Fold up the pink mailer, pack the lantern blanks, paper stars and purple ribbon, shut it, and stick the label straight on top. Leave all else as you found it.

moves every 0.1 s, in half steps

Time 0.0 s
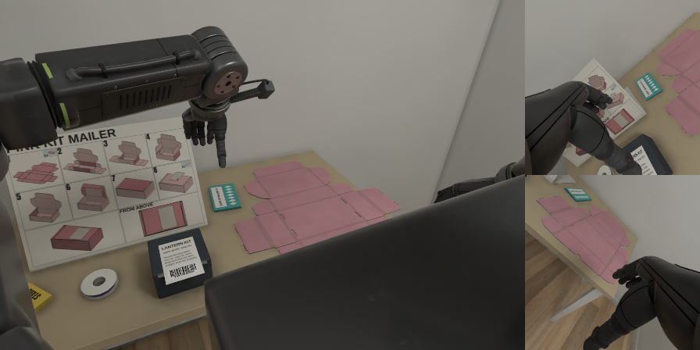C532 R590596366500600500460500592080t513490603i518589604m503589605r489590602l476588586e641582290 L476566383500600500540500408080t513510603i518411604m503410605r489410602l476412586e432525306

R499498497 L499498497
L499498497 B501497500
B505490500
B511479499
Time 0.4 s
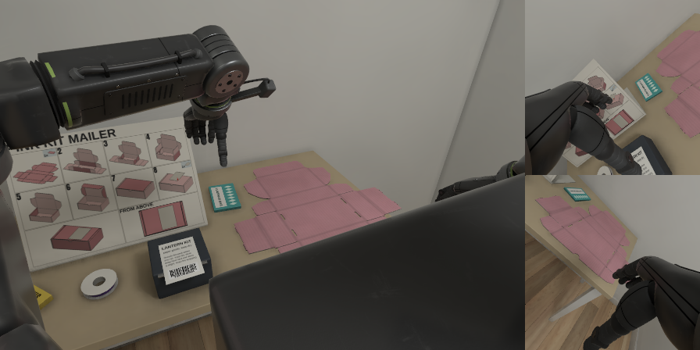C532 R591595367500600500460500592080t513490603i518589604m503589605r489590602l476588586e643582291 L477566384500600500540500408080t513510603i518411604m503410605r489410602l476412586e433525307

B517469498
B521459498
B525451498
B528445498
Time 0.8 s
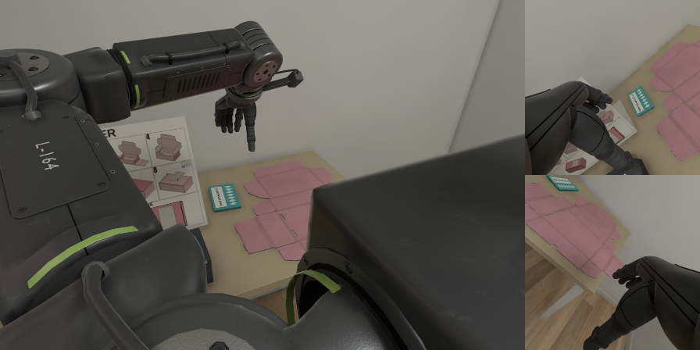C532 R604596383500600500460500592080t513490603i518589604m503589605r489590602l476588586e654582305 L490566400500600500540500408080t513510603i518411604m503410605r489410602l476412586e444525322

B530441498
B531439498
B532438497
B531439497
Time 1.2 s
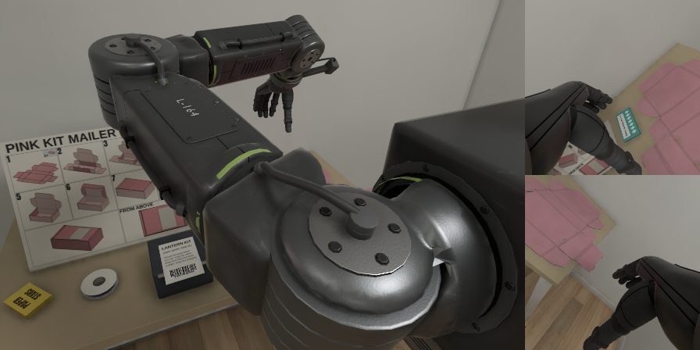C532 R623596404500600500461500592080t513490603i518589604m503589605r489590602l476588586e672582325 L510566423500600500539500408080t513510603i518411604m503410605r489410602l476412586e462525344

B529443497
B527449498
B523456498
B519464499
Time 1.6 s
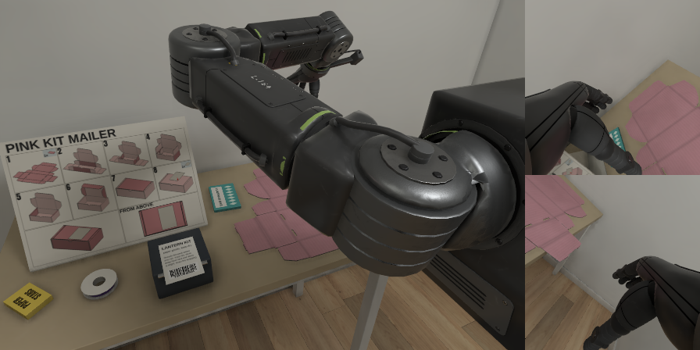C532 R639596421500600499461500592080t513490603i518589604m503589605r489590602l476588586e687582343 L525566441500600500538500408080t513510603i518411604m503410605r489410602l476412586e478525363

B513474499
B508484499
hold
hold
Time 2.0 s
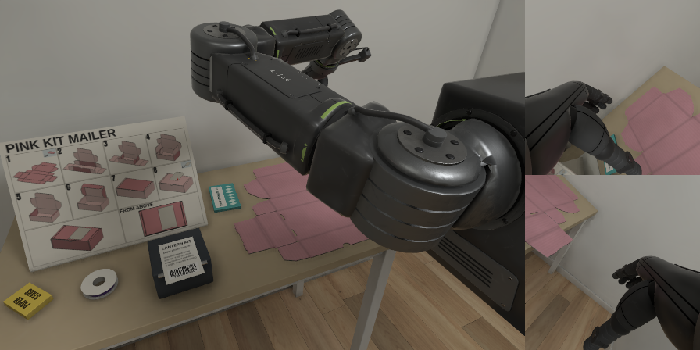C532 R643596426500600500462500592080t513490603i518589604m503589605r489590602l476588586e693582349 L530566445500600500538500408080t513510603i518411604m503410605r489410602l476412586e483525369

hold
hold
hold
hold
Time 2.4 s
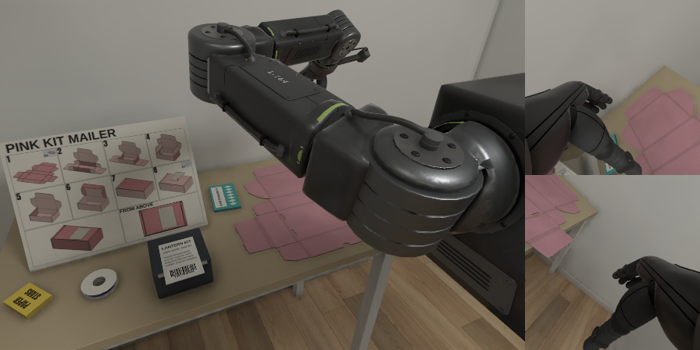C532 R643596426500600500462500592080t513490603i518589604m503589605r489590602l476588586e693582349 L529566445500600500538500408080t513510603i518411604m503410605r489410602l476412586e483525370

hold
hold
hold
hold
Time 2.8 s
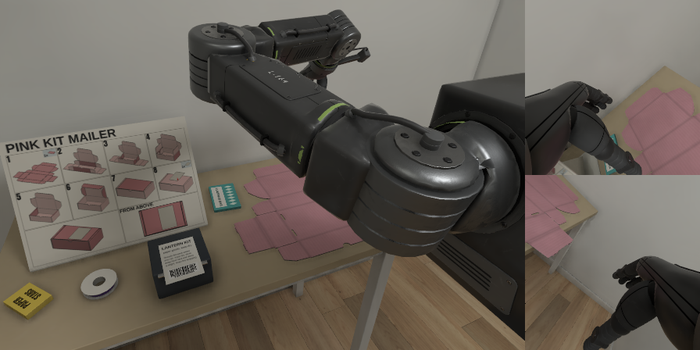C532 R643596426500600500462500592080t513490603i518589604m503589605r489590602l476588586e693582349 L529566445500600500538500408080t513510603i518411604m503410605r489410602l476412586e483525370

hold
hold
R497498498
R486496501501496503500
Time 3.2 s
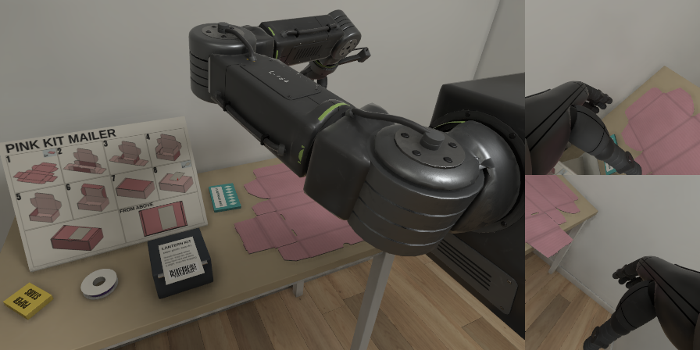C532 R643596426500600500462500592080t513490603i518589604m503589605r489590602l476588586e693582349 L529566445500600500538500408080t513510603i518411604m503410605r489410602l476412586e483525370

R469494505502492508500e494510522
R450492510502486513500e489516535
R429488514504478516500e483522550
R407480517505472519500e480522567
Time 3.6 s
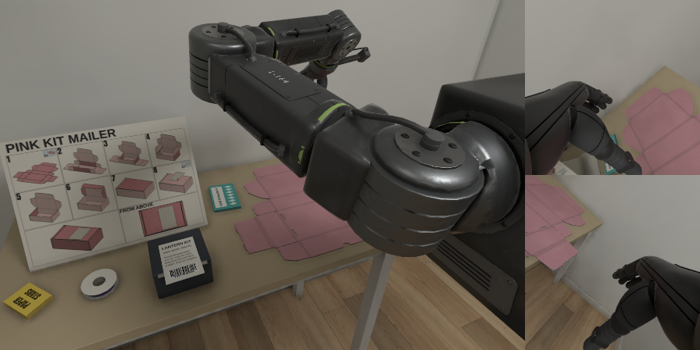C532 R635595428494600501454497589080t513490603i518589604m503589605r489590602l476588586e692584354 L529566445500600500538500408080t513510603i518411604m503410605r489410602l476412586e483525370

R388472518508466523500e473522582
R373462516507460525500e470518596
R363454513508454526500e465512604
R358446505509450524500e460502613
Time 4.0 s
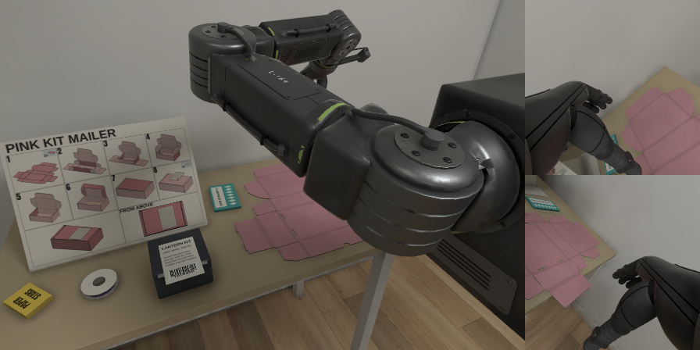C532 R615590431482598501438487577080t513490603i518589604m503590605r489590602l476588586e688586367 L529566445500600500538500408080t513510603i518411604m503410605r489410602l476412586e483525370

R358440498510448522500e458492617
R363434490511446518500e457478618
R371432483511446513500e458462619
R383434478511448509500e461448614
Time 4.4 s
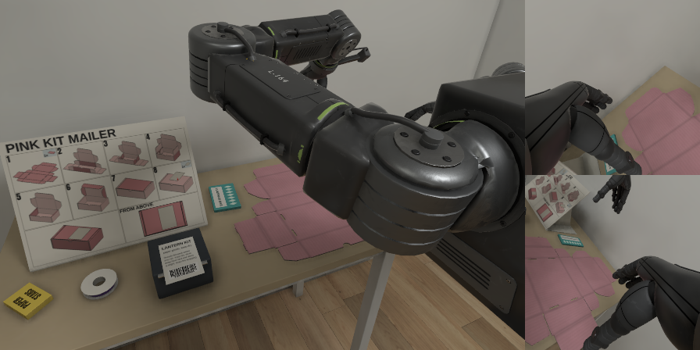C532 R594580430474596500420478556080t513490603i518589604m503590605r489590602l476588586e681584386 L529566445500600500538500408080t513510603i518411604m503410605r489410602l476412586e483525370

R397440477511452504500e465436604
R414444478512458500500e471424594
R430450478512462495500e476416581
R446456482511468493500e483412569
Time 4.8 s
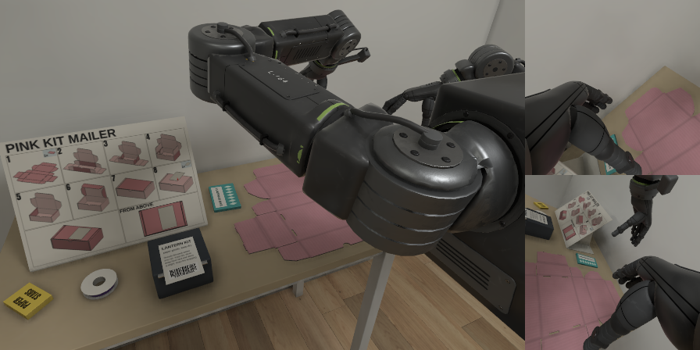C532 R581572427475597500409476535080t513490603i518589604m503590605r489590602l476588586e677573402 L529566445500600500538500408080t513510603i518411604m503410605r489410602l476412586e483525370

R460464486509474492500e487410555
R473468491508482491500e494412543
R483472497506486490500e498420531
R493476500505490491500e502428520
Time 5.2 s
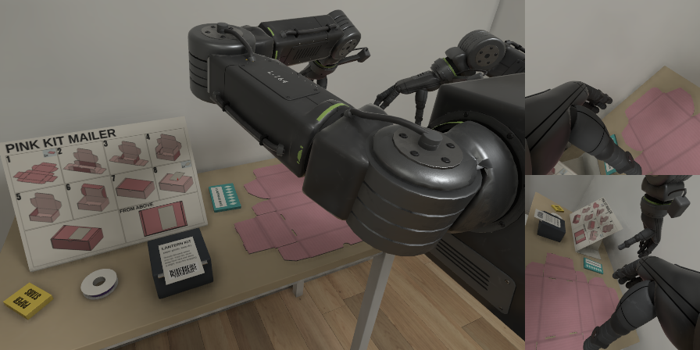C532 R577568426480598502405480525080t513490603i518589604m503590605r489590602l476588586e675559409 L529566445500600500538500408080t513510603i518411604m503410605r489410602l476412586e483525370

R498480503505494491500e501438514
R500484504e502448508
R500486504503498495500e503460506
R501490503e502470504
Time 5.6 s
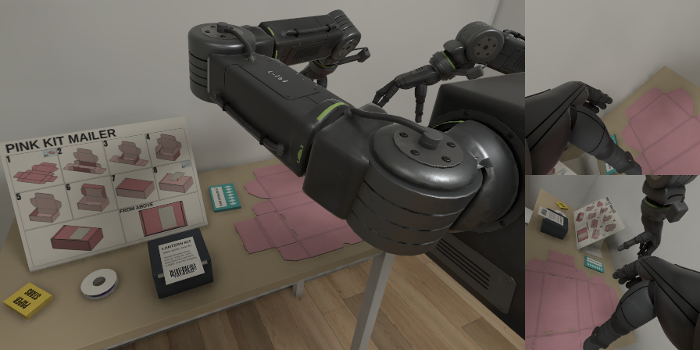C532 R577565427484599503404484522080t513490603i518589604m503590605r489590602l476588586e676550411 L529566445500600500538500408080t513510603i518411604m503410605r489410602l476412586e483525370

R502492501
R501496498501500498500
hold
R499498497
hold
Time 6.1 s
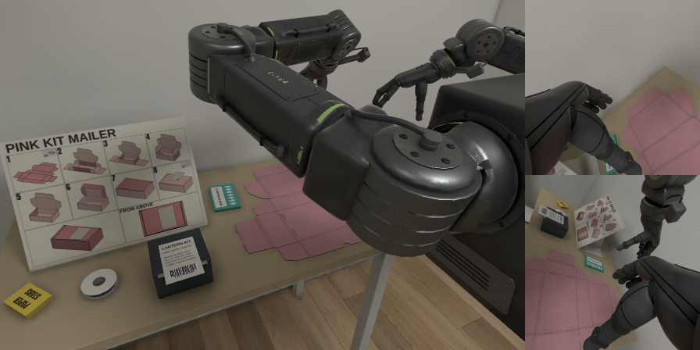C532 R577564428485599503404484521080t513490603i518589604m503590605r489590602l476588586e676548411 L529566445500600500538500408080t513510603i518411604m503410605r489410602l476412586e483525369

hold
hold
hold
R499498495
hold
hold
R499498495
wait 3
R499500497 L499500497
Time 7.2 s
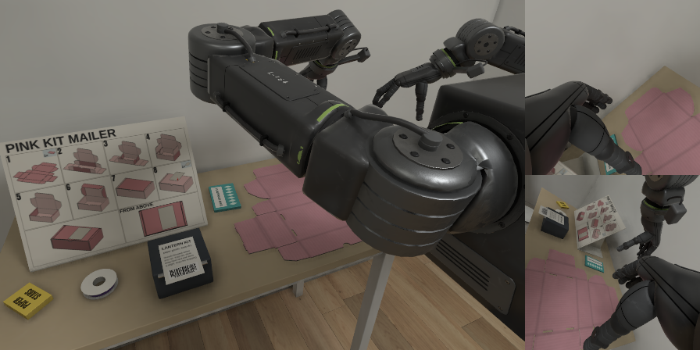C532 R577564427485599503404484521080t513490603i518589604m503590605r489590602l476588586e676548411 L529566445500600500538500408080t513510603i518411604m503410605r489410602l476412586e483525369

R499508497e497510501 L499508497e502510501
R499522497e497524501 L499522497e502524501
R499540497e497542501 L499540497e502542501
R499556497e497556501 L499554497e500556500
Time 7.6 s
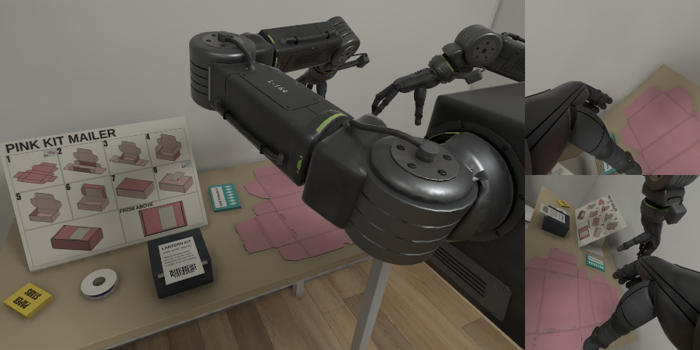C532 R577568427485599503404484521080t513490603i518589604m503590605r489590602l476588586e676551411 L529570445500600500538500408080t513510603i518411604m503410605r489410602l476412586e483527370

R499568497e500566500 L499568497e499568502
R499570497e500566500 L499570497e499568502
R499566497e500564500 L499566497e499566502
R499560497e499560502 L498562496e500560500
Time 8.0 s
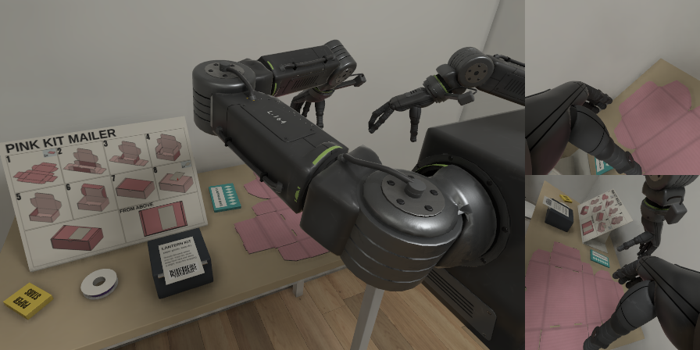C532 R577579427485599503404484521080t513490603i518589604m503590605r489590602l476588586e676560411 L529581445500600500538500408080t513510603i518411604m503410605r489410602l476412586e483537370

R499558497e497560501 L498558496e500560500
R499556497e497558501 L499558497e500560500
R499556497e497558501 L499556497e502558501
R499556497e497558501 L499556497e502560501
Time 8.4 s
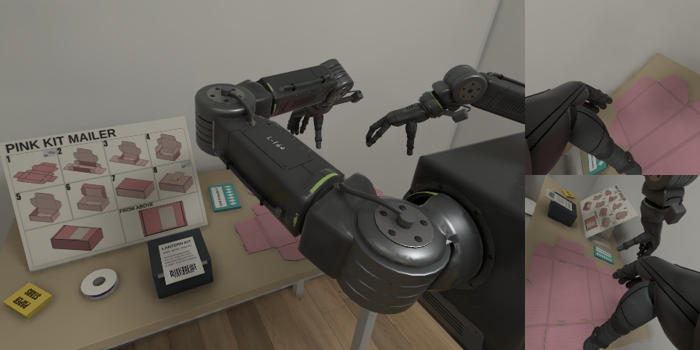C532 R577587427485599503404484521080t513490603i518589604m503590605r489590602l476588586e676569411 L529589445500600500538500408080t513510603i518411604m503410605r489410602l476412586e483546370

R499556497e497560501 L499556497e502560501
R499554497e496558502 L499554497e502558501
R499554497e496558502 L499554497e502558501
R499550497e496558502 L499550497e502556501
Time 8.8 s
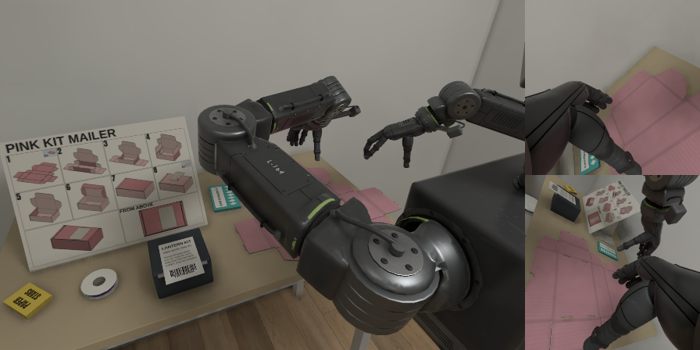C532 R577597427485599503404484521080t513490603i518589604m503590605r489590602l476588586e676578411 L529599445500600500538500408080t513510603i518411604m503410605r489410602l476412586e483555370

R499540497e495552504 L499540497e502550501
R499526497 L499524497
hold
hold
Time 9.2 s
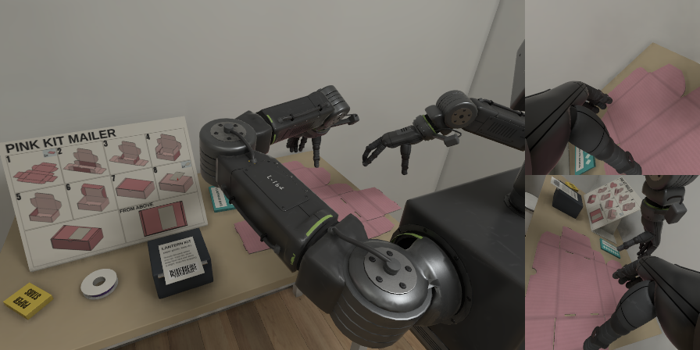C532 R577601427485599503404484521080t513490603i518589604m503590605r489590602l476588586e676585411 L529603445500600500538500408080t513510603i518411604m503410605r489410602l476412586e483561370

hold
R473524463493506500500 L497508485501526498500e477502480
R449548429486512501500 L494516474501554498500e457512463
R427570399478516501500 L489522463500576496500e439520446
R419578388477518503500 L486524460500586496500
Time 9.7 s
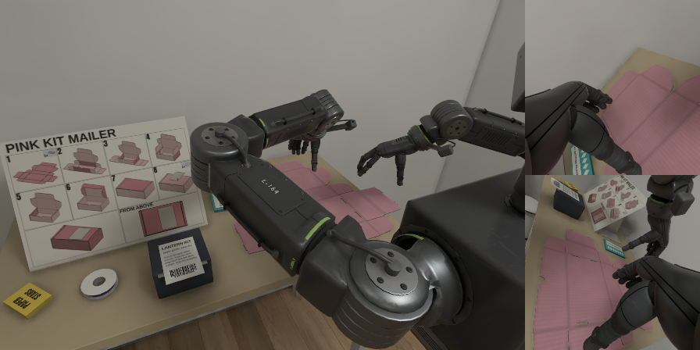C532 R571607420485599499405486527080t513490603i518589604m503590605r489590602l476588586e672588414 L529605443500600500518500402080t513510603i518411604m503410605r489410602l476412586e479562365

R419588393477520503500 L486522460501590494500
R423598406482522503500 L489522459501590494500
R430610429486524504500 L489522459501592494500
R439614450494524503500 L488524461501590494500
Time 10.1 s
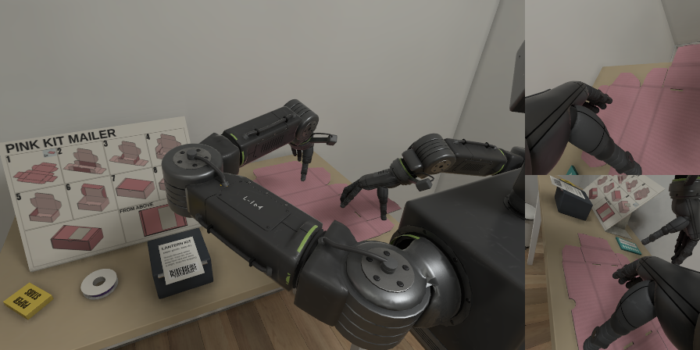C532 R559622405483598490409488539080t513490603i518589604m503590605r489590602l476588586e659599418 L527609436503600499471500404080t513510603i518411604m503410605r489410602l476412586e470568357

R457586470 L491522464503580495500
R477552484 L492520470503570495500
R492520493502506501500 L494520474502560497500
L493524475500554496500
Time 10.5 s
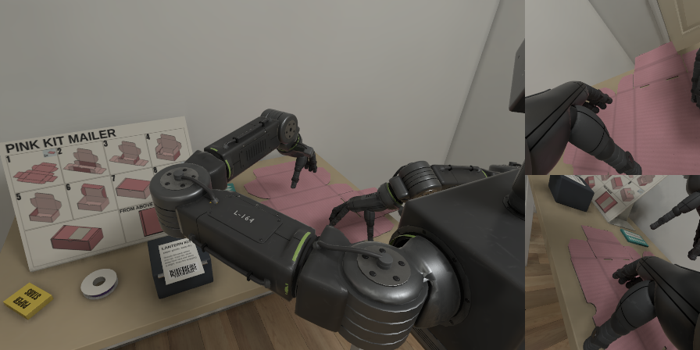C532 R553632401481598490412488545080t513490603i518589604m503590605r489590602l476588586e653608417 L526611432504600499438502421080t513510603i518411604m503410605r489410602l476412586e467575354

L495540476499550497500e498532496
R501500498500500500500 L496558479499548497500
L496588484501536498500
L500608488500524500500
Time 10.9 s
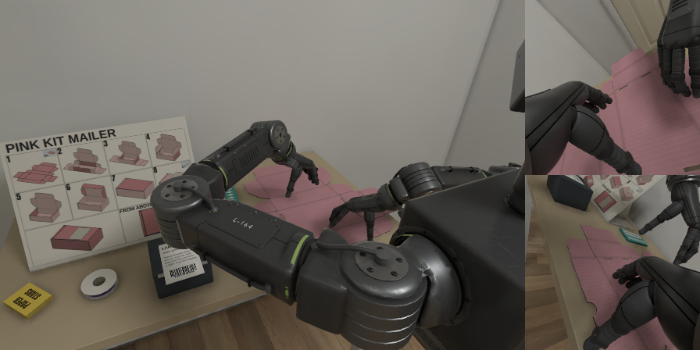C532 R553633401481598490412488546080t513490603i518589604m503590605r489590602l476588586e653608417 L525620429505600497418503443080t513510603i518411604m503410605r489410602l476412586e467580353

L500592493
L500556496500504500500
hold
hold
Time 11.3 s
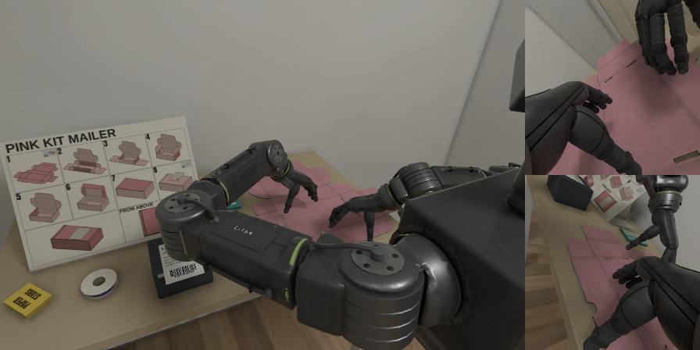C532 R553633401481598490412488546080t513490603i518589604m503590605r489590602l476588586e653608417 L525631428505600497415503447080t513510603i518411604m503410605r489410602l476412586e467586353

hold
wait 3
R500500500 L502498497
R502500501
hold
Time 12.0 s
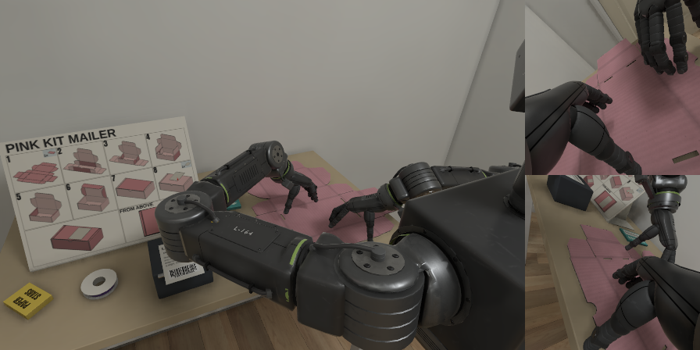C532 R553633401481598490412488546080t513490603i518589604m503590605r489590602l476588586e653608417 L525631428505600497415503447080t513510603i518411604m503410605r489410602l476412586e467587353

L501498498
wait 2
Rm500499500
Ri498500500m500487500r500493501l500499501
Ri497500500m500460488r500468497l501483506
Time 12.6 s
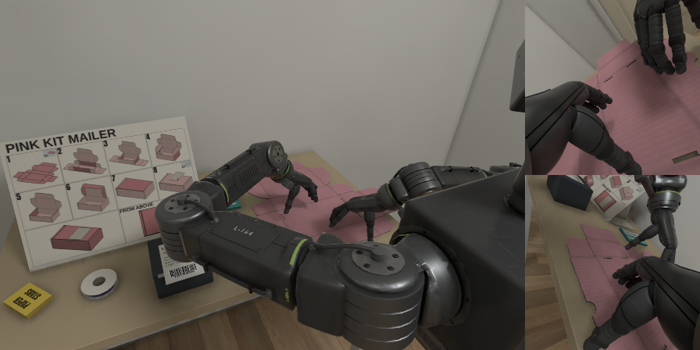C532 R553633402481598490412488546080t513490603i518589604m503589605r489590602l476588586e653608417 L525631428505600497415503447080t513510603i518411604m503410605r489410602l476412586e467587353

Ri496500500m501454471r501447475l505456499
Ri497500500m502466461r502456458l506448476
Rm502486470r501479463l504466460
Rr501496480l501490469
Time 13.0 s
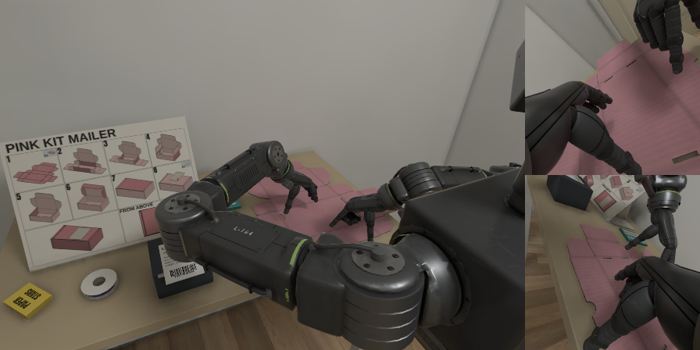C532 R553633402481598490412488546061t513490603i513589604m505538567r491534565l482532566e653608417 L525631428505600497415503447080t513510603i518411604m503410605r489410602l476412586e467587353

Rm500499495r500500494l500501485
Rr500500498
R498514499t500505501i500495501r500500497 L501516498
R497542501t500509500i500490499 L498546499
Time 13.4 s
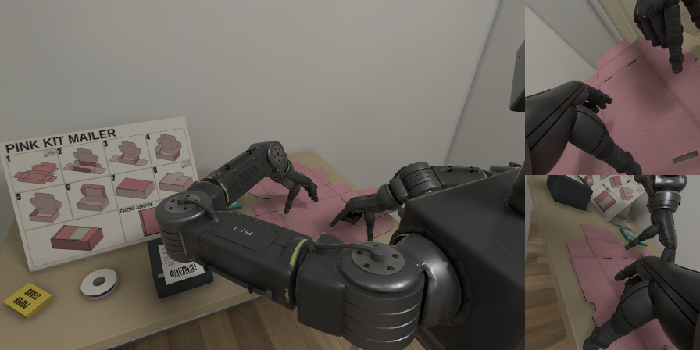C532 R553633402481598490412488546060t513490603i513589604m505537562r491534558l482533551e653608417 L525631428505600497415503447080t513510603i518411604m503410605r489410602l476412586e467587353

R496560502t500511495i500487493 L498568499e506530501
R497560505t500513489i500487487 L498572499e506528501
R495544509t500511488i500490489 L501554498
R494524515t500506497i500499500r500500499l500500499 L502532497
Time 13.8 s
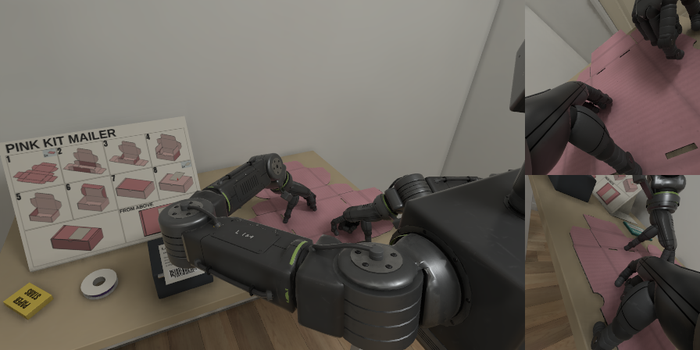C532 R553641402481598490412488546033t513507595i513569593m505537562r491533556l482533551e654612415 L525640428506600498416504447080t513512603i518411604m503410604r489410602l476412586e468590353

R493514517t500509499i501493499m500500498r500500498l500500498
Rt500515498i502486495m500500497r500500497l501500498
R493508512t500520496i503481491l501500498 Lt502497501
R496502507t498497499i499506499m500500502r500500501l500500501 Lm501500502
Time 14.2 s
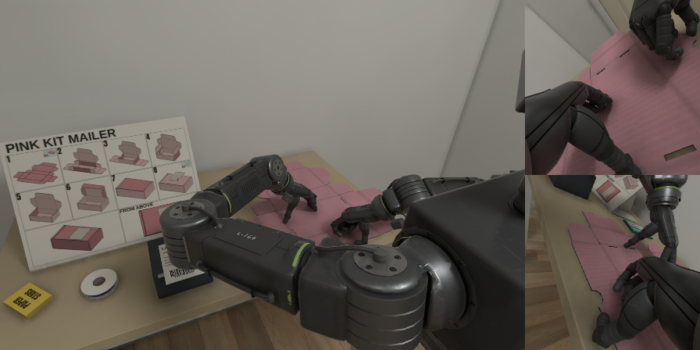C532 R552643404482598490412488546020t515514592i515555589m505537560r491533554l482533548e654612415 L525640428505600499416504446080t511513602i518411604m502411604r489410602l476412586e468590353

R496496507t496497498
R494494506t495496498e499490506 Lt503495502m502500503
R499492502t495498498
R502492497 Lt502495502
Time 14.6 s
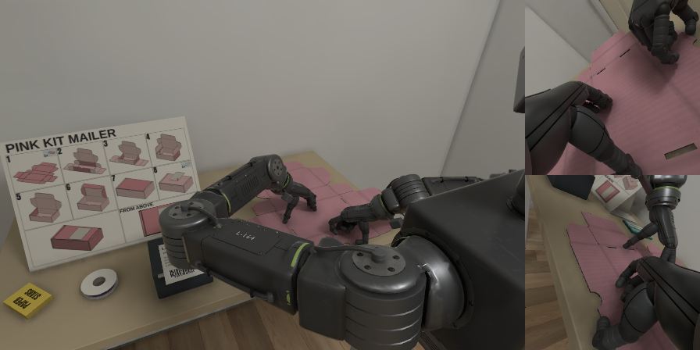C532 R552642404481598490412488546030t513510591i513568591m505537562r491533555l482533550e654612415 L525640428506600499416504446080t513512603i518411604m503410605r489410602l476412586e468590353

R504494493 Lt502495502
R506496490t499501498
R506498490t500500499 Lt502494502
Rt502500500
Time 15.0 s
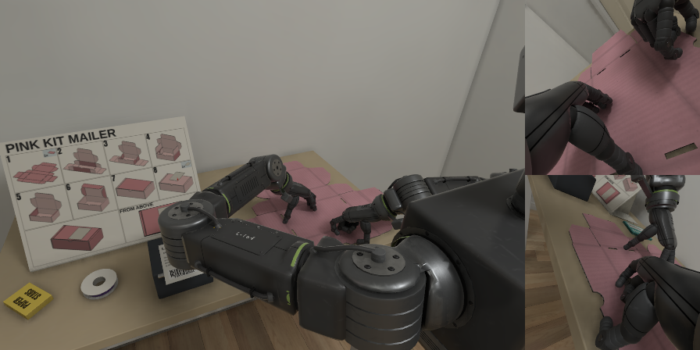C532 R553641403481598491412488546028t511511590i513568591m505537562r491533555l482533550e654612415 L525640428506600500416505446080t513512603i518411604m504410605r489410602l476412586e468590353

R502504497
R500510500
R499514502 Lt502493502
hold
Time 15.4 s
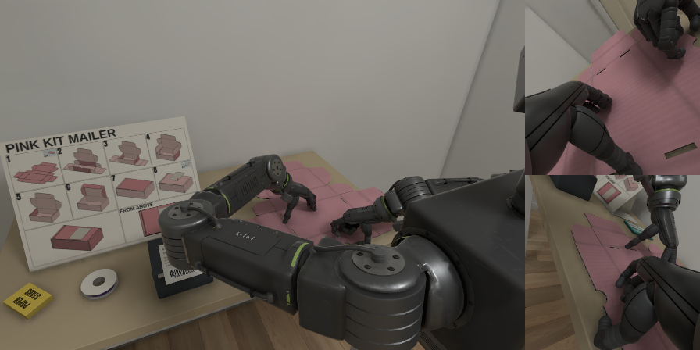C532 R553642402481598491412488546029t513511590i513568591m505537562r491533555l482533550e654612415 L525640428506600499416505446080t513512603i518411604m504410605r489410602l476412586e468590353

R497506505
R494504515
R492504518 Lt502492502
R494504518 Lt502492503
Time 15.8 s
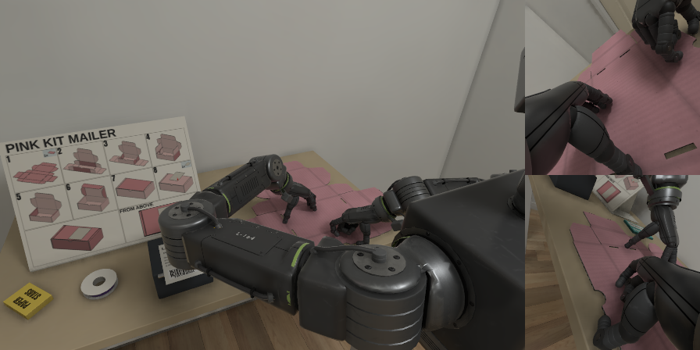C532 R552643403481598490412488546029t513511590i513568591m505537562r491533555l482533550e654612415 L525640428506600499416504446080t512512603i518411604m503410605r489410602l476412586e468590353

R497502510501500503500
R499496506503500506500 Lt502491503
R500490504506500510500
R500484504506500513500t498501500
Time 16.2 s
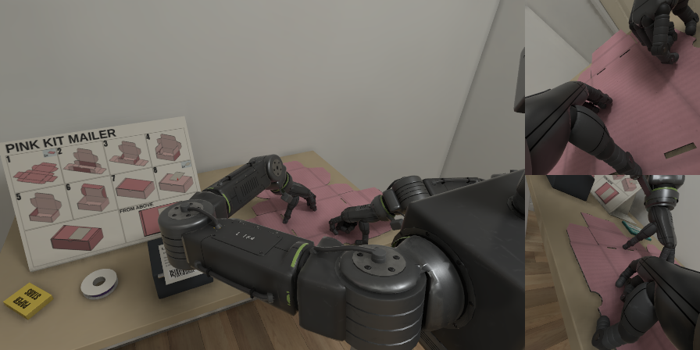C532 R552642404479597491413485546030t514510591i513568591m505537562r491533555l482533550e655612415 L525640428506600500416505446080t513511603i518411604m503410605r489410602l476412586e468590353

R502480504506500513500 Lt502491503m500502502
R501474505506500510500
R500476504505500507500t497502499
hold
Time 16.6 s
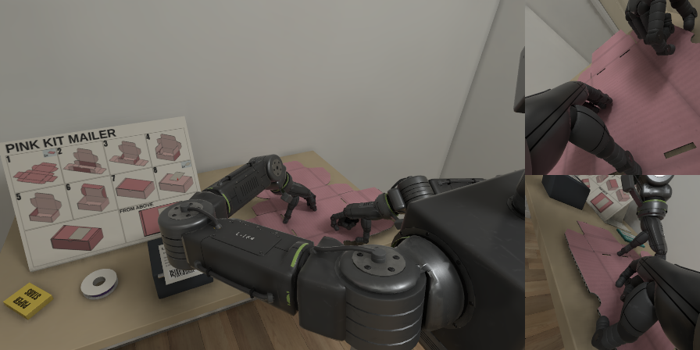C532 R552639404474596494414479546030t514510591i513568591m505537562r491533555l482533550e657612414 L525640428506600499416505446080t513511603i518411604m503410605r489410602l476412586e468590353

R500490504501500503500t497503498
Rt497503498
Rt497503498
hold
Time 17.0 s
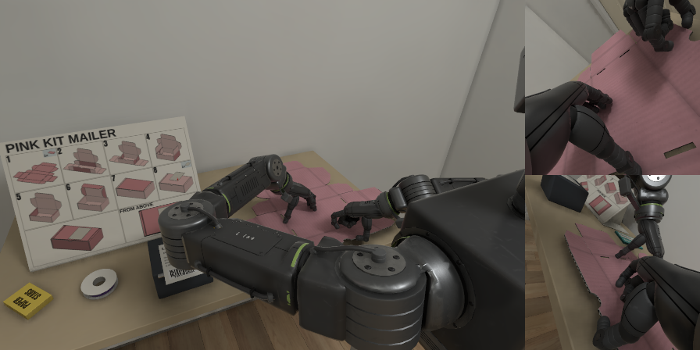C532 R552638405472596495414478546029t513510591i513568591m505537562r491533555l482533550e657612414 L525640428506600499416504446080t513511603i518411604m503410605r489410602l476412586e468590353

Lt502491503
Rt497503498 Lm501503503
R498484511505500499500
R495466520510502494500 Lm501503502
R492452534520508489500
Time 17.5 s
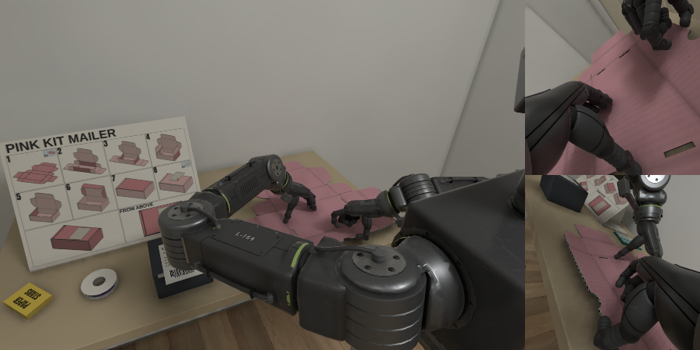C532 R552637405473596497414477546029t513511591i513568591m505537562r491533555l482533550e656611414 L525640428506600500416505446080t513510603i518411604m503409606r489410602l476412586e468590353

R489446547527512486500t498503497
R484452555532518481500e440460539 Lm502504501
R480460562532522481500t497502497e436448542
R477474568525528485500e436442539 Lm503505502
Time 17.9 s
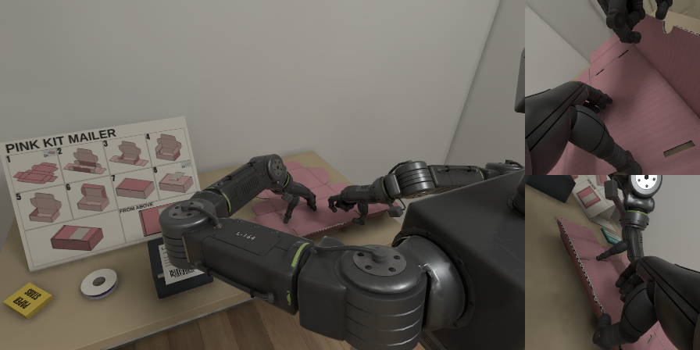C532 R551630411480597510415477548027t514512590i513568591m505537562r491533555l482533550e649606420 L525640428505600499416504446080t513510603i518411604m502409605r489410602l476412586e468590353

R476486574516532488500e447448532
R477502575508536493500e454458524 Lm503506502
R478518573504540498500t497499499e454460520 Lt501492502
R482532563503540499500t497498499e459462518 L500528496m503507502
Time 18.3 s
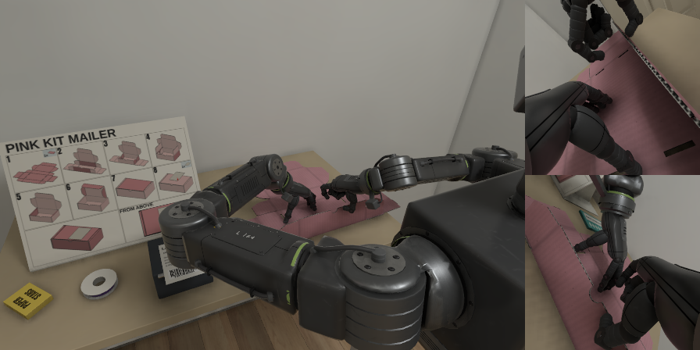C532 R547628424490597522425478562026t512513590i513568591m505537562r491533555l482533550e641599424 L525640428505600499416504446080t513510603i518411604m503409605r489410602l476412586e468590353

R484544555502538501500e459462515 Lt501492502
R488550544500528500500e468468511 Lm503507502
R492548534t500497499e479472509
R496538523t501497500e488480505 Lt500492502
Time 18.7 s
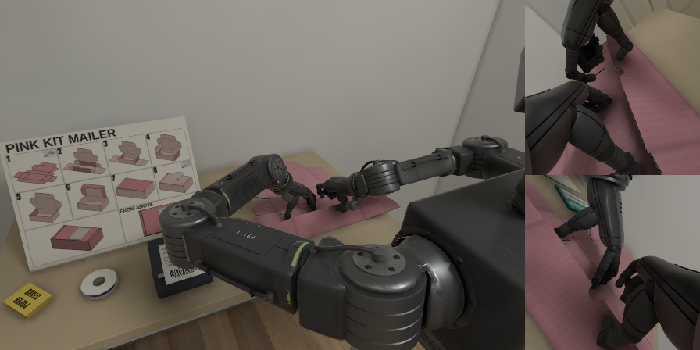C532 R545634430493597523437478574027t510513590i513568591m505537562r491533555l482533550e635593426 L525640428505600499416504446080t513510603i518411604m503409605r489410602l476412586e468590353

R497532517 Lm503508502
Rt502496500
Lm504509502
Rt503496500 Lm504510502
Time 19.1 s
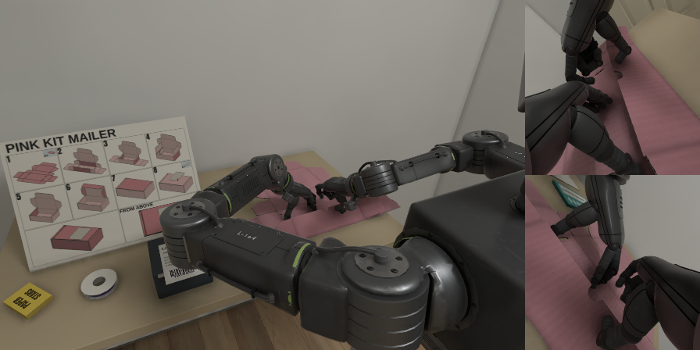C532 R545634431494597523437478575027t510513590i513568591m505537562r491533555l482533550e634590427 L525640428505600499416504446080t512510603i518411604m502408605r489410602l476412586e468590353

Rt503496500 Lt502493502
Rt504495500 Lt503493502m505510502
hold
Rt504495501 Lm505511502
hold
Rt505495501
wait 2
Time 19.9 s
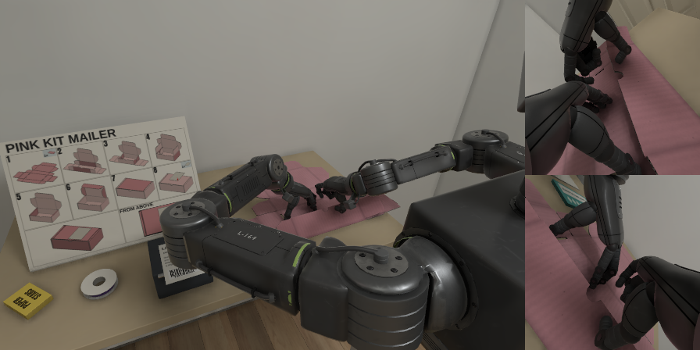C532 R545634432494597523437479575028t512511590i513568591m505537562r491533555l482533550e634590427 L525640428505600499416504446080t512511603i518411604m504409605r489410602l476412586e468590353

Lm504511503
Rt505495501
Lt503492503m504512503
hold
Rt506495501
hold
Lt503493502
Lm503513502
Rt506495501
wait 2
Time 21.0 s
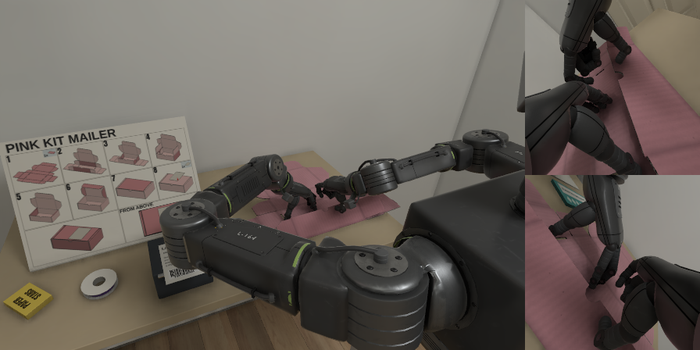C532 R545634432494597523437479575029t513511591i513568591m505537562r491533555l482533550e634590427 L525640428505600500416504446080t513511603i518411604m504410605r489410602l476412586e468590353

Rt507496501
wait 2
Lt504492502
Lt504491502m503513502
R497530505503500502500
hold
Lt504490503
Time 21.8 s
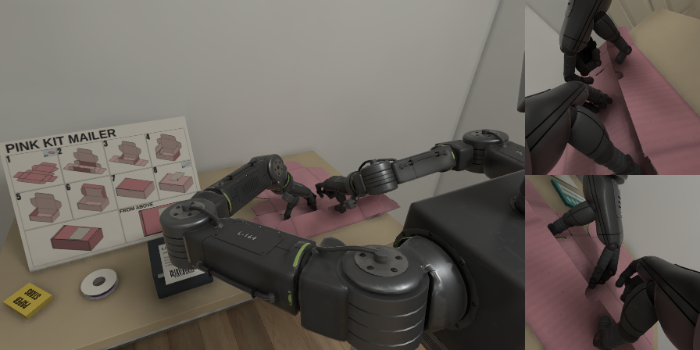C532 R545634432494597523437479575029t513511591i513568591m505537562r491533555l482533550e634590427 L525640428505600500416504446080t513511603i518411604m504410605r489410602l476412586e468590353

hold
Lt504489503
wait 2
Lm502514502
Lt504490502
Lt504491502
hold
Lt504492502
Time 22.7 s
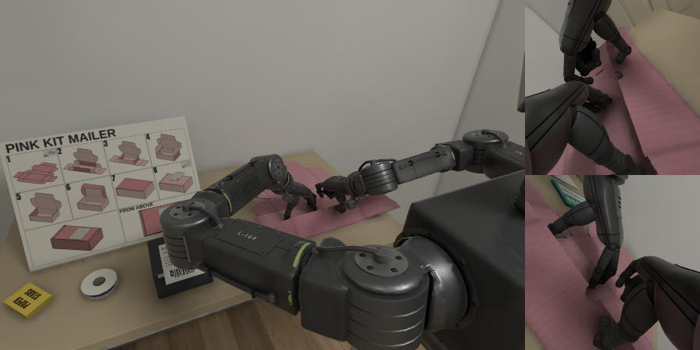C532 R545634432494597523437478575029t513511591i513568591m505537562r491533555l482533550e634590427 L525640428505600500416504446080t512511603i518411604m503410605r489410602l476412586e468590353

Lt504493502
Lt504494501
Lt503495501
hold
hold
Lm503515502
hold
Lt504495501
hold
hold
hold
Rt507496500
hold
hold
Lm503515502
hold
hold
hold
Lm503516502
hold
hold
Rt506496500
hold
hold
hold
hold
Rt505495500 Lm502516502
hold
Rt505495501
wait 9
Lm503517502
hold
hold
Lt504494501
hold
hold
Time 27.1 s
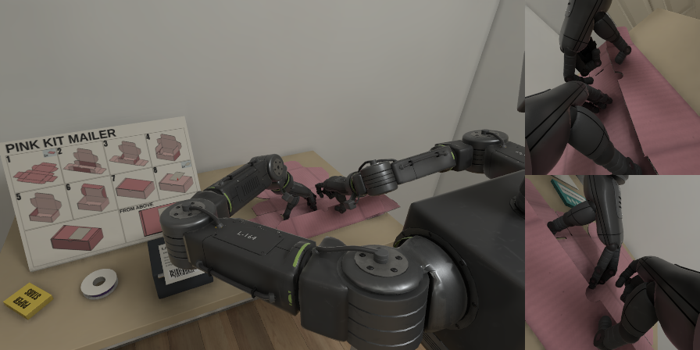C532 R545634432494597523437478575029t512511590i513568591m505537562r491533555l482533550e634590427 L525640428505600499416504446080t513512602i518411604m504410605r489410602l476412586e468590353

hold
hold
Lm502517502
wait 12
Rt506495502
hold
Lm502518502
Rt505495502
hold
Rt504495502
hold
Rt504495502 Lm501518502
hold
Rt503495502
Rt504495502
hold
Rt504495502
hold
Rt503495502
hold
hold
hold
Rt503495502 Lm502518502
hold
hold
Rt502495502
hold
hold
hold
Lm502519503
hold
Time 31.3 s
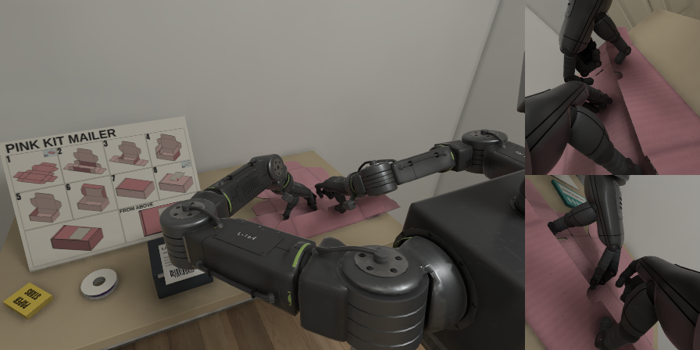C532 R545634431494597524437478575029t511511591i513568591m505537562r491533555l482533550e634590427 L525640428505600499416504447080t512512602i518411604m503410605r489410602l476412586e468590353

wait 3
Lm502519502
Rt502496502
Lm503519501
hold
hold
Lm502518501
hold
hold
Lm501516502
hold
hold
Lm501515502
hold
Lm500515502
Lm500514502
hold
Lt504495501
Lm500513502
hold
hold
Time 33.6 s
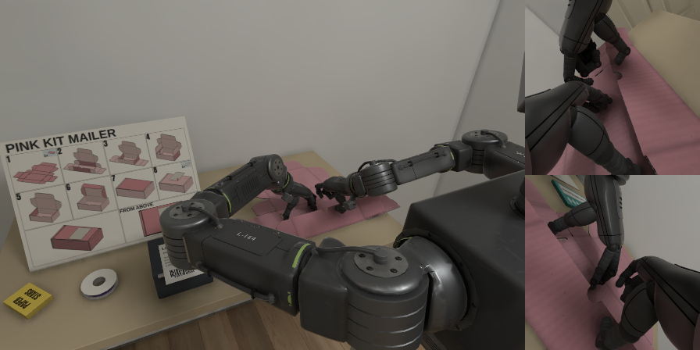C532 R545634431494597524437478575028t511511591i513568591m505537562r491533555l482533550e634590427 L525640428505600499415504447080t512511602i518411604m504412605r489410602l476412586e468590353

hold
Lm501512502
hold
hold
hold
hold
Lm500511503
hold
hold
hold
Lm501511502
Lm501510502
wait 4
Lm500509501
hold
Rt502496503
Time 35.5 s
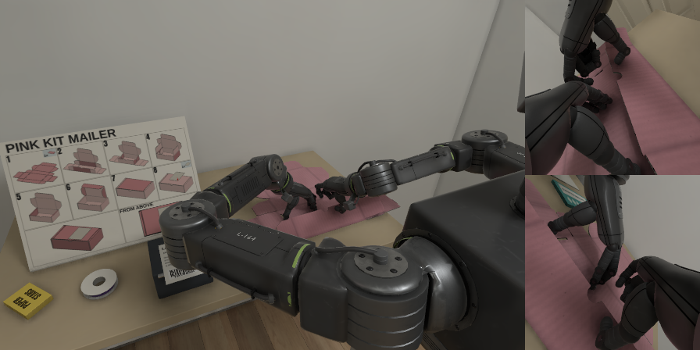C532 R544634431494597524438478575028t511511591i513568591m505537562r491533555l482533550e634590427 L525640428505600499415504447080t512511602i518411604m503411605r489410602l476412586e468590353

hold
Lm500509502
hold
Lm501508502
hold
hold
Rt502495503
Lm500508503
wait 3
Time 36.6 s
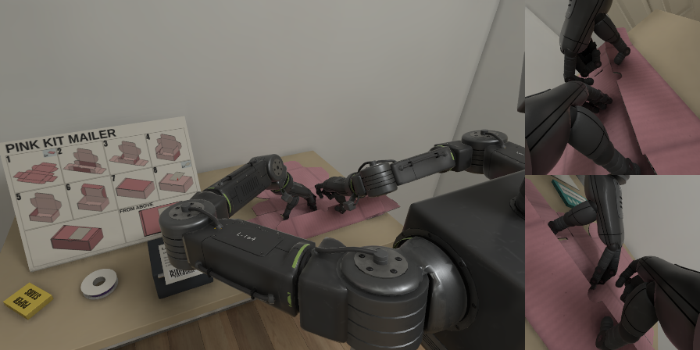C532 R544634431494597524438478575028t510512591i513568591m505537562r491533555l482533550e634590427 L525640428505600499415504447080t512510602i518411604m503411606r489410602l476412586e468590353

Lm501507502
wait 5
Rt502494503
hold
R502520508501496503500
R507500500501490503500e518486501
R514482487501484503500 Lm500506501
R518466469501476503500
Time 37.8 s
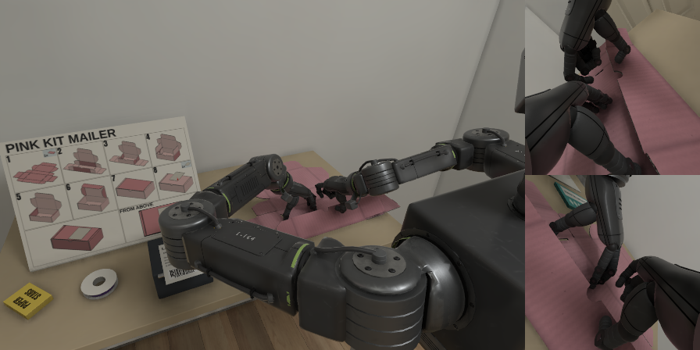C532 R545633431494597523435478573029t512510592i513568591m505537562r491533555l482533550e635588427 L525640428505600499415504447080t513511602i518411604m505411605r489410602l476412586e468590353

R521458452501468503500t500496501
R521458440500462500500t499500500
R525464438499460502500t498502499 Lm498505502
R531464442496456502500t498503499e564470489
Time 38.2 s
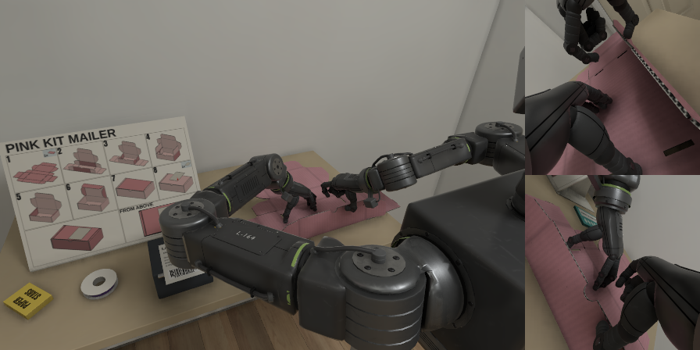C532 R548627423489597522424477561033t512507593i513568591m505537562r491533555l482533550e642584427 L525640428505600499415504447080t513511602i518411604m505411605r489410602l476412586e468590353

R540458456494454503500t500504498 Lm498505503
R549446483495452501500t502503498 Lm497504503
R561444519498454503500 L499514497
R576460565502462504500 L501478498
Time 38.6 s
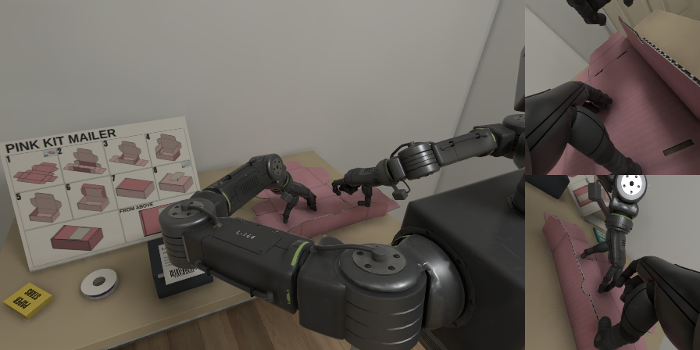C532 R555620419484597517412478541029t513510591i513568591m505537562r491533555l482533550e655578423 L525640428505600499415504447080t513511602i518411604m504411605r489410602l476412586e468590353

R584482602505470507500 L502440501496496500500m497504502
R581500631507476508500 L504402500497490501500t501498501
R564508641507482511500 L507388495497484501500t498502501m500498499
R531514650506486513500 L511408485498472499500m502496498
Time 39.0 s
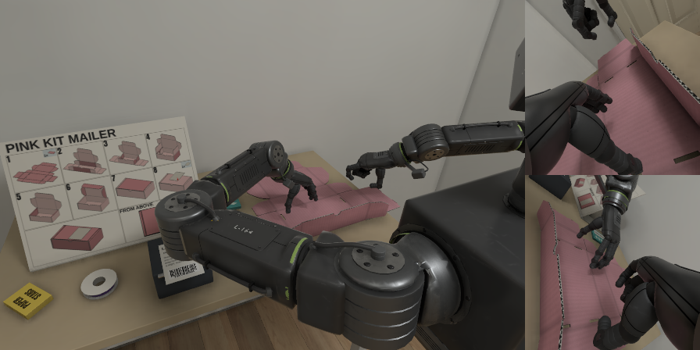C532 R567619436478596516407474527029t513511591i513568591m505537562r491533555l482533550e672576415 L525629428505600497417503444080t515508604i518411604m502414607r489410602l476412586e467585353

R497520656506490513500 L513438482498460496500t498503500
R471524661505494512500 L516466477498450496500e484464477
R458528660505496512500 L520482474498440496500
R454528658505496512500 L526488467498430496500
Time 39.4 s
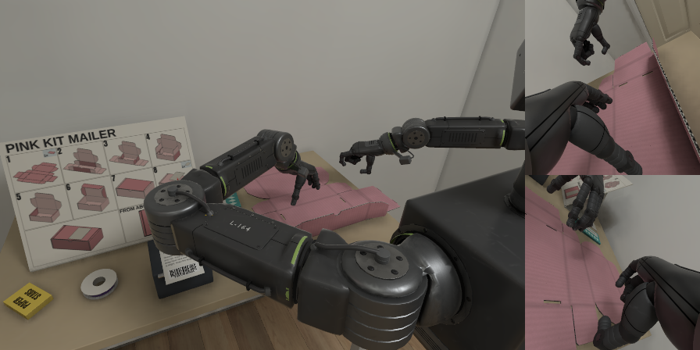C532 R565621458472595516408469522029t513511591i513568591m505537562r491533555l482533550e666578419 L527621426507600497430503429080t513511603i518411604m503411605r489410602l476412586e464579350

R452528655506496513500 L529492462497422494500
R451532652506494513500 L531492458497416494500
R452544634 L530492460497414494500
R457570593502496508500e378570515 L532492461497412494500
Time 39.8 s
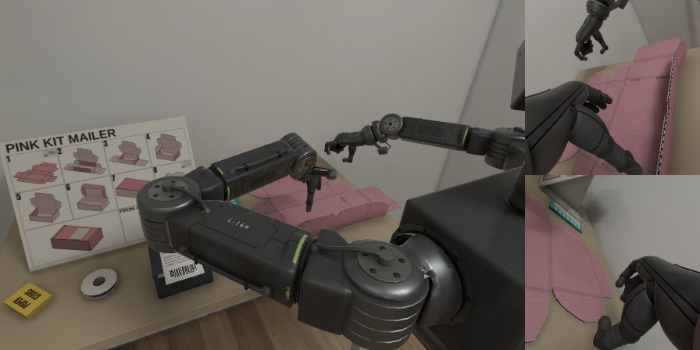C532 R557626486465592517409462518029t513511591i513568591m505537562r491533555l482533550e648589425 L532620420510600499470502405080t513511603i518411604m503411605r489410602l476412586e463576348

R466582550e406558506 L531492463498414492500e520484537
R478564517502500504500 L531492463500418493500e529464542
R489536503 L528498463499428495500e534448545
L527512462498444496500e535452543
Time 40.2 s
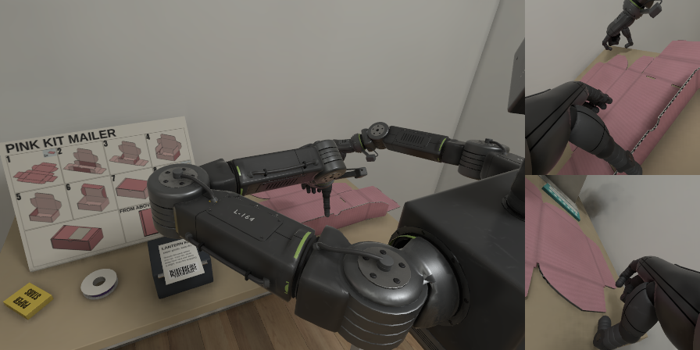C532 R553636492462591517410459517029t513511591i513568591m505537562r491533555l482533550e637596426 L536619414513599503514502401080t513511603i518411604m504411605r490410602l476412586e467572353

L522520466497460498500e530462536
L512520475498476499500
L506512485
hold
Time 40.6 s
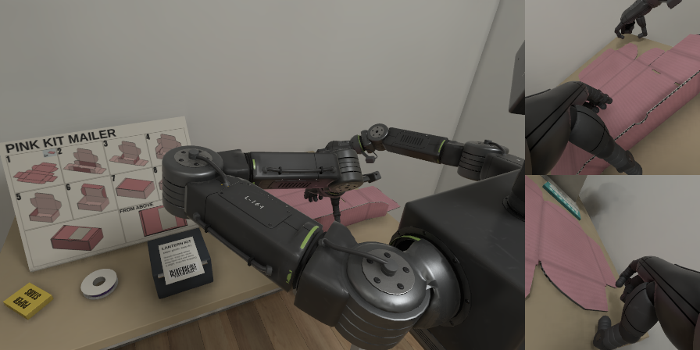C532 R553637493462591518410459517029t513511591i513568591m505537562r491533555l482533550e637596426 L539622410514599505531500405080t513511603i518411604m503411605r490410602l476412586e470567357

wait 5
R499498497 L499500497
R499496497 L499502497
hold
hold
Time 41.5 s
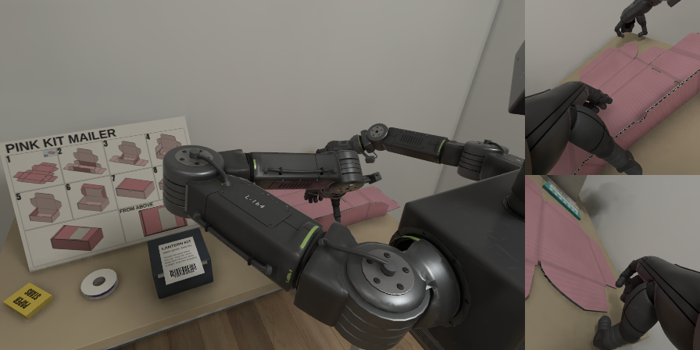C532 R553637492462591518410459517029t513511591i513568591m505537562r491533555l482533550e637596426 L539622410513599505532500405080t513511603i518411604m503411605r490410602l476412586e471567357

R500498496
hold
hold
R499512497 L502516497t499496501i500501501m500501500r500502500l500501501e506494506
R499524497 L502532497t499491501i500507501m500507500r500507500l500505503e507492508
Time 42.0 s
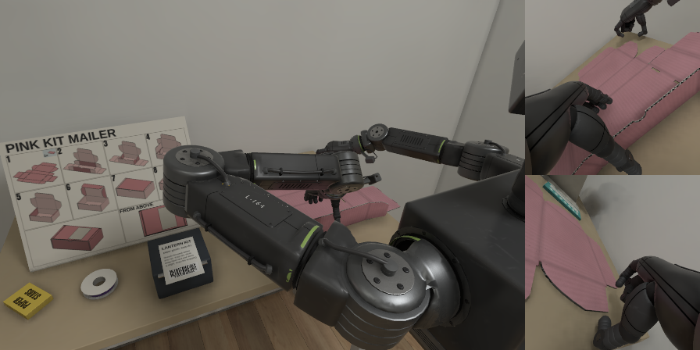C532 R553637492462591518410459517029t513511591i513568591m505537562r491533555l482533550e637596426 L539623410513599505532500405080t513509604i518413605m504411605r490411602l476413586e471567358

R498524496 L501546498t500487501i500512501m500512500r500512500l500509504e514490513
L501548498i500510500m500512500r500512500l500509504e509490512
L499536497m500512500r500512500l501508503e508492509
Lt500497499i500507499m500512500r500512500l501509502
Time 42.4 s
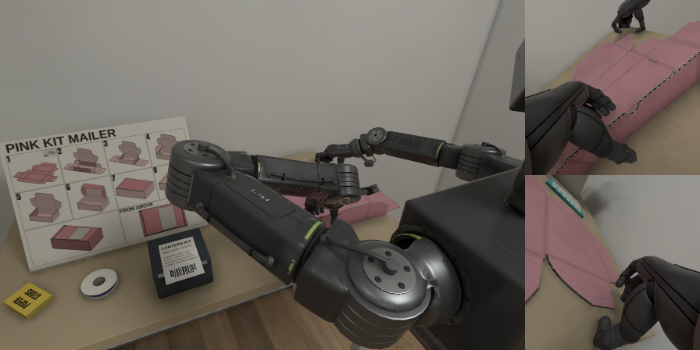C532 R553640492462591518410459517029t513511591i513568591m505537562r491533555l482533550e636598425 L539630410513599505532500405057t513496605i518425606m504427605r490427602l477424591e472566359

Lt500497499i500510500m500512500r500511500l500508501
Lt500491500i500511500m500505500r500505500l500506500
L501500498t500491500i500505500m500504500r500503500l500504500
Lt500496500i500501500m500501500r500502500l500504500
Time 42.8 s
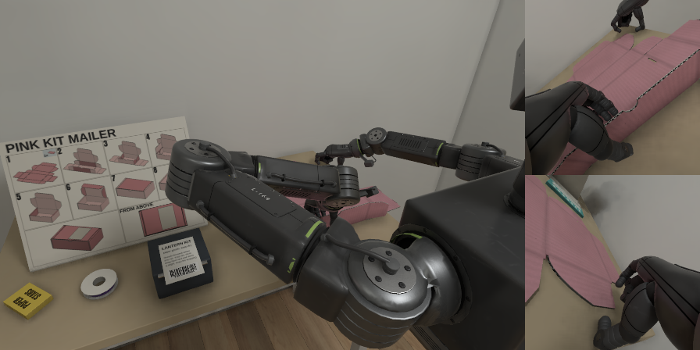C532 R553640492462591518410459517029t513511591i513568591m505537562r491533555l482533550e635598425 L539631410514599505532500405040t513488605i517436606m504436605r490435602l477432592e472565360

Lt500495499i500506499m500504499
Lt500500499i500501500m500501500l500501500
Lt500496500i500505500m500505500r500505500l500505500
Lt500495500i500504500r500505500
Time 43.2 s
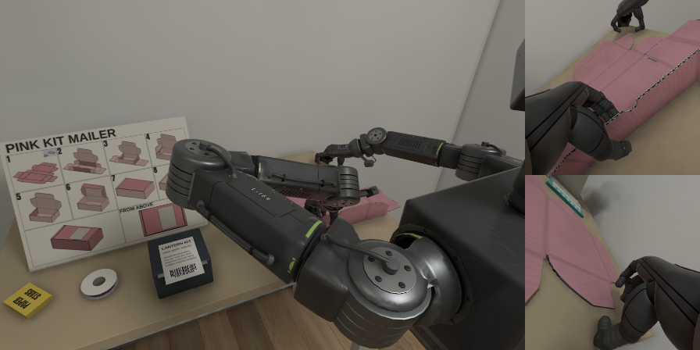C532 R553640492462591518410459517029t513511591i513568591m505537562r491533555l482533550e635598425 L539631410513599505532500405033t513485605i517440605m504440605r490439602l477437592e472565360

Li500505500m500505500r500505500l500505500
Lt500495500i500505500m500505500r500505500l500505500
Lt500495500i500505500m500505500r500505500l500505500
Li500505500m500505500r500505500l500505500
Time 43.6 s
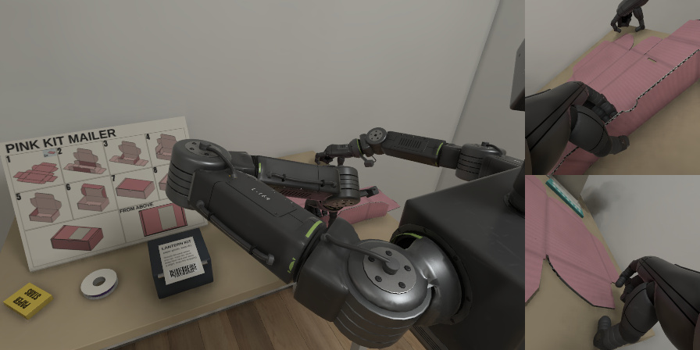C532 R553640492462591518410459517029t513511591i513568591m505537562r491533555l482533550e635598425 L539631410513599505532500405021t513480605i517445605m504445605r490444602l477443592e472565360

Lt500495500i500505500m500505500r500505500l500505500
Lt499495500i500505500m500505500r500505500l500505500
Lt499495500i500505500m500505500r500505500l500505500
Lt500495500i500506500m500505500r500505500l500505500
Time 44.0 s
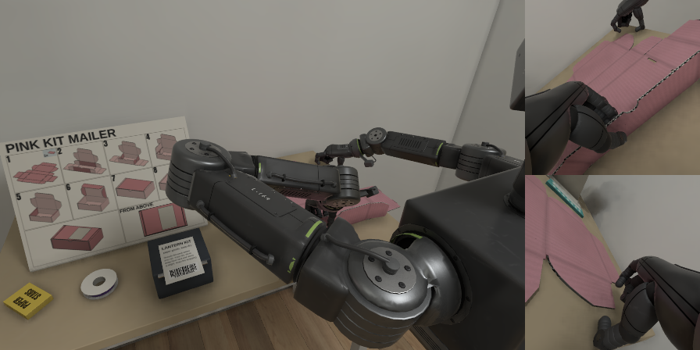C532 R553640492462591518410459517029t513511591i513568591m505537562r491533555l482533550e635598425 L539631410513599505532500405008t512473605i517452606m504452605r490451602l477450592e472565360

Lt500495500i500506500m500505500r500505500l500505500
Lt500495500i500506500m500505500r500506500l500505500
Lt500495500m500504500l500504500
Lt500496499i500504499m500501499r500504500l500504500
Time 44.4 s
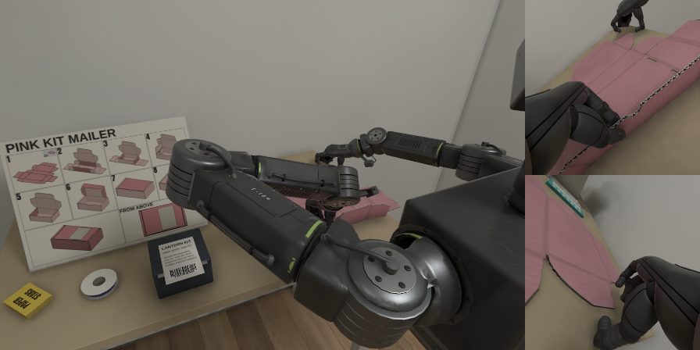C532 R553640492462591518410459517029t513511591i513568591m505537562r491533555l482533550e635598425 L539630410513599505532500405001t513470605i518457606m504457606r490458603l476455592e472565360

Lt501489496i500506498m500502498r500505500l501505500
Lt502482493i499509497m500503498
Lt502481492i499510496r501504498
Lt502480492i499511495m500505498r501505497
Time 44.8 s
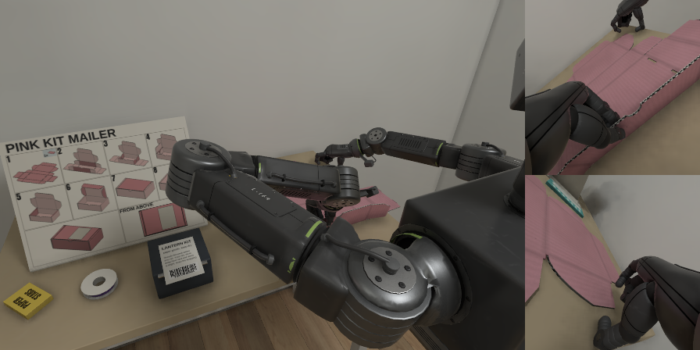C532 R553640492462591518410459517029t513511591i513568591m505537562r491533555l482533550e635598425 L539631410513599505532500405000t513469605i518458606m503458605r489460603l477460592e472565360

hold
Lr501503498
Li496510496m500503499
hold
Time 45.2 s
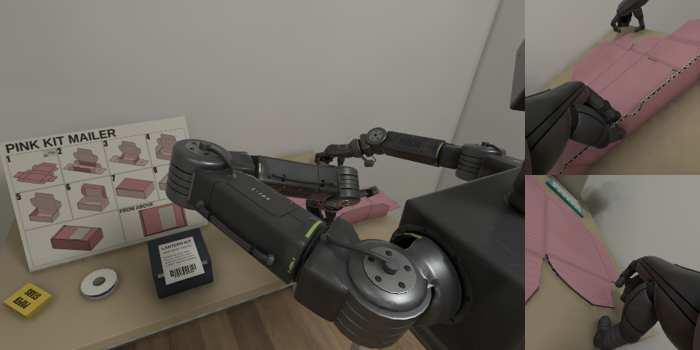C532 R553640492462591518410459517029t513511591i513568591m505537562r491533555l482533550e635598425 L539631410513599505532500405000t514469605i519458606m503458605r490460602l477460592e472565360

hold
L499470502494500499500e507460495
L500440504488500497500e509434489
L499412509484498495500e508422482
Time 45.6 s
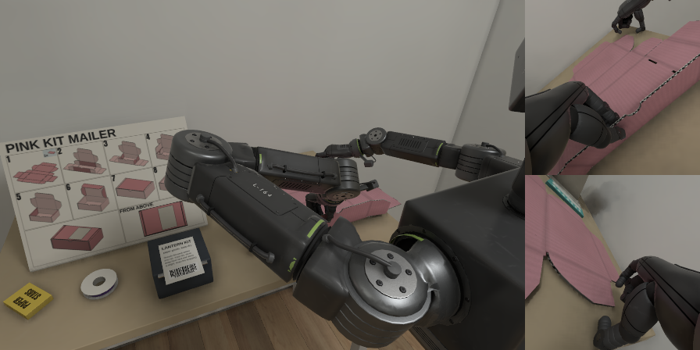C532 R553640492462591518410459517029t513511591i513568591m505537562r491533555l482533550e636598425 L539626410514599501532497405000t513469605i518458606m503458605r490460602l477460592e473561359

L500406507482498494500e508430479
L500428504487500495500
R498498496
R486498492 L500482500
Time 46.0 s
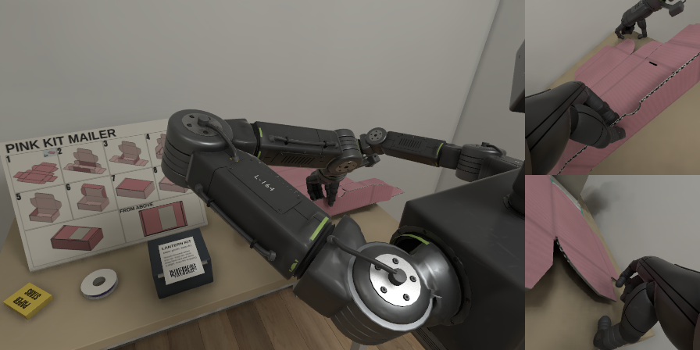C532 R553640492462591518410459517029t513511591i513568591m505537562r491533555l482533550e636598425 L539616411517598495532490406000t513469605i518458606m503458605r490460602l477460592e474553356

R473498487
R464498482
R461498480
R471498483
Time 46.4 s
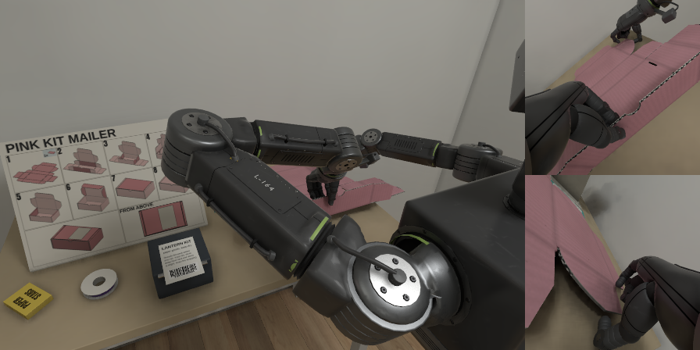C532 R547640490462591518410459517029t513511591i513568591m505537562r491533555l482533550e634598425 L539615411517598494532489406000t513469605i518458606m503458605r490460602l477460592e474552356

L500504496
L501526494505500503500
Rt500501500 L502550492511500504500t500480492
L502568492515500506500
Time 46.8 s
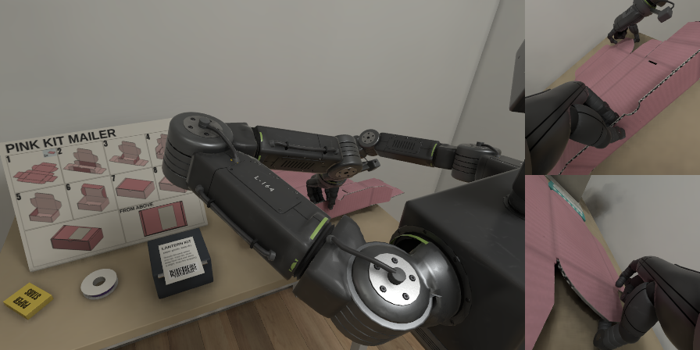C532 R546640489462591518410459517028t513511591i513568591m505537562r491533555l482533550e633598425 L539620411515599497532493405000t513468605i518458606m503458605r490460602l477460592e474554357

L502572492518498506500
L502560492
L503546495508500502500e501528514
L502528497e506512510
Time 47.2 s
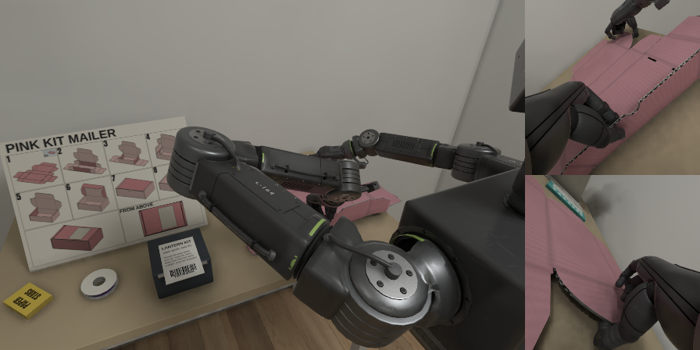C532 R546640489462591518410459517028t513511591i513568591m505537562r491533555l482533550e633598425 L540629410513599504532499405000t513468605i518458606m503458605r490460602l477460592e474560360

Le501506505
Rt501500500
hold
L499500497
Rt500499500
Lt500485494i499508496r500502499
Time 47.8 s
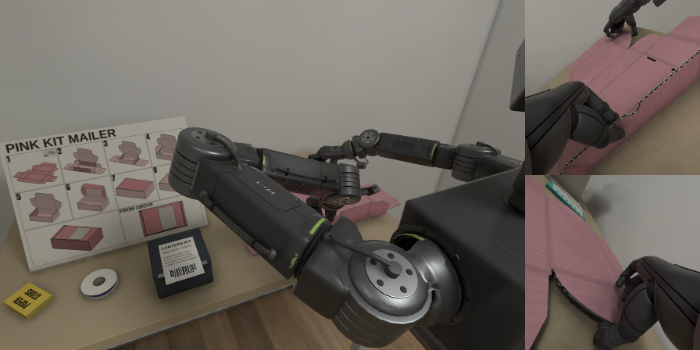C532 R546640489462591518410459517028t513511591i513568591m505537562r491533555l482533550e633598425 L540630410513599504532500405000t513468605i518458606m503458605r490460602l477460592e474561361

Lt500495498i500503499m500501499r500501500
Lt500501500i500499500m500499500r500499500
Lt500501500m500498500l500498500
Lt500501500i500498500m500498500r500498500l500497500
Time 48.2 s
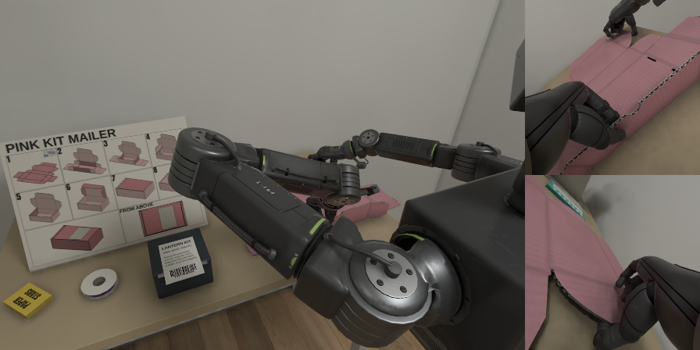C532 R546640489462591518410459517029t513511591i513568591m505537562r491533555l482533550e633598425 L540630410513599504532500405001t513470605i518456606m503457605r490459602l477460592e474561361

Lt500502500i500498500m500497500r500497500l500496500
Lt500505500i500493500m500493500r500494500l500494500
Rt500501499 Lt500510500i499487501m500490500r500484501l499485500
Li499487500m500489500r500488500l500486500
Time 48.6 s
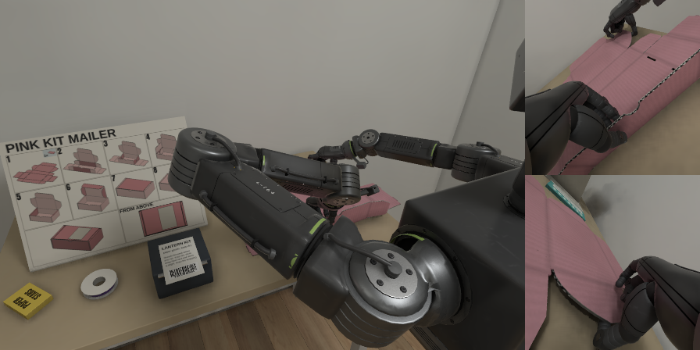C532 R546640489462591518410459517029t513511591i513568591m505537562r491533555l482533550e633598425 L540630410513599504532500405013t513476605i518449606m503450605r490451603l477451592e474561361

Lt500504499i500493499r500493499l500490500
Li500498499m501496500r500496499l500495500
Lt500499500
Rt500499500
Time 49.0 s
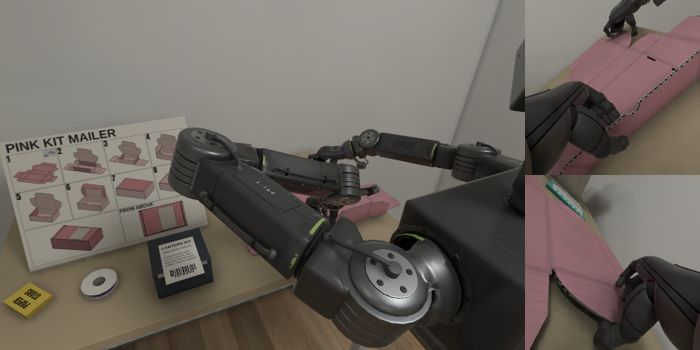C532 R546640489462591518410459517028t513512590i513568591m505537562r491533555l482533550e633598425 L540630410513599504532500405024t513480604i518442605m503443605r490442602l477440592e474561361

hold
hold
L500456500e504458489
L498420508500498500500e512424479
L487418546500492504500e525424493
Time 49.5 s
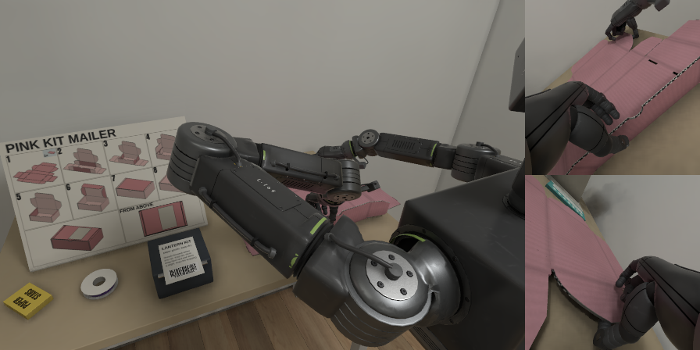C532 R546640489462591518410459517028t513511590i513568591m505537562r491533555l482533550e633598425 L539626411513599504532500405024t513479605i518442605m504442605r490441602l477440592e475557359

L477450584497484510500e537454519
L473506602496480511500e544494544
L473554595497482510500
L482594563499488506500
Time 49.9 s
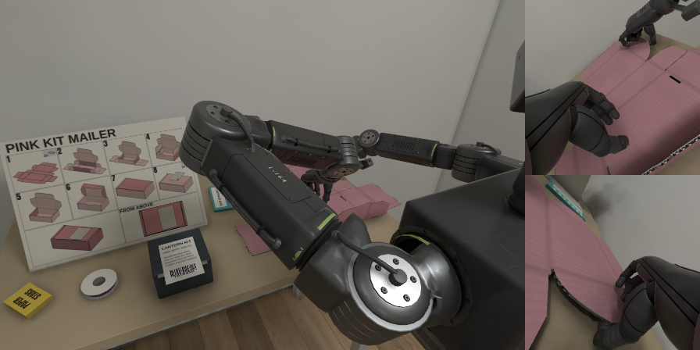C532 R546640489462591518410459517029t513511590i513568591m505537562r491533555l482533550e633598425 L536623424508600503540499408024t513479605i518442605m504442605r490441602l477440592e481552363

L488614532500494504500
L495606509e513566533
L498584499e509554524
Rt499499500 L502552497e505534515
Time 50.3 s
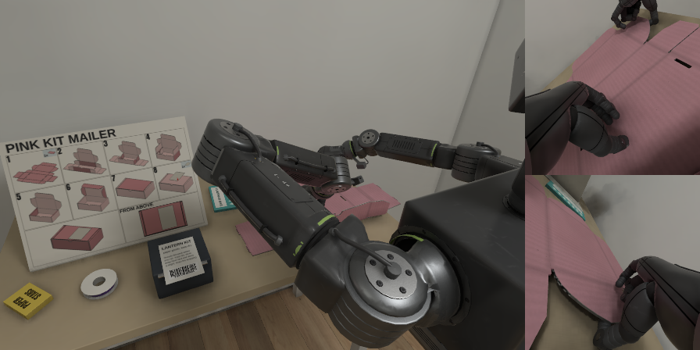C532 R546640489462591518410459517029t513511590i513568591m505537562r491533555l482533550e633598425 L534638428506600502543499409024t513479605i518442605m504442605r490441602l477440592e483562369

R499494497502498501500 Le505516507
R498480496511496504500 L500518496m500499501
R498464496522494510500 L499518497
R501448491533494515500t500501500 Lt500501500
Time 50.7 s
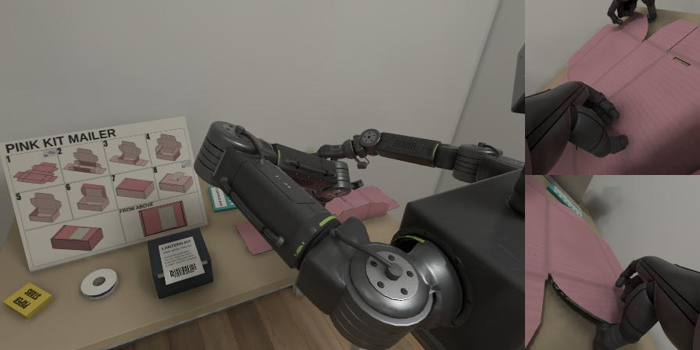C532 R546638489460589521411457514030t512510591i513568591m505537562r491533555l482533550e634598425 L534639428506600503542500409024t512479604i518442605m504442604r490441602l477440592e483562370

R505440484540496519500 Lt500501500
R509434473545498522500e571506486
R514430464549500524500t500501499 Lm500499502
R518424453554500527500 Lt501498500i500501500m500499501
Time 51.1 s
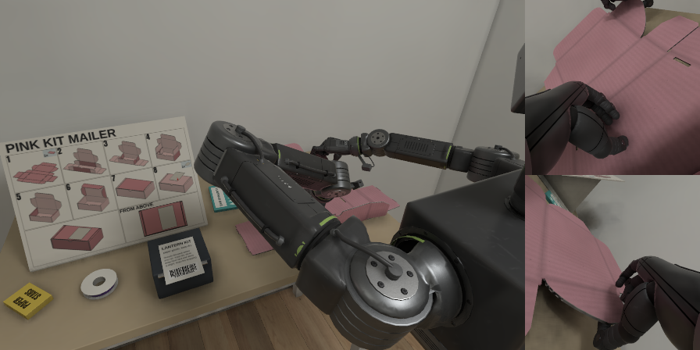C532 R547628486451577540416446501029t513510591i513568591m505537562r491533555l482533550e644599423 L534639428506600503542500409024t512479604i517442605m503443604r490441602l477440592e484562370

R524424442559498530500 Lt501493499i500504499m500500501
R530426432564498530500t500501499 Lt501491498i500505499m500501500
R534432425564498530500
R538440418562500529500
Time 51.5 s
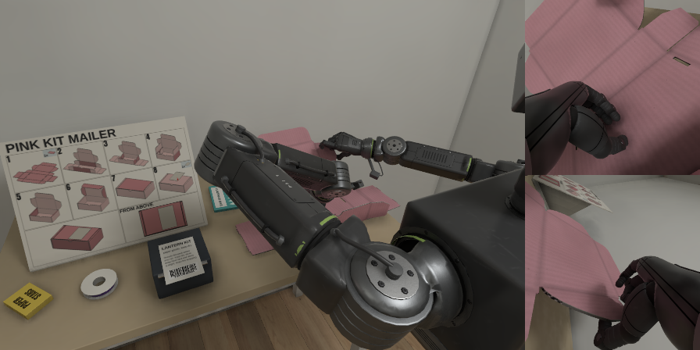C532 R550616478440553561425437481028t512511591i513568591m505537562r491533555l482533550e656608416 L535639428506600503542500409021t512478604i517447604m503442604r490441602l477440592e484562370

R540450415559500530500 Lt501492499
R544460412554502527500
R547472412547502523500
R548482414532504516500e520580403 Lt501494499i500499500
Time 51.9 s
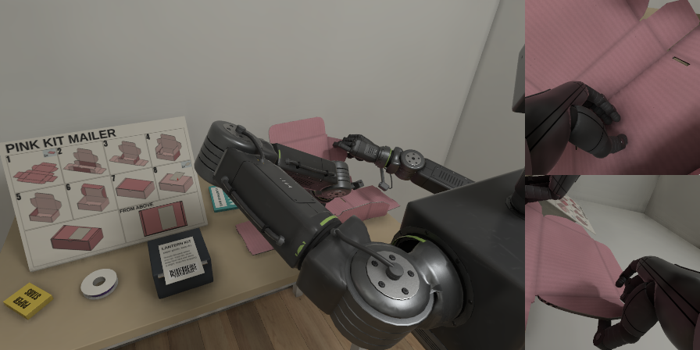C532 R556608464435524572434435462028t513511591i513568591m505537562r491533555l482533550e659627401 L535639428506600503542500409020t512477604i517447604m503442604r490441602l477440592e484562370

R542490420e534542425 Lt501495499
R529496443e533516455 Lt501496500i500498501m500501501
R512500472503500502500e515506479
R488504521500498500500
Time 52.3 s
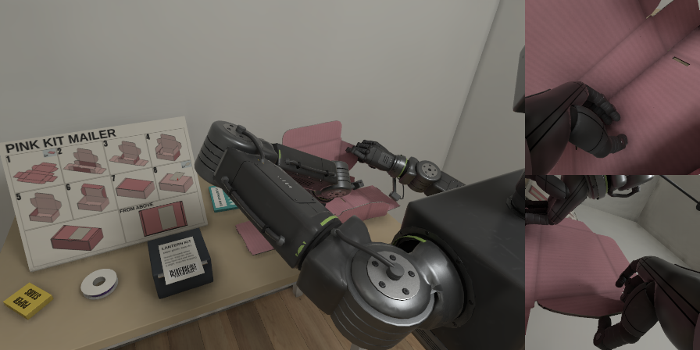C532 R562606455435515574436436458028t513511590i513568591m505537562r491533555l482533550e664632392 L535639428506600503542500409020t512477604i517446605m503442604r490441602l477440592e484562370

R468508563495498497500 Lt501497500i500499500
R451516592477498489500 Lt501498500i500498500
R445526602456498479500 Lt501499500
R450540605440500472500 Li500498500
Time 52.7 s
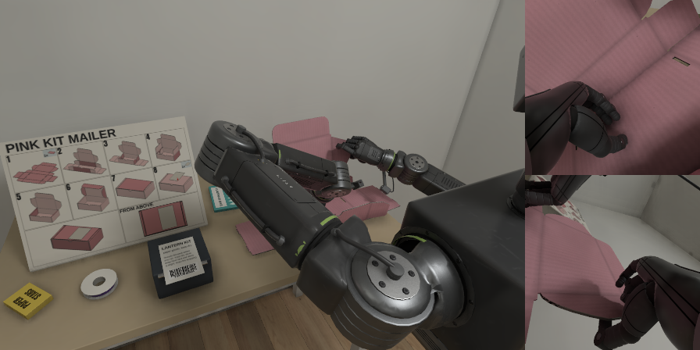C532 R555609465434524572435435462028t512512590i513568591m505537562r491533555l482533550e657628401 L535639428506600503542500409021t512478604i517445605m503442604r490441602l477440592e484562370

R462554605431502467500e488340620 Lt501500500
R484562604431504464500t501499500e476358597 Lt501498500i500499500
R502560600432504465500e464384574 Lt501496500i500501500m500501501
R525536588436508467500e471396555 Lt501493499i500502500
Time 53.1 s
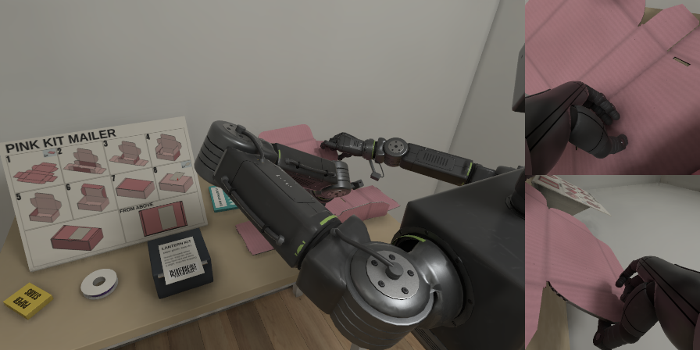C532 R550619480441558557424437485028t513511590i513568591m505537562r491533555l482533550e654608417 L534639428506600503542500409022t512478604i517444605m503443604r490441602l477440592e484562370

R536504574437510468500e473394547 Lt501492499i500503500m500502501
R533458554434516466500e474368545 Lt501493499i500501500
R524420539432520463500e462352541 Lt501495499m500501501
R515394530428524461500e448350534 Lt501497500i500498500
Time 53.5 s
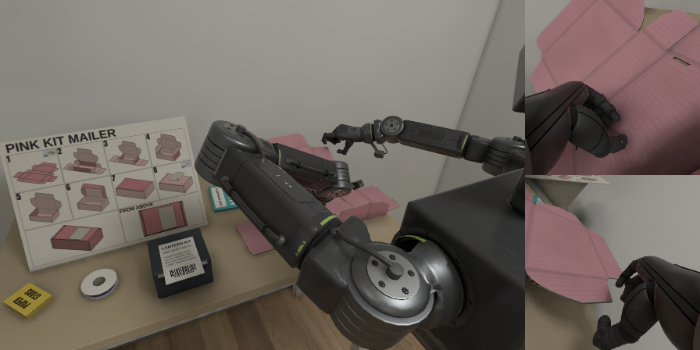C532 R555617489455582535414450509029t514511590i513568591m505537562r491533555l482533550e649590424 L535639428506600503542500409020t512477604i517446605m503442604r490441602l477440592e484562370

R512388523430526462500 Lt501498500
R510414515447520472500 Lt501499500i500498500m500500501
R505448507
hold
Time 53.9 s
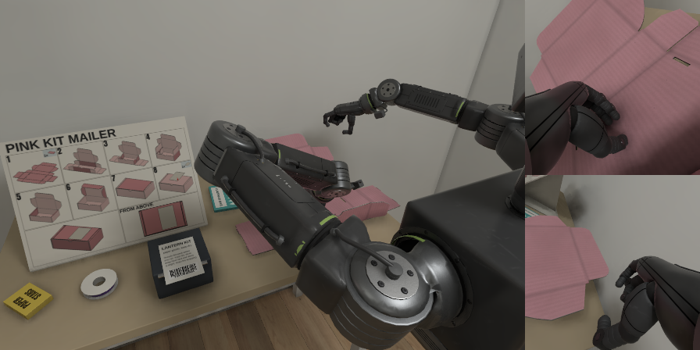C532 R557603491472596510410471531029t514511590i513568591m505537562r491533555l482533550e641573427 L534639428506600503542500409022t512478604i517444605m503443604r490441602l477440592e484562370

R498492499498502496500 Lt501496500i500501500m500501501
R498498499 Lt501494499i500502500
Lt501493499
Lt501494499
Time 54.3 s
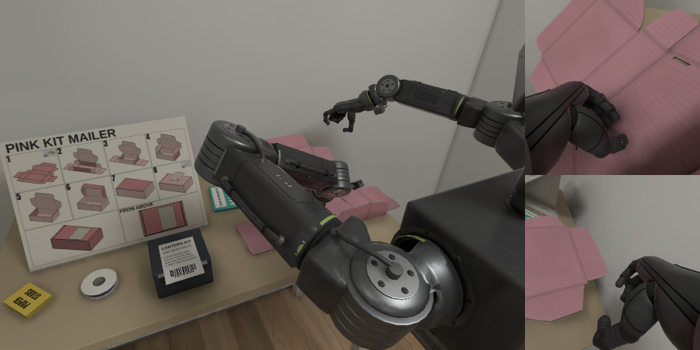C532 R557602491474596510410472533029t514511590i513568591m505537562r491533555l482533550e640572427 L535639428506600503542500409021t512478604i517446605m503443604r490441602l477440592e484562370

Lt501495500
Lt501496500i500499500
R498502499 Lt501497500
R497502501 Lt500498500i500498500m500501501
Lt500499500m500500501
hold
Lt501500500
Lt500499500
Lt501497500m500500501
Lt501495500i500502500m500501501
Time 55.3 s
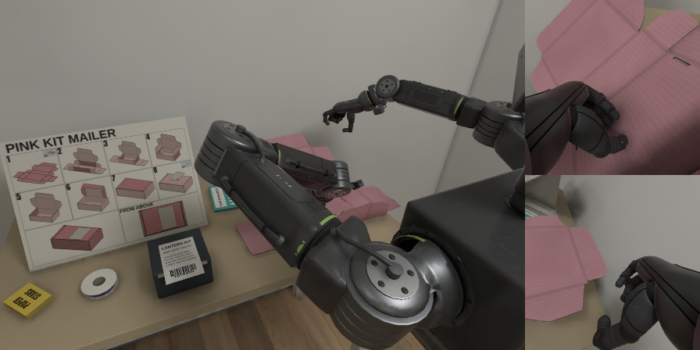C532 R557603491474596510410472532029t514511590i513568591m505537562r491533555l482533550e640573427 L534639428506600503542500409022t512478604i517444605m503443604r490441602l477440592e484562370

Rt500500501i500501502 Lt501494499
Rt500497507i500505508m500501510r500499504l501500501
Rt502490511i502513512m499510527r499502522l502497511
Rt499483511i503516510m498535539r498525543l499508532
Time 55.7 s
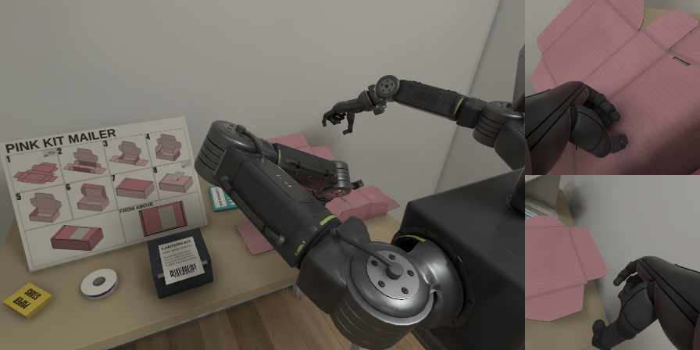C532 R557603491474596510410472532043t515504600i514579602m504541583r491532571l483530558e640573427 L535639428506600503542500409021t512478604i517446605m503443604r490441602l477440592e484562370

Rt500483506i504512505m499546531r498548541l494534539
Ri503505501m500537513r499547522l493554523
Rt499496500i502503500m500520501r500530504l495545503
Rt499499500m500510500r500516498l499523494
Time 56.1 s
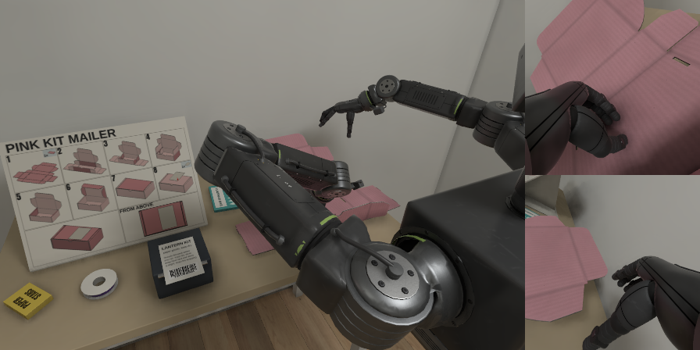C532 R557603491474596510410472532080t513490603i518588605m503585605r490583603l476583588e640573427 L535639428506600503542500409021t512477604i517446605m503443604r490441602l477440592e484562370

Rt499499500m500506500l500508496
R479492500500512500500 L498498496t501498500i500497501m500498501r500497501l500497500
R444476500498534499500 L491464495t500512503i500484503m500488503r500488502l499487499
R408464500498554499500r500501500 L468444484500508500500t500527501i500471501m500476502r500479502l499479497
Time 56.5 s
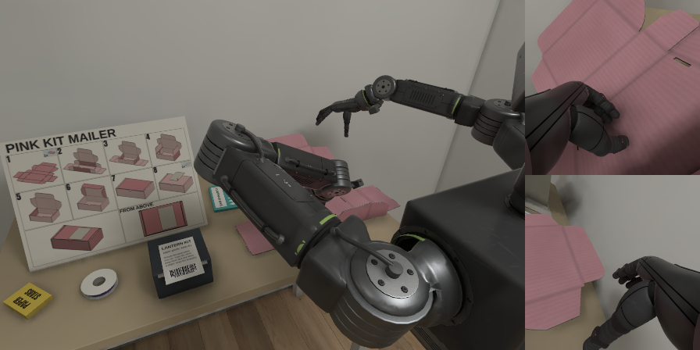C532 R553602492476596511413473541080t513489603i518589604m504590605r489590602l476588586e639571427 L534638428506600502542500409036t513484606i518435607m503435606r489433604l476431592e483562369

R384458497499566497500e405420493 L428440461499522502500t500531498i500470498m500473500r500475499l499478495
R374472494501564498500e381426486 L392456439498534503500m500480499r500483499l501485495
R372502493503558499500 L367476427497542505500m500490499r500489498
R375536492503548499500 L358488427496544507500t500504499m500496499
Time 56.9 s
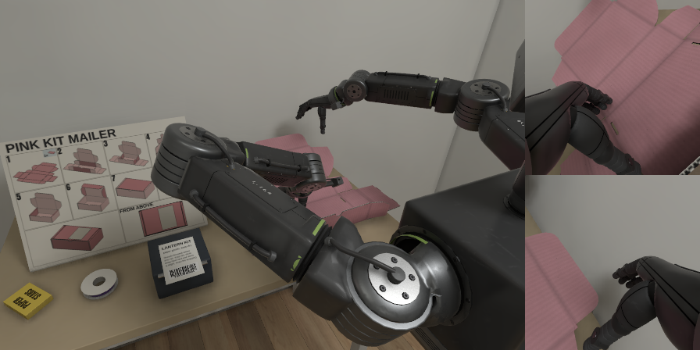C532 R535599492482597517430475567080t513489603i518589604m504590605r490590602l476588586e623560426 L518631420504600501526500403080t513509603i518411604m503411606r489411603l477414587e471557355

R379560492502540501500 L356496426496546507500r500498499e407534333
R403558492503530502500 L367504430496542507500e424554340
R437540493 L387518439497536505500e446564367
L418534454498526503500e466558406
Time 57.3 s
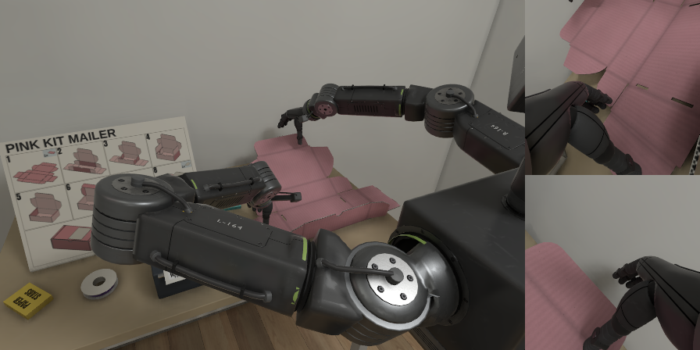C532 R520607491484597520442475577080t513489603i518589604m504590605r490590602l476588586e604562423 L497632410501600499504498400080t513511603i518411604m503410605r489410602l477414587e458563330

R492508498502504501500 L453550473498516503500
L479554488
L495554497
R502500497 L499542497
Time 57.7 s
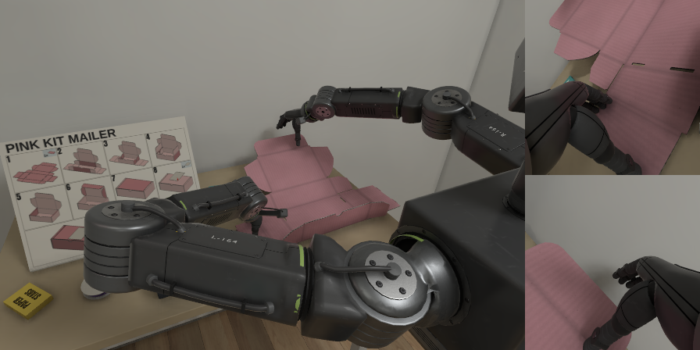C532 R519608492484597521443474578080t513489603i518589604m504590605r490590602l476588586e602563423 L493639408500600499499499400080t513511603i518411604m503411604r489410602l477414587e456569324

hold
hold
Lm500501502
Lm500502503
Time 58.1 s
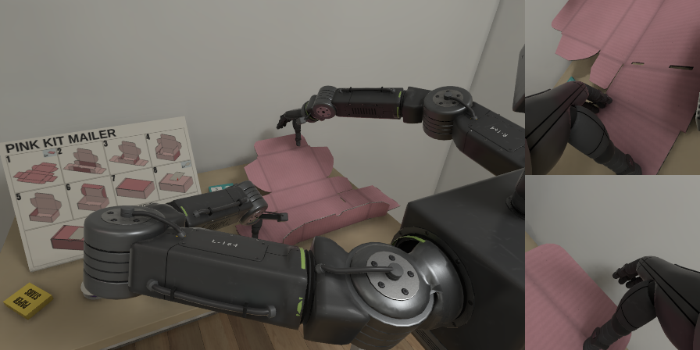C532 R520607491484597521442474578080t513489603i518589604m504590605r490590602l476588586e602564422 L493640407499600501499501400080t513511603i518411604m504409603r489410602l477414587e455571324

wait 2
Lm500502503
hold
R502500504 Lt500499500m499502503
Lm499502503
Lt500498500
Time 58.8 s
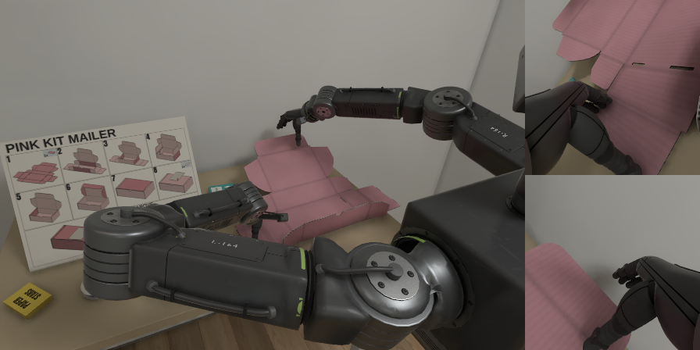C532 R520607491484597521443474578080t513489603i518589604m504590605r490590602l476588586e602564422 L493640408499600502499502400080t513511603i518411604m504410604r489410602l477413586e455571323

Lm499502503
Lt500498500
hold
Lt501498501
Lt500500501m499501503
Lt500501501
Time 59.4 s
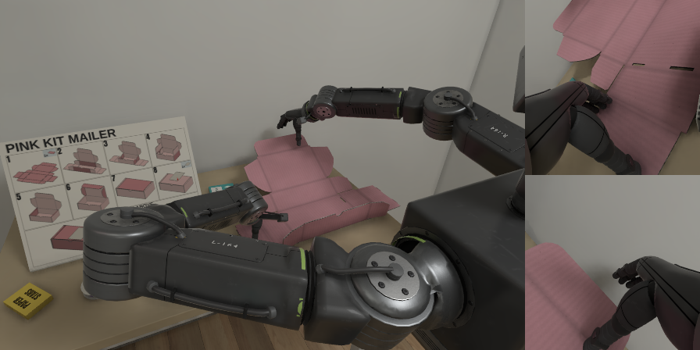C532 R520607491484597521443474578080t513489603i518589604m504590605r490590602l476588586e602564423 L493640408499600502499502400080t513509603i518411604m503410606r489410602l477413586e455571323

hold
R500512500
R502538492 Lt500501499
R507556483
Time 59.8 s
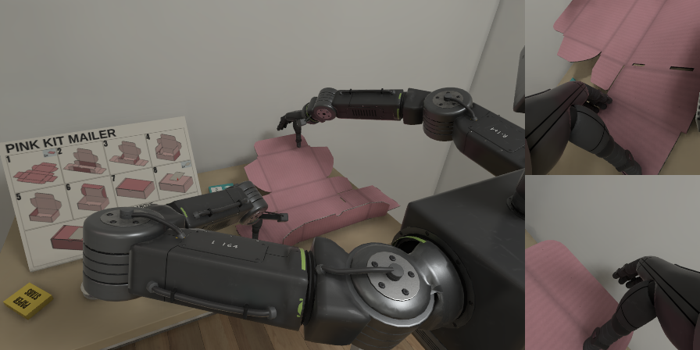C532 R520609491484597521443474578080t513489603i518589604m504590605r490590602l476588586e602564423 L493640408499600502499502400080t513510603i518411604m503410606r489410602l477413586e455571323

R515544467
R522510455e551478511 Lm499501501
R527466442 Lt500500501
R532436433
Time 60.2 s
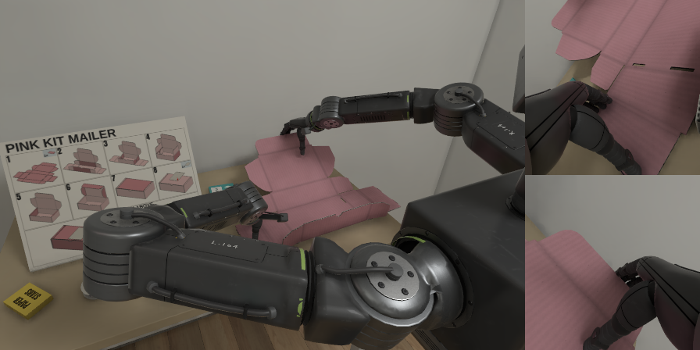C532 R523611484484596521443473578080t513489603i517593603m504590605r490590602l476588586e609562424 L493640408499600502499502400080t513511603i518411604m503411605r489410602l477413586e455571323

R537416420i500497501
R545408403498498499500i501494502 L501520498
R552410387i502492503e584418482
R559420370i502491504e588420475 Lm500501502
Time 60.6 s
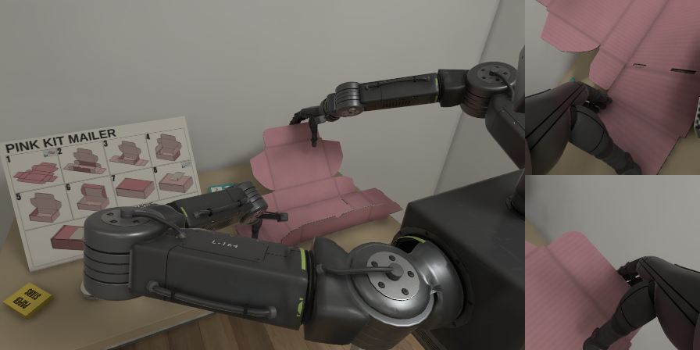C532 R529598472484596522443473578080t513489603i516594602m504590605r490590602l476588586e621551423 L493640408499600502499502400080t512511603i518411604m503410605r489410602l477413586e455571323

R566432358i502490504e589426471 Lt501499500
R571446349498494496500i502490504e590440469 Lm500501502
R576464345496488495500i502489504e591452467
R582482344492478493500i502489504e595468467
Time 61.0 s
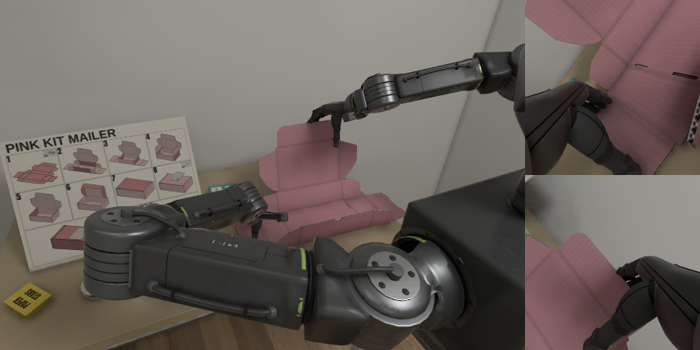C532 R541587446482596522441472575080t513489603i518593603m504590605r490590602l476588586e635540419 L493640408499600502499502400080t512510603i518411604m503409605r489410602l477413586e455571323

R590504349489458487500i501488504e609490471 Lm501502502
R594520363485438482500i500487504e617510473 Lm501503502
R585526385484422477500i499494501 Lm501504502
R575532407485414475500i499499500 Lt501500500
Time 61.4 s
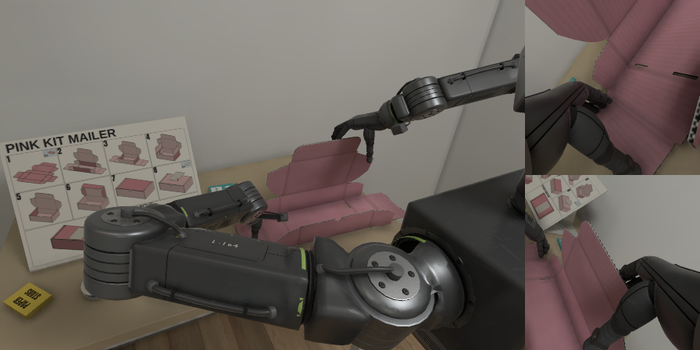C532 R555589425486598512418482555080t513489603i518582606m504590605r490590602l476588586e653540414 L493640408499600502499502400080t513510603i518411604m503409605r489410602l477413586e455571323

R560536428486410473500i499502500
R548538445487408474500i500502499
R535540460490408473500i500501499 Lm501504502
R519542472494410474500i500502499 Lt501499500m501505503
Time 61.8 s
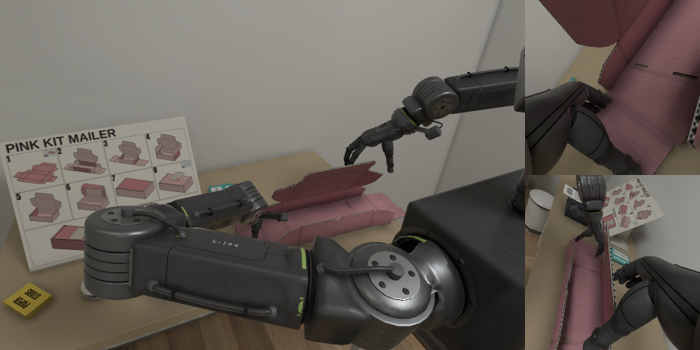C532 R563595416498600502401497511080t513489603i518586605m504590605r490590602l476588586e661547414 L493640408499600502500502400080t513510603i518411604m503409605r489410602l477413586e455571324

R504544481496416475500
R488546493499426478500i500499500 Lt501498500m502505503
R468552511501440482500i500497501e428524537 Lt500498501
R450560531501456487500i500497501e414524536
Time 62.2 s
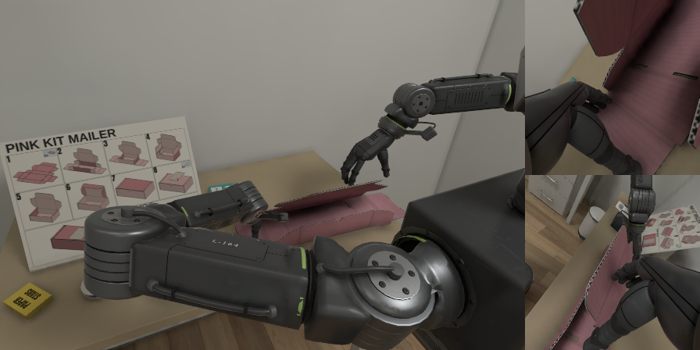C532 R561602415508600503404509472080t513489603i517585605m504590605r490590602l476588586e654552420 L493640408499600502500502400080t514509603i518411604m503409605r489410602l477413586e455571324

R434570550501472491500i500497501e408528535 Lt500497500
R429574563501484494500i500497501 Lt500497500m502506502
R429578570 Lt500497500
R436578574i500498500 Lt500498500
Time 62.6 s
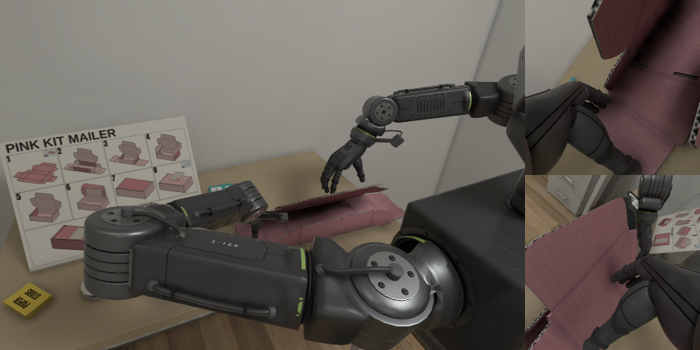C532 R551613424512599504408512463080t513489603i517582606m504590605r490590602l476588586e640557425 L493640408499600502500502400080t514508603i518411604m503409605r489410602l477413586e455571324

R448574574 Lt499498500
R460568569 Lm501506503
R468564563i501500500e456540509
R474558552 Lm501507503
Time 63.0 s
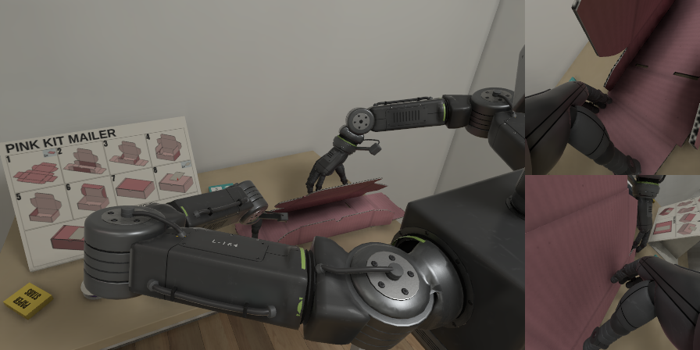C532 R545623433512599504408512463080t513489603i517581606m504590605r490590602l476588586e631565427 L493640408499600502500502400080t514507603i518411604m503409605r489410602l477413586e455571324

R481552540i501499500
R489548526i501499501
R496544514i501501500
R500536504i501501500
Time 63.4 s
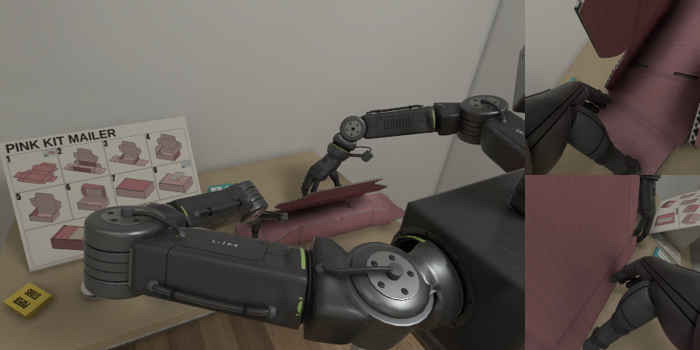C532 R542631439511599504408512463080t513489603i517581606m504590605r490590602l476588586e627570428 L493640408499600502500502400080t513507603i518411604m503409605r489410602l477413586e455571324

R501526498i501500500 Lm501508503
Lt499499500
hold
hold
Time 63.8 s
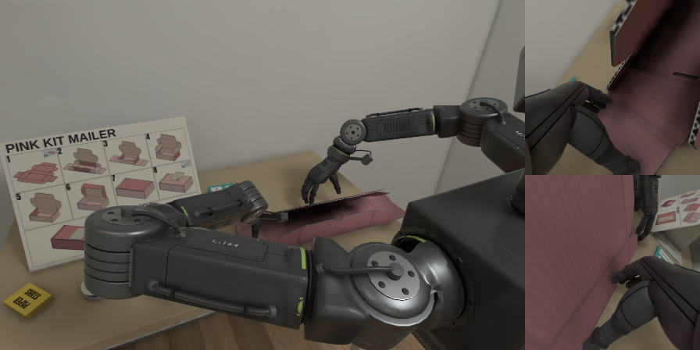C532 R542632439510599504408511463080t513489603i515582606m504590605r490590602l476588586e627571428 L493640408499600502500502400080t513507603i518411604m503409605r489410602l477413586e455571324

Ri503499500
hold
Ri504499500 Lm502509503
Ri504498501
hold
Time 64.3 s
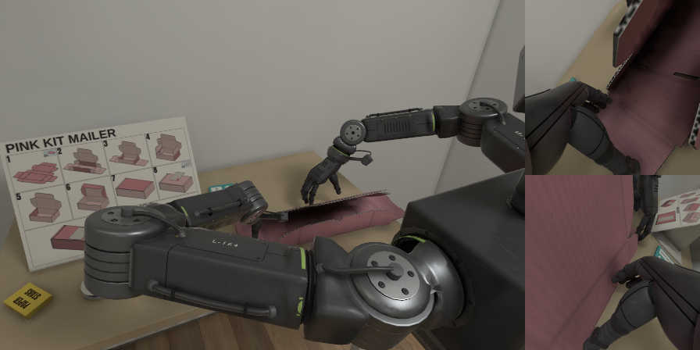C532 R542633439510599504408511464080t513489603i515582605m504590605r490590602l476588586e627571428 L493640408499600502500502400080t513507603i518411604m503409605r489410602l477413586e455571324

Ri505497501
Ri505497501
hold
Ri504497501
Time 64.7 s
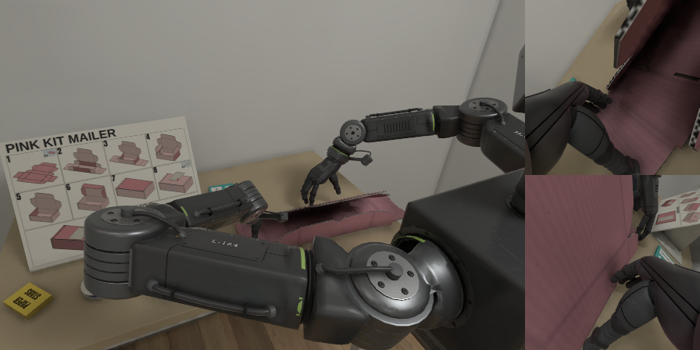C532 R542633439510599504408511464080t513489603i517581606m504590605r490590602l476588586e627571428 L493640408499600502500502400080t513507603i518411604m504410605r489410602l477413586e455571324

hold
Lm501510503
Ri504496501
Ri504497501 Lm501510504
hold
Ri504498500
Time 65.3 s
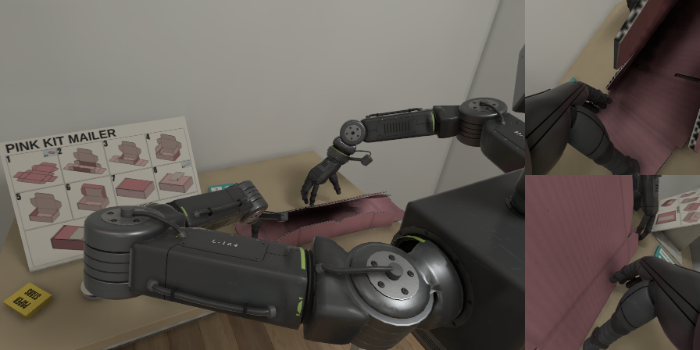C532 R542633439510599504408511464080t513489603i518581607m504590605r490590602l476588586e627571428 L493640408499600502500502400080t513507603i518411604m504410605r489410602l477413586e455571323

Ri503499500 Lt500503501m501510503
Ri503500500 Lt500504501
Ri503498500
Ri503499500
Ri502499500 L502522497492500498500t501501499m501510502
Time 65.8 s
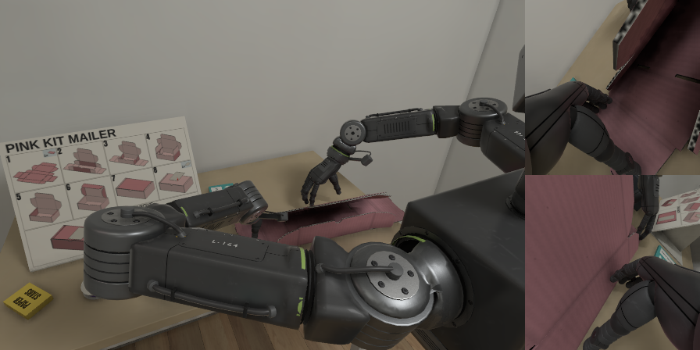C532 R542633438511599504408511464080t513489603i518581606m504590605r490590602l476588586e627571428 L493640408499600502500502400080t512510603i518411604m504410606r489410602l477413586e455571323

Ri502498501 L503524495497500498500
R503504499501504498500 L503526495499500497500t500502500
R504504493501516498500
R506502490501528498500i501500500 Lt501500500m501508502
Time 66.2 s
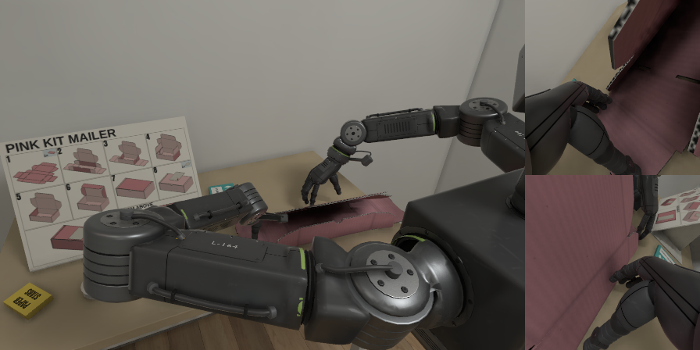C532 R542633438511599504407511465080t513489603i519581607m504590605r490590602l476588586e628571428 L493640408500600504500504400080t512512603i518411604m503412606r489410602l477413586e455572323

R506502485501538498500e514468496 L502524492496500500500
R506502485500542500500i501501499e516466496 Lt502499500
R507502483500540504500i501502499e519464495 Lt502498501m501507502
R507504481498534511500e524472495 Lt503497501
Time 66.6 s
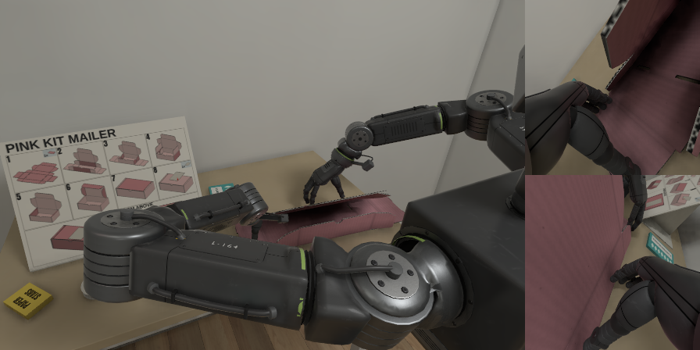C532 R543633436511599502402511485080t513489603i518581606m504590605r490590602l476588586e631566428 L493640408499600504500504400080t512511602i518411604m503411606r489410602l477413586e455572323

R508506479497522517500 Lt503496501
R508508479497512521500i501500500 Lt503495501
R506508485497506517500t504501501i500501500
Ri499505499 Lt504495501m501508501
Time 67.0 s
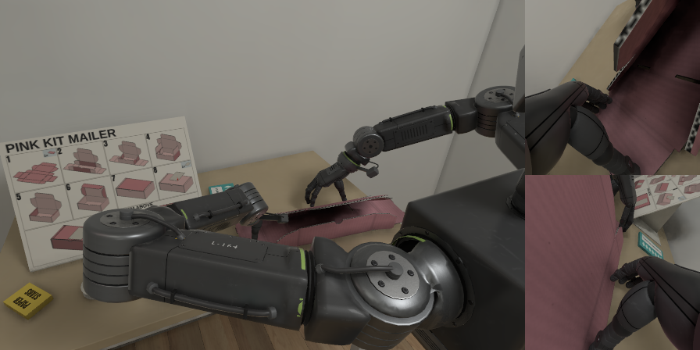C532 R544633433502600501400502494080t505488602i519583606m504590605r490590602l476588586e635564427 L493640408499600504499504400080t511510603i518411604m503410606r489410602l477413586e455571323

Rt510502502i499506499 Lt504494501
Rt512503502i499505499
Rt514503502 Lt505495501
Rt515504502 Lt505496501
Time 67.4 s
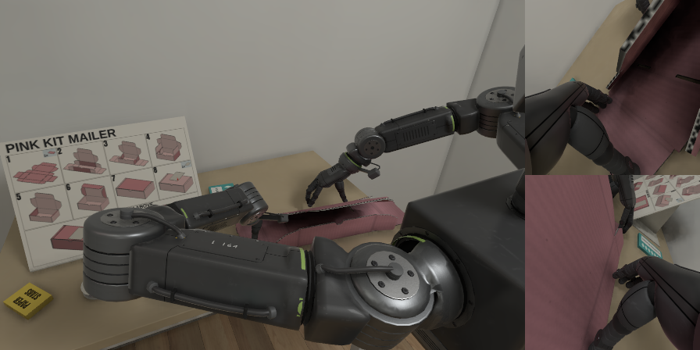C532 R544633433501600501400501494080t507487602i518589604m504590605r490590602l476588586e636565427 L493640408499600503499503400080t511510603i518411604m504409605r489410602l477413586e455571323

Rt512505502 L499524497t506497501
Rt513506502
Lm499508502
Rt511507503 Lm498508503
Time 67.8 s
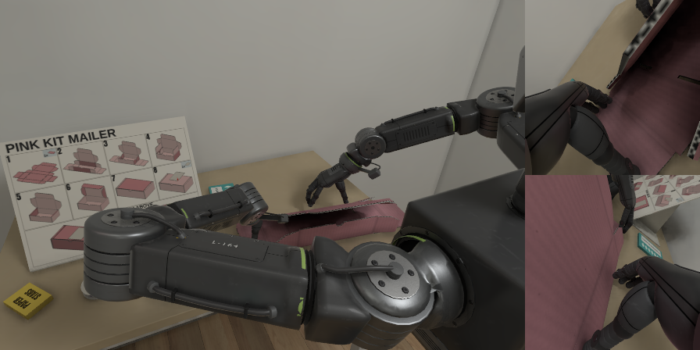C532 R544633433501600500400501494080t513487602i518589604m504590605r490590602l476588586e636565427 L493640408499600503499503400080t511512602i518411604m505411605r489410602l477413586e455571323

Rt510507502 Lt507495501
Rt510508502 Lt508495501
Rt510508503 Lm497508503
Rt510509503
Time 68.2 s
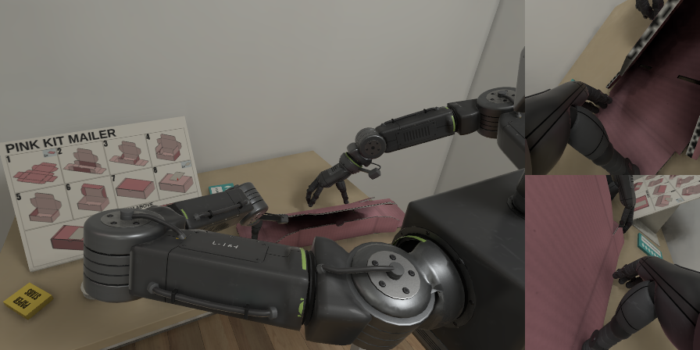C532 R544633433501600500400501494080t513487602i518589604m504590605r490590602l476588586e636565427 L493640408499600504498504400080t511511602i518411604m505410605r489410602l477413586e455571323

Rt509509503 Lt509496501
Rt509509503 Lm497508502
Rt509509503 Lt510496501m496508502
Rt509510503
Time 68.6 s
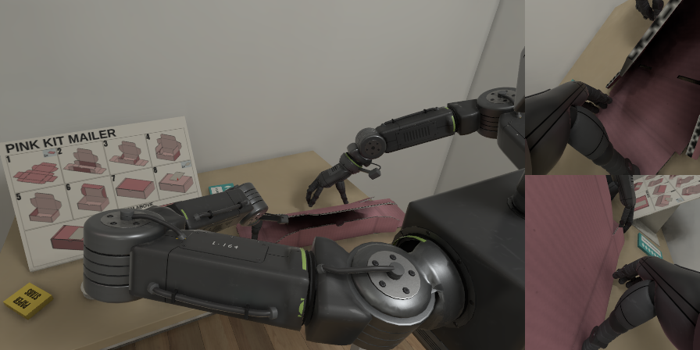C532 R544633433501600500400501494080t514488603i518589604m504590605r490590602l476588586e636565427 L493640408499600504498504400080t511511602i518411604m505411605r489410602l477413586e455571323

hold
Rt508510503 Lt511496501
Lm496507502
hold
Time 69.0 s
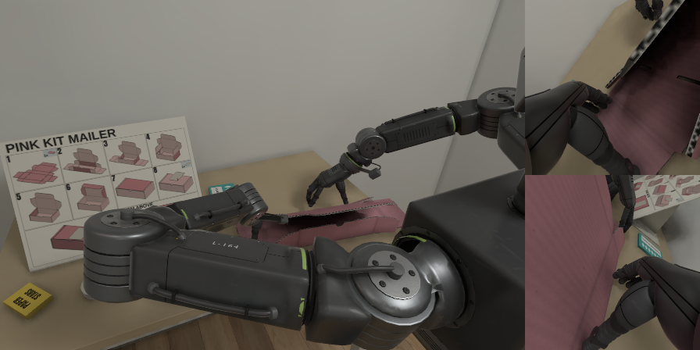C532 R545633433501600500400501494080t514488603i518589604m504590605r490590602l476588586e636565427 L493640408499600504498504400080t511511602i518411604m504411605r489410602l477413586e455571323

Rt508511503 Lt512496501m495507502
hold
Rt507511503
Lt512496501
Rt507511503
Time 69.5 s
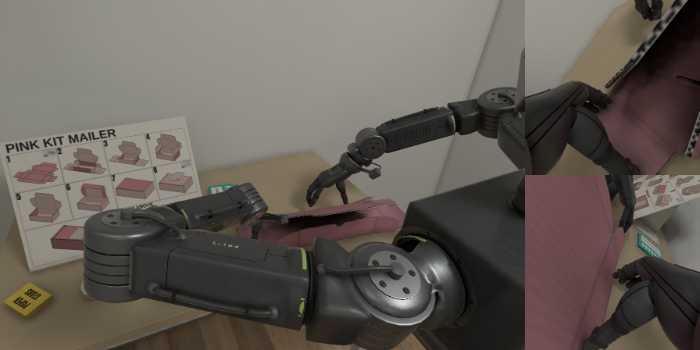C532 R545633433501600500400501494080t513489603i518589604m504590605r490590602l476588586e636565427 L493640408499600504497504400080t511511602i518411604m504411605r489410602l477413586e455571323

Rt507511503 Lm495506501
hold
R499502497497498512500
R503496495497494526500
R505494491496484530500t506511503 Lt511496501
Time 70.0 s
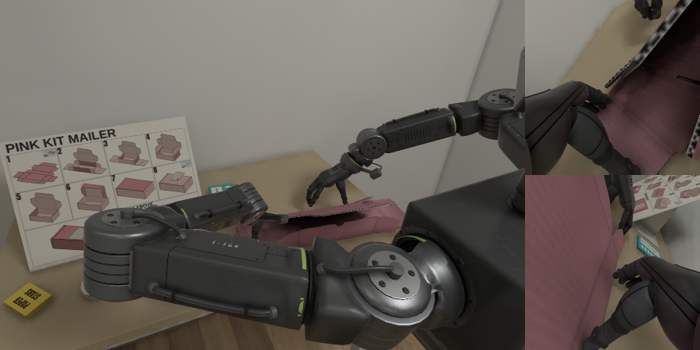C532 R544633433499600500400499493080t513489603i518589604m504590605r490590602l476588586e638566427 L493640408499600503497503400080t511512602i518411604m503411605r489410602l477413586e455571323

R505496487496472528500
R504504486498470515500 Lm496506502
R500510488501478503500
R499516490501488494500 Lt510496501
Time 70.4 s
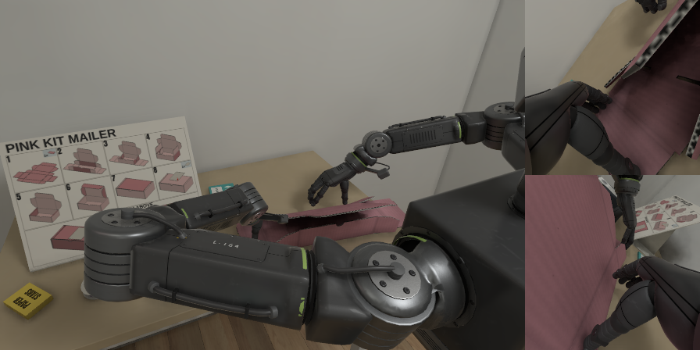C532 R545632431488599498403488478080t513492604i518589604m504590605r490590602l476588586e642573427 L493640408499600503497503400080t511511602i518411604m503411605r489410602l477413586e455571323

R496520491502494489500t506508502
R497520494502498489500t506507502 Lm496506503
hold
Rt507507502 Lt509496501
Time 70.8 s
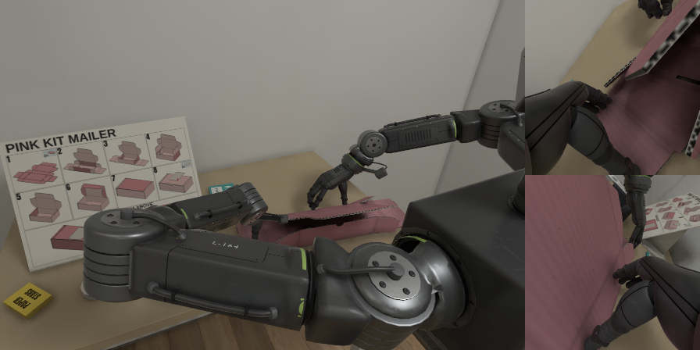C532 R545633430495600499403495475080t512491604i518589604m504590605r490590602l476588586e639572427 L493640408499600504497504400080t511511602i518411604m503410605r489410602l477413586e455571323

Lm496506502
hold
Rt508506501
hold
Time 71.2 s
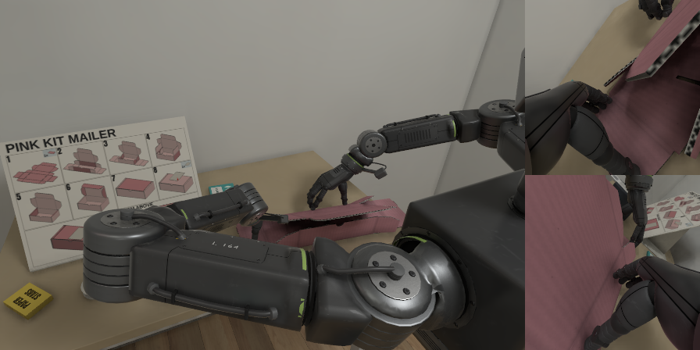C532 R545633430496600500403496475080t512491604i517590604m504590605r490590602l476588586e639572427 L493640408499600504497504400080t511511602i518411604m503410606r489410602l477413586e455571323

Lt508496501
Rt508506502i501499500
hold
Lm497505501
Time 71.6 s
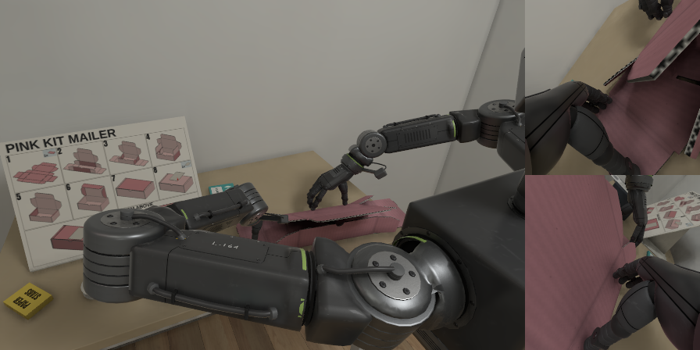C532 R545633430496600500403496475080t512490603i518590604m504590605r490590602l476588586e639572427 L493640408499600504498504400080t511511602i518411604m503410606r489410602l477413586e455571323

Rt508505502
hold
Ri500498501
Rt508504501 Lt507496501
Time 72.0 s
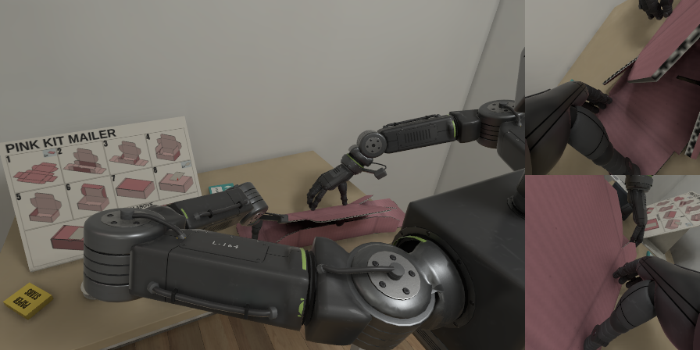C532 R545633430495600499403495475080t513491604i518590604m504590605r490590602l476588586e639572427 L493640408499600503498503400080t511511602i518411604m503410605r489410602l477413586e455571323

hold
hold
hold
Rt508504501
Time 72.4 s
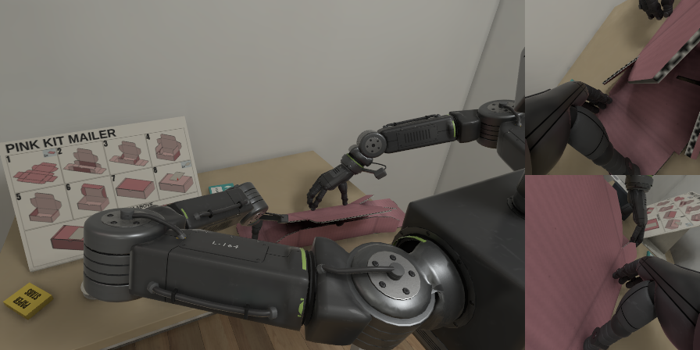C532 R545633430496600499403496475080t513490603i518589604m504590605r490590602l476588586e639572427 L493640408499600503498503400080t511511602i518411604m503410605r489410602l477413586e455571323

hold
hold
Ri500498500
hold
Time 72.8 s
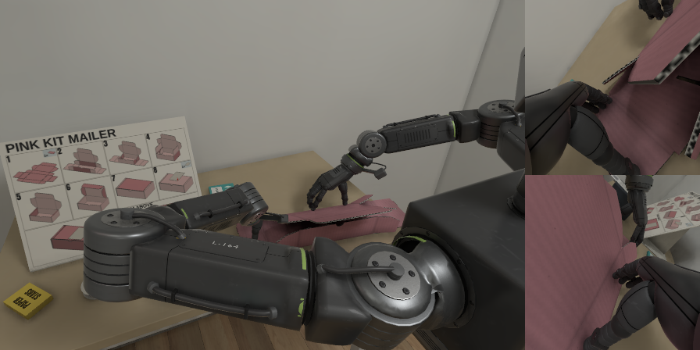C532 R545633430496600499403496475080t513490603i518589604m504590605r490590602l476588586e639572427 L493640408499600503498503400080t511511602i518411604m503410605r489410602l477413586e455571323

Rt507503501i500497500 Lt506496500
Ri500495501 Lm497506502
Ri500493502 Lt506496501
Ri500492503
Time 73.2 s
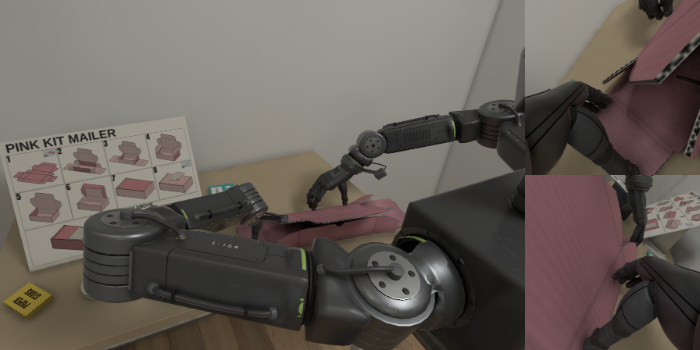C532 R545633430495600499403495475080t513490603i517587604m504590605r490590602l476588586e639572427 L493640408499600504498503400080t511511601i518411604m503410605r489410602l477413586e455571323

Ri501492503
Ri501492502 Lt506495501
Ri501494501 Lt506495501
R501514498
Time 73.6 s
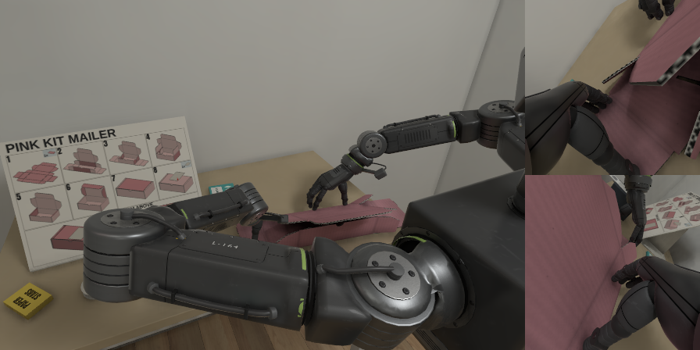C532 R545633430495600499403495475080t513490603i517583606m504590605r490590602l476588586e639572427 L493640408499600503498503400080t511511602i518411604m503410605r489410602l477413586e455571323

R501516498i502496501 Lm497506503
Ri502495501 Lt506495502
R501516498
Rt507504500 Lm497506502
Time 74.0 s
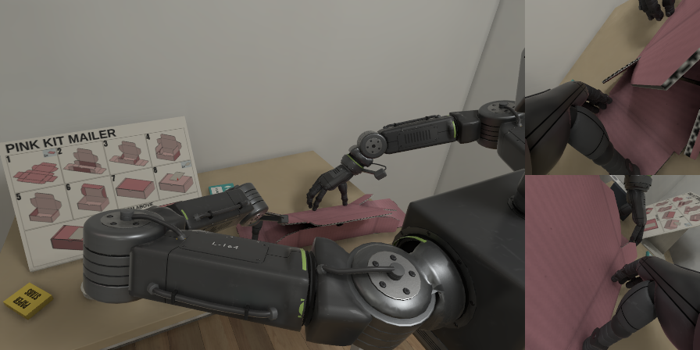C532 R545634430495600499403495475080t513489603i517583606m504590605r490590602l476588586e639572427 L493640408499600504498504400080t511511602i518411604m503410606r489410602l477413586e455571323

Rt506504500i502494501 Lt506494502
Rt507505501i502494502
Rt504505501i502493502
Rt502505500i502494501 Lt506495501
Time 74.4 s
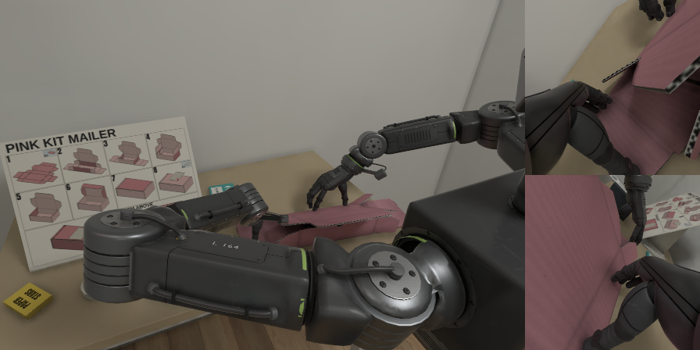C532 R545634430494600499403494475080t513489602i517583606m504590605r490590602l476588586e639573427 L493640408499600504498504400080t511511602i518411604m503410606r489410602l477413586e455571323

Rt501504500
R501514498t503503500i502495501
Rt504503501 Lt506496500m497506501
Rt501503501i502493501
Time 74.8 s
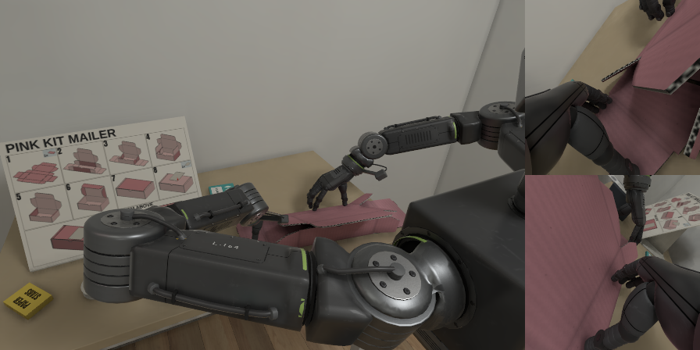C532 R545634430494600499403493476080t512490602i517584606m504590605r490590602l476588586e639573427 L493640408499600504498504400080t511511602i518411604m503410605r489410602l477413586e455571323

Rt504503501i502494501 Lt506496501
Rt503503501i502493501
Rt504503501
Ri502493502
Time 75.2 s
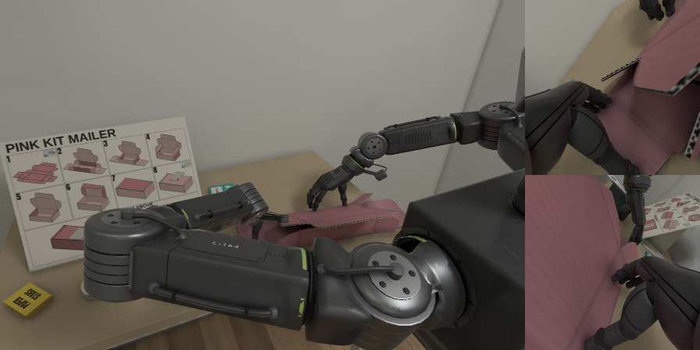C532 R545634430493600499403493476080t512490602i517584605m504590605r490590602l476588586e640573427 L493640408499600503498503400080t511511602i518411604m503410605r489410602l477413586e455571323

Rt502503501i502492502 Lt506495501
hold
Rt503503501
Lm498506502
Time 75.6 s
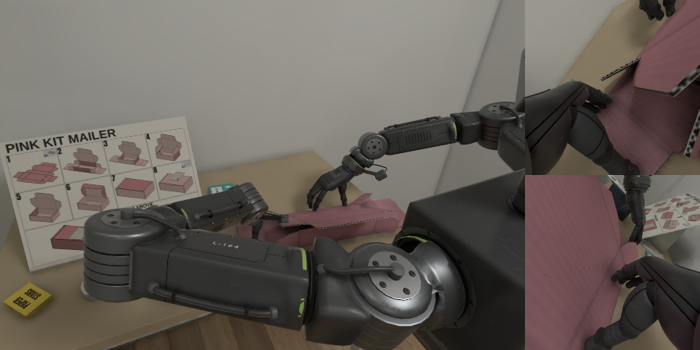C532 R545634430493600499403493476080t512490602i517584606m504590605r490590602l476588586e640573427 L493640408499600503498503400080t511511602i518411604m503410605r489410602l477413586e455571323

Rt500503501
Rt504503501
Rt503503501 Lt506495501
Rt504503501
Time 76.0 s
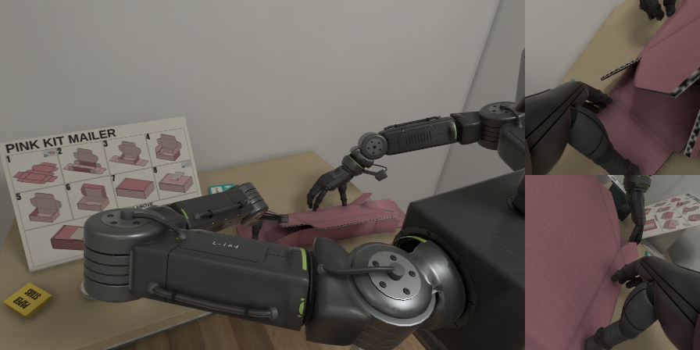C532 R545634430493600499403493476080t512491602i517584606m504590605r490590602l476588586e640573427 L493640408499600503498503400080t511511602i518411604m503410605r489410602l477413586e455571323

Lt506494502m497507502
Rt502503501
hold
Rt503503501
Lm498507503
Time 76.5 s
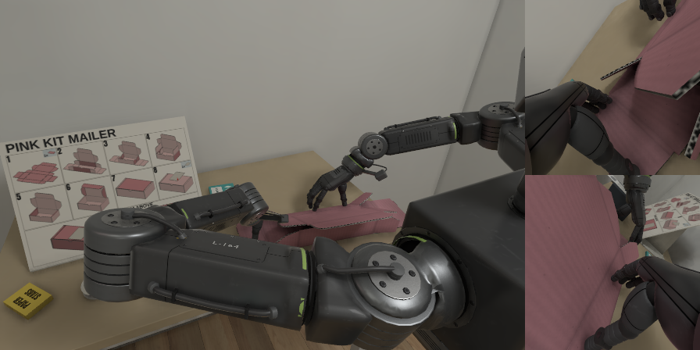C532 R545634430493600499403493476080t512491602i518584606m504590605r490590602l476588586e640573427 L493640408499600503498503400080t511511602i518411604m503410605r489410602l477413586e455571323

Rt500503501
Rt504503501
Rt503503501
Rt504503501 Lt506495501
hold
Rt502503500
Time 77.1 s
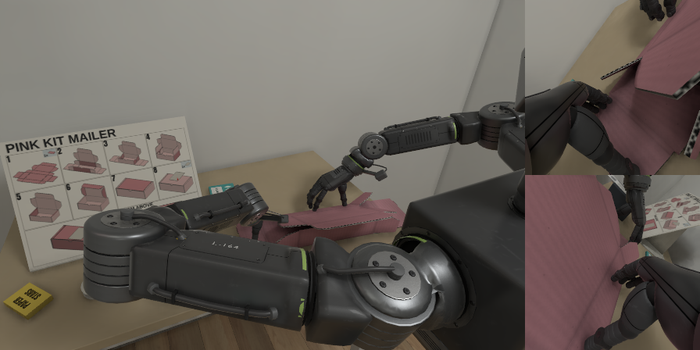C532 R545634430493600499403493476080t512491602i518584606m504590605r490590602l476588586e640573427 L493640408499600504498504400080t511511602i518411604m503410606r489410602l477413586e455571323

Rt502503501 Lm497507502
Rt503503501
Lt506496501m497507501
Rt500503501
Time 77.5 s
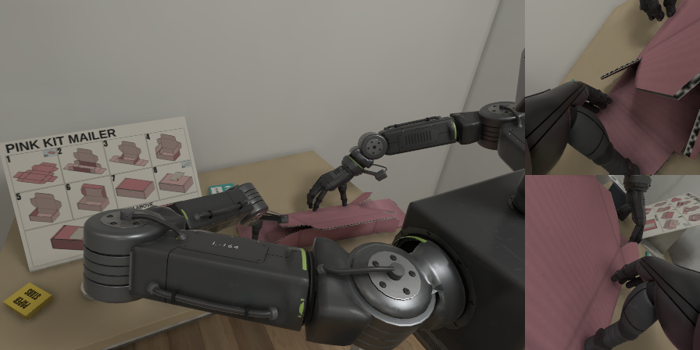C532 R545634430493600499403493476080t512490602i518583606m504590605r490590602l476588586e640573427 L493640408499600504498504400080t511511602i518411604m503410605r489410602l477413586e455571323

Rt503503501
Rt504503501
hold
Rt502503500
Rt504503500
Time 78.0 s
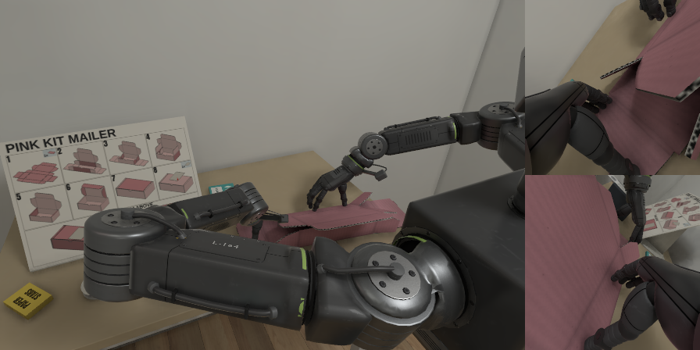C532 R545634430493600499403493476080t512490602i518584606m504590605r490590602l476588586e640573427 L493640408499600503498503400080t511511602i518411604m503410605r489410602l477413586e455571323

Rt503503501
Rt500503501
Rt504503501 Lm498507502
hold
Rt502503501
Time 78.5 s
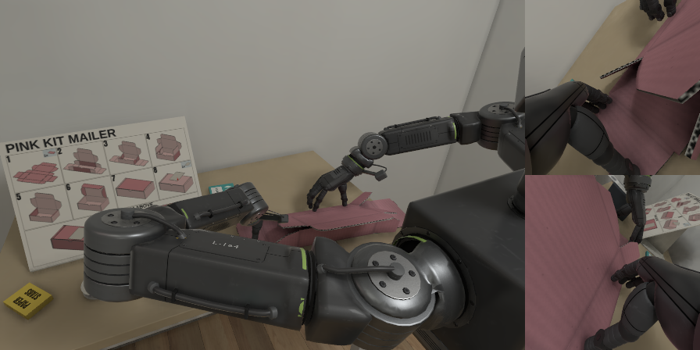C532 R545634430493600499403493476080t512490602i518583606m504590605r490590602l476588586e640573427 L493640408499600503498503400080t511511602i518411604m503410605r489410602l477413586e455571323

Rt504503501 Lm498507503
Ri501492501
Rt500503501
Ri501491502
Rt503503501i501492502 Lt505496501
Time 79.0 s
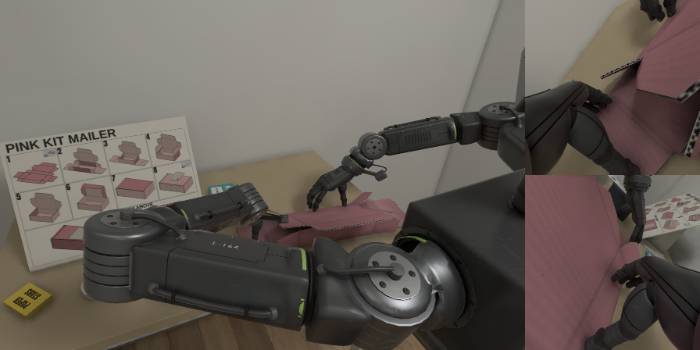C532 R545634430493600499403493476080t512490602i517583605m504590605r490590602l476588586e640573427 L493640408499600504498504400080t511511602i518411604m504410606r489410602l477413586e455571323

hold
Rt504502501 Lm497507502
hold
Rt502502500
Rt504502500
Rt503503501i501493501
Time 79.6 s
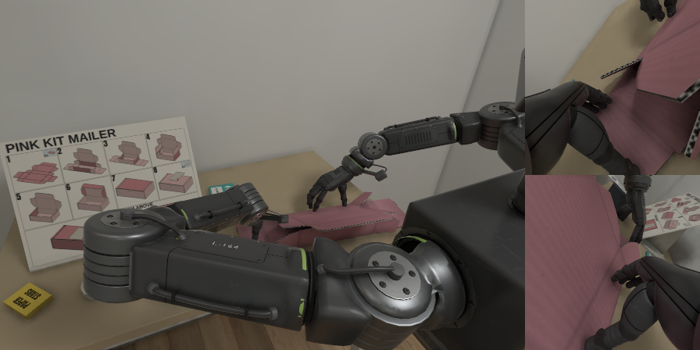C532 R545634430493600499403493476080t512491602i517583606m504590605r490590602l476588586e640573427 L493640408499600504498504400080t511511602i518411604m503410606r489410602l477413586e455571323

Rt500503501 Lm497507501
Rt504503501
Rt503503501i501492502
Rt504502501
hold
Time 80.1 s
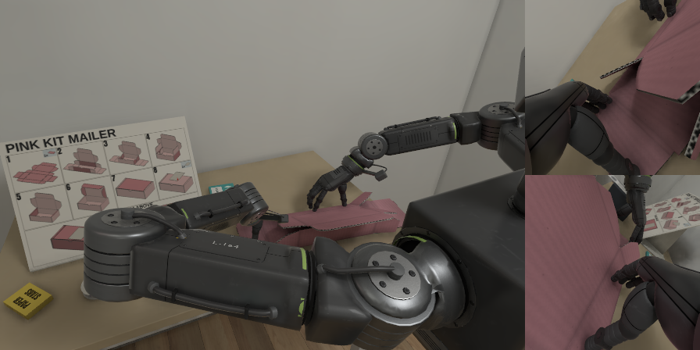C532 R545634430493600499403493476080t512491602i517583606m504590605r490590602l476588586e640573427 L493640408499600503498503400080t511511602i518411604m503410605r489410602l477413586e455571323

Rt502502500
Ri502493501
Rt504502500i502494501 Lm498507502
Rt501503501
hold
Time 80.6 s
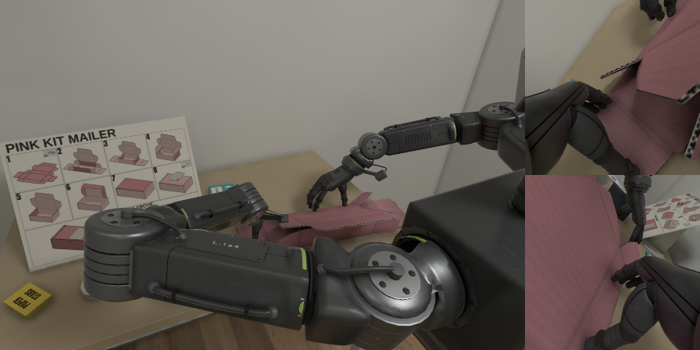C532 R545634430493600499403493476080t512490602i518583606m504590605r490590602l476588586e640573427 L493640408499600503498503400080t511511602i518411604m503410605r489410602l477413586e455571323

Rt503503501i501494501 Lm498507503
hold
Rt504502501
Ri501493502
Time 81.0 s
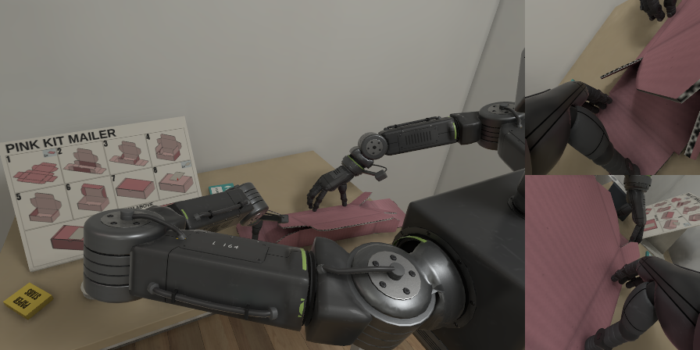C532 R545634430493600499403493476080t512491602i517584606m504590605r490590602l476588586e640573427 L493640408499600504498504400080t511511602i518411604m503410605r489410602l477413586e455571323

Rt502503501
Rt504502500
Rt503502501i502494501
Rt500503501i502495501
Rt504502501i502496501
Rt503502500
Rt504502500 Lm497507502
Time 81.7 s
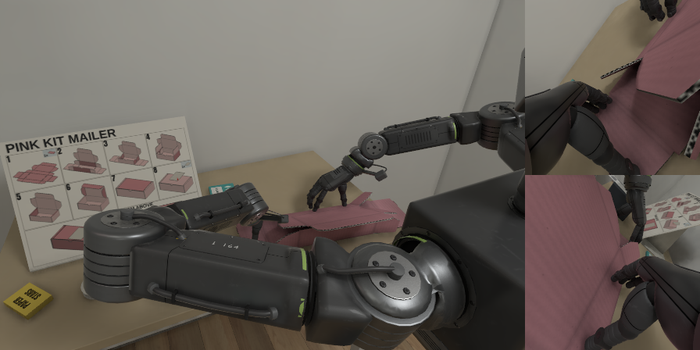C532 R545634430494600499403494476080t512491602i517583606m504590605r490590602l476588586e639573427 L493640408499600504498504400080t511511602i518411604m503410606r489410602l477413586e455571323

Rt502502500i502497500
Rt504502501
Ri502497500 Lt506496501m498507501
Rt501503501i501496501
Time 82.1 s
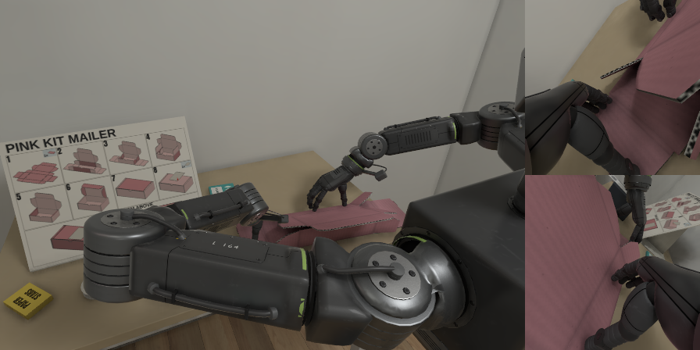C532 R545634430494600499403494476080t512491602i518584605m504590605r490590602l476588586e639573427 L493640408499600504498504400080t511511602i518411604m503410605r489410602l477413586e455571323

Ri501494502
Rt503502500
hold
Rt504502501i502495501
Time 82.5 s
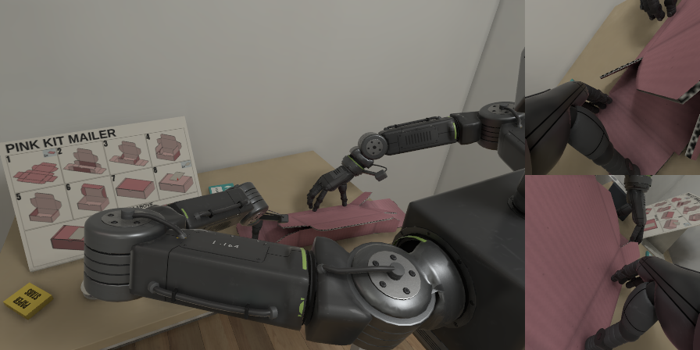C532 R545634430494600499403493476080t512491602i517584606m504590605r490590602l476588586e640573427 L493640408499600503498503400080t511511602i518411604m503410605r489410602l477413586e455571323

hold
Rt503503501i502496501
Rt502502501 Lm498507503
Rt503502500
Rt500502500
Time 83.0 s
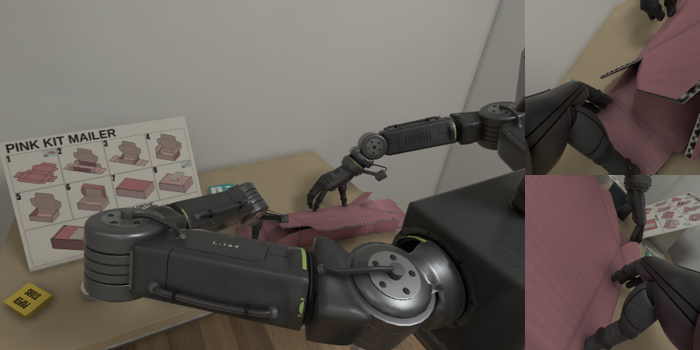C532 R545634430494600499403494476080t512491602i518584606m504590605r490590602l476588586e639573427 L493640408499600504498503400080t511511602i518411604m503410605r489410602l477413586e455571323

Rt504502500
Rt503502501i501497500
Rt504502501
hold
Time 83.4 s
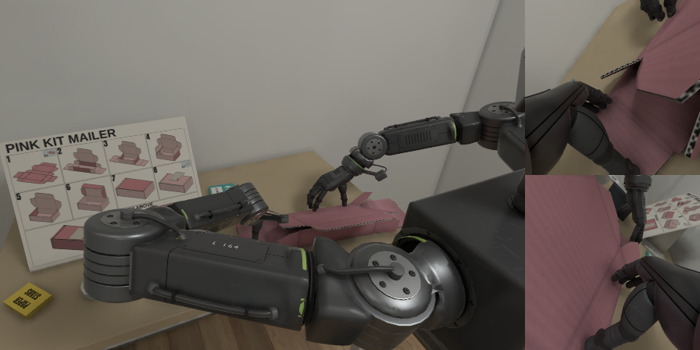C532 R545634430494600499403494476080t512491602i517584605m504590605r490590602l476588586e639573427 L493640408499600504498504400080t511511602i518411604m503410605r489410602l477413586e455571323

Rt503502501
Ri501496501 Lm497507502
Rt504502500i501495501
Ri502494501
Rt500503500i502493502
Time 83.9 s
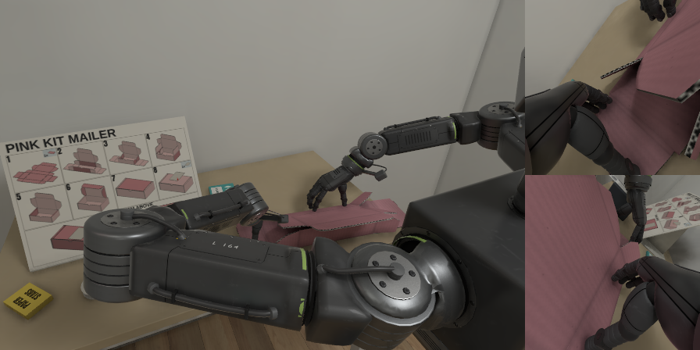C532 R545634430494600499403494476080t512491602i517584605m504590605r490590602l476588586e639573427 L493640408499600504498504400080t511511602i518411604m503410605r489410602l477413586e455571323

Rt503503501i501492502
hold
Rt504502501i501492502
hold
Rt503502501i502492502
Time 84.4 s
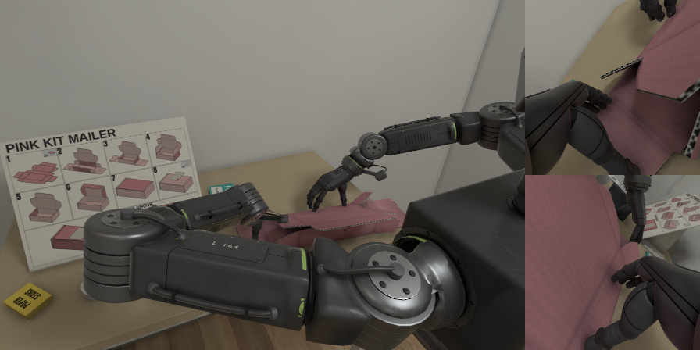C532 R545634430493600499403493476080t512491602i517583606m504590605r490590602l476588586e640573427 L493640408499600504498504400080t511511602i518411604m503410605r489410602l477413586e455571323

Rt504502500 Lm498507501
hold
Rt501503500i502493501
Ri501494501
Rt503502501
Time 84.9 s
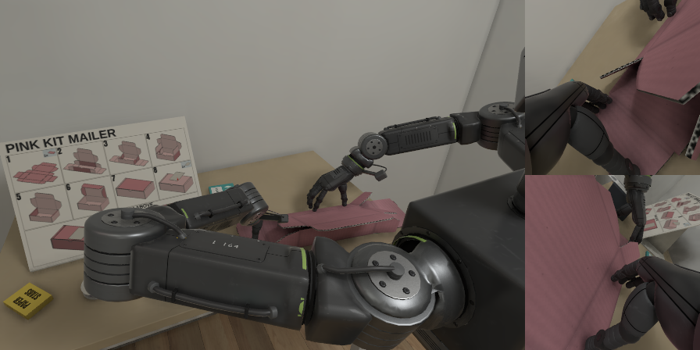C532 R545634430493600499403493476080t512491602i518583606m504590605r490590602l476588586e640573427 L493640408499600503498503400080t511511602i518411604m503410605r489410602l477413586e455571323

hold
Rt504502501
Lm497507503
Rt503502500
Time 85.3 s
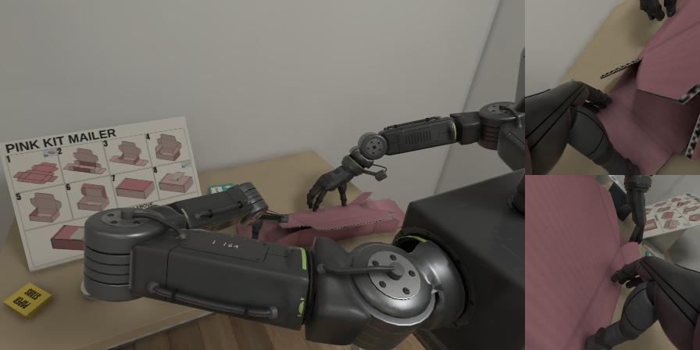C532 R545634430493600499403493476080t512492602i517583606m504590605r490590602l476588586e640573427 L493640408499600503498503400080t511511602i518411604m503410605r489410602l477413586e455571323

hold
Rt504502500
Rt504502501
Rt505502501
Rt504502501
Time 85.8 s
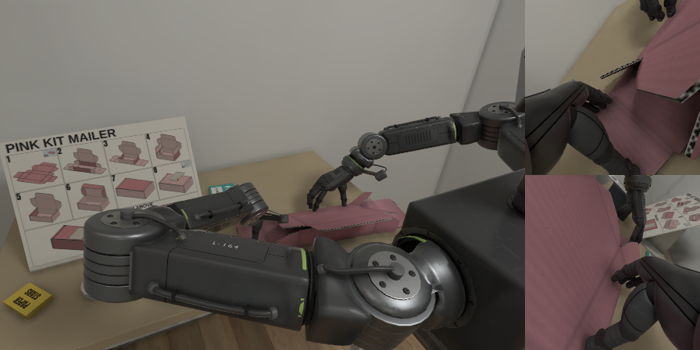C532 R545634430493600499403493476080t512492602i517583606m504590605r490590602l476588586e640573427 L493640408499600504498504400080t511511602i518411604m503410605r489410602l477413586e455571323

Rt501502501
Lt505496501
Rt503502500
Ri502494501 Lm498507502
hold
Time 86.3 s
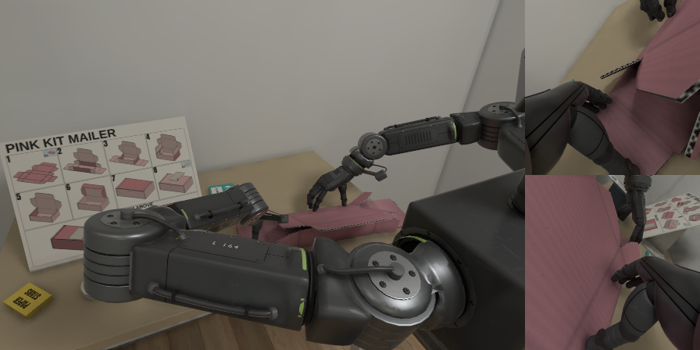C532 R545634430493600499403493476080t512491602i517584606m504590605r490590602l476588586e640573427 L493640408499600504498504400080t511511602i518411604m503410605r489410602l477413586e455571323

Rt504502501
Ri502493502
Ri502492502
Ri502493501
hold
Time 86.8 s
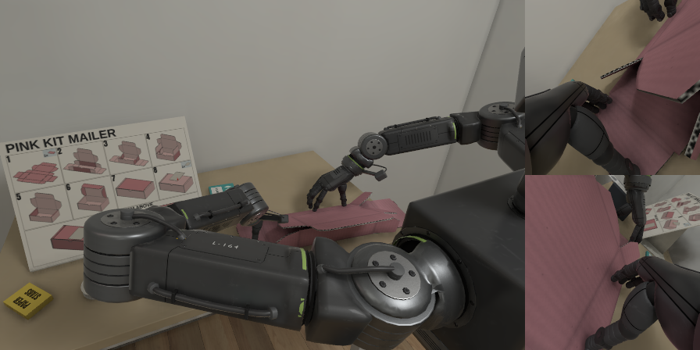C532 R545634430493600499403493476080t512492603i518583606m504590605r490590602l476588586e640573427 L493640408499600504498504400080t511511602i518411604m503410605r489410602l477413586e455571323

Rt503502500
Rt504501500i501492502
Ri501491502
Rt501502501
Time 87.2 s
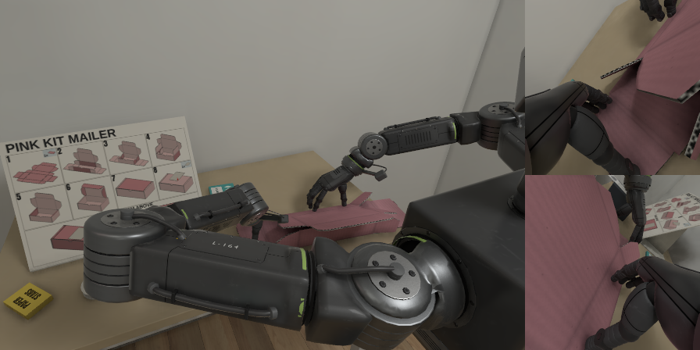C532 R545634430493600499403493476080t512491602i517583606m504590605r490590602l476588586e640573427 L493640408499600504498504400080t511511602i518411604m503410605r489410602l477413586e455571323

Ri502492501
Rt503502500 Lm497506501
Rt504502500
Ri501491502
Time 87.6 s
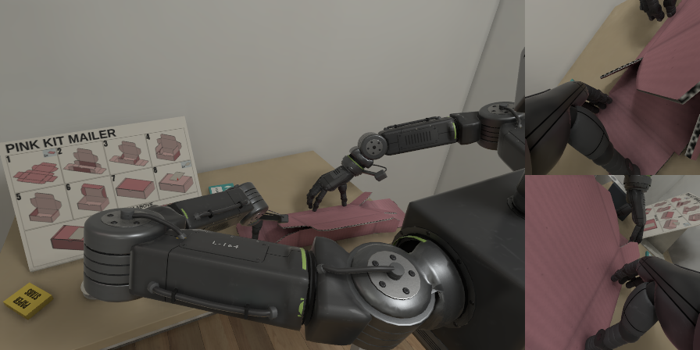C532 R545634430493600499403493476080t512491602i518583605m504590605r490590602l476588586e640573427 L493640408499600503498503400080t511511602i518411604m503410605r489410602l477413586e455571323

Rt504502501i501490502
Rt503502501
Rt504502501i501492502 Lm498506502
hold
Rt501502500
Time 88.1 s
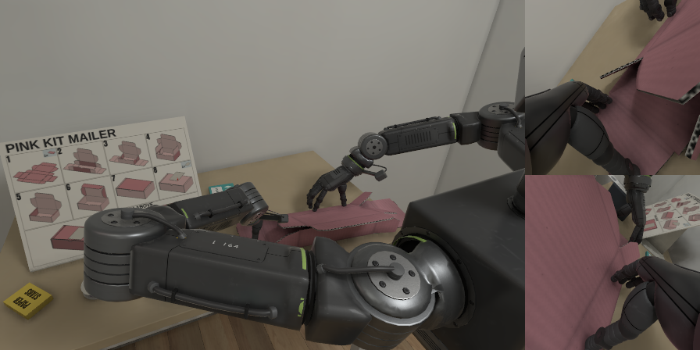C532 R545634430493600499403493476080t512492602i517583606m504590605r490590602l476588586e640573427 L493640408499600503498503400080t511511602i518411604m503410605r489410602l477413586e455571323

Ri502493501 Lm498506503
Rt503502501i502494501
Rt504502501i502495501
hold
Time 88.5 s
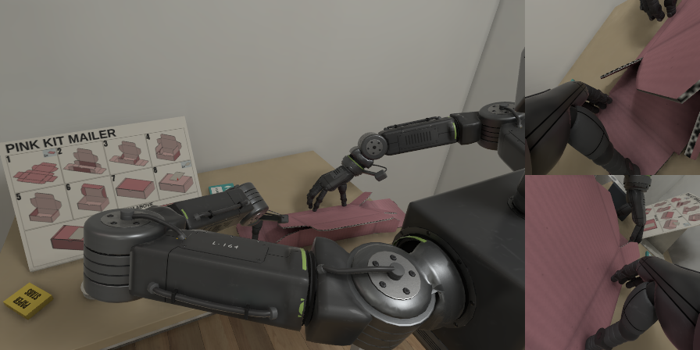C532 R545634430493600499403493476080t512492602i517583606m504590605r490590602l476588586e640573427 L493640408499600504498504400080t511511602i518411604m503410605r489410602l477413586e455571323

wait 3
Rt503501500i502495501
Rt504501500
hold
Rt501502500i502496501
hold
Rt503502501
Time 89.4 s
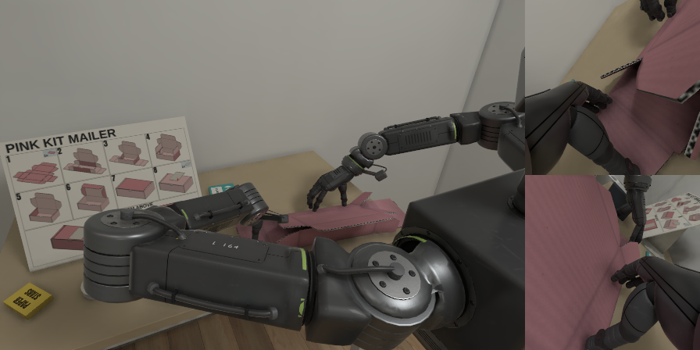C532 R545634430493600499403493476080t512492602i517584606m504590605r490590602l476588586e640573427 L493640408499600504498504400080t511511602i518411604m503410605r489410602l477413586e455571323

Lm498506501
Rt505501501
Rt503501500
Rt504501500
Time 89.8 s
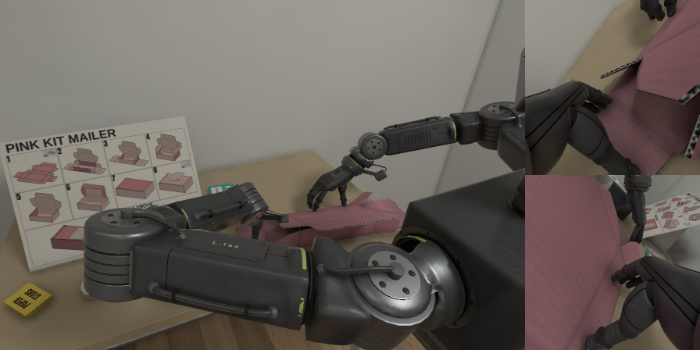C532 R545634430494600499403493476080t512492603i518584606m504590605r490590602l476588586e640573427 L493640408499600503498503400080t511511602i518411604m503410605r489410602l477413586e455571323

Rt503501500
Rt504501501
hold
Rt503502500 Lm497507503
Rt504501500
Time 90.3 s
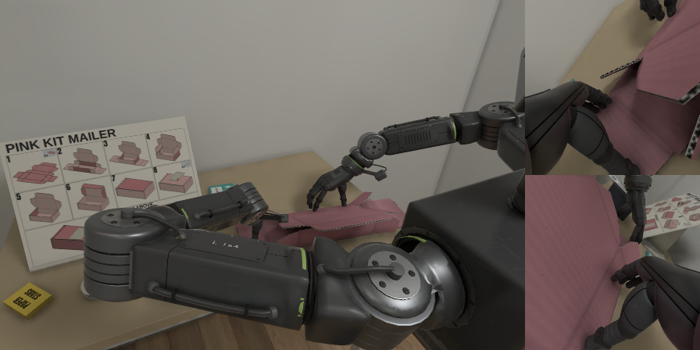C532 R545634430494600499403494476080t512492603i518583606m504590605r490590602l476588586e639573427 L493640408499600503498503400080t511511602i518411604m503410605r489410602l477413586e455571323

hold
Rt503502500
Rt504501500
hold
Rt503502500
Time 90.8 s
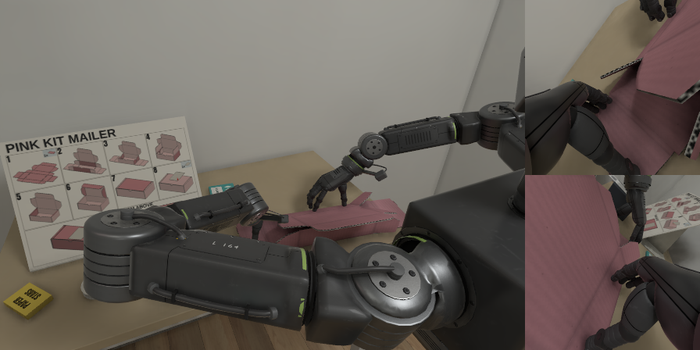C532 R545634430494600499403493476080t512491602i518584606m504590605r490590602l476588586e640573427 L493640408499600504498504400080t511511602i518411604m503410605r489410602l477413586e455571323

Rt504502501i501497501
Lm498506502
Rt501502501i501497500
hold
Rt503501500i502498500
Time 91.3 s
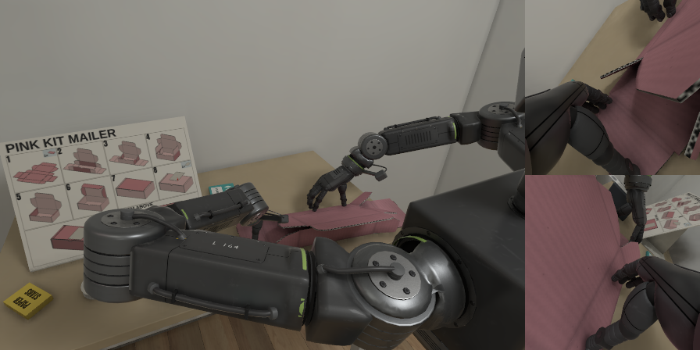C532 R545634430494600499403494476080t511492602i517584605m504590605r490590602l476588586e639573427 L493640408499600504498504400080t511511602i518411604m503410605r489410602l477413586e455571323

Ri502496501
Ri502494502 Lm498506501
hold
Rt505501501
Rt503502501i502496501
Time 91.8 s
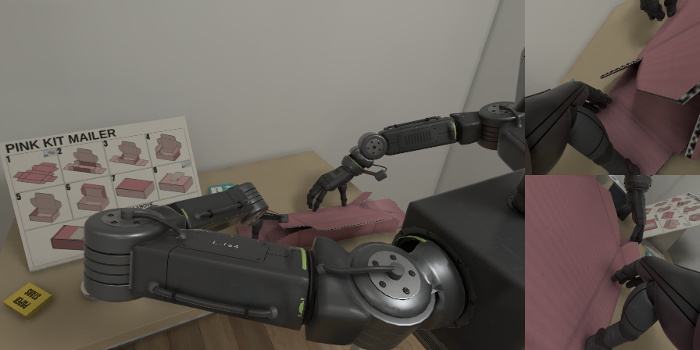C532 R545634430493600499403493476080t512492602i517583606m504590605r490590602l476588586e640573427 L493640408499600503498503400080t511511602i518411604m503410605r489410602l477413586e455571323

hold
Rt504501500
Rt503501500
Rt502501500i502497500 Lm498506502
Rt504501500
Lm498506503
Rt501502501i501494502
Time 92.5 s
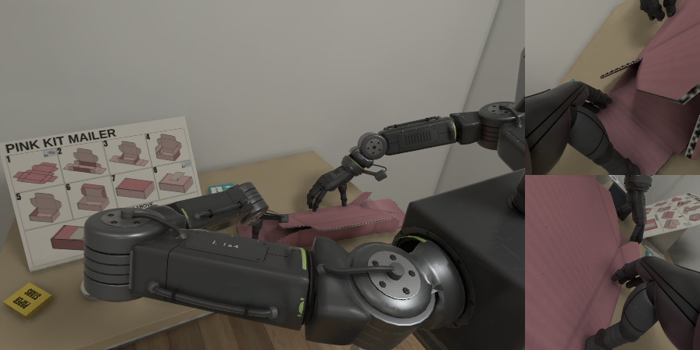C532 R545634430494600499403494476080t512491602i518584605m504590605r490590602l476588586e639573427 L493640408499600503498503400080t511511602i518411604m503410605r489410602l477413586e455571323

Rt504502501
Rt503502501i501493502
Rt505501501i502495501
Rt503501500
Rt505501500i502496500
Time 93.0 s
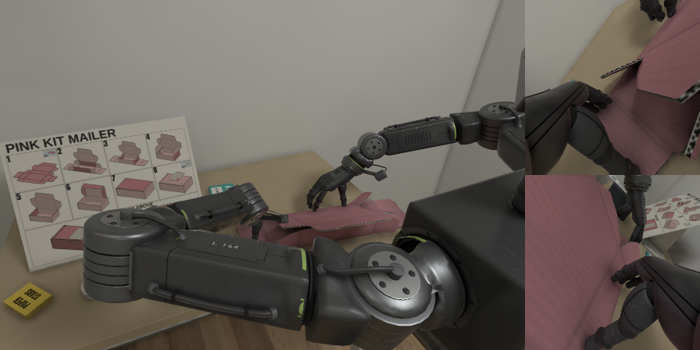C532 R545634430494600499403494476080t512492603i517583606m504590605r490590602l476588586e639573427 L493640408499600504498504400080t511511602i518411604m503410606r489410602l477413586e455571323

Rt504502500
Rt502502500i502495501
Rt504502500i502493502
Rt504502501
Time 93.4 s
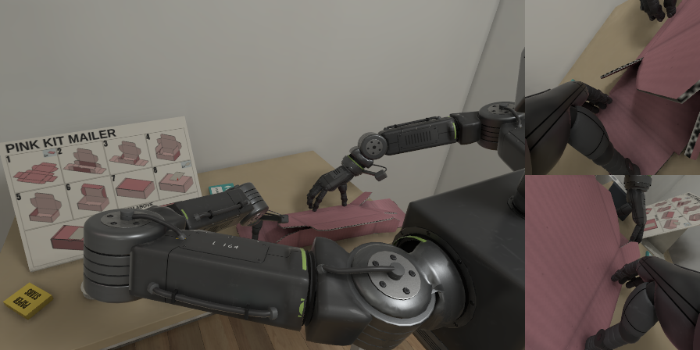C532 R545634430494600499403494476080t512491602i517584605m504590605r490590602l476588586e639573427 L493640408499600504498504400080t511511602i518411604m503410606r489410602l477413586e455571323

Rt501502501i502492502 Lm498506501
Rt504502501i502494501
Rt503502500
Rt504502500
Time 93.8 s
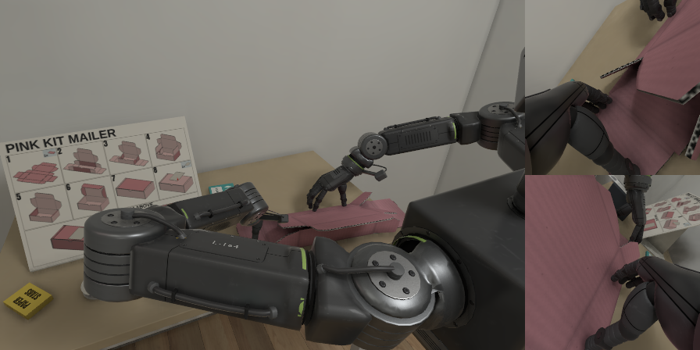C532 R545634430493600499403493476080t512491602i518583605m504590605r490590602l476588586e640573427 L493640408499600503498503400080t511511602i518411604m503410605r489410602l477413586e455571323

hold
Rt503502501i501493502
hold
Rt504502501i501492502 Lm497507502
hold
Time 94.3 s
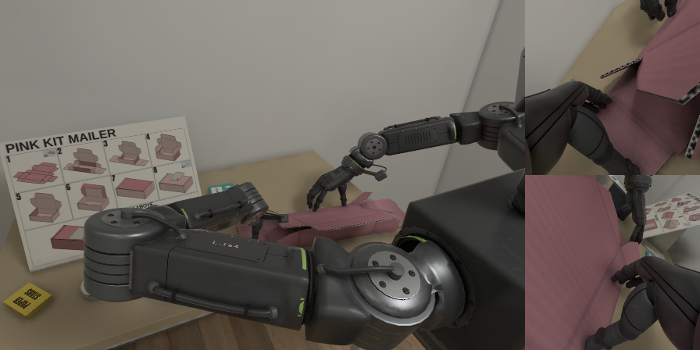C532 R545634430493600499403493476080t512492602i517583606m504590605r490590602l476588586e640573427 L493640408499600503498503400080t511511602i518411604m503410605r489410602l477413586e455571323

Rt500502500i502493501 Lm497507503
Rt504501500i502494501
Rt503502500
Rt505502501i502494501 Lm498507502
Rt503502501
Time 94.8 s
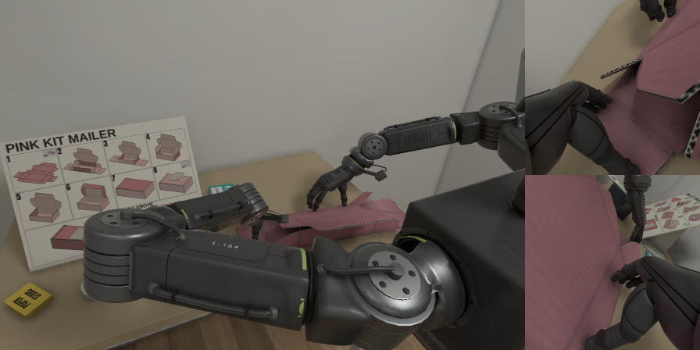C532 R545634430493600499403493476080t512491602i517583606m504590605r490590602l476588586e640573427 L493640408499600504498504400080t511511602i518411604m503410605r489410602l477413586e455571323

Rt505502501
R502508501499498495500
R499500509497492489500t503502500
R498492520494486483500
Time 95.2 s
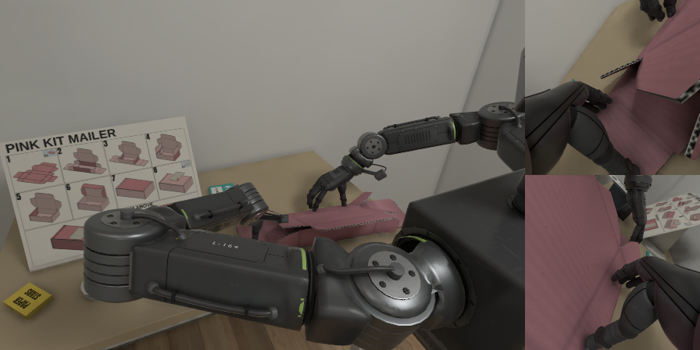C532 R545634431495600498403495475080t513493603i518584605m504590605r490590602l476588586e639573428 L493640408499600504498504400080t511511602i518411604m503410605r489410602l477413586e455571323

R493486528489480480500t502501500i501492502
R489482535484474479500t499497501i501492502 Lm498506502
R485482538480472479500t496496501
R484484539478472482500t498497500
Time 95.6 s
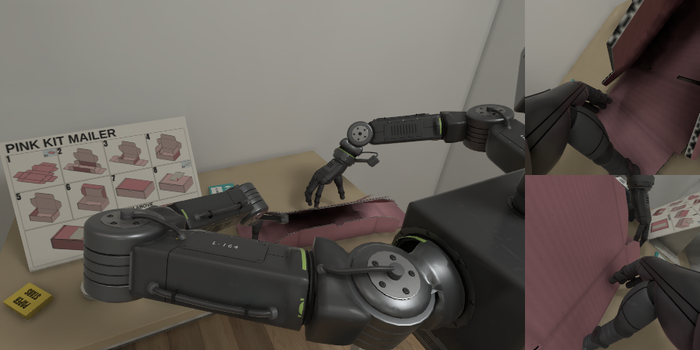C532 R544632435506599491407502463080t513491604i518578607m504590605r490590602l476588586e631575428 L493640408499600504498504400080t511511602i518411604m503410605r489410602l477413586e455571323

R483488541479478485500i500499500e420514498
R486494540481482489500i500503499e421510496
R486496540484488491500i499508498
R489500540490494494500i499510498
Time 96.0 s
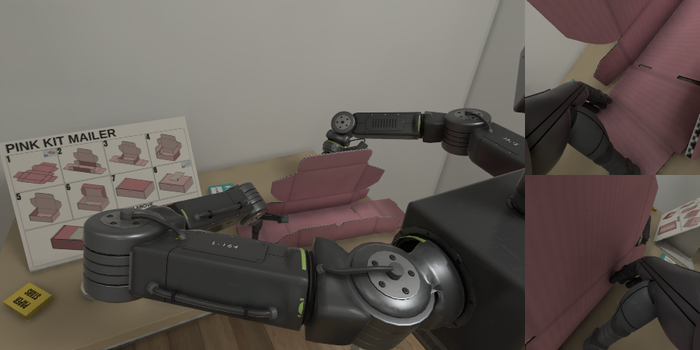C532 R542630440513597482412503453080t513490603i518578607m504590605r490590602l476588586e619577428 L493640408499600504498504400080t511511602i518411604m503410605r489410602l477413586e455571323

R492504542495500497500i500509498
R504506549502504501500i500505499
R524504558507504504500
R536500558511504504500
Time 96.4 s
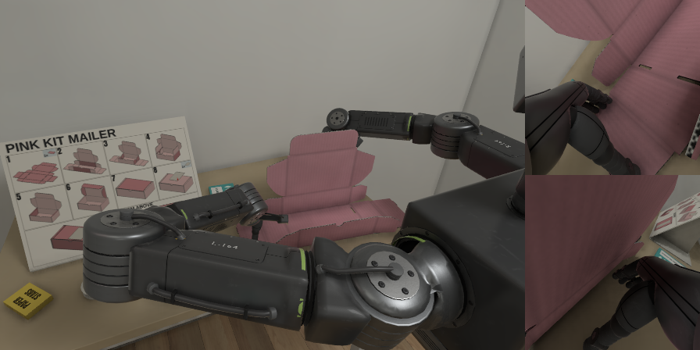C532 R542631447515597479412503453080t513490603i518588604m504590605r490590602l476588586e613579427 L493640408499600504498504400080t511511602i518411604m504410605r489410602l477413586e455571323

R530500543
R518500524 Lm497506502
hold
hold
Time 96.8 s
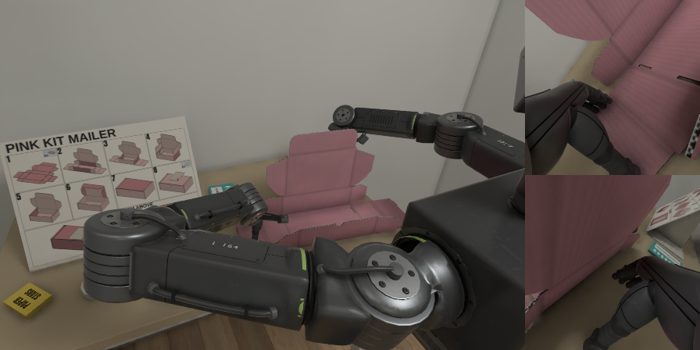C532 R546630453513598483411504454080t513489603i518588605m504590605r490590602l476588586e616579427 L493640408499600504498504400080t511511602i518411604m503410605r489410602l477413586e455571323

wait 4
R496500500
hold
hold
R498502499
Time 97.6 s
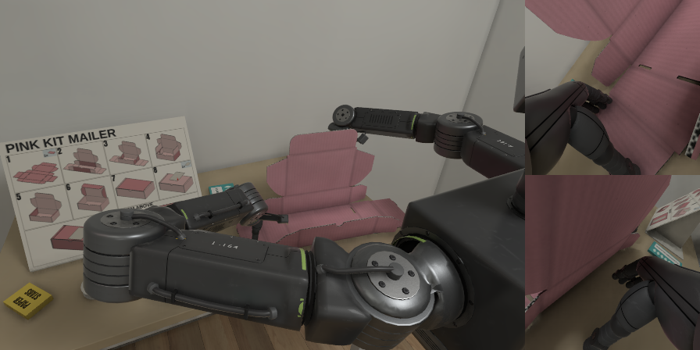C532 R546630454513598483411504454080t513489603i518588605m504590605r490590602l476588586e615579427 L493640408499600504498504400080t511511602i518411604m503410605r489410602l477413586e455571323

hold
hold
Lm498506501
hold
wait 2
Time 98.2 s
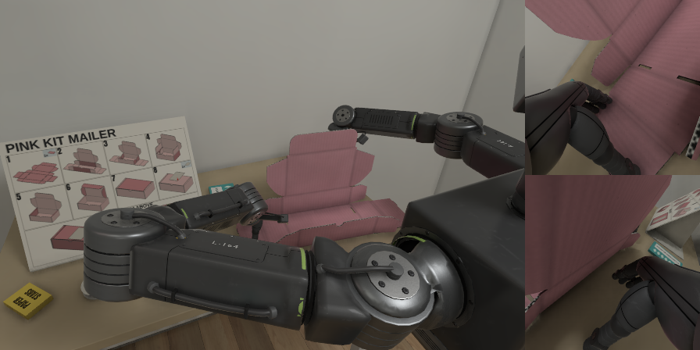C532 R546631453513598483411504454080t513489603i518588605m504590605r490590602l476588586e616579427 L493640408499600503498503400080t511511602i518411604m503410605r489410602l477413586e455571323

Lm498506502
hold
hold
Lm498506503
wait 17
Lm498505502
hold
hold
hold
hold
hold
hold
hold
Lm497505501
hold
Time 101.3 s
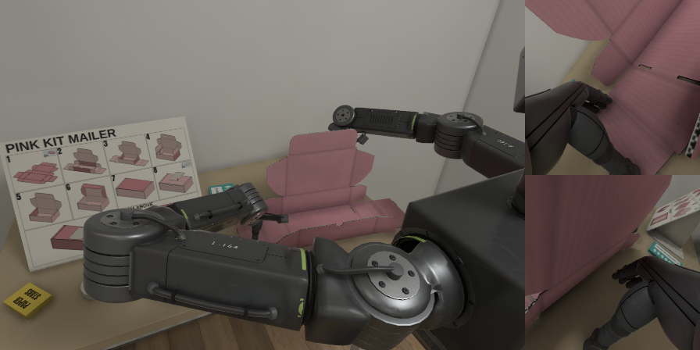C532 R546631453513598483411504454080t513489603i518588605m504590605r490590602l476588586e616579427 L493640408499600504498503400080t511511602i518411604m503410605r489410602l477413586e455571323

hold
hold
Lm498505502
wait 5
Lm498505503
hold
hold
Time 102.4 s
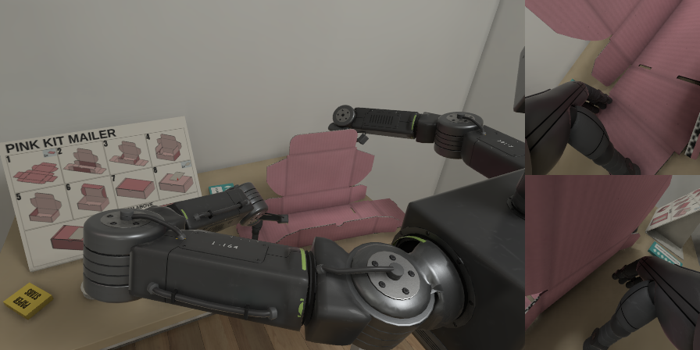C532 R546630453513598483411504454080t513489603i518588605m504590605r490590602l476588586e616579427 L493640408499600504498504400080t511511602i518411604m503410606r489410602l477413586e455571323

hold
hold
hold
hold
hold
hold
Lm498505501
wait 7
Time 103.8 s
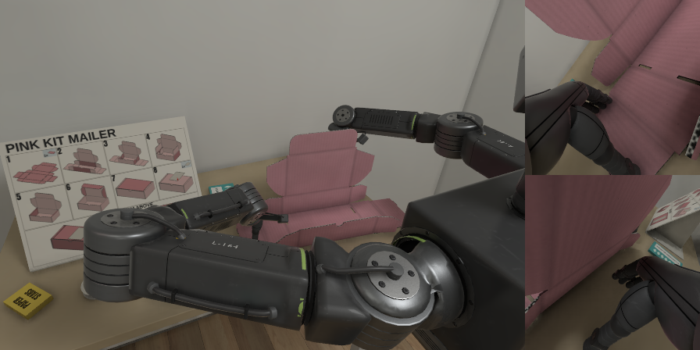C532 R546631453513598483411504454080t513489603i518588605m504590605r490590602l476588586e616579427 L493640408499600503498503400080t511511602i518411604m503410605r489410602l477413586e455571323

hold
hold
Lm498505502
hold
hold
hold
Lm498506503
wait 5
Lm498505502
hold
Lm498505501
hold
hold
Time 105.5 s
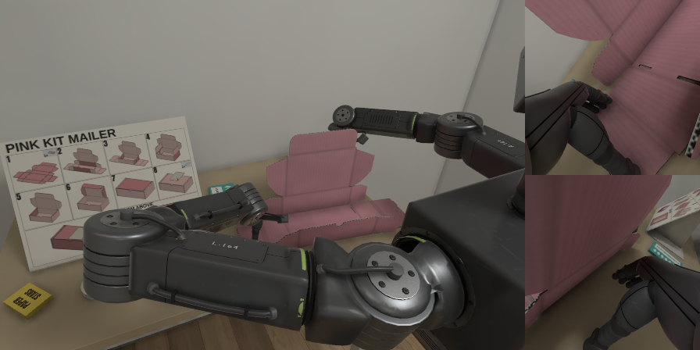C532 R546631453513598483411504454080t513489603i518588605m504590605r490590602l476588586e616579427 L493640408499600504498504400080t511511602i518411604m503410605r489410602l477413586e455571323

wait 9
Lm498506502
hold
hold
hold
hold
Lm498506503
hold
hold
hold
hold
hold
hold
Lm498505501
hold
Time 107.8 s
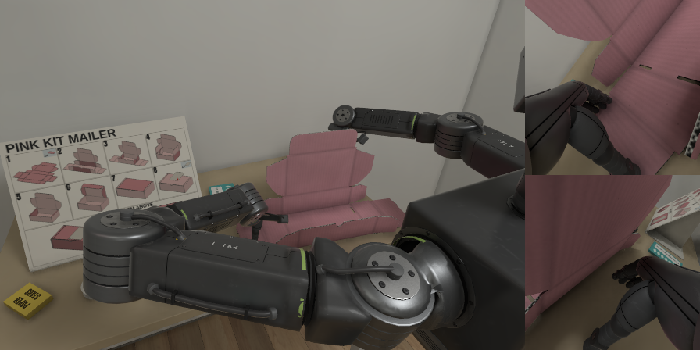C532 R546630453513598483411504454080t513489603i518588605m504590605r490590602l476588586e616579427 L493640408499600504498504400080t511511602i518411604m503410606r489410602l477413586e455571323

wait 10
Lm498506502
hold
hold
hold
hold
hold
hold
Lm498506503
R510500503502502501500 L499516497
R549502512510510506500 L501488498498502499500
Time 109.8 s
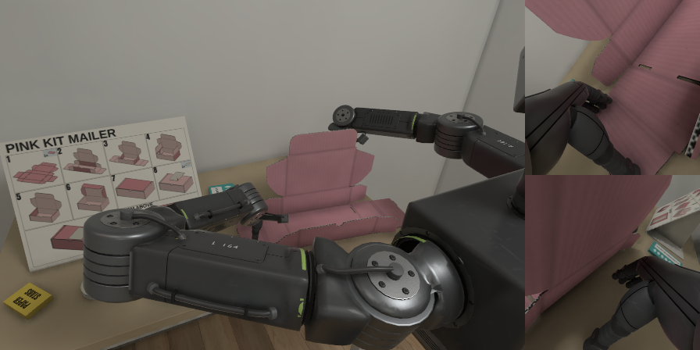C532 R546631453513598483411504454080t513489603i518588605m504590605r490590602l476588586e616579427 L493640408499600504498504400080t512511602i518411604m503410606r489410602l477413586e455571323

R589504522522516510500e636482509 L505460499497508498500m498506502
R621510522530522513500e672478498 L515452502497524498500e501478494
R635512514531524514500e678480483 L530454501498540499500t499501501m500501500e503468502
R636520505531526514500e668490470 L540470503499560497500t497503500m501496498e506476517
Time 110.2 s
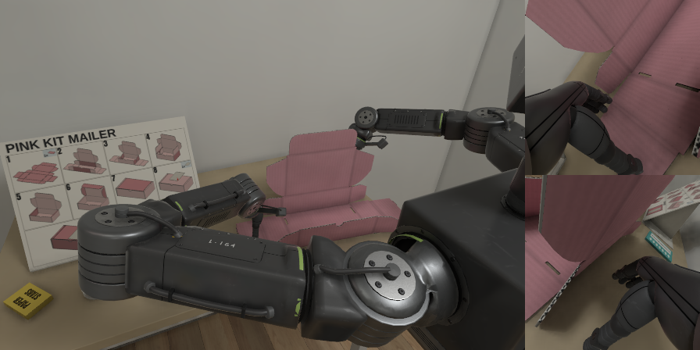C532 R561632458506600496407504464080t513489603i518588605m504590605r490590602l476588586e639576428 L495635408500600502489502401080t515508603i518411604m502415607r489410602l477413586e455569321

R627526500531526511500 L547484507499574497500m502495498e506488529
R610532494527522509500 L550492510499584497500e505502535
R589534489524516507500 L552494510499586497500
R560524489 L552494510499586497500
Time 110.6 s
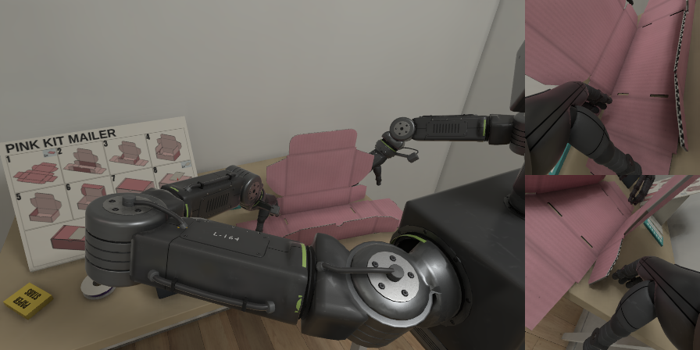C532 R579636458501599511403504477080t513489603i518588605m504590605r490590602l476588586e661576421 L502633409502600500450501414080t513510603i518411604m504411605r489410602l477413586e456568326

R533514491508504502500 L551496509500582496500
R513506494502502501500 L550496510500572496500
R502502497 L549498512500562496500
L557502517499554497500
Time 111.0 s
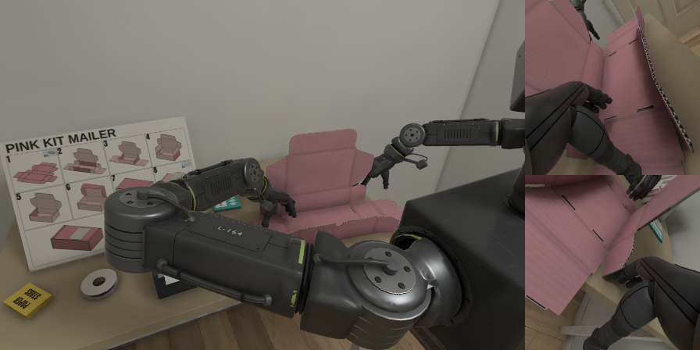C532 R583638457500599514402503479080t513489603i518588605m504590605r490590602l476588586e665576419 L509632410503600499422501437080t513510603i518411604m504411605r489410602l477413586e458571334

L572506523498546496500e530514580
L590512536498532496500e541506593
L597518545
L580528537498508499500
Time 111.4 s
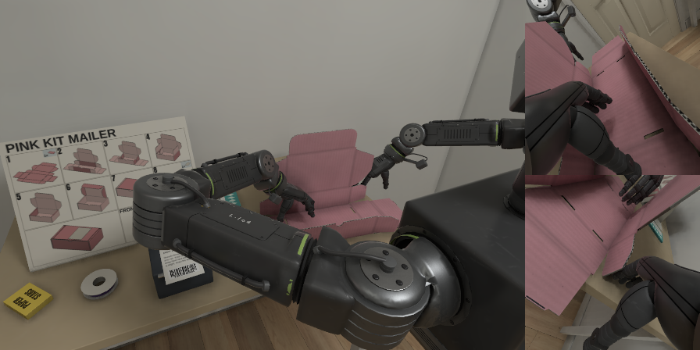C532 R583638457500599514402503479080t513489603i518588605m504590605r490590602l476588586e665576419 L520633415504600497410502457080t513510603i518411604m504411605r489410602l477413586e463572347

L555538525
L528546512
L512548503
L504534500
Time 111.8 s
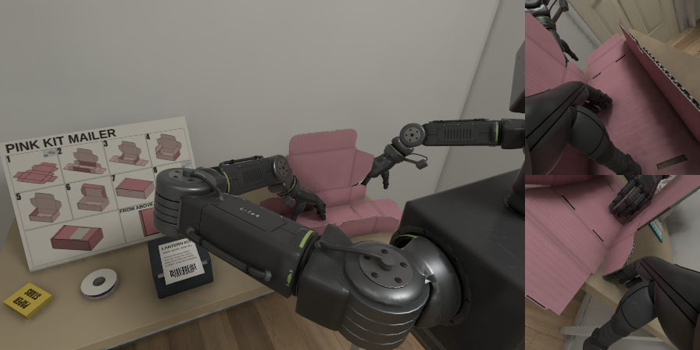C532 R583638457500599514402503479080t513489603i518588605m504590605r490590602l476588586e665576419 L529639419504600495409502459080t513510603i518411604m504411605r489410602l477413586e467575354

hold
Lm499499501
hold
hold
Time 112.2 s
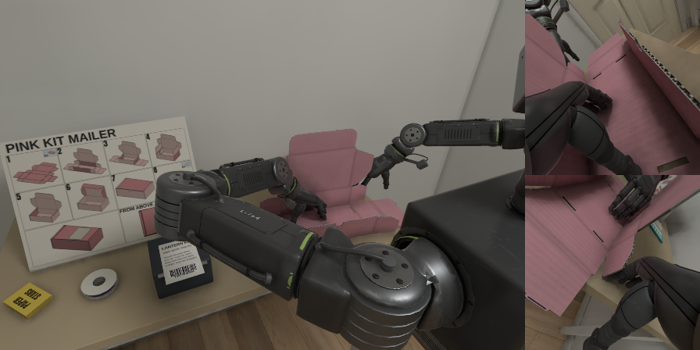C532 R583638457500599514402503479080t513489603i518588605m504590605r490590602l476588586e665576419 L529640419505600497409504459080t513512602i518411604m504412604r489410602l477413586e467576354

R500500500 Lm499497502
Lt500498501
hold
R502500501 Lt500497500m498496501
Lm498496501
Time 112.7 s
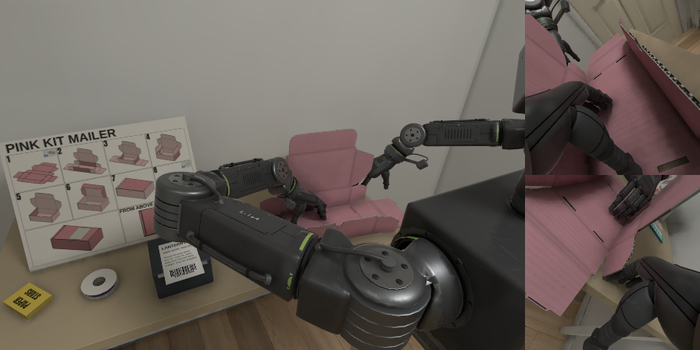C532 R583638457500599514402503479080t513489603i518588605m504590605r490590602l476588586e665577419 L529640419506600498409504459080t513512603i518411604m504412605r489410602l477413586e467576353

L499522497
R502500501 Lt501496501m498495501
Lt501495502
Lt501493502
Lt501492502
Lt501491502m497495501
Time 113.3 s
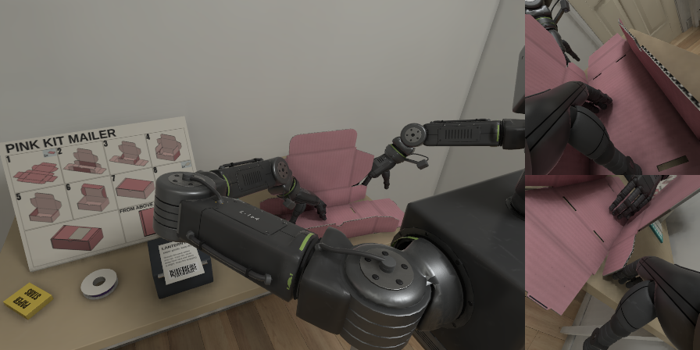C532 R583638457500599514402503479080t513489603i518588605m504590605r490590602l476588586e665577419 L529640419506600498409504459080t513512602i518411604m504411605r489410602l477413586e467576353

Lt501492502m497495501
Lt501494501m497495501
hold
Lt501495501
Lt501496500
Lt501496501
R510500487 Lt501496501
R523500465
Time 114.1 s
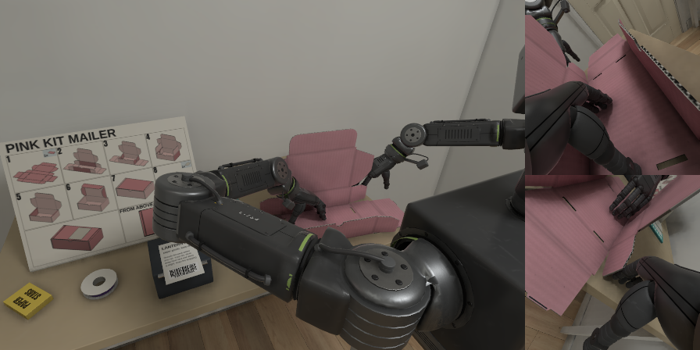C532 R584638456500599514402503479080t513489603i518588605m504590605r490590602l476588586e665577419 L529640419506600498409505459080t513511602i518411604m504411606r489410602l477413586e467576353

R527498442 Lm496495500
R523498425
R506500418e535488476 Lm496494499
R490500418i500502499
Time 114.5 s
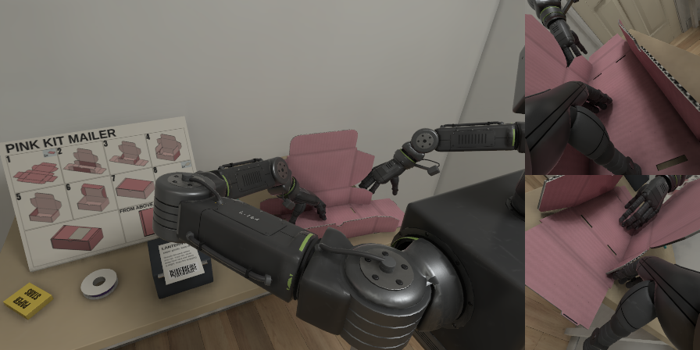C532 R587638446500599515402504479080t513489603i517588605m504590605r490590602l476588586e672576415 L529640419506600498409504459080t512511602i518411604m503411606r489410602l477413586e467576353

R473500419
R459500423i501503499
R448502430
R442506436i500502499 Lm498497501
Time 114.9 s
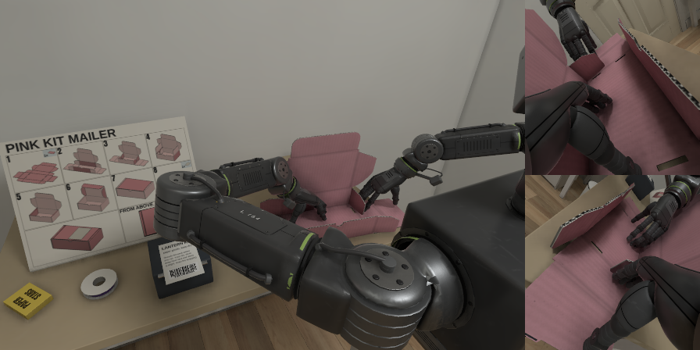C532 R583638436501599515402504479080t513489603i518588605m503589605r490590602l476588586e672574415 L529640419505600497409503459080t513511602i518411604m502408605r489410602l477413586e467576354

R439508453 Lm498498501
R435510472 Lm499498501
R437508493 Lm499499501
R445506512
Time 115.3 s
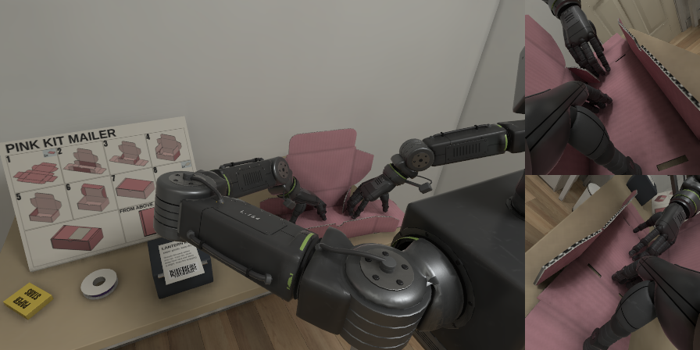C532 R572639429501599514402504479080t513489603i517586605m504589605r490590602l476587586e664574419 L529640419505600498409504459080t513511602i518411604m502408605r489410602l477413586e467576354

R459504518
R477504516i501505498l500502499 Lm499500501
R491484508e494486503
R499454502i500506498e506472497 Lm500501501
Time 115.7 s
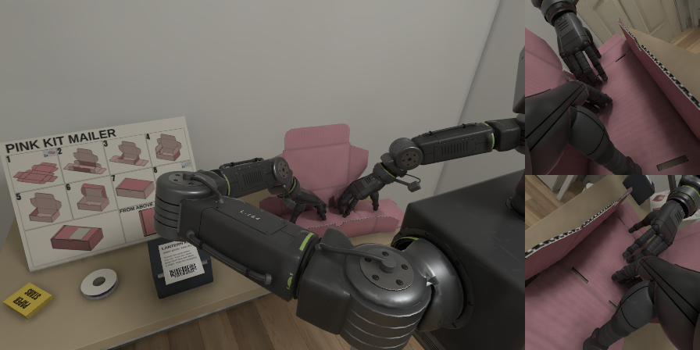C532 R567639431500599514402503479080t513489603i518586605m504589605r490590602l477588586e659574422 L529640419505600498409504459080t513511602i518411604m503408605r489410602l477413586e467576354

R504422498e514464492
R507404495i500502499e519458488
R517392498500502500500e524456482 Lm499502502
R529382505500506500500
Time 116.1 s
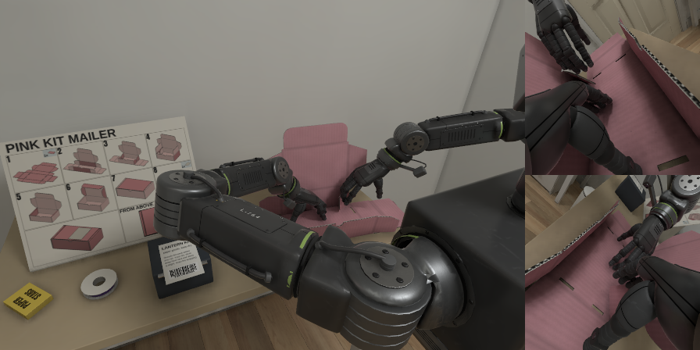C532 R568626430500599514402503479080t513489603i518589604m504589605r490590602l477589585e662568420 L529640419505600497409503459080t513511602i518411604m503408604r489410602l477413586e467576354

R542374515502510501500l500499500
R551370520502512501500 Lm500503502
R556368523503512499500
R559368525501512498500
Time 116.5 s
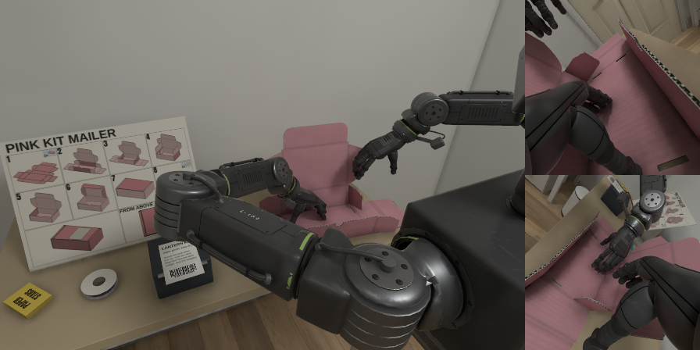C532 R575606433501599516401503485080t513489603i518589604m504589605r490590602l477588585e669563415 L529640419505600498409504459080t513512602i518411604m503409605r489410602l477413586e467576354

R548392521501510498500e529470473 Lm500504502
R531432514 Lt500494501
R515468506
Lm500505502
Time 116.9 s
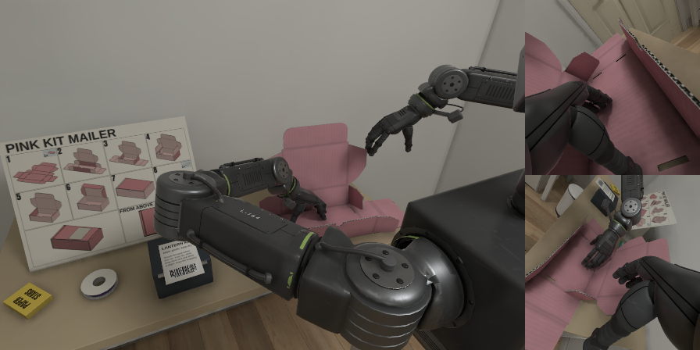C532 R581593435502599516401503489080t513489603i518589604m504589605r490590602l477588585e673559412 L529640419505600498409504459080t513511602i518411604m503408605r489410602l477413586e467576354

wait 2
Lm500506502
Lm500506503
Lt499494502
Lm500507503
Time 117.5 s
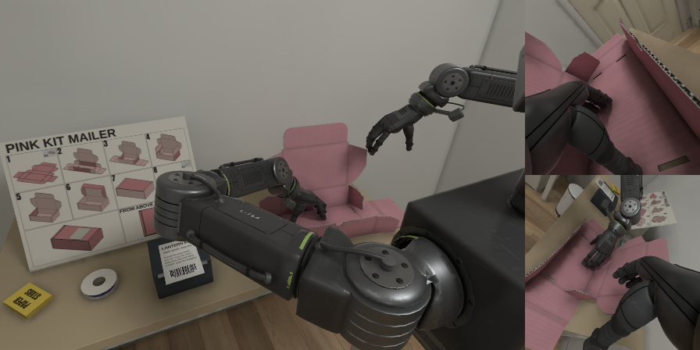C532 R581592435502599516401504489080t513489603i518589604m504589605r490590602l477588585e673559412 L529640419505600498409504459080t513512602i518411604m503409605r489410602l477413586e467576354

hold
Lt499494501
Lm500507502
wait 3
Lt499494501m500508502
hold
hold
Lm500509502
hold
Lt498493501
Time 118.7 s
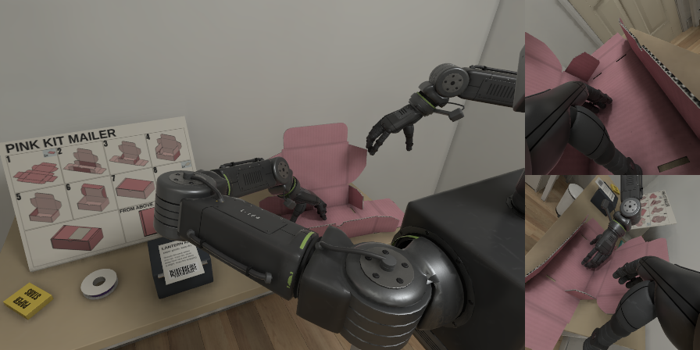C532 R581592435502599516401504489080t513489603i518589604m504589605r490590602l477588585e673559412 L529640419505600498409504459080t513512602i518411604m503409605r489410602l477413586e467576354

hold
hold
Lm500510503
hold
hold
Lm500511503
hold
hold
hold
Lm501512503
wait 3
Lm500513503
hold
hold
Lm500513502
R501500503499502502500t500506501i500496501m500498500r500498500l500496503 Lt498493502
R496500523494524503500i500494501m500495500r500495500
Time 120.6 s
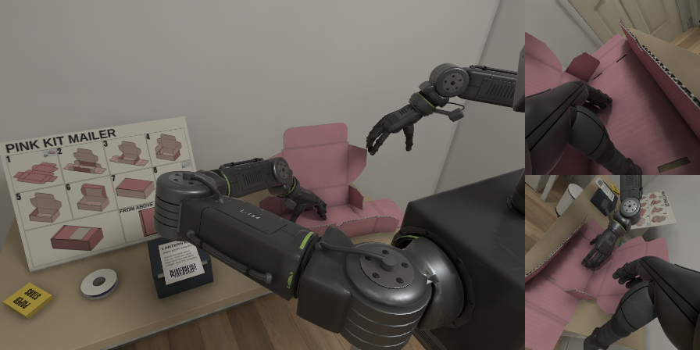C532 R581592435502599516401503490080t513493604i518587604m504588605r490589602l477586587e673559412 L529640419506600498409504459080t513513602i518411604m503410605r489410602l477413586e467576354

R489500551485552505500m500495500r500495500l500497502 Lm501513502
R481500572480578507500t500504501i500496501m500499500r500496500l500498501
R477502579479590509500t500501500i500499500m500498500e472480512
R475500567482594511500e472474509 Lt498493501
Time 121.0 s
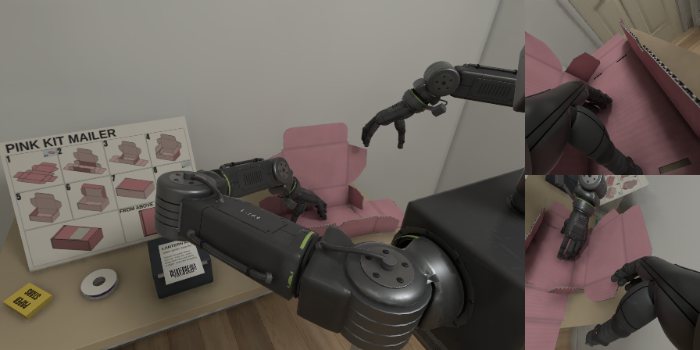C532 R579593445502600505404501528074t513497605i518582605m504584605r490584602l477583589e670558413 L529640420506600498409504459080t513513602i518411604m504410605r489410602l477413586e467576354

R474502549488594509500t500499500 Lt497493501
R470500531494596506500 Lm500513503
R469502517498596503500
R467500509502596501500
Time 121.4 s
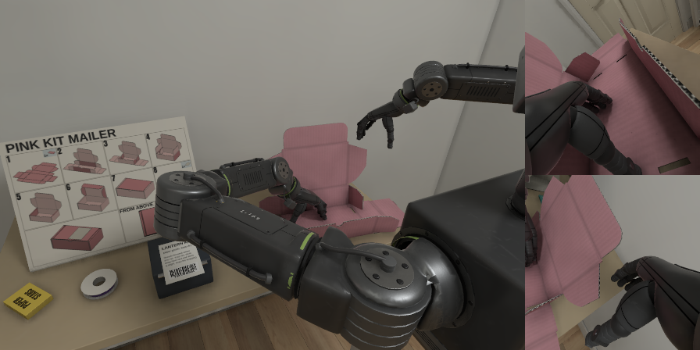C532 R575593450501600499425501566075t513496605i518583605m504583605r490584602l477582589e665553415 L529640420505600498409504459080t512512602i518411604m503410605r489410602l477413586e467576354

R466502503502596501500e427448513
R466502503502594501500e413430507
R467504501502592501500e401414496
R473516503503576499500e407426492
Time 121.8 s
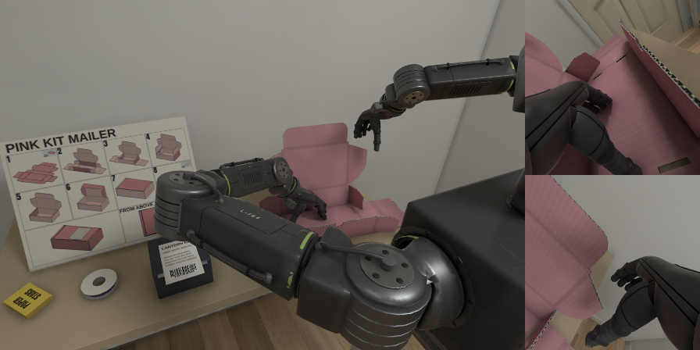C532 R570594450500600499472501596075t513496605i518583605m504583605r490584602l477582589e653543416 L529640419506600498409504459080t512512602i518411604m503410605r489410602l477413586e467576354

R480532502503558499500e421446493
R488558500503536499500e439470497
R495576501e458492505 Lm501514503
R500568500
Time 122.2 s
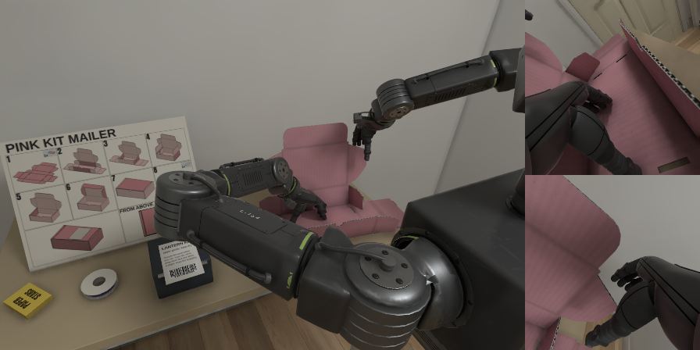C532 R568602450500600500492500600075t513496605i518583605m504583605r490584602l477582589e642537415 L529640419506600498409504459080t512512602i518411604m503410605r489410602l477413586e467576354

R500544500
hold
hold
hold
hold
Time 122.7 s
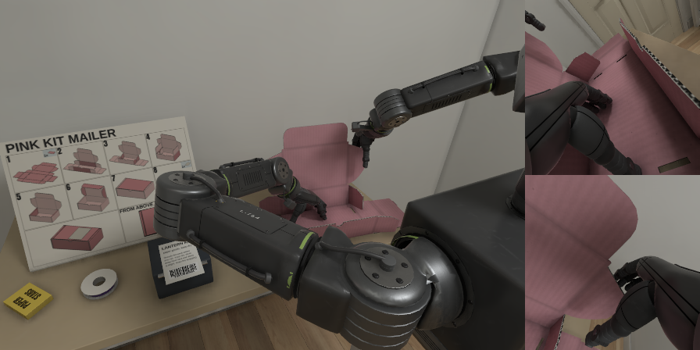C532 R568606450500600500493500600075t513496605i518583605m504583605r490584602l477582589e641538416 L529640419506600498409504459080t512512602i518411604m503410605r489410602l477413586e467576354

Ri500499500m500499500l500499500
Rt500505500i500493500m500495500r500495500l500495502
Rm500495500l500495502
Ri500493500m500495500r500495500l499494502 Lm501515502
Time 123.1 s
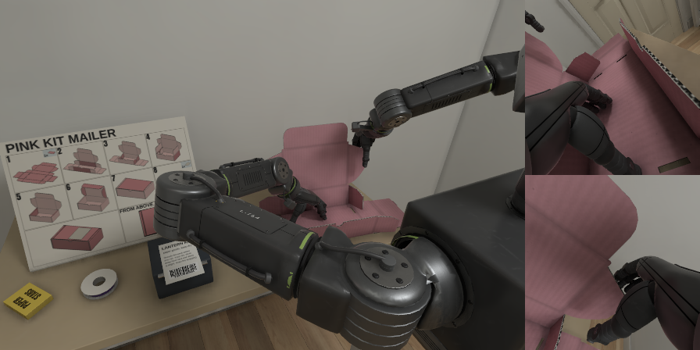C532 R568606450500600500493500600065t513500605i518576605m504579605r490579602l478575592e641538416 L529640420506600498409504459080t513512602i518411604m503410605r489410602l477413586e467576354

Rt500504499i500493500m500495500r500495500l499495501
Rt500504500i500493500m500495500r500495500l499497500
Rt500505500i500494500m500495500r500495500l500500499
Rt500506500i500494500m500495500r500495500l500502498
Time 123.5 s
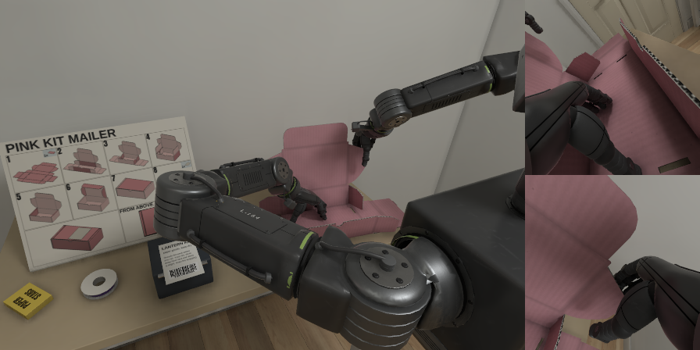C532 R568606450500600500493500600053t513505604i518568605m504573605r490573602l478568593e641538416 L529640420506600498409504459080t513512602i518411604m503410605r489410602l477413586e467576354

Ri500495500m500495500r500495500l499502498
Rt500505500i500495500m500495500r500495500
Rt500505500i500495500m500495500r500495500l499503499
Rt500505500m500495500r500495500l500506499
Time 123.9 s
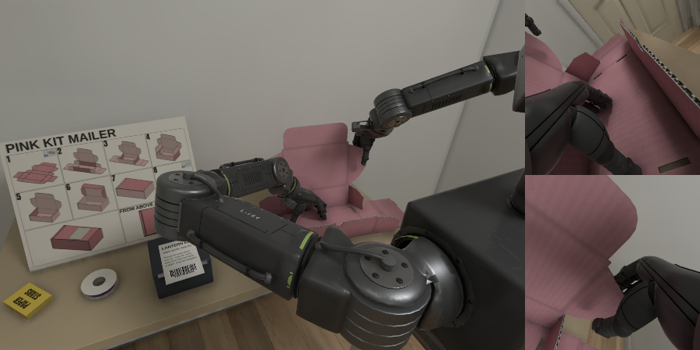C532 R568606450500600500493500600042t513511604i518562605m504567605r490568602l477571592e641538416 L529640420506600498409504459080t513512602i518411604m503410605r489410602l477413586e467576354

Rt500505500i500496500m500495500r500495500
Rt500504500i500496500m500495500r500495500
Rt500504500i500496500m500495500r500495500
Rt499504500i500496500m500495500r500495500
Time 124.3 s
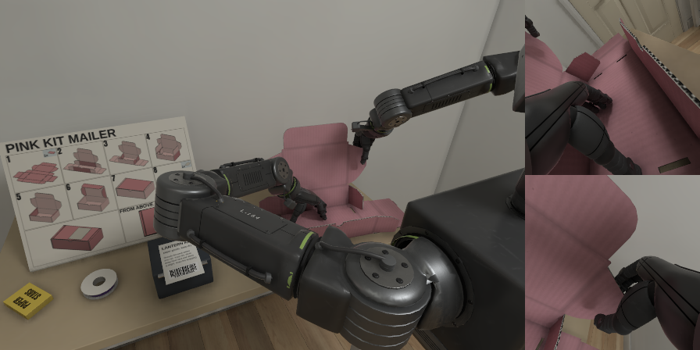C532 R568606450500600500493500600031t513516604i518557605m504561605r490561602l477575591e641538416 L529640420506600498409504459080t513512602i518411604m503410605r489410602l477413586e467576354

Rt499504500i500496500m500495500r500495500 Lm500515502
Rt500504500i500496500m500495500r500495500
Rt500504500i500496500m500495500r500495500
Rt500504500i500496500m500495500r500495500
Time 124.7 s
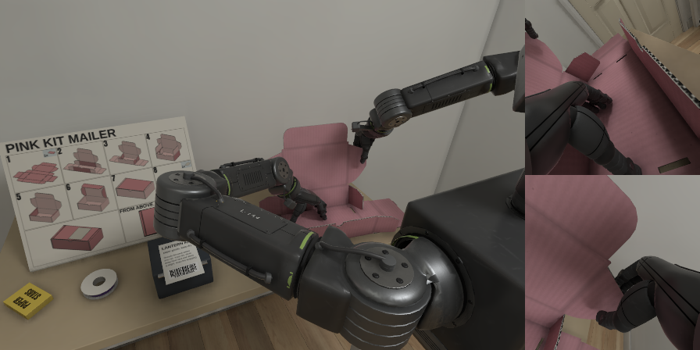C532 R568606450500600500493500600019t513521604i518552605m504554605r490554602l477575591e641538416 L529640419506600498409504459080t512512602i518411604m503410605r489410602l477413586e467576354

Rt500504500i500496500m500495500r500495500
Rt500504500i500496500m500495500r500495500 Lt498493501
Rt500504500i500496500m499495500r500495500
Rt500504500i500496500m499495500r500495500
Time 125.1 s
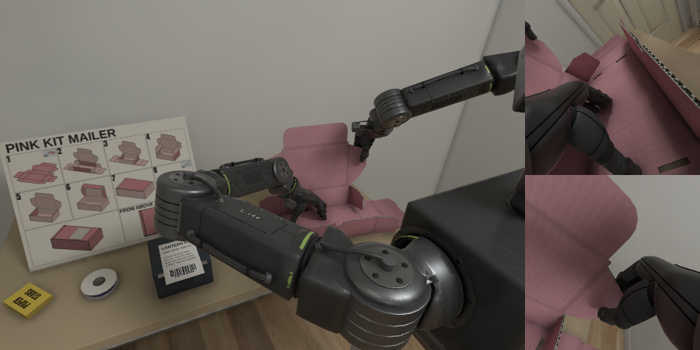C532 R568606450500600500493500600010t513525604i518548605m504548605r490549602l477575591e641538416 L529640419505600498409504459080t512512602i518411604m503410605r489410602l477413586e467576354

Rt500504500i500495500m500495500r500495500 Lm501516502
Rt500504500i500495500m500495500r500495500
Rt500504500
Rt500504500
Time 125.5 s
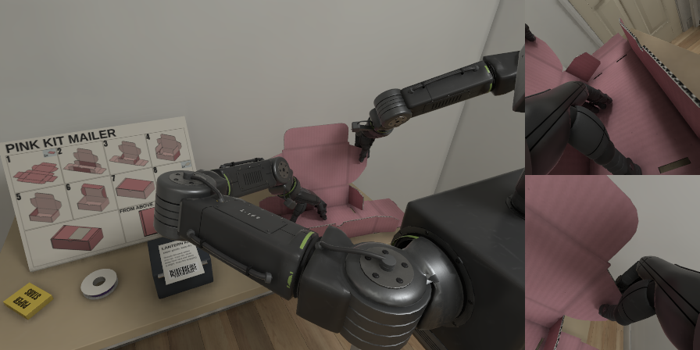C532 R568606450500600500493500600001t513529605i518543606m503543606r490543602l477575591e641538416 L529640420505600498409504459080t513512602i518411604m503410605r489410602l477413586e467576354

Rt500506498i500496498m500498499r500495500l500499500
Rt502517493i499490496m501495497l500498501
Rt503526487i498485493m501492496l500498501
Rt503527486i498484492m501492495r501495497
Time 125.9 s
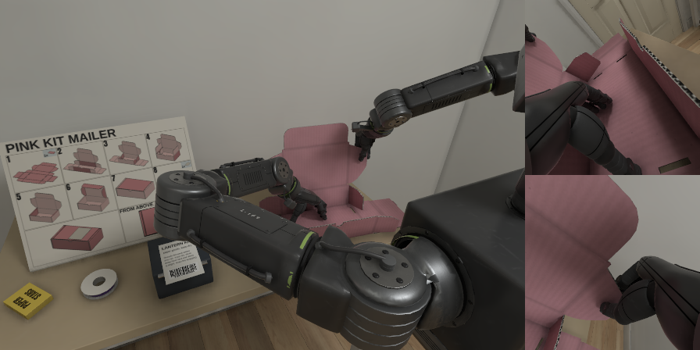C532 R568606450500600500493500600000t513532604i518543606m503542605r490539603l477573592e641538416 L529640420505600498409504459080t512512602i518411604m503410605r489410602l477413586e467576354

Ri498483492m501491495r501495497l499500500
Rt503525487l500501500
Ri498482491r500499499
Rm498490495
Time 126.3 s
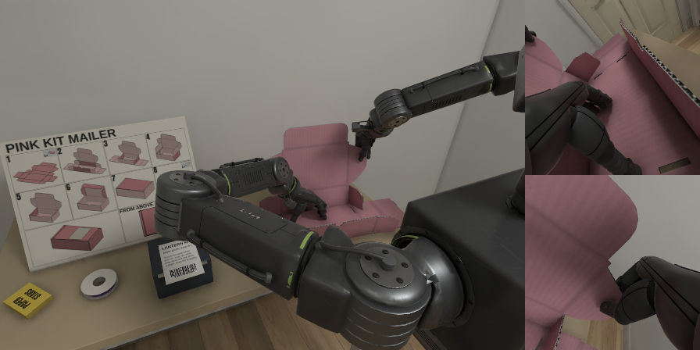C532 R568606450500600500493500600000t514533604i518542606m507542605r490537601l477574592e641538416 L529640420505600498409504459080t512512602i518411604m503410605r489410602l477413586e467576354

hold
hold
hold
R498500499500486500500i498483492m498490494r500501501 Lm500516503
R497498498500472500500
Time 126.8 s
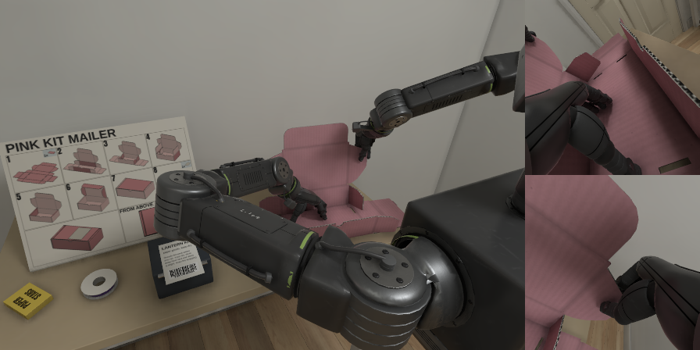C532 R568606450500600500490500599000t513533604i518543606m503542605r490537601l477574592e641538416 L529640420505600498409504459080t512511602i518411604m503410605r489410602l477413586e467576354

R496498495500458500500 Lt499494502
R496498495500454500500i498482491m503493496r500499500
R494498494500452500500
R493498496500450500500 Lm501515502
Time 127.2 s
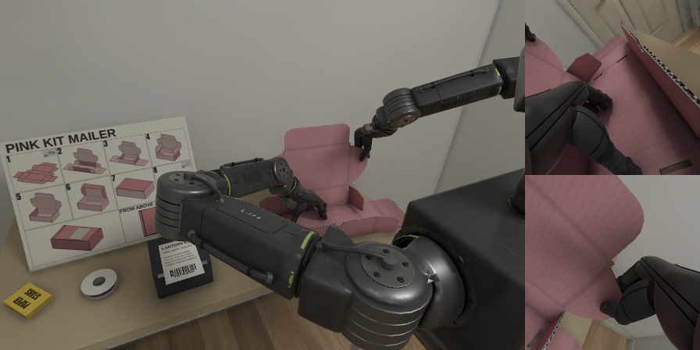C532 R568606450500600500467500594000t514532604i518543606m505541605r490537602l477574592e647540416 L530640420506600498409505459080t512512602i518411604m503412605r489410602l477413586e467576353

R491498495500450500500m500492495e532514498 Lt499493501m501514502
R491498495500450500500e530512496 Lt499494501
R491498492500450500500 Lm501513502
R491498492500452500500 Lt499494501
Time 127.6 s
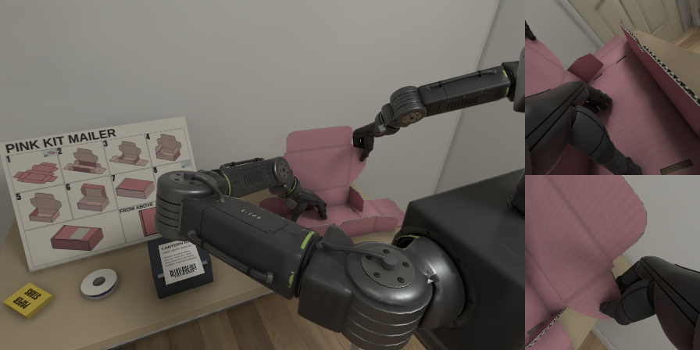C532 R567606449500600500443500582000t514532604i518542606m504541605r490537602l477574592e652542416 L530640420506600498409504459080t513512602i518411604m503412605r489410602l477413586e467576353

R490498494500450500500 Lm501512502
R490498494500452500500
R491498495500450500500
R491498495500452500500t502527486m500494496
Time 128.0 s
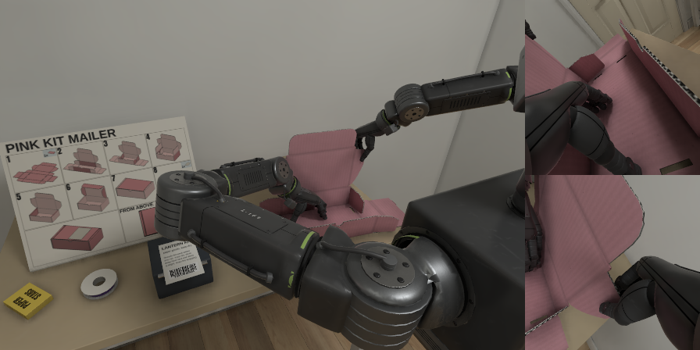C532 R567605449500600500424500565000t514531604i518542605m503540604r490537602l477574592e655545416 L530640420506600498409504459080t512511602i518411604m503412605r489410602l477413586e467576354

R491498495500450500500 Lm501511502
R491500495499454502500e509520505 Lm501511503
R493500496499466502500m502495497
R495500497 Lm502511503
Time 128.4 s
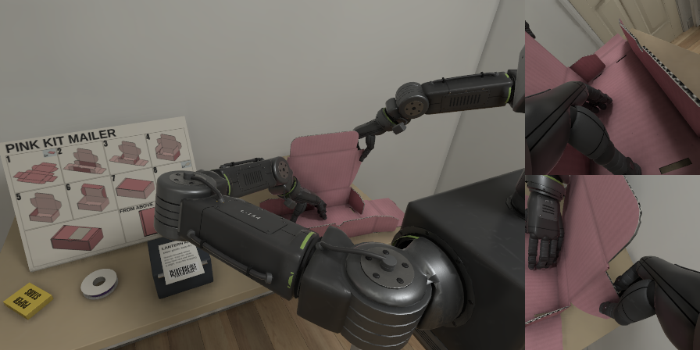C532 R566605448499600500411499546000t514531604i518542605m503540604r490537602l477574592e657549417 L529640420506600498409504459080t512511602i518411604m503411606r489410602l477413586e467576353

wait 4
Rm500495498r501498499 Lm501510502
hold
hold
hold
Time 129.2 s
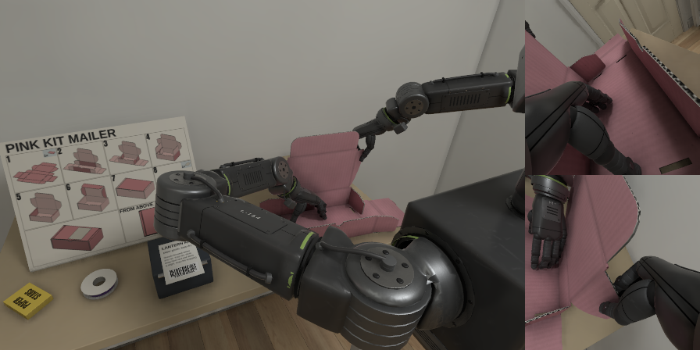C532 R566605448499600500410499544000t514531604i518542605m503540604r490536601l477574592e657549417 L529640420505600498409504459080t513511602i518411604m503411605r489410602l477413586e467576354

hold
R498500499499502497500 Lm502510502
R501500498499516497500
R504500498498532499500
R506500497500544500500 Lm502509502
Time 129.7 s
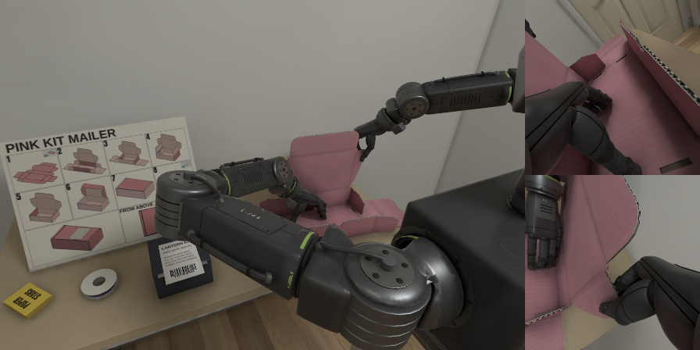C532 R566605448500600500414500552000t514531604i518542605m503540605r490536601l477574592e657548417 L529640420505600498409504459080t513511602i518411604m503411605r489410602l477413586e467576354

R508500498500550500500
R508500498500554500500
R507500500500552500500t500527486m501496497
R505498499500540500500
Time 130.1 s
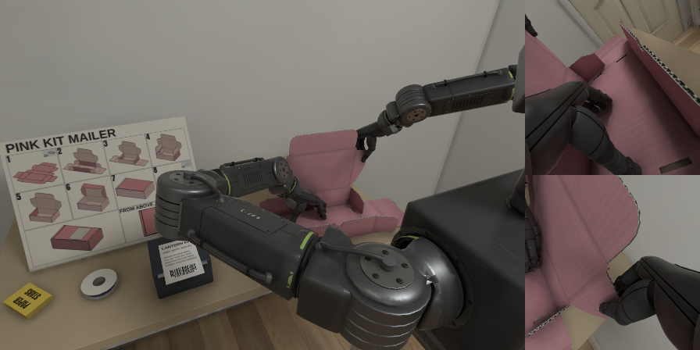C532 R567605448500600500432500573000t514532604i519542605m503541605r490536602l477574592e656544415 L529640420505600498409504459080t513511602i518411604m504411605r489410602l477413586e467576354

Lm501509502
hold
hold
hold
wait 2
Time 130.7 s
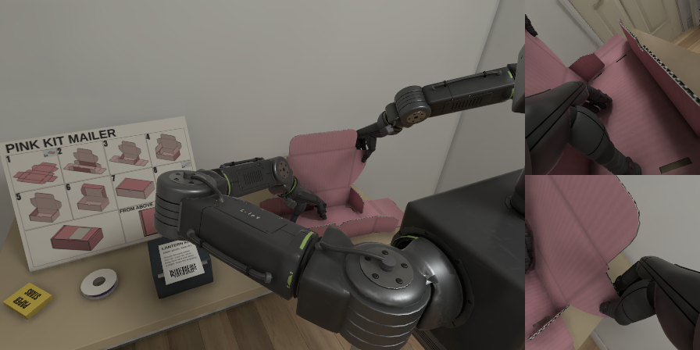C532 R568605447500600500437500577000t514532604i519542605m503541605r490536602l477574592e655543415 L529640420505600498409504459080t513510602i518411604m503411605r489410602l477413586e467576354

Rt500519491i498487494m500496498
Rt500506498i499496498m500499499r500499500
Rt500499500i501500500m500501500r500501500l500501500 Lm501509503
Rt500499500i502501500m500502500r500502500l500502499
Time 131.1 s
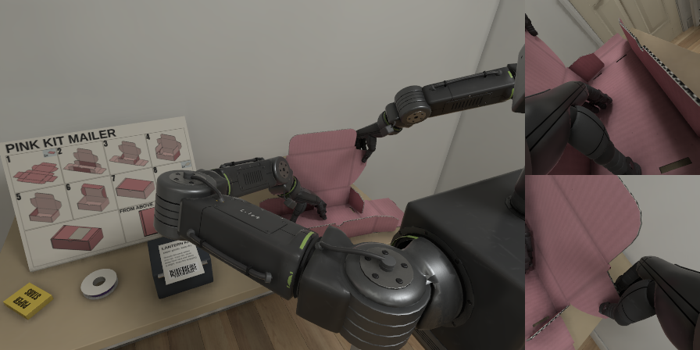C532 R568605447500600500437500577000t514530604i518543606m503542605r490537602l477574592e655543415 L529640420505600498409504459080t513510602i518411604m503411605r489410602l477413586e467576354

Rt500499500i501502500m500502500r500503500
Rt500498500m500503500r500503500l500503499
Rt499494500i501508500m500508500r500508500l499507497 Lm502508502
R499502502t499489500i500513500m500510500r499515501l499511495
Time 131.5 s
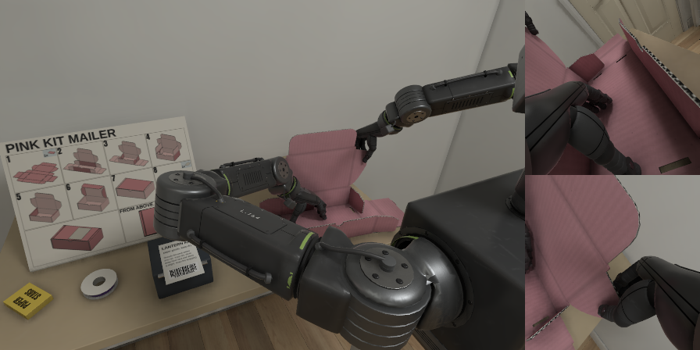C532 R568605447500600500437500578006t514527604i519547606m503546604r490541602l477576591e655543415 L529640420505600498409504459080t512510602i518411604m503410605r489410602l477413586e467576354

Rt499485500i499515500m500518501r500521501l500509496
Rt500483500i499517500m500520501r499521501
Rt500486500i499515500m500514501r500519500
Rt500493500m500510500r500512499l500504498 Lt500495501
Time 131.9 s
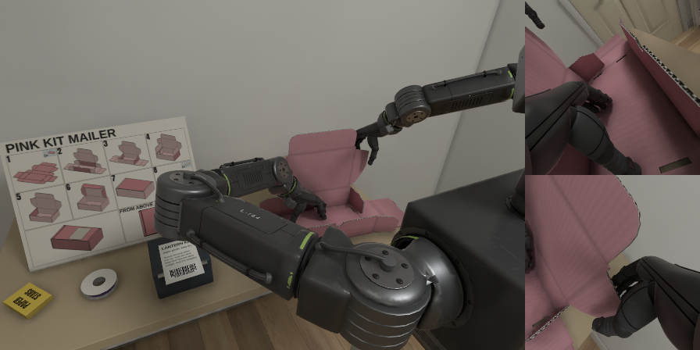C532 R568605448500600500437500577046t513509605i518567606m503567606r489566603l477585587e655543415 L529640420505600498409504459080t513510602i518411604m503410605r489410602l477413586e467576354

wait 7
Rl500499501
Rl500498501 Lm501508502
Rl500497502
Rl500497502
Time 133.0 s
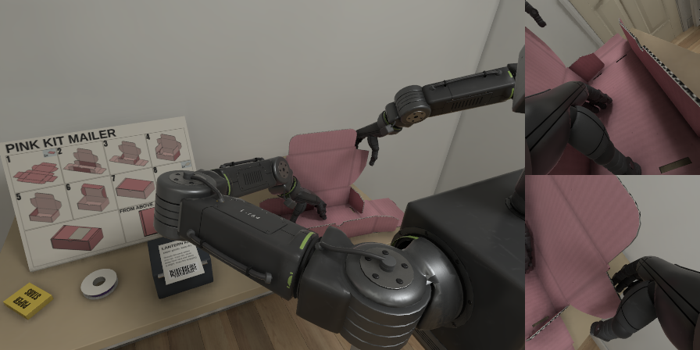C532 R568605448500600500437500577053t513506604i518571606m503572606r490573602l477586587e655543415 L529640420505600498409504459080t513510602i518411604m503410605r489410602l477413586e467576354

Rl500497502
Rl500497502
Rl500497502
Rl500497502
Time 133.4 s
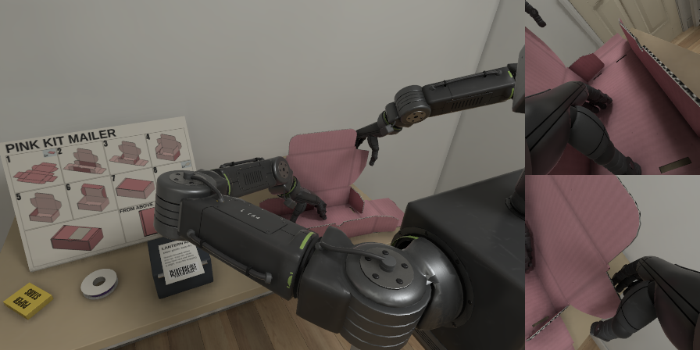C532 R568605448500600500437500577053t513506604i518571606m503572606r490573602l477581589e655543415 L529640420505600498409504459080t513510602i518411604m503410605r489410602l477413586e467576354

Rl500497501
Rl500496502
Rl500497501
Rl499500500
Rl500498500
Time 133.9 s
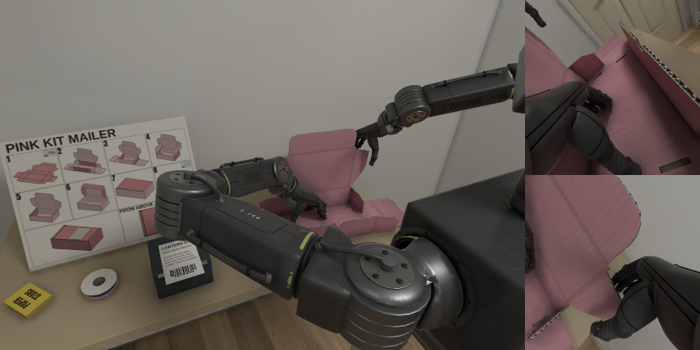C532 R568605448500600500437500577053t513506604i518571606m503572606r490573602l477575591e655543415 L529640420505600498409504459080t513510602i518411604m503410605r489410602l477413586e467576354

hold
Lm501507502
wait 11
Lm502507502
hold
hold
hold
hold
hold
hold
hold
Lm501507502
hold
hold
Lt501495501
hold
hold
hold
hold
hold
hold
Lm501507503
hold
hold
hold
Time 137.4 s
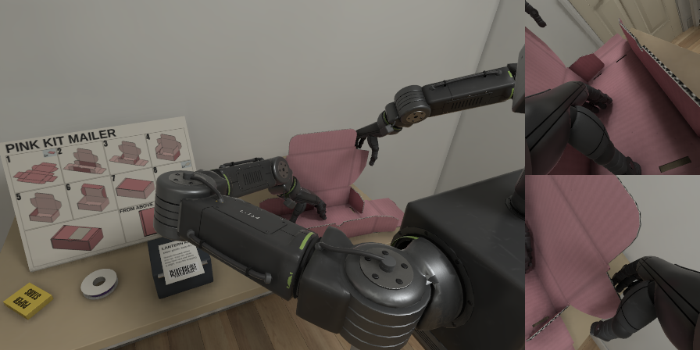C532 R568605448500600500437500577053t513506604i518571606m503572606r490573602l477574591e655543415 L529640420505600498409504459080t513510602i518411604m503410606r489410602l477413586e467576354

R500500500
Re497492498
hold
Lm501507502
hold
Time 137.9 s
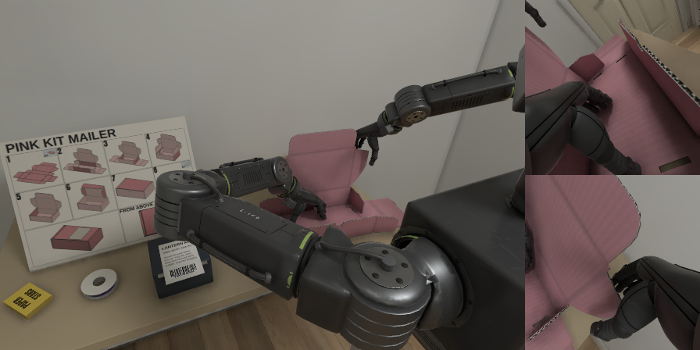C532 R568605448500600500437500577053t513506604i518571606m503572606r490573602l477574591e655542415 L529640420505600498409504459080t513510602i518411604m503410606r489410602l477413586e467576354

hold
hold
hold
Lm501508501
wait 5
Lm501507503
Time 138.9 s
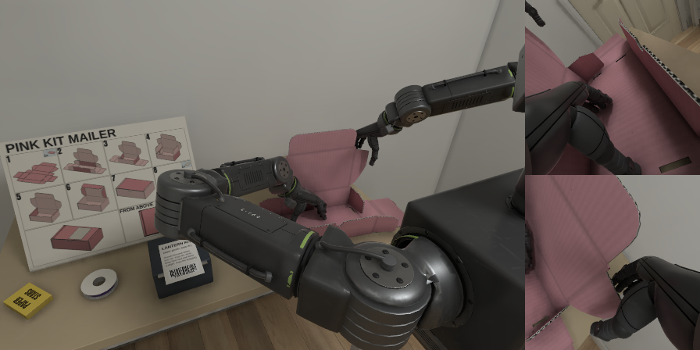C532 R568605448500600500437500577053t513506604i518571606m503572606r490573602l477574591e655542415 L529640420505600498409503459080t513510602i518411604m503410604r489410602l477413586e467576354

hold
hold
hold
hold
hold
hold
Lm501508502
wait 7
R503456499500498500500t500495500i500505500m500505500r500505500l500502500
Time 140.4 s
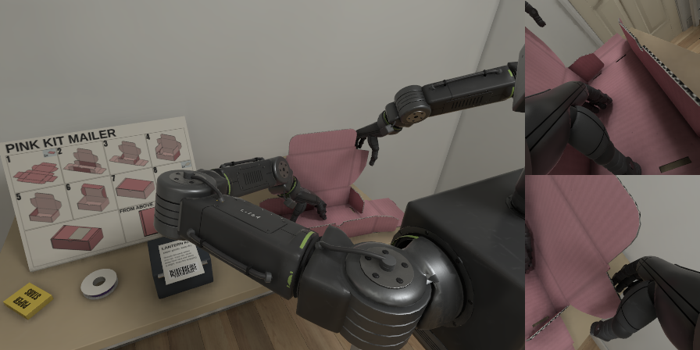C532 R568605448500600500437500577053t513506604i518571606m503572606r490573602l477574591e654542415 L529640420505600498409504459080t513510602i518411604m503410605r489410602l477413586e467576354

R507418500500492500500t500490500i500511500m500510500r500510500l500507498
R522412499500472500500t500486499i500515499m500515500r500515500l500510496 Lm501508503
R539438497501450498500t500488498i500512498m500512499r500510500l500511495
R557474494501426498500r500506500
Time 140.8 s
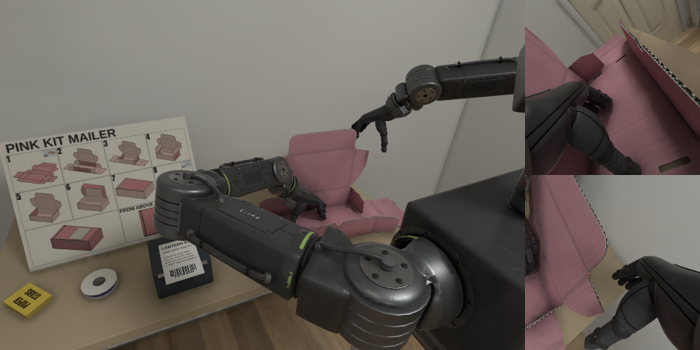C532 R571593447500600500425500567080t513492603i518587605m503588605r490587602l477586587e660542412 L529640420505600498409504459080t513510602i518411604m503410605r489410602l477413586e467576354

R570500487504408498500m500503500r500503500 Lt501496501
R574520472507398495500t500498500e576572484
R571532458511396493500e566566483
R558538455513408494500e548552484
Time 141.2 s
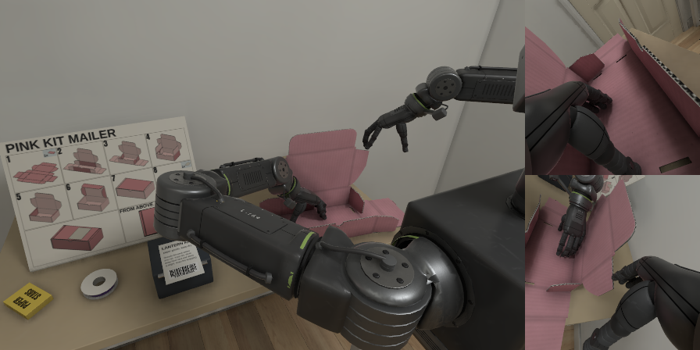C532 R582596443502600505402501520080t513489603i517586605m503590605r490590602l477588586e672552410 L529640420505600498409504459080t513510602i518411604m503411606r489410602l477413586e467576354

R545544459510424494500
R530564471509440496500 Lm502507502
R518592481507452495500
R505626491506464497500
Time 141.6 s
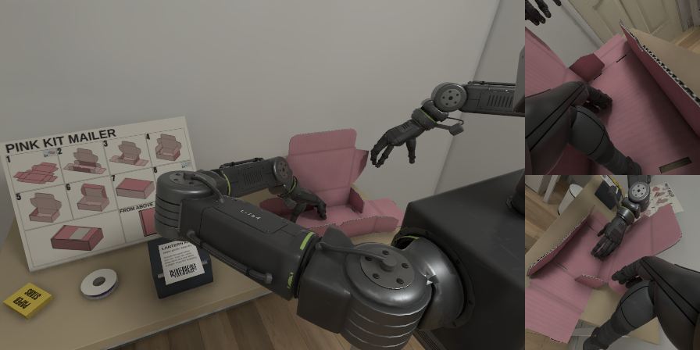C532 R587606439501599511401503487080t513489603i517586605m503590605r490590602l477588586e677559409 L529640420505600498409504459080t513510602i518411604m504411606r489410602l477413586e467576354

R496650500505474499500e487544522
R490654501504484500500e481540524
R488644497 Lm501507501
R477616484
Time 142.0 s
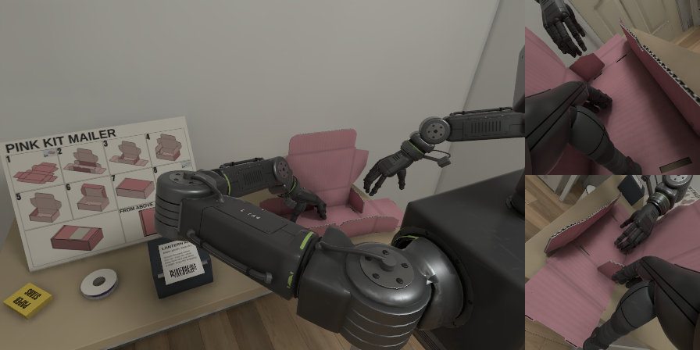C532 R586626439500599513402503479080t513489603i517586605m503590605r490590602l477588586e674566412 L529640420505600498409504459080t513510602i518411604m504411605r489410602l477413586e467576354

R465586468502498501500
R452554451
R442532441
R432518449e440484532
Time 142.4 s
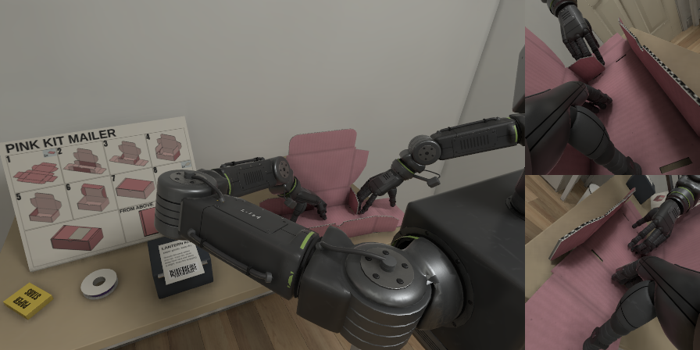C532 R579638432500599514403503478080t513489603i517586605m503589606r490590602l477588586e669568416 L529640420505600498409503459080t513511602i518411604m503411605r489410602l477413586e467576354

R427512467 Lm501507503
R431508492
R440506511
R459504515i500504499
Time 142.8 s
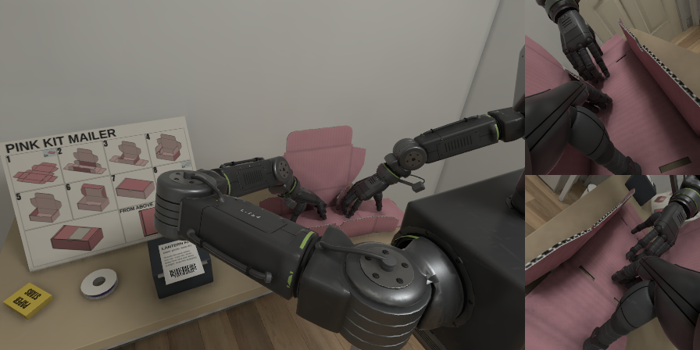C532 R570639430500599514403503478080t513489603i518585605m503590606r490590602l477587586e659566421 L529640420505600498409504459080t513510602i518411604m503410605r489410602l477413586e467576354

Ri500505498
Ri500505498l499501499
hold
Ri501500500 Lm501507502
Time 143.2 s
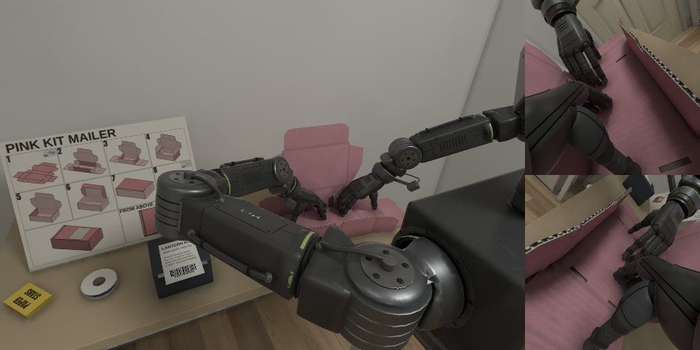C532 R567639431499599514403502478080t513489603i518591603m504588605r490590602l477587586e656566422 L529640420505600498409504459080t513510602i518411604m503410605r489410602l477413586e467576354

Ri500499501m500502500l499503499
Rl498503498
hold
Rm499503499
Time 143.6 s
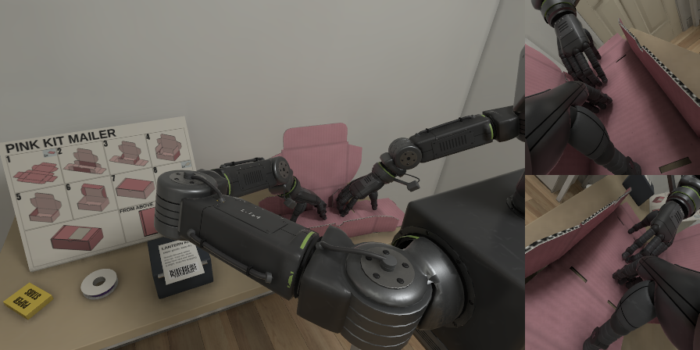C532 R567639431499599514403502478080t513489603i518588605m504588605r490590602l475590584e656566422 L529640420505600498409504459080t513510602i518411604m503410605r489410602l477413586e467576354

Rl500498501
hold
Rl501497502
Rl500501500
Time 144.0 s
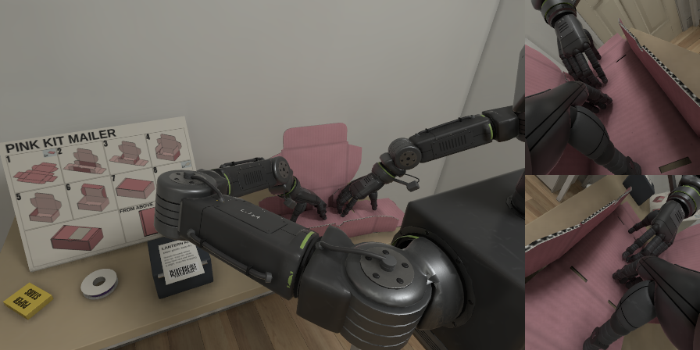C532 R567639431499599514403503478080t513489603i518588605m503591604r490590602l476588585e656566422 L529640420505600498409504459080t513510602i518411604m503410605r489410602l477413586e467576354

R499496502m500501501l500498501
R501470498i500502499m500500501l500499500
R502440497l500498501
R506412494i500502499m501498500l500497502 Lm502506503
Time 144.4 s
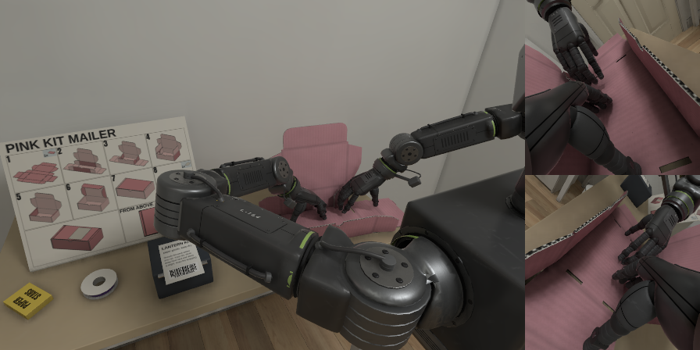C532 R567634431500599514403503478080t513489603i517587605m503591605r490590602l477586586e657565422 L529640420505600498409504459080t513510602i518411604m503410605r489410602l477413586e467576354

R508398493501502498500i500502499l500499501e525456480
R521388500501504498500m500499500l501497501e534456473
R533380510501508498500l500501500e545456466
R547374518500510500500l500503499e553464461
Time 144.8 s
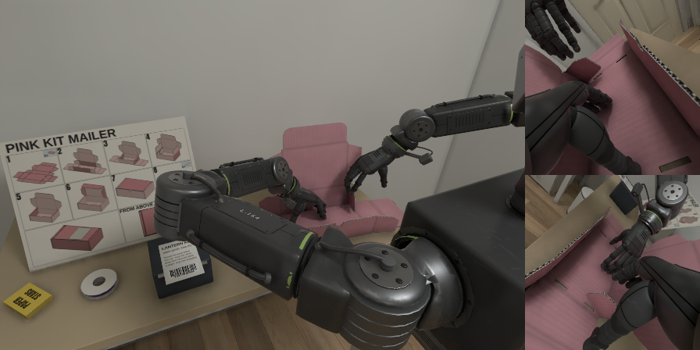C532 R570617431501599515402504480080t513489603i517586605m503590605r490590602l477585587e662558418 L529640420505600498409504459080t513510603i518411604m504410606r489410602l477413586e467576354

R554368522500512500500 Lm501507502
R556368523500512500500l500502499
R554374522502512501500
R539408516 Lm501506501
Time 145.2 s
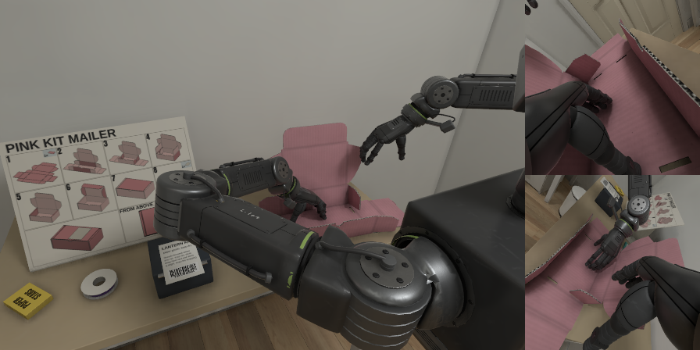C532 R579597435501599516401503487080t513489603i517586605m503590605r490590602l477588586e670554412 L529640420505600498409504459080t513510602i518411604m504410606r489410602l477413586e467576354

R524446510501506498500
R509478505
hold
hold
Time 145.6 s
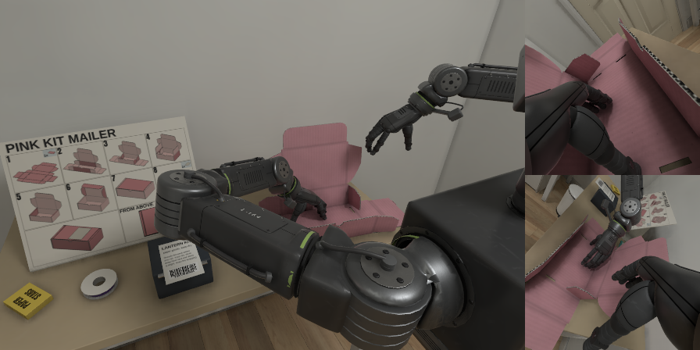C532 R581592436502599516401504488080t513489603i517586605m503590605r490590602l477588586e672553410 L529640420505600498409503459080t513510602i518411604m503410605r489410602l477413586e467576354

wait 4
R497500501
hold
Lm501506503
hold
hold
hold
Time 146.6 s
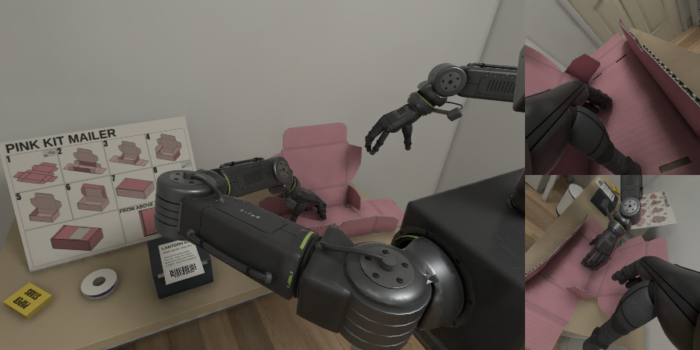C532 R581592436502599516401504488080t513489603i517586605m503590605r490590602l477588586e672553410 L529640420505600498409504459080t513510602i518411604m503410605r489410602l477413586e467576354

hold
hold
hold
hold
Lm501506502
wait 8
Lm501506501
hold
hold
Lm501506502
hold
hold
hold
hold
Lm501506503
hold
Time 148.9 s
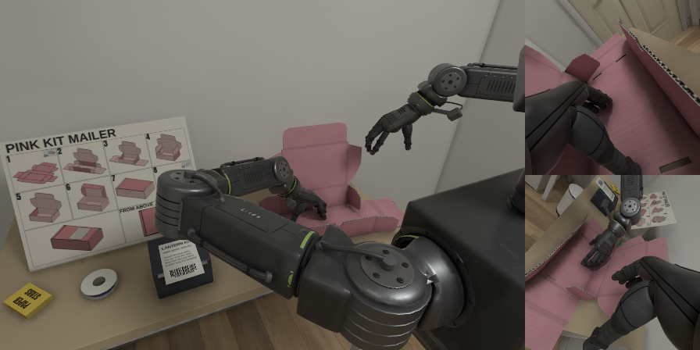C532 R581592436502599516401504488080t513489603i517586605m503590605r490590602l477588586e672553410 L529640420505600498409503459080t513510602i518411604m503410605r489410602l477413586e467576354

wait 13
Lm501506502
hold
hold
hold
hold
hold
hold
hold
hold
R495498525491530504500e494490499
R489496551484560507500e487484502
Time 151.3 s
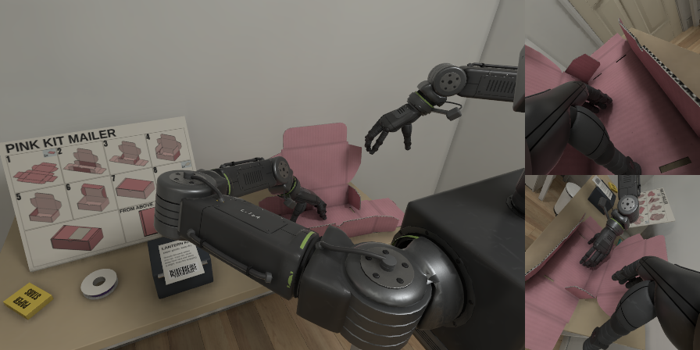C532 R580592437502599514400503495080t513489603i517586605m503590605r490590602l477588586e672553410 L529640420505600498409504459080t513510602i518411604m503410605r489410602l477413586e467576354

R483494569478584510500e480474502
R479494571478592510500e472468505
R474496557483596509500
R468498539489596507500
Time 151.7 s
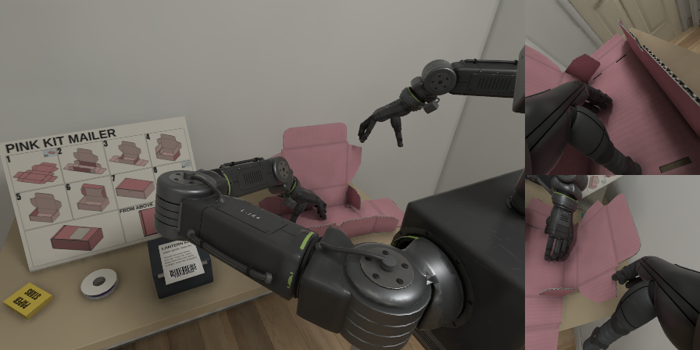C532 R577592447501600501409501542080t513489603i517586605m503590605r490590602l477588586e668548411 L529640420505600498409504459080t513510602i518411604m503410605r489410602l477413586e467576354

R461500519495596504500
R458504505498594503500e436434500
R461518496502580501500
R469534494502562501500e443470511
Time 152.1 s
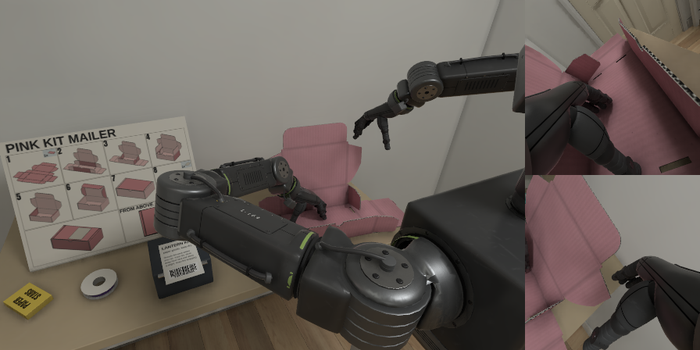C532 R571593448500600499438501579080t513489603i517586605m503590605r490590602l477588586e659539411 L529640420505600498409504459080t513510602i518411604m503410605r489410602l477413586e467576354

R481562493502538501500e462508522 Lt501496501
R492580491502520501500
R502570476
R509544461
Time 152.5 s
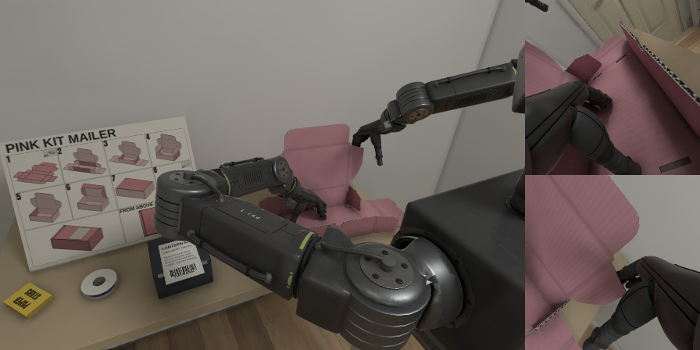C532 R570603446500600500449500586080t513489603i517586605m503590605r490590602l477588586e655541414 L529640420505600498409504459080t513510602i518411604m504410605r489410602l477413586e467576354

R511518453
R513502454
R511496458
R510494462
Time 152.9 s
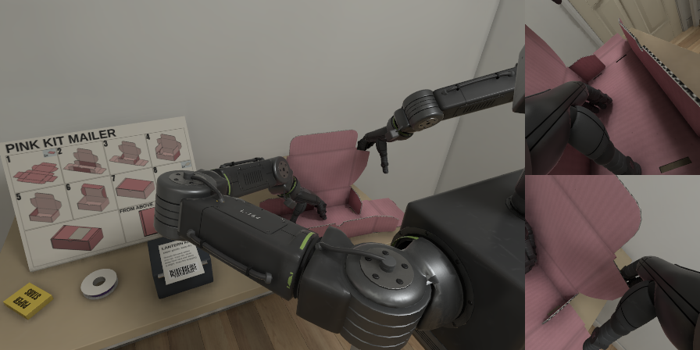C532 R572604439500600501449499586080t513489603i517586605m503590605r490590602l477588586e657542413 L529640420505600498409504459080t513510603i518411604m503410605r489410602l477413586e467576354

R507496472
R504496486 Lm501506501
R499486506
R494468522i501504499
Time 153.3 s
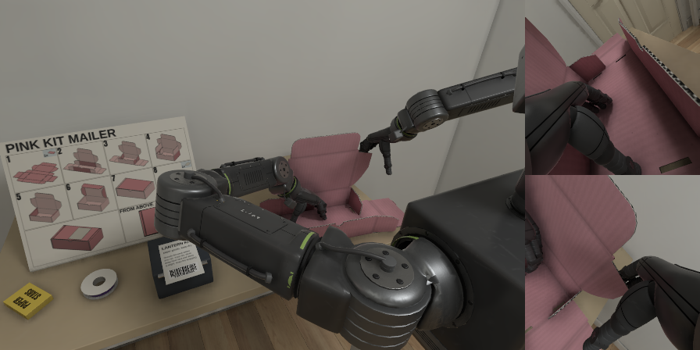C532 R573603437500600500449500586080t513489603i517586605m503590605r490590602l477588586e658541412 L529640420505600498409503459080t513510603i518411604m503410605r489410602l477413586e467576354

R496440528500494500500e505482487
R501420522500486500500i500503499 Lm501506502
R512430516500466500500
R523456511500446500500 Lm500506503
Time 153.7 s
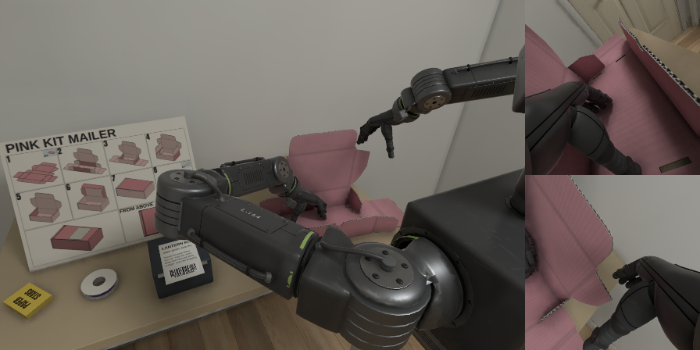C532 R573593440500600500441500580080t513489603i518589604m503590605r490590602l477588586e660539410 L529640420505600497409503459080t513510603i518411604m503410604r489410602l477413586e467576354

R535484511500424500500
R542502508501410498500 Lm501506503
R546518497504400498500e559568495
R546530480505396496500e550564494
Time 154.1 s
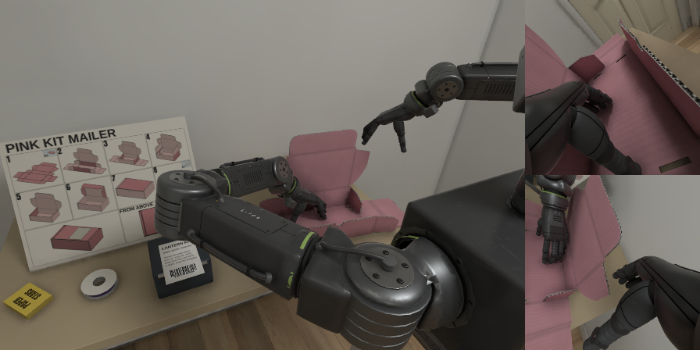C532 R579593441501600501411501545080t513489603i518589604m503590605r490590602l477588586e670548409 L529640420505600498409504459080t513510603i518411604m503410605r489410602l477413586e467576354

R545542462507396495500e543560493
R547552444507398495500e537556492
R546570420506410494500
R548586401500424496500
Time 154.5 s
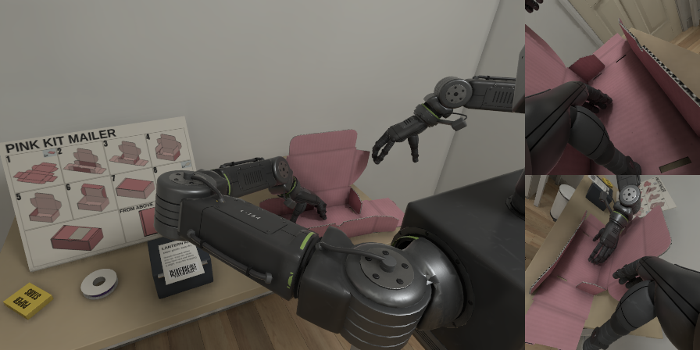C532 R587601432502600506400502494080t513489603i518589604m503590605r490590602l477588586e677557408 L529640420505600498409504459080t513510603i518411604m503410605r489410602l477413586e467576354

R546598385496442495500
R545604378493456496500
R543608375490466497500
R543602379490470497500e541546466
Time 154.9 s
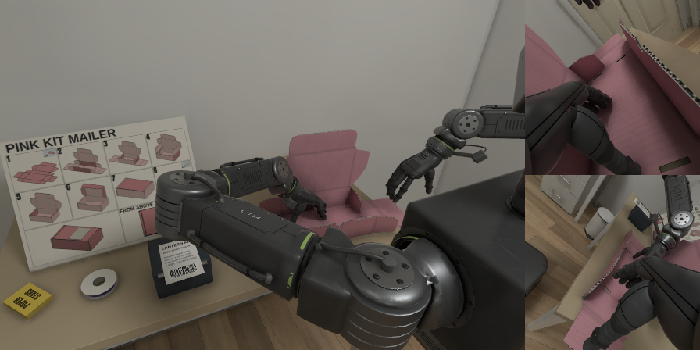C532 R593615416502600504404503472080t513489603i518589604m503590605r490590602l477588586e684566403 L529640420505600498409504459080t513510603i518411604m503410605r489410602l477413586e467576354

R530576409
R518542446 Lt502496501
hold
R502506492498498499500
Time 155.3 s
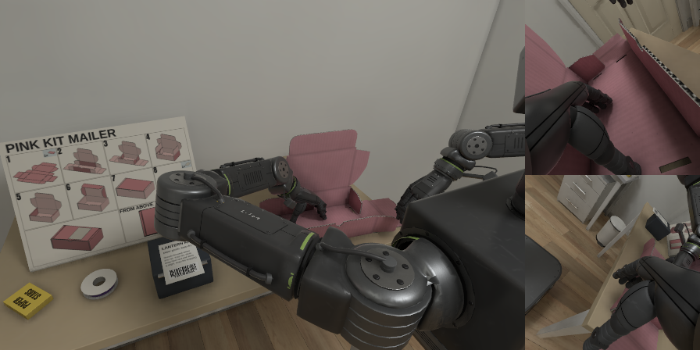C532 R597624405503600502407503464080t513489603i518589604m503590605r490590602l477588586e688570400 L529640420505600498409504459080t513510603i518411604m503410605r489410602l477413586e467576354

R499502497
hold
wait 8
Lm501505501
hold
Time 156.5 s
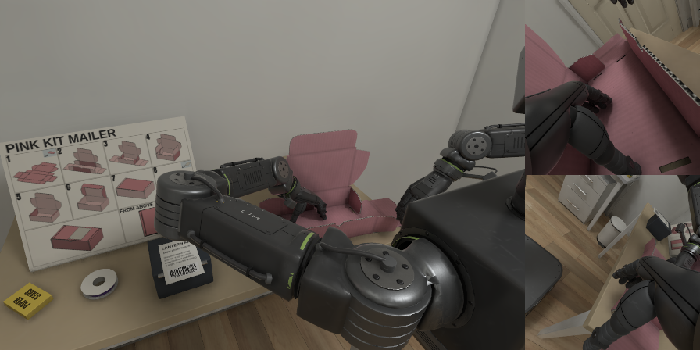C532 R597624405503600501407503463080t513489603i518589604m503590605r490590602l477588586e688570400 L529640420505600498409504459080t513510603i518411604m503410605r489410602l477413586e467576354

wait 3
Lm501505502
hold
Lm501505503
hold
hold
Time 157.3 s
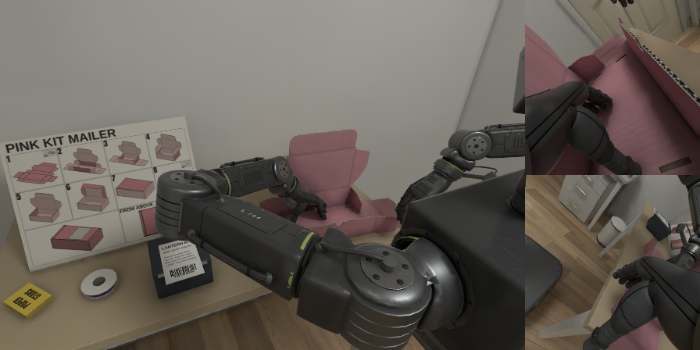C532 R597624405503600501407503463080t513489603i518589604m503590605r490590602l477588586e688570400 L529640420505600498409504459080t513510603i518411604m504410605r489410602l477413586e467576354

Lt501496501
Lm500505502
hold
hold
hold
hold
hold
Lm501505502
hold
hold
hold
hold
hold
hold
hold
hold
hold
hold
hold
hold
hold
Lt502496501
hold
Lm501504502
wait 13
Lm501504501
hold
hold
hold
hold
Lm501504502
hold
hold
Lm501504503
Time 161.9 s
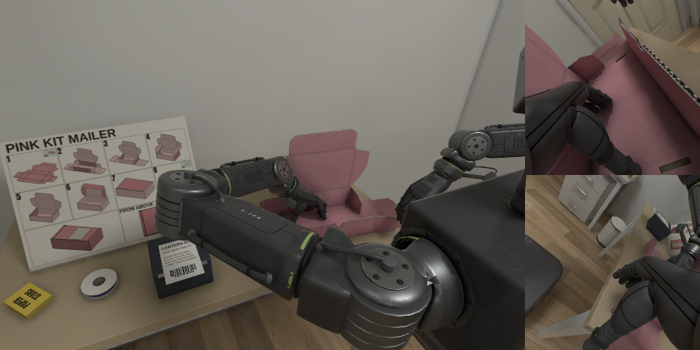C532 R597624405503600501407503463080t513489603i518589604m503590605r490590602l477588586e688570400 L529640420505600498409503459080t513510603i518411604m503410605r489410602l477413586e467576354

hold
hold
Lt501496501
hold
hold
Lm500504502
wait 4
R496532502500504500500 Lm501504501
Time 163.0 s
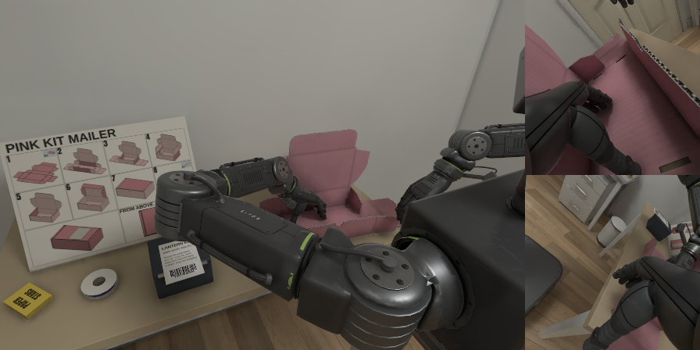C532 R597624405503600501407503463080t513489603i518589604m503590605r490590602l477588586e688570400 L529640420505600498409504459080t513510603i518411604m503410606r489410602l477413586e467576354

R496558507500510500500
R493560528500518500500
R489538551500524500500
R475516567500524500500
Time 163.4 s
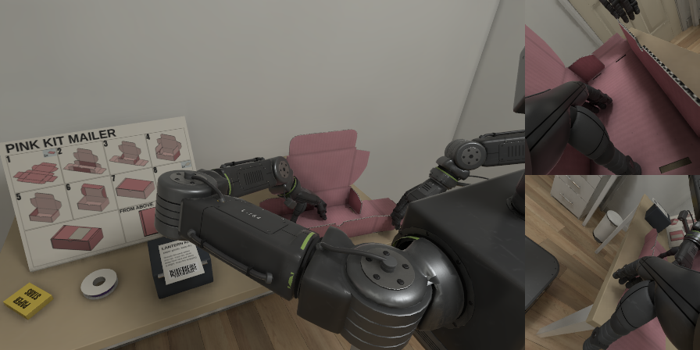C532 R596631407503600501405503469080t513489603i518589604m503590605r490590602l478589585e687572401 L529640420505600498409503459080t513510603i518411604m503410605r489410602l477413586e467576354

R458512573499518497500e451476548 Lt502496501m501504502
R441508565l498496503
R428508556l497496503
R419512543r496504499
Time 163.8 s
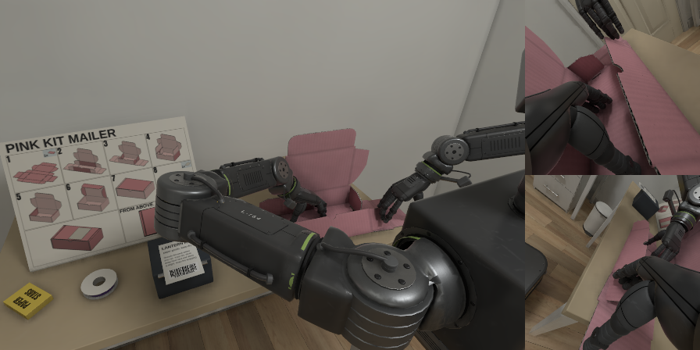C532 R589632417503600500403503477080t513489603i518589604m503590605r495582603l476587586e679569409 L529639420506600499409505459080t513509603i518411604m502410604r489410602l477413586e467576353

R415516534501502498500r494509498 Lm502504503
R418520517r491514498l501501499
R423522501r490517498 Lm504504503
R440518479r491512497 Lm503503502
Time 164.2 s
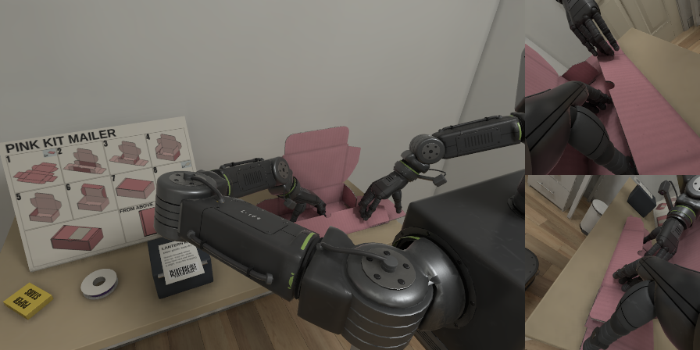C532 R579634421503600500403503477080t513489603i518589604m503590605r495580603l476586587e668567417 L529640420505600498409504459080t512511603i518411604m502411605r489410602l477413586e467576354

R454518468r490522496e454486524 Lm504503502
R468516472r492532495e468488516 Lm504502502
Rr492539494e475492511
Rr492526492 Lt503496501m505502501
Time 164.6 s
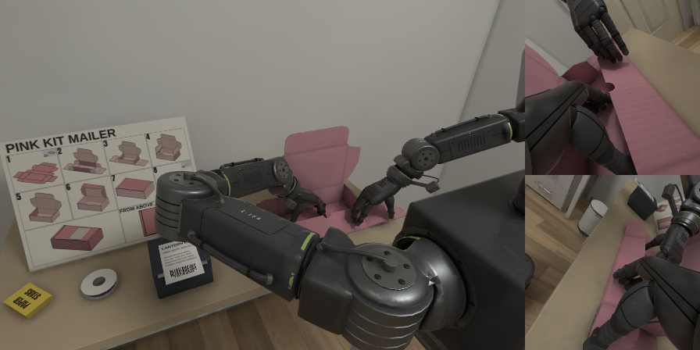C532 R572635416502600501402502478080t513489603i518589604m503590605r490592602l477585587e662565419 L529640420505600498409504458080t513510603i518411604m502411606r489410602l477413586e467576354

Rr492515493 Lm505502501
Lt502496501
hold
Rr494500500
Rr495498501 Lt501496501
Rr495496502
Rr496493503
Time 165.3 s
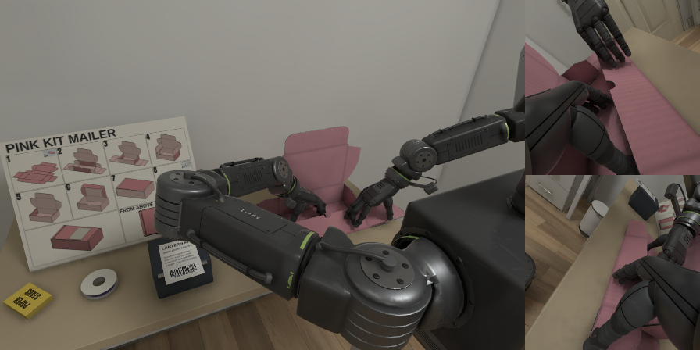C532 R572635416502600501403502477080t513489603i518589604m503590605r488605596l477586587e662565420 L529640420505600498409504458080t514510603i518411604m503411605r489410602l477413586e467576354

Rr496492504 Lm504501501
Rr497490505 Lt500496501
Rr497487506
Rr497486506
Rr498484506
R502498504r498482506
R502468508r498481506
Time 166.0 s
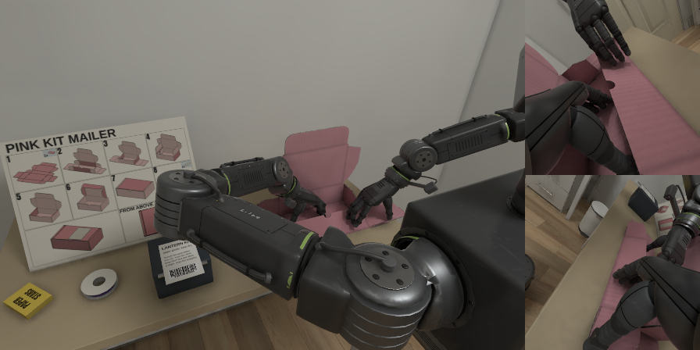C532 R571635416502600501403502477080t513489603i518589604m503590605r489597599l477586587e662565420 L529640420505600498409503458080t513510603i518411604m503410605r489410602l477413586e467575354

R503434506r498481506 Lm504502502
R511416488499498497500r498483504 Lt500497500
R523420460499492497500r499490502e533468475 Lt499496500
R538450423501486498500e542480471 Lt499497500
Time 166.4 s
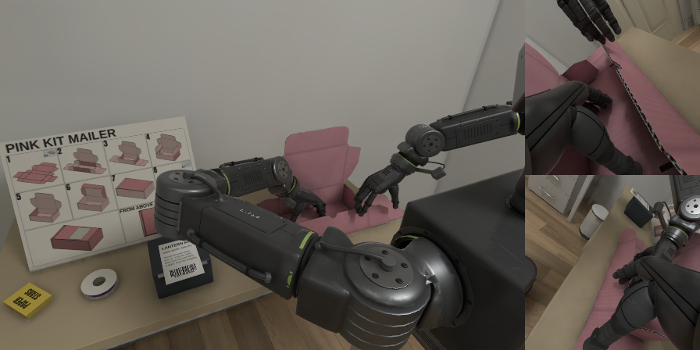C532 R573624413503600501403503476080t513489603i518589604m503590605r487577604l476586587e665561417 L529640420505600498409504458080t514510602i518411604m504410605r489410602l477413586e467576354

R547484403500482500500r500501501e542492471 Lm503502502
R542522420500484500500r501508499e529510482 Lt498497501
R527546458498490499500r501509499
R510542503r501508498
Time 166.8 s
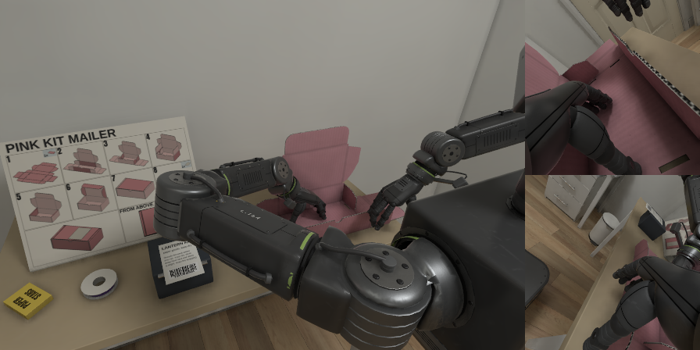C532 R579626402503600502405503469080t513489603i518589604m503590605r488585604l476587586e670561414 L529640420505600498409504458080t513510603i518411604m503411605r489410602l477413586e467576354

R496528530r501507498
R493512533 Lm503501501
R497500521
R508472509501504503500
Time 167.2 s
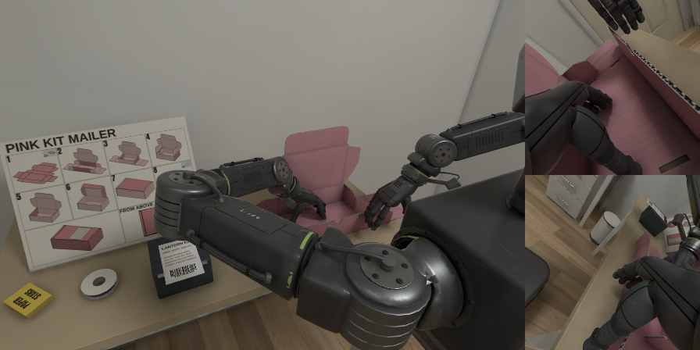C532 R579628407503600501405503468080t513489603i518589604m503590605r489590602l477587586e669563415 L529640420505600498409504458080t513510603i518411604m503411605r489410602l477413586e467576354

R522446510501512505500
R534446550503532511500 Lt498496500
R543466597505554519500
R554502631509570528500
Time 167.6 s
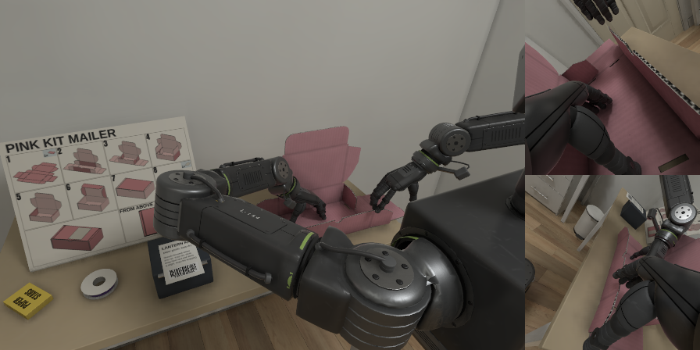C532 R583621415497600503401497485080t513489603i518589604m503590605r489590602l477587586e677564409 L529640420505600498409503458080t513510602i518411604m503410605r489410602l477413586e467576354

R566534640513576533500
R581570628519574534500
R587590606522568534500
R569578568518546524500
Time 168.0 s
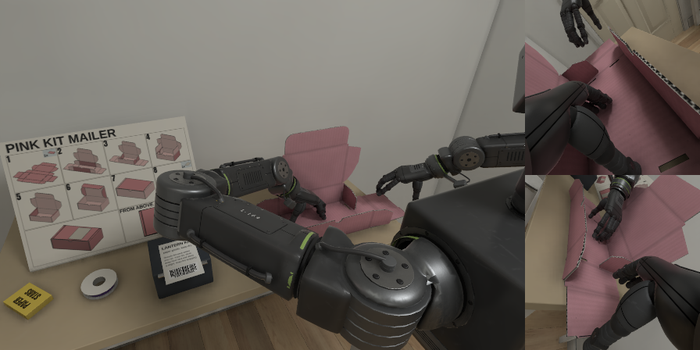C532 R594631435482597516405479523080t513489603i518589604m503590605r489590602l477587586e690574398 L529640420505600498409503458080t513510602i518411604m503410605r489410602l477413586e467576354

R543550534513526514500 Lt498496501
hold
Lt497496501
hold
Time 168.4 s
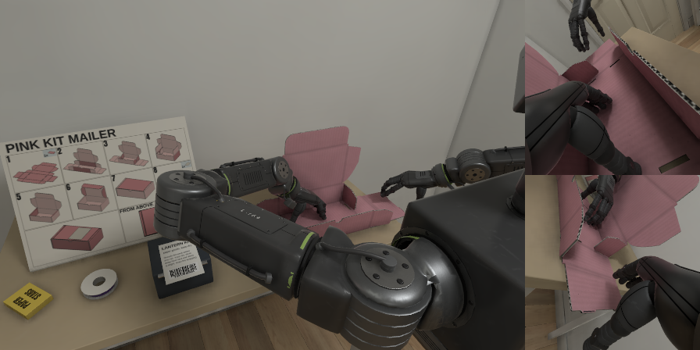C532 R598635438479596521408474529080t513489603i518589604m503590605r489590602l477587586e693578393 L529640420505600498409504458080t513510602i518411604m503410605r489410602l477413586e467576354

hold
hold
hold
hold
hold
hold
hold
Lm504501502
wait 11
Lt496496500
hold
hold
hold
hold
hold
hold
hold
Lm503502501
hold
hold
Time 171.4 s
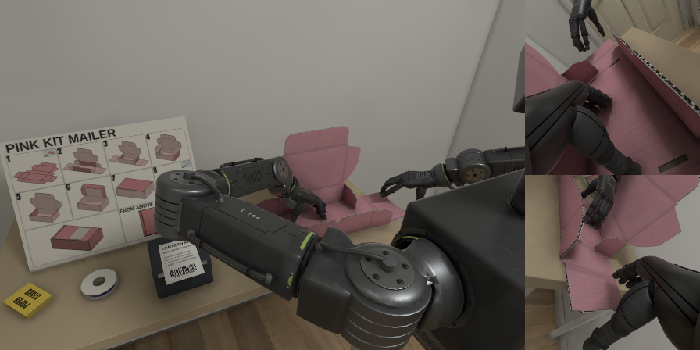C532 R598635438479596521408474529080t513489603i518589604m503590605r489590602l477587586e693578393 L529640420505600498409503458080t513510602i518411604m503410605r489410602l477413586e467576354

hold
hold
hold
hold
Lt496496501
hold
hold
hold
hold
hold
hold
hold
Lm504501502
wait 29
Lm503501502
hold
hold
hold
hold
hold
hold
hold
hold
Lm504500501
hold
hold
hold
hold
hold
hold
hold
hold
hold
hold
hold
hold
hold
hold
hold
hold
hold
hold
hold
hold
hold
Lm504501500
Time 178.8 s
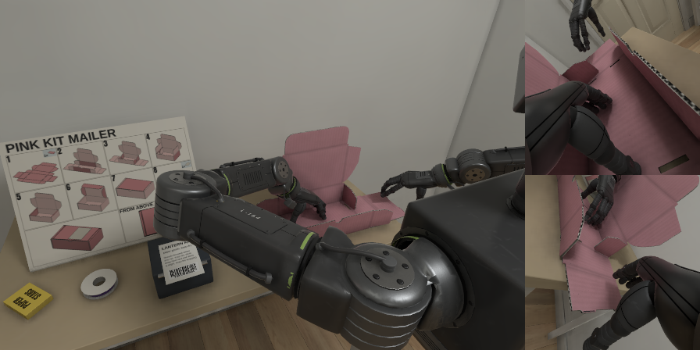C532 R598635438479596521408474529080t513489603i518589604m503590605r489590602l477587586e693578393 L529640420505600498409504458080t513510603i518411604m503410605r489410602l477413586e467576354

hold
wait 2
Lm503500502
hold
hold
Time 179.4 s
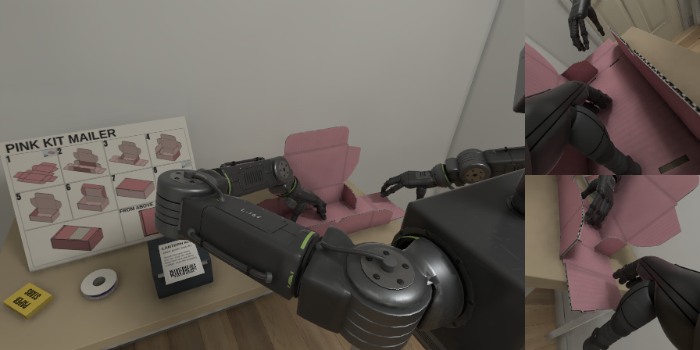C532 R598635438479596521408474529080t513489603i518589604m503590605r489590602l477587586e693578393 L529640420505600497409503458080t513510603i518411604m503410604r489410602l477413586e467575354

hold
hold
Lm503501502
hold
hold
Lt497496500
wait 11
Lm503502502
hold
hold
hold
hold
hold
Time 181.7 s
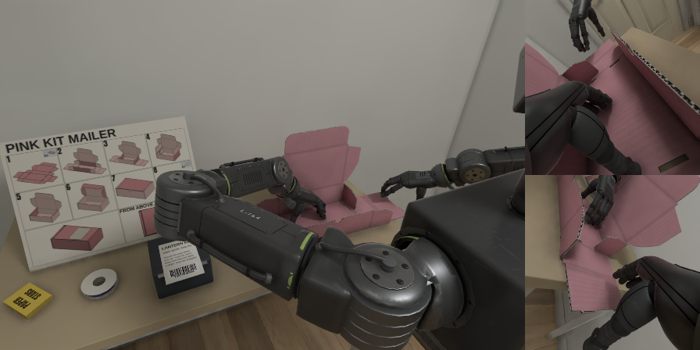C532 R598635438479596521408474529080t513489603i518589604m503590605r489590602l477587586e693578393 L529640420505600498409504458080t513510602i518411604m503410605r489410602l477413586e467576354

R500460496498496496500
R501426487496488495500
R501424466491474488500
R503448444487460483500
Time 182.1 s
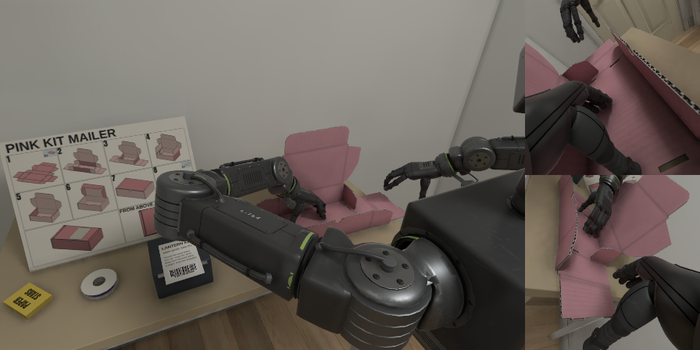C532 R598626435482597518405478523080t513489603i518589604m503590605r489590602l477587586e694577392 L529640420505600498409504458080t513510602i518411604m503410605r489410602l477413586e467576354

R503478423482446476500
R502494409478434471500
R503502400474428469500
R504508398474426469500 Lm503503501
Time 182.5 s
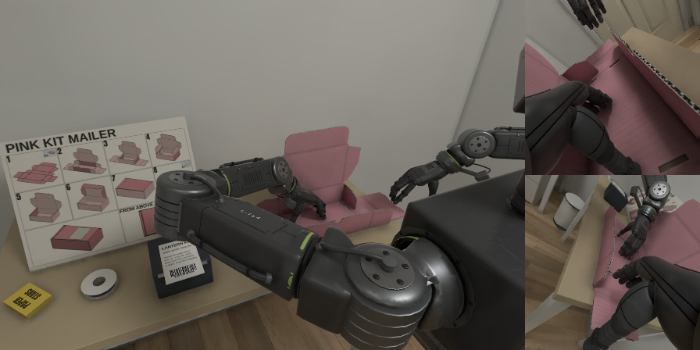C532 R599625421493600503401493492080t513489603i518589604m503590605r489590602l477587586e692575394 L529640420505600498409504458080t513510602i518411604m503410605r489410602l477413586e467576354

R500518408475436472500
R498534425477448475500e455480553
R492558454481470482500e460488549
R489574480485490489500e465500540
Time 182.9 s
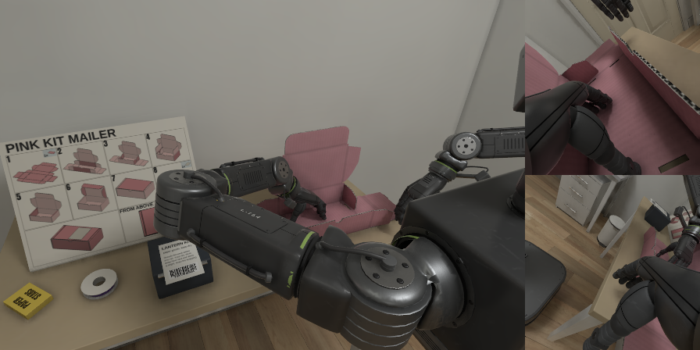C532 R599631409506599491406503467080t513489603i518589604m503590605r489590602l477587586e687572401 L529640420505600498409503458080t513510602i518411604m503410605r489410602l477413586e467575354

R489566512491502495500e469502533 Lm503503502
R492546534497506498500
R486524552
R479512560
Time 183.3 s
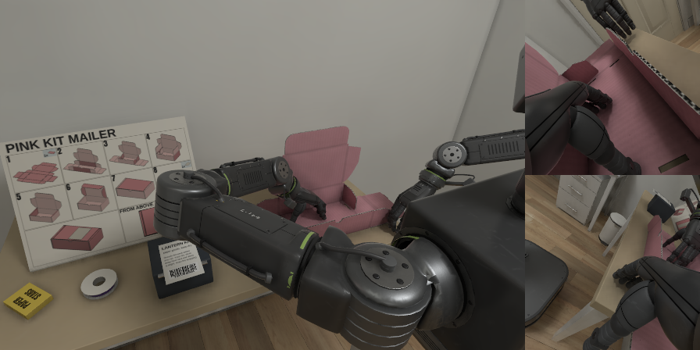C532 R597638414508599488405503468080t513489603i518589604m503590605r489590602l477587586e682572406 L529640420505600498409503458080t513510602i518411604m503410605r489410602l477413586e467576354

R465506561503502502500
R456504555508500502500
R462502538l499502499
hold
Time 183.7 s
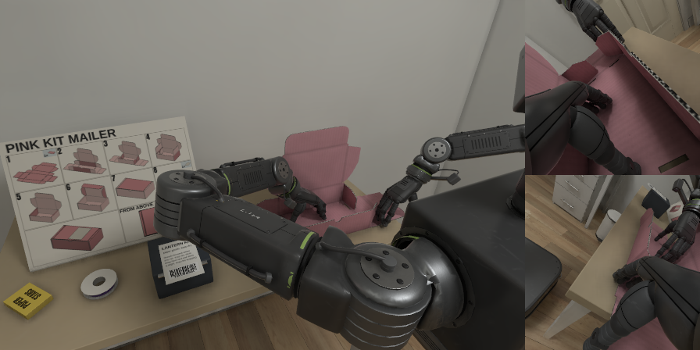C532 R592639422507599490405504468080t513489603i518589604m507587606r489590602l477587586e676572412 L529640420505600498409503458080t513510602i518411604m503410605r489410602l477413586e467576354

Rm498502500
Rm497505499l499502499
Rm496506499l499502499
Rm495507499l499502499
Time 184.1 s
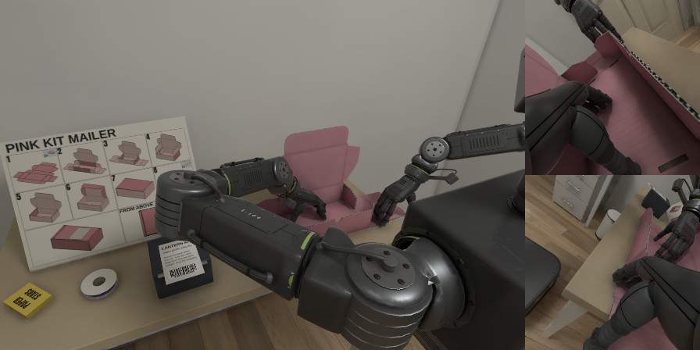C532 R591639422507599491405504468080t513489603i518589604m508585606r489590602l476588586e675572412 L529640420505600498409503458080t513510602i518411604m503410605r489410602l477413586e467576354

Rm494508499 Lm504503502
Rm494509498l499502499
Rm493510498 Lm504504503
Rm492510498
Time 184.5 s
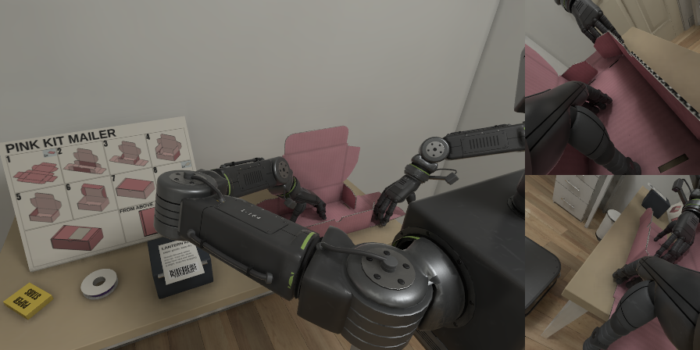C532 R591639422507599491405504468080t513489603i518590604m507587606r489590602l476588586e675572412 L529640420505600498409504458080t513510602i518411604m503410605r489410602l477413586e467576354

Rm492510498l500502499
Rm491510498
Rm491510497 Lm505504502
Rm490510497
Rm490510497
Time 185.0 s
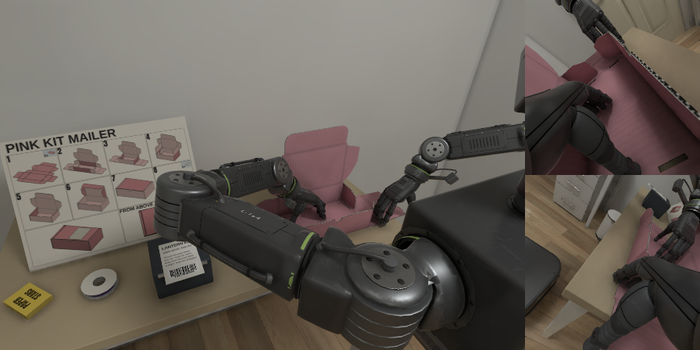C532 R591639422507599491406504467080t513489603i518590604m506589605r489590602l476589585e675572413 L529640420505600498410504458080t513510602i518411604m502410606r489410602l477413586e467576353

Rm489510497 Lm506504501
Rl500501500
Rm490508498
Rm497500500
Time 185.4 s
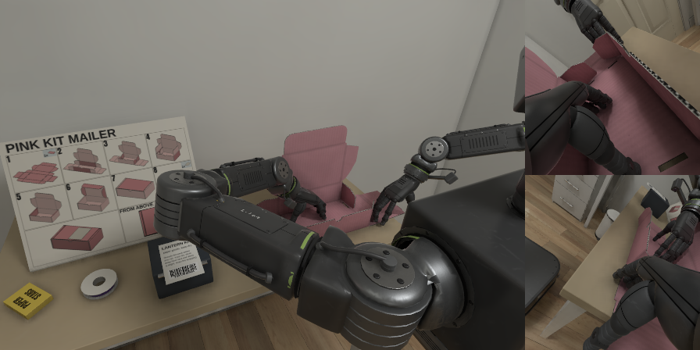C532 R591639423507599491405503468080t513489603i518590604m497597603r489590602l477589585e675572413 L529640420505600498409504458080t513510602i518411604m504410605r489410602l477413586e467576354

Rm505493502r501500500l499500500
Rm506492502
Rm505494501
Rm503497501 Lm504505502
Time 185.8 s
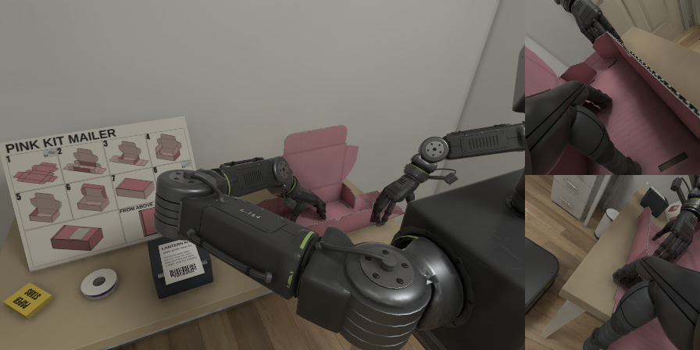C532 R591639423507599491405503469080t513489603i518590604m502591605r489590602l477588585e675572412 L529640420505600498409503458080t513510602i518411604m504409605r489410602l477413586e467575354

hold
Lm504506502
hold
Rl499500500
hold
Lm503506502
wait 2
Lm504507502
hold
Rl499500500
Rl499499500
hold
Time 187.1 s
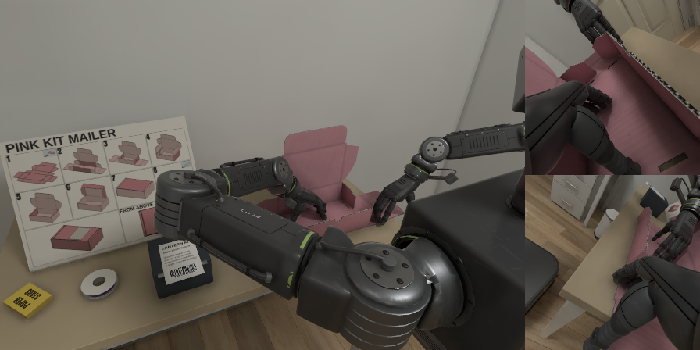C532 R591638423506599491405503469080t513489603i518590604m503590605r490590602l476587586e675572412 L529640420505600498409504458080t513510602i518411604m503410605r489410602l477413586e467576354

hold
Rl500497501
Rl500500501 Lm503508502
Rl501496502
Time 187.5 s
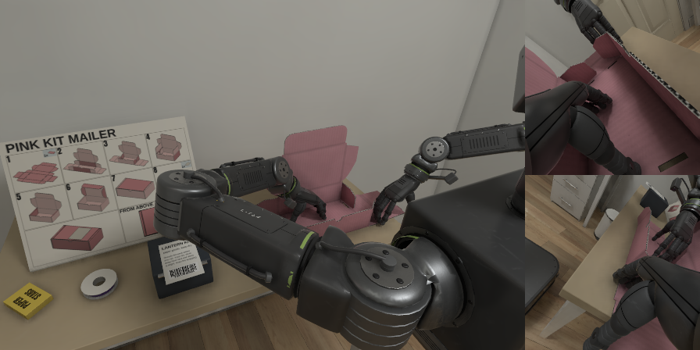C532 R591638423506599491405503469080t513489603i518590604m503590605r490590602l476585587e675572412 L529640420505600498409504458080t513510602i518411604m503410605r489410602l477413586e467576354

hold
Rl501496502
Rl500498501
Rm501499500
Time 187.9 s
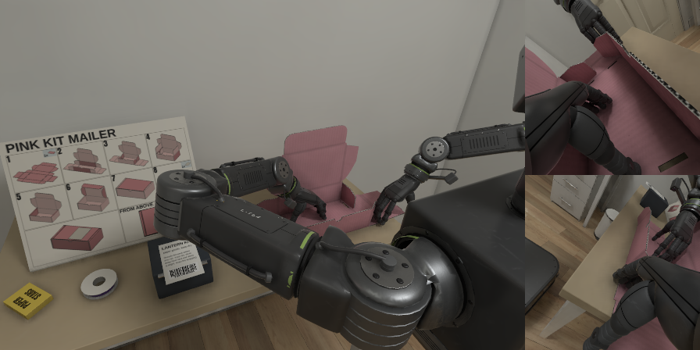C532 R591638423506599491405503469080t513489603i518590604m503590605r490590602l478581589e675572412 L529640420505600498409504458080t513510602i518411604m503410605r489410602l477413586e467576354

hold
Rm500499500
Rl500501500
Lm504508502
Rl500501499 Lm504509502
hold
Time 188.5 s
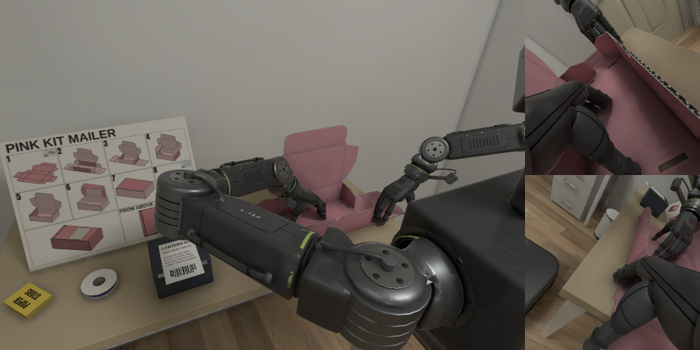C532 R591638423506599491405503469080t513489603i518590604m504589605r490590602l478580589e675572412 L529640420505600498409503458080t513510602i518411604m503410605r489410602l477413586e467576354

Rl499502499
hold
hold
hold
R490494506504500500500m499499500
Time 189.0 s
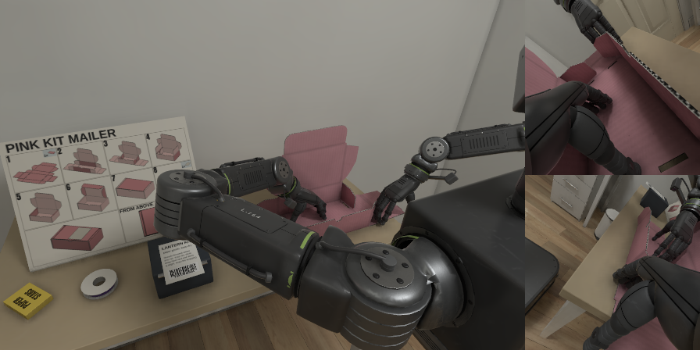C532 R591638423506599491405503469080t513489603i518590604m504589605r490590602l478582588e675572412 L529640420505600498409503458080t513510602i518411604m503410605r489410602l477413586e467576354

R480486511510498503500
R459480518516498505500m499500500
R441478521518498506500m500501500
R428482525513500505500l500503499e443480534
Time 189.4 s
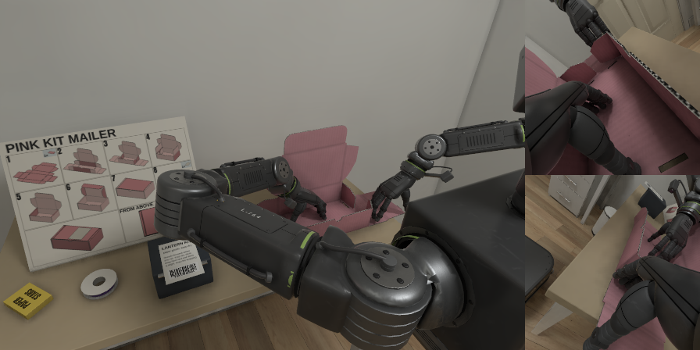C532 R588637425505600496405504468080t513489603i518590604m503589605r490589603l477582588e672570414 L529640420505600498409503458080t513510602i518411604m503410605r489410602l477413586e467576354

R424488523l499505498e435478536
R426498508e436486535 Lm504509503
R434504487502500501500l499503499e442490529
R449508468e458494520 Lt497496500
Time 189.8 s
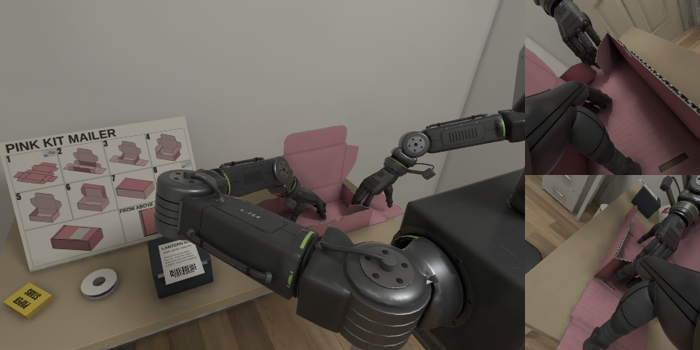C532 R576635428504600500405503468080t513489603i517587605m503589605r490590602l477587586e663567420 L529640420505600498409504458080t513510602i518411604m504410605r489410602l477413586e467576354

R466506459e475490511
R481504466i501503499
Lm503510502
hold
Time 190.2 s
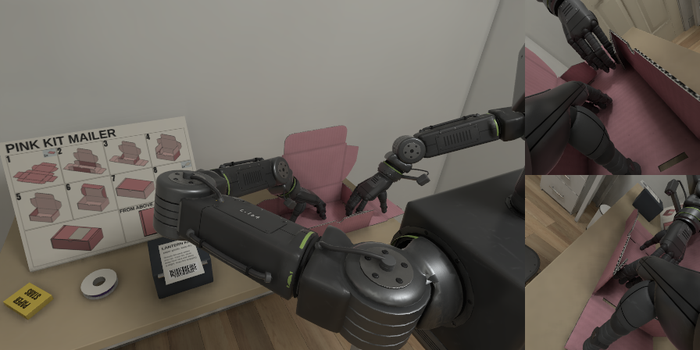C532 R571636423503600501405504468080t513489603i517589604m503590605r490590602l477586587e659566421 L529640420505600498409504458080t513510602i518411604m504410605r489410602l477413586e467576354

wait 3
Lm503510502
hold
Ri501501500 Lt497495501
hold
hold
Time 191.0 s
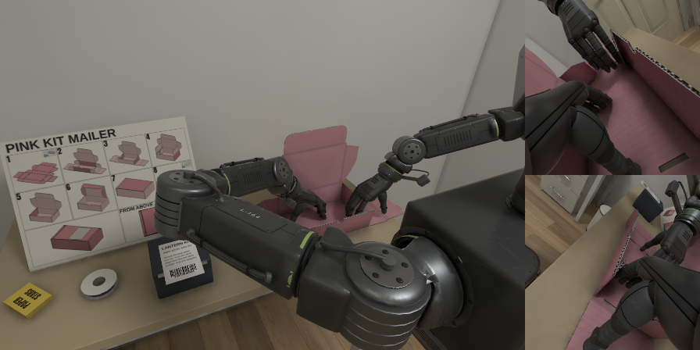C532 R571636422503600501405503468080t513489603i518589604m503590605r490590602l477586587e659566421 L529640420505600498409504458080t513510602i518411604m503410605r489410602l477413586e467576354

Lm503510503
Lt498495501
Lm503511503
hold
R500494500
R500462504 Lm503511502
R500428504
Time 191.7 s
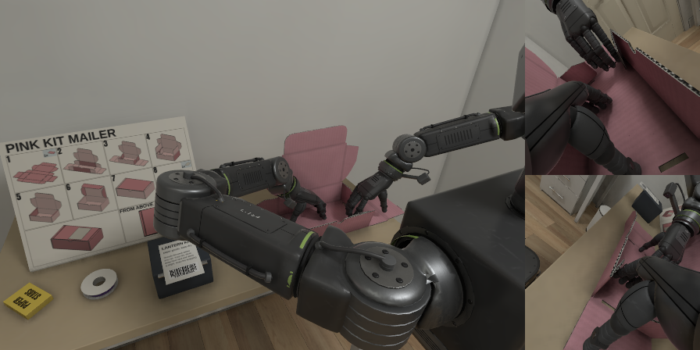C532 R571633422503600501405503468080t513489603i518590604m503590605r490590602l477586587e659566421 L529640420505600498409504458080t513510602i518411604m503410605r489410602l477413586e467576354

R511414485500498500500
R527422458500494500500e536470474
R545452422500490500500e554480467 Lt497496500
R556484403500488500500i500499500e558494464
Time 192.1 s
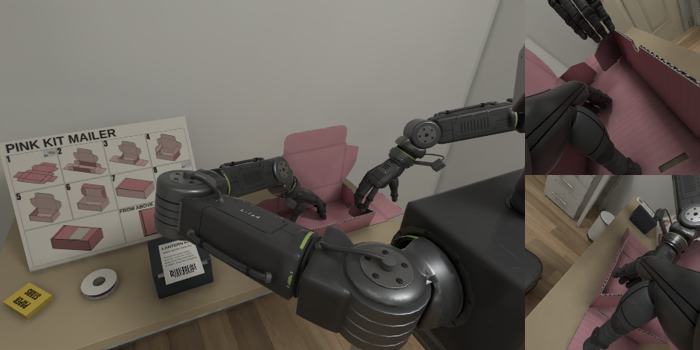C532 R574623418503600502406503466080t513489603i518590604m503590605r490590602l477586587e665561417 L529640420505600498409504458080t513510602i518411604m503410605r489410602l477413586e467576354

R548522421498490499500
R530546460
R508546502498496499500
R492530530
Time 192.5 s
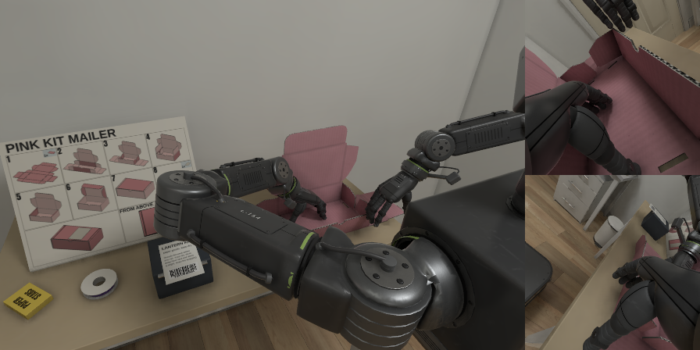C532 R579628409503600501408503462080t513489603i518589604m503590605r490590602l476587587e670564415 L529640420505600498409504458080t513510602i518411604m503410605r489410602l477413586e467576354

R489514531 Lt498495501
R492500521
R507472511499504502500
R519448516500512504500
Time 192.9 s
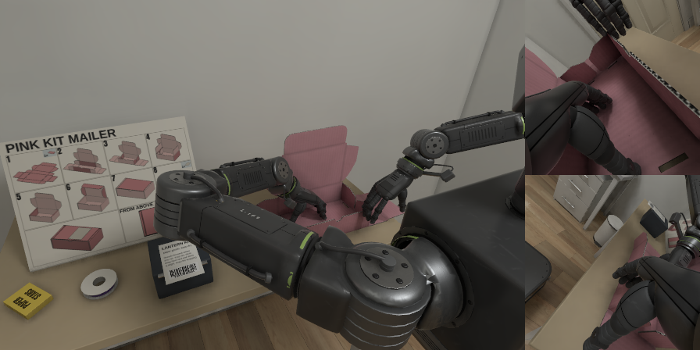C532 R579628413503600501408503462080t513489603i518589604m503590605r490590602l476587587e669564416 L529640420505600498409504458080t513510602i518411604m503410605r489410602l477413586e467576354

R527446557502530513500e554496462
R532466604504550521500
R541502637506564529500
R552534646510570534500
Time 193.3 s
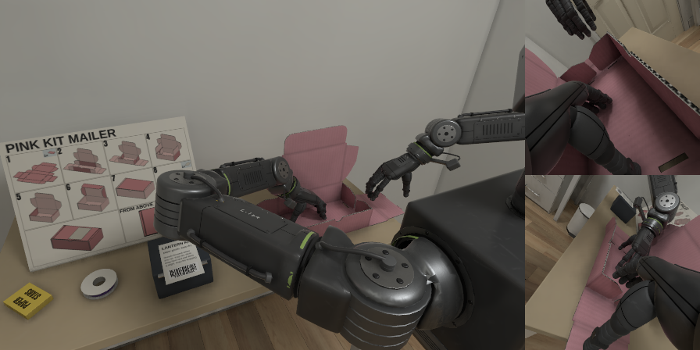C532 R584622428492600503401492486080t513489603i518589604m503590605r490590602l476587587e677566410 L529640420505600498409504458080t513510602i518411604m503410605r489410602l477413586e467576354

R568570634517570535500
R575590613519566534500
R560578576515548525500
R537548540
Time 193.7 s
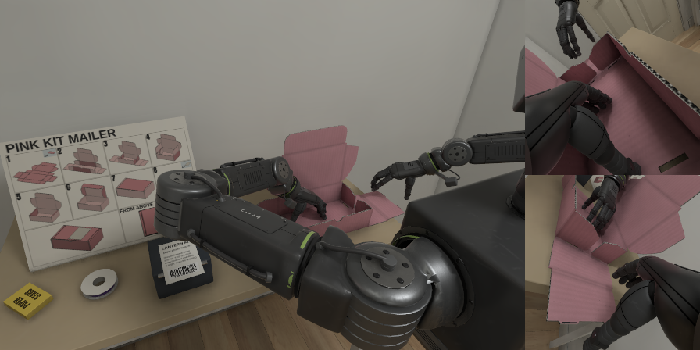C532 R592632444479597515404477515080t513489603i518589604m503590605r490590602l476587586e686574402 L529640420505600498409504458080t513510602i518411604m503410605r489410602l477413586e467576354

hold
hold
hold
hold
hold
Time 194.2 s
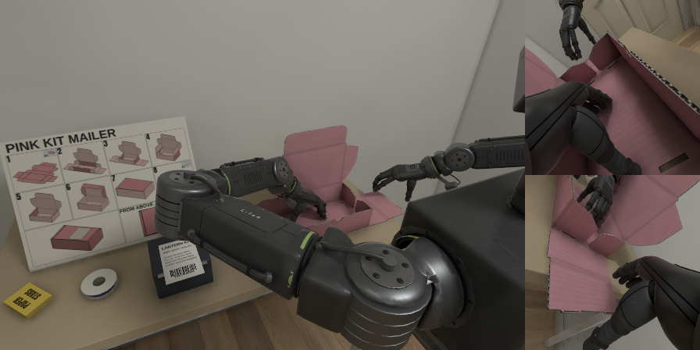C532 R595635446478596518405474519080t513489603i518589604m503590605r490590602l476587586e687575401 L529640420505600498409504458080t513510602i518411604m503410605r489410602l477413586e467576354

hold
hold
hold
hold
hold
hold
hold
Lm504511502
hold
hold
Lt497496500
hold
hold
Lm503511503
Lt497495501
hold
hold
Lt498495501
hold
Lt498495501
hold
hold
Lm503511502
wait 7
Lt497496500
Lm503510502
hold
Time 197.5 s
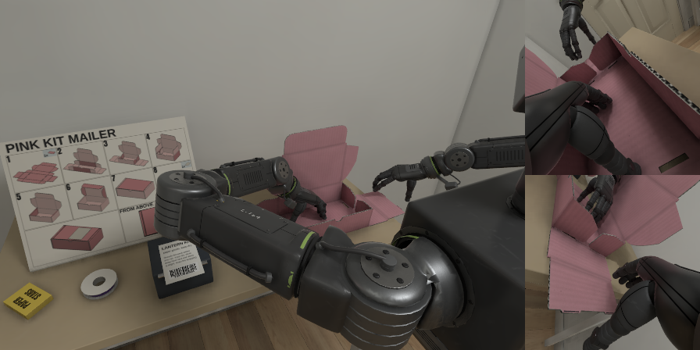C532 R594635446478596518405474519080t513489603i518589604m503590605r490590602l476587586e687575401 L529640420505600498409504458080t513510602i518411604m504410605r489410602l477413586e467576354

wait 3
Lt498495501
hold
hold
Ri499500500m500499500
Ri498500500m500490501r500494501l500501500
Ri497500500m500463490r500472498l501486505
Ri496500500m501451470r501448478l504459500
Rm502464462r502455460l506448478
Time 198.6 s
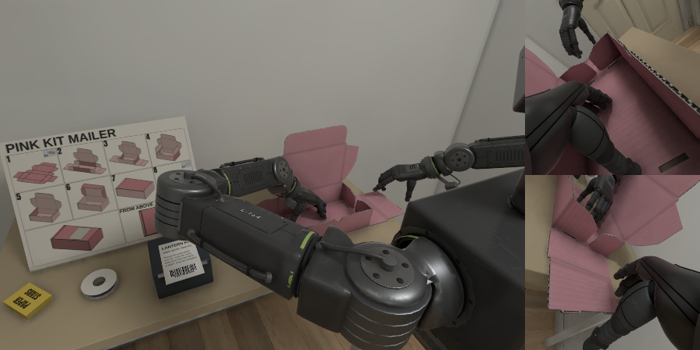C532 R594635446478596518405474519074t513489603i516589604m503562601r490570602l477577590e687575401 L529640420505600498409504458080t513510602i518411604m504410605r489410602l477413586e467576354

Rm501484472r501475460l504464460 Lm502510503
Rr501494478l501488466
Rm501498494r501499494
Rm501500496r500500498l500501497 Lt498495501
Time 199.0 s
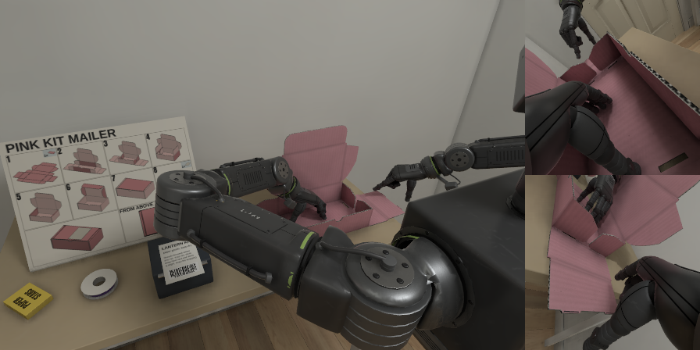C532 R594635446478596518405474519061t513489603i513589604m505536566r491533560l482532553e687575401 L529640420505600498409504458080t513510602i518411604m503410605r489410602l477413586e467576354

Rr500501496l501500498
R497506501502500501500t500504501i500496501
R494522506502498501500t500509501i499491501 L500524493
R490540510501496503500t500511497i499489496 L500526493
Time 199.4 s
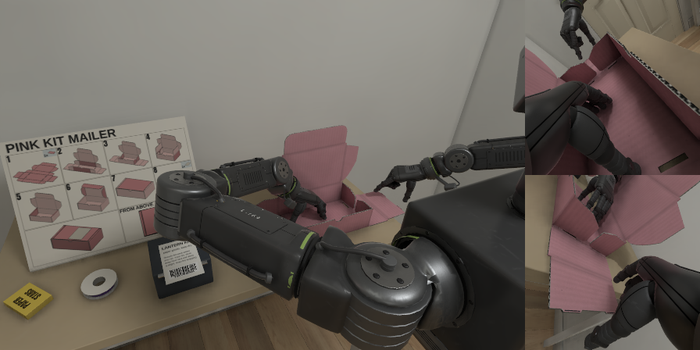C532 R594636446477596519405474519054t513493604i513584605m506536563r492534556l482533550e687575401 L529640420505600498409504458080t513510602i518411604m503410605r489410602l477413586e467576354

R490548510501496503500t500512491i500487489
R490548506t500512487i501489487
Rt500509491i500494494 Lt498496501m503510502
R494518499t500507498i500495499m500500499r500500499
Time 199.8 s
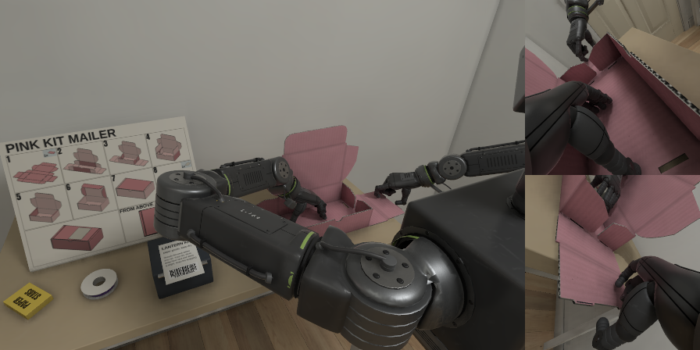C532 R593643448476595518405472517030t513510593i513568593m506536563r492534556l482533550e684577404 L529640420505600498409504458080t512511602i518411604m503411605r489410602l477413586e467576354

R487506495t500499499i500499498r500499500 Lt498496500
R480500491t500501500i500499499r500500499
R476494490t500497499i500504499r500500501e491500511
R479486492501500498500t500499499i500501499m500500501r500501500e493502508 Lt498495501
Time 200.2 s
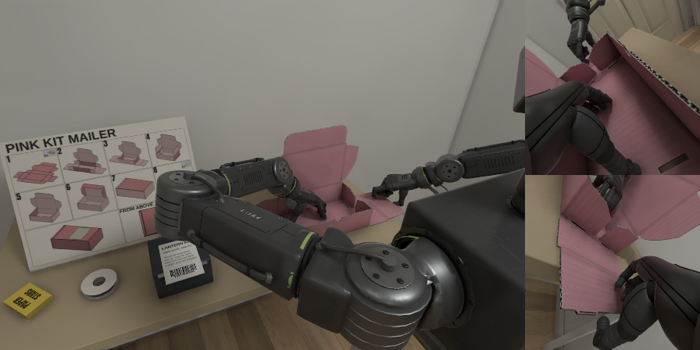C532 R590643446476595519405473517030t513510592i513569592m506536562r492534556l482533550e683577406 L529640420505600498409504458080t512511602i518411604m503411605r489410602l477413586e467576354

R484480495499498497500t500501498
R489472496500498496500
R490468497499494495500t499502499
R490468497499494495500t500501499r500499500 Lt498494501m504509502
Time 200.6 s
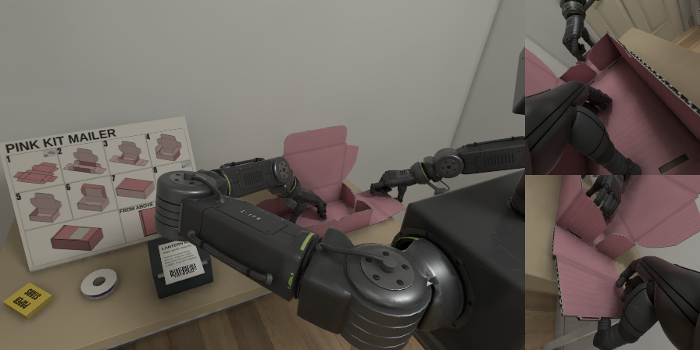C532 R589640446477596518405474516029t513511591i513568591m506536563r492534555l482533550e683576406 L529640420505600498409504458080t512511602i518411604m503411605r489410602l477413586e467576354

R492476498t500501499
hold
R498494499500498500500
Lt498495501m503509503
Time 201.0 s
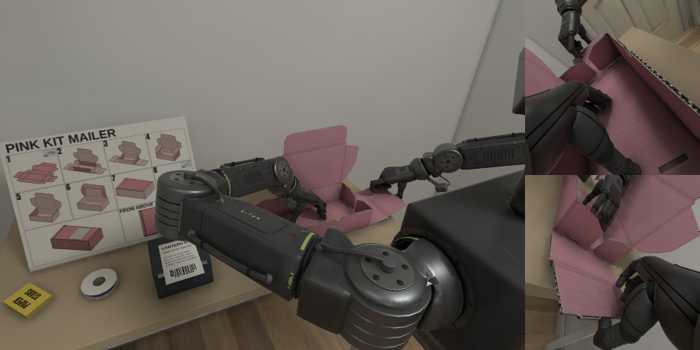C532 R588637446478596517404476514028t513512590i513568591m506536563r492533555l482533550e682576406 L529640420505600498409504458080t513510602i518411604m503410605r489410602l477413586e467576354

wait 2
Rt500499500
hold
R497494498
R487472495499494497500
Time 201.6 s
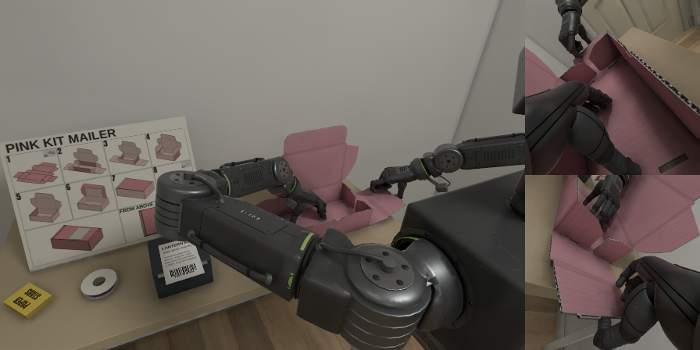C532 R588637445478596517404475514028t513511590i513568591m506536563r492533555l482533550e683576406 L529640420505600498409504458080t513510602i518411604m503410605r489410602l477413586e467576354

R477450489499488497500 Lt498496500
R463428483499482502500
R456420477500476507500
R444418472500472512500
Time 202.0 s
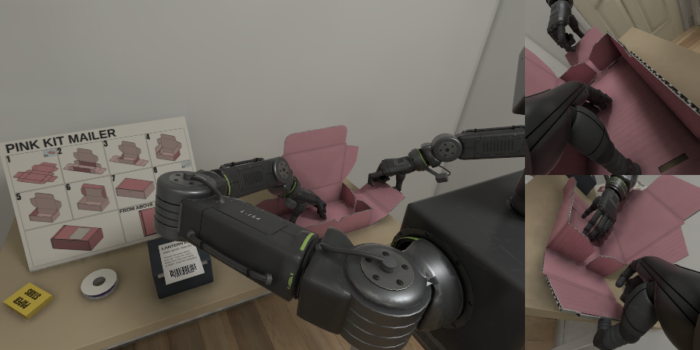C532 R585629444477596516403476508029t513511591i513568591m506536563r492533555l482533550e681574407 L529640420505600498409504458080t513510602i518411604m503410605r489410602l477413586e467576353

R437424468500468516500
R431432464499466522500 Lt498495501
R424442463497466529500
R418454462496468530500e460516532
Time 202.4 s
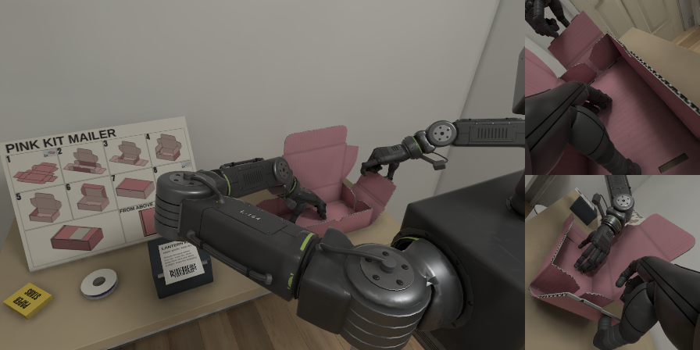C532 R573616438465593510407466490029t513511590i513568591m506536563r492533555l482533550e678574410 L529640420505600498409504458080t513510602i518411604m503410605r489410602l477413586e467576354

R413466459495472529500e453522537
R409482458495476525500e445522540
R415494462495482520500e444524537
R439500474 Lt498495501
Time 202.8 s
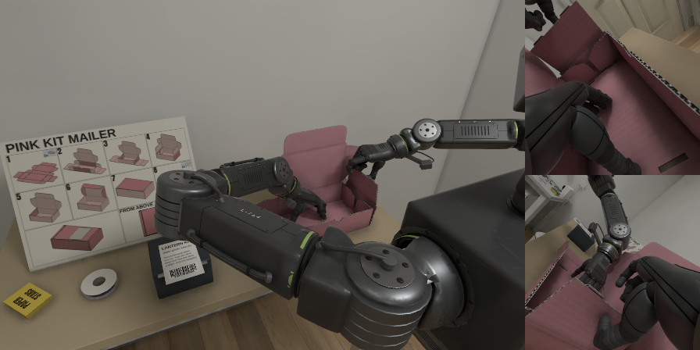C532 R560612432451587502415453478029t513511590i513568591m506536563r492533555l482533550e670576416 L529640420505600498409504458080t513510602i518411604m503410605r489410602l477413586e467576354

R477496489498494508500
R528478512
R573466529
R611472544496500500500t500501500
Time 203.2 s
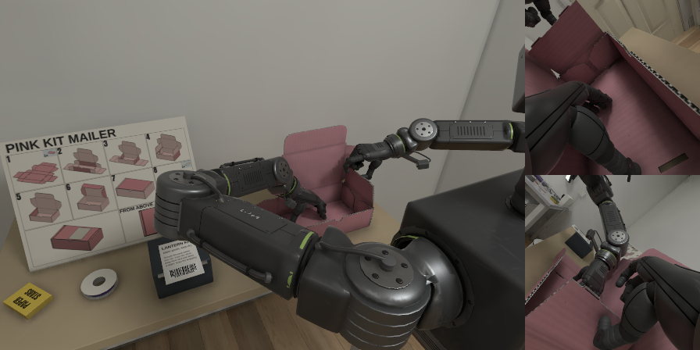C532 R560610432448586500417450476029t513511591i513568591m506536563r492533555l482533550e671578416 L529640420505600498409504458080t513510602i518411604m503410605r489410602l477413586e467576354

R637490552491500499500e579506440
R651512555487498499500
R658530555483498502500
R656550554482498503500
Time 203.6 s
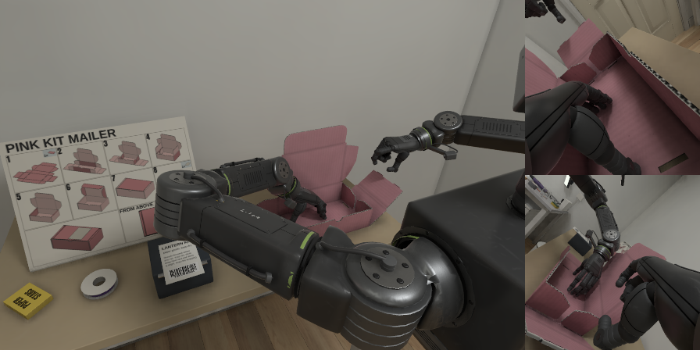C532 R582610439448585495417448479028t513512591i513568591m506536563r492533555l482533550e682580406 L529640420505600498409504458080t512510602i518411604m503410605r489410602l477413586e467576354

R645570549483498506500t500499500 Lt498496500
R614592539487500511500
R581610528491500516500e504544489
R552602518494500515500e496554495
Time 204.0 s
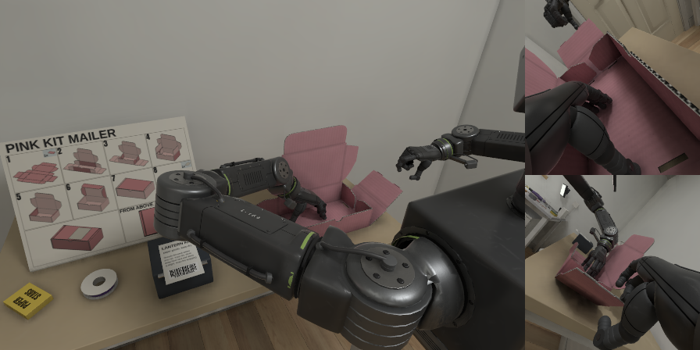C532 R601621446443582488420442483029t513511591i513568591m506536563r492533555l482533550e687584401 L529640420505600498409504458080t512510602i518411604m503410605r489410602l477413586e467576354

R529570510
hold
Lt498495501m503509502
R500504500500502500500
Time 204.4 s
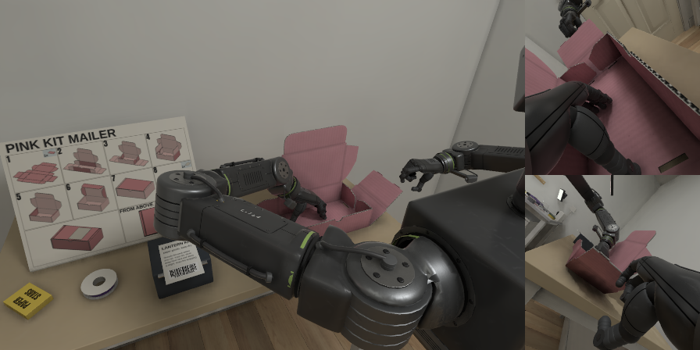C532 R604630447440579487423438484029t513511591i513568591m506536563r492533555l482533550e686589401 L529640420505600498409504458080t512510602i518411604m503410605r489410602l477413586e467576354

hold
hold
Lt498494501
hold
hold
Lm503508503
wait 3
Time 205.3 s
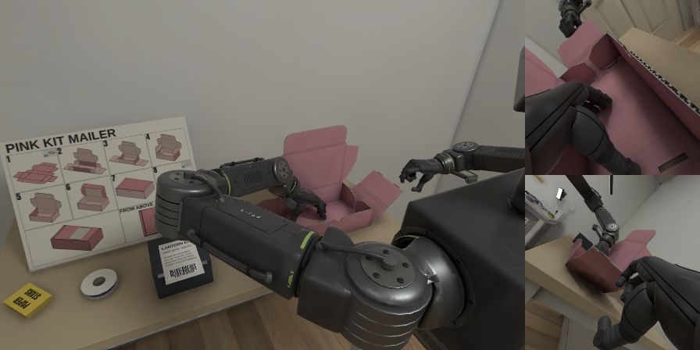C532 R605630447440579487423438484029t513511591i513568591m506536563r492533555l482533550e686589401 L529640420505600498409504458080t512510602i518411604m503410605r489410602l477413586e467576354

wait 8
Lm503509502
hold
hold
hold
hold
Lt499495501
hold
hold
hold
hold
hold
hold
hold
Lm503508503
hold
hold
hold
hold
Lt499496500
hold
hold
hold
Lt499496501
hold
Lt499495501
Lm503508502
Lt499495501
hold
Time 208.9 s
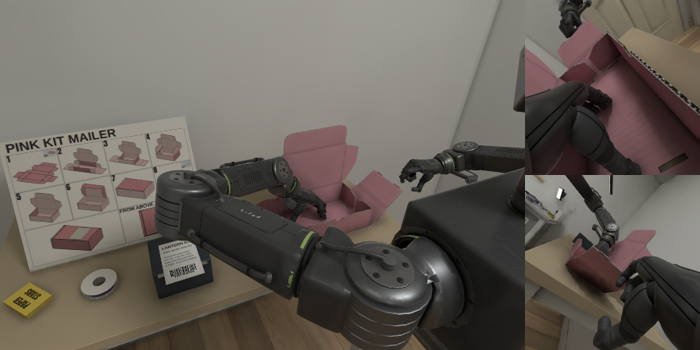C532 R605630447440579487423438484029t513511591i513568591m506536563r492533555l482533550e686589401 L529640420505600498409504458080t513510602i518411604m503410605r489410602l477413586e467576354

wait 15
Lt499495501
hold
hold
hold
Rt500500502i500501503m499500501
Rt502495508i500507510m499502514r500498506l500499503
Rt501488512i502515513m498514532r499505528l501499518
Rt498482510i503517509m498541539r497533545l498515537
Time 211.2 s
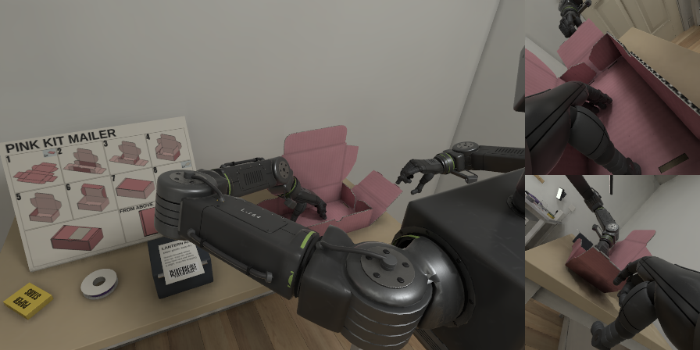C532 R605630447440579487423438484047t514502601i514581604m504543588r491533575l483530562e686589401 L529640420505600498409504458080t513510602i518411604m503410605r489410602l477413586e467576354

Rt500485505i505512503m499549526r499549538l494546535
Rt500491500i503505500m500537509r499550516l492553517
Rt500497499m500518500r499525502l496534500 Lm503507502
Rm500506499r500512498l500515494
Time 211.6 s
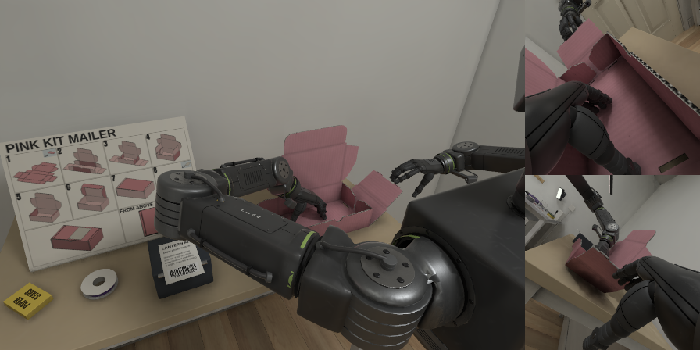C532 R605630447440579487423438484080t514490603i517589604m503587606r490585603l476581589e686589401 L529640420505600498409504458080t513510602i518411604m503410605r489410602l477413586e467576354

Rr500505499l501507496 Lt499496500
Rt499505501i500499500m500499499r500501499l501494502
R483510493499498502500t500512501i500493501m500493500r500493500l500484505
R462520485499496506500t500516501i500488501m500488500r500488500 Lt499496501
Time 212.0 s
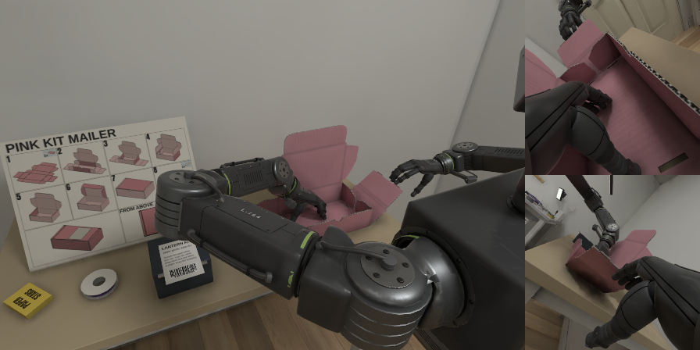C532 R604630447439579487423438484079t513495604i517586605m503587605r490586602l477577590e686589401 L529640420505600498409504458080t513510602i518411604m503410605r489410602l477413586e467576354

R438518475498492511500t500514500i500486500m500487500r500488500
R421506473496488514500t500506500i500488500m500488500r500489500e470542520 Lt499495501
R411484469495486516500t500502500i500499500m500493500r500494500l500501500e464548523 Lm503507503
R411462469495482516500t500510500i500497500m500498500r500494500l500501500e463548520
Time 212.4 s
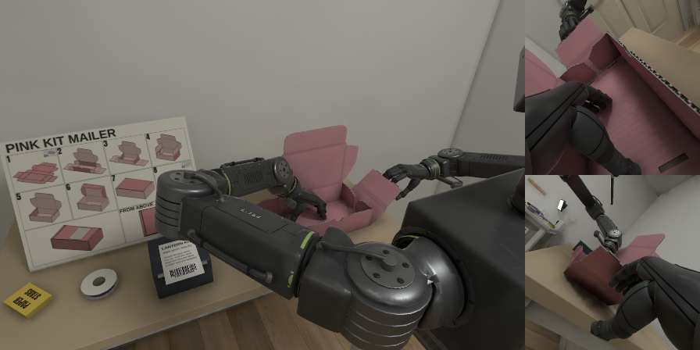C532 R592631443435574482429432481052t513507604i517573605m503571605r490572602l476570592e682594404 L529640420505600498409504458080t513510602i518411604m503410605r489410602l477413586e467576354

R415444471496482511500t501521498i500492500m500498500e462540522
R418434473499482506500t502529493i500485499m500495499l500499500e461532524 Lt499495501
R420434474501484498500t500494500i500498500m500496500e457530526
R421438473504484493500e451526529
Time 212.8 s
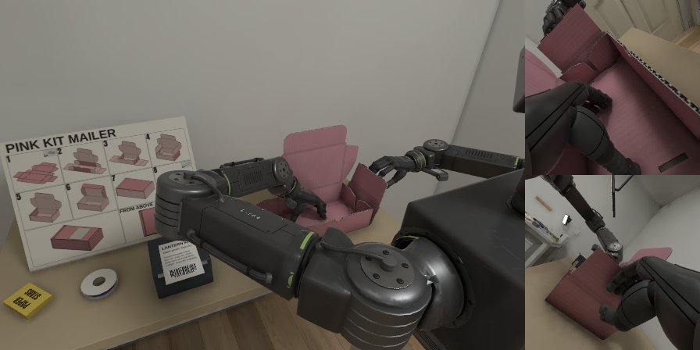C532 R579621438435572475433430474030t514523603i517564605m503566605r490568602l476570592e676600407 L529640420505600498409504458080t513510602i518411604m503410605r489410602l477413586e467576354

R423456474505488487500e452516530
R424474472509492480500m500501501e454504531
R426500473512498472500e455492534
R432522474516500465500e458484533
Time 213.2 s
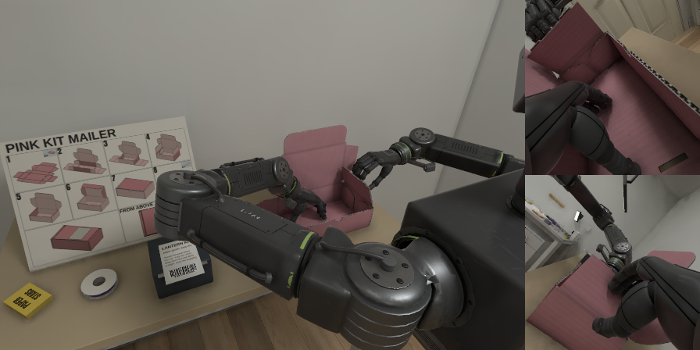C532 R568618434445580475427440468043t513511604i517567605m503567605r490568602l476569592e669602412 L529640420505600498409504458080t513510602i518411604m503410605r489410602l477413586e467576354

R449540480514500469500m500501500
R469552486510500478500m500502500
R493552496499500502500 Lt499496501
R511548504488500528500
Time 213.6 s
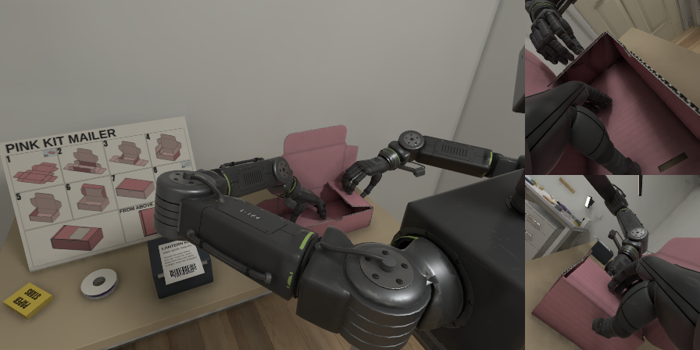C532 R563625432452585479422448466046t513511604i517567605m503571605r490568602l476569592e664601415 L529640420505600498409504458080t513510602i518411604m503410605r489410602l477413586e467576354

R522540510481500545500
R525536512479500548500m501497500 Lm502508502
R515534506484502535500m501496500
R502532501492502518500m500496500e491544479
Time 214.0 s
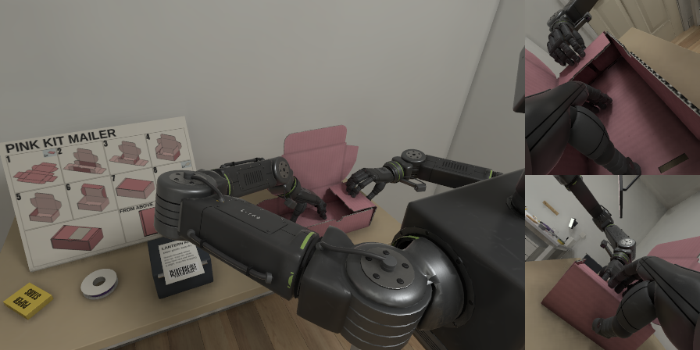C532 R566630433435570471436429472046t513511604i517569605m504570606r490568602l476569592e665611410 L529640420505600498409504458080t512510602i518411604m503410605r489410602l477413586e467576354

R490526497504502493500m500496499 L497526494t500496500
R484524495515500467500
R481522493523500449500i501496500m500494499
R481518493526500439500m500493500 Lm503508502
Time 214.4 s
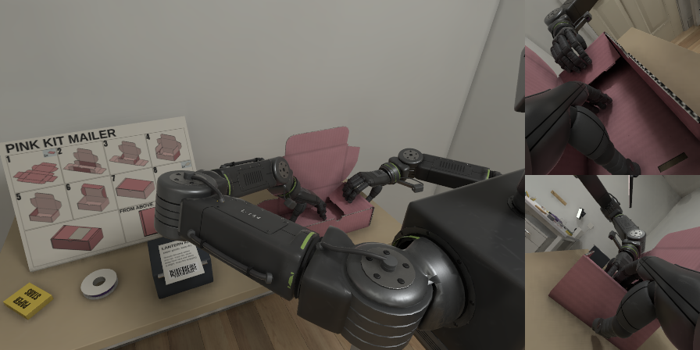C532 R564633432446581476426441467045t513511604i518569605m504568605r490569602l476569592e664611411 L529640420505600498409504459080t513510602i518411604m503410605r489410602l477413586e467576354

R484510495528500435500i501495500
R488504497528500435500
R491504499525502450500i500497500
R495502501515502470500i499498500 Lt500496501
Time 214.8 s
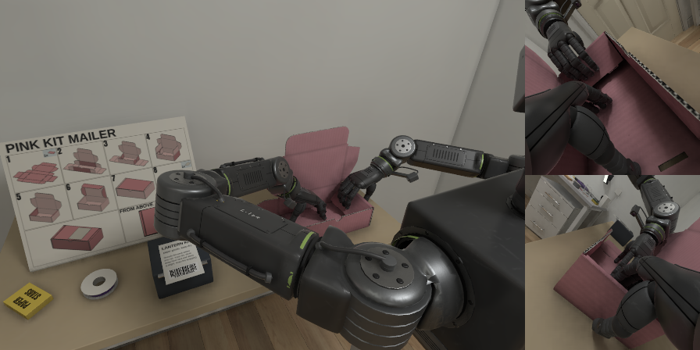C532 R563635432472595487413469462043t513510604i519566605m504566605r490568602l476569592e660602417 L529640420505600498409504459080t513510602i518411604m504410605r489410602l477413586e467576354

Lm502509503
Ri499499500m500499500
hold
Ri500499500m499500500
hold
R500502500501500498500t500503500r500498500l500498500
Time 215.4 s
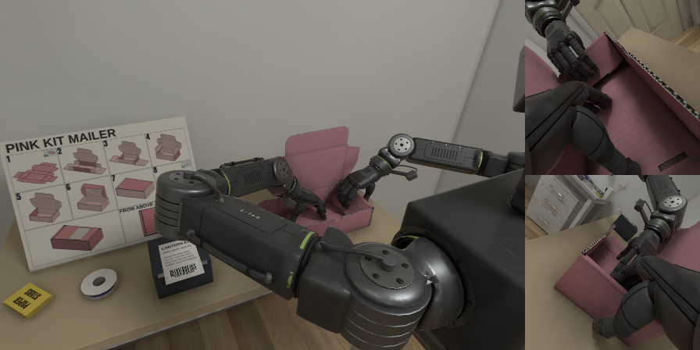C532 R563635432477597490411475461043t513511604i518567605m503566605r490568602l476569592e659600418 L529640420505600498409504459080t513509602i518411604m504410605r489410602l477413586e467576354

R502502501504496493500t500505500i500499500r500495500l500495500 Lm502510502
R503502502505494487500t500505500i500499500r500495500l500495500
R505504503508492482500t500505500i500499500m501500500r500495500l500495500e486480513
R508504502509490480500r499500500l500495500
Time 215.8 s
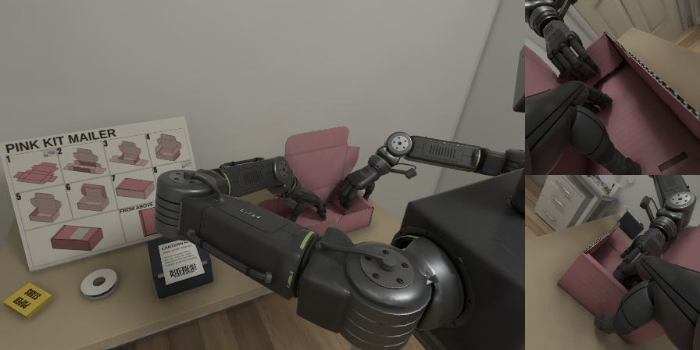C532 R564635432484598493411482458038t513516604i518567605m503567605r490564603l476563592e658599419 L529640420505600498409504459080t513510602i518411604m504410605r489410602l477413586e467576354

R508504502510490478500t500504500l501495500
R508504502510490478500i500499500l501495500
R506504501507492483500t500503500i500499500l500495500
Rt499503500i500499500r501500500l500495500
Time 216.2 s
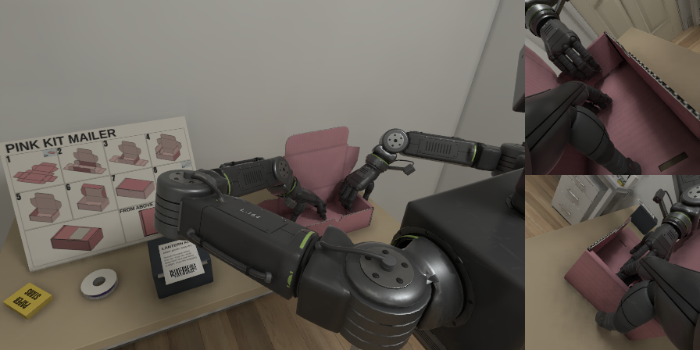C532 R565636433493600497412493453035t513519604i518568605m504567605r489565602l477558592e655596421 L529640420505600498409503459080t513510602i518411604m504410605r489410602l477413586e467576354

Rt499503500i500499500l500501500 Lt499497501
Rt500503500 Lm501511503
Rt500503500i500499500
Rt500503500i500499500
Rt500503500i500499500
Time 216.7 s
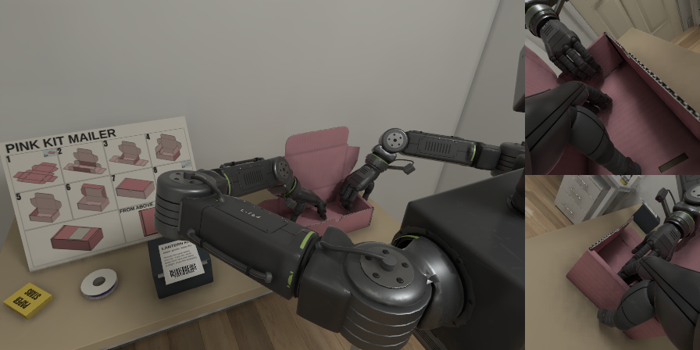C532 R565636433495600497412495452031t513524604i517568605m504567605r490565602l477559592e655595421 L529640420505600498409504459080t513510602i518411604m503410605r489410602l477413586e467576354

Ri501500500
Rt500502500i501500500
Rt500502500
Rt500502500
Rt500502500i499500500 Lm502510502
Rt500502500
Rt500502500
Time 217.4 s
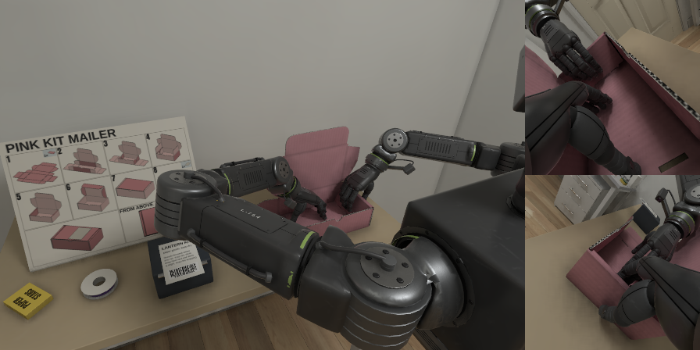C532 R565636433495600497412495452027t513528604i517569605m504567605r490565602l477560592e655595421 L529640420505600498409504459080t513510602i518411604m503410605r489410602l477413586e467576354

Rt500502500
Rt500502500
Rt500502500m499500500
Rt500502500
Rt499502500
Rt499502500
Rt500503500m501500500
hold
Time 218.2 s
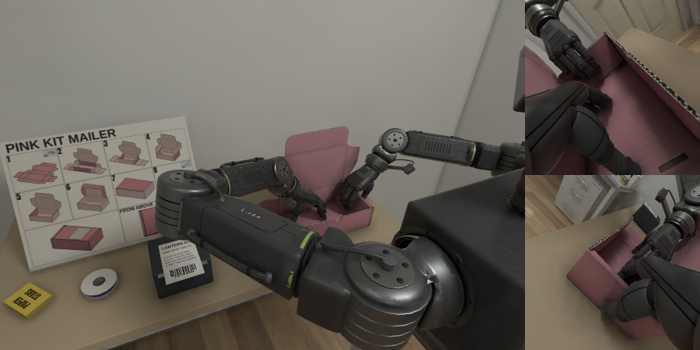C532 R565636433495600497412495452024t513533604i517570605m503568605r490565602l477560592e655595421 L529640420505600498409504459080t513510602i518411604m503410605r489410602l477413586e467576354

Rt501507497i500495500m500497500r500498499l500505500
Rt502517492i500489499m500494499r500497499
Rt503526485i500483497m500491498r500495499
Rm500492498 Lt500496500
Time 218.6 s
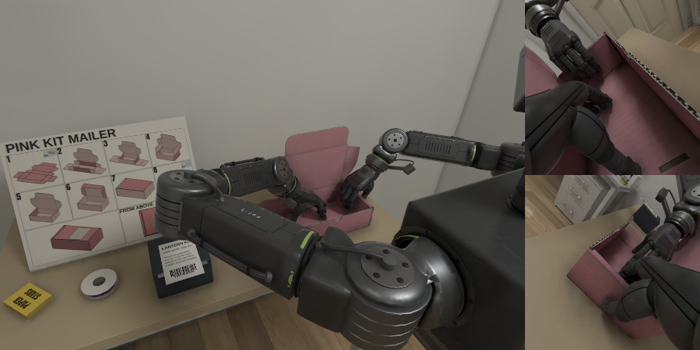C532 R566636433495600497412495452018t513536603i517567605m503566605r490564602l477564592e655595421 L529640420505600498409504459080t513510602i518411604m503411605r489410602l477413586e467576354

Ri500484497m500491498l500499500
hold
Lm502510503
Rl500499500
Lm502510503
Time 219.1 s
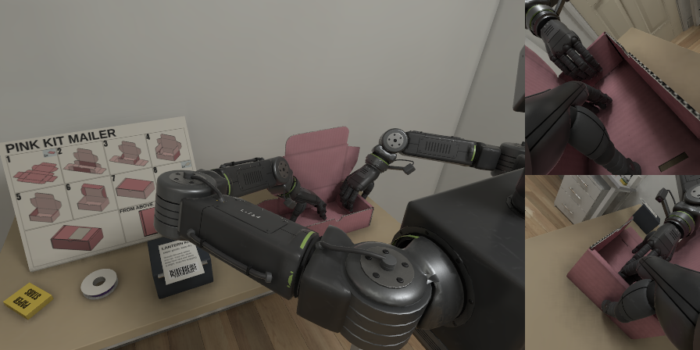C532 R566636433495600497412494452018t513536603i517566605m503565605r490563602l477563592e655595421 L529640420505600498409504459080t513510602i518411604m504410605r489410602l477413586e467576354

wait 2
R500502500500500500500
R503508502498500503500
R505516503
R507520504497500505500
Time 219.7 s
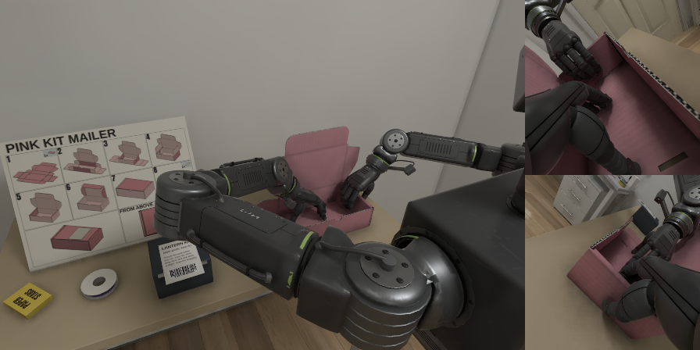C532 R566636433494600496412493452017t513536603i517567605m503565605r490563602l477563592e656596421 L529640420505600498409504459080t513510602i518411604m504410605r489410602l477413586e467576354

R510526503498500503500
R511532504t502523488r500496499l500501500
R511536504497500501500t503523487m501492498r500496500 Lm502511502
R511542504
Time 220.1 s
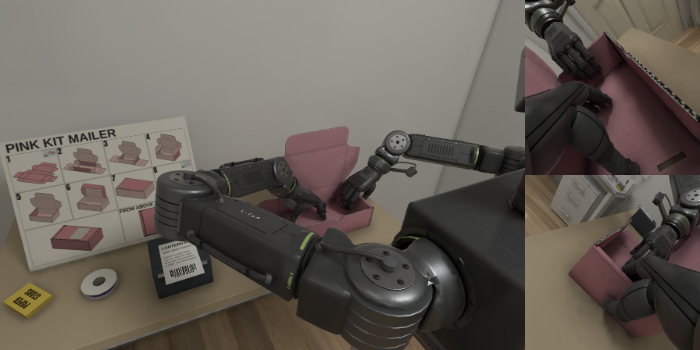C532 R566637433489599495413488452017t513539602i517569605m503568604r489566602l476564592e657597420 L529640419505600498409504459080t512509602i518411604m503409605r489410602l477413586e467576354

R511544504r500496500l500499500 Lm502512502
Lt501497501
Rt503520489i500481498m500489499r501496500 Lm503512502
hold
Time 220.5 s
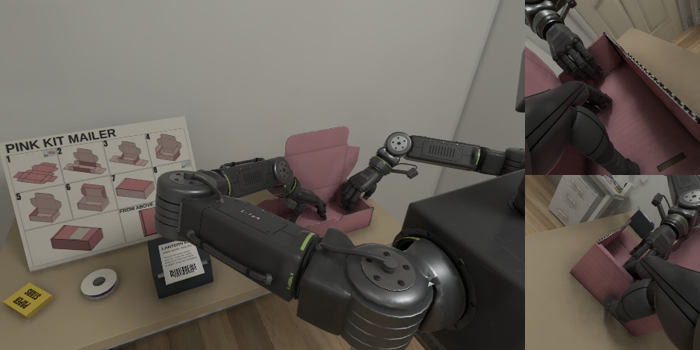C532 R567637433488599495413487452017t513541600i517571605m503570604r489568602l476565592e658598419 L529640419505600498409504459080t512509602i518411604m502409605r489410602l477413586e467576354

Lt502497501m503512502
hold
Rr500496499 Lm504513502
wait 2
R507538504 Lt502497500
R507542504
R508544502502500489500 Lt503497500
R510544503 Lt503497501
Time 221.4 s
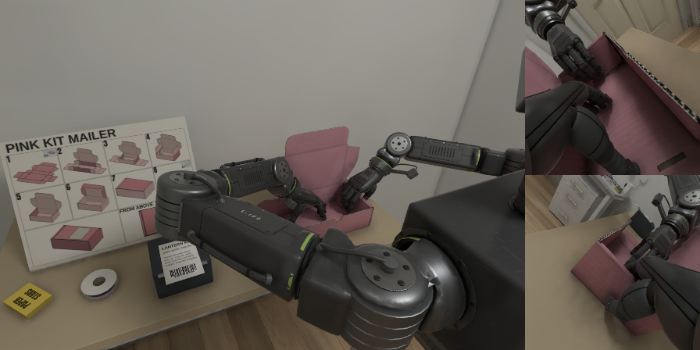C532 R567638433487599495413486452018t513542600i517573605m503571604r489570601l476566592e658598419 L529640419505600498409504459080t512509602i518411604m503409605r489410602l477413586e467576354

R510544503 Lm504514502
hold
hold
Lt504497501
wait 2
R505534503499502495500
R505528503497502498500t502514493i500480498m501487499r501496500l501497500
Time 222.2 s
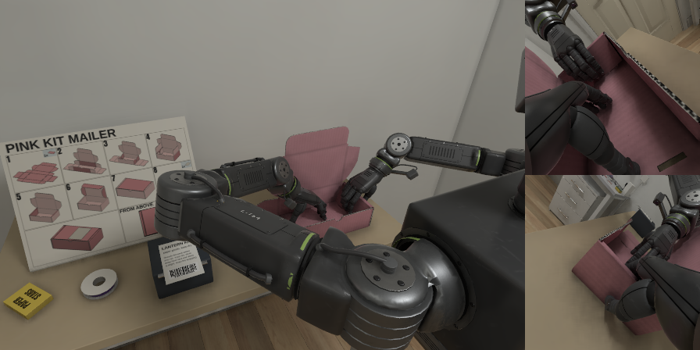C532 R567638433487599495413486452018t513542600i517573605m502572604r489570601l476566592e658598419 L529640419505600498409503459080t512509602i518411604m504410605r489410602l477413586e467576354

R503520502494500503500t502511496i500482499m501488500l501498500
R502514501493500505500t502509496i500484499r500497501 Lt504498500m503513503
R500506500492500507500t501508497m501489499
R498500499491500508500t501508497i500486499m501490499 Lm502513503
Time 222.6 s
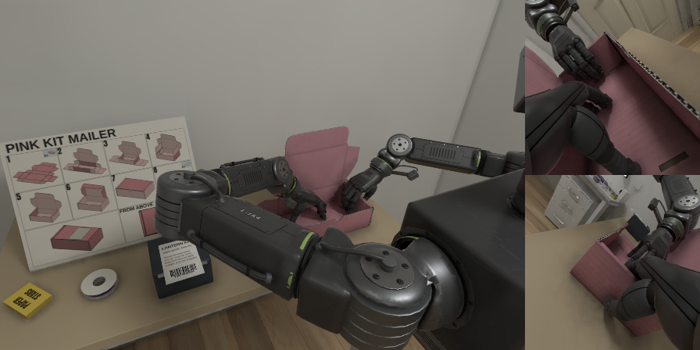C532 R567638433482598491414480453019t513540601i517572605m503571605r489570602l477566592e659600418 L529640420505600498409504459080t513510602i518411604m505411605r489410602l477413586e467576354

R498492499491500511500t501508497
R497488498493500512500t501508497i500489500m500493500 Lt503497501
R497488498494500510500m500494499 Lm500512503
Rt501511495i500493500m500496499r500498499l500499500
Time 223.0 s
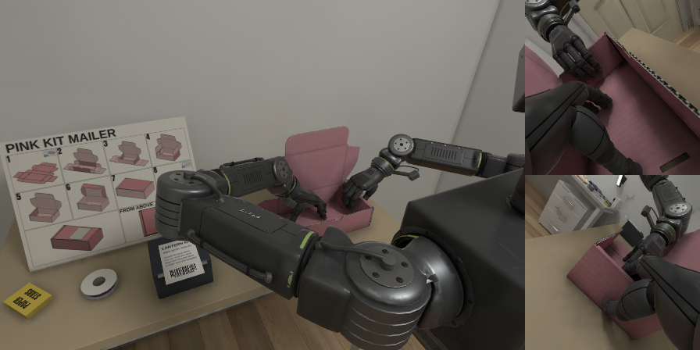C532 R566637433476596487416473454018t513537603i517568606m503567605r489567602l477565592e659601418 L529640420505600498409504459080t514511602i518411604m505412605r489410602l477413586e467576354

Rr500498500l500499500 Lt502496501
Lm500511502
Rr500498500
Rm500498500 Lt502496501m499510502
Rr500498500
R498500499t502517491i500493499r500498500
R498504499499500502500t504526484i500488498m500495499r501497500l500499500
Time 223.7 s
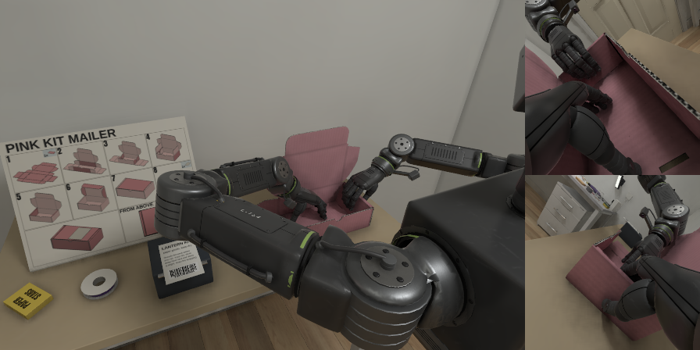C532 R566636433476596487416472454017t514537603i517567605m503567605r489565602l477564592e660601417 L529640420505600498409504459080t513511602i518411604m504412605r489410602l477413586e467576354

R500508500498500503500t504526484i500487498m500494499r501496499 Lt502496501m499509503
R500512500497500505500
R500516500496500507500
R500518500 Lm500508502
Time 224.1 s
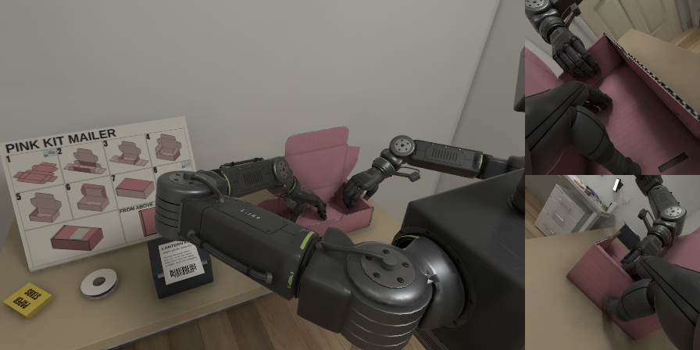C532 R566637433472595485417469454016t514539602i517568605m503567605r490565602l477564592e660602417 L529640420505600498409504459080t512510602i518411604m503411606r489410602l477413586e467576354

R500522500495502504500r500496500 Lm500508502
R498524499498502499500t503523487i500486498r500496500l500498500
R498528499500502496500e500502500
R498530499502500492500t502520488i500482497m501490497e495498504
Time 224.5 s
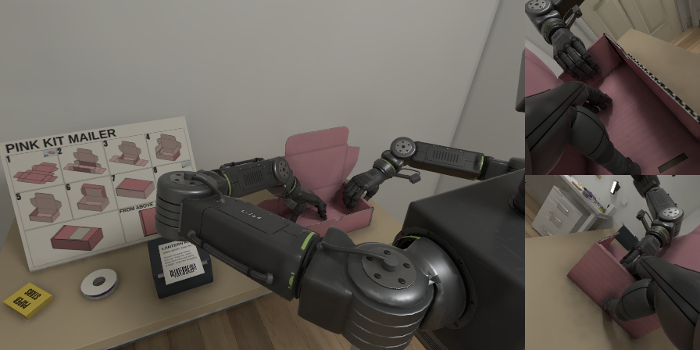C532 R566638433471594485417467455016t514540601i517569605m503568605r489567602l477565591e660603416 L529640419505600498409504459080t512510602i518411604m503411606r489410602l477413586e467576354

R498534499505500487500 Lm500507502
R498536499509500480500
R498538499511500474500
R500538500509500477500 Lt504497501
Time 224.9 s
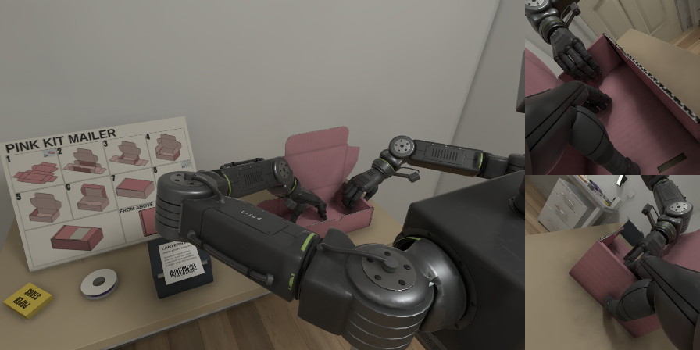C532 R567638433477597489415475453016t514541600i517570605m503569604r489568602l477565591e660601418 L529640419505600498409504459080t512510602i518411604m503411606r489410602l477413586e467576354

Rt502519490m500489499r500495499
hold
Lt505497500m501507501
R500536500r501496500
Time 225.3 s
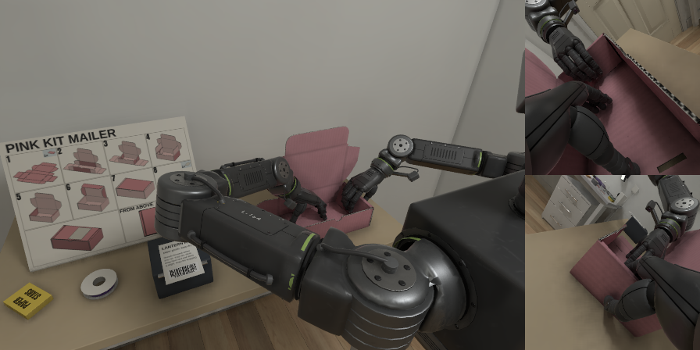C532 R567638433480597491415478453017t514541600i517571605m503570605r489568602l477565591e659600418 L529640419505600498409504459080t511510602i518411604m503411605r489410602l477413586e467576354

Lm502506501
Lt506497501
R502536501502502489500 Lm502507502
R503536502504502486500 Lm502507503
R506538501507500481500 Lt506497501
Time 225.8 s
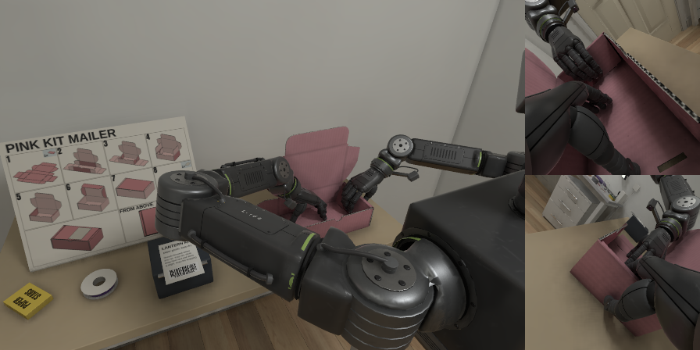C532 R567638433481598492414480453017t514541600i517571605m503570605r490569602l477566591e659600418 L529640419505600498409503459080t512510602i518411604m503410605r489410602l477413586e467576354

R508540502509500477500
R510540503509500477500
hold
Lt507498500
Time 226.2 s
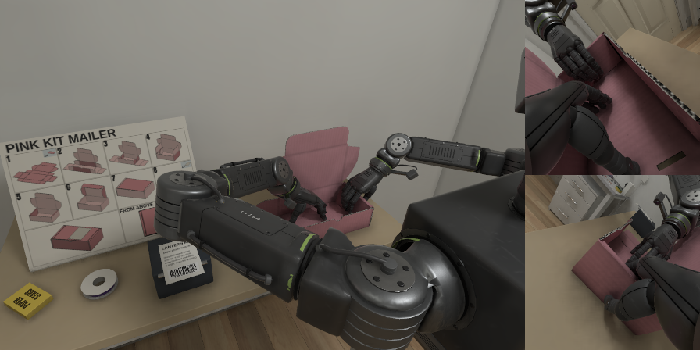C532 R567638433488599496413487452017t514542600i517573605m503571605r490570602l477566591e658598419 L529640419505600498409503459080t512508602i518411604m503410605r489410602l477413586e467576354

Ri500479498r500496500
hold
Lt507499501
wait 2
Lm502508502
hold
Lt508498500
hold
R510536503498502492500t502513493i501481498m501487499r500496500l500497500
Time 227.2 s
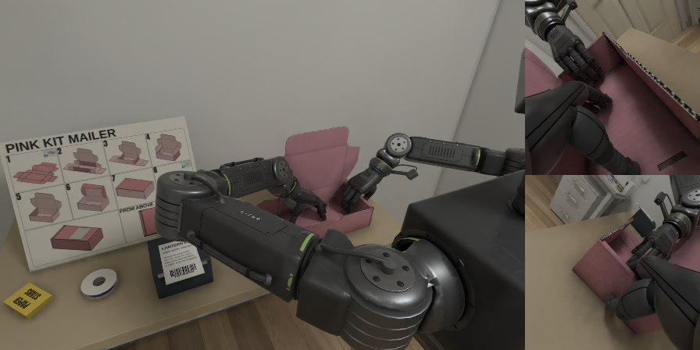C532 R567639433488599496413487452018t514542600i517573605m503572605r489570602l476566591e658598419 L529640419505600498409503459080t512509602i518411604m503410605r489410602l477413586e467576354

R507528504495502497500t501511495i501482499m501488499r500497500
R505522503493500500500t501509496i501484499m501489499
R503514502493500505500t501507497r500497500
R500508500493500508500t500507497i500485499m501490499
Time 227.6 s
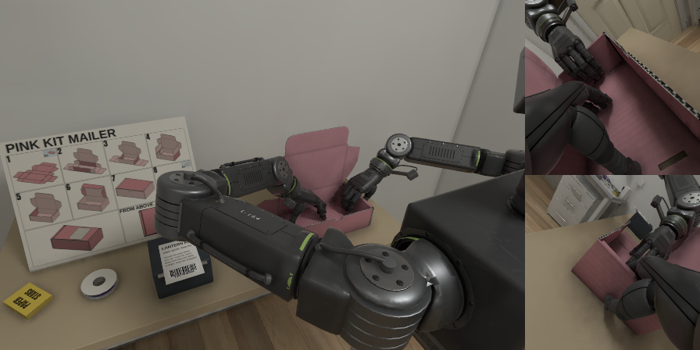C532 R567639434485599493414484452018t514542600i517573605m503572605r489570602l476566591e658599419 L529640420505600498409504459080t513509602i518411604m504410605r489410602l477413586e467576354

R500500500492500509500t500506498i500486500 Lt507498501
R498494499491502511500i500488500 Lm500508502
R497488498490502513500m500494499r500498500
R497486498493500512500i500492499r500498500l500499500 Lt506497501m499507502
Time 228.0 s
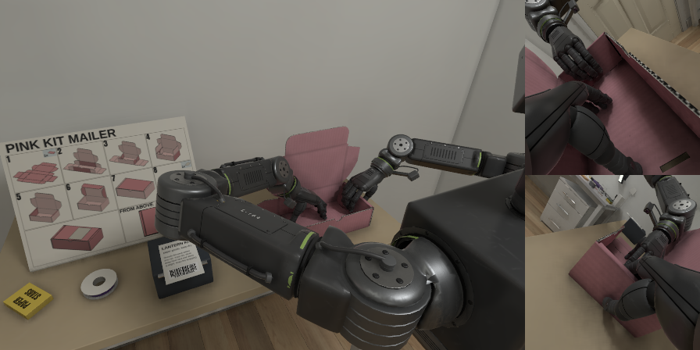C532 R566637433478597488415475454016t514538602i517568606m504567605r489567602l477564591e659600418 L529640420505600498409504459080t514511602i518411604m505412605r489410602l477413586e467576354

hold
R497492498498500503500t501511495i500495499m500498500r500498500
Rr500498500 Lt505497501m499506503
Rr500498500 Lm499505503
Rt501512494r500498500
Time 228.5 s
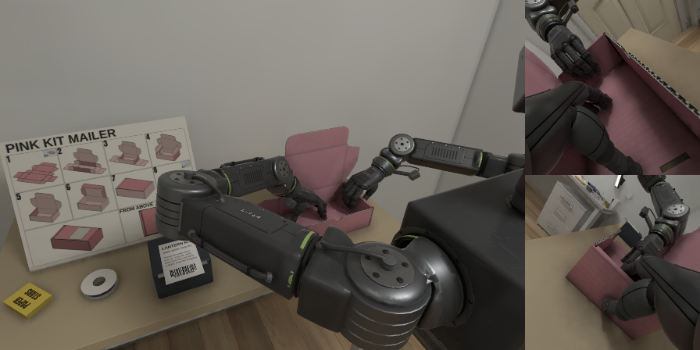C532 R566636433476596487416472454016t514537603i517566605m503566605r489565602l477564591e660601418 L529640420505600498409504460080t514511602i518411604m504412605r489410602l477413586e467576354

Rr500498500 Lm499505502
Rt501513494r500497499 Lm498504502
R498502499499500502500t503522488i500492499m500497500r500497499l500499500 Lt505497500
R498506499498500503500t504526484i500489498m500495499r500496499
R498512499497500505500t504526484 Lt505497501
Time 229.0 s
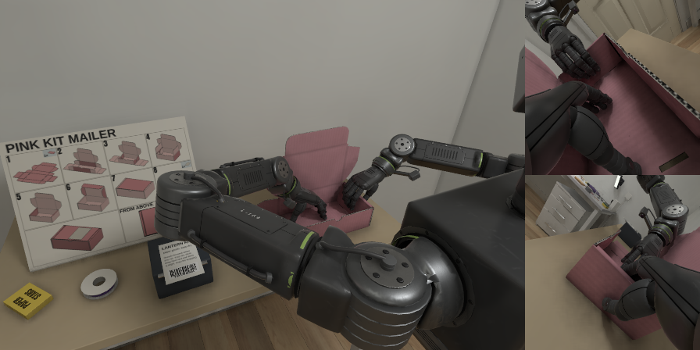C532 R566637433475596486416471454014t514539602i517566605m503565605r489563602l477563591e660601417 L529640420505600498409504460080t513510602i518411604m504411605r489410602l477413586e467576354

R498514499496500507500i500488498 Lm498504502
R498518499496500507500r501497500 Lt505497501m499503502
R498520499 Lm499503502
R498524499t503523486
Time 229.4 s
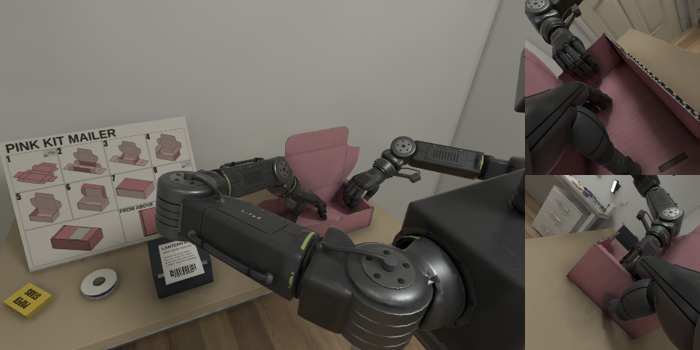C532 R567637433471595485417467455014t514540602i517567605m503566605r490564602l477564591e660602417 L529640420505600498409504460080t513510602i518411604m503411605r489410602l477413586e467576354

R498526499499500497500 Lm499503502
R497530498501500494500t502520488i500484497m500491498
R497532498503500490500 Lm499502502
R497536498507500483500
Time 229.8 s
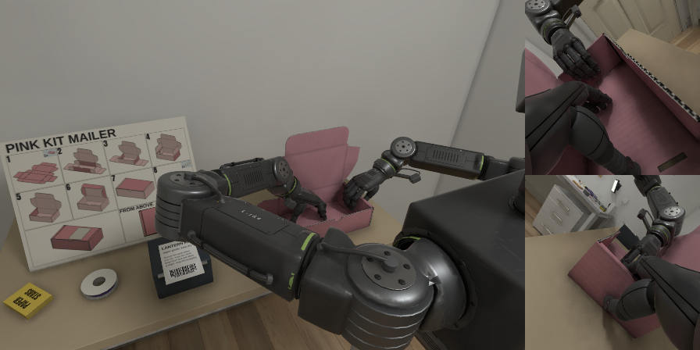C532 R567638433472595486417468454013t514541601i517568605m503567605r490565602l476565591e660603416 L529640419505600498409504460080t512510603i518411604m503411606r489410602l477413586e467576354

R497538498510500476500e487488511 Lm500502501
R498538499510500476500e487488511
Re491490508
hold
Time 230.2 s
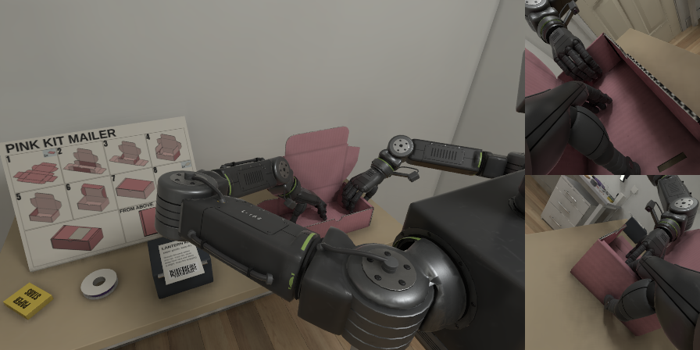C532 R567638433480597490415478453014t515542600i517569604m503568605r490567602l476565591e659600418 L529640419505600498409503460080t512509603i518411604m503411605r489410602l477413586e467576354

R498534499t502518491r500495499l501497501
Lt507498501m501502502
hold
Rt502519490i500482498r500496500l500499500
hold
R502532501502500489500
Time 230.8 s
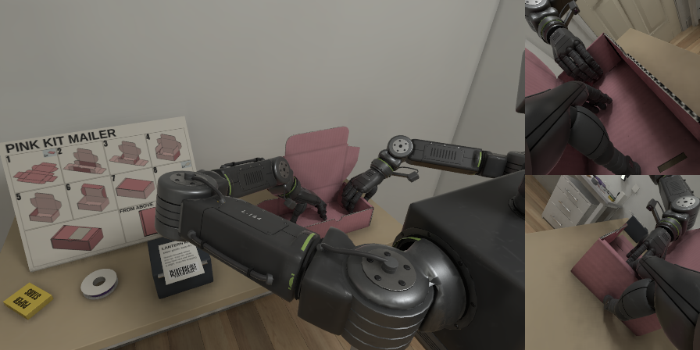C532 R567639433480598491415478453015t515541601i517569605m503568605r489567602l477565592e659600418 L529640419505600498409504459080t512510603i518411604m503411605r489410602l477413586e467576354

R503532499504500486500
R504534500505500484500
R506534501506500482500 L498526496
R508536502506500482500 Lt507498500
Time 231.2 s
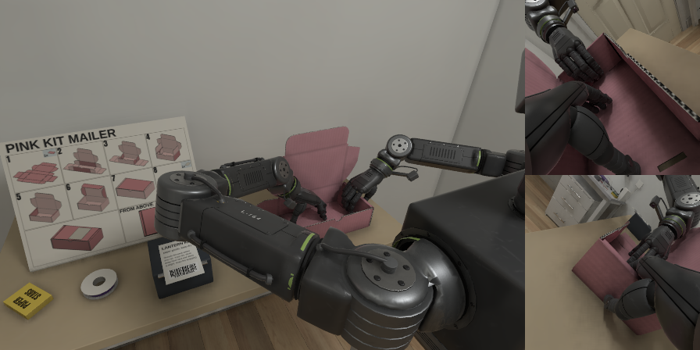C532 R567639433483598492414482452015t515542601i517570605m503569605r489567602l477565592e658599419 L529640419505600498409504459080t512509603i518411604m503410605r489410602l477413586e467576354

R510536503506502482500 Lm501502501
R510536503505502484500 Lt508498500
Lt509498501
hold
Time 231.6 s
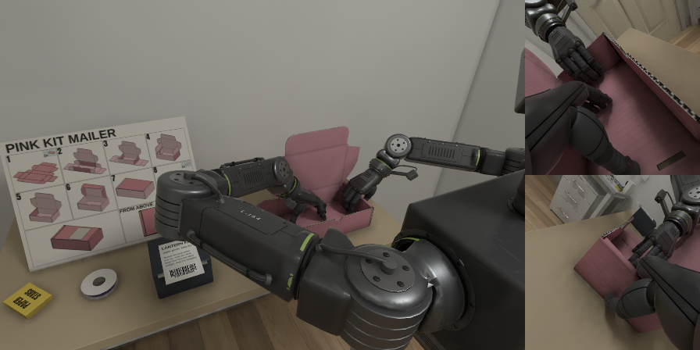C532 R567639434488599495413487452013t515544600i517570605m503569605r489568602l476565592e658598419 L529640419504600498409503459080t512508603i518411604m503409605r489410602l477413586e467576354

hold
hold
hold
Lm502503502
Lt509499500
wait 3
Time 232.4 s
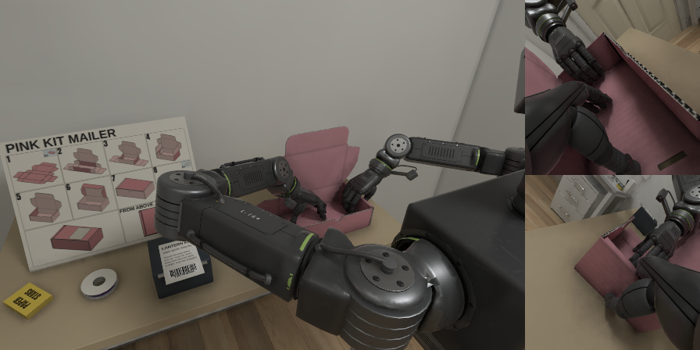C532 R567639434489599496413489452013t515544600i517570605m503569605r489568602l476566592e658598419 L529640419504600498409503459080t513508603i518411604m504410605r489410602l477413586e467576354

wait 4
Lm501504501
Lt508499500
hold
Lt507499500
Lm501504502
Lt506499500
Lt506498500
Lt505499500
hold
Lt504499500m501505502
hold
Lt504498500
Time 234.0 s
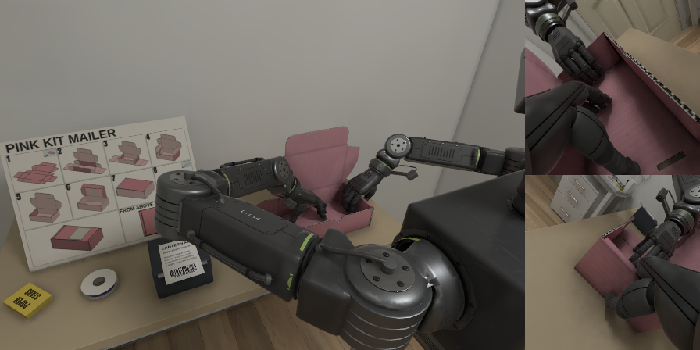C532 R567639434489599496413489452012t515544600i517570605m503569605r489568602l476566592e658598419 L529640419504600498409503459080t512509602i518411604m503409605r489410602l477413586e467576354

hold
hold
Lm502506502
hold
hold
hold
hold
Lm502507502
hold
hold
hold
hold
Lm501507503
Lm501508503
hold
hold
hold
hold
Lm502508502
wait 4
Lm502509501
hold
hold
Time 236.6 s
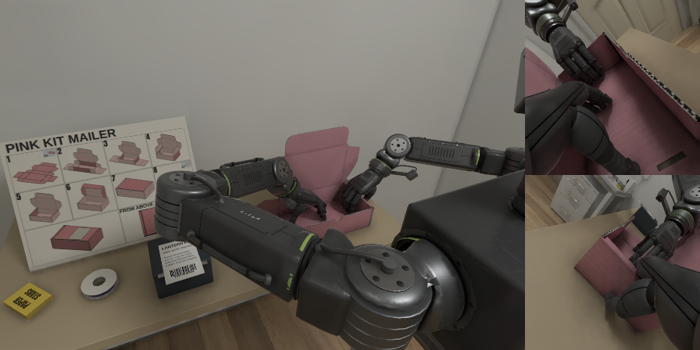C532 R567640434489599496413489452012t515545600i517570605m503569605r489568602l476566592e658598419 L529640419505600498409503459080t512509602i518411604m503410605r489410602l477413586e467576354

hold
hold
hold
hold
Lm501509503
hold
hold
Lm502510503
hold
hold
hold
hold
hold
Lm501510502
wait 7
Lm502510501
hold
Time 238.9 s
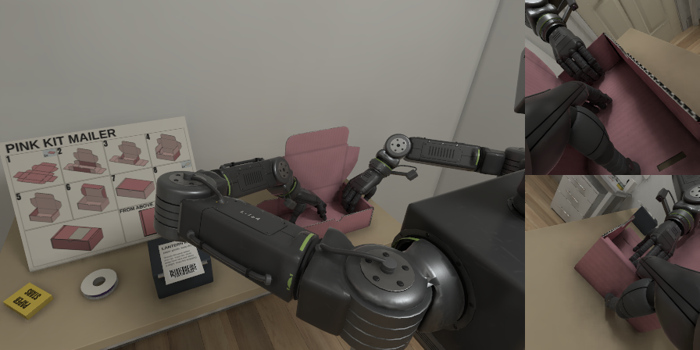C532 R567640434490599496413489452012t515545600i517570605m503569605r489568602l476566592e658598419 L529640419505600498409503459080t512509602i518411604m503410605r489410602l477413586e467576354

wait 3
Lm502511503
R508530502
R506526501
R503524502
R502520501
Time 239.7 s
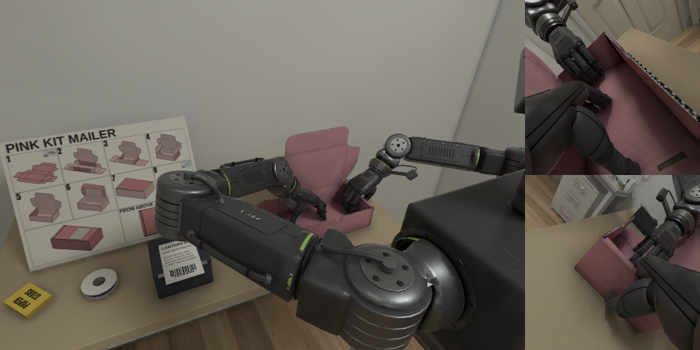C532 R567639434490599496413489452012t515545600i517570605m503569605r489567602l476565592e658597419 L529640419505600498409503459080t513509602i518411604m504410605r489410602l477413586e467576354

R500516500
R500512500
R498510499500500496500
R497506498r500496499l500498500 Lm501510503
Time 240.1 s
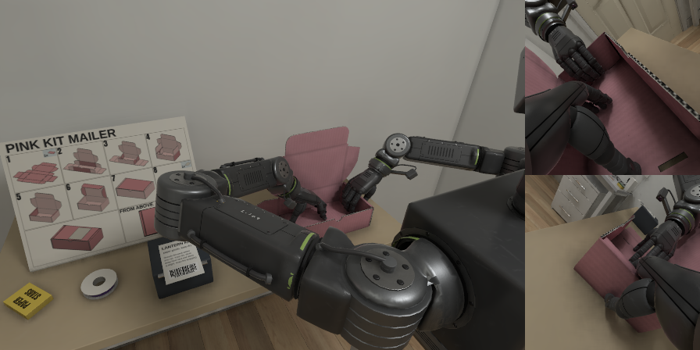C532 R567639434491599496413490452009t515544600i517566605m503565605r489565602l477564592e657597420 L529640420505600498409504459080t513510602i518411604m504411605r489410602l477413586e467576354

R495504497
R495500497 Lm500510503
R493498496t502517489i500489498m500496499r500497500l500499500
hold
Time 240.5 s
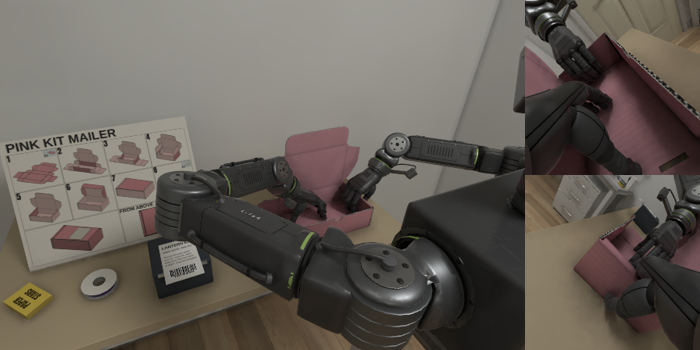C532 R567639434492600496413491452005t515544600i517562605m503561604r489561601l477563592e657597420 L529640420505600498409504459080t513510602i518411604m504411605r489410602l477413586e467576354

Rt502518488r500497500 Lm500509502
Lm499508502
Ri500492499m501499500r501500500
Rt502518489m501498500r500502500
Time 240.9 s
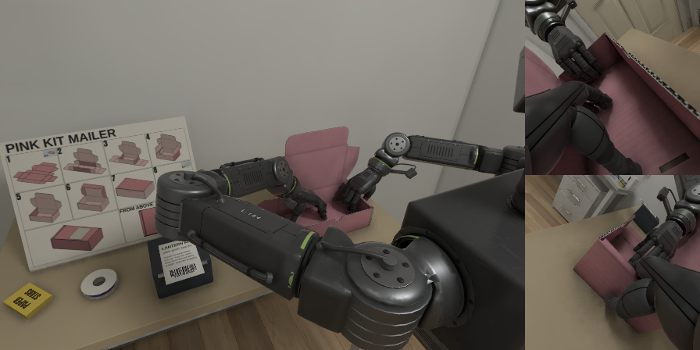C532 R567639434492600496412491452004t515544600i518561605m503560604r490559602l477562592e657597420 L529640420505600498409504459080t513511602i518411604m504412605r489410602l477413586e467576354

hold
Rr500499500 Lm499507502
Rt503519488r500497500
hold
Rr500501500 Lm499506503
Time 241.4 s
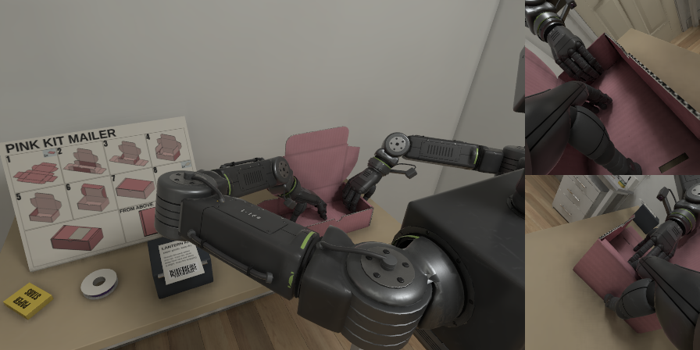C532 R567639434492600496412491453004t515543601i518560605m504560604r490559602l477562592e657597420 L529640420505600498409504459080t513511602i518411604m504412605r489410602l477413586e467576354

Ri499494498r500503500
Lt502495501
Rr500499500
Rr500497500 Lm499506502
Lm499505502
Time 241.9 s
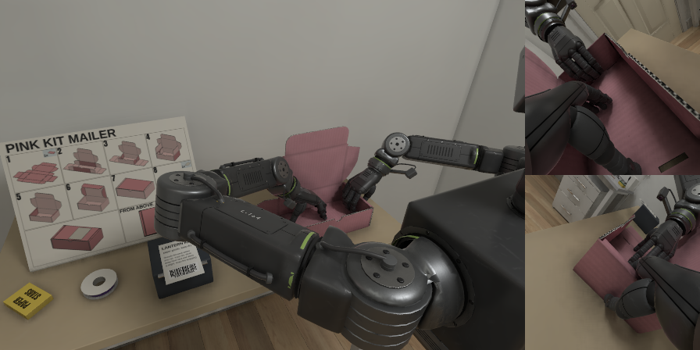C532 R567639434492600496412491452004t515543600i517561604m504560604r490560602l477562592e657597420 L529640420506600498409504459080t513510602i518411604m504411606r489410602l477413586e467576353

Rr500501500
Ri500494499r500503500
Rr500502500 Lm498505502
Rm499498499r500499500
Rr500497500 Lm498504502
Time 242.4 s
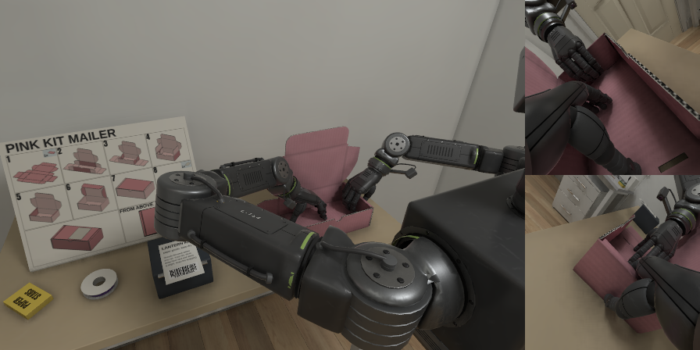C532 R567639434492600496412491452004t515543600i517561605m504560604r490561602l477562592e657597420 L529640420505600498409504459080t513510602i518411604m503411605r489410602l477413586e467576353

hold
Rr500501500
Rm500499500r500503500
Rr500502500
Rr500499500 Lm499503502
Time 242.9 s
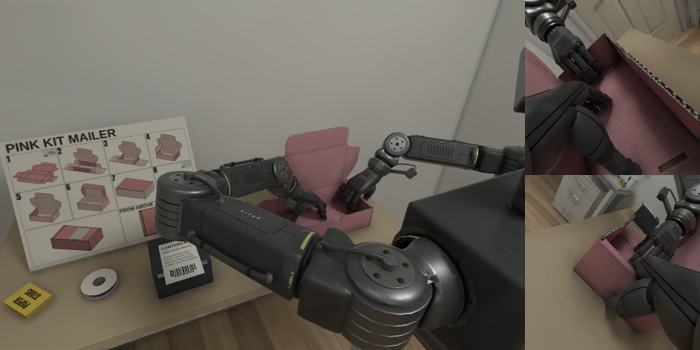C532 R567639433492600496412491452004t515543600i517561605m503560604r490561602l477562592e657597420 L529640420505600498409504460080t513510602i518411604m503411605r489410602l477413586e467576353

Rt503519487r500496499
Rr500497500
Rr500501500
Rt503519488r500502501 Lt503496501
hold
Lm498502501
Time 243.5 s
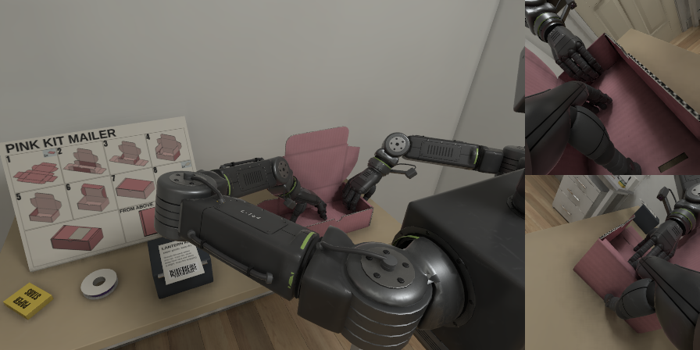C532 R567639434492600496412491452004t515544600i517561605m503560604r489561602l477562592e657597420 L529640420505600498409504459080t513510602i518411604m503411605r489410602l477413586e467576353

hold
R495500497
R498502499
R500502500t503519487
R502502501t503521487i500491499m501496499r500495499l500498500 Lm499501502
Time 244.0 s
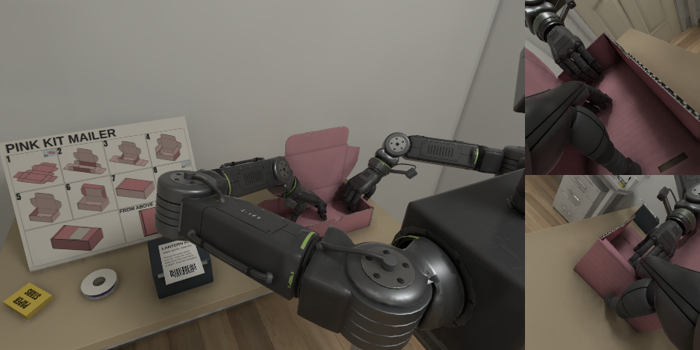C532 R567639434492600496412491452004t515544600i517561605m503560604r489561602l477562592e657597420 L529640420505600498409504460080t513510602i518411604m503411605r489410602l477413586e467576354

R503502502
hold
Ri500490498r500498499 Lt503497500
R502506501
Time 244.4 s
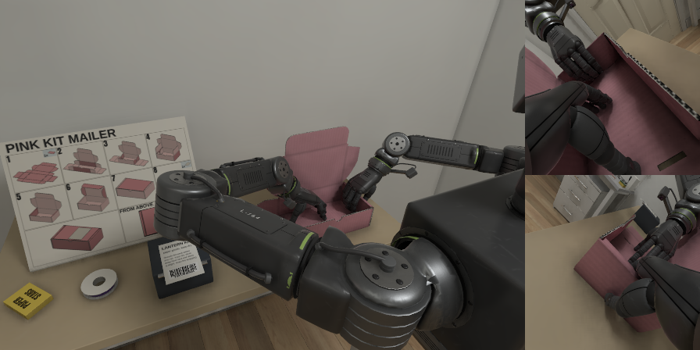C532 R568639434493600496413492452003t515545600i517562605m504561604r489559602l477561592e657597420 L529640419505600498409503459080t513509602i518411604m503410605r489410602l477413586e467576354

R502510501499500502500
R502514501498500503500 Lt503498501
R504518500 Lm499503502
R504522500
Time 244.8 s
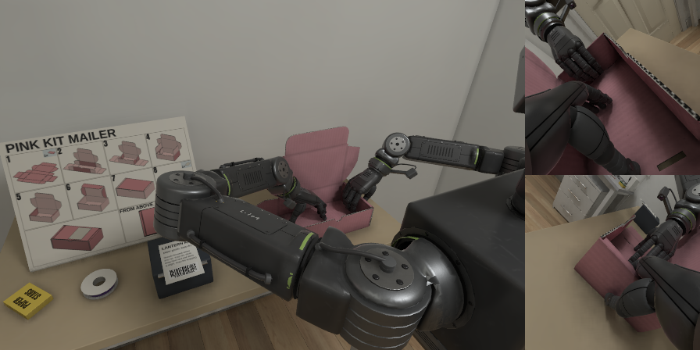C532 R568639434492600496413491452003t515545600i517562605m504561604r489559602l477561592e657597420 L529640419505600498409504459080t512509602i518411604m503410605r489410602l477413586e467576354

R503524502
Rt502517490i500487497m500495499r501497499l500499500
hold
Lt504498500
Lm500503502
hold
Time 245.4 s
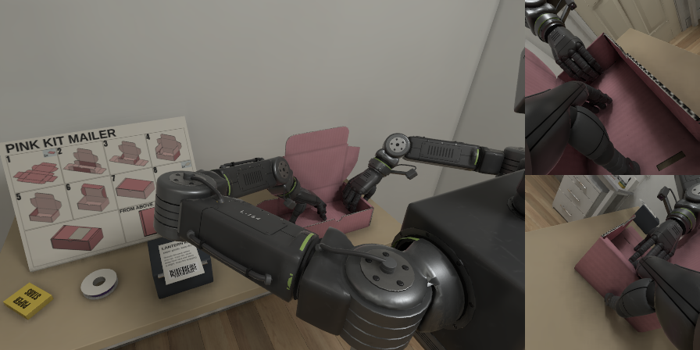C532 R568639434491600496413491452003t515545600i518561605m503560604r490559602l477561592e657597420 L529640419505600498409504459080t512509602i518411604m503409605r489410602l477413586e467576354

R504522500497500501500 Lm500504502
hold
hold
hold
hold
Lm500505502
hold
hold
hold
Lm501505502
hold
hold
hold
Lm500506502
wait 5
Lm501506501
hold
hold
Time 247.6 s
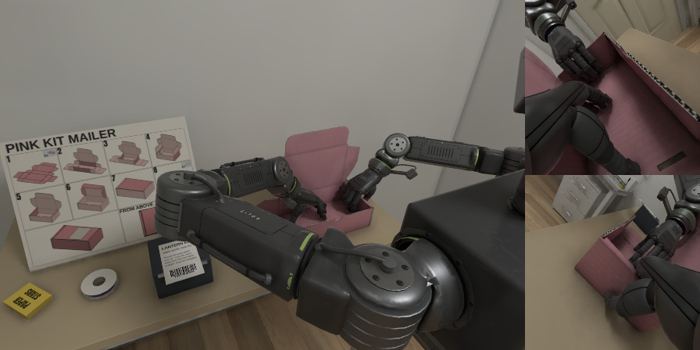C532 R568639434491600496413490452003t515545600i518561605m503560604r490559601l477561592e657597420 L529640419504600498409503459080t513509602i518411604m503410604r489410602l477413586e467576354

hold
Lm501507502
Lt504497501
Lm500507503
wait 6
Lt504498500
Lm501508502
hold
Lm501508503
hold
hold
Lt503497501
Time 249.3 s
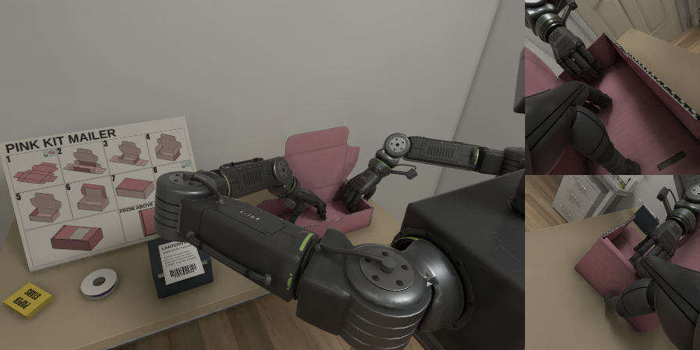C532 R568639434491600496413490452003t515545600i518561605m503560604r490559601l477561592e657597420 L529640419505600498409504459080t513509602i518411604m504410605r489410602l477413586e467576354

Lm500508502
hold
hold
Lt504497501
hold
hold
hold
hold
hold
Lt504498500
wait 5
Lt504497501m501508501
hold
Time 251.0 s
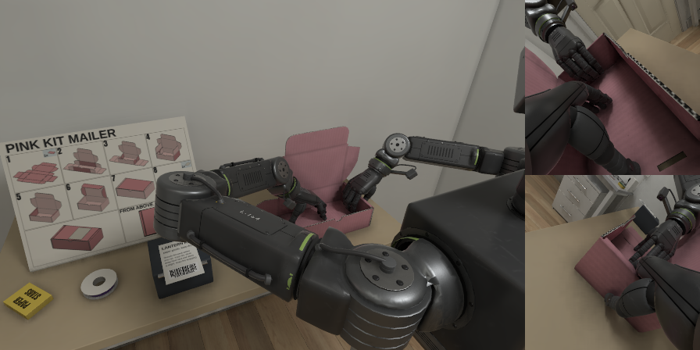C532 R568639434491600496413490452003t515545600i518561605m503560604r490559601l477561592e657597420 L529640419505600498409504459080t513509602i518411604m503410605r489410602l477413586e467576354

hold
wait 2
Lm500508503
hold
hold
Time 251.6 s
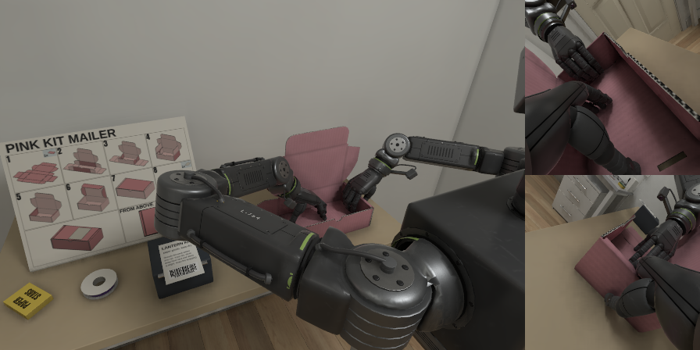C532 R568639434491600496413490452003t515545600i518561605m503560604r490559601l477561592e657597420 L529640419504600498409503459080t513509602i518411604m503410605r489410602l477413586e467576354

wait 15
Lm501509502
hold
Lm501509503
hold
hold
hold
hold
hold
Lm500509502
hold
hold
hold
hold
hold
hold
hold
R498516499500500500500t501512493i500492498m500497499r500498500 L499486497
R495508497502500497500t500503499i500498500m500499500r500499500 L498444496m500509501e496464491
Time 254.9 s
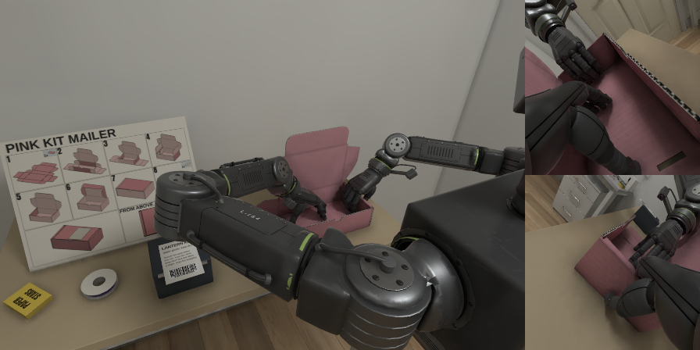C532 R567639434492600496413491452003t515545600i518561605m503560604r490559602l477561592e657597420 L529640419505600498409504459080t513509602i518411604m503410606r489410602l477413586e467576354

R489502496503500495500t500499500i500501500m500501500r500501500l500501500 L494404494497498501500m501509501e492446482
R486494492504500493500t500499500i500501500m500502500r500502500l500502500 L484378488501496503500t498502501m501501500e488432470
R489494491t499499499i500503500m500503500r500503500l500503500 L453392470504492505500t497504501m500494499
R492494493t500499499i500503500m500503500r500503500l500503500 L420420451506488506500t497503500m500493499
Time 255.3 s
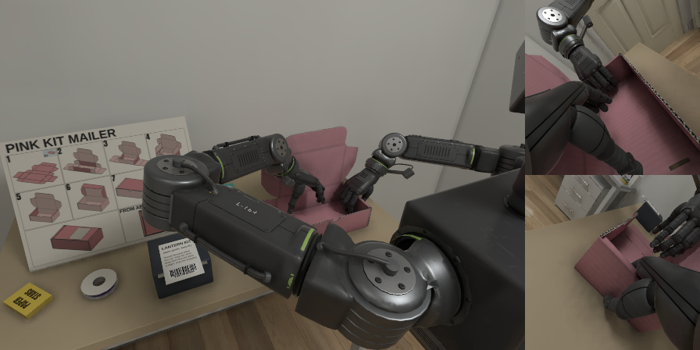C532 R566639433495600497412494452009t515542601i518564605m503563604r490562602l477563592e656597421 L525623417503600498410502457080t514510603i518411604m504415606r489410602l477413586e465567349

Rt499488501i500507500m500507500r500507500l500506500 L391448437509482508500m499494499
Rt498472504i500512501m500512501r500512500l500511500 L377466429508480509500e453494373
Rt498468504i500516501m500516501r500514501l500514498 L368476433510482510500e462500374
R499496497t499470502i500517500m500517501r500515500l500514496 L365482442509486512500
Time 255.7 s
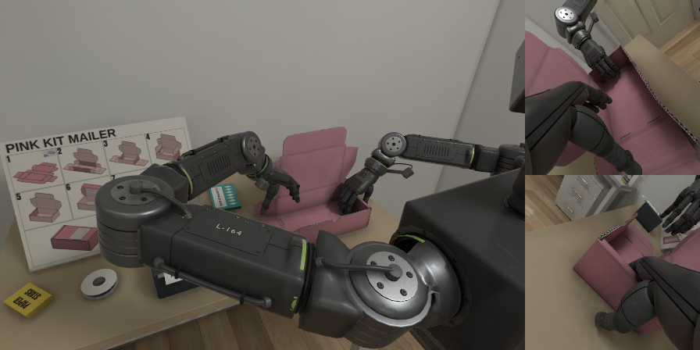C532 R565639433495600498412495452053t513514605i518580606m503578606r490576602l477577591e655596421 L506617408499600504414501448080t513511603i518411604m503410605r489410602l477413586e458565331

R499474497t500478500i500512499m500515500r500513500l500511495 L361490468510496515500
R498446496i500506499m500508500l500506498 L366498492509504517500
R495414497i500501500m500501500r500503500l500501499e494464510 L399502503506508513500
R488394493500504500500i500498501m500497500r500499500e486450515 L440504504
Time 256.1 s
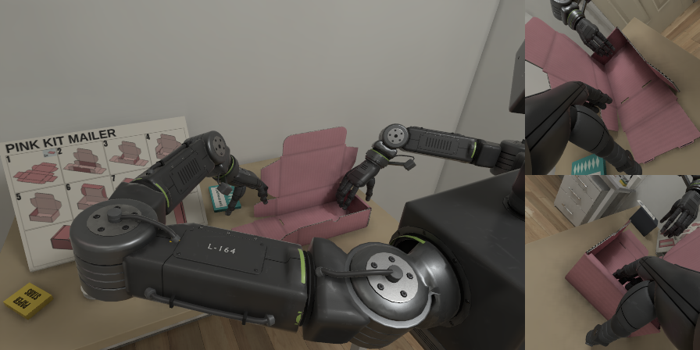C532 R565630433495600498412495452079t513497605i518588605m503588606r490586602l477583588e655594421 L487616406492599508414498449080t513511603i518411604m503410605r489410602l477413586e455568320

R458410480499518497500i500497501m500496500r500498500
R429438463499532497500t500499500i500496501m500496500
R404472451500544496500i500497500l499502499 L498500499
R397494450501546498500i500498500
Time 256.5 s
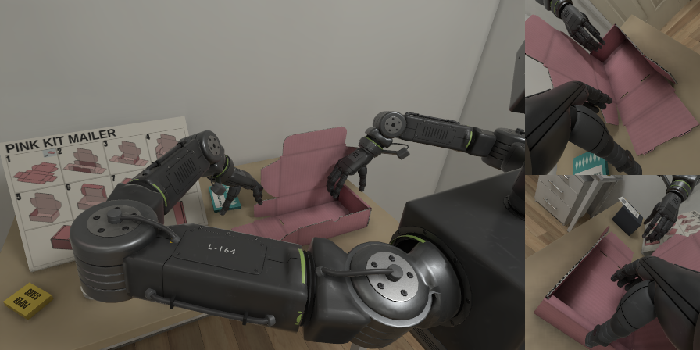C532 R554621428497600498406497467075t513495605i518583606m503583606r490584602l477581589e650588424 L485616406491599509413497450080t513511603i518411604m503410605r489410602l477413586e455568320

R419522460501536498500
R451548474502522501500
R484578488
R502594497
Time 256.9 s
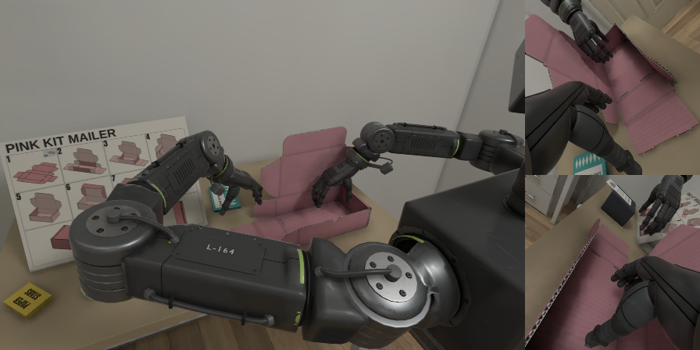C532 R546628424498600499402498479075t513495605i518583606m503583606r490584602l477581589e643590426 L485616406491599509413497450080t513511603i518411604m503410605r489410602l477413586e455568320

R509590501e508538491
R509574501
R504556500
R504544498
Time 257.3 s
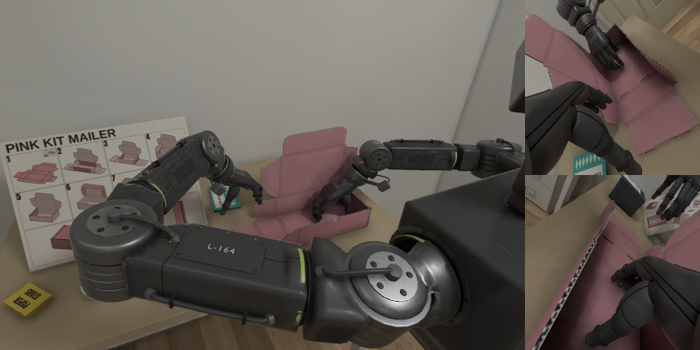C532 R547639424497600499402497479075t513495604i518583606m503583606r490584602l477581589e644595425 L485616406491599509413497450080t513511603i518411604m503410605r489410602l477413586e455568320

R503530499
hold
Rt500502500m501501500
R504524500
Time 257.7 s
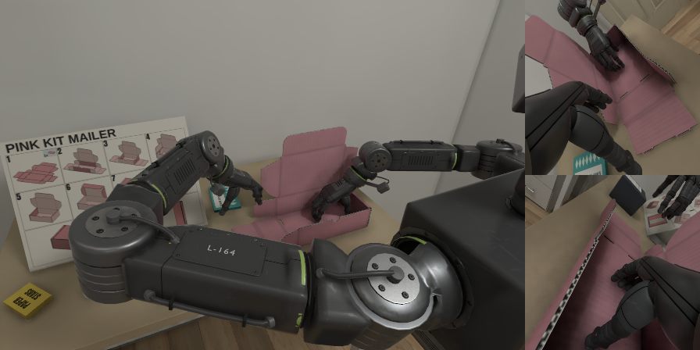C532 R546640424498600500402498479076t513493604i518583606m503582605r490584602l477581589e644595425 L485616406491599509414497450080t513511603i518411604m503410605r489410602l477413586e455568320

Rt500503501
Rt500504501
Rm500502501
Rt500505501
L502498504
Rt500506501m501502502 L504498505
Rm501503502
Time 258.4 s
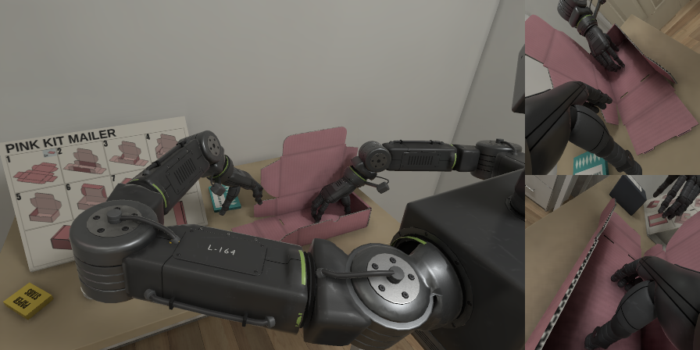C532 R546640424498600500402498480076t513494604i518583606m503582604r490584602l477582589e643595425 L485616406491599509413497450080t513511603i518411604m503410605r489410602l477413586e455568321

hold
Rt499506502
Rt499506501
Rt499507501
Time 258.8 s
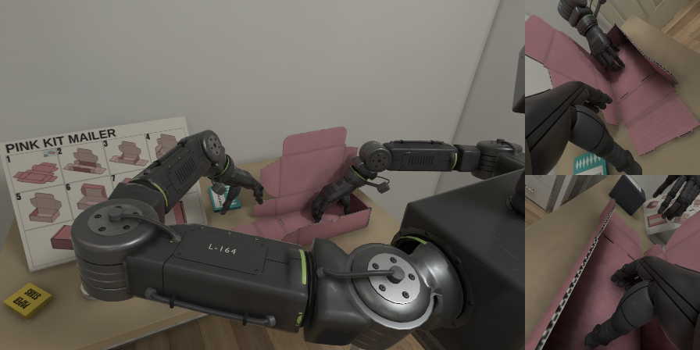C532 R547639424497600500402498480076t513494605i518583606m504583605r490584602l477582589e644595425 L486616406491599509413497450080t513511603i518411604m503410605r489410602l477413586e455568321

Rm500503501
L490504522500506500500
L465512561502516501500
L456526599502522501500
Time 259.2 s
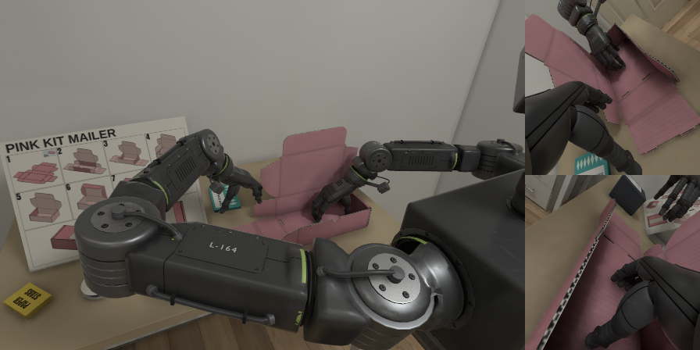C532 R547639424498600500402498480076t512495604i518583606m503583605r490584602l477582589e644595425 L484617409491599509412497452080t513511603i518411604m503410605r489410602l477413586e456568324

Rt500508501 L472540625503518502500e534512629
L496560618
L515582585
L520594542
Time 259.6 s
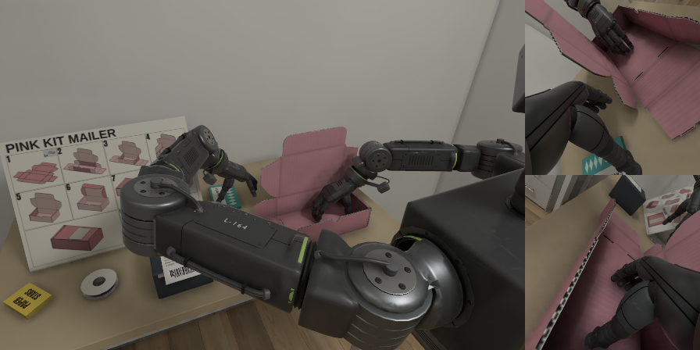C532 R547639425498600500402498480076t513494604i518583606m504583605r490584602l477582589e644595425 L481623425492599510409497459080t513511603i518411604m503410605r489410602l477413586e461571342

L515590497
Rt499508502 L515570462502500501500
Rt499509502 L520542438e479506448
L533520427e476496438
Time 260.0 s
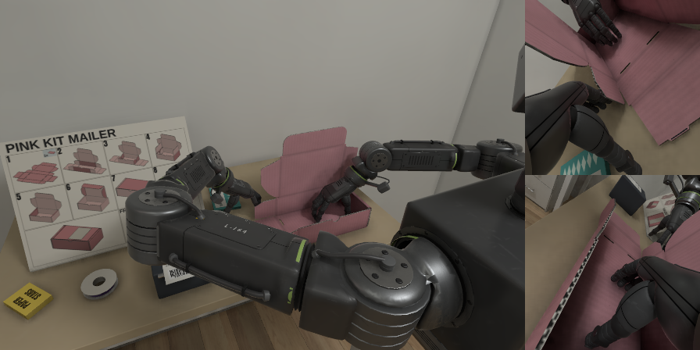C532 R547639424498600500402498480076t513495604i518583606m503583605r490584602l477582589e644595425 L484636424491599511409496459080t513511603i517411604m503410605r489410602l477413586e460576340

L549508427e480486442
L566504434
L580502449
L588502463i501500500
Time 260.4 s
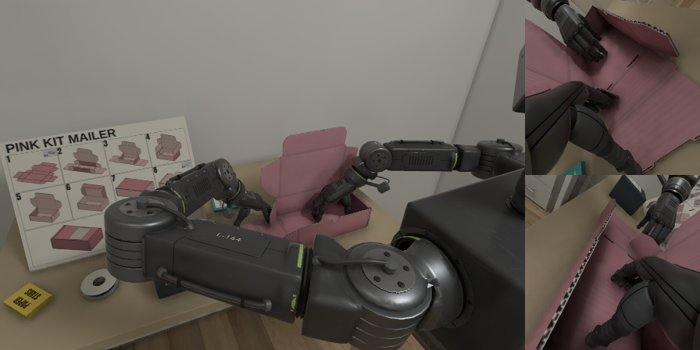C532 R547639424498600500402498480076t513495605i518583606m503583605r490584602l477582589e644595425 L491637414491599512409496459080t513511603i517411604m503410605r489410602l477413586e457574332

Rt499510501 L590506476m501500500
L588508488
L579510507
L566508527e518494552
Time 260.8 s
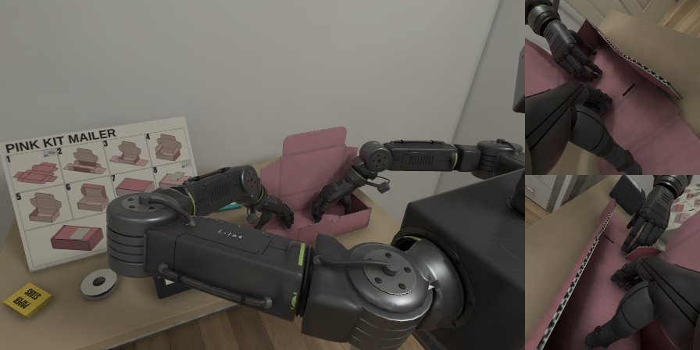C532 R547639424498600500402498480076t513495604i518583606m503583605r490584602l477582589e644595425 L506638410491599511409496459080t513511603i518411604m503411606r489410602l477414587e458573334

Rm500502501 L548506542l499497499e523492560
L530504543e521496552
L516502532l499497498
Rt499511501 Ll499499499
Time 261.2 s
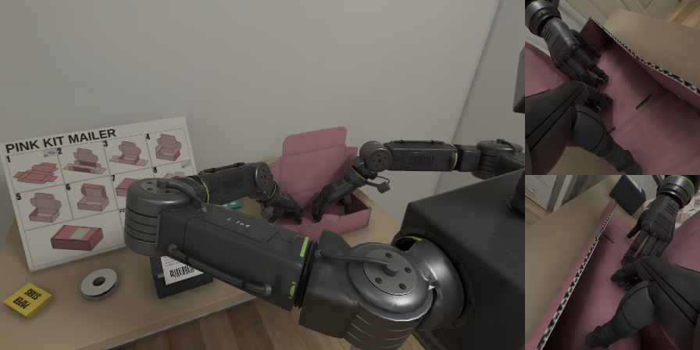C532 R547639424498600500402498480076t513495604i518583606m503584605r490584602l477582589e644595425 L512639416491599511409496459080t513511603i518411604m504411606r489410602l477412586e461572342

hold
Rt499511502 Ll499499500
Rm500501501
hold
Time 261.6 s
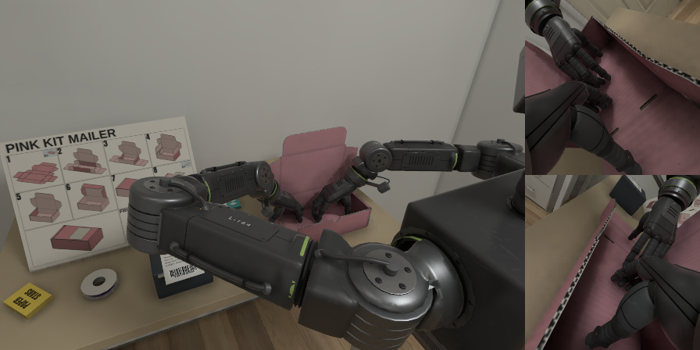C532 R547639424498600500402498480076t513495604i518583606m503584605r490584602l477582589e644595425 L512639417491599511409497460080t513511603i518411604m504411605r489410602l476411585e461572343

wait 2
Lm499499499
hold
Rt499511501m500500501
L500484500
L500448496m501500501l500501500
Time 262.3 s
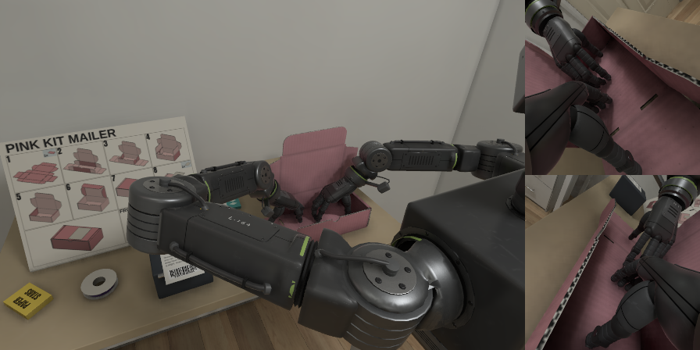C532 R547639424498600500402498480076t513495604i518583606m503584605r490584602l477582589e644595425 L512638417491599511409497460080t513510603i518411604m503410605r489410602l476411585e461572343

L495416485
Rt499512502 L481400468496500500500l500501500
L460410442492500498500m500501500l499499500e480466431
L438434408487500495500l500499500
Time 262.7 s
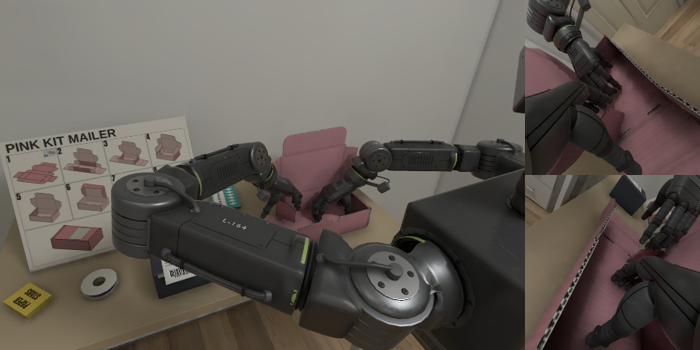C532 R547639424498600500402498480076t513495604i518583606m503584605r490584602l477582589e643595425 L509624411492599510409496460080t513510603i518411604m504410605r489410602l476412585e459567337

Rm501500502 L434462378483502493500
L455486354478506490500
L485502339474508489500
L511512330471512490500
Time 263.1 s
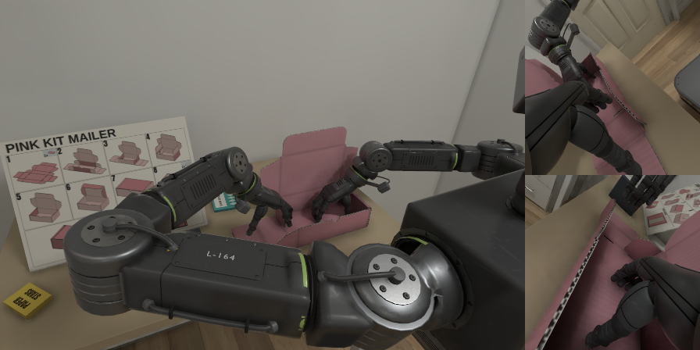C532 R547639424497600500402497480075t513495605i518583606m503583606r490584602l477582589e644595425 L502621389496600500407497462080t513510603i518411604m504411605r489410602l476412585e455569317

L519514352475510492500
Rm500499501 L517510399482508494500
hold
hold
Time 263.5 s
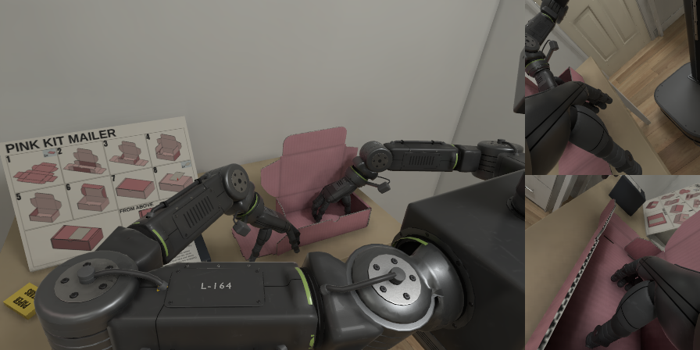C532 R547639424497600500402497480075t512495604i518583606m503583606r490584602l477582589e644595425 L505623373499600492406496466080t513510603i518411604m504411605r489410602l476412585e455573304

hold
hold
Rm501499500 L500502500498500499500
L501518503497498498500
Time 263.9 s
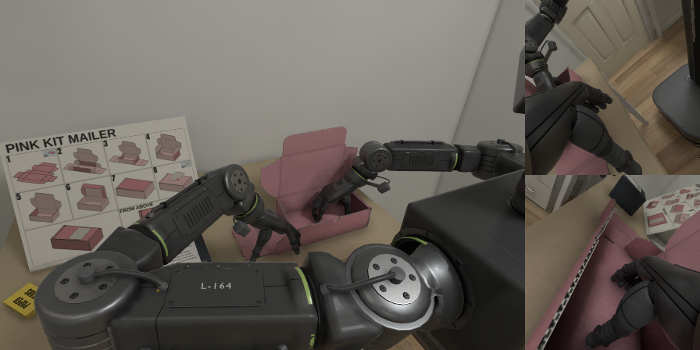C532 R547639424498600500402498480076t512495604i518583606m503583605r490584602l477582589e644595425 L505623373499600491406496466080t513510603i518411604m504411605r489410602l476412585e455573304

L501552505495496497500e500502516
L499576513492492498500
L492582521494488499500
L483564534
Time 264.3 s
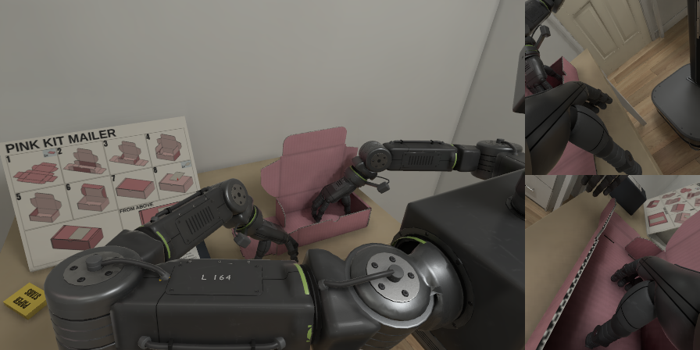C532 R547640424498600500402498480076t512495604i518583606m503583605r490584602l477582589e643595425 L505632374501599487407496463080t513510603i518411604m504411605r489410602l476412585e454573307

L474540549500492500500
L472518567
Rm501499502 L483504581505498503500
L502496589509500505500
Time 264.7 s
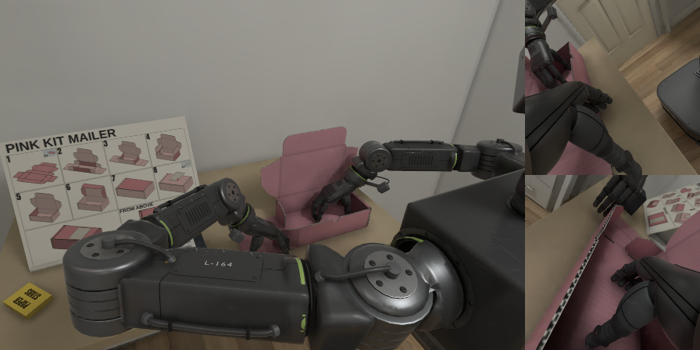C532 R547640424498600500402498480076t513495604i518583606m503583605r490584602l477582589e643595425 L501637384501599488408496460080t513510603i518411604m504411605r489410602l477412585e454574315

L520490588518500508500e509482572
L533486586520500509500
L540486583518500508500l498500500
L546490573511500504500
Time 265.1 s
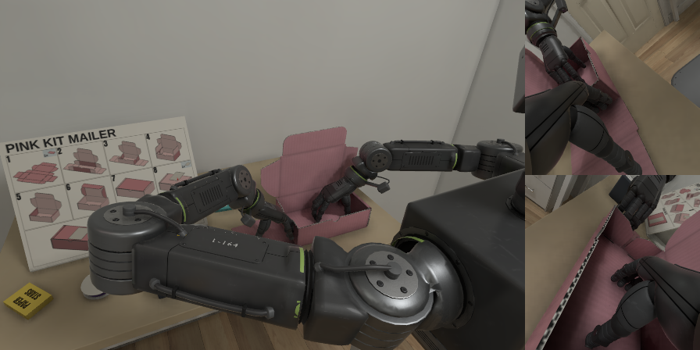C532 R547639424498600500402498480076t513495604i518583606m504583605r490584602l477582589e644595425 L505635398497600497408496460080t513511603i518411604m504411606r489410602l476412586e456571326

L555498557
L562506533l500499500
L562508508
Rt499511501 L551506492i500497499l499501500
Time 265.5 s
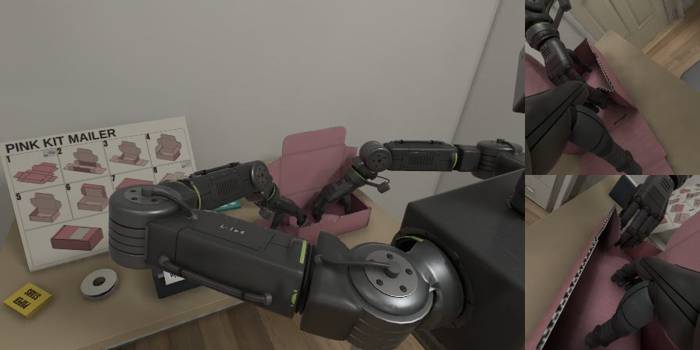C532 R547639425498600500402498480076t513495604i518583606m504583605r490584602l477582589e644595425 L514635403496600498408496460080t513511603i518412605m504411605r489410602l476413586e458570335

L532504489i500497499
Ll500499499
hold
Rm500498501
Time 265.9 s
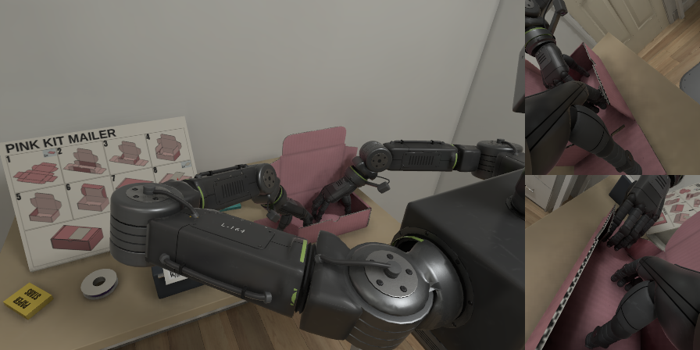C532 R547639425498600500402498480076t513495604i518583606m504583605r490584602l477582589e644595425 L517636402497600498408496460080t513511603i517410604m504411605r489410602l477415587e458570336

Rt499512502
Li501499500
hold
Li501500500
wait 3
L501486503
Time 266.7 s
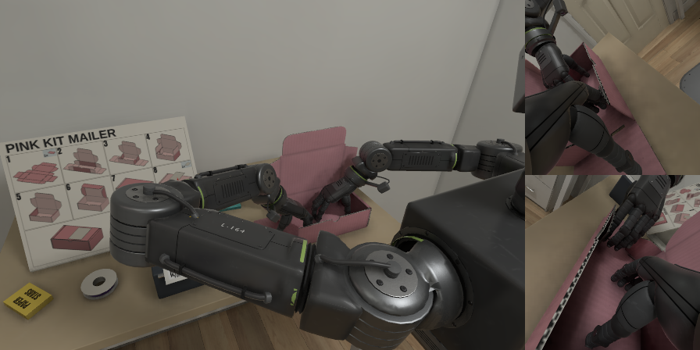C532 R547639424498600500402498480076t513495604i518583606m503583605r490584602l477582589e644595425 L517636402497600498408496460080t513511603i518411604m504411605r489410602l477414587e458570336

L499456506e503476499
L493428508500498500500
L484412507503494499500
L460422502507484495500
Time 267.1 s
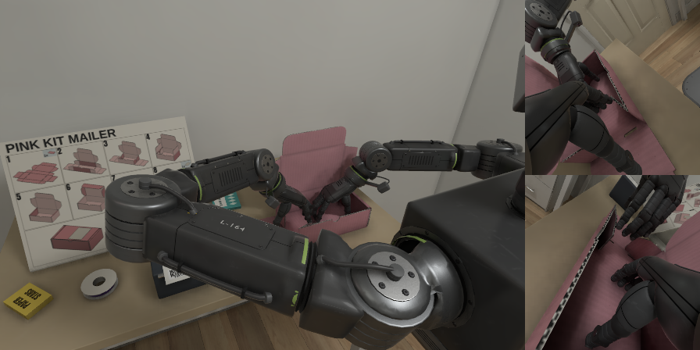C532 R547639424498600500402498480076t513495604i518583606m503583605r490584602l477582589e644595425 L515625403497600499409497459080t513511603i518412604m504411605r489410602l477414587e458566334

L423448497513466489500
L390482494520450486500i500499500
L373518496523442488500
L372548502525440493500e488536398
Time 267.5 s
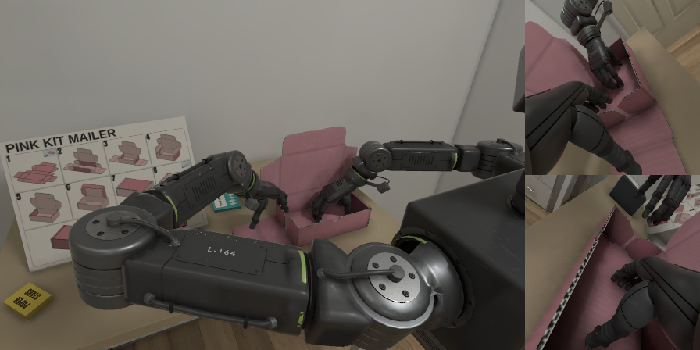C532 R547639424498600500402498480076t512495604i518583606m503583605r490584602l477582589e644595425 L500622402503600509422508438080t513511603i518411604m504411605r489410602l477414587e455569319

L379574509522440501500e494532427
L402576510518450506500e498524455
L438556508511468504500
Rt499513502 L470530504507484504500
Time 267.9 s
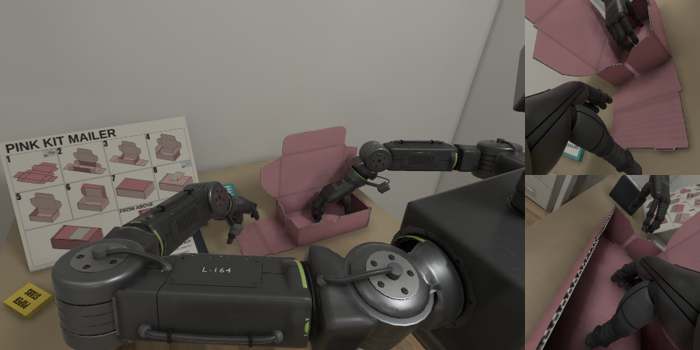C532 R547639424498600500402498480076t512495604i518583606m503583605r490584602l477582589e644595425 L485632404498598518440514421080t513511603i518411604m504411605r489410602l477413586e454573310

hold
L497504501
hold
Rt499513501
Rm500498502
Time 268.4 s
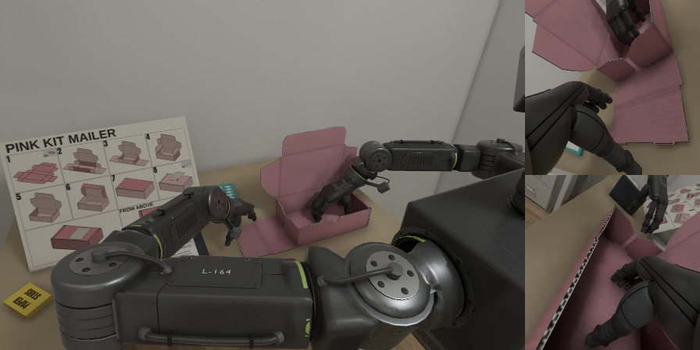C532 R547639424498600500402498480076t512495605i518583606m503583605r490584602l477582589e644595425 L484633404497598519441514420080t513511603i518411604m504411605r489410602l477413586e454574309

hold
L501502503
hold
L499502502
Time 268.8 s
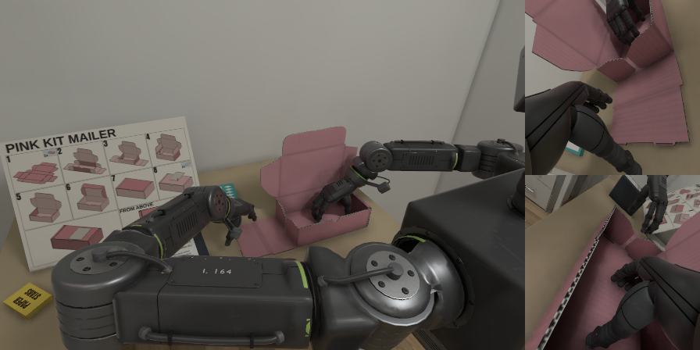C532 R547639424497600500402497480076t512495604i518583606m503583606r490584602l477582589e644595424 L484633404497598519441514420080t513511603i518411604m504411605r489410602l477413586e454574309

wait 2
Rm501497501
Rt499513502
hold
Li499500500m500504500r500501500
Rt499514502 Li498500500m500524497r500515501l500504502
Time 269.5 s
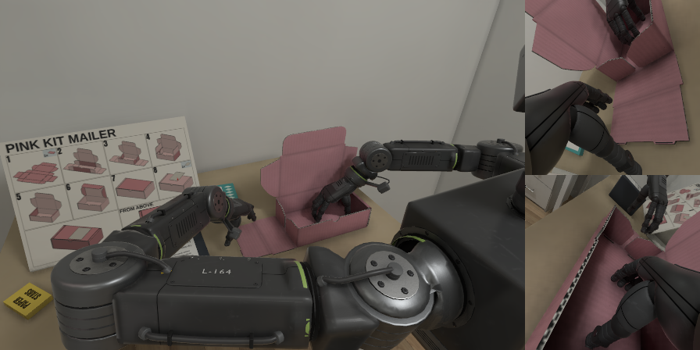C532 R547639424498600500402498480076t512495604i518583606m503583605r490584602l477582589e644595425 L484633404497598519441514420080t513511603i518411604m504414605r489411602l477413586e454574309

Li496500500m501545480r501542491l502525505
Li496500500m501543464r502552466l505549490
Lm500525463r502535457l505547466
Li498500500r501513468l503524462
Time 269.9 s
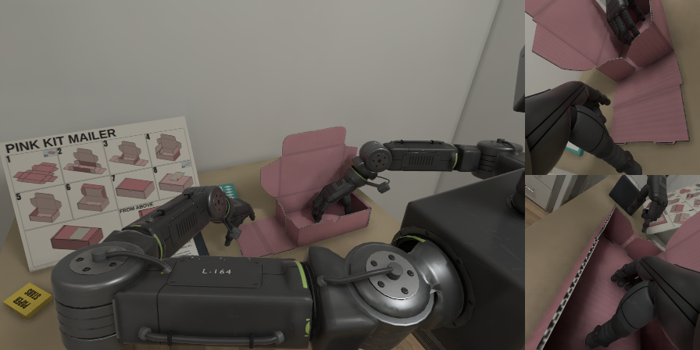C532 R547639424498600500402498480076t512495604i518583606m503583605r490584602l477582589e644595424 L484633404497598519441514420061t513510603i514411604m504462567r491466565l482467567e454574309

Lm501502492l501504475
Lm501501497
Rm500497501 L501504503t500493501i500502501r500500496l500500496
R503526499 L503524502t500490499i500507502l500500498
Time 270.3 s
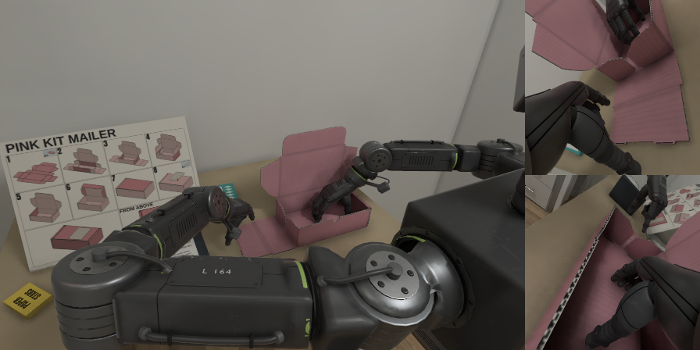C532 R547639424498600500402498480076t512495604i518583606m503583605r490584602l477582589e644595424 L484634404497598519441514420056t513506604i513412604m505463562r491467557l482467551e454574309

L506546501500498500500t500487494i500511496
L509556501t500487487i500511493
L511552502t500490488i500511486
L516536505t500496497i500507495
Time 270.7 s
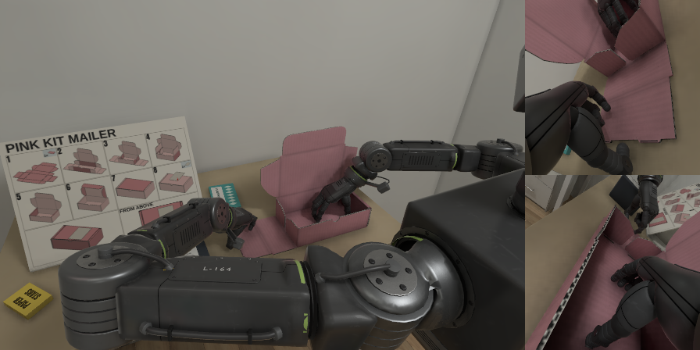C532 R547639424498600500402498480076t512495604i518583606m503583605r490584602l477582589e644595425 L485641404497598519442514420032t513491592i513429595m505463562r491467556l482467550e454575311

L521520508t500493499i501508499m500500499r500500499l500500499
L518508508t500499498i500502497m499500500r500499500l501500500
Rm501497501 L512506507t501497499i500502498
L508502507t502489499i500508498m500500498r500500498l500500498
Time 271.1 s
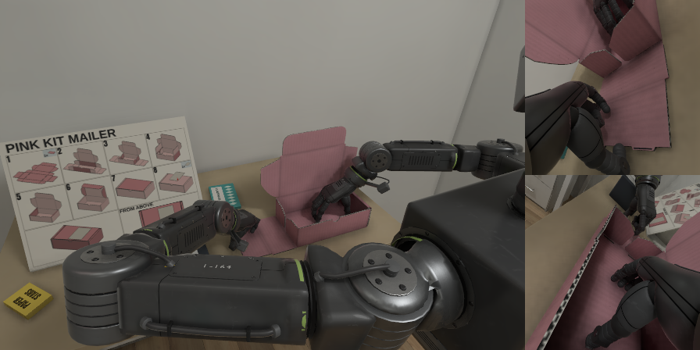C532 R547640424498600500402498480076t512494604i518583606m503583605r490584602l477582589e643595425 L487642405497598519442514420030t510491591i513433593m505463562r491466555l483467550e454576313

L506496506t503481497i502515497l500500498
R504526500 L506494506t503498499i500497498m500500501r500500501l500500501
L504490505m500500502r500500502
L502490504
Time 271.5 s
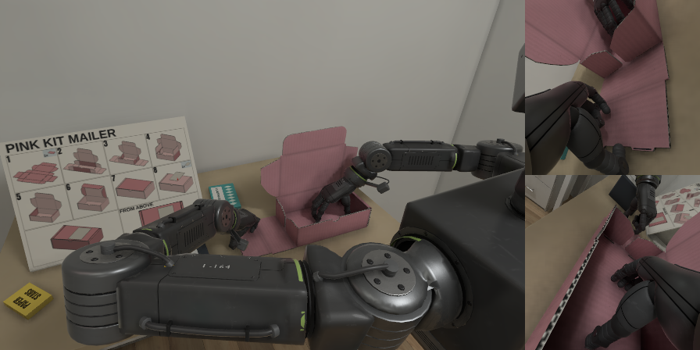C532 R547640424498600500402498480076t512494604i518583606m503582605r490584602l477582589e644595424 L487642405497598519441514420029t510491591i513434591m505463562r492466556l482467550e454576313

Rt499515502m501499502 L496492500t505498498
L492496498
Rt499515502 L489498496t506498498
hold
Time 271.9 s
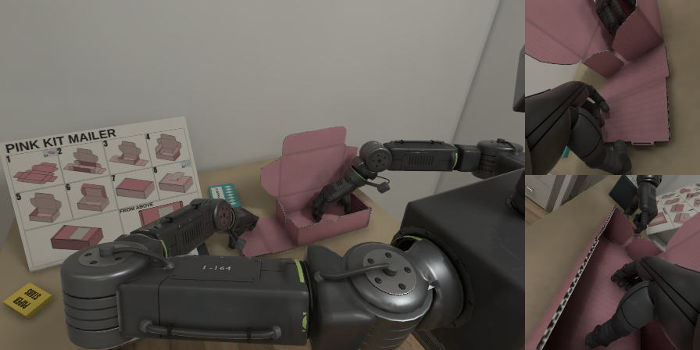C532 R547639425498600500402498480076t513495605i518583606m503583605r490584602l477582589e644595424 L486641405497598520441514420028t513488590i513432591m505463562r492466556l482467550e454576312

hold
L499506502
L501512503t500501499
Rt499514501 L502514501
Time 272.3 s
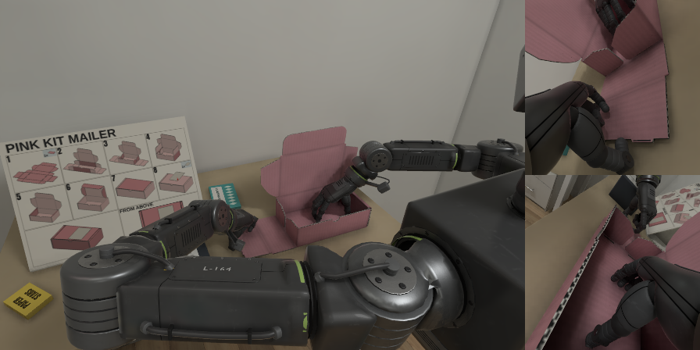C532 R547639425498600500402498480075t513495605i518583606m503583605r490584602l477582589e644595425 L486642404497598519442514420027t516488590i513432591m505463562r492466556l482467550e454576312

Lt499501500
Rm501498501 L509504505e501494510
L517502507t498501500e502492517
L517502507t498501500
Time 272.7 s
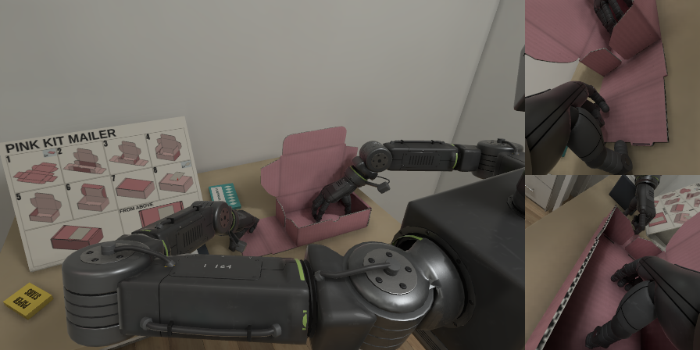C532 R547640424498600501402498480076t512495604i518583606m503583605r490584602l477582589e644595424 L486643404497598519442514420029t513490591i513432591m505463562r492466556l482467550e454575313

hold
Rm502498502 L509498505502500497500
L506492506505500496500
L506484506508500493500
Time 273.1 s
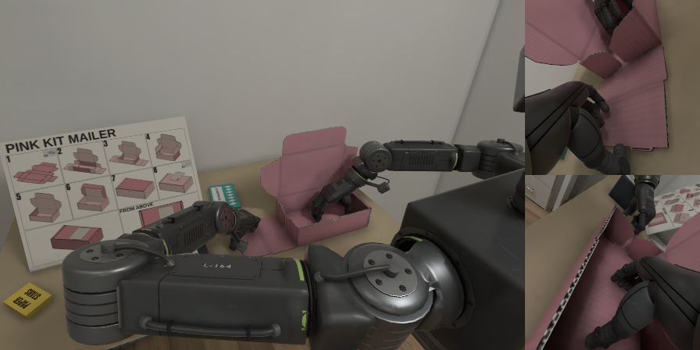C532 R547639425497600501402498480076t513494604i518583606m503583605r490584602l477582589e644595424 L487642405498598520442515420031t511492591i513432591m505463562r492466556l482467550e454575313

L506478506508502493500t503497499
Rt499515502 L509472505508504493500t503496498
L511468504508506493500t503495498
Rt499514502 L513474505
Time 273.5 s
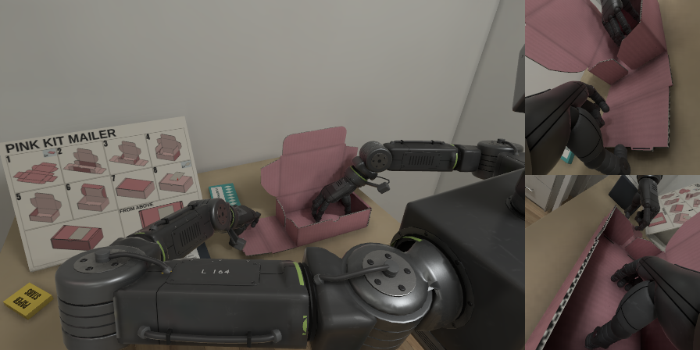C532 R547639424497600501402497480076t512494604i518583606m503583605r490584602l477582589e644595424 L488638405502597525440521422031t511492592i513432591m505463562r492466556l482467550e454576311

L510484506t504494497
Rt499514502 Lt504494497
Lt505494497
Lt505494497
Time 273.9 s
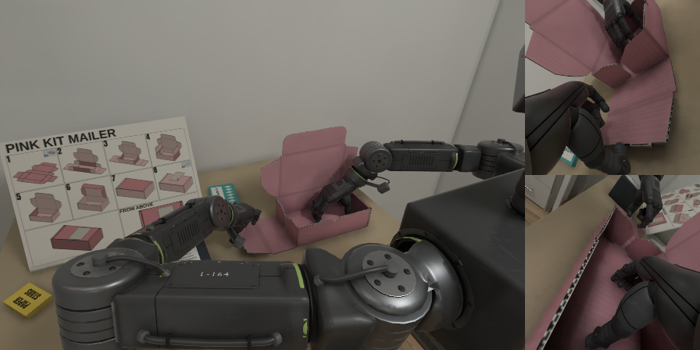C532 R547639424497600501402497480076t512494604i518583606m503582605r490584602l477582589e644595424 L488636405502597526440522423030t512490591i513432591m505463562r492466556l482467550e454576310

Rt499513502m502500501
hold
L509498505501500498500
L510480506500504500500t500502500
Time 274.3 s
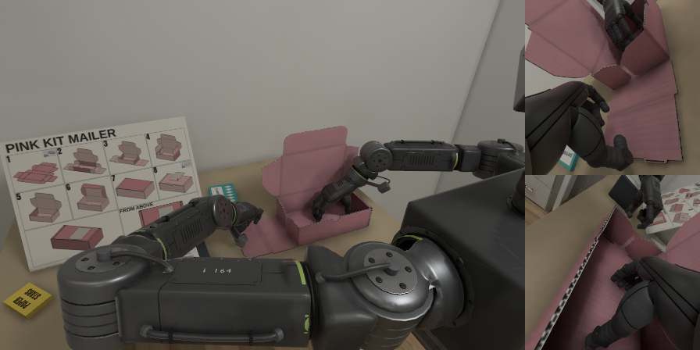C532 R547640425498600500402498480076t513494604i518583606m504582605r490584602l477582589e644595424 L489636406503597526440522423024t516484589i513432591m505463562r492466556l482467550e454576310

L519456507501510498500t497504501
Rm502501502 L533434510504516498500t497504501
L545422514506522494500
L557418517509528492500
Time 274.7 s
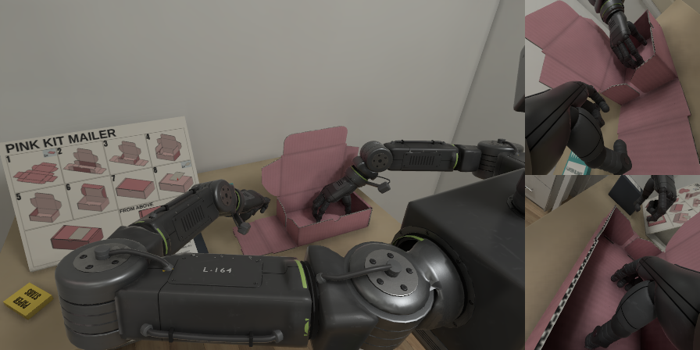C532 R547639425497600500402497480076t513494604i518583606m504582605r490584602l477582589e644595424 L494627407506596527434525429028t513488590i513432591m505463562r492466556l482467550e454574311

L564422521511532488500
Rm501502501 L572430523515534483500e502492536
L577438526518534478500
Rm501503501 L585450529517532475500
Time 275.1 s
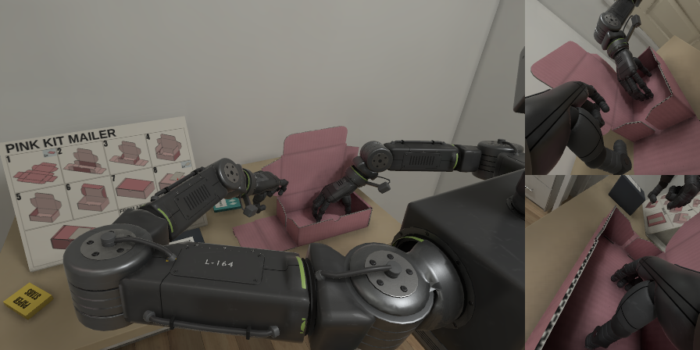C532 R547639425497600500402497480076t512494604i518583606m503582605r490584602l477582589e644595424 L506615411520593532425535444028t513488590i513432591m505463562r492466556l482467550e454573316

L590464532517530475500
Rt500514502 L594480534513526478500
L589492533511520481500
L565500524508512486500
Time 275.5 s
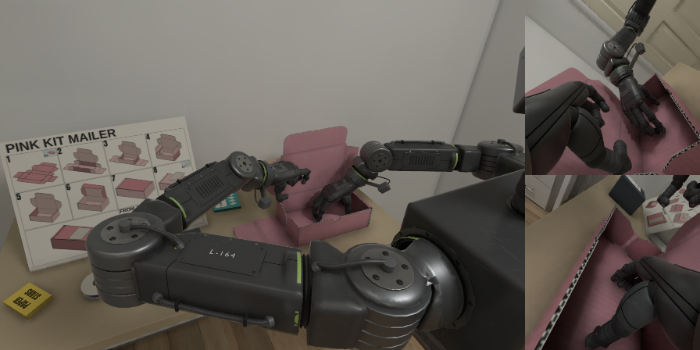C532 R547639425497600500402497480076t513494604i518583606m503582605r490584602l477582589e644595424 L520612416534587535423547457028t513488590i513432591m505463562r492466556l482467550e455576325

Rm502504501 L532498512
L483484493e496500486
L440468476e494494455
Rm501504501 L405466461496502500500e489492431
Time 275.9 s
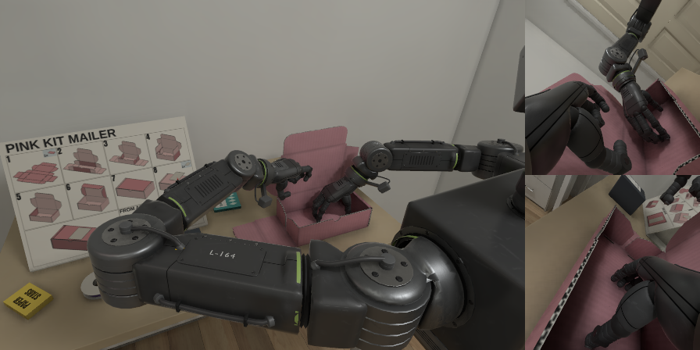C532 R547639425497600500402498480076t513494604i518583606m504582605r490584602l477582589e644595425 L518609415537586536424550459028t513488590i513432591m505463562r492466556l482467550e455577325

L383476451491502499500e491496423
L369496442487502499500e493502424
L361514437484502500500e496504431
Rm501505501 L357528435481502501500e498506439
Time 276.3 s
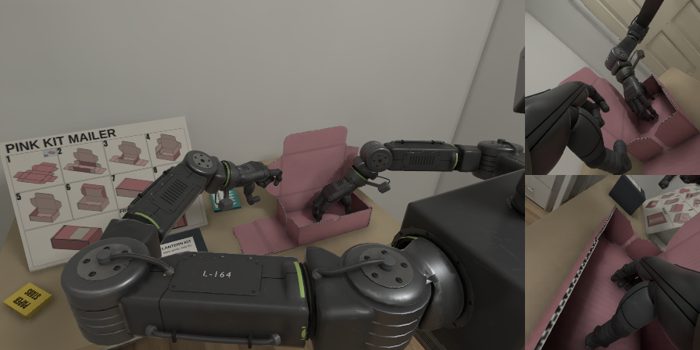C532 R547639425498600500402498480076t513494604i518583606m503582605r490584602l477582589e644595425 L499608406537588530423548457028t513488590i513432591m505463562r492466556l482467550e454577314

L362542436480502502500e500506452
L385574447481500505500
L415600460483498509500
L449588477488498509500
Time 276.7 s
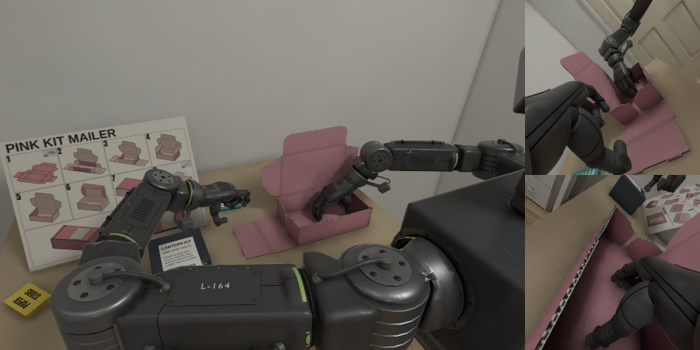C532 R547639425497600501402498480076t512494604i518583606m503582605r490584602l477582589e644595424 L481619398535591522422542453028t513488590i513432591m505463562r492466556l482467550e454579307

L475558488
Rm501506501
hold
hold
L499502502
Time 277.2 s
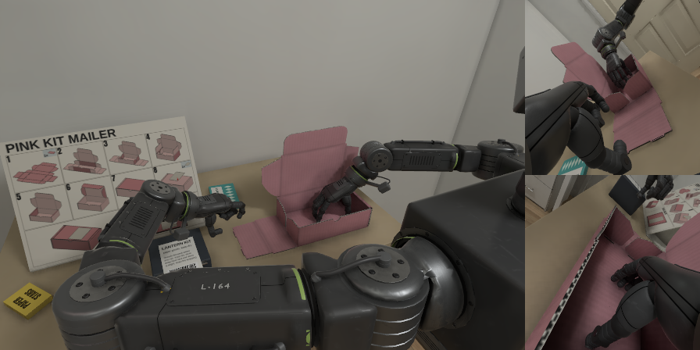C532 R547639425497600500402498480076t512494604i518583606m503582605r490584602l477582589e644595424 L479624396533592520422539452028t513488590i513432591m505463562r492466556l482467550e454580307

Rt501514502 L500504504499496502500
L510516515498476511500
L520530525500456521500
Rm501507501 L526538531501444526500
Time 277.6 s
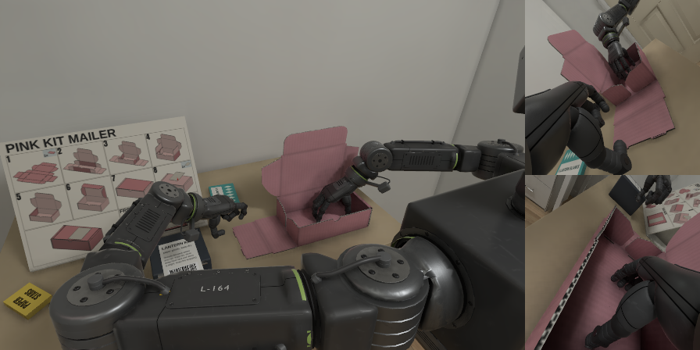C532 R547639425497600500402498480076t513494604i518583606m503582605r490584602l477582589e644595424 L481627399524594523426533441028t513488590i513432591m505463562r492466556l482467550e454580306

L527540534503442527500
L524548530503450523500
L523558525504460516500
Rm502507500 L519562518e498500520
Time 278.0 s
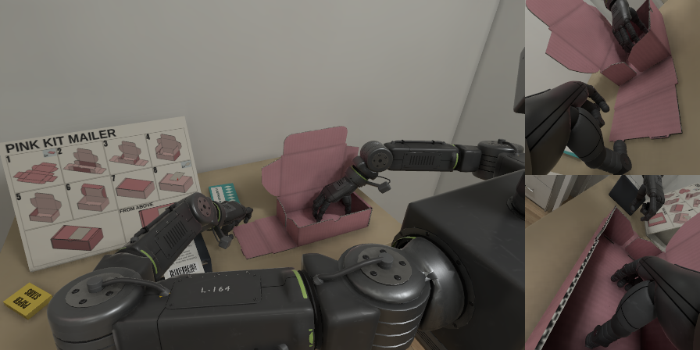C532 R547639425497600500402498480075t513495604i518583606m503583605r490584602l477582589e644595424 L483635403506596528441526424028t513488590i513432591m505463562r492466556l482467550e454580304

L520558514e499504522
L525542512
L528522512
L526498511499500502500
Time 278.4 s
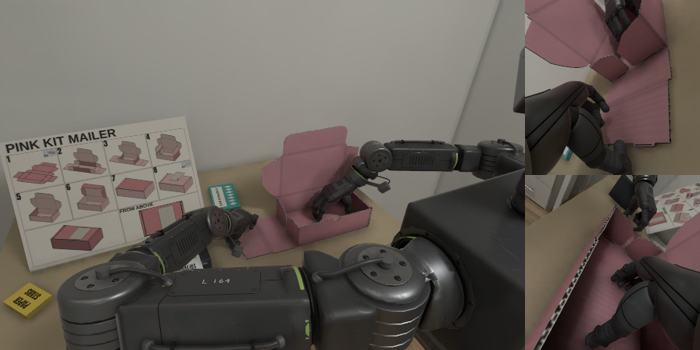C532 R547639425498600501402498480076t513495604i518583606m504583605r490584602l477582589e644595425 L487641405504596529443526422028t513488590i513432591m505463562r492466556l482467550e454580308

L518480508
L515468506499504502500
L511462504496506502500
Rm501507501 L508470502
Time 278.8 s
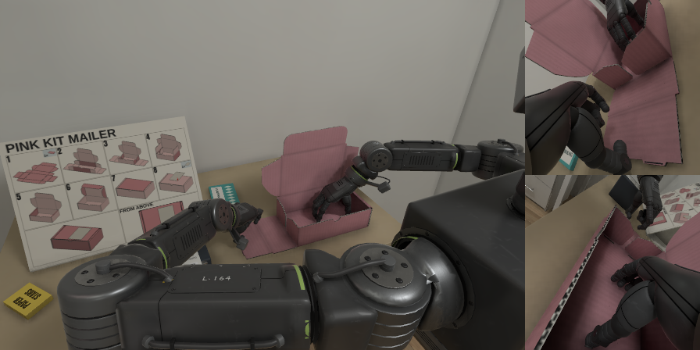C532 R547639425498600501402498480076t513495604i518583606m504583605r490584602l477582589e644595425 L489637406504596528441525423028t513488590i513432591m505463562r492466556l482467550e454579309

L505482503497504501500
L502494501
Rm501507500
hold
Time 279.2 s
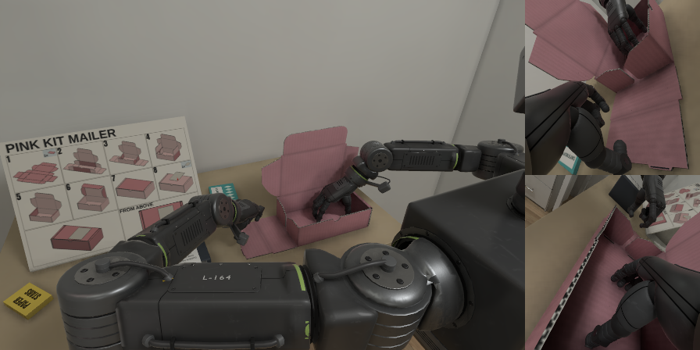C532 R547639425497600500402498480075t513495604i518583606m504583605r490584602l477582589e644595424 L490635406504596527440524424028t513488590i513432591m505463562r492466556l482467550e454578309

hold
hold
Rm501508500 L483506497494498506500
L470512492488494509500
L467528493487494511500
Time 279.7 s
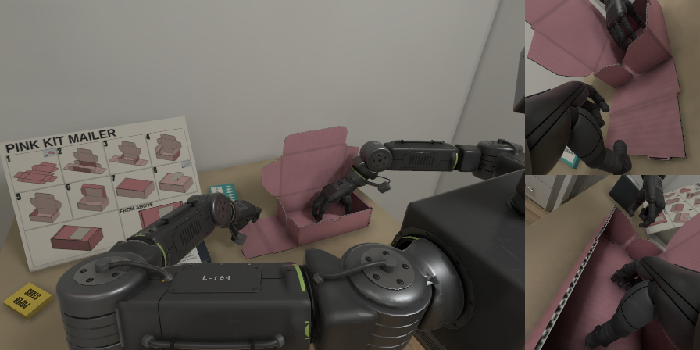C532 R547639425498600501402498480076t513495604i518583606m504583605r490584602l477582589e644595425 L488636405501597524440520422028t513488590i513432591m505463562r492466556l482467550e454578309

L478540494
L491544499
L503538502496498502500
L511526504
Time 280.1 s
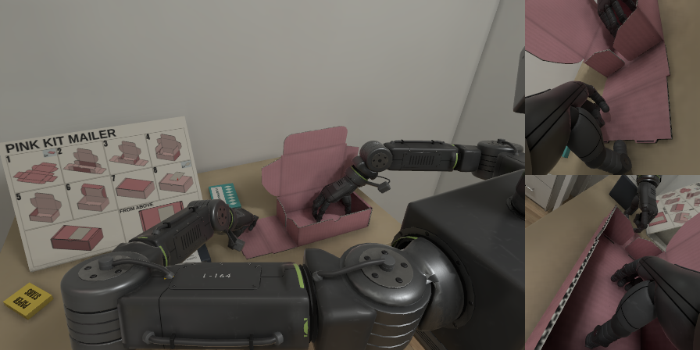C532 R547640425498600500402498480076t513495604i518583606m504584605r490584602l477582589e644595425 L486642405498598521441516421028t513488590i513432591m505463562r492466556l482467550e454579311

Rm500507501 L517514507
Rt502514502 L515506506500500500500
Le500496512
Lt502499500
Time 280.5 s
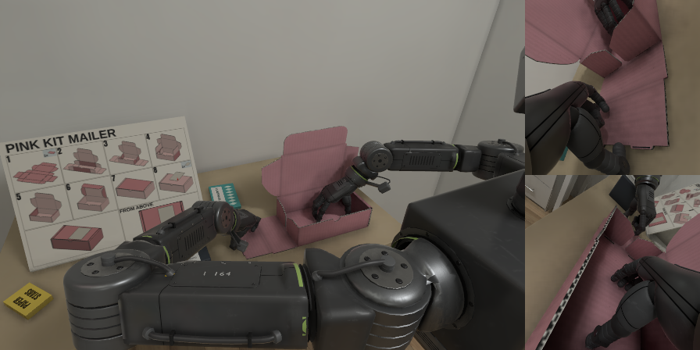C532 R547639425498600501402498480076t512494604i518583606m503583605r490584602l477582589e644595424 L487643405498598520441515420030t511490591i513432591m505463562r492466556l482467550e454579312

hold
Lt504498500
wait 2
L504500505t505497499
Rm501507500 L504496505
L506488506t505496499
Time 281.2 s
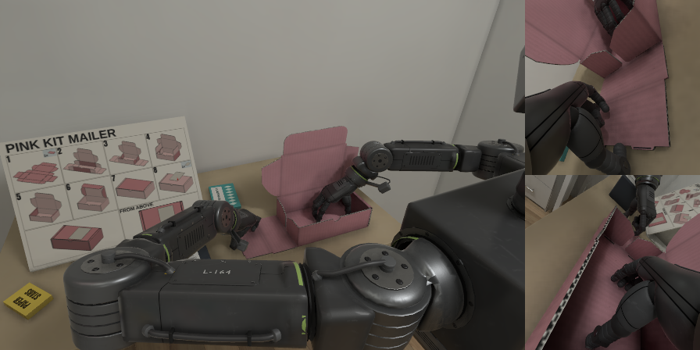C532 R547639425497600501402498480076t512494604i518583606m503583605r490584602l477582589e644595424 L487642405498598520441515421030t511491591i513432591m505463562r492466556l482467550e454578313

L507480504501500498500
L510468503504500498500t505495498
Rm501508501 L511462504
L515452506505502496500t505495497
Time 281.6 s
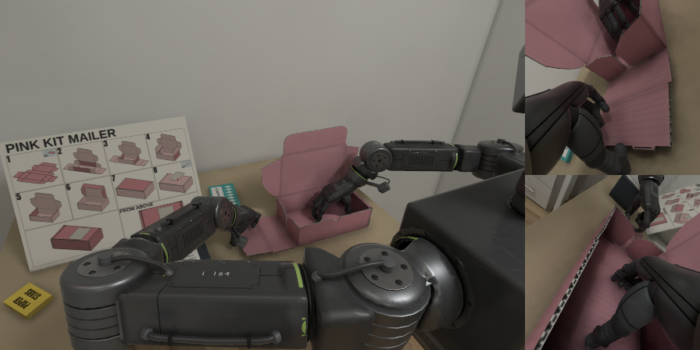C532 R547640425498600501402498480076t513494604i518583606m503583605r490584602l477582589e644595424 L488639405498598521441516421030t511491592i513432591m505463562r492466556l482467550e454578311

L518446508505504496500t506494497
L524442510505504496500
L528440512505506496500t505496497
Rm501508500 L532440512505508496500
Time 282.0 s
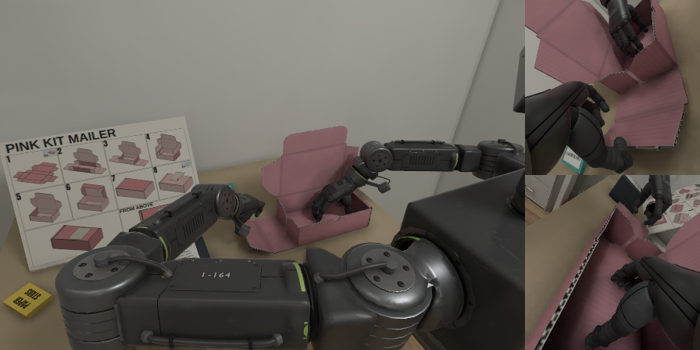C532 R547639425497600500402497480076t513494604i518583606m503583605r490584602l477582589e644595424 L490631406500597524440519423026t515486590i513432591m505463562r492466556l482467550e454576311

L532442512505508496500t499502500
L523458509t496504501
L513476505502504497500t496504501
hold
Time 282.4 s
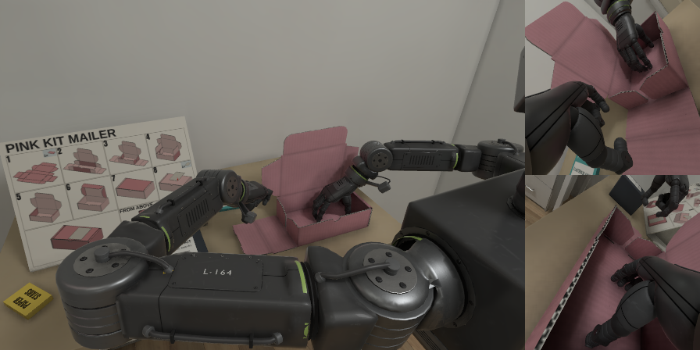C532 R547639425498600500402498480076t513495605i518583606m504584605r490584602l477582589e644595425 L495622408503597526437522425027t514487590i513432591m505463562r492466556l482467550e454575312

hold
hold
Lt500501500
Rt502513501m501506500
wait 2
Rm500506501
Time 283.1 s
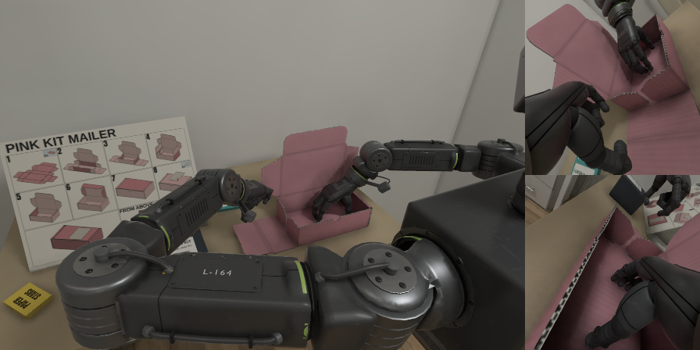C532 R547640425498600500402498480076t513495604i518583606m504584605r490584602l477582589e644595425 L495622408504597526437522426028t513489590i513432591m505463562r492466556l482467550e454575311

L498502499
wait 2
Rt502514502
hold
Rt502513502
L484512495499498502500
Rt502512502m500505501 L459534488495492504500
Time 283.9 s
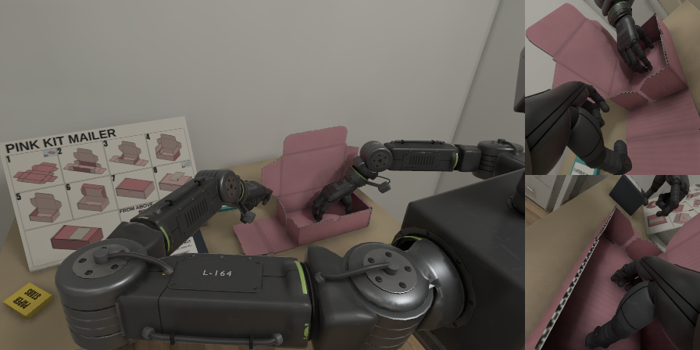C532 R547639425498600500402498480076t513495604i518583606m503584605r490584602l477582589e644595424 L494623408503597526437522425028t513489590i513432591m505463562r492466556l482467550e454575311

Re502514497 L439556481493490505500e500506477
L436570479492488507500
L449576484493492505500
L473578491494494506500
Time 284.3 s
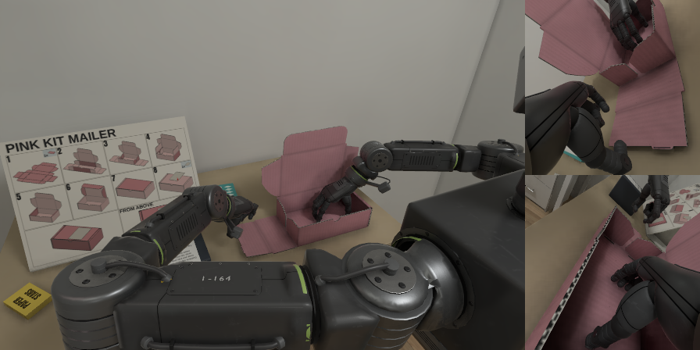C532 R547639425497600500402497480076t512494604i518583606m503583605r490584602l477582589e644595424 L485633405500598522441517421028t513489590i513432591m505463562r492466556l482467550e454576308

L492570498
Rt503512502m501506500 L507556504
L515536506
L517518507
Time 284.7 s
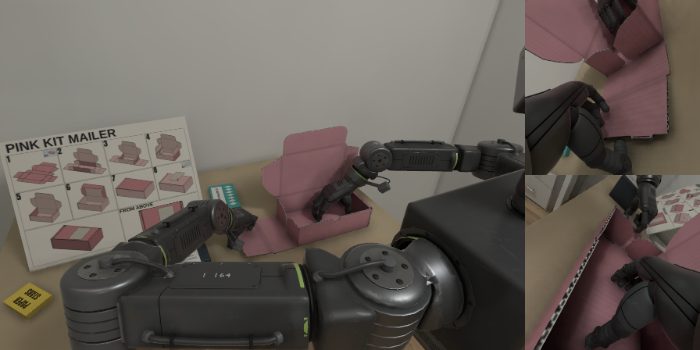C532 R547640425498600500402498480076t513494604i518583606m504583605r490584602l477582589e644595425 L486642405498598521441516421028t513489590i513432591m505463562r492466556l482467550e454578311

L517504507
L513492505
L511486504
L509480505
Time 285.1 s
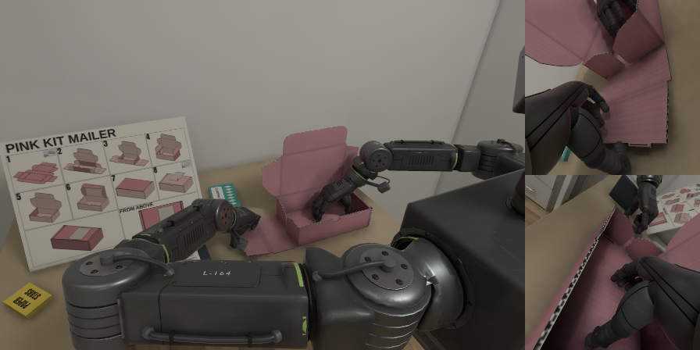C532 R547640425498600500402498480076t513494604i518583606m504583605r490584602l477582589e644595425 L487641405498598521441516421029t512490591i513432591m505463562r492466556l482467550e454578312

Rm500506501 L507482504
L505486503t501499500
hold
Lt502499500
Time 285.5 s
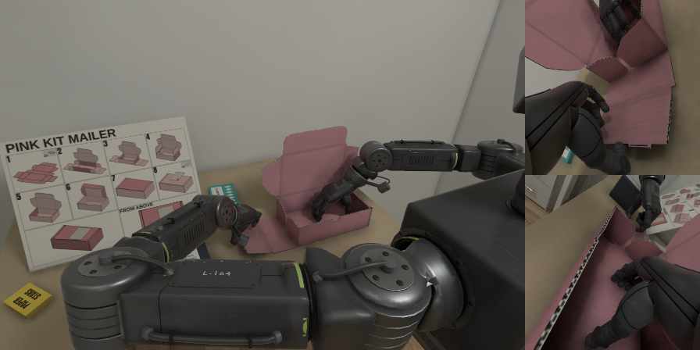C532 R547640425498600500402498480076t513494604i518583606m503583605r490584602l477582589e644595424 L488639406498598521441516421029t512490591i513432591m505463562r492466556l482467550e454578311

hold
hold
L507492504t502498499
L510484506
L515478506t503498499
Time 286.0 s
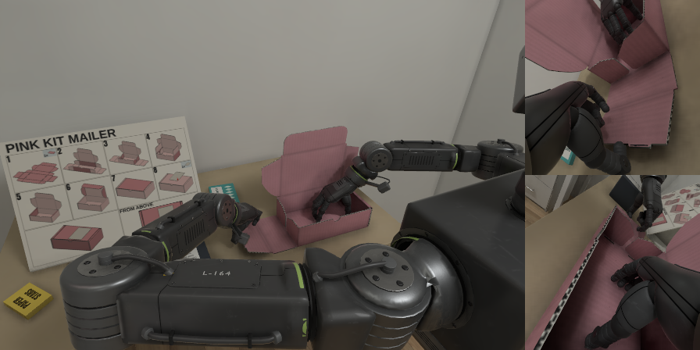C532 R547640425497600500402498480076t513494604i518583606m503583605r490584602l477582589e644595424 L488637406498598521441516421029t512489591i513432591m505463562r492466556l482467550e454578312

L518476508
Rm500507501 L520478509
L522478510
L523480511
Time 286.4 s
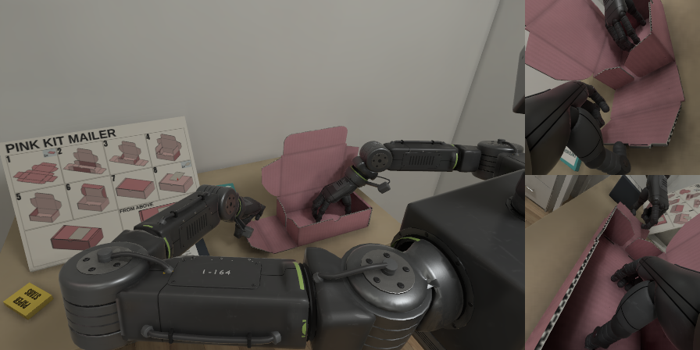C532 R547640425497600500402497480076t512494604i518583606m503583605r490584602l477582589e644595424 L490634406498598521441516421029t512489591i513432591m505463562r492466556l482467550e454576312

L525484512t504498499
Rt503513502 L522490510
hold
Rm501508501 Lt505498499
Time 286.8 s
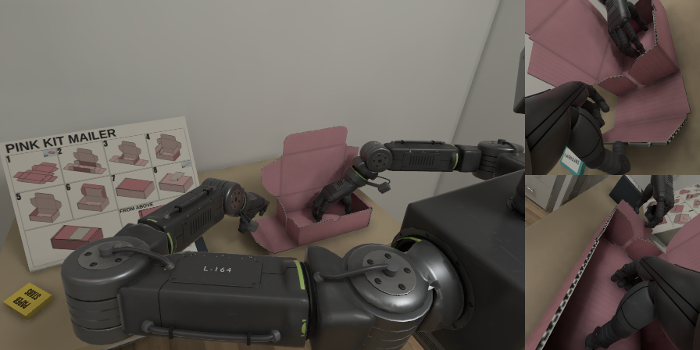C532 R547640425497600501402497480076t512494604i518583606m503583605r490584602l477582589e644595424 L493631407497598521441515421028t512489590i513432591m505463562r492466556l482467550e454576314

hold
hold
hold
Rm501507500
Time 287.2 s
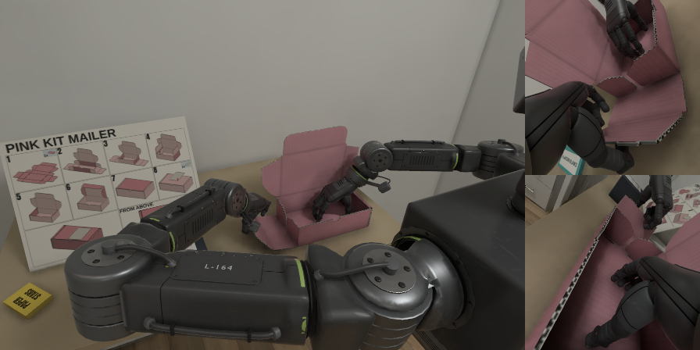C532 R547639425497600500402497480076t513495604i518583606m504584606r490584602l477582589e644595424 L494632408498598521441516421027t516487590i513432591m505463562r492466556l482467550e454576314

hold
Lt500501500
Lt499501500
L506486501502508497500
L519462504510522490500t498501500
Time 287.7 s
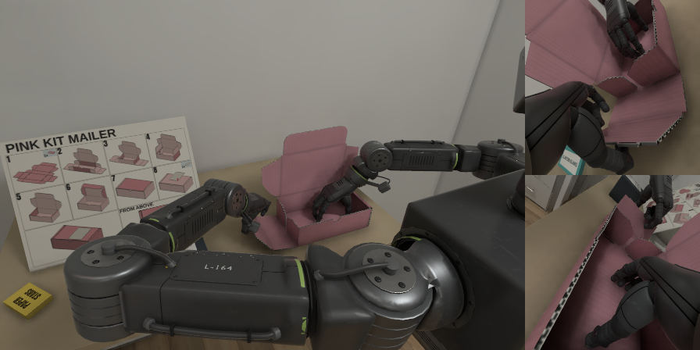C532 R547639425497600500402498480076t513495604i518583606m504584605r490584602l477582589e644595424 L494631408498598521441516421028t515488590i513432591m505463562r492466556l482467550e454576314

L535438507516534484500t498501500
Rm500506500 L551426511520540482500t498501500e502494508
L562426517519542479500
L570432522520540477500
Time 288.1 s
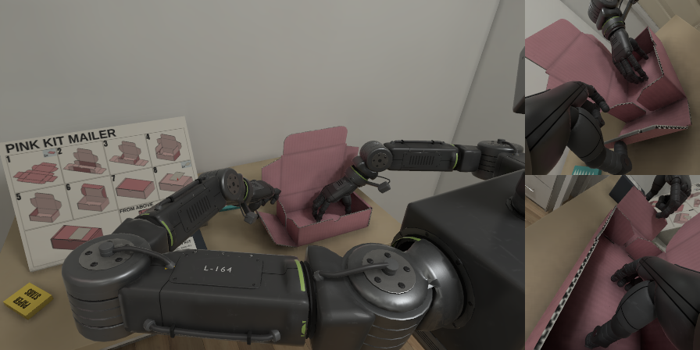C532 R547639425498600500402498480076t513495604i518583606m503583605r490584602l477582589e644595425 L501621409511595529429528435029t513489591i513432591m505463562r492466556l482467550e454575315

L577442526520536474500
L585456529518532473500
L590470532514526476500
L594486534512522479500
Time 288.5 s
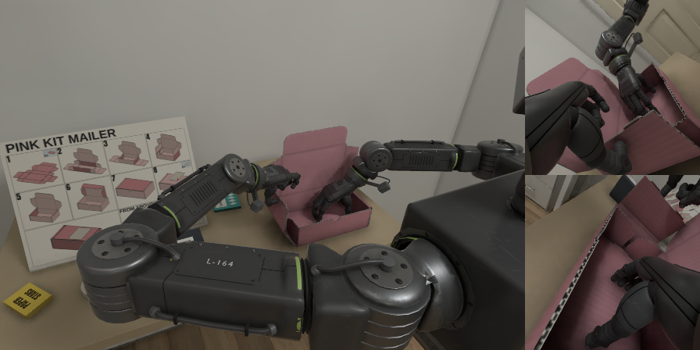C532 R547640425498600500402498480076t513495604i518583606m503584605r490584602l477582589e644595425 L512613413527590534423541451029t513489591i513432591m505463562r492466556l482467550e455578322

L579496527509516484500
L552500518e509510540
hold
hold
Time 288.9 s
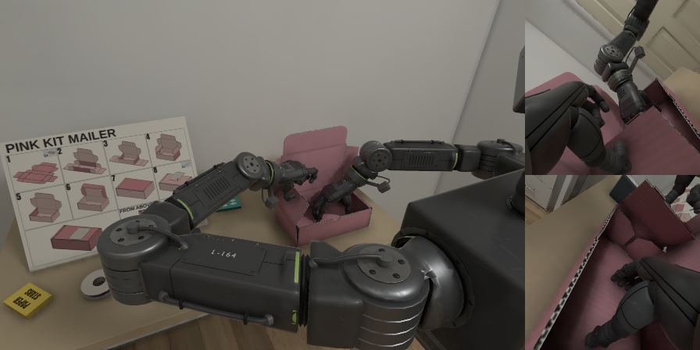C532 R547640425498600500402498480076t513495604i518583606m504584605r490584602l477582589e644595425 L524612417537586535423549460029t513489590i513432591m505463562r492466556l482467550e456580329

Rm500505501 L485492494
L453474482
L417464468498500499500
L392468456496500500500
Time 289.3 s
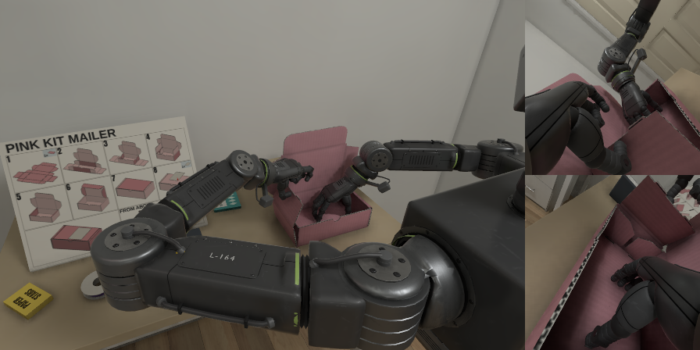C532 R547639425498600500402498480076t513495604i518583606m504584605r490584602l477582589e644595425 L519609415537586535423550460029t513489590i513432591m505463562r492466556l482467550e455579325

L373484447491502499500
L363504441486502501500e494498427
L357520435481502501500e497496433
L355532434479502500500e499496446
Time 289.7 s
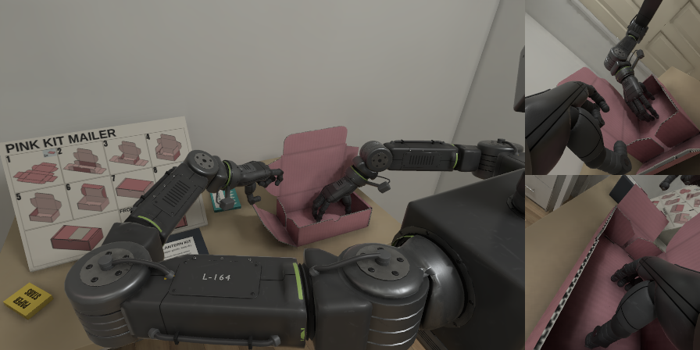C532 R547639425498600500402498480076t513495604i518583606m503584605r490584602l477582589e644595424 L499608407537588530423547457029t513489590i513432591m505463562r492466556l482467550e454579313

L370556441480500502500
L397590454482498508500
L430598469485498510500
L462574482491498508500
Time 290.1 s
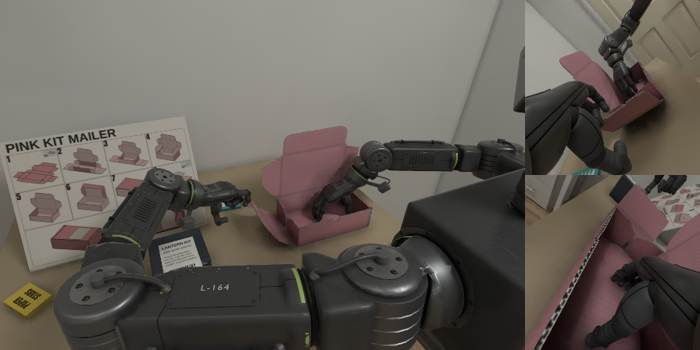C532 R547639425498600500402498480076t513495604i518583606m503583605r490584602l477582589e644595424 L482619398535591522422542453029t513489590i513432591m505463562r492466556l482467550e454581308

Rm500505501
L495514497
hold
Rm500504501
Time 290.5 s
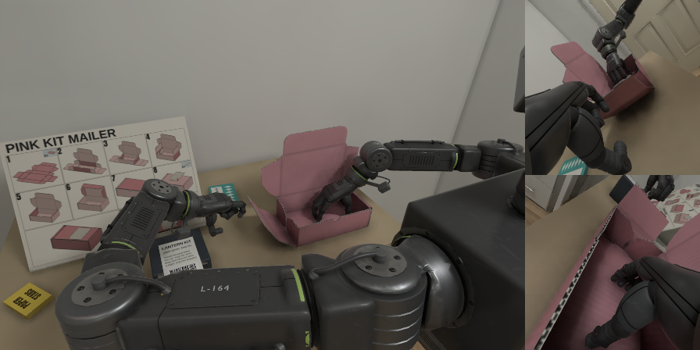C532 R547639425498600500402498479076t513494604i518583606m503583605r490584602l477582589e644595424 L480624397533592520422539452029t513489590i513432591m505463562r492466556l482467550e454582308

hold
Lt500500501i500500502m500500501
Lt501503506i500495508m500499510r500501504l500500501
Lt502510511i502487512m499490527r499499521l501503511
Lt499517512i503484510m498465539r497477542l499493531
Lt500517506i504488505m499455531r498454541l496465538
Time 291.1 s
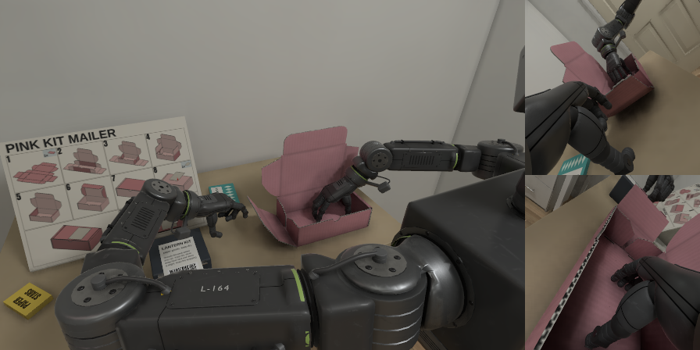C532 R547639425497600500402498479076t513494604i518583606m503583605r490584602l477582589e644595424 L480624397533592520422539452051t514499602i515418604m504452592r491464580l483470565e454582308

Lt499510501m500463513r499447522l492448524
Lt500505499i502497500m500480501l495457505
Lm500489499r500484498l499479495
Ll500490495
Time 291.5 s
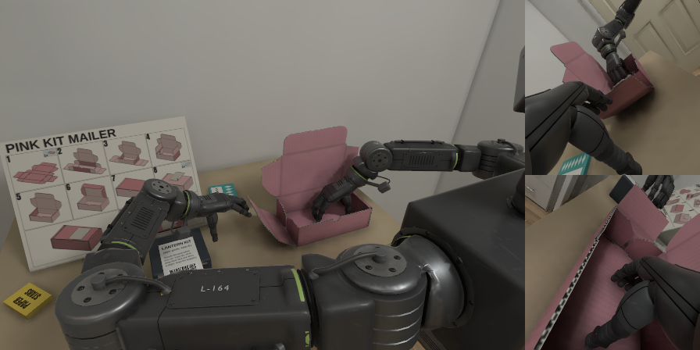C532 R547639425497600500402498479076t513494604i518583606m503583605r490584602l477582589e644595424 L480624397533592520422539452080t513510603i517412605m504415605r490413603l476419589e454582308

Lm500497500l500495497
R505528499 L503502502t500496501i500505500m500506500r500504500l500505502
R517528503 L513502505t500490501i500510500m500513500r500510500l500510505
R530528508 L523502511t500487501i500510500m500513500r500511500l500511504
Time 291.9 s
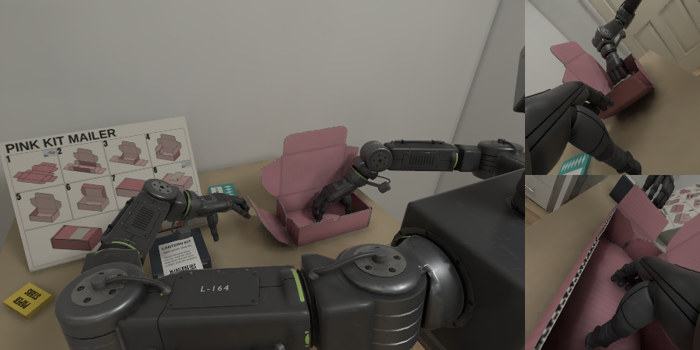C532 R547639425498600500402498479076t513495604i518583606m503584605r490584602l477582589e644595424 L480624397533592520422539452075t513506604i518418606m504417605r489415602l477422590e454582308

R540528514 L531502514t499487500i500507499m500512500r500511500l500505501
R548528516t502507501i500501500m500504500 L537502517t499488500i500508499r500511500l500505500
R550530517t500501501i500498501m500498500 L539502516t500495500i500504500m500505500r500509500l500503500
R542530515t498488499i500499500m500494499 L535502516t500495500i500505500m500504500r500504500
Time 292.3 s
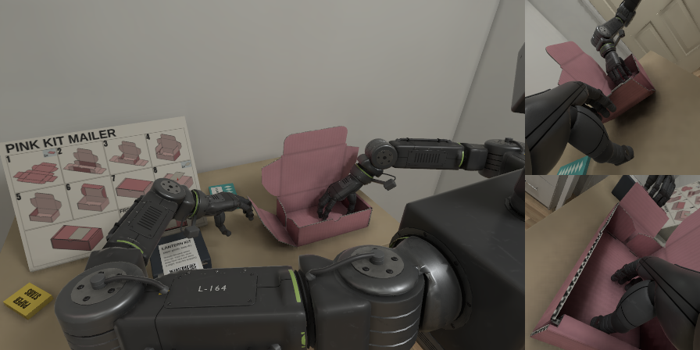C532 R552639426500600501402500479063t515511606i518584606m503589606r490584602l477582589e648594424 L484624399533592520422539452051t512492604i518428605m504429605r489428602l477429592e454582309

R531532511t497479498 L525500512t500495500m500501500r500503500
Rt495469497i500501499 L514500508t501485499i500508500m500503500
Rt494465495 Lt502476495i500513498m500507499r500501500
R512532503t494463493 Lt500503500i500499500m500501500
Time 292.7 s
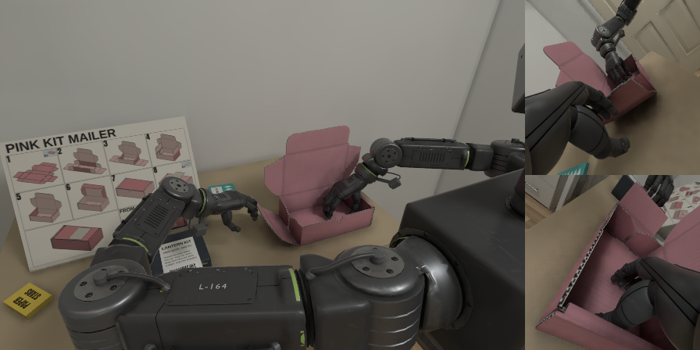C532 R555639428499600500402499479058t515513606i518583605m504583605r490584602l477582589e651594423 L487625400533592520422539452029t513477603i518438605m504434605r489432602l477430592e454582310

Rt494464491 Li500495500
Rt495469490
Rt498487494 Li500498500
Rt499490496m499499503
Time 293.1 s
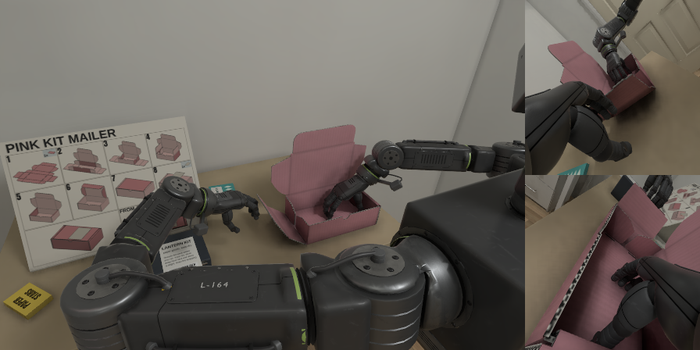C532 R555640428496600500402496479080t511487602i518583605m504583603r490584602l477582589e652595422 L488625401533592520422539452042t513488604i518433605m504432605r489432602l477430592e454582310

Rt501492497 L503500499t500501500
Rt500494498
Rt501496498
Rt501497499
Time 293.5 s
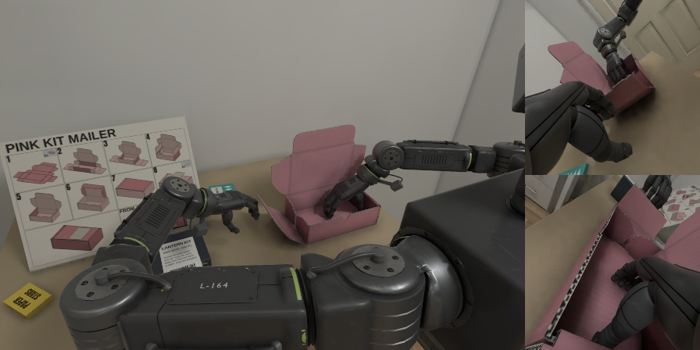C532 R555640428496600500402496479080t511487602i518583605m503583604r490584602l477582589e653595422 L488625400533592520422539452043t513489604i518432605m504432605r489432602l477430592e454582310

Rt501499499
Rt502501500m499501503
Rt502502500
Rt502504501 L503500502t500498500i500502500m500501500r500502500l500501500
Rt503505501 L520502509505504491500t500496500l500503500
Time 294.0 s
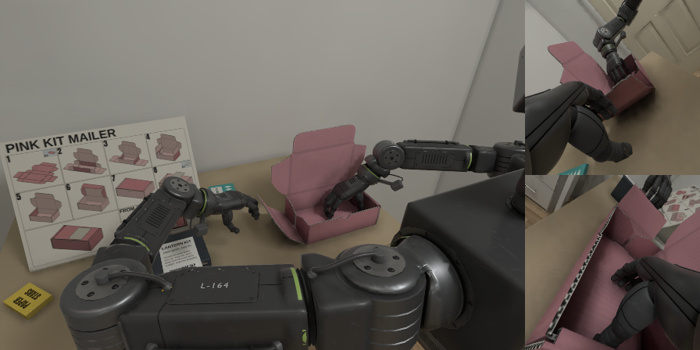C532 R556640428496600500402496479080t511488602i518583605m503583605r490584602l477582589e653595422 L488625400533592520422539452043t513488604i518433605m504433605r489432602l477430592e454582310

Rt503506501 L541506517511510481500t500499500i500501500l500500499
Rt503507502 L563504527519514467500t500496500i500502500m500501500l500501500
Rt503508502m499499502 L577500535523518456500t500501500i500501500m500501500
Rt503509502 L581486540524520454500t500501500e511560548
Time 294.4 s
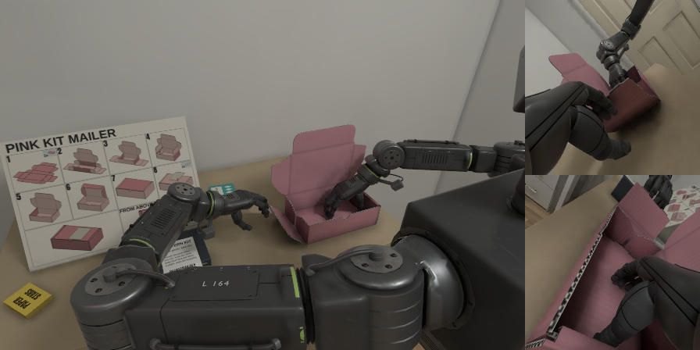C532 R556640428496600500402496479080t511489602i518583605m504584605r490584602l477582589e653595422 L496625403547585524425553460038t513485604i518435605m504434605r489434602l477432592e455586314

L584472542519520460500e515564553
Rt504510502m499498502 L581460540512518475500e516556551
Rt504510502m499497502 L577454538503516490500e517542554
Rt504511502 L577462535499512506500e515526553
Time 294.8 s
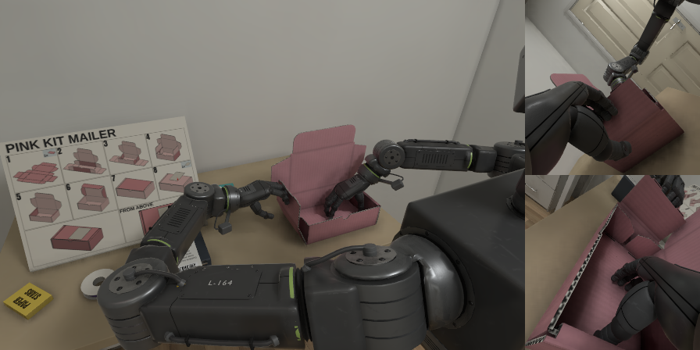C532 R556640428496600500402496479080t512491603i518583605m504585605r490584602l477582589e653595422 L509619410563574525432567472039t513487604i518435605m504435605r489434602l477432592e457595323

Rt504512502 L575478534494508518500
Rm499496501 L571502532489504531500
Rt504513502 L566522529485500542500i500499500
Rt504514502m498495501 L550538522485500542500
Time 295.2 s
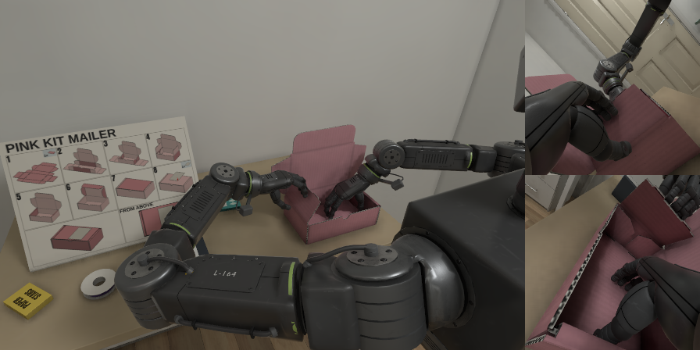C532 R556640428497600500402497479080t512491603i518583605m504586605r490584602l477582589e652595422 L520618414553583519422556472039t513487604i518435605m504435605r489434602l477432592e459595331

Rt504515503m498494502 L530548513488498532500
Rt504516503 L505550503498500503500
Rt505517503m498493502 L485546494510500476500
L476540490513500461500
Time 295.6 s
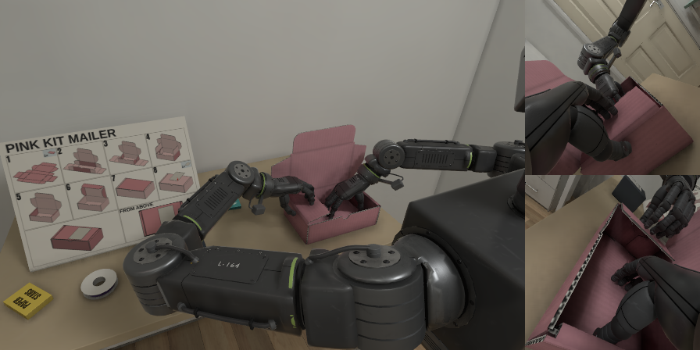C532 R556640428497600500402497479080t512491603i518583605m503586605r490584602l477582589e652595422 L523625415546587516418549470041t513487604i517434605m503432605r489434602l477432592e460596334

Rt505518503m499492502 L471536490516498461500m500504500
Rt505519503 L482532494511498474500
Rt505520503m499491502 L497530501505498487500m500505500
Rt505521503 L510526506497500510500
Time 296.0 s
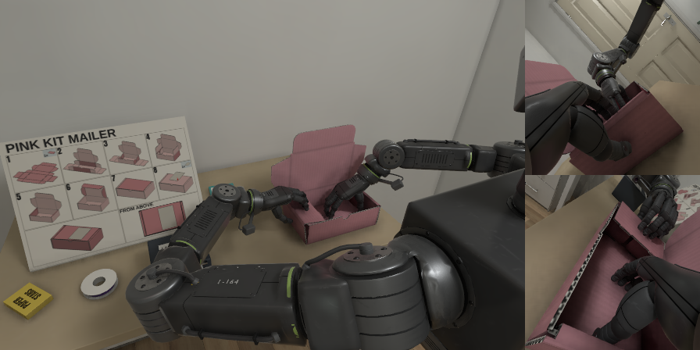C532 R556640428497600500402497479080t512491603i518583605m504585605r490584602l477582589e652595422 L521629414560577522428564474041t513487604i518434605m503433605r489434602l477432592e461603330

Rt506522503 L516524509487500530500i500502500
Rt506523503m499490502 L518518508482500547500m500503500
Rt506524503 L518512508478500557500
Rm498489502 L517508507477500563500
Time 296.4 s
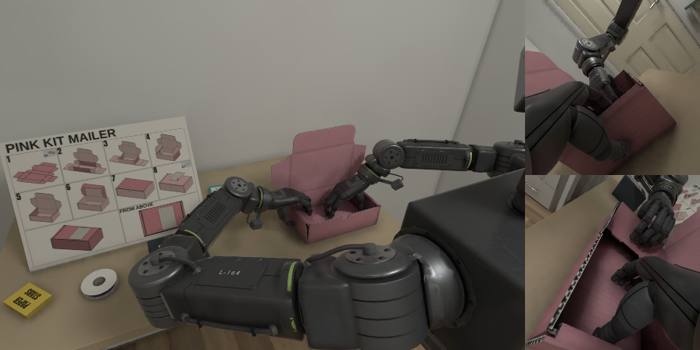C532 R556640428497600500402497479080t512492604i518583605m504585605r490584602l477582589e652595422 L523633415544588515417547470039t512487604i517435605m503435605r489434602l477432592e461599334

Rt506525503 L512506507476500565500
Rt506526502 L508504507482500552500i500501501
Rm499488501
Rt506527502m499487501 Lm499500499
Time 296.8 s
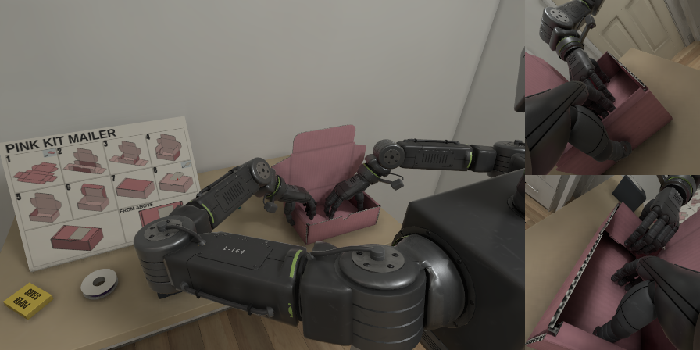C532 R556640428497600500402497479079t512493604i518583605m503586605r490584602l477582589e652595422 L524634416517598505407518467039t512487604i517435606m504436605r489434602l477432592e462590342

hold
Rt506527502m499486501
Rt506528501m499486501 Li501500499
Rm499485501
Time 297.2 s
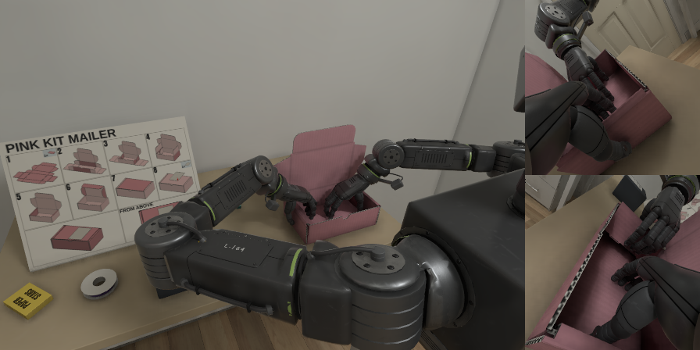C532 R556640428497600500402498479078t512493604i518583605m503585605r490584602l477582589e652595422 L524634416515599505407516467039t512487604i518435606m503435605r489434602l477432592e462590343

L496506500500504504500m501500501
Rt506528501 L491512495498512508500
Rm499485501 L487518495497514510500
Rt505526501 L488522493496514511500i499502500
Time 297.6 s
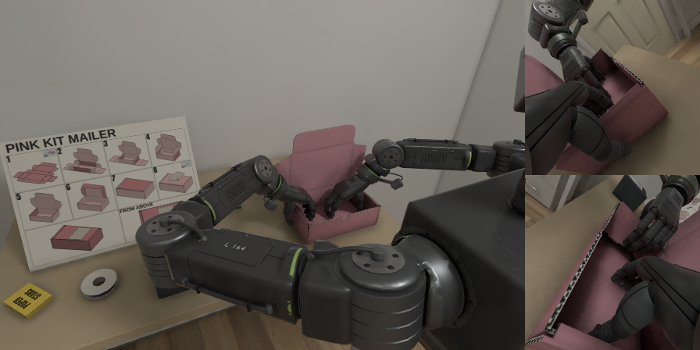C532 R556640428498600500402498479075t513495604i518583605m503583605r490584602l477582589e652595422 L523635415512599504405513470040t512487604i518434605m503434606r489434602l477432592e462590343

Rt505525501 L489522496496510511500
Rt504524502m500486502 L489522496497506512500
Rt504523502 L492516498497502510500
Rt504522502
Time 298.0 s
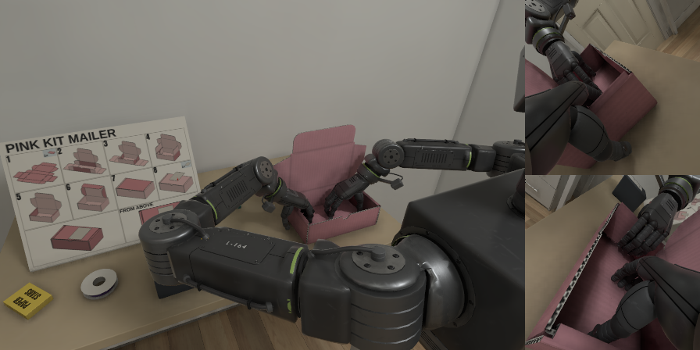C532 R556639428497600500402498479075t513495604i518583605m503582605r490584602l477582589e652595422 L521638414507600502404507474040t512487604i517434605m504435606r489434602l477432592e463590344

hold
Rt504522502m500488501
Li500502500m500500499
Rt503521502
Rm500489501 Lt500498500i500501500r500502500l500501500
L498500499t500495500r500505500l500504500
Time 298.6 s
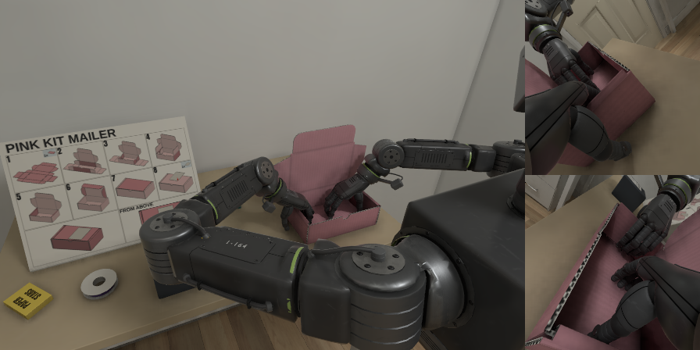C532 R556639428497600500402497479075t513494604i518583605m503582605r490584602l477582589e652595422 L521638414505600501404505474039t513486604i517434605m504434605r489435602l477433592e463589345

L497500498502500497500i500501500m500500501r500505500
Rm500490501 L494500499t500495500i500501500r500506500l500504500
L494500499501500494500t500496500i500501500r500501500l500504500
Lt500496500i500501500l500504500
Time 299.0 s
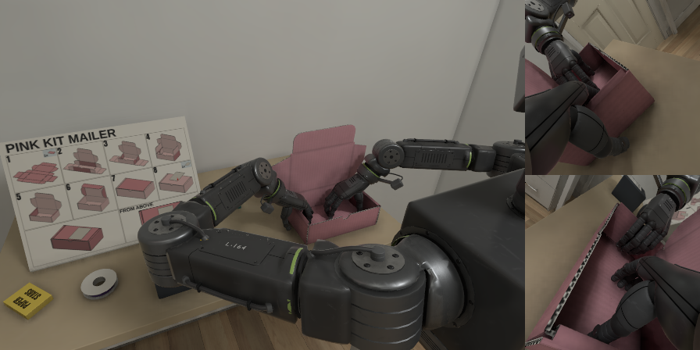C532 R556639428497600500402497479075t513494604i518583605m503582605r490584602l477582589e652595422 L520638414507600502404507474035t513481605i517433605m503434606r489437603l477438592e463590344

Rt502521502 Lt500496500i500501500l500505500
Rm501491501 Lt500496500i500501500m500500499l500505500
Lt500496500i501500500l501500500
Lt500496500l501499500
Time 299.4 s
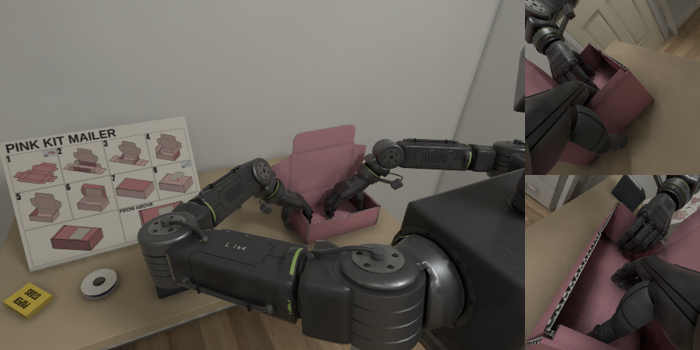C532 R556639428497600500402498479075t513495605i518583605m503582605r490584602l477582589e652595422 L520638414508600502404508474030t513476605i518432606m503433605r489436603l477440592e463590344

Lt500497500
Rm500491501 L498500499t500496500
Rm500492501 Li499500500
Lt500496500r500502499
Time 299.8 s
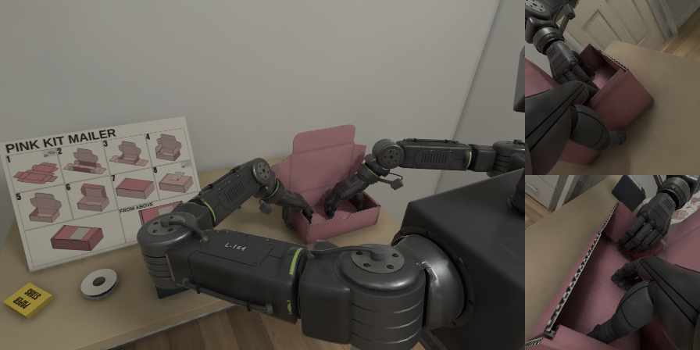C532 R556639428498600500402498479075t513495605i518583605m503582605r490584602l477582589e652595422 L520638414508600502404508474027t513472605i518431606m503433605r489436603l477439592e463590343

Rt501520501 Lt500496500
Lr500502499
Rt501520502 Lt500496500r500501500
Rm501492502 Lt500496500
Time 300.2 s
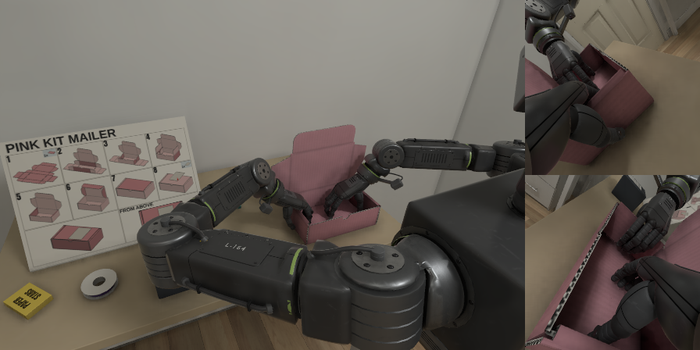C532 R556639428498600500402498479075t513495604i518583605m503582605r490584602l477582589e652595422 L520638414508600502404508474023t513468605i517431606m503433605r489436602l477439592e463590343

hold
Rm501493502 Lt500499500l500496500
Lt501489495i500507499m500503499r501503499
Lt502479489i500513498m500507499r501504499l500498500
Lt503473484i500517497m500509498r501505499
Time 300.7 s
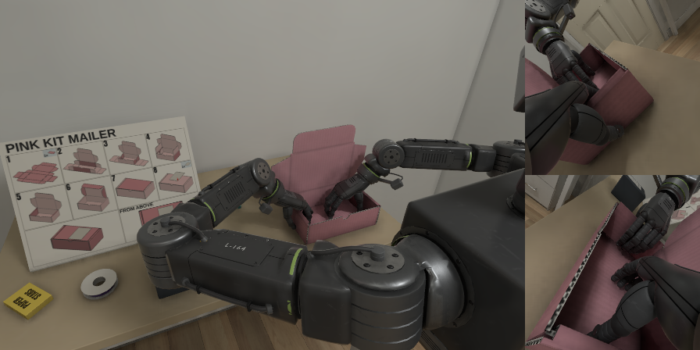C532 R556639428497600500402498480075t513495605i518583605m503582605r490584602l477582589e652595422 L520638414508600502404508474017t513464604i517433605m503434605r490436602l477436592e463590343

Rt500519501 Lt503475486r500505499
Lm500507499r500505499
Rm500494501 Li500514497
Rt500520502
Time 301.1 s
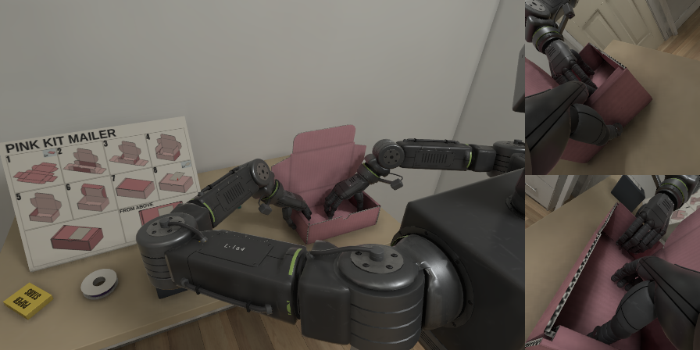C532 R556639428497600500402497480076t513494604i518583605m503582605r490584602l477582589e652595422 L520639414508600502404508474012t513462603i518436605m503437605r490439602l477436592e462590343

Rm500495501 Lm500506498
hold
Rm501495502 L502496501
L497496501
Rt500520502m501496502 L494496499
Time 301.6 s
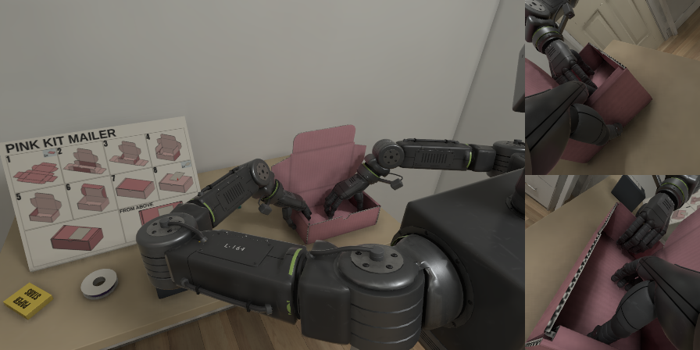C532 R556639428498600500402498480075t513495604i518583605m503582605r490584602l477582589e652595422 L519639414508600502404508474011t513461603i518436605m503437605r490439602l477436592e462590343

L490498497
L490498497
Rt499518502 Lt503479489i499514497m501507498r500504499
L494498499501500498500
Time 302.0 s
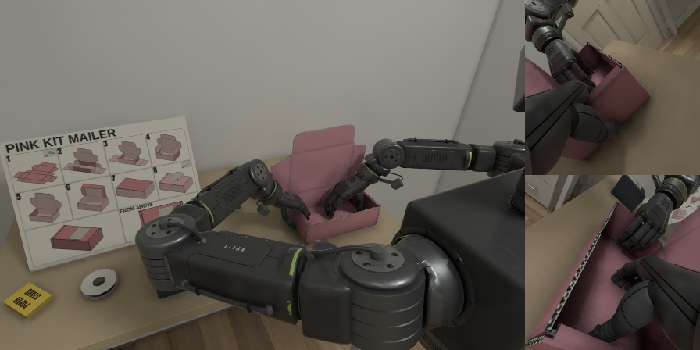C532 R556639428498600500402498480075t513495605i518583605m504583605r490584602l477582589e652595422 L519639413508600502404508474009t513458602i518436605m503437605r490439602l477436592e462590342

L496502500
L496506500i500516497m500509498r500505499
Rm500495501 L496510500501500498500
L496512500
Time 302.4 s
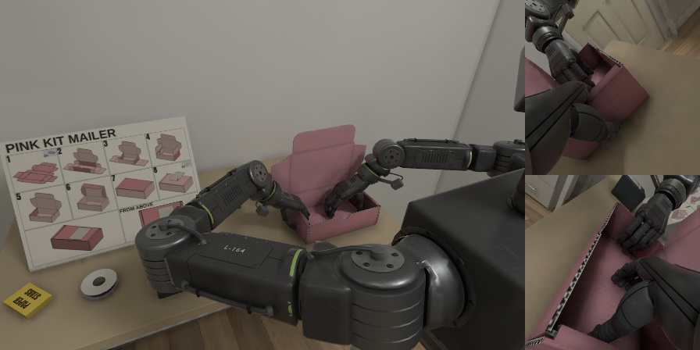C532 R556639428498600500402498480075t513495605i518583605m503583605r490584602l477582589e652595422 L518639413509600502404509475006t513457602i518438605m504439605r489440602l477436592e462591342

Rt499517501 L496516500501500498500
L496518500t503482490r500505499l500501500
hold
hold
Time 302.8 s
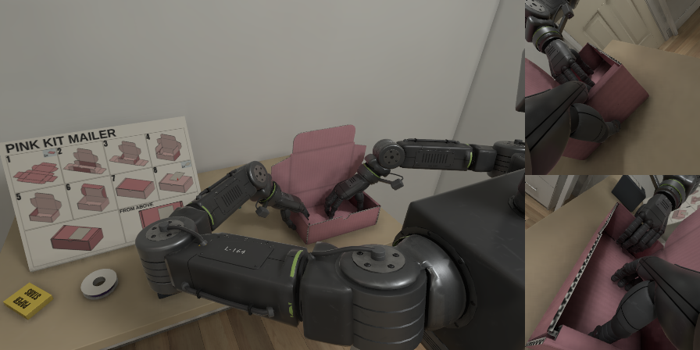C532 R556639428498600501402498480075t512495604i518583605m503583605r490584602l477582589e652595422 L518640413509600503404509475004t513457602i518439605m504440604r489442601l477437592e462591342

hold
L496516500499500497500
Rt500516502
Rm501495501 L496520500t503483491l501501500
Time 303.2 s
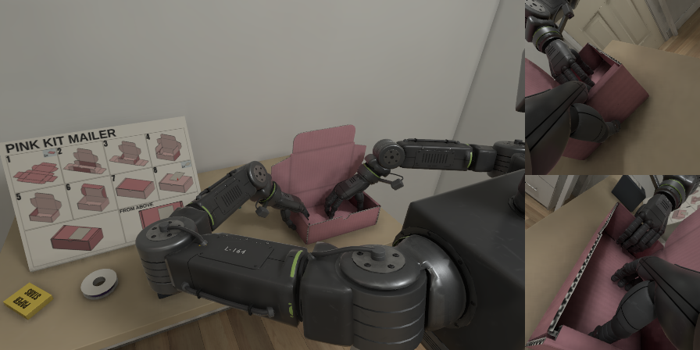C532 R556639428498600501402498480075t512495604i518583605m503583605r490584602l477582589e652595422 L518640413509600503404510475004t513457602i518440605m504441604r489442601l477437592e462591342

L497522501
Rm502496502 L497526501
L497528501t503478487i500512497m500504499
hold
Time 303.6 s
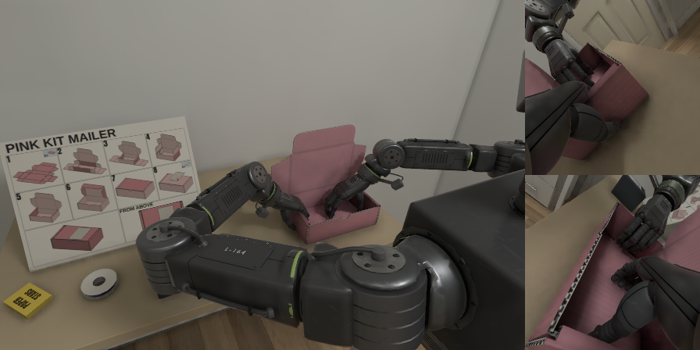C532 R556639428498600501402498480075t512496605i518583605m503583605r490584602l477582589e652595422 L519640413509600503404510475003t513457602i518440605m504441604r489443601l477437592e462592342

hold
Rt501515502
Rm502496501
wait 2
Rt501514501 L497518501498500499500t503481489i499509498m500503499r501501500
L500510500497500501500t502484492i499507499m500502500l499500500
Rm503496501 L502502501t502487494i499506499m500501500r500501500
Rt501514502 L502494501499500502500t502489495i500505499e497486501
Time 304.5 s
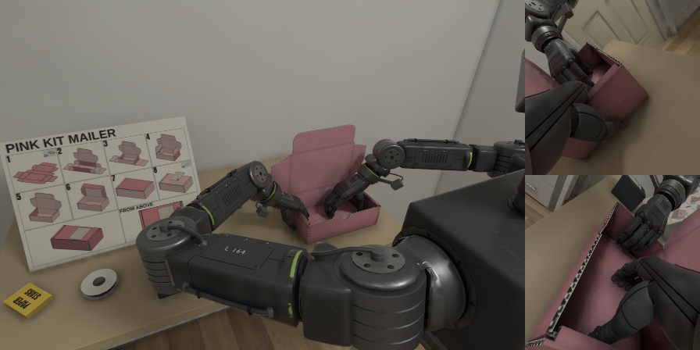C532 R556639428498600501402498480075t512495604i518583605m503583605r490584602l477582589e652595422 L518640413509600502404509475004t513457602i517440605m504441604r490442601l477437592e462591342

Lt501490495i500505499m500500499r500501500l501500500e497486501
Rt500515502 Lt501490495i500504499
Rm501497501 L502496501t501491496r500501500
Lt501492496i500504499m500501500r500501500
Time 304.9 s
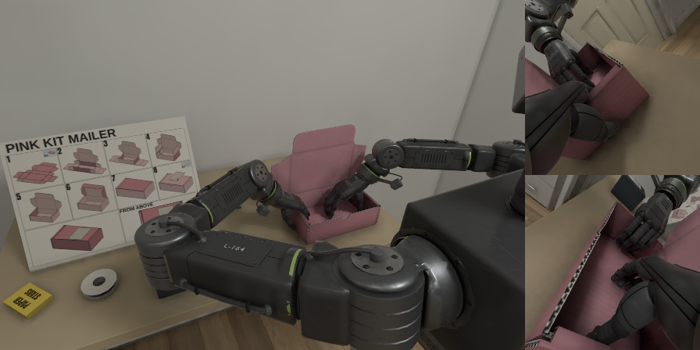C532 R556640428498600500402498480076t513494604i518583605m504582605r490584602l477582589e652595422 L519639413508600502404508475006t513458602i518439605m504439604r490441602l477437592e462590343

Rm501498501 Ll500499500
Rm501498502
Rt499515502
hold
Rm500499502 L502500501
L502504501
L502508501501500498500
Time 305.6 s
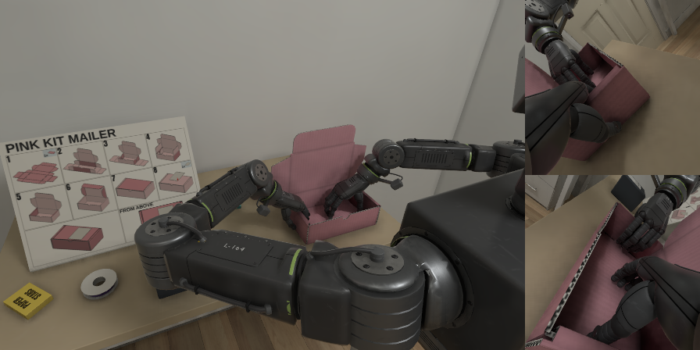C532 R556639428498600500402498480075t513495604i518583605m504582605r490584602l477582589e652595422 L519639413508600502404508475006t513459602i518439605m504440604r489441602l477436592e462590343

L502512501
L501514503499500497500i500503500l500499500
L502518501t501491497
L502520501499500497500
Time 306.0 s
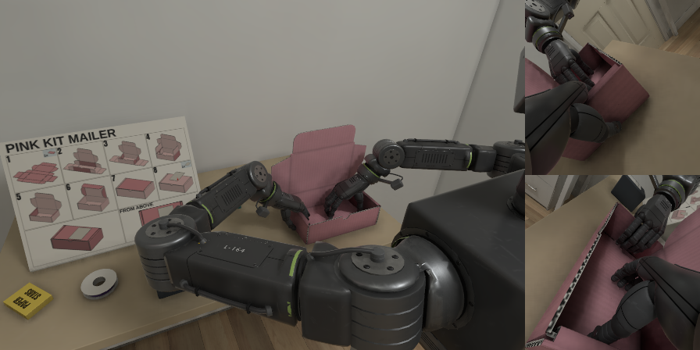C532 R556639428497600500402498480075t512495604i518583605m503582605r490584602l477582589e652595422 L519640413509600503404510475006t513458602i518439605m504440604r489442602l477435592e462590342

Rm501500501 L502520501
Rt499514501
hold
hold
Rt500513502 L499510502501500494500t501489495i500504500m500501500l500499500
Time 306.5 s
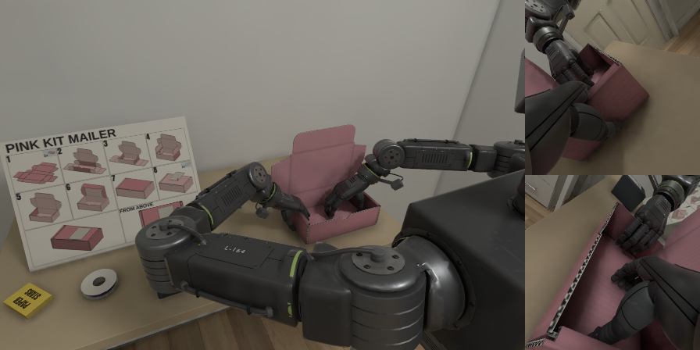C532 R556639428498600501402498480075t512495604i518583605m503583605r490584602l477582589e652595422 L519640413510599503404511475007t513459603i518440605m504440604r489442602l477435592e462591342

L497504501503500488500t501488494i500504499
Rt500512502 L497502501503500483500
L496504500503500483500
L496508500
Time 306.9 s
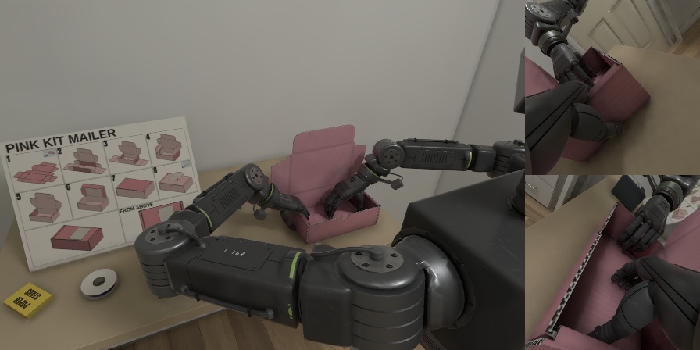C532 R556639428498600501402498480075t512495604i518583605m503583605r490584602l477582589e652595422 L519640413515599504404516475008t513460603i518439605m504440604r489442602l477434592e462593341

L496512500
L494512499502498492500
hold
Rt500511501
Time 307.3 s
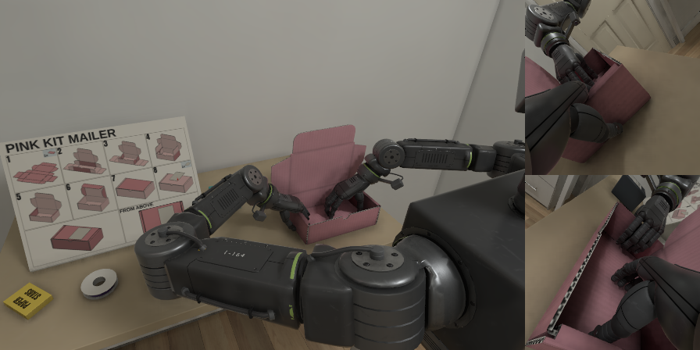C532 R556639428498600501402498480075t512496604i518583605m503584605r490584602l477582589e652595422 L519640413517598505405518475009t513461604i518439604m504440605r489442602l477433592e462593340

hold
hold
L494512499500500496500t502479490i500509499m500503499r500502499
Rt501511502m501499502 L494512499499500497500t502478489
L494512499498500499500t502478488
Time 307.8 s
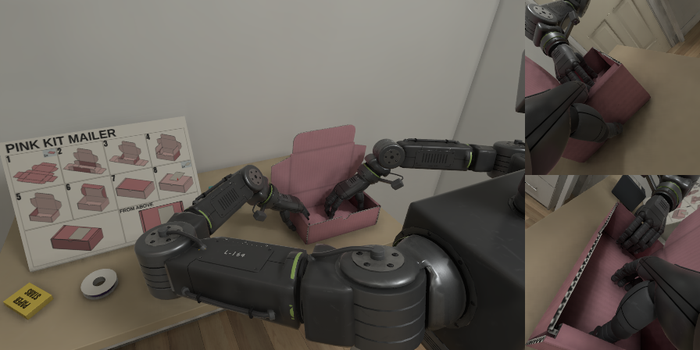C532 R557639428498600501402498480075t512496604i518583605m503584605r490584602l477582589e652595422 L519640413517598505405517475008t514461604i518439604m504441604r489442602l477433592e462593341

Rm501498502 L496512500498500499500
L496514500500500500500
L496514500500500500500
Rm501499501 L496514500500500500500
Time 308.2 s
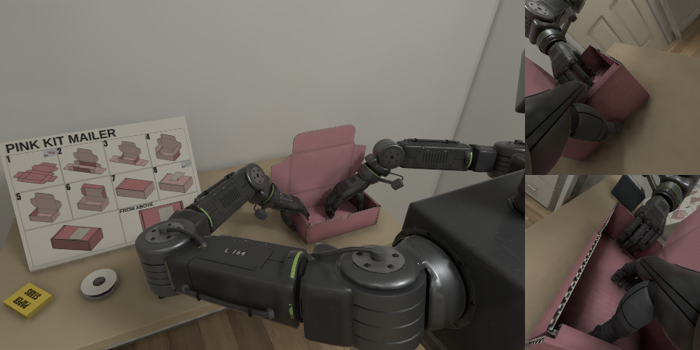C532 R556639428497600501402497480075t513496605i518583605m503583606r490584602l477582589e652595422 L519640413513599504404513475005t514459603i518441605m504441604r489443601l477433592e462592341

L496514500497500501500
L496514500498500499500
hold
hold
hold
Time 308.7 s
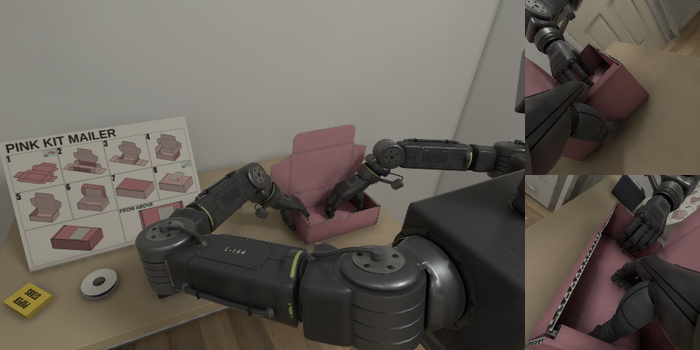C532 R556639428497600501402498480075t513495605i518583605m503583606r490584602l477582589e652595422 L519640413511599503404512475005t514459603i518440605m504441604r489443601l477433592e462592342

L497506501499500502500t501485493i499506499m500501500r500501500l501501500
Rm501499500 L500498500497500505500t500488494i499504499m499500500
L502490501498500508500t500490496i500503500m500499500
Rt502512501 L503480502499500506500t500492497i500502500
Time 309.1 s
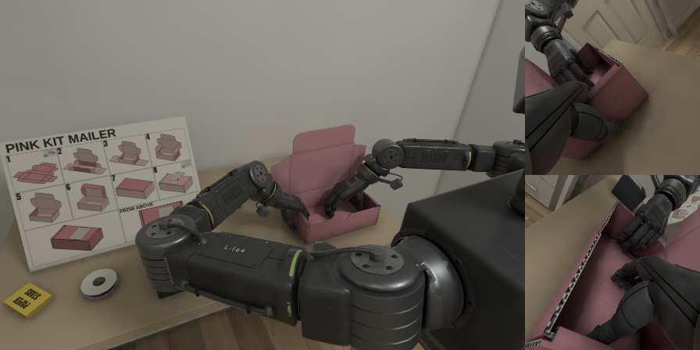C532 R556640428498600500402498480076t513494604i518583605m504582604r490584602l477582589e652595422 L519640413508600502404508475006t513459603i517439605m503440604r489442602l478434592e462591342

Rm501500501 L505472503499500506500t500493497i500502500r500500501
L505468503499500506500t500493497i500504499m500502500r500501500l499499500
Rt501513502 L505474503t500493498
Rm500501502 L503484502i500503500m500501500
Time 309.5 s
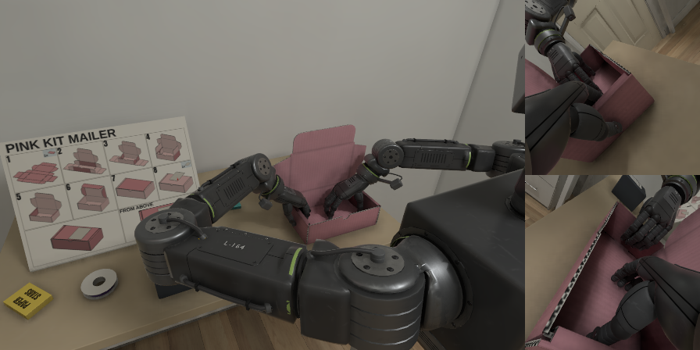C532 R556640428498600500402498480076t513494604i518583605m504582604r490584602l477582589e652595422 L519636413505600501403505474007t513460604i518440605m503441605r489442602l477433592e462588343

hold
Lt500491497
Li500503499m500501500
Rm500501502 Lt501490496
Rm500502502 Lt501487495i500504499m500502500
L500498500t502478490i500509498m500504499r500502500
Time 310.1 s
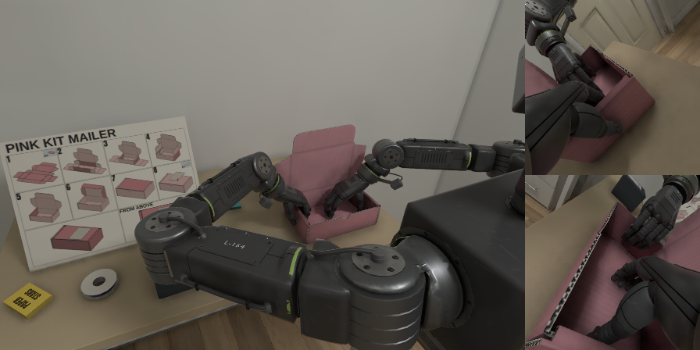C532 R556640428498600500402498480076t513494604i518583605m504582605r490584602l477582589e652595422 L519635413505600501403505475007t513460604i518440605m504441605r489442602l477433592e462588344

Lt504470483i500514496m500507498r500503499l500501500
L500498500
Rt501513502 Lt504470483i499515496m500508498r500504499
L502498501r501503500l500501500
Rm500503502
Lr500504499
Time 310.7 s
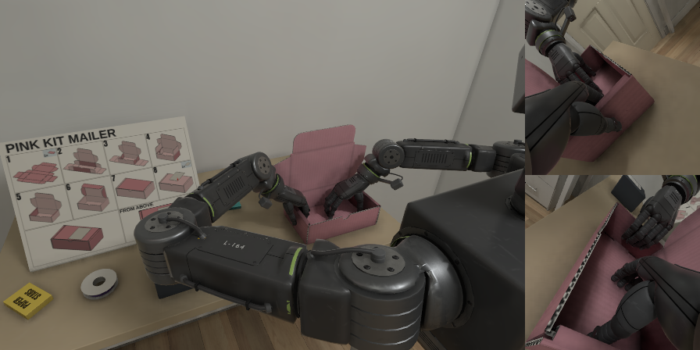C532 R556639428497600500402497480075t513495604i518583605m504582606r490584602l477582589e652595422 L519635413504600501403505475003t513458604i517441605m503442605r490443602l476435592e462588343

Rm500503501 Lr500504499l500501500
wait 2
L497502501
Rm500504501 L496508500
L496514500
L496518500499498497500
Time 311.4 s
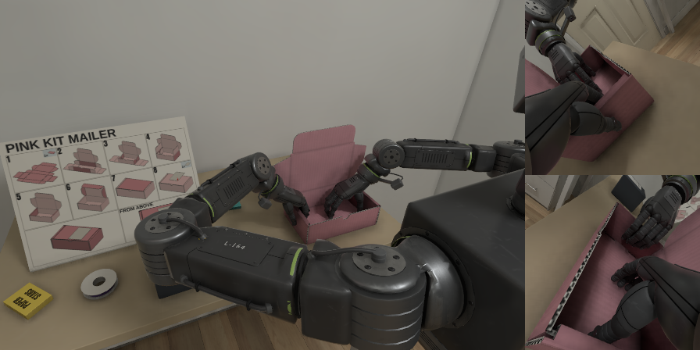C532 R556639428498600500402498480075t513495604i518583605m503583605r490584602l477582589e652595422 L519635413505600502403505475003t513457604i517441605m503442605r489443602l476436592e462588343

L496524500
L496528500
L496532500498500499500
L496536500498500499500
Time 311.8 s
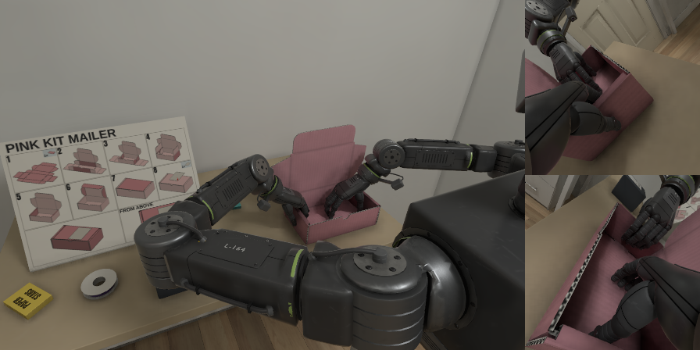C532 R556639428498600501402498480075t512496604i518583605m503583605r490584602l477582589e652595422 L518636413507600502404507474003t513456603i517440605m503441605r489443602l476436592e462589343

hold
hold
L498526499
hold
Rm502503500
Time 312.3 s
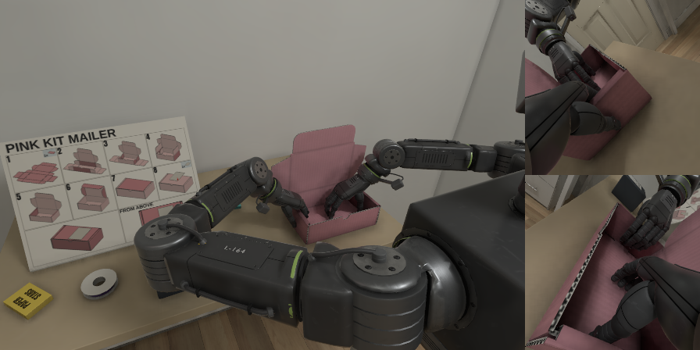C532 R556639428498600501402498480075t512496604i518583605m503583605r490584602l477582589e652595422 L518637413508600503404508475003t513456603i517440605m503441605r489442602l476436592e462590342

Rt503511501
hold
hold
R497500498t502510501i500496500m501498501r500498500l500497501 L500522500t504474485i500515496m501508497l501501500
R492472498t501508501i500494500m500494501r500495500l500495502 L500520500t503477487i500514496r500504499
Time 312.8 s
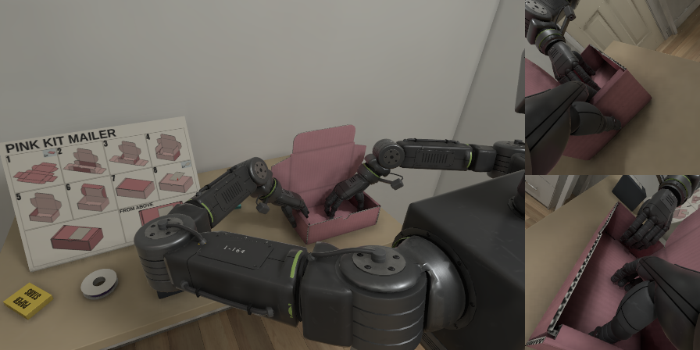C532 R556639428498600500402498480073t512497604i518580605m503584605r490583602l477579590e652595422 L518637413508600503404508474003t514456603i517440605m503441605r489442602l477436592e462590342

R487440495i500494500l500495502 L502518501t503479489i500513497m500507498
R484408491498502503500t500505500i500494500m500495500r500495500l500495501e491458511 L503514499t502480489i500512497
R483396481500508504500t499503499i500494500m500495499r500495500l500495500 L503512499t501481491m500506499
R481402473500516507500t499503499i500494500r500495500l500497500 Li500511498
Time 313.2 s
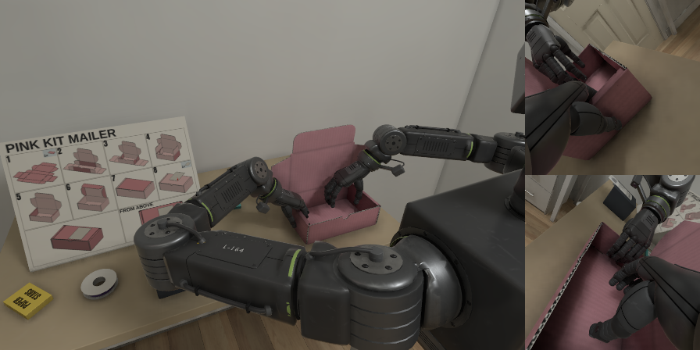C532 R554627426497600500402497482056t513505604i518573605m503575605r490576602l478570593e651590424 L518637413507600502404508475003t514457604i517440605m503441605r489442602l477436592e462590342

R477428464503530511500t500504500i500494500m500495500r500495500l499500499 Lt501481491r501503499
R474456457504546516500t500506500i500495500m500495500r500495500l499502498 Lt501482491
R472476449506560522500t500506500i500495500m500495500r500495500
R468486440507570527500t500505500i500495500m500495500r500495500
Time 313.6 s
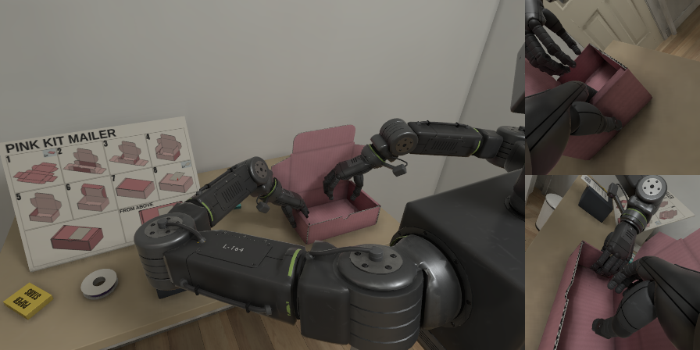C532 R550619420490599504401490506044t513511604i518566605m503570605r490570602l477570592e651587424 L518637414507600502404508475003t514457604i517440605m503441605r490442602l477436592e462590342

R464488435509576533500t500504500i500495500m500495500r500495500l499497499
R462490434508578535500t500504500i500495500m500495500r500495500l500495500
R466488443507570532500t500504500i500495500m500495500r500495500l500494500e425538510
R472488453506560529500t500504500i500495500m500495500r500495500l500494500e420514511
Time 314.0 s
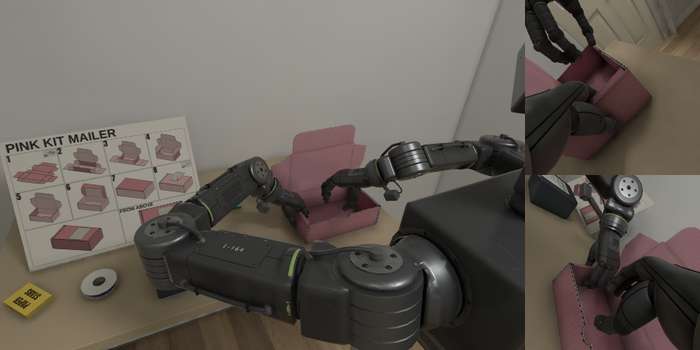C532 R544618411478596515413474542033t513516604i518560605m503563605r490563602l477564591e644592425 L518637414507600502404508475003t514457604i517440605m503441605r490442602l477436592e462590342

R473490459505550524500t500504500i500495500m500496500r500495500l500494500e410440519
R468496460505546519500t500504500i500495500m500496500r500495500l500494500e385336519 Le502498504
R462502466506544517500t500504500i500495500m500496500r500495500l500495500e343238492
R459508476510546515500t500504500i500495500m500496500r500495500l500495500e301192433
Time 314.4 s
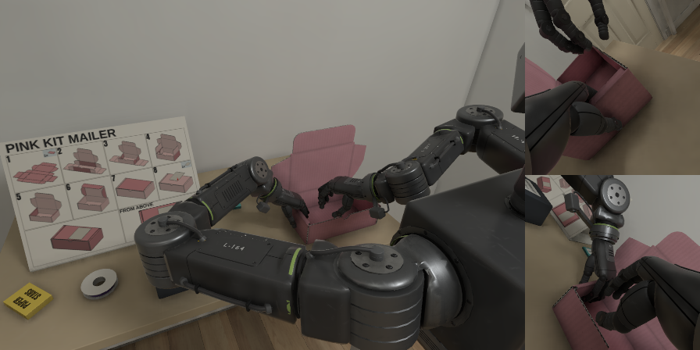C532 R537617404472593524429463560023t513520604i518553605m503558605r490557602l477557591e627575428 L518638414507600502404507475003t514457604i517440605m503441605r490443602l477436592e462589343

R451512492515552514500t500504500i500495500m500496500r500495500l500495500e269212361
R443516502518556513500t500504500i500495500m500496500r500495500l500495500e264280312 Lt501482492i500510498m500505499r500502500
R444516509518550513500t500504500i500495500m500496500r500495500l500496500e303370321
R453518510515540511500t500504500i500495500m500496500r500495500l500496500e358442362
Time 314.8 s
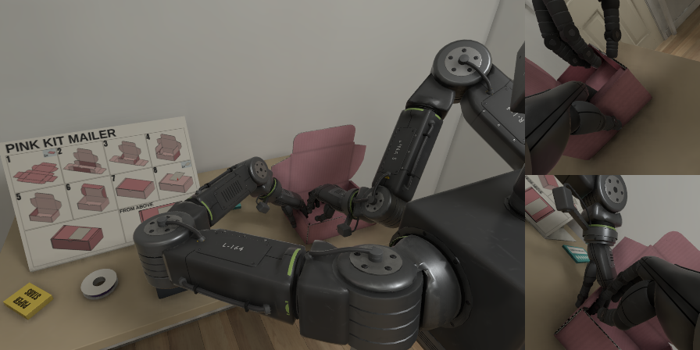C532 R530619404473589537448454572014t513524604i518548605m503554605r490552602l477552591e592537406 L518637413507600502404508475003t514457604i517440605m503441605r490442602l477436592e462589343

R470516508t500504500i500495500m500496500r500495500l500496500e417484417
Rt500504500i500495500m500496500r500495500l500496500
R496506500502506501500t500505500m500496500r500495500l500495500
Rt500505500m500495500r500495500l500496500
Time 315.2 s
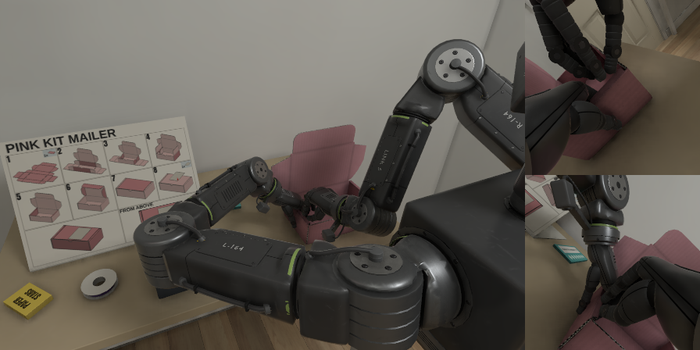C532 R526621405475587543457450575003t512530604i518542606m503548605r490545602l477546592e582535396 L518638414507600502404508474003t514457604i517440605m503441605r490442602l477436592e462589343

Rt500505500m500495500
Rt500505500m500495500
Rt500505500m500496500
Rt501507497i500496498m500499499
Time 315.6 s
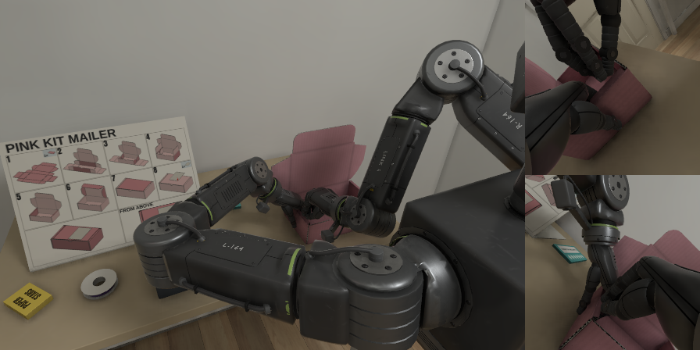C532 R526621405475586544457450575000t512534605i518543606m503542605r490542602l477544592e581535396 L518638414507600502404508474003t514457603i517440605m503441605r490442602l477436592e462589343

Rt502514495i499492497m500497499
R504500500t503520491i499489495m500495497
hold
Ri498489495m501496498
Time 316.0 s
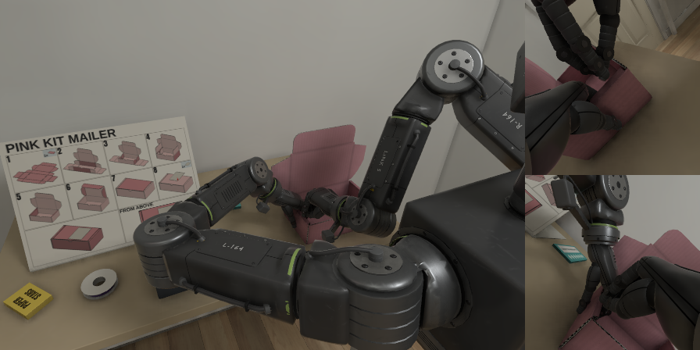C532 R526621405475587544457450575000t512541603i520540605m503542604r490542602l477544591e582535396 L518638414507600502404508474003t514457603i517440605m503441605r490442602l477436592e462589343

Rt503514493
hold
hold
R508504502 Lt502483492m500506498
R513508505
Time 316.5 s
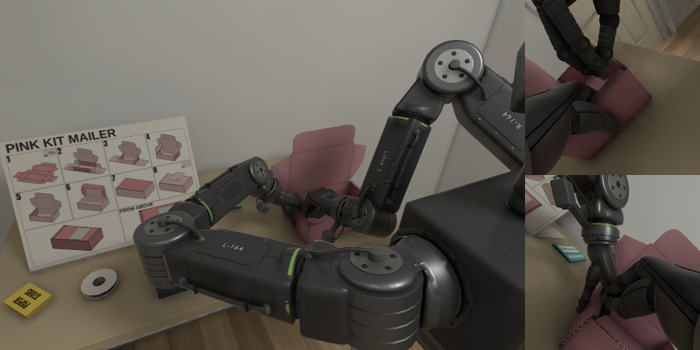C532 R526622405475586544457450575000t512541602i519540605m504542605r490542602l477544592e582535396 L518638414507600502404508474003t514456604i517440605m503441605r490442602l477436592e462589343

R513512505e497502498
R510516503e491504495
R506516501e490506494
R503518499e488510497
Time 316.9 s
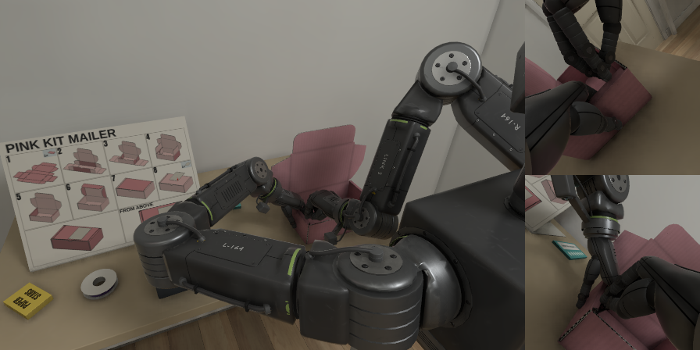C532 R528624406475586544457450575000t512541602i519541605m504542605r490542602l477544591e581536396 L518638414507600502404508474003t515457604i517440605m503441605r490442603l477436592e462589343

R503520499t503510495i497489495m500496498r500496500l500496500e488510497
R502524501t502504499i498492497m500498499e484514495
Rt501501500i497493497m500499499
hold
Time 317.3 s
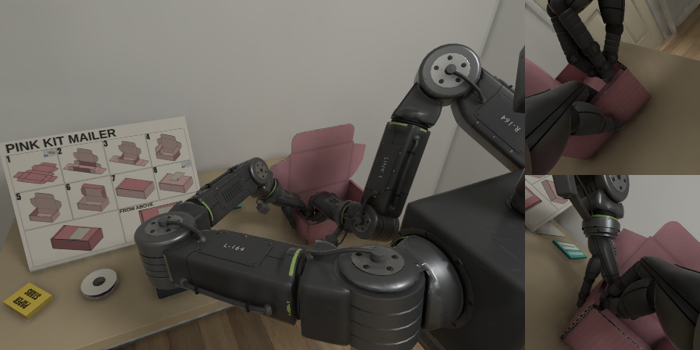C532 R528624405474586544458449575000t511539603i519541605m503543605r490538602l477540592e580536395 L518638413507600502404507474003t514457604i517440605m503441605r490442603l477436592e462589343

R501518503
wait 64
Lt503483492m501506498r499502499
hold
hold
hold
hold
hold
hold
hold
hold
hold
hold
hold
hold
hold
hold
hold
hold
hold
hold
hold
hold
hold
hold
hold
hold
hold
hold
Lt501483492r500501500
hold
hold
hold
hold
hold
hold
hold
hold
hold
hold
hold
hold
hold
hold
hold
hold
hold
hold
hold
Li500511497r501502500
hold
hold
hold
hold
hold
hold
hold
hold
L502500501500500500500
hold
hold
hold
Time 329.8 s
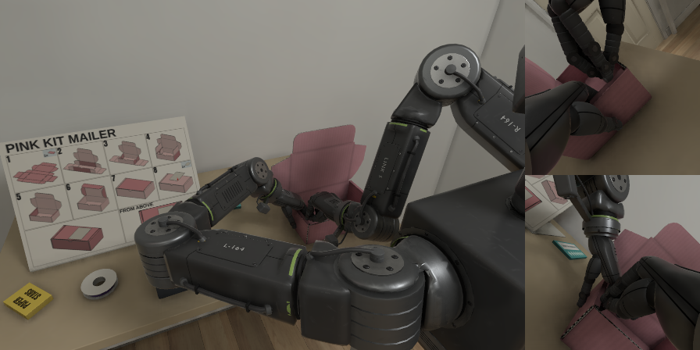C532 R528624405474586544458449575000t511539603i519541605m503543605r490538602l477540592e580536395 L518638414507600502404507474004t515457604i517440605m504441605r489442603l477436592e462589343

hold
L502500501
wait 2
Lr500503499
R502510501 Lt501489496i500506499m500504499r500502500
R504492500 Lt500498500i500501500m500501500r500501500
R511476502496494495500e536482518 Lt500501500i500499500m500499500r500499500l500499500
R524464507492480491500e576474549 Lt500501500i500499500m500498500r500498500l500498500
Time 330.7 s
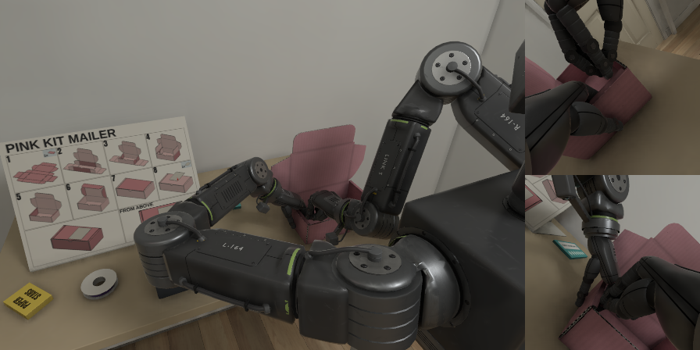C532 R528624406475587543457450575000t511539603i518540605m503543605r490538602l477540592e581535395 L518638414507600502404507474006t515458604i517439605m504440605r489442603l477436592e462589343

R540460514486462487500t502502499i499498499r500504500l500504500e627476583 Lt500502500i500498500m500498500r500497500l500497500
R556464523481444482500t503503499e681490607 Lt500502500i500498500m500497500r500497500l500497500
R570472534476430477500t503505498i499497499m500498499l500503500e725508610 L505496499t499511500i500492500m500493500r500493499l500493500
R585476545476424474500t503508497i499496498m500497499e749514585 L512484503498500503500t499517500i500488500m500488500r500490499l500488499
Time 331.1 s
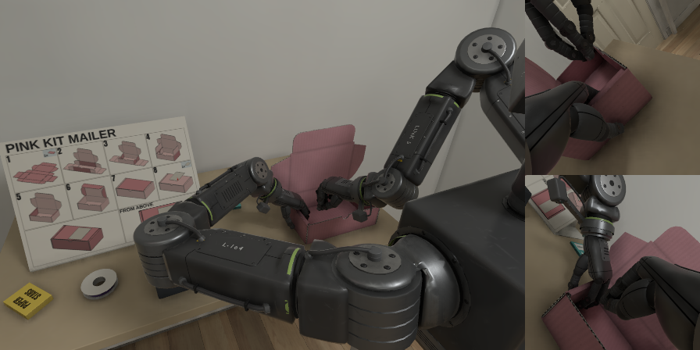C532 R536618409475593526432464564000t511539603i518540605m503543605r490542602l477544591e604532409 L518638414507600502404507474019t514465604i517433606m504434605r489435602l477429592e462589343

R600476556479422476500t503510497i499495498e757520552 L517462503t499523501i500484500m500485500r500486499l500486497
R619476567483428478500t503510496i499493497m500496498e743520512 L515430502t499528500i500486500m500483500r500485500l500487495
R621476570488438484500t504510496i499492497e703510481 L507412500499498502500t499526500i500488499m500484500r500484500l500491496
R606478564493452489500t504511495i499491496e645496466 L498418496499494502500t499518499r500491500l500494497
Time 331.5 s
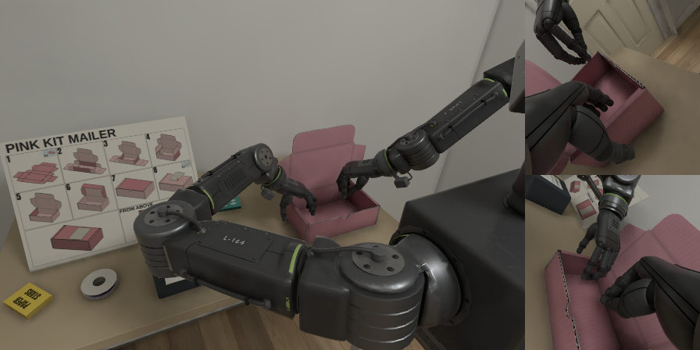C532 R554615419480598509409478536000t511541603i518541605m503543605r490542602l477544591e641535414 L520628414506600501404506474070t513496605i517414605m504413606r489416602l477415587e462585344

R584482551495466493500e598494467 L488438493499490502500i500495499m500496500
R566484545497476494500t503506498i499495498m501497499e574506476 L482456492500486500500i500498500m500501500r500501500
R559486541497480494500t504514493i498492496m501495497e570522483 L477466491500484500500i500501500m500503499r500502500
R570480550496488500500i498491495m501494497e598564487 L461470484501470498500t500501500i500503501m500504499r500504500l500501500
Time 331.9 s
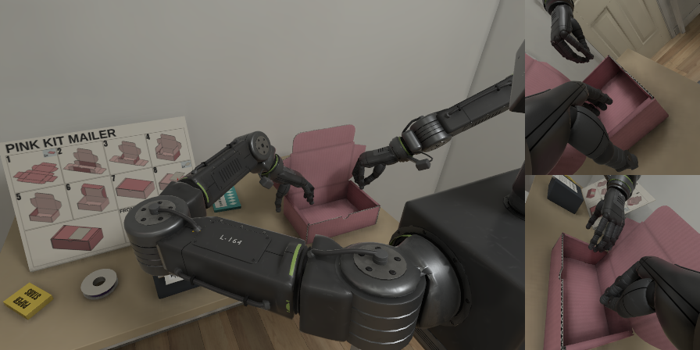C532 R565613426483599505404483524000t511542602i519539604m503543605r490542602l477544591e657536410 L517620413505600502406505467076t513502604i517413605m504414605r489416602l477412586e461581342

R593472563491500504500t504516492i498490495e633614482 L430476473501450498500i500503501m500504500l500502501
R611464572487520511500t504516492i497491496e651644467 L404480465501430498500i500504500m500504500l500502501
R622458576484542516500t503515492m501493497e644646447 L389484463501418498500i500504500m500504500l500503502
R622456576481562521500t501502499i496498499m501497499e623630432 L389488480500412500500i500503500l500503502
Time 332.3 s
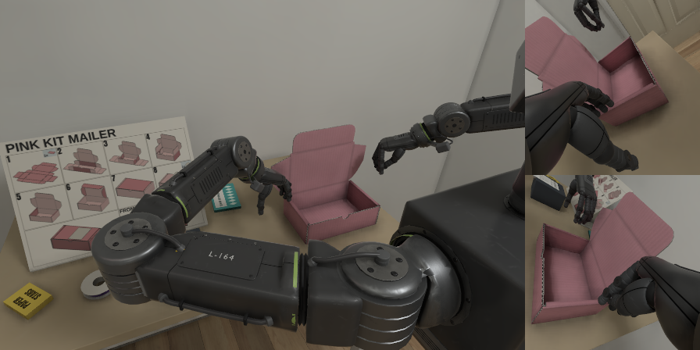C532 R581607437477597500409479536000t513547600i521538604m503541604r490542602l477544591e678554405 L503617409505600504424506436071t513502604i517418605m504419605r489419602l477415588e456579327

R620456577481574524500i496498499m501498499e598612427 L396496504500410500500l500503502
R596464562483566520500t501501500e566582441 L407502541499410502500i500501500
R562476541490544513500t504517490i498487494m501494497 L419510576497410501500
R530488520t505517489i498486493m501493496 L430516600496412502500
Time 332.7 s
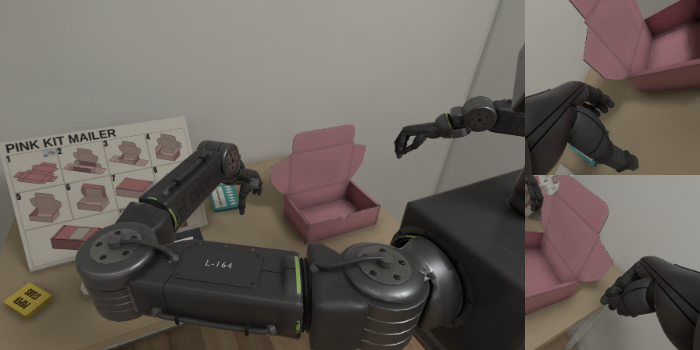C532 R594602446467594501427474564000t512547600i518540605m504541605r490542602l477544591e691569395 L489618415503600504462505407070t513502604i517419605m504419605r489419602l477418589e455577321

Rt504514492i498487494m501494497 L437518612496416502500
Rt503511493i498489494m500495497 L446520609498424503500
Rt502505498i498493497m500497499 L451522604498434503500
R501500498m500497498 L456528599500446504500
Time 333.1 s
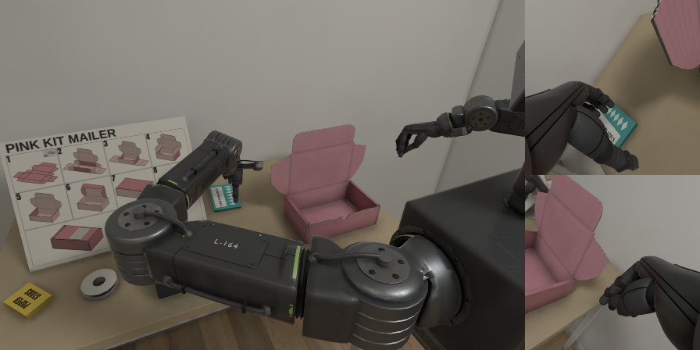C532 R595602447467594502429474565000t512547600i518540605m503541605r490542602l477544591e692569395 L480621432501600502502502400070t513502604i517419605m504419605r489419602l477418589e458577334

Rt504517489i497487493m501493496 L456536599501456503500e536508593
Rt504512493i499489495m500495497 L456546599501466503500
Rt504514492i499487494m500494497 L457550598501472503500
Rt505517489i499486493m500493496 L467542580501480503500
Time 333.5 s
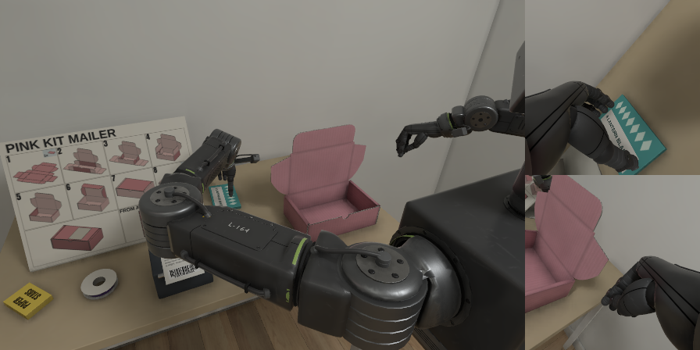C532 R595602447467594502429474565000t510548600i516540605m502541605r490542602l477544591e692570395 L473628447501600502520501402070t513502604i517419605m504419605r489419602l477418589e463579348

Rt505514492i500487494m502494497 L481528549
Rt505510494i500490495m502495497
Rt504510495 L499504506
Rt505514491i499488494m501493496
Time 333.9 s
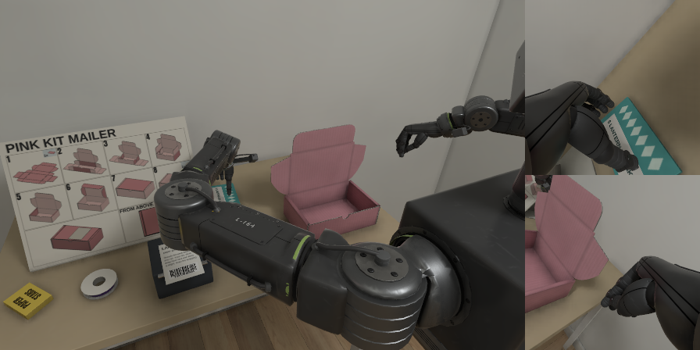C532 R595602447467594502429474565000t510547600i516537603m503542605r490542602l477544591e692570395 L471630452500600502524502403070t513502604i517419605m504419605r489419602l477418589e467581353

R499498497t506516490i500488494
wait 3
R498496496
L499498497
hold
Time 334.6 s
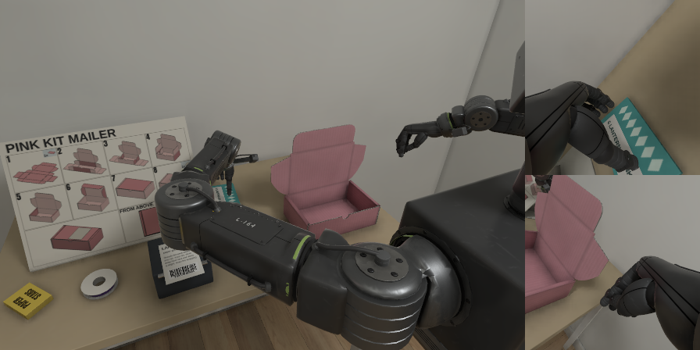C532 R595602447467594501429474565000t511548599i517537604m503541604r490542602l477544591e691570395 L471630452499600502524502403070t513502604i517419605m504419605r489419602l477418589e467581354

hold
hold
L499522497500496500500
L498544496500492500500
L498554496
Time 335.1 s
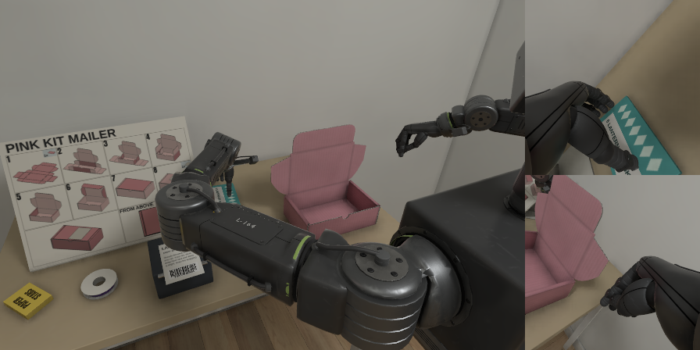C532 R595602447467594502429474565000t511548599i517537604m503541604r490542602l477544591e691569395 L471632452499600502525502403070t513502604i517419605m504419605r489419602l477418589e467582354

L499546497
L499528497
hold
hold
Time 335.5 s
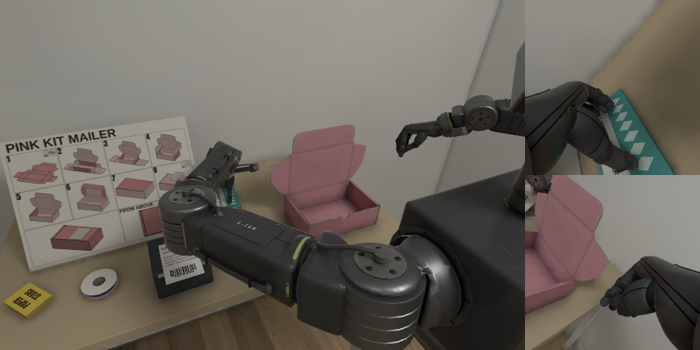C532 R595601447467594502429474565000t511548599i517537604m503541604r490542602l477544591e691569395 L471638452499600502527502404071t512503604i517419605m504419605r489419602l477418589e468584354

hold
hold
L512506472
L523506444502500501500
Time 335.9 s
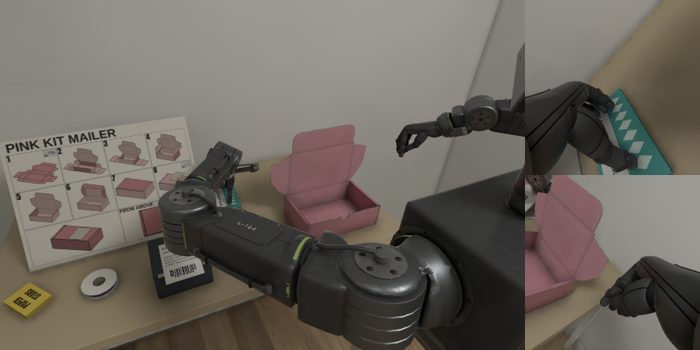C532 R595602447467594501429474565000t511548599i517537604m503541604r490542602l477544591e691569395 L471638452499600501527502404070t512502604i517419605m504419605r489419602l477418589e468584354

L533506420e463496437
L536508410t501502500e463496432
L537506408e466494432
L540504408m500502501e469496431
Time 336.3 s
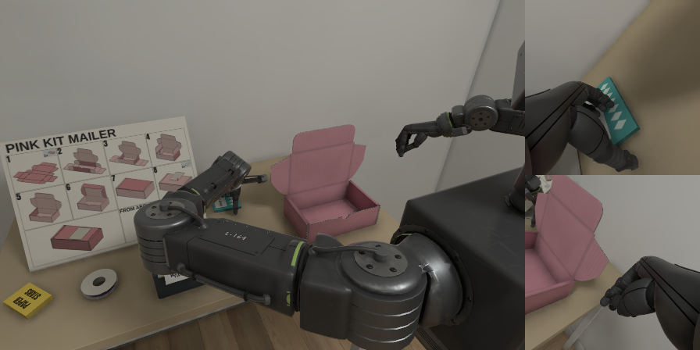C532 R595602447467594501429474565000t511548599i517537604m503541604r490542602l477544591e691569395 L477638438498600503527503404071t513502604i517419605m503417605r489419602l477418589e462584344

L542504409m500503501e474500437
R499498497 L540504408m500504501e478500439
L540504408m500506501e481500441
L538504411m500506501e484498444
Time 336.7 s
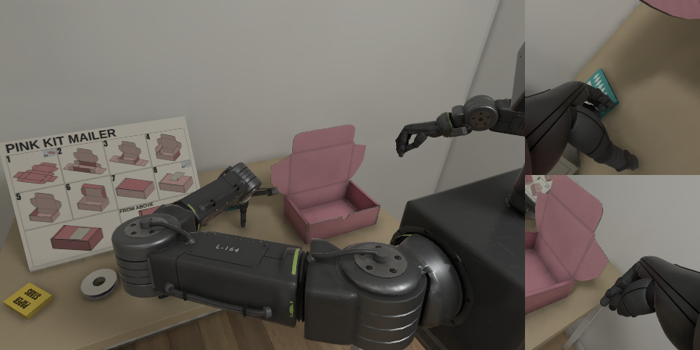C532 R595602447467594501429474565000t511548599i517537604m503541604r490542602l477544591e691569395 L483639424498600503527504404071t513502604i517419605m503418605r489419602l477418589e458583334

L529502434m500507501
L516498461m500501500
Lm500498499
hold
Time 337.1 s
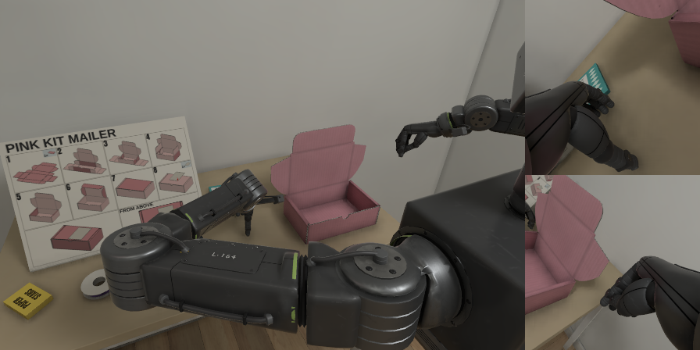C532 R595602447467594501429474565000t511548599i517537604m503541604r490542602l477544591e691569395 L486639418499600503527503404069t513502604i517419605m503421605r489419602l477418589e456583328

L502500497m500498500
hold
L497496501t500503500i500498500m500497500r500497500l500498499
L478478517498500499500t500508499i500495500m500492500r500494500l500495497
L459462543495500497500t500508499i500495500m500492500r501494500l500494497
L449460577492502498500i500495499r500494500
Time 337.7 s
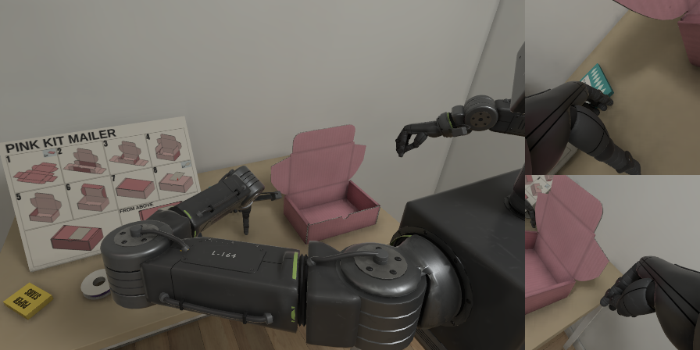C532 R595601447467594502429474565000t511548599i517537604m503541604r490542602l477544591e691569395 L483637420500600501527501404080t512509604i518414605m503412605r489413602l477414587e457582329

L449468604490502497500
L455480622490502497500
L458488633492500498500e553494619
L460492636492500498500e569496628
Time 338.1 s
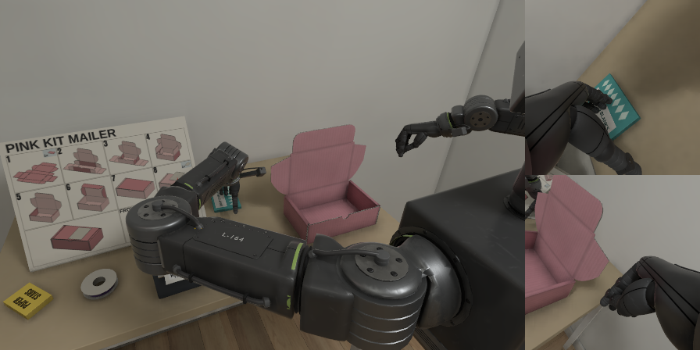C532 R595602447467594502429474565000t511548599i517537604m503541604r490542602l477544591e691569395 L476633437502600495526495404080t513511603i518411604m503411605r489410602l476412585e462581344

L464496634493500500500
L470508612496498500500
L480520583497498501500
L488532544
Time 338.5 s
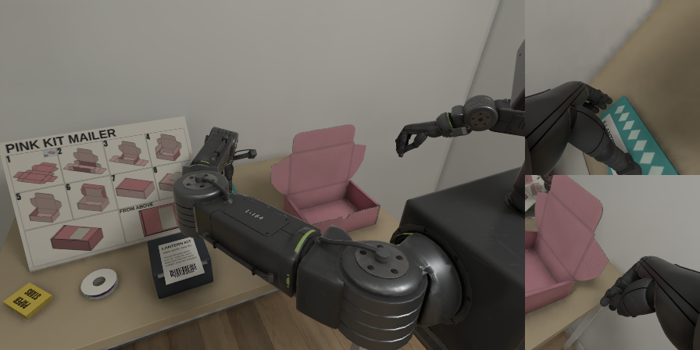C532 R595602447467594502429474565000t511548599i517537604m503541604r490542602l477544591e691569395 L471634456503599490526490404080t513511603i518411604m503411605r489410602l476412585e474582362

L496536514
L503530488501500503500
L507518467
L516506449
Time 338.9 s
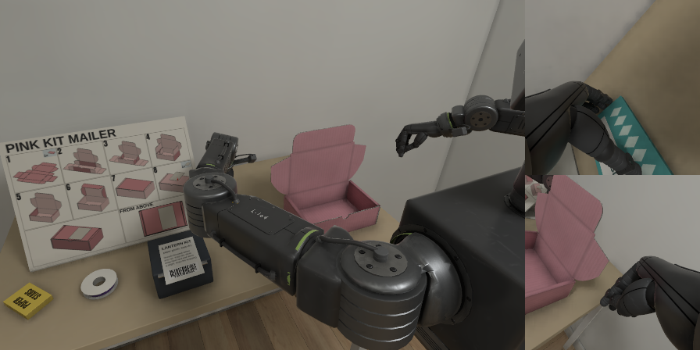C532 R595602447467594502429474565000t511548599i517537604m503541604r490542602l477544591e692569395 L471639457502600490527490404080t513511603i518411604m503411605r489410602l477412585e475584363

L524500435
L530500425e451490437
L530498420e454488436
L531500419e459488439
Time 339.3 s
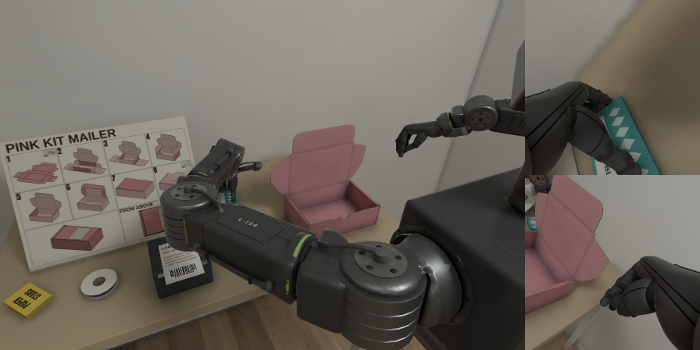C532 R595602447467594501429474565000t511548599i517537604m503541604r490542602l477544591e692569395 L474639447502600491527491404080t513511603i518411604m503410605r489410602l477412585e467583354

L533498420
L533498420
L532498421
L532500421
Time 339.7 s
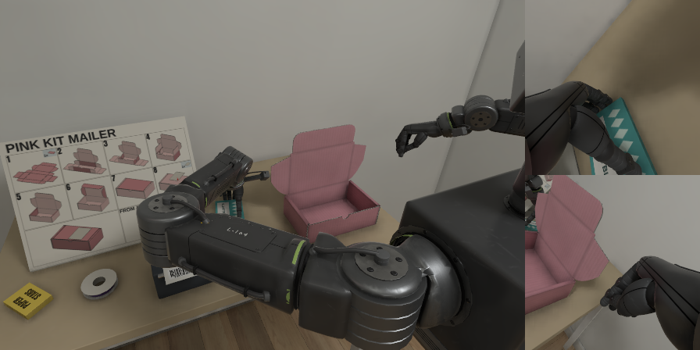C532 R595602447467594501429474565000t511548599i517537604m503541604r490542602l477544591e691569395 L479639436502600491527491404080t513511603i518411604m503410605r489410602l477412585e462582344

L530500425
L523500444
L513498466
hold
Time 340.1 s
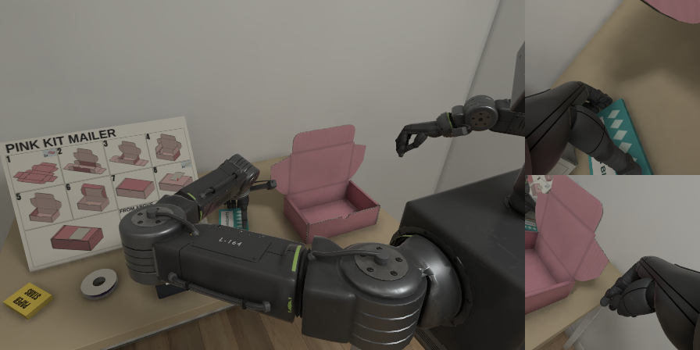C532 R595601447467594501429474565000t511548599i517537604m503541604r490542602l477544591e691569395 L483639425502600491527491404080t513511603i518411604m503410605r489410602l477412585e459582337

hold
hold
hold
L500476500500504500500
L497456501501512498500
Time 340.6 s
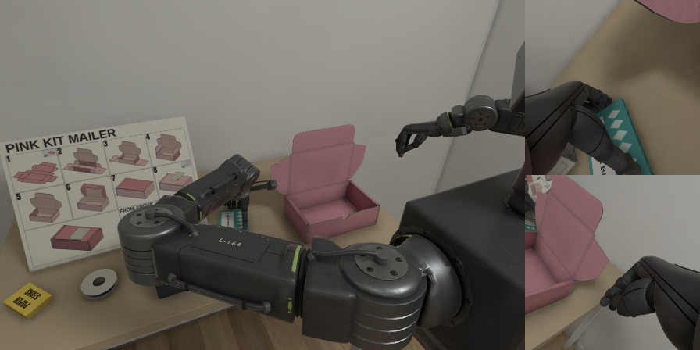C532 R595602447467594501429474565000t511548599i517537604m503541604r490542602l477544591e691569395 L483639425502600490527490404080t513511603i518411604m503410605r489409602l477412585e459582337

L497452498501530498500
L495464493504548498500
L495480488505568496500e492494474
L495490485505580496500e492496477
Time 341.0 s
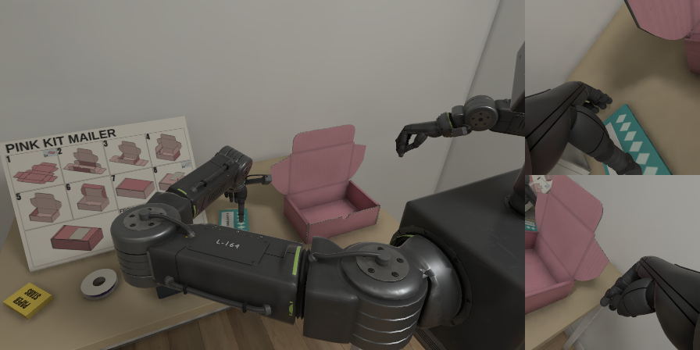C532 R595602447467594502429474565000t511548599i517537604m503541604r490542602l477544591e691569395 L483632424501600491506491401080t513511603i518411604m503410605r489409602l477412585e458580334

L493492484507588495500
L493494484507592495500
L493494484507594495500
L493494484507594495500
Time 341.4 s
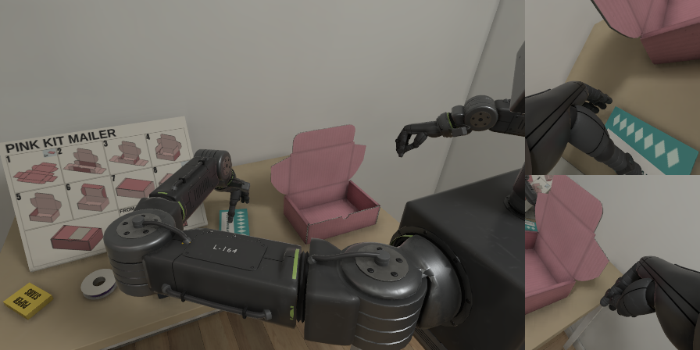C532 R595602447467594502429474565000t511548599i517537604m503541604r490542602l477544591e691569395 L482632422500600493459494409080t513511603i517411604m503410605r489409602l477412585e457581332

L496494484507594495500
L494494483507594495500
L496494484507594495500
L496494484506594494500e519504551
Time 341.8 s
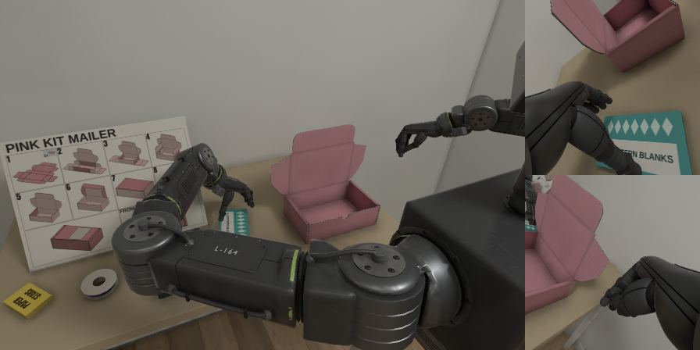C532 R595602447467594502429474565000t511548599i517537604m503541604r490542602l477544591e691569395 L481631420500600497424497435080t513511603i517411604m503410605r489410602l477412585e458584335

L496496484505592496500e521486559
L495496485505588496500e524456562
L495494488504566498500e519450551
Le514460536
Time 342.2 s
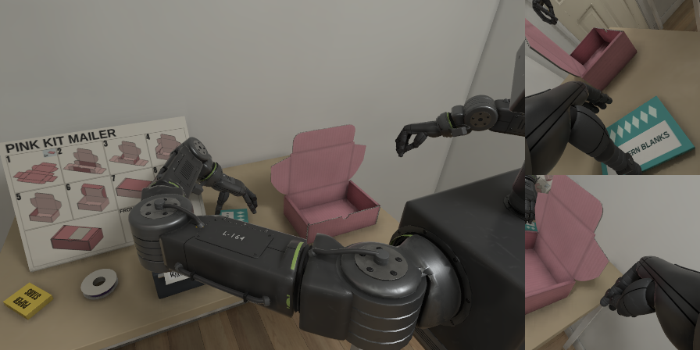C532 R595602447467594502429474565000t511548599i517537604m503541604r490542602l477544591e691569395 L480631418502600499402501478080t513511603i517411604m503410605r489410602l477412585e461580344

hold
hold
hold
hold
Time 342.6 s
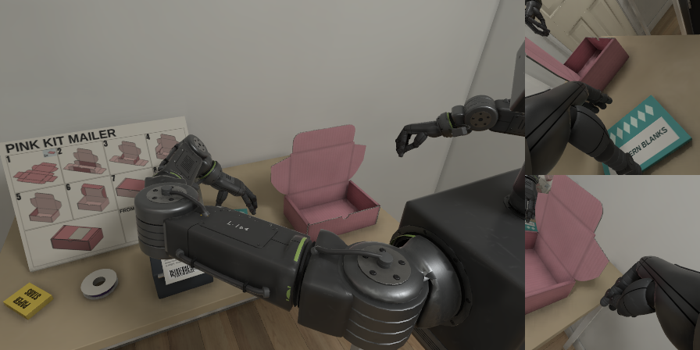C532 R595602447467594502429474565000t511548599i517537604m503541604r490542602l477544591e691569395 L480630418502600500401502490080t513511603i517411604m503410605r489410602l477412585e462577345

L499522497e501502505
L498542496e504506509
L498550496e505510512
L499544497
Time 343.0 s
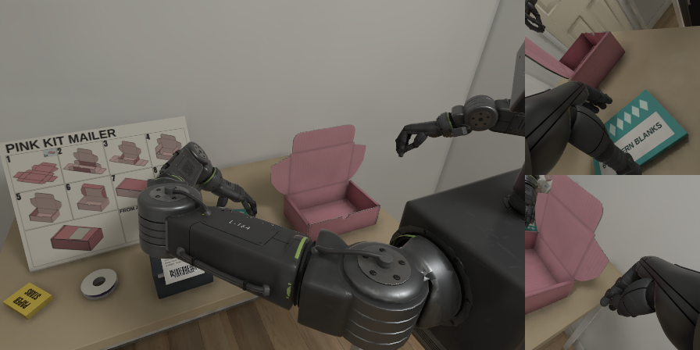C532 R595602447467594502429474565000t511548599i517537604m503541604r490542602l477544591e691569395 L479636417502600499401502489080t513511603i517411604m503410605r489410602l477412585e463578346

L500536496
L502530497
L499520497
hold
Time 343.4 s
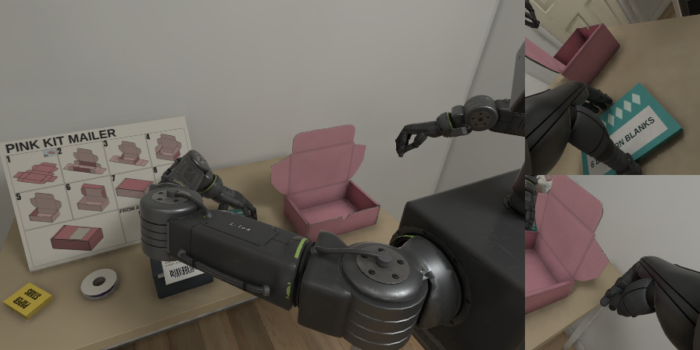C532 R595602447467594502429474565000t511548599i517537604m503541604r490542602l477544591e691569395 L479640417502600499401502489080t513511603i517411604m503410605r489410602l477412585e463580347

L501504498
L501502498
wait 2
Lt500492501i500503501m500503500r500503500l500502501
Lt500490501i500505501m500505500r500505500l500504502
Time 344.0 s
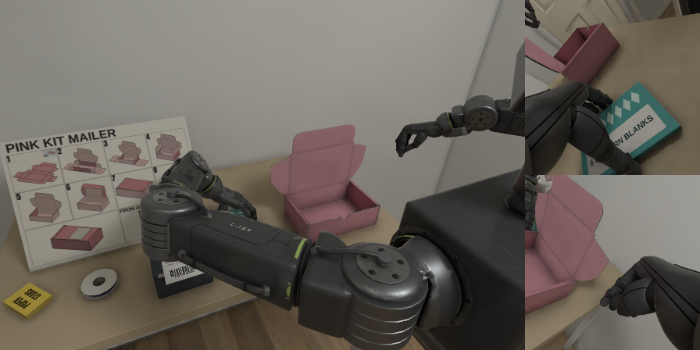C532 R595602447467594502429474565000t511548599i517537604m503541604r490542602l477544591e691569395 L479640417502600500401502489080t513509603i517412604m503410605r489410602l477412586e463580347

Lt500491501m500506500
Li500504501m500506501r500504500
Lt500498501i500500501m500506501r500504500
Lr500499500l500501501
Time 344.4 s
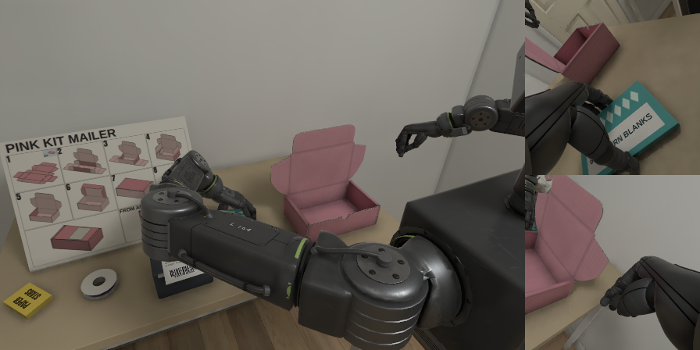C532 R595602447467594502429474565000t511548599i517537604m503541604r490542602l477544591e691569395 L479640417502600500401502489078t513505604i517414605m503414605r489415602l477415587e463580347

Ll500505503
L499502497t500498500i500499499m500505500l500500501
Lt500494501i500501500m500501500l500502501
L499498497t500487502i500504501m500503500r501501500
L499478497t500479502i500508502m500505501r501502500
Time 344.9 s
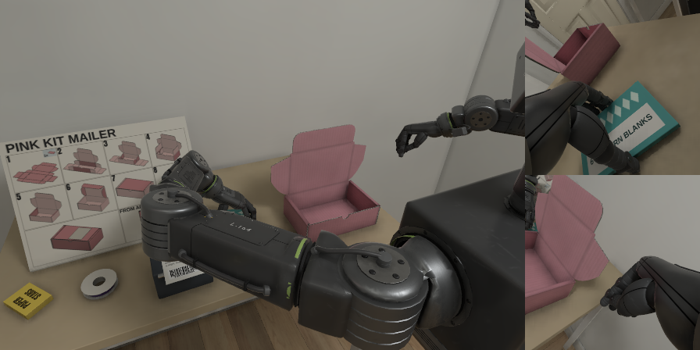C532 R595602447467594502429474565000t511548599i517537604m503541604r490542602l477544591e691569395 L480640417502600500401502489077t513505604i517415605m503415605r489414602l477418589e463580347

L499452497t501479502
L501414498i500509502m500506500r500502500
L502386497m500507500r500502500e498440492
L507368492500490500500r500503500e495428481
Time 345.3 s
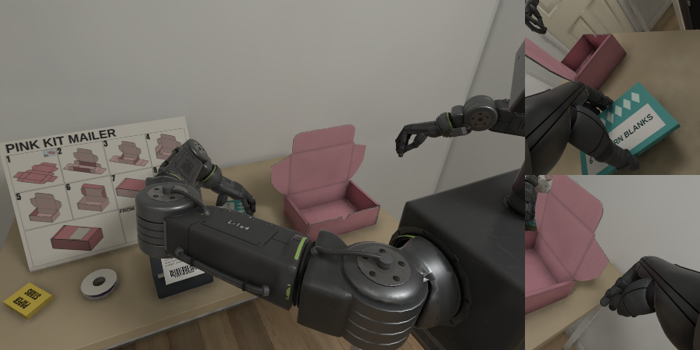C532 R595602447467594501429474565000t511548599i517537604m503541604r490542602l477544591e691569395 L479633417502600500401502489075t513503605i518415606m503416605r490415602l476419589e462576345

L514366485500478500500t500480501m500506500e489430463
L528396472500454500500e478442430
L539432460500434500500
L549468452500418500500
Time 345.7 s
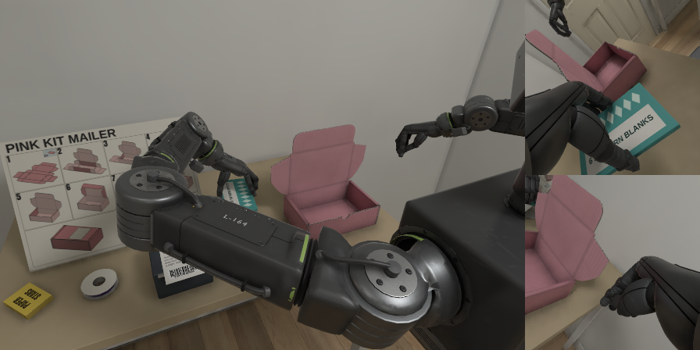C532 R595602447467594501429474565000t511548599i517537604m503541604r490542602l477544591e691569395 L483613414500600500404500471075t513504605i518416606m503416605r490416602l476419589e459566336

L552486450501412498500
L555496449501408498500
L559500451502408497500
L566500458502408497500e497480433
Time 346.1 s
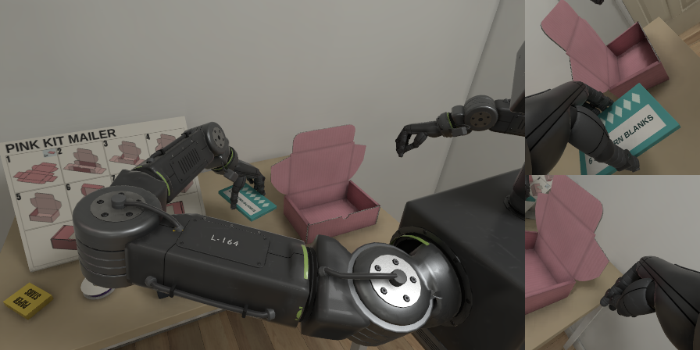C532 R595602447467594501429474565000t511548599i517537604m503541604r490542602l477544591e691569395 L490612407499600500429499430075t513504605i518416606m503416605r490416602l476419589e456564320

L578500469502410497500
L600498491501412498500
L622498518501416498500
L639498544503422499500
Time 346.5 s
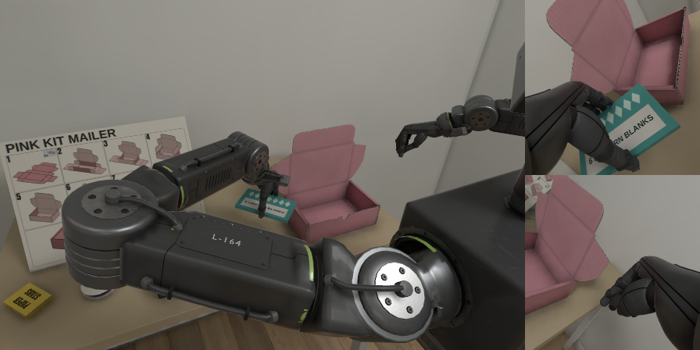C532 R595601446467594502429474565000t511548599i517537604m503541604r490542602l477544591e691569395 L504612404499600499469499405075t513504605i518416606m503416605r490416602l476419589e457557320

L649498561505428499500
L654500569505430499500r500503501e598436689
L657500573505432499500e624448692
L651504571504436498500e642460677
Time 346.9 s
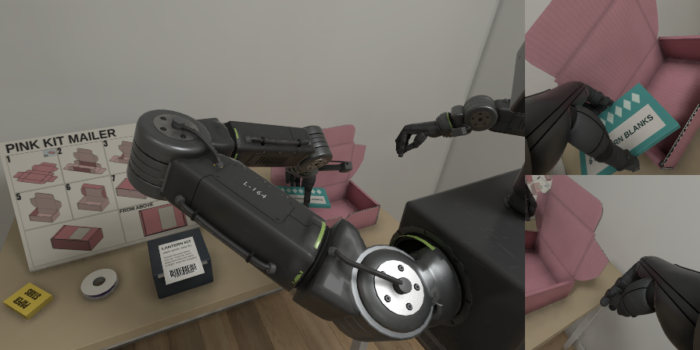C532 R595602447467595501429474565000t511548599i517537604m503541604r490542602l477544591e691569395 L527612414499600500507500400075t513504605i518416606m503416605r490416602l476419589e470547347

L638514564504442498500e653468654
L605542554503454499500e635484618
L567564544503468499500e604508588
L533560526
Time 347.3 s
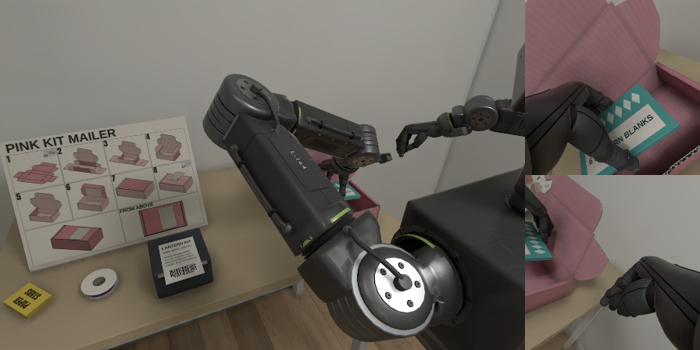C532 R595602447467594501429474565000t511548599i517537604m503541604r490542602l477544591e691569395 L544616423499600501531501405075t513504605i518416606m503416605r490416602l476419589e491543368

L513538514
hold
hold
hold
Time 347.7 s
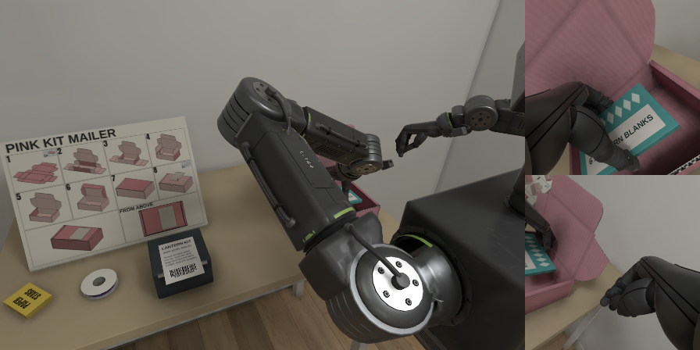C532 R595602447467594502429474565000t511548599i517537604m503541604r490542602l477544591e691569395 L547622426499600501536501407075t513504605i518416606m503416605r490416602l476419589e495545371

hold
L496532502
L494564506
L494584506
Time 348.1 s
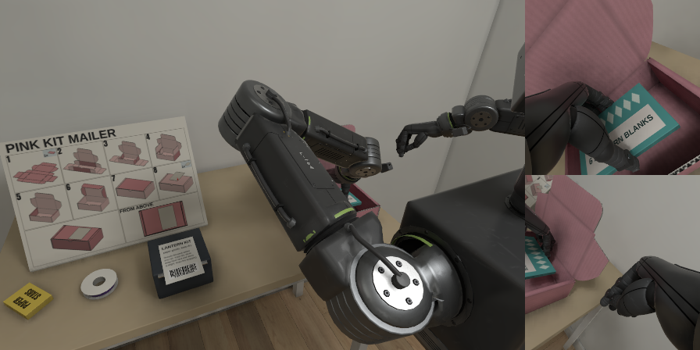C532 R595602447467594502429474565000t511548599i517537604m503541604r490542602l477544591e691569395 L547624426499600501536501407075t513504605i518416606m503416605r490416602l476419589e495548372

L495582504e510552527
L497568501e509542521
L498552499t499480501i500506501r500502500e509532517
L499532497
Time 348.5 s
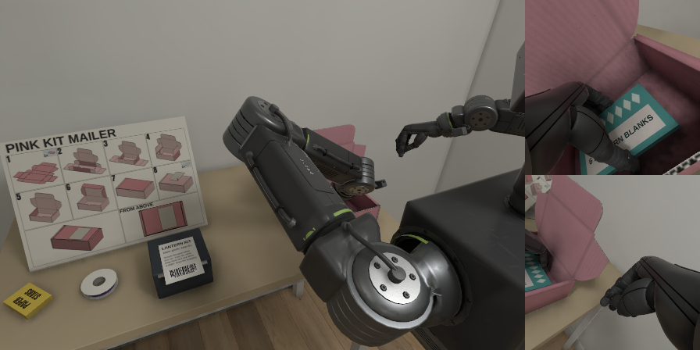C532 R595602447467594501429474565000t511548599i517537604m503541604r490542602l477544591e691569395 L546636427499600501536501407075t513504605i518416606m503416605r490416602l476419589e496555376

hold
hold
hold
hold
L498498499500500500500
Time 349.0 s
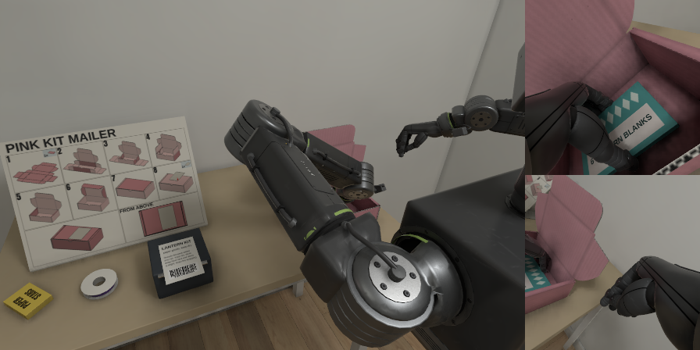C532 R595602447467594501429474565000t511548599i517537604m503541604r490542602l477544591e691569395 L546639427499600502536502407075t512504605i517416606m503416605r490416602l476419589e496556376

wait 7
L499500497t500486501i500505501m501504500
Lt500496500i500501500m500501500r500501500
L499502497t500501500i500499500m500499500r500499500
Li500498499m500498500r500498500l500499499
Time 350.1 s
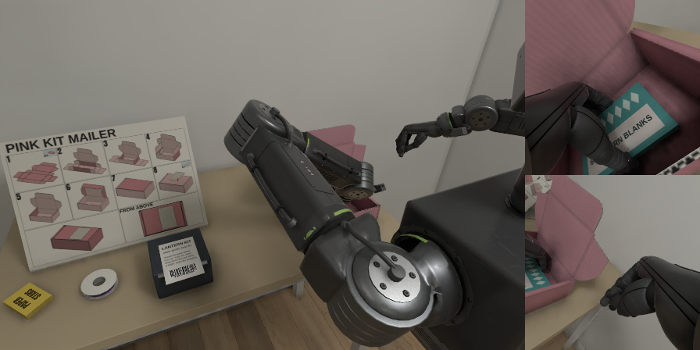C532 R595602447467594501429474565000t511548599i517537604m503541604r490542602l477544591e691569395 L546639427499600502536502407077t512506604i517416606m504416605r490416602l476419589e496556376

Lt500501500m500498500r500497500l500498499
Lt500501500m500497500r500497500l500497498
Lt500502500m500496500r500497500l499495498
Lt500502500m500497500
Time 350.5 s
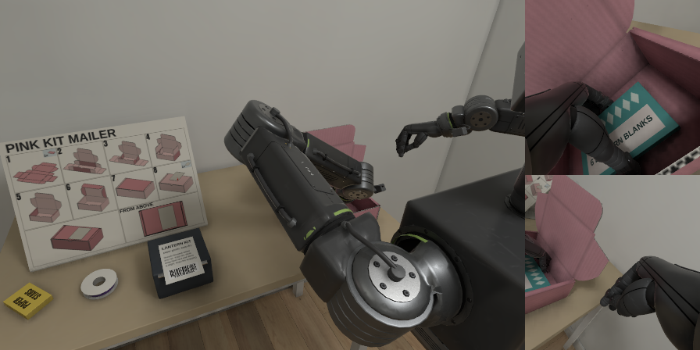C532 R595602447467594501429474565000t511548599i517537604m503541604r490542602l477544591e691569395 L546639427499600502536502407080t512509604i517416606m504411605r490412602l476417588e496556377

hold
Li500497499r500499500l500498499
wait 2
L499494497i500497499
L500468496i500498499
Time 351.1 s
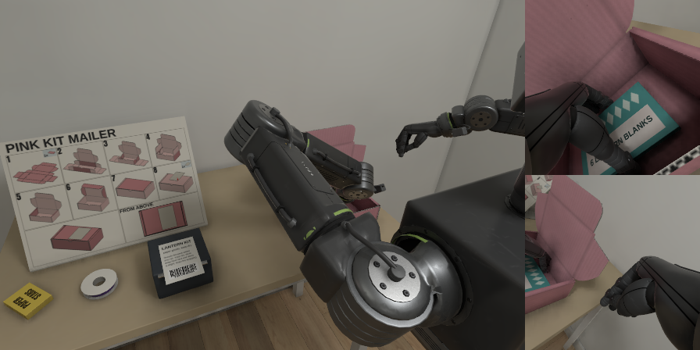C532 R595602447467594501429474565000t511548599i517537604m503541604r490542602l477544591e691569395 L546639427499600502536502407080t512509604i517415605m504411605r490411602l476415587e496556377

L501436494i500499500
L502404489t500501500i500498499r500499500l500497498e491440472
L500382479i500496499e488428461
L489376463500498500500t501501500l500498499e483416446
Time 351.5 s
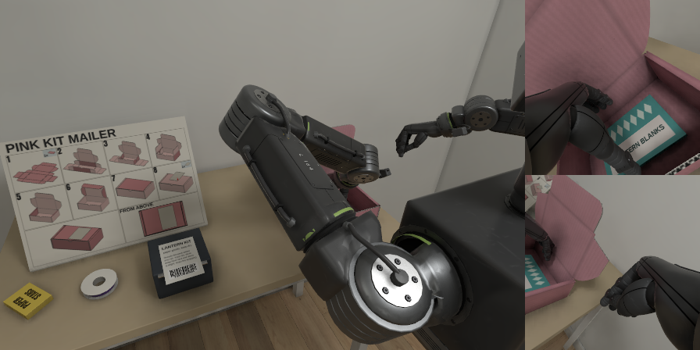C532 R595602447467594501429474565000t511548599i517537604m503541604r490542602l477544591e691569395 L546625426499600502536502407080t512510603i517412605m504411605r490410602l477414587e495549373

L466386448498494499500e475406428
L422418439498488499500e454424413
L383454434498484499500e426454401
L353480435499480502500e403488393
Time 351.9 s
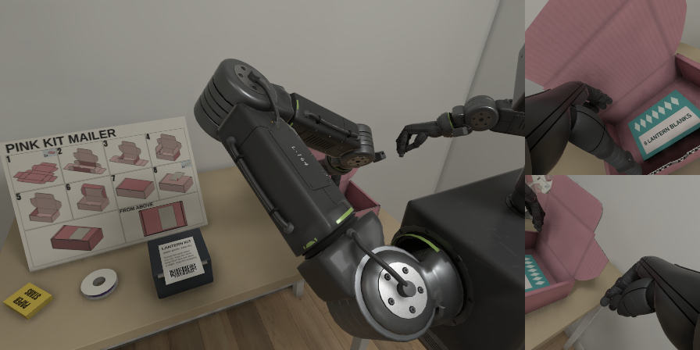C532 R595602447467594501429474565000t511548599i517537604m503541604r490542602l477544591e691569395 L535613417500600502542502409080t513510603i517411604m504411605r490410602l476412586e488536361

L339494434499480502500
L334498436499478502500
L335500434497478501500
L335500434497478501500
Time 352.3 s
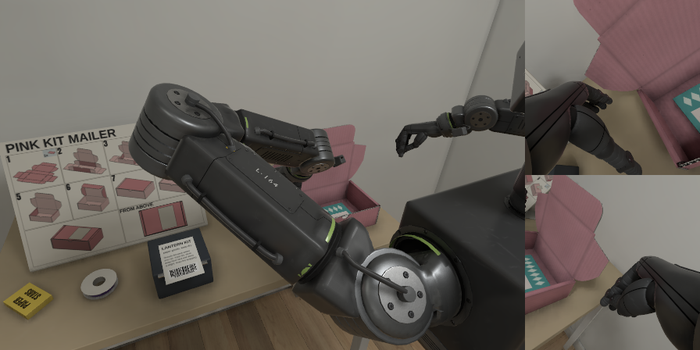C532 R595602447467594501429474565000t511548599i517537604m503541604r490542602l477544591e691569395 L513612409499600502550502414080t513510603i517411604m504411605r490410602l476412586e471539342

L335502434497478501500
L334502436499478502500
L334502436499478502500
L334502436499478502500e456604361
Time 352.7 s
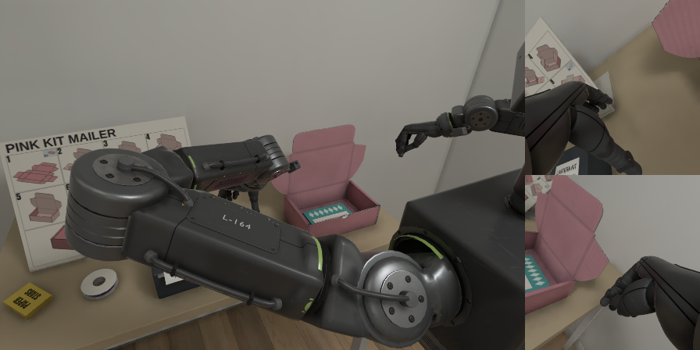C532 R595602447467594501429474565000t511548599i517537604m503541604r490542602l477544591e691569395 L487612400499600501560502420080t513510603i517411604m504411605r490410602l476412586e460550319

L335502434499478502500e470612369
L335504434499478502500e483612382
L333504433499478502500e497596394
L333504433499478502500e506580411
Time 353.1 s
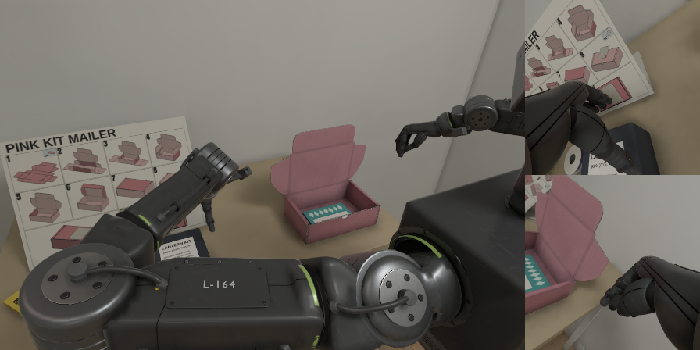C532 R595602447467594501429474565000t511548599i517537604m503541604r490542602l477544591e691569395 L459612389499600501569501428080t513510603i517411604m504411605r490410602l476412586e456566300

L332502435499478502500
L332500435499478502500
L332500435499478502500
L333500433499478502500
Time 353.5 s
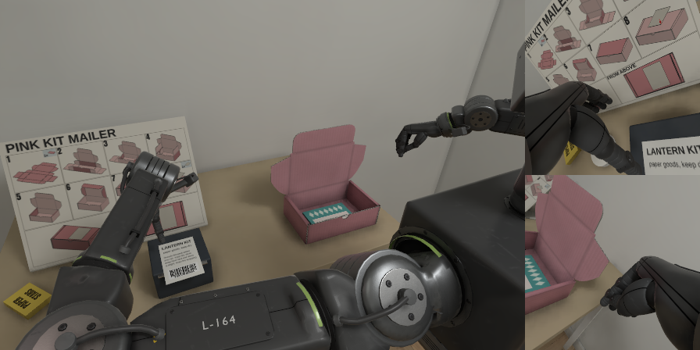C532 R595602447467594502429474565000t511548599i517537604m503541604r490542602l477544591e691569395 L433612380500600501577501436080t513510603i517411604m504411605r490410602l476412586e457575289

L335502434499478502500
L335502434498478503500
L335500434500478504500
L333500433500478504500
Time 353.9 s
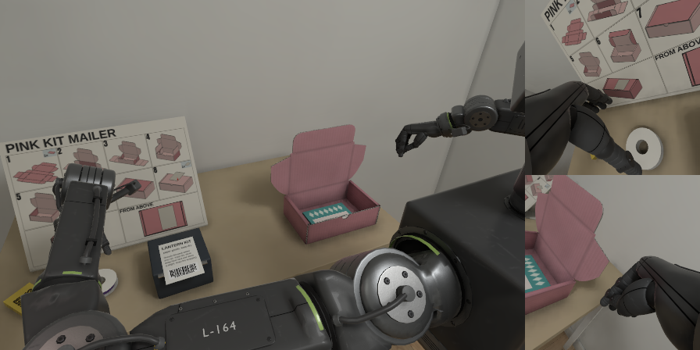C532 R594602447467594502429474565000t511548599i517537604m503541604r490542602l477544591e691569395 L408612371500600501583501445080t513510603i517411604m504411605r490410602l476412586e458577288

L335502434501478503500
L340510437499478502500
L354526441499480502500
L393558457498484503500
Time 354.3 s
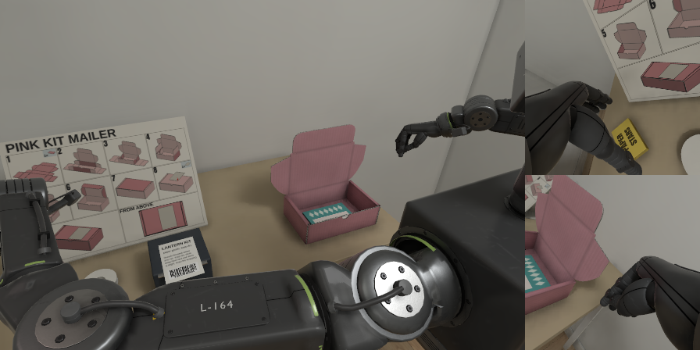C532 R594601447467594502429474565000t511548599i517537604m503541604r490542602l477544591e691569395 L384615362501600501589500454080t513510603i517411604m504411605r490410602l476412586e456573294

L434582471
L470572485
L487546490500498504500
hold
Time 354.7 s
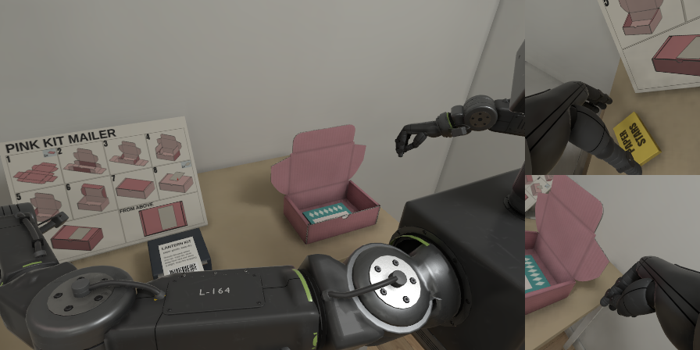C532 R594601447467594502429474565000t511548599i517537604m503541604r490542602l477544591e691569395 L378625359499600500590501457080t513510603i517411604m504411605r490410602l476412586e455573299

hold
hold
hold
L499528497
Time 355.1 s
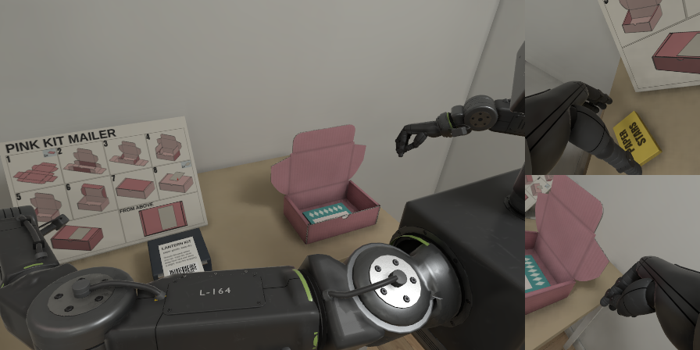C532 R594602447467594502429474565000t511548599i517537604m503541604r490542602l477544591e691569395 L378625359498600500590502457080t513510603i517411604m504411605r490410602l476412586e455574299

L497554498
L497570498
L497566498
L499554497
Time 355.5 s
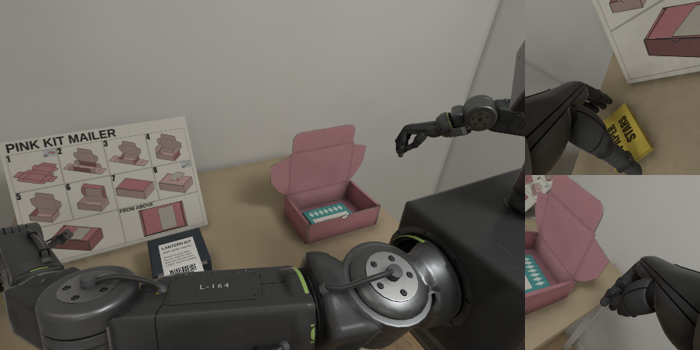C532 R594602447467594502429474565000t511548599i517537604m503541604r490542602l477544591e691569395 L377636359499600500590501457080t513510603i517411604m504411605r490410602l476412586e455575301

L502544497
L502528497
hold
L501504498
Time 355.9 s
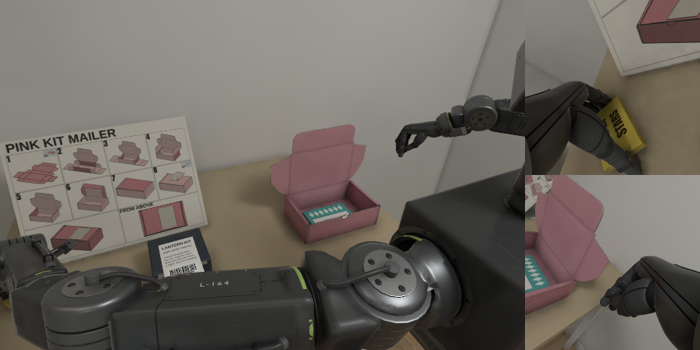C532 R594601447467594502429474565000t511548599i517537604m503541604r490542602l477544591e691569395 L377640359498600500590502457080t513510603i517411604m504411605r490410602l476412586e455577302

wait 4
L503498499
Lm500499500
hold
L503498499
hold
hold
Lt500496501i500507501m500505500r500505500l500503502
hold
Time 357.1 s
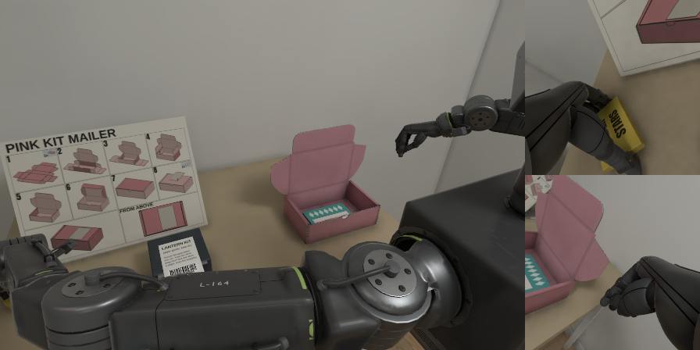C532 R594602447467594502429474565000t511548599i517537604m503541604r490542602l477544591e691569395 L377640359498600500590502457080t513509604i517416605m504412605r490413602l476414587e455577302

Lt500494501i500506500m500505500r500505500l500504502
Lt500493500i500505500m500505500r500505500l500504502
Li500505500m500505500r500505500
Lt499500500i501500500m500505500r500505500
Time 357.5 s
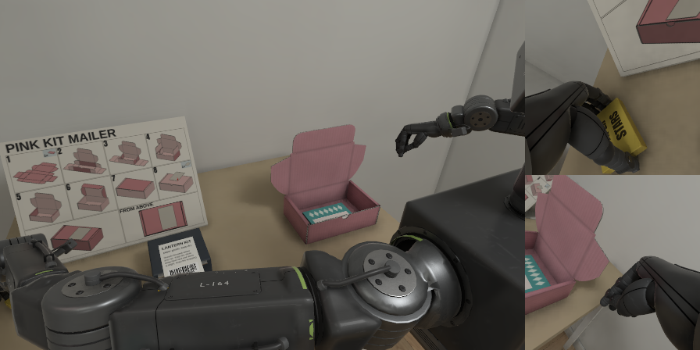C532 R594602447467594502429474565000t511548599i517537604m503541604r490542602l477544591e691569395 L377640359498600500590502457073t513504604i517420605m504417605r490418602l476418589e455577302

Lm500506500r500505500l501502501
Lr499500500
Lm500506500r500499500l500503501
L503486499t500491502i499504501m500501501r500501500l500505502
L503462499t501484502i499508501m500502500
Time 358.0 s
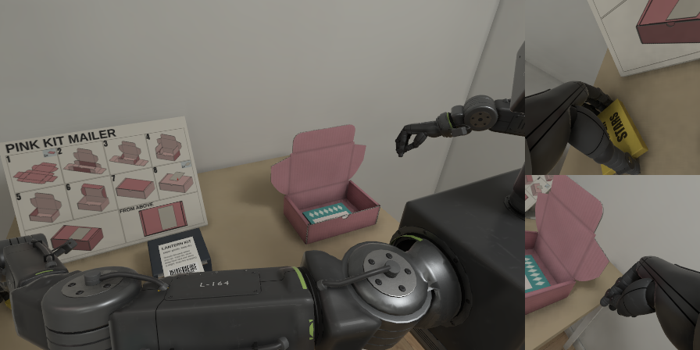C532 R594602447467594502429474565000t511548599i517537604m503541604r490542602l477544591e691569395 L377640359498600500590502457073t512506604i518420605m504421605r489420602l477422591e455577302

L503428499t501478502i499510501m500505500r500503500
L503398499t500479501i500511501m500507500r500504500
L508374502
L520360505500502500500
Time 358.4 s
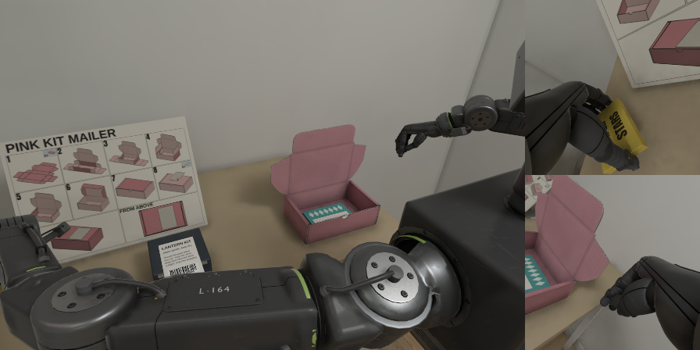C532 R594601447467594502429474565000t511548599i517537604m503541604r490542602l477544591e691569395 L377627359498600501590502457069t513503605i518421606m503420605r489420602l477424591e455574299

L550376517500506500500t499481501r500504501
L592410533500510500500
L628450547500514500500
L650476557500518500500
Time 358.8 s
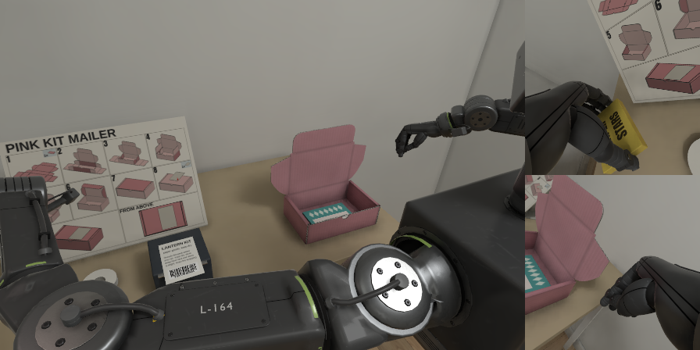C532 R594602447467594501429474565000t511548599i517537604m503541604r490542602l477544591e691569395 L388612363498600501588502453069t513503605i518421606m503420605r489420602l477424592e456574293

L661490561500520500500
L666496561499520497500
L667500563499520497500
L667500563499520497500t498481501r501503500
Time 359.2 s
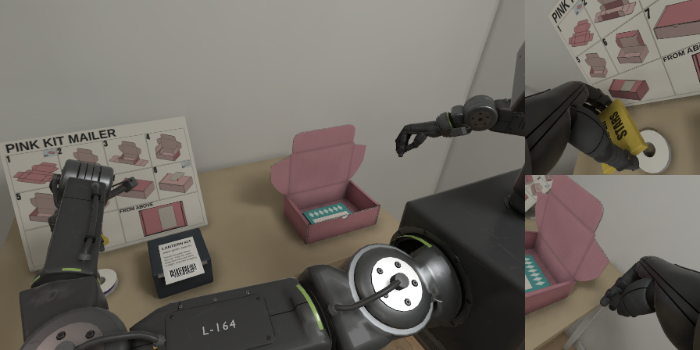C532 R594602447467594501429474565000t511548599i517537604m503541604r490542602l477544591e691569395 L412610373497600501583502445069t513503605i518421606m503421605r489420602l477424592e458576288

L667500563501520498500
L667500563499520497500
L666500561499520497500
L666502561499522497500e489470554
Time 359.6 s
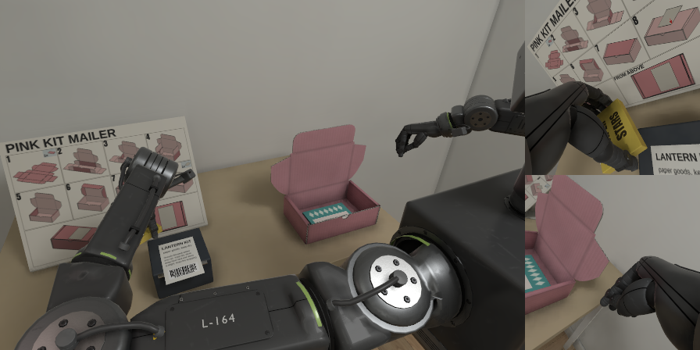C532 R595602447467594502429474565000t511548599i517537604m503541604r490542602l477544591e691569395 L437610382497600501577503437069t512503605i518421606m503420605r490420602l477424592e457575291

L667502563499522497500e488464569
L667500563501522498500e489456582
L667502560499520497500e494450598
L668502561499520497500e499436608
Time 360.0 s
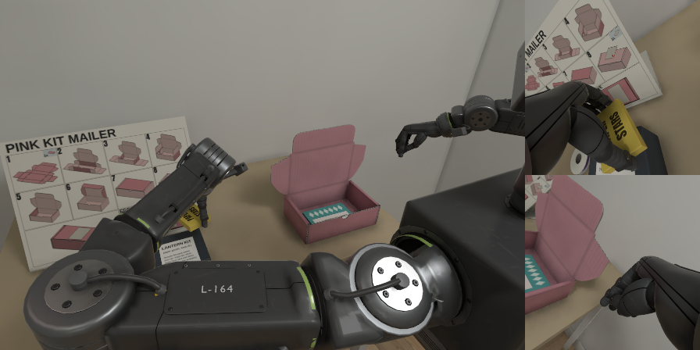C532 R595602447467594502429474565000t511548599i517537604m503541604r490542602l477544591e691569395 L462610392497600501570503428069t512503605i518421606m503420605r490420602l477424592e455569303

L667502560499520497500e514416624
L667500560499520497500e529400633
L665500559501520498500t500482501r500504500e546396640
L665500559501520498500e564396644
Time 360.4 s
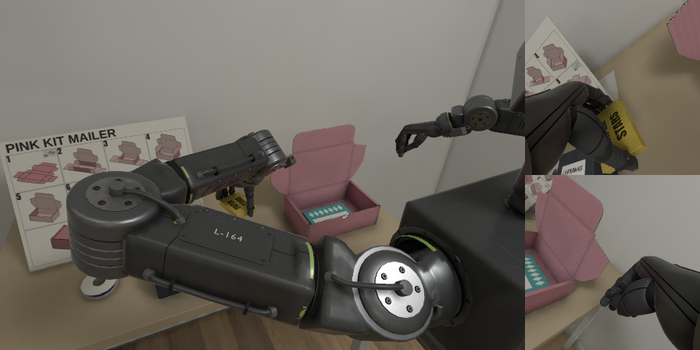C532 R595602447467595502429474565000t511548599i517537604m503541604r490542602l477544591e691569395 L488610402498600501562502421069t512503605i518421606m503420605r490420602l477424592e458555322

L664500560501520498500e580408646
L664500560499520497500e598414642
L664502560499520497500e606434636
L665502559499520497500e610454629
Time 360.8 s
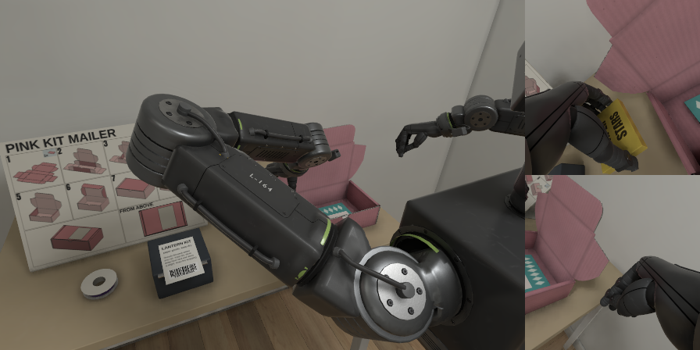C532 R595602447467594502429474565000t511548599i517537604m503541604r490542602l477544591e691569395 L510610411498600501555502416069t512503605i518421606m503421605r489420602l477424592e472541344

L667502560501520498500e622460620
L667500560501520498500e629466608
L664504560501520498500e630480599
L660506558501520498500e626498589
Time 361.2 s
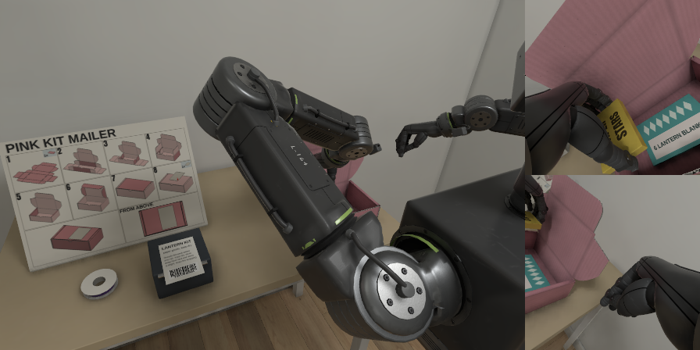C532 R595602447467594501429474565000t511548599i517537604m503541604r490542602l477544591e691569395 L538610422498600501545502410069t512503605i518421606m503421605r489420602l477424592e491535362

L636526553499518497500
L598556546e573550573
L558566531501508498500e544558556
L527552518t501481501r499504501e521546535
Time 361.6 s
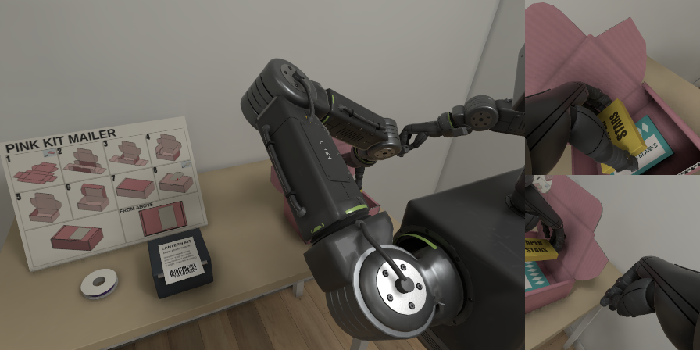C532 R595602447467594502429474565000t511548599i517537604m503541604r490542602l477544591e691569395 L555615429498600500538501408069t512503605i518421606m503421605r489420602l477424592e505540373

Le504526516
hold
hold
L501500498501500498500r500502500
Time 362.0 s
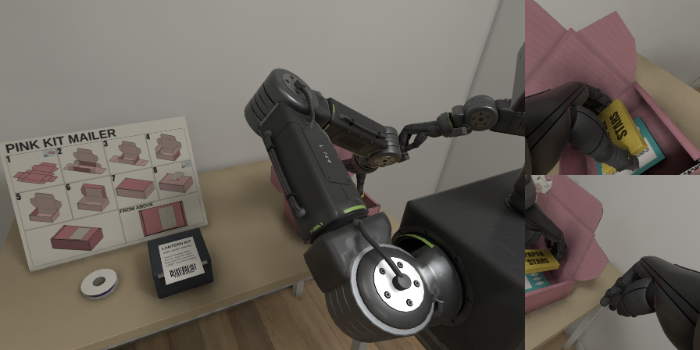C532 R595602447467594502429474565000t511548599i517537604m503541604r490542602l477544591e691569395 L557620430498600501537502407069t513503605i518421606m503421606r489421603l477424592e505543375

hold
L498518499
L491548499
L488574500e504540521
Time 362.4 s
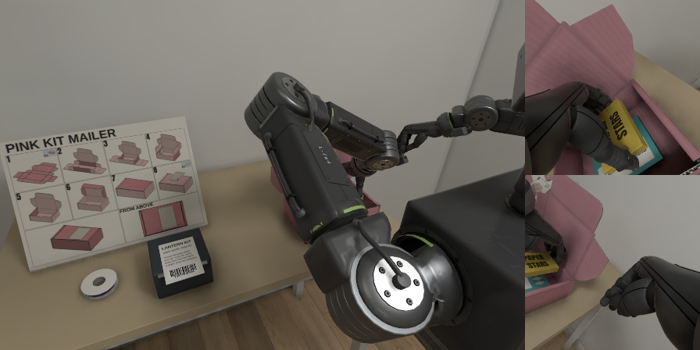C532 R595602447467594502429474565000t511548599i517537604m503541604r490542602l477544591e691569395 L557622431499600502537502407069t513503605i518421606m503421605r489420602l477424592e505545376

L490584501t499482501r501503500e508546523
L495576501e510544522
L498560499e503546518
L499542497e496542514
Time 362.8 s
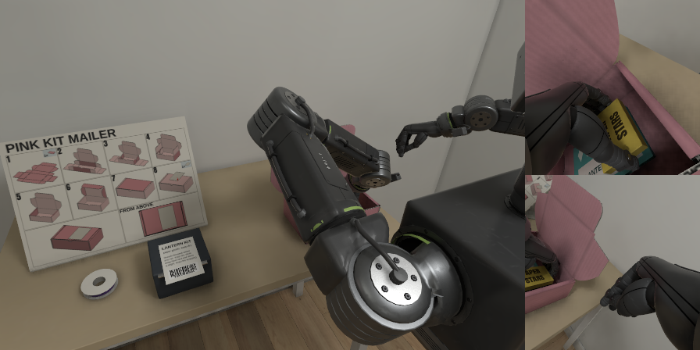C532 R595602447467594501429474565000t511548599i517537604m503541604r490542602l477544591e691569395 L556634431499600501537502407069t513503605i518421606m503421605r489420602l477424592e506551379

L499524497e495528509
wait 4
Lt499486501i500508500m500505499
Lt499495501i500503500m500502500r500501500
Lt500501500i500499500m500499500r500499500
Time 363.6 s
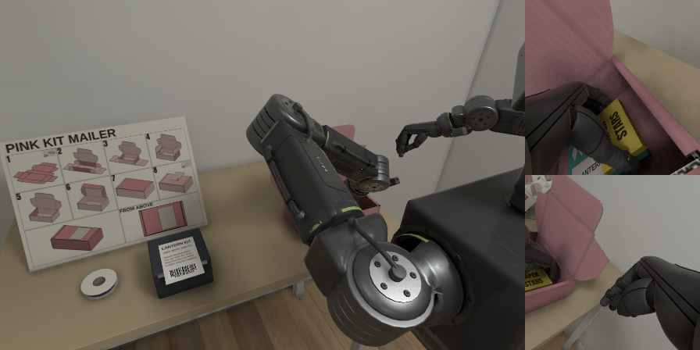C532 R595602447467594501429474565000t511548599i517537604m503541604r490542602l477544591e691569395 L556637431499600502537502407070t513504604i518421605m503421605r489420602l477424592e506555380

Lt500501500i500498500m500498500r500498500l500499499
Lt500501500i500498500m500498500r500498500l500498499
Lt500501500i500498500m500498500r500497500l500496499
Lt500504499i500496500m500494500r500493500l500495498
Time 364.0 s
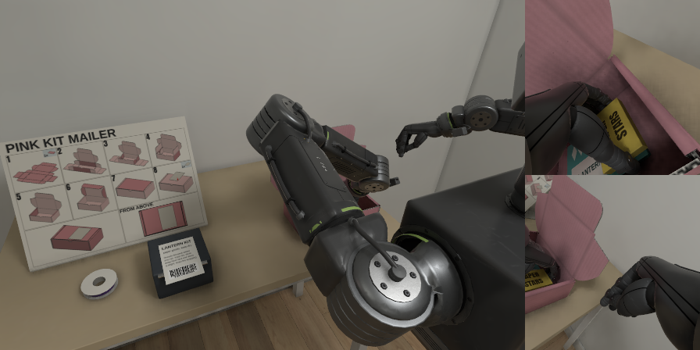C532 R595602447467594501429474565000t511548599i517537604m503541604r490542602l477544591e691569395 L556637431499600501537502407077t513507604i518417605m503418605r489417602l477421590e506555380

Lt500505499i500496500m500492500r500492500l500490495
Li500495499m500494500l500494497
Lt500501500l500494497
Ll499496498
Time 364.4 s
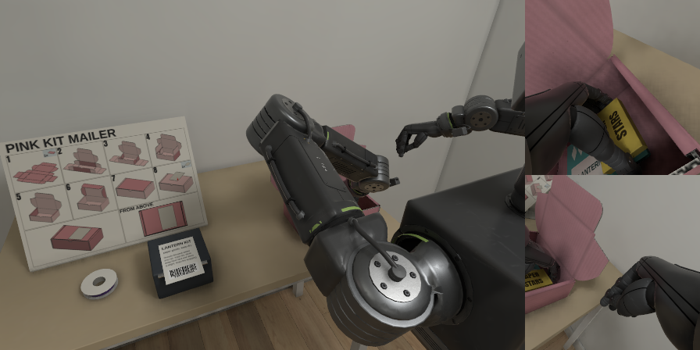C532 R595602447467594501429474565000t511548599i517537604m503541604r490542602l477544591e691569395 L556638431499600501537502407080t512511603i518412605m503411605r489410602l477416588e506555380

Li500499500
hold
Lm500499500
L499492497
L499468497
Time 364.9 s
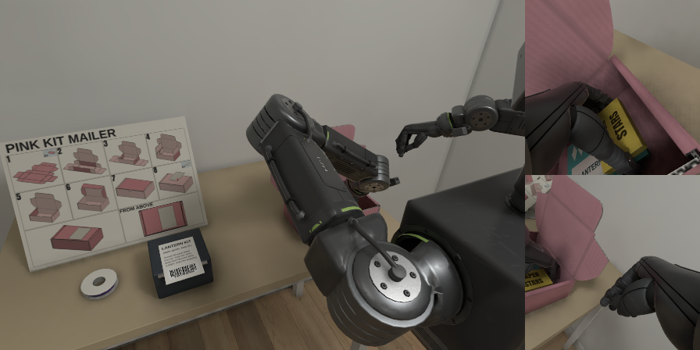C532 R595602447467594501429474565000t511548599i517537604m503541604r490542602l477544591e691569395 L556637431499600501537502407080t512511603i518411604m503411606r489410602l476412586e506555380

L500438493m500499499
L502404489e490442473
L502382480e486430464
L489376463e474424450
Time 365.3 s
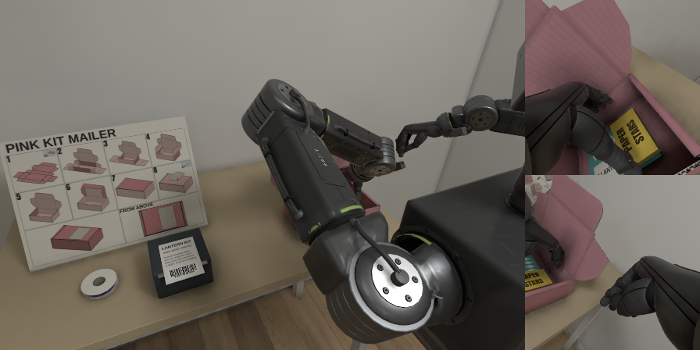C532 R595602447467594501429474565000t511548599i517537604m503541604r490542602l477544591e691569395 L556623430499600502537502407080t512510603i518411604m503410605r489410602l476412586e504548377

L464386447m500500501e455424434
L420420435e434426415
L380454432e408446403
L350482431m500501500e382480392
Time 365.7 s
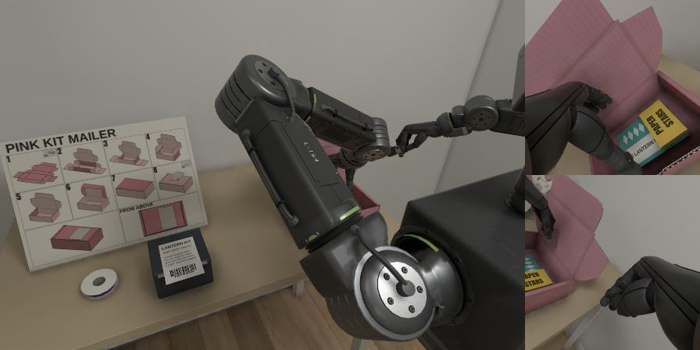C532 R595602447467594501429474565000t511548599i517537604m503541604r490542602l477544591e691569395 L544611421499600502537503407080t513510603i518411604m503410606r489410602l476412586e495536365

L337496431e367510383
L332502430e366528372
L331502432e376538359
L334504431e383560347
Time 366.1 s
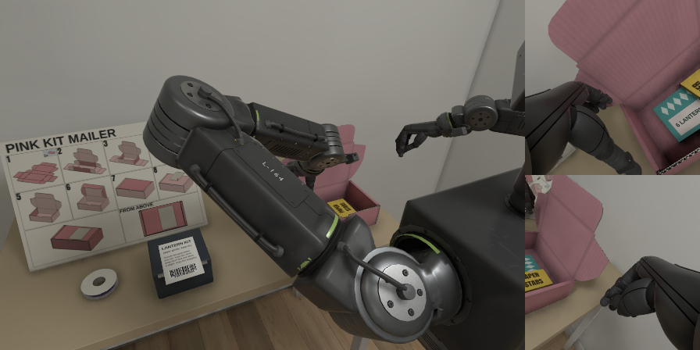C532 R595602447467594501429474565000t511548599i517537604m503541604r490542602l477544591e691569395 L518610411500600502537502407080t513510603i518411604m503411605r489410602l476412586e474538346

L334504431e391588337
L332504430e406610332
L330506431e427620331
L330506431
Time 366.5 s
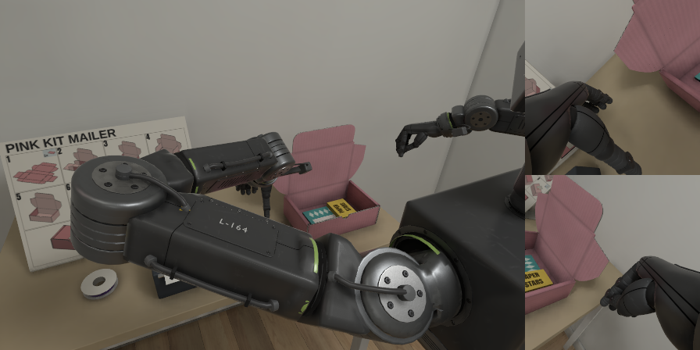C532 R595602447467594501429474565000t511548599i517537604m503541604r490542602l477544591e691569395 L493611401500600502537502407080t513510603i518411604m503411605r489410602l476412586e459553321

L330504431
L331504432
L331504432
L331504432
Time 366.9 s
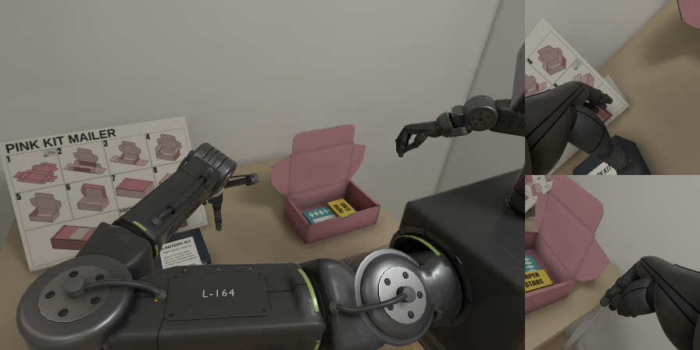C532 R595601447467594502429474565000t511548599i517537604m503541604r490542602l477544591e691569395 L467611392500600502537502407080t513510603i518411604m503411605r489410602l476412586e456569298

L331504432
L331504432
L331504432
L331502432
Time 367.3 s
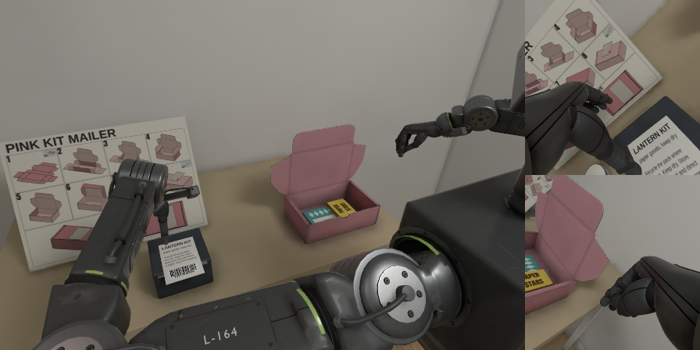C532 R595602447467594502429474565000t511548599i517537604m503541604r490542602l477544591e691569395 L444612383500600502537502407080t513510603i518411604m503411605r489410602l476412586e458578286

L332504430
L336510432
L349524438
L386558453
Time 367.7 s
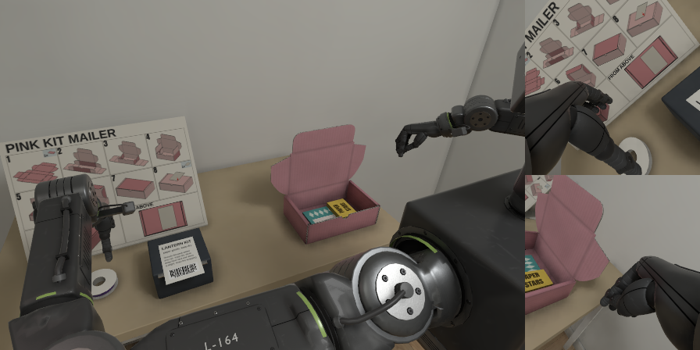C532 R594602447467594502429474565000t511548599i517537604m503541604r490542602l477544591e691569395 L416614372500600502537502407080t513510603i518411604m503411605r489410602l476412586e459579284

L429586470
L465578484
L486550492
hold
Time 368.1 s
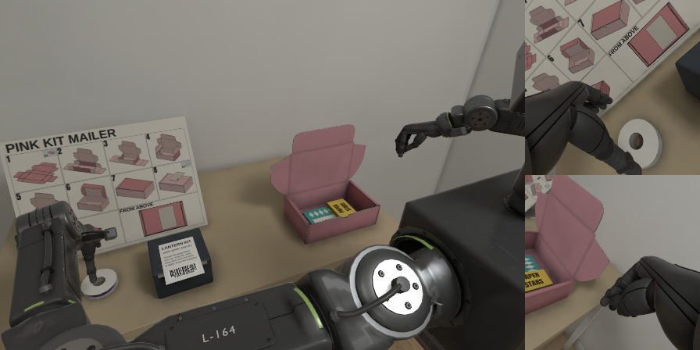C532 R594602447467594502429474565000t511548599i517537604m503541604r490542602l477544591e691569395 L409625370500600502537502407080t513510603i518411604m503411605r489410602l476412586e459579285

hold
hold
hold
L500530500
L498560499
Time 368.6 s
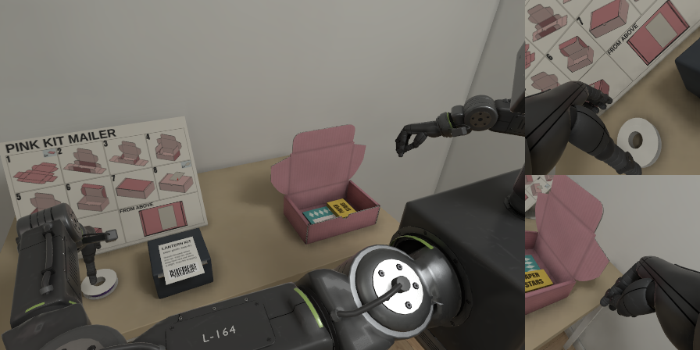C532 R594602447467594502429474565000t511548599i517537604m503541604r490542602l477544591e691569395 L409625369499600502537502407080t513510603i518411604m503411605r489410602l476412586e459579285

L497576498
L498572496
L499558497
L501546498
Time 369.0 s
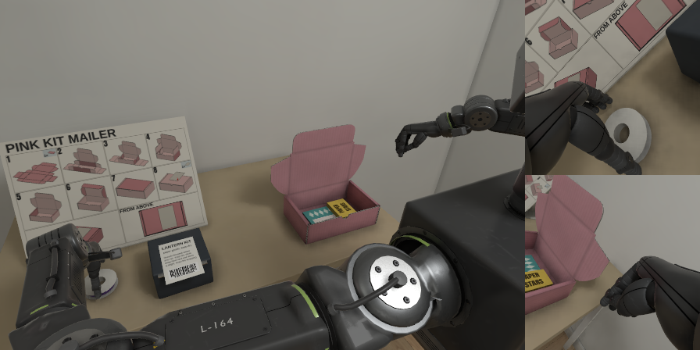C532 R594602447467594502429474565000t511548599i517537604m503541604r490542602l477544591e691569395 L409637369499600501537502407080t513510603i518411604m503411605r489410602l476412586e458579287

L501530498
hold
hold
hold
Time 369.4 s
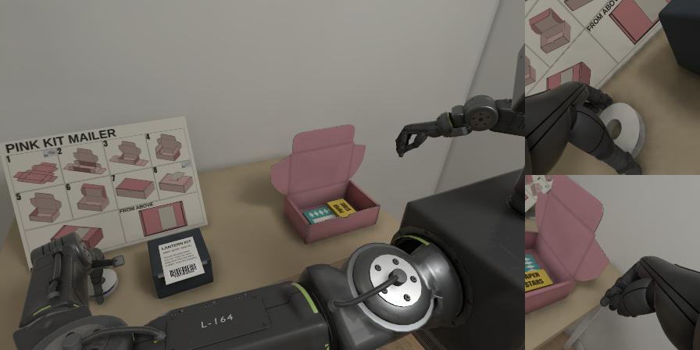C532 R595601446467594502429474565000t511548599i517537604m503541604r490542602l477544591e691569395 L409640369499600502537502407080t512510603i518411604m503410605r489410602l476412586e458579288

hold
Lt500496501i500505501m500506500r500505500l500503502
hold
Lt500495501i500506500r500505500l501504502
Lt500491501i500505500m500507501r500505500l501504502
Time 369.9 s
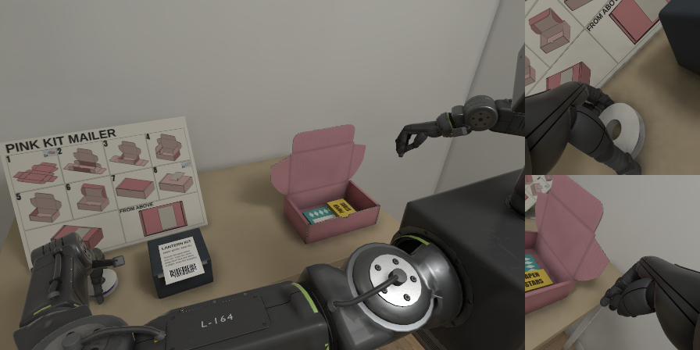C532 R595602447467594502429474565000t511548599i517537604m503541604r490542602l477544591e691569395 L409641369499600502537502407080t512509604i518418605m503413604r489416602l477416588e458579288

Li500505500m500507501r500505500
Lt500492501i500506500r500505500l500502501
Lt500492501i500505500m500506501r500505500l500503502
Li500505500m500506500r500505500l500504502
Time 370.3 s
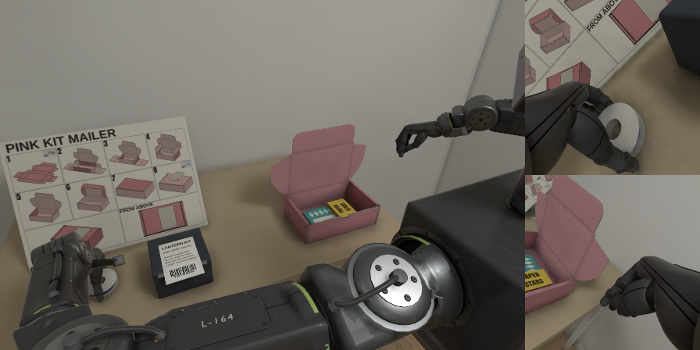C532 R595602447467594502429474565000t511548599i517537604m503541604r490542602l477544591e691569395 L409640369499600502537502407072t512504604i518423605m503417605r489422602l477420590e458579288

Lt500498500i500501500r500505500
L501492498m500506500r500505500l500503501
L501468498m500506501r500505500l500504501
L501434498500502500500m500506501r500505500l500505501
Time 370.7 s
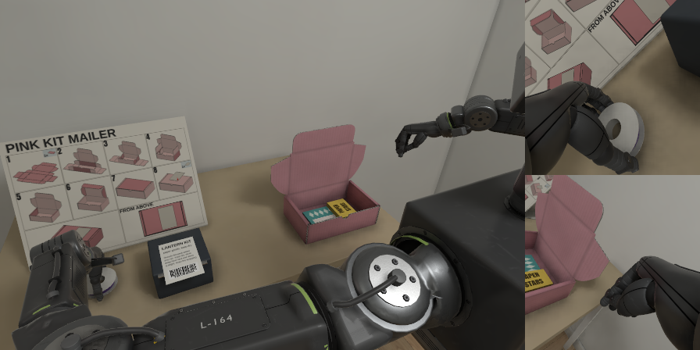C532 R594602447467595501429474565000t511548599i517537604m503541604r490542602l477544591e691569395 L409639370499600501537502407068t512504604i518423605m503423605r489428602l477425591e458579288

L501398498t500497501m500500501r500501500l500505500
L509374501t500489502i500505501m500501500l500501500
L520360505t500481501i500509500m500503499r500501500
L550376517t500477500i499512500m500506499r500502500
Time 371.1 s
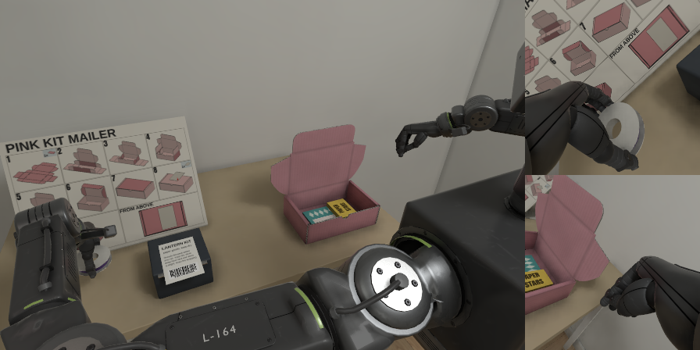C532 R594601446467594502429474565000t511548599i517537604m503541604r490542602l477544591e691569395 L410620370499600502536502407066t513502604i518423605m503422605r489428602l477427592e459579285

L589412533t500479500
L627450548r501503500
L650476557
L659490560
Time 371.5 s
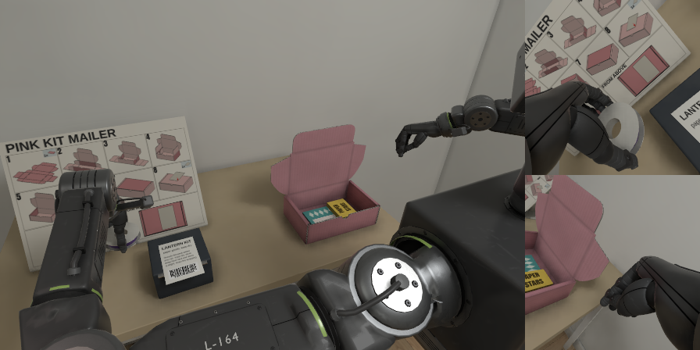C532 R594601447467594502429474565000t511548599i517537604m503541604r490542602l477544591e691569395 L425612376499600501536502407065t513501604i518423605m503422605r489428602l477427592e459578284

L663496562
L665498563
L665500563
L665500563
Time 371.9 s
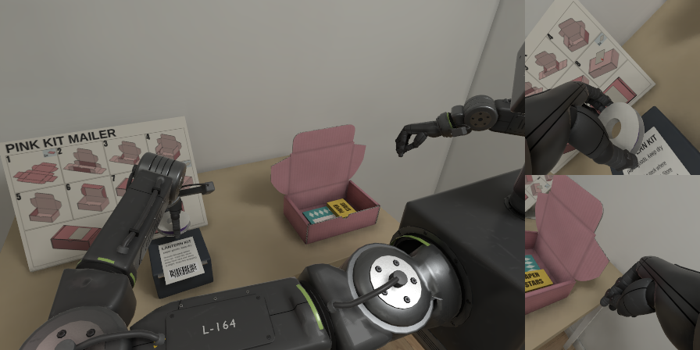C532 R594602447467594502429474565000t511548599i517537604m503541604r490542602l477544591e691569395 L450611386498600501537502407065t513501604i518423605m503422605r489428602l477427592e458576289

L665500563e483456585
L666498561
L664498560
L662498559
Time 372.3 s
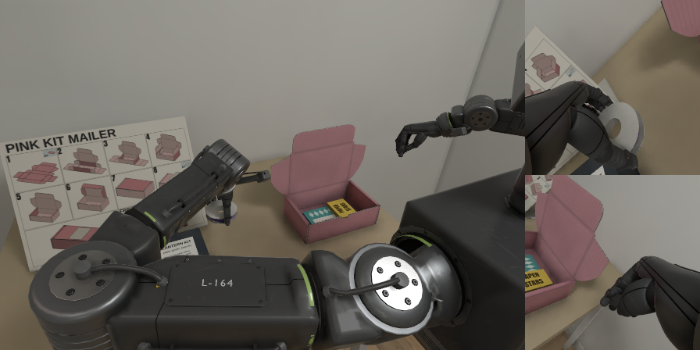C532 R595602447467594502429474565000t511548599i517537604m503541604r490542602l477544591e691569395 L478611397498600501536502407065t513501604i518423605m503422605r489428602l477427592e455569303

L661500561e511440648
L661500561e528434659
L663498562t499480500i500512500m501506500e550414665
L662498559e573406665
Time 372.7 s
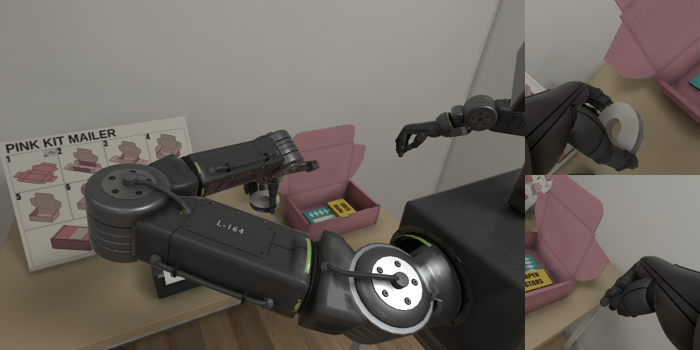C532 R595602447467595502429474565000t511548599i517537604m503541604r490542602l477544591e691569395 L503611407499600501536501407065t512501604i518423605m503422605r489428602l477427592e458559327

L662498559e597400660
L658500559e613414651
L656504558e630420638
L633524554e618456619
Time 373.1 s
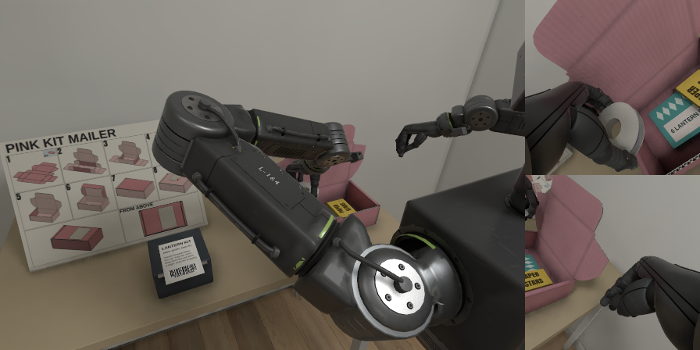C532 R595602447467594502429474565000t511548599i517537604m503541604r490542602l477544591e691569395 L525611415498600501536501407065t512501604i518424605m503422605r490428602l477427592e474544351

L594554545e592496597
L554564534
L522550518
L508526507
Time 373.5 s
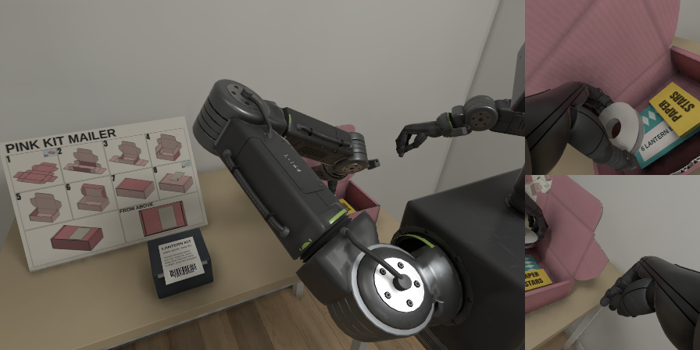C532 R595602447467594501429474565000t511548599i517537604m503541604r490542602l477544591e691569395 L537620422499600501536501407065t512501604i518424605m503422605r490428602l477427592e486544364

hold
hold
hold
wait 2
L497500498
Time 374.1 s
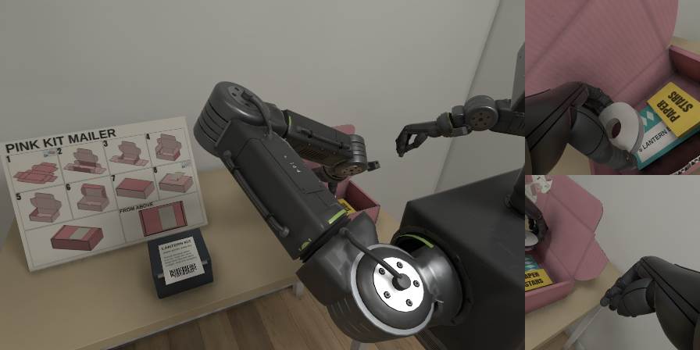C532 R595602447467594501429474565000t511548599i517537604m503541604r490542602l477544591e691569395 L537621422499600501536501407065t512501604i518424605m503422605r490428602l477427592e486545365

L495500497
Lt501480500i499512500
L495498497
hold
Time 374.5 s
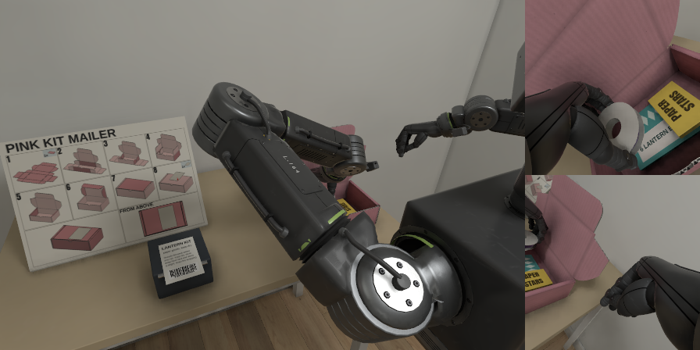C532 R595602447467594501429474565000t511548599i517537604m503541604r490542602l477544591e691569395 L537621422499600501536502407065t512501604i518424605m503422605r490428602l477427592e486545365

hold
hold
L500532500
L500564504
L499584506e510550534
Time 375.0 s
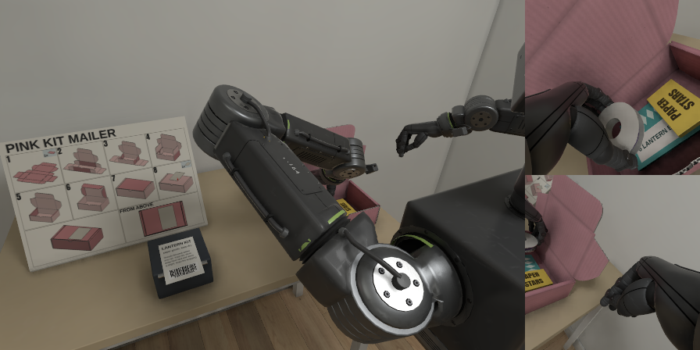C532 R595602447467594502429474565000t511548599i517537604m503541604r490542602l477544591e691569395 L537624422499600501536501407065t512501604i518424605m503422605r490428602l477427592e486548366

L499584506
L499568502
L499552497
L499532497
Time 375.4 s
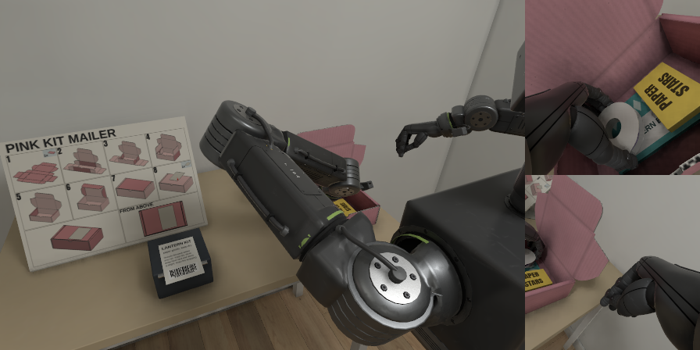C532 R595602447467594501429474565000t511548599i517537604m503541604r490542602l477544591e691569395 L537635423499600501536501407065t512501604i518424605m503422605r490428602l477427592e487555370

hold
hold
L499506497
hold
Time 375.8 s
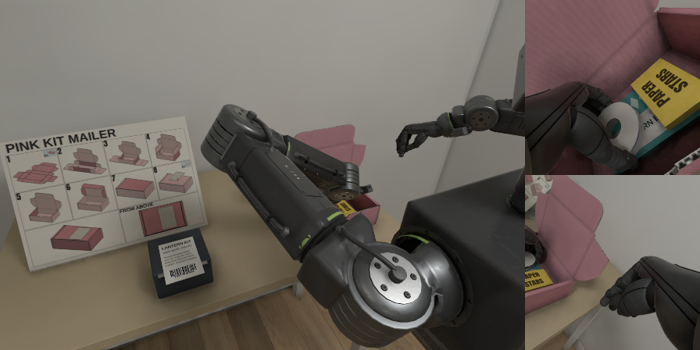C532 R595602447467594502429474565000t511548599i517537604m503541604r490542602l477544591e691569395 L537637423499600502536502407065t512501604i518424605m503423605r490428602l477427592e487556371

hold
L498500499500500500500
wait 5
L499500497
hold
Lt501486501i499508500m500504500r500502500
L499502497t500496500i500502500m500501500r500501500
L499506497498500499500t500501500i500499500m500499500r500499500l500499500
Lt500501500i500499500m500498500r500498500
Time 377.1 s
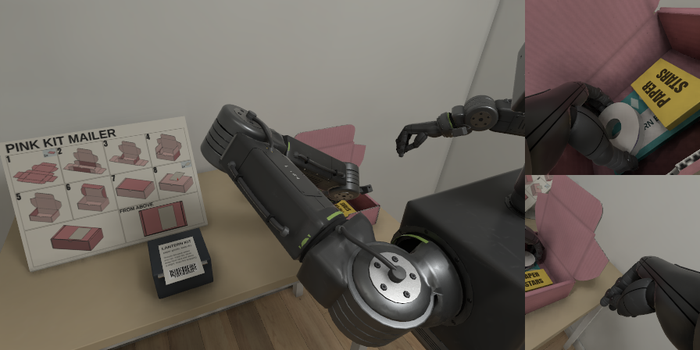C532 R595602447467594502429474565000t511548599i517537604m503541604r490542602l477544591e691569395 L537637424499600502536503407068t512503604i518423605m503423605r489428602l477427592e487556371

Lt500501500i500498500m500497500r500497500
Lt500501500i500497500r500497500l500497500
L499504497t500505500i500492500m500492501r500492500l500493498
Lt500507499i500492500m500487501r500487500l500488495
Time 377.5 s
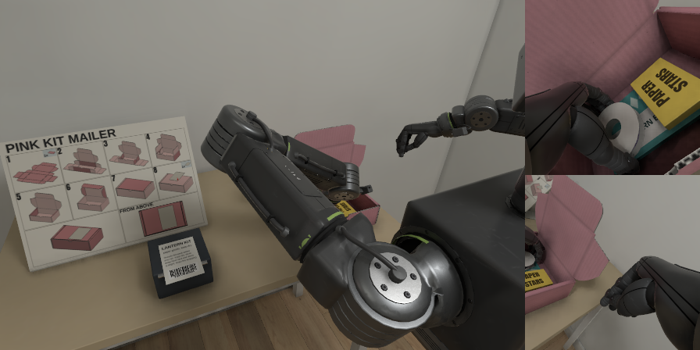C532 R595602447467594502429474565000t511548599i517537604m503541604r490542602l477544591e691569395 L537638423499600502536502407074t512507604i519418605m503422604r489423602l477423591e487556371

Li499495500m500485501
Lt500501500i499497499m500492500r500493500l500493496
Lm500499500r500496500
Lm500502500
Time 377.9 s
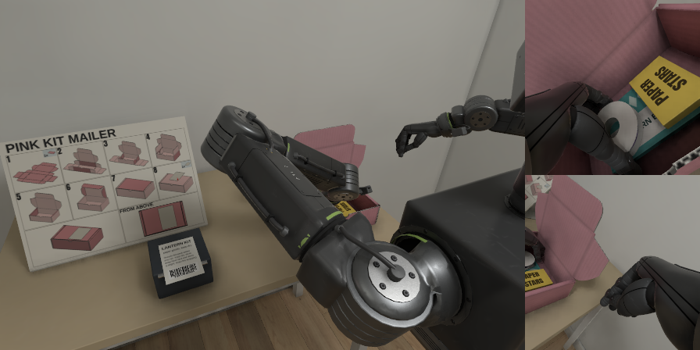C532 R595602447467594501429474565000t511548599i517537604m503541604r490542602l477544591e691569395 L537638423499600501536502407080t512511603i518414605m503408605r489411603l477414587e487556371

L499492497
L500468496
L501440494
L503408490e494442471
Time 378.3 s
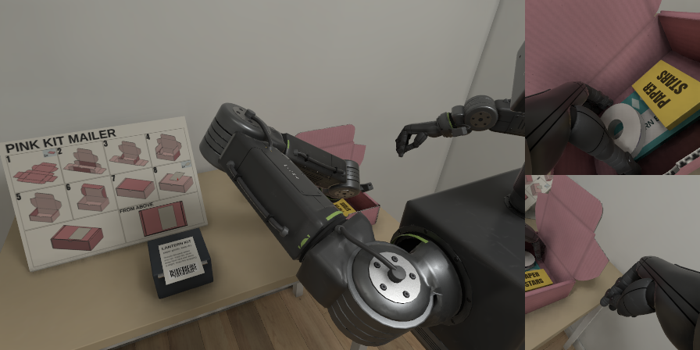C532 R595602447467594501429474565000t511548599i517537604m503541604r490542602l477544591e691569395 L537635423499600501536502407080t512510603i517414605m503410605r489410603l477414587e487554370

L501388482e491430460
L494376466503504499500e479426441
L476378454505508496500e456436417
L433402445511518493500e412468377
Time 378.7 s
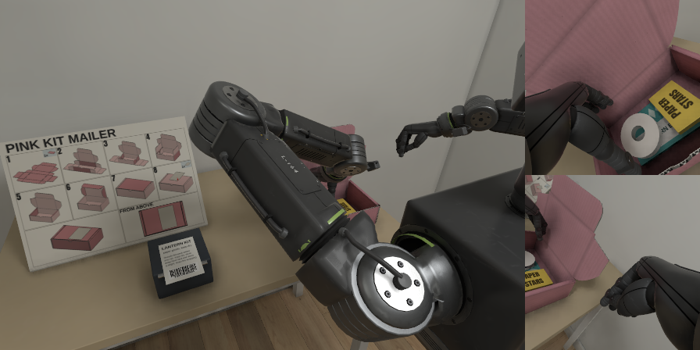C532 R595602447467594501429474565000t511548599i517537604m503541604r490542602l477544591e691569395 L536617420499600503535503406080t512510603i517414605m503410605r489410603l477414587e484543362

L391430441516528488500e378508339
L357454440521534487500e365546303
L342466441522538485500
L340472442522538485500
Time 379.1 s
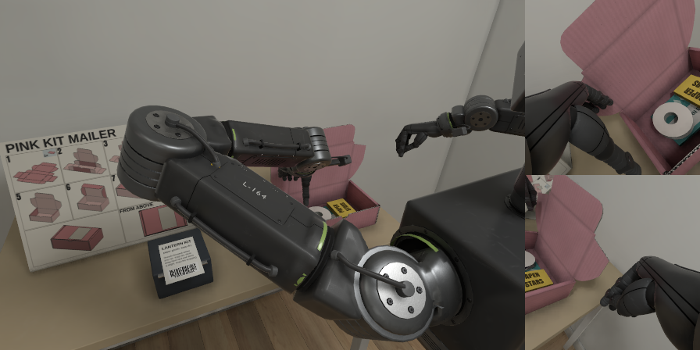C532 R595602447467594501429474565000t511548599i517537604m503541604r490542602l477544591e691569395 L521608413506599510523509403080t512510603i517414605m503410605r489410603l477414587e464547334

L340472444524538486500e433624285
L340472444524538486500
L347474448523534488500
L388480462518524492500
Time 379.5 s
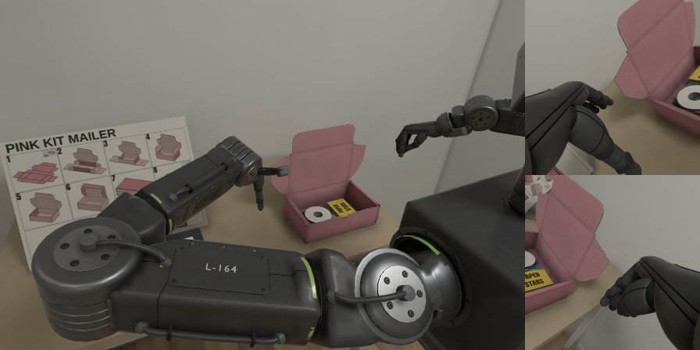C532 R595602447467594502429474565000t511548599i517537604m503541604r490542602l477544591e691569395 L494603404518596520501521402080t512510603i517414605m503410605r489410603l477414587e456565303

L436488479512514495500
hold
hold
hold
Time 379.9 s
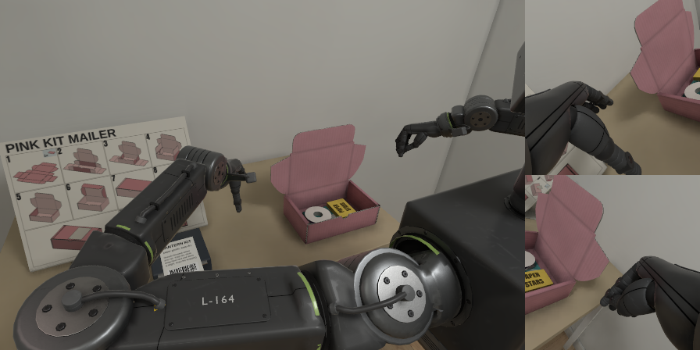C532 R595602447467594502429474565000t511548599i517537604m503541604r490542602l477544591e691569395 L486602401522594524496526403080t512510603i517414605m503410605r489410603l477414587e456570296

hold
B498500500
B489498498
B474496496
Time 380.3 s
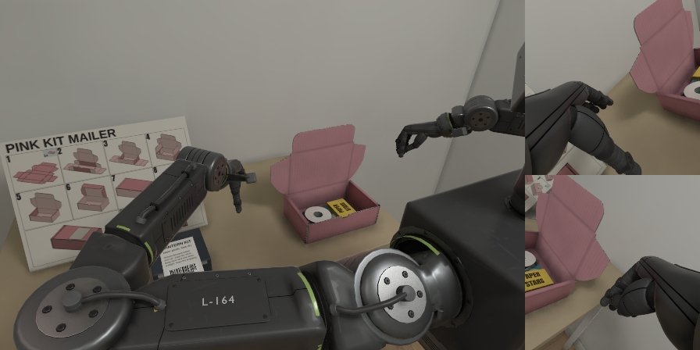C532 R595602446467595501429475565000t511548599i517537604m503541604r490542602l477544591e692569393 L486602401522595524496525403080t512510603i517414605m503410605r489410603l477414587e457570295

L507496492502500501500 B462494494
L509492489 B459494494
B468495495
B484497497
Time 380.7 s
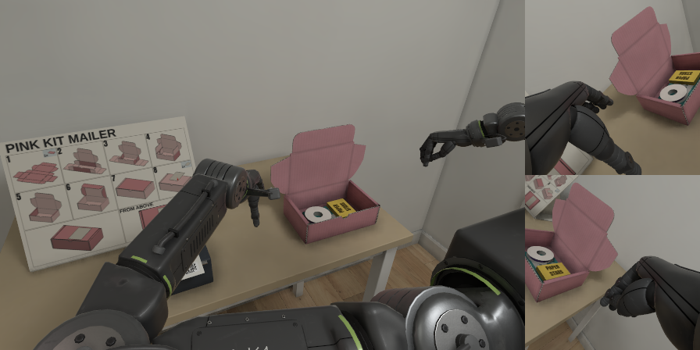C532 R606601431467594503430473566000t511548599i517537604m503541604r490542602l477544591e701569379 L497601387522594525494527404080t512510603i517414605m503410605r489410603l477414587e464571284

hold
hold
hold
hold
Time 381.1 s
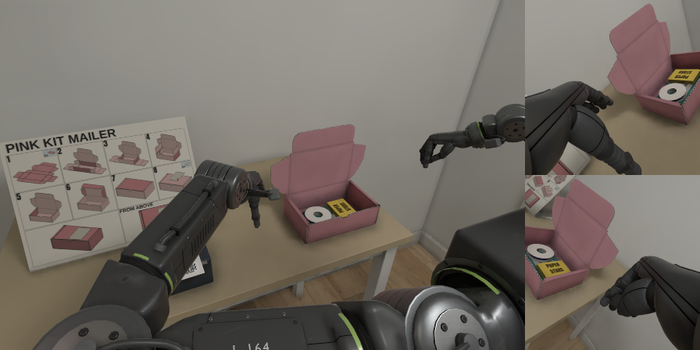C532 R606602433467595502430475567000t511548599i517537604m503541604r490542602l477544591e702569378 L496602389522595524494526404080t512510603i517414605m503410605r489410603l477414587e465570284

hold
hold
hold
R500498500 L500498500
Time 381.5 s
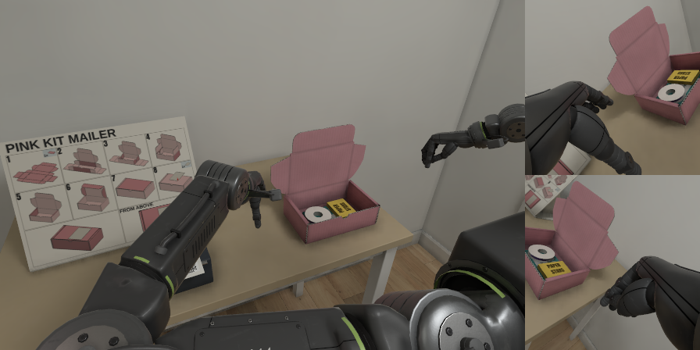C532 R606602432467594502430474567000t511548599i517537604m503541604r490542602l477544591e702569378 L496602388522595524494526404080t512510603i517414605m503410605r489410603l477414587e465570283

R501488498e500490500 L501488498e500490500
R502470497e500474500 L502470497e500474500
R502452497e499458502 L502452497e499458502
R501438498e499444502 L501438498e499444502
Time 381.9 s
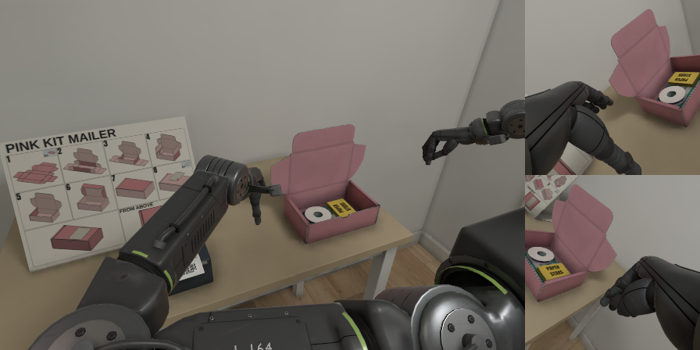C532 R606599432467594502430474567000t511548599i517537604m503541604r490542602l477544591e702566378 L496600388522595524494526404080t512510603i517414605m503410605r489410603l477414587e465568283

R501434498e499438502 L501434498e499438502
R501440498e499436502 L501440498e500436500
R501454498e499446502 L501454498e500446500
hold
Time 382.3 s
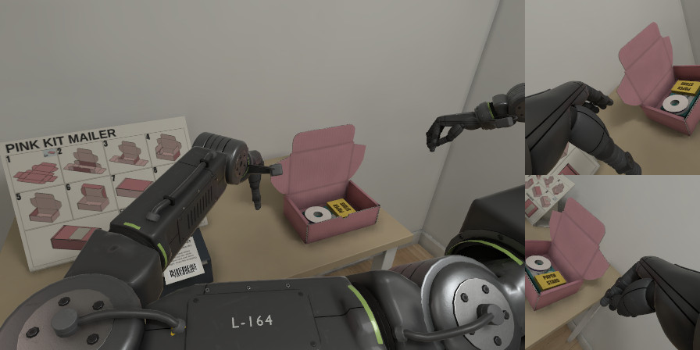C532 R606589432467594502430474567000t511548599i517537604m503541604r490542602l477544591e702557378 L497589388522595524494526404080t512510603i517414605m503410605r489410603l477414587e465558283

hold
hold
hold
R454482496508512507500 L520514509500526507500t500499501i501500500m500502500r500502500l499502501
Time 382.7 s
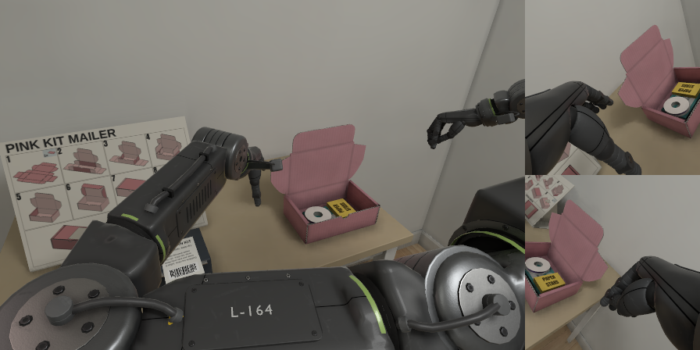C532 R606588432467594502430474567000t511548599i517537604m503541604r490542602l477544591e702555378 L497588388522594524494526404080t512510603i517414605m503410605r489410603l477414587e465557283

R407468492515524514500t504508495i499495497m501497498r499504500l499503501 L541530521499552513500t500493501i500506500m500507500r500508500l500506503
R364454491522534518500t502489503i501510502m500507501r499512501l499509501 L557544533499574518500t500488501i500510500m500512500r500512500l500510504
R347448489526536522500t502474505i501520502m500516501r500516501l499515500 L560550540499584518500t500488501i500509499m500512500r500510499l500512503
R339444487527538525500t502474506i501522503m500519502r500516500l500515500 L565552540501586519500i500509499m500512500r500511499l500511501
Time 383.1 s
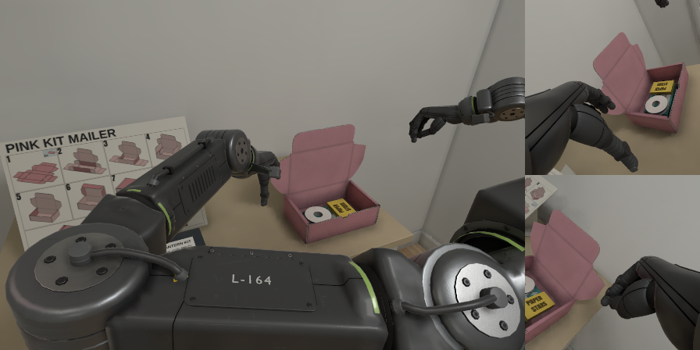C532 R590583432464592515442465573000t511547598i517538602m503544604r489553603l476553592e693547388 L503594392521597516462523410064t512500606i518424606m503422605r489421602l478427592e464553294

R337442486530538529500t502474507i501519504m499515502r500509499e347446601 L567552539501588519500t500496499i500510500m500512500r500511500l499502499
R341446491527536529500t502474506i500515503m501510501r500504499l501506499 L570552538501588519500t500496498i500506500m500505500r500505500
R347454497524532526500i500507500 L570552538501588519500t500492499i500505500m500505500r500505500l499500499e524502634
R360474514518524520500t500494500 L568550537501588519500t500499500i500502500m500502500r500504500l500502500
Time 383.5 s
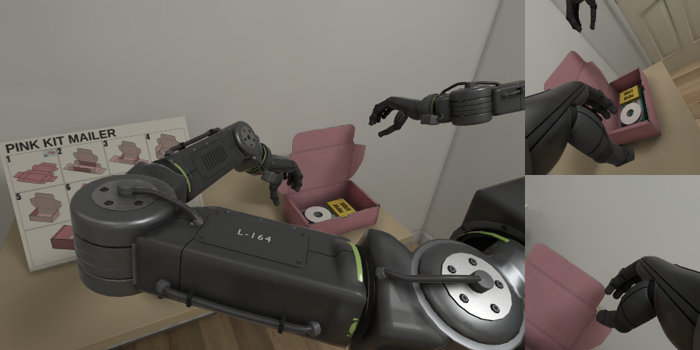C532 R569576432458585533460450577025t513521604i518556605m503560606r489561602l477563592e669540402 L512601398516598507428517433049t512494605i518433605m503431605r489430602l477430591e465552313

R382492528i500504500 L567550536501584519500t501494500i500506499m500505499
R419502527 L561548535502574517500t500496500i500501500m500502500
L549550535501560514500t500493500i500502500m500501500
L527560541500542512500t500499500i500498500
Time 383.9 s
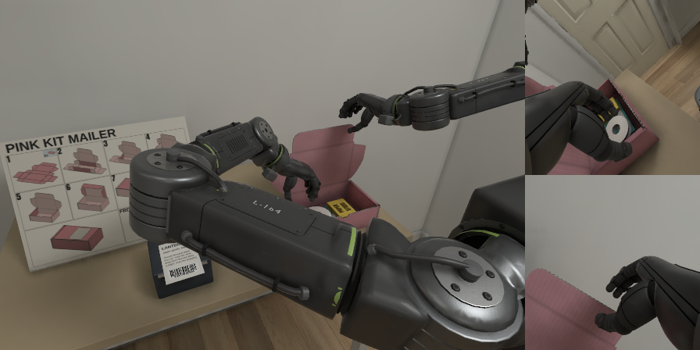C532 R550574436456580542470443576031t513517604i518561605m503561606r489562602l477564591e652540408 L522610404508600501404508475039t513487605i518436605m503435605r489434602l477432592e472554331

L508566546500524507500t500499500i500498500e541534577
L498556536501512503500t500501500
R500500500 L496534523
hold
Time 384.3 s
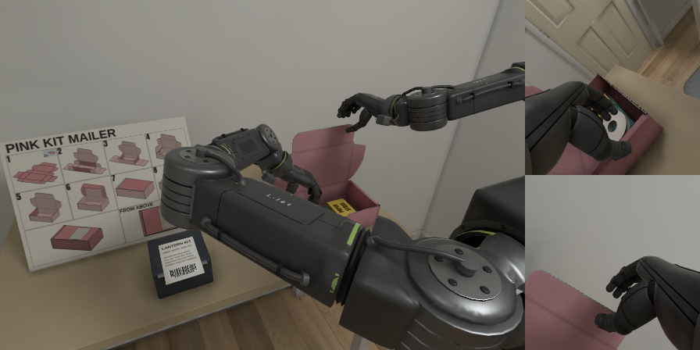C532 R550574437456579542470443576031t513517604i518561605m503561606r489562602l477564591e651540408 L523619410506600500401506485039t513487605i518435605m503435605r489434602l477432592e477559340

hold
hold
hold
hold
hold
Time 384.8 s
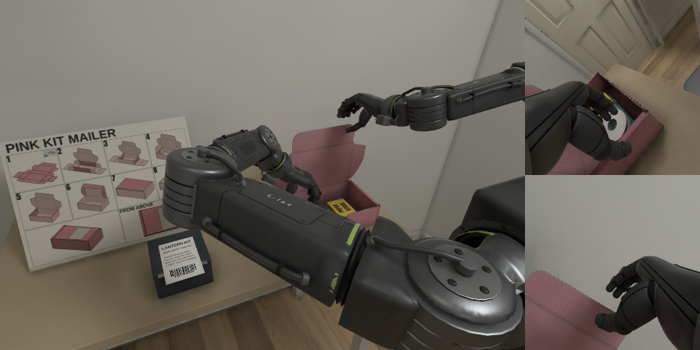C532 R550574437456579542470443576031t513517604i518561605m503561606r489562602l477564591e651540408 L523620411506600501401506485039t513487605i518435605m503435605r489434602l477432592e477559341

hold
R503498499 L504498498
hold
L503498499
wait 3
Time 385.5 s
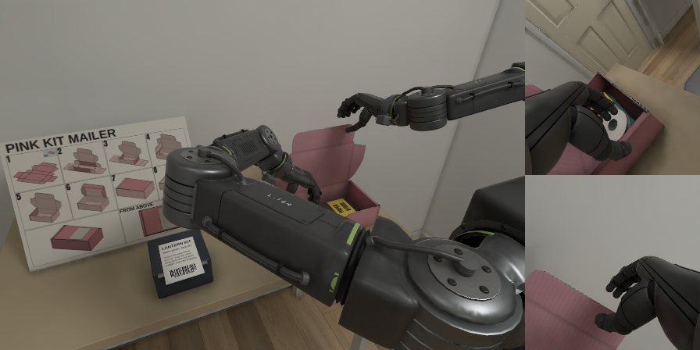C532 R550574437456579542470443576031t513517604i518561605m503561606r489562602l477564591e651540408 L523619411506600501401506485039t513487605i518435605m503435605r489434602l477432592e477559341

R495512504e489504503 L501522498
R487524511e483510506 L500546500
R481534517e476518509 L500568500
R477538519e473522510 L500572500
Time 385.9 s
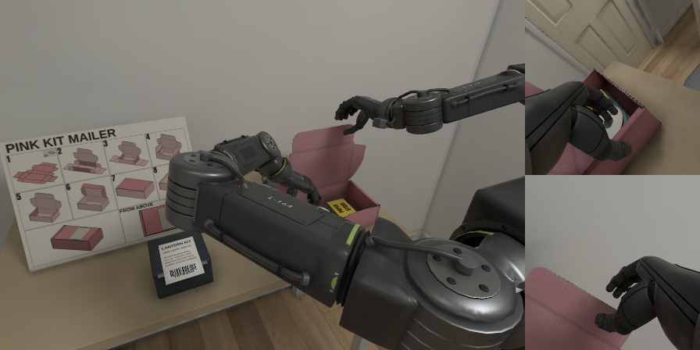C532 R549577438456579542470443576031t513517604i518561605m503561606r489562602l477564591e649541409 L523625411506600501401506485039t513487605i518435605m503435605r489434602l477432592e477562342

R479538520e473524510 L501554498
R480538518e473526510
R486526513e480518507
hold
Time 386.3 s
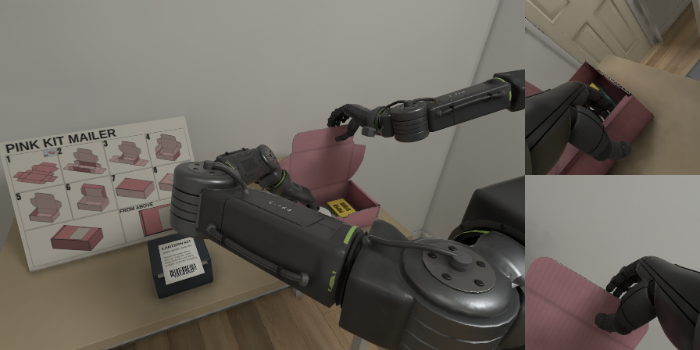C532 R545582441456579542470443576031t513517604i518561605m503561606r489562602l477564591e646544410 L523632411506600501401506485039t513487605i518435605m503435605r489434602l477432592e478565343

L501500498
hold
hold
Rt500503500i500497500m500497500r500497500l500496500 Lt500497500i500502500m500503500r500503500l500503500
Rt500505500i500495500m500494500r500495500l500494500 Lt500495500i500505500m500505500r500505500l500506500
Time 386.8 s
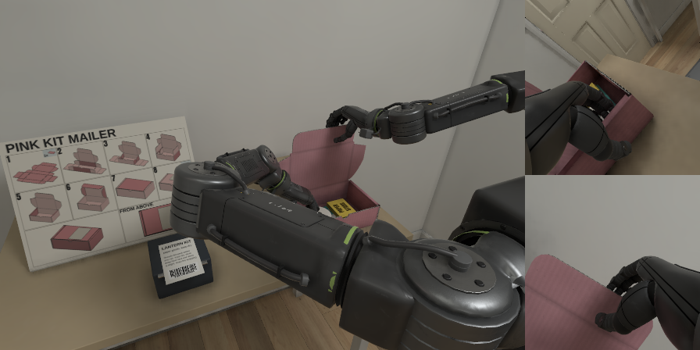C532 R545583442456579542470443576028t513519604i518560605m503560606r489560602l477562591e645545410 L523632411506600501401506485037t513486605i518436605m503436605r489436602l477434592e478565343

Rt500505500i500495500r500495500l500494500 Lt500495500m500505500r500505500
Rt500504500i500495500m500494500r500495500l500495500 Lt500495500i500504500m500505500r500505500l500506500
Rt500504500i500495500m500494500r500495500l500495500 Lt500496500i500504500m500505500r500505500l500505500
Rt500504500i500495500m500494500r500495500l500495500 Lt500496500i500504500m500505500r500505500l500505500
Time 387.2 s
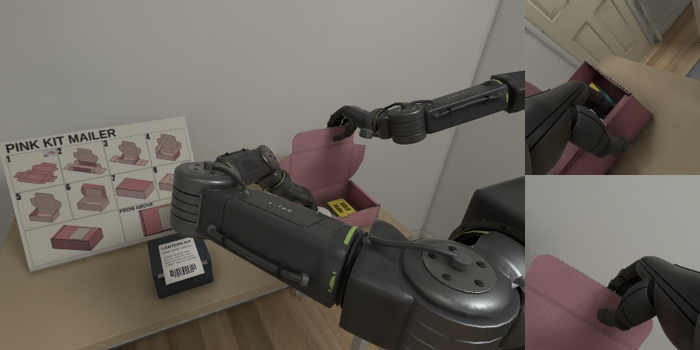C532 R545583442456579542470443576016t513524604i518553605m503552606r489553602l477555591e645545410 L523632411506600501401506485025t513480605i518441605m503443605r489442602l477441592e478565343

Rt500504500i500495500m500494499r500495500l500496500 Lt500495500i500504500m500505500r500505500l500505500
Rt500504500i500495500m500494499r500495500l500496500 Lt500495500i500504500m500505500r500505500l500505500
Rt500504500i500495500m500495500r500495500l500496500 Lt500495500i500504500m500505500r500505500l500505500
Rt500504500i500494500m500495500r500495500l500496500 Lt500495500i500504500m500505500r500505500l500505500
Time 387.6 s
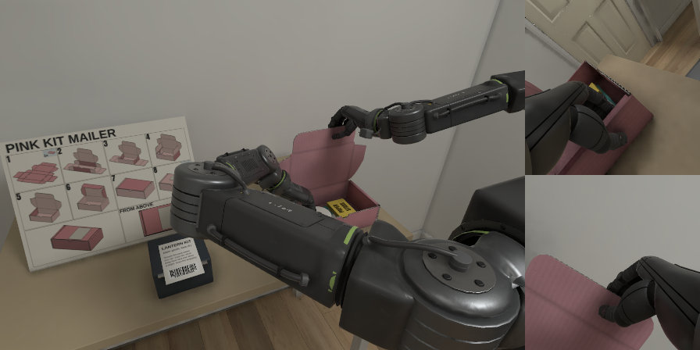C532 R545583442456579542470443576005t513529604i518548606m503545605r489547602l477550591e645545410 L523632411506600501401506485014t513474605i518446605m504449605r489448602l476448592e478565343

Rt500504500i500494500m500496500r500494500l500496500 Lt500495500i500504500m500505500r500505500l500505500
Rt500502500i500498499m500499500l500495500 Lt500497500i500504500m500505500r500505500l500505500
Rt501512496i499492497m500498499r500495500l500493500 Lt500500499i500504500m500505500r500505500l500505500
Rt503523490i498485493m500495497 Li500505500m500505500r500505500l501505500
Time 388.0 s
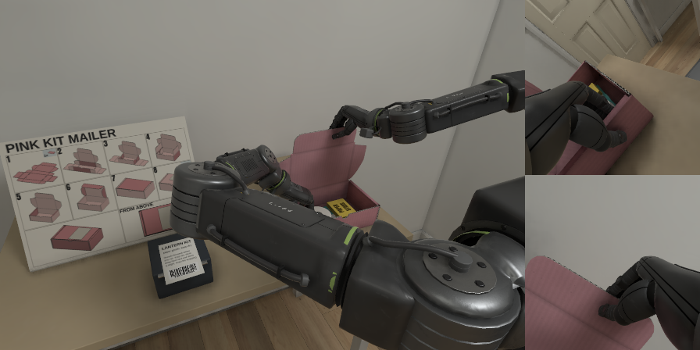C532 R545583442456579542470443576002t513529605i518545606m503542605r489541603l476543592e645545410 L523632411506600501401506485008t513473605i518451605m503454606r489455602l476454592e478565343

Rt504532484i498483491m501493496 Lt500498499i500502500m500501499r500504500
Rt504530484 Lt501485496i500504498m500503498
Rt504530484i499487493m501493496r502494497l502497499 Lt503474490i499509495m500505496
Rt503529485m500492496 Lt504468485i499514494m501508496
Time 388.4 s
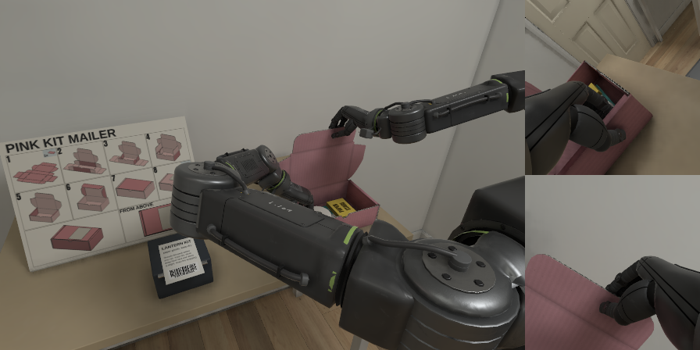C532 R545583442456580542469443576000t514532604i519543605m505542604r489541603l476543592e645545410 L523632411506600501401506485004t513471604i517452605m503455605r489457603l477456592e478566343

Li499514494r501505498
Ri498487494r501495497 Lt503472486i500515493m501509495
Lm500510495
Lr501504498
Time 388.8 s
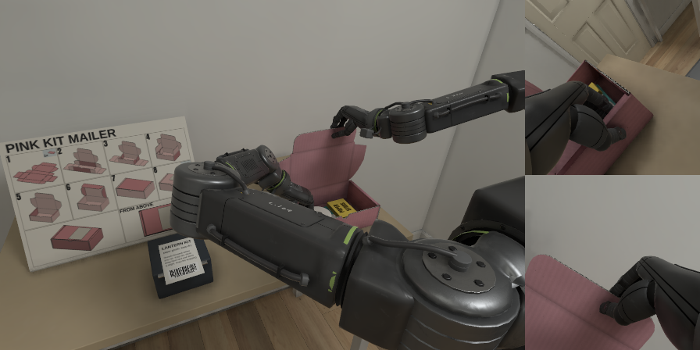C532 R545583442456579542469443576000t513531604i514542604m505541605r490540602l476543592e645545410 L523632411506600501401506485003t514470604i519452605m504455605r489458602l477457592e478566343

Li498514494
R506504490509502505500 L502502497
R514510471522502510500 L504506498
R521518456537502517500i502487494r500496498l503497499 L504508498
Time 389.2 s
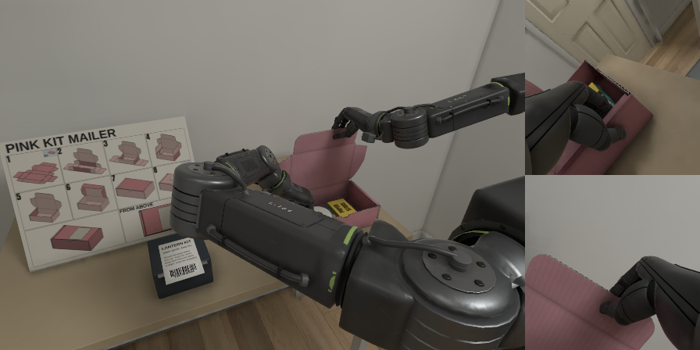C532 R546584440454576546471438573000t513531604i515542604m505541605r490540602l476543592e646546410 L523632411506600501401506485003t514470604i518452605m504455605r490458602l477457592e478566343

R520528454548502521500e491558511
R515536458553500524500e490580513 Lt502472486m500509495r501505497
R509542464557500526500t502528486m499491495r501495498
R509550473557500526500t502528485i499484492m498492496l500497499e510680499
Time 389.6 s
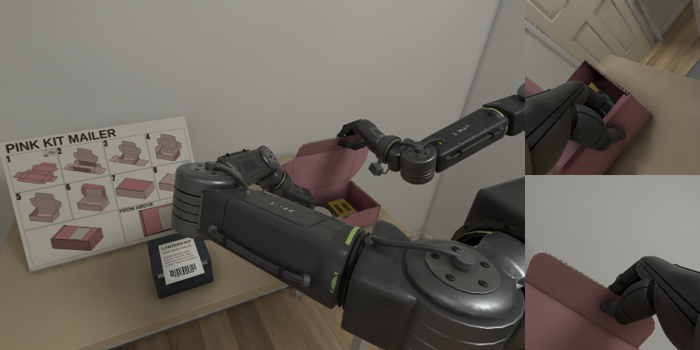C532 R548586434447554565479417552000t514533603i517544605m506542605r488541603l477544592e646555412 L523632411505600501401505485003t513470604i518452605m503455605r490458602l477457592e478566343

R507554481559502525500e513696486
R504558489559502525500e512688475
R503558495559502525500e499654467
R502552497550502522500e495614469
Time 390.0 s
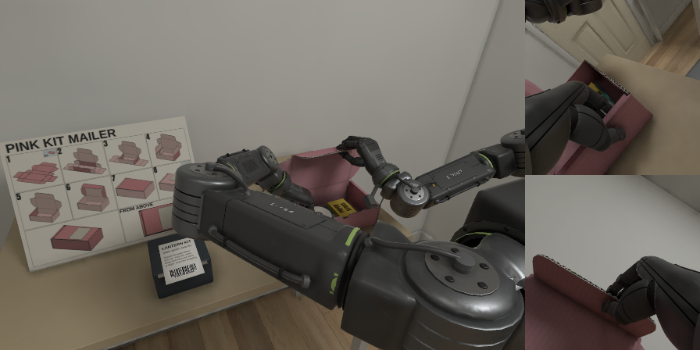C532 R549591432442528577489404526000t513534603i517543605m501544606r488543604l476543592e648582410 L523632411505600501401506485003t513470604i518452605m503455605r490458602l477457592e478566343

R502538497e494572478
Re494538487
Rt504528485i499486493
hold
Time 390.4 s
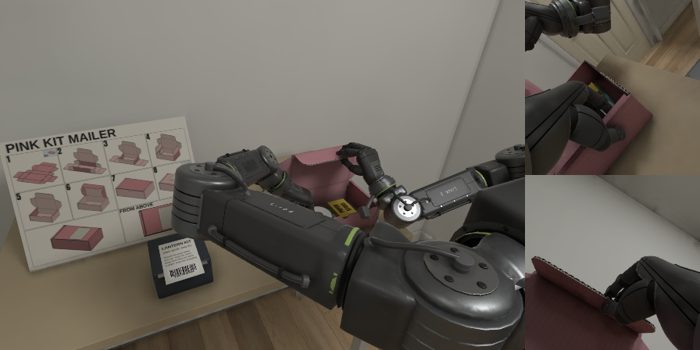C532 R549594432441513580495401512000t512533604i518542605m501544606r488544604l476542592e647590407 L523632411505600501401506485003t513470604i518452605m503455605r490458602l477457592e478566343

hold
hold
hold
R500500500500500500500 L500500500
hold
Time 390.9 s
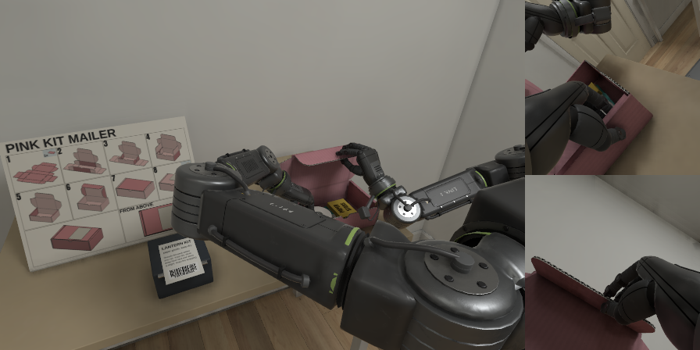C532 R549594432442512580495401512000t513532604i519542605m501543606r488543604l476542592e647591407 L523632411505600501401506486003t513470604i518452605m503455605r490458602l477457592e478566343

hold
Rt505530484m503491495
hold
R501500498500500500500 L501500498
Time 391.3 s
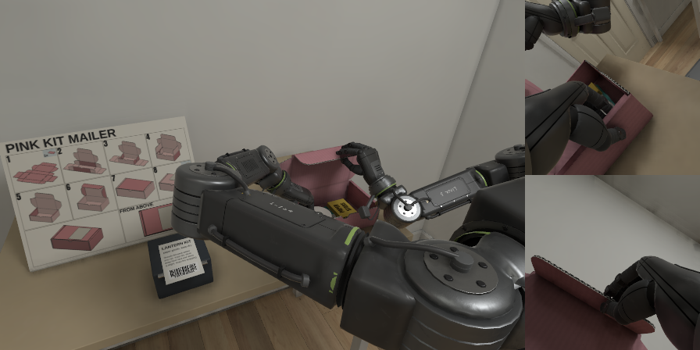C532 R549594432442512580495401511000t513532604i519542605m504543606r488543604l477542592e647590407 L523632411505600501401505486003t514470604i518452605m503455605r490458602l477457592e478566343

hold
hold
Lt501472486r501504498
hold
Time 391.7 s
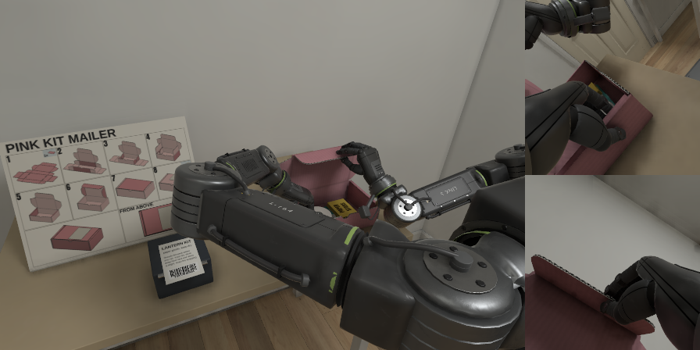C532 R549594432442512580495401511000t514532604i519542605m505543606r488543604l477542592e647590407 L523632411505600501401506486003t513470604i518452605m503455605r490458602l477457592e478566343

Rt502519492i498492496m500495497r502495498l500499500 Lt500482493i499509497m501505498r500502499
Rt500503499i500499500m500499500r500499500l500499500 Lt500497499i500502499m500501499r500501500
Rt500499500i500501500m500501500r500501500l500501500 Lt500501500i500499500m500499500r500499500l500499500
Rt500499500i500501500m500501500r500502500 Lt500501500i500499500m500499500r500499500l500498500
Rt500498499i500502499m500502499r500503500l501501499 Lt500501500i500498500m500498500r500498500l500497500
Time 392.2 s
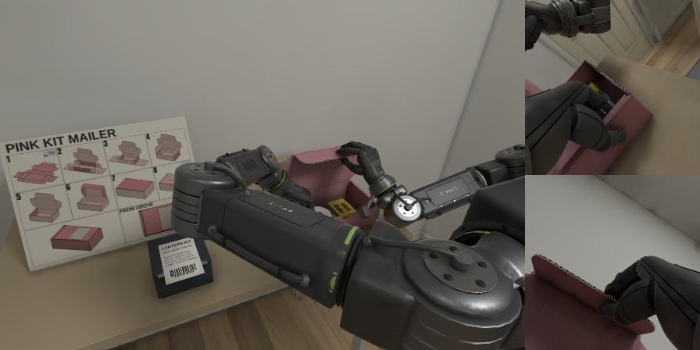C532 R549594432442512580495401511002t514531604i519545605m505545606r488545604l477544592e647590407 L523632411505600501401506485008t513473604i518451605m503454605r490456602l477455592e478566343

Rt500498500m500502500r500503500l500503500 Lt500502500i500497500m500497500r500497500l500497500
Rt500493500i501509500m500509499r500507499l500512500 Lt500507500i500492500m500491500r500491500l499491500
Rt500488501i499515500m500515499r501517499l500519499 Lt500512499i500487500m500489499r500487500l499485500
Rt499487500i499518499m499519498r500515498l501519499 Lt499510500m500489500r500484500l500487501
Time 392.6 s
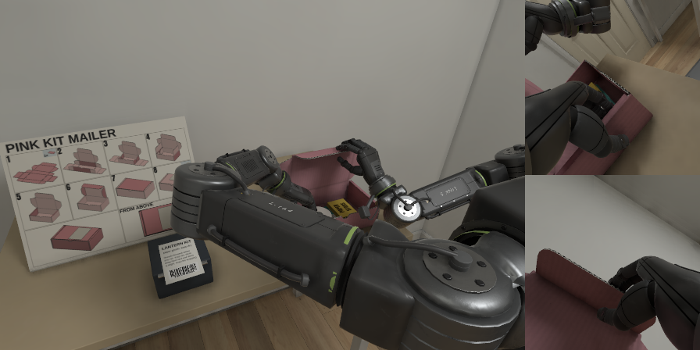C532 R549594432442512580495401511024t513522604i520558605m505558605r488558604l477559592e647590407 L523632411506600501401506485026t513481604i518440605m503444605r490445602l476443592e478566343

Ri499515498m499515498r502508498l500510499 Li500494500m501491500l500490500
Ri497510499m499505500r501504499l499504500 Ll501494500
R501498498t500499500i498501501m499498501 L501498498
Ri499495501m500496501r500501500 Lr500499500
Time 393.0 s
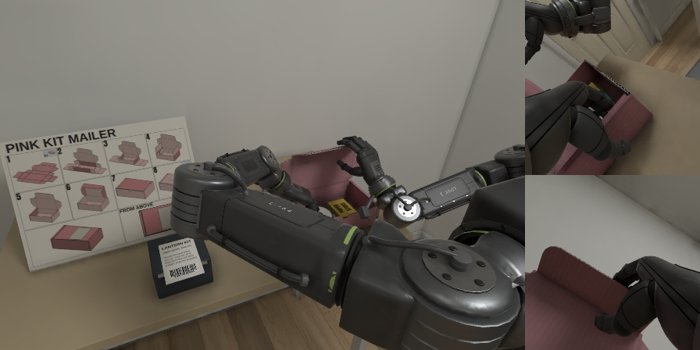C532 R549594432442512580495401511039t513515604i517569605m503565605r489564602l477567592e647590407 L523632411506600501401506485035t512485604i518437605m504437605r490437602l477435592e478566343

Ri501494501
Rl500499500
hold
Ri500499500l500498500
hold
R502498497 L503492499
R503492495497500501500 L503474499
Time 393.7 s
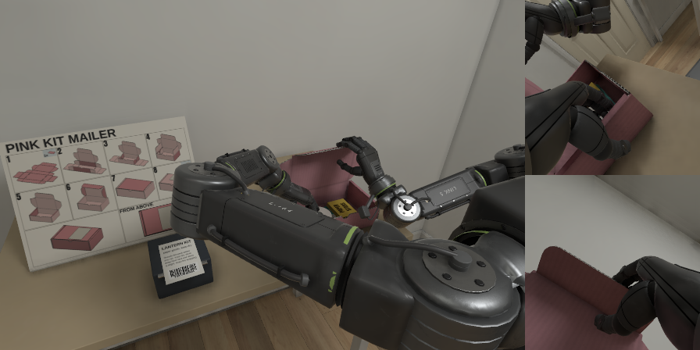C532 R549594432442512580495401511035t513516604i518564605m504564605r489564602l477566591e647590407 L523632411506600501401506485035t512485605i518437605m504437605r490436602l477435592e478566343

R512486484496498502500e517512494 L503450499
R531476463494498503500e541528482 L499424497500498500500
R559474454485496505500e574538469 L495412493497492498500
R593482471467490509500e615536453 L486422487492478493500
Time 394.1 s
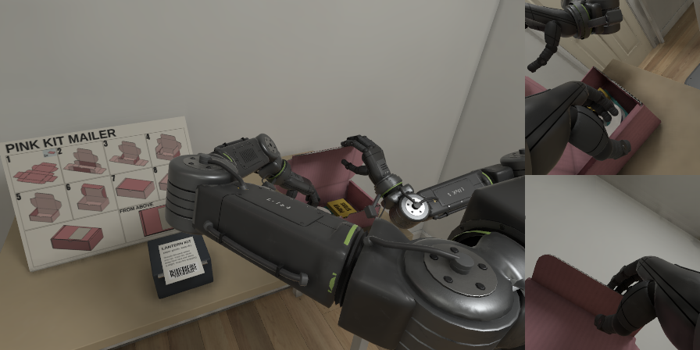C532 R552592428441515579495401515035t513516604i518564605m504564605r489564602l477565592e652593405 L523623411506600501401506484035t512485605i518437605m504437605r490436602l477435592e477561341

R616494500449482516500l500501500e644516443 L476440477489460487500
R626504527432476521500 L461456468483440481500
R619510542426474524500 L451464460479426476500
R603512546420472525500 L444468453477416473500e456486400
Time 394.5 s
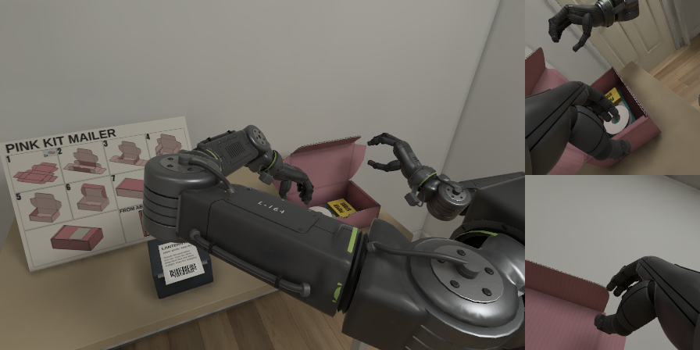C532 R570592430431532565501411545035t513516604i518563605m504564605r489564602l477566592e675593397 L518614407514599496410511458035t512485605i518437605m504437605r490436602l477435592e471558332

R586512548419472524500 L442468452476412470500e460488394
R570510550416472525500 L443468455477412468500e467484393
R561510550417474523500 L447470460479414465500e474492397
R556512551417474523500 L453472470480416458500e480500403
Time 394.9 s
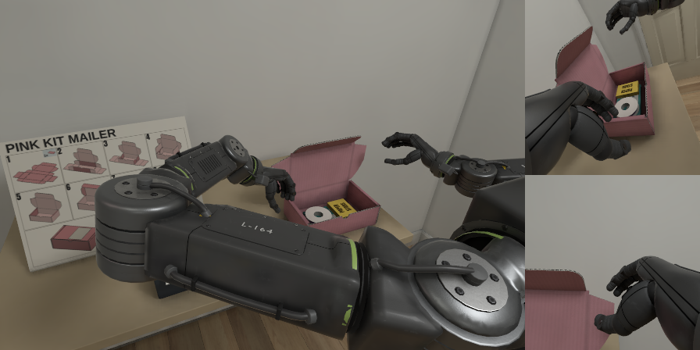C532 R581595437418544536501439579035t513516604i518563605m504564605r489564602l477566592e690582389 L510609400532594495441516421035t512485605i518437605m504437605r490436602l477435592e466555315

R550512552417474523500 L457474482484420452500
R548514553417474523500 L463476497490422446500
R534514561421474524500 L468478507495426441500
R503514578434478522500 L474480513498426436500e496536447
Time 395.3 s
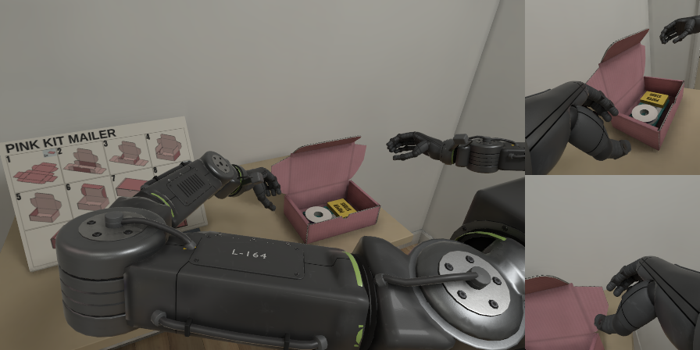C532 R588598444409542503494479598035t513516604i518563605m504564605r489564602l477566592e695574387 L504605399557582508485520403035t512485605i518437605m504437605r490436602l477435592e464558303

R480512586451484517500 L477480516500428436500e500534452
R476506565 L478482517500428436500e498530460
R486502536 L480482518500428436500e499518469
R496500511496500500500 L482480519500428436500
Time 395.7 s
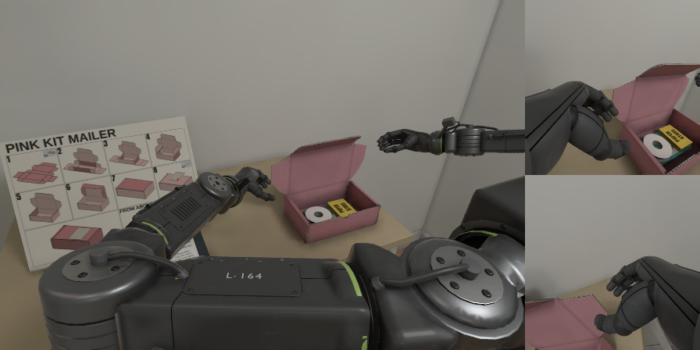C532 R585599455407534488487499599035t513516604i518563605m504564605r489564602l477566592e688568394 L501602404573559533529516406035t512485605i518437605m504437605r490436602l477435592e463562296

L485482533500432440500
L489490567501442450500
L492500586501456463500
L496504571
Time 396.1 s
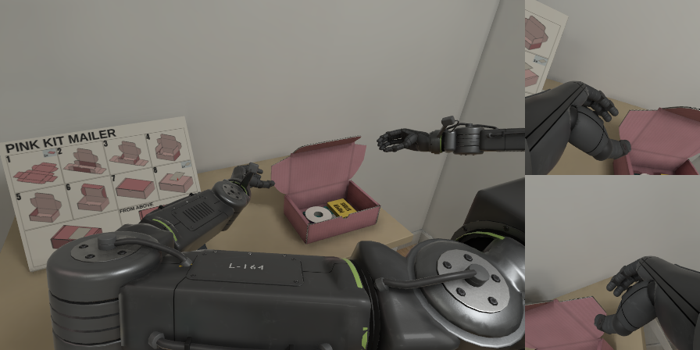C532 R585599455407534488487500599035t513516604i518563605m504564605r489564602l477566592e688568395 L499599412573537558561503421035t512485605i518437605m504437605r490436602l477435592e463560301

hold
hold
L500498500501498498500
hold
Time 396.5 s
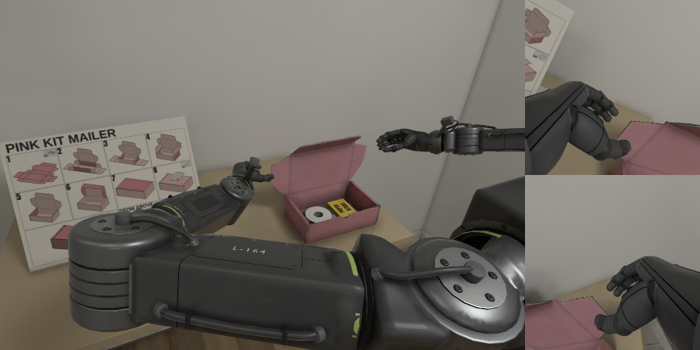C532 R585599455407534488487500599035t513516604i518563605m504564605r489564602l477566592e688568395 L499599418571534562565500424035t512485605i518437605m504437605r490436602l477435592e464560306

hold
hold
hold
L504496498500502500500
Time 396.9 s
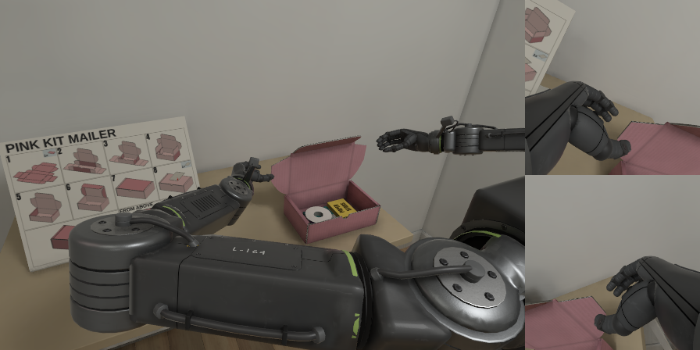C532 R585599455407534488487500599035t513516604i518563605m504564605r489564602l477566592e688568395 L498600418571534562566500424035t512485605i518437605m504437605r490436602l477435592e464560306

L508494498501504498500
L514490499504508498500e500504504
L522488499505510496500e500508504
L528486495506514494500e501510505
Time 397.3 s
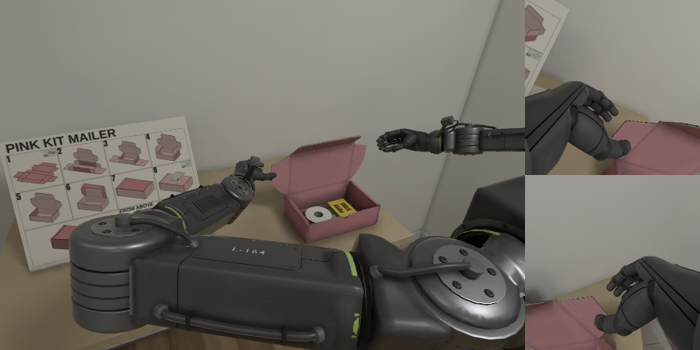C532 R585599455407534488487500599035t513516604i518563605m504564605r489564602l477566592e688568395 L501598418574532559563500422035t512485605i518437605m504437605r490436602l477435592e464560306

L532488493504518493500e499514502
L533490491504520493500e499518502
Re497500501 L531494490501520494500e500522500
L527500490498516496500
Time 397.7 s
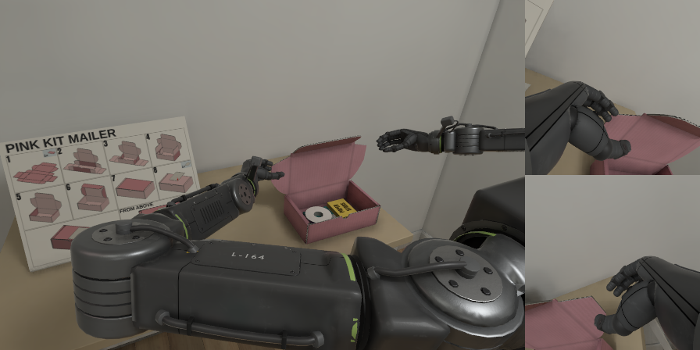C532 R585599455407534488487500599035t513516604i518563605m504564605r489564602l477566592e688568395 L506597417581528552554500416035t512485605i518437605m504437605r490436602l477435592e464562306

L518506492494512499500
Re497498501 L510510494492508502500e501528498
L499514497491502504500
Re499498502 L487514502493496505500e500528496
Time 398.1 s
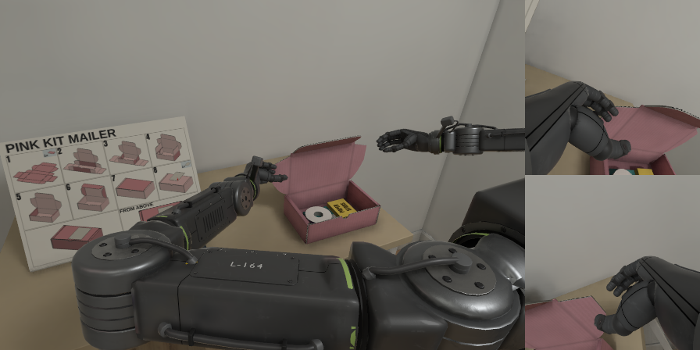C532 R585599455407534488487500599035t513516604i518563605m504564605r489564602l477566592e688568395 L507599416582531547551496414035t512485605i518437605m504437605r490436602l477435592e464566305

L476510505494488506500e503524495
L470506508496482507500e501530494
L464502509499478506500e501520494
L463498511503476506500e501518494
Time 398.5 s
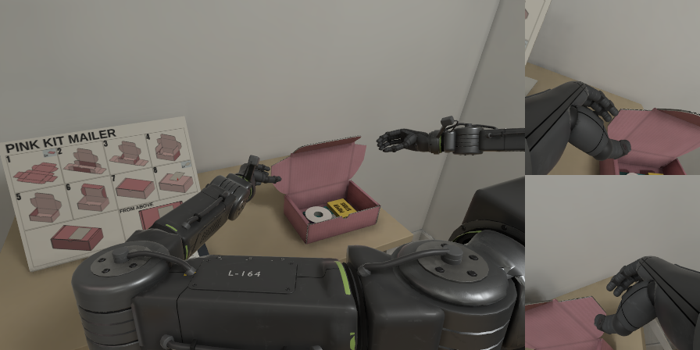C532 R585599455407534488487500599035t513516604i518563605m504564605r489564602l477566592e688568395 L502601417578535552557495418035t512485605i518437605m504437605r490436602l477435592e464570304

R501498498 L462492513506476506500e501518494
L469490510507480504500e501512498
L475490507506486501500e501510498
L485492503
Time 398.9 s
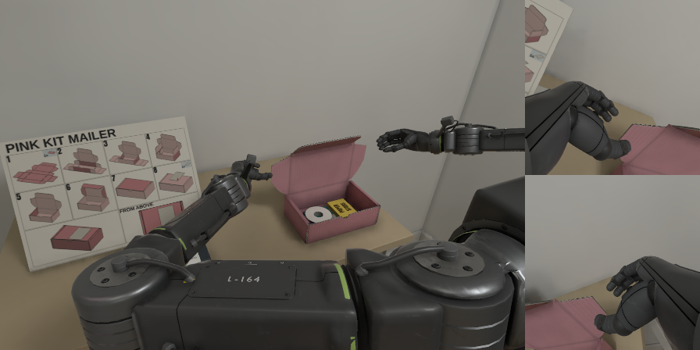C532 R585599455407534488487500599035t513516604i518563605m504564605r489564602l477566592e688568395 L498600419572535560564499423035t512485605i518437605m504437605r490436602l477435592e464571303

L493494500
L498496499502498501500
hold
hold
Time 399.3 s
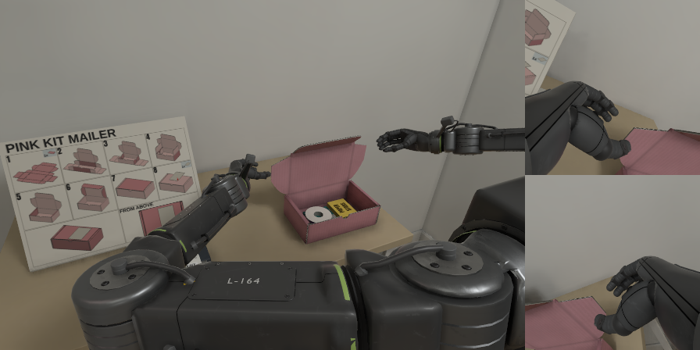C532 R585599455407534488487500599035t513516604i518563605m504564605r489564602l477566592e688568395 L497599420571534562566500425035t512485605i518437605m504437605r490436602l477435592e464572303

hold
R497500498 L503500499
R482504503 L516506509
R463508508 L529512522
R449514508 L541518533
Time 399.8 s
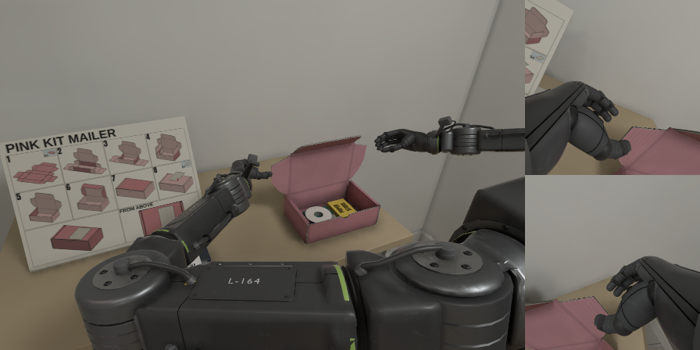C532 R584600455407534488487500599035t513516604i518563605m504564605r489564602l477566592e686568396 L498599420571534562566500425035t512485605i518437605m504437605r490436602l477435592e464573305

R441518503 L545520538
R440520495 L547522539
R442518492 L546520536
R458512492 L533514526
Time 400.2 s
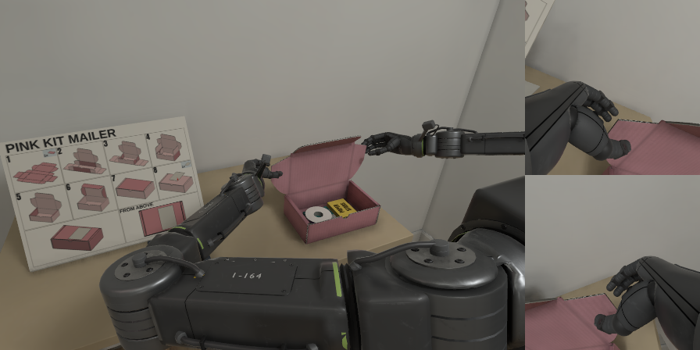C532 R574603456407534488487500599035t513516604i518563605m504564605r489564602l477566592e680573400 L505603427571534561565500424035t512485605i518437605m504437605r490436602l477435592e466579312

hold
R490502497
hold
hold
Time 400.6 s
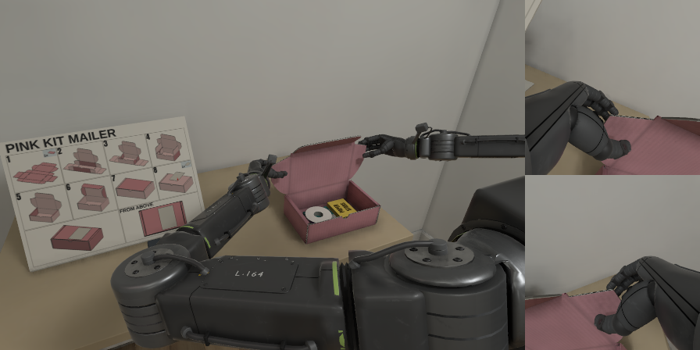C532 R571604455407534488487500599035t513516604i518563605m504564605r489564602l477566592e678575401 L507604429571534562566500424035t512485605i518437605m504437605r490436602l477435592e467580314

hold
Rt500502500i500498500m500498500r500497500l500496500 Lt500497500i500502500m500502500r500503500l500501500
Rt500504500i500496500m500496500r500495500l500494500 Lt500494500i500504500m500504500r500505500l500503500
Ri500496500m500496500r500495500l500494500 Li500504500m500504500r500505500
Rt500504500i500496500m500496500r500495500l500495500 Lt500495500i500504500m500504500r500505500l500503500
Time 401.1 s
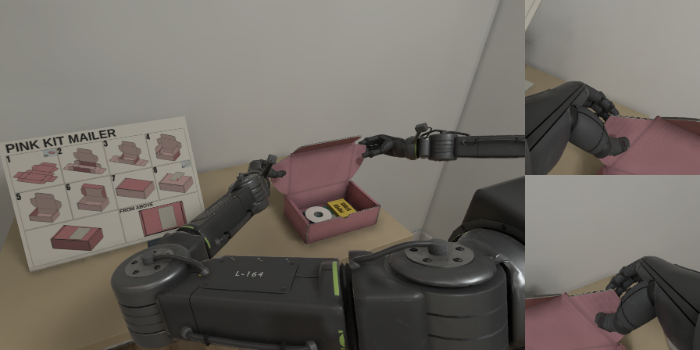C532 R570604455407534488487500599029t513519604i518560605m504560605r489559602l477560592e678575401 L507604429571534562566500425027t513480605i518440605m504440605r490441602l477437592e467580314

Rt500503500i500496500m500496500r500495500l500495500 Lt500496500i500504500m500504500r500505500l500503500
Rt500503500i500496500m500496500r500495500l500495500 Lt500496500i500504500m500504500r500505500l500504500
Rt500503500i500496500m500496500r500495500l500495500 Lt500496500i500504500m500504500r500505500l500504500
Rt500503500i500496500m500496500r500495500l500495500 Lt500496500i500504500m500504500r500505500l500504500
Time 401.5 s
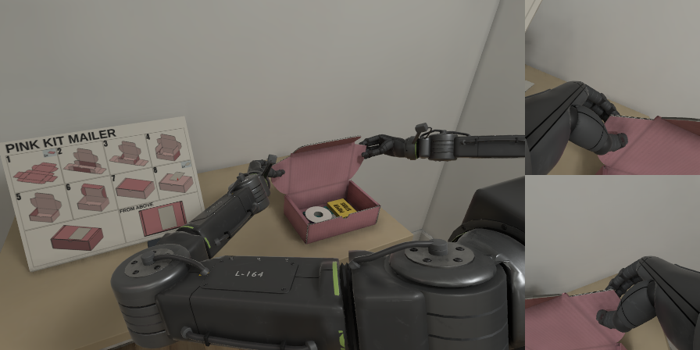C532 R570604455407534488487500599021t513522604i518555605m504556605r489553602l477554592e678575401 L507604429571534562566500425018t513476605i518445605m504445605r490447602l477442592e467580314

Rt500504500i500496500m500496500r500495500l500495500 Lt500496500i500504500m500504500r500505500l500505500
Rt500504500i500496500m500496500r500495500l500495500 Lt500495500i500504500m500504500r500505500l500505500
Rt500504500i500496500m500496500r500495500l500495500 Lt500495500i500504500m500504500r500505500l500506500
Rt500504500i500495500m500496500r500495500l500495500 Lt500495500i500505500m500504500r500506500l500506500
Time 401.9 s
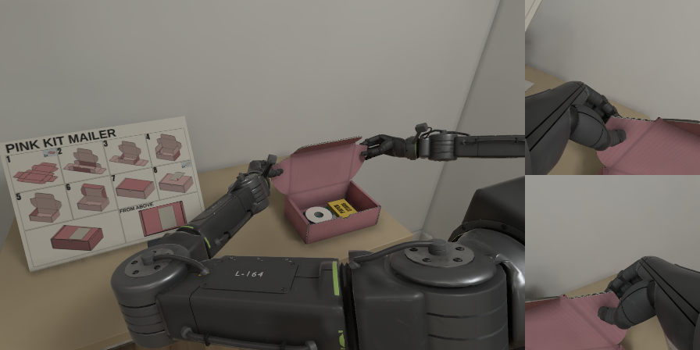C532 R570604456407534488487500599011t513527604i518550605m504551605r489548602l477548592e678575401 L507604429571534562566500425008t513471605i518450605m504450605r490452603l477448592e467580314

Rt500504500i500495500m500496500r500494500l500496500 Lt500500499i500505500m500504500r500500499l500506500
Rt500499500i500495500m500495500r500500499 Lt500501499i500505500m500505500l500506499
Ri500495500m500495500 Li500505500m500505500
Rm500495500 Lm500503500
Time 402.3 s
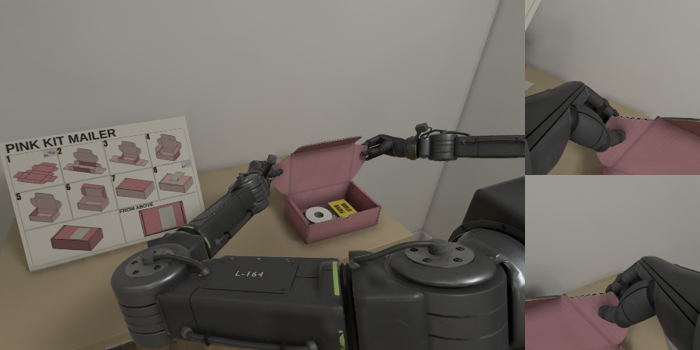C532 R570604456407534488487500599005t513527605i518544606m504545605r489547602l477544592e678575401 L507604429571534562566500425003t513471604i518456606m504455605r490452602l477455591e467580314

Rt500506499i500498499m500500499r501499500 Lt500494498i500502498m500500499l500503500
Rt501512497i499496498m500500499 Lt501488496i499504497m500501498
Rt501517495i499494497m500498498r500498499l500497500 Lt502485495i499505497m500502498r500501500
Rm500496498r500497499 Lm500503498
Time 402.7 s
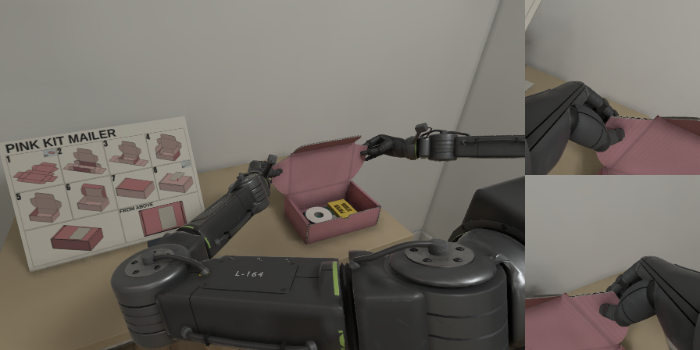C532 R570604455407534488487500599000t513531604i517542605m504545605r490547602l477543592e678575401 L507604429571534562566500424000t513468603i517457604m504455605r490452602l477457592e467580314

Rt501513496i499493497m500495498 Lt501488496
Li500507497m500504498
R501498494500506500500i500492497r501496499 L503500495500496500500r500502499
R502500485500518500500 L508500491500486500500
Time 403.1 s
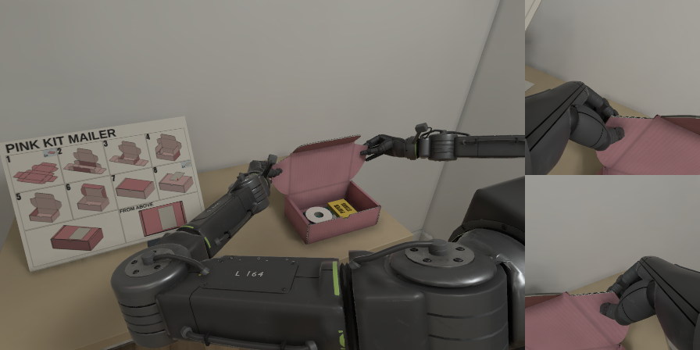C532 R570604455407534488488500599000t513531604i517542605m503544605r490546602l477541592e678576401 L507604429571534562566500425000t513468603i518457604m503455604r490453602l477457592e467581314

R503500474500532500500 L513500486500474500500
R505500468500544500500e507556481 L517500482500466500500
R504498465500550500500e499552486 L520498482501464498500
R502498464501552503500e488546493 L522498483501462498500e512532511
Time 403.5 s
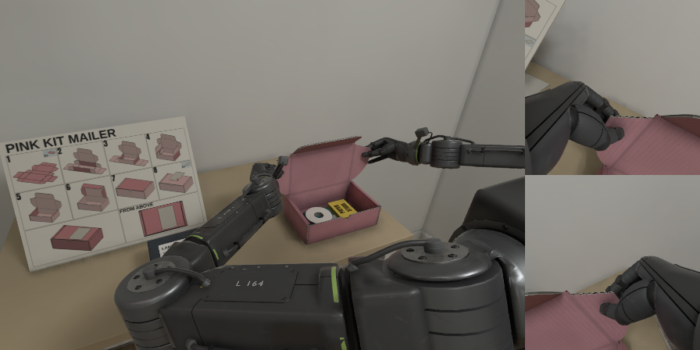C532 R571604452407535507507500600000t513531604i518542605m503544605r490546602l477541592e679583398 L508604427560535572576501435000t513468603i518457604m503455604r489453602l476457592e468585313

R500498465501552503500e475548499 L523498484502462497500l502502499
R495498465501550503500e462556501 L525500485501460498500
R491498464501550503500e448566502 L529498487501460498500
R486498464501550503500e431574504 L533498487501456498500e536554546
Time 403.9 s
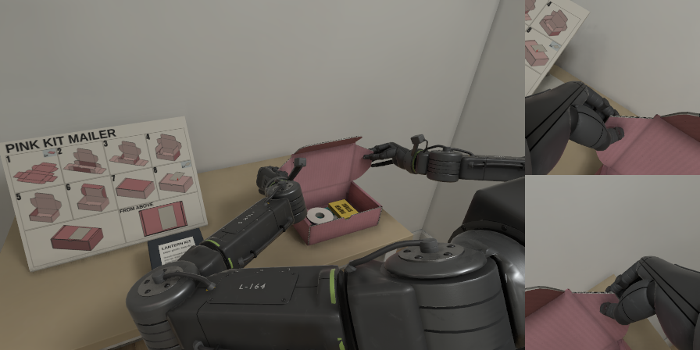C532 R572604449411535529531500595000t513532604i518542605m503544605r490545602l476541592e676590397 L510604425546535581587501451000t512468603i518457604m503455605r489453602l476457592e470590316

R480498463501548503500e419582499 L535500488501456498500e547568550
R477498464501542503500e411614474 L535500488502458497500e552572549
R469494461502532504500i498491496m500497499e389660428 L556492495505470499500e584612542
R476498465501530503500e360704363 L551492495505472499500e657684513
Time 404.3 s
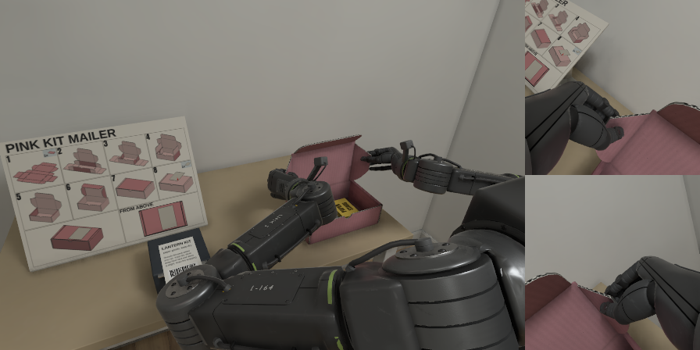C532 R569604444421533551554499584000t513532604i518544606m503543604r490543601l477541592e663606395 L515604423525535590596500473000t513467603i518456605m503455604r489454601l477459591e477600322

R491510467499536502500i499492496m500498499e341696329 L539506485503466499500e717716489
R499522462497544501500e328658314 L528520475499456497500i499509497m500503499l500499501e758702479
R499524462497542498500e352602345 L520528470497458498500e729638480
R495520469498530499500e391556388 L520522477498466499500e666578490
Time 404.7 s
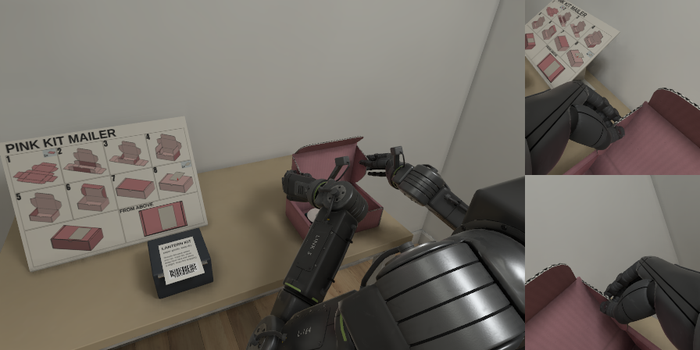C532 R568605439432533565569500573000t514533604i518546606m503545605r490543601l477541592e640632370 L520605421509534594600500490000t513467603i518453606m503455605r490454601l477458592e510630321

R493514480498518499500t500509496i499487495e432528430 L517516487498478499500e602538495
R493510489500510500500e457514454 Lt500491497i498511496l500501500e564520498
R493508492500506500500i498489496e469510466 L511510497500494500500
R493508492500504500500e474508469 L509510496500496500500e539512493
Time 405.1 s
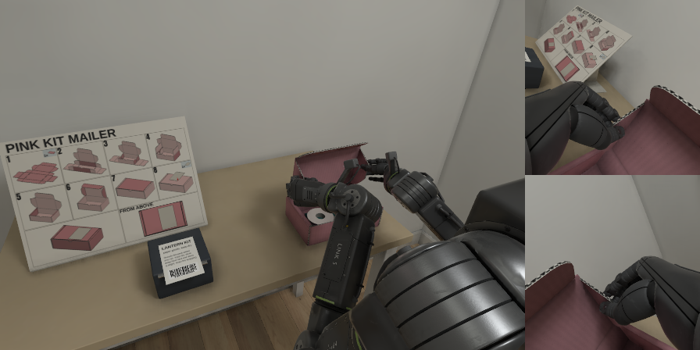C532 R568606437438534571575500566000t514532604i519545606m503544605r490543601l477541592e631636360 L522606419500534594600500500000t514467603i517454606m503455605r490454601l477459592e523635320

R495514485e480510458 L512516491e545514482
R501524478t499510497i499488495e492512454 L515524483e553518468
R504530472 L516532477t498491496e543518458
R506536474500496500500 L512536475500504500500e525516452
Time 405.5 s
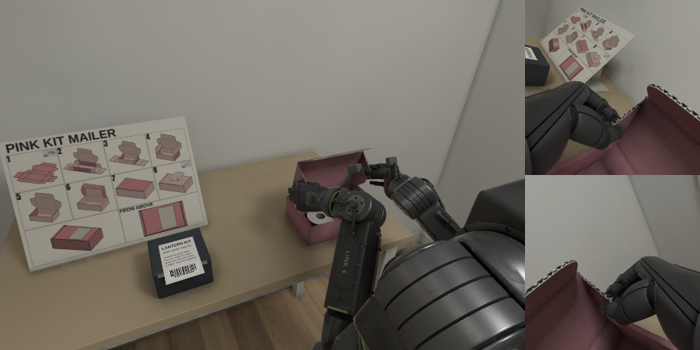C532 R568608434439533572576500565000t513532604i517545606m503544605r490543601l477541592e630637354 L523609417499534594600500501000t514467603i517454606m503455605r490454601l477459592e530637316

R503532479502494501500 L509532480e508510458
R502526485502494504500 L508526486503506499500
R503526488508492507500e542504487 L505526487510508499500e478504462
R505530484512488511500e558504488 L505532487517510498500e467502449
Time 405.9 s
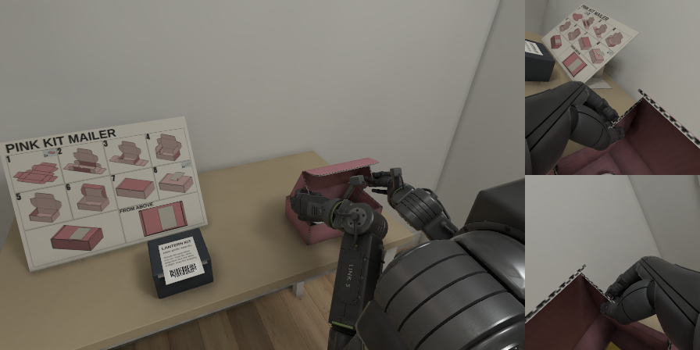C532 R569613431437531571575500567000t513532604i517545606m503544605r490543601l477541592e634639350 L524613414500532595600500499000t513467603i517454606m503455605r490454601l477459592e530638310

R505530487512488511500e557502489 L503530488519512499500
R502520489 L505522491
L505512496
hold
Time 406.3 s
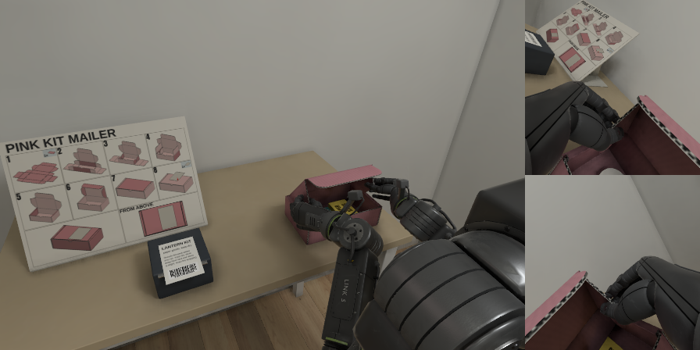C532 R570616430433524570572500569000t512532604i517545606m503545605r490543601l477541592e641639349 L524616412504524597600500496001t512467603i517454606m503455605r490454601l477459592e526638304

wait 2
Rt500507498i500493497m500498499
Rt500502500i500498500m500499500
Rt500499500i500501500m500501500r500501500l500501500
Rt500499500i500501500m500501500r500502500l500502500
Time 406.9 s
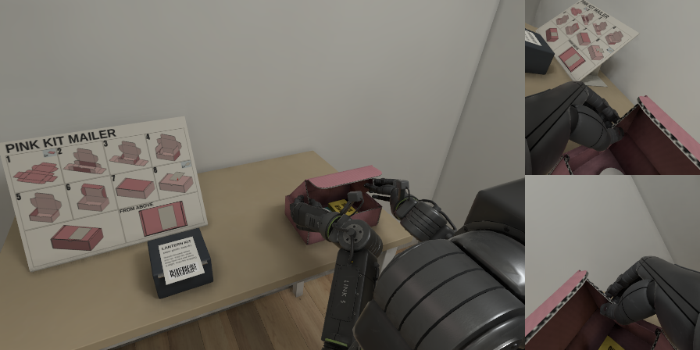C532 R570616429432524569572500570003t512530604i517547606m503546606r490543601l477541592e641639349 L524616412505524597600500495001t512467603i517454606m503455605r490454601l477459592e526638304

Rt500498499i500502499m500502499r500503500l500503500 Lt499491497m501503499
Rt500497500m500502500r500503500l500503500
Rt500493500i499509500m500508500r500507500l499508500 Li500512495
Rt500490501i500513499m500512500r500512501l500514500
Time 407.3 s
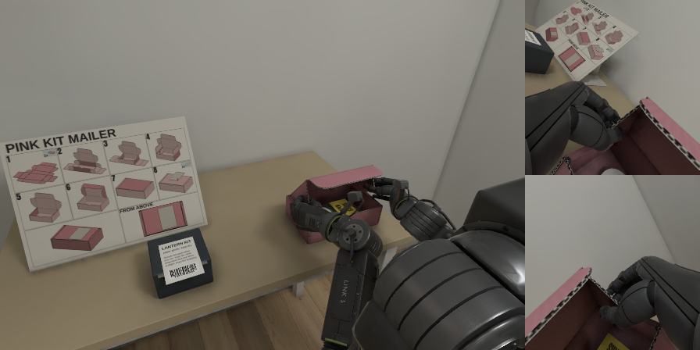C532 R570616429432524569571500570011t512527604i516552606m503550605r490547601l476546592e641639349 L524616412505524597600500495001t512468603i517455606m504454605r490454601l477459592e526638304

Rt501493500i501511498m501513499
Ri501505499m501510499l500508500
Ri501499500m500502500r499504500l500505500
Rm500497501r499502500
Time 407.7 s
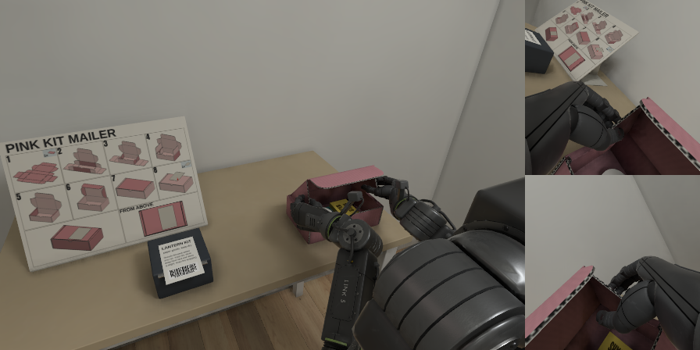C532 R570616429432524569571500570028t513520604i517561605m503562605r490559602l476559592e641639349 L525616412505524597600500495000t512468604i518455605m504455605r490454601l477459592e526638304

hold
hold
R506498494
R519496476
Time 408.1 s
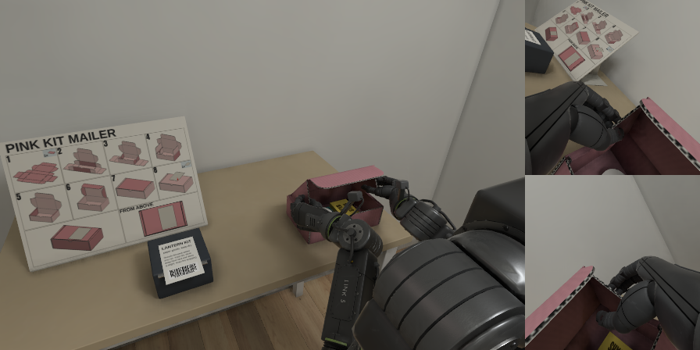C532 R570616429432524569571500570026t513520604i518559605m504559605r489559602l476560592e641639349 L525616412505524597600500495000t512468604i518455605m504455605r490454601l477459592e526638304

R535492460
R553486452
R566482462500496500500e567496476
R570474487497486494500e585486510
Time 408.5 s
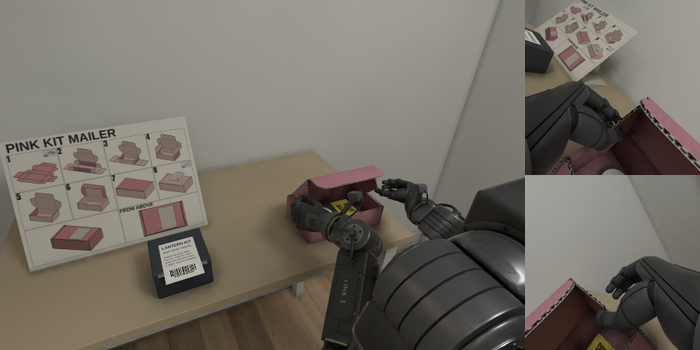C532 R578614423431525568570500571026t513520604i518559605m504559605r489559602l476560592e648639344 L525616412505524597600500495000t512468604i518455605m504455605r490454601l477459592e526638304

R563470511495474488500e598472546
R545464531490458481500e607456583
R529464538489446475500e613436608
R518462541487436471500e617412626 Lt500490497m500502499
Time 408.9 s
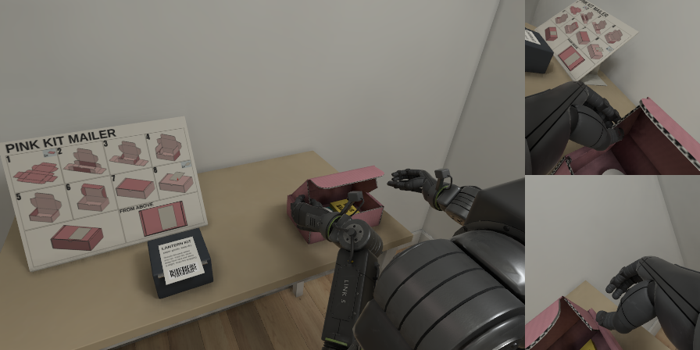C532 R584610427421535551553498585026t513520604i518559605m504559605r489559602l476560592e663634353 L525616412505524597600500495000t512468604i518455605m504455605r490454601l477459592e526638304

R514462543486432469500e616388630
R512460544484430468500
R513462542486436469500
R511472529490454478500
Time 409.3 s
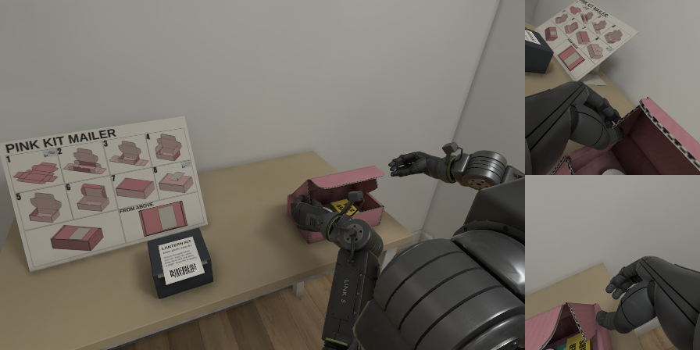C532 R586605432416552518520499598026t513520604i518559605m504559605r489559602l476560592e680617372 L525616412505524597600500495000t512468604i518455605m504455605r490454601l477459592e526639304

R509482517
hold
hold
hold
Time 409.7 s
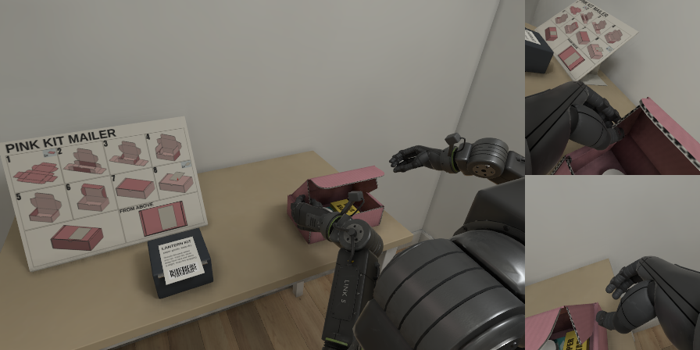C532 R586604434417554510512500599026t513520604i518559605m504559605r489559602l476560592e684609377 L525616412505524597600500495000t512468604i518455605m504455605r490454601l477459592e526639304

hold
R481482496502486485500t500495501i500504501m500505500r500505500l501505500
R464464495505472468500t500489501i500510501m500510500r500510500l501508500
R448448493506458455500t500485500i500514500m500514500r500514500l500515499
R441444491507452448500t500484500i500516500m500515500r500516500l500515498e440426604 Lt501490496
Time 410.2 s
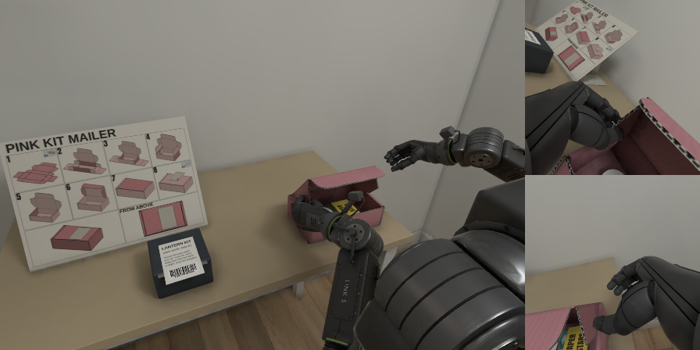C532 R583600433423564503501498600045t513511605i518569606m504569606r489569602l477570592e680605384 L525616412505524597600500495000t512468604i518455605m504455605r490454601l477459592e526639304

R435442488506450446500m500511500e434410605
R430446485506452446500e425398602
R422454480505454443500l500501499e410394596
R409466473506456441500e398376589
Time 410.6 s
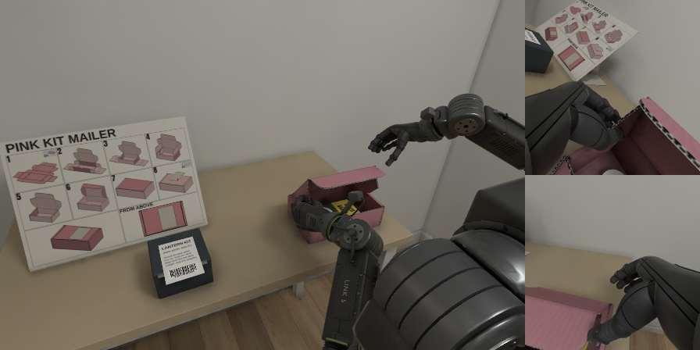C532 R573593431446583487475498597067t513500605i518580606m504579606r489580602l477580590e669591400 L525616412505524597600500495000t513468604i518456605m504455605r490454601l477459592e526639304

R393484461507460440500e378358579
R383500455506466441500e371348564
R393520457507474448500e374364542
R413534466505482459500e395394522 Le498496499
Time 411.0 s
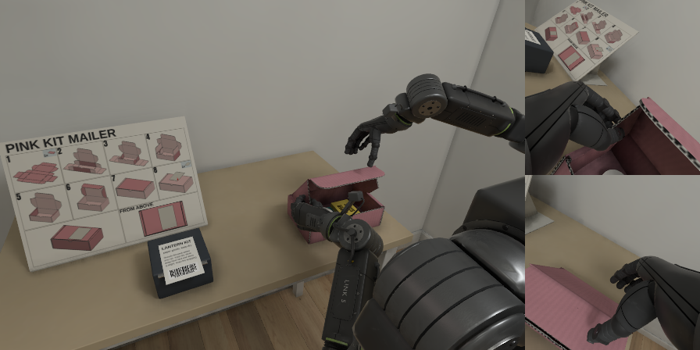C532 R557593425477596482457507590067t513499605i518580606m504579606r489580602l477578591e650570411 L525616412505524597600500495000t513468604i518456605m504455605r490454601l477459592e526638304

R446546478505488475500e435430508
R472554488e468460502
R491554492505498499500e496476500
R501548491508500502500e503484499
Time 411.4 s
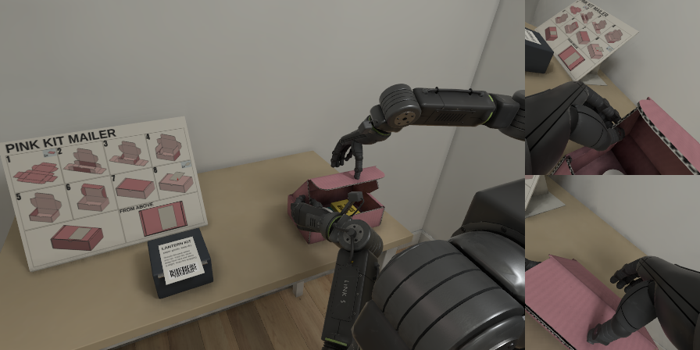C532 R550601422489598483453510588068t513499605i518580606m504579606r489580602l477578591e642561413 L525616412505524597600500495000t513468604i518456605m504455605r490454601l477459592e526639304

R502534492e507488500
hold
hold
hold
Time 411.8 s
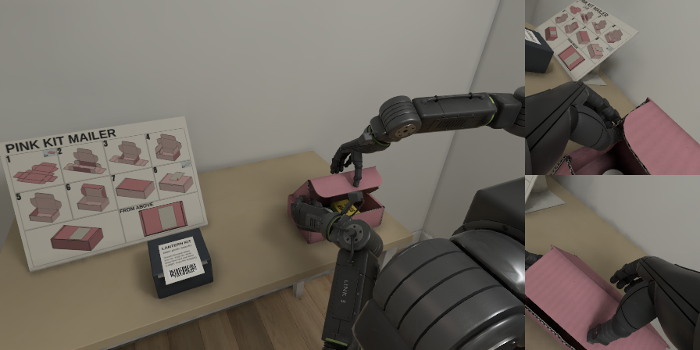C532 R550605422488598486453507588068t513499605i518580606m504579606r489580602l477578591e643559412 L525616412505524597600500494000t512469604i518456605m504455605r490454601l477459592e526639304

Rt500500499
hold
Lt501492498i499508497m500501500
Lt500497499i499503499m500501500
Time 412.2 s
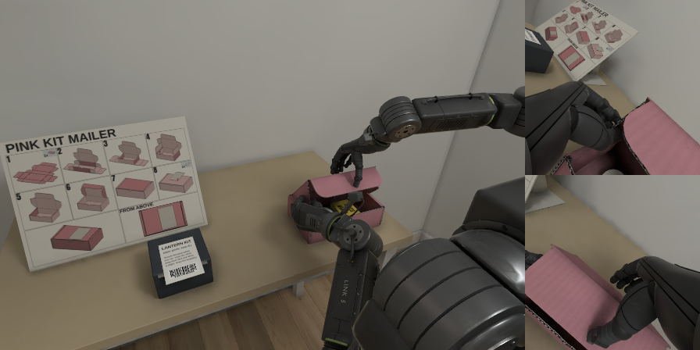C532 R550605422488598486453507588068t513499604i518580606m504579606r489580602l477578591e643559412 L525616412505524597600500494002t512470604i518455605m504455605r490454601l477459592e526639304

Lt500501500i500499500m500499500r500499500l500499500
Rt499501501 Lt500501500i500499500m500498500r500498500l500498500
Lt500501500i500498500m500497500r500497500l500497500
Lt500502500i500498500m500497500r500497500l500497500
Lt500506500i500491500m500493500r500494500l500493500
Rt499502500 Lt500510500i500488500m500489500r500491501l500484500
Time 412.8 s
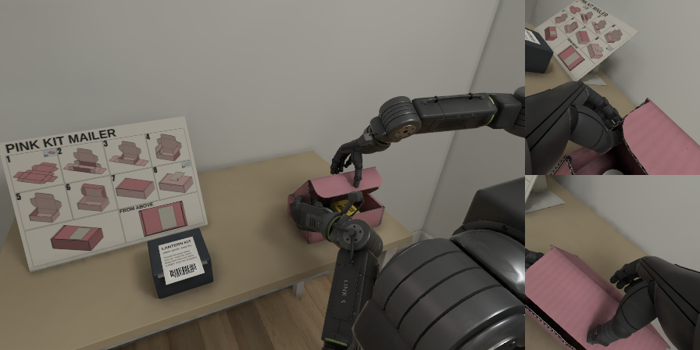C532 R550605422488598486453507588068t513498605i518580606m504579606r489580602l477578591e643559412 L525616412506524597600500494009t512473604i518451605m504451605r490450601l477454592e526639304

Lt500507500r500491501
hold
Ll500496500
hold
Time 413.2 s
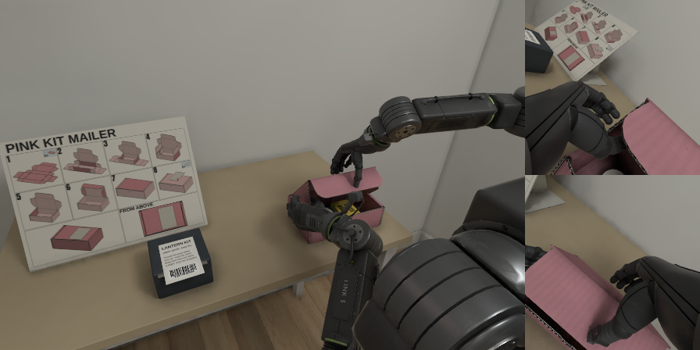C532 R550605422488598486453507588068t513499604i518580606m504579606r489580602l477578591e643559412 L525616412506524597600500494025t512480604i518442605m504442605r490441602l477439592e526639304

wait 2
L500498496
L502496476
L503494455
L498490436
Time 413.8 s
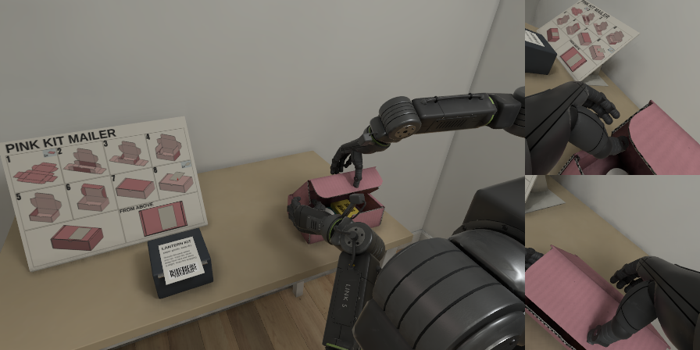C532 R550605422488598486453507588068t513499604i518580606m504579606r489580602l477578591e643559412 L525616409506524597600500494025t512480604i518442605m504442605r490441602l477439592e526639301

L489486431
Rt499503501 L470480441497506501500e451488449
R501500498 L451474457494516503500
L447474481487528506500
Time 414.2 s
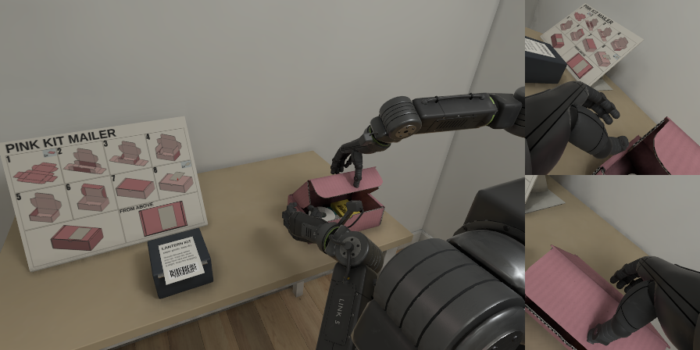C532 R550605422488598486453507588068t513499605i518580606m504579606r489580602l477578590e643559412 L521613400510526596599500490025t512480604i518442605m504441605r490441602l477439592e520637293

L454476499483540509500
L464478514478552510500
Rt500502500 L469480521475560511500e347410504
L469478526474564513500e342388510
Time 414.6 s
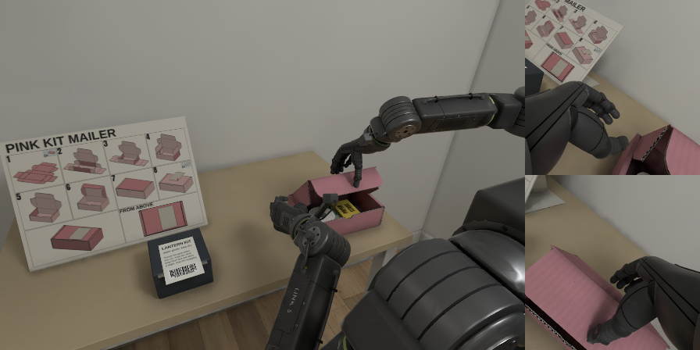C532 R550605422488598486453507588068t513499605i518580606m504579606r489580602l477578590e643559412 L515611402533538587593503463025t512480604i518442605m504441605r490441602l477439592e501629292

L466480527472564512500
L466478527472564512500
L467478525472562512500
Rt500503500 L474482517482546508500
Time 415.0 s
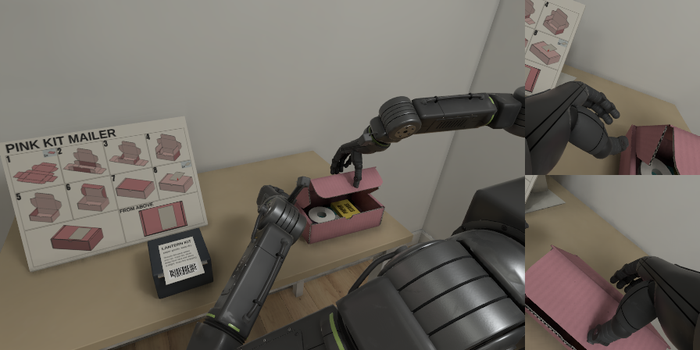C532 R550605422488598486453507588068t512499605i518580606m504579606r489580602l477579590e643559412 L512609406556552565575501434025t512480604i518441605m504441605r490441602l477439592e479610294

L483486509
hold
Rt500503500
L500498500
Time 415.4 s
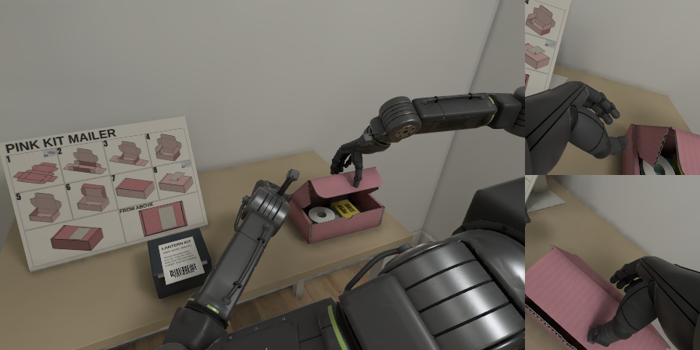C532 R550605421488598486453507588068t512499604i518580606m504579606r489580602l477579590e643559412 L510607406560554559570500429025t512480604i518441605m504441605r490441602l477439592e474602295

hold
L500500504501504503500t500503500i500497500m500497500r500497500l500497500
L498500524502526513500t500509500i500491500m500491500r500491500l500492500
L493500547507552525500t500514500i500486500m500486500r500486500l500487500
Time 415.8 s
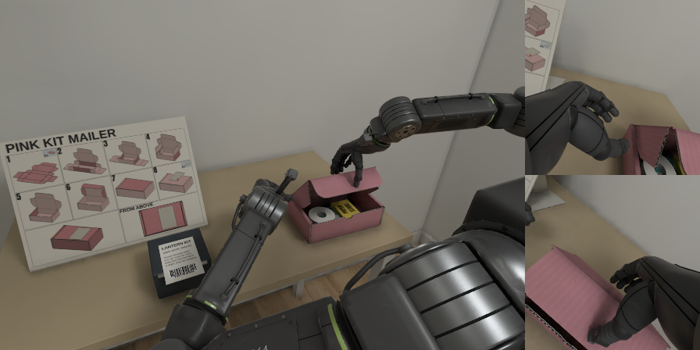C532 R550605421488598486453507588068t512499604i518580606m504579606r489580602l477579590e643559412 L510608408562556555565502424037t512485604i518436606m504435605r489435602l477433592e473602296

L488498565510572534500t500517500i500484500m500484500r500484500l500485498
L482494575513580538500t500515500i500486500m500486500r500487500l500488497
L478490577516582540500r500492500
L483490578519582539500
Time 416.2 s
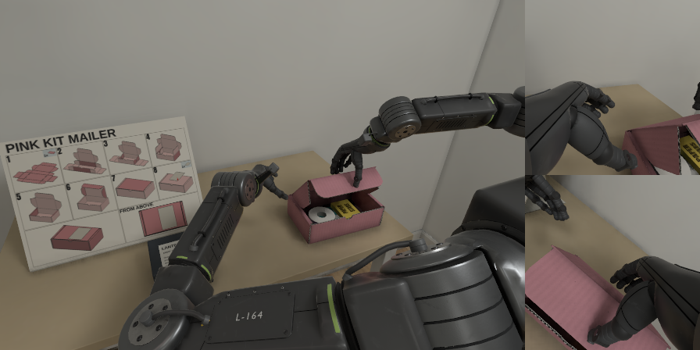C532 R550605422488598486453507588068t512499604i518580606m504579606r489580602l477579590e643559412 L507609418568567530527516405069t512502604i518419606m504420605r489420602l477420590e470594307

Rt500503501 L494492578519584539500
L508496574521586540500
L523502569522584543500
L536510562524582546500
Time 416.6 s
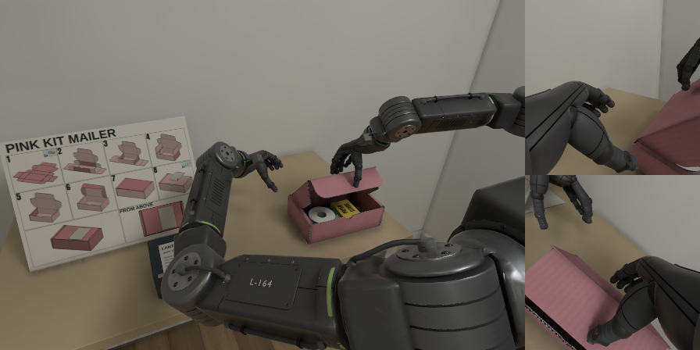C532 R550605422488598486453507588068t512499605i518580606m504579606r489580602l477579590e643559412 L508609429561579508479526406071t512503604i518419606m504419605r489419602l477419590e477594329

L550520557526580550500
L562528552528578551500
L571534548530576552500e576454609
L576538544530574552500e577448598
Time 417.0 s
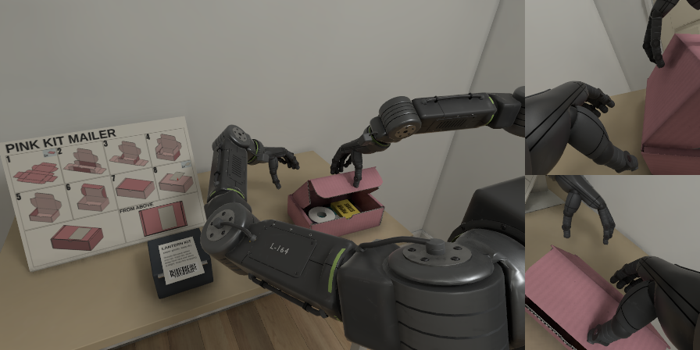C532 R550605422488598486453507588068t513499605i518580606m504579606r489580602l477579590e643559412 L516614438540592499436527428071t512503604i518419606m504419605r489419602l477419590e488589348

L570536538527566548500e572446583
L566534534526558543500e572454572
L565542528521548535500
L568552523518538529500
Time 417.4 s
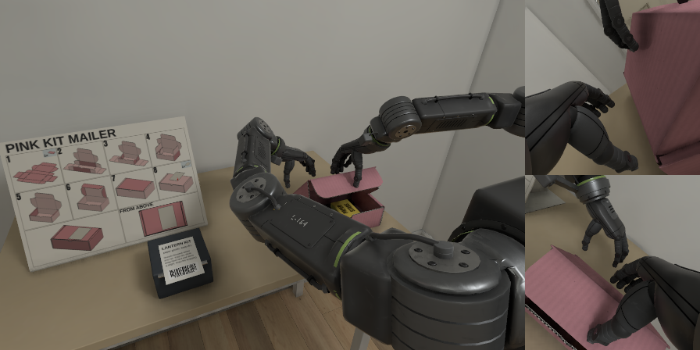C532 R550605422488598486453507588068t513499605i518580606m504579606r489580602l477579590e643559412 L525620443521598502414519453071t512503604i518419606m504419605r489419602l477419590e499582360

L569566517512524519500e559502534
L567570509
L551556495
L536534482
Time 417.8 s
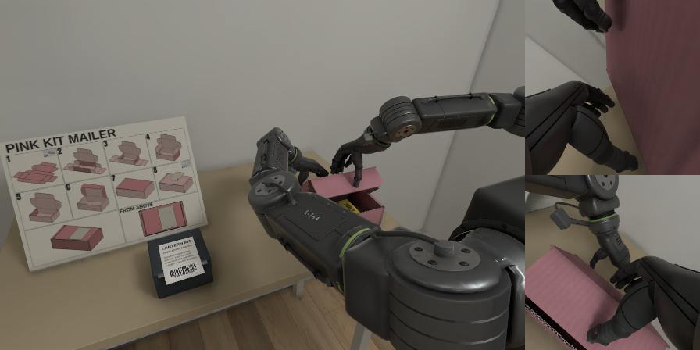C532 R551605422488598486453507588068t513499605i518580606m504579606r489580602l477579590e643559412 L535631445513599505408514463071t512503604i518419606m504419605r489419602l477419590e506584363

L519516479
L510504483500500500500
hold
hold
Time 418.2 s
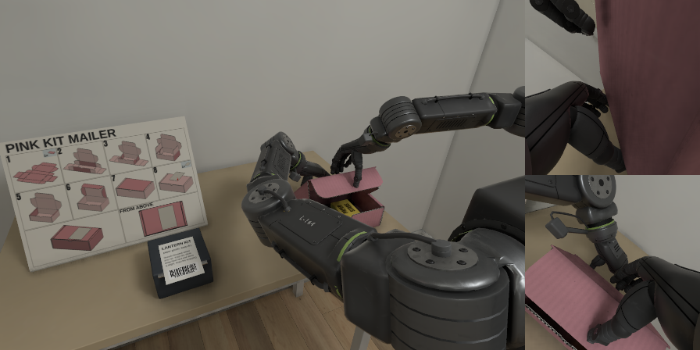C532 R550605422488598486453507588068t513499605i518580606m504579606r489580602l477579590e643559412 L537632443513599505408514463071t512503604i518419606m504419605r489419602l477419590e504586361

hold
hold
Rt499503500
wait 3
R502512492505500503500e503498499 Li500500499
R505526484510500506500e507498500
R506538482516502509500e507502500 L500498496
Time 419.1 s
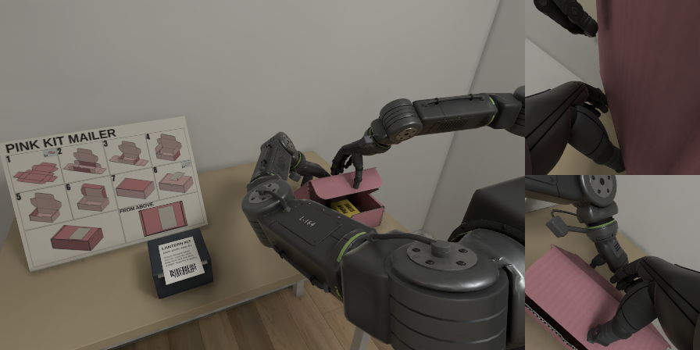C532 R551606421487598488453505588067t513499604i518580606m504579606r489580602l477579590e643559412 L537632443513599505408514463070t512503604i517420605m504419605r489419602l477419590e504587361

R506544485517502510500t499502500
R504546493517500510500
R500548500516500509500
R497546510514500508500t499504501 L502498497t501500500
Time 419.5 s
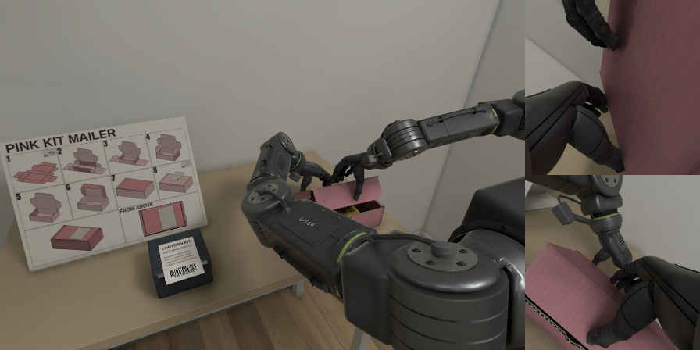C532 R551613420482598496454495589069t513498604i518580606m504579606r489580602l477579590e645561412 L537632443513599505408514463070t512503604i517419605m504419605r489419602l477419590e503586361

R495542516515500506500 Li501500501
R497540512517500507500
R499536502518500508500t498507501 Lt501499501
R502528497t499508501r500496500l500498501
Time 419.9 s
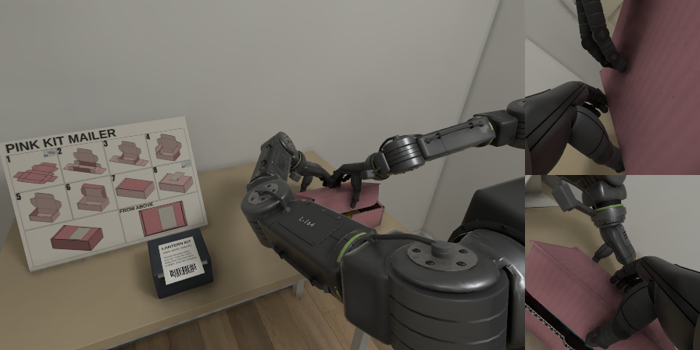C532 R550619422479598504454487588072t513495604i518580606m504580606r489580602l477579590e645566412 L537632443513599505408514463071t512503604i517419605m504419605r489419602l477419590e503586361

R503516495509500505500t500512501i500498500m500498499 Li502500500
Rt500511501m500496500 Lt502499500
Ri500497500r500499500 Lt501500500i501500500
Rm499497500 Lt501495501i500503501m500502500
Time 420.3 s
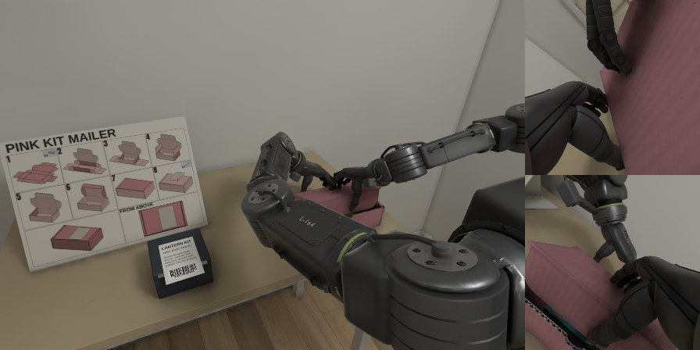C532 R551620422477597508454482587069t513498604i518579606m504581605r489578602l477577591e645568412 L537632443513599505408514463070t512502605i518419605m504419605r489419602l477419590e503586361

Rt499508501i500499500 Lt500492501i500505501m500503500
R501504498496500500500t499505501i500500501 Lt500493501
R508502498483500493500t500504501i500501500m500498501 Lm500501500
R519502495471502486500t500503501r501500500e506474501 Lt501500500i501501500
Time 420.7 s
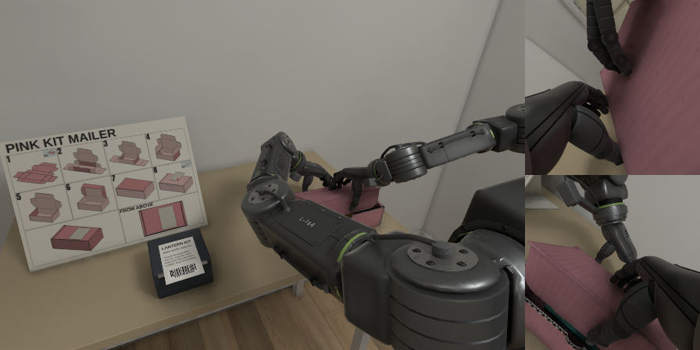C532 R551620421477597507454482587070t513498604i518580606m504581605r489578602l477577591e645568412 L537632443513599505408514463061t512495606i517422606m504422605r489419602l477419590e503586361

R524504486464502482500t499507501i500498500m499495501r500499500 Lt501502499m500499500
R526508476463502481500t499511501i499496500m499495500 Lt501504499i501499499
R522512466468500484500t499512501m499493501
R518518464475500488500t500512501i500497501m499492501 Lt500505499i500497499m500498500
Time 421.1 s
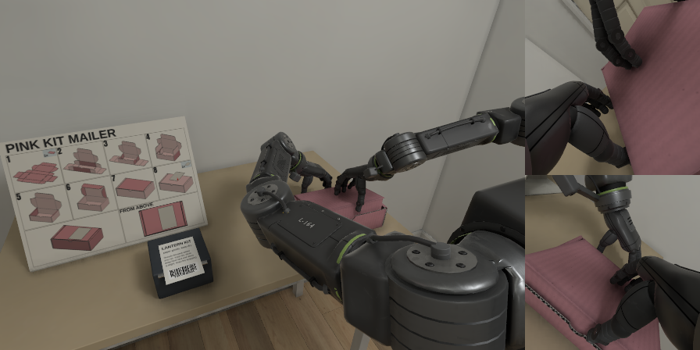C532 R554621418485598490454502589068t513501605i517578605m505585604r490581602l477577591e646564412 L537632442513599505408514463064t513498605i518422605m504421605r489419602l477419590e503587361

R500498500502500501500t500511501i500497501m499491501 Li500497500
Rt500508500i500496501l500504499 Lt500503500
Rt500506499i500496500m499494500
Rt500505500i500496500
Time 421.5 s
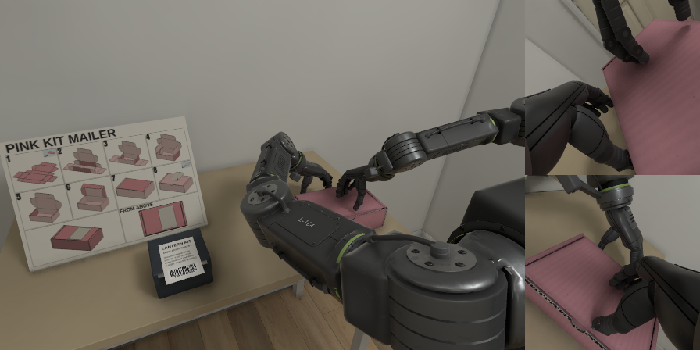C532 R554621419485598490454502589049t513513605i517573607m503576605r489578602l477579590e646564412 L537632443513599505408514463070t513502605i518419605m504419605r489419602l477419590e503587361

Rt500505500i500497500m500498500
Rt499490499i500501499m500498500r500495500l500496501
R503504490495500497500t499484499i500507499m500504500r500501500l499501500
R509512477488500493500i500508499m500505500r500503500l499503499
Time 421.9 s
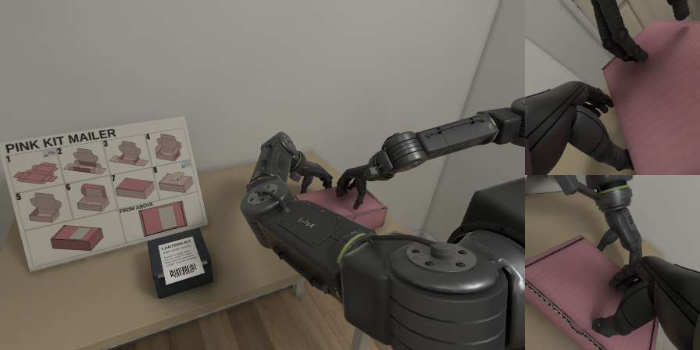C532 R554621419485598490454502589054t512507605i517574606m503575605r489576602l478576591e646564412 L537632443513599505408514463070t513502605i518419605m504419605r489419602l477419590e503587361

R511516469483500490500
R509514473t500497500
hold
hold
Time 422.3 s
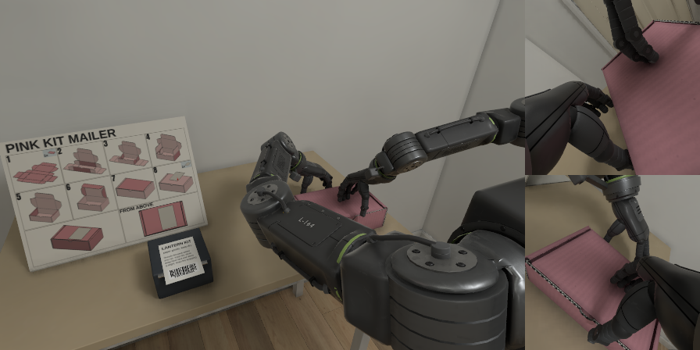C532 R556622415489598484454509588068t512499605i517579605m503582605r489580602l476580590e646565412 L537632443513599505408514463070t513502605i518419605m504419605r489419602l477419590e503587361

Rm500497501
Rm500496501
Rm500495501
hold
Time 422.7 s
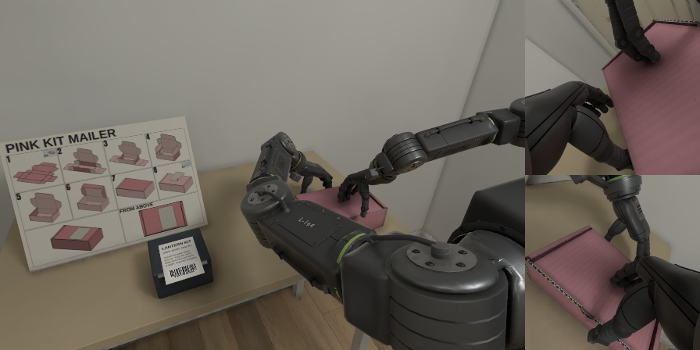C532 R556623415489598484454510588068t512499605i517579605m503582605r489580602l476580590e646565412 L537632443513599505408514463070t513502605i518419605m504419605r489419602l477419590e503587361

R502490497m500495501 L497482501
R502468497m500495501 L496450507
R510446506501494503500m500495501 L486420504501496498500
R527434518508484507500m500501500e551466492 L474404489500486493500
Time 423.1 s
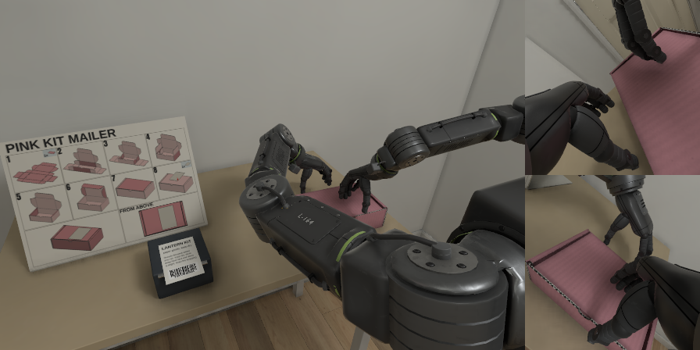C532 R556619415489598483454510588066t512499605i517579605m503577606r489580602l476580590e646563412 L537627444513599505408514463070t513502605i518419605m504419605r489419602l477419590e503584361

R551436536514468513500e591474483 L449404461500468484500
R576442553521454519500m500503499e625480468 L424412428500448472500
R591448567525442524500 L402422399500434465500
R601452573529436526500 L391428381498426460500e359506321
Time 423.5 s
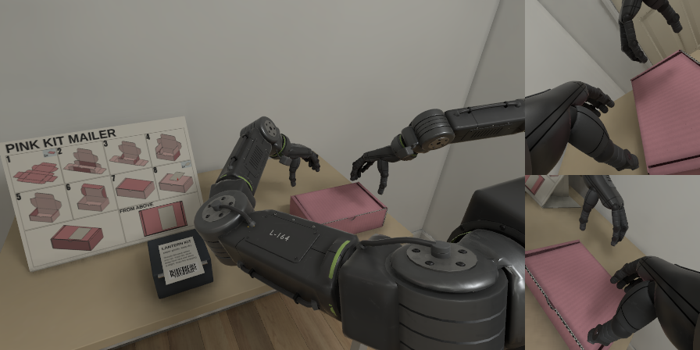C532 R567609423483598490433496574067t512499605i517579605m503579605r489580602l476580590e663559408 L525611434524596511424525440070t513502605i518419605m504419605r489419602l477419590e486584348

R587460565526446522500 L407440393498436464500e394498341
R560472544519466516500 L441460426499458474500
hold
L491494488
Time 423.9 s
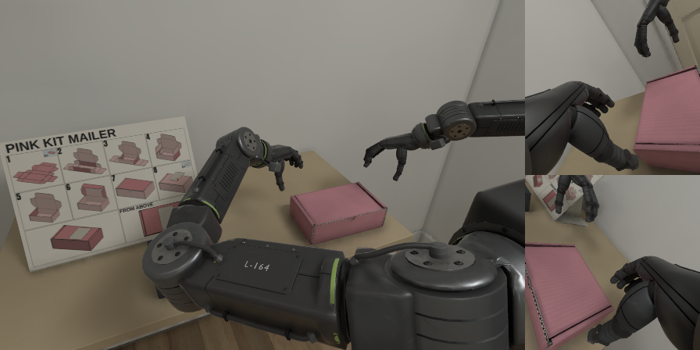C532 R576605430476597496421483559067t512499605i517579605m503580605r489580602l476580590e678559401 L516605423533593517444534425070t513502605i518419605m504419605r489419602l477419590e472583328

hold
hold
L500498496
B496499499
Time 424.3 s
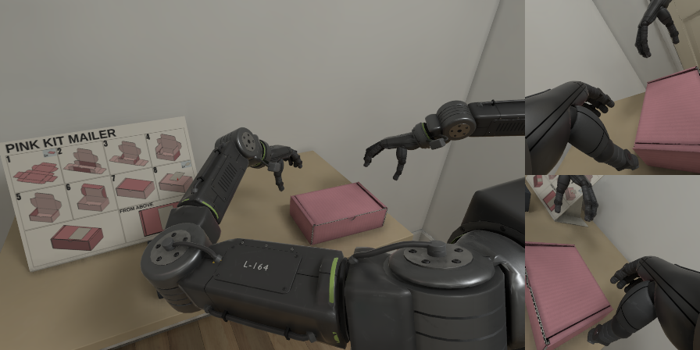C532 R576605431476597496421483558067t512499605i517579605m503580605r489580602l476580590e678559401 L515605423534592517444534424070t513502605i518419605m504419605r489419602l477419590e472583327

B484498495
B468495491
B456494488
B453493487
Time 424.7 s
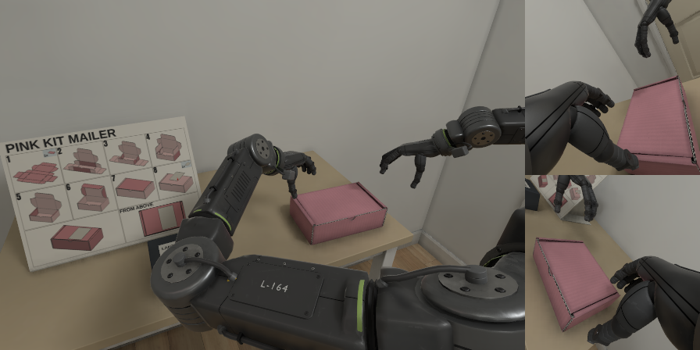C532 R586605419476597496422483561067t512499605i517579605m503580605r489580602l476580590e686559390 L525605413534593516442534426070t513502605i518419605m504419605r489419602l477419590e478583320

B459494489
B474496493
hold
hold
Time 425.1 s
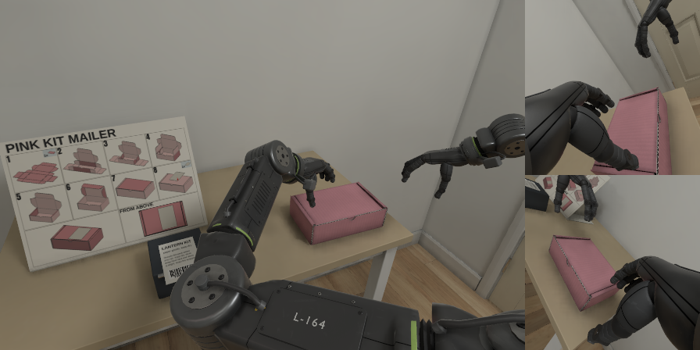C532 R593605411476597497423483562067t512499605i517579605m503580605r489580602l476580590e693559378 L532605406535593516441534427070t513502605i518419605m504419605r489419602l477419590e485584313

hold
hold
hold
hold
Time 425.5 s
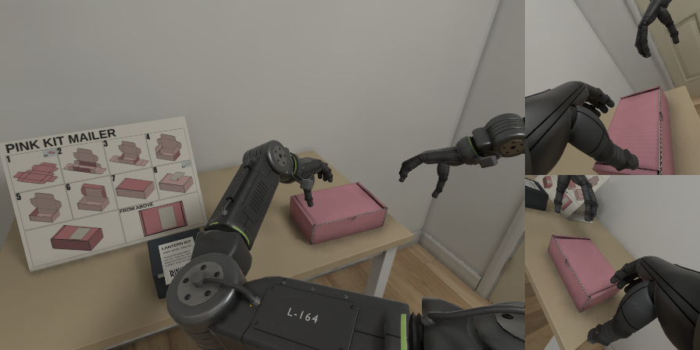C532 R593605411476597497423483562067t512499605i517579605m503580605r489580602l476580590e694559378 L532605406535593516441534427070t513502605i518419605m504419605r489419602l477419590e484583313

hold
hold
hold
hold
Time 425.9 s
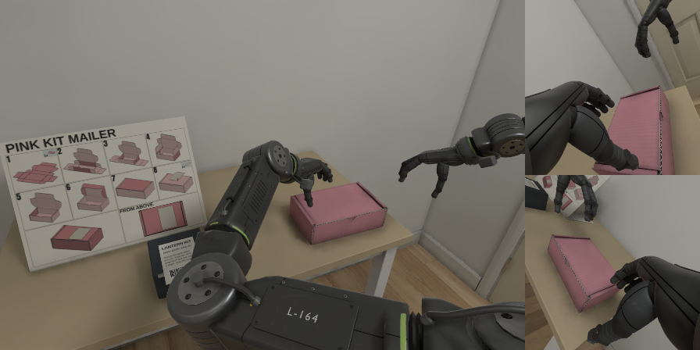C532 R593605412476597497423483562067t512499605i517579605m503580605r489580602l476580590e693559378 L532605407535593515441534427070t513502605i518419605m504419605r489419602l477419590e484583313

hold
L465504457513480501500t500496500i500505500m500505500r500505500l500505502
L429510415530462501500t500490500i500511500m500511500r500510500l500510502
L398514376541446501500t500489500i500512500m500512500r500512500l500512502
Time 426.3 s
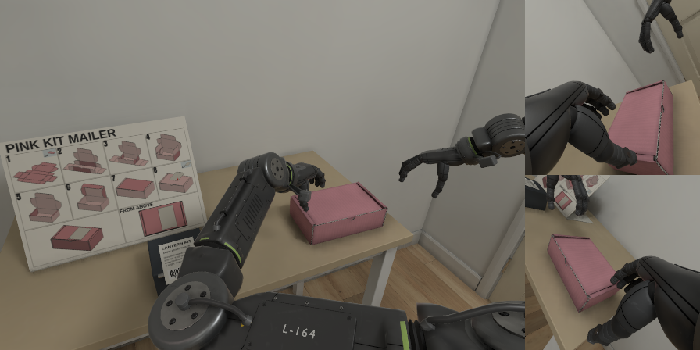C532 R593605412476597497423483562067t512499605i517579605m503580605r489580602l476580590e693559378 L528606403533592523447538424060t513498605i518424605m504424605r489424602l477425592e481583305

L394510364544444500500t500490500i500512500m500512500r500512500l500511500
L421506389535456500500t500490500i500507500m500507500r500507500l500507499
L450504427523472500500t500492500i500505500m500505500r500505500l500500499
L473502459513484501500t500497500i500504500m500504500r500504500l500501500
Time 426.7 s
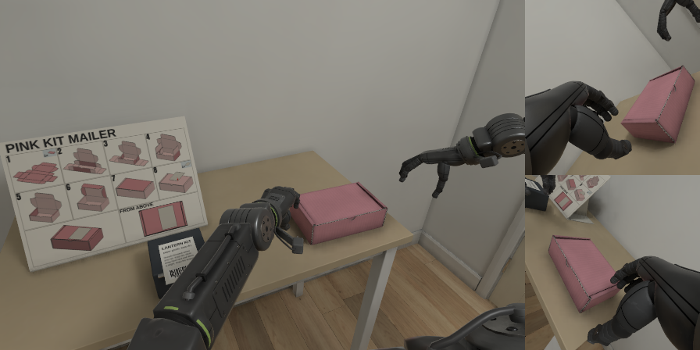C532 R593605411476597497423483562067t512499605i517579605m503580605r489580602l476580590e693559378 L513607385523584550468554423035t513484605i518436605m504436605r489436602l477435592e475577276

L481504473509488501500i500501500m500501500
L484502477507490500500t500494499i500504500m500503500r500501500
L485502475507490500500t500498500i500501500m500501500
L484500477507490500500
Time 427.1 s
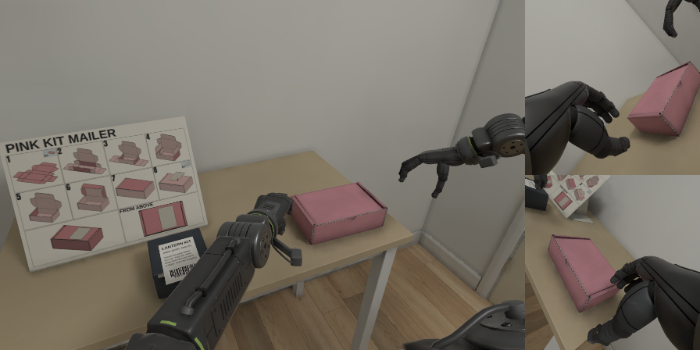C532 R593605412476597497423483562067t512499605i517579605m503580605r489580602l476580590e693559378 L509608382520582554472558423030t513482605i518439605m504439605r489438602l477437592e475573270

L485502478507490500500
L484502479507490500500
L485500478506490501500e506496474
L488500477508492502500e507504472
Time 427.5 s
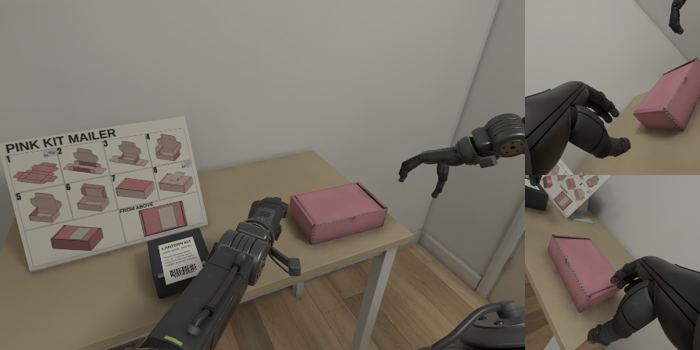C532 R593605412476597497423483562067t512499605i517579605m503580605r489580602l476580590e693559378 L506608379517580558476561424031t513483605i518439605m504439605r489438602l477437592e476571266

L490502478507492500500e507512472
L488502477509492501500e509518468
L484502472509488501500e514528460
L477504464511486502500
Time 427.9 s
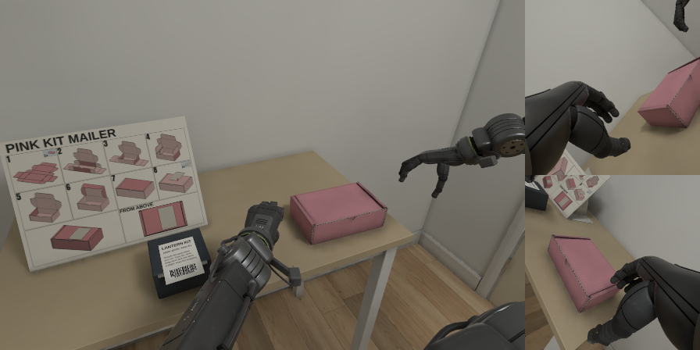C532 R593605412476597497423483562067t512499605i517579605m503580605r489580602l476580590e693559378 L504608376514577562480564426031t513483605i518439605m504439605r489438602l477437592e477573261

L469504459513482501500
L463504453513480501500
L463504453513480501500
L462504455513480501500
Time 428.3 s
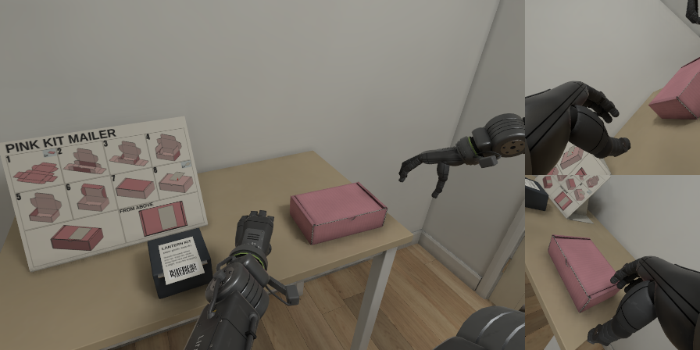C532 R593605412476597497423483562067t512499605i517579605m503580605r489580602l476580590e693559378 L499609369507572569487569429031t513483605i518439605m504439605r489438602l477437592e482581251

L458504448518476501500
L439508423527464502500
L415512395536452502500
L398516373543442502500
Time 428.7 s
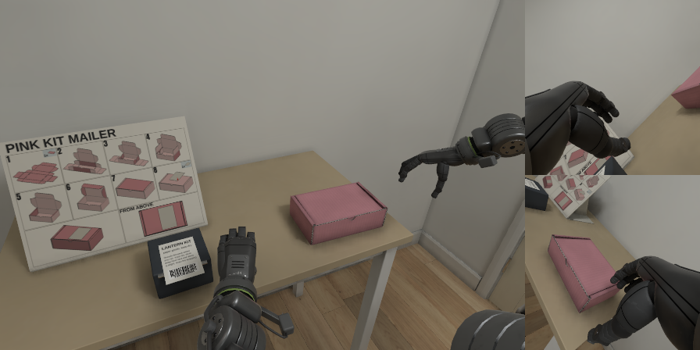C532 R593605412476597497423483562067t512499605i517579605m503580605r489580602l476580590e693559378 L488610358493561579499579438031t513483605i518439605m504439605r489438602l477437592e494594238

L393522373545440503500
L395538398543444502500
L404556438534452501500
L426574492523468500500
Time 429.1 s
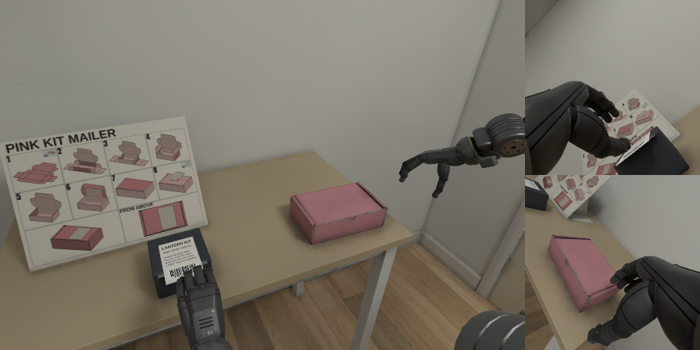C532 R593605412476597497423483562067t512499605i517579605m503580605r489580602l476580590e693559378 L471615343469544584513590458031t513483605i518439605m504439605r489438602l477437592e520613230

L448576530
L472556537
hold
hold
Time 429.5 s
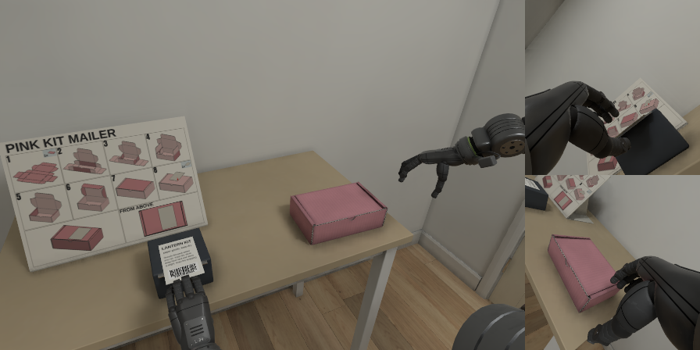C532 R593605412476597497423483562067t512499605i517579605m503580605r489580602l476580590e693559378 L466623348465541585516591463031t513483605i518439605m504439605r489438602l477437592e523622239

L502500501
hold
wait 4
L500498500
hold
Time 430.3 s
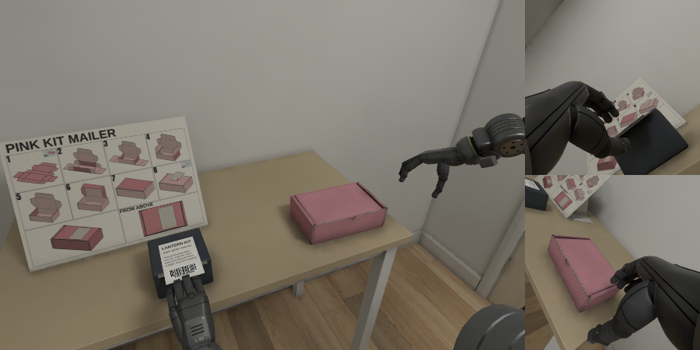C532 R593605412476597497423483562067t512499605i517579605m503580605r489580602l476580590e693559378 L466623348465541584516591462031t513483605i518439605m504439605r489438602l477437592e523623240

hold
hold
L496500514
L491500532500498500500
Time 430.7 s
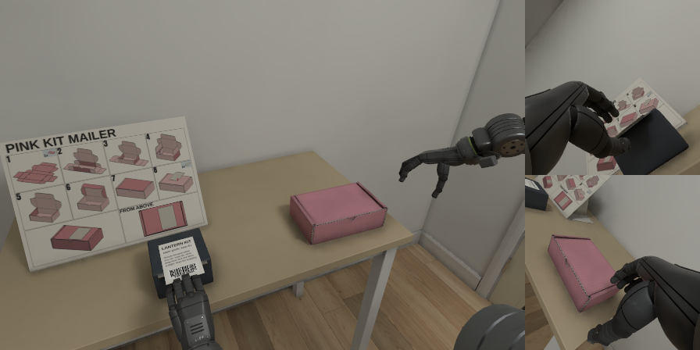C532 R593605412476597497423483562067t512499605i517579605m503580605r489580602l476580590e693559378 L466623349465541584516591462031t513483605i518439605m504439605r489438602l477437592e522623240

L485500542
L483500546
L481500545
L483500541
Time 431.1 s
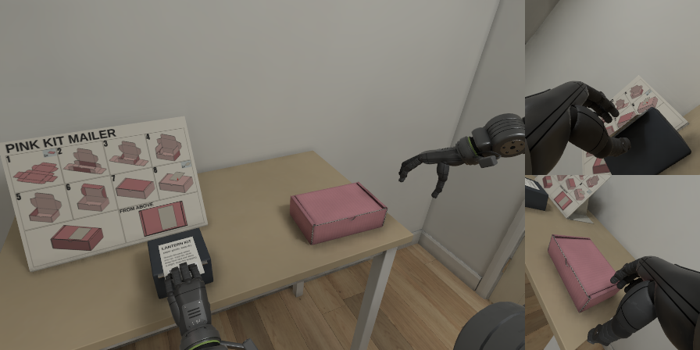C532 R593605412476597497423483562067t512499605i517579605m503580605r489580602l476580590e693559378 L463624356465541584516591463031t513483605i518439605m504439605r489438602l477437592e519625246

L487498530
hold
hold
hold
hold
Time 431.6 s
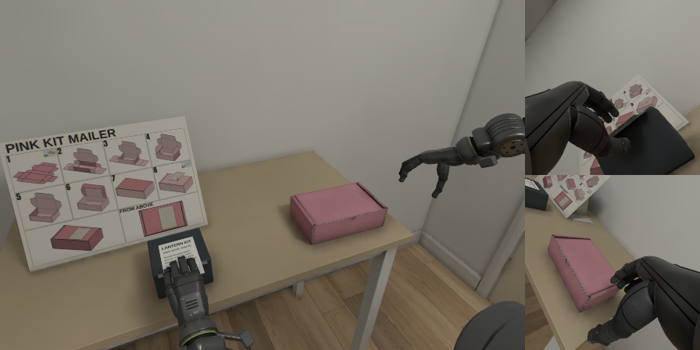C532 R593605412476597497423483562067t512499605i517579605m503580605r489580602l476580590e693559378 L462624360464541584516591462031t513483605i518439605m504439605r489438602l477437592e517626250

Lt500494500i500505500m500505500r500505500l500504500
hold
Lt500494500i500505500m500505500r500505500l500504500
Lt500495500i500506500m500505500r500505500l500505500
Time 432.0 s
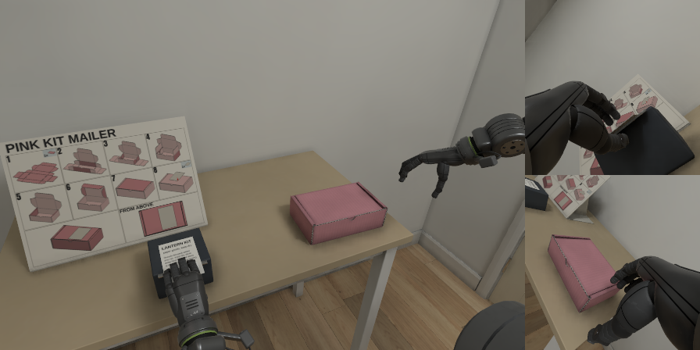C532 R593605412476597497423483562067t512499605i517579605m503580605r489580602l476580590e693559378 L462624360464541584516591462019t513476605i518444605m504444605r489443602l477441592e517626250

Lt500495500i500505500m500505500r500505500l500505500
Lt499495500i500506500m500505500r500505500l500505500
Lt499494500i500506500m500505500r500505500l500506500
Lt500494500i500506500m500505500r500505500l500506500
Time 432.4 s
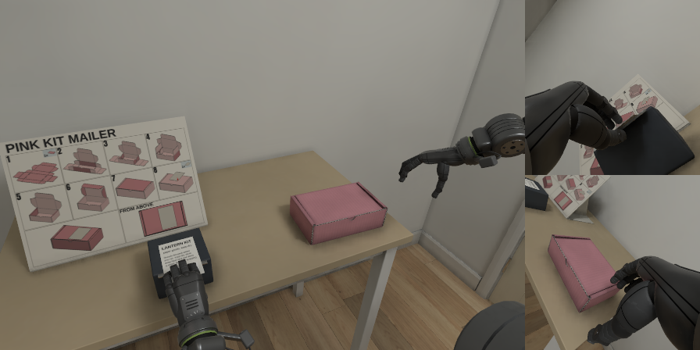C532 R593605412476597497423483562067t512499605i517579605m503580605r489580602l476580590e693559378 L462624360464541584516591462006t512470605i518452606m504451605r489450602l477448592e517626250

Lt500494500i500506500m500505500r500506500l500506500
Lt500494500i500506500m500505500r500506500l500506500
Lt500496499i500503499r500506500l500506500
L500500500t501492497i499505498m500501499r500506500l500506500
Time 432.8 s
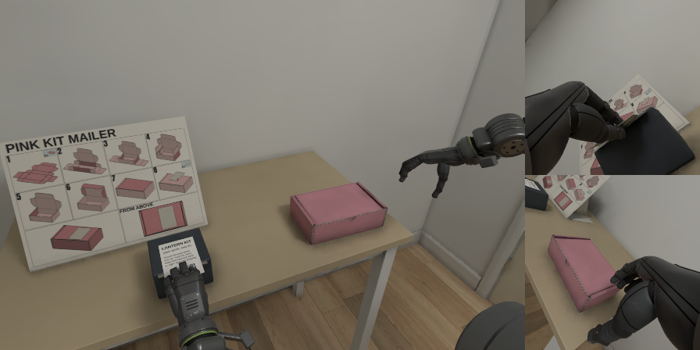C532 R593605412476597497423483562067t512499605i517579605m503580605r489580602l476580590e693559378 L462623360464541584516591463000t512468606i518456606m504455606r489456603l476456592e517626250

Lt501486494i499506497m500502498r500502499
Lt502482492i499507496m500503497r501503499
Lt502483493m500503498r501504498
L501502498500500500500t502485494i499508496r501504498
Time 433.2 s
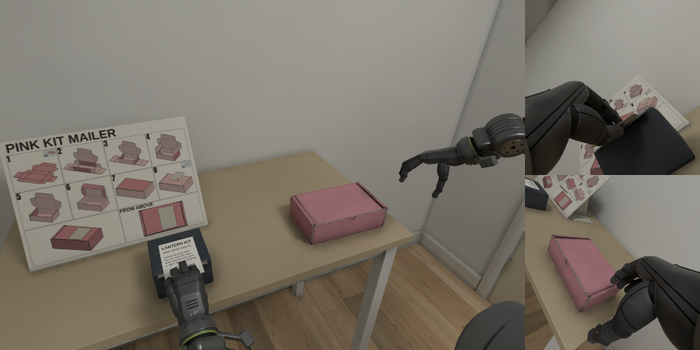C532 R593605412476597497423483562067t512499605i517579605m503580605r489580602l476580590e693559378 L462623360464541584516591463000t512465604i518455605m504455605r489456603l476459592e517626250

hold
L501500498
L502496497
L501488494
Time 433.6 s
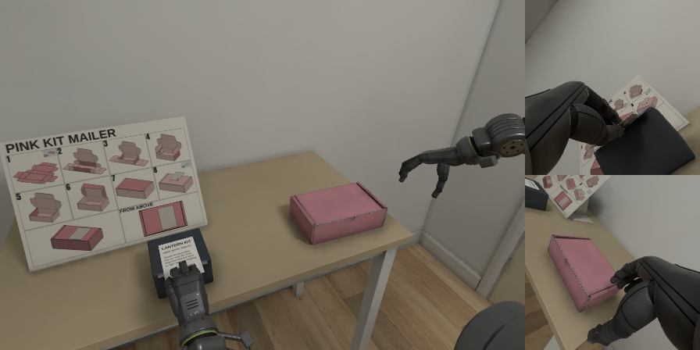C532 R593605412476597497423483562067t512499605i517579605m503580605r489580602l476580590e693559378 L462623360464540584516591463000t512465604i517455605m504455605r489456603l476459592e517626250

L503478490
L506466485
L508454482
L509448480
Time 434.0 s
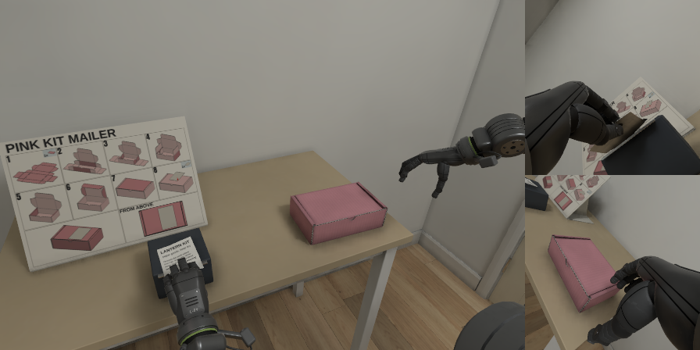C532 R593605412476597497423483562067t512499605i517579605m503580605r489580602l476580590e693559378 L462619358464541584516591462000t513464604i517455606m504456604r490459602l476459592e517625248

L512444475
L517440463
L521436452t501488495i500510496m500501500r500501500
L526434443
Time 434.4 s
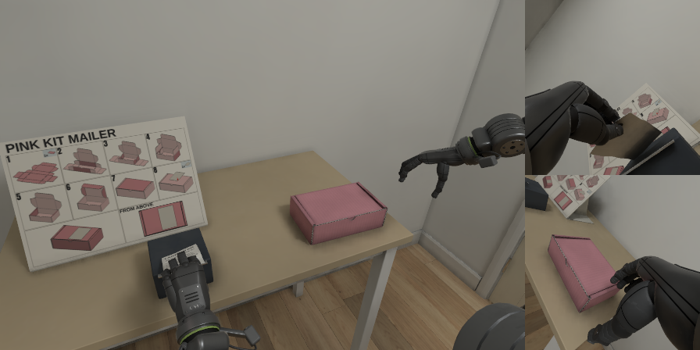C532 R593605412476597497423483562067t512499605i517579605m503580605r489580602l476580590e693559378 L465609352464541584516591462000t513464604i518455606m504456604r490458602l476459592e517621242

L522444450
L516464468
L507482483r500503499
Lt501490496i499508496
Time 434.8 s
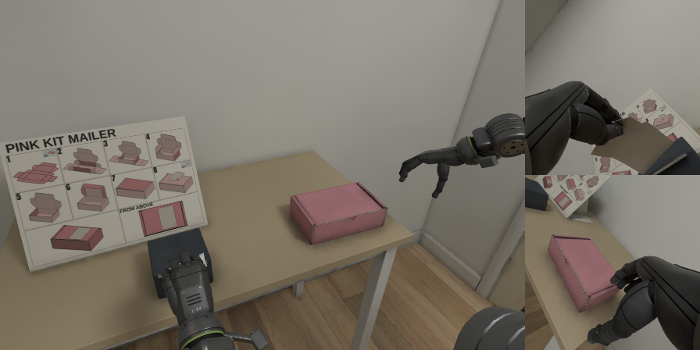C532 R593605412476597497423483562067t512499605i517579605m503580605r489580602l476580590e693559378 L467604347464541584516591462000t513464604i519455606m504456605r489459602l476459592e518617236

Lt501493497i499507497m500500499
L501498498
Lt501492497
R494502522501490498500t500504500i500495500m500495500r500495500l500496502 L521498515501502503500m500501500
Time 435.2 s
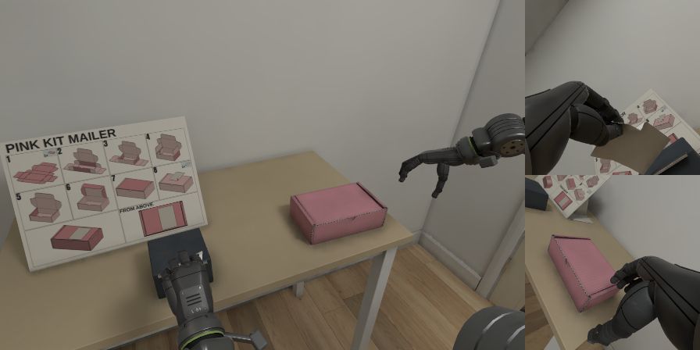C532 R593605412476597497423483562067t512499605i517579605m503580605r489580602l476580590e693559378 L467604347464541584516591463000t512464604i519456605m504455604r489460602l476459592e518617236

R478504566502474492500 L558496543500504504500
R463508611504458489500t500504500i500495500m500495500r500495500l500496501 L595496571499508506500
R454508640505448487500t500504500i500495500m500495500r500495500l500495501 L616494591498508508500
R450506646507444488500t500504500i500495500m500495500r500495500l500494500 L625492596497510510500t503491497i498507497m500502499
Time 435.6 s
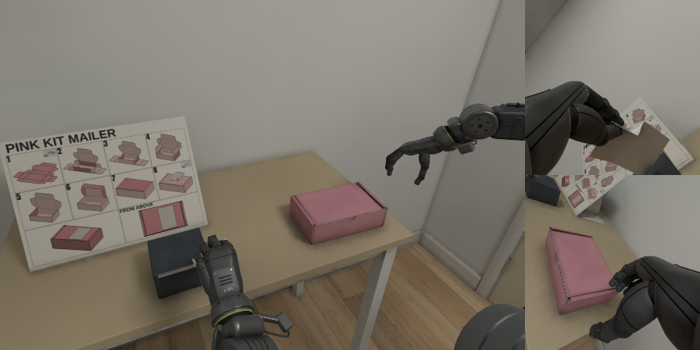C532 R589606425482598494413487548056t512504605i517573605m503573605r490573602l477574592e683560384 L478604356465540585513591462000t511463603i519456605m504455604r489460602l476459592e521623242

R450506642509444489500t500504500i500495500m500495500r500495500l500494500 L626490594497510510500t503490496i498508497
R457504618507450492500t500504500i500495500m500495500r500495500l500495500 L625490591497512510500t504489496m500503499r501502499
R470504575505466496500t500504500i500495500m500495500r500495500l500494500 L625490591497512510500i500509497e526546591
R484502535t500504500i500495500m500495500r500495500l500494500 L628490595498512511500r500501500e529544598
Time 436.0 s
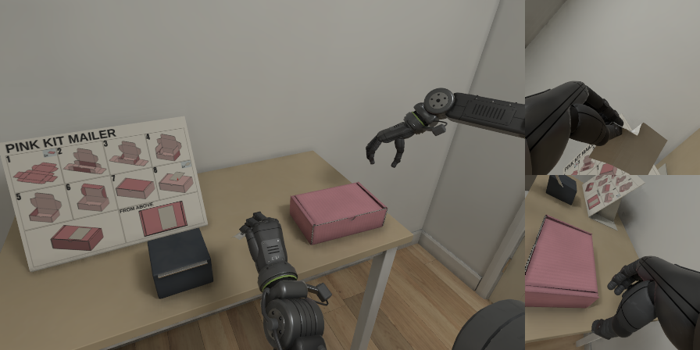C532 R582607446490599492402491520044t512509605i517565605m503566605r490566602l477565592e660566390 L499603373468540586505591459000t511463603i518456605m503456604r490461601l476459592e526632255

Rt500504500i500495500m500495500r500495500l500495500 L631490597498512511500e536540604
Rt500504500i500495500m500495500r500495500l500494500 L635490597498512511500e543536608
Rt500504500i500495500m500495500r500495500l500494500 L634492599497512510500t504489496m500503498e550528610
Rt500505500i500495500m500495500r500495500l500495500 L633492598497512510500e554522610
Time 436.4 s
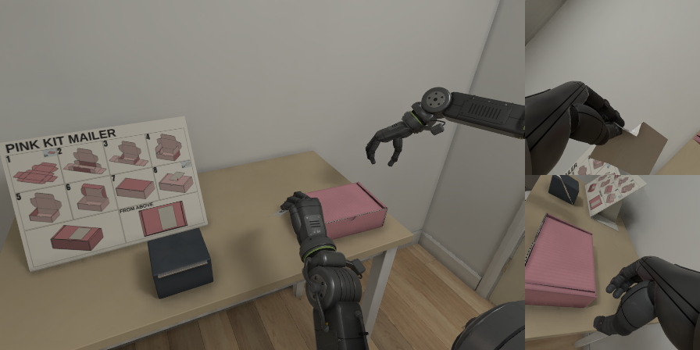C532 R581607446490599493402491519033t512514605i517559605m503560605r490560602l476558592e657566391 L519601388470539587498591458000t511463603i519457605m503456604r490461602l476459592e533638271

Rt500505500i500495500m500495500r500495500l500495500 L632492600497512510500e559514609
Rt500505500i500495500m500495500r500495500l501495500 L633490598497512510500e565506607
Rt500506500i500495500m500495500r500495500l501495500 L633492598498512508500e569500605
Rt500506500i500495500m500495500r500495500l500495500 L633492598498512508500e566492601
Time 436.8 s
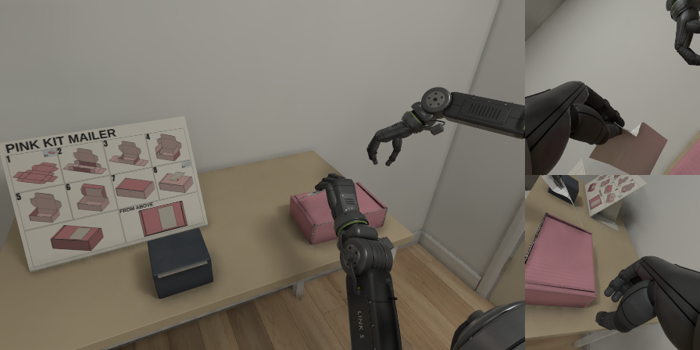C532 R581607447490599493402491519022t512520605i517554605m503554605r490554602l477553592e657566391 L537601401472539588492590457000t511462603i519457605m503456604r490461602l476459592e544640287

Rt500506500i500495500m500495500r500495500l500495500 L630494599497512510500t505490496m501504498r500501500e550486601
Rt500506500i500495500m500495500r500495500l500495500 L615502592498510508500e528480591
R499498497t500506500i500494500m500495500r500495500l500495500 L580524581499508506500e510482571
Rt500506500i500494500m500495500r500495500l500496500 L546538564500506504500e499486546
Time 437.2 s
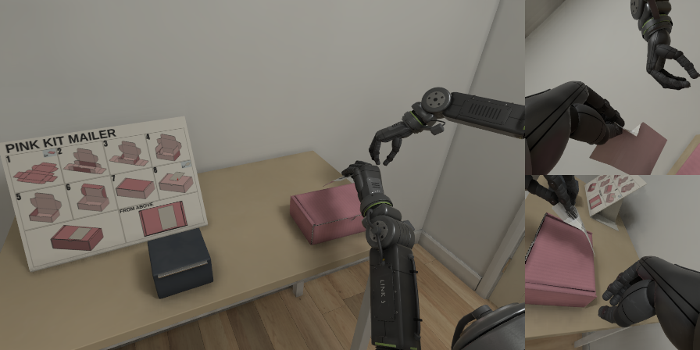C532 R582607447490599493402491519006t513528605i517546606m503547605r490547602l477546592e657566391 L556602418475539588486589457000t512462604i519457605m504456604r489462602l476459592e551638301

Rt500506500i500494500m500495500r500495500 L519536539
Rt500506500m500495500r500496500
Rt500506500 L502508504t505492497i498507497
Rt501507498i500496499m500498499 Lt504494498i498505498
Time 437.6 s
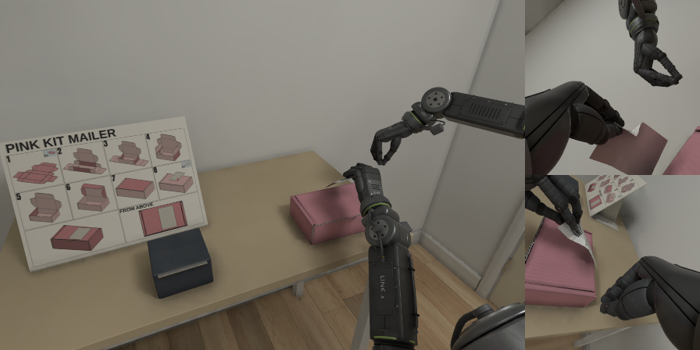C532 R582607447490599493402491519000t512533605i517542605m503542605r490543602l477544592e657566391 L557605421476539589484589457000t512463604i518457605m504456604r489462602l476459592e551637304

Rt501513496i500494498m500497499
Rt502516493i499492497m500496498
Rt503523489i499487494m501494497
Rt503518492i499489496m501496498
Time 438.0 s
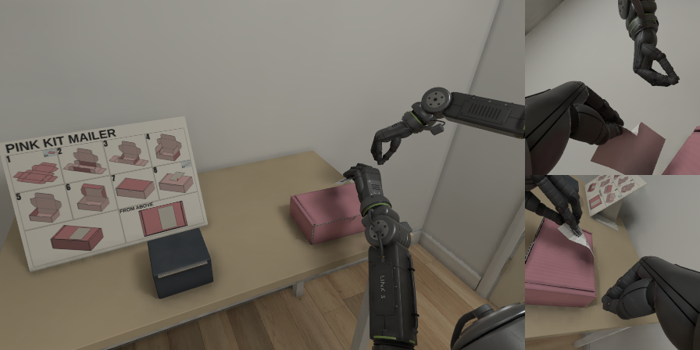C532 R582607447490599493402491519000t511537604i515543606m504541605r490543602l477544592e657566391 L558605422476539589484589457000t512463604i518457605m504457604r489462602l476459592e551637304

R498498496t505525487i500484493m501493496 L497498498
Rt505527485i500482492
Rt504521490i499486494m500494497
Rt503519491i498488495m499494497
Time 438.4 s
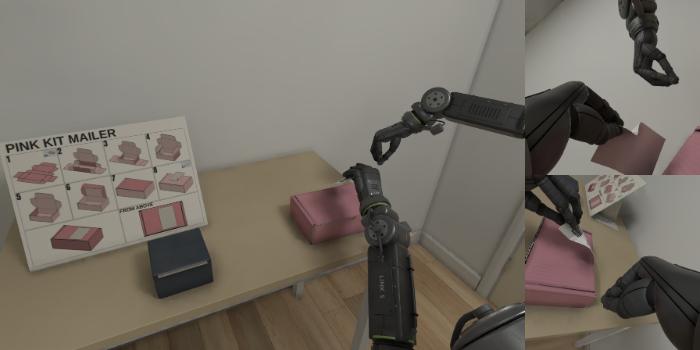C532 R581607447490599493402491519000t511538604i517542605m505542605r490543602l477544592e657566391 L557605422476539589484589457000t512463604i518457605m504457604r489462602l476459592e550637304

Rt504518491m499494497
Rt503512495i499492497m499496498
Rt501504499i496500500m500498499
Rt501505498i497499499
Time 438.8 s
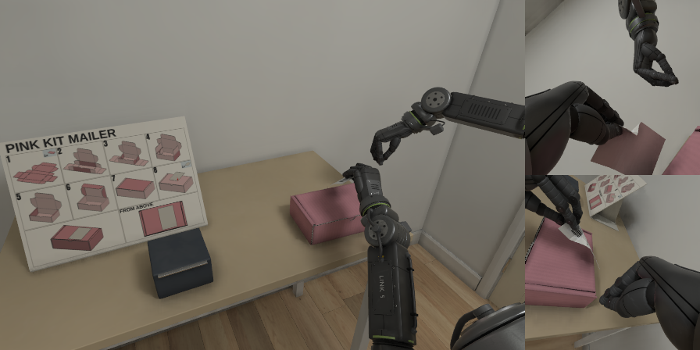C532 R581607446490599493402491519000t511541603i518540605m503542606r490543602l477544592e657566391 L557605422476539589484589457000t512463604i518457605m504457604r489462602l476459592e550637304

Rt502502499i498499499
Rt503511495i499493497m500495497
Rt505522488i498488494m501492495
Rt505523487i498487494m501491495
Rt505521488
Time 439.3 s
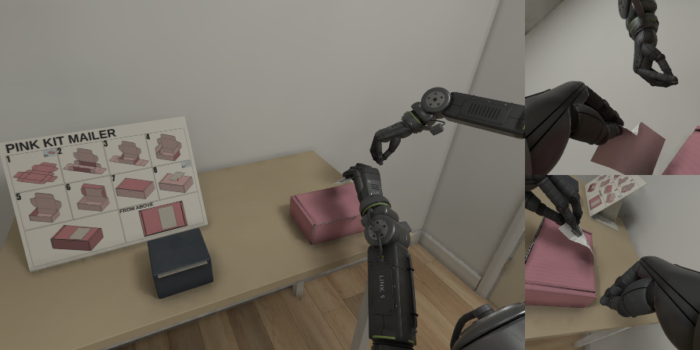C532 R581607447490599493402491519000t511543602i518539604m504543606r490543602l477544592e657566391 L557605422476539589484589457000t512463604i518457605m504457604r489462602l476459592e550637304

hold
Rt503506497i499496498m500495498
Rt503507497
Rt504510496i499494498
Rt505521488i498488494m501491495
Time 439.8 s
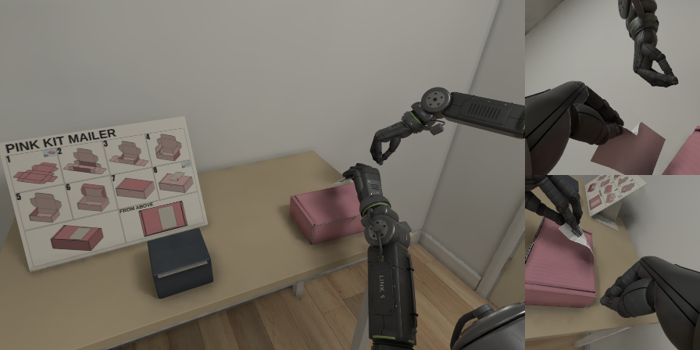C532 R581607447490599493402491519000t510542602i518539604m503543606r490543602l477544592e657566391 L557605422476539589484589457000t512463604i518457605m504457604r489462602l476459592e550637304

Rt505516492i499491495m501493496
Rt503500500i499499500m501497499
Rt504515492i498492496m502493496
Rt505519490i498489495m502492496
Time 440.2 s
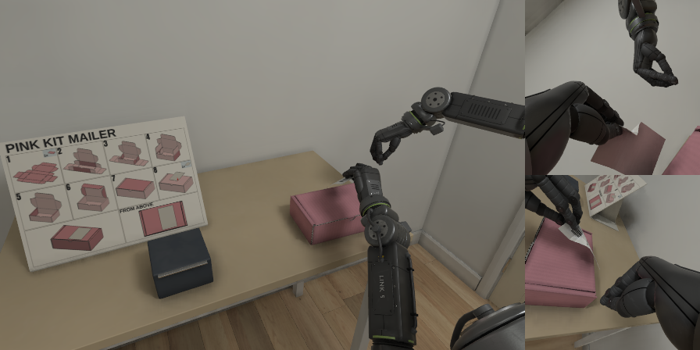C532 R581607446490599493402491519000t511542602i519538604m503543606r490543602l477544592e657566391 L557605422476539589484589457000t512463604i518457605m504457604r489462602l476459592e550637304

Rt503505498i498497499m501496498
Rt502507497i497498499m500495498
hold
Rt503509496i499496498
Rt505513493i499493496m501493496
Rt505516492i499491496m501492496
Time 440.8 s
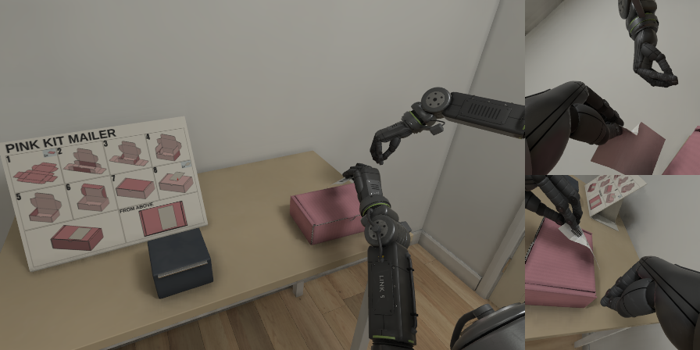C532 R581607447490599493402491519000t510542602i517538604m503544606r490543602l477544592e657566391 L557605422476539589484589457000t512463604i518457605m504457604r489462602l476459592e550637304

Rt506522487i499488494m501490495
Rt507523487 L499500497
Rt503506498i499498499m501495498 L500504496499506509500
Rt503502499i499500500 L500510496498512520500
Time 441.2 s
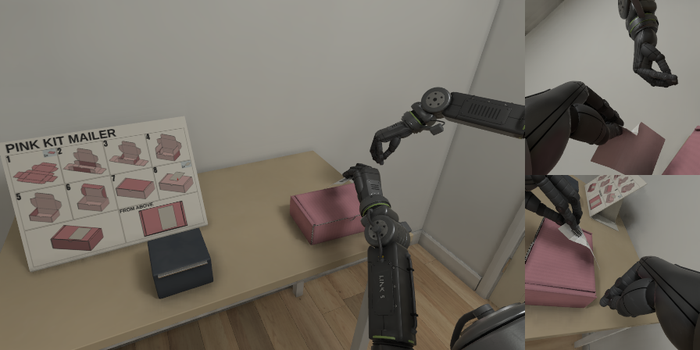C532 R581607447490599493402491519000t511544602i518537604m502544606r490543602l477544592e657566391 L557606422476539589484589457000t512463604i518457605m504457604r489462602l476459592e550637304

Rt503500500i499500500m501496498 L501514494496516530500
R498498496t504511494i499494497m501493496 L501518494496518535500
L503524490495516532500
Rt505517491i499491496m501491496 L505532487492512525500t505492497i499507497
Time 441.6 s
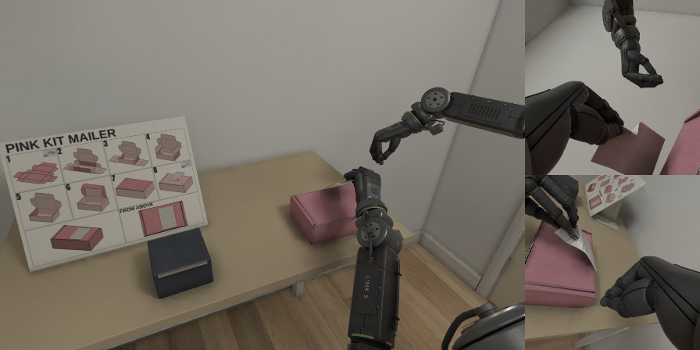C532 R581607446490599493402491519000t510543602i517537604m503544606r490543602l477544592e657566391 L558608421477537590466584457000t512463604i518457605m504457604r489462602l476459592e537635304

Rt506522487i499488494m501490495 L507538481488504516500t505493498i499506498m500502499r500499500
L509542477484498507500
Rt504510496i499495498m502494497 L511544477477492503500
L508542482473488498500
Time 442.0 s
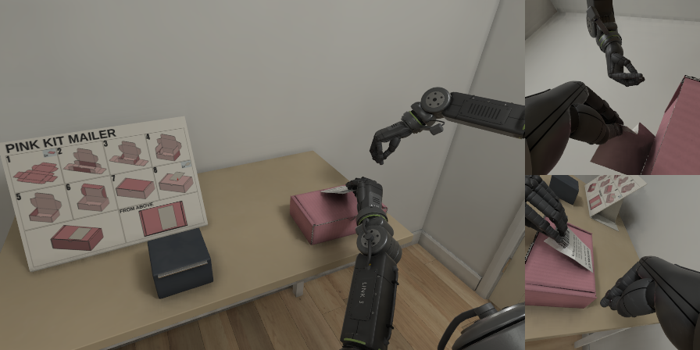C532 R581607446490599493402491519000t510544601i517536603m501543606r490542602l477544592e657566391 L559614419476540588460578453000t512463604i517456606m504457604r490461602l476459592e534635302

L505532487477488500500
Rt505510495 L502520492
Rt505510495
Rt505511495
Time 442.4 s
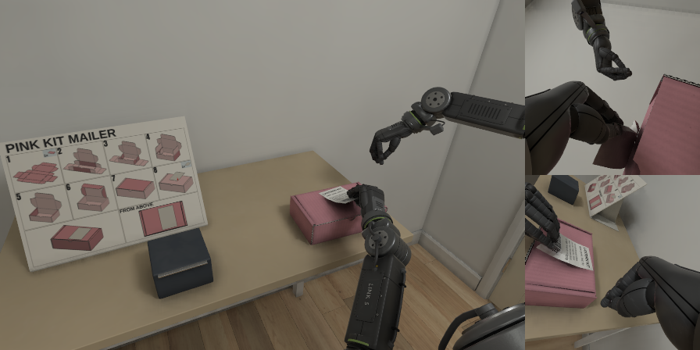C532 R581607446490599493402491519000t509543602i516536603m502544606r490542602l477544592e657566391 L560619416471550581463572442000t512463604i517456606m504457604r489461602l476459592e534635302

Rt505514493i500493497m502491496 Lt505491496i500508496r500501500
Lt505490496i500509496m500503498
Rm501491496 Lt505490496
Rt505515492
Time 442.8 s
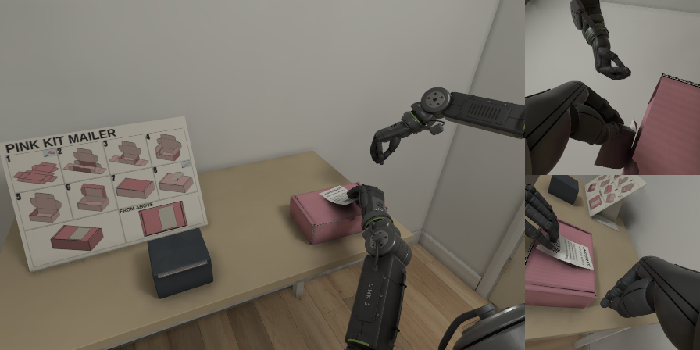C532 R581607446490599493402491519000t509543602i516536603m504545606r490542602l477544592e657566391 L560619416471550581463572442000t512462603i518456605m503457603r489462602l476459592e534635302

Rt505515493i500494497
Rt505513494i500495498m501492496
hold
Rm502492496
Rt504507497i500497499m502493497
Rt504504498i500499499m501494497
Rt503503499m501494498
Rt503506498i499498499m501494497
Rt504507497
Rt503504499i500499500m501495498
Rt504507497i500498499m501494497
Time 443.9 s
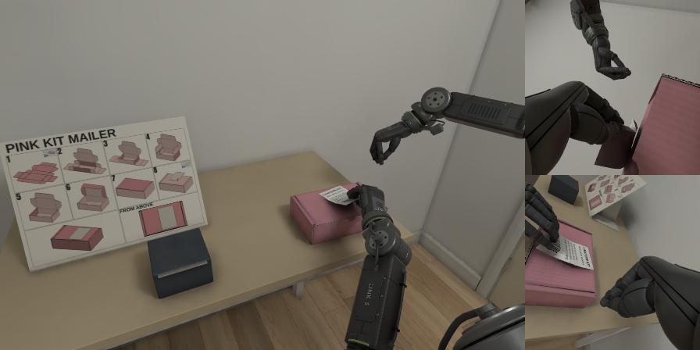C532 R581607446490599493402491519000t510542602i517537604m503544606r490542602l477544592e657566391 L560619416471550581463572442000t512462603i518456605m503457603r489462602l476459592e534635302

hold
Rt503502499i499500500m500495498
Rt505519489i498491495m501490495
Rt505518491i499491496m501491495 Li498510496m500504498
Rt503506498i499498499m500494497
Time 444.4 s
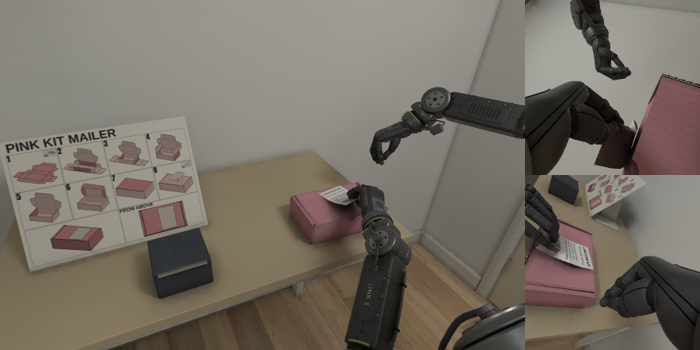C532 R581607446490599493402491519000t511543602i518536603m504544606r490542602l477544592e657566391 L560619416471550581463572442000t512462603i518456605m503457603r489462602l476459592e534635302

Rt503507497
Rt505511495i500495498m500492496
Rt505510496i500496498m501493497
Rt505509496
Rt504502499i500501500m501496498
Rt503501500m501496498
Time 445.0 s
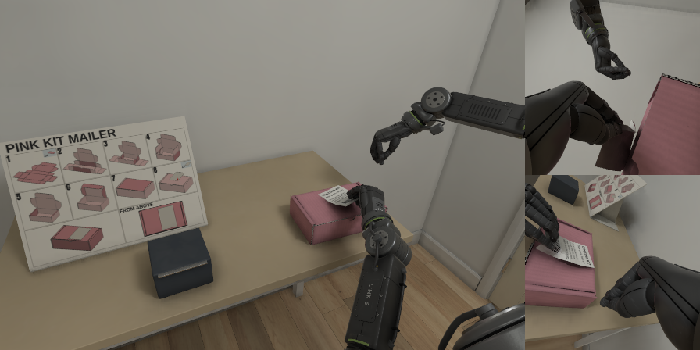C532 R581607446490599493402491519000t510542602i517537604m502544606r490542602l477544592e657566391 L560619416471551581463572442000t512462603i517456606m503457603r489462602l476459592e534635302

Rt504504499i500499500m501495498
Rt504507497i500498499m501494497
Rt504503499i499500500m501495498
Rt503502500i500501500m501496498
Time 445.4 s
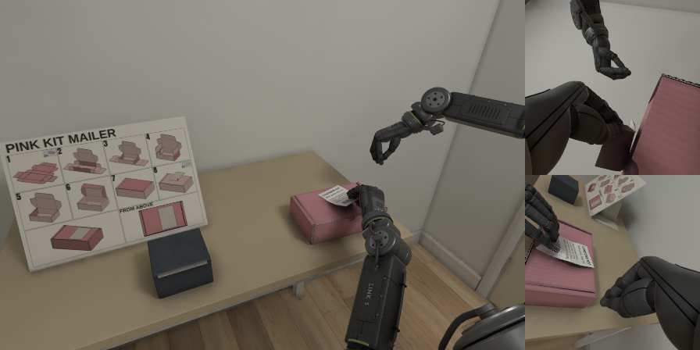C532 R581607446490599493402491519000t510542602i517538604m503544607r490542602l477544592e657566391 L560619416471551581463572442000t512462603i517456606m503457603r489462602l476459592e534635302

Rt505515492i499493496m501492495
Rt504508496i500496498m501494496
Rt503501500i500501500m501496498
Rt504509496i499497498m501494497
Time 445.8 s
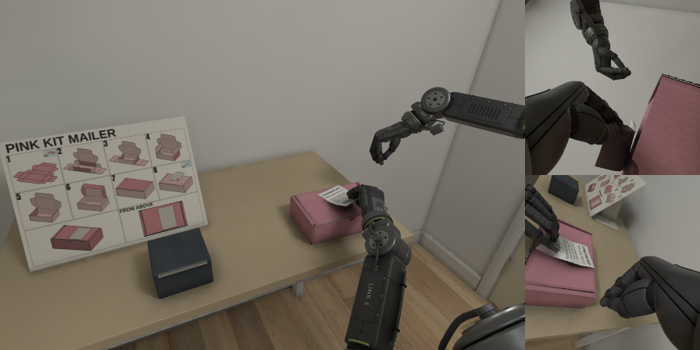C532 R581607446490599493402491519000t510542602i518537603m503544606r490542602l477544592e657566391 L560619416471551581463572442000t512462603i517456606m503457603r489462602l476459592e534635302

Rt506523486i498489494m501489494
hold
L498498499501504498500
Rt506518489i499491495m503490495 L497494501501510498500
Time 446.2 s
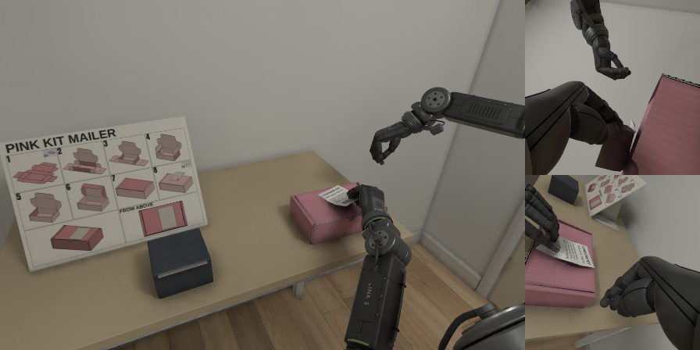C532 R581607446490599493402491519000t510547600i517536603m501543605r490542602l477544592e657566391 L560619416471551581463572442000t512462603i517456606m503457603r489462602l476459592e534635302

Rt506518489 L496492500500516500500
L496494500500518500500t504493497i500509496m501501499
Rt506517490 L495498497500520500500t504494498i500508497m501501500
Rm503491495 L495502497500520500500
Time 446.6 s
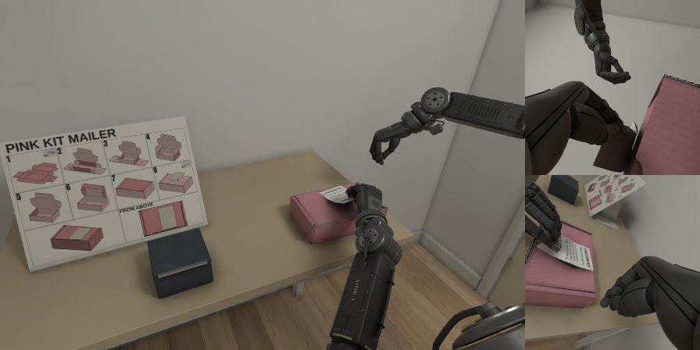C532 R581607446490599493402491519000t510547600i517536603m501542605r490542602l477544592e657566391 L559619417478551583458572445000t512463604i517457605m503457603r489462602l476459592e527633302

Rt506516491 L495504497500516500500t503493498i500507497
hold
Rt505517489i499490495
Lt504492497i499508496
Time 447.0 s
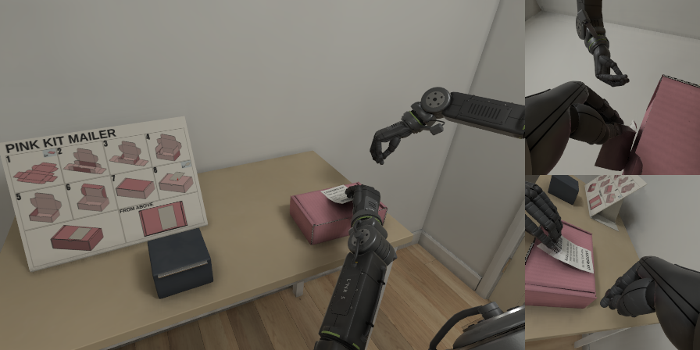C532 R581607446490599493402491519000t511547600i517536603m503543606r490542602l477544592e657566391 L559619417484550585454572448000t512463604i518456605m504457604r489462602l476459592e522631303

Lt504491496i499509496m500503498
Rt505517490 Lt504490496i499510496
Rt505515491i499491495m501491495
hold
hold
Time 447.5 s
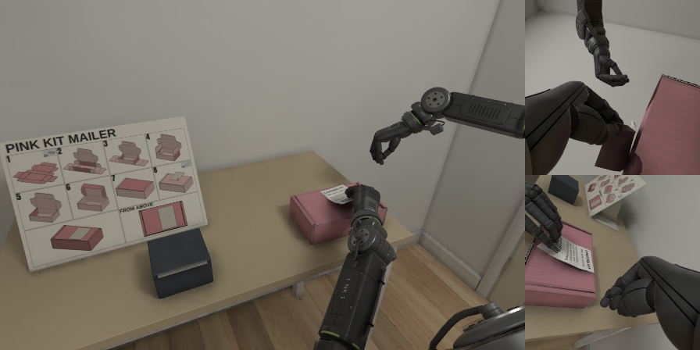C532 R581607446490599493402491519000t510547600i517536603m501542605r490542602l477544592e657566391 L559619417484551585454572448000t512462603i517456605m503457603r489462602l476459592e522631303

Ri499491495
hold
Rt506516490
hold
Ri499491495
Rt506517490
hold
R476504486501498498500t506516490
R440510472505494496500t505513492i499492496
R407516457507492492500m503492496e436496502
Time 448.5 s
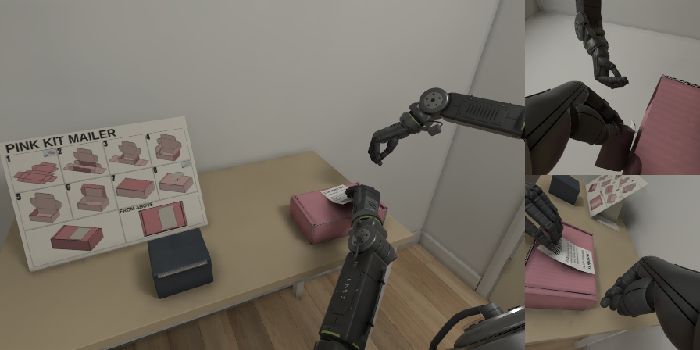C532 R580608446490599493402491519000t510548600i517536603m501542605r490542602l477544592e655566391 L559619417484551585454572448000t512462603i517456605m503457603r489462602l476459592e522631303

R387520451509490489500e417490500
R380520449509490489500t505514491i498491495
R382522448509490489500t504516490i498489495m500490495
R397532454508492491500
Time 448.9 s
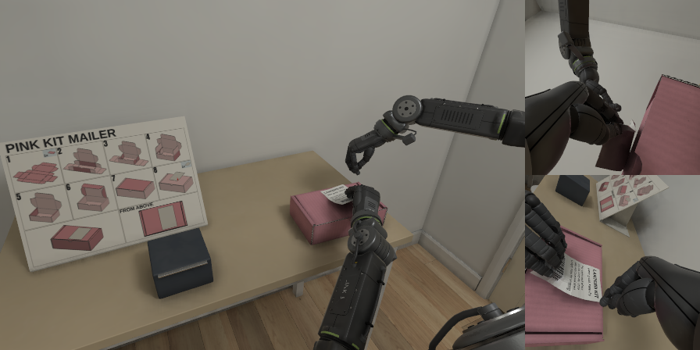C532 R561611438497600497401497512000t512548599i518537604m503543606r490542602l477544592e642565391 L559619416484551585454572448000t512462603i517456605m503457603r489462602l476459592e522631303

R422548464507494492500t502500500i499498499m501496498
R450558475505496496500t503493503i500501500m502499499
R475556488t503498501i500499499m502497498
R491548495t505517490i498488494m501491495
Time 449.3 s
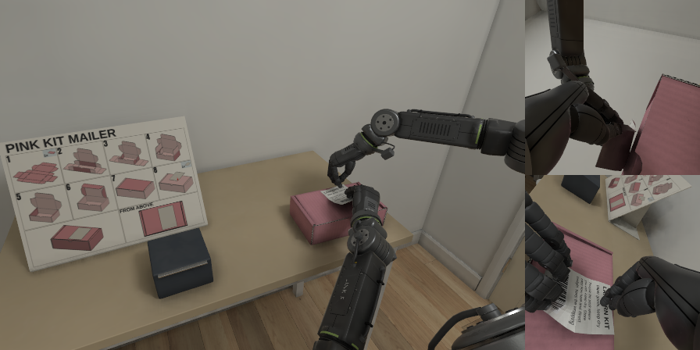C532 R551619434500600500400500510000t511547600i518537603m503542605r490542602l477544592e632569389 L559619416484551585454572448000t512462603i517456605m503457603r489462602l476459592e522631303

R498538496
R501526498t505515491i498490495m502493496
Rt503493504i500502501m502499500
R502508497t503494503i499501500m502499500
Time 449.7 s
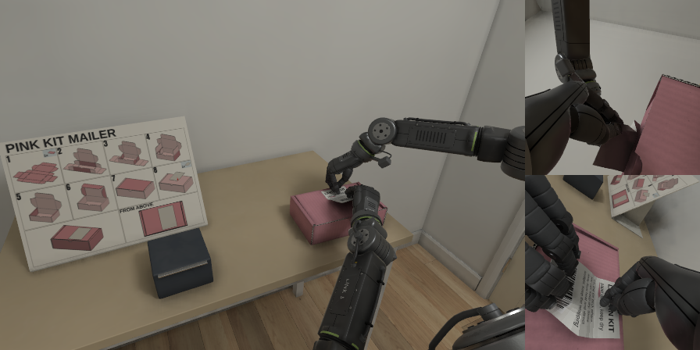C532 R550624434500600500400500510000t511549599i518536603m502540604r490542602l477544592e631571388 L559619416484551585454572448000t512462603i517456605m503457603r489462602l476459592e522631303

R502508497i499500500
Rt503506497i499493497m501497498
Rt504513492i499489494m501495497
Rt502502499i499496498m500498499
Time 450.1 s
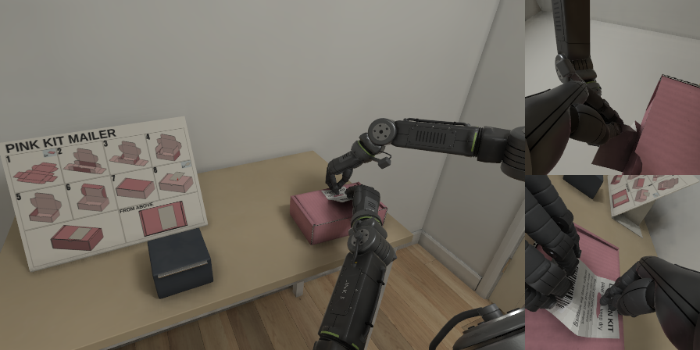C532 R550624434500600500400500510000t512548600i518537604m503540604r490542602l477544592e631571388 L559619416484551585454572448000t512462604i517456605m503457603r489462602l476459592e522631303

Rt504514492i498490495m501494498
Rt505516490i499489494m501493497 Lt504492497i499509496
Lt502496499i500504498m500502499
Ri498489494 Lt500501500i501500500m500499500
Li500499500r500499500l500499500
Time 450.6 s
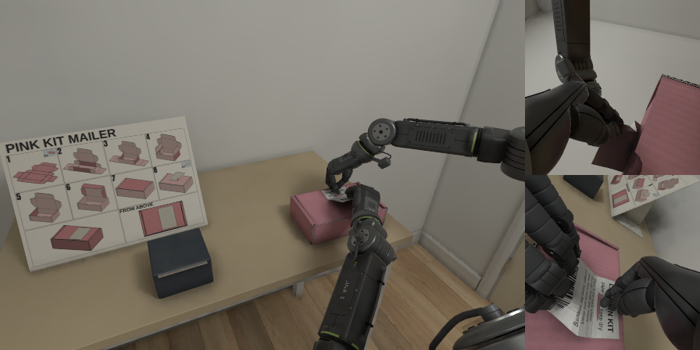C532 R550624434500600501400500510000t512549599i517536603m503540604r490542602l477544592e631571388 L559619416484551585454572448000t512463603i518455606m503455603r490462602l476458592e521631303

Lt500502500i500498500m500498500r500498500l500497500
Lt500503500i500498500m500498500r500497500
Lt500505500i500496500m500496500r500495500l500496500
Lt501514501i500490500m500490501r499484502l499487500
Lt501516501i500492500r500486501l500488500
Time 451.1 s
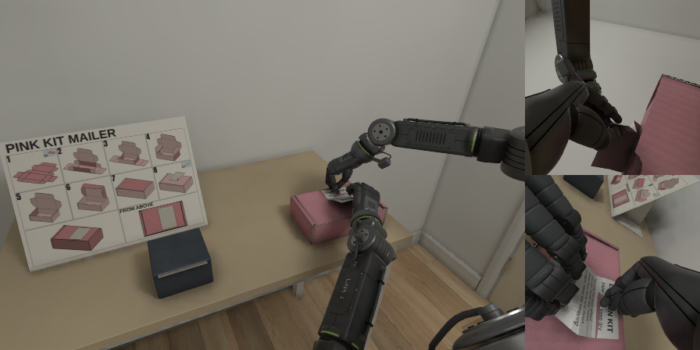C532 R550624434500600500400500509000t512550599i517536603m503540604r490542602l477544592e631571388 L559619417484550585454572448007t511468603i518448605m503448604r489451603l476449592e522631303

Lt502517502r500492500
Lt503514501m500499501r501496499l501496499
Lt502509501m500500501
Lt500503501
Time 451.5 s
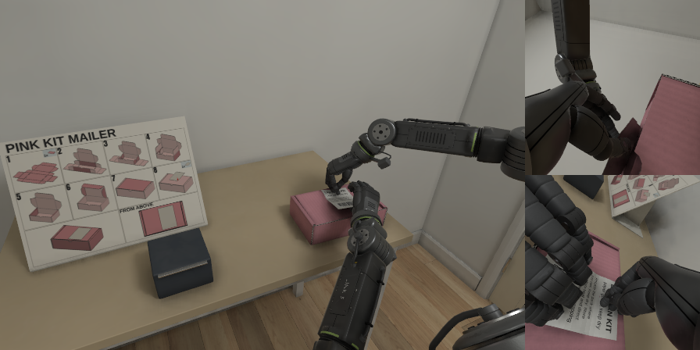C532 R550624434500600500400500509000t512550599i517536603m503540603r490542602l477544592e631571388 L559619417484551585454572448026t514484604i518445605m503445605r490444602l477443591e522631303

L502496497t499495500
L503492490t499493500
L502488476
L504486458
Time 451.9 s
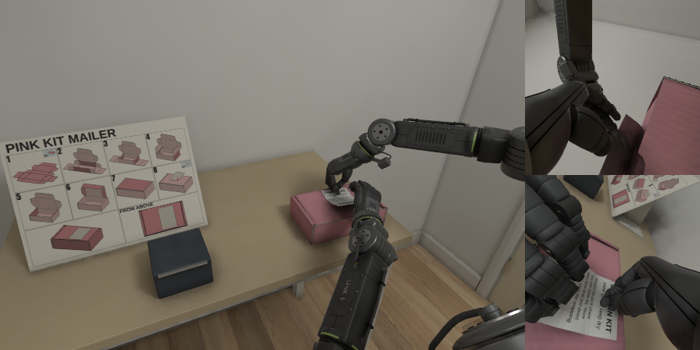C532 R550624434500600500400500509000t512550599i517536603m503540603r490542602l477544592e631571388 L559618415484551585454572448020t513478605i518445605m503445605r490444602l477443591e521631302

L490482446499500495500
L473478438496502486500t500499500
L443470444491504472500
L413464451486506457500
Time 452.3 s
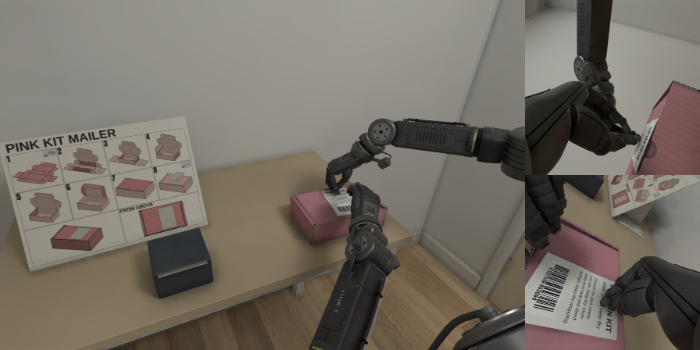C532 R550624434500600500400500509000t512550599i517536603m503540604r490542602l477544592e631571388 L556615407487553584458574447019t513477605i518445605m503445605r490444602l477443591e516631295

L388460458483508446500
L376458463481508441500e384418444
L372456462481508438500e386404441
L373456463481506438500e392392439
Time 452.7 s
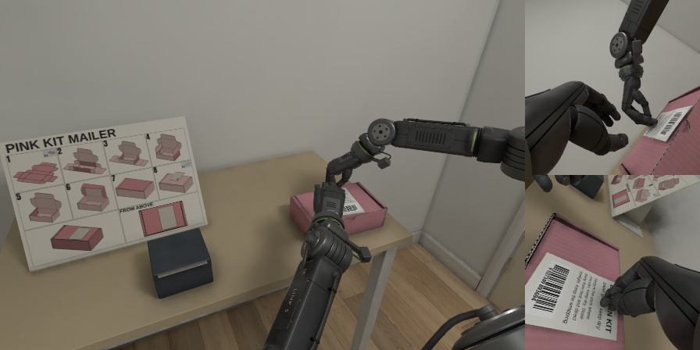C532 R550624434500600500400500509000t512550599i517536603m504539603r490542602l477544592e631571388 L536609400511562577481578440019t513477605i518445605m503445605r490444602l477443591e499620287

L399464471485504450500e419410453
L438476483e452442472
L472488493496502486500e479472488
Le494492499
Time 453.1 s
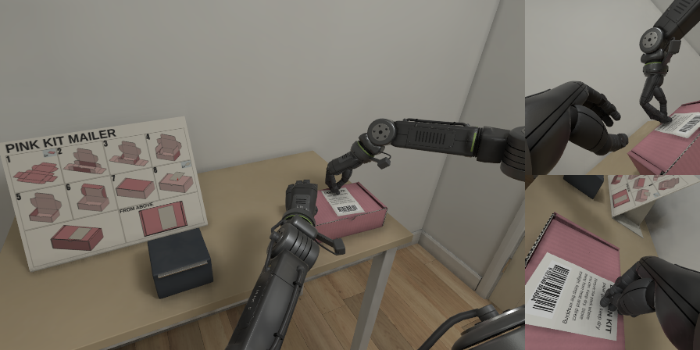C532 R550624434500600500400500510000t512550599i517536603m504539603r490542602l477544592e631571388 L526606397524563574494577436019t513477605i518445605m503445605r490444602l477443591e488608281

hold
L503500499500500500500
hold
hold
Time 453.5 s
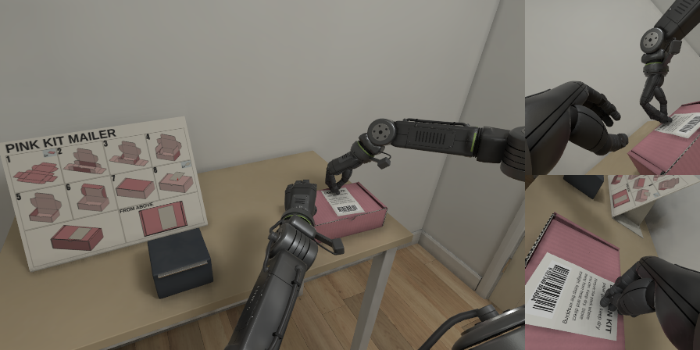C532 R550624434500600500400500509000t512550599i517536603m504539603r490542602l477544592e631571388 L526606397524563574494577436019t513477605i518445605m503445605r490444602l477443591e488608281

L520512521487496506500
L543532550469490514500
L567550576453486521500
L579560590444484525500
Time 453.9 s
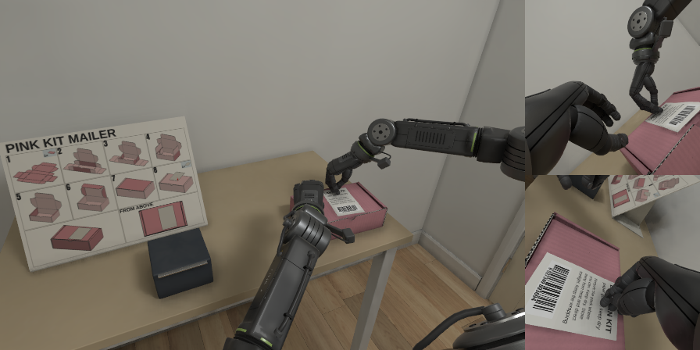C532 R550624434500600500400500510000t512550599i517536603m504539603r490542602l477544592e631571388 L531611404516575564493566425019t513477605i518445605m503445605r490444602l477443591e491610290

L578558580449488524500
L568552563460490521500
L550544541476494514500
L539538525
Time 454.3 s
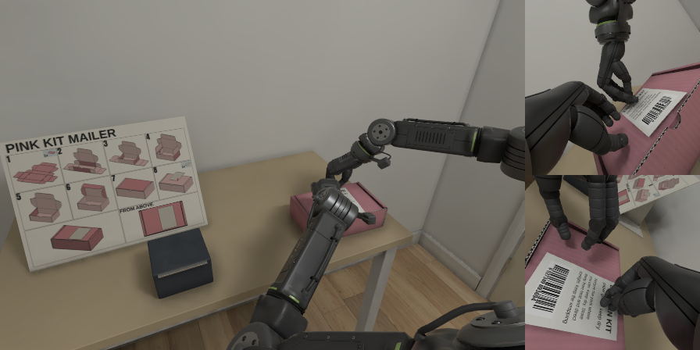C532 R550624434500600500400500509000t512550599i517536603m504539603r490542602l477544592e631571388 L541620413505588548492548413019t513477605i518445605m503445605r490444602l477443591e499613308

L529526514e522508522
L524516507
L520506502
L518502501
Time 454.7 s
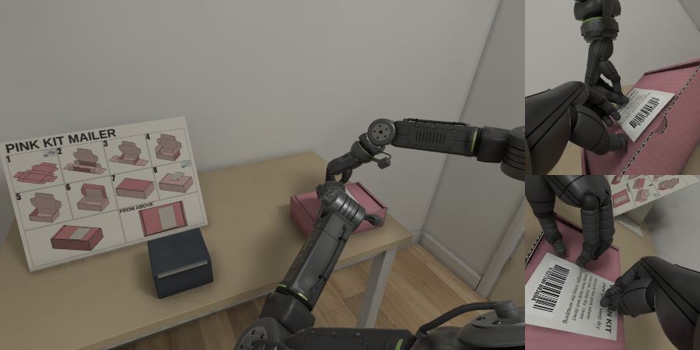C532 R550624434500600500400500509000t512550599i517536603m504539603r490542602l477544592e631571388 L544623415504588547492547412018t513476605i518445605m503445605r490444602l477443591e502614311

L519500499
L518500501t500501500
L514500499
hold
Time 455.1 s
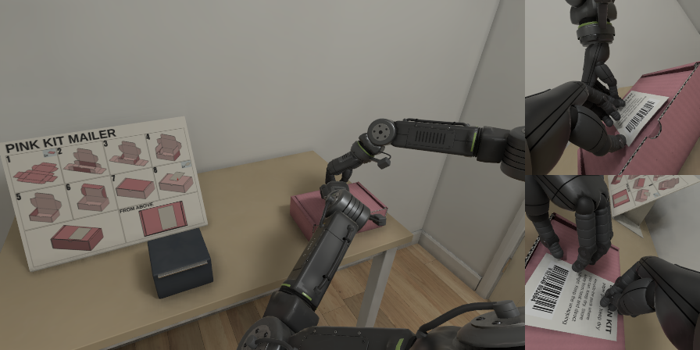C532 R550624434500600500400500509000t512550599i517536603m504539603r490542602l477544592e631571388 L546623415504588547492547412019t510477604i518445605m503445605r490444602l477443591e503615312

hold
Lt504501500
hold
Lt505501501
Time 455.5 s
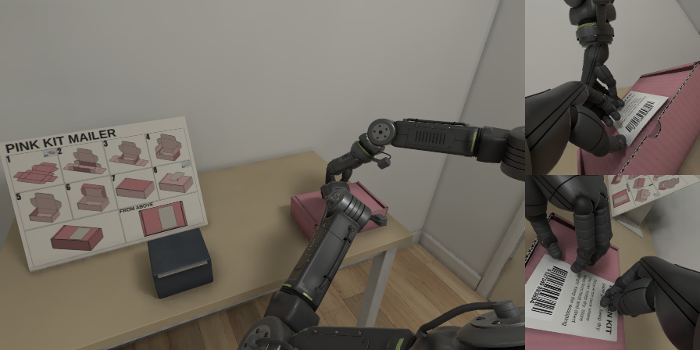C532 R550624434500600500400500509000t512550599i517536603m504539603r490542602l477544592e631571388 L546623415504588547492547412019t510477604i518445605m503445605r490444602l477443591e504615312

hold
R504500498 L499496497
R504492498 L496490495t505500500
R504486498 L487482490
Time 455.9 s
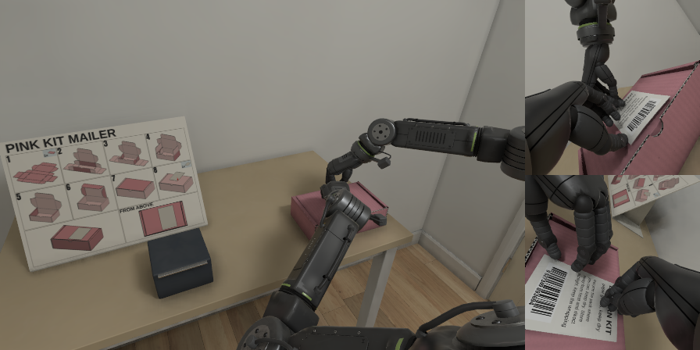C532 R550624434500600500400500509000t512550599i517536603m504539603r490542602l477544592e631571388 L546622414504588547492547412019t513477605i518445605m503445605r490444602l477443591e503615312

R504480498 L481478484
R504480498t504513492m501494497 L481480484
Ri498490495 Lt499501500
Rt504513491 Lt497501500
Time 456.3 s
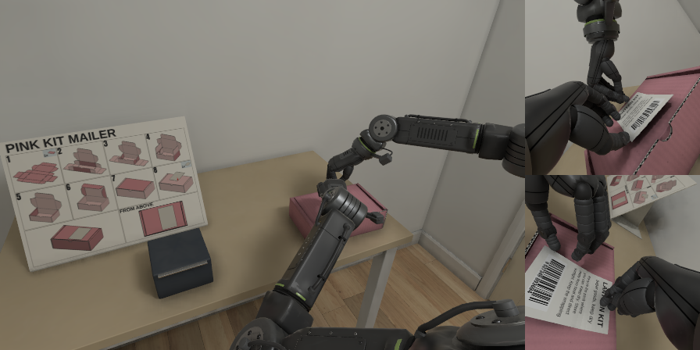C532 R550621434500600500400500510000t513550599i518537604m505540604r490542602l477544592e632570389 L543619413504588547492547412019t516476604i518445605m503445605r490444602l477443591e501613310

L499496497
Rt501500500i498497498m499498499
Rt501503499i498495498m499497499 Lt498500500
Rt502502499i499496498
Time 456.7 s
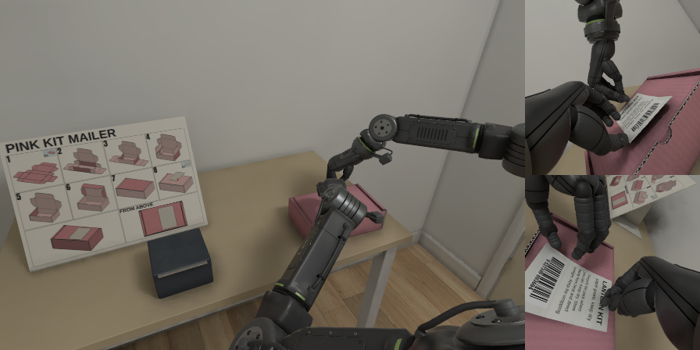C532 R550621434500600500400500509000t511549599i517538604m503540605r490542602l477544592e632570389 L543619413504588547492547412019t513477604i518445605m503445605r490444602l477443591e501613310

Rt504514492i499489495m501494497
Rt503499501i499497499m501499499
R504498498t502497502i499498499m500499499 L503500499
Rt502502499i499496498m500498498
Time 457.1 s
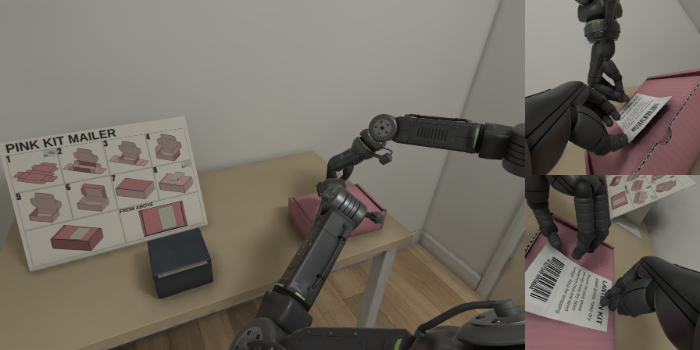C532 R550621434500600500400500509000t511548599i517538604m503540604r490542602l477544592e632570389 L543619413504588547492547412019t513476604i518445605m503445605r490444602l477443591e501613310

Rt503504498i499495497m500497498
Rt503505497i499493497m501497498
Rt504508496i500492496m501496498
Rt505510495i500491496m501495498
Rt505515491i500489494m501493497
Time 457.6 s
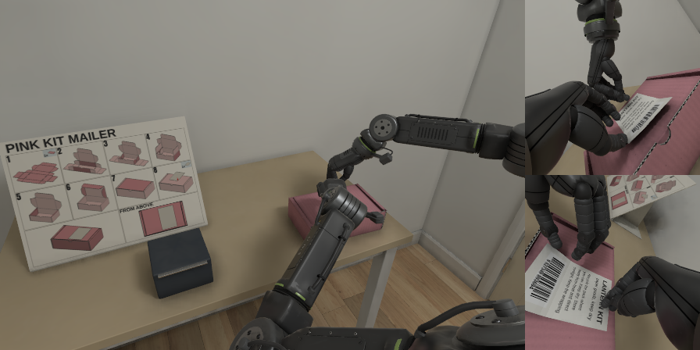C532 R550621434500600500400500510000t510549599i516536603m502540604r490542602l477544592e632570389 L543619413504588547492547412019t513476604i518445605m503445605r490444602l477443591e501613310

R510496499500504500500t505514492i500490495
R532490498500514500500t504503499i500496498m502497498e541484510
R556486495500526500500t503492504i500503501m501501500e574472515
R575490490500536500500t503491504m501501500e600460514
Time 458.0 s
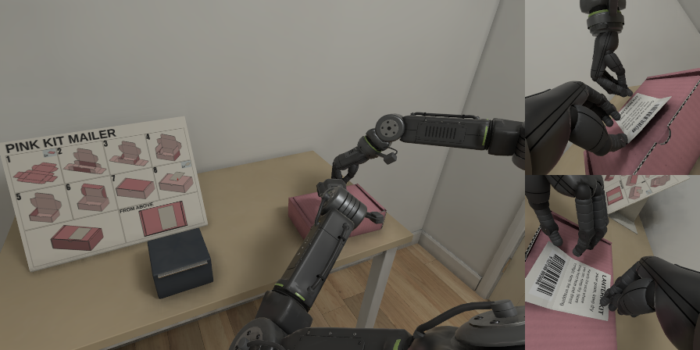C532 R555620434500600500402500518000t511549599i518538604m503540604r490542602l477544592e637568390 L543619413505588547492547412019t513476604i518445605m503445605r490444602l477443591e501613310

R581500484499538502500t504510494i498491495m501495497e598464511
R567512484499532502500t504513492i498489495m501494497
R548520484499524502500t505514491i498489495m501494497
R527526490t502498501i499499499m500498499
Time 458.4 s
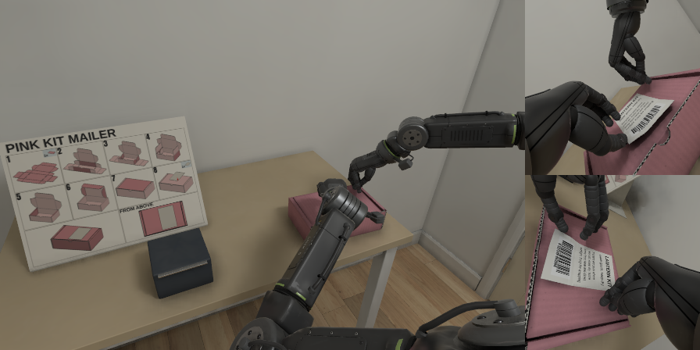C532 R565622432500600501406499534000t511550598i518537604m503540604r490542602l477544592e651563391 L544619413504588547492547412019t513476604i518445605m503445605r490444602l477443591e501613310

R513526494t502497502i499498499
hold
Rt505512493i498490495m501494497
Rt504510495i498491496m501496498
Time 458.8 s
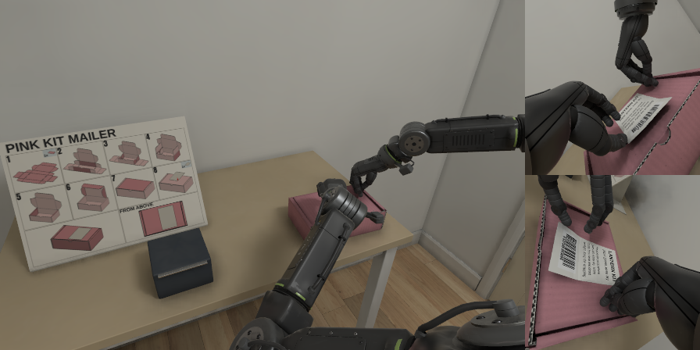C532 R566624431499600500407499536000t511551598i518536603m502539604r490542602l477544592e653563391 L543619413504588547492547412019t513476604i518445605m503445605r490444602l477443591e501613310

Rt502493503i499501500m501500500
Rt502490505i499502501m501501501
Rt502493503i499500500
Rt503498501i499497499m501499500
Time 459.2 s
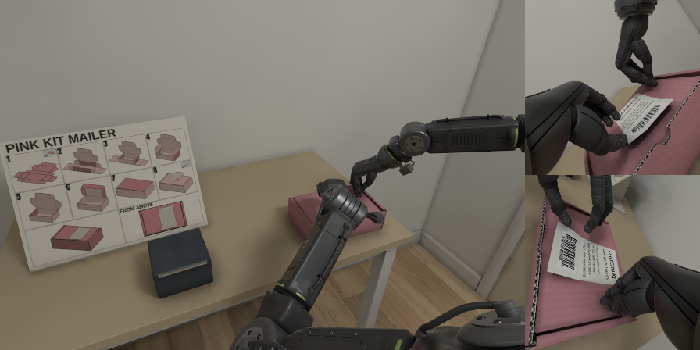C532 R566624432499600500407499536000t511549599i518539604m503539604r490542602l477544592e653563391 L543619413504588547492547412019t513476604i518445605m503445605r490444602l477443591e501613310

L501496498
Rt503500500i499496498 L502492501
Rt503504498i499494497m500498499 L501490503
Rt504510495i499491496m501496498 L500488504
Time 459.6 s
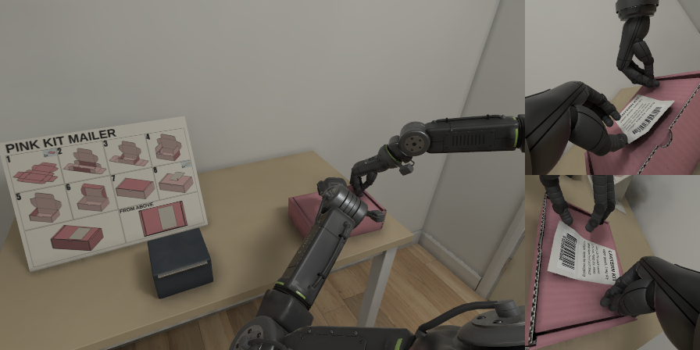C532 R566624432499600500407499536000t511550599i517536603m503540604r490542602l477544592e653563391 L544618413504588547492547412019t513476604i518445605m503445605r490444602l477443591e501613311

Rt505515491i499489494m501494497 L500488504
Rt505513491i499489494 L500486504
Rt504509495i499491496m500495498 L500486504
Rt504513491i499490494m500494497 L500486504
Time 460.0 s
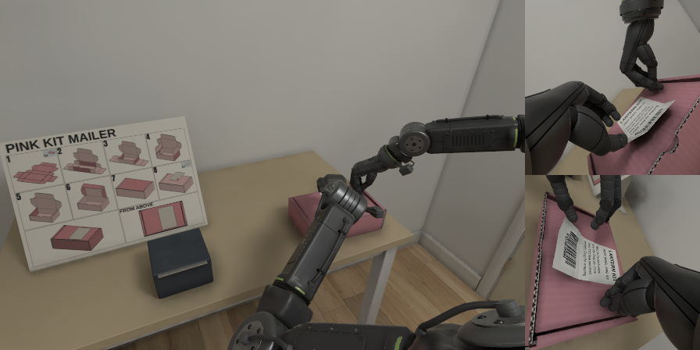C532 R566624431499600500407499536000t511551598i518536603m503538603r490542602l477544592e653564391 L543617414504588547492547412019t513477604i518445605m503445605r490444602l477443591e501612312

Rt504512493i498490495m500495498 L500488504
R501502498t502495503i499500500m501501501
Rt505508495i499493496m501497499
Rt502492504i500502501m501502502
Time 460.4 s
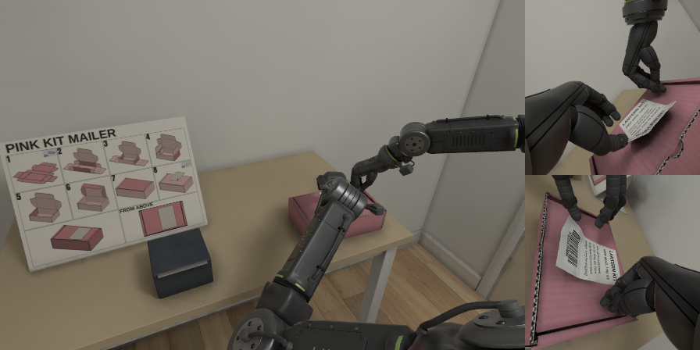C532 R566624431499600500407499536000t511551598i517536603m503538603r490542602l477544592e653564391 L543616414504588547492547412019t513477604i518445605m503445605r490444602l477443591e501612313

Rt504508496i499492496m501498499
Rt504510495i499492496m501498499
Rt503504498i499495498m500499500
Rt501491504i500502501m500502501
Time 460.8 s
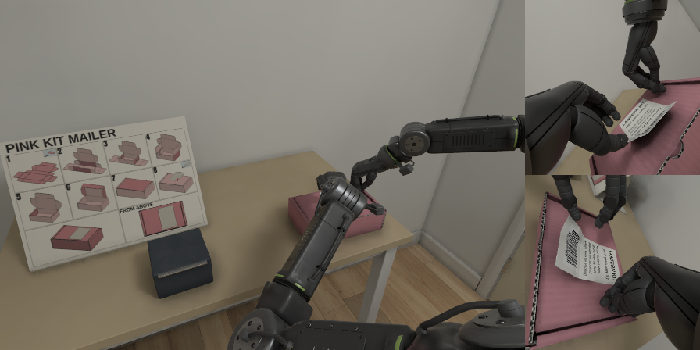C532 R566624431499600500407499536000t511550599i518537604m503538603r490542602l477544592e653564391 L543616415504588547492547412019t513477604i518445605m503445605r490444602l477443591e501612313

Rt501490504
Rt502492503
Rt502496502i499499499m500502501
Rt502502500i499496498m500501501
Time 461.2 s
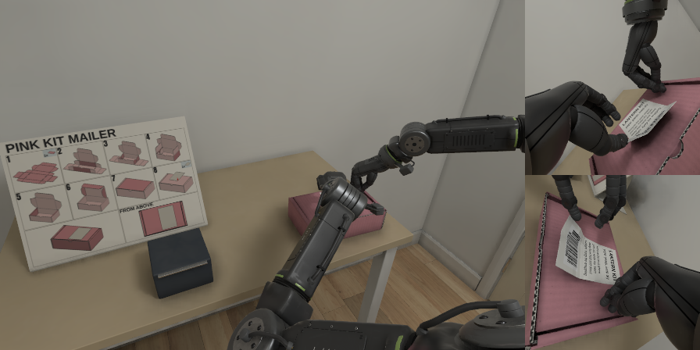C532 R566624431499600500407499536000t512549599i517537603m504537602r490542602l477544592e653564391 L543616414504588547492547412019t513477604i518445605m503445605r490444602l477443591e501612313

Rt504514492i498489494m500497499
hold
Rt504505497i499495498m501499500 L502496501t499499500
Rt504501499i499497498m501500500 L502492501
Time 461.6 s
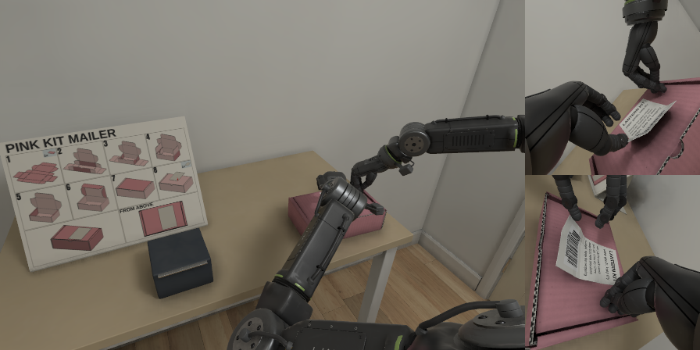C532 R566624431500600500407499536000t511551598i517536603m503537603r490542602l477544592e652564391 L543615415504588547492547412019t513477605i518445605m503445605r490444602l477443591e501612313

Rt503500500i499497499m501501501 L502488504
Rt504508496i499492496m500499499 L501488505
Rt504512492i499490494m501497498 L500486507
Rt504507496i499493496m500499500 L501488505
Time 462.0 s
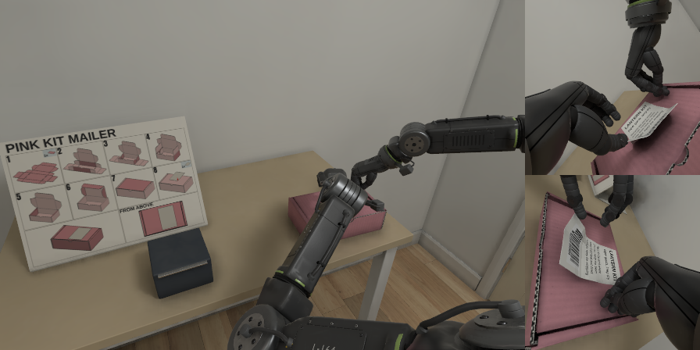C532 R566624431499600500407499536000t512551598i517536603m504536602r490542602l477544592e653564391 L543614415504588547492547412019t513477605i518445605m503445605r490444602l477443591e501611314

Rt504512492i499490494m500498499 L501490503
Ri499491495 L502494501
hold
hold
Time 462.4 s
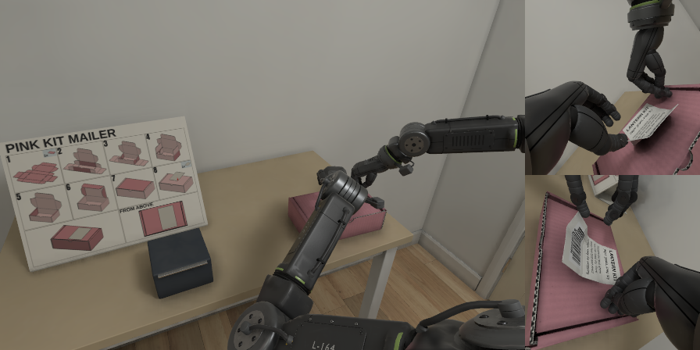C532 R566625431500600500407499536000t510552597i517535602m503535601r490542602l477544592e652564391 L543613416504588547492547412019t513477605i518445605m503445605r490444602l477443591e501610315

hold
L502494501
L502488504
L502482508
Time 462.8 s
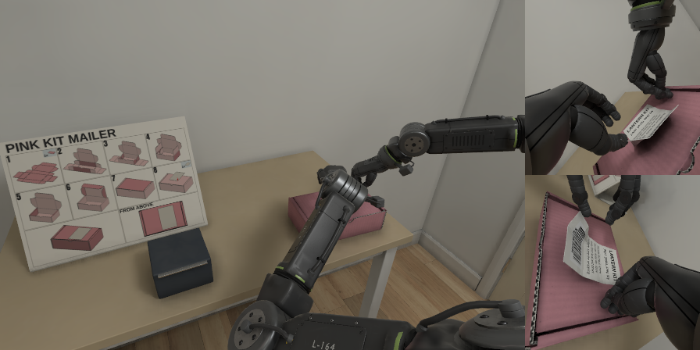C532 R566625431500600500407499536000t510552597i517535602m503535601r490542602l477544592e653564391 L544612416504588547492547412019t513477605i518445605m503445605r490444602l477443591e501610316

L502478508
L502478508
L503480506
L503482506
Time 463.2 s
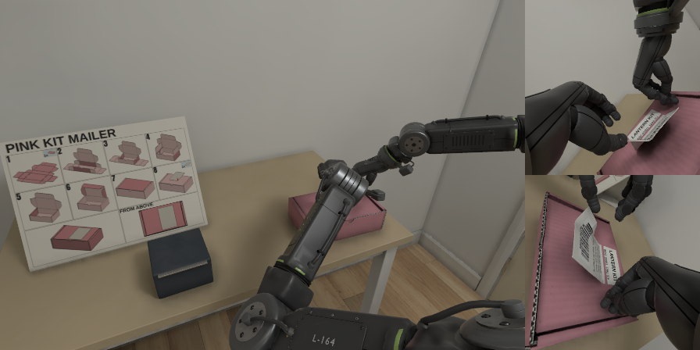C532 R566625431500600500407499536000t510552597i517535602m503535601r490542602l477544592e652564391 L544609418504588547492547412019t512476605i518445605m503445605r490444602l477443591e501609318

L501484505
L501484505
L502484504
hold
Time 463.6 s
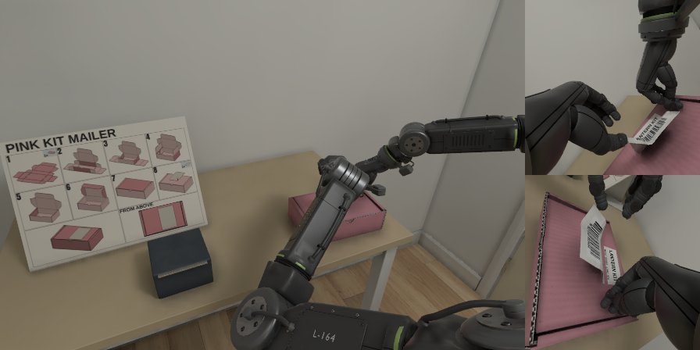C532 R566625431500600500407499536000t510552597i517535602m503535601r490542602l477544592e652564391 L544607419504588547492547412018t512476605i518445605m503445605r490444602l477443591e502608319

Lt500501500
hold
hold
hold
R501502498 L513516489479510504500t500495500i500506500m500505500r500505500l500505500
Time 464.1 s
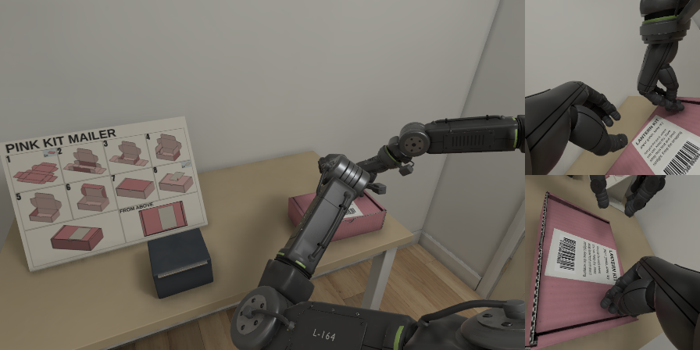C532 R566625431500600500407499536000t510552597i517535602m503535601r490542602l477544592e652564391 L544606419504588547492547412019t512477605i518445605m503445605r490444602l477443591e502607320

L527536481458520508500
L538550474439530513500t500495500i500506500m500505500r500505500
L543556470434534515500t500495500i500506500m500505500r500505500l500504500e506444554
L544558472439530513500t500495500i500506500m500505500r500505500l500504500e507442552
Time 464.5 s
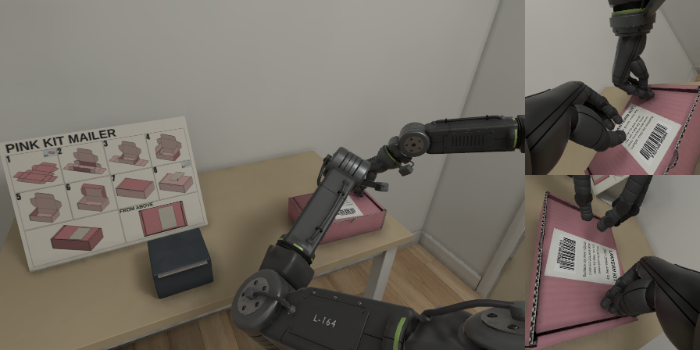C532 R566625431500600501407499536000t510552597i517535602m503535601r490542602l477544592e652564391 L549613415504597523478523405007t512471605i518452606m503451606r490450602l477448591e502602325

L538558478450524510500t500495500i500506500m500506500r500505500l500504500e506448545
L526554487468516507500t500495500m500505500r500505500l500504500e504462530
L517546494t500496500m500502500r500504500l500505500e503480515
L508536498t501491497i499506498m500503499e503496506
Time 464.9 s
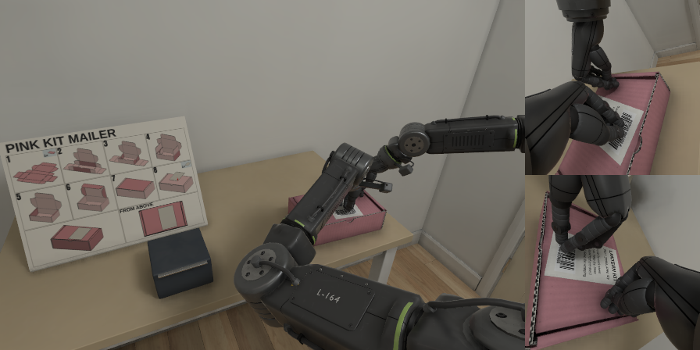C532 R566625431500600501407499536000t510552597i517535602m503535601r490542602l477544592e652564391 L553622412500600501467501405000t512466605i518457606m503457606r490456602l476454591e503595331

L505528499t502482492i499511495m501505497
L507520500t503476488i498514493m501507496
L509512501t505472484i498517492m501508496
L512512500t505474485i497515493
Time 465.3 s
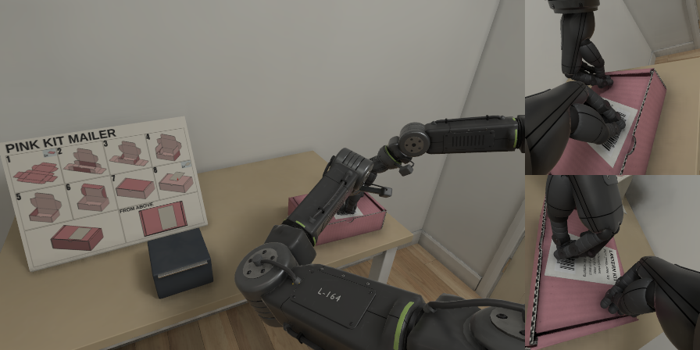C532 R566625431500600501407499536000t510552597i517535602m503535601r490542602l477544592e652564391 L554625412500600501467501406000t512459602i519461604m504459604r490457602l476456591e503596331

L512512500
L513510501
L513510501
L515510502498500499500t505477486
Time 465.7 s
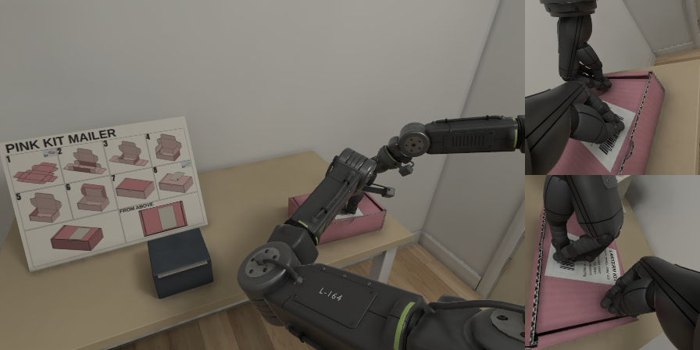C532 R566625431500600501407499536000t510552597i517535602m503535601r490542602l477544592e652564391 L556625413500600501467501406000t511460603i517461604m505460604r490457602l476456591e504596332

L515510502
hold
Lt505476486i499513493
hold
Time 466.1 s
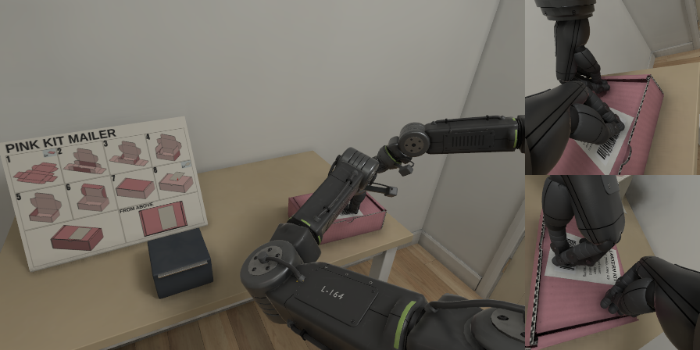C532 R566625431500600501407499536000t510552597i517535602m503535601r490542602l477544592e652564391 L557625413500600500467500406000t511460602i517462604m505460604r490457602l476456591e505596332

hold
hold
R503476499 L508510498
R510450499 L512510495
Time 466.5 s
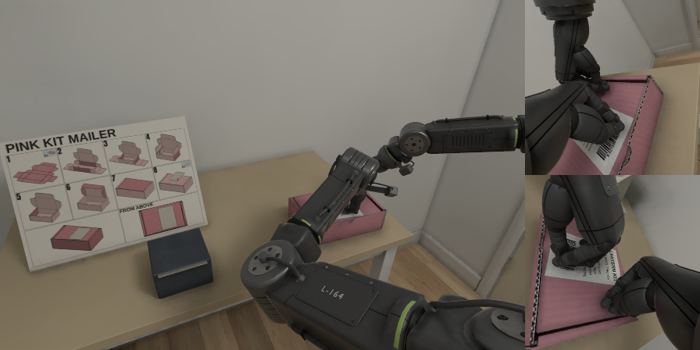C532 R566624431500600501407500536000t510552597i517535602m503535601r490542602l477544592e652564391 L557625413500600500467500406000t511460602i517462604m505460604r490457602l476456591e505596332

R540430503497506505500 L500510493
R578426506496512511500e584466491 L485510489
R615432509494518518500e619474482 L469510486
R636440509492522521500e638482469 L457510487
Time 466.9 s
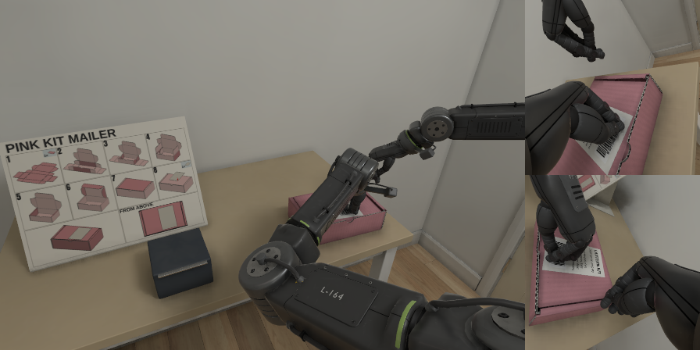C532 R578613433494600499409495542000t510552597i517535602m503535601r490542602l477544592e663559390 L556625412500600501467501406000t511459602i517461604m505459604r490457602l476456591e504596331

R645446510492524521500e642492458 L450510487
R646448511491524523500e639502449 L449510489
R648448512491524523500e633504438 L452510500
R642452511492522521500 L461508512
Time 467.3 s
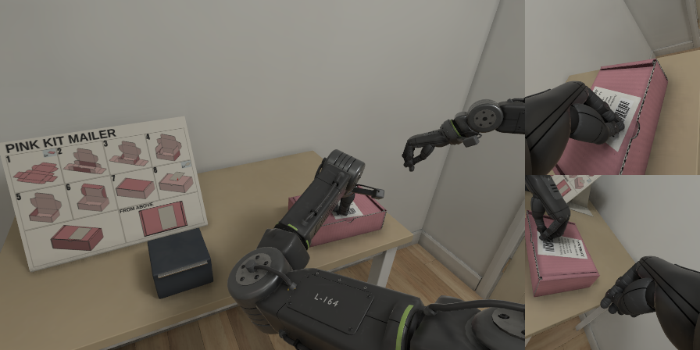C532 R600605434481598497417486553000t510552597i517535602m503535601r490542602l477544592e685558382 L549625411500600500467501406000t511459602i517461604m505459604r490457602l476456591e500596328

R604464507494516515500 L469508526
L476508537
R522492501 L480508542
L483506546
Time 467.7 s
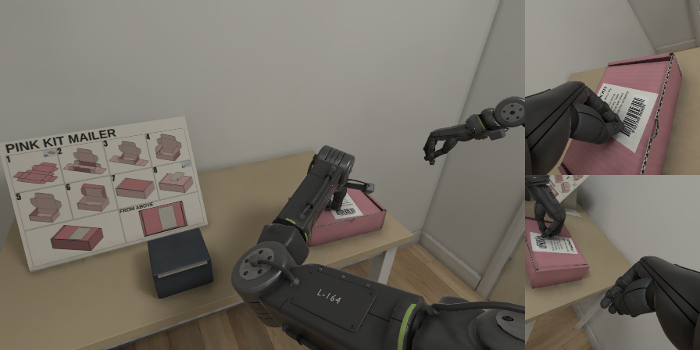C532 R610601435476597496420483558000t510552597i517535602m503535601r490542602l477544592e695559376 L546625416500600500467500406000t511460602i517462604m505460604r490457602l476456591e501595330

L485506547
L487506546
L487506546
L487506546
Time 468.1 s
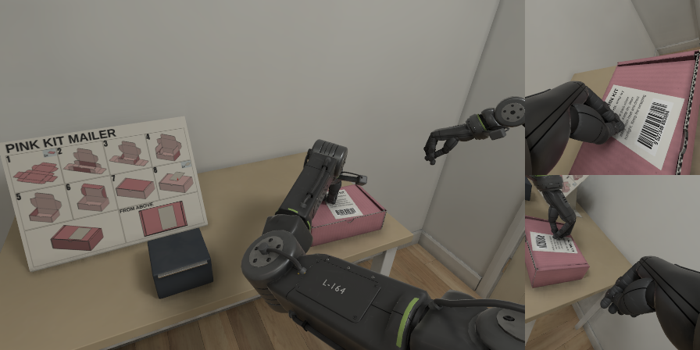C532 R610601435476597496420483558000t510552597i517535602m503535601r490542602l477544592e696559376 L544624423500600500467500406000t511460602i517462604m505460604r490457602l476456591e505593334

L487506546
L488506544
L496506542
L509506536
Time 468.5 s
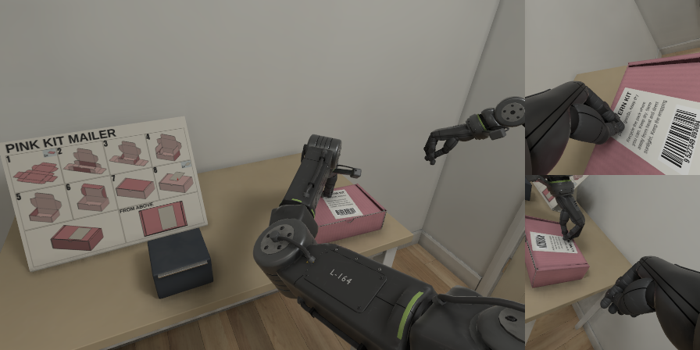C532 R610601435476597496420483558000t510552597i517535602m503535601r490542602l477544592e696559376 L543624430500600500467500406000t511460602i517462604m505460604r490457602l476456591e509591339

L523506527
L535508520
L543508513
L545508510
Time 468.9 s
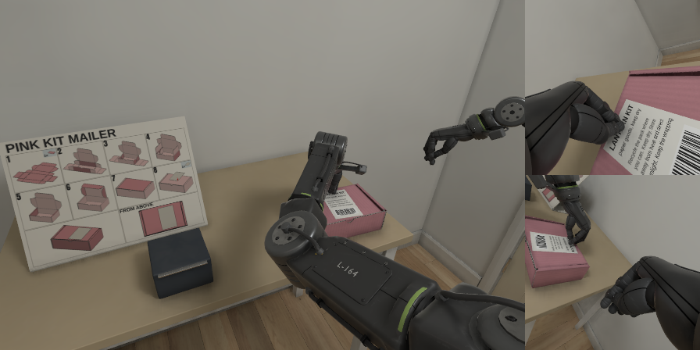C532 R610601435476597496420483558000t510552597i517535602m503535601r490542602l477544592e696559376 L548624434500600500467500406000t511460602i517462604m505460604r490457602l476456591e514590342

L549508508
L545508506
L541508494
L535510479
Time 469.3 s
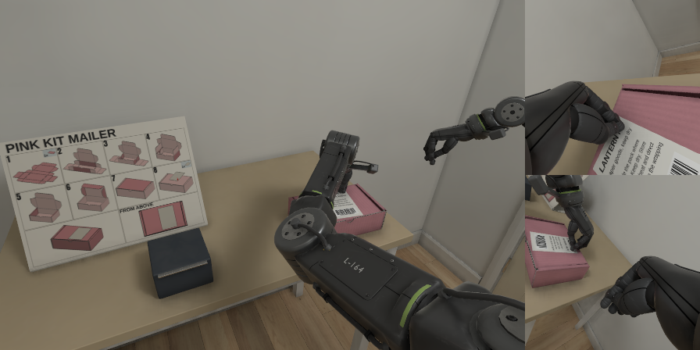C532 R610601435476597496420483558000t510552597i517535602m503535601r490542602l477544592e696559376 L554624435500600500467500406000t511460602i517462604m505460604r490457602l476456591e518590344

L527510465
L519510455e477516480
L512510451e474514478
L509510449
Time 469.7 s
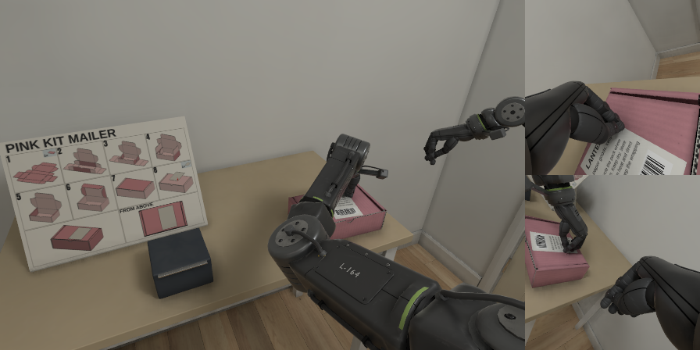C532 R610601435476597496420483558000t510552597i517535602m503535601r490542602l477544592e696559376 L558624429500600501467501406000t511459602i517461604m505459604r490457602l476456591e515592342

L509510449
L510512448
L507512448
L503512451
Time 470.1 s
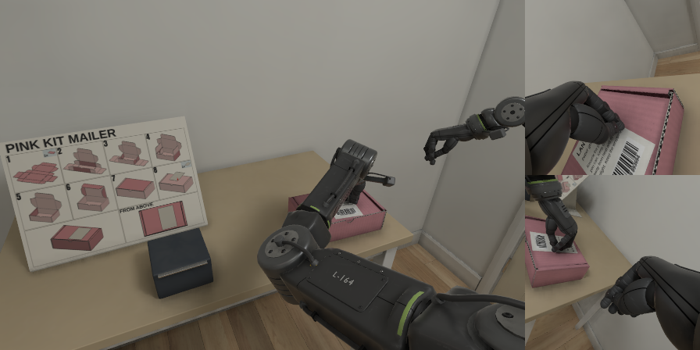C532 R610601435476597496420483558000t510552597i517535602m503535601r490542602l477544592e696558376 L559624423500600501467501406000t511459602i517461604m505459604r490457602l476456591e511594338

L490510457
L475510467
L461510475
L454510483
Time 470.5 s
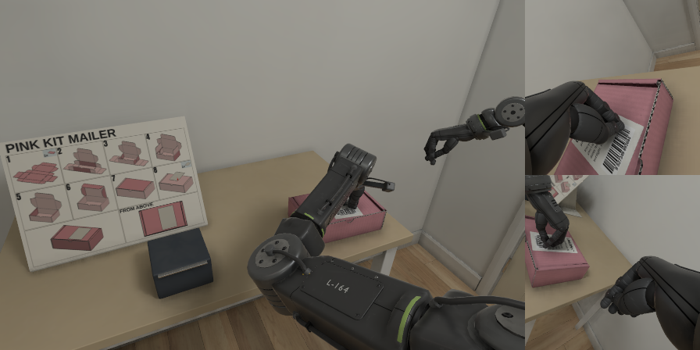C532 R610601435476597496420483558000t510552597i517535602m503535601r490542602l477544592e696558376 L557625417500600501467501406000t511459602i517461604m505459604r490457602l476456591e507595335

L457508498
L461508515
L471508530
L478508538
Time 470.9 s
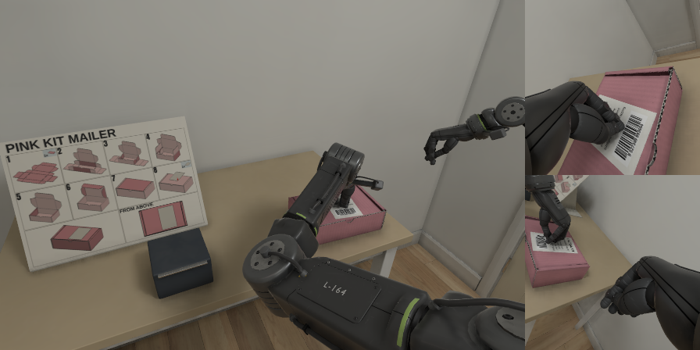C532 R610601435476597496420483558000t510552597i517535602m503535601r490542602l477544592e696558376 L552624418500600500467500406000t511459602i517461604m505459604r490457602l476456591e505594334

L482506543
L486506545
L490506545
L497506540
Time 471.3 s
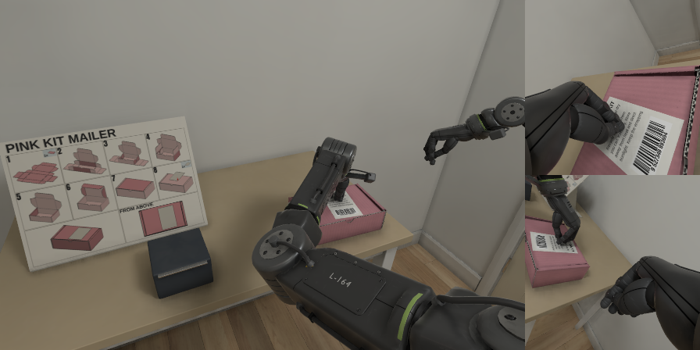C532 R610601435476597496420483558000t510552597i517535602m503535601r490542602l477544592e696558376 L550624426500600500467500406000t511459602i517462604m505460604r490457602l476456591e509592337

L510508527
L520508509
L522510485
L523510469
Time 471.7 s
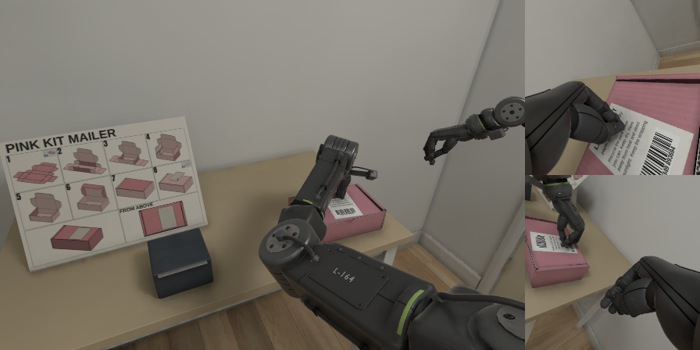C532 R610601435476597496420483558000t510552597i517535602m503535601r490542602l477544592e696558376 L552624428500600500467500406000t511459602i517461604m505459604r490457602l476456591e512592340

L516510456
L513510454e478514478
L506510462e482510483
Le489504491
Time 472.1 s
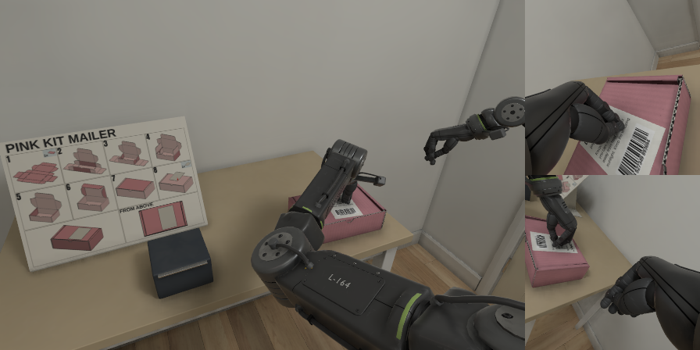C532 R610601435476597496420483558000t510552597i517535602m503535601r490542602l477544592e696559376 L554624422500600501467501406000t511459602i517461604m505459604r490457602l476456591e508593337

hold
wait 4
R497498498
R494498499
hold
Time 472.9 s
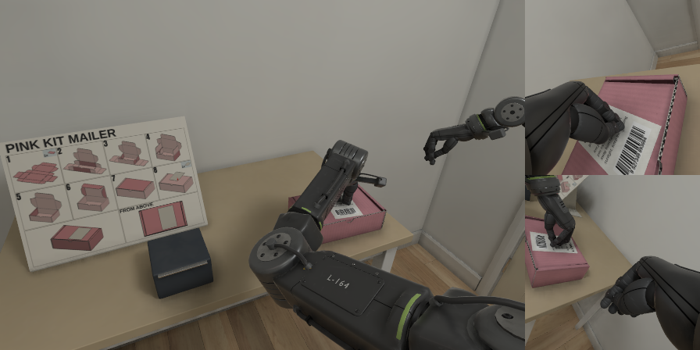C532 R610601435476597496420483558000t510552597i517535602m503535601r490542602l477544592e696559376 L554624422500600501467500406000t511459602i517461604m505459604r490457602l476456591e508593336

hold
hold
hold
R501498494t505506496i500496498m500503501r500503501l499503501 L498482496t504482490i499509496m499504498r499497501l499497501
R502496489t502483507i501515505m499517506r499515503l497513503 L492454491t502505501i500489503m499488503r498485503l497486503
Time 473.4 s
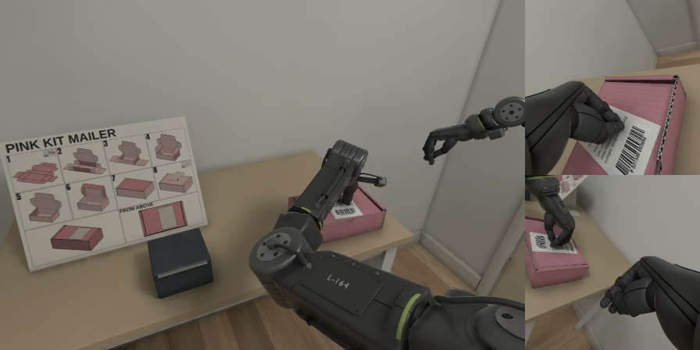C532 R609601435476597496420483558000t511553597i517535602m503536601r490543602l476545592e695558376 L554624421500600500467500406000t511459602i517461604m505458604r490457602l476455592e508593336

R503494488t501459509i501536505m499537506r499532501l498527501 L467432476503496495500t501532504i502469503m499472503r499469501l498472501
R504492486t499452508i500541502m499538504r500532499l500529497 L437422457508494491500t501540503i501465501m500464501r500468499l501471498
R503492488m499530500l502519496 L405432436510494487500t501536500i500471498r501479498l503478495
Rt501475499i499516498m501515498r501510498l502508497 L383442423512492484500i499485497m500486497r501490498l503490496
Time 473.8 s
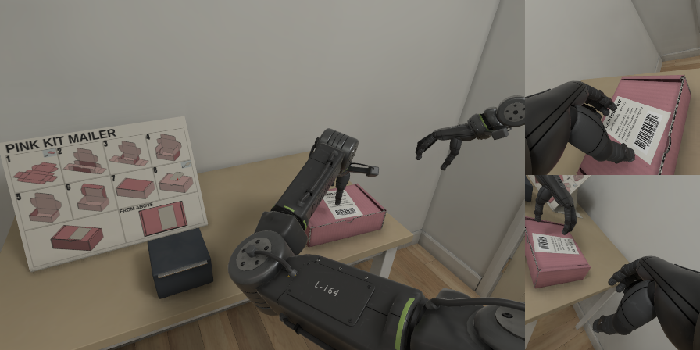C532 R610600434476597496420483558056t511508605i519576606m502576606r489578603l476574592e697558375 L545613415504600504469505405062t512497605i518423606m504422606r489422603l476421591e500591331

Rl502506498 L371448416513492482500m500495499r501496499l501495498
Rr500502499l501506498 L366452413513492482500
Rl500506498 L367452411515492483500t500501500i500499500
Ri500501500r500501500 L368454409515492483500r500499500e429470364
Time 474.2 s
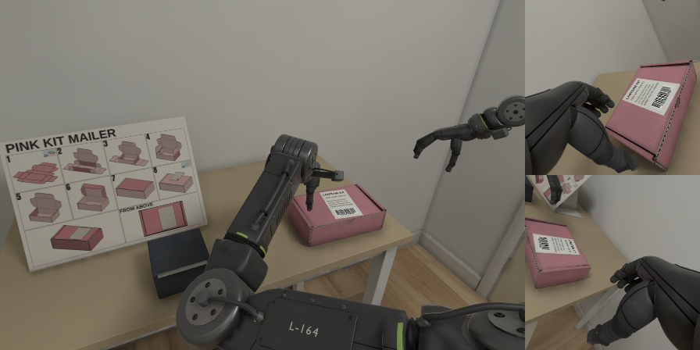C532 R610600433476597496420483558069t512498605i518580606m503581605r489581602l477580590e697558375 L525605403513598512475515404070t513503604i518419605m504419606r490419602l476418589e486590313

L368454409515492483500
L372456414513492482500
L405466436510494487500
hold
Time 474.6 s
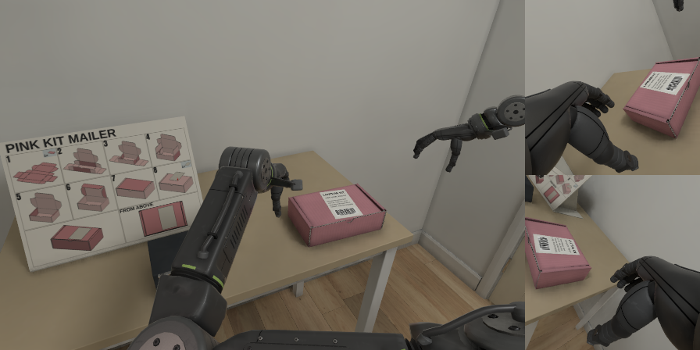C532 R610600433476597496420483558070t512498605i518581606m503581605r489582602l477580590e697558375 L508600392521596519480523405071t513503604i518419605m504419606r490419602l476418589e478584292

L479490485
hold
hold
hold
hold
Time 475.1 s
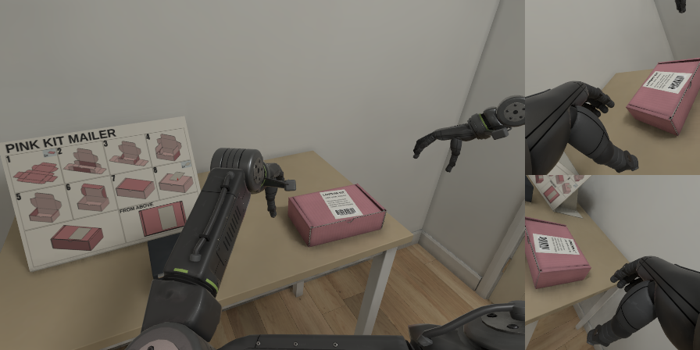C532 R610600433476597496420483558070t512498605i518581606m503581605r489582602l477580590e697558375 L506599390522596520480524405070t513503604i518419605m504419606r490419602l476418589e477583289

hold
hold
R503498499
hold
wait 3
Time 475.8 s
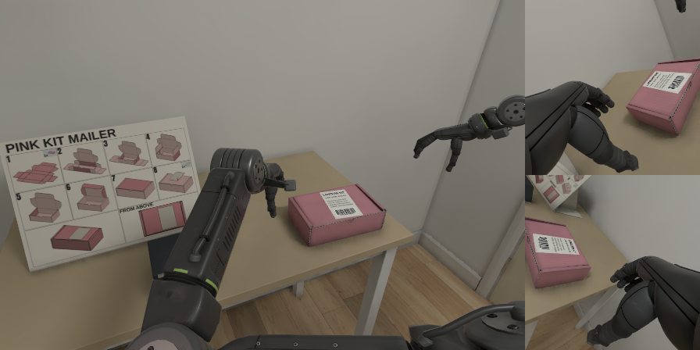C532 R610600433476597496420483558070t512498605i518581606m503581605r489582602l477580590e697558375 L506599390522596520480524405070t513503604i518419605m504419606r490419602l476418589e477583289

hold
hold
hold
hold
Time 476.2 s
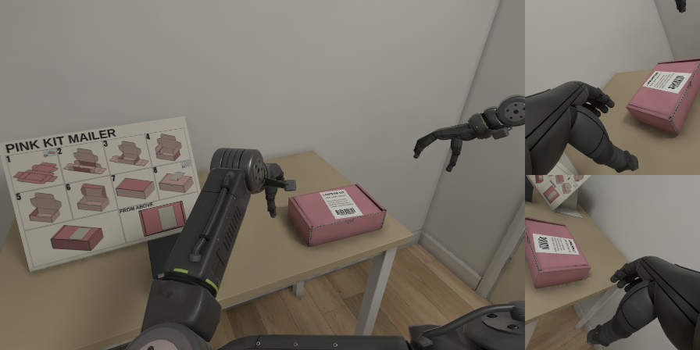C532 R610600433476597496420483558070t512498605i518581606m503581605r489582602l477580590e697558375 L506599390522596520480524405070t513503604i518419605m504419606r490419602l476418589e477583289

done
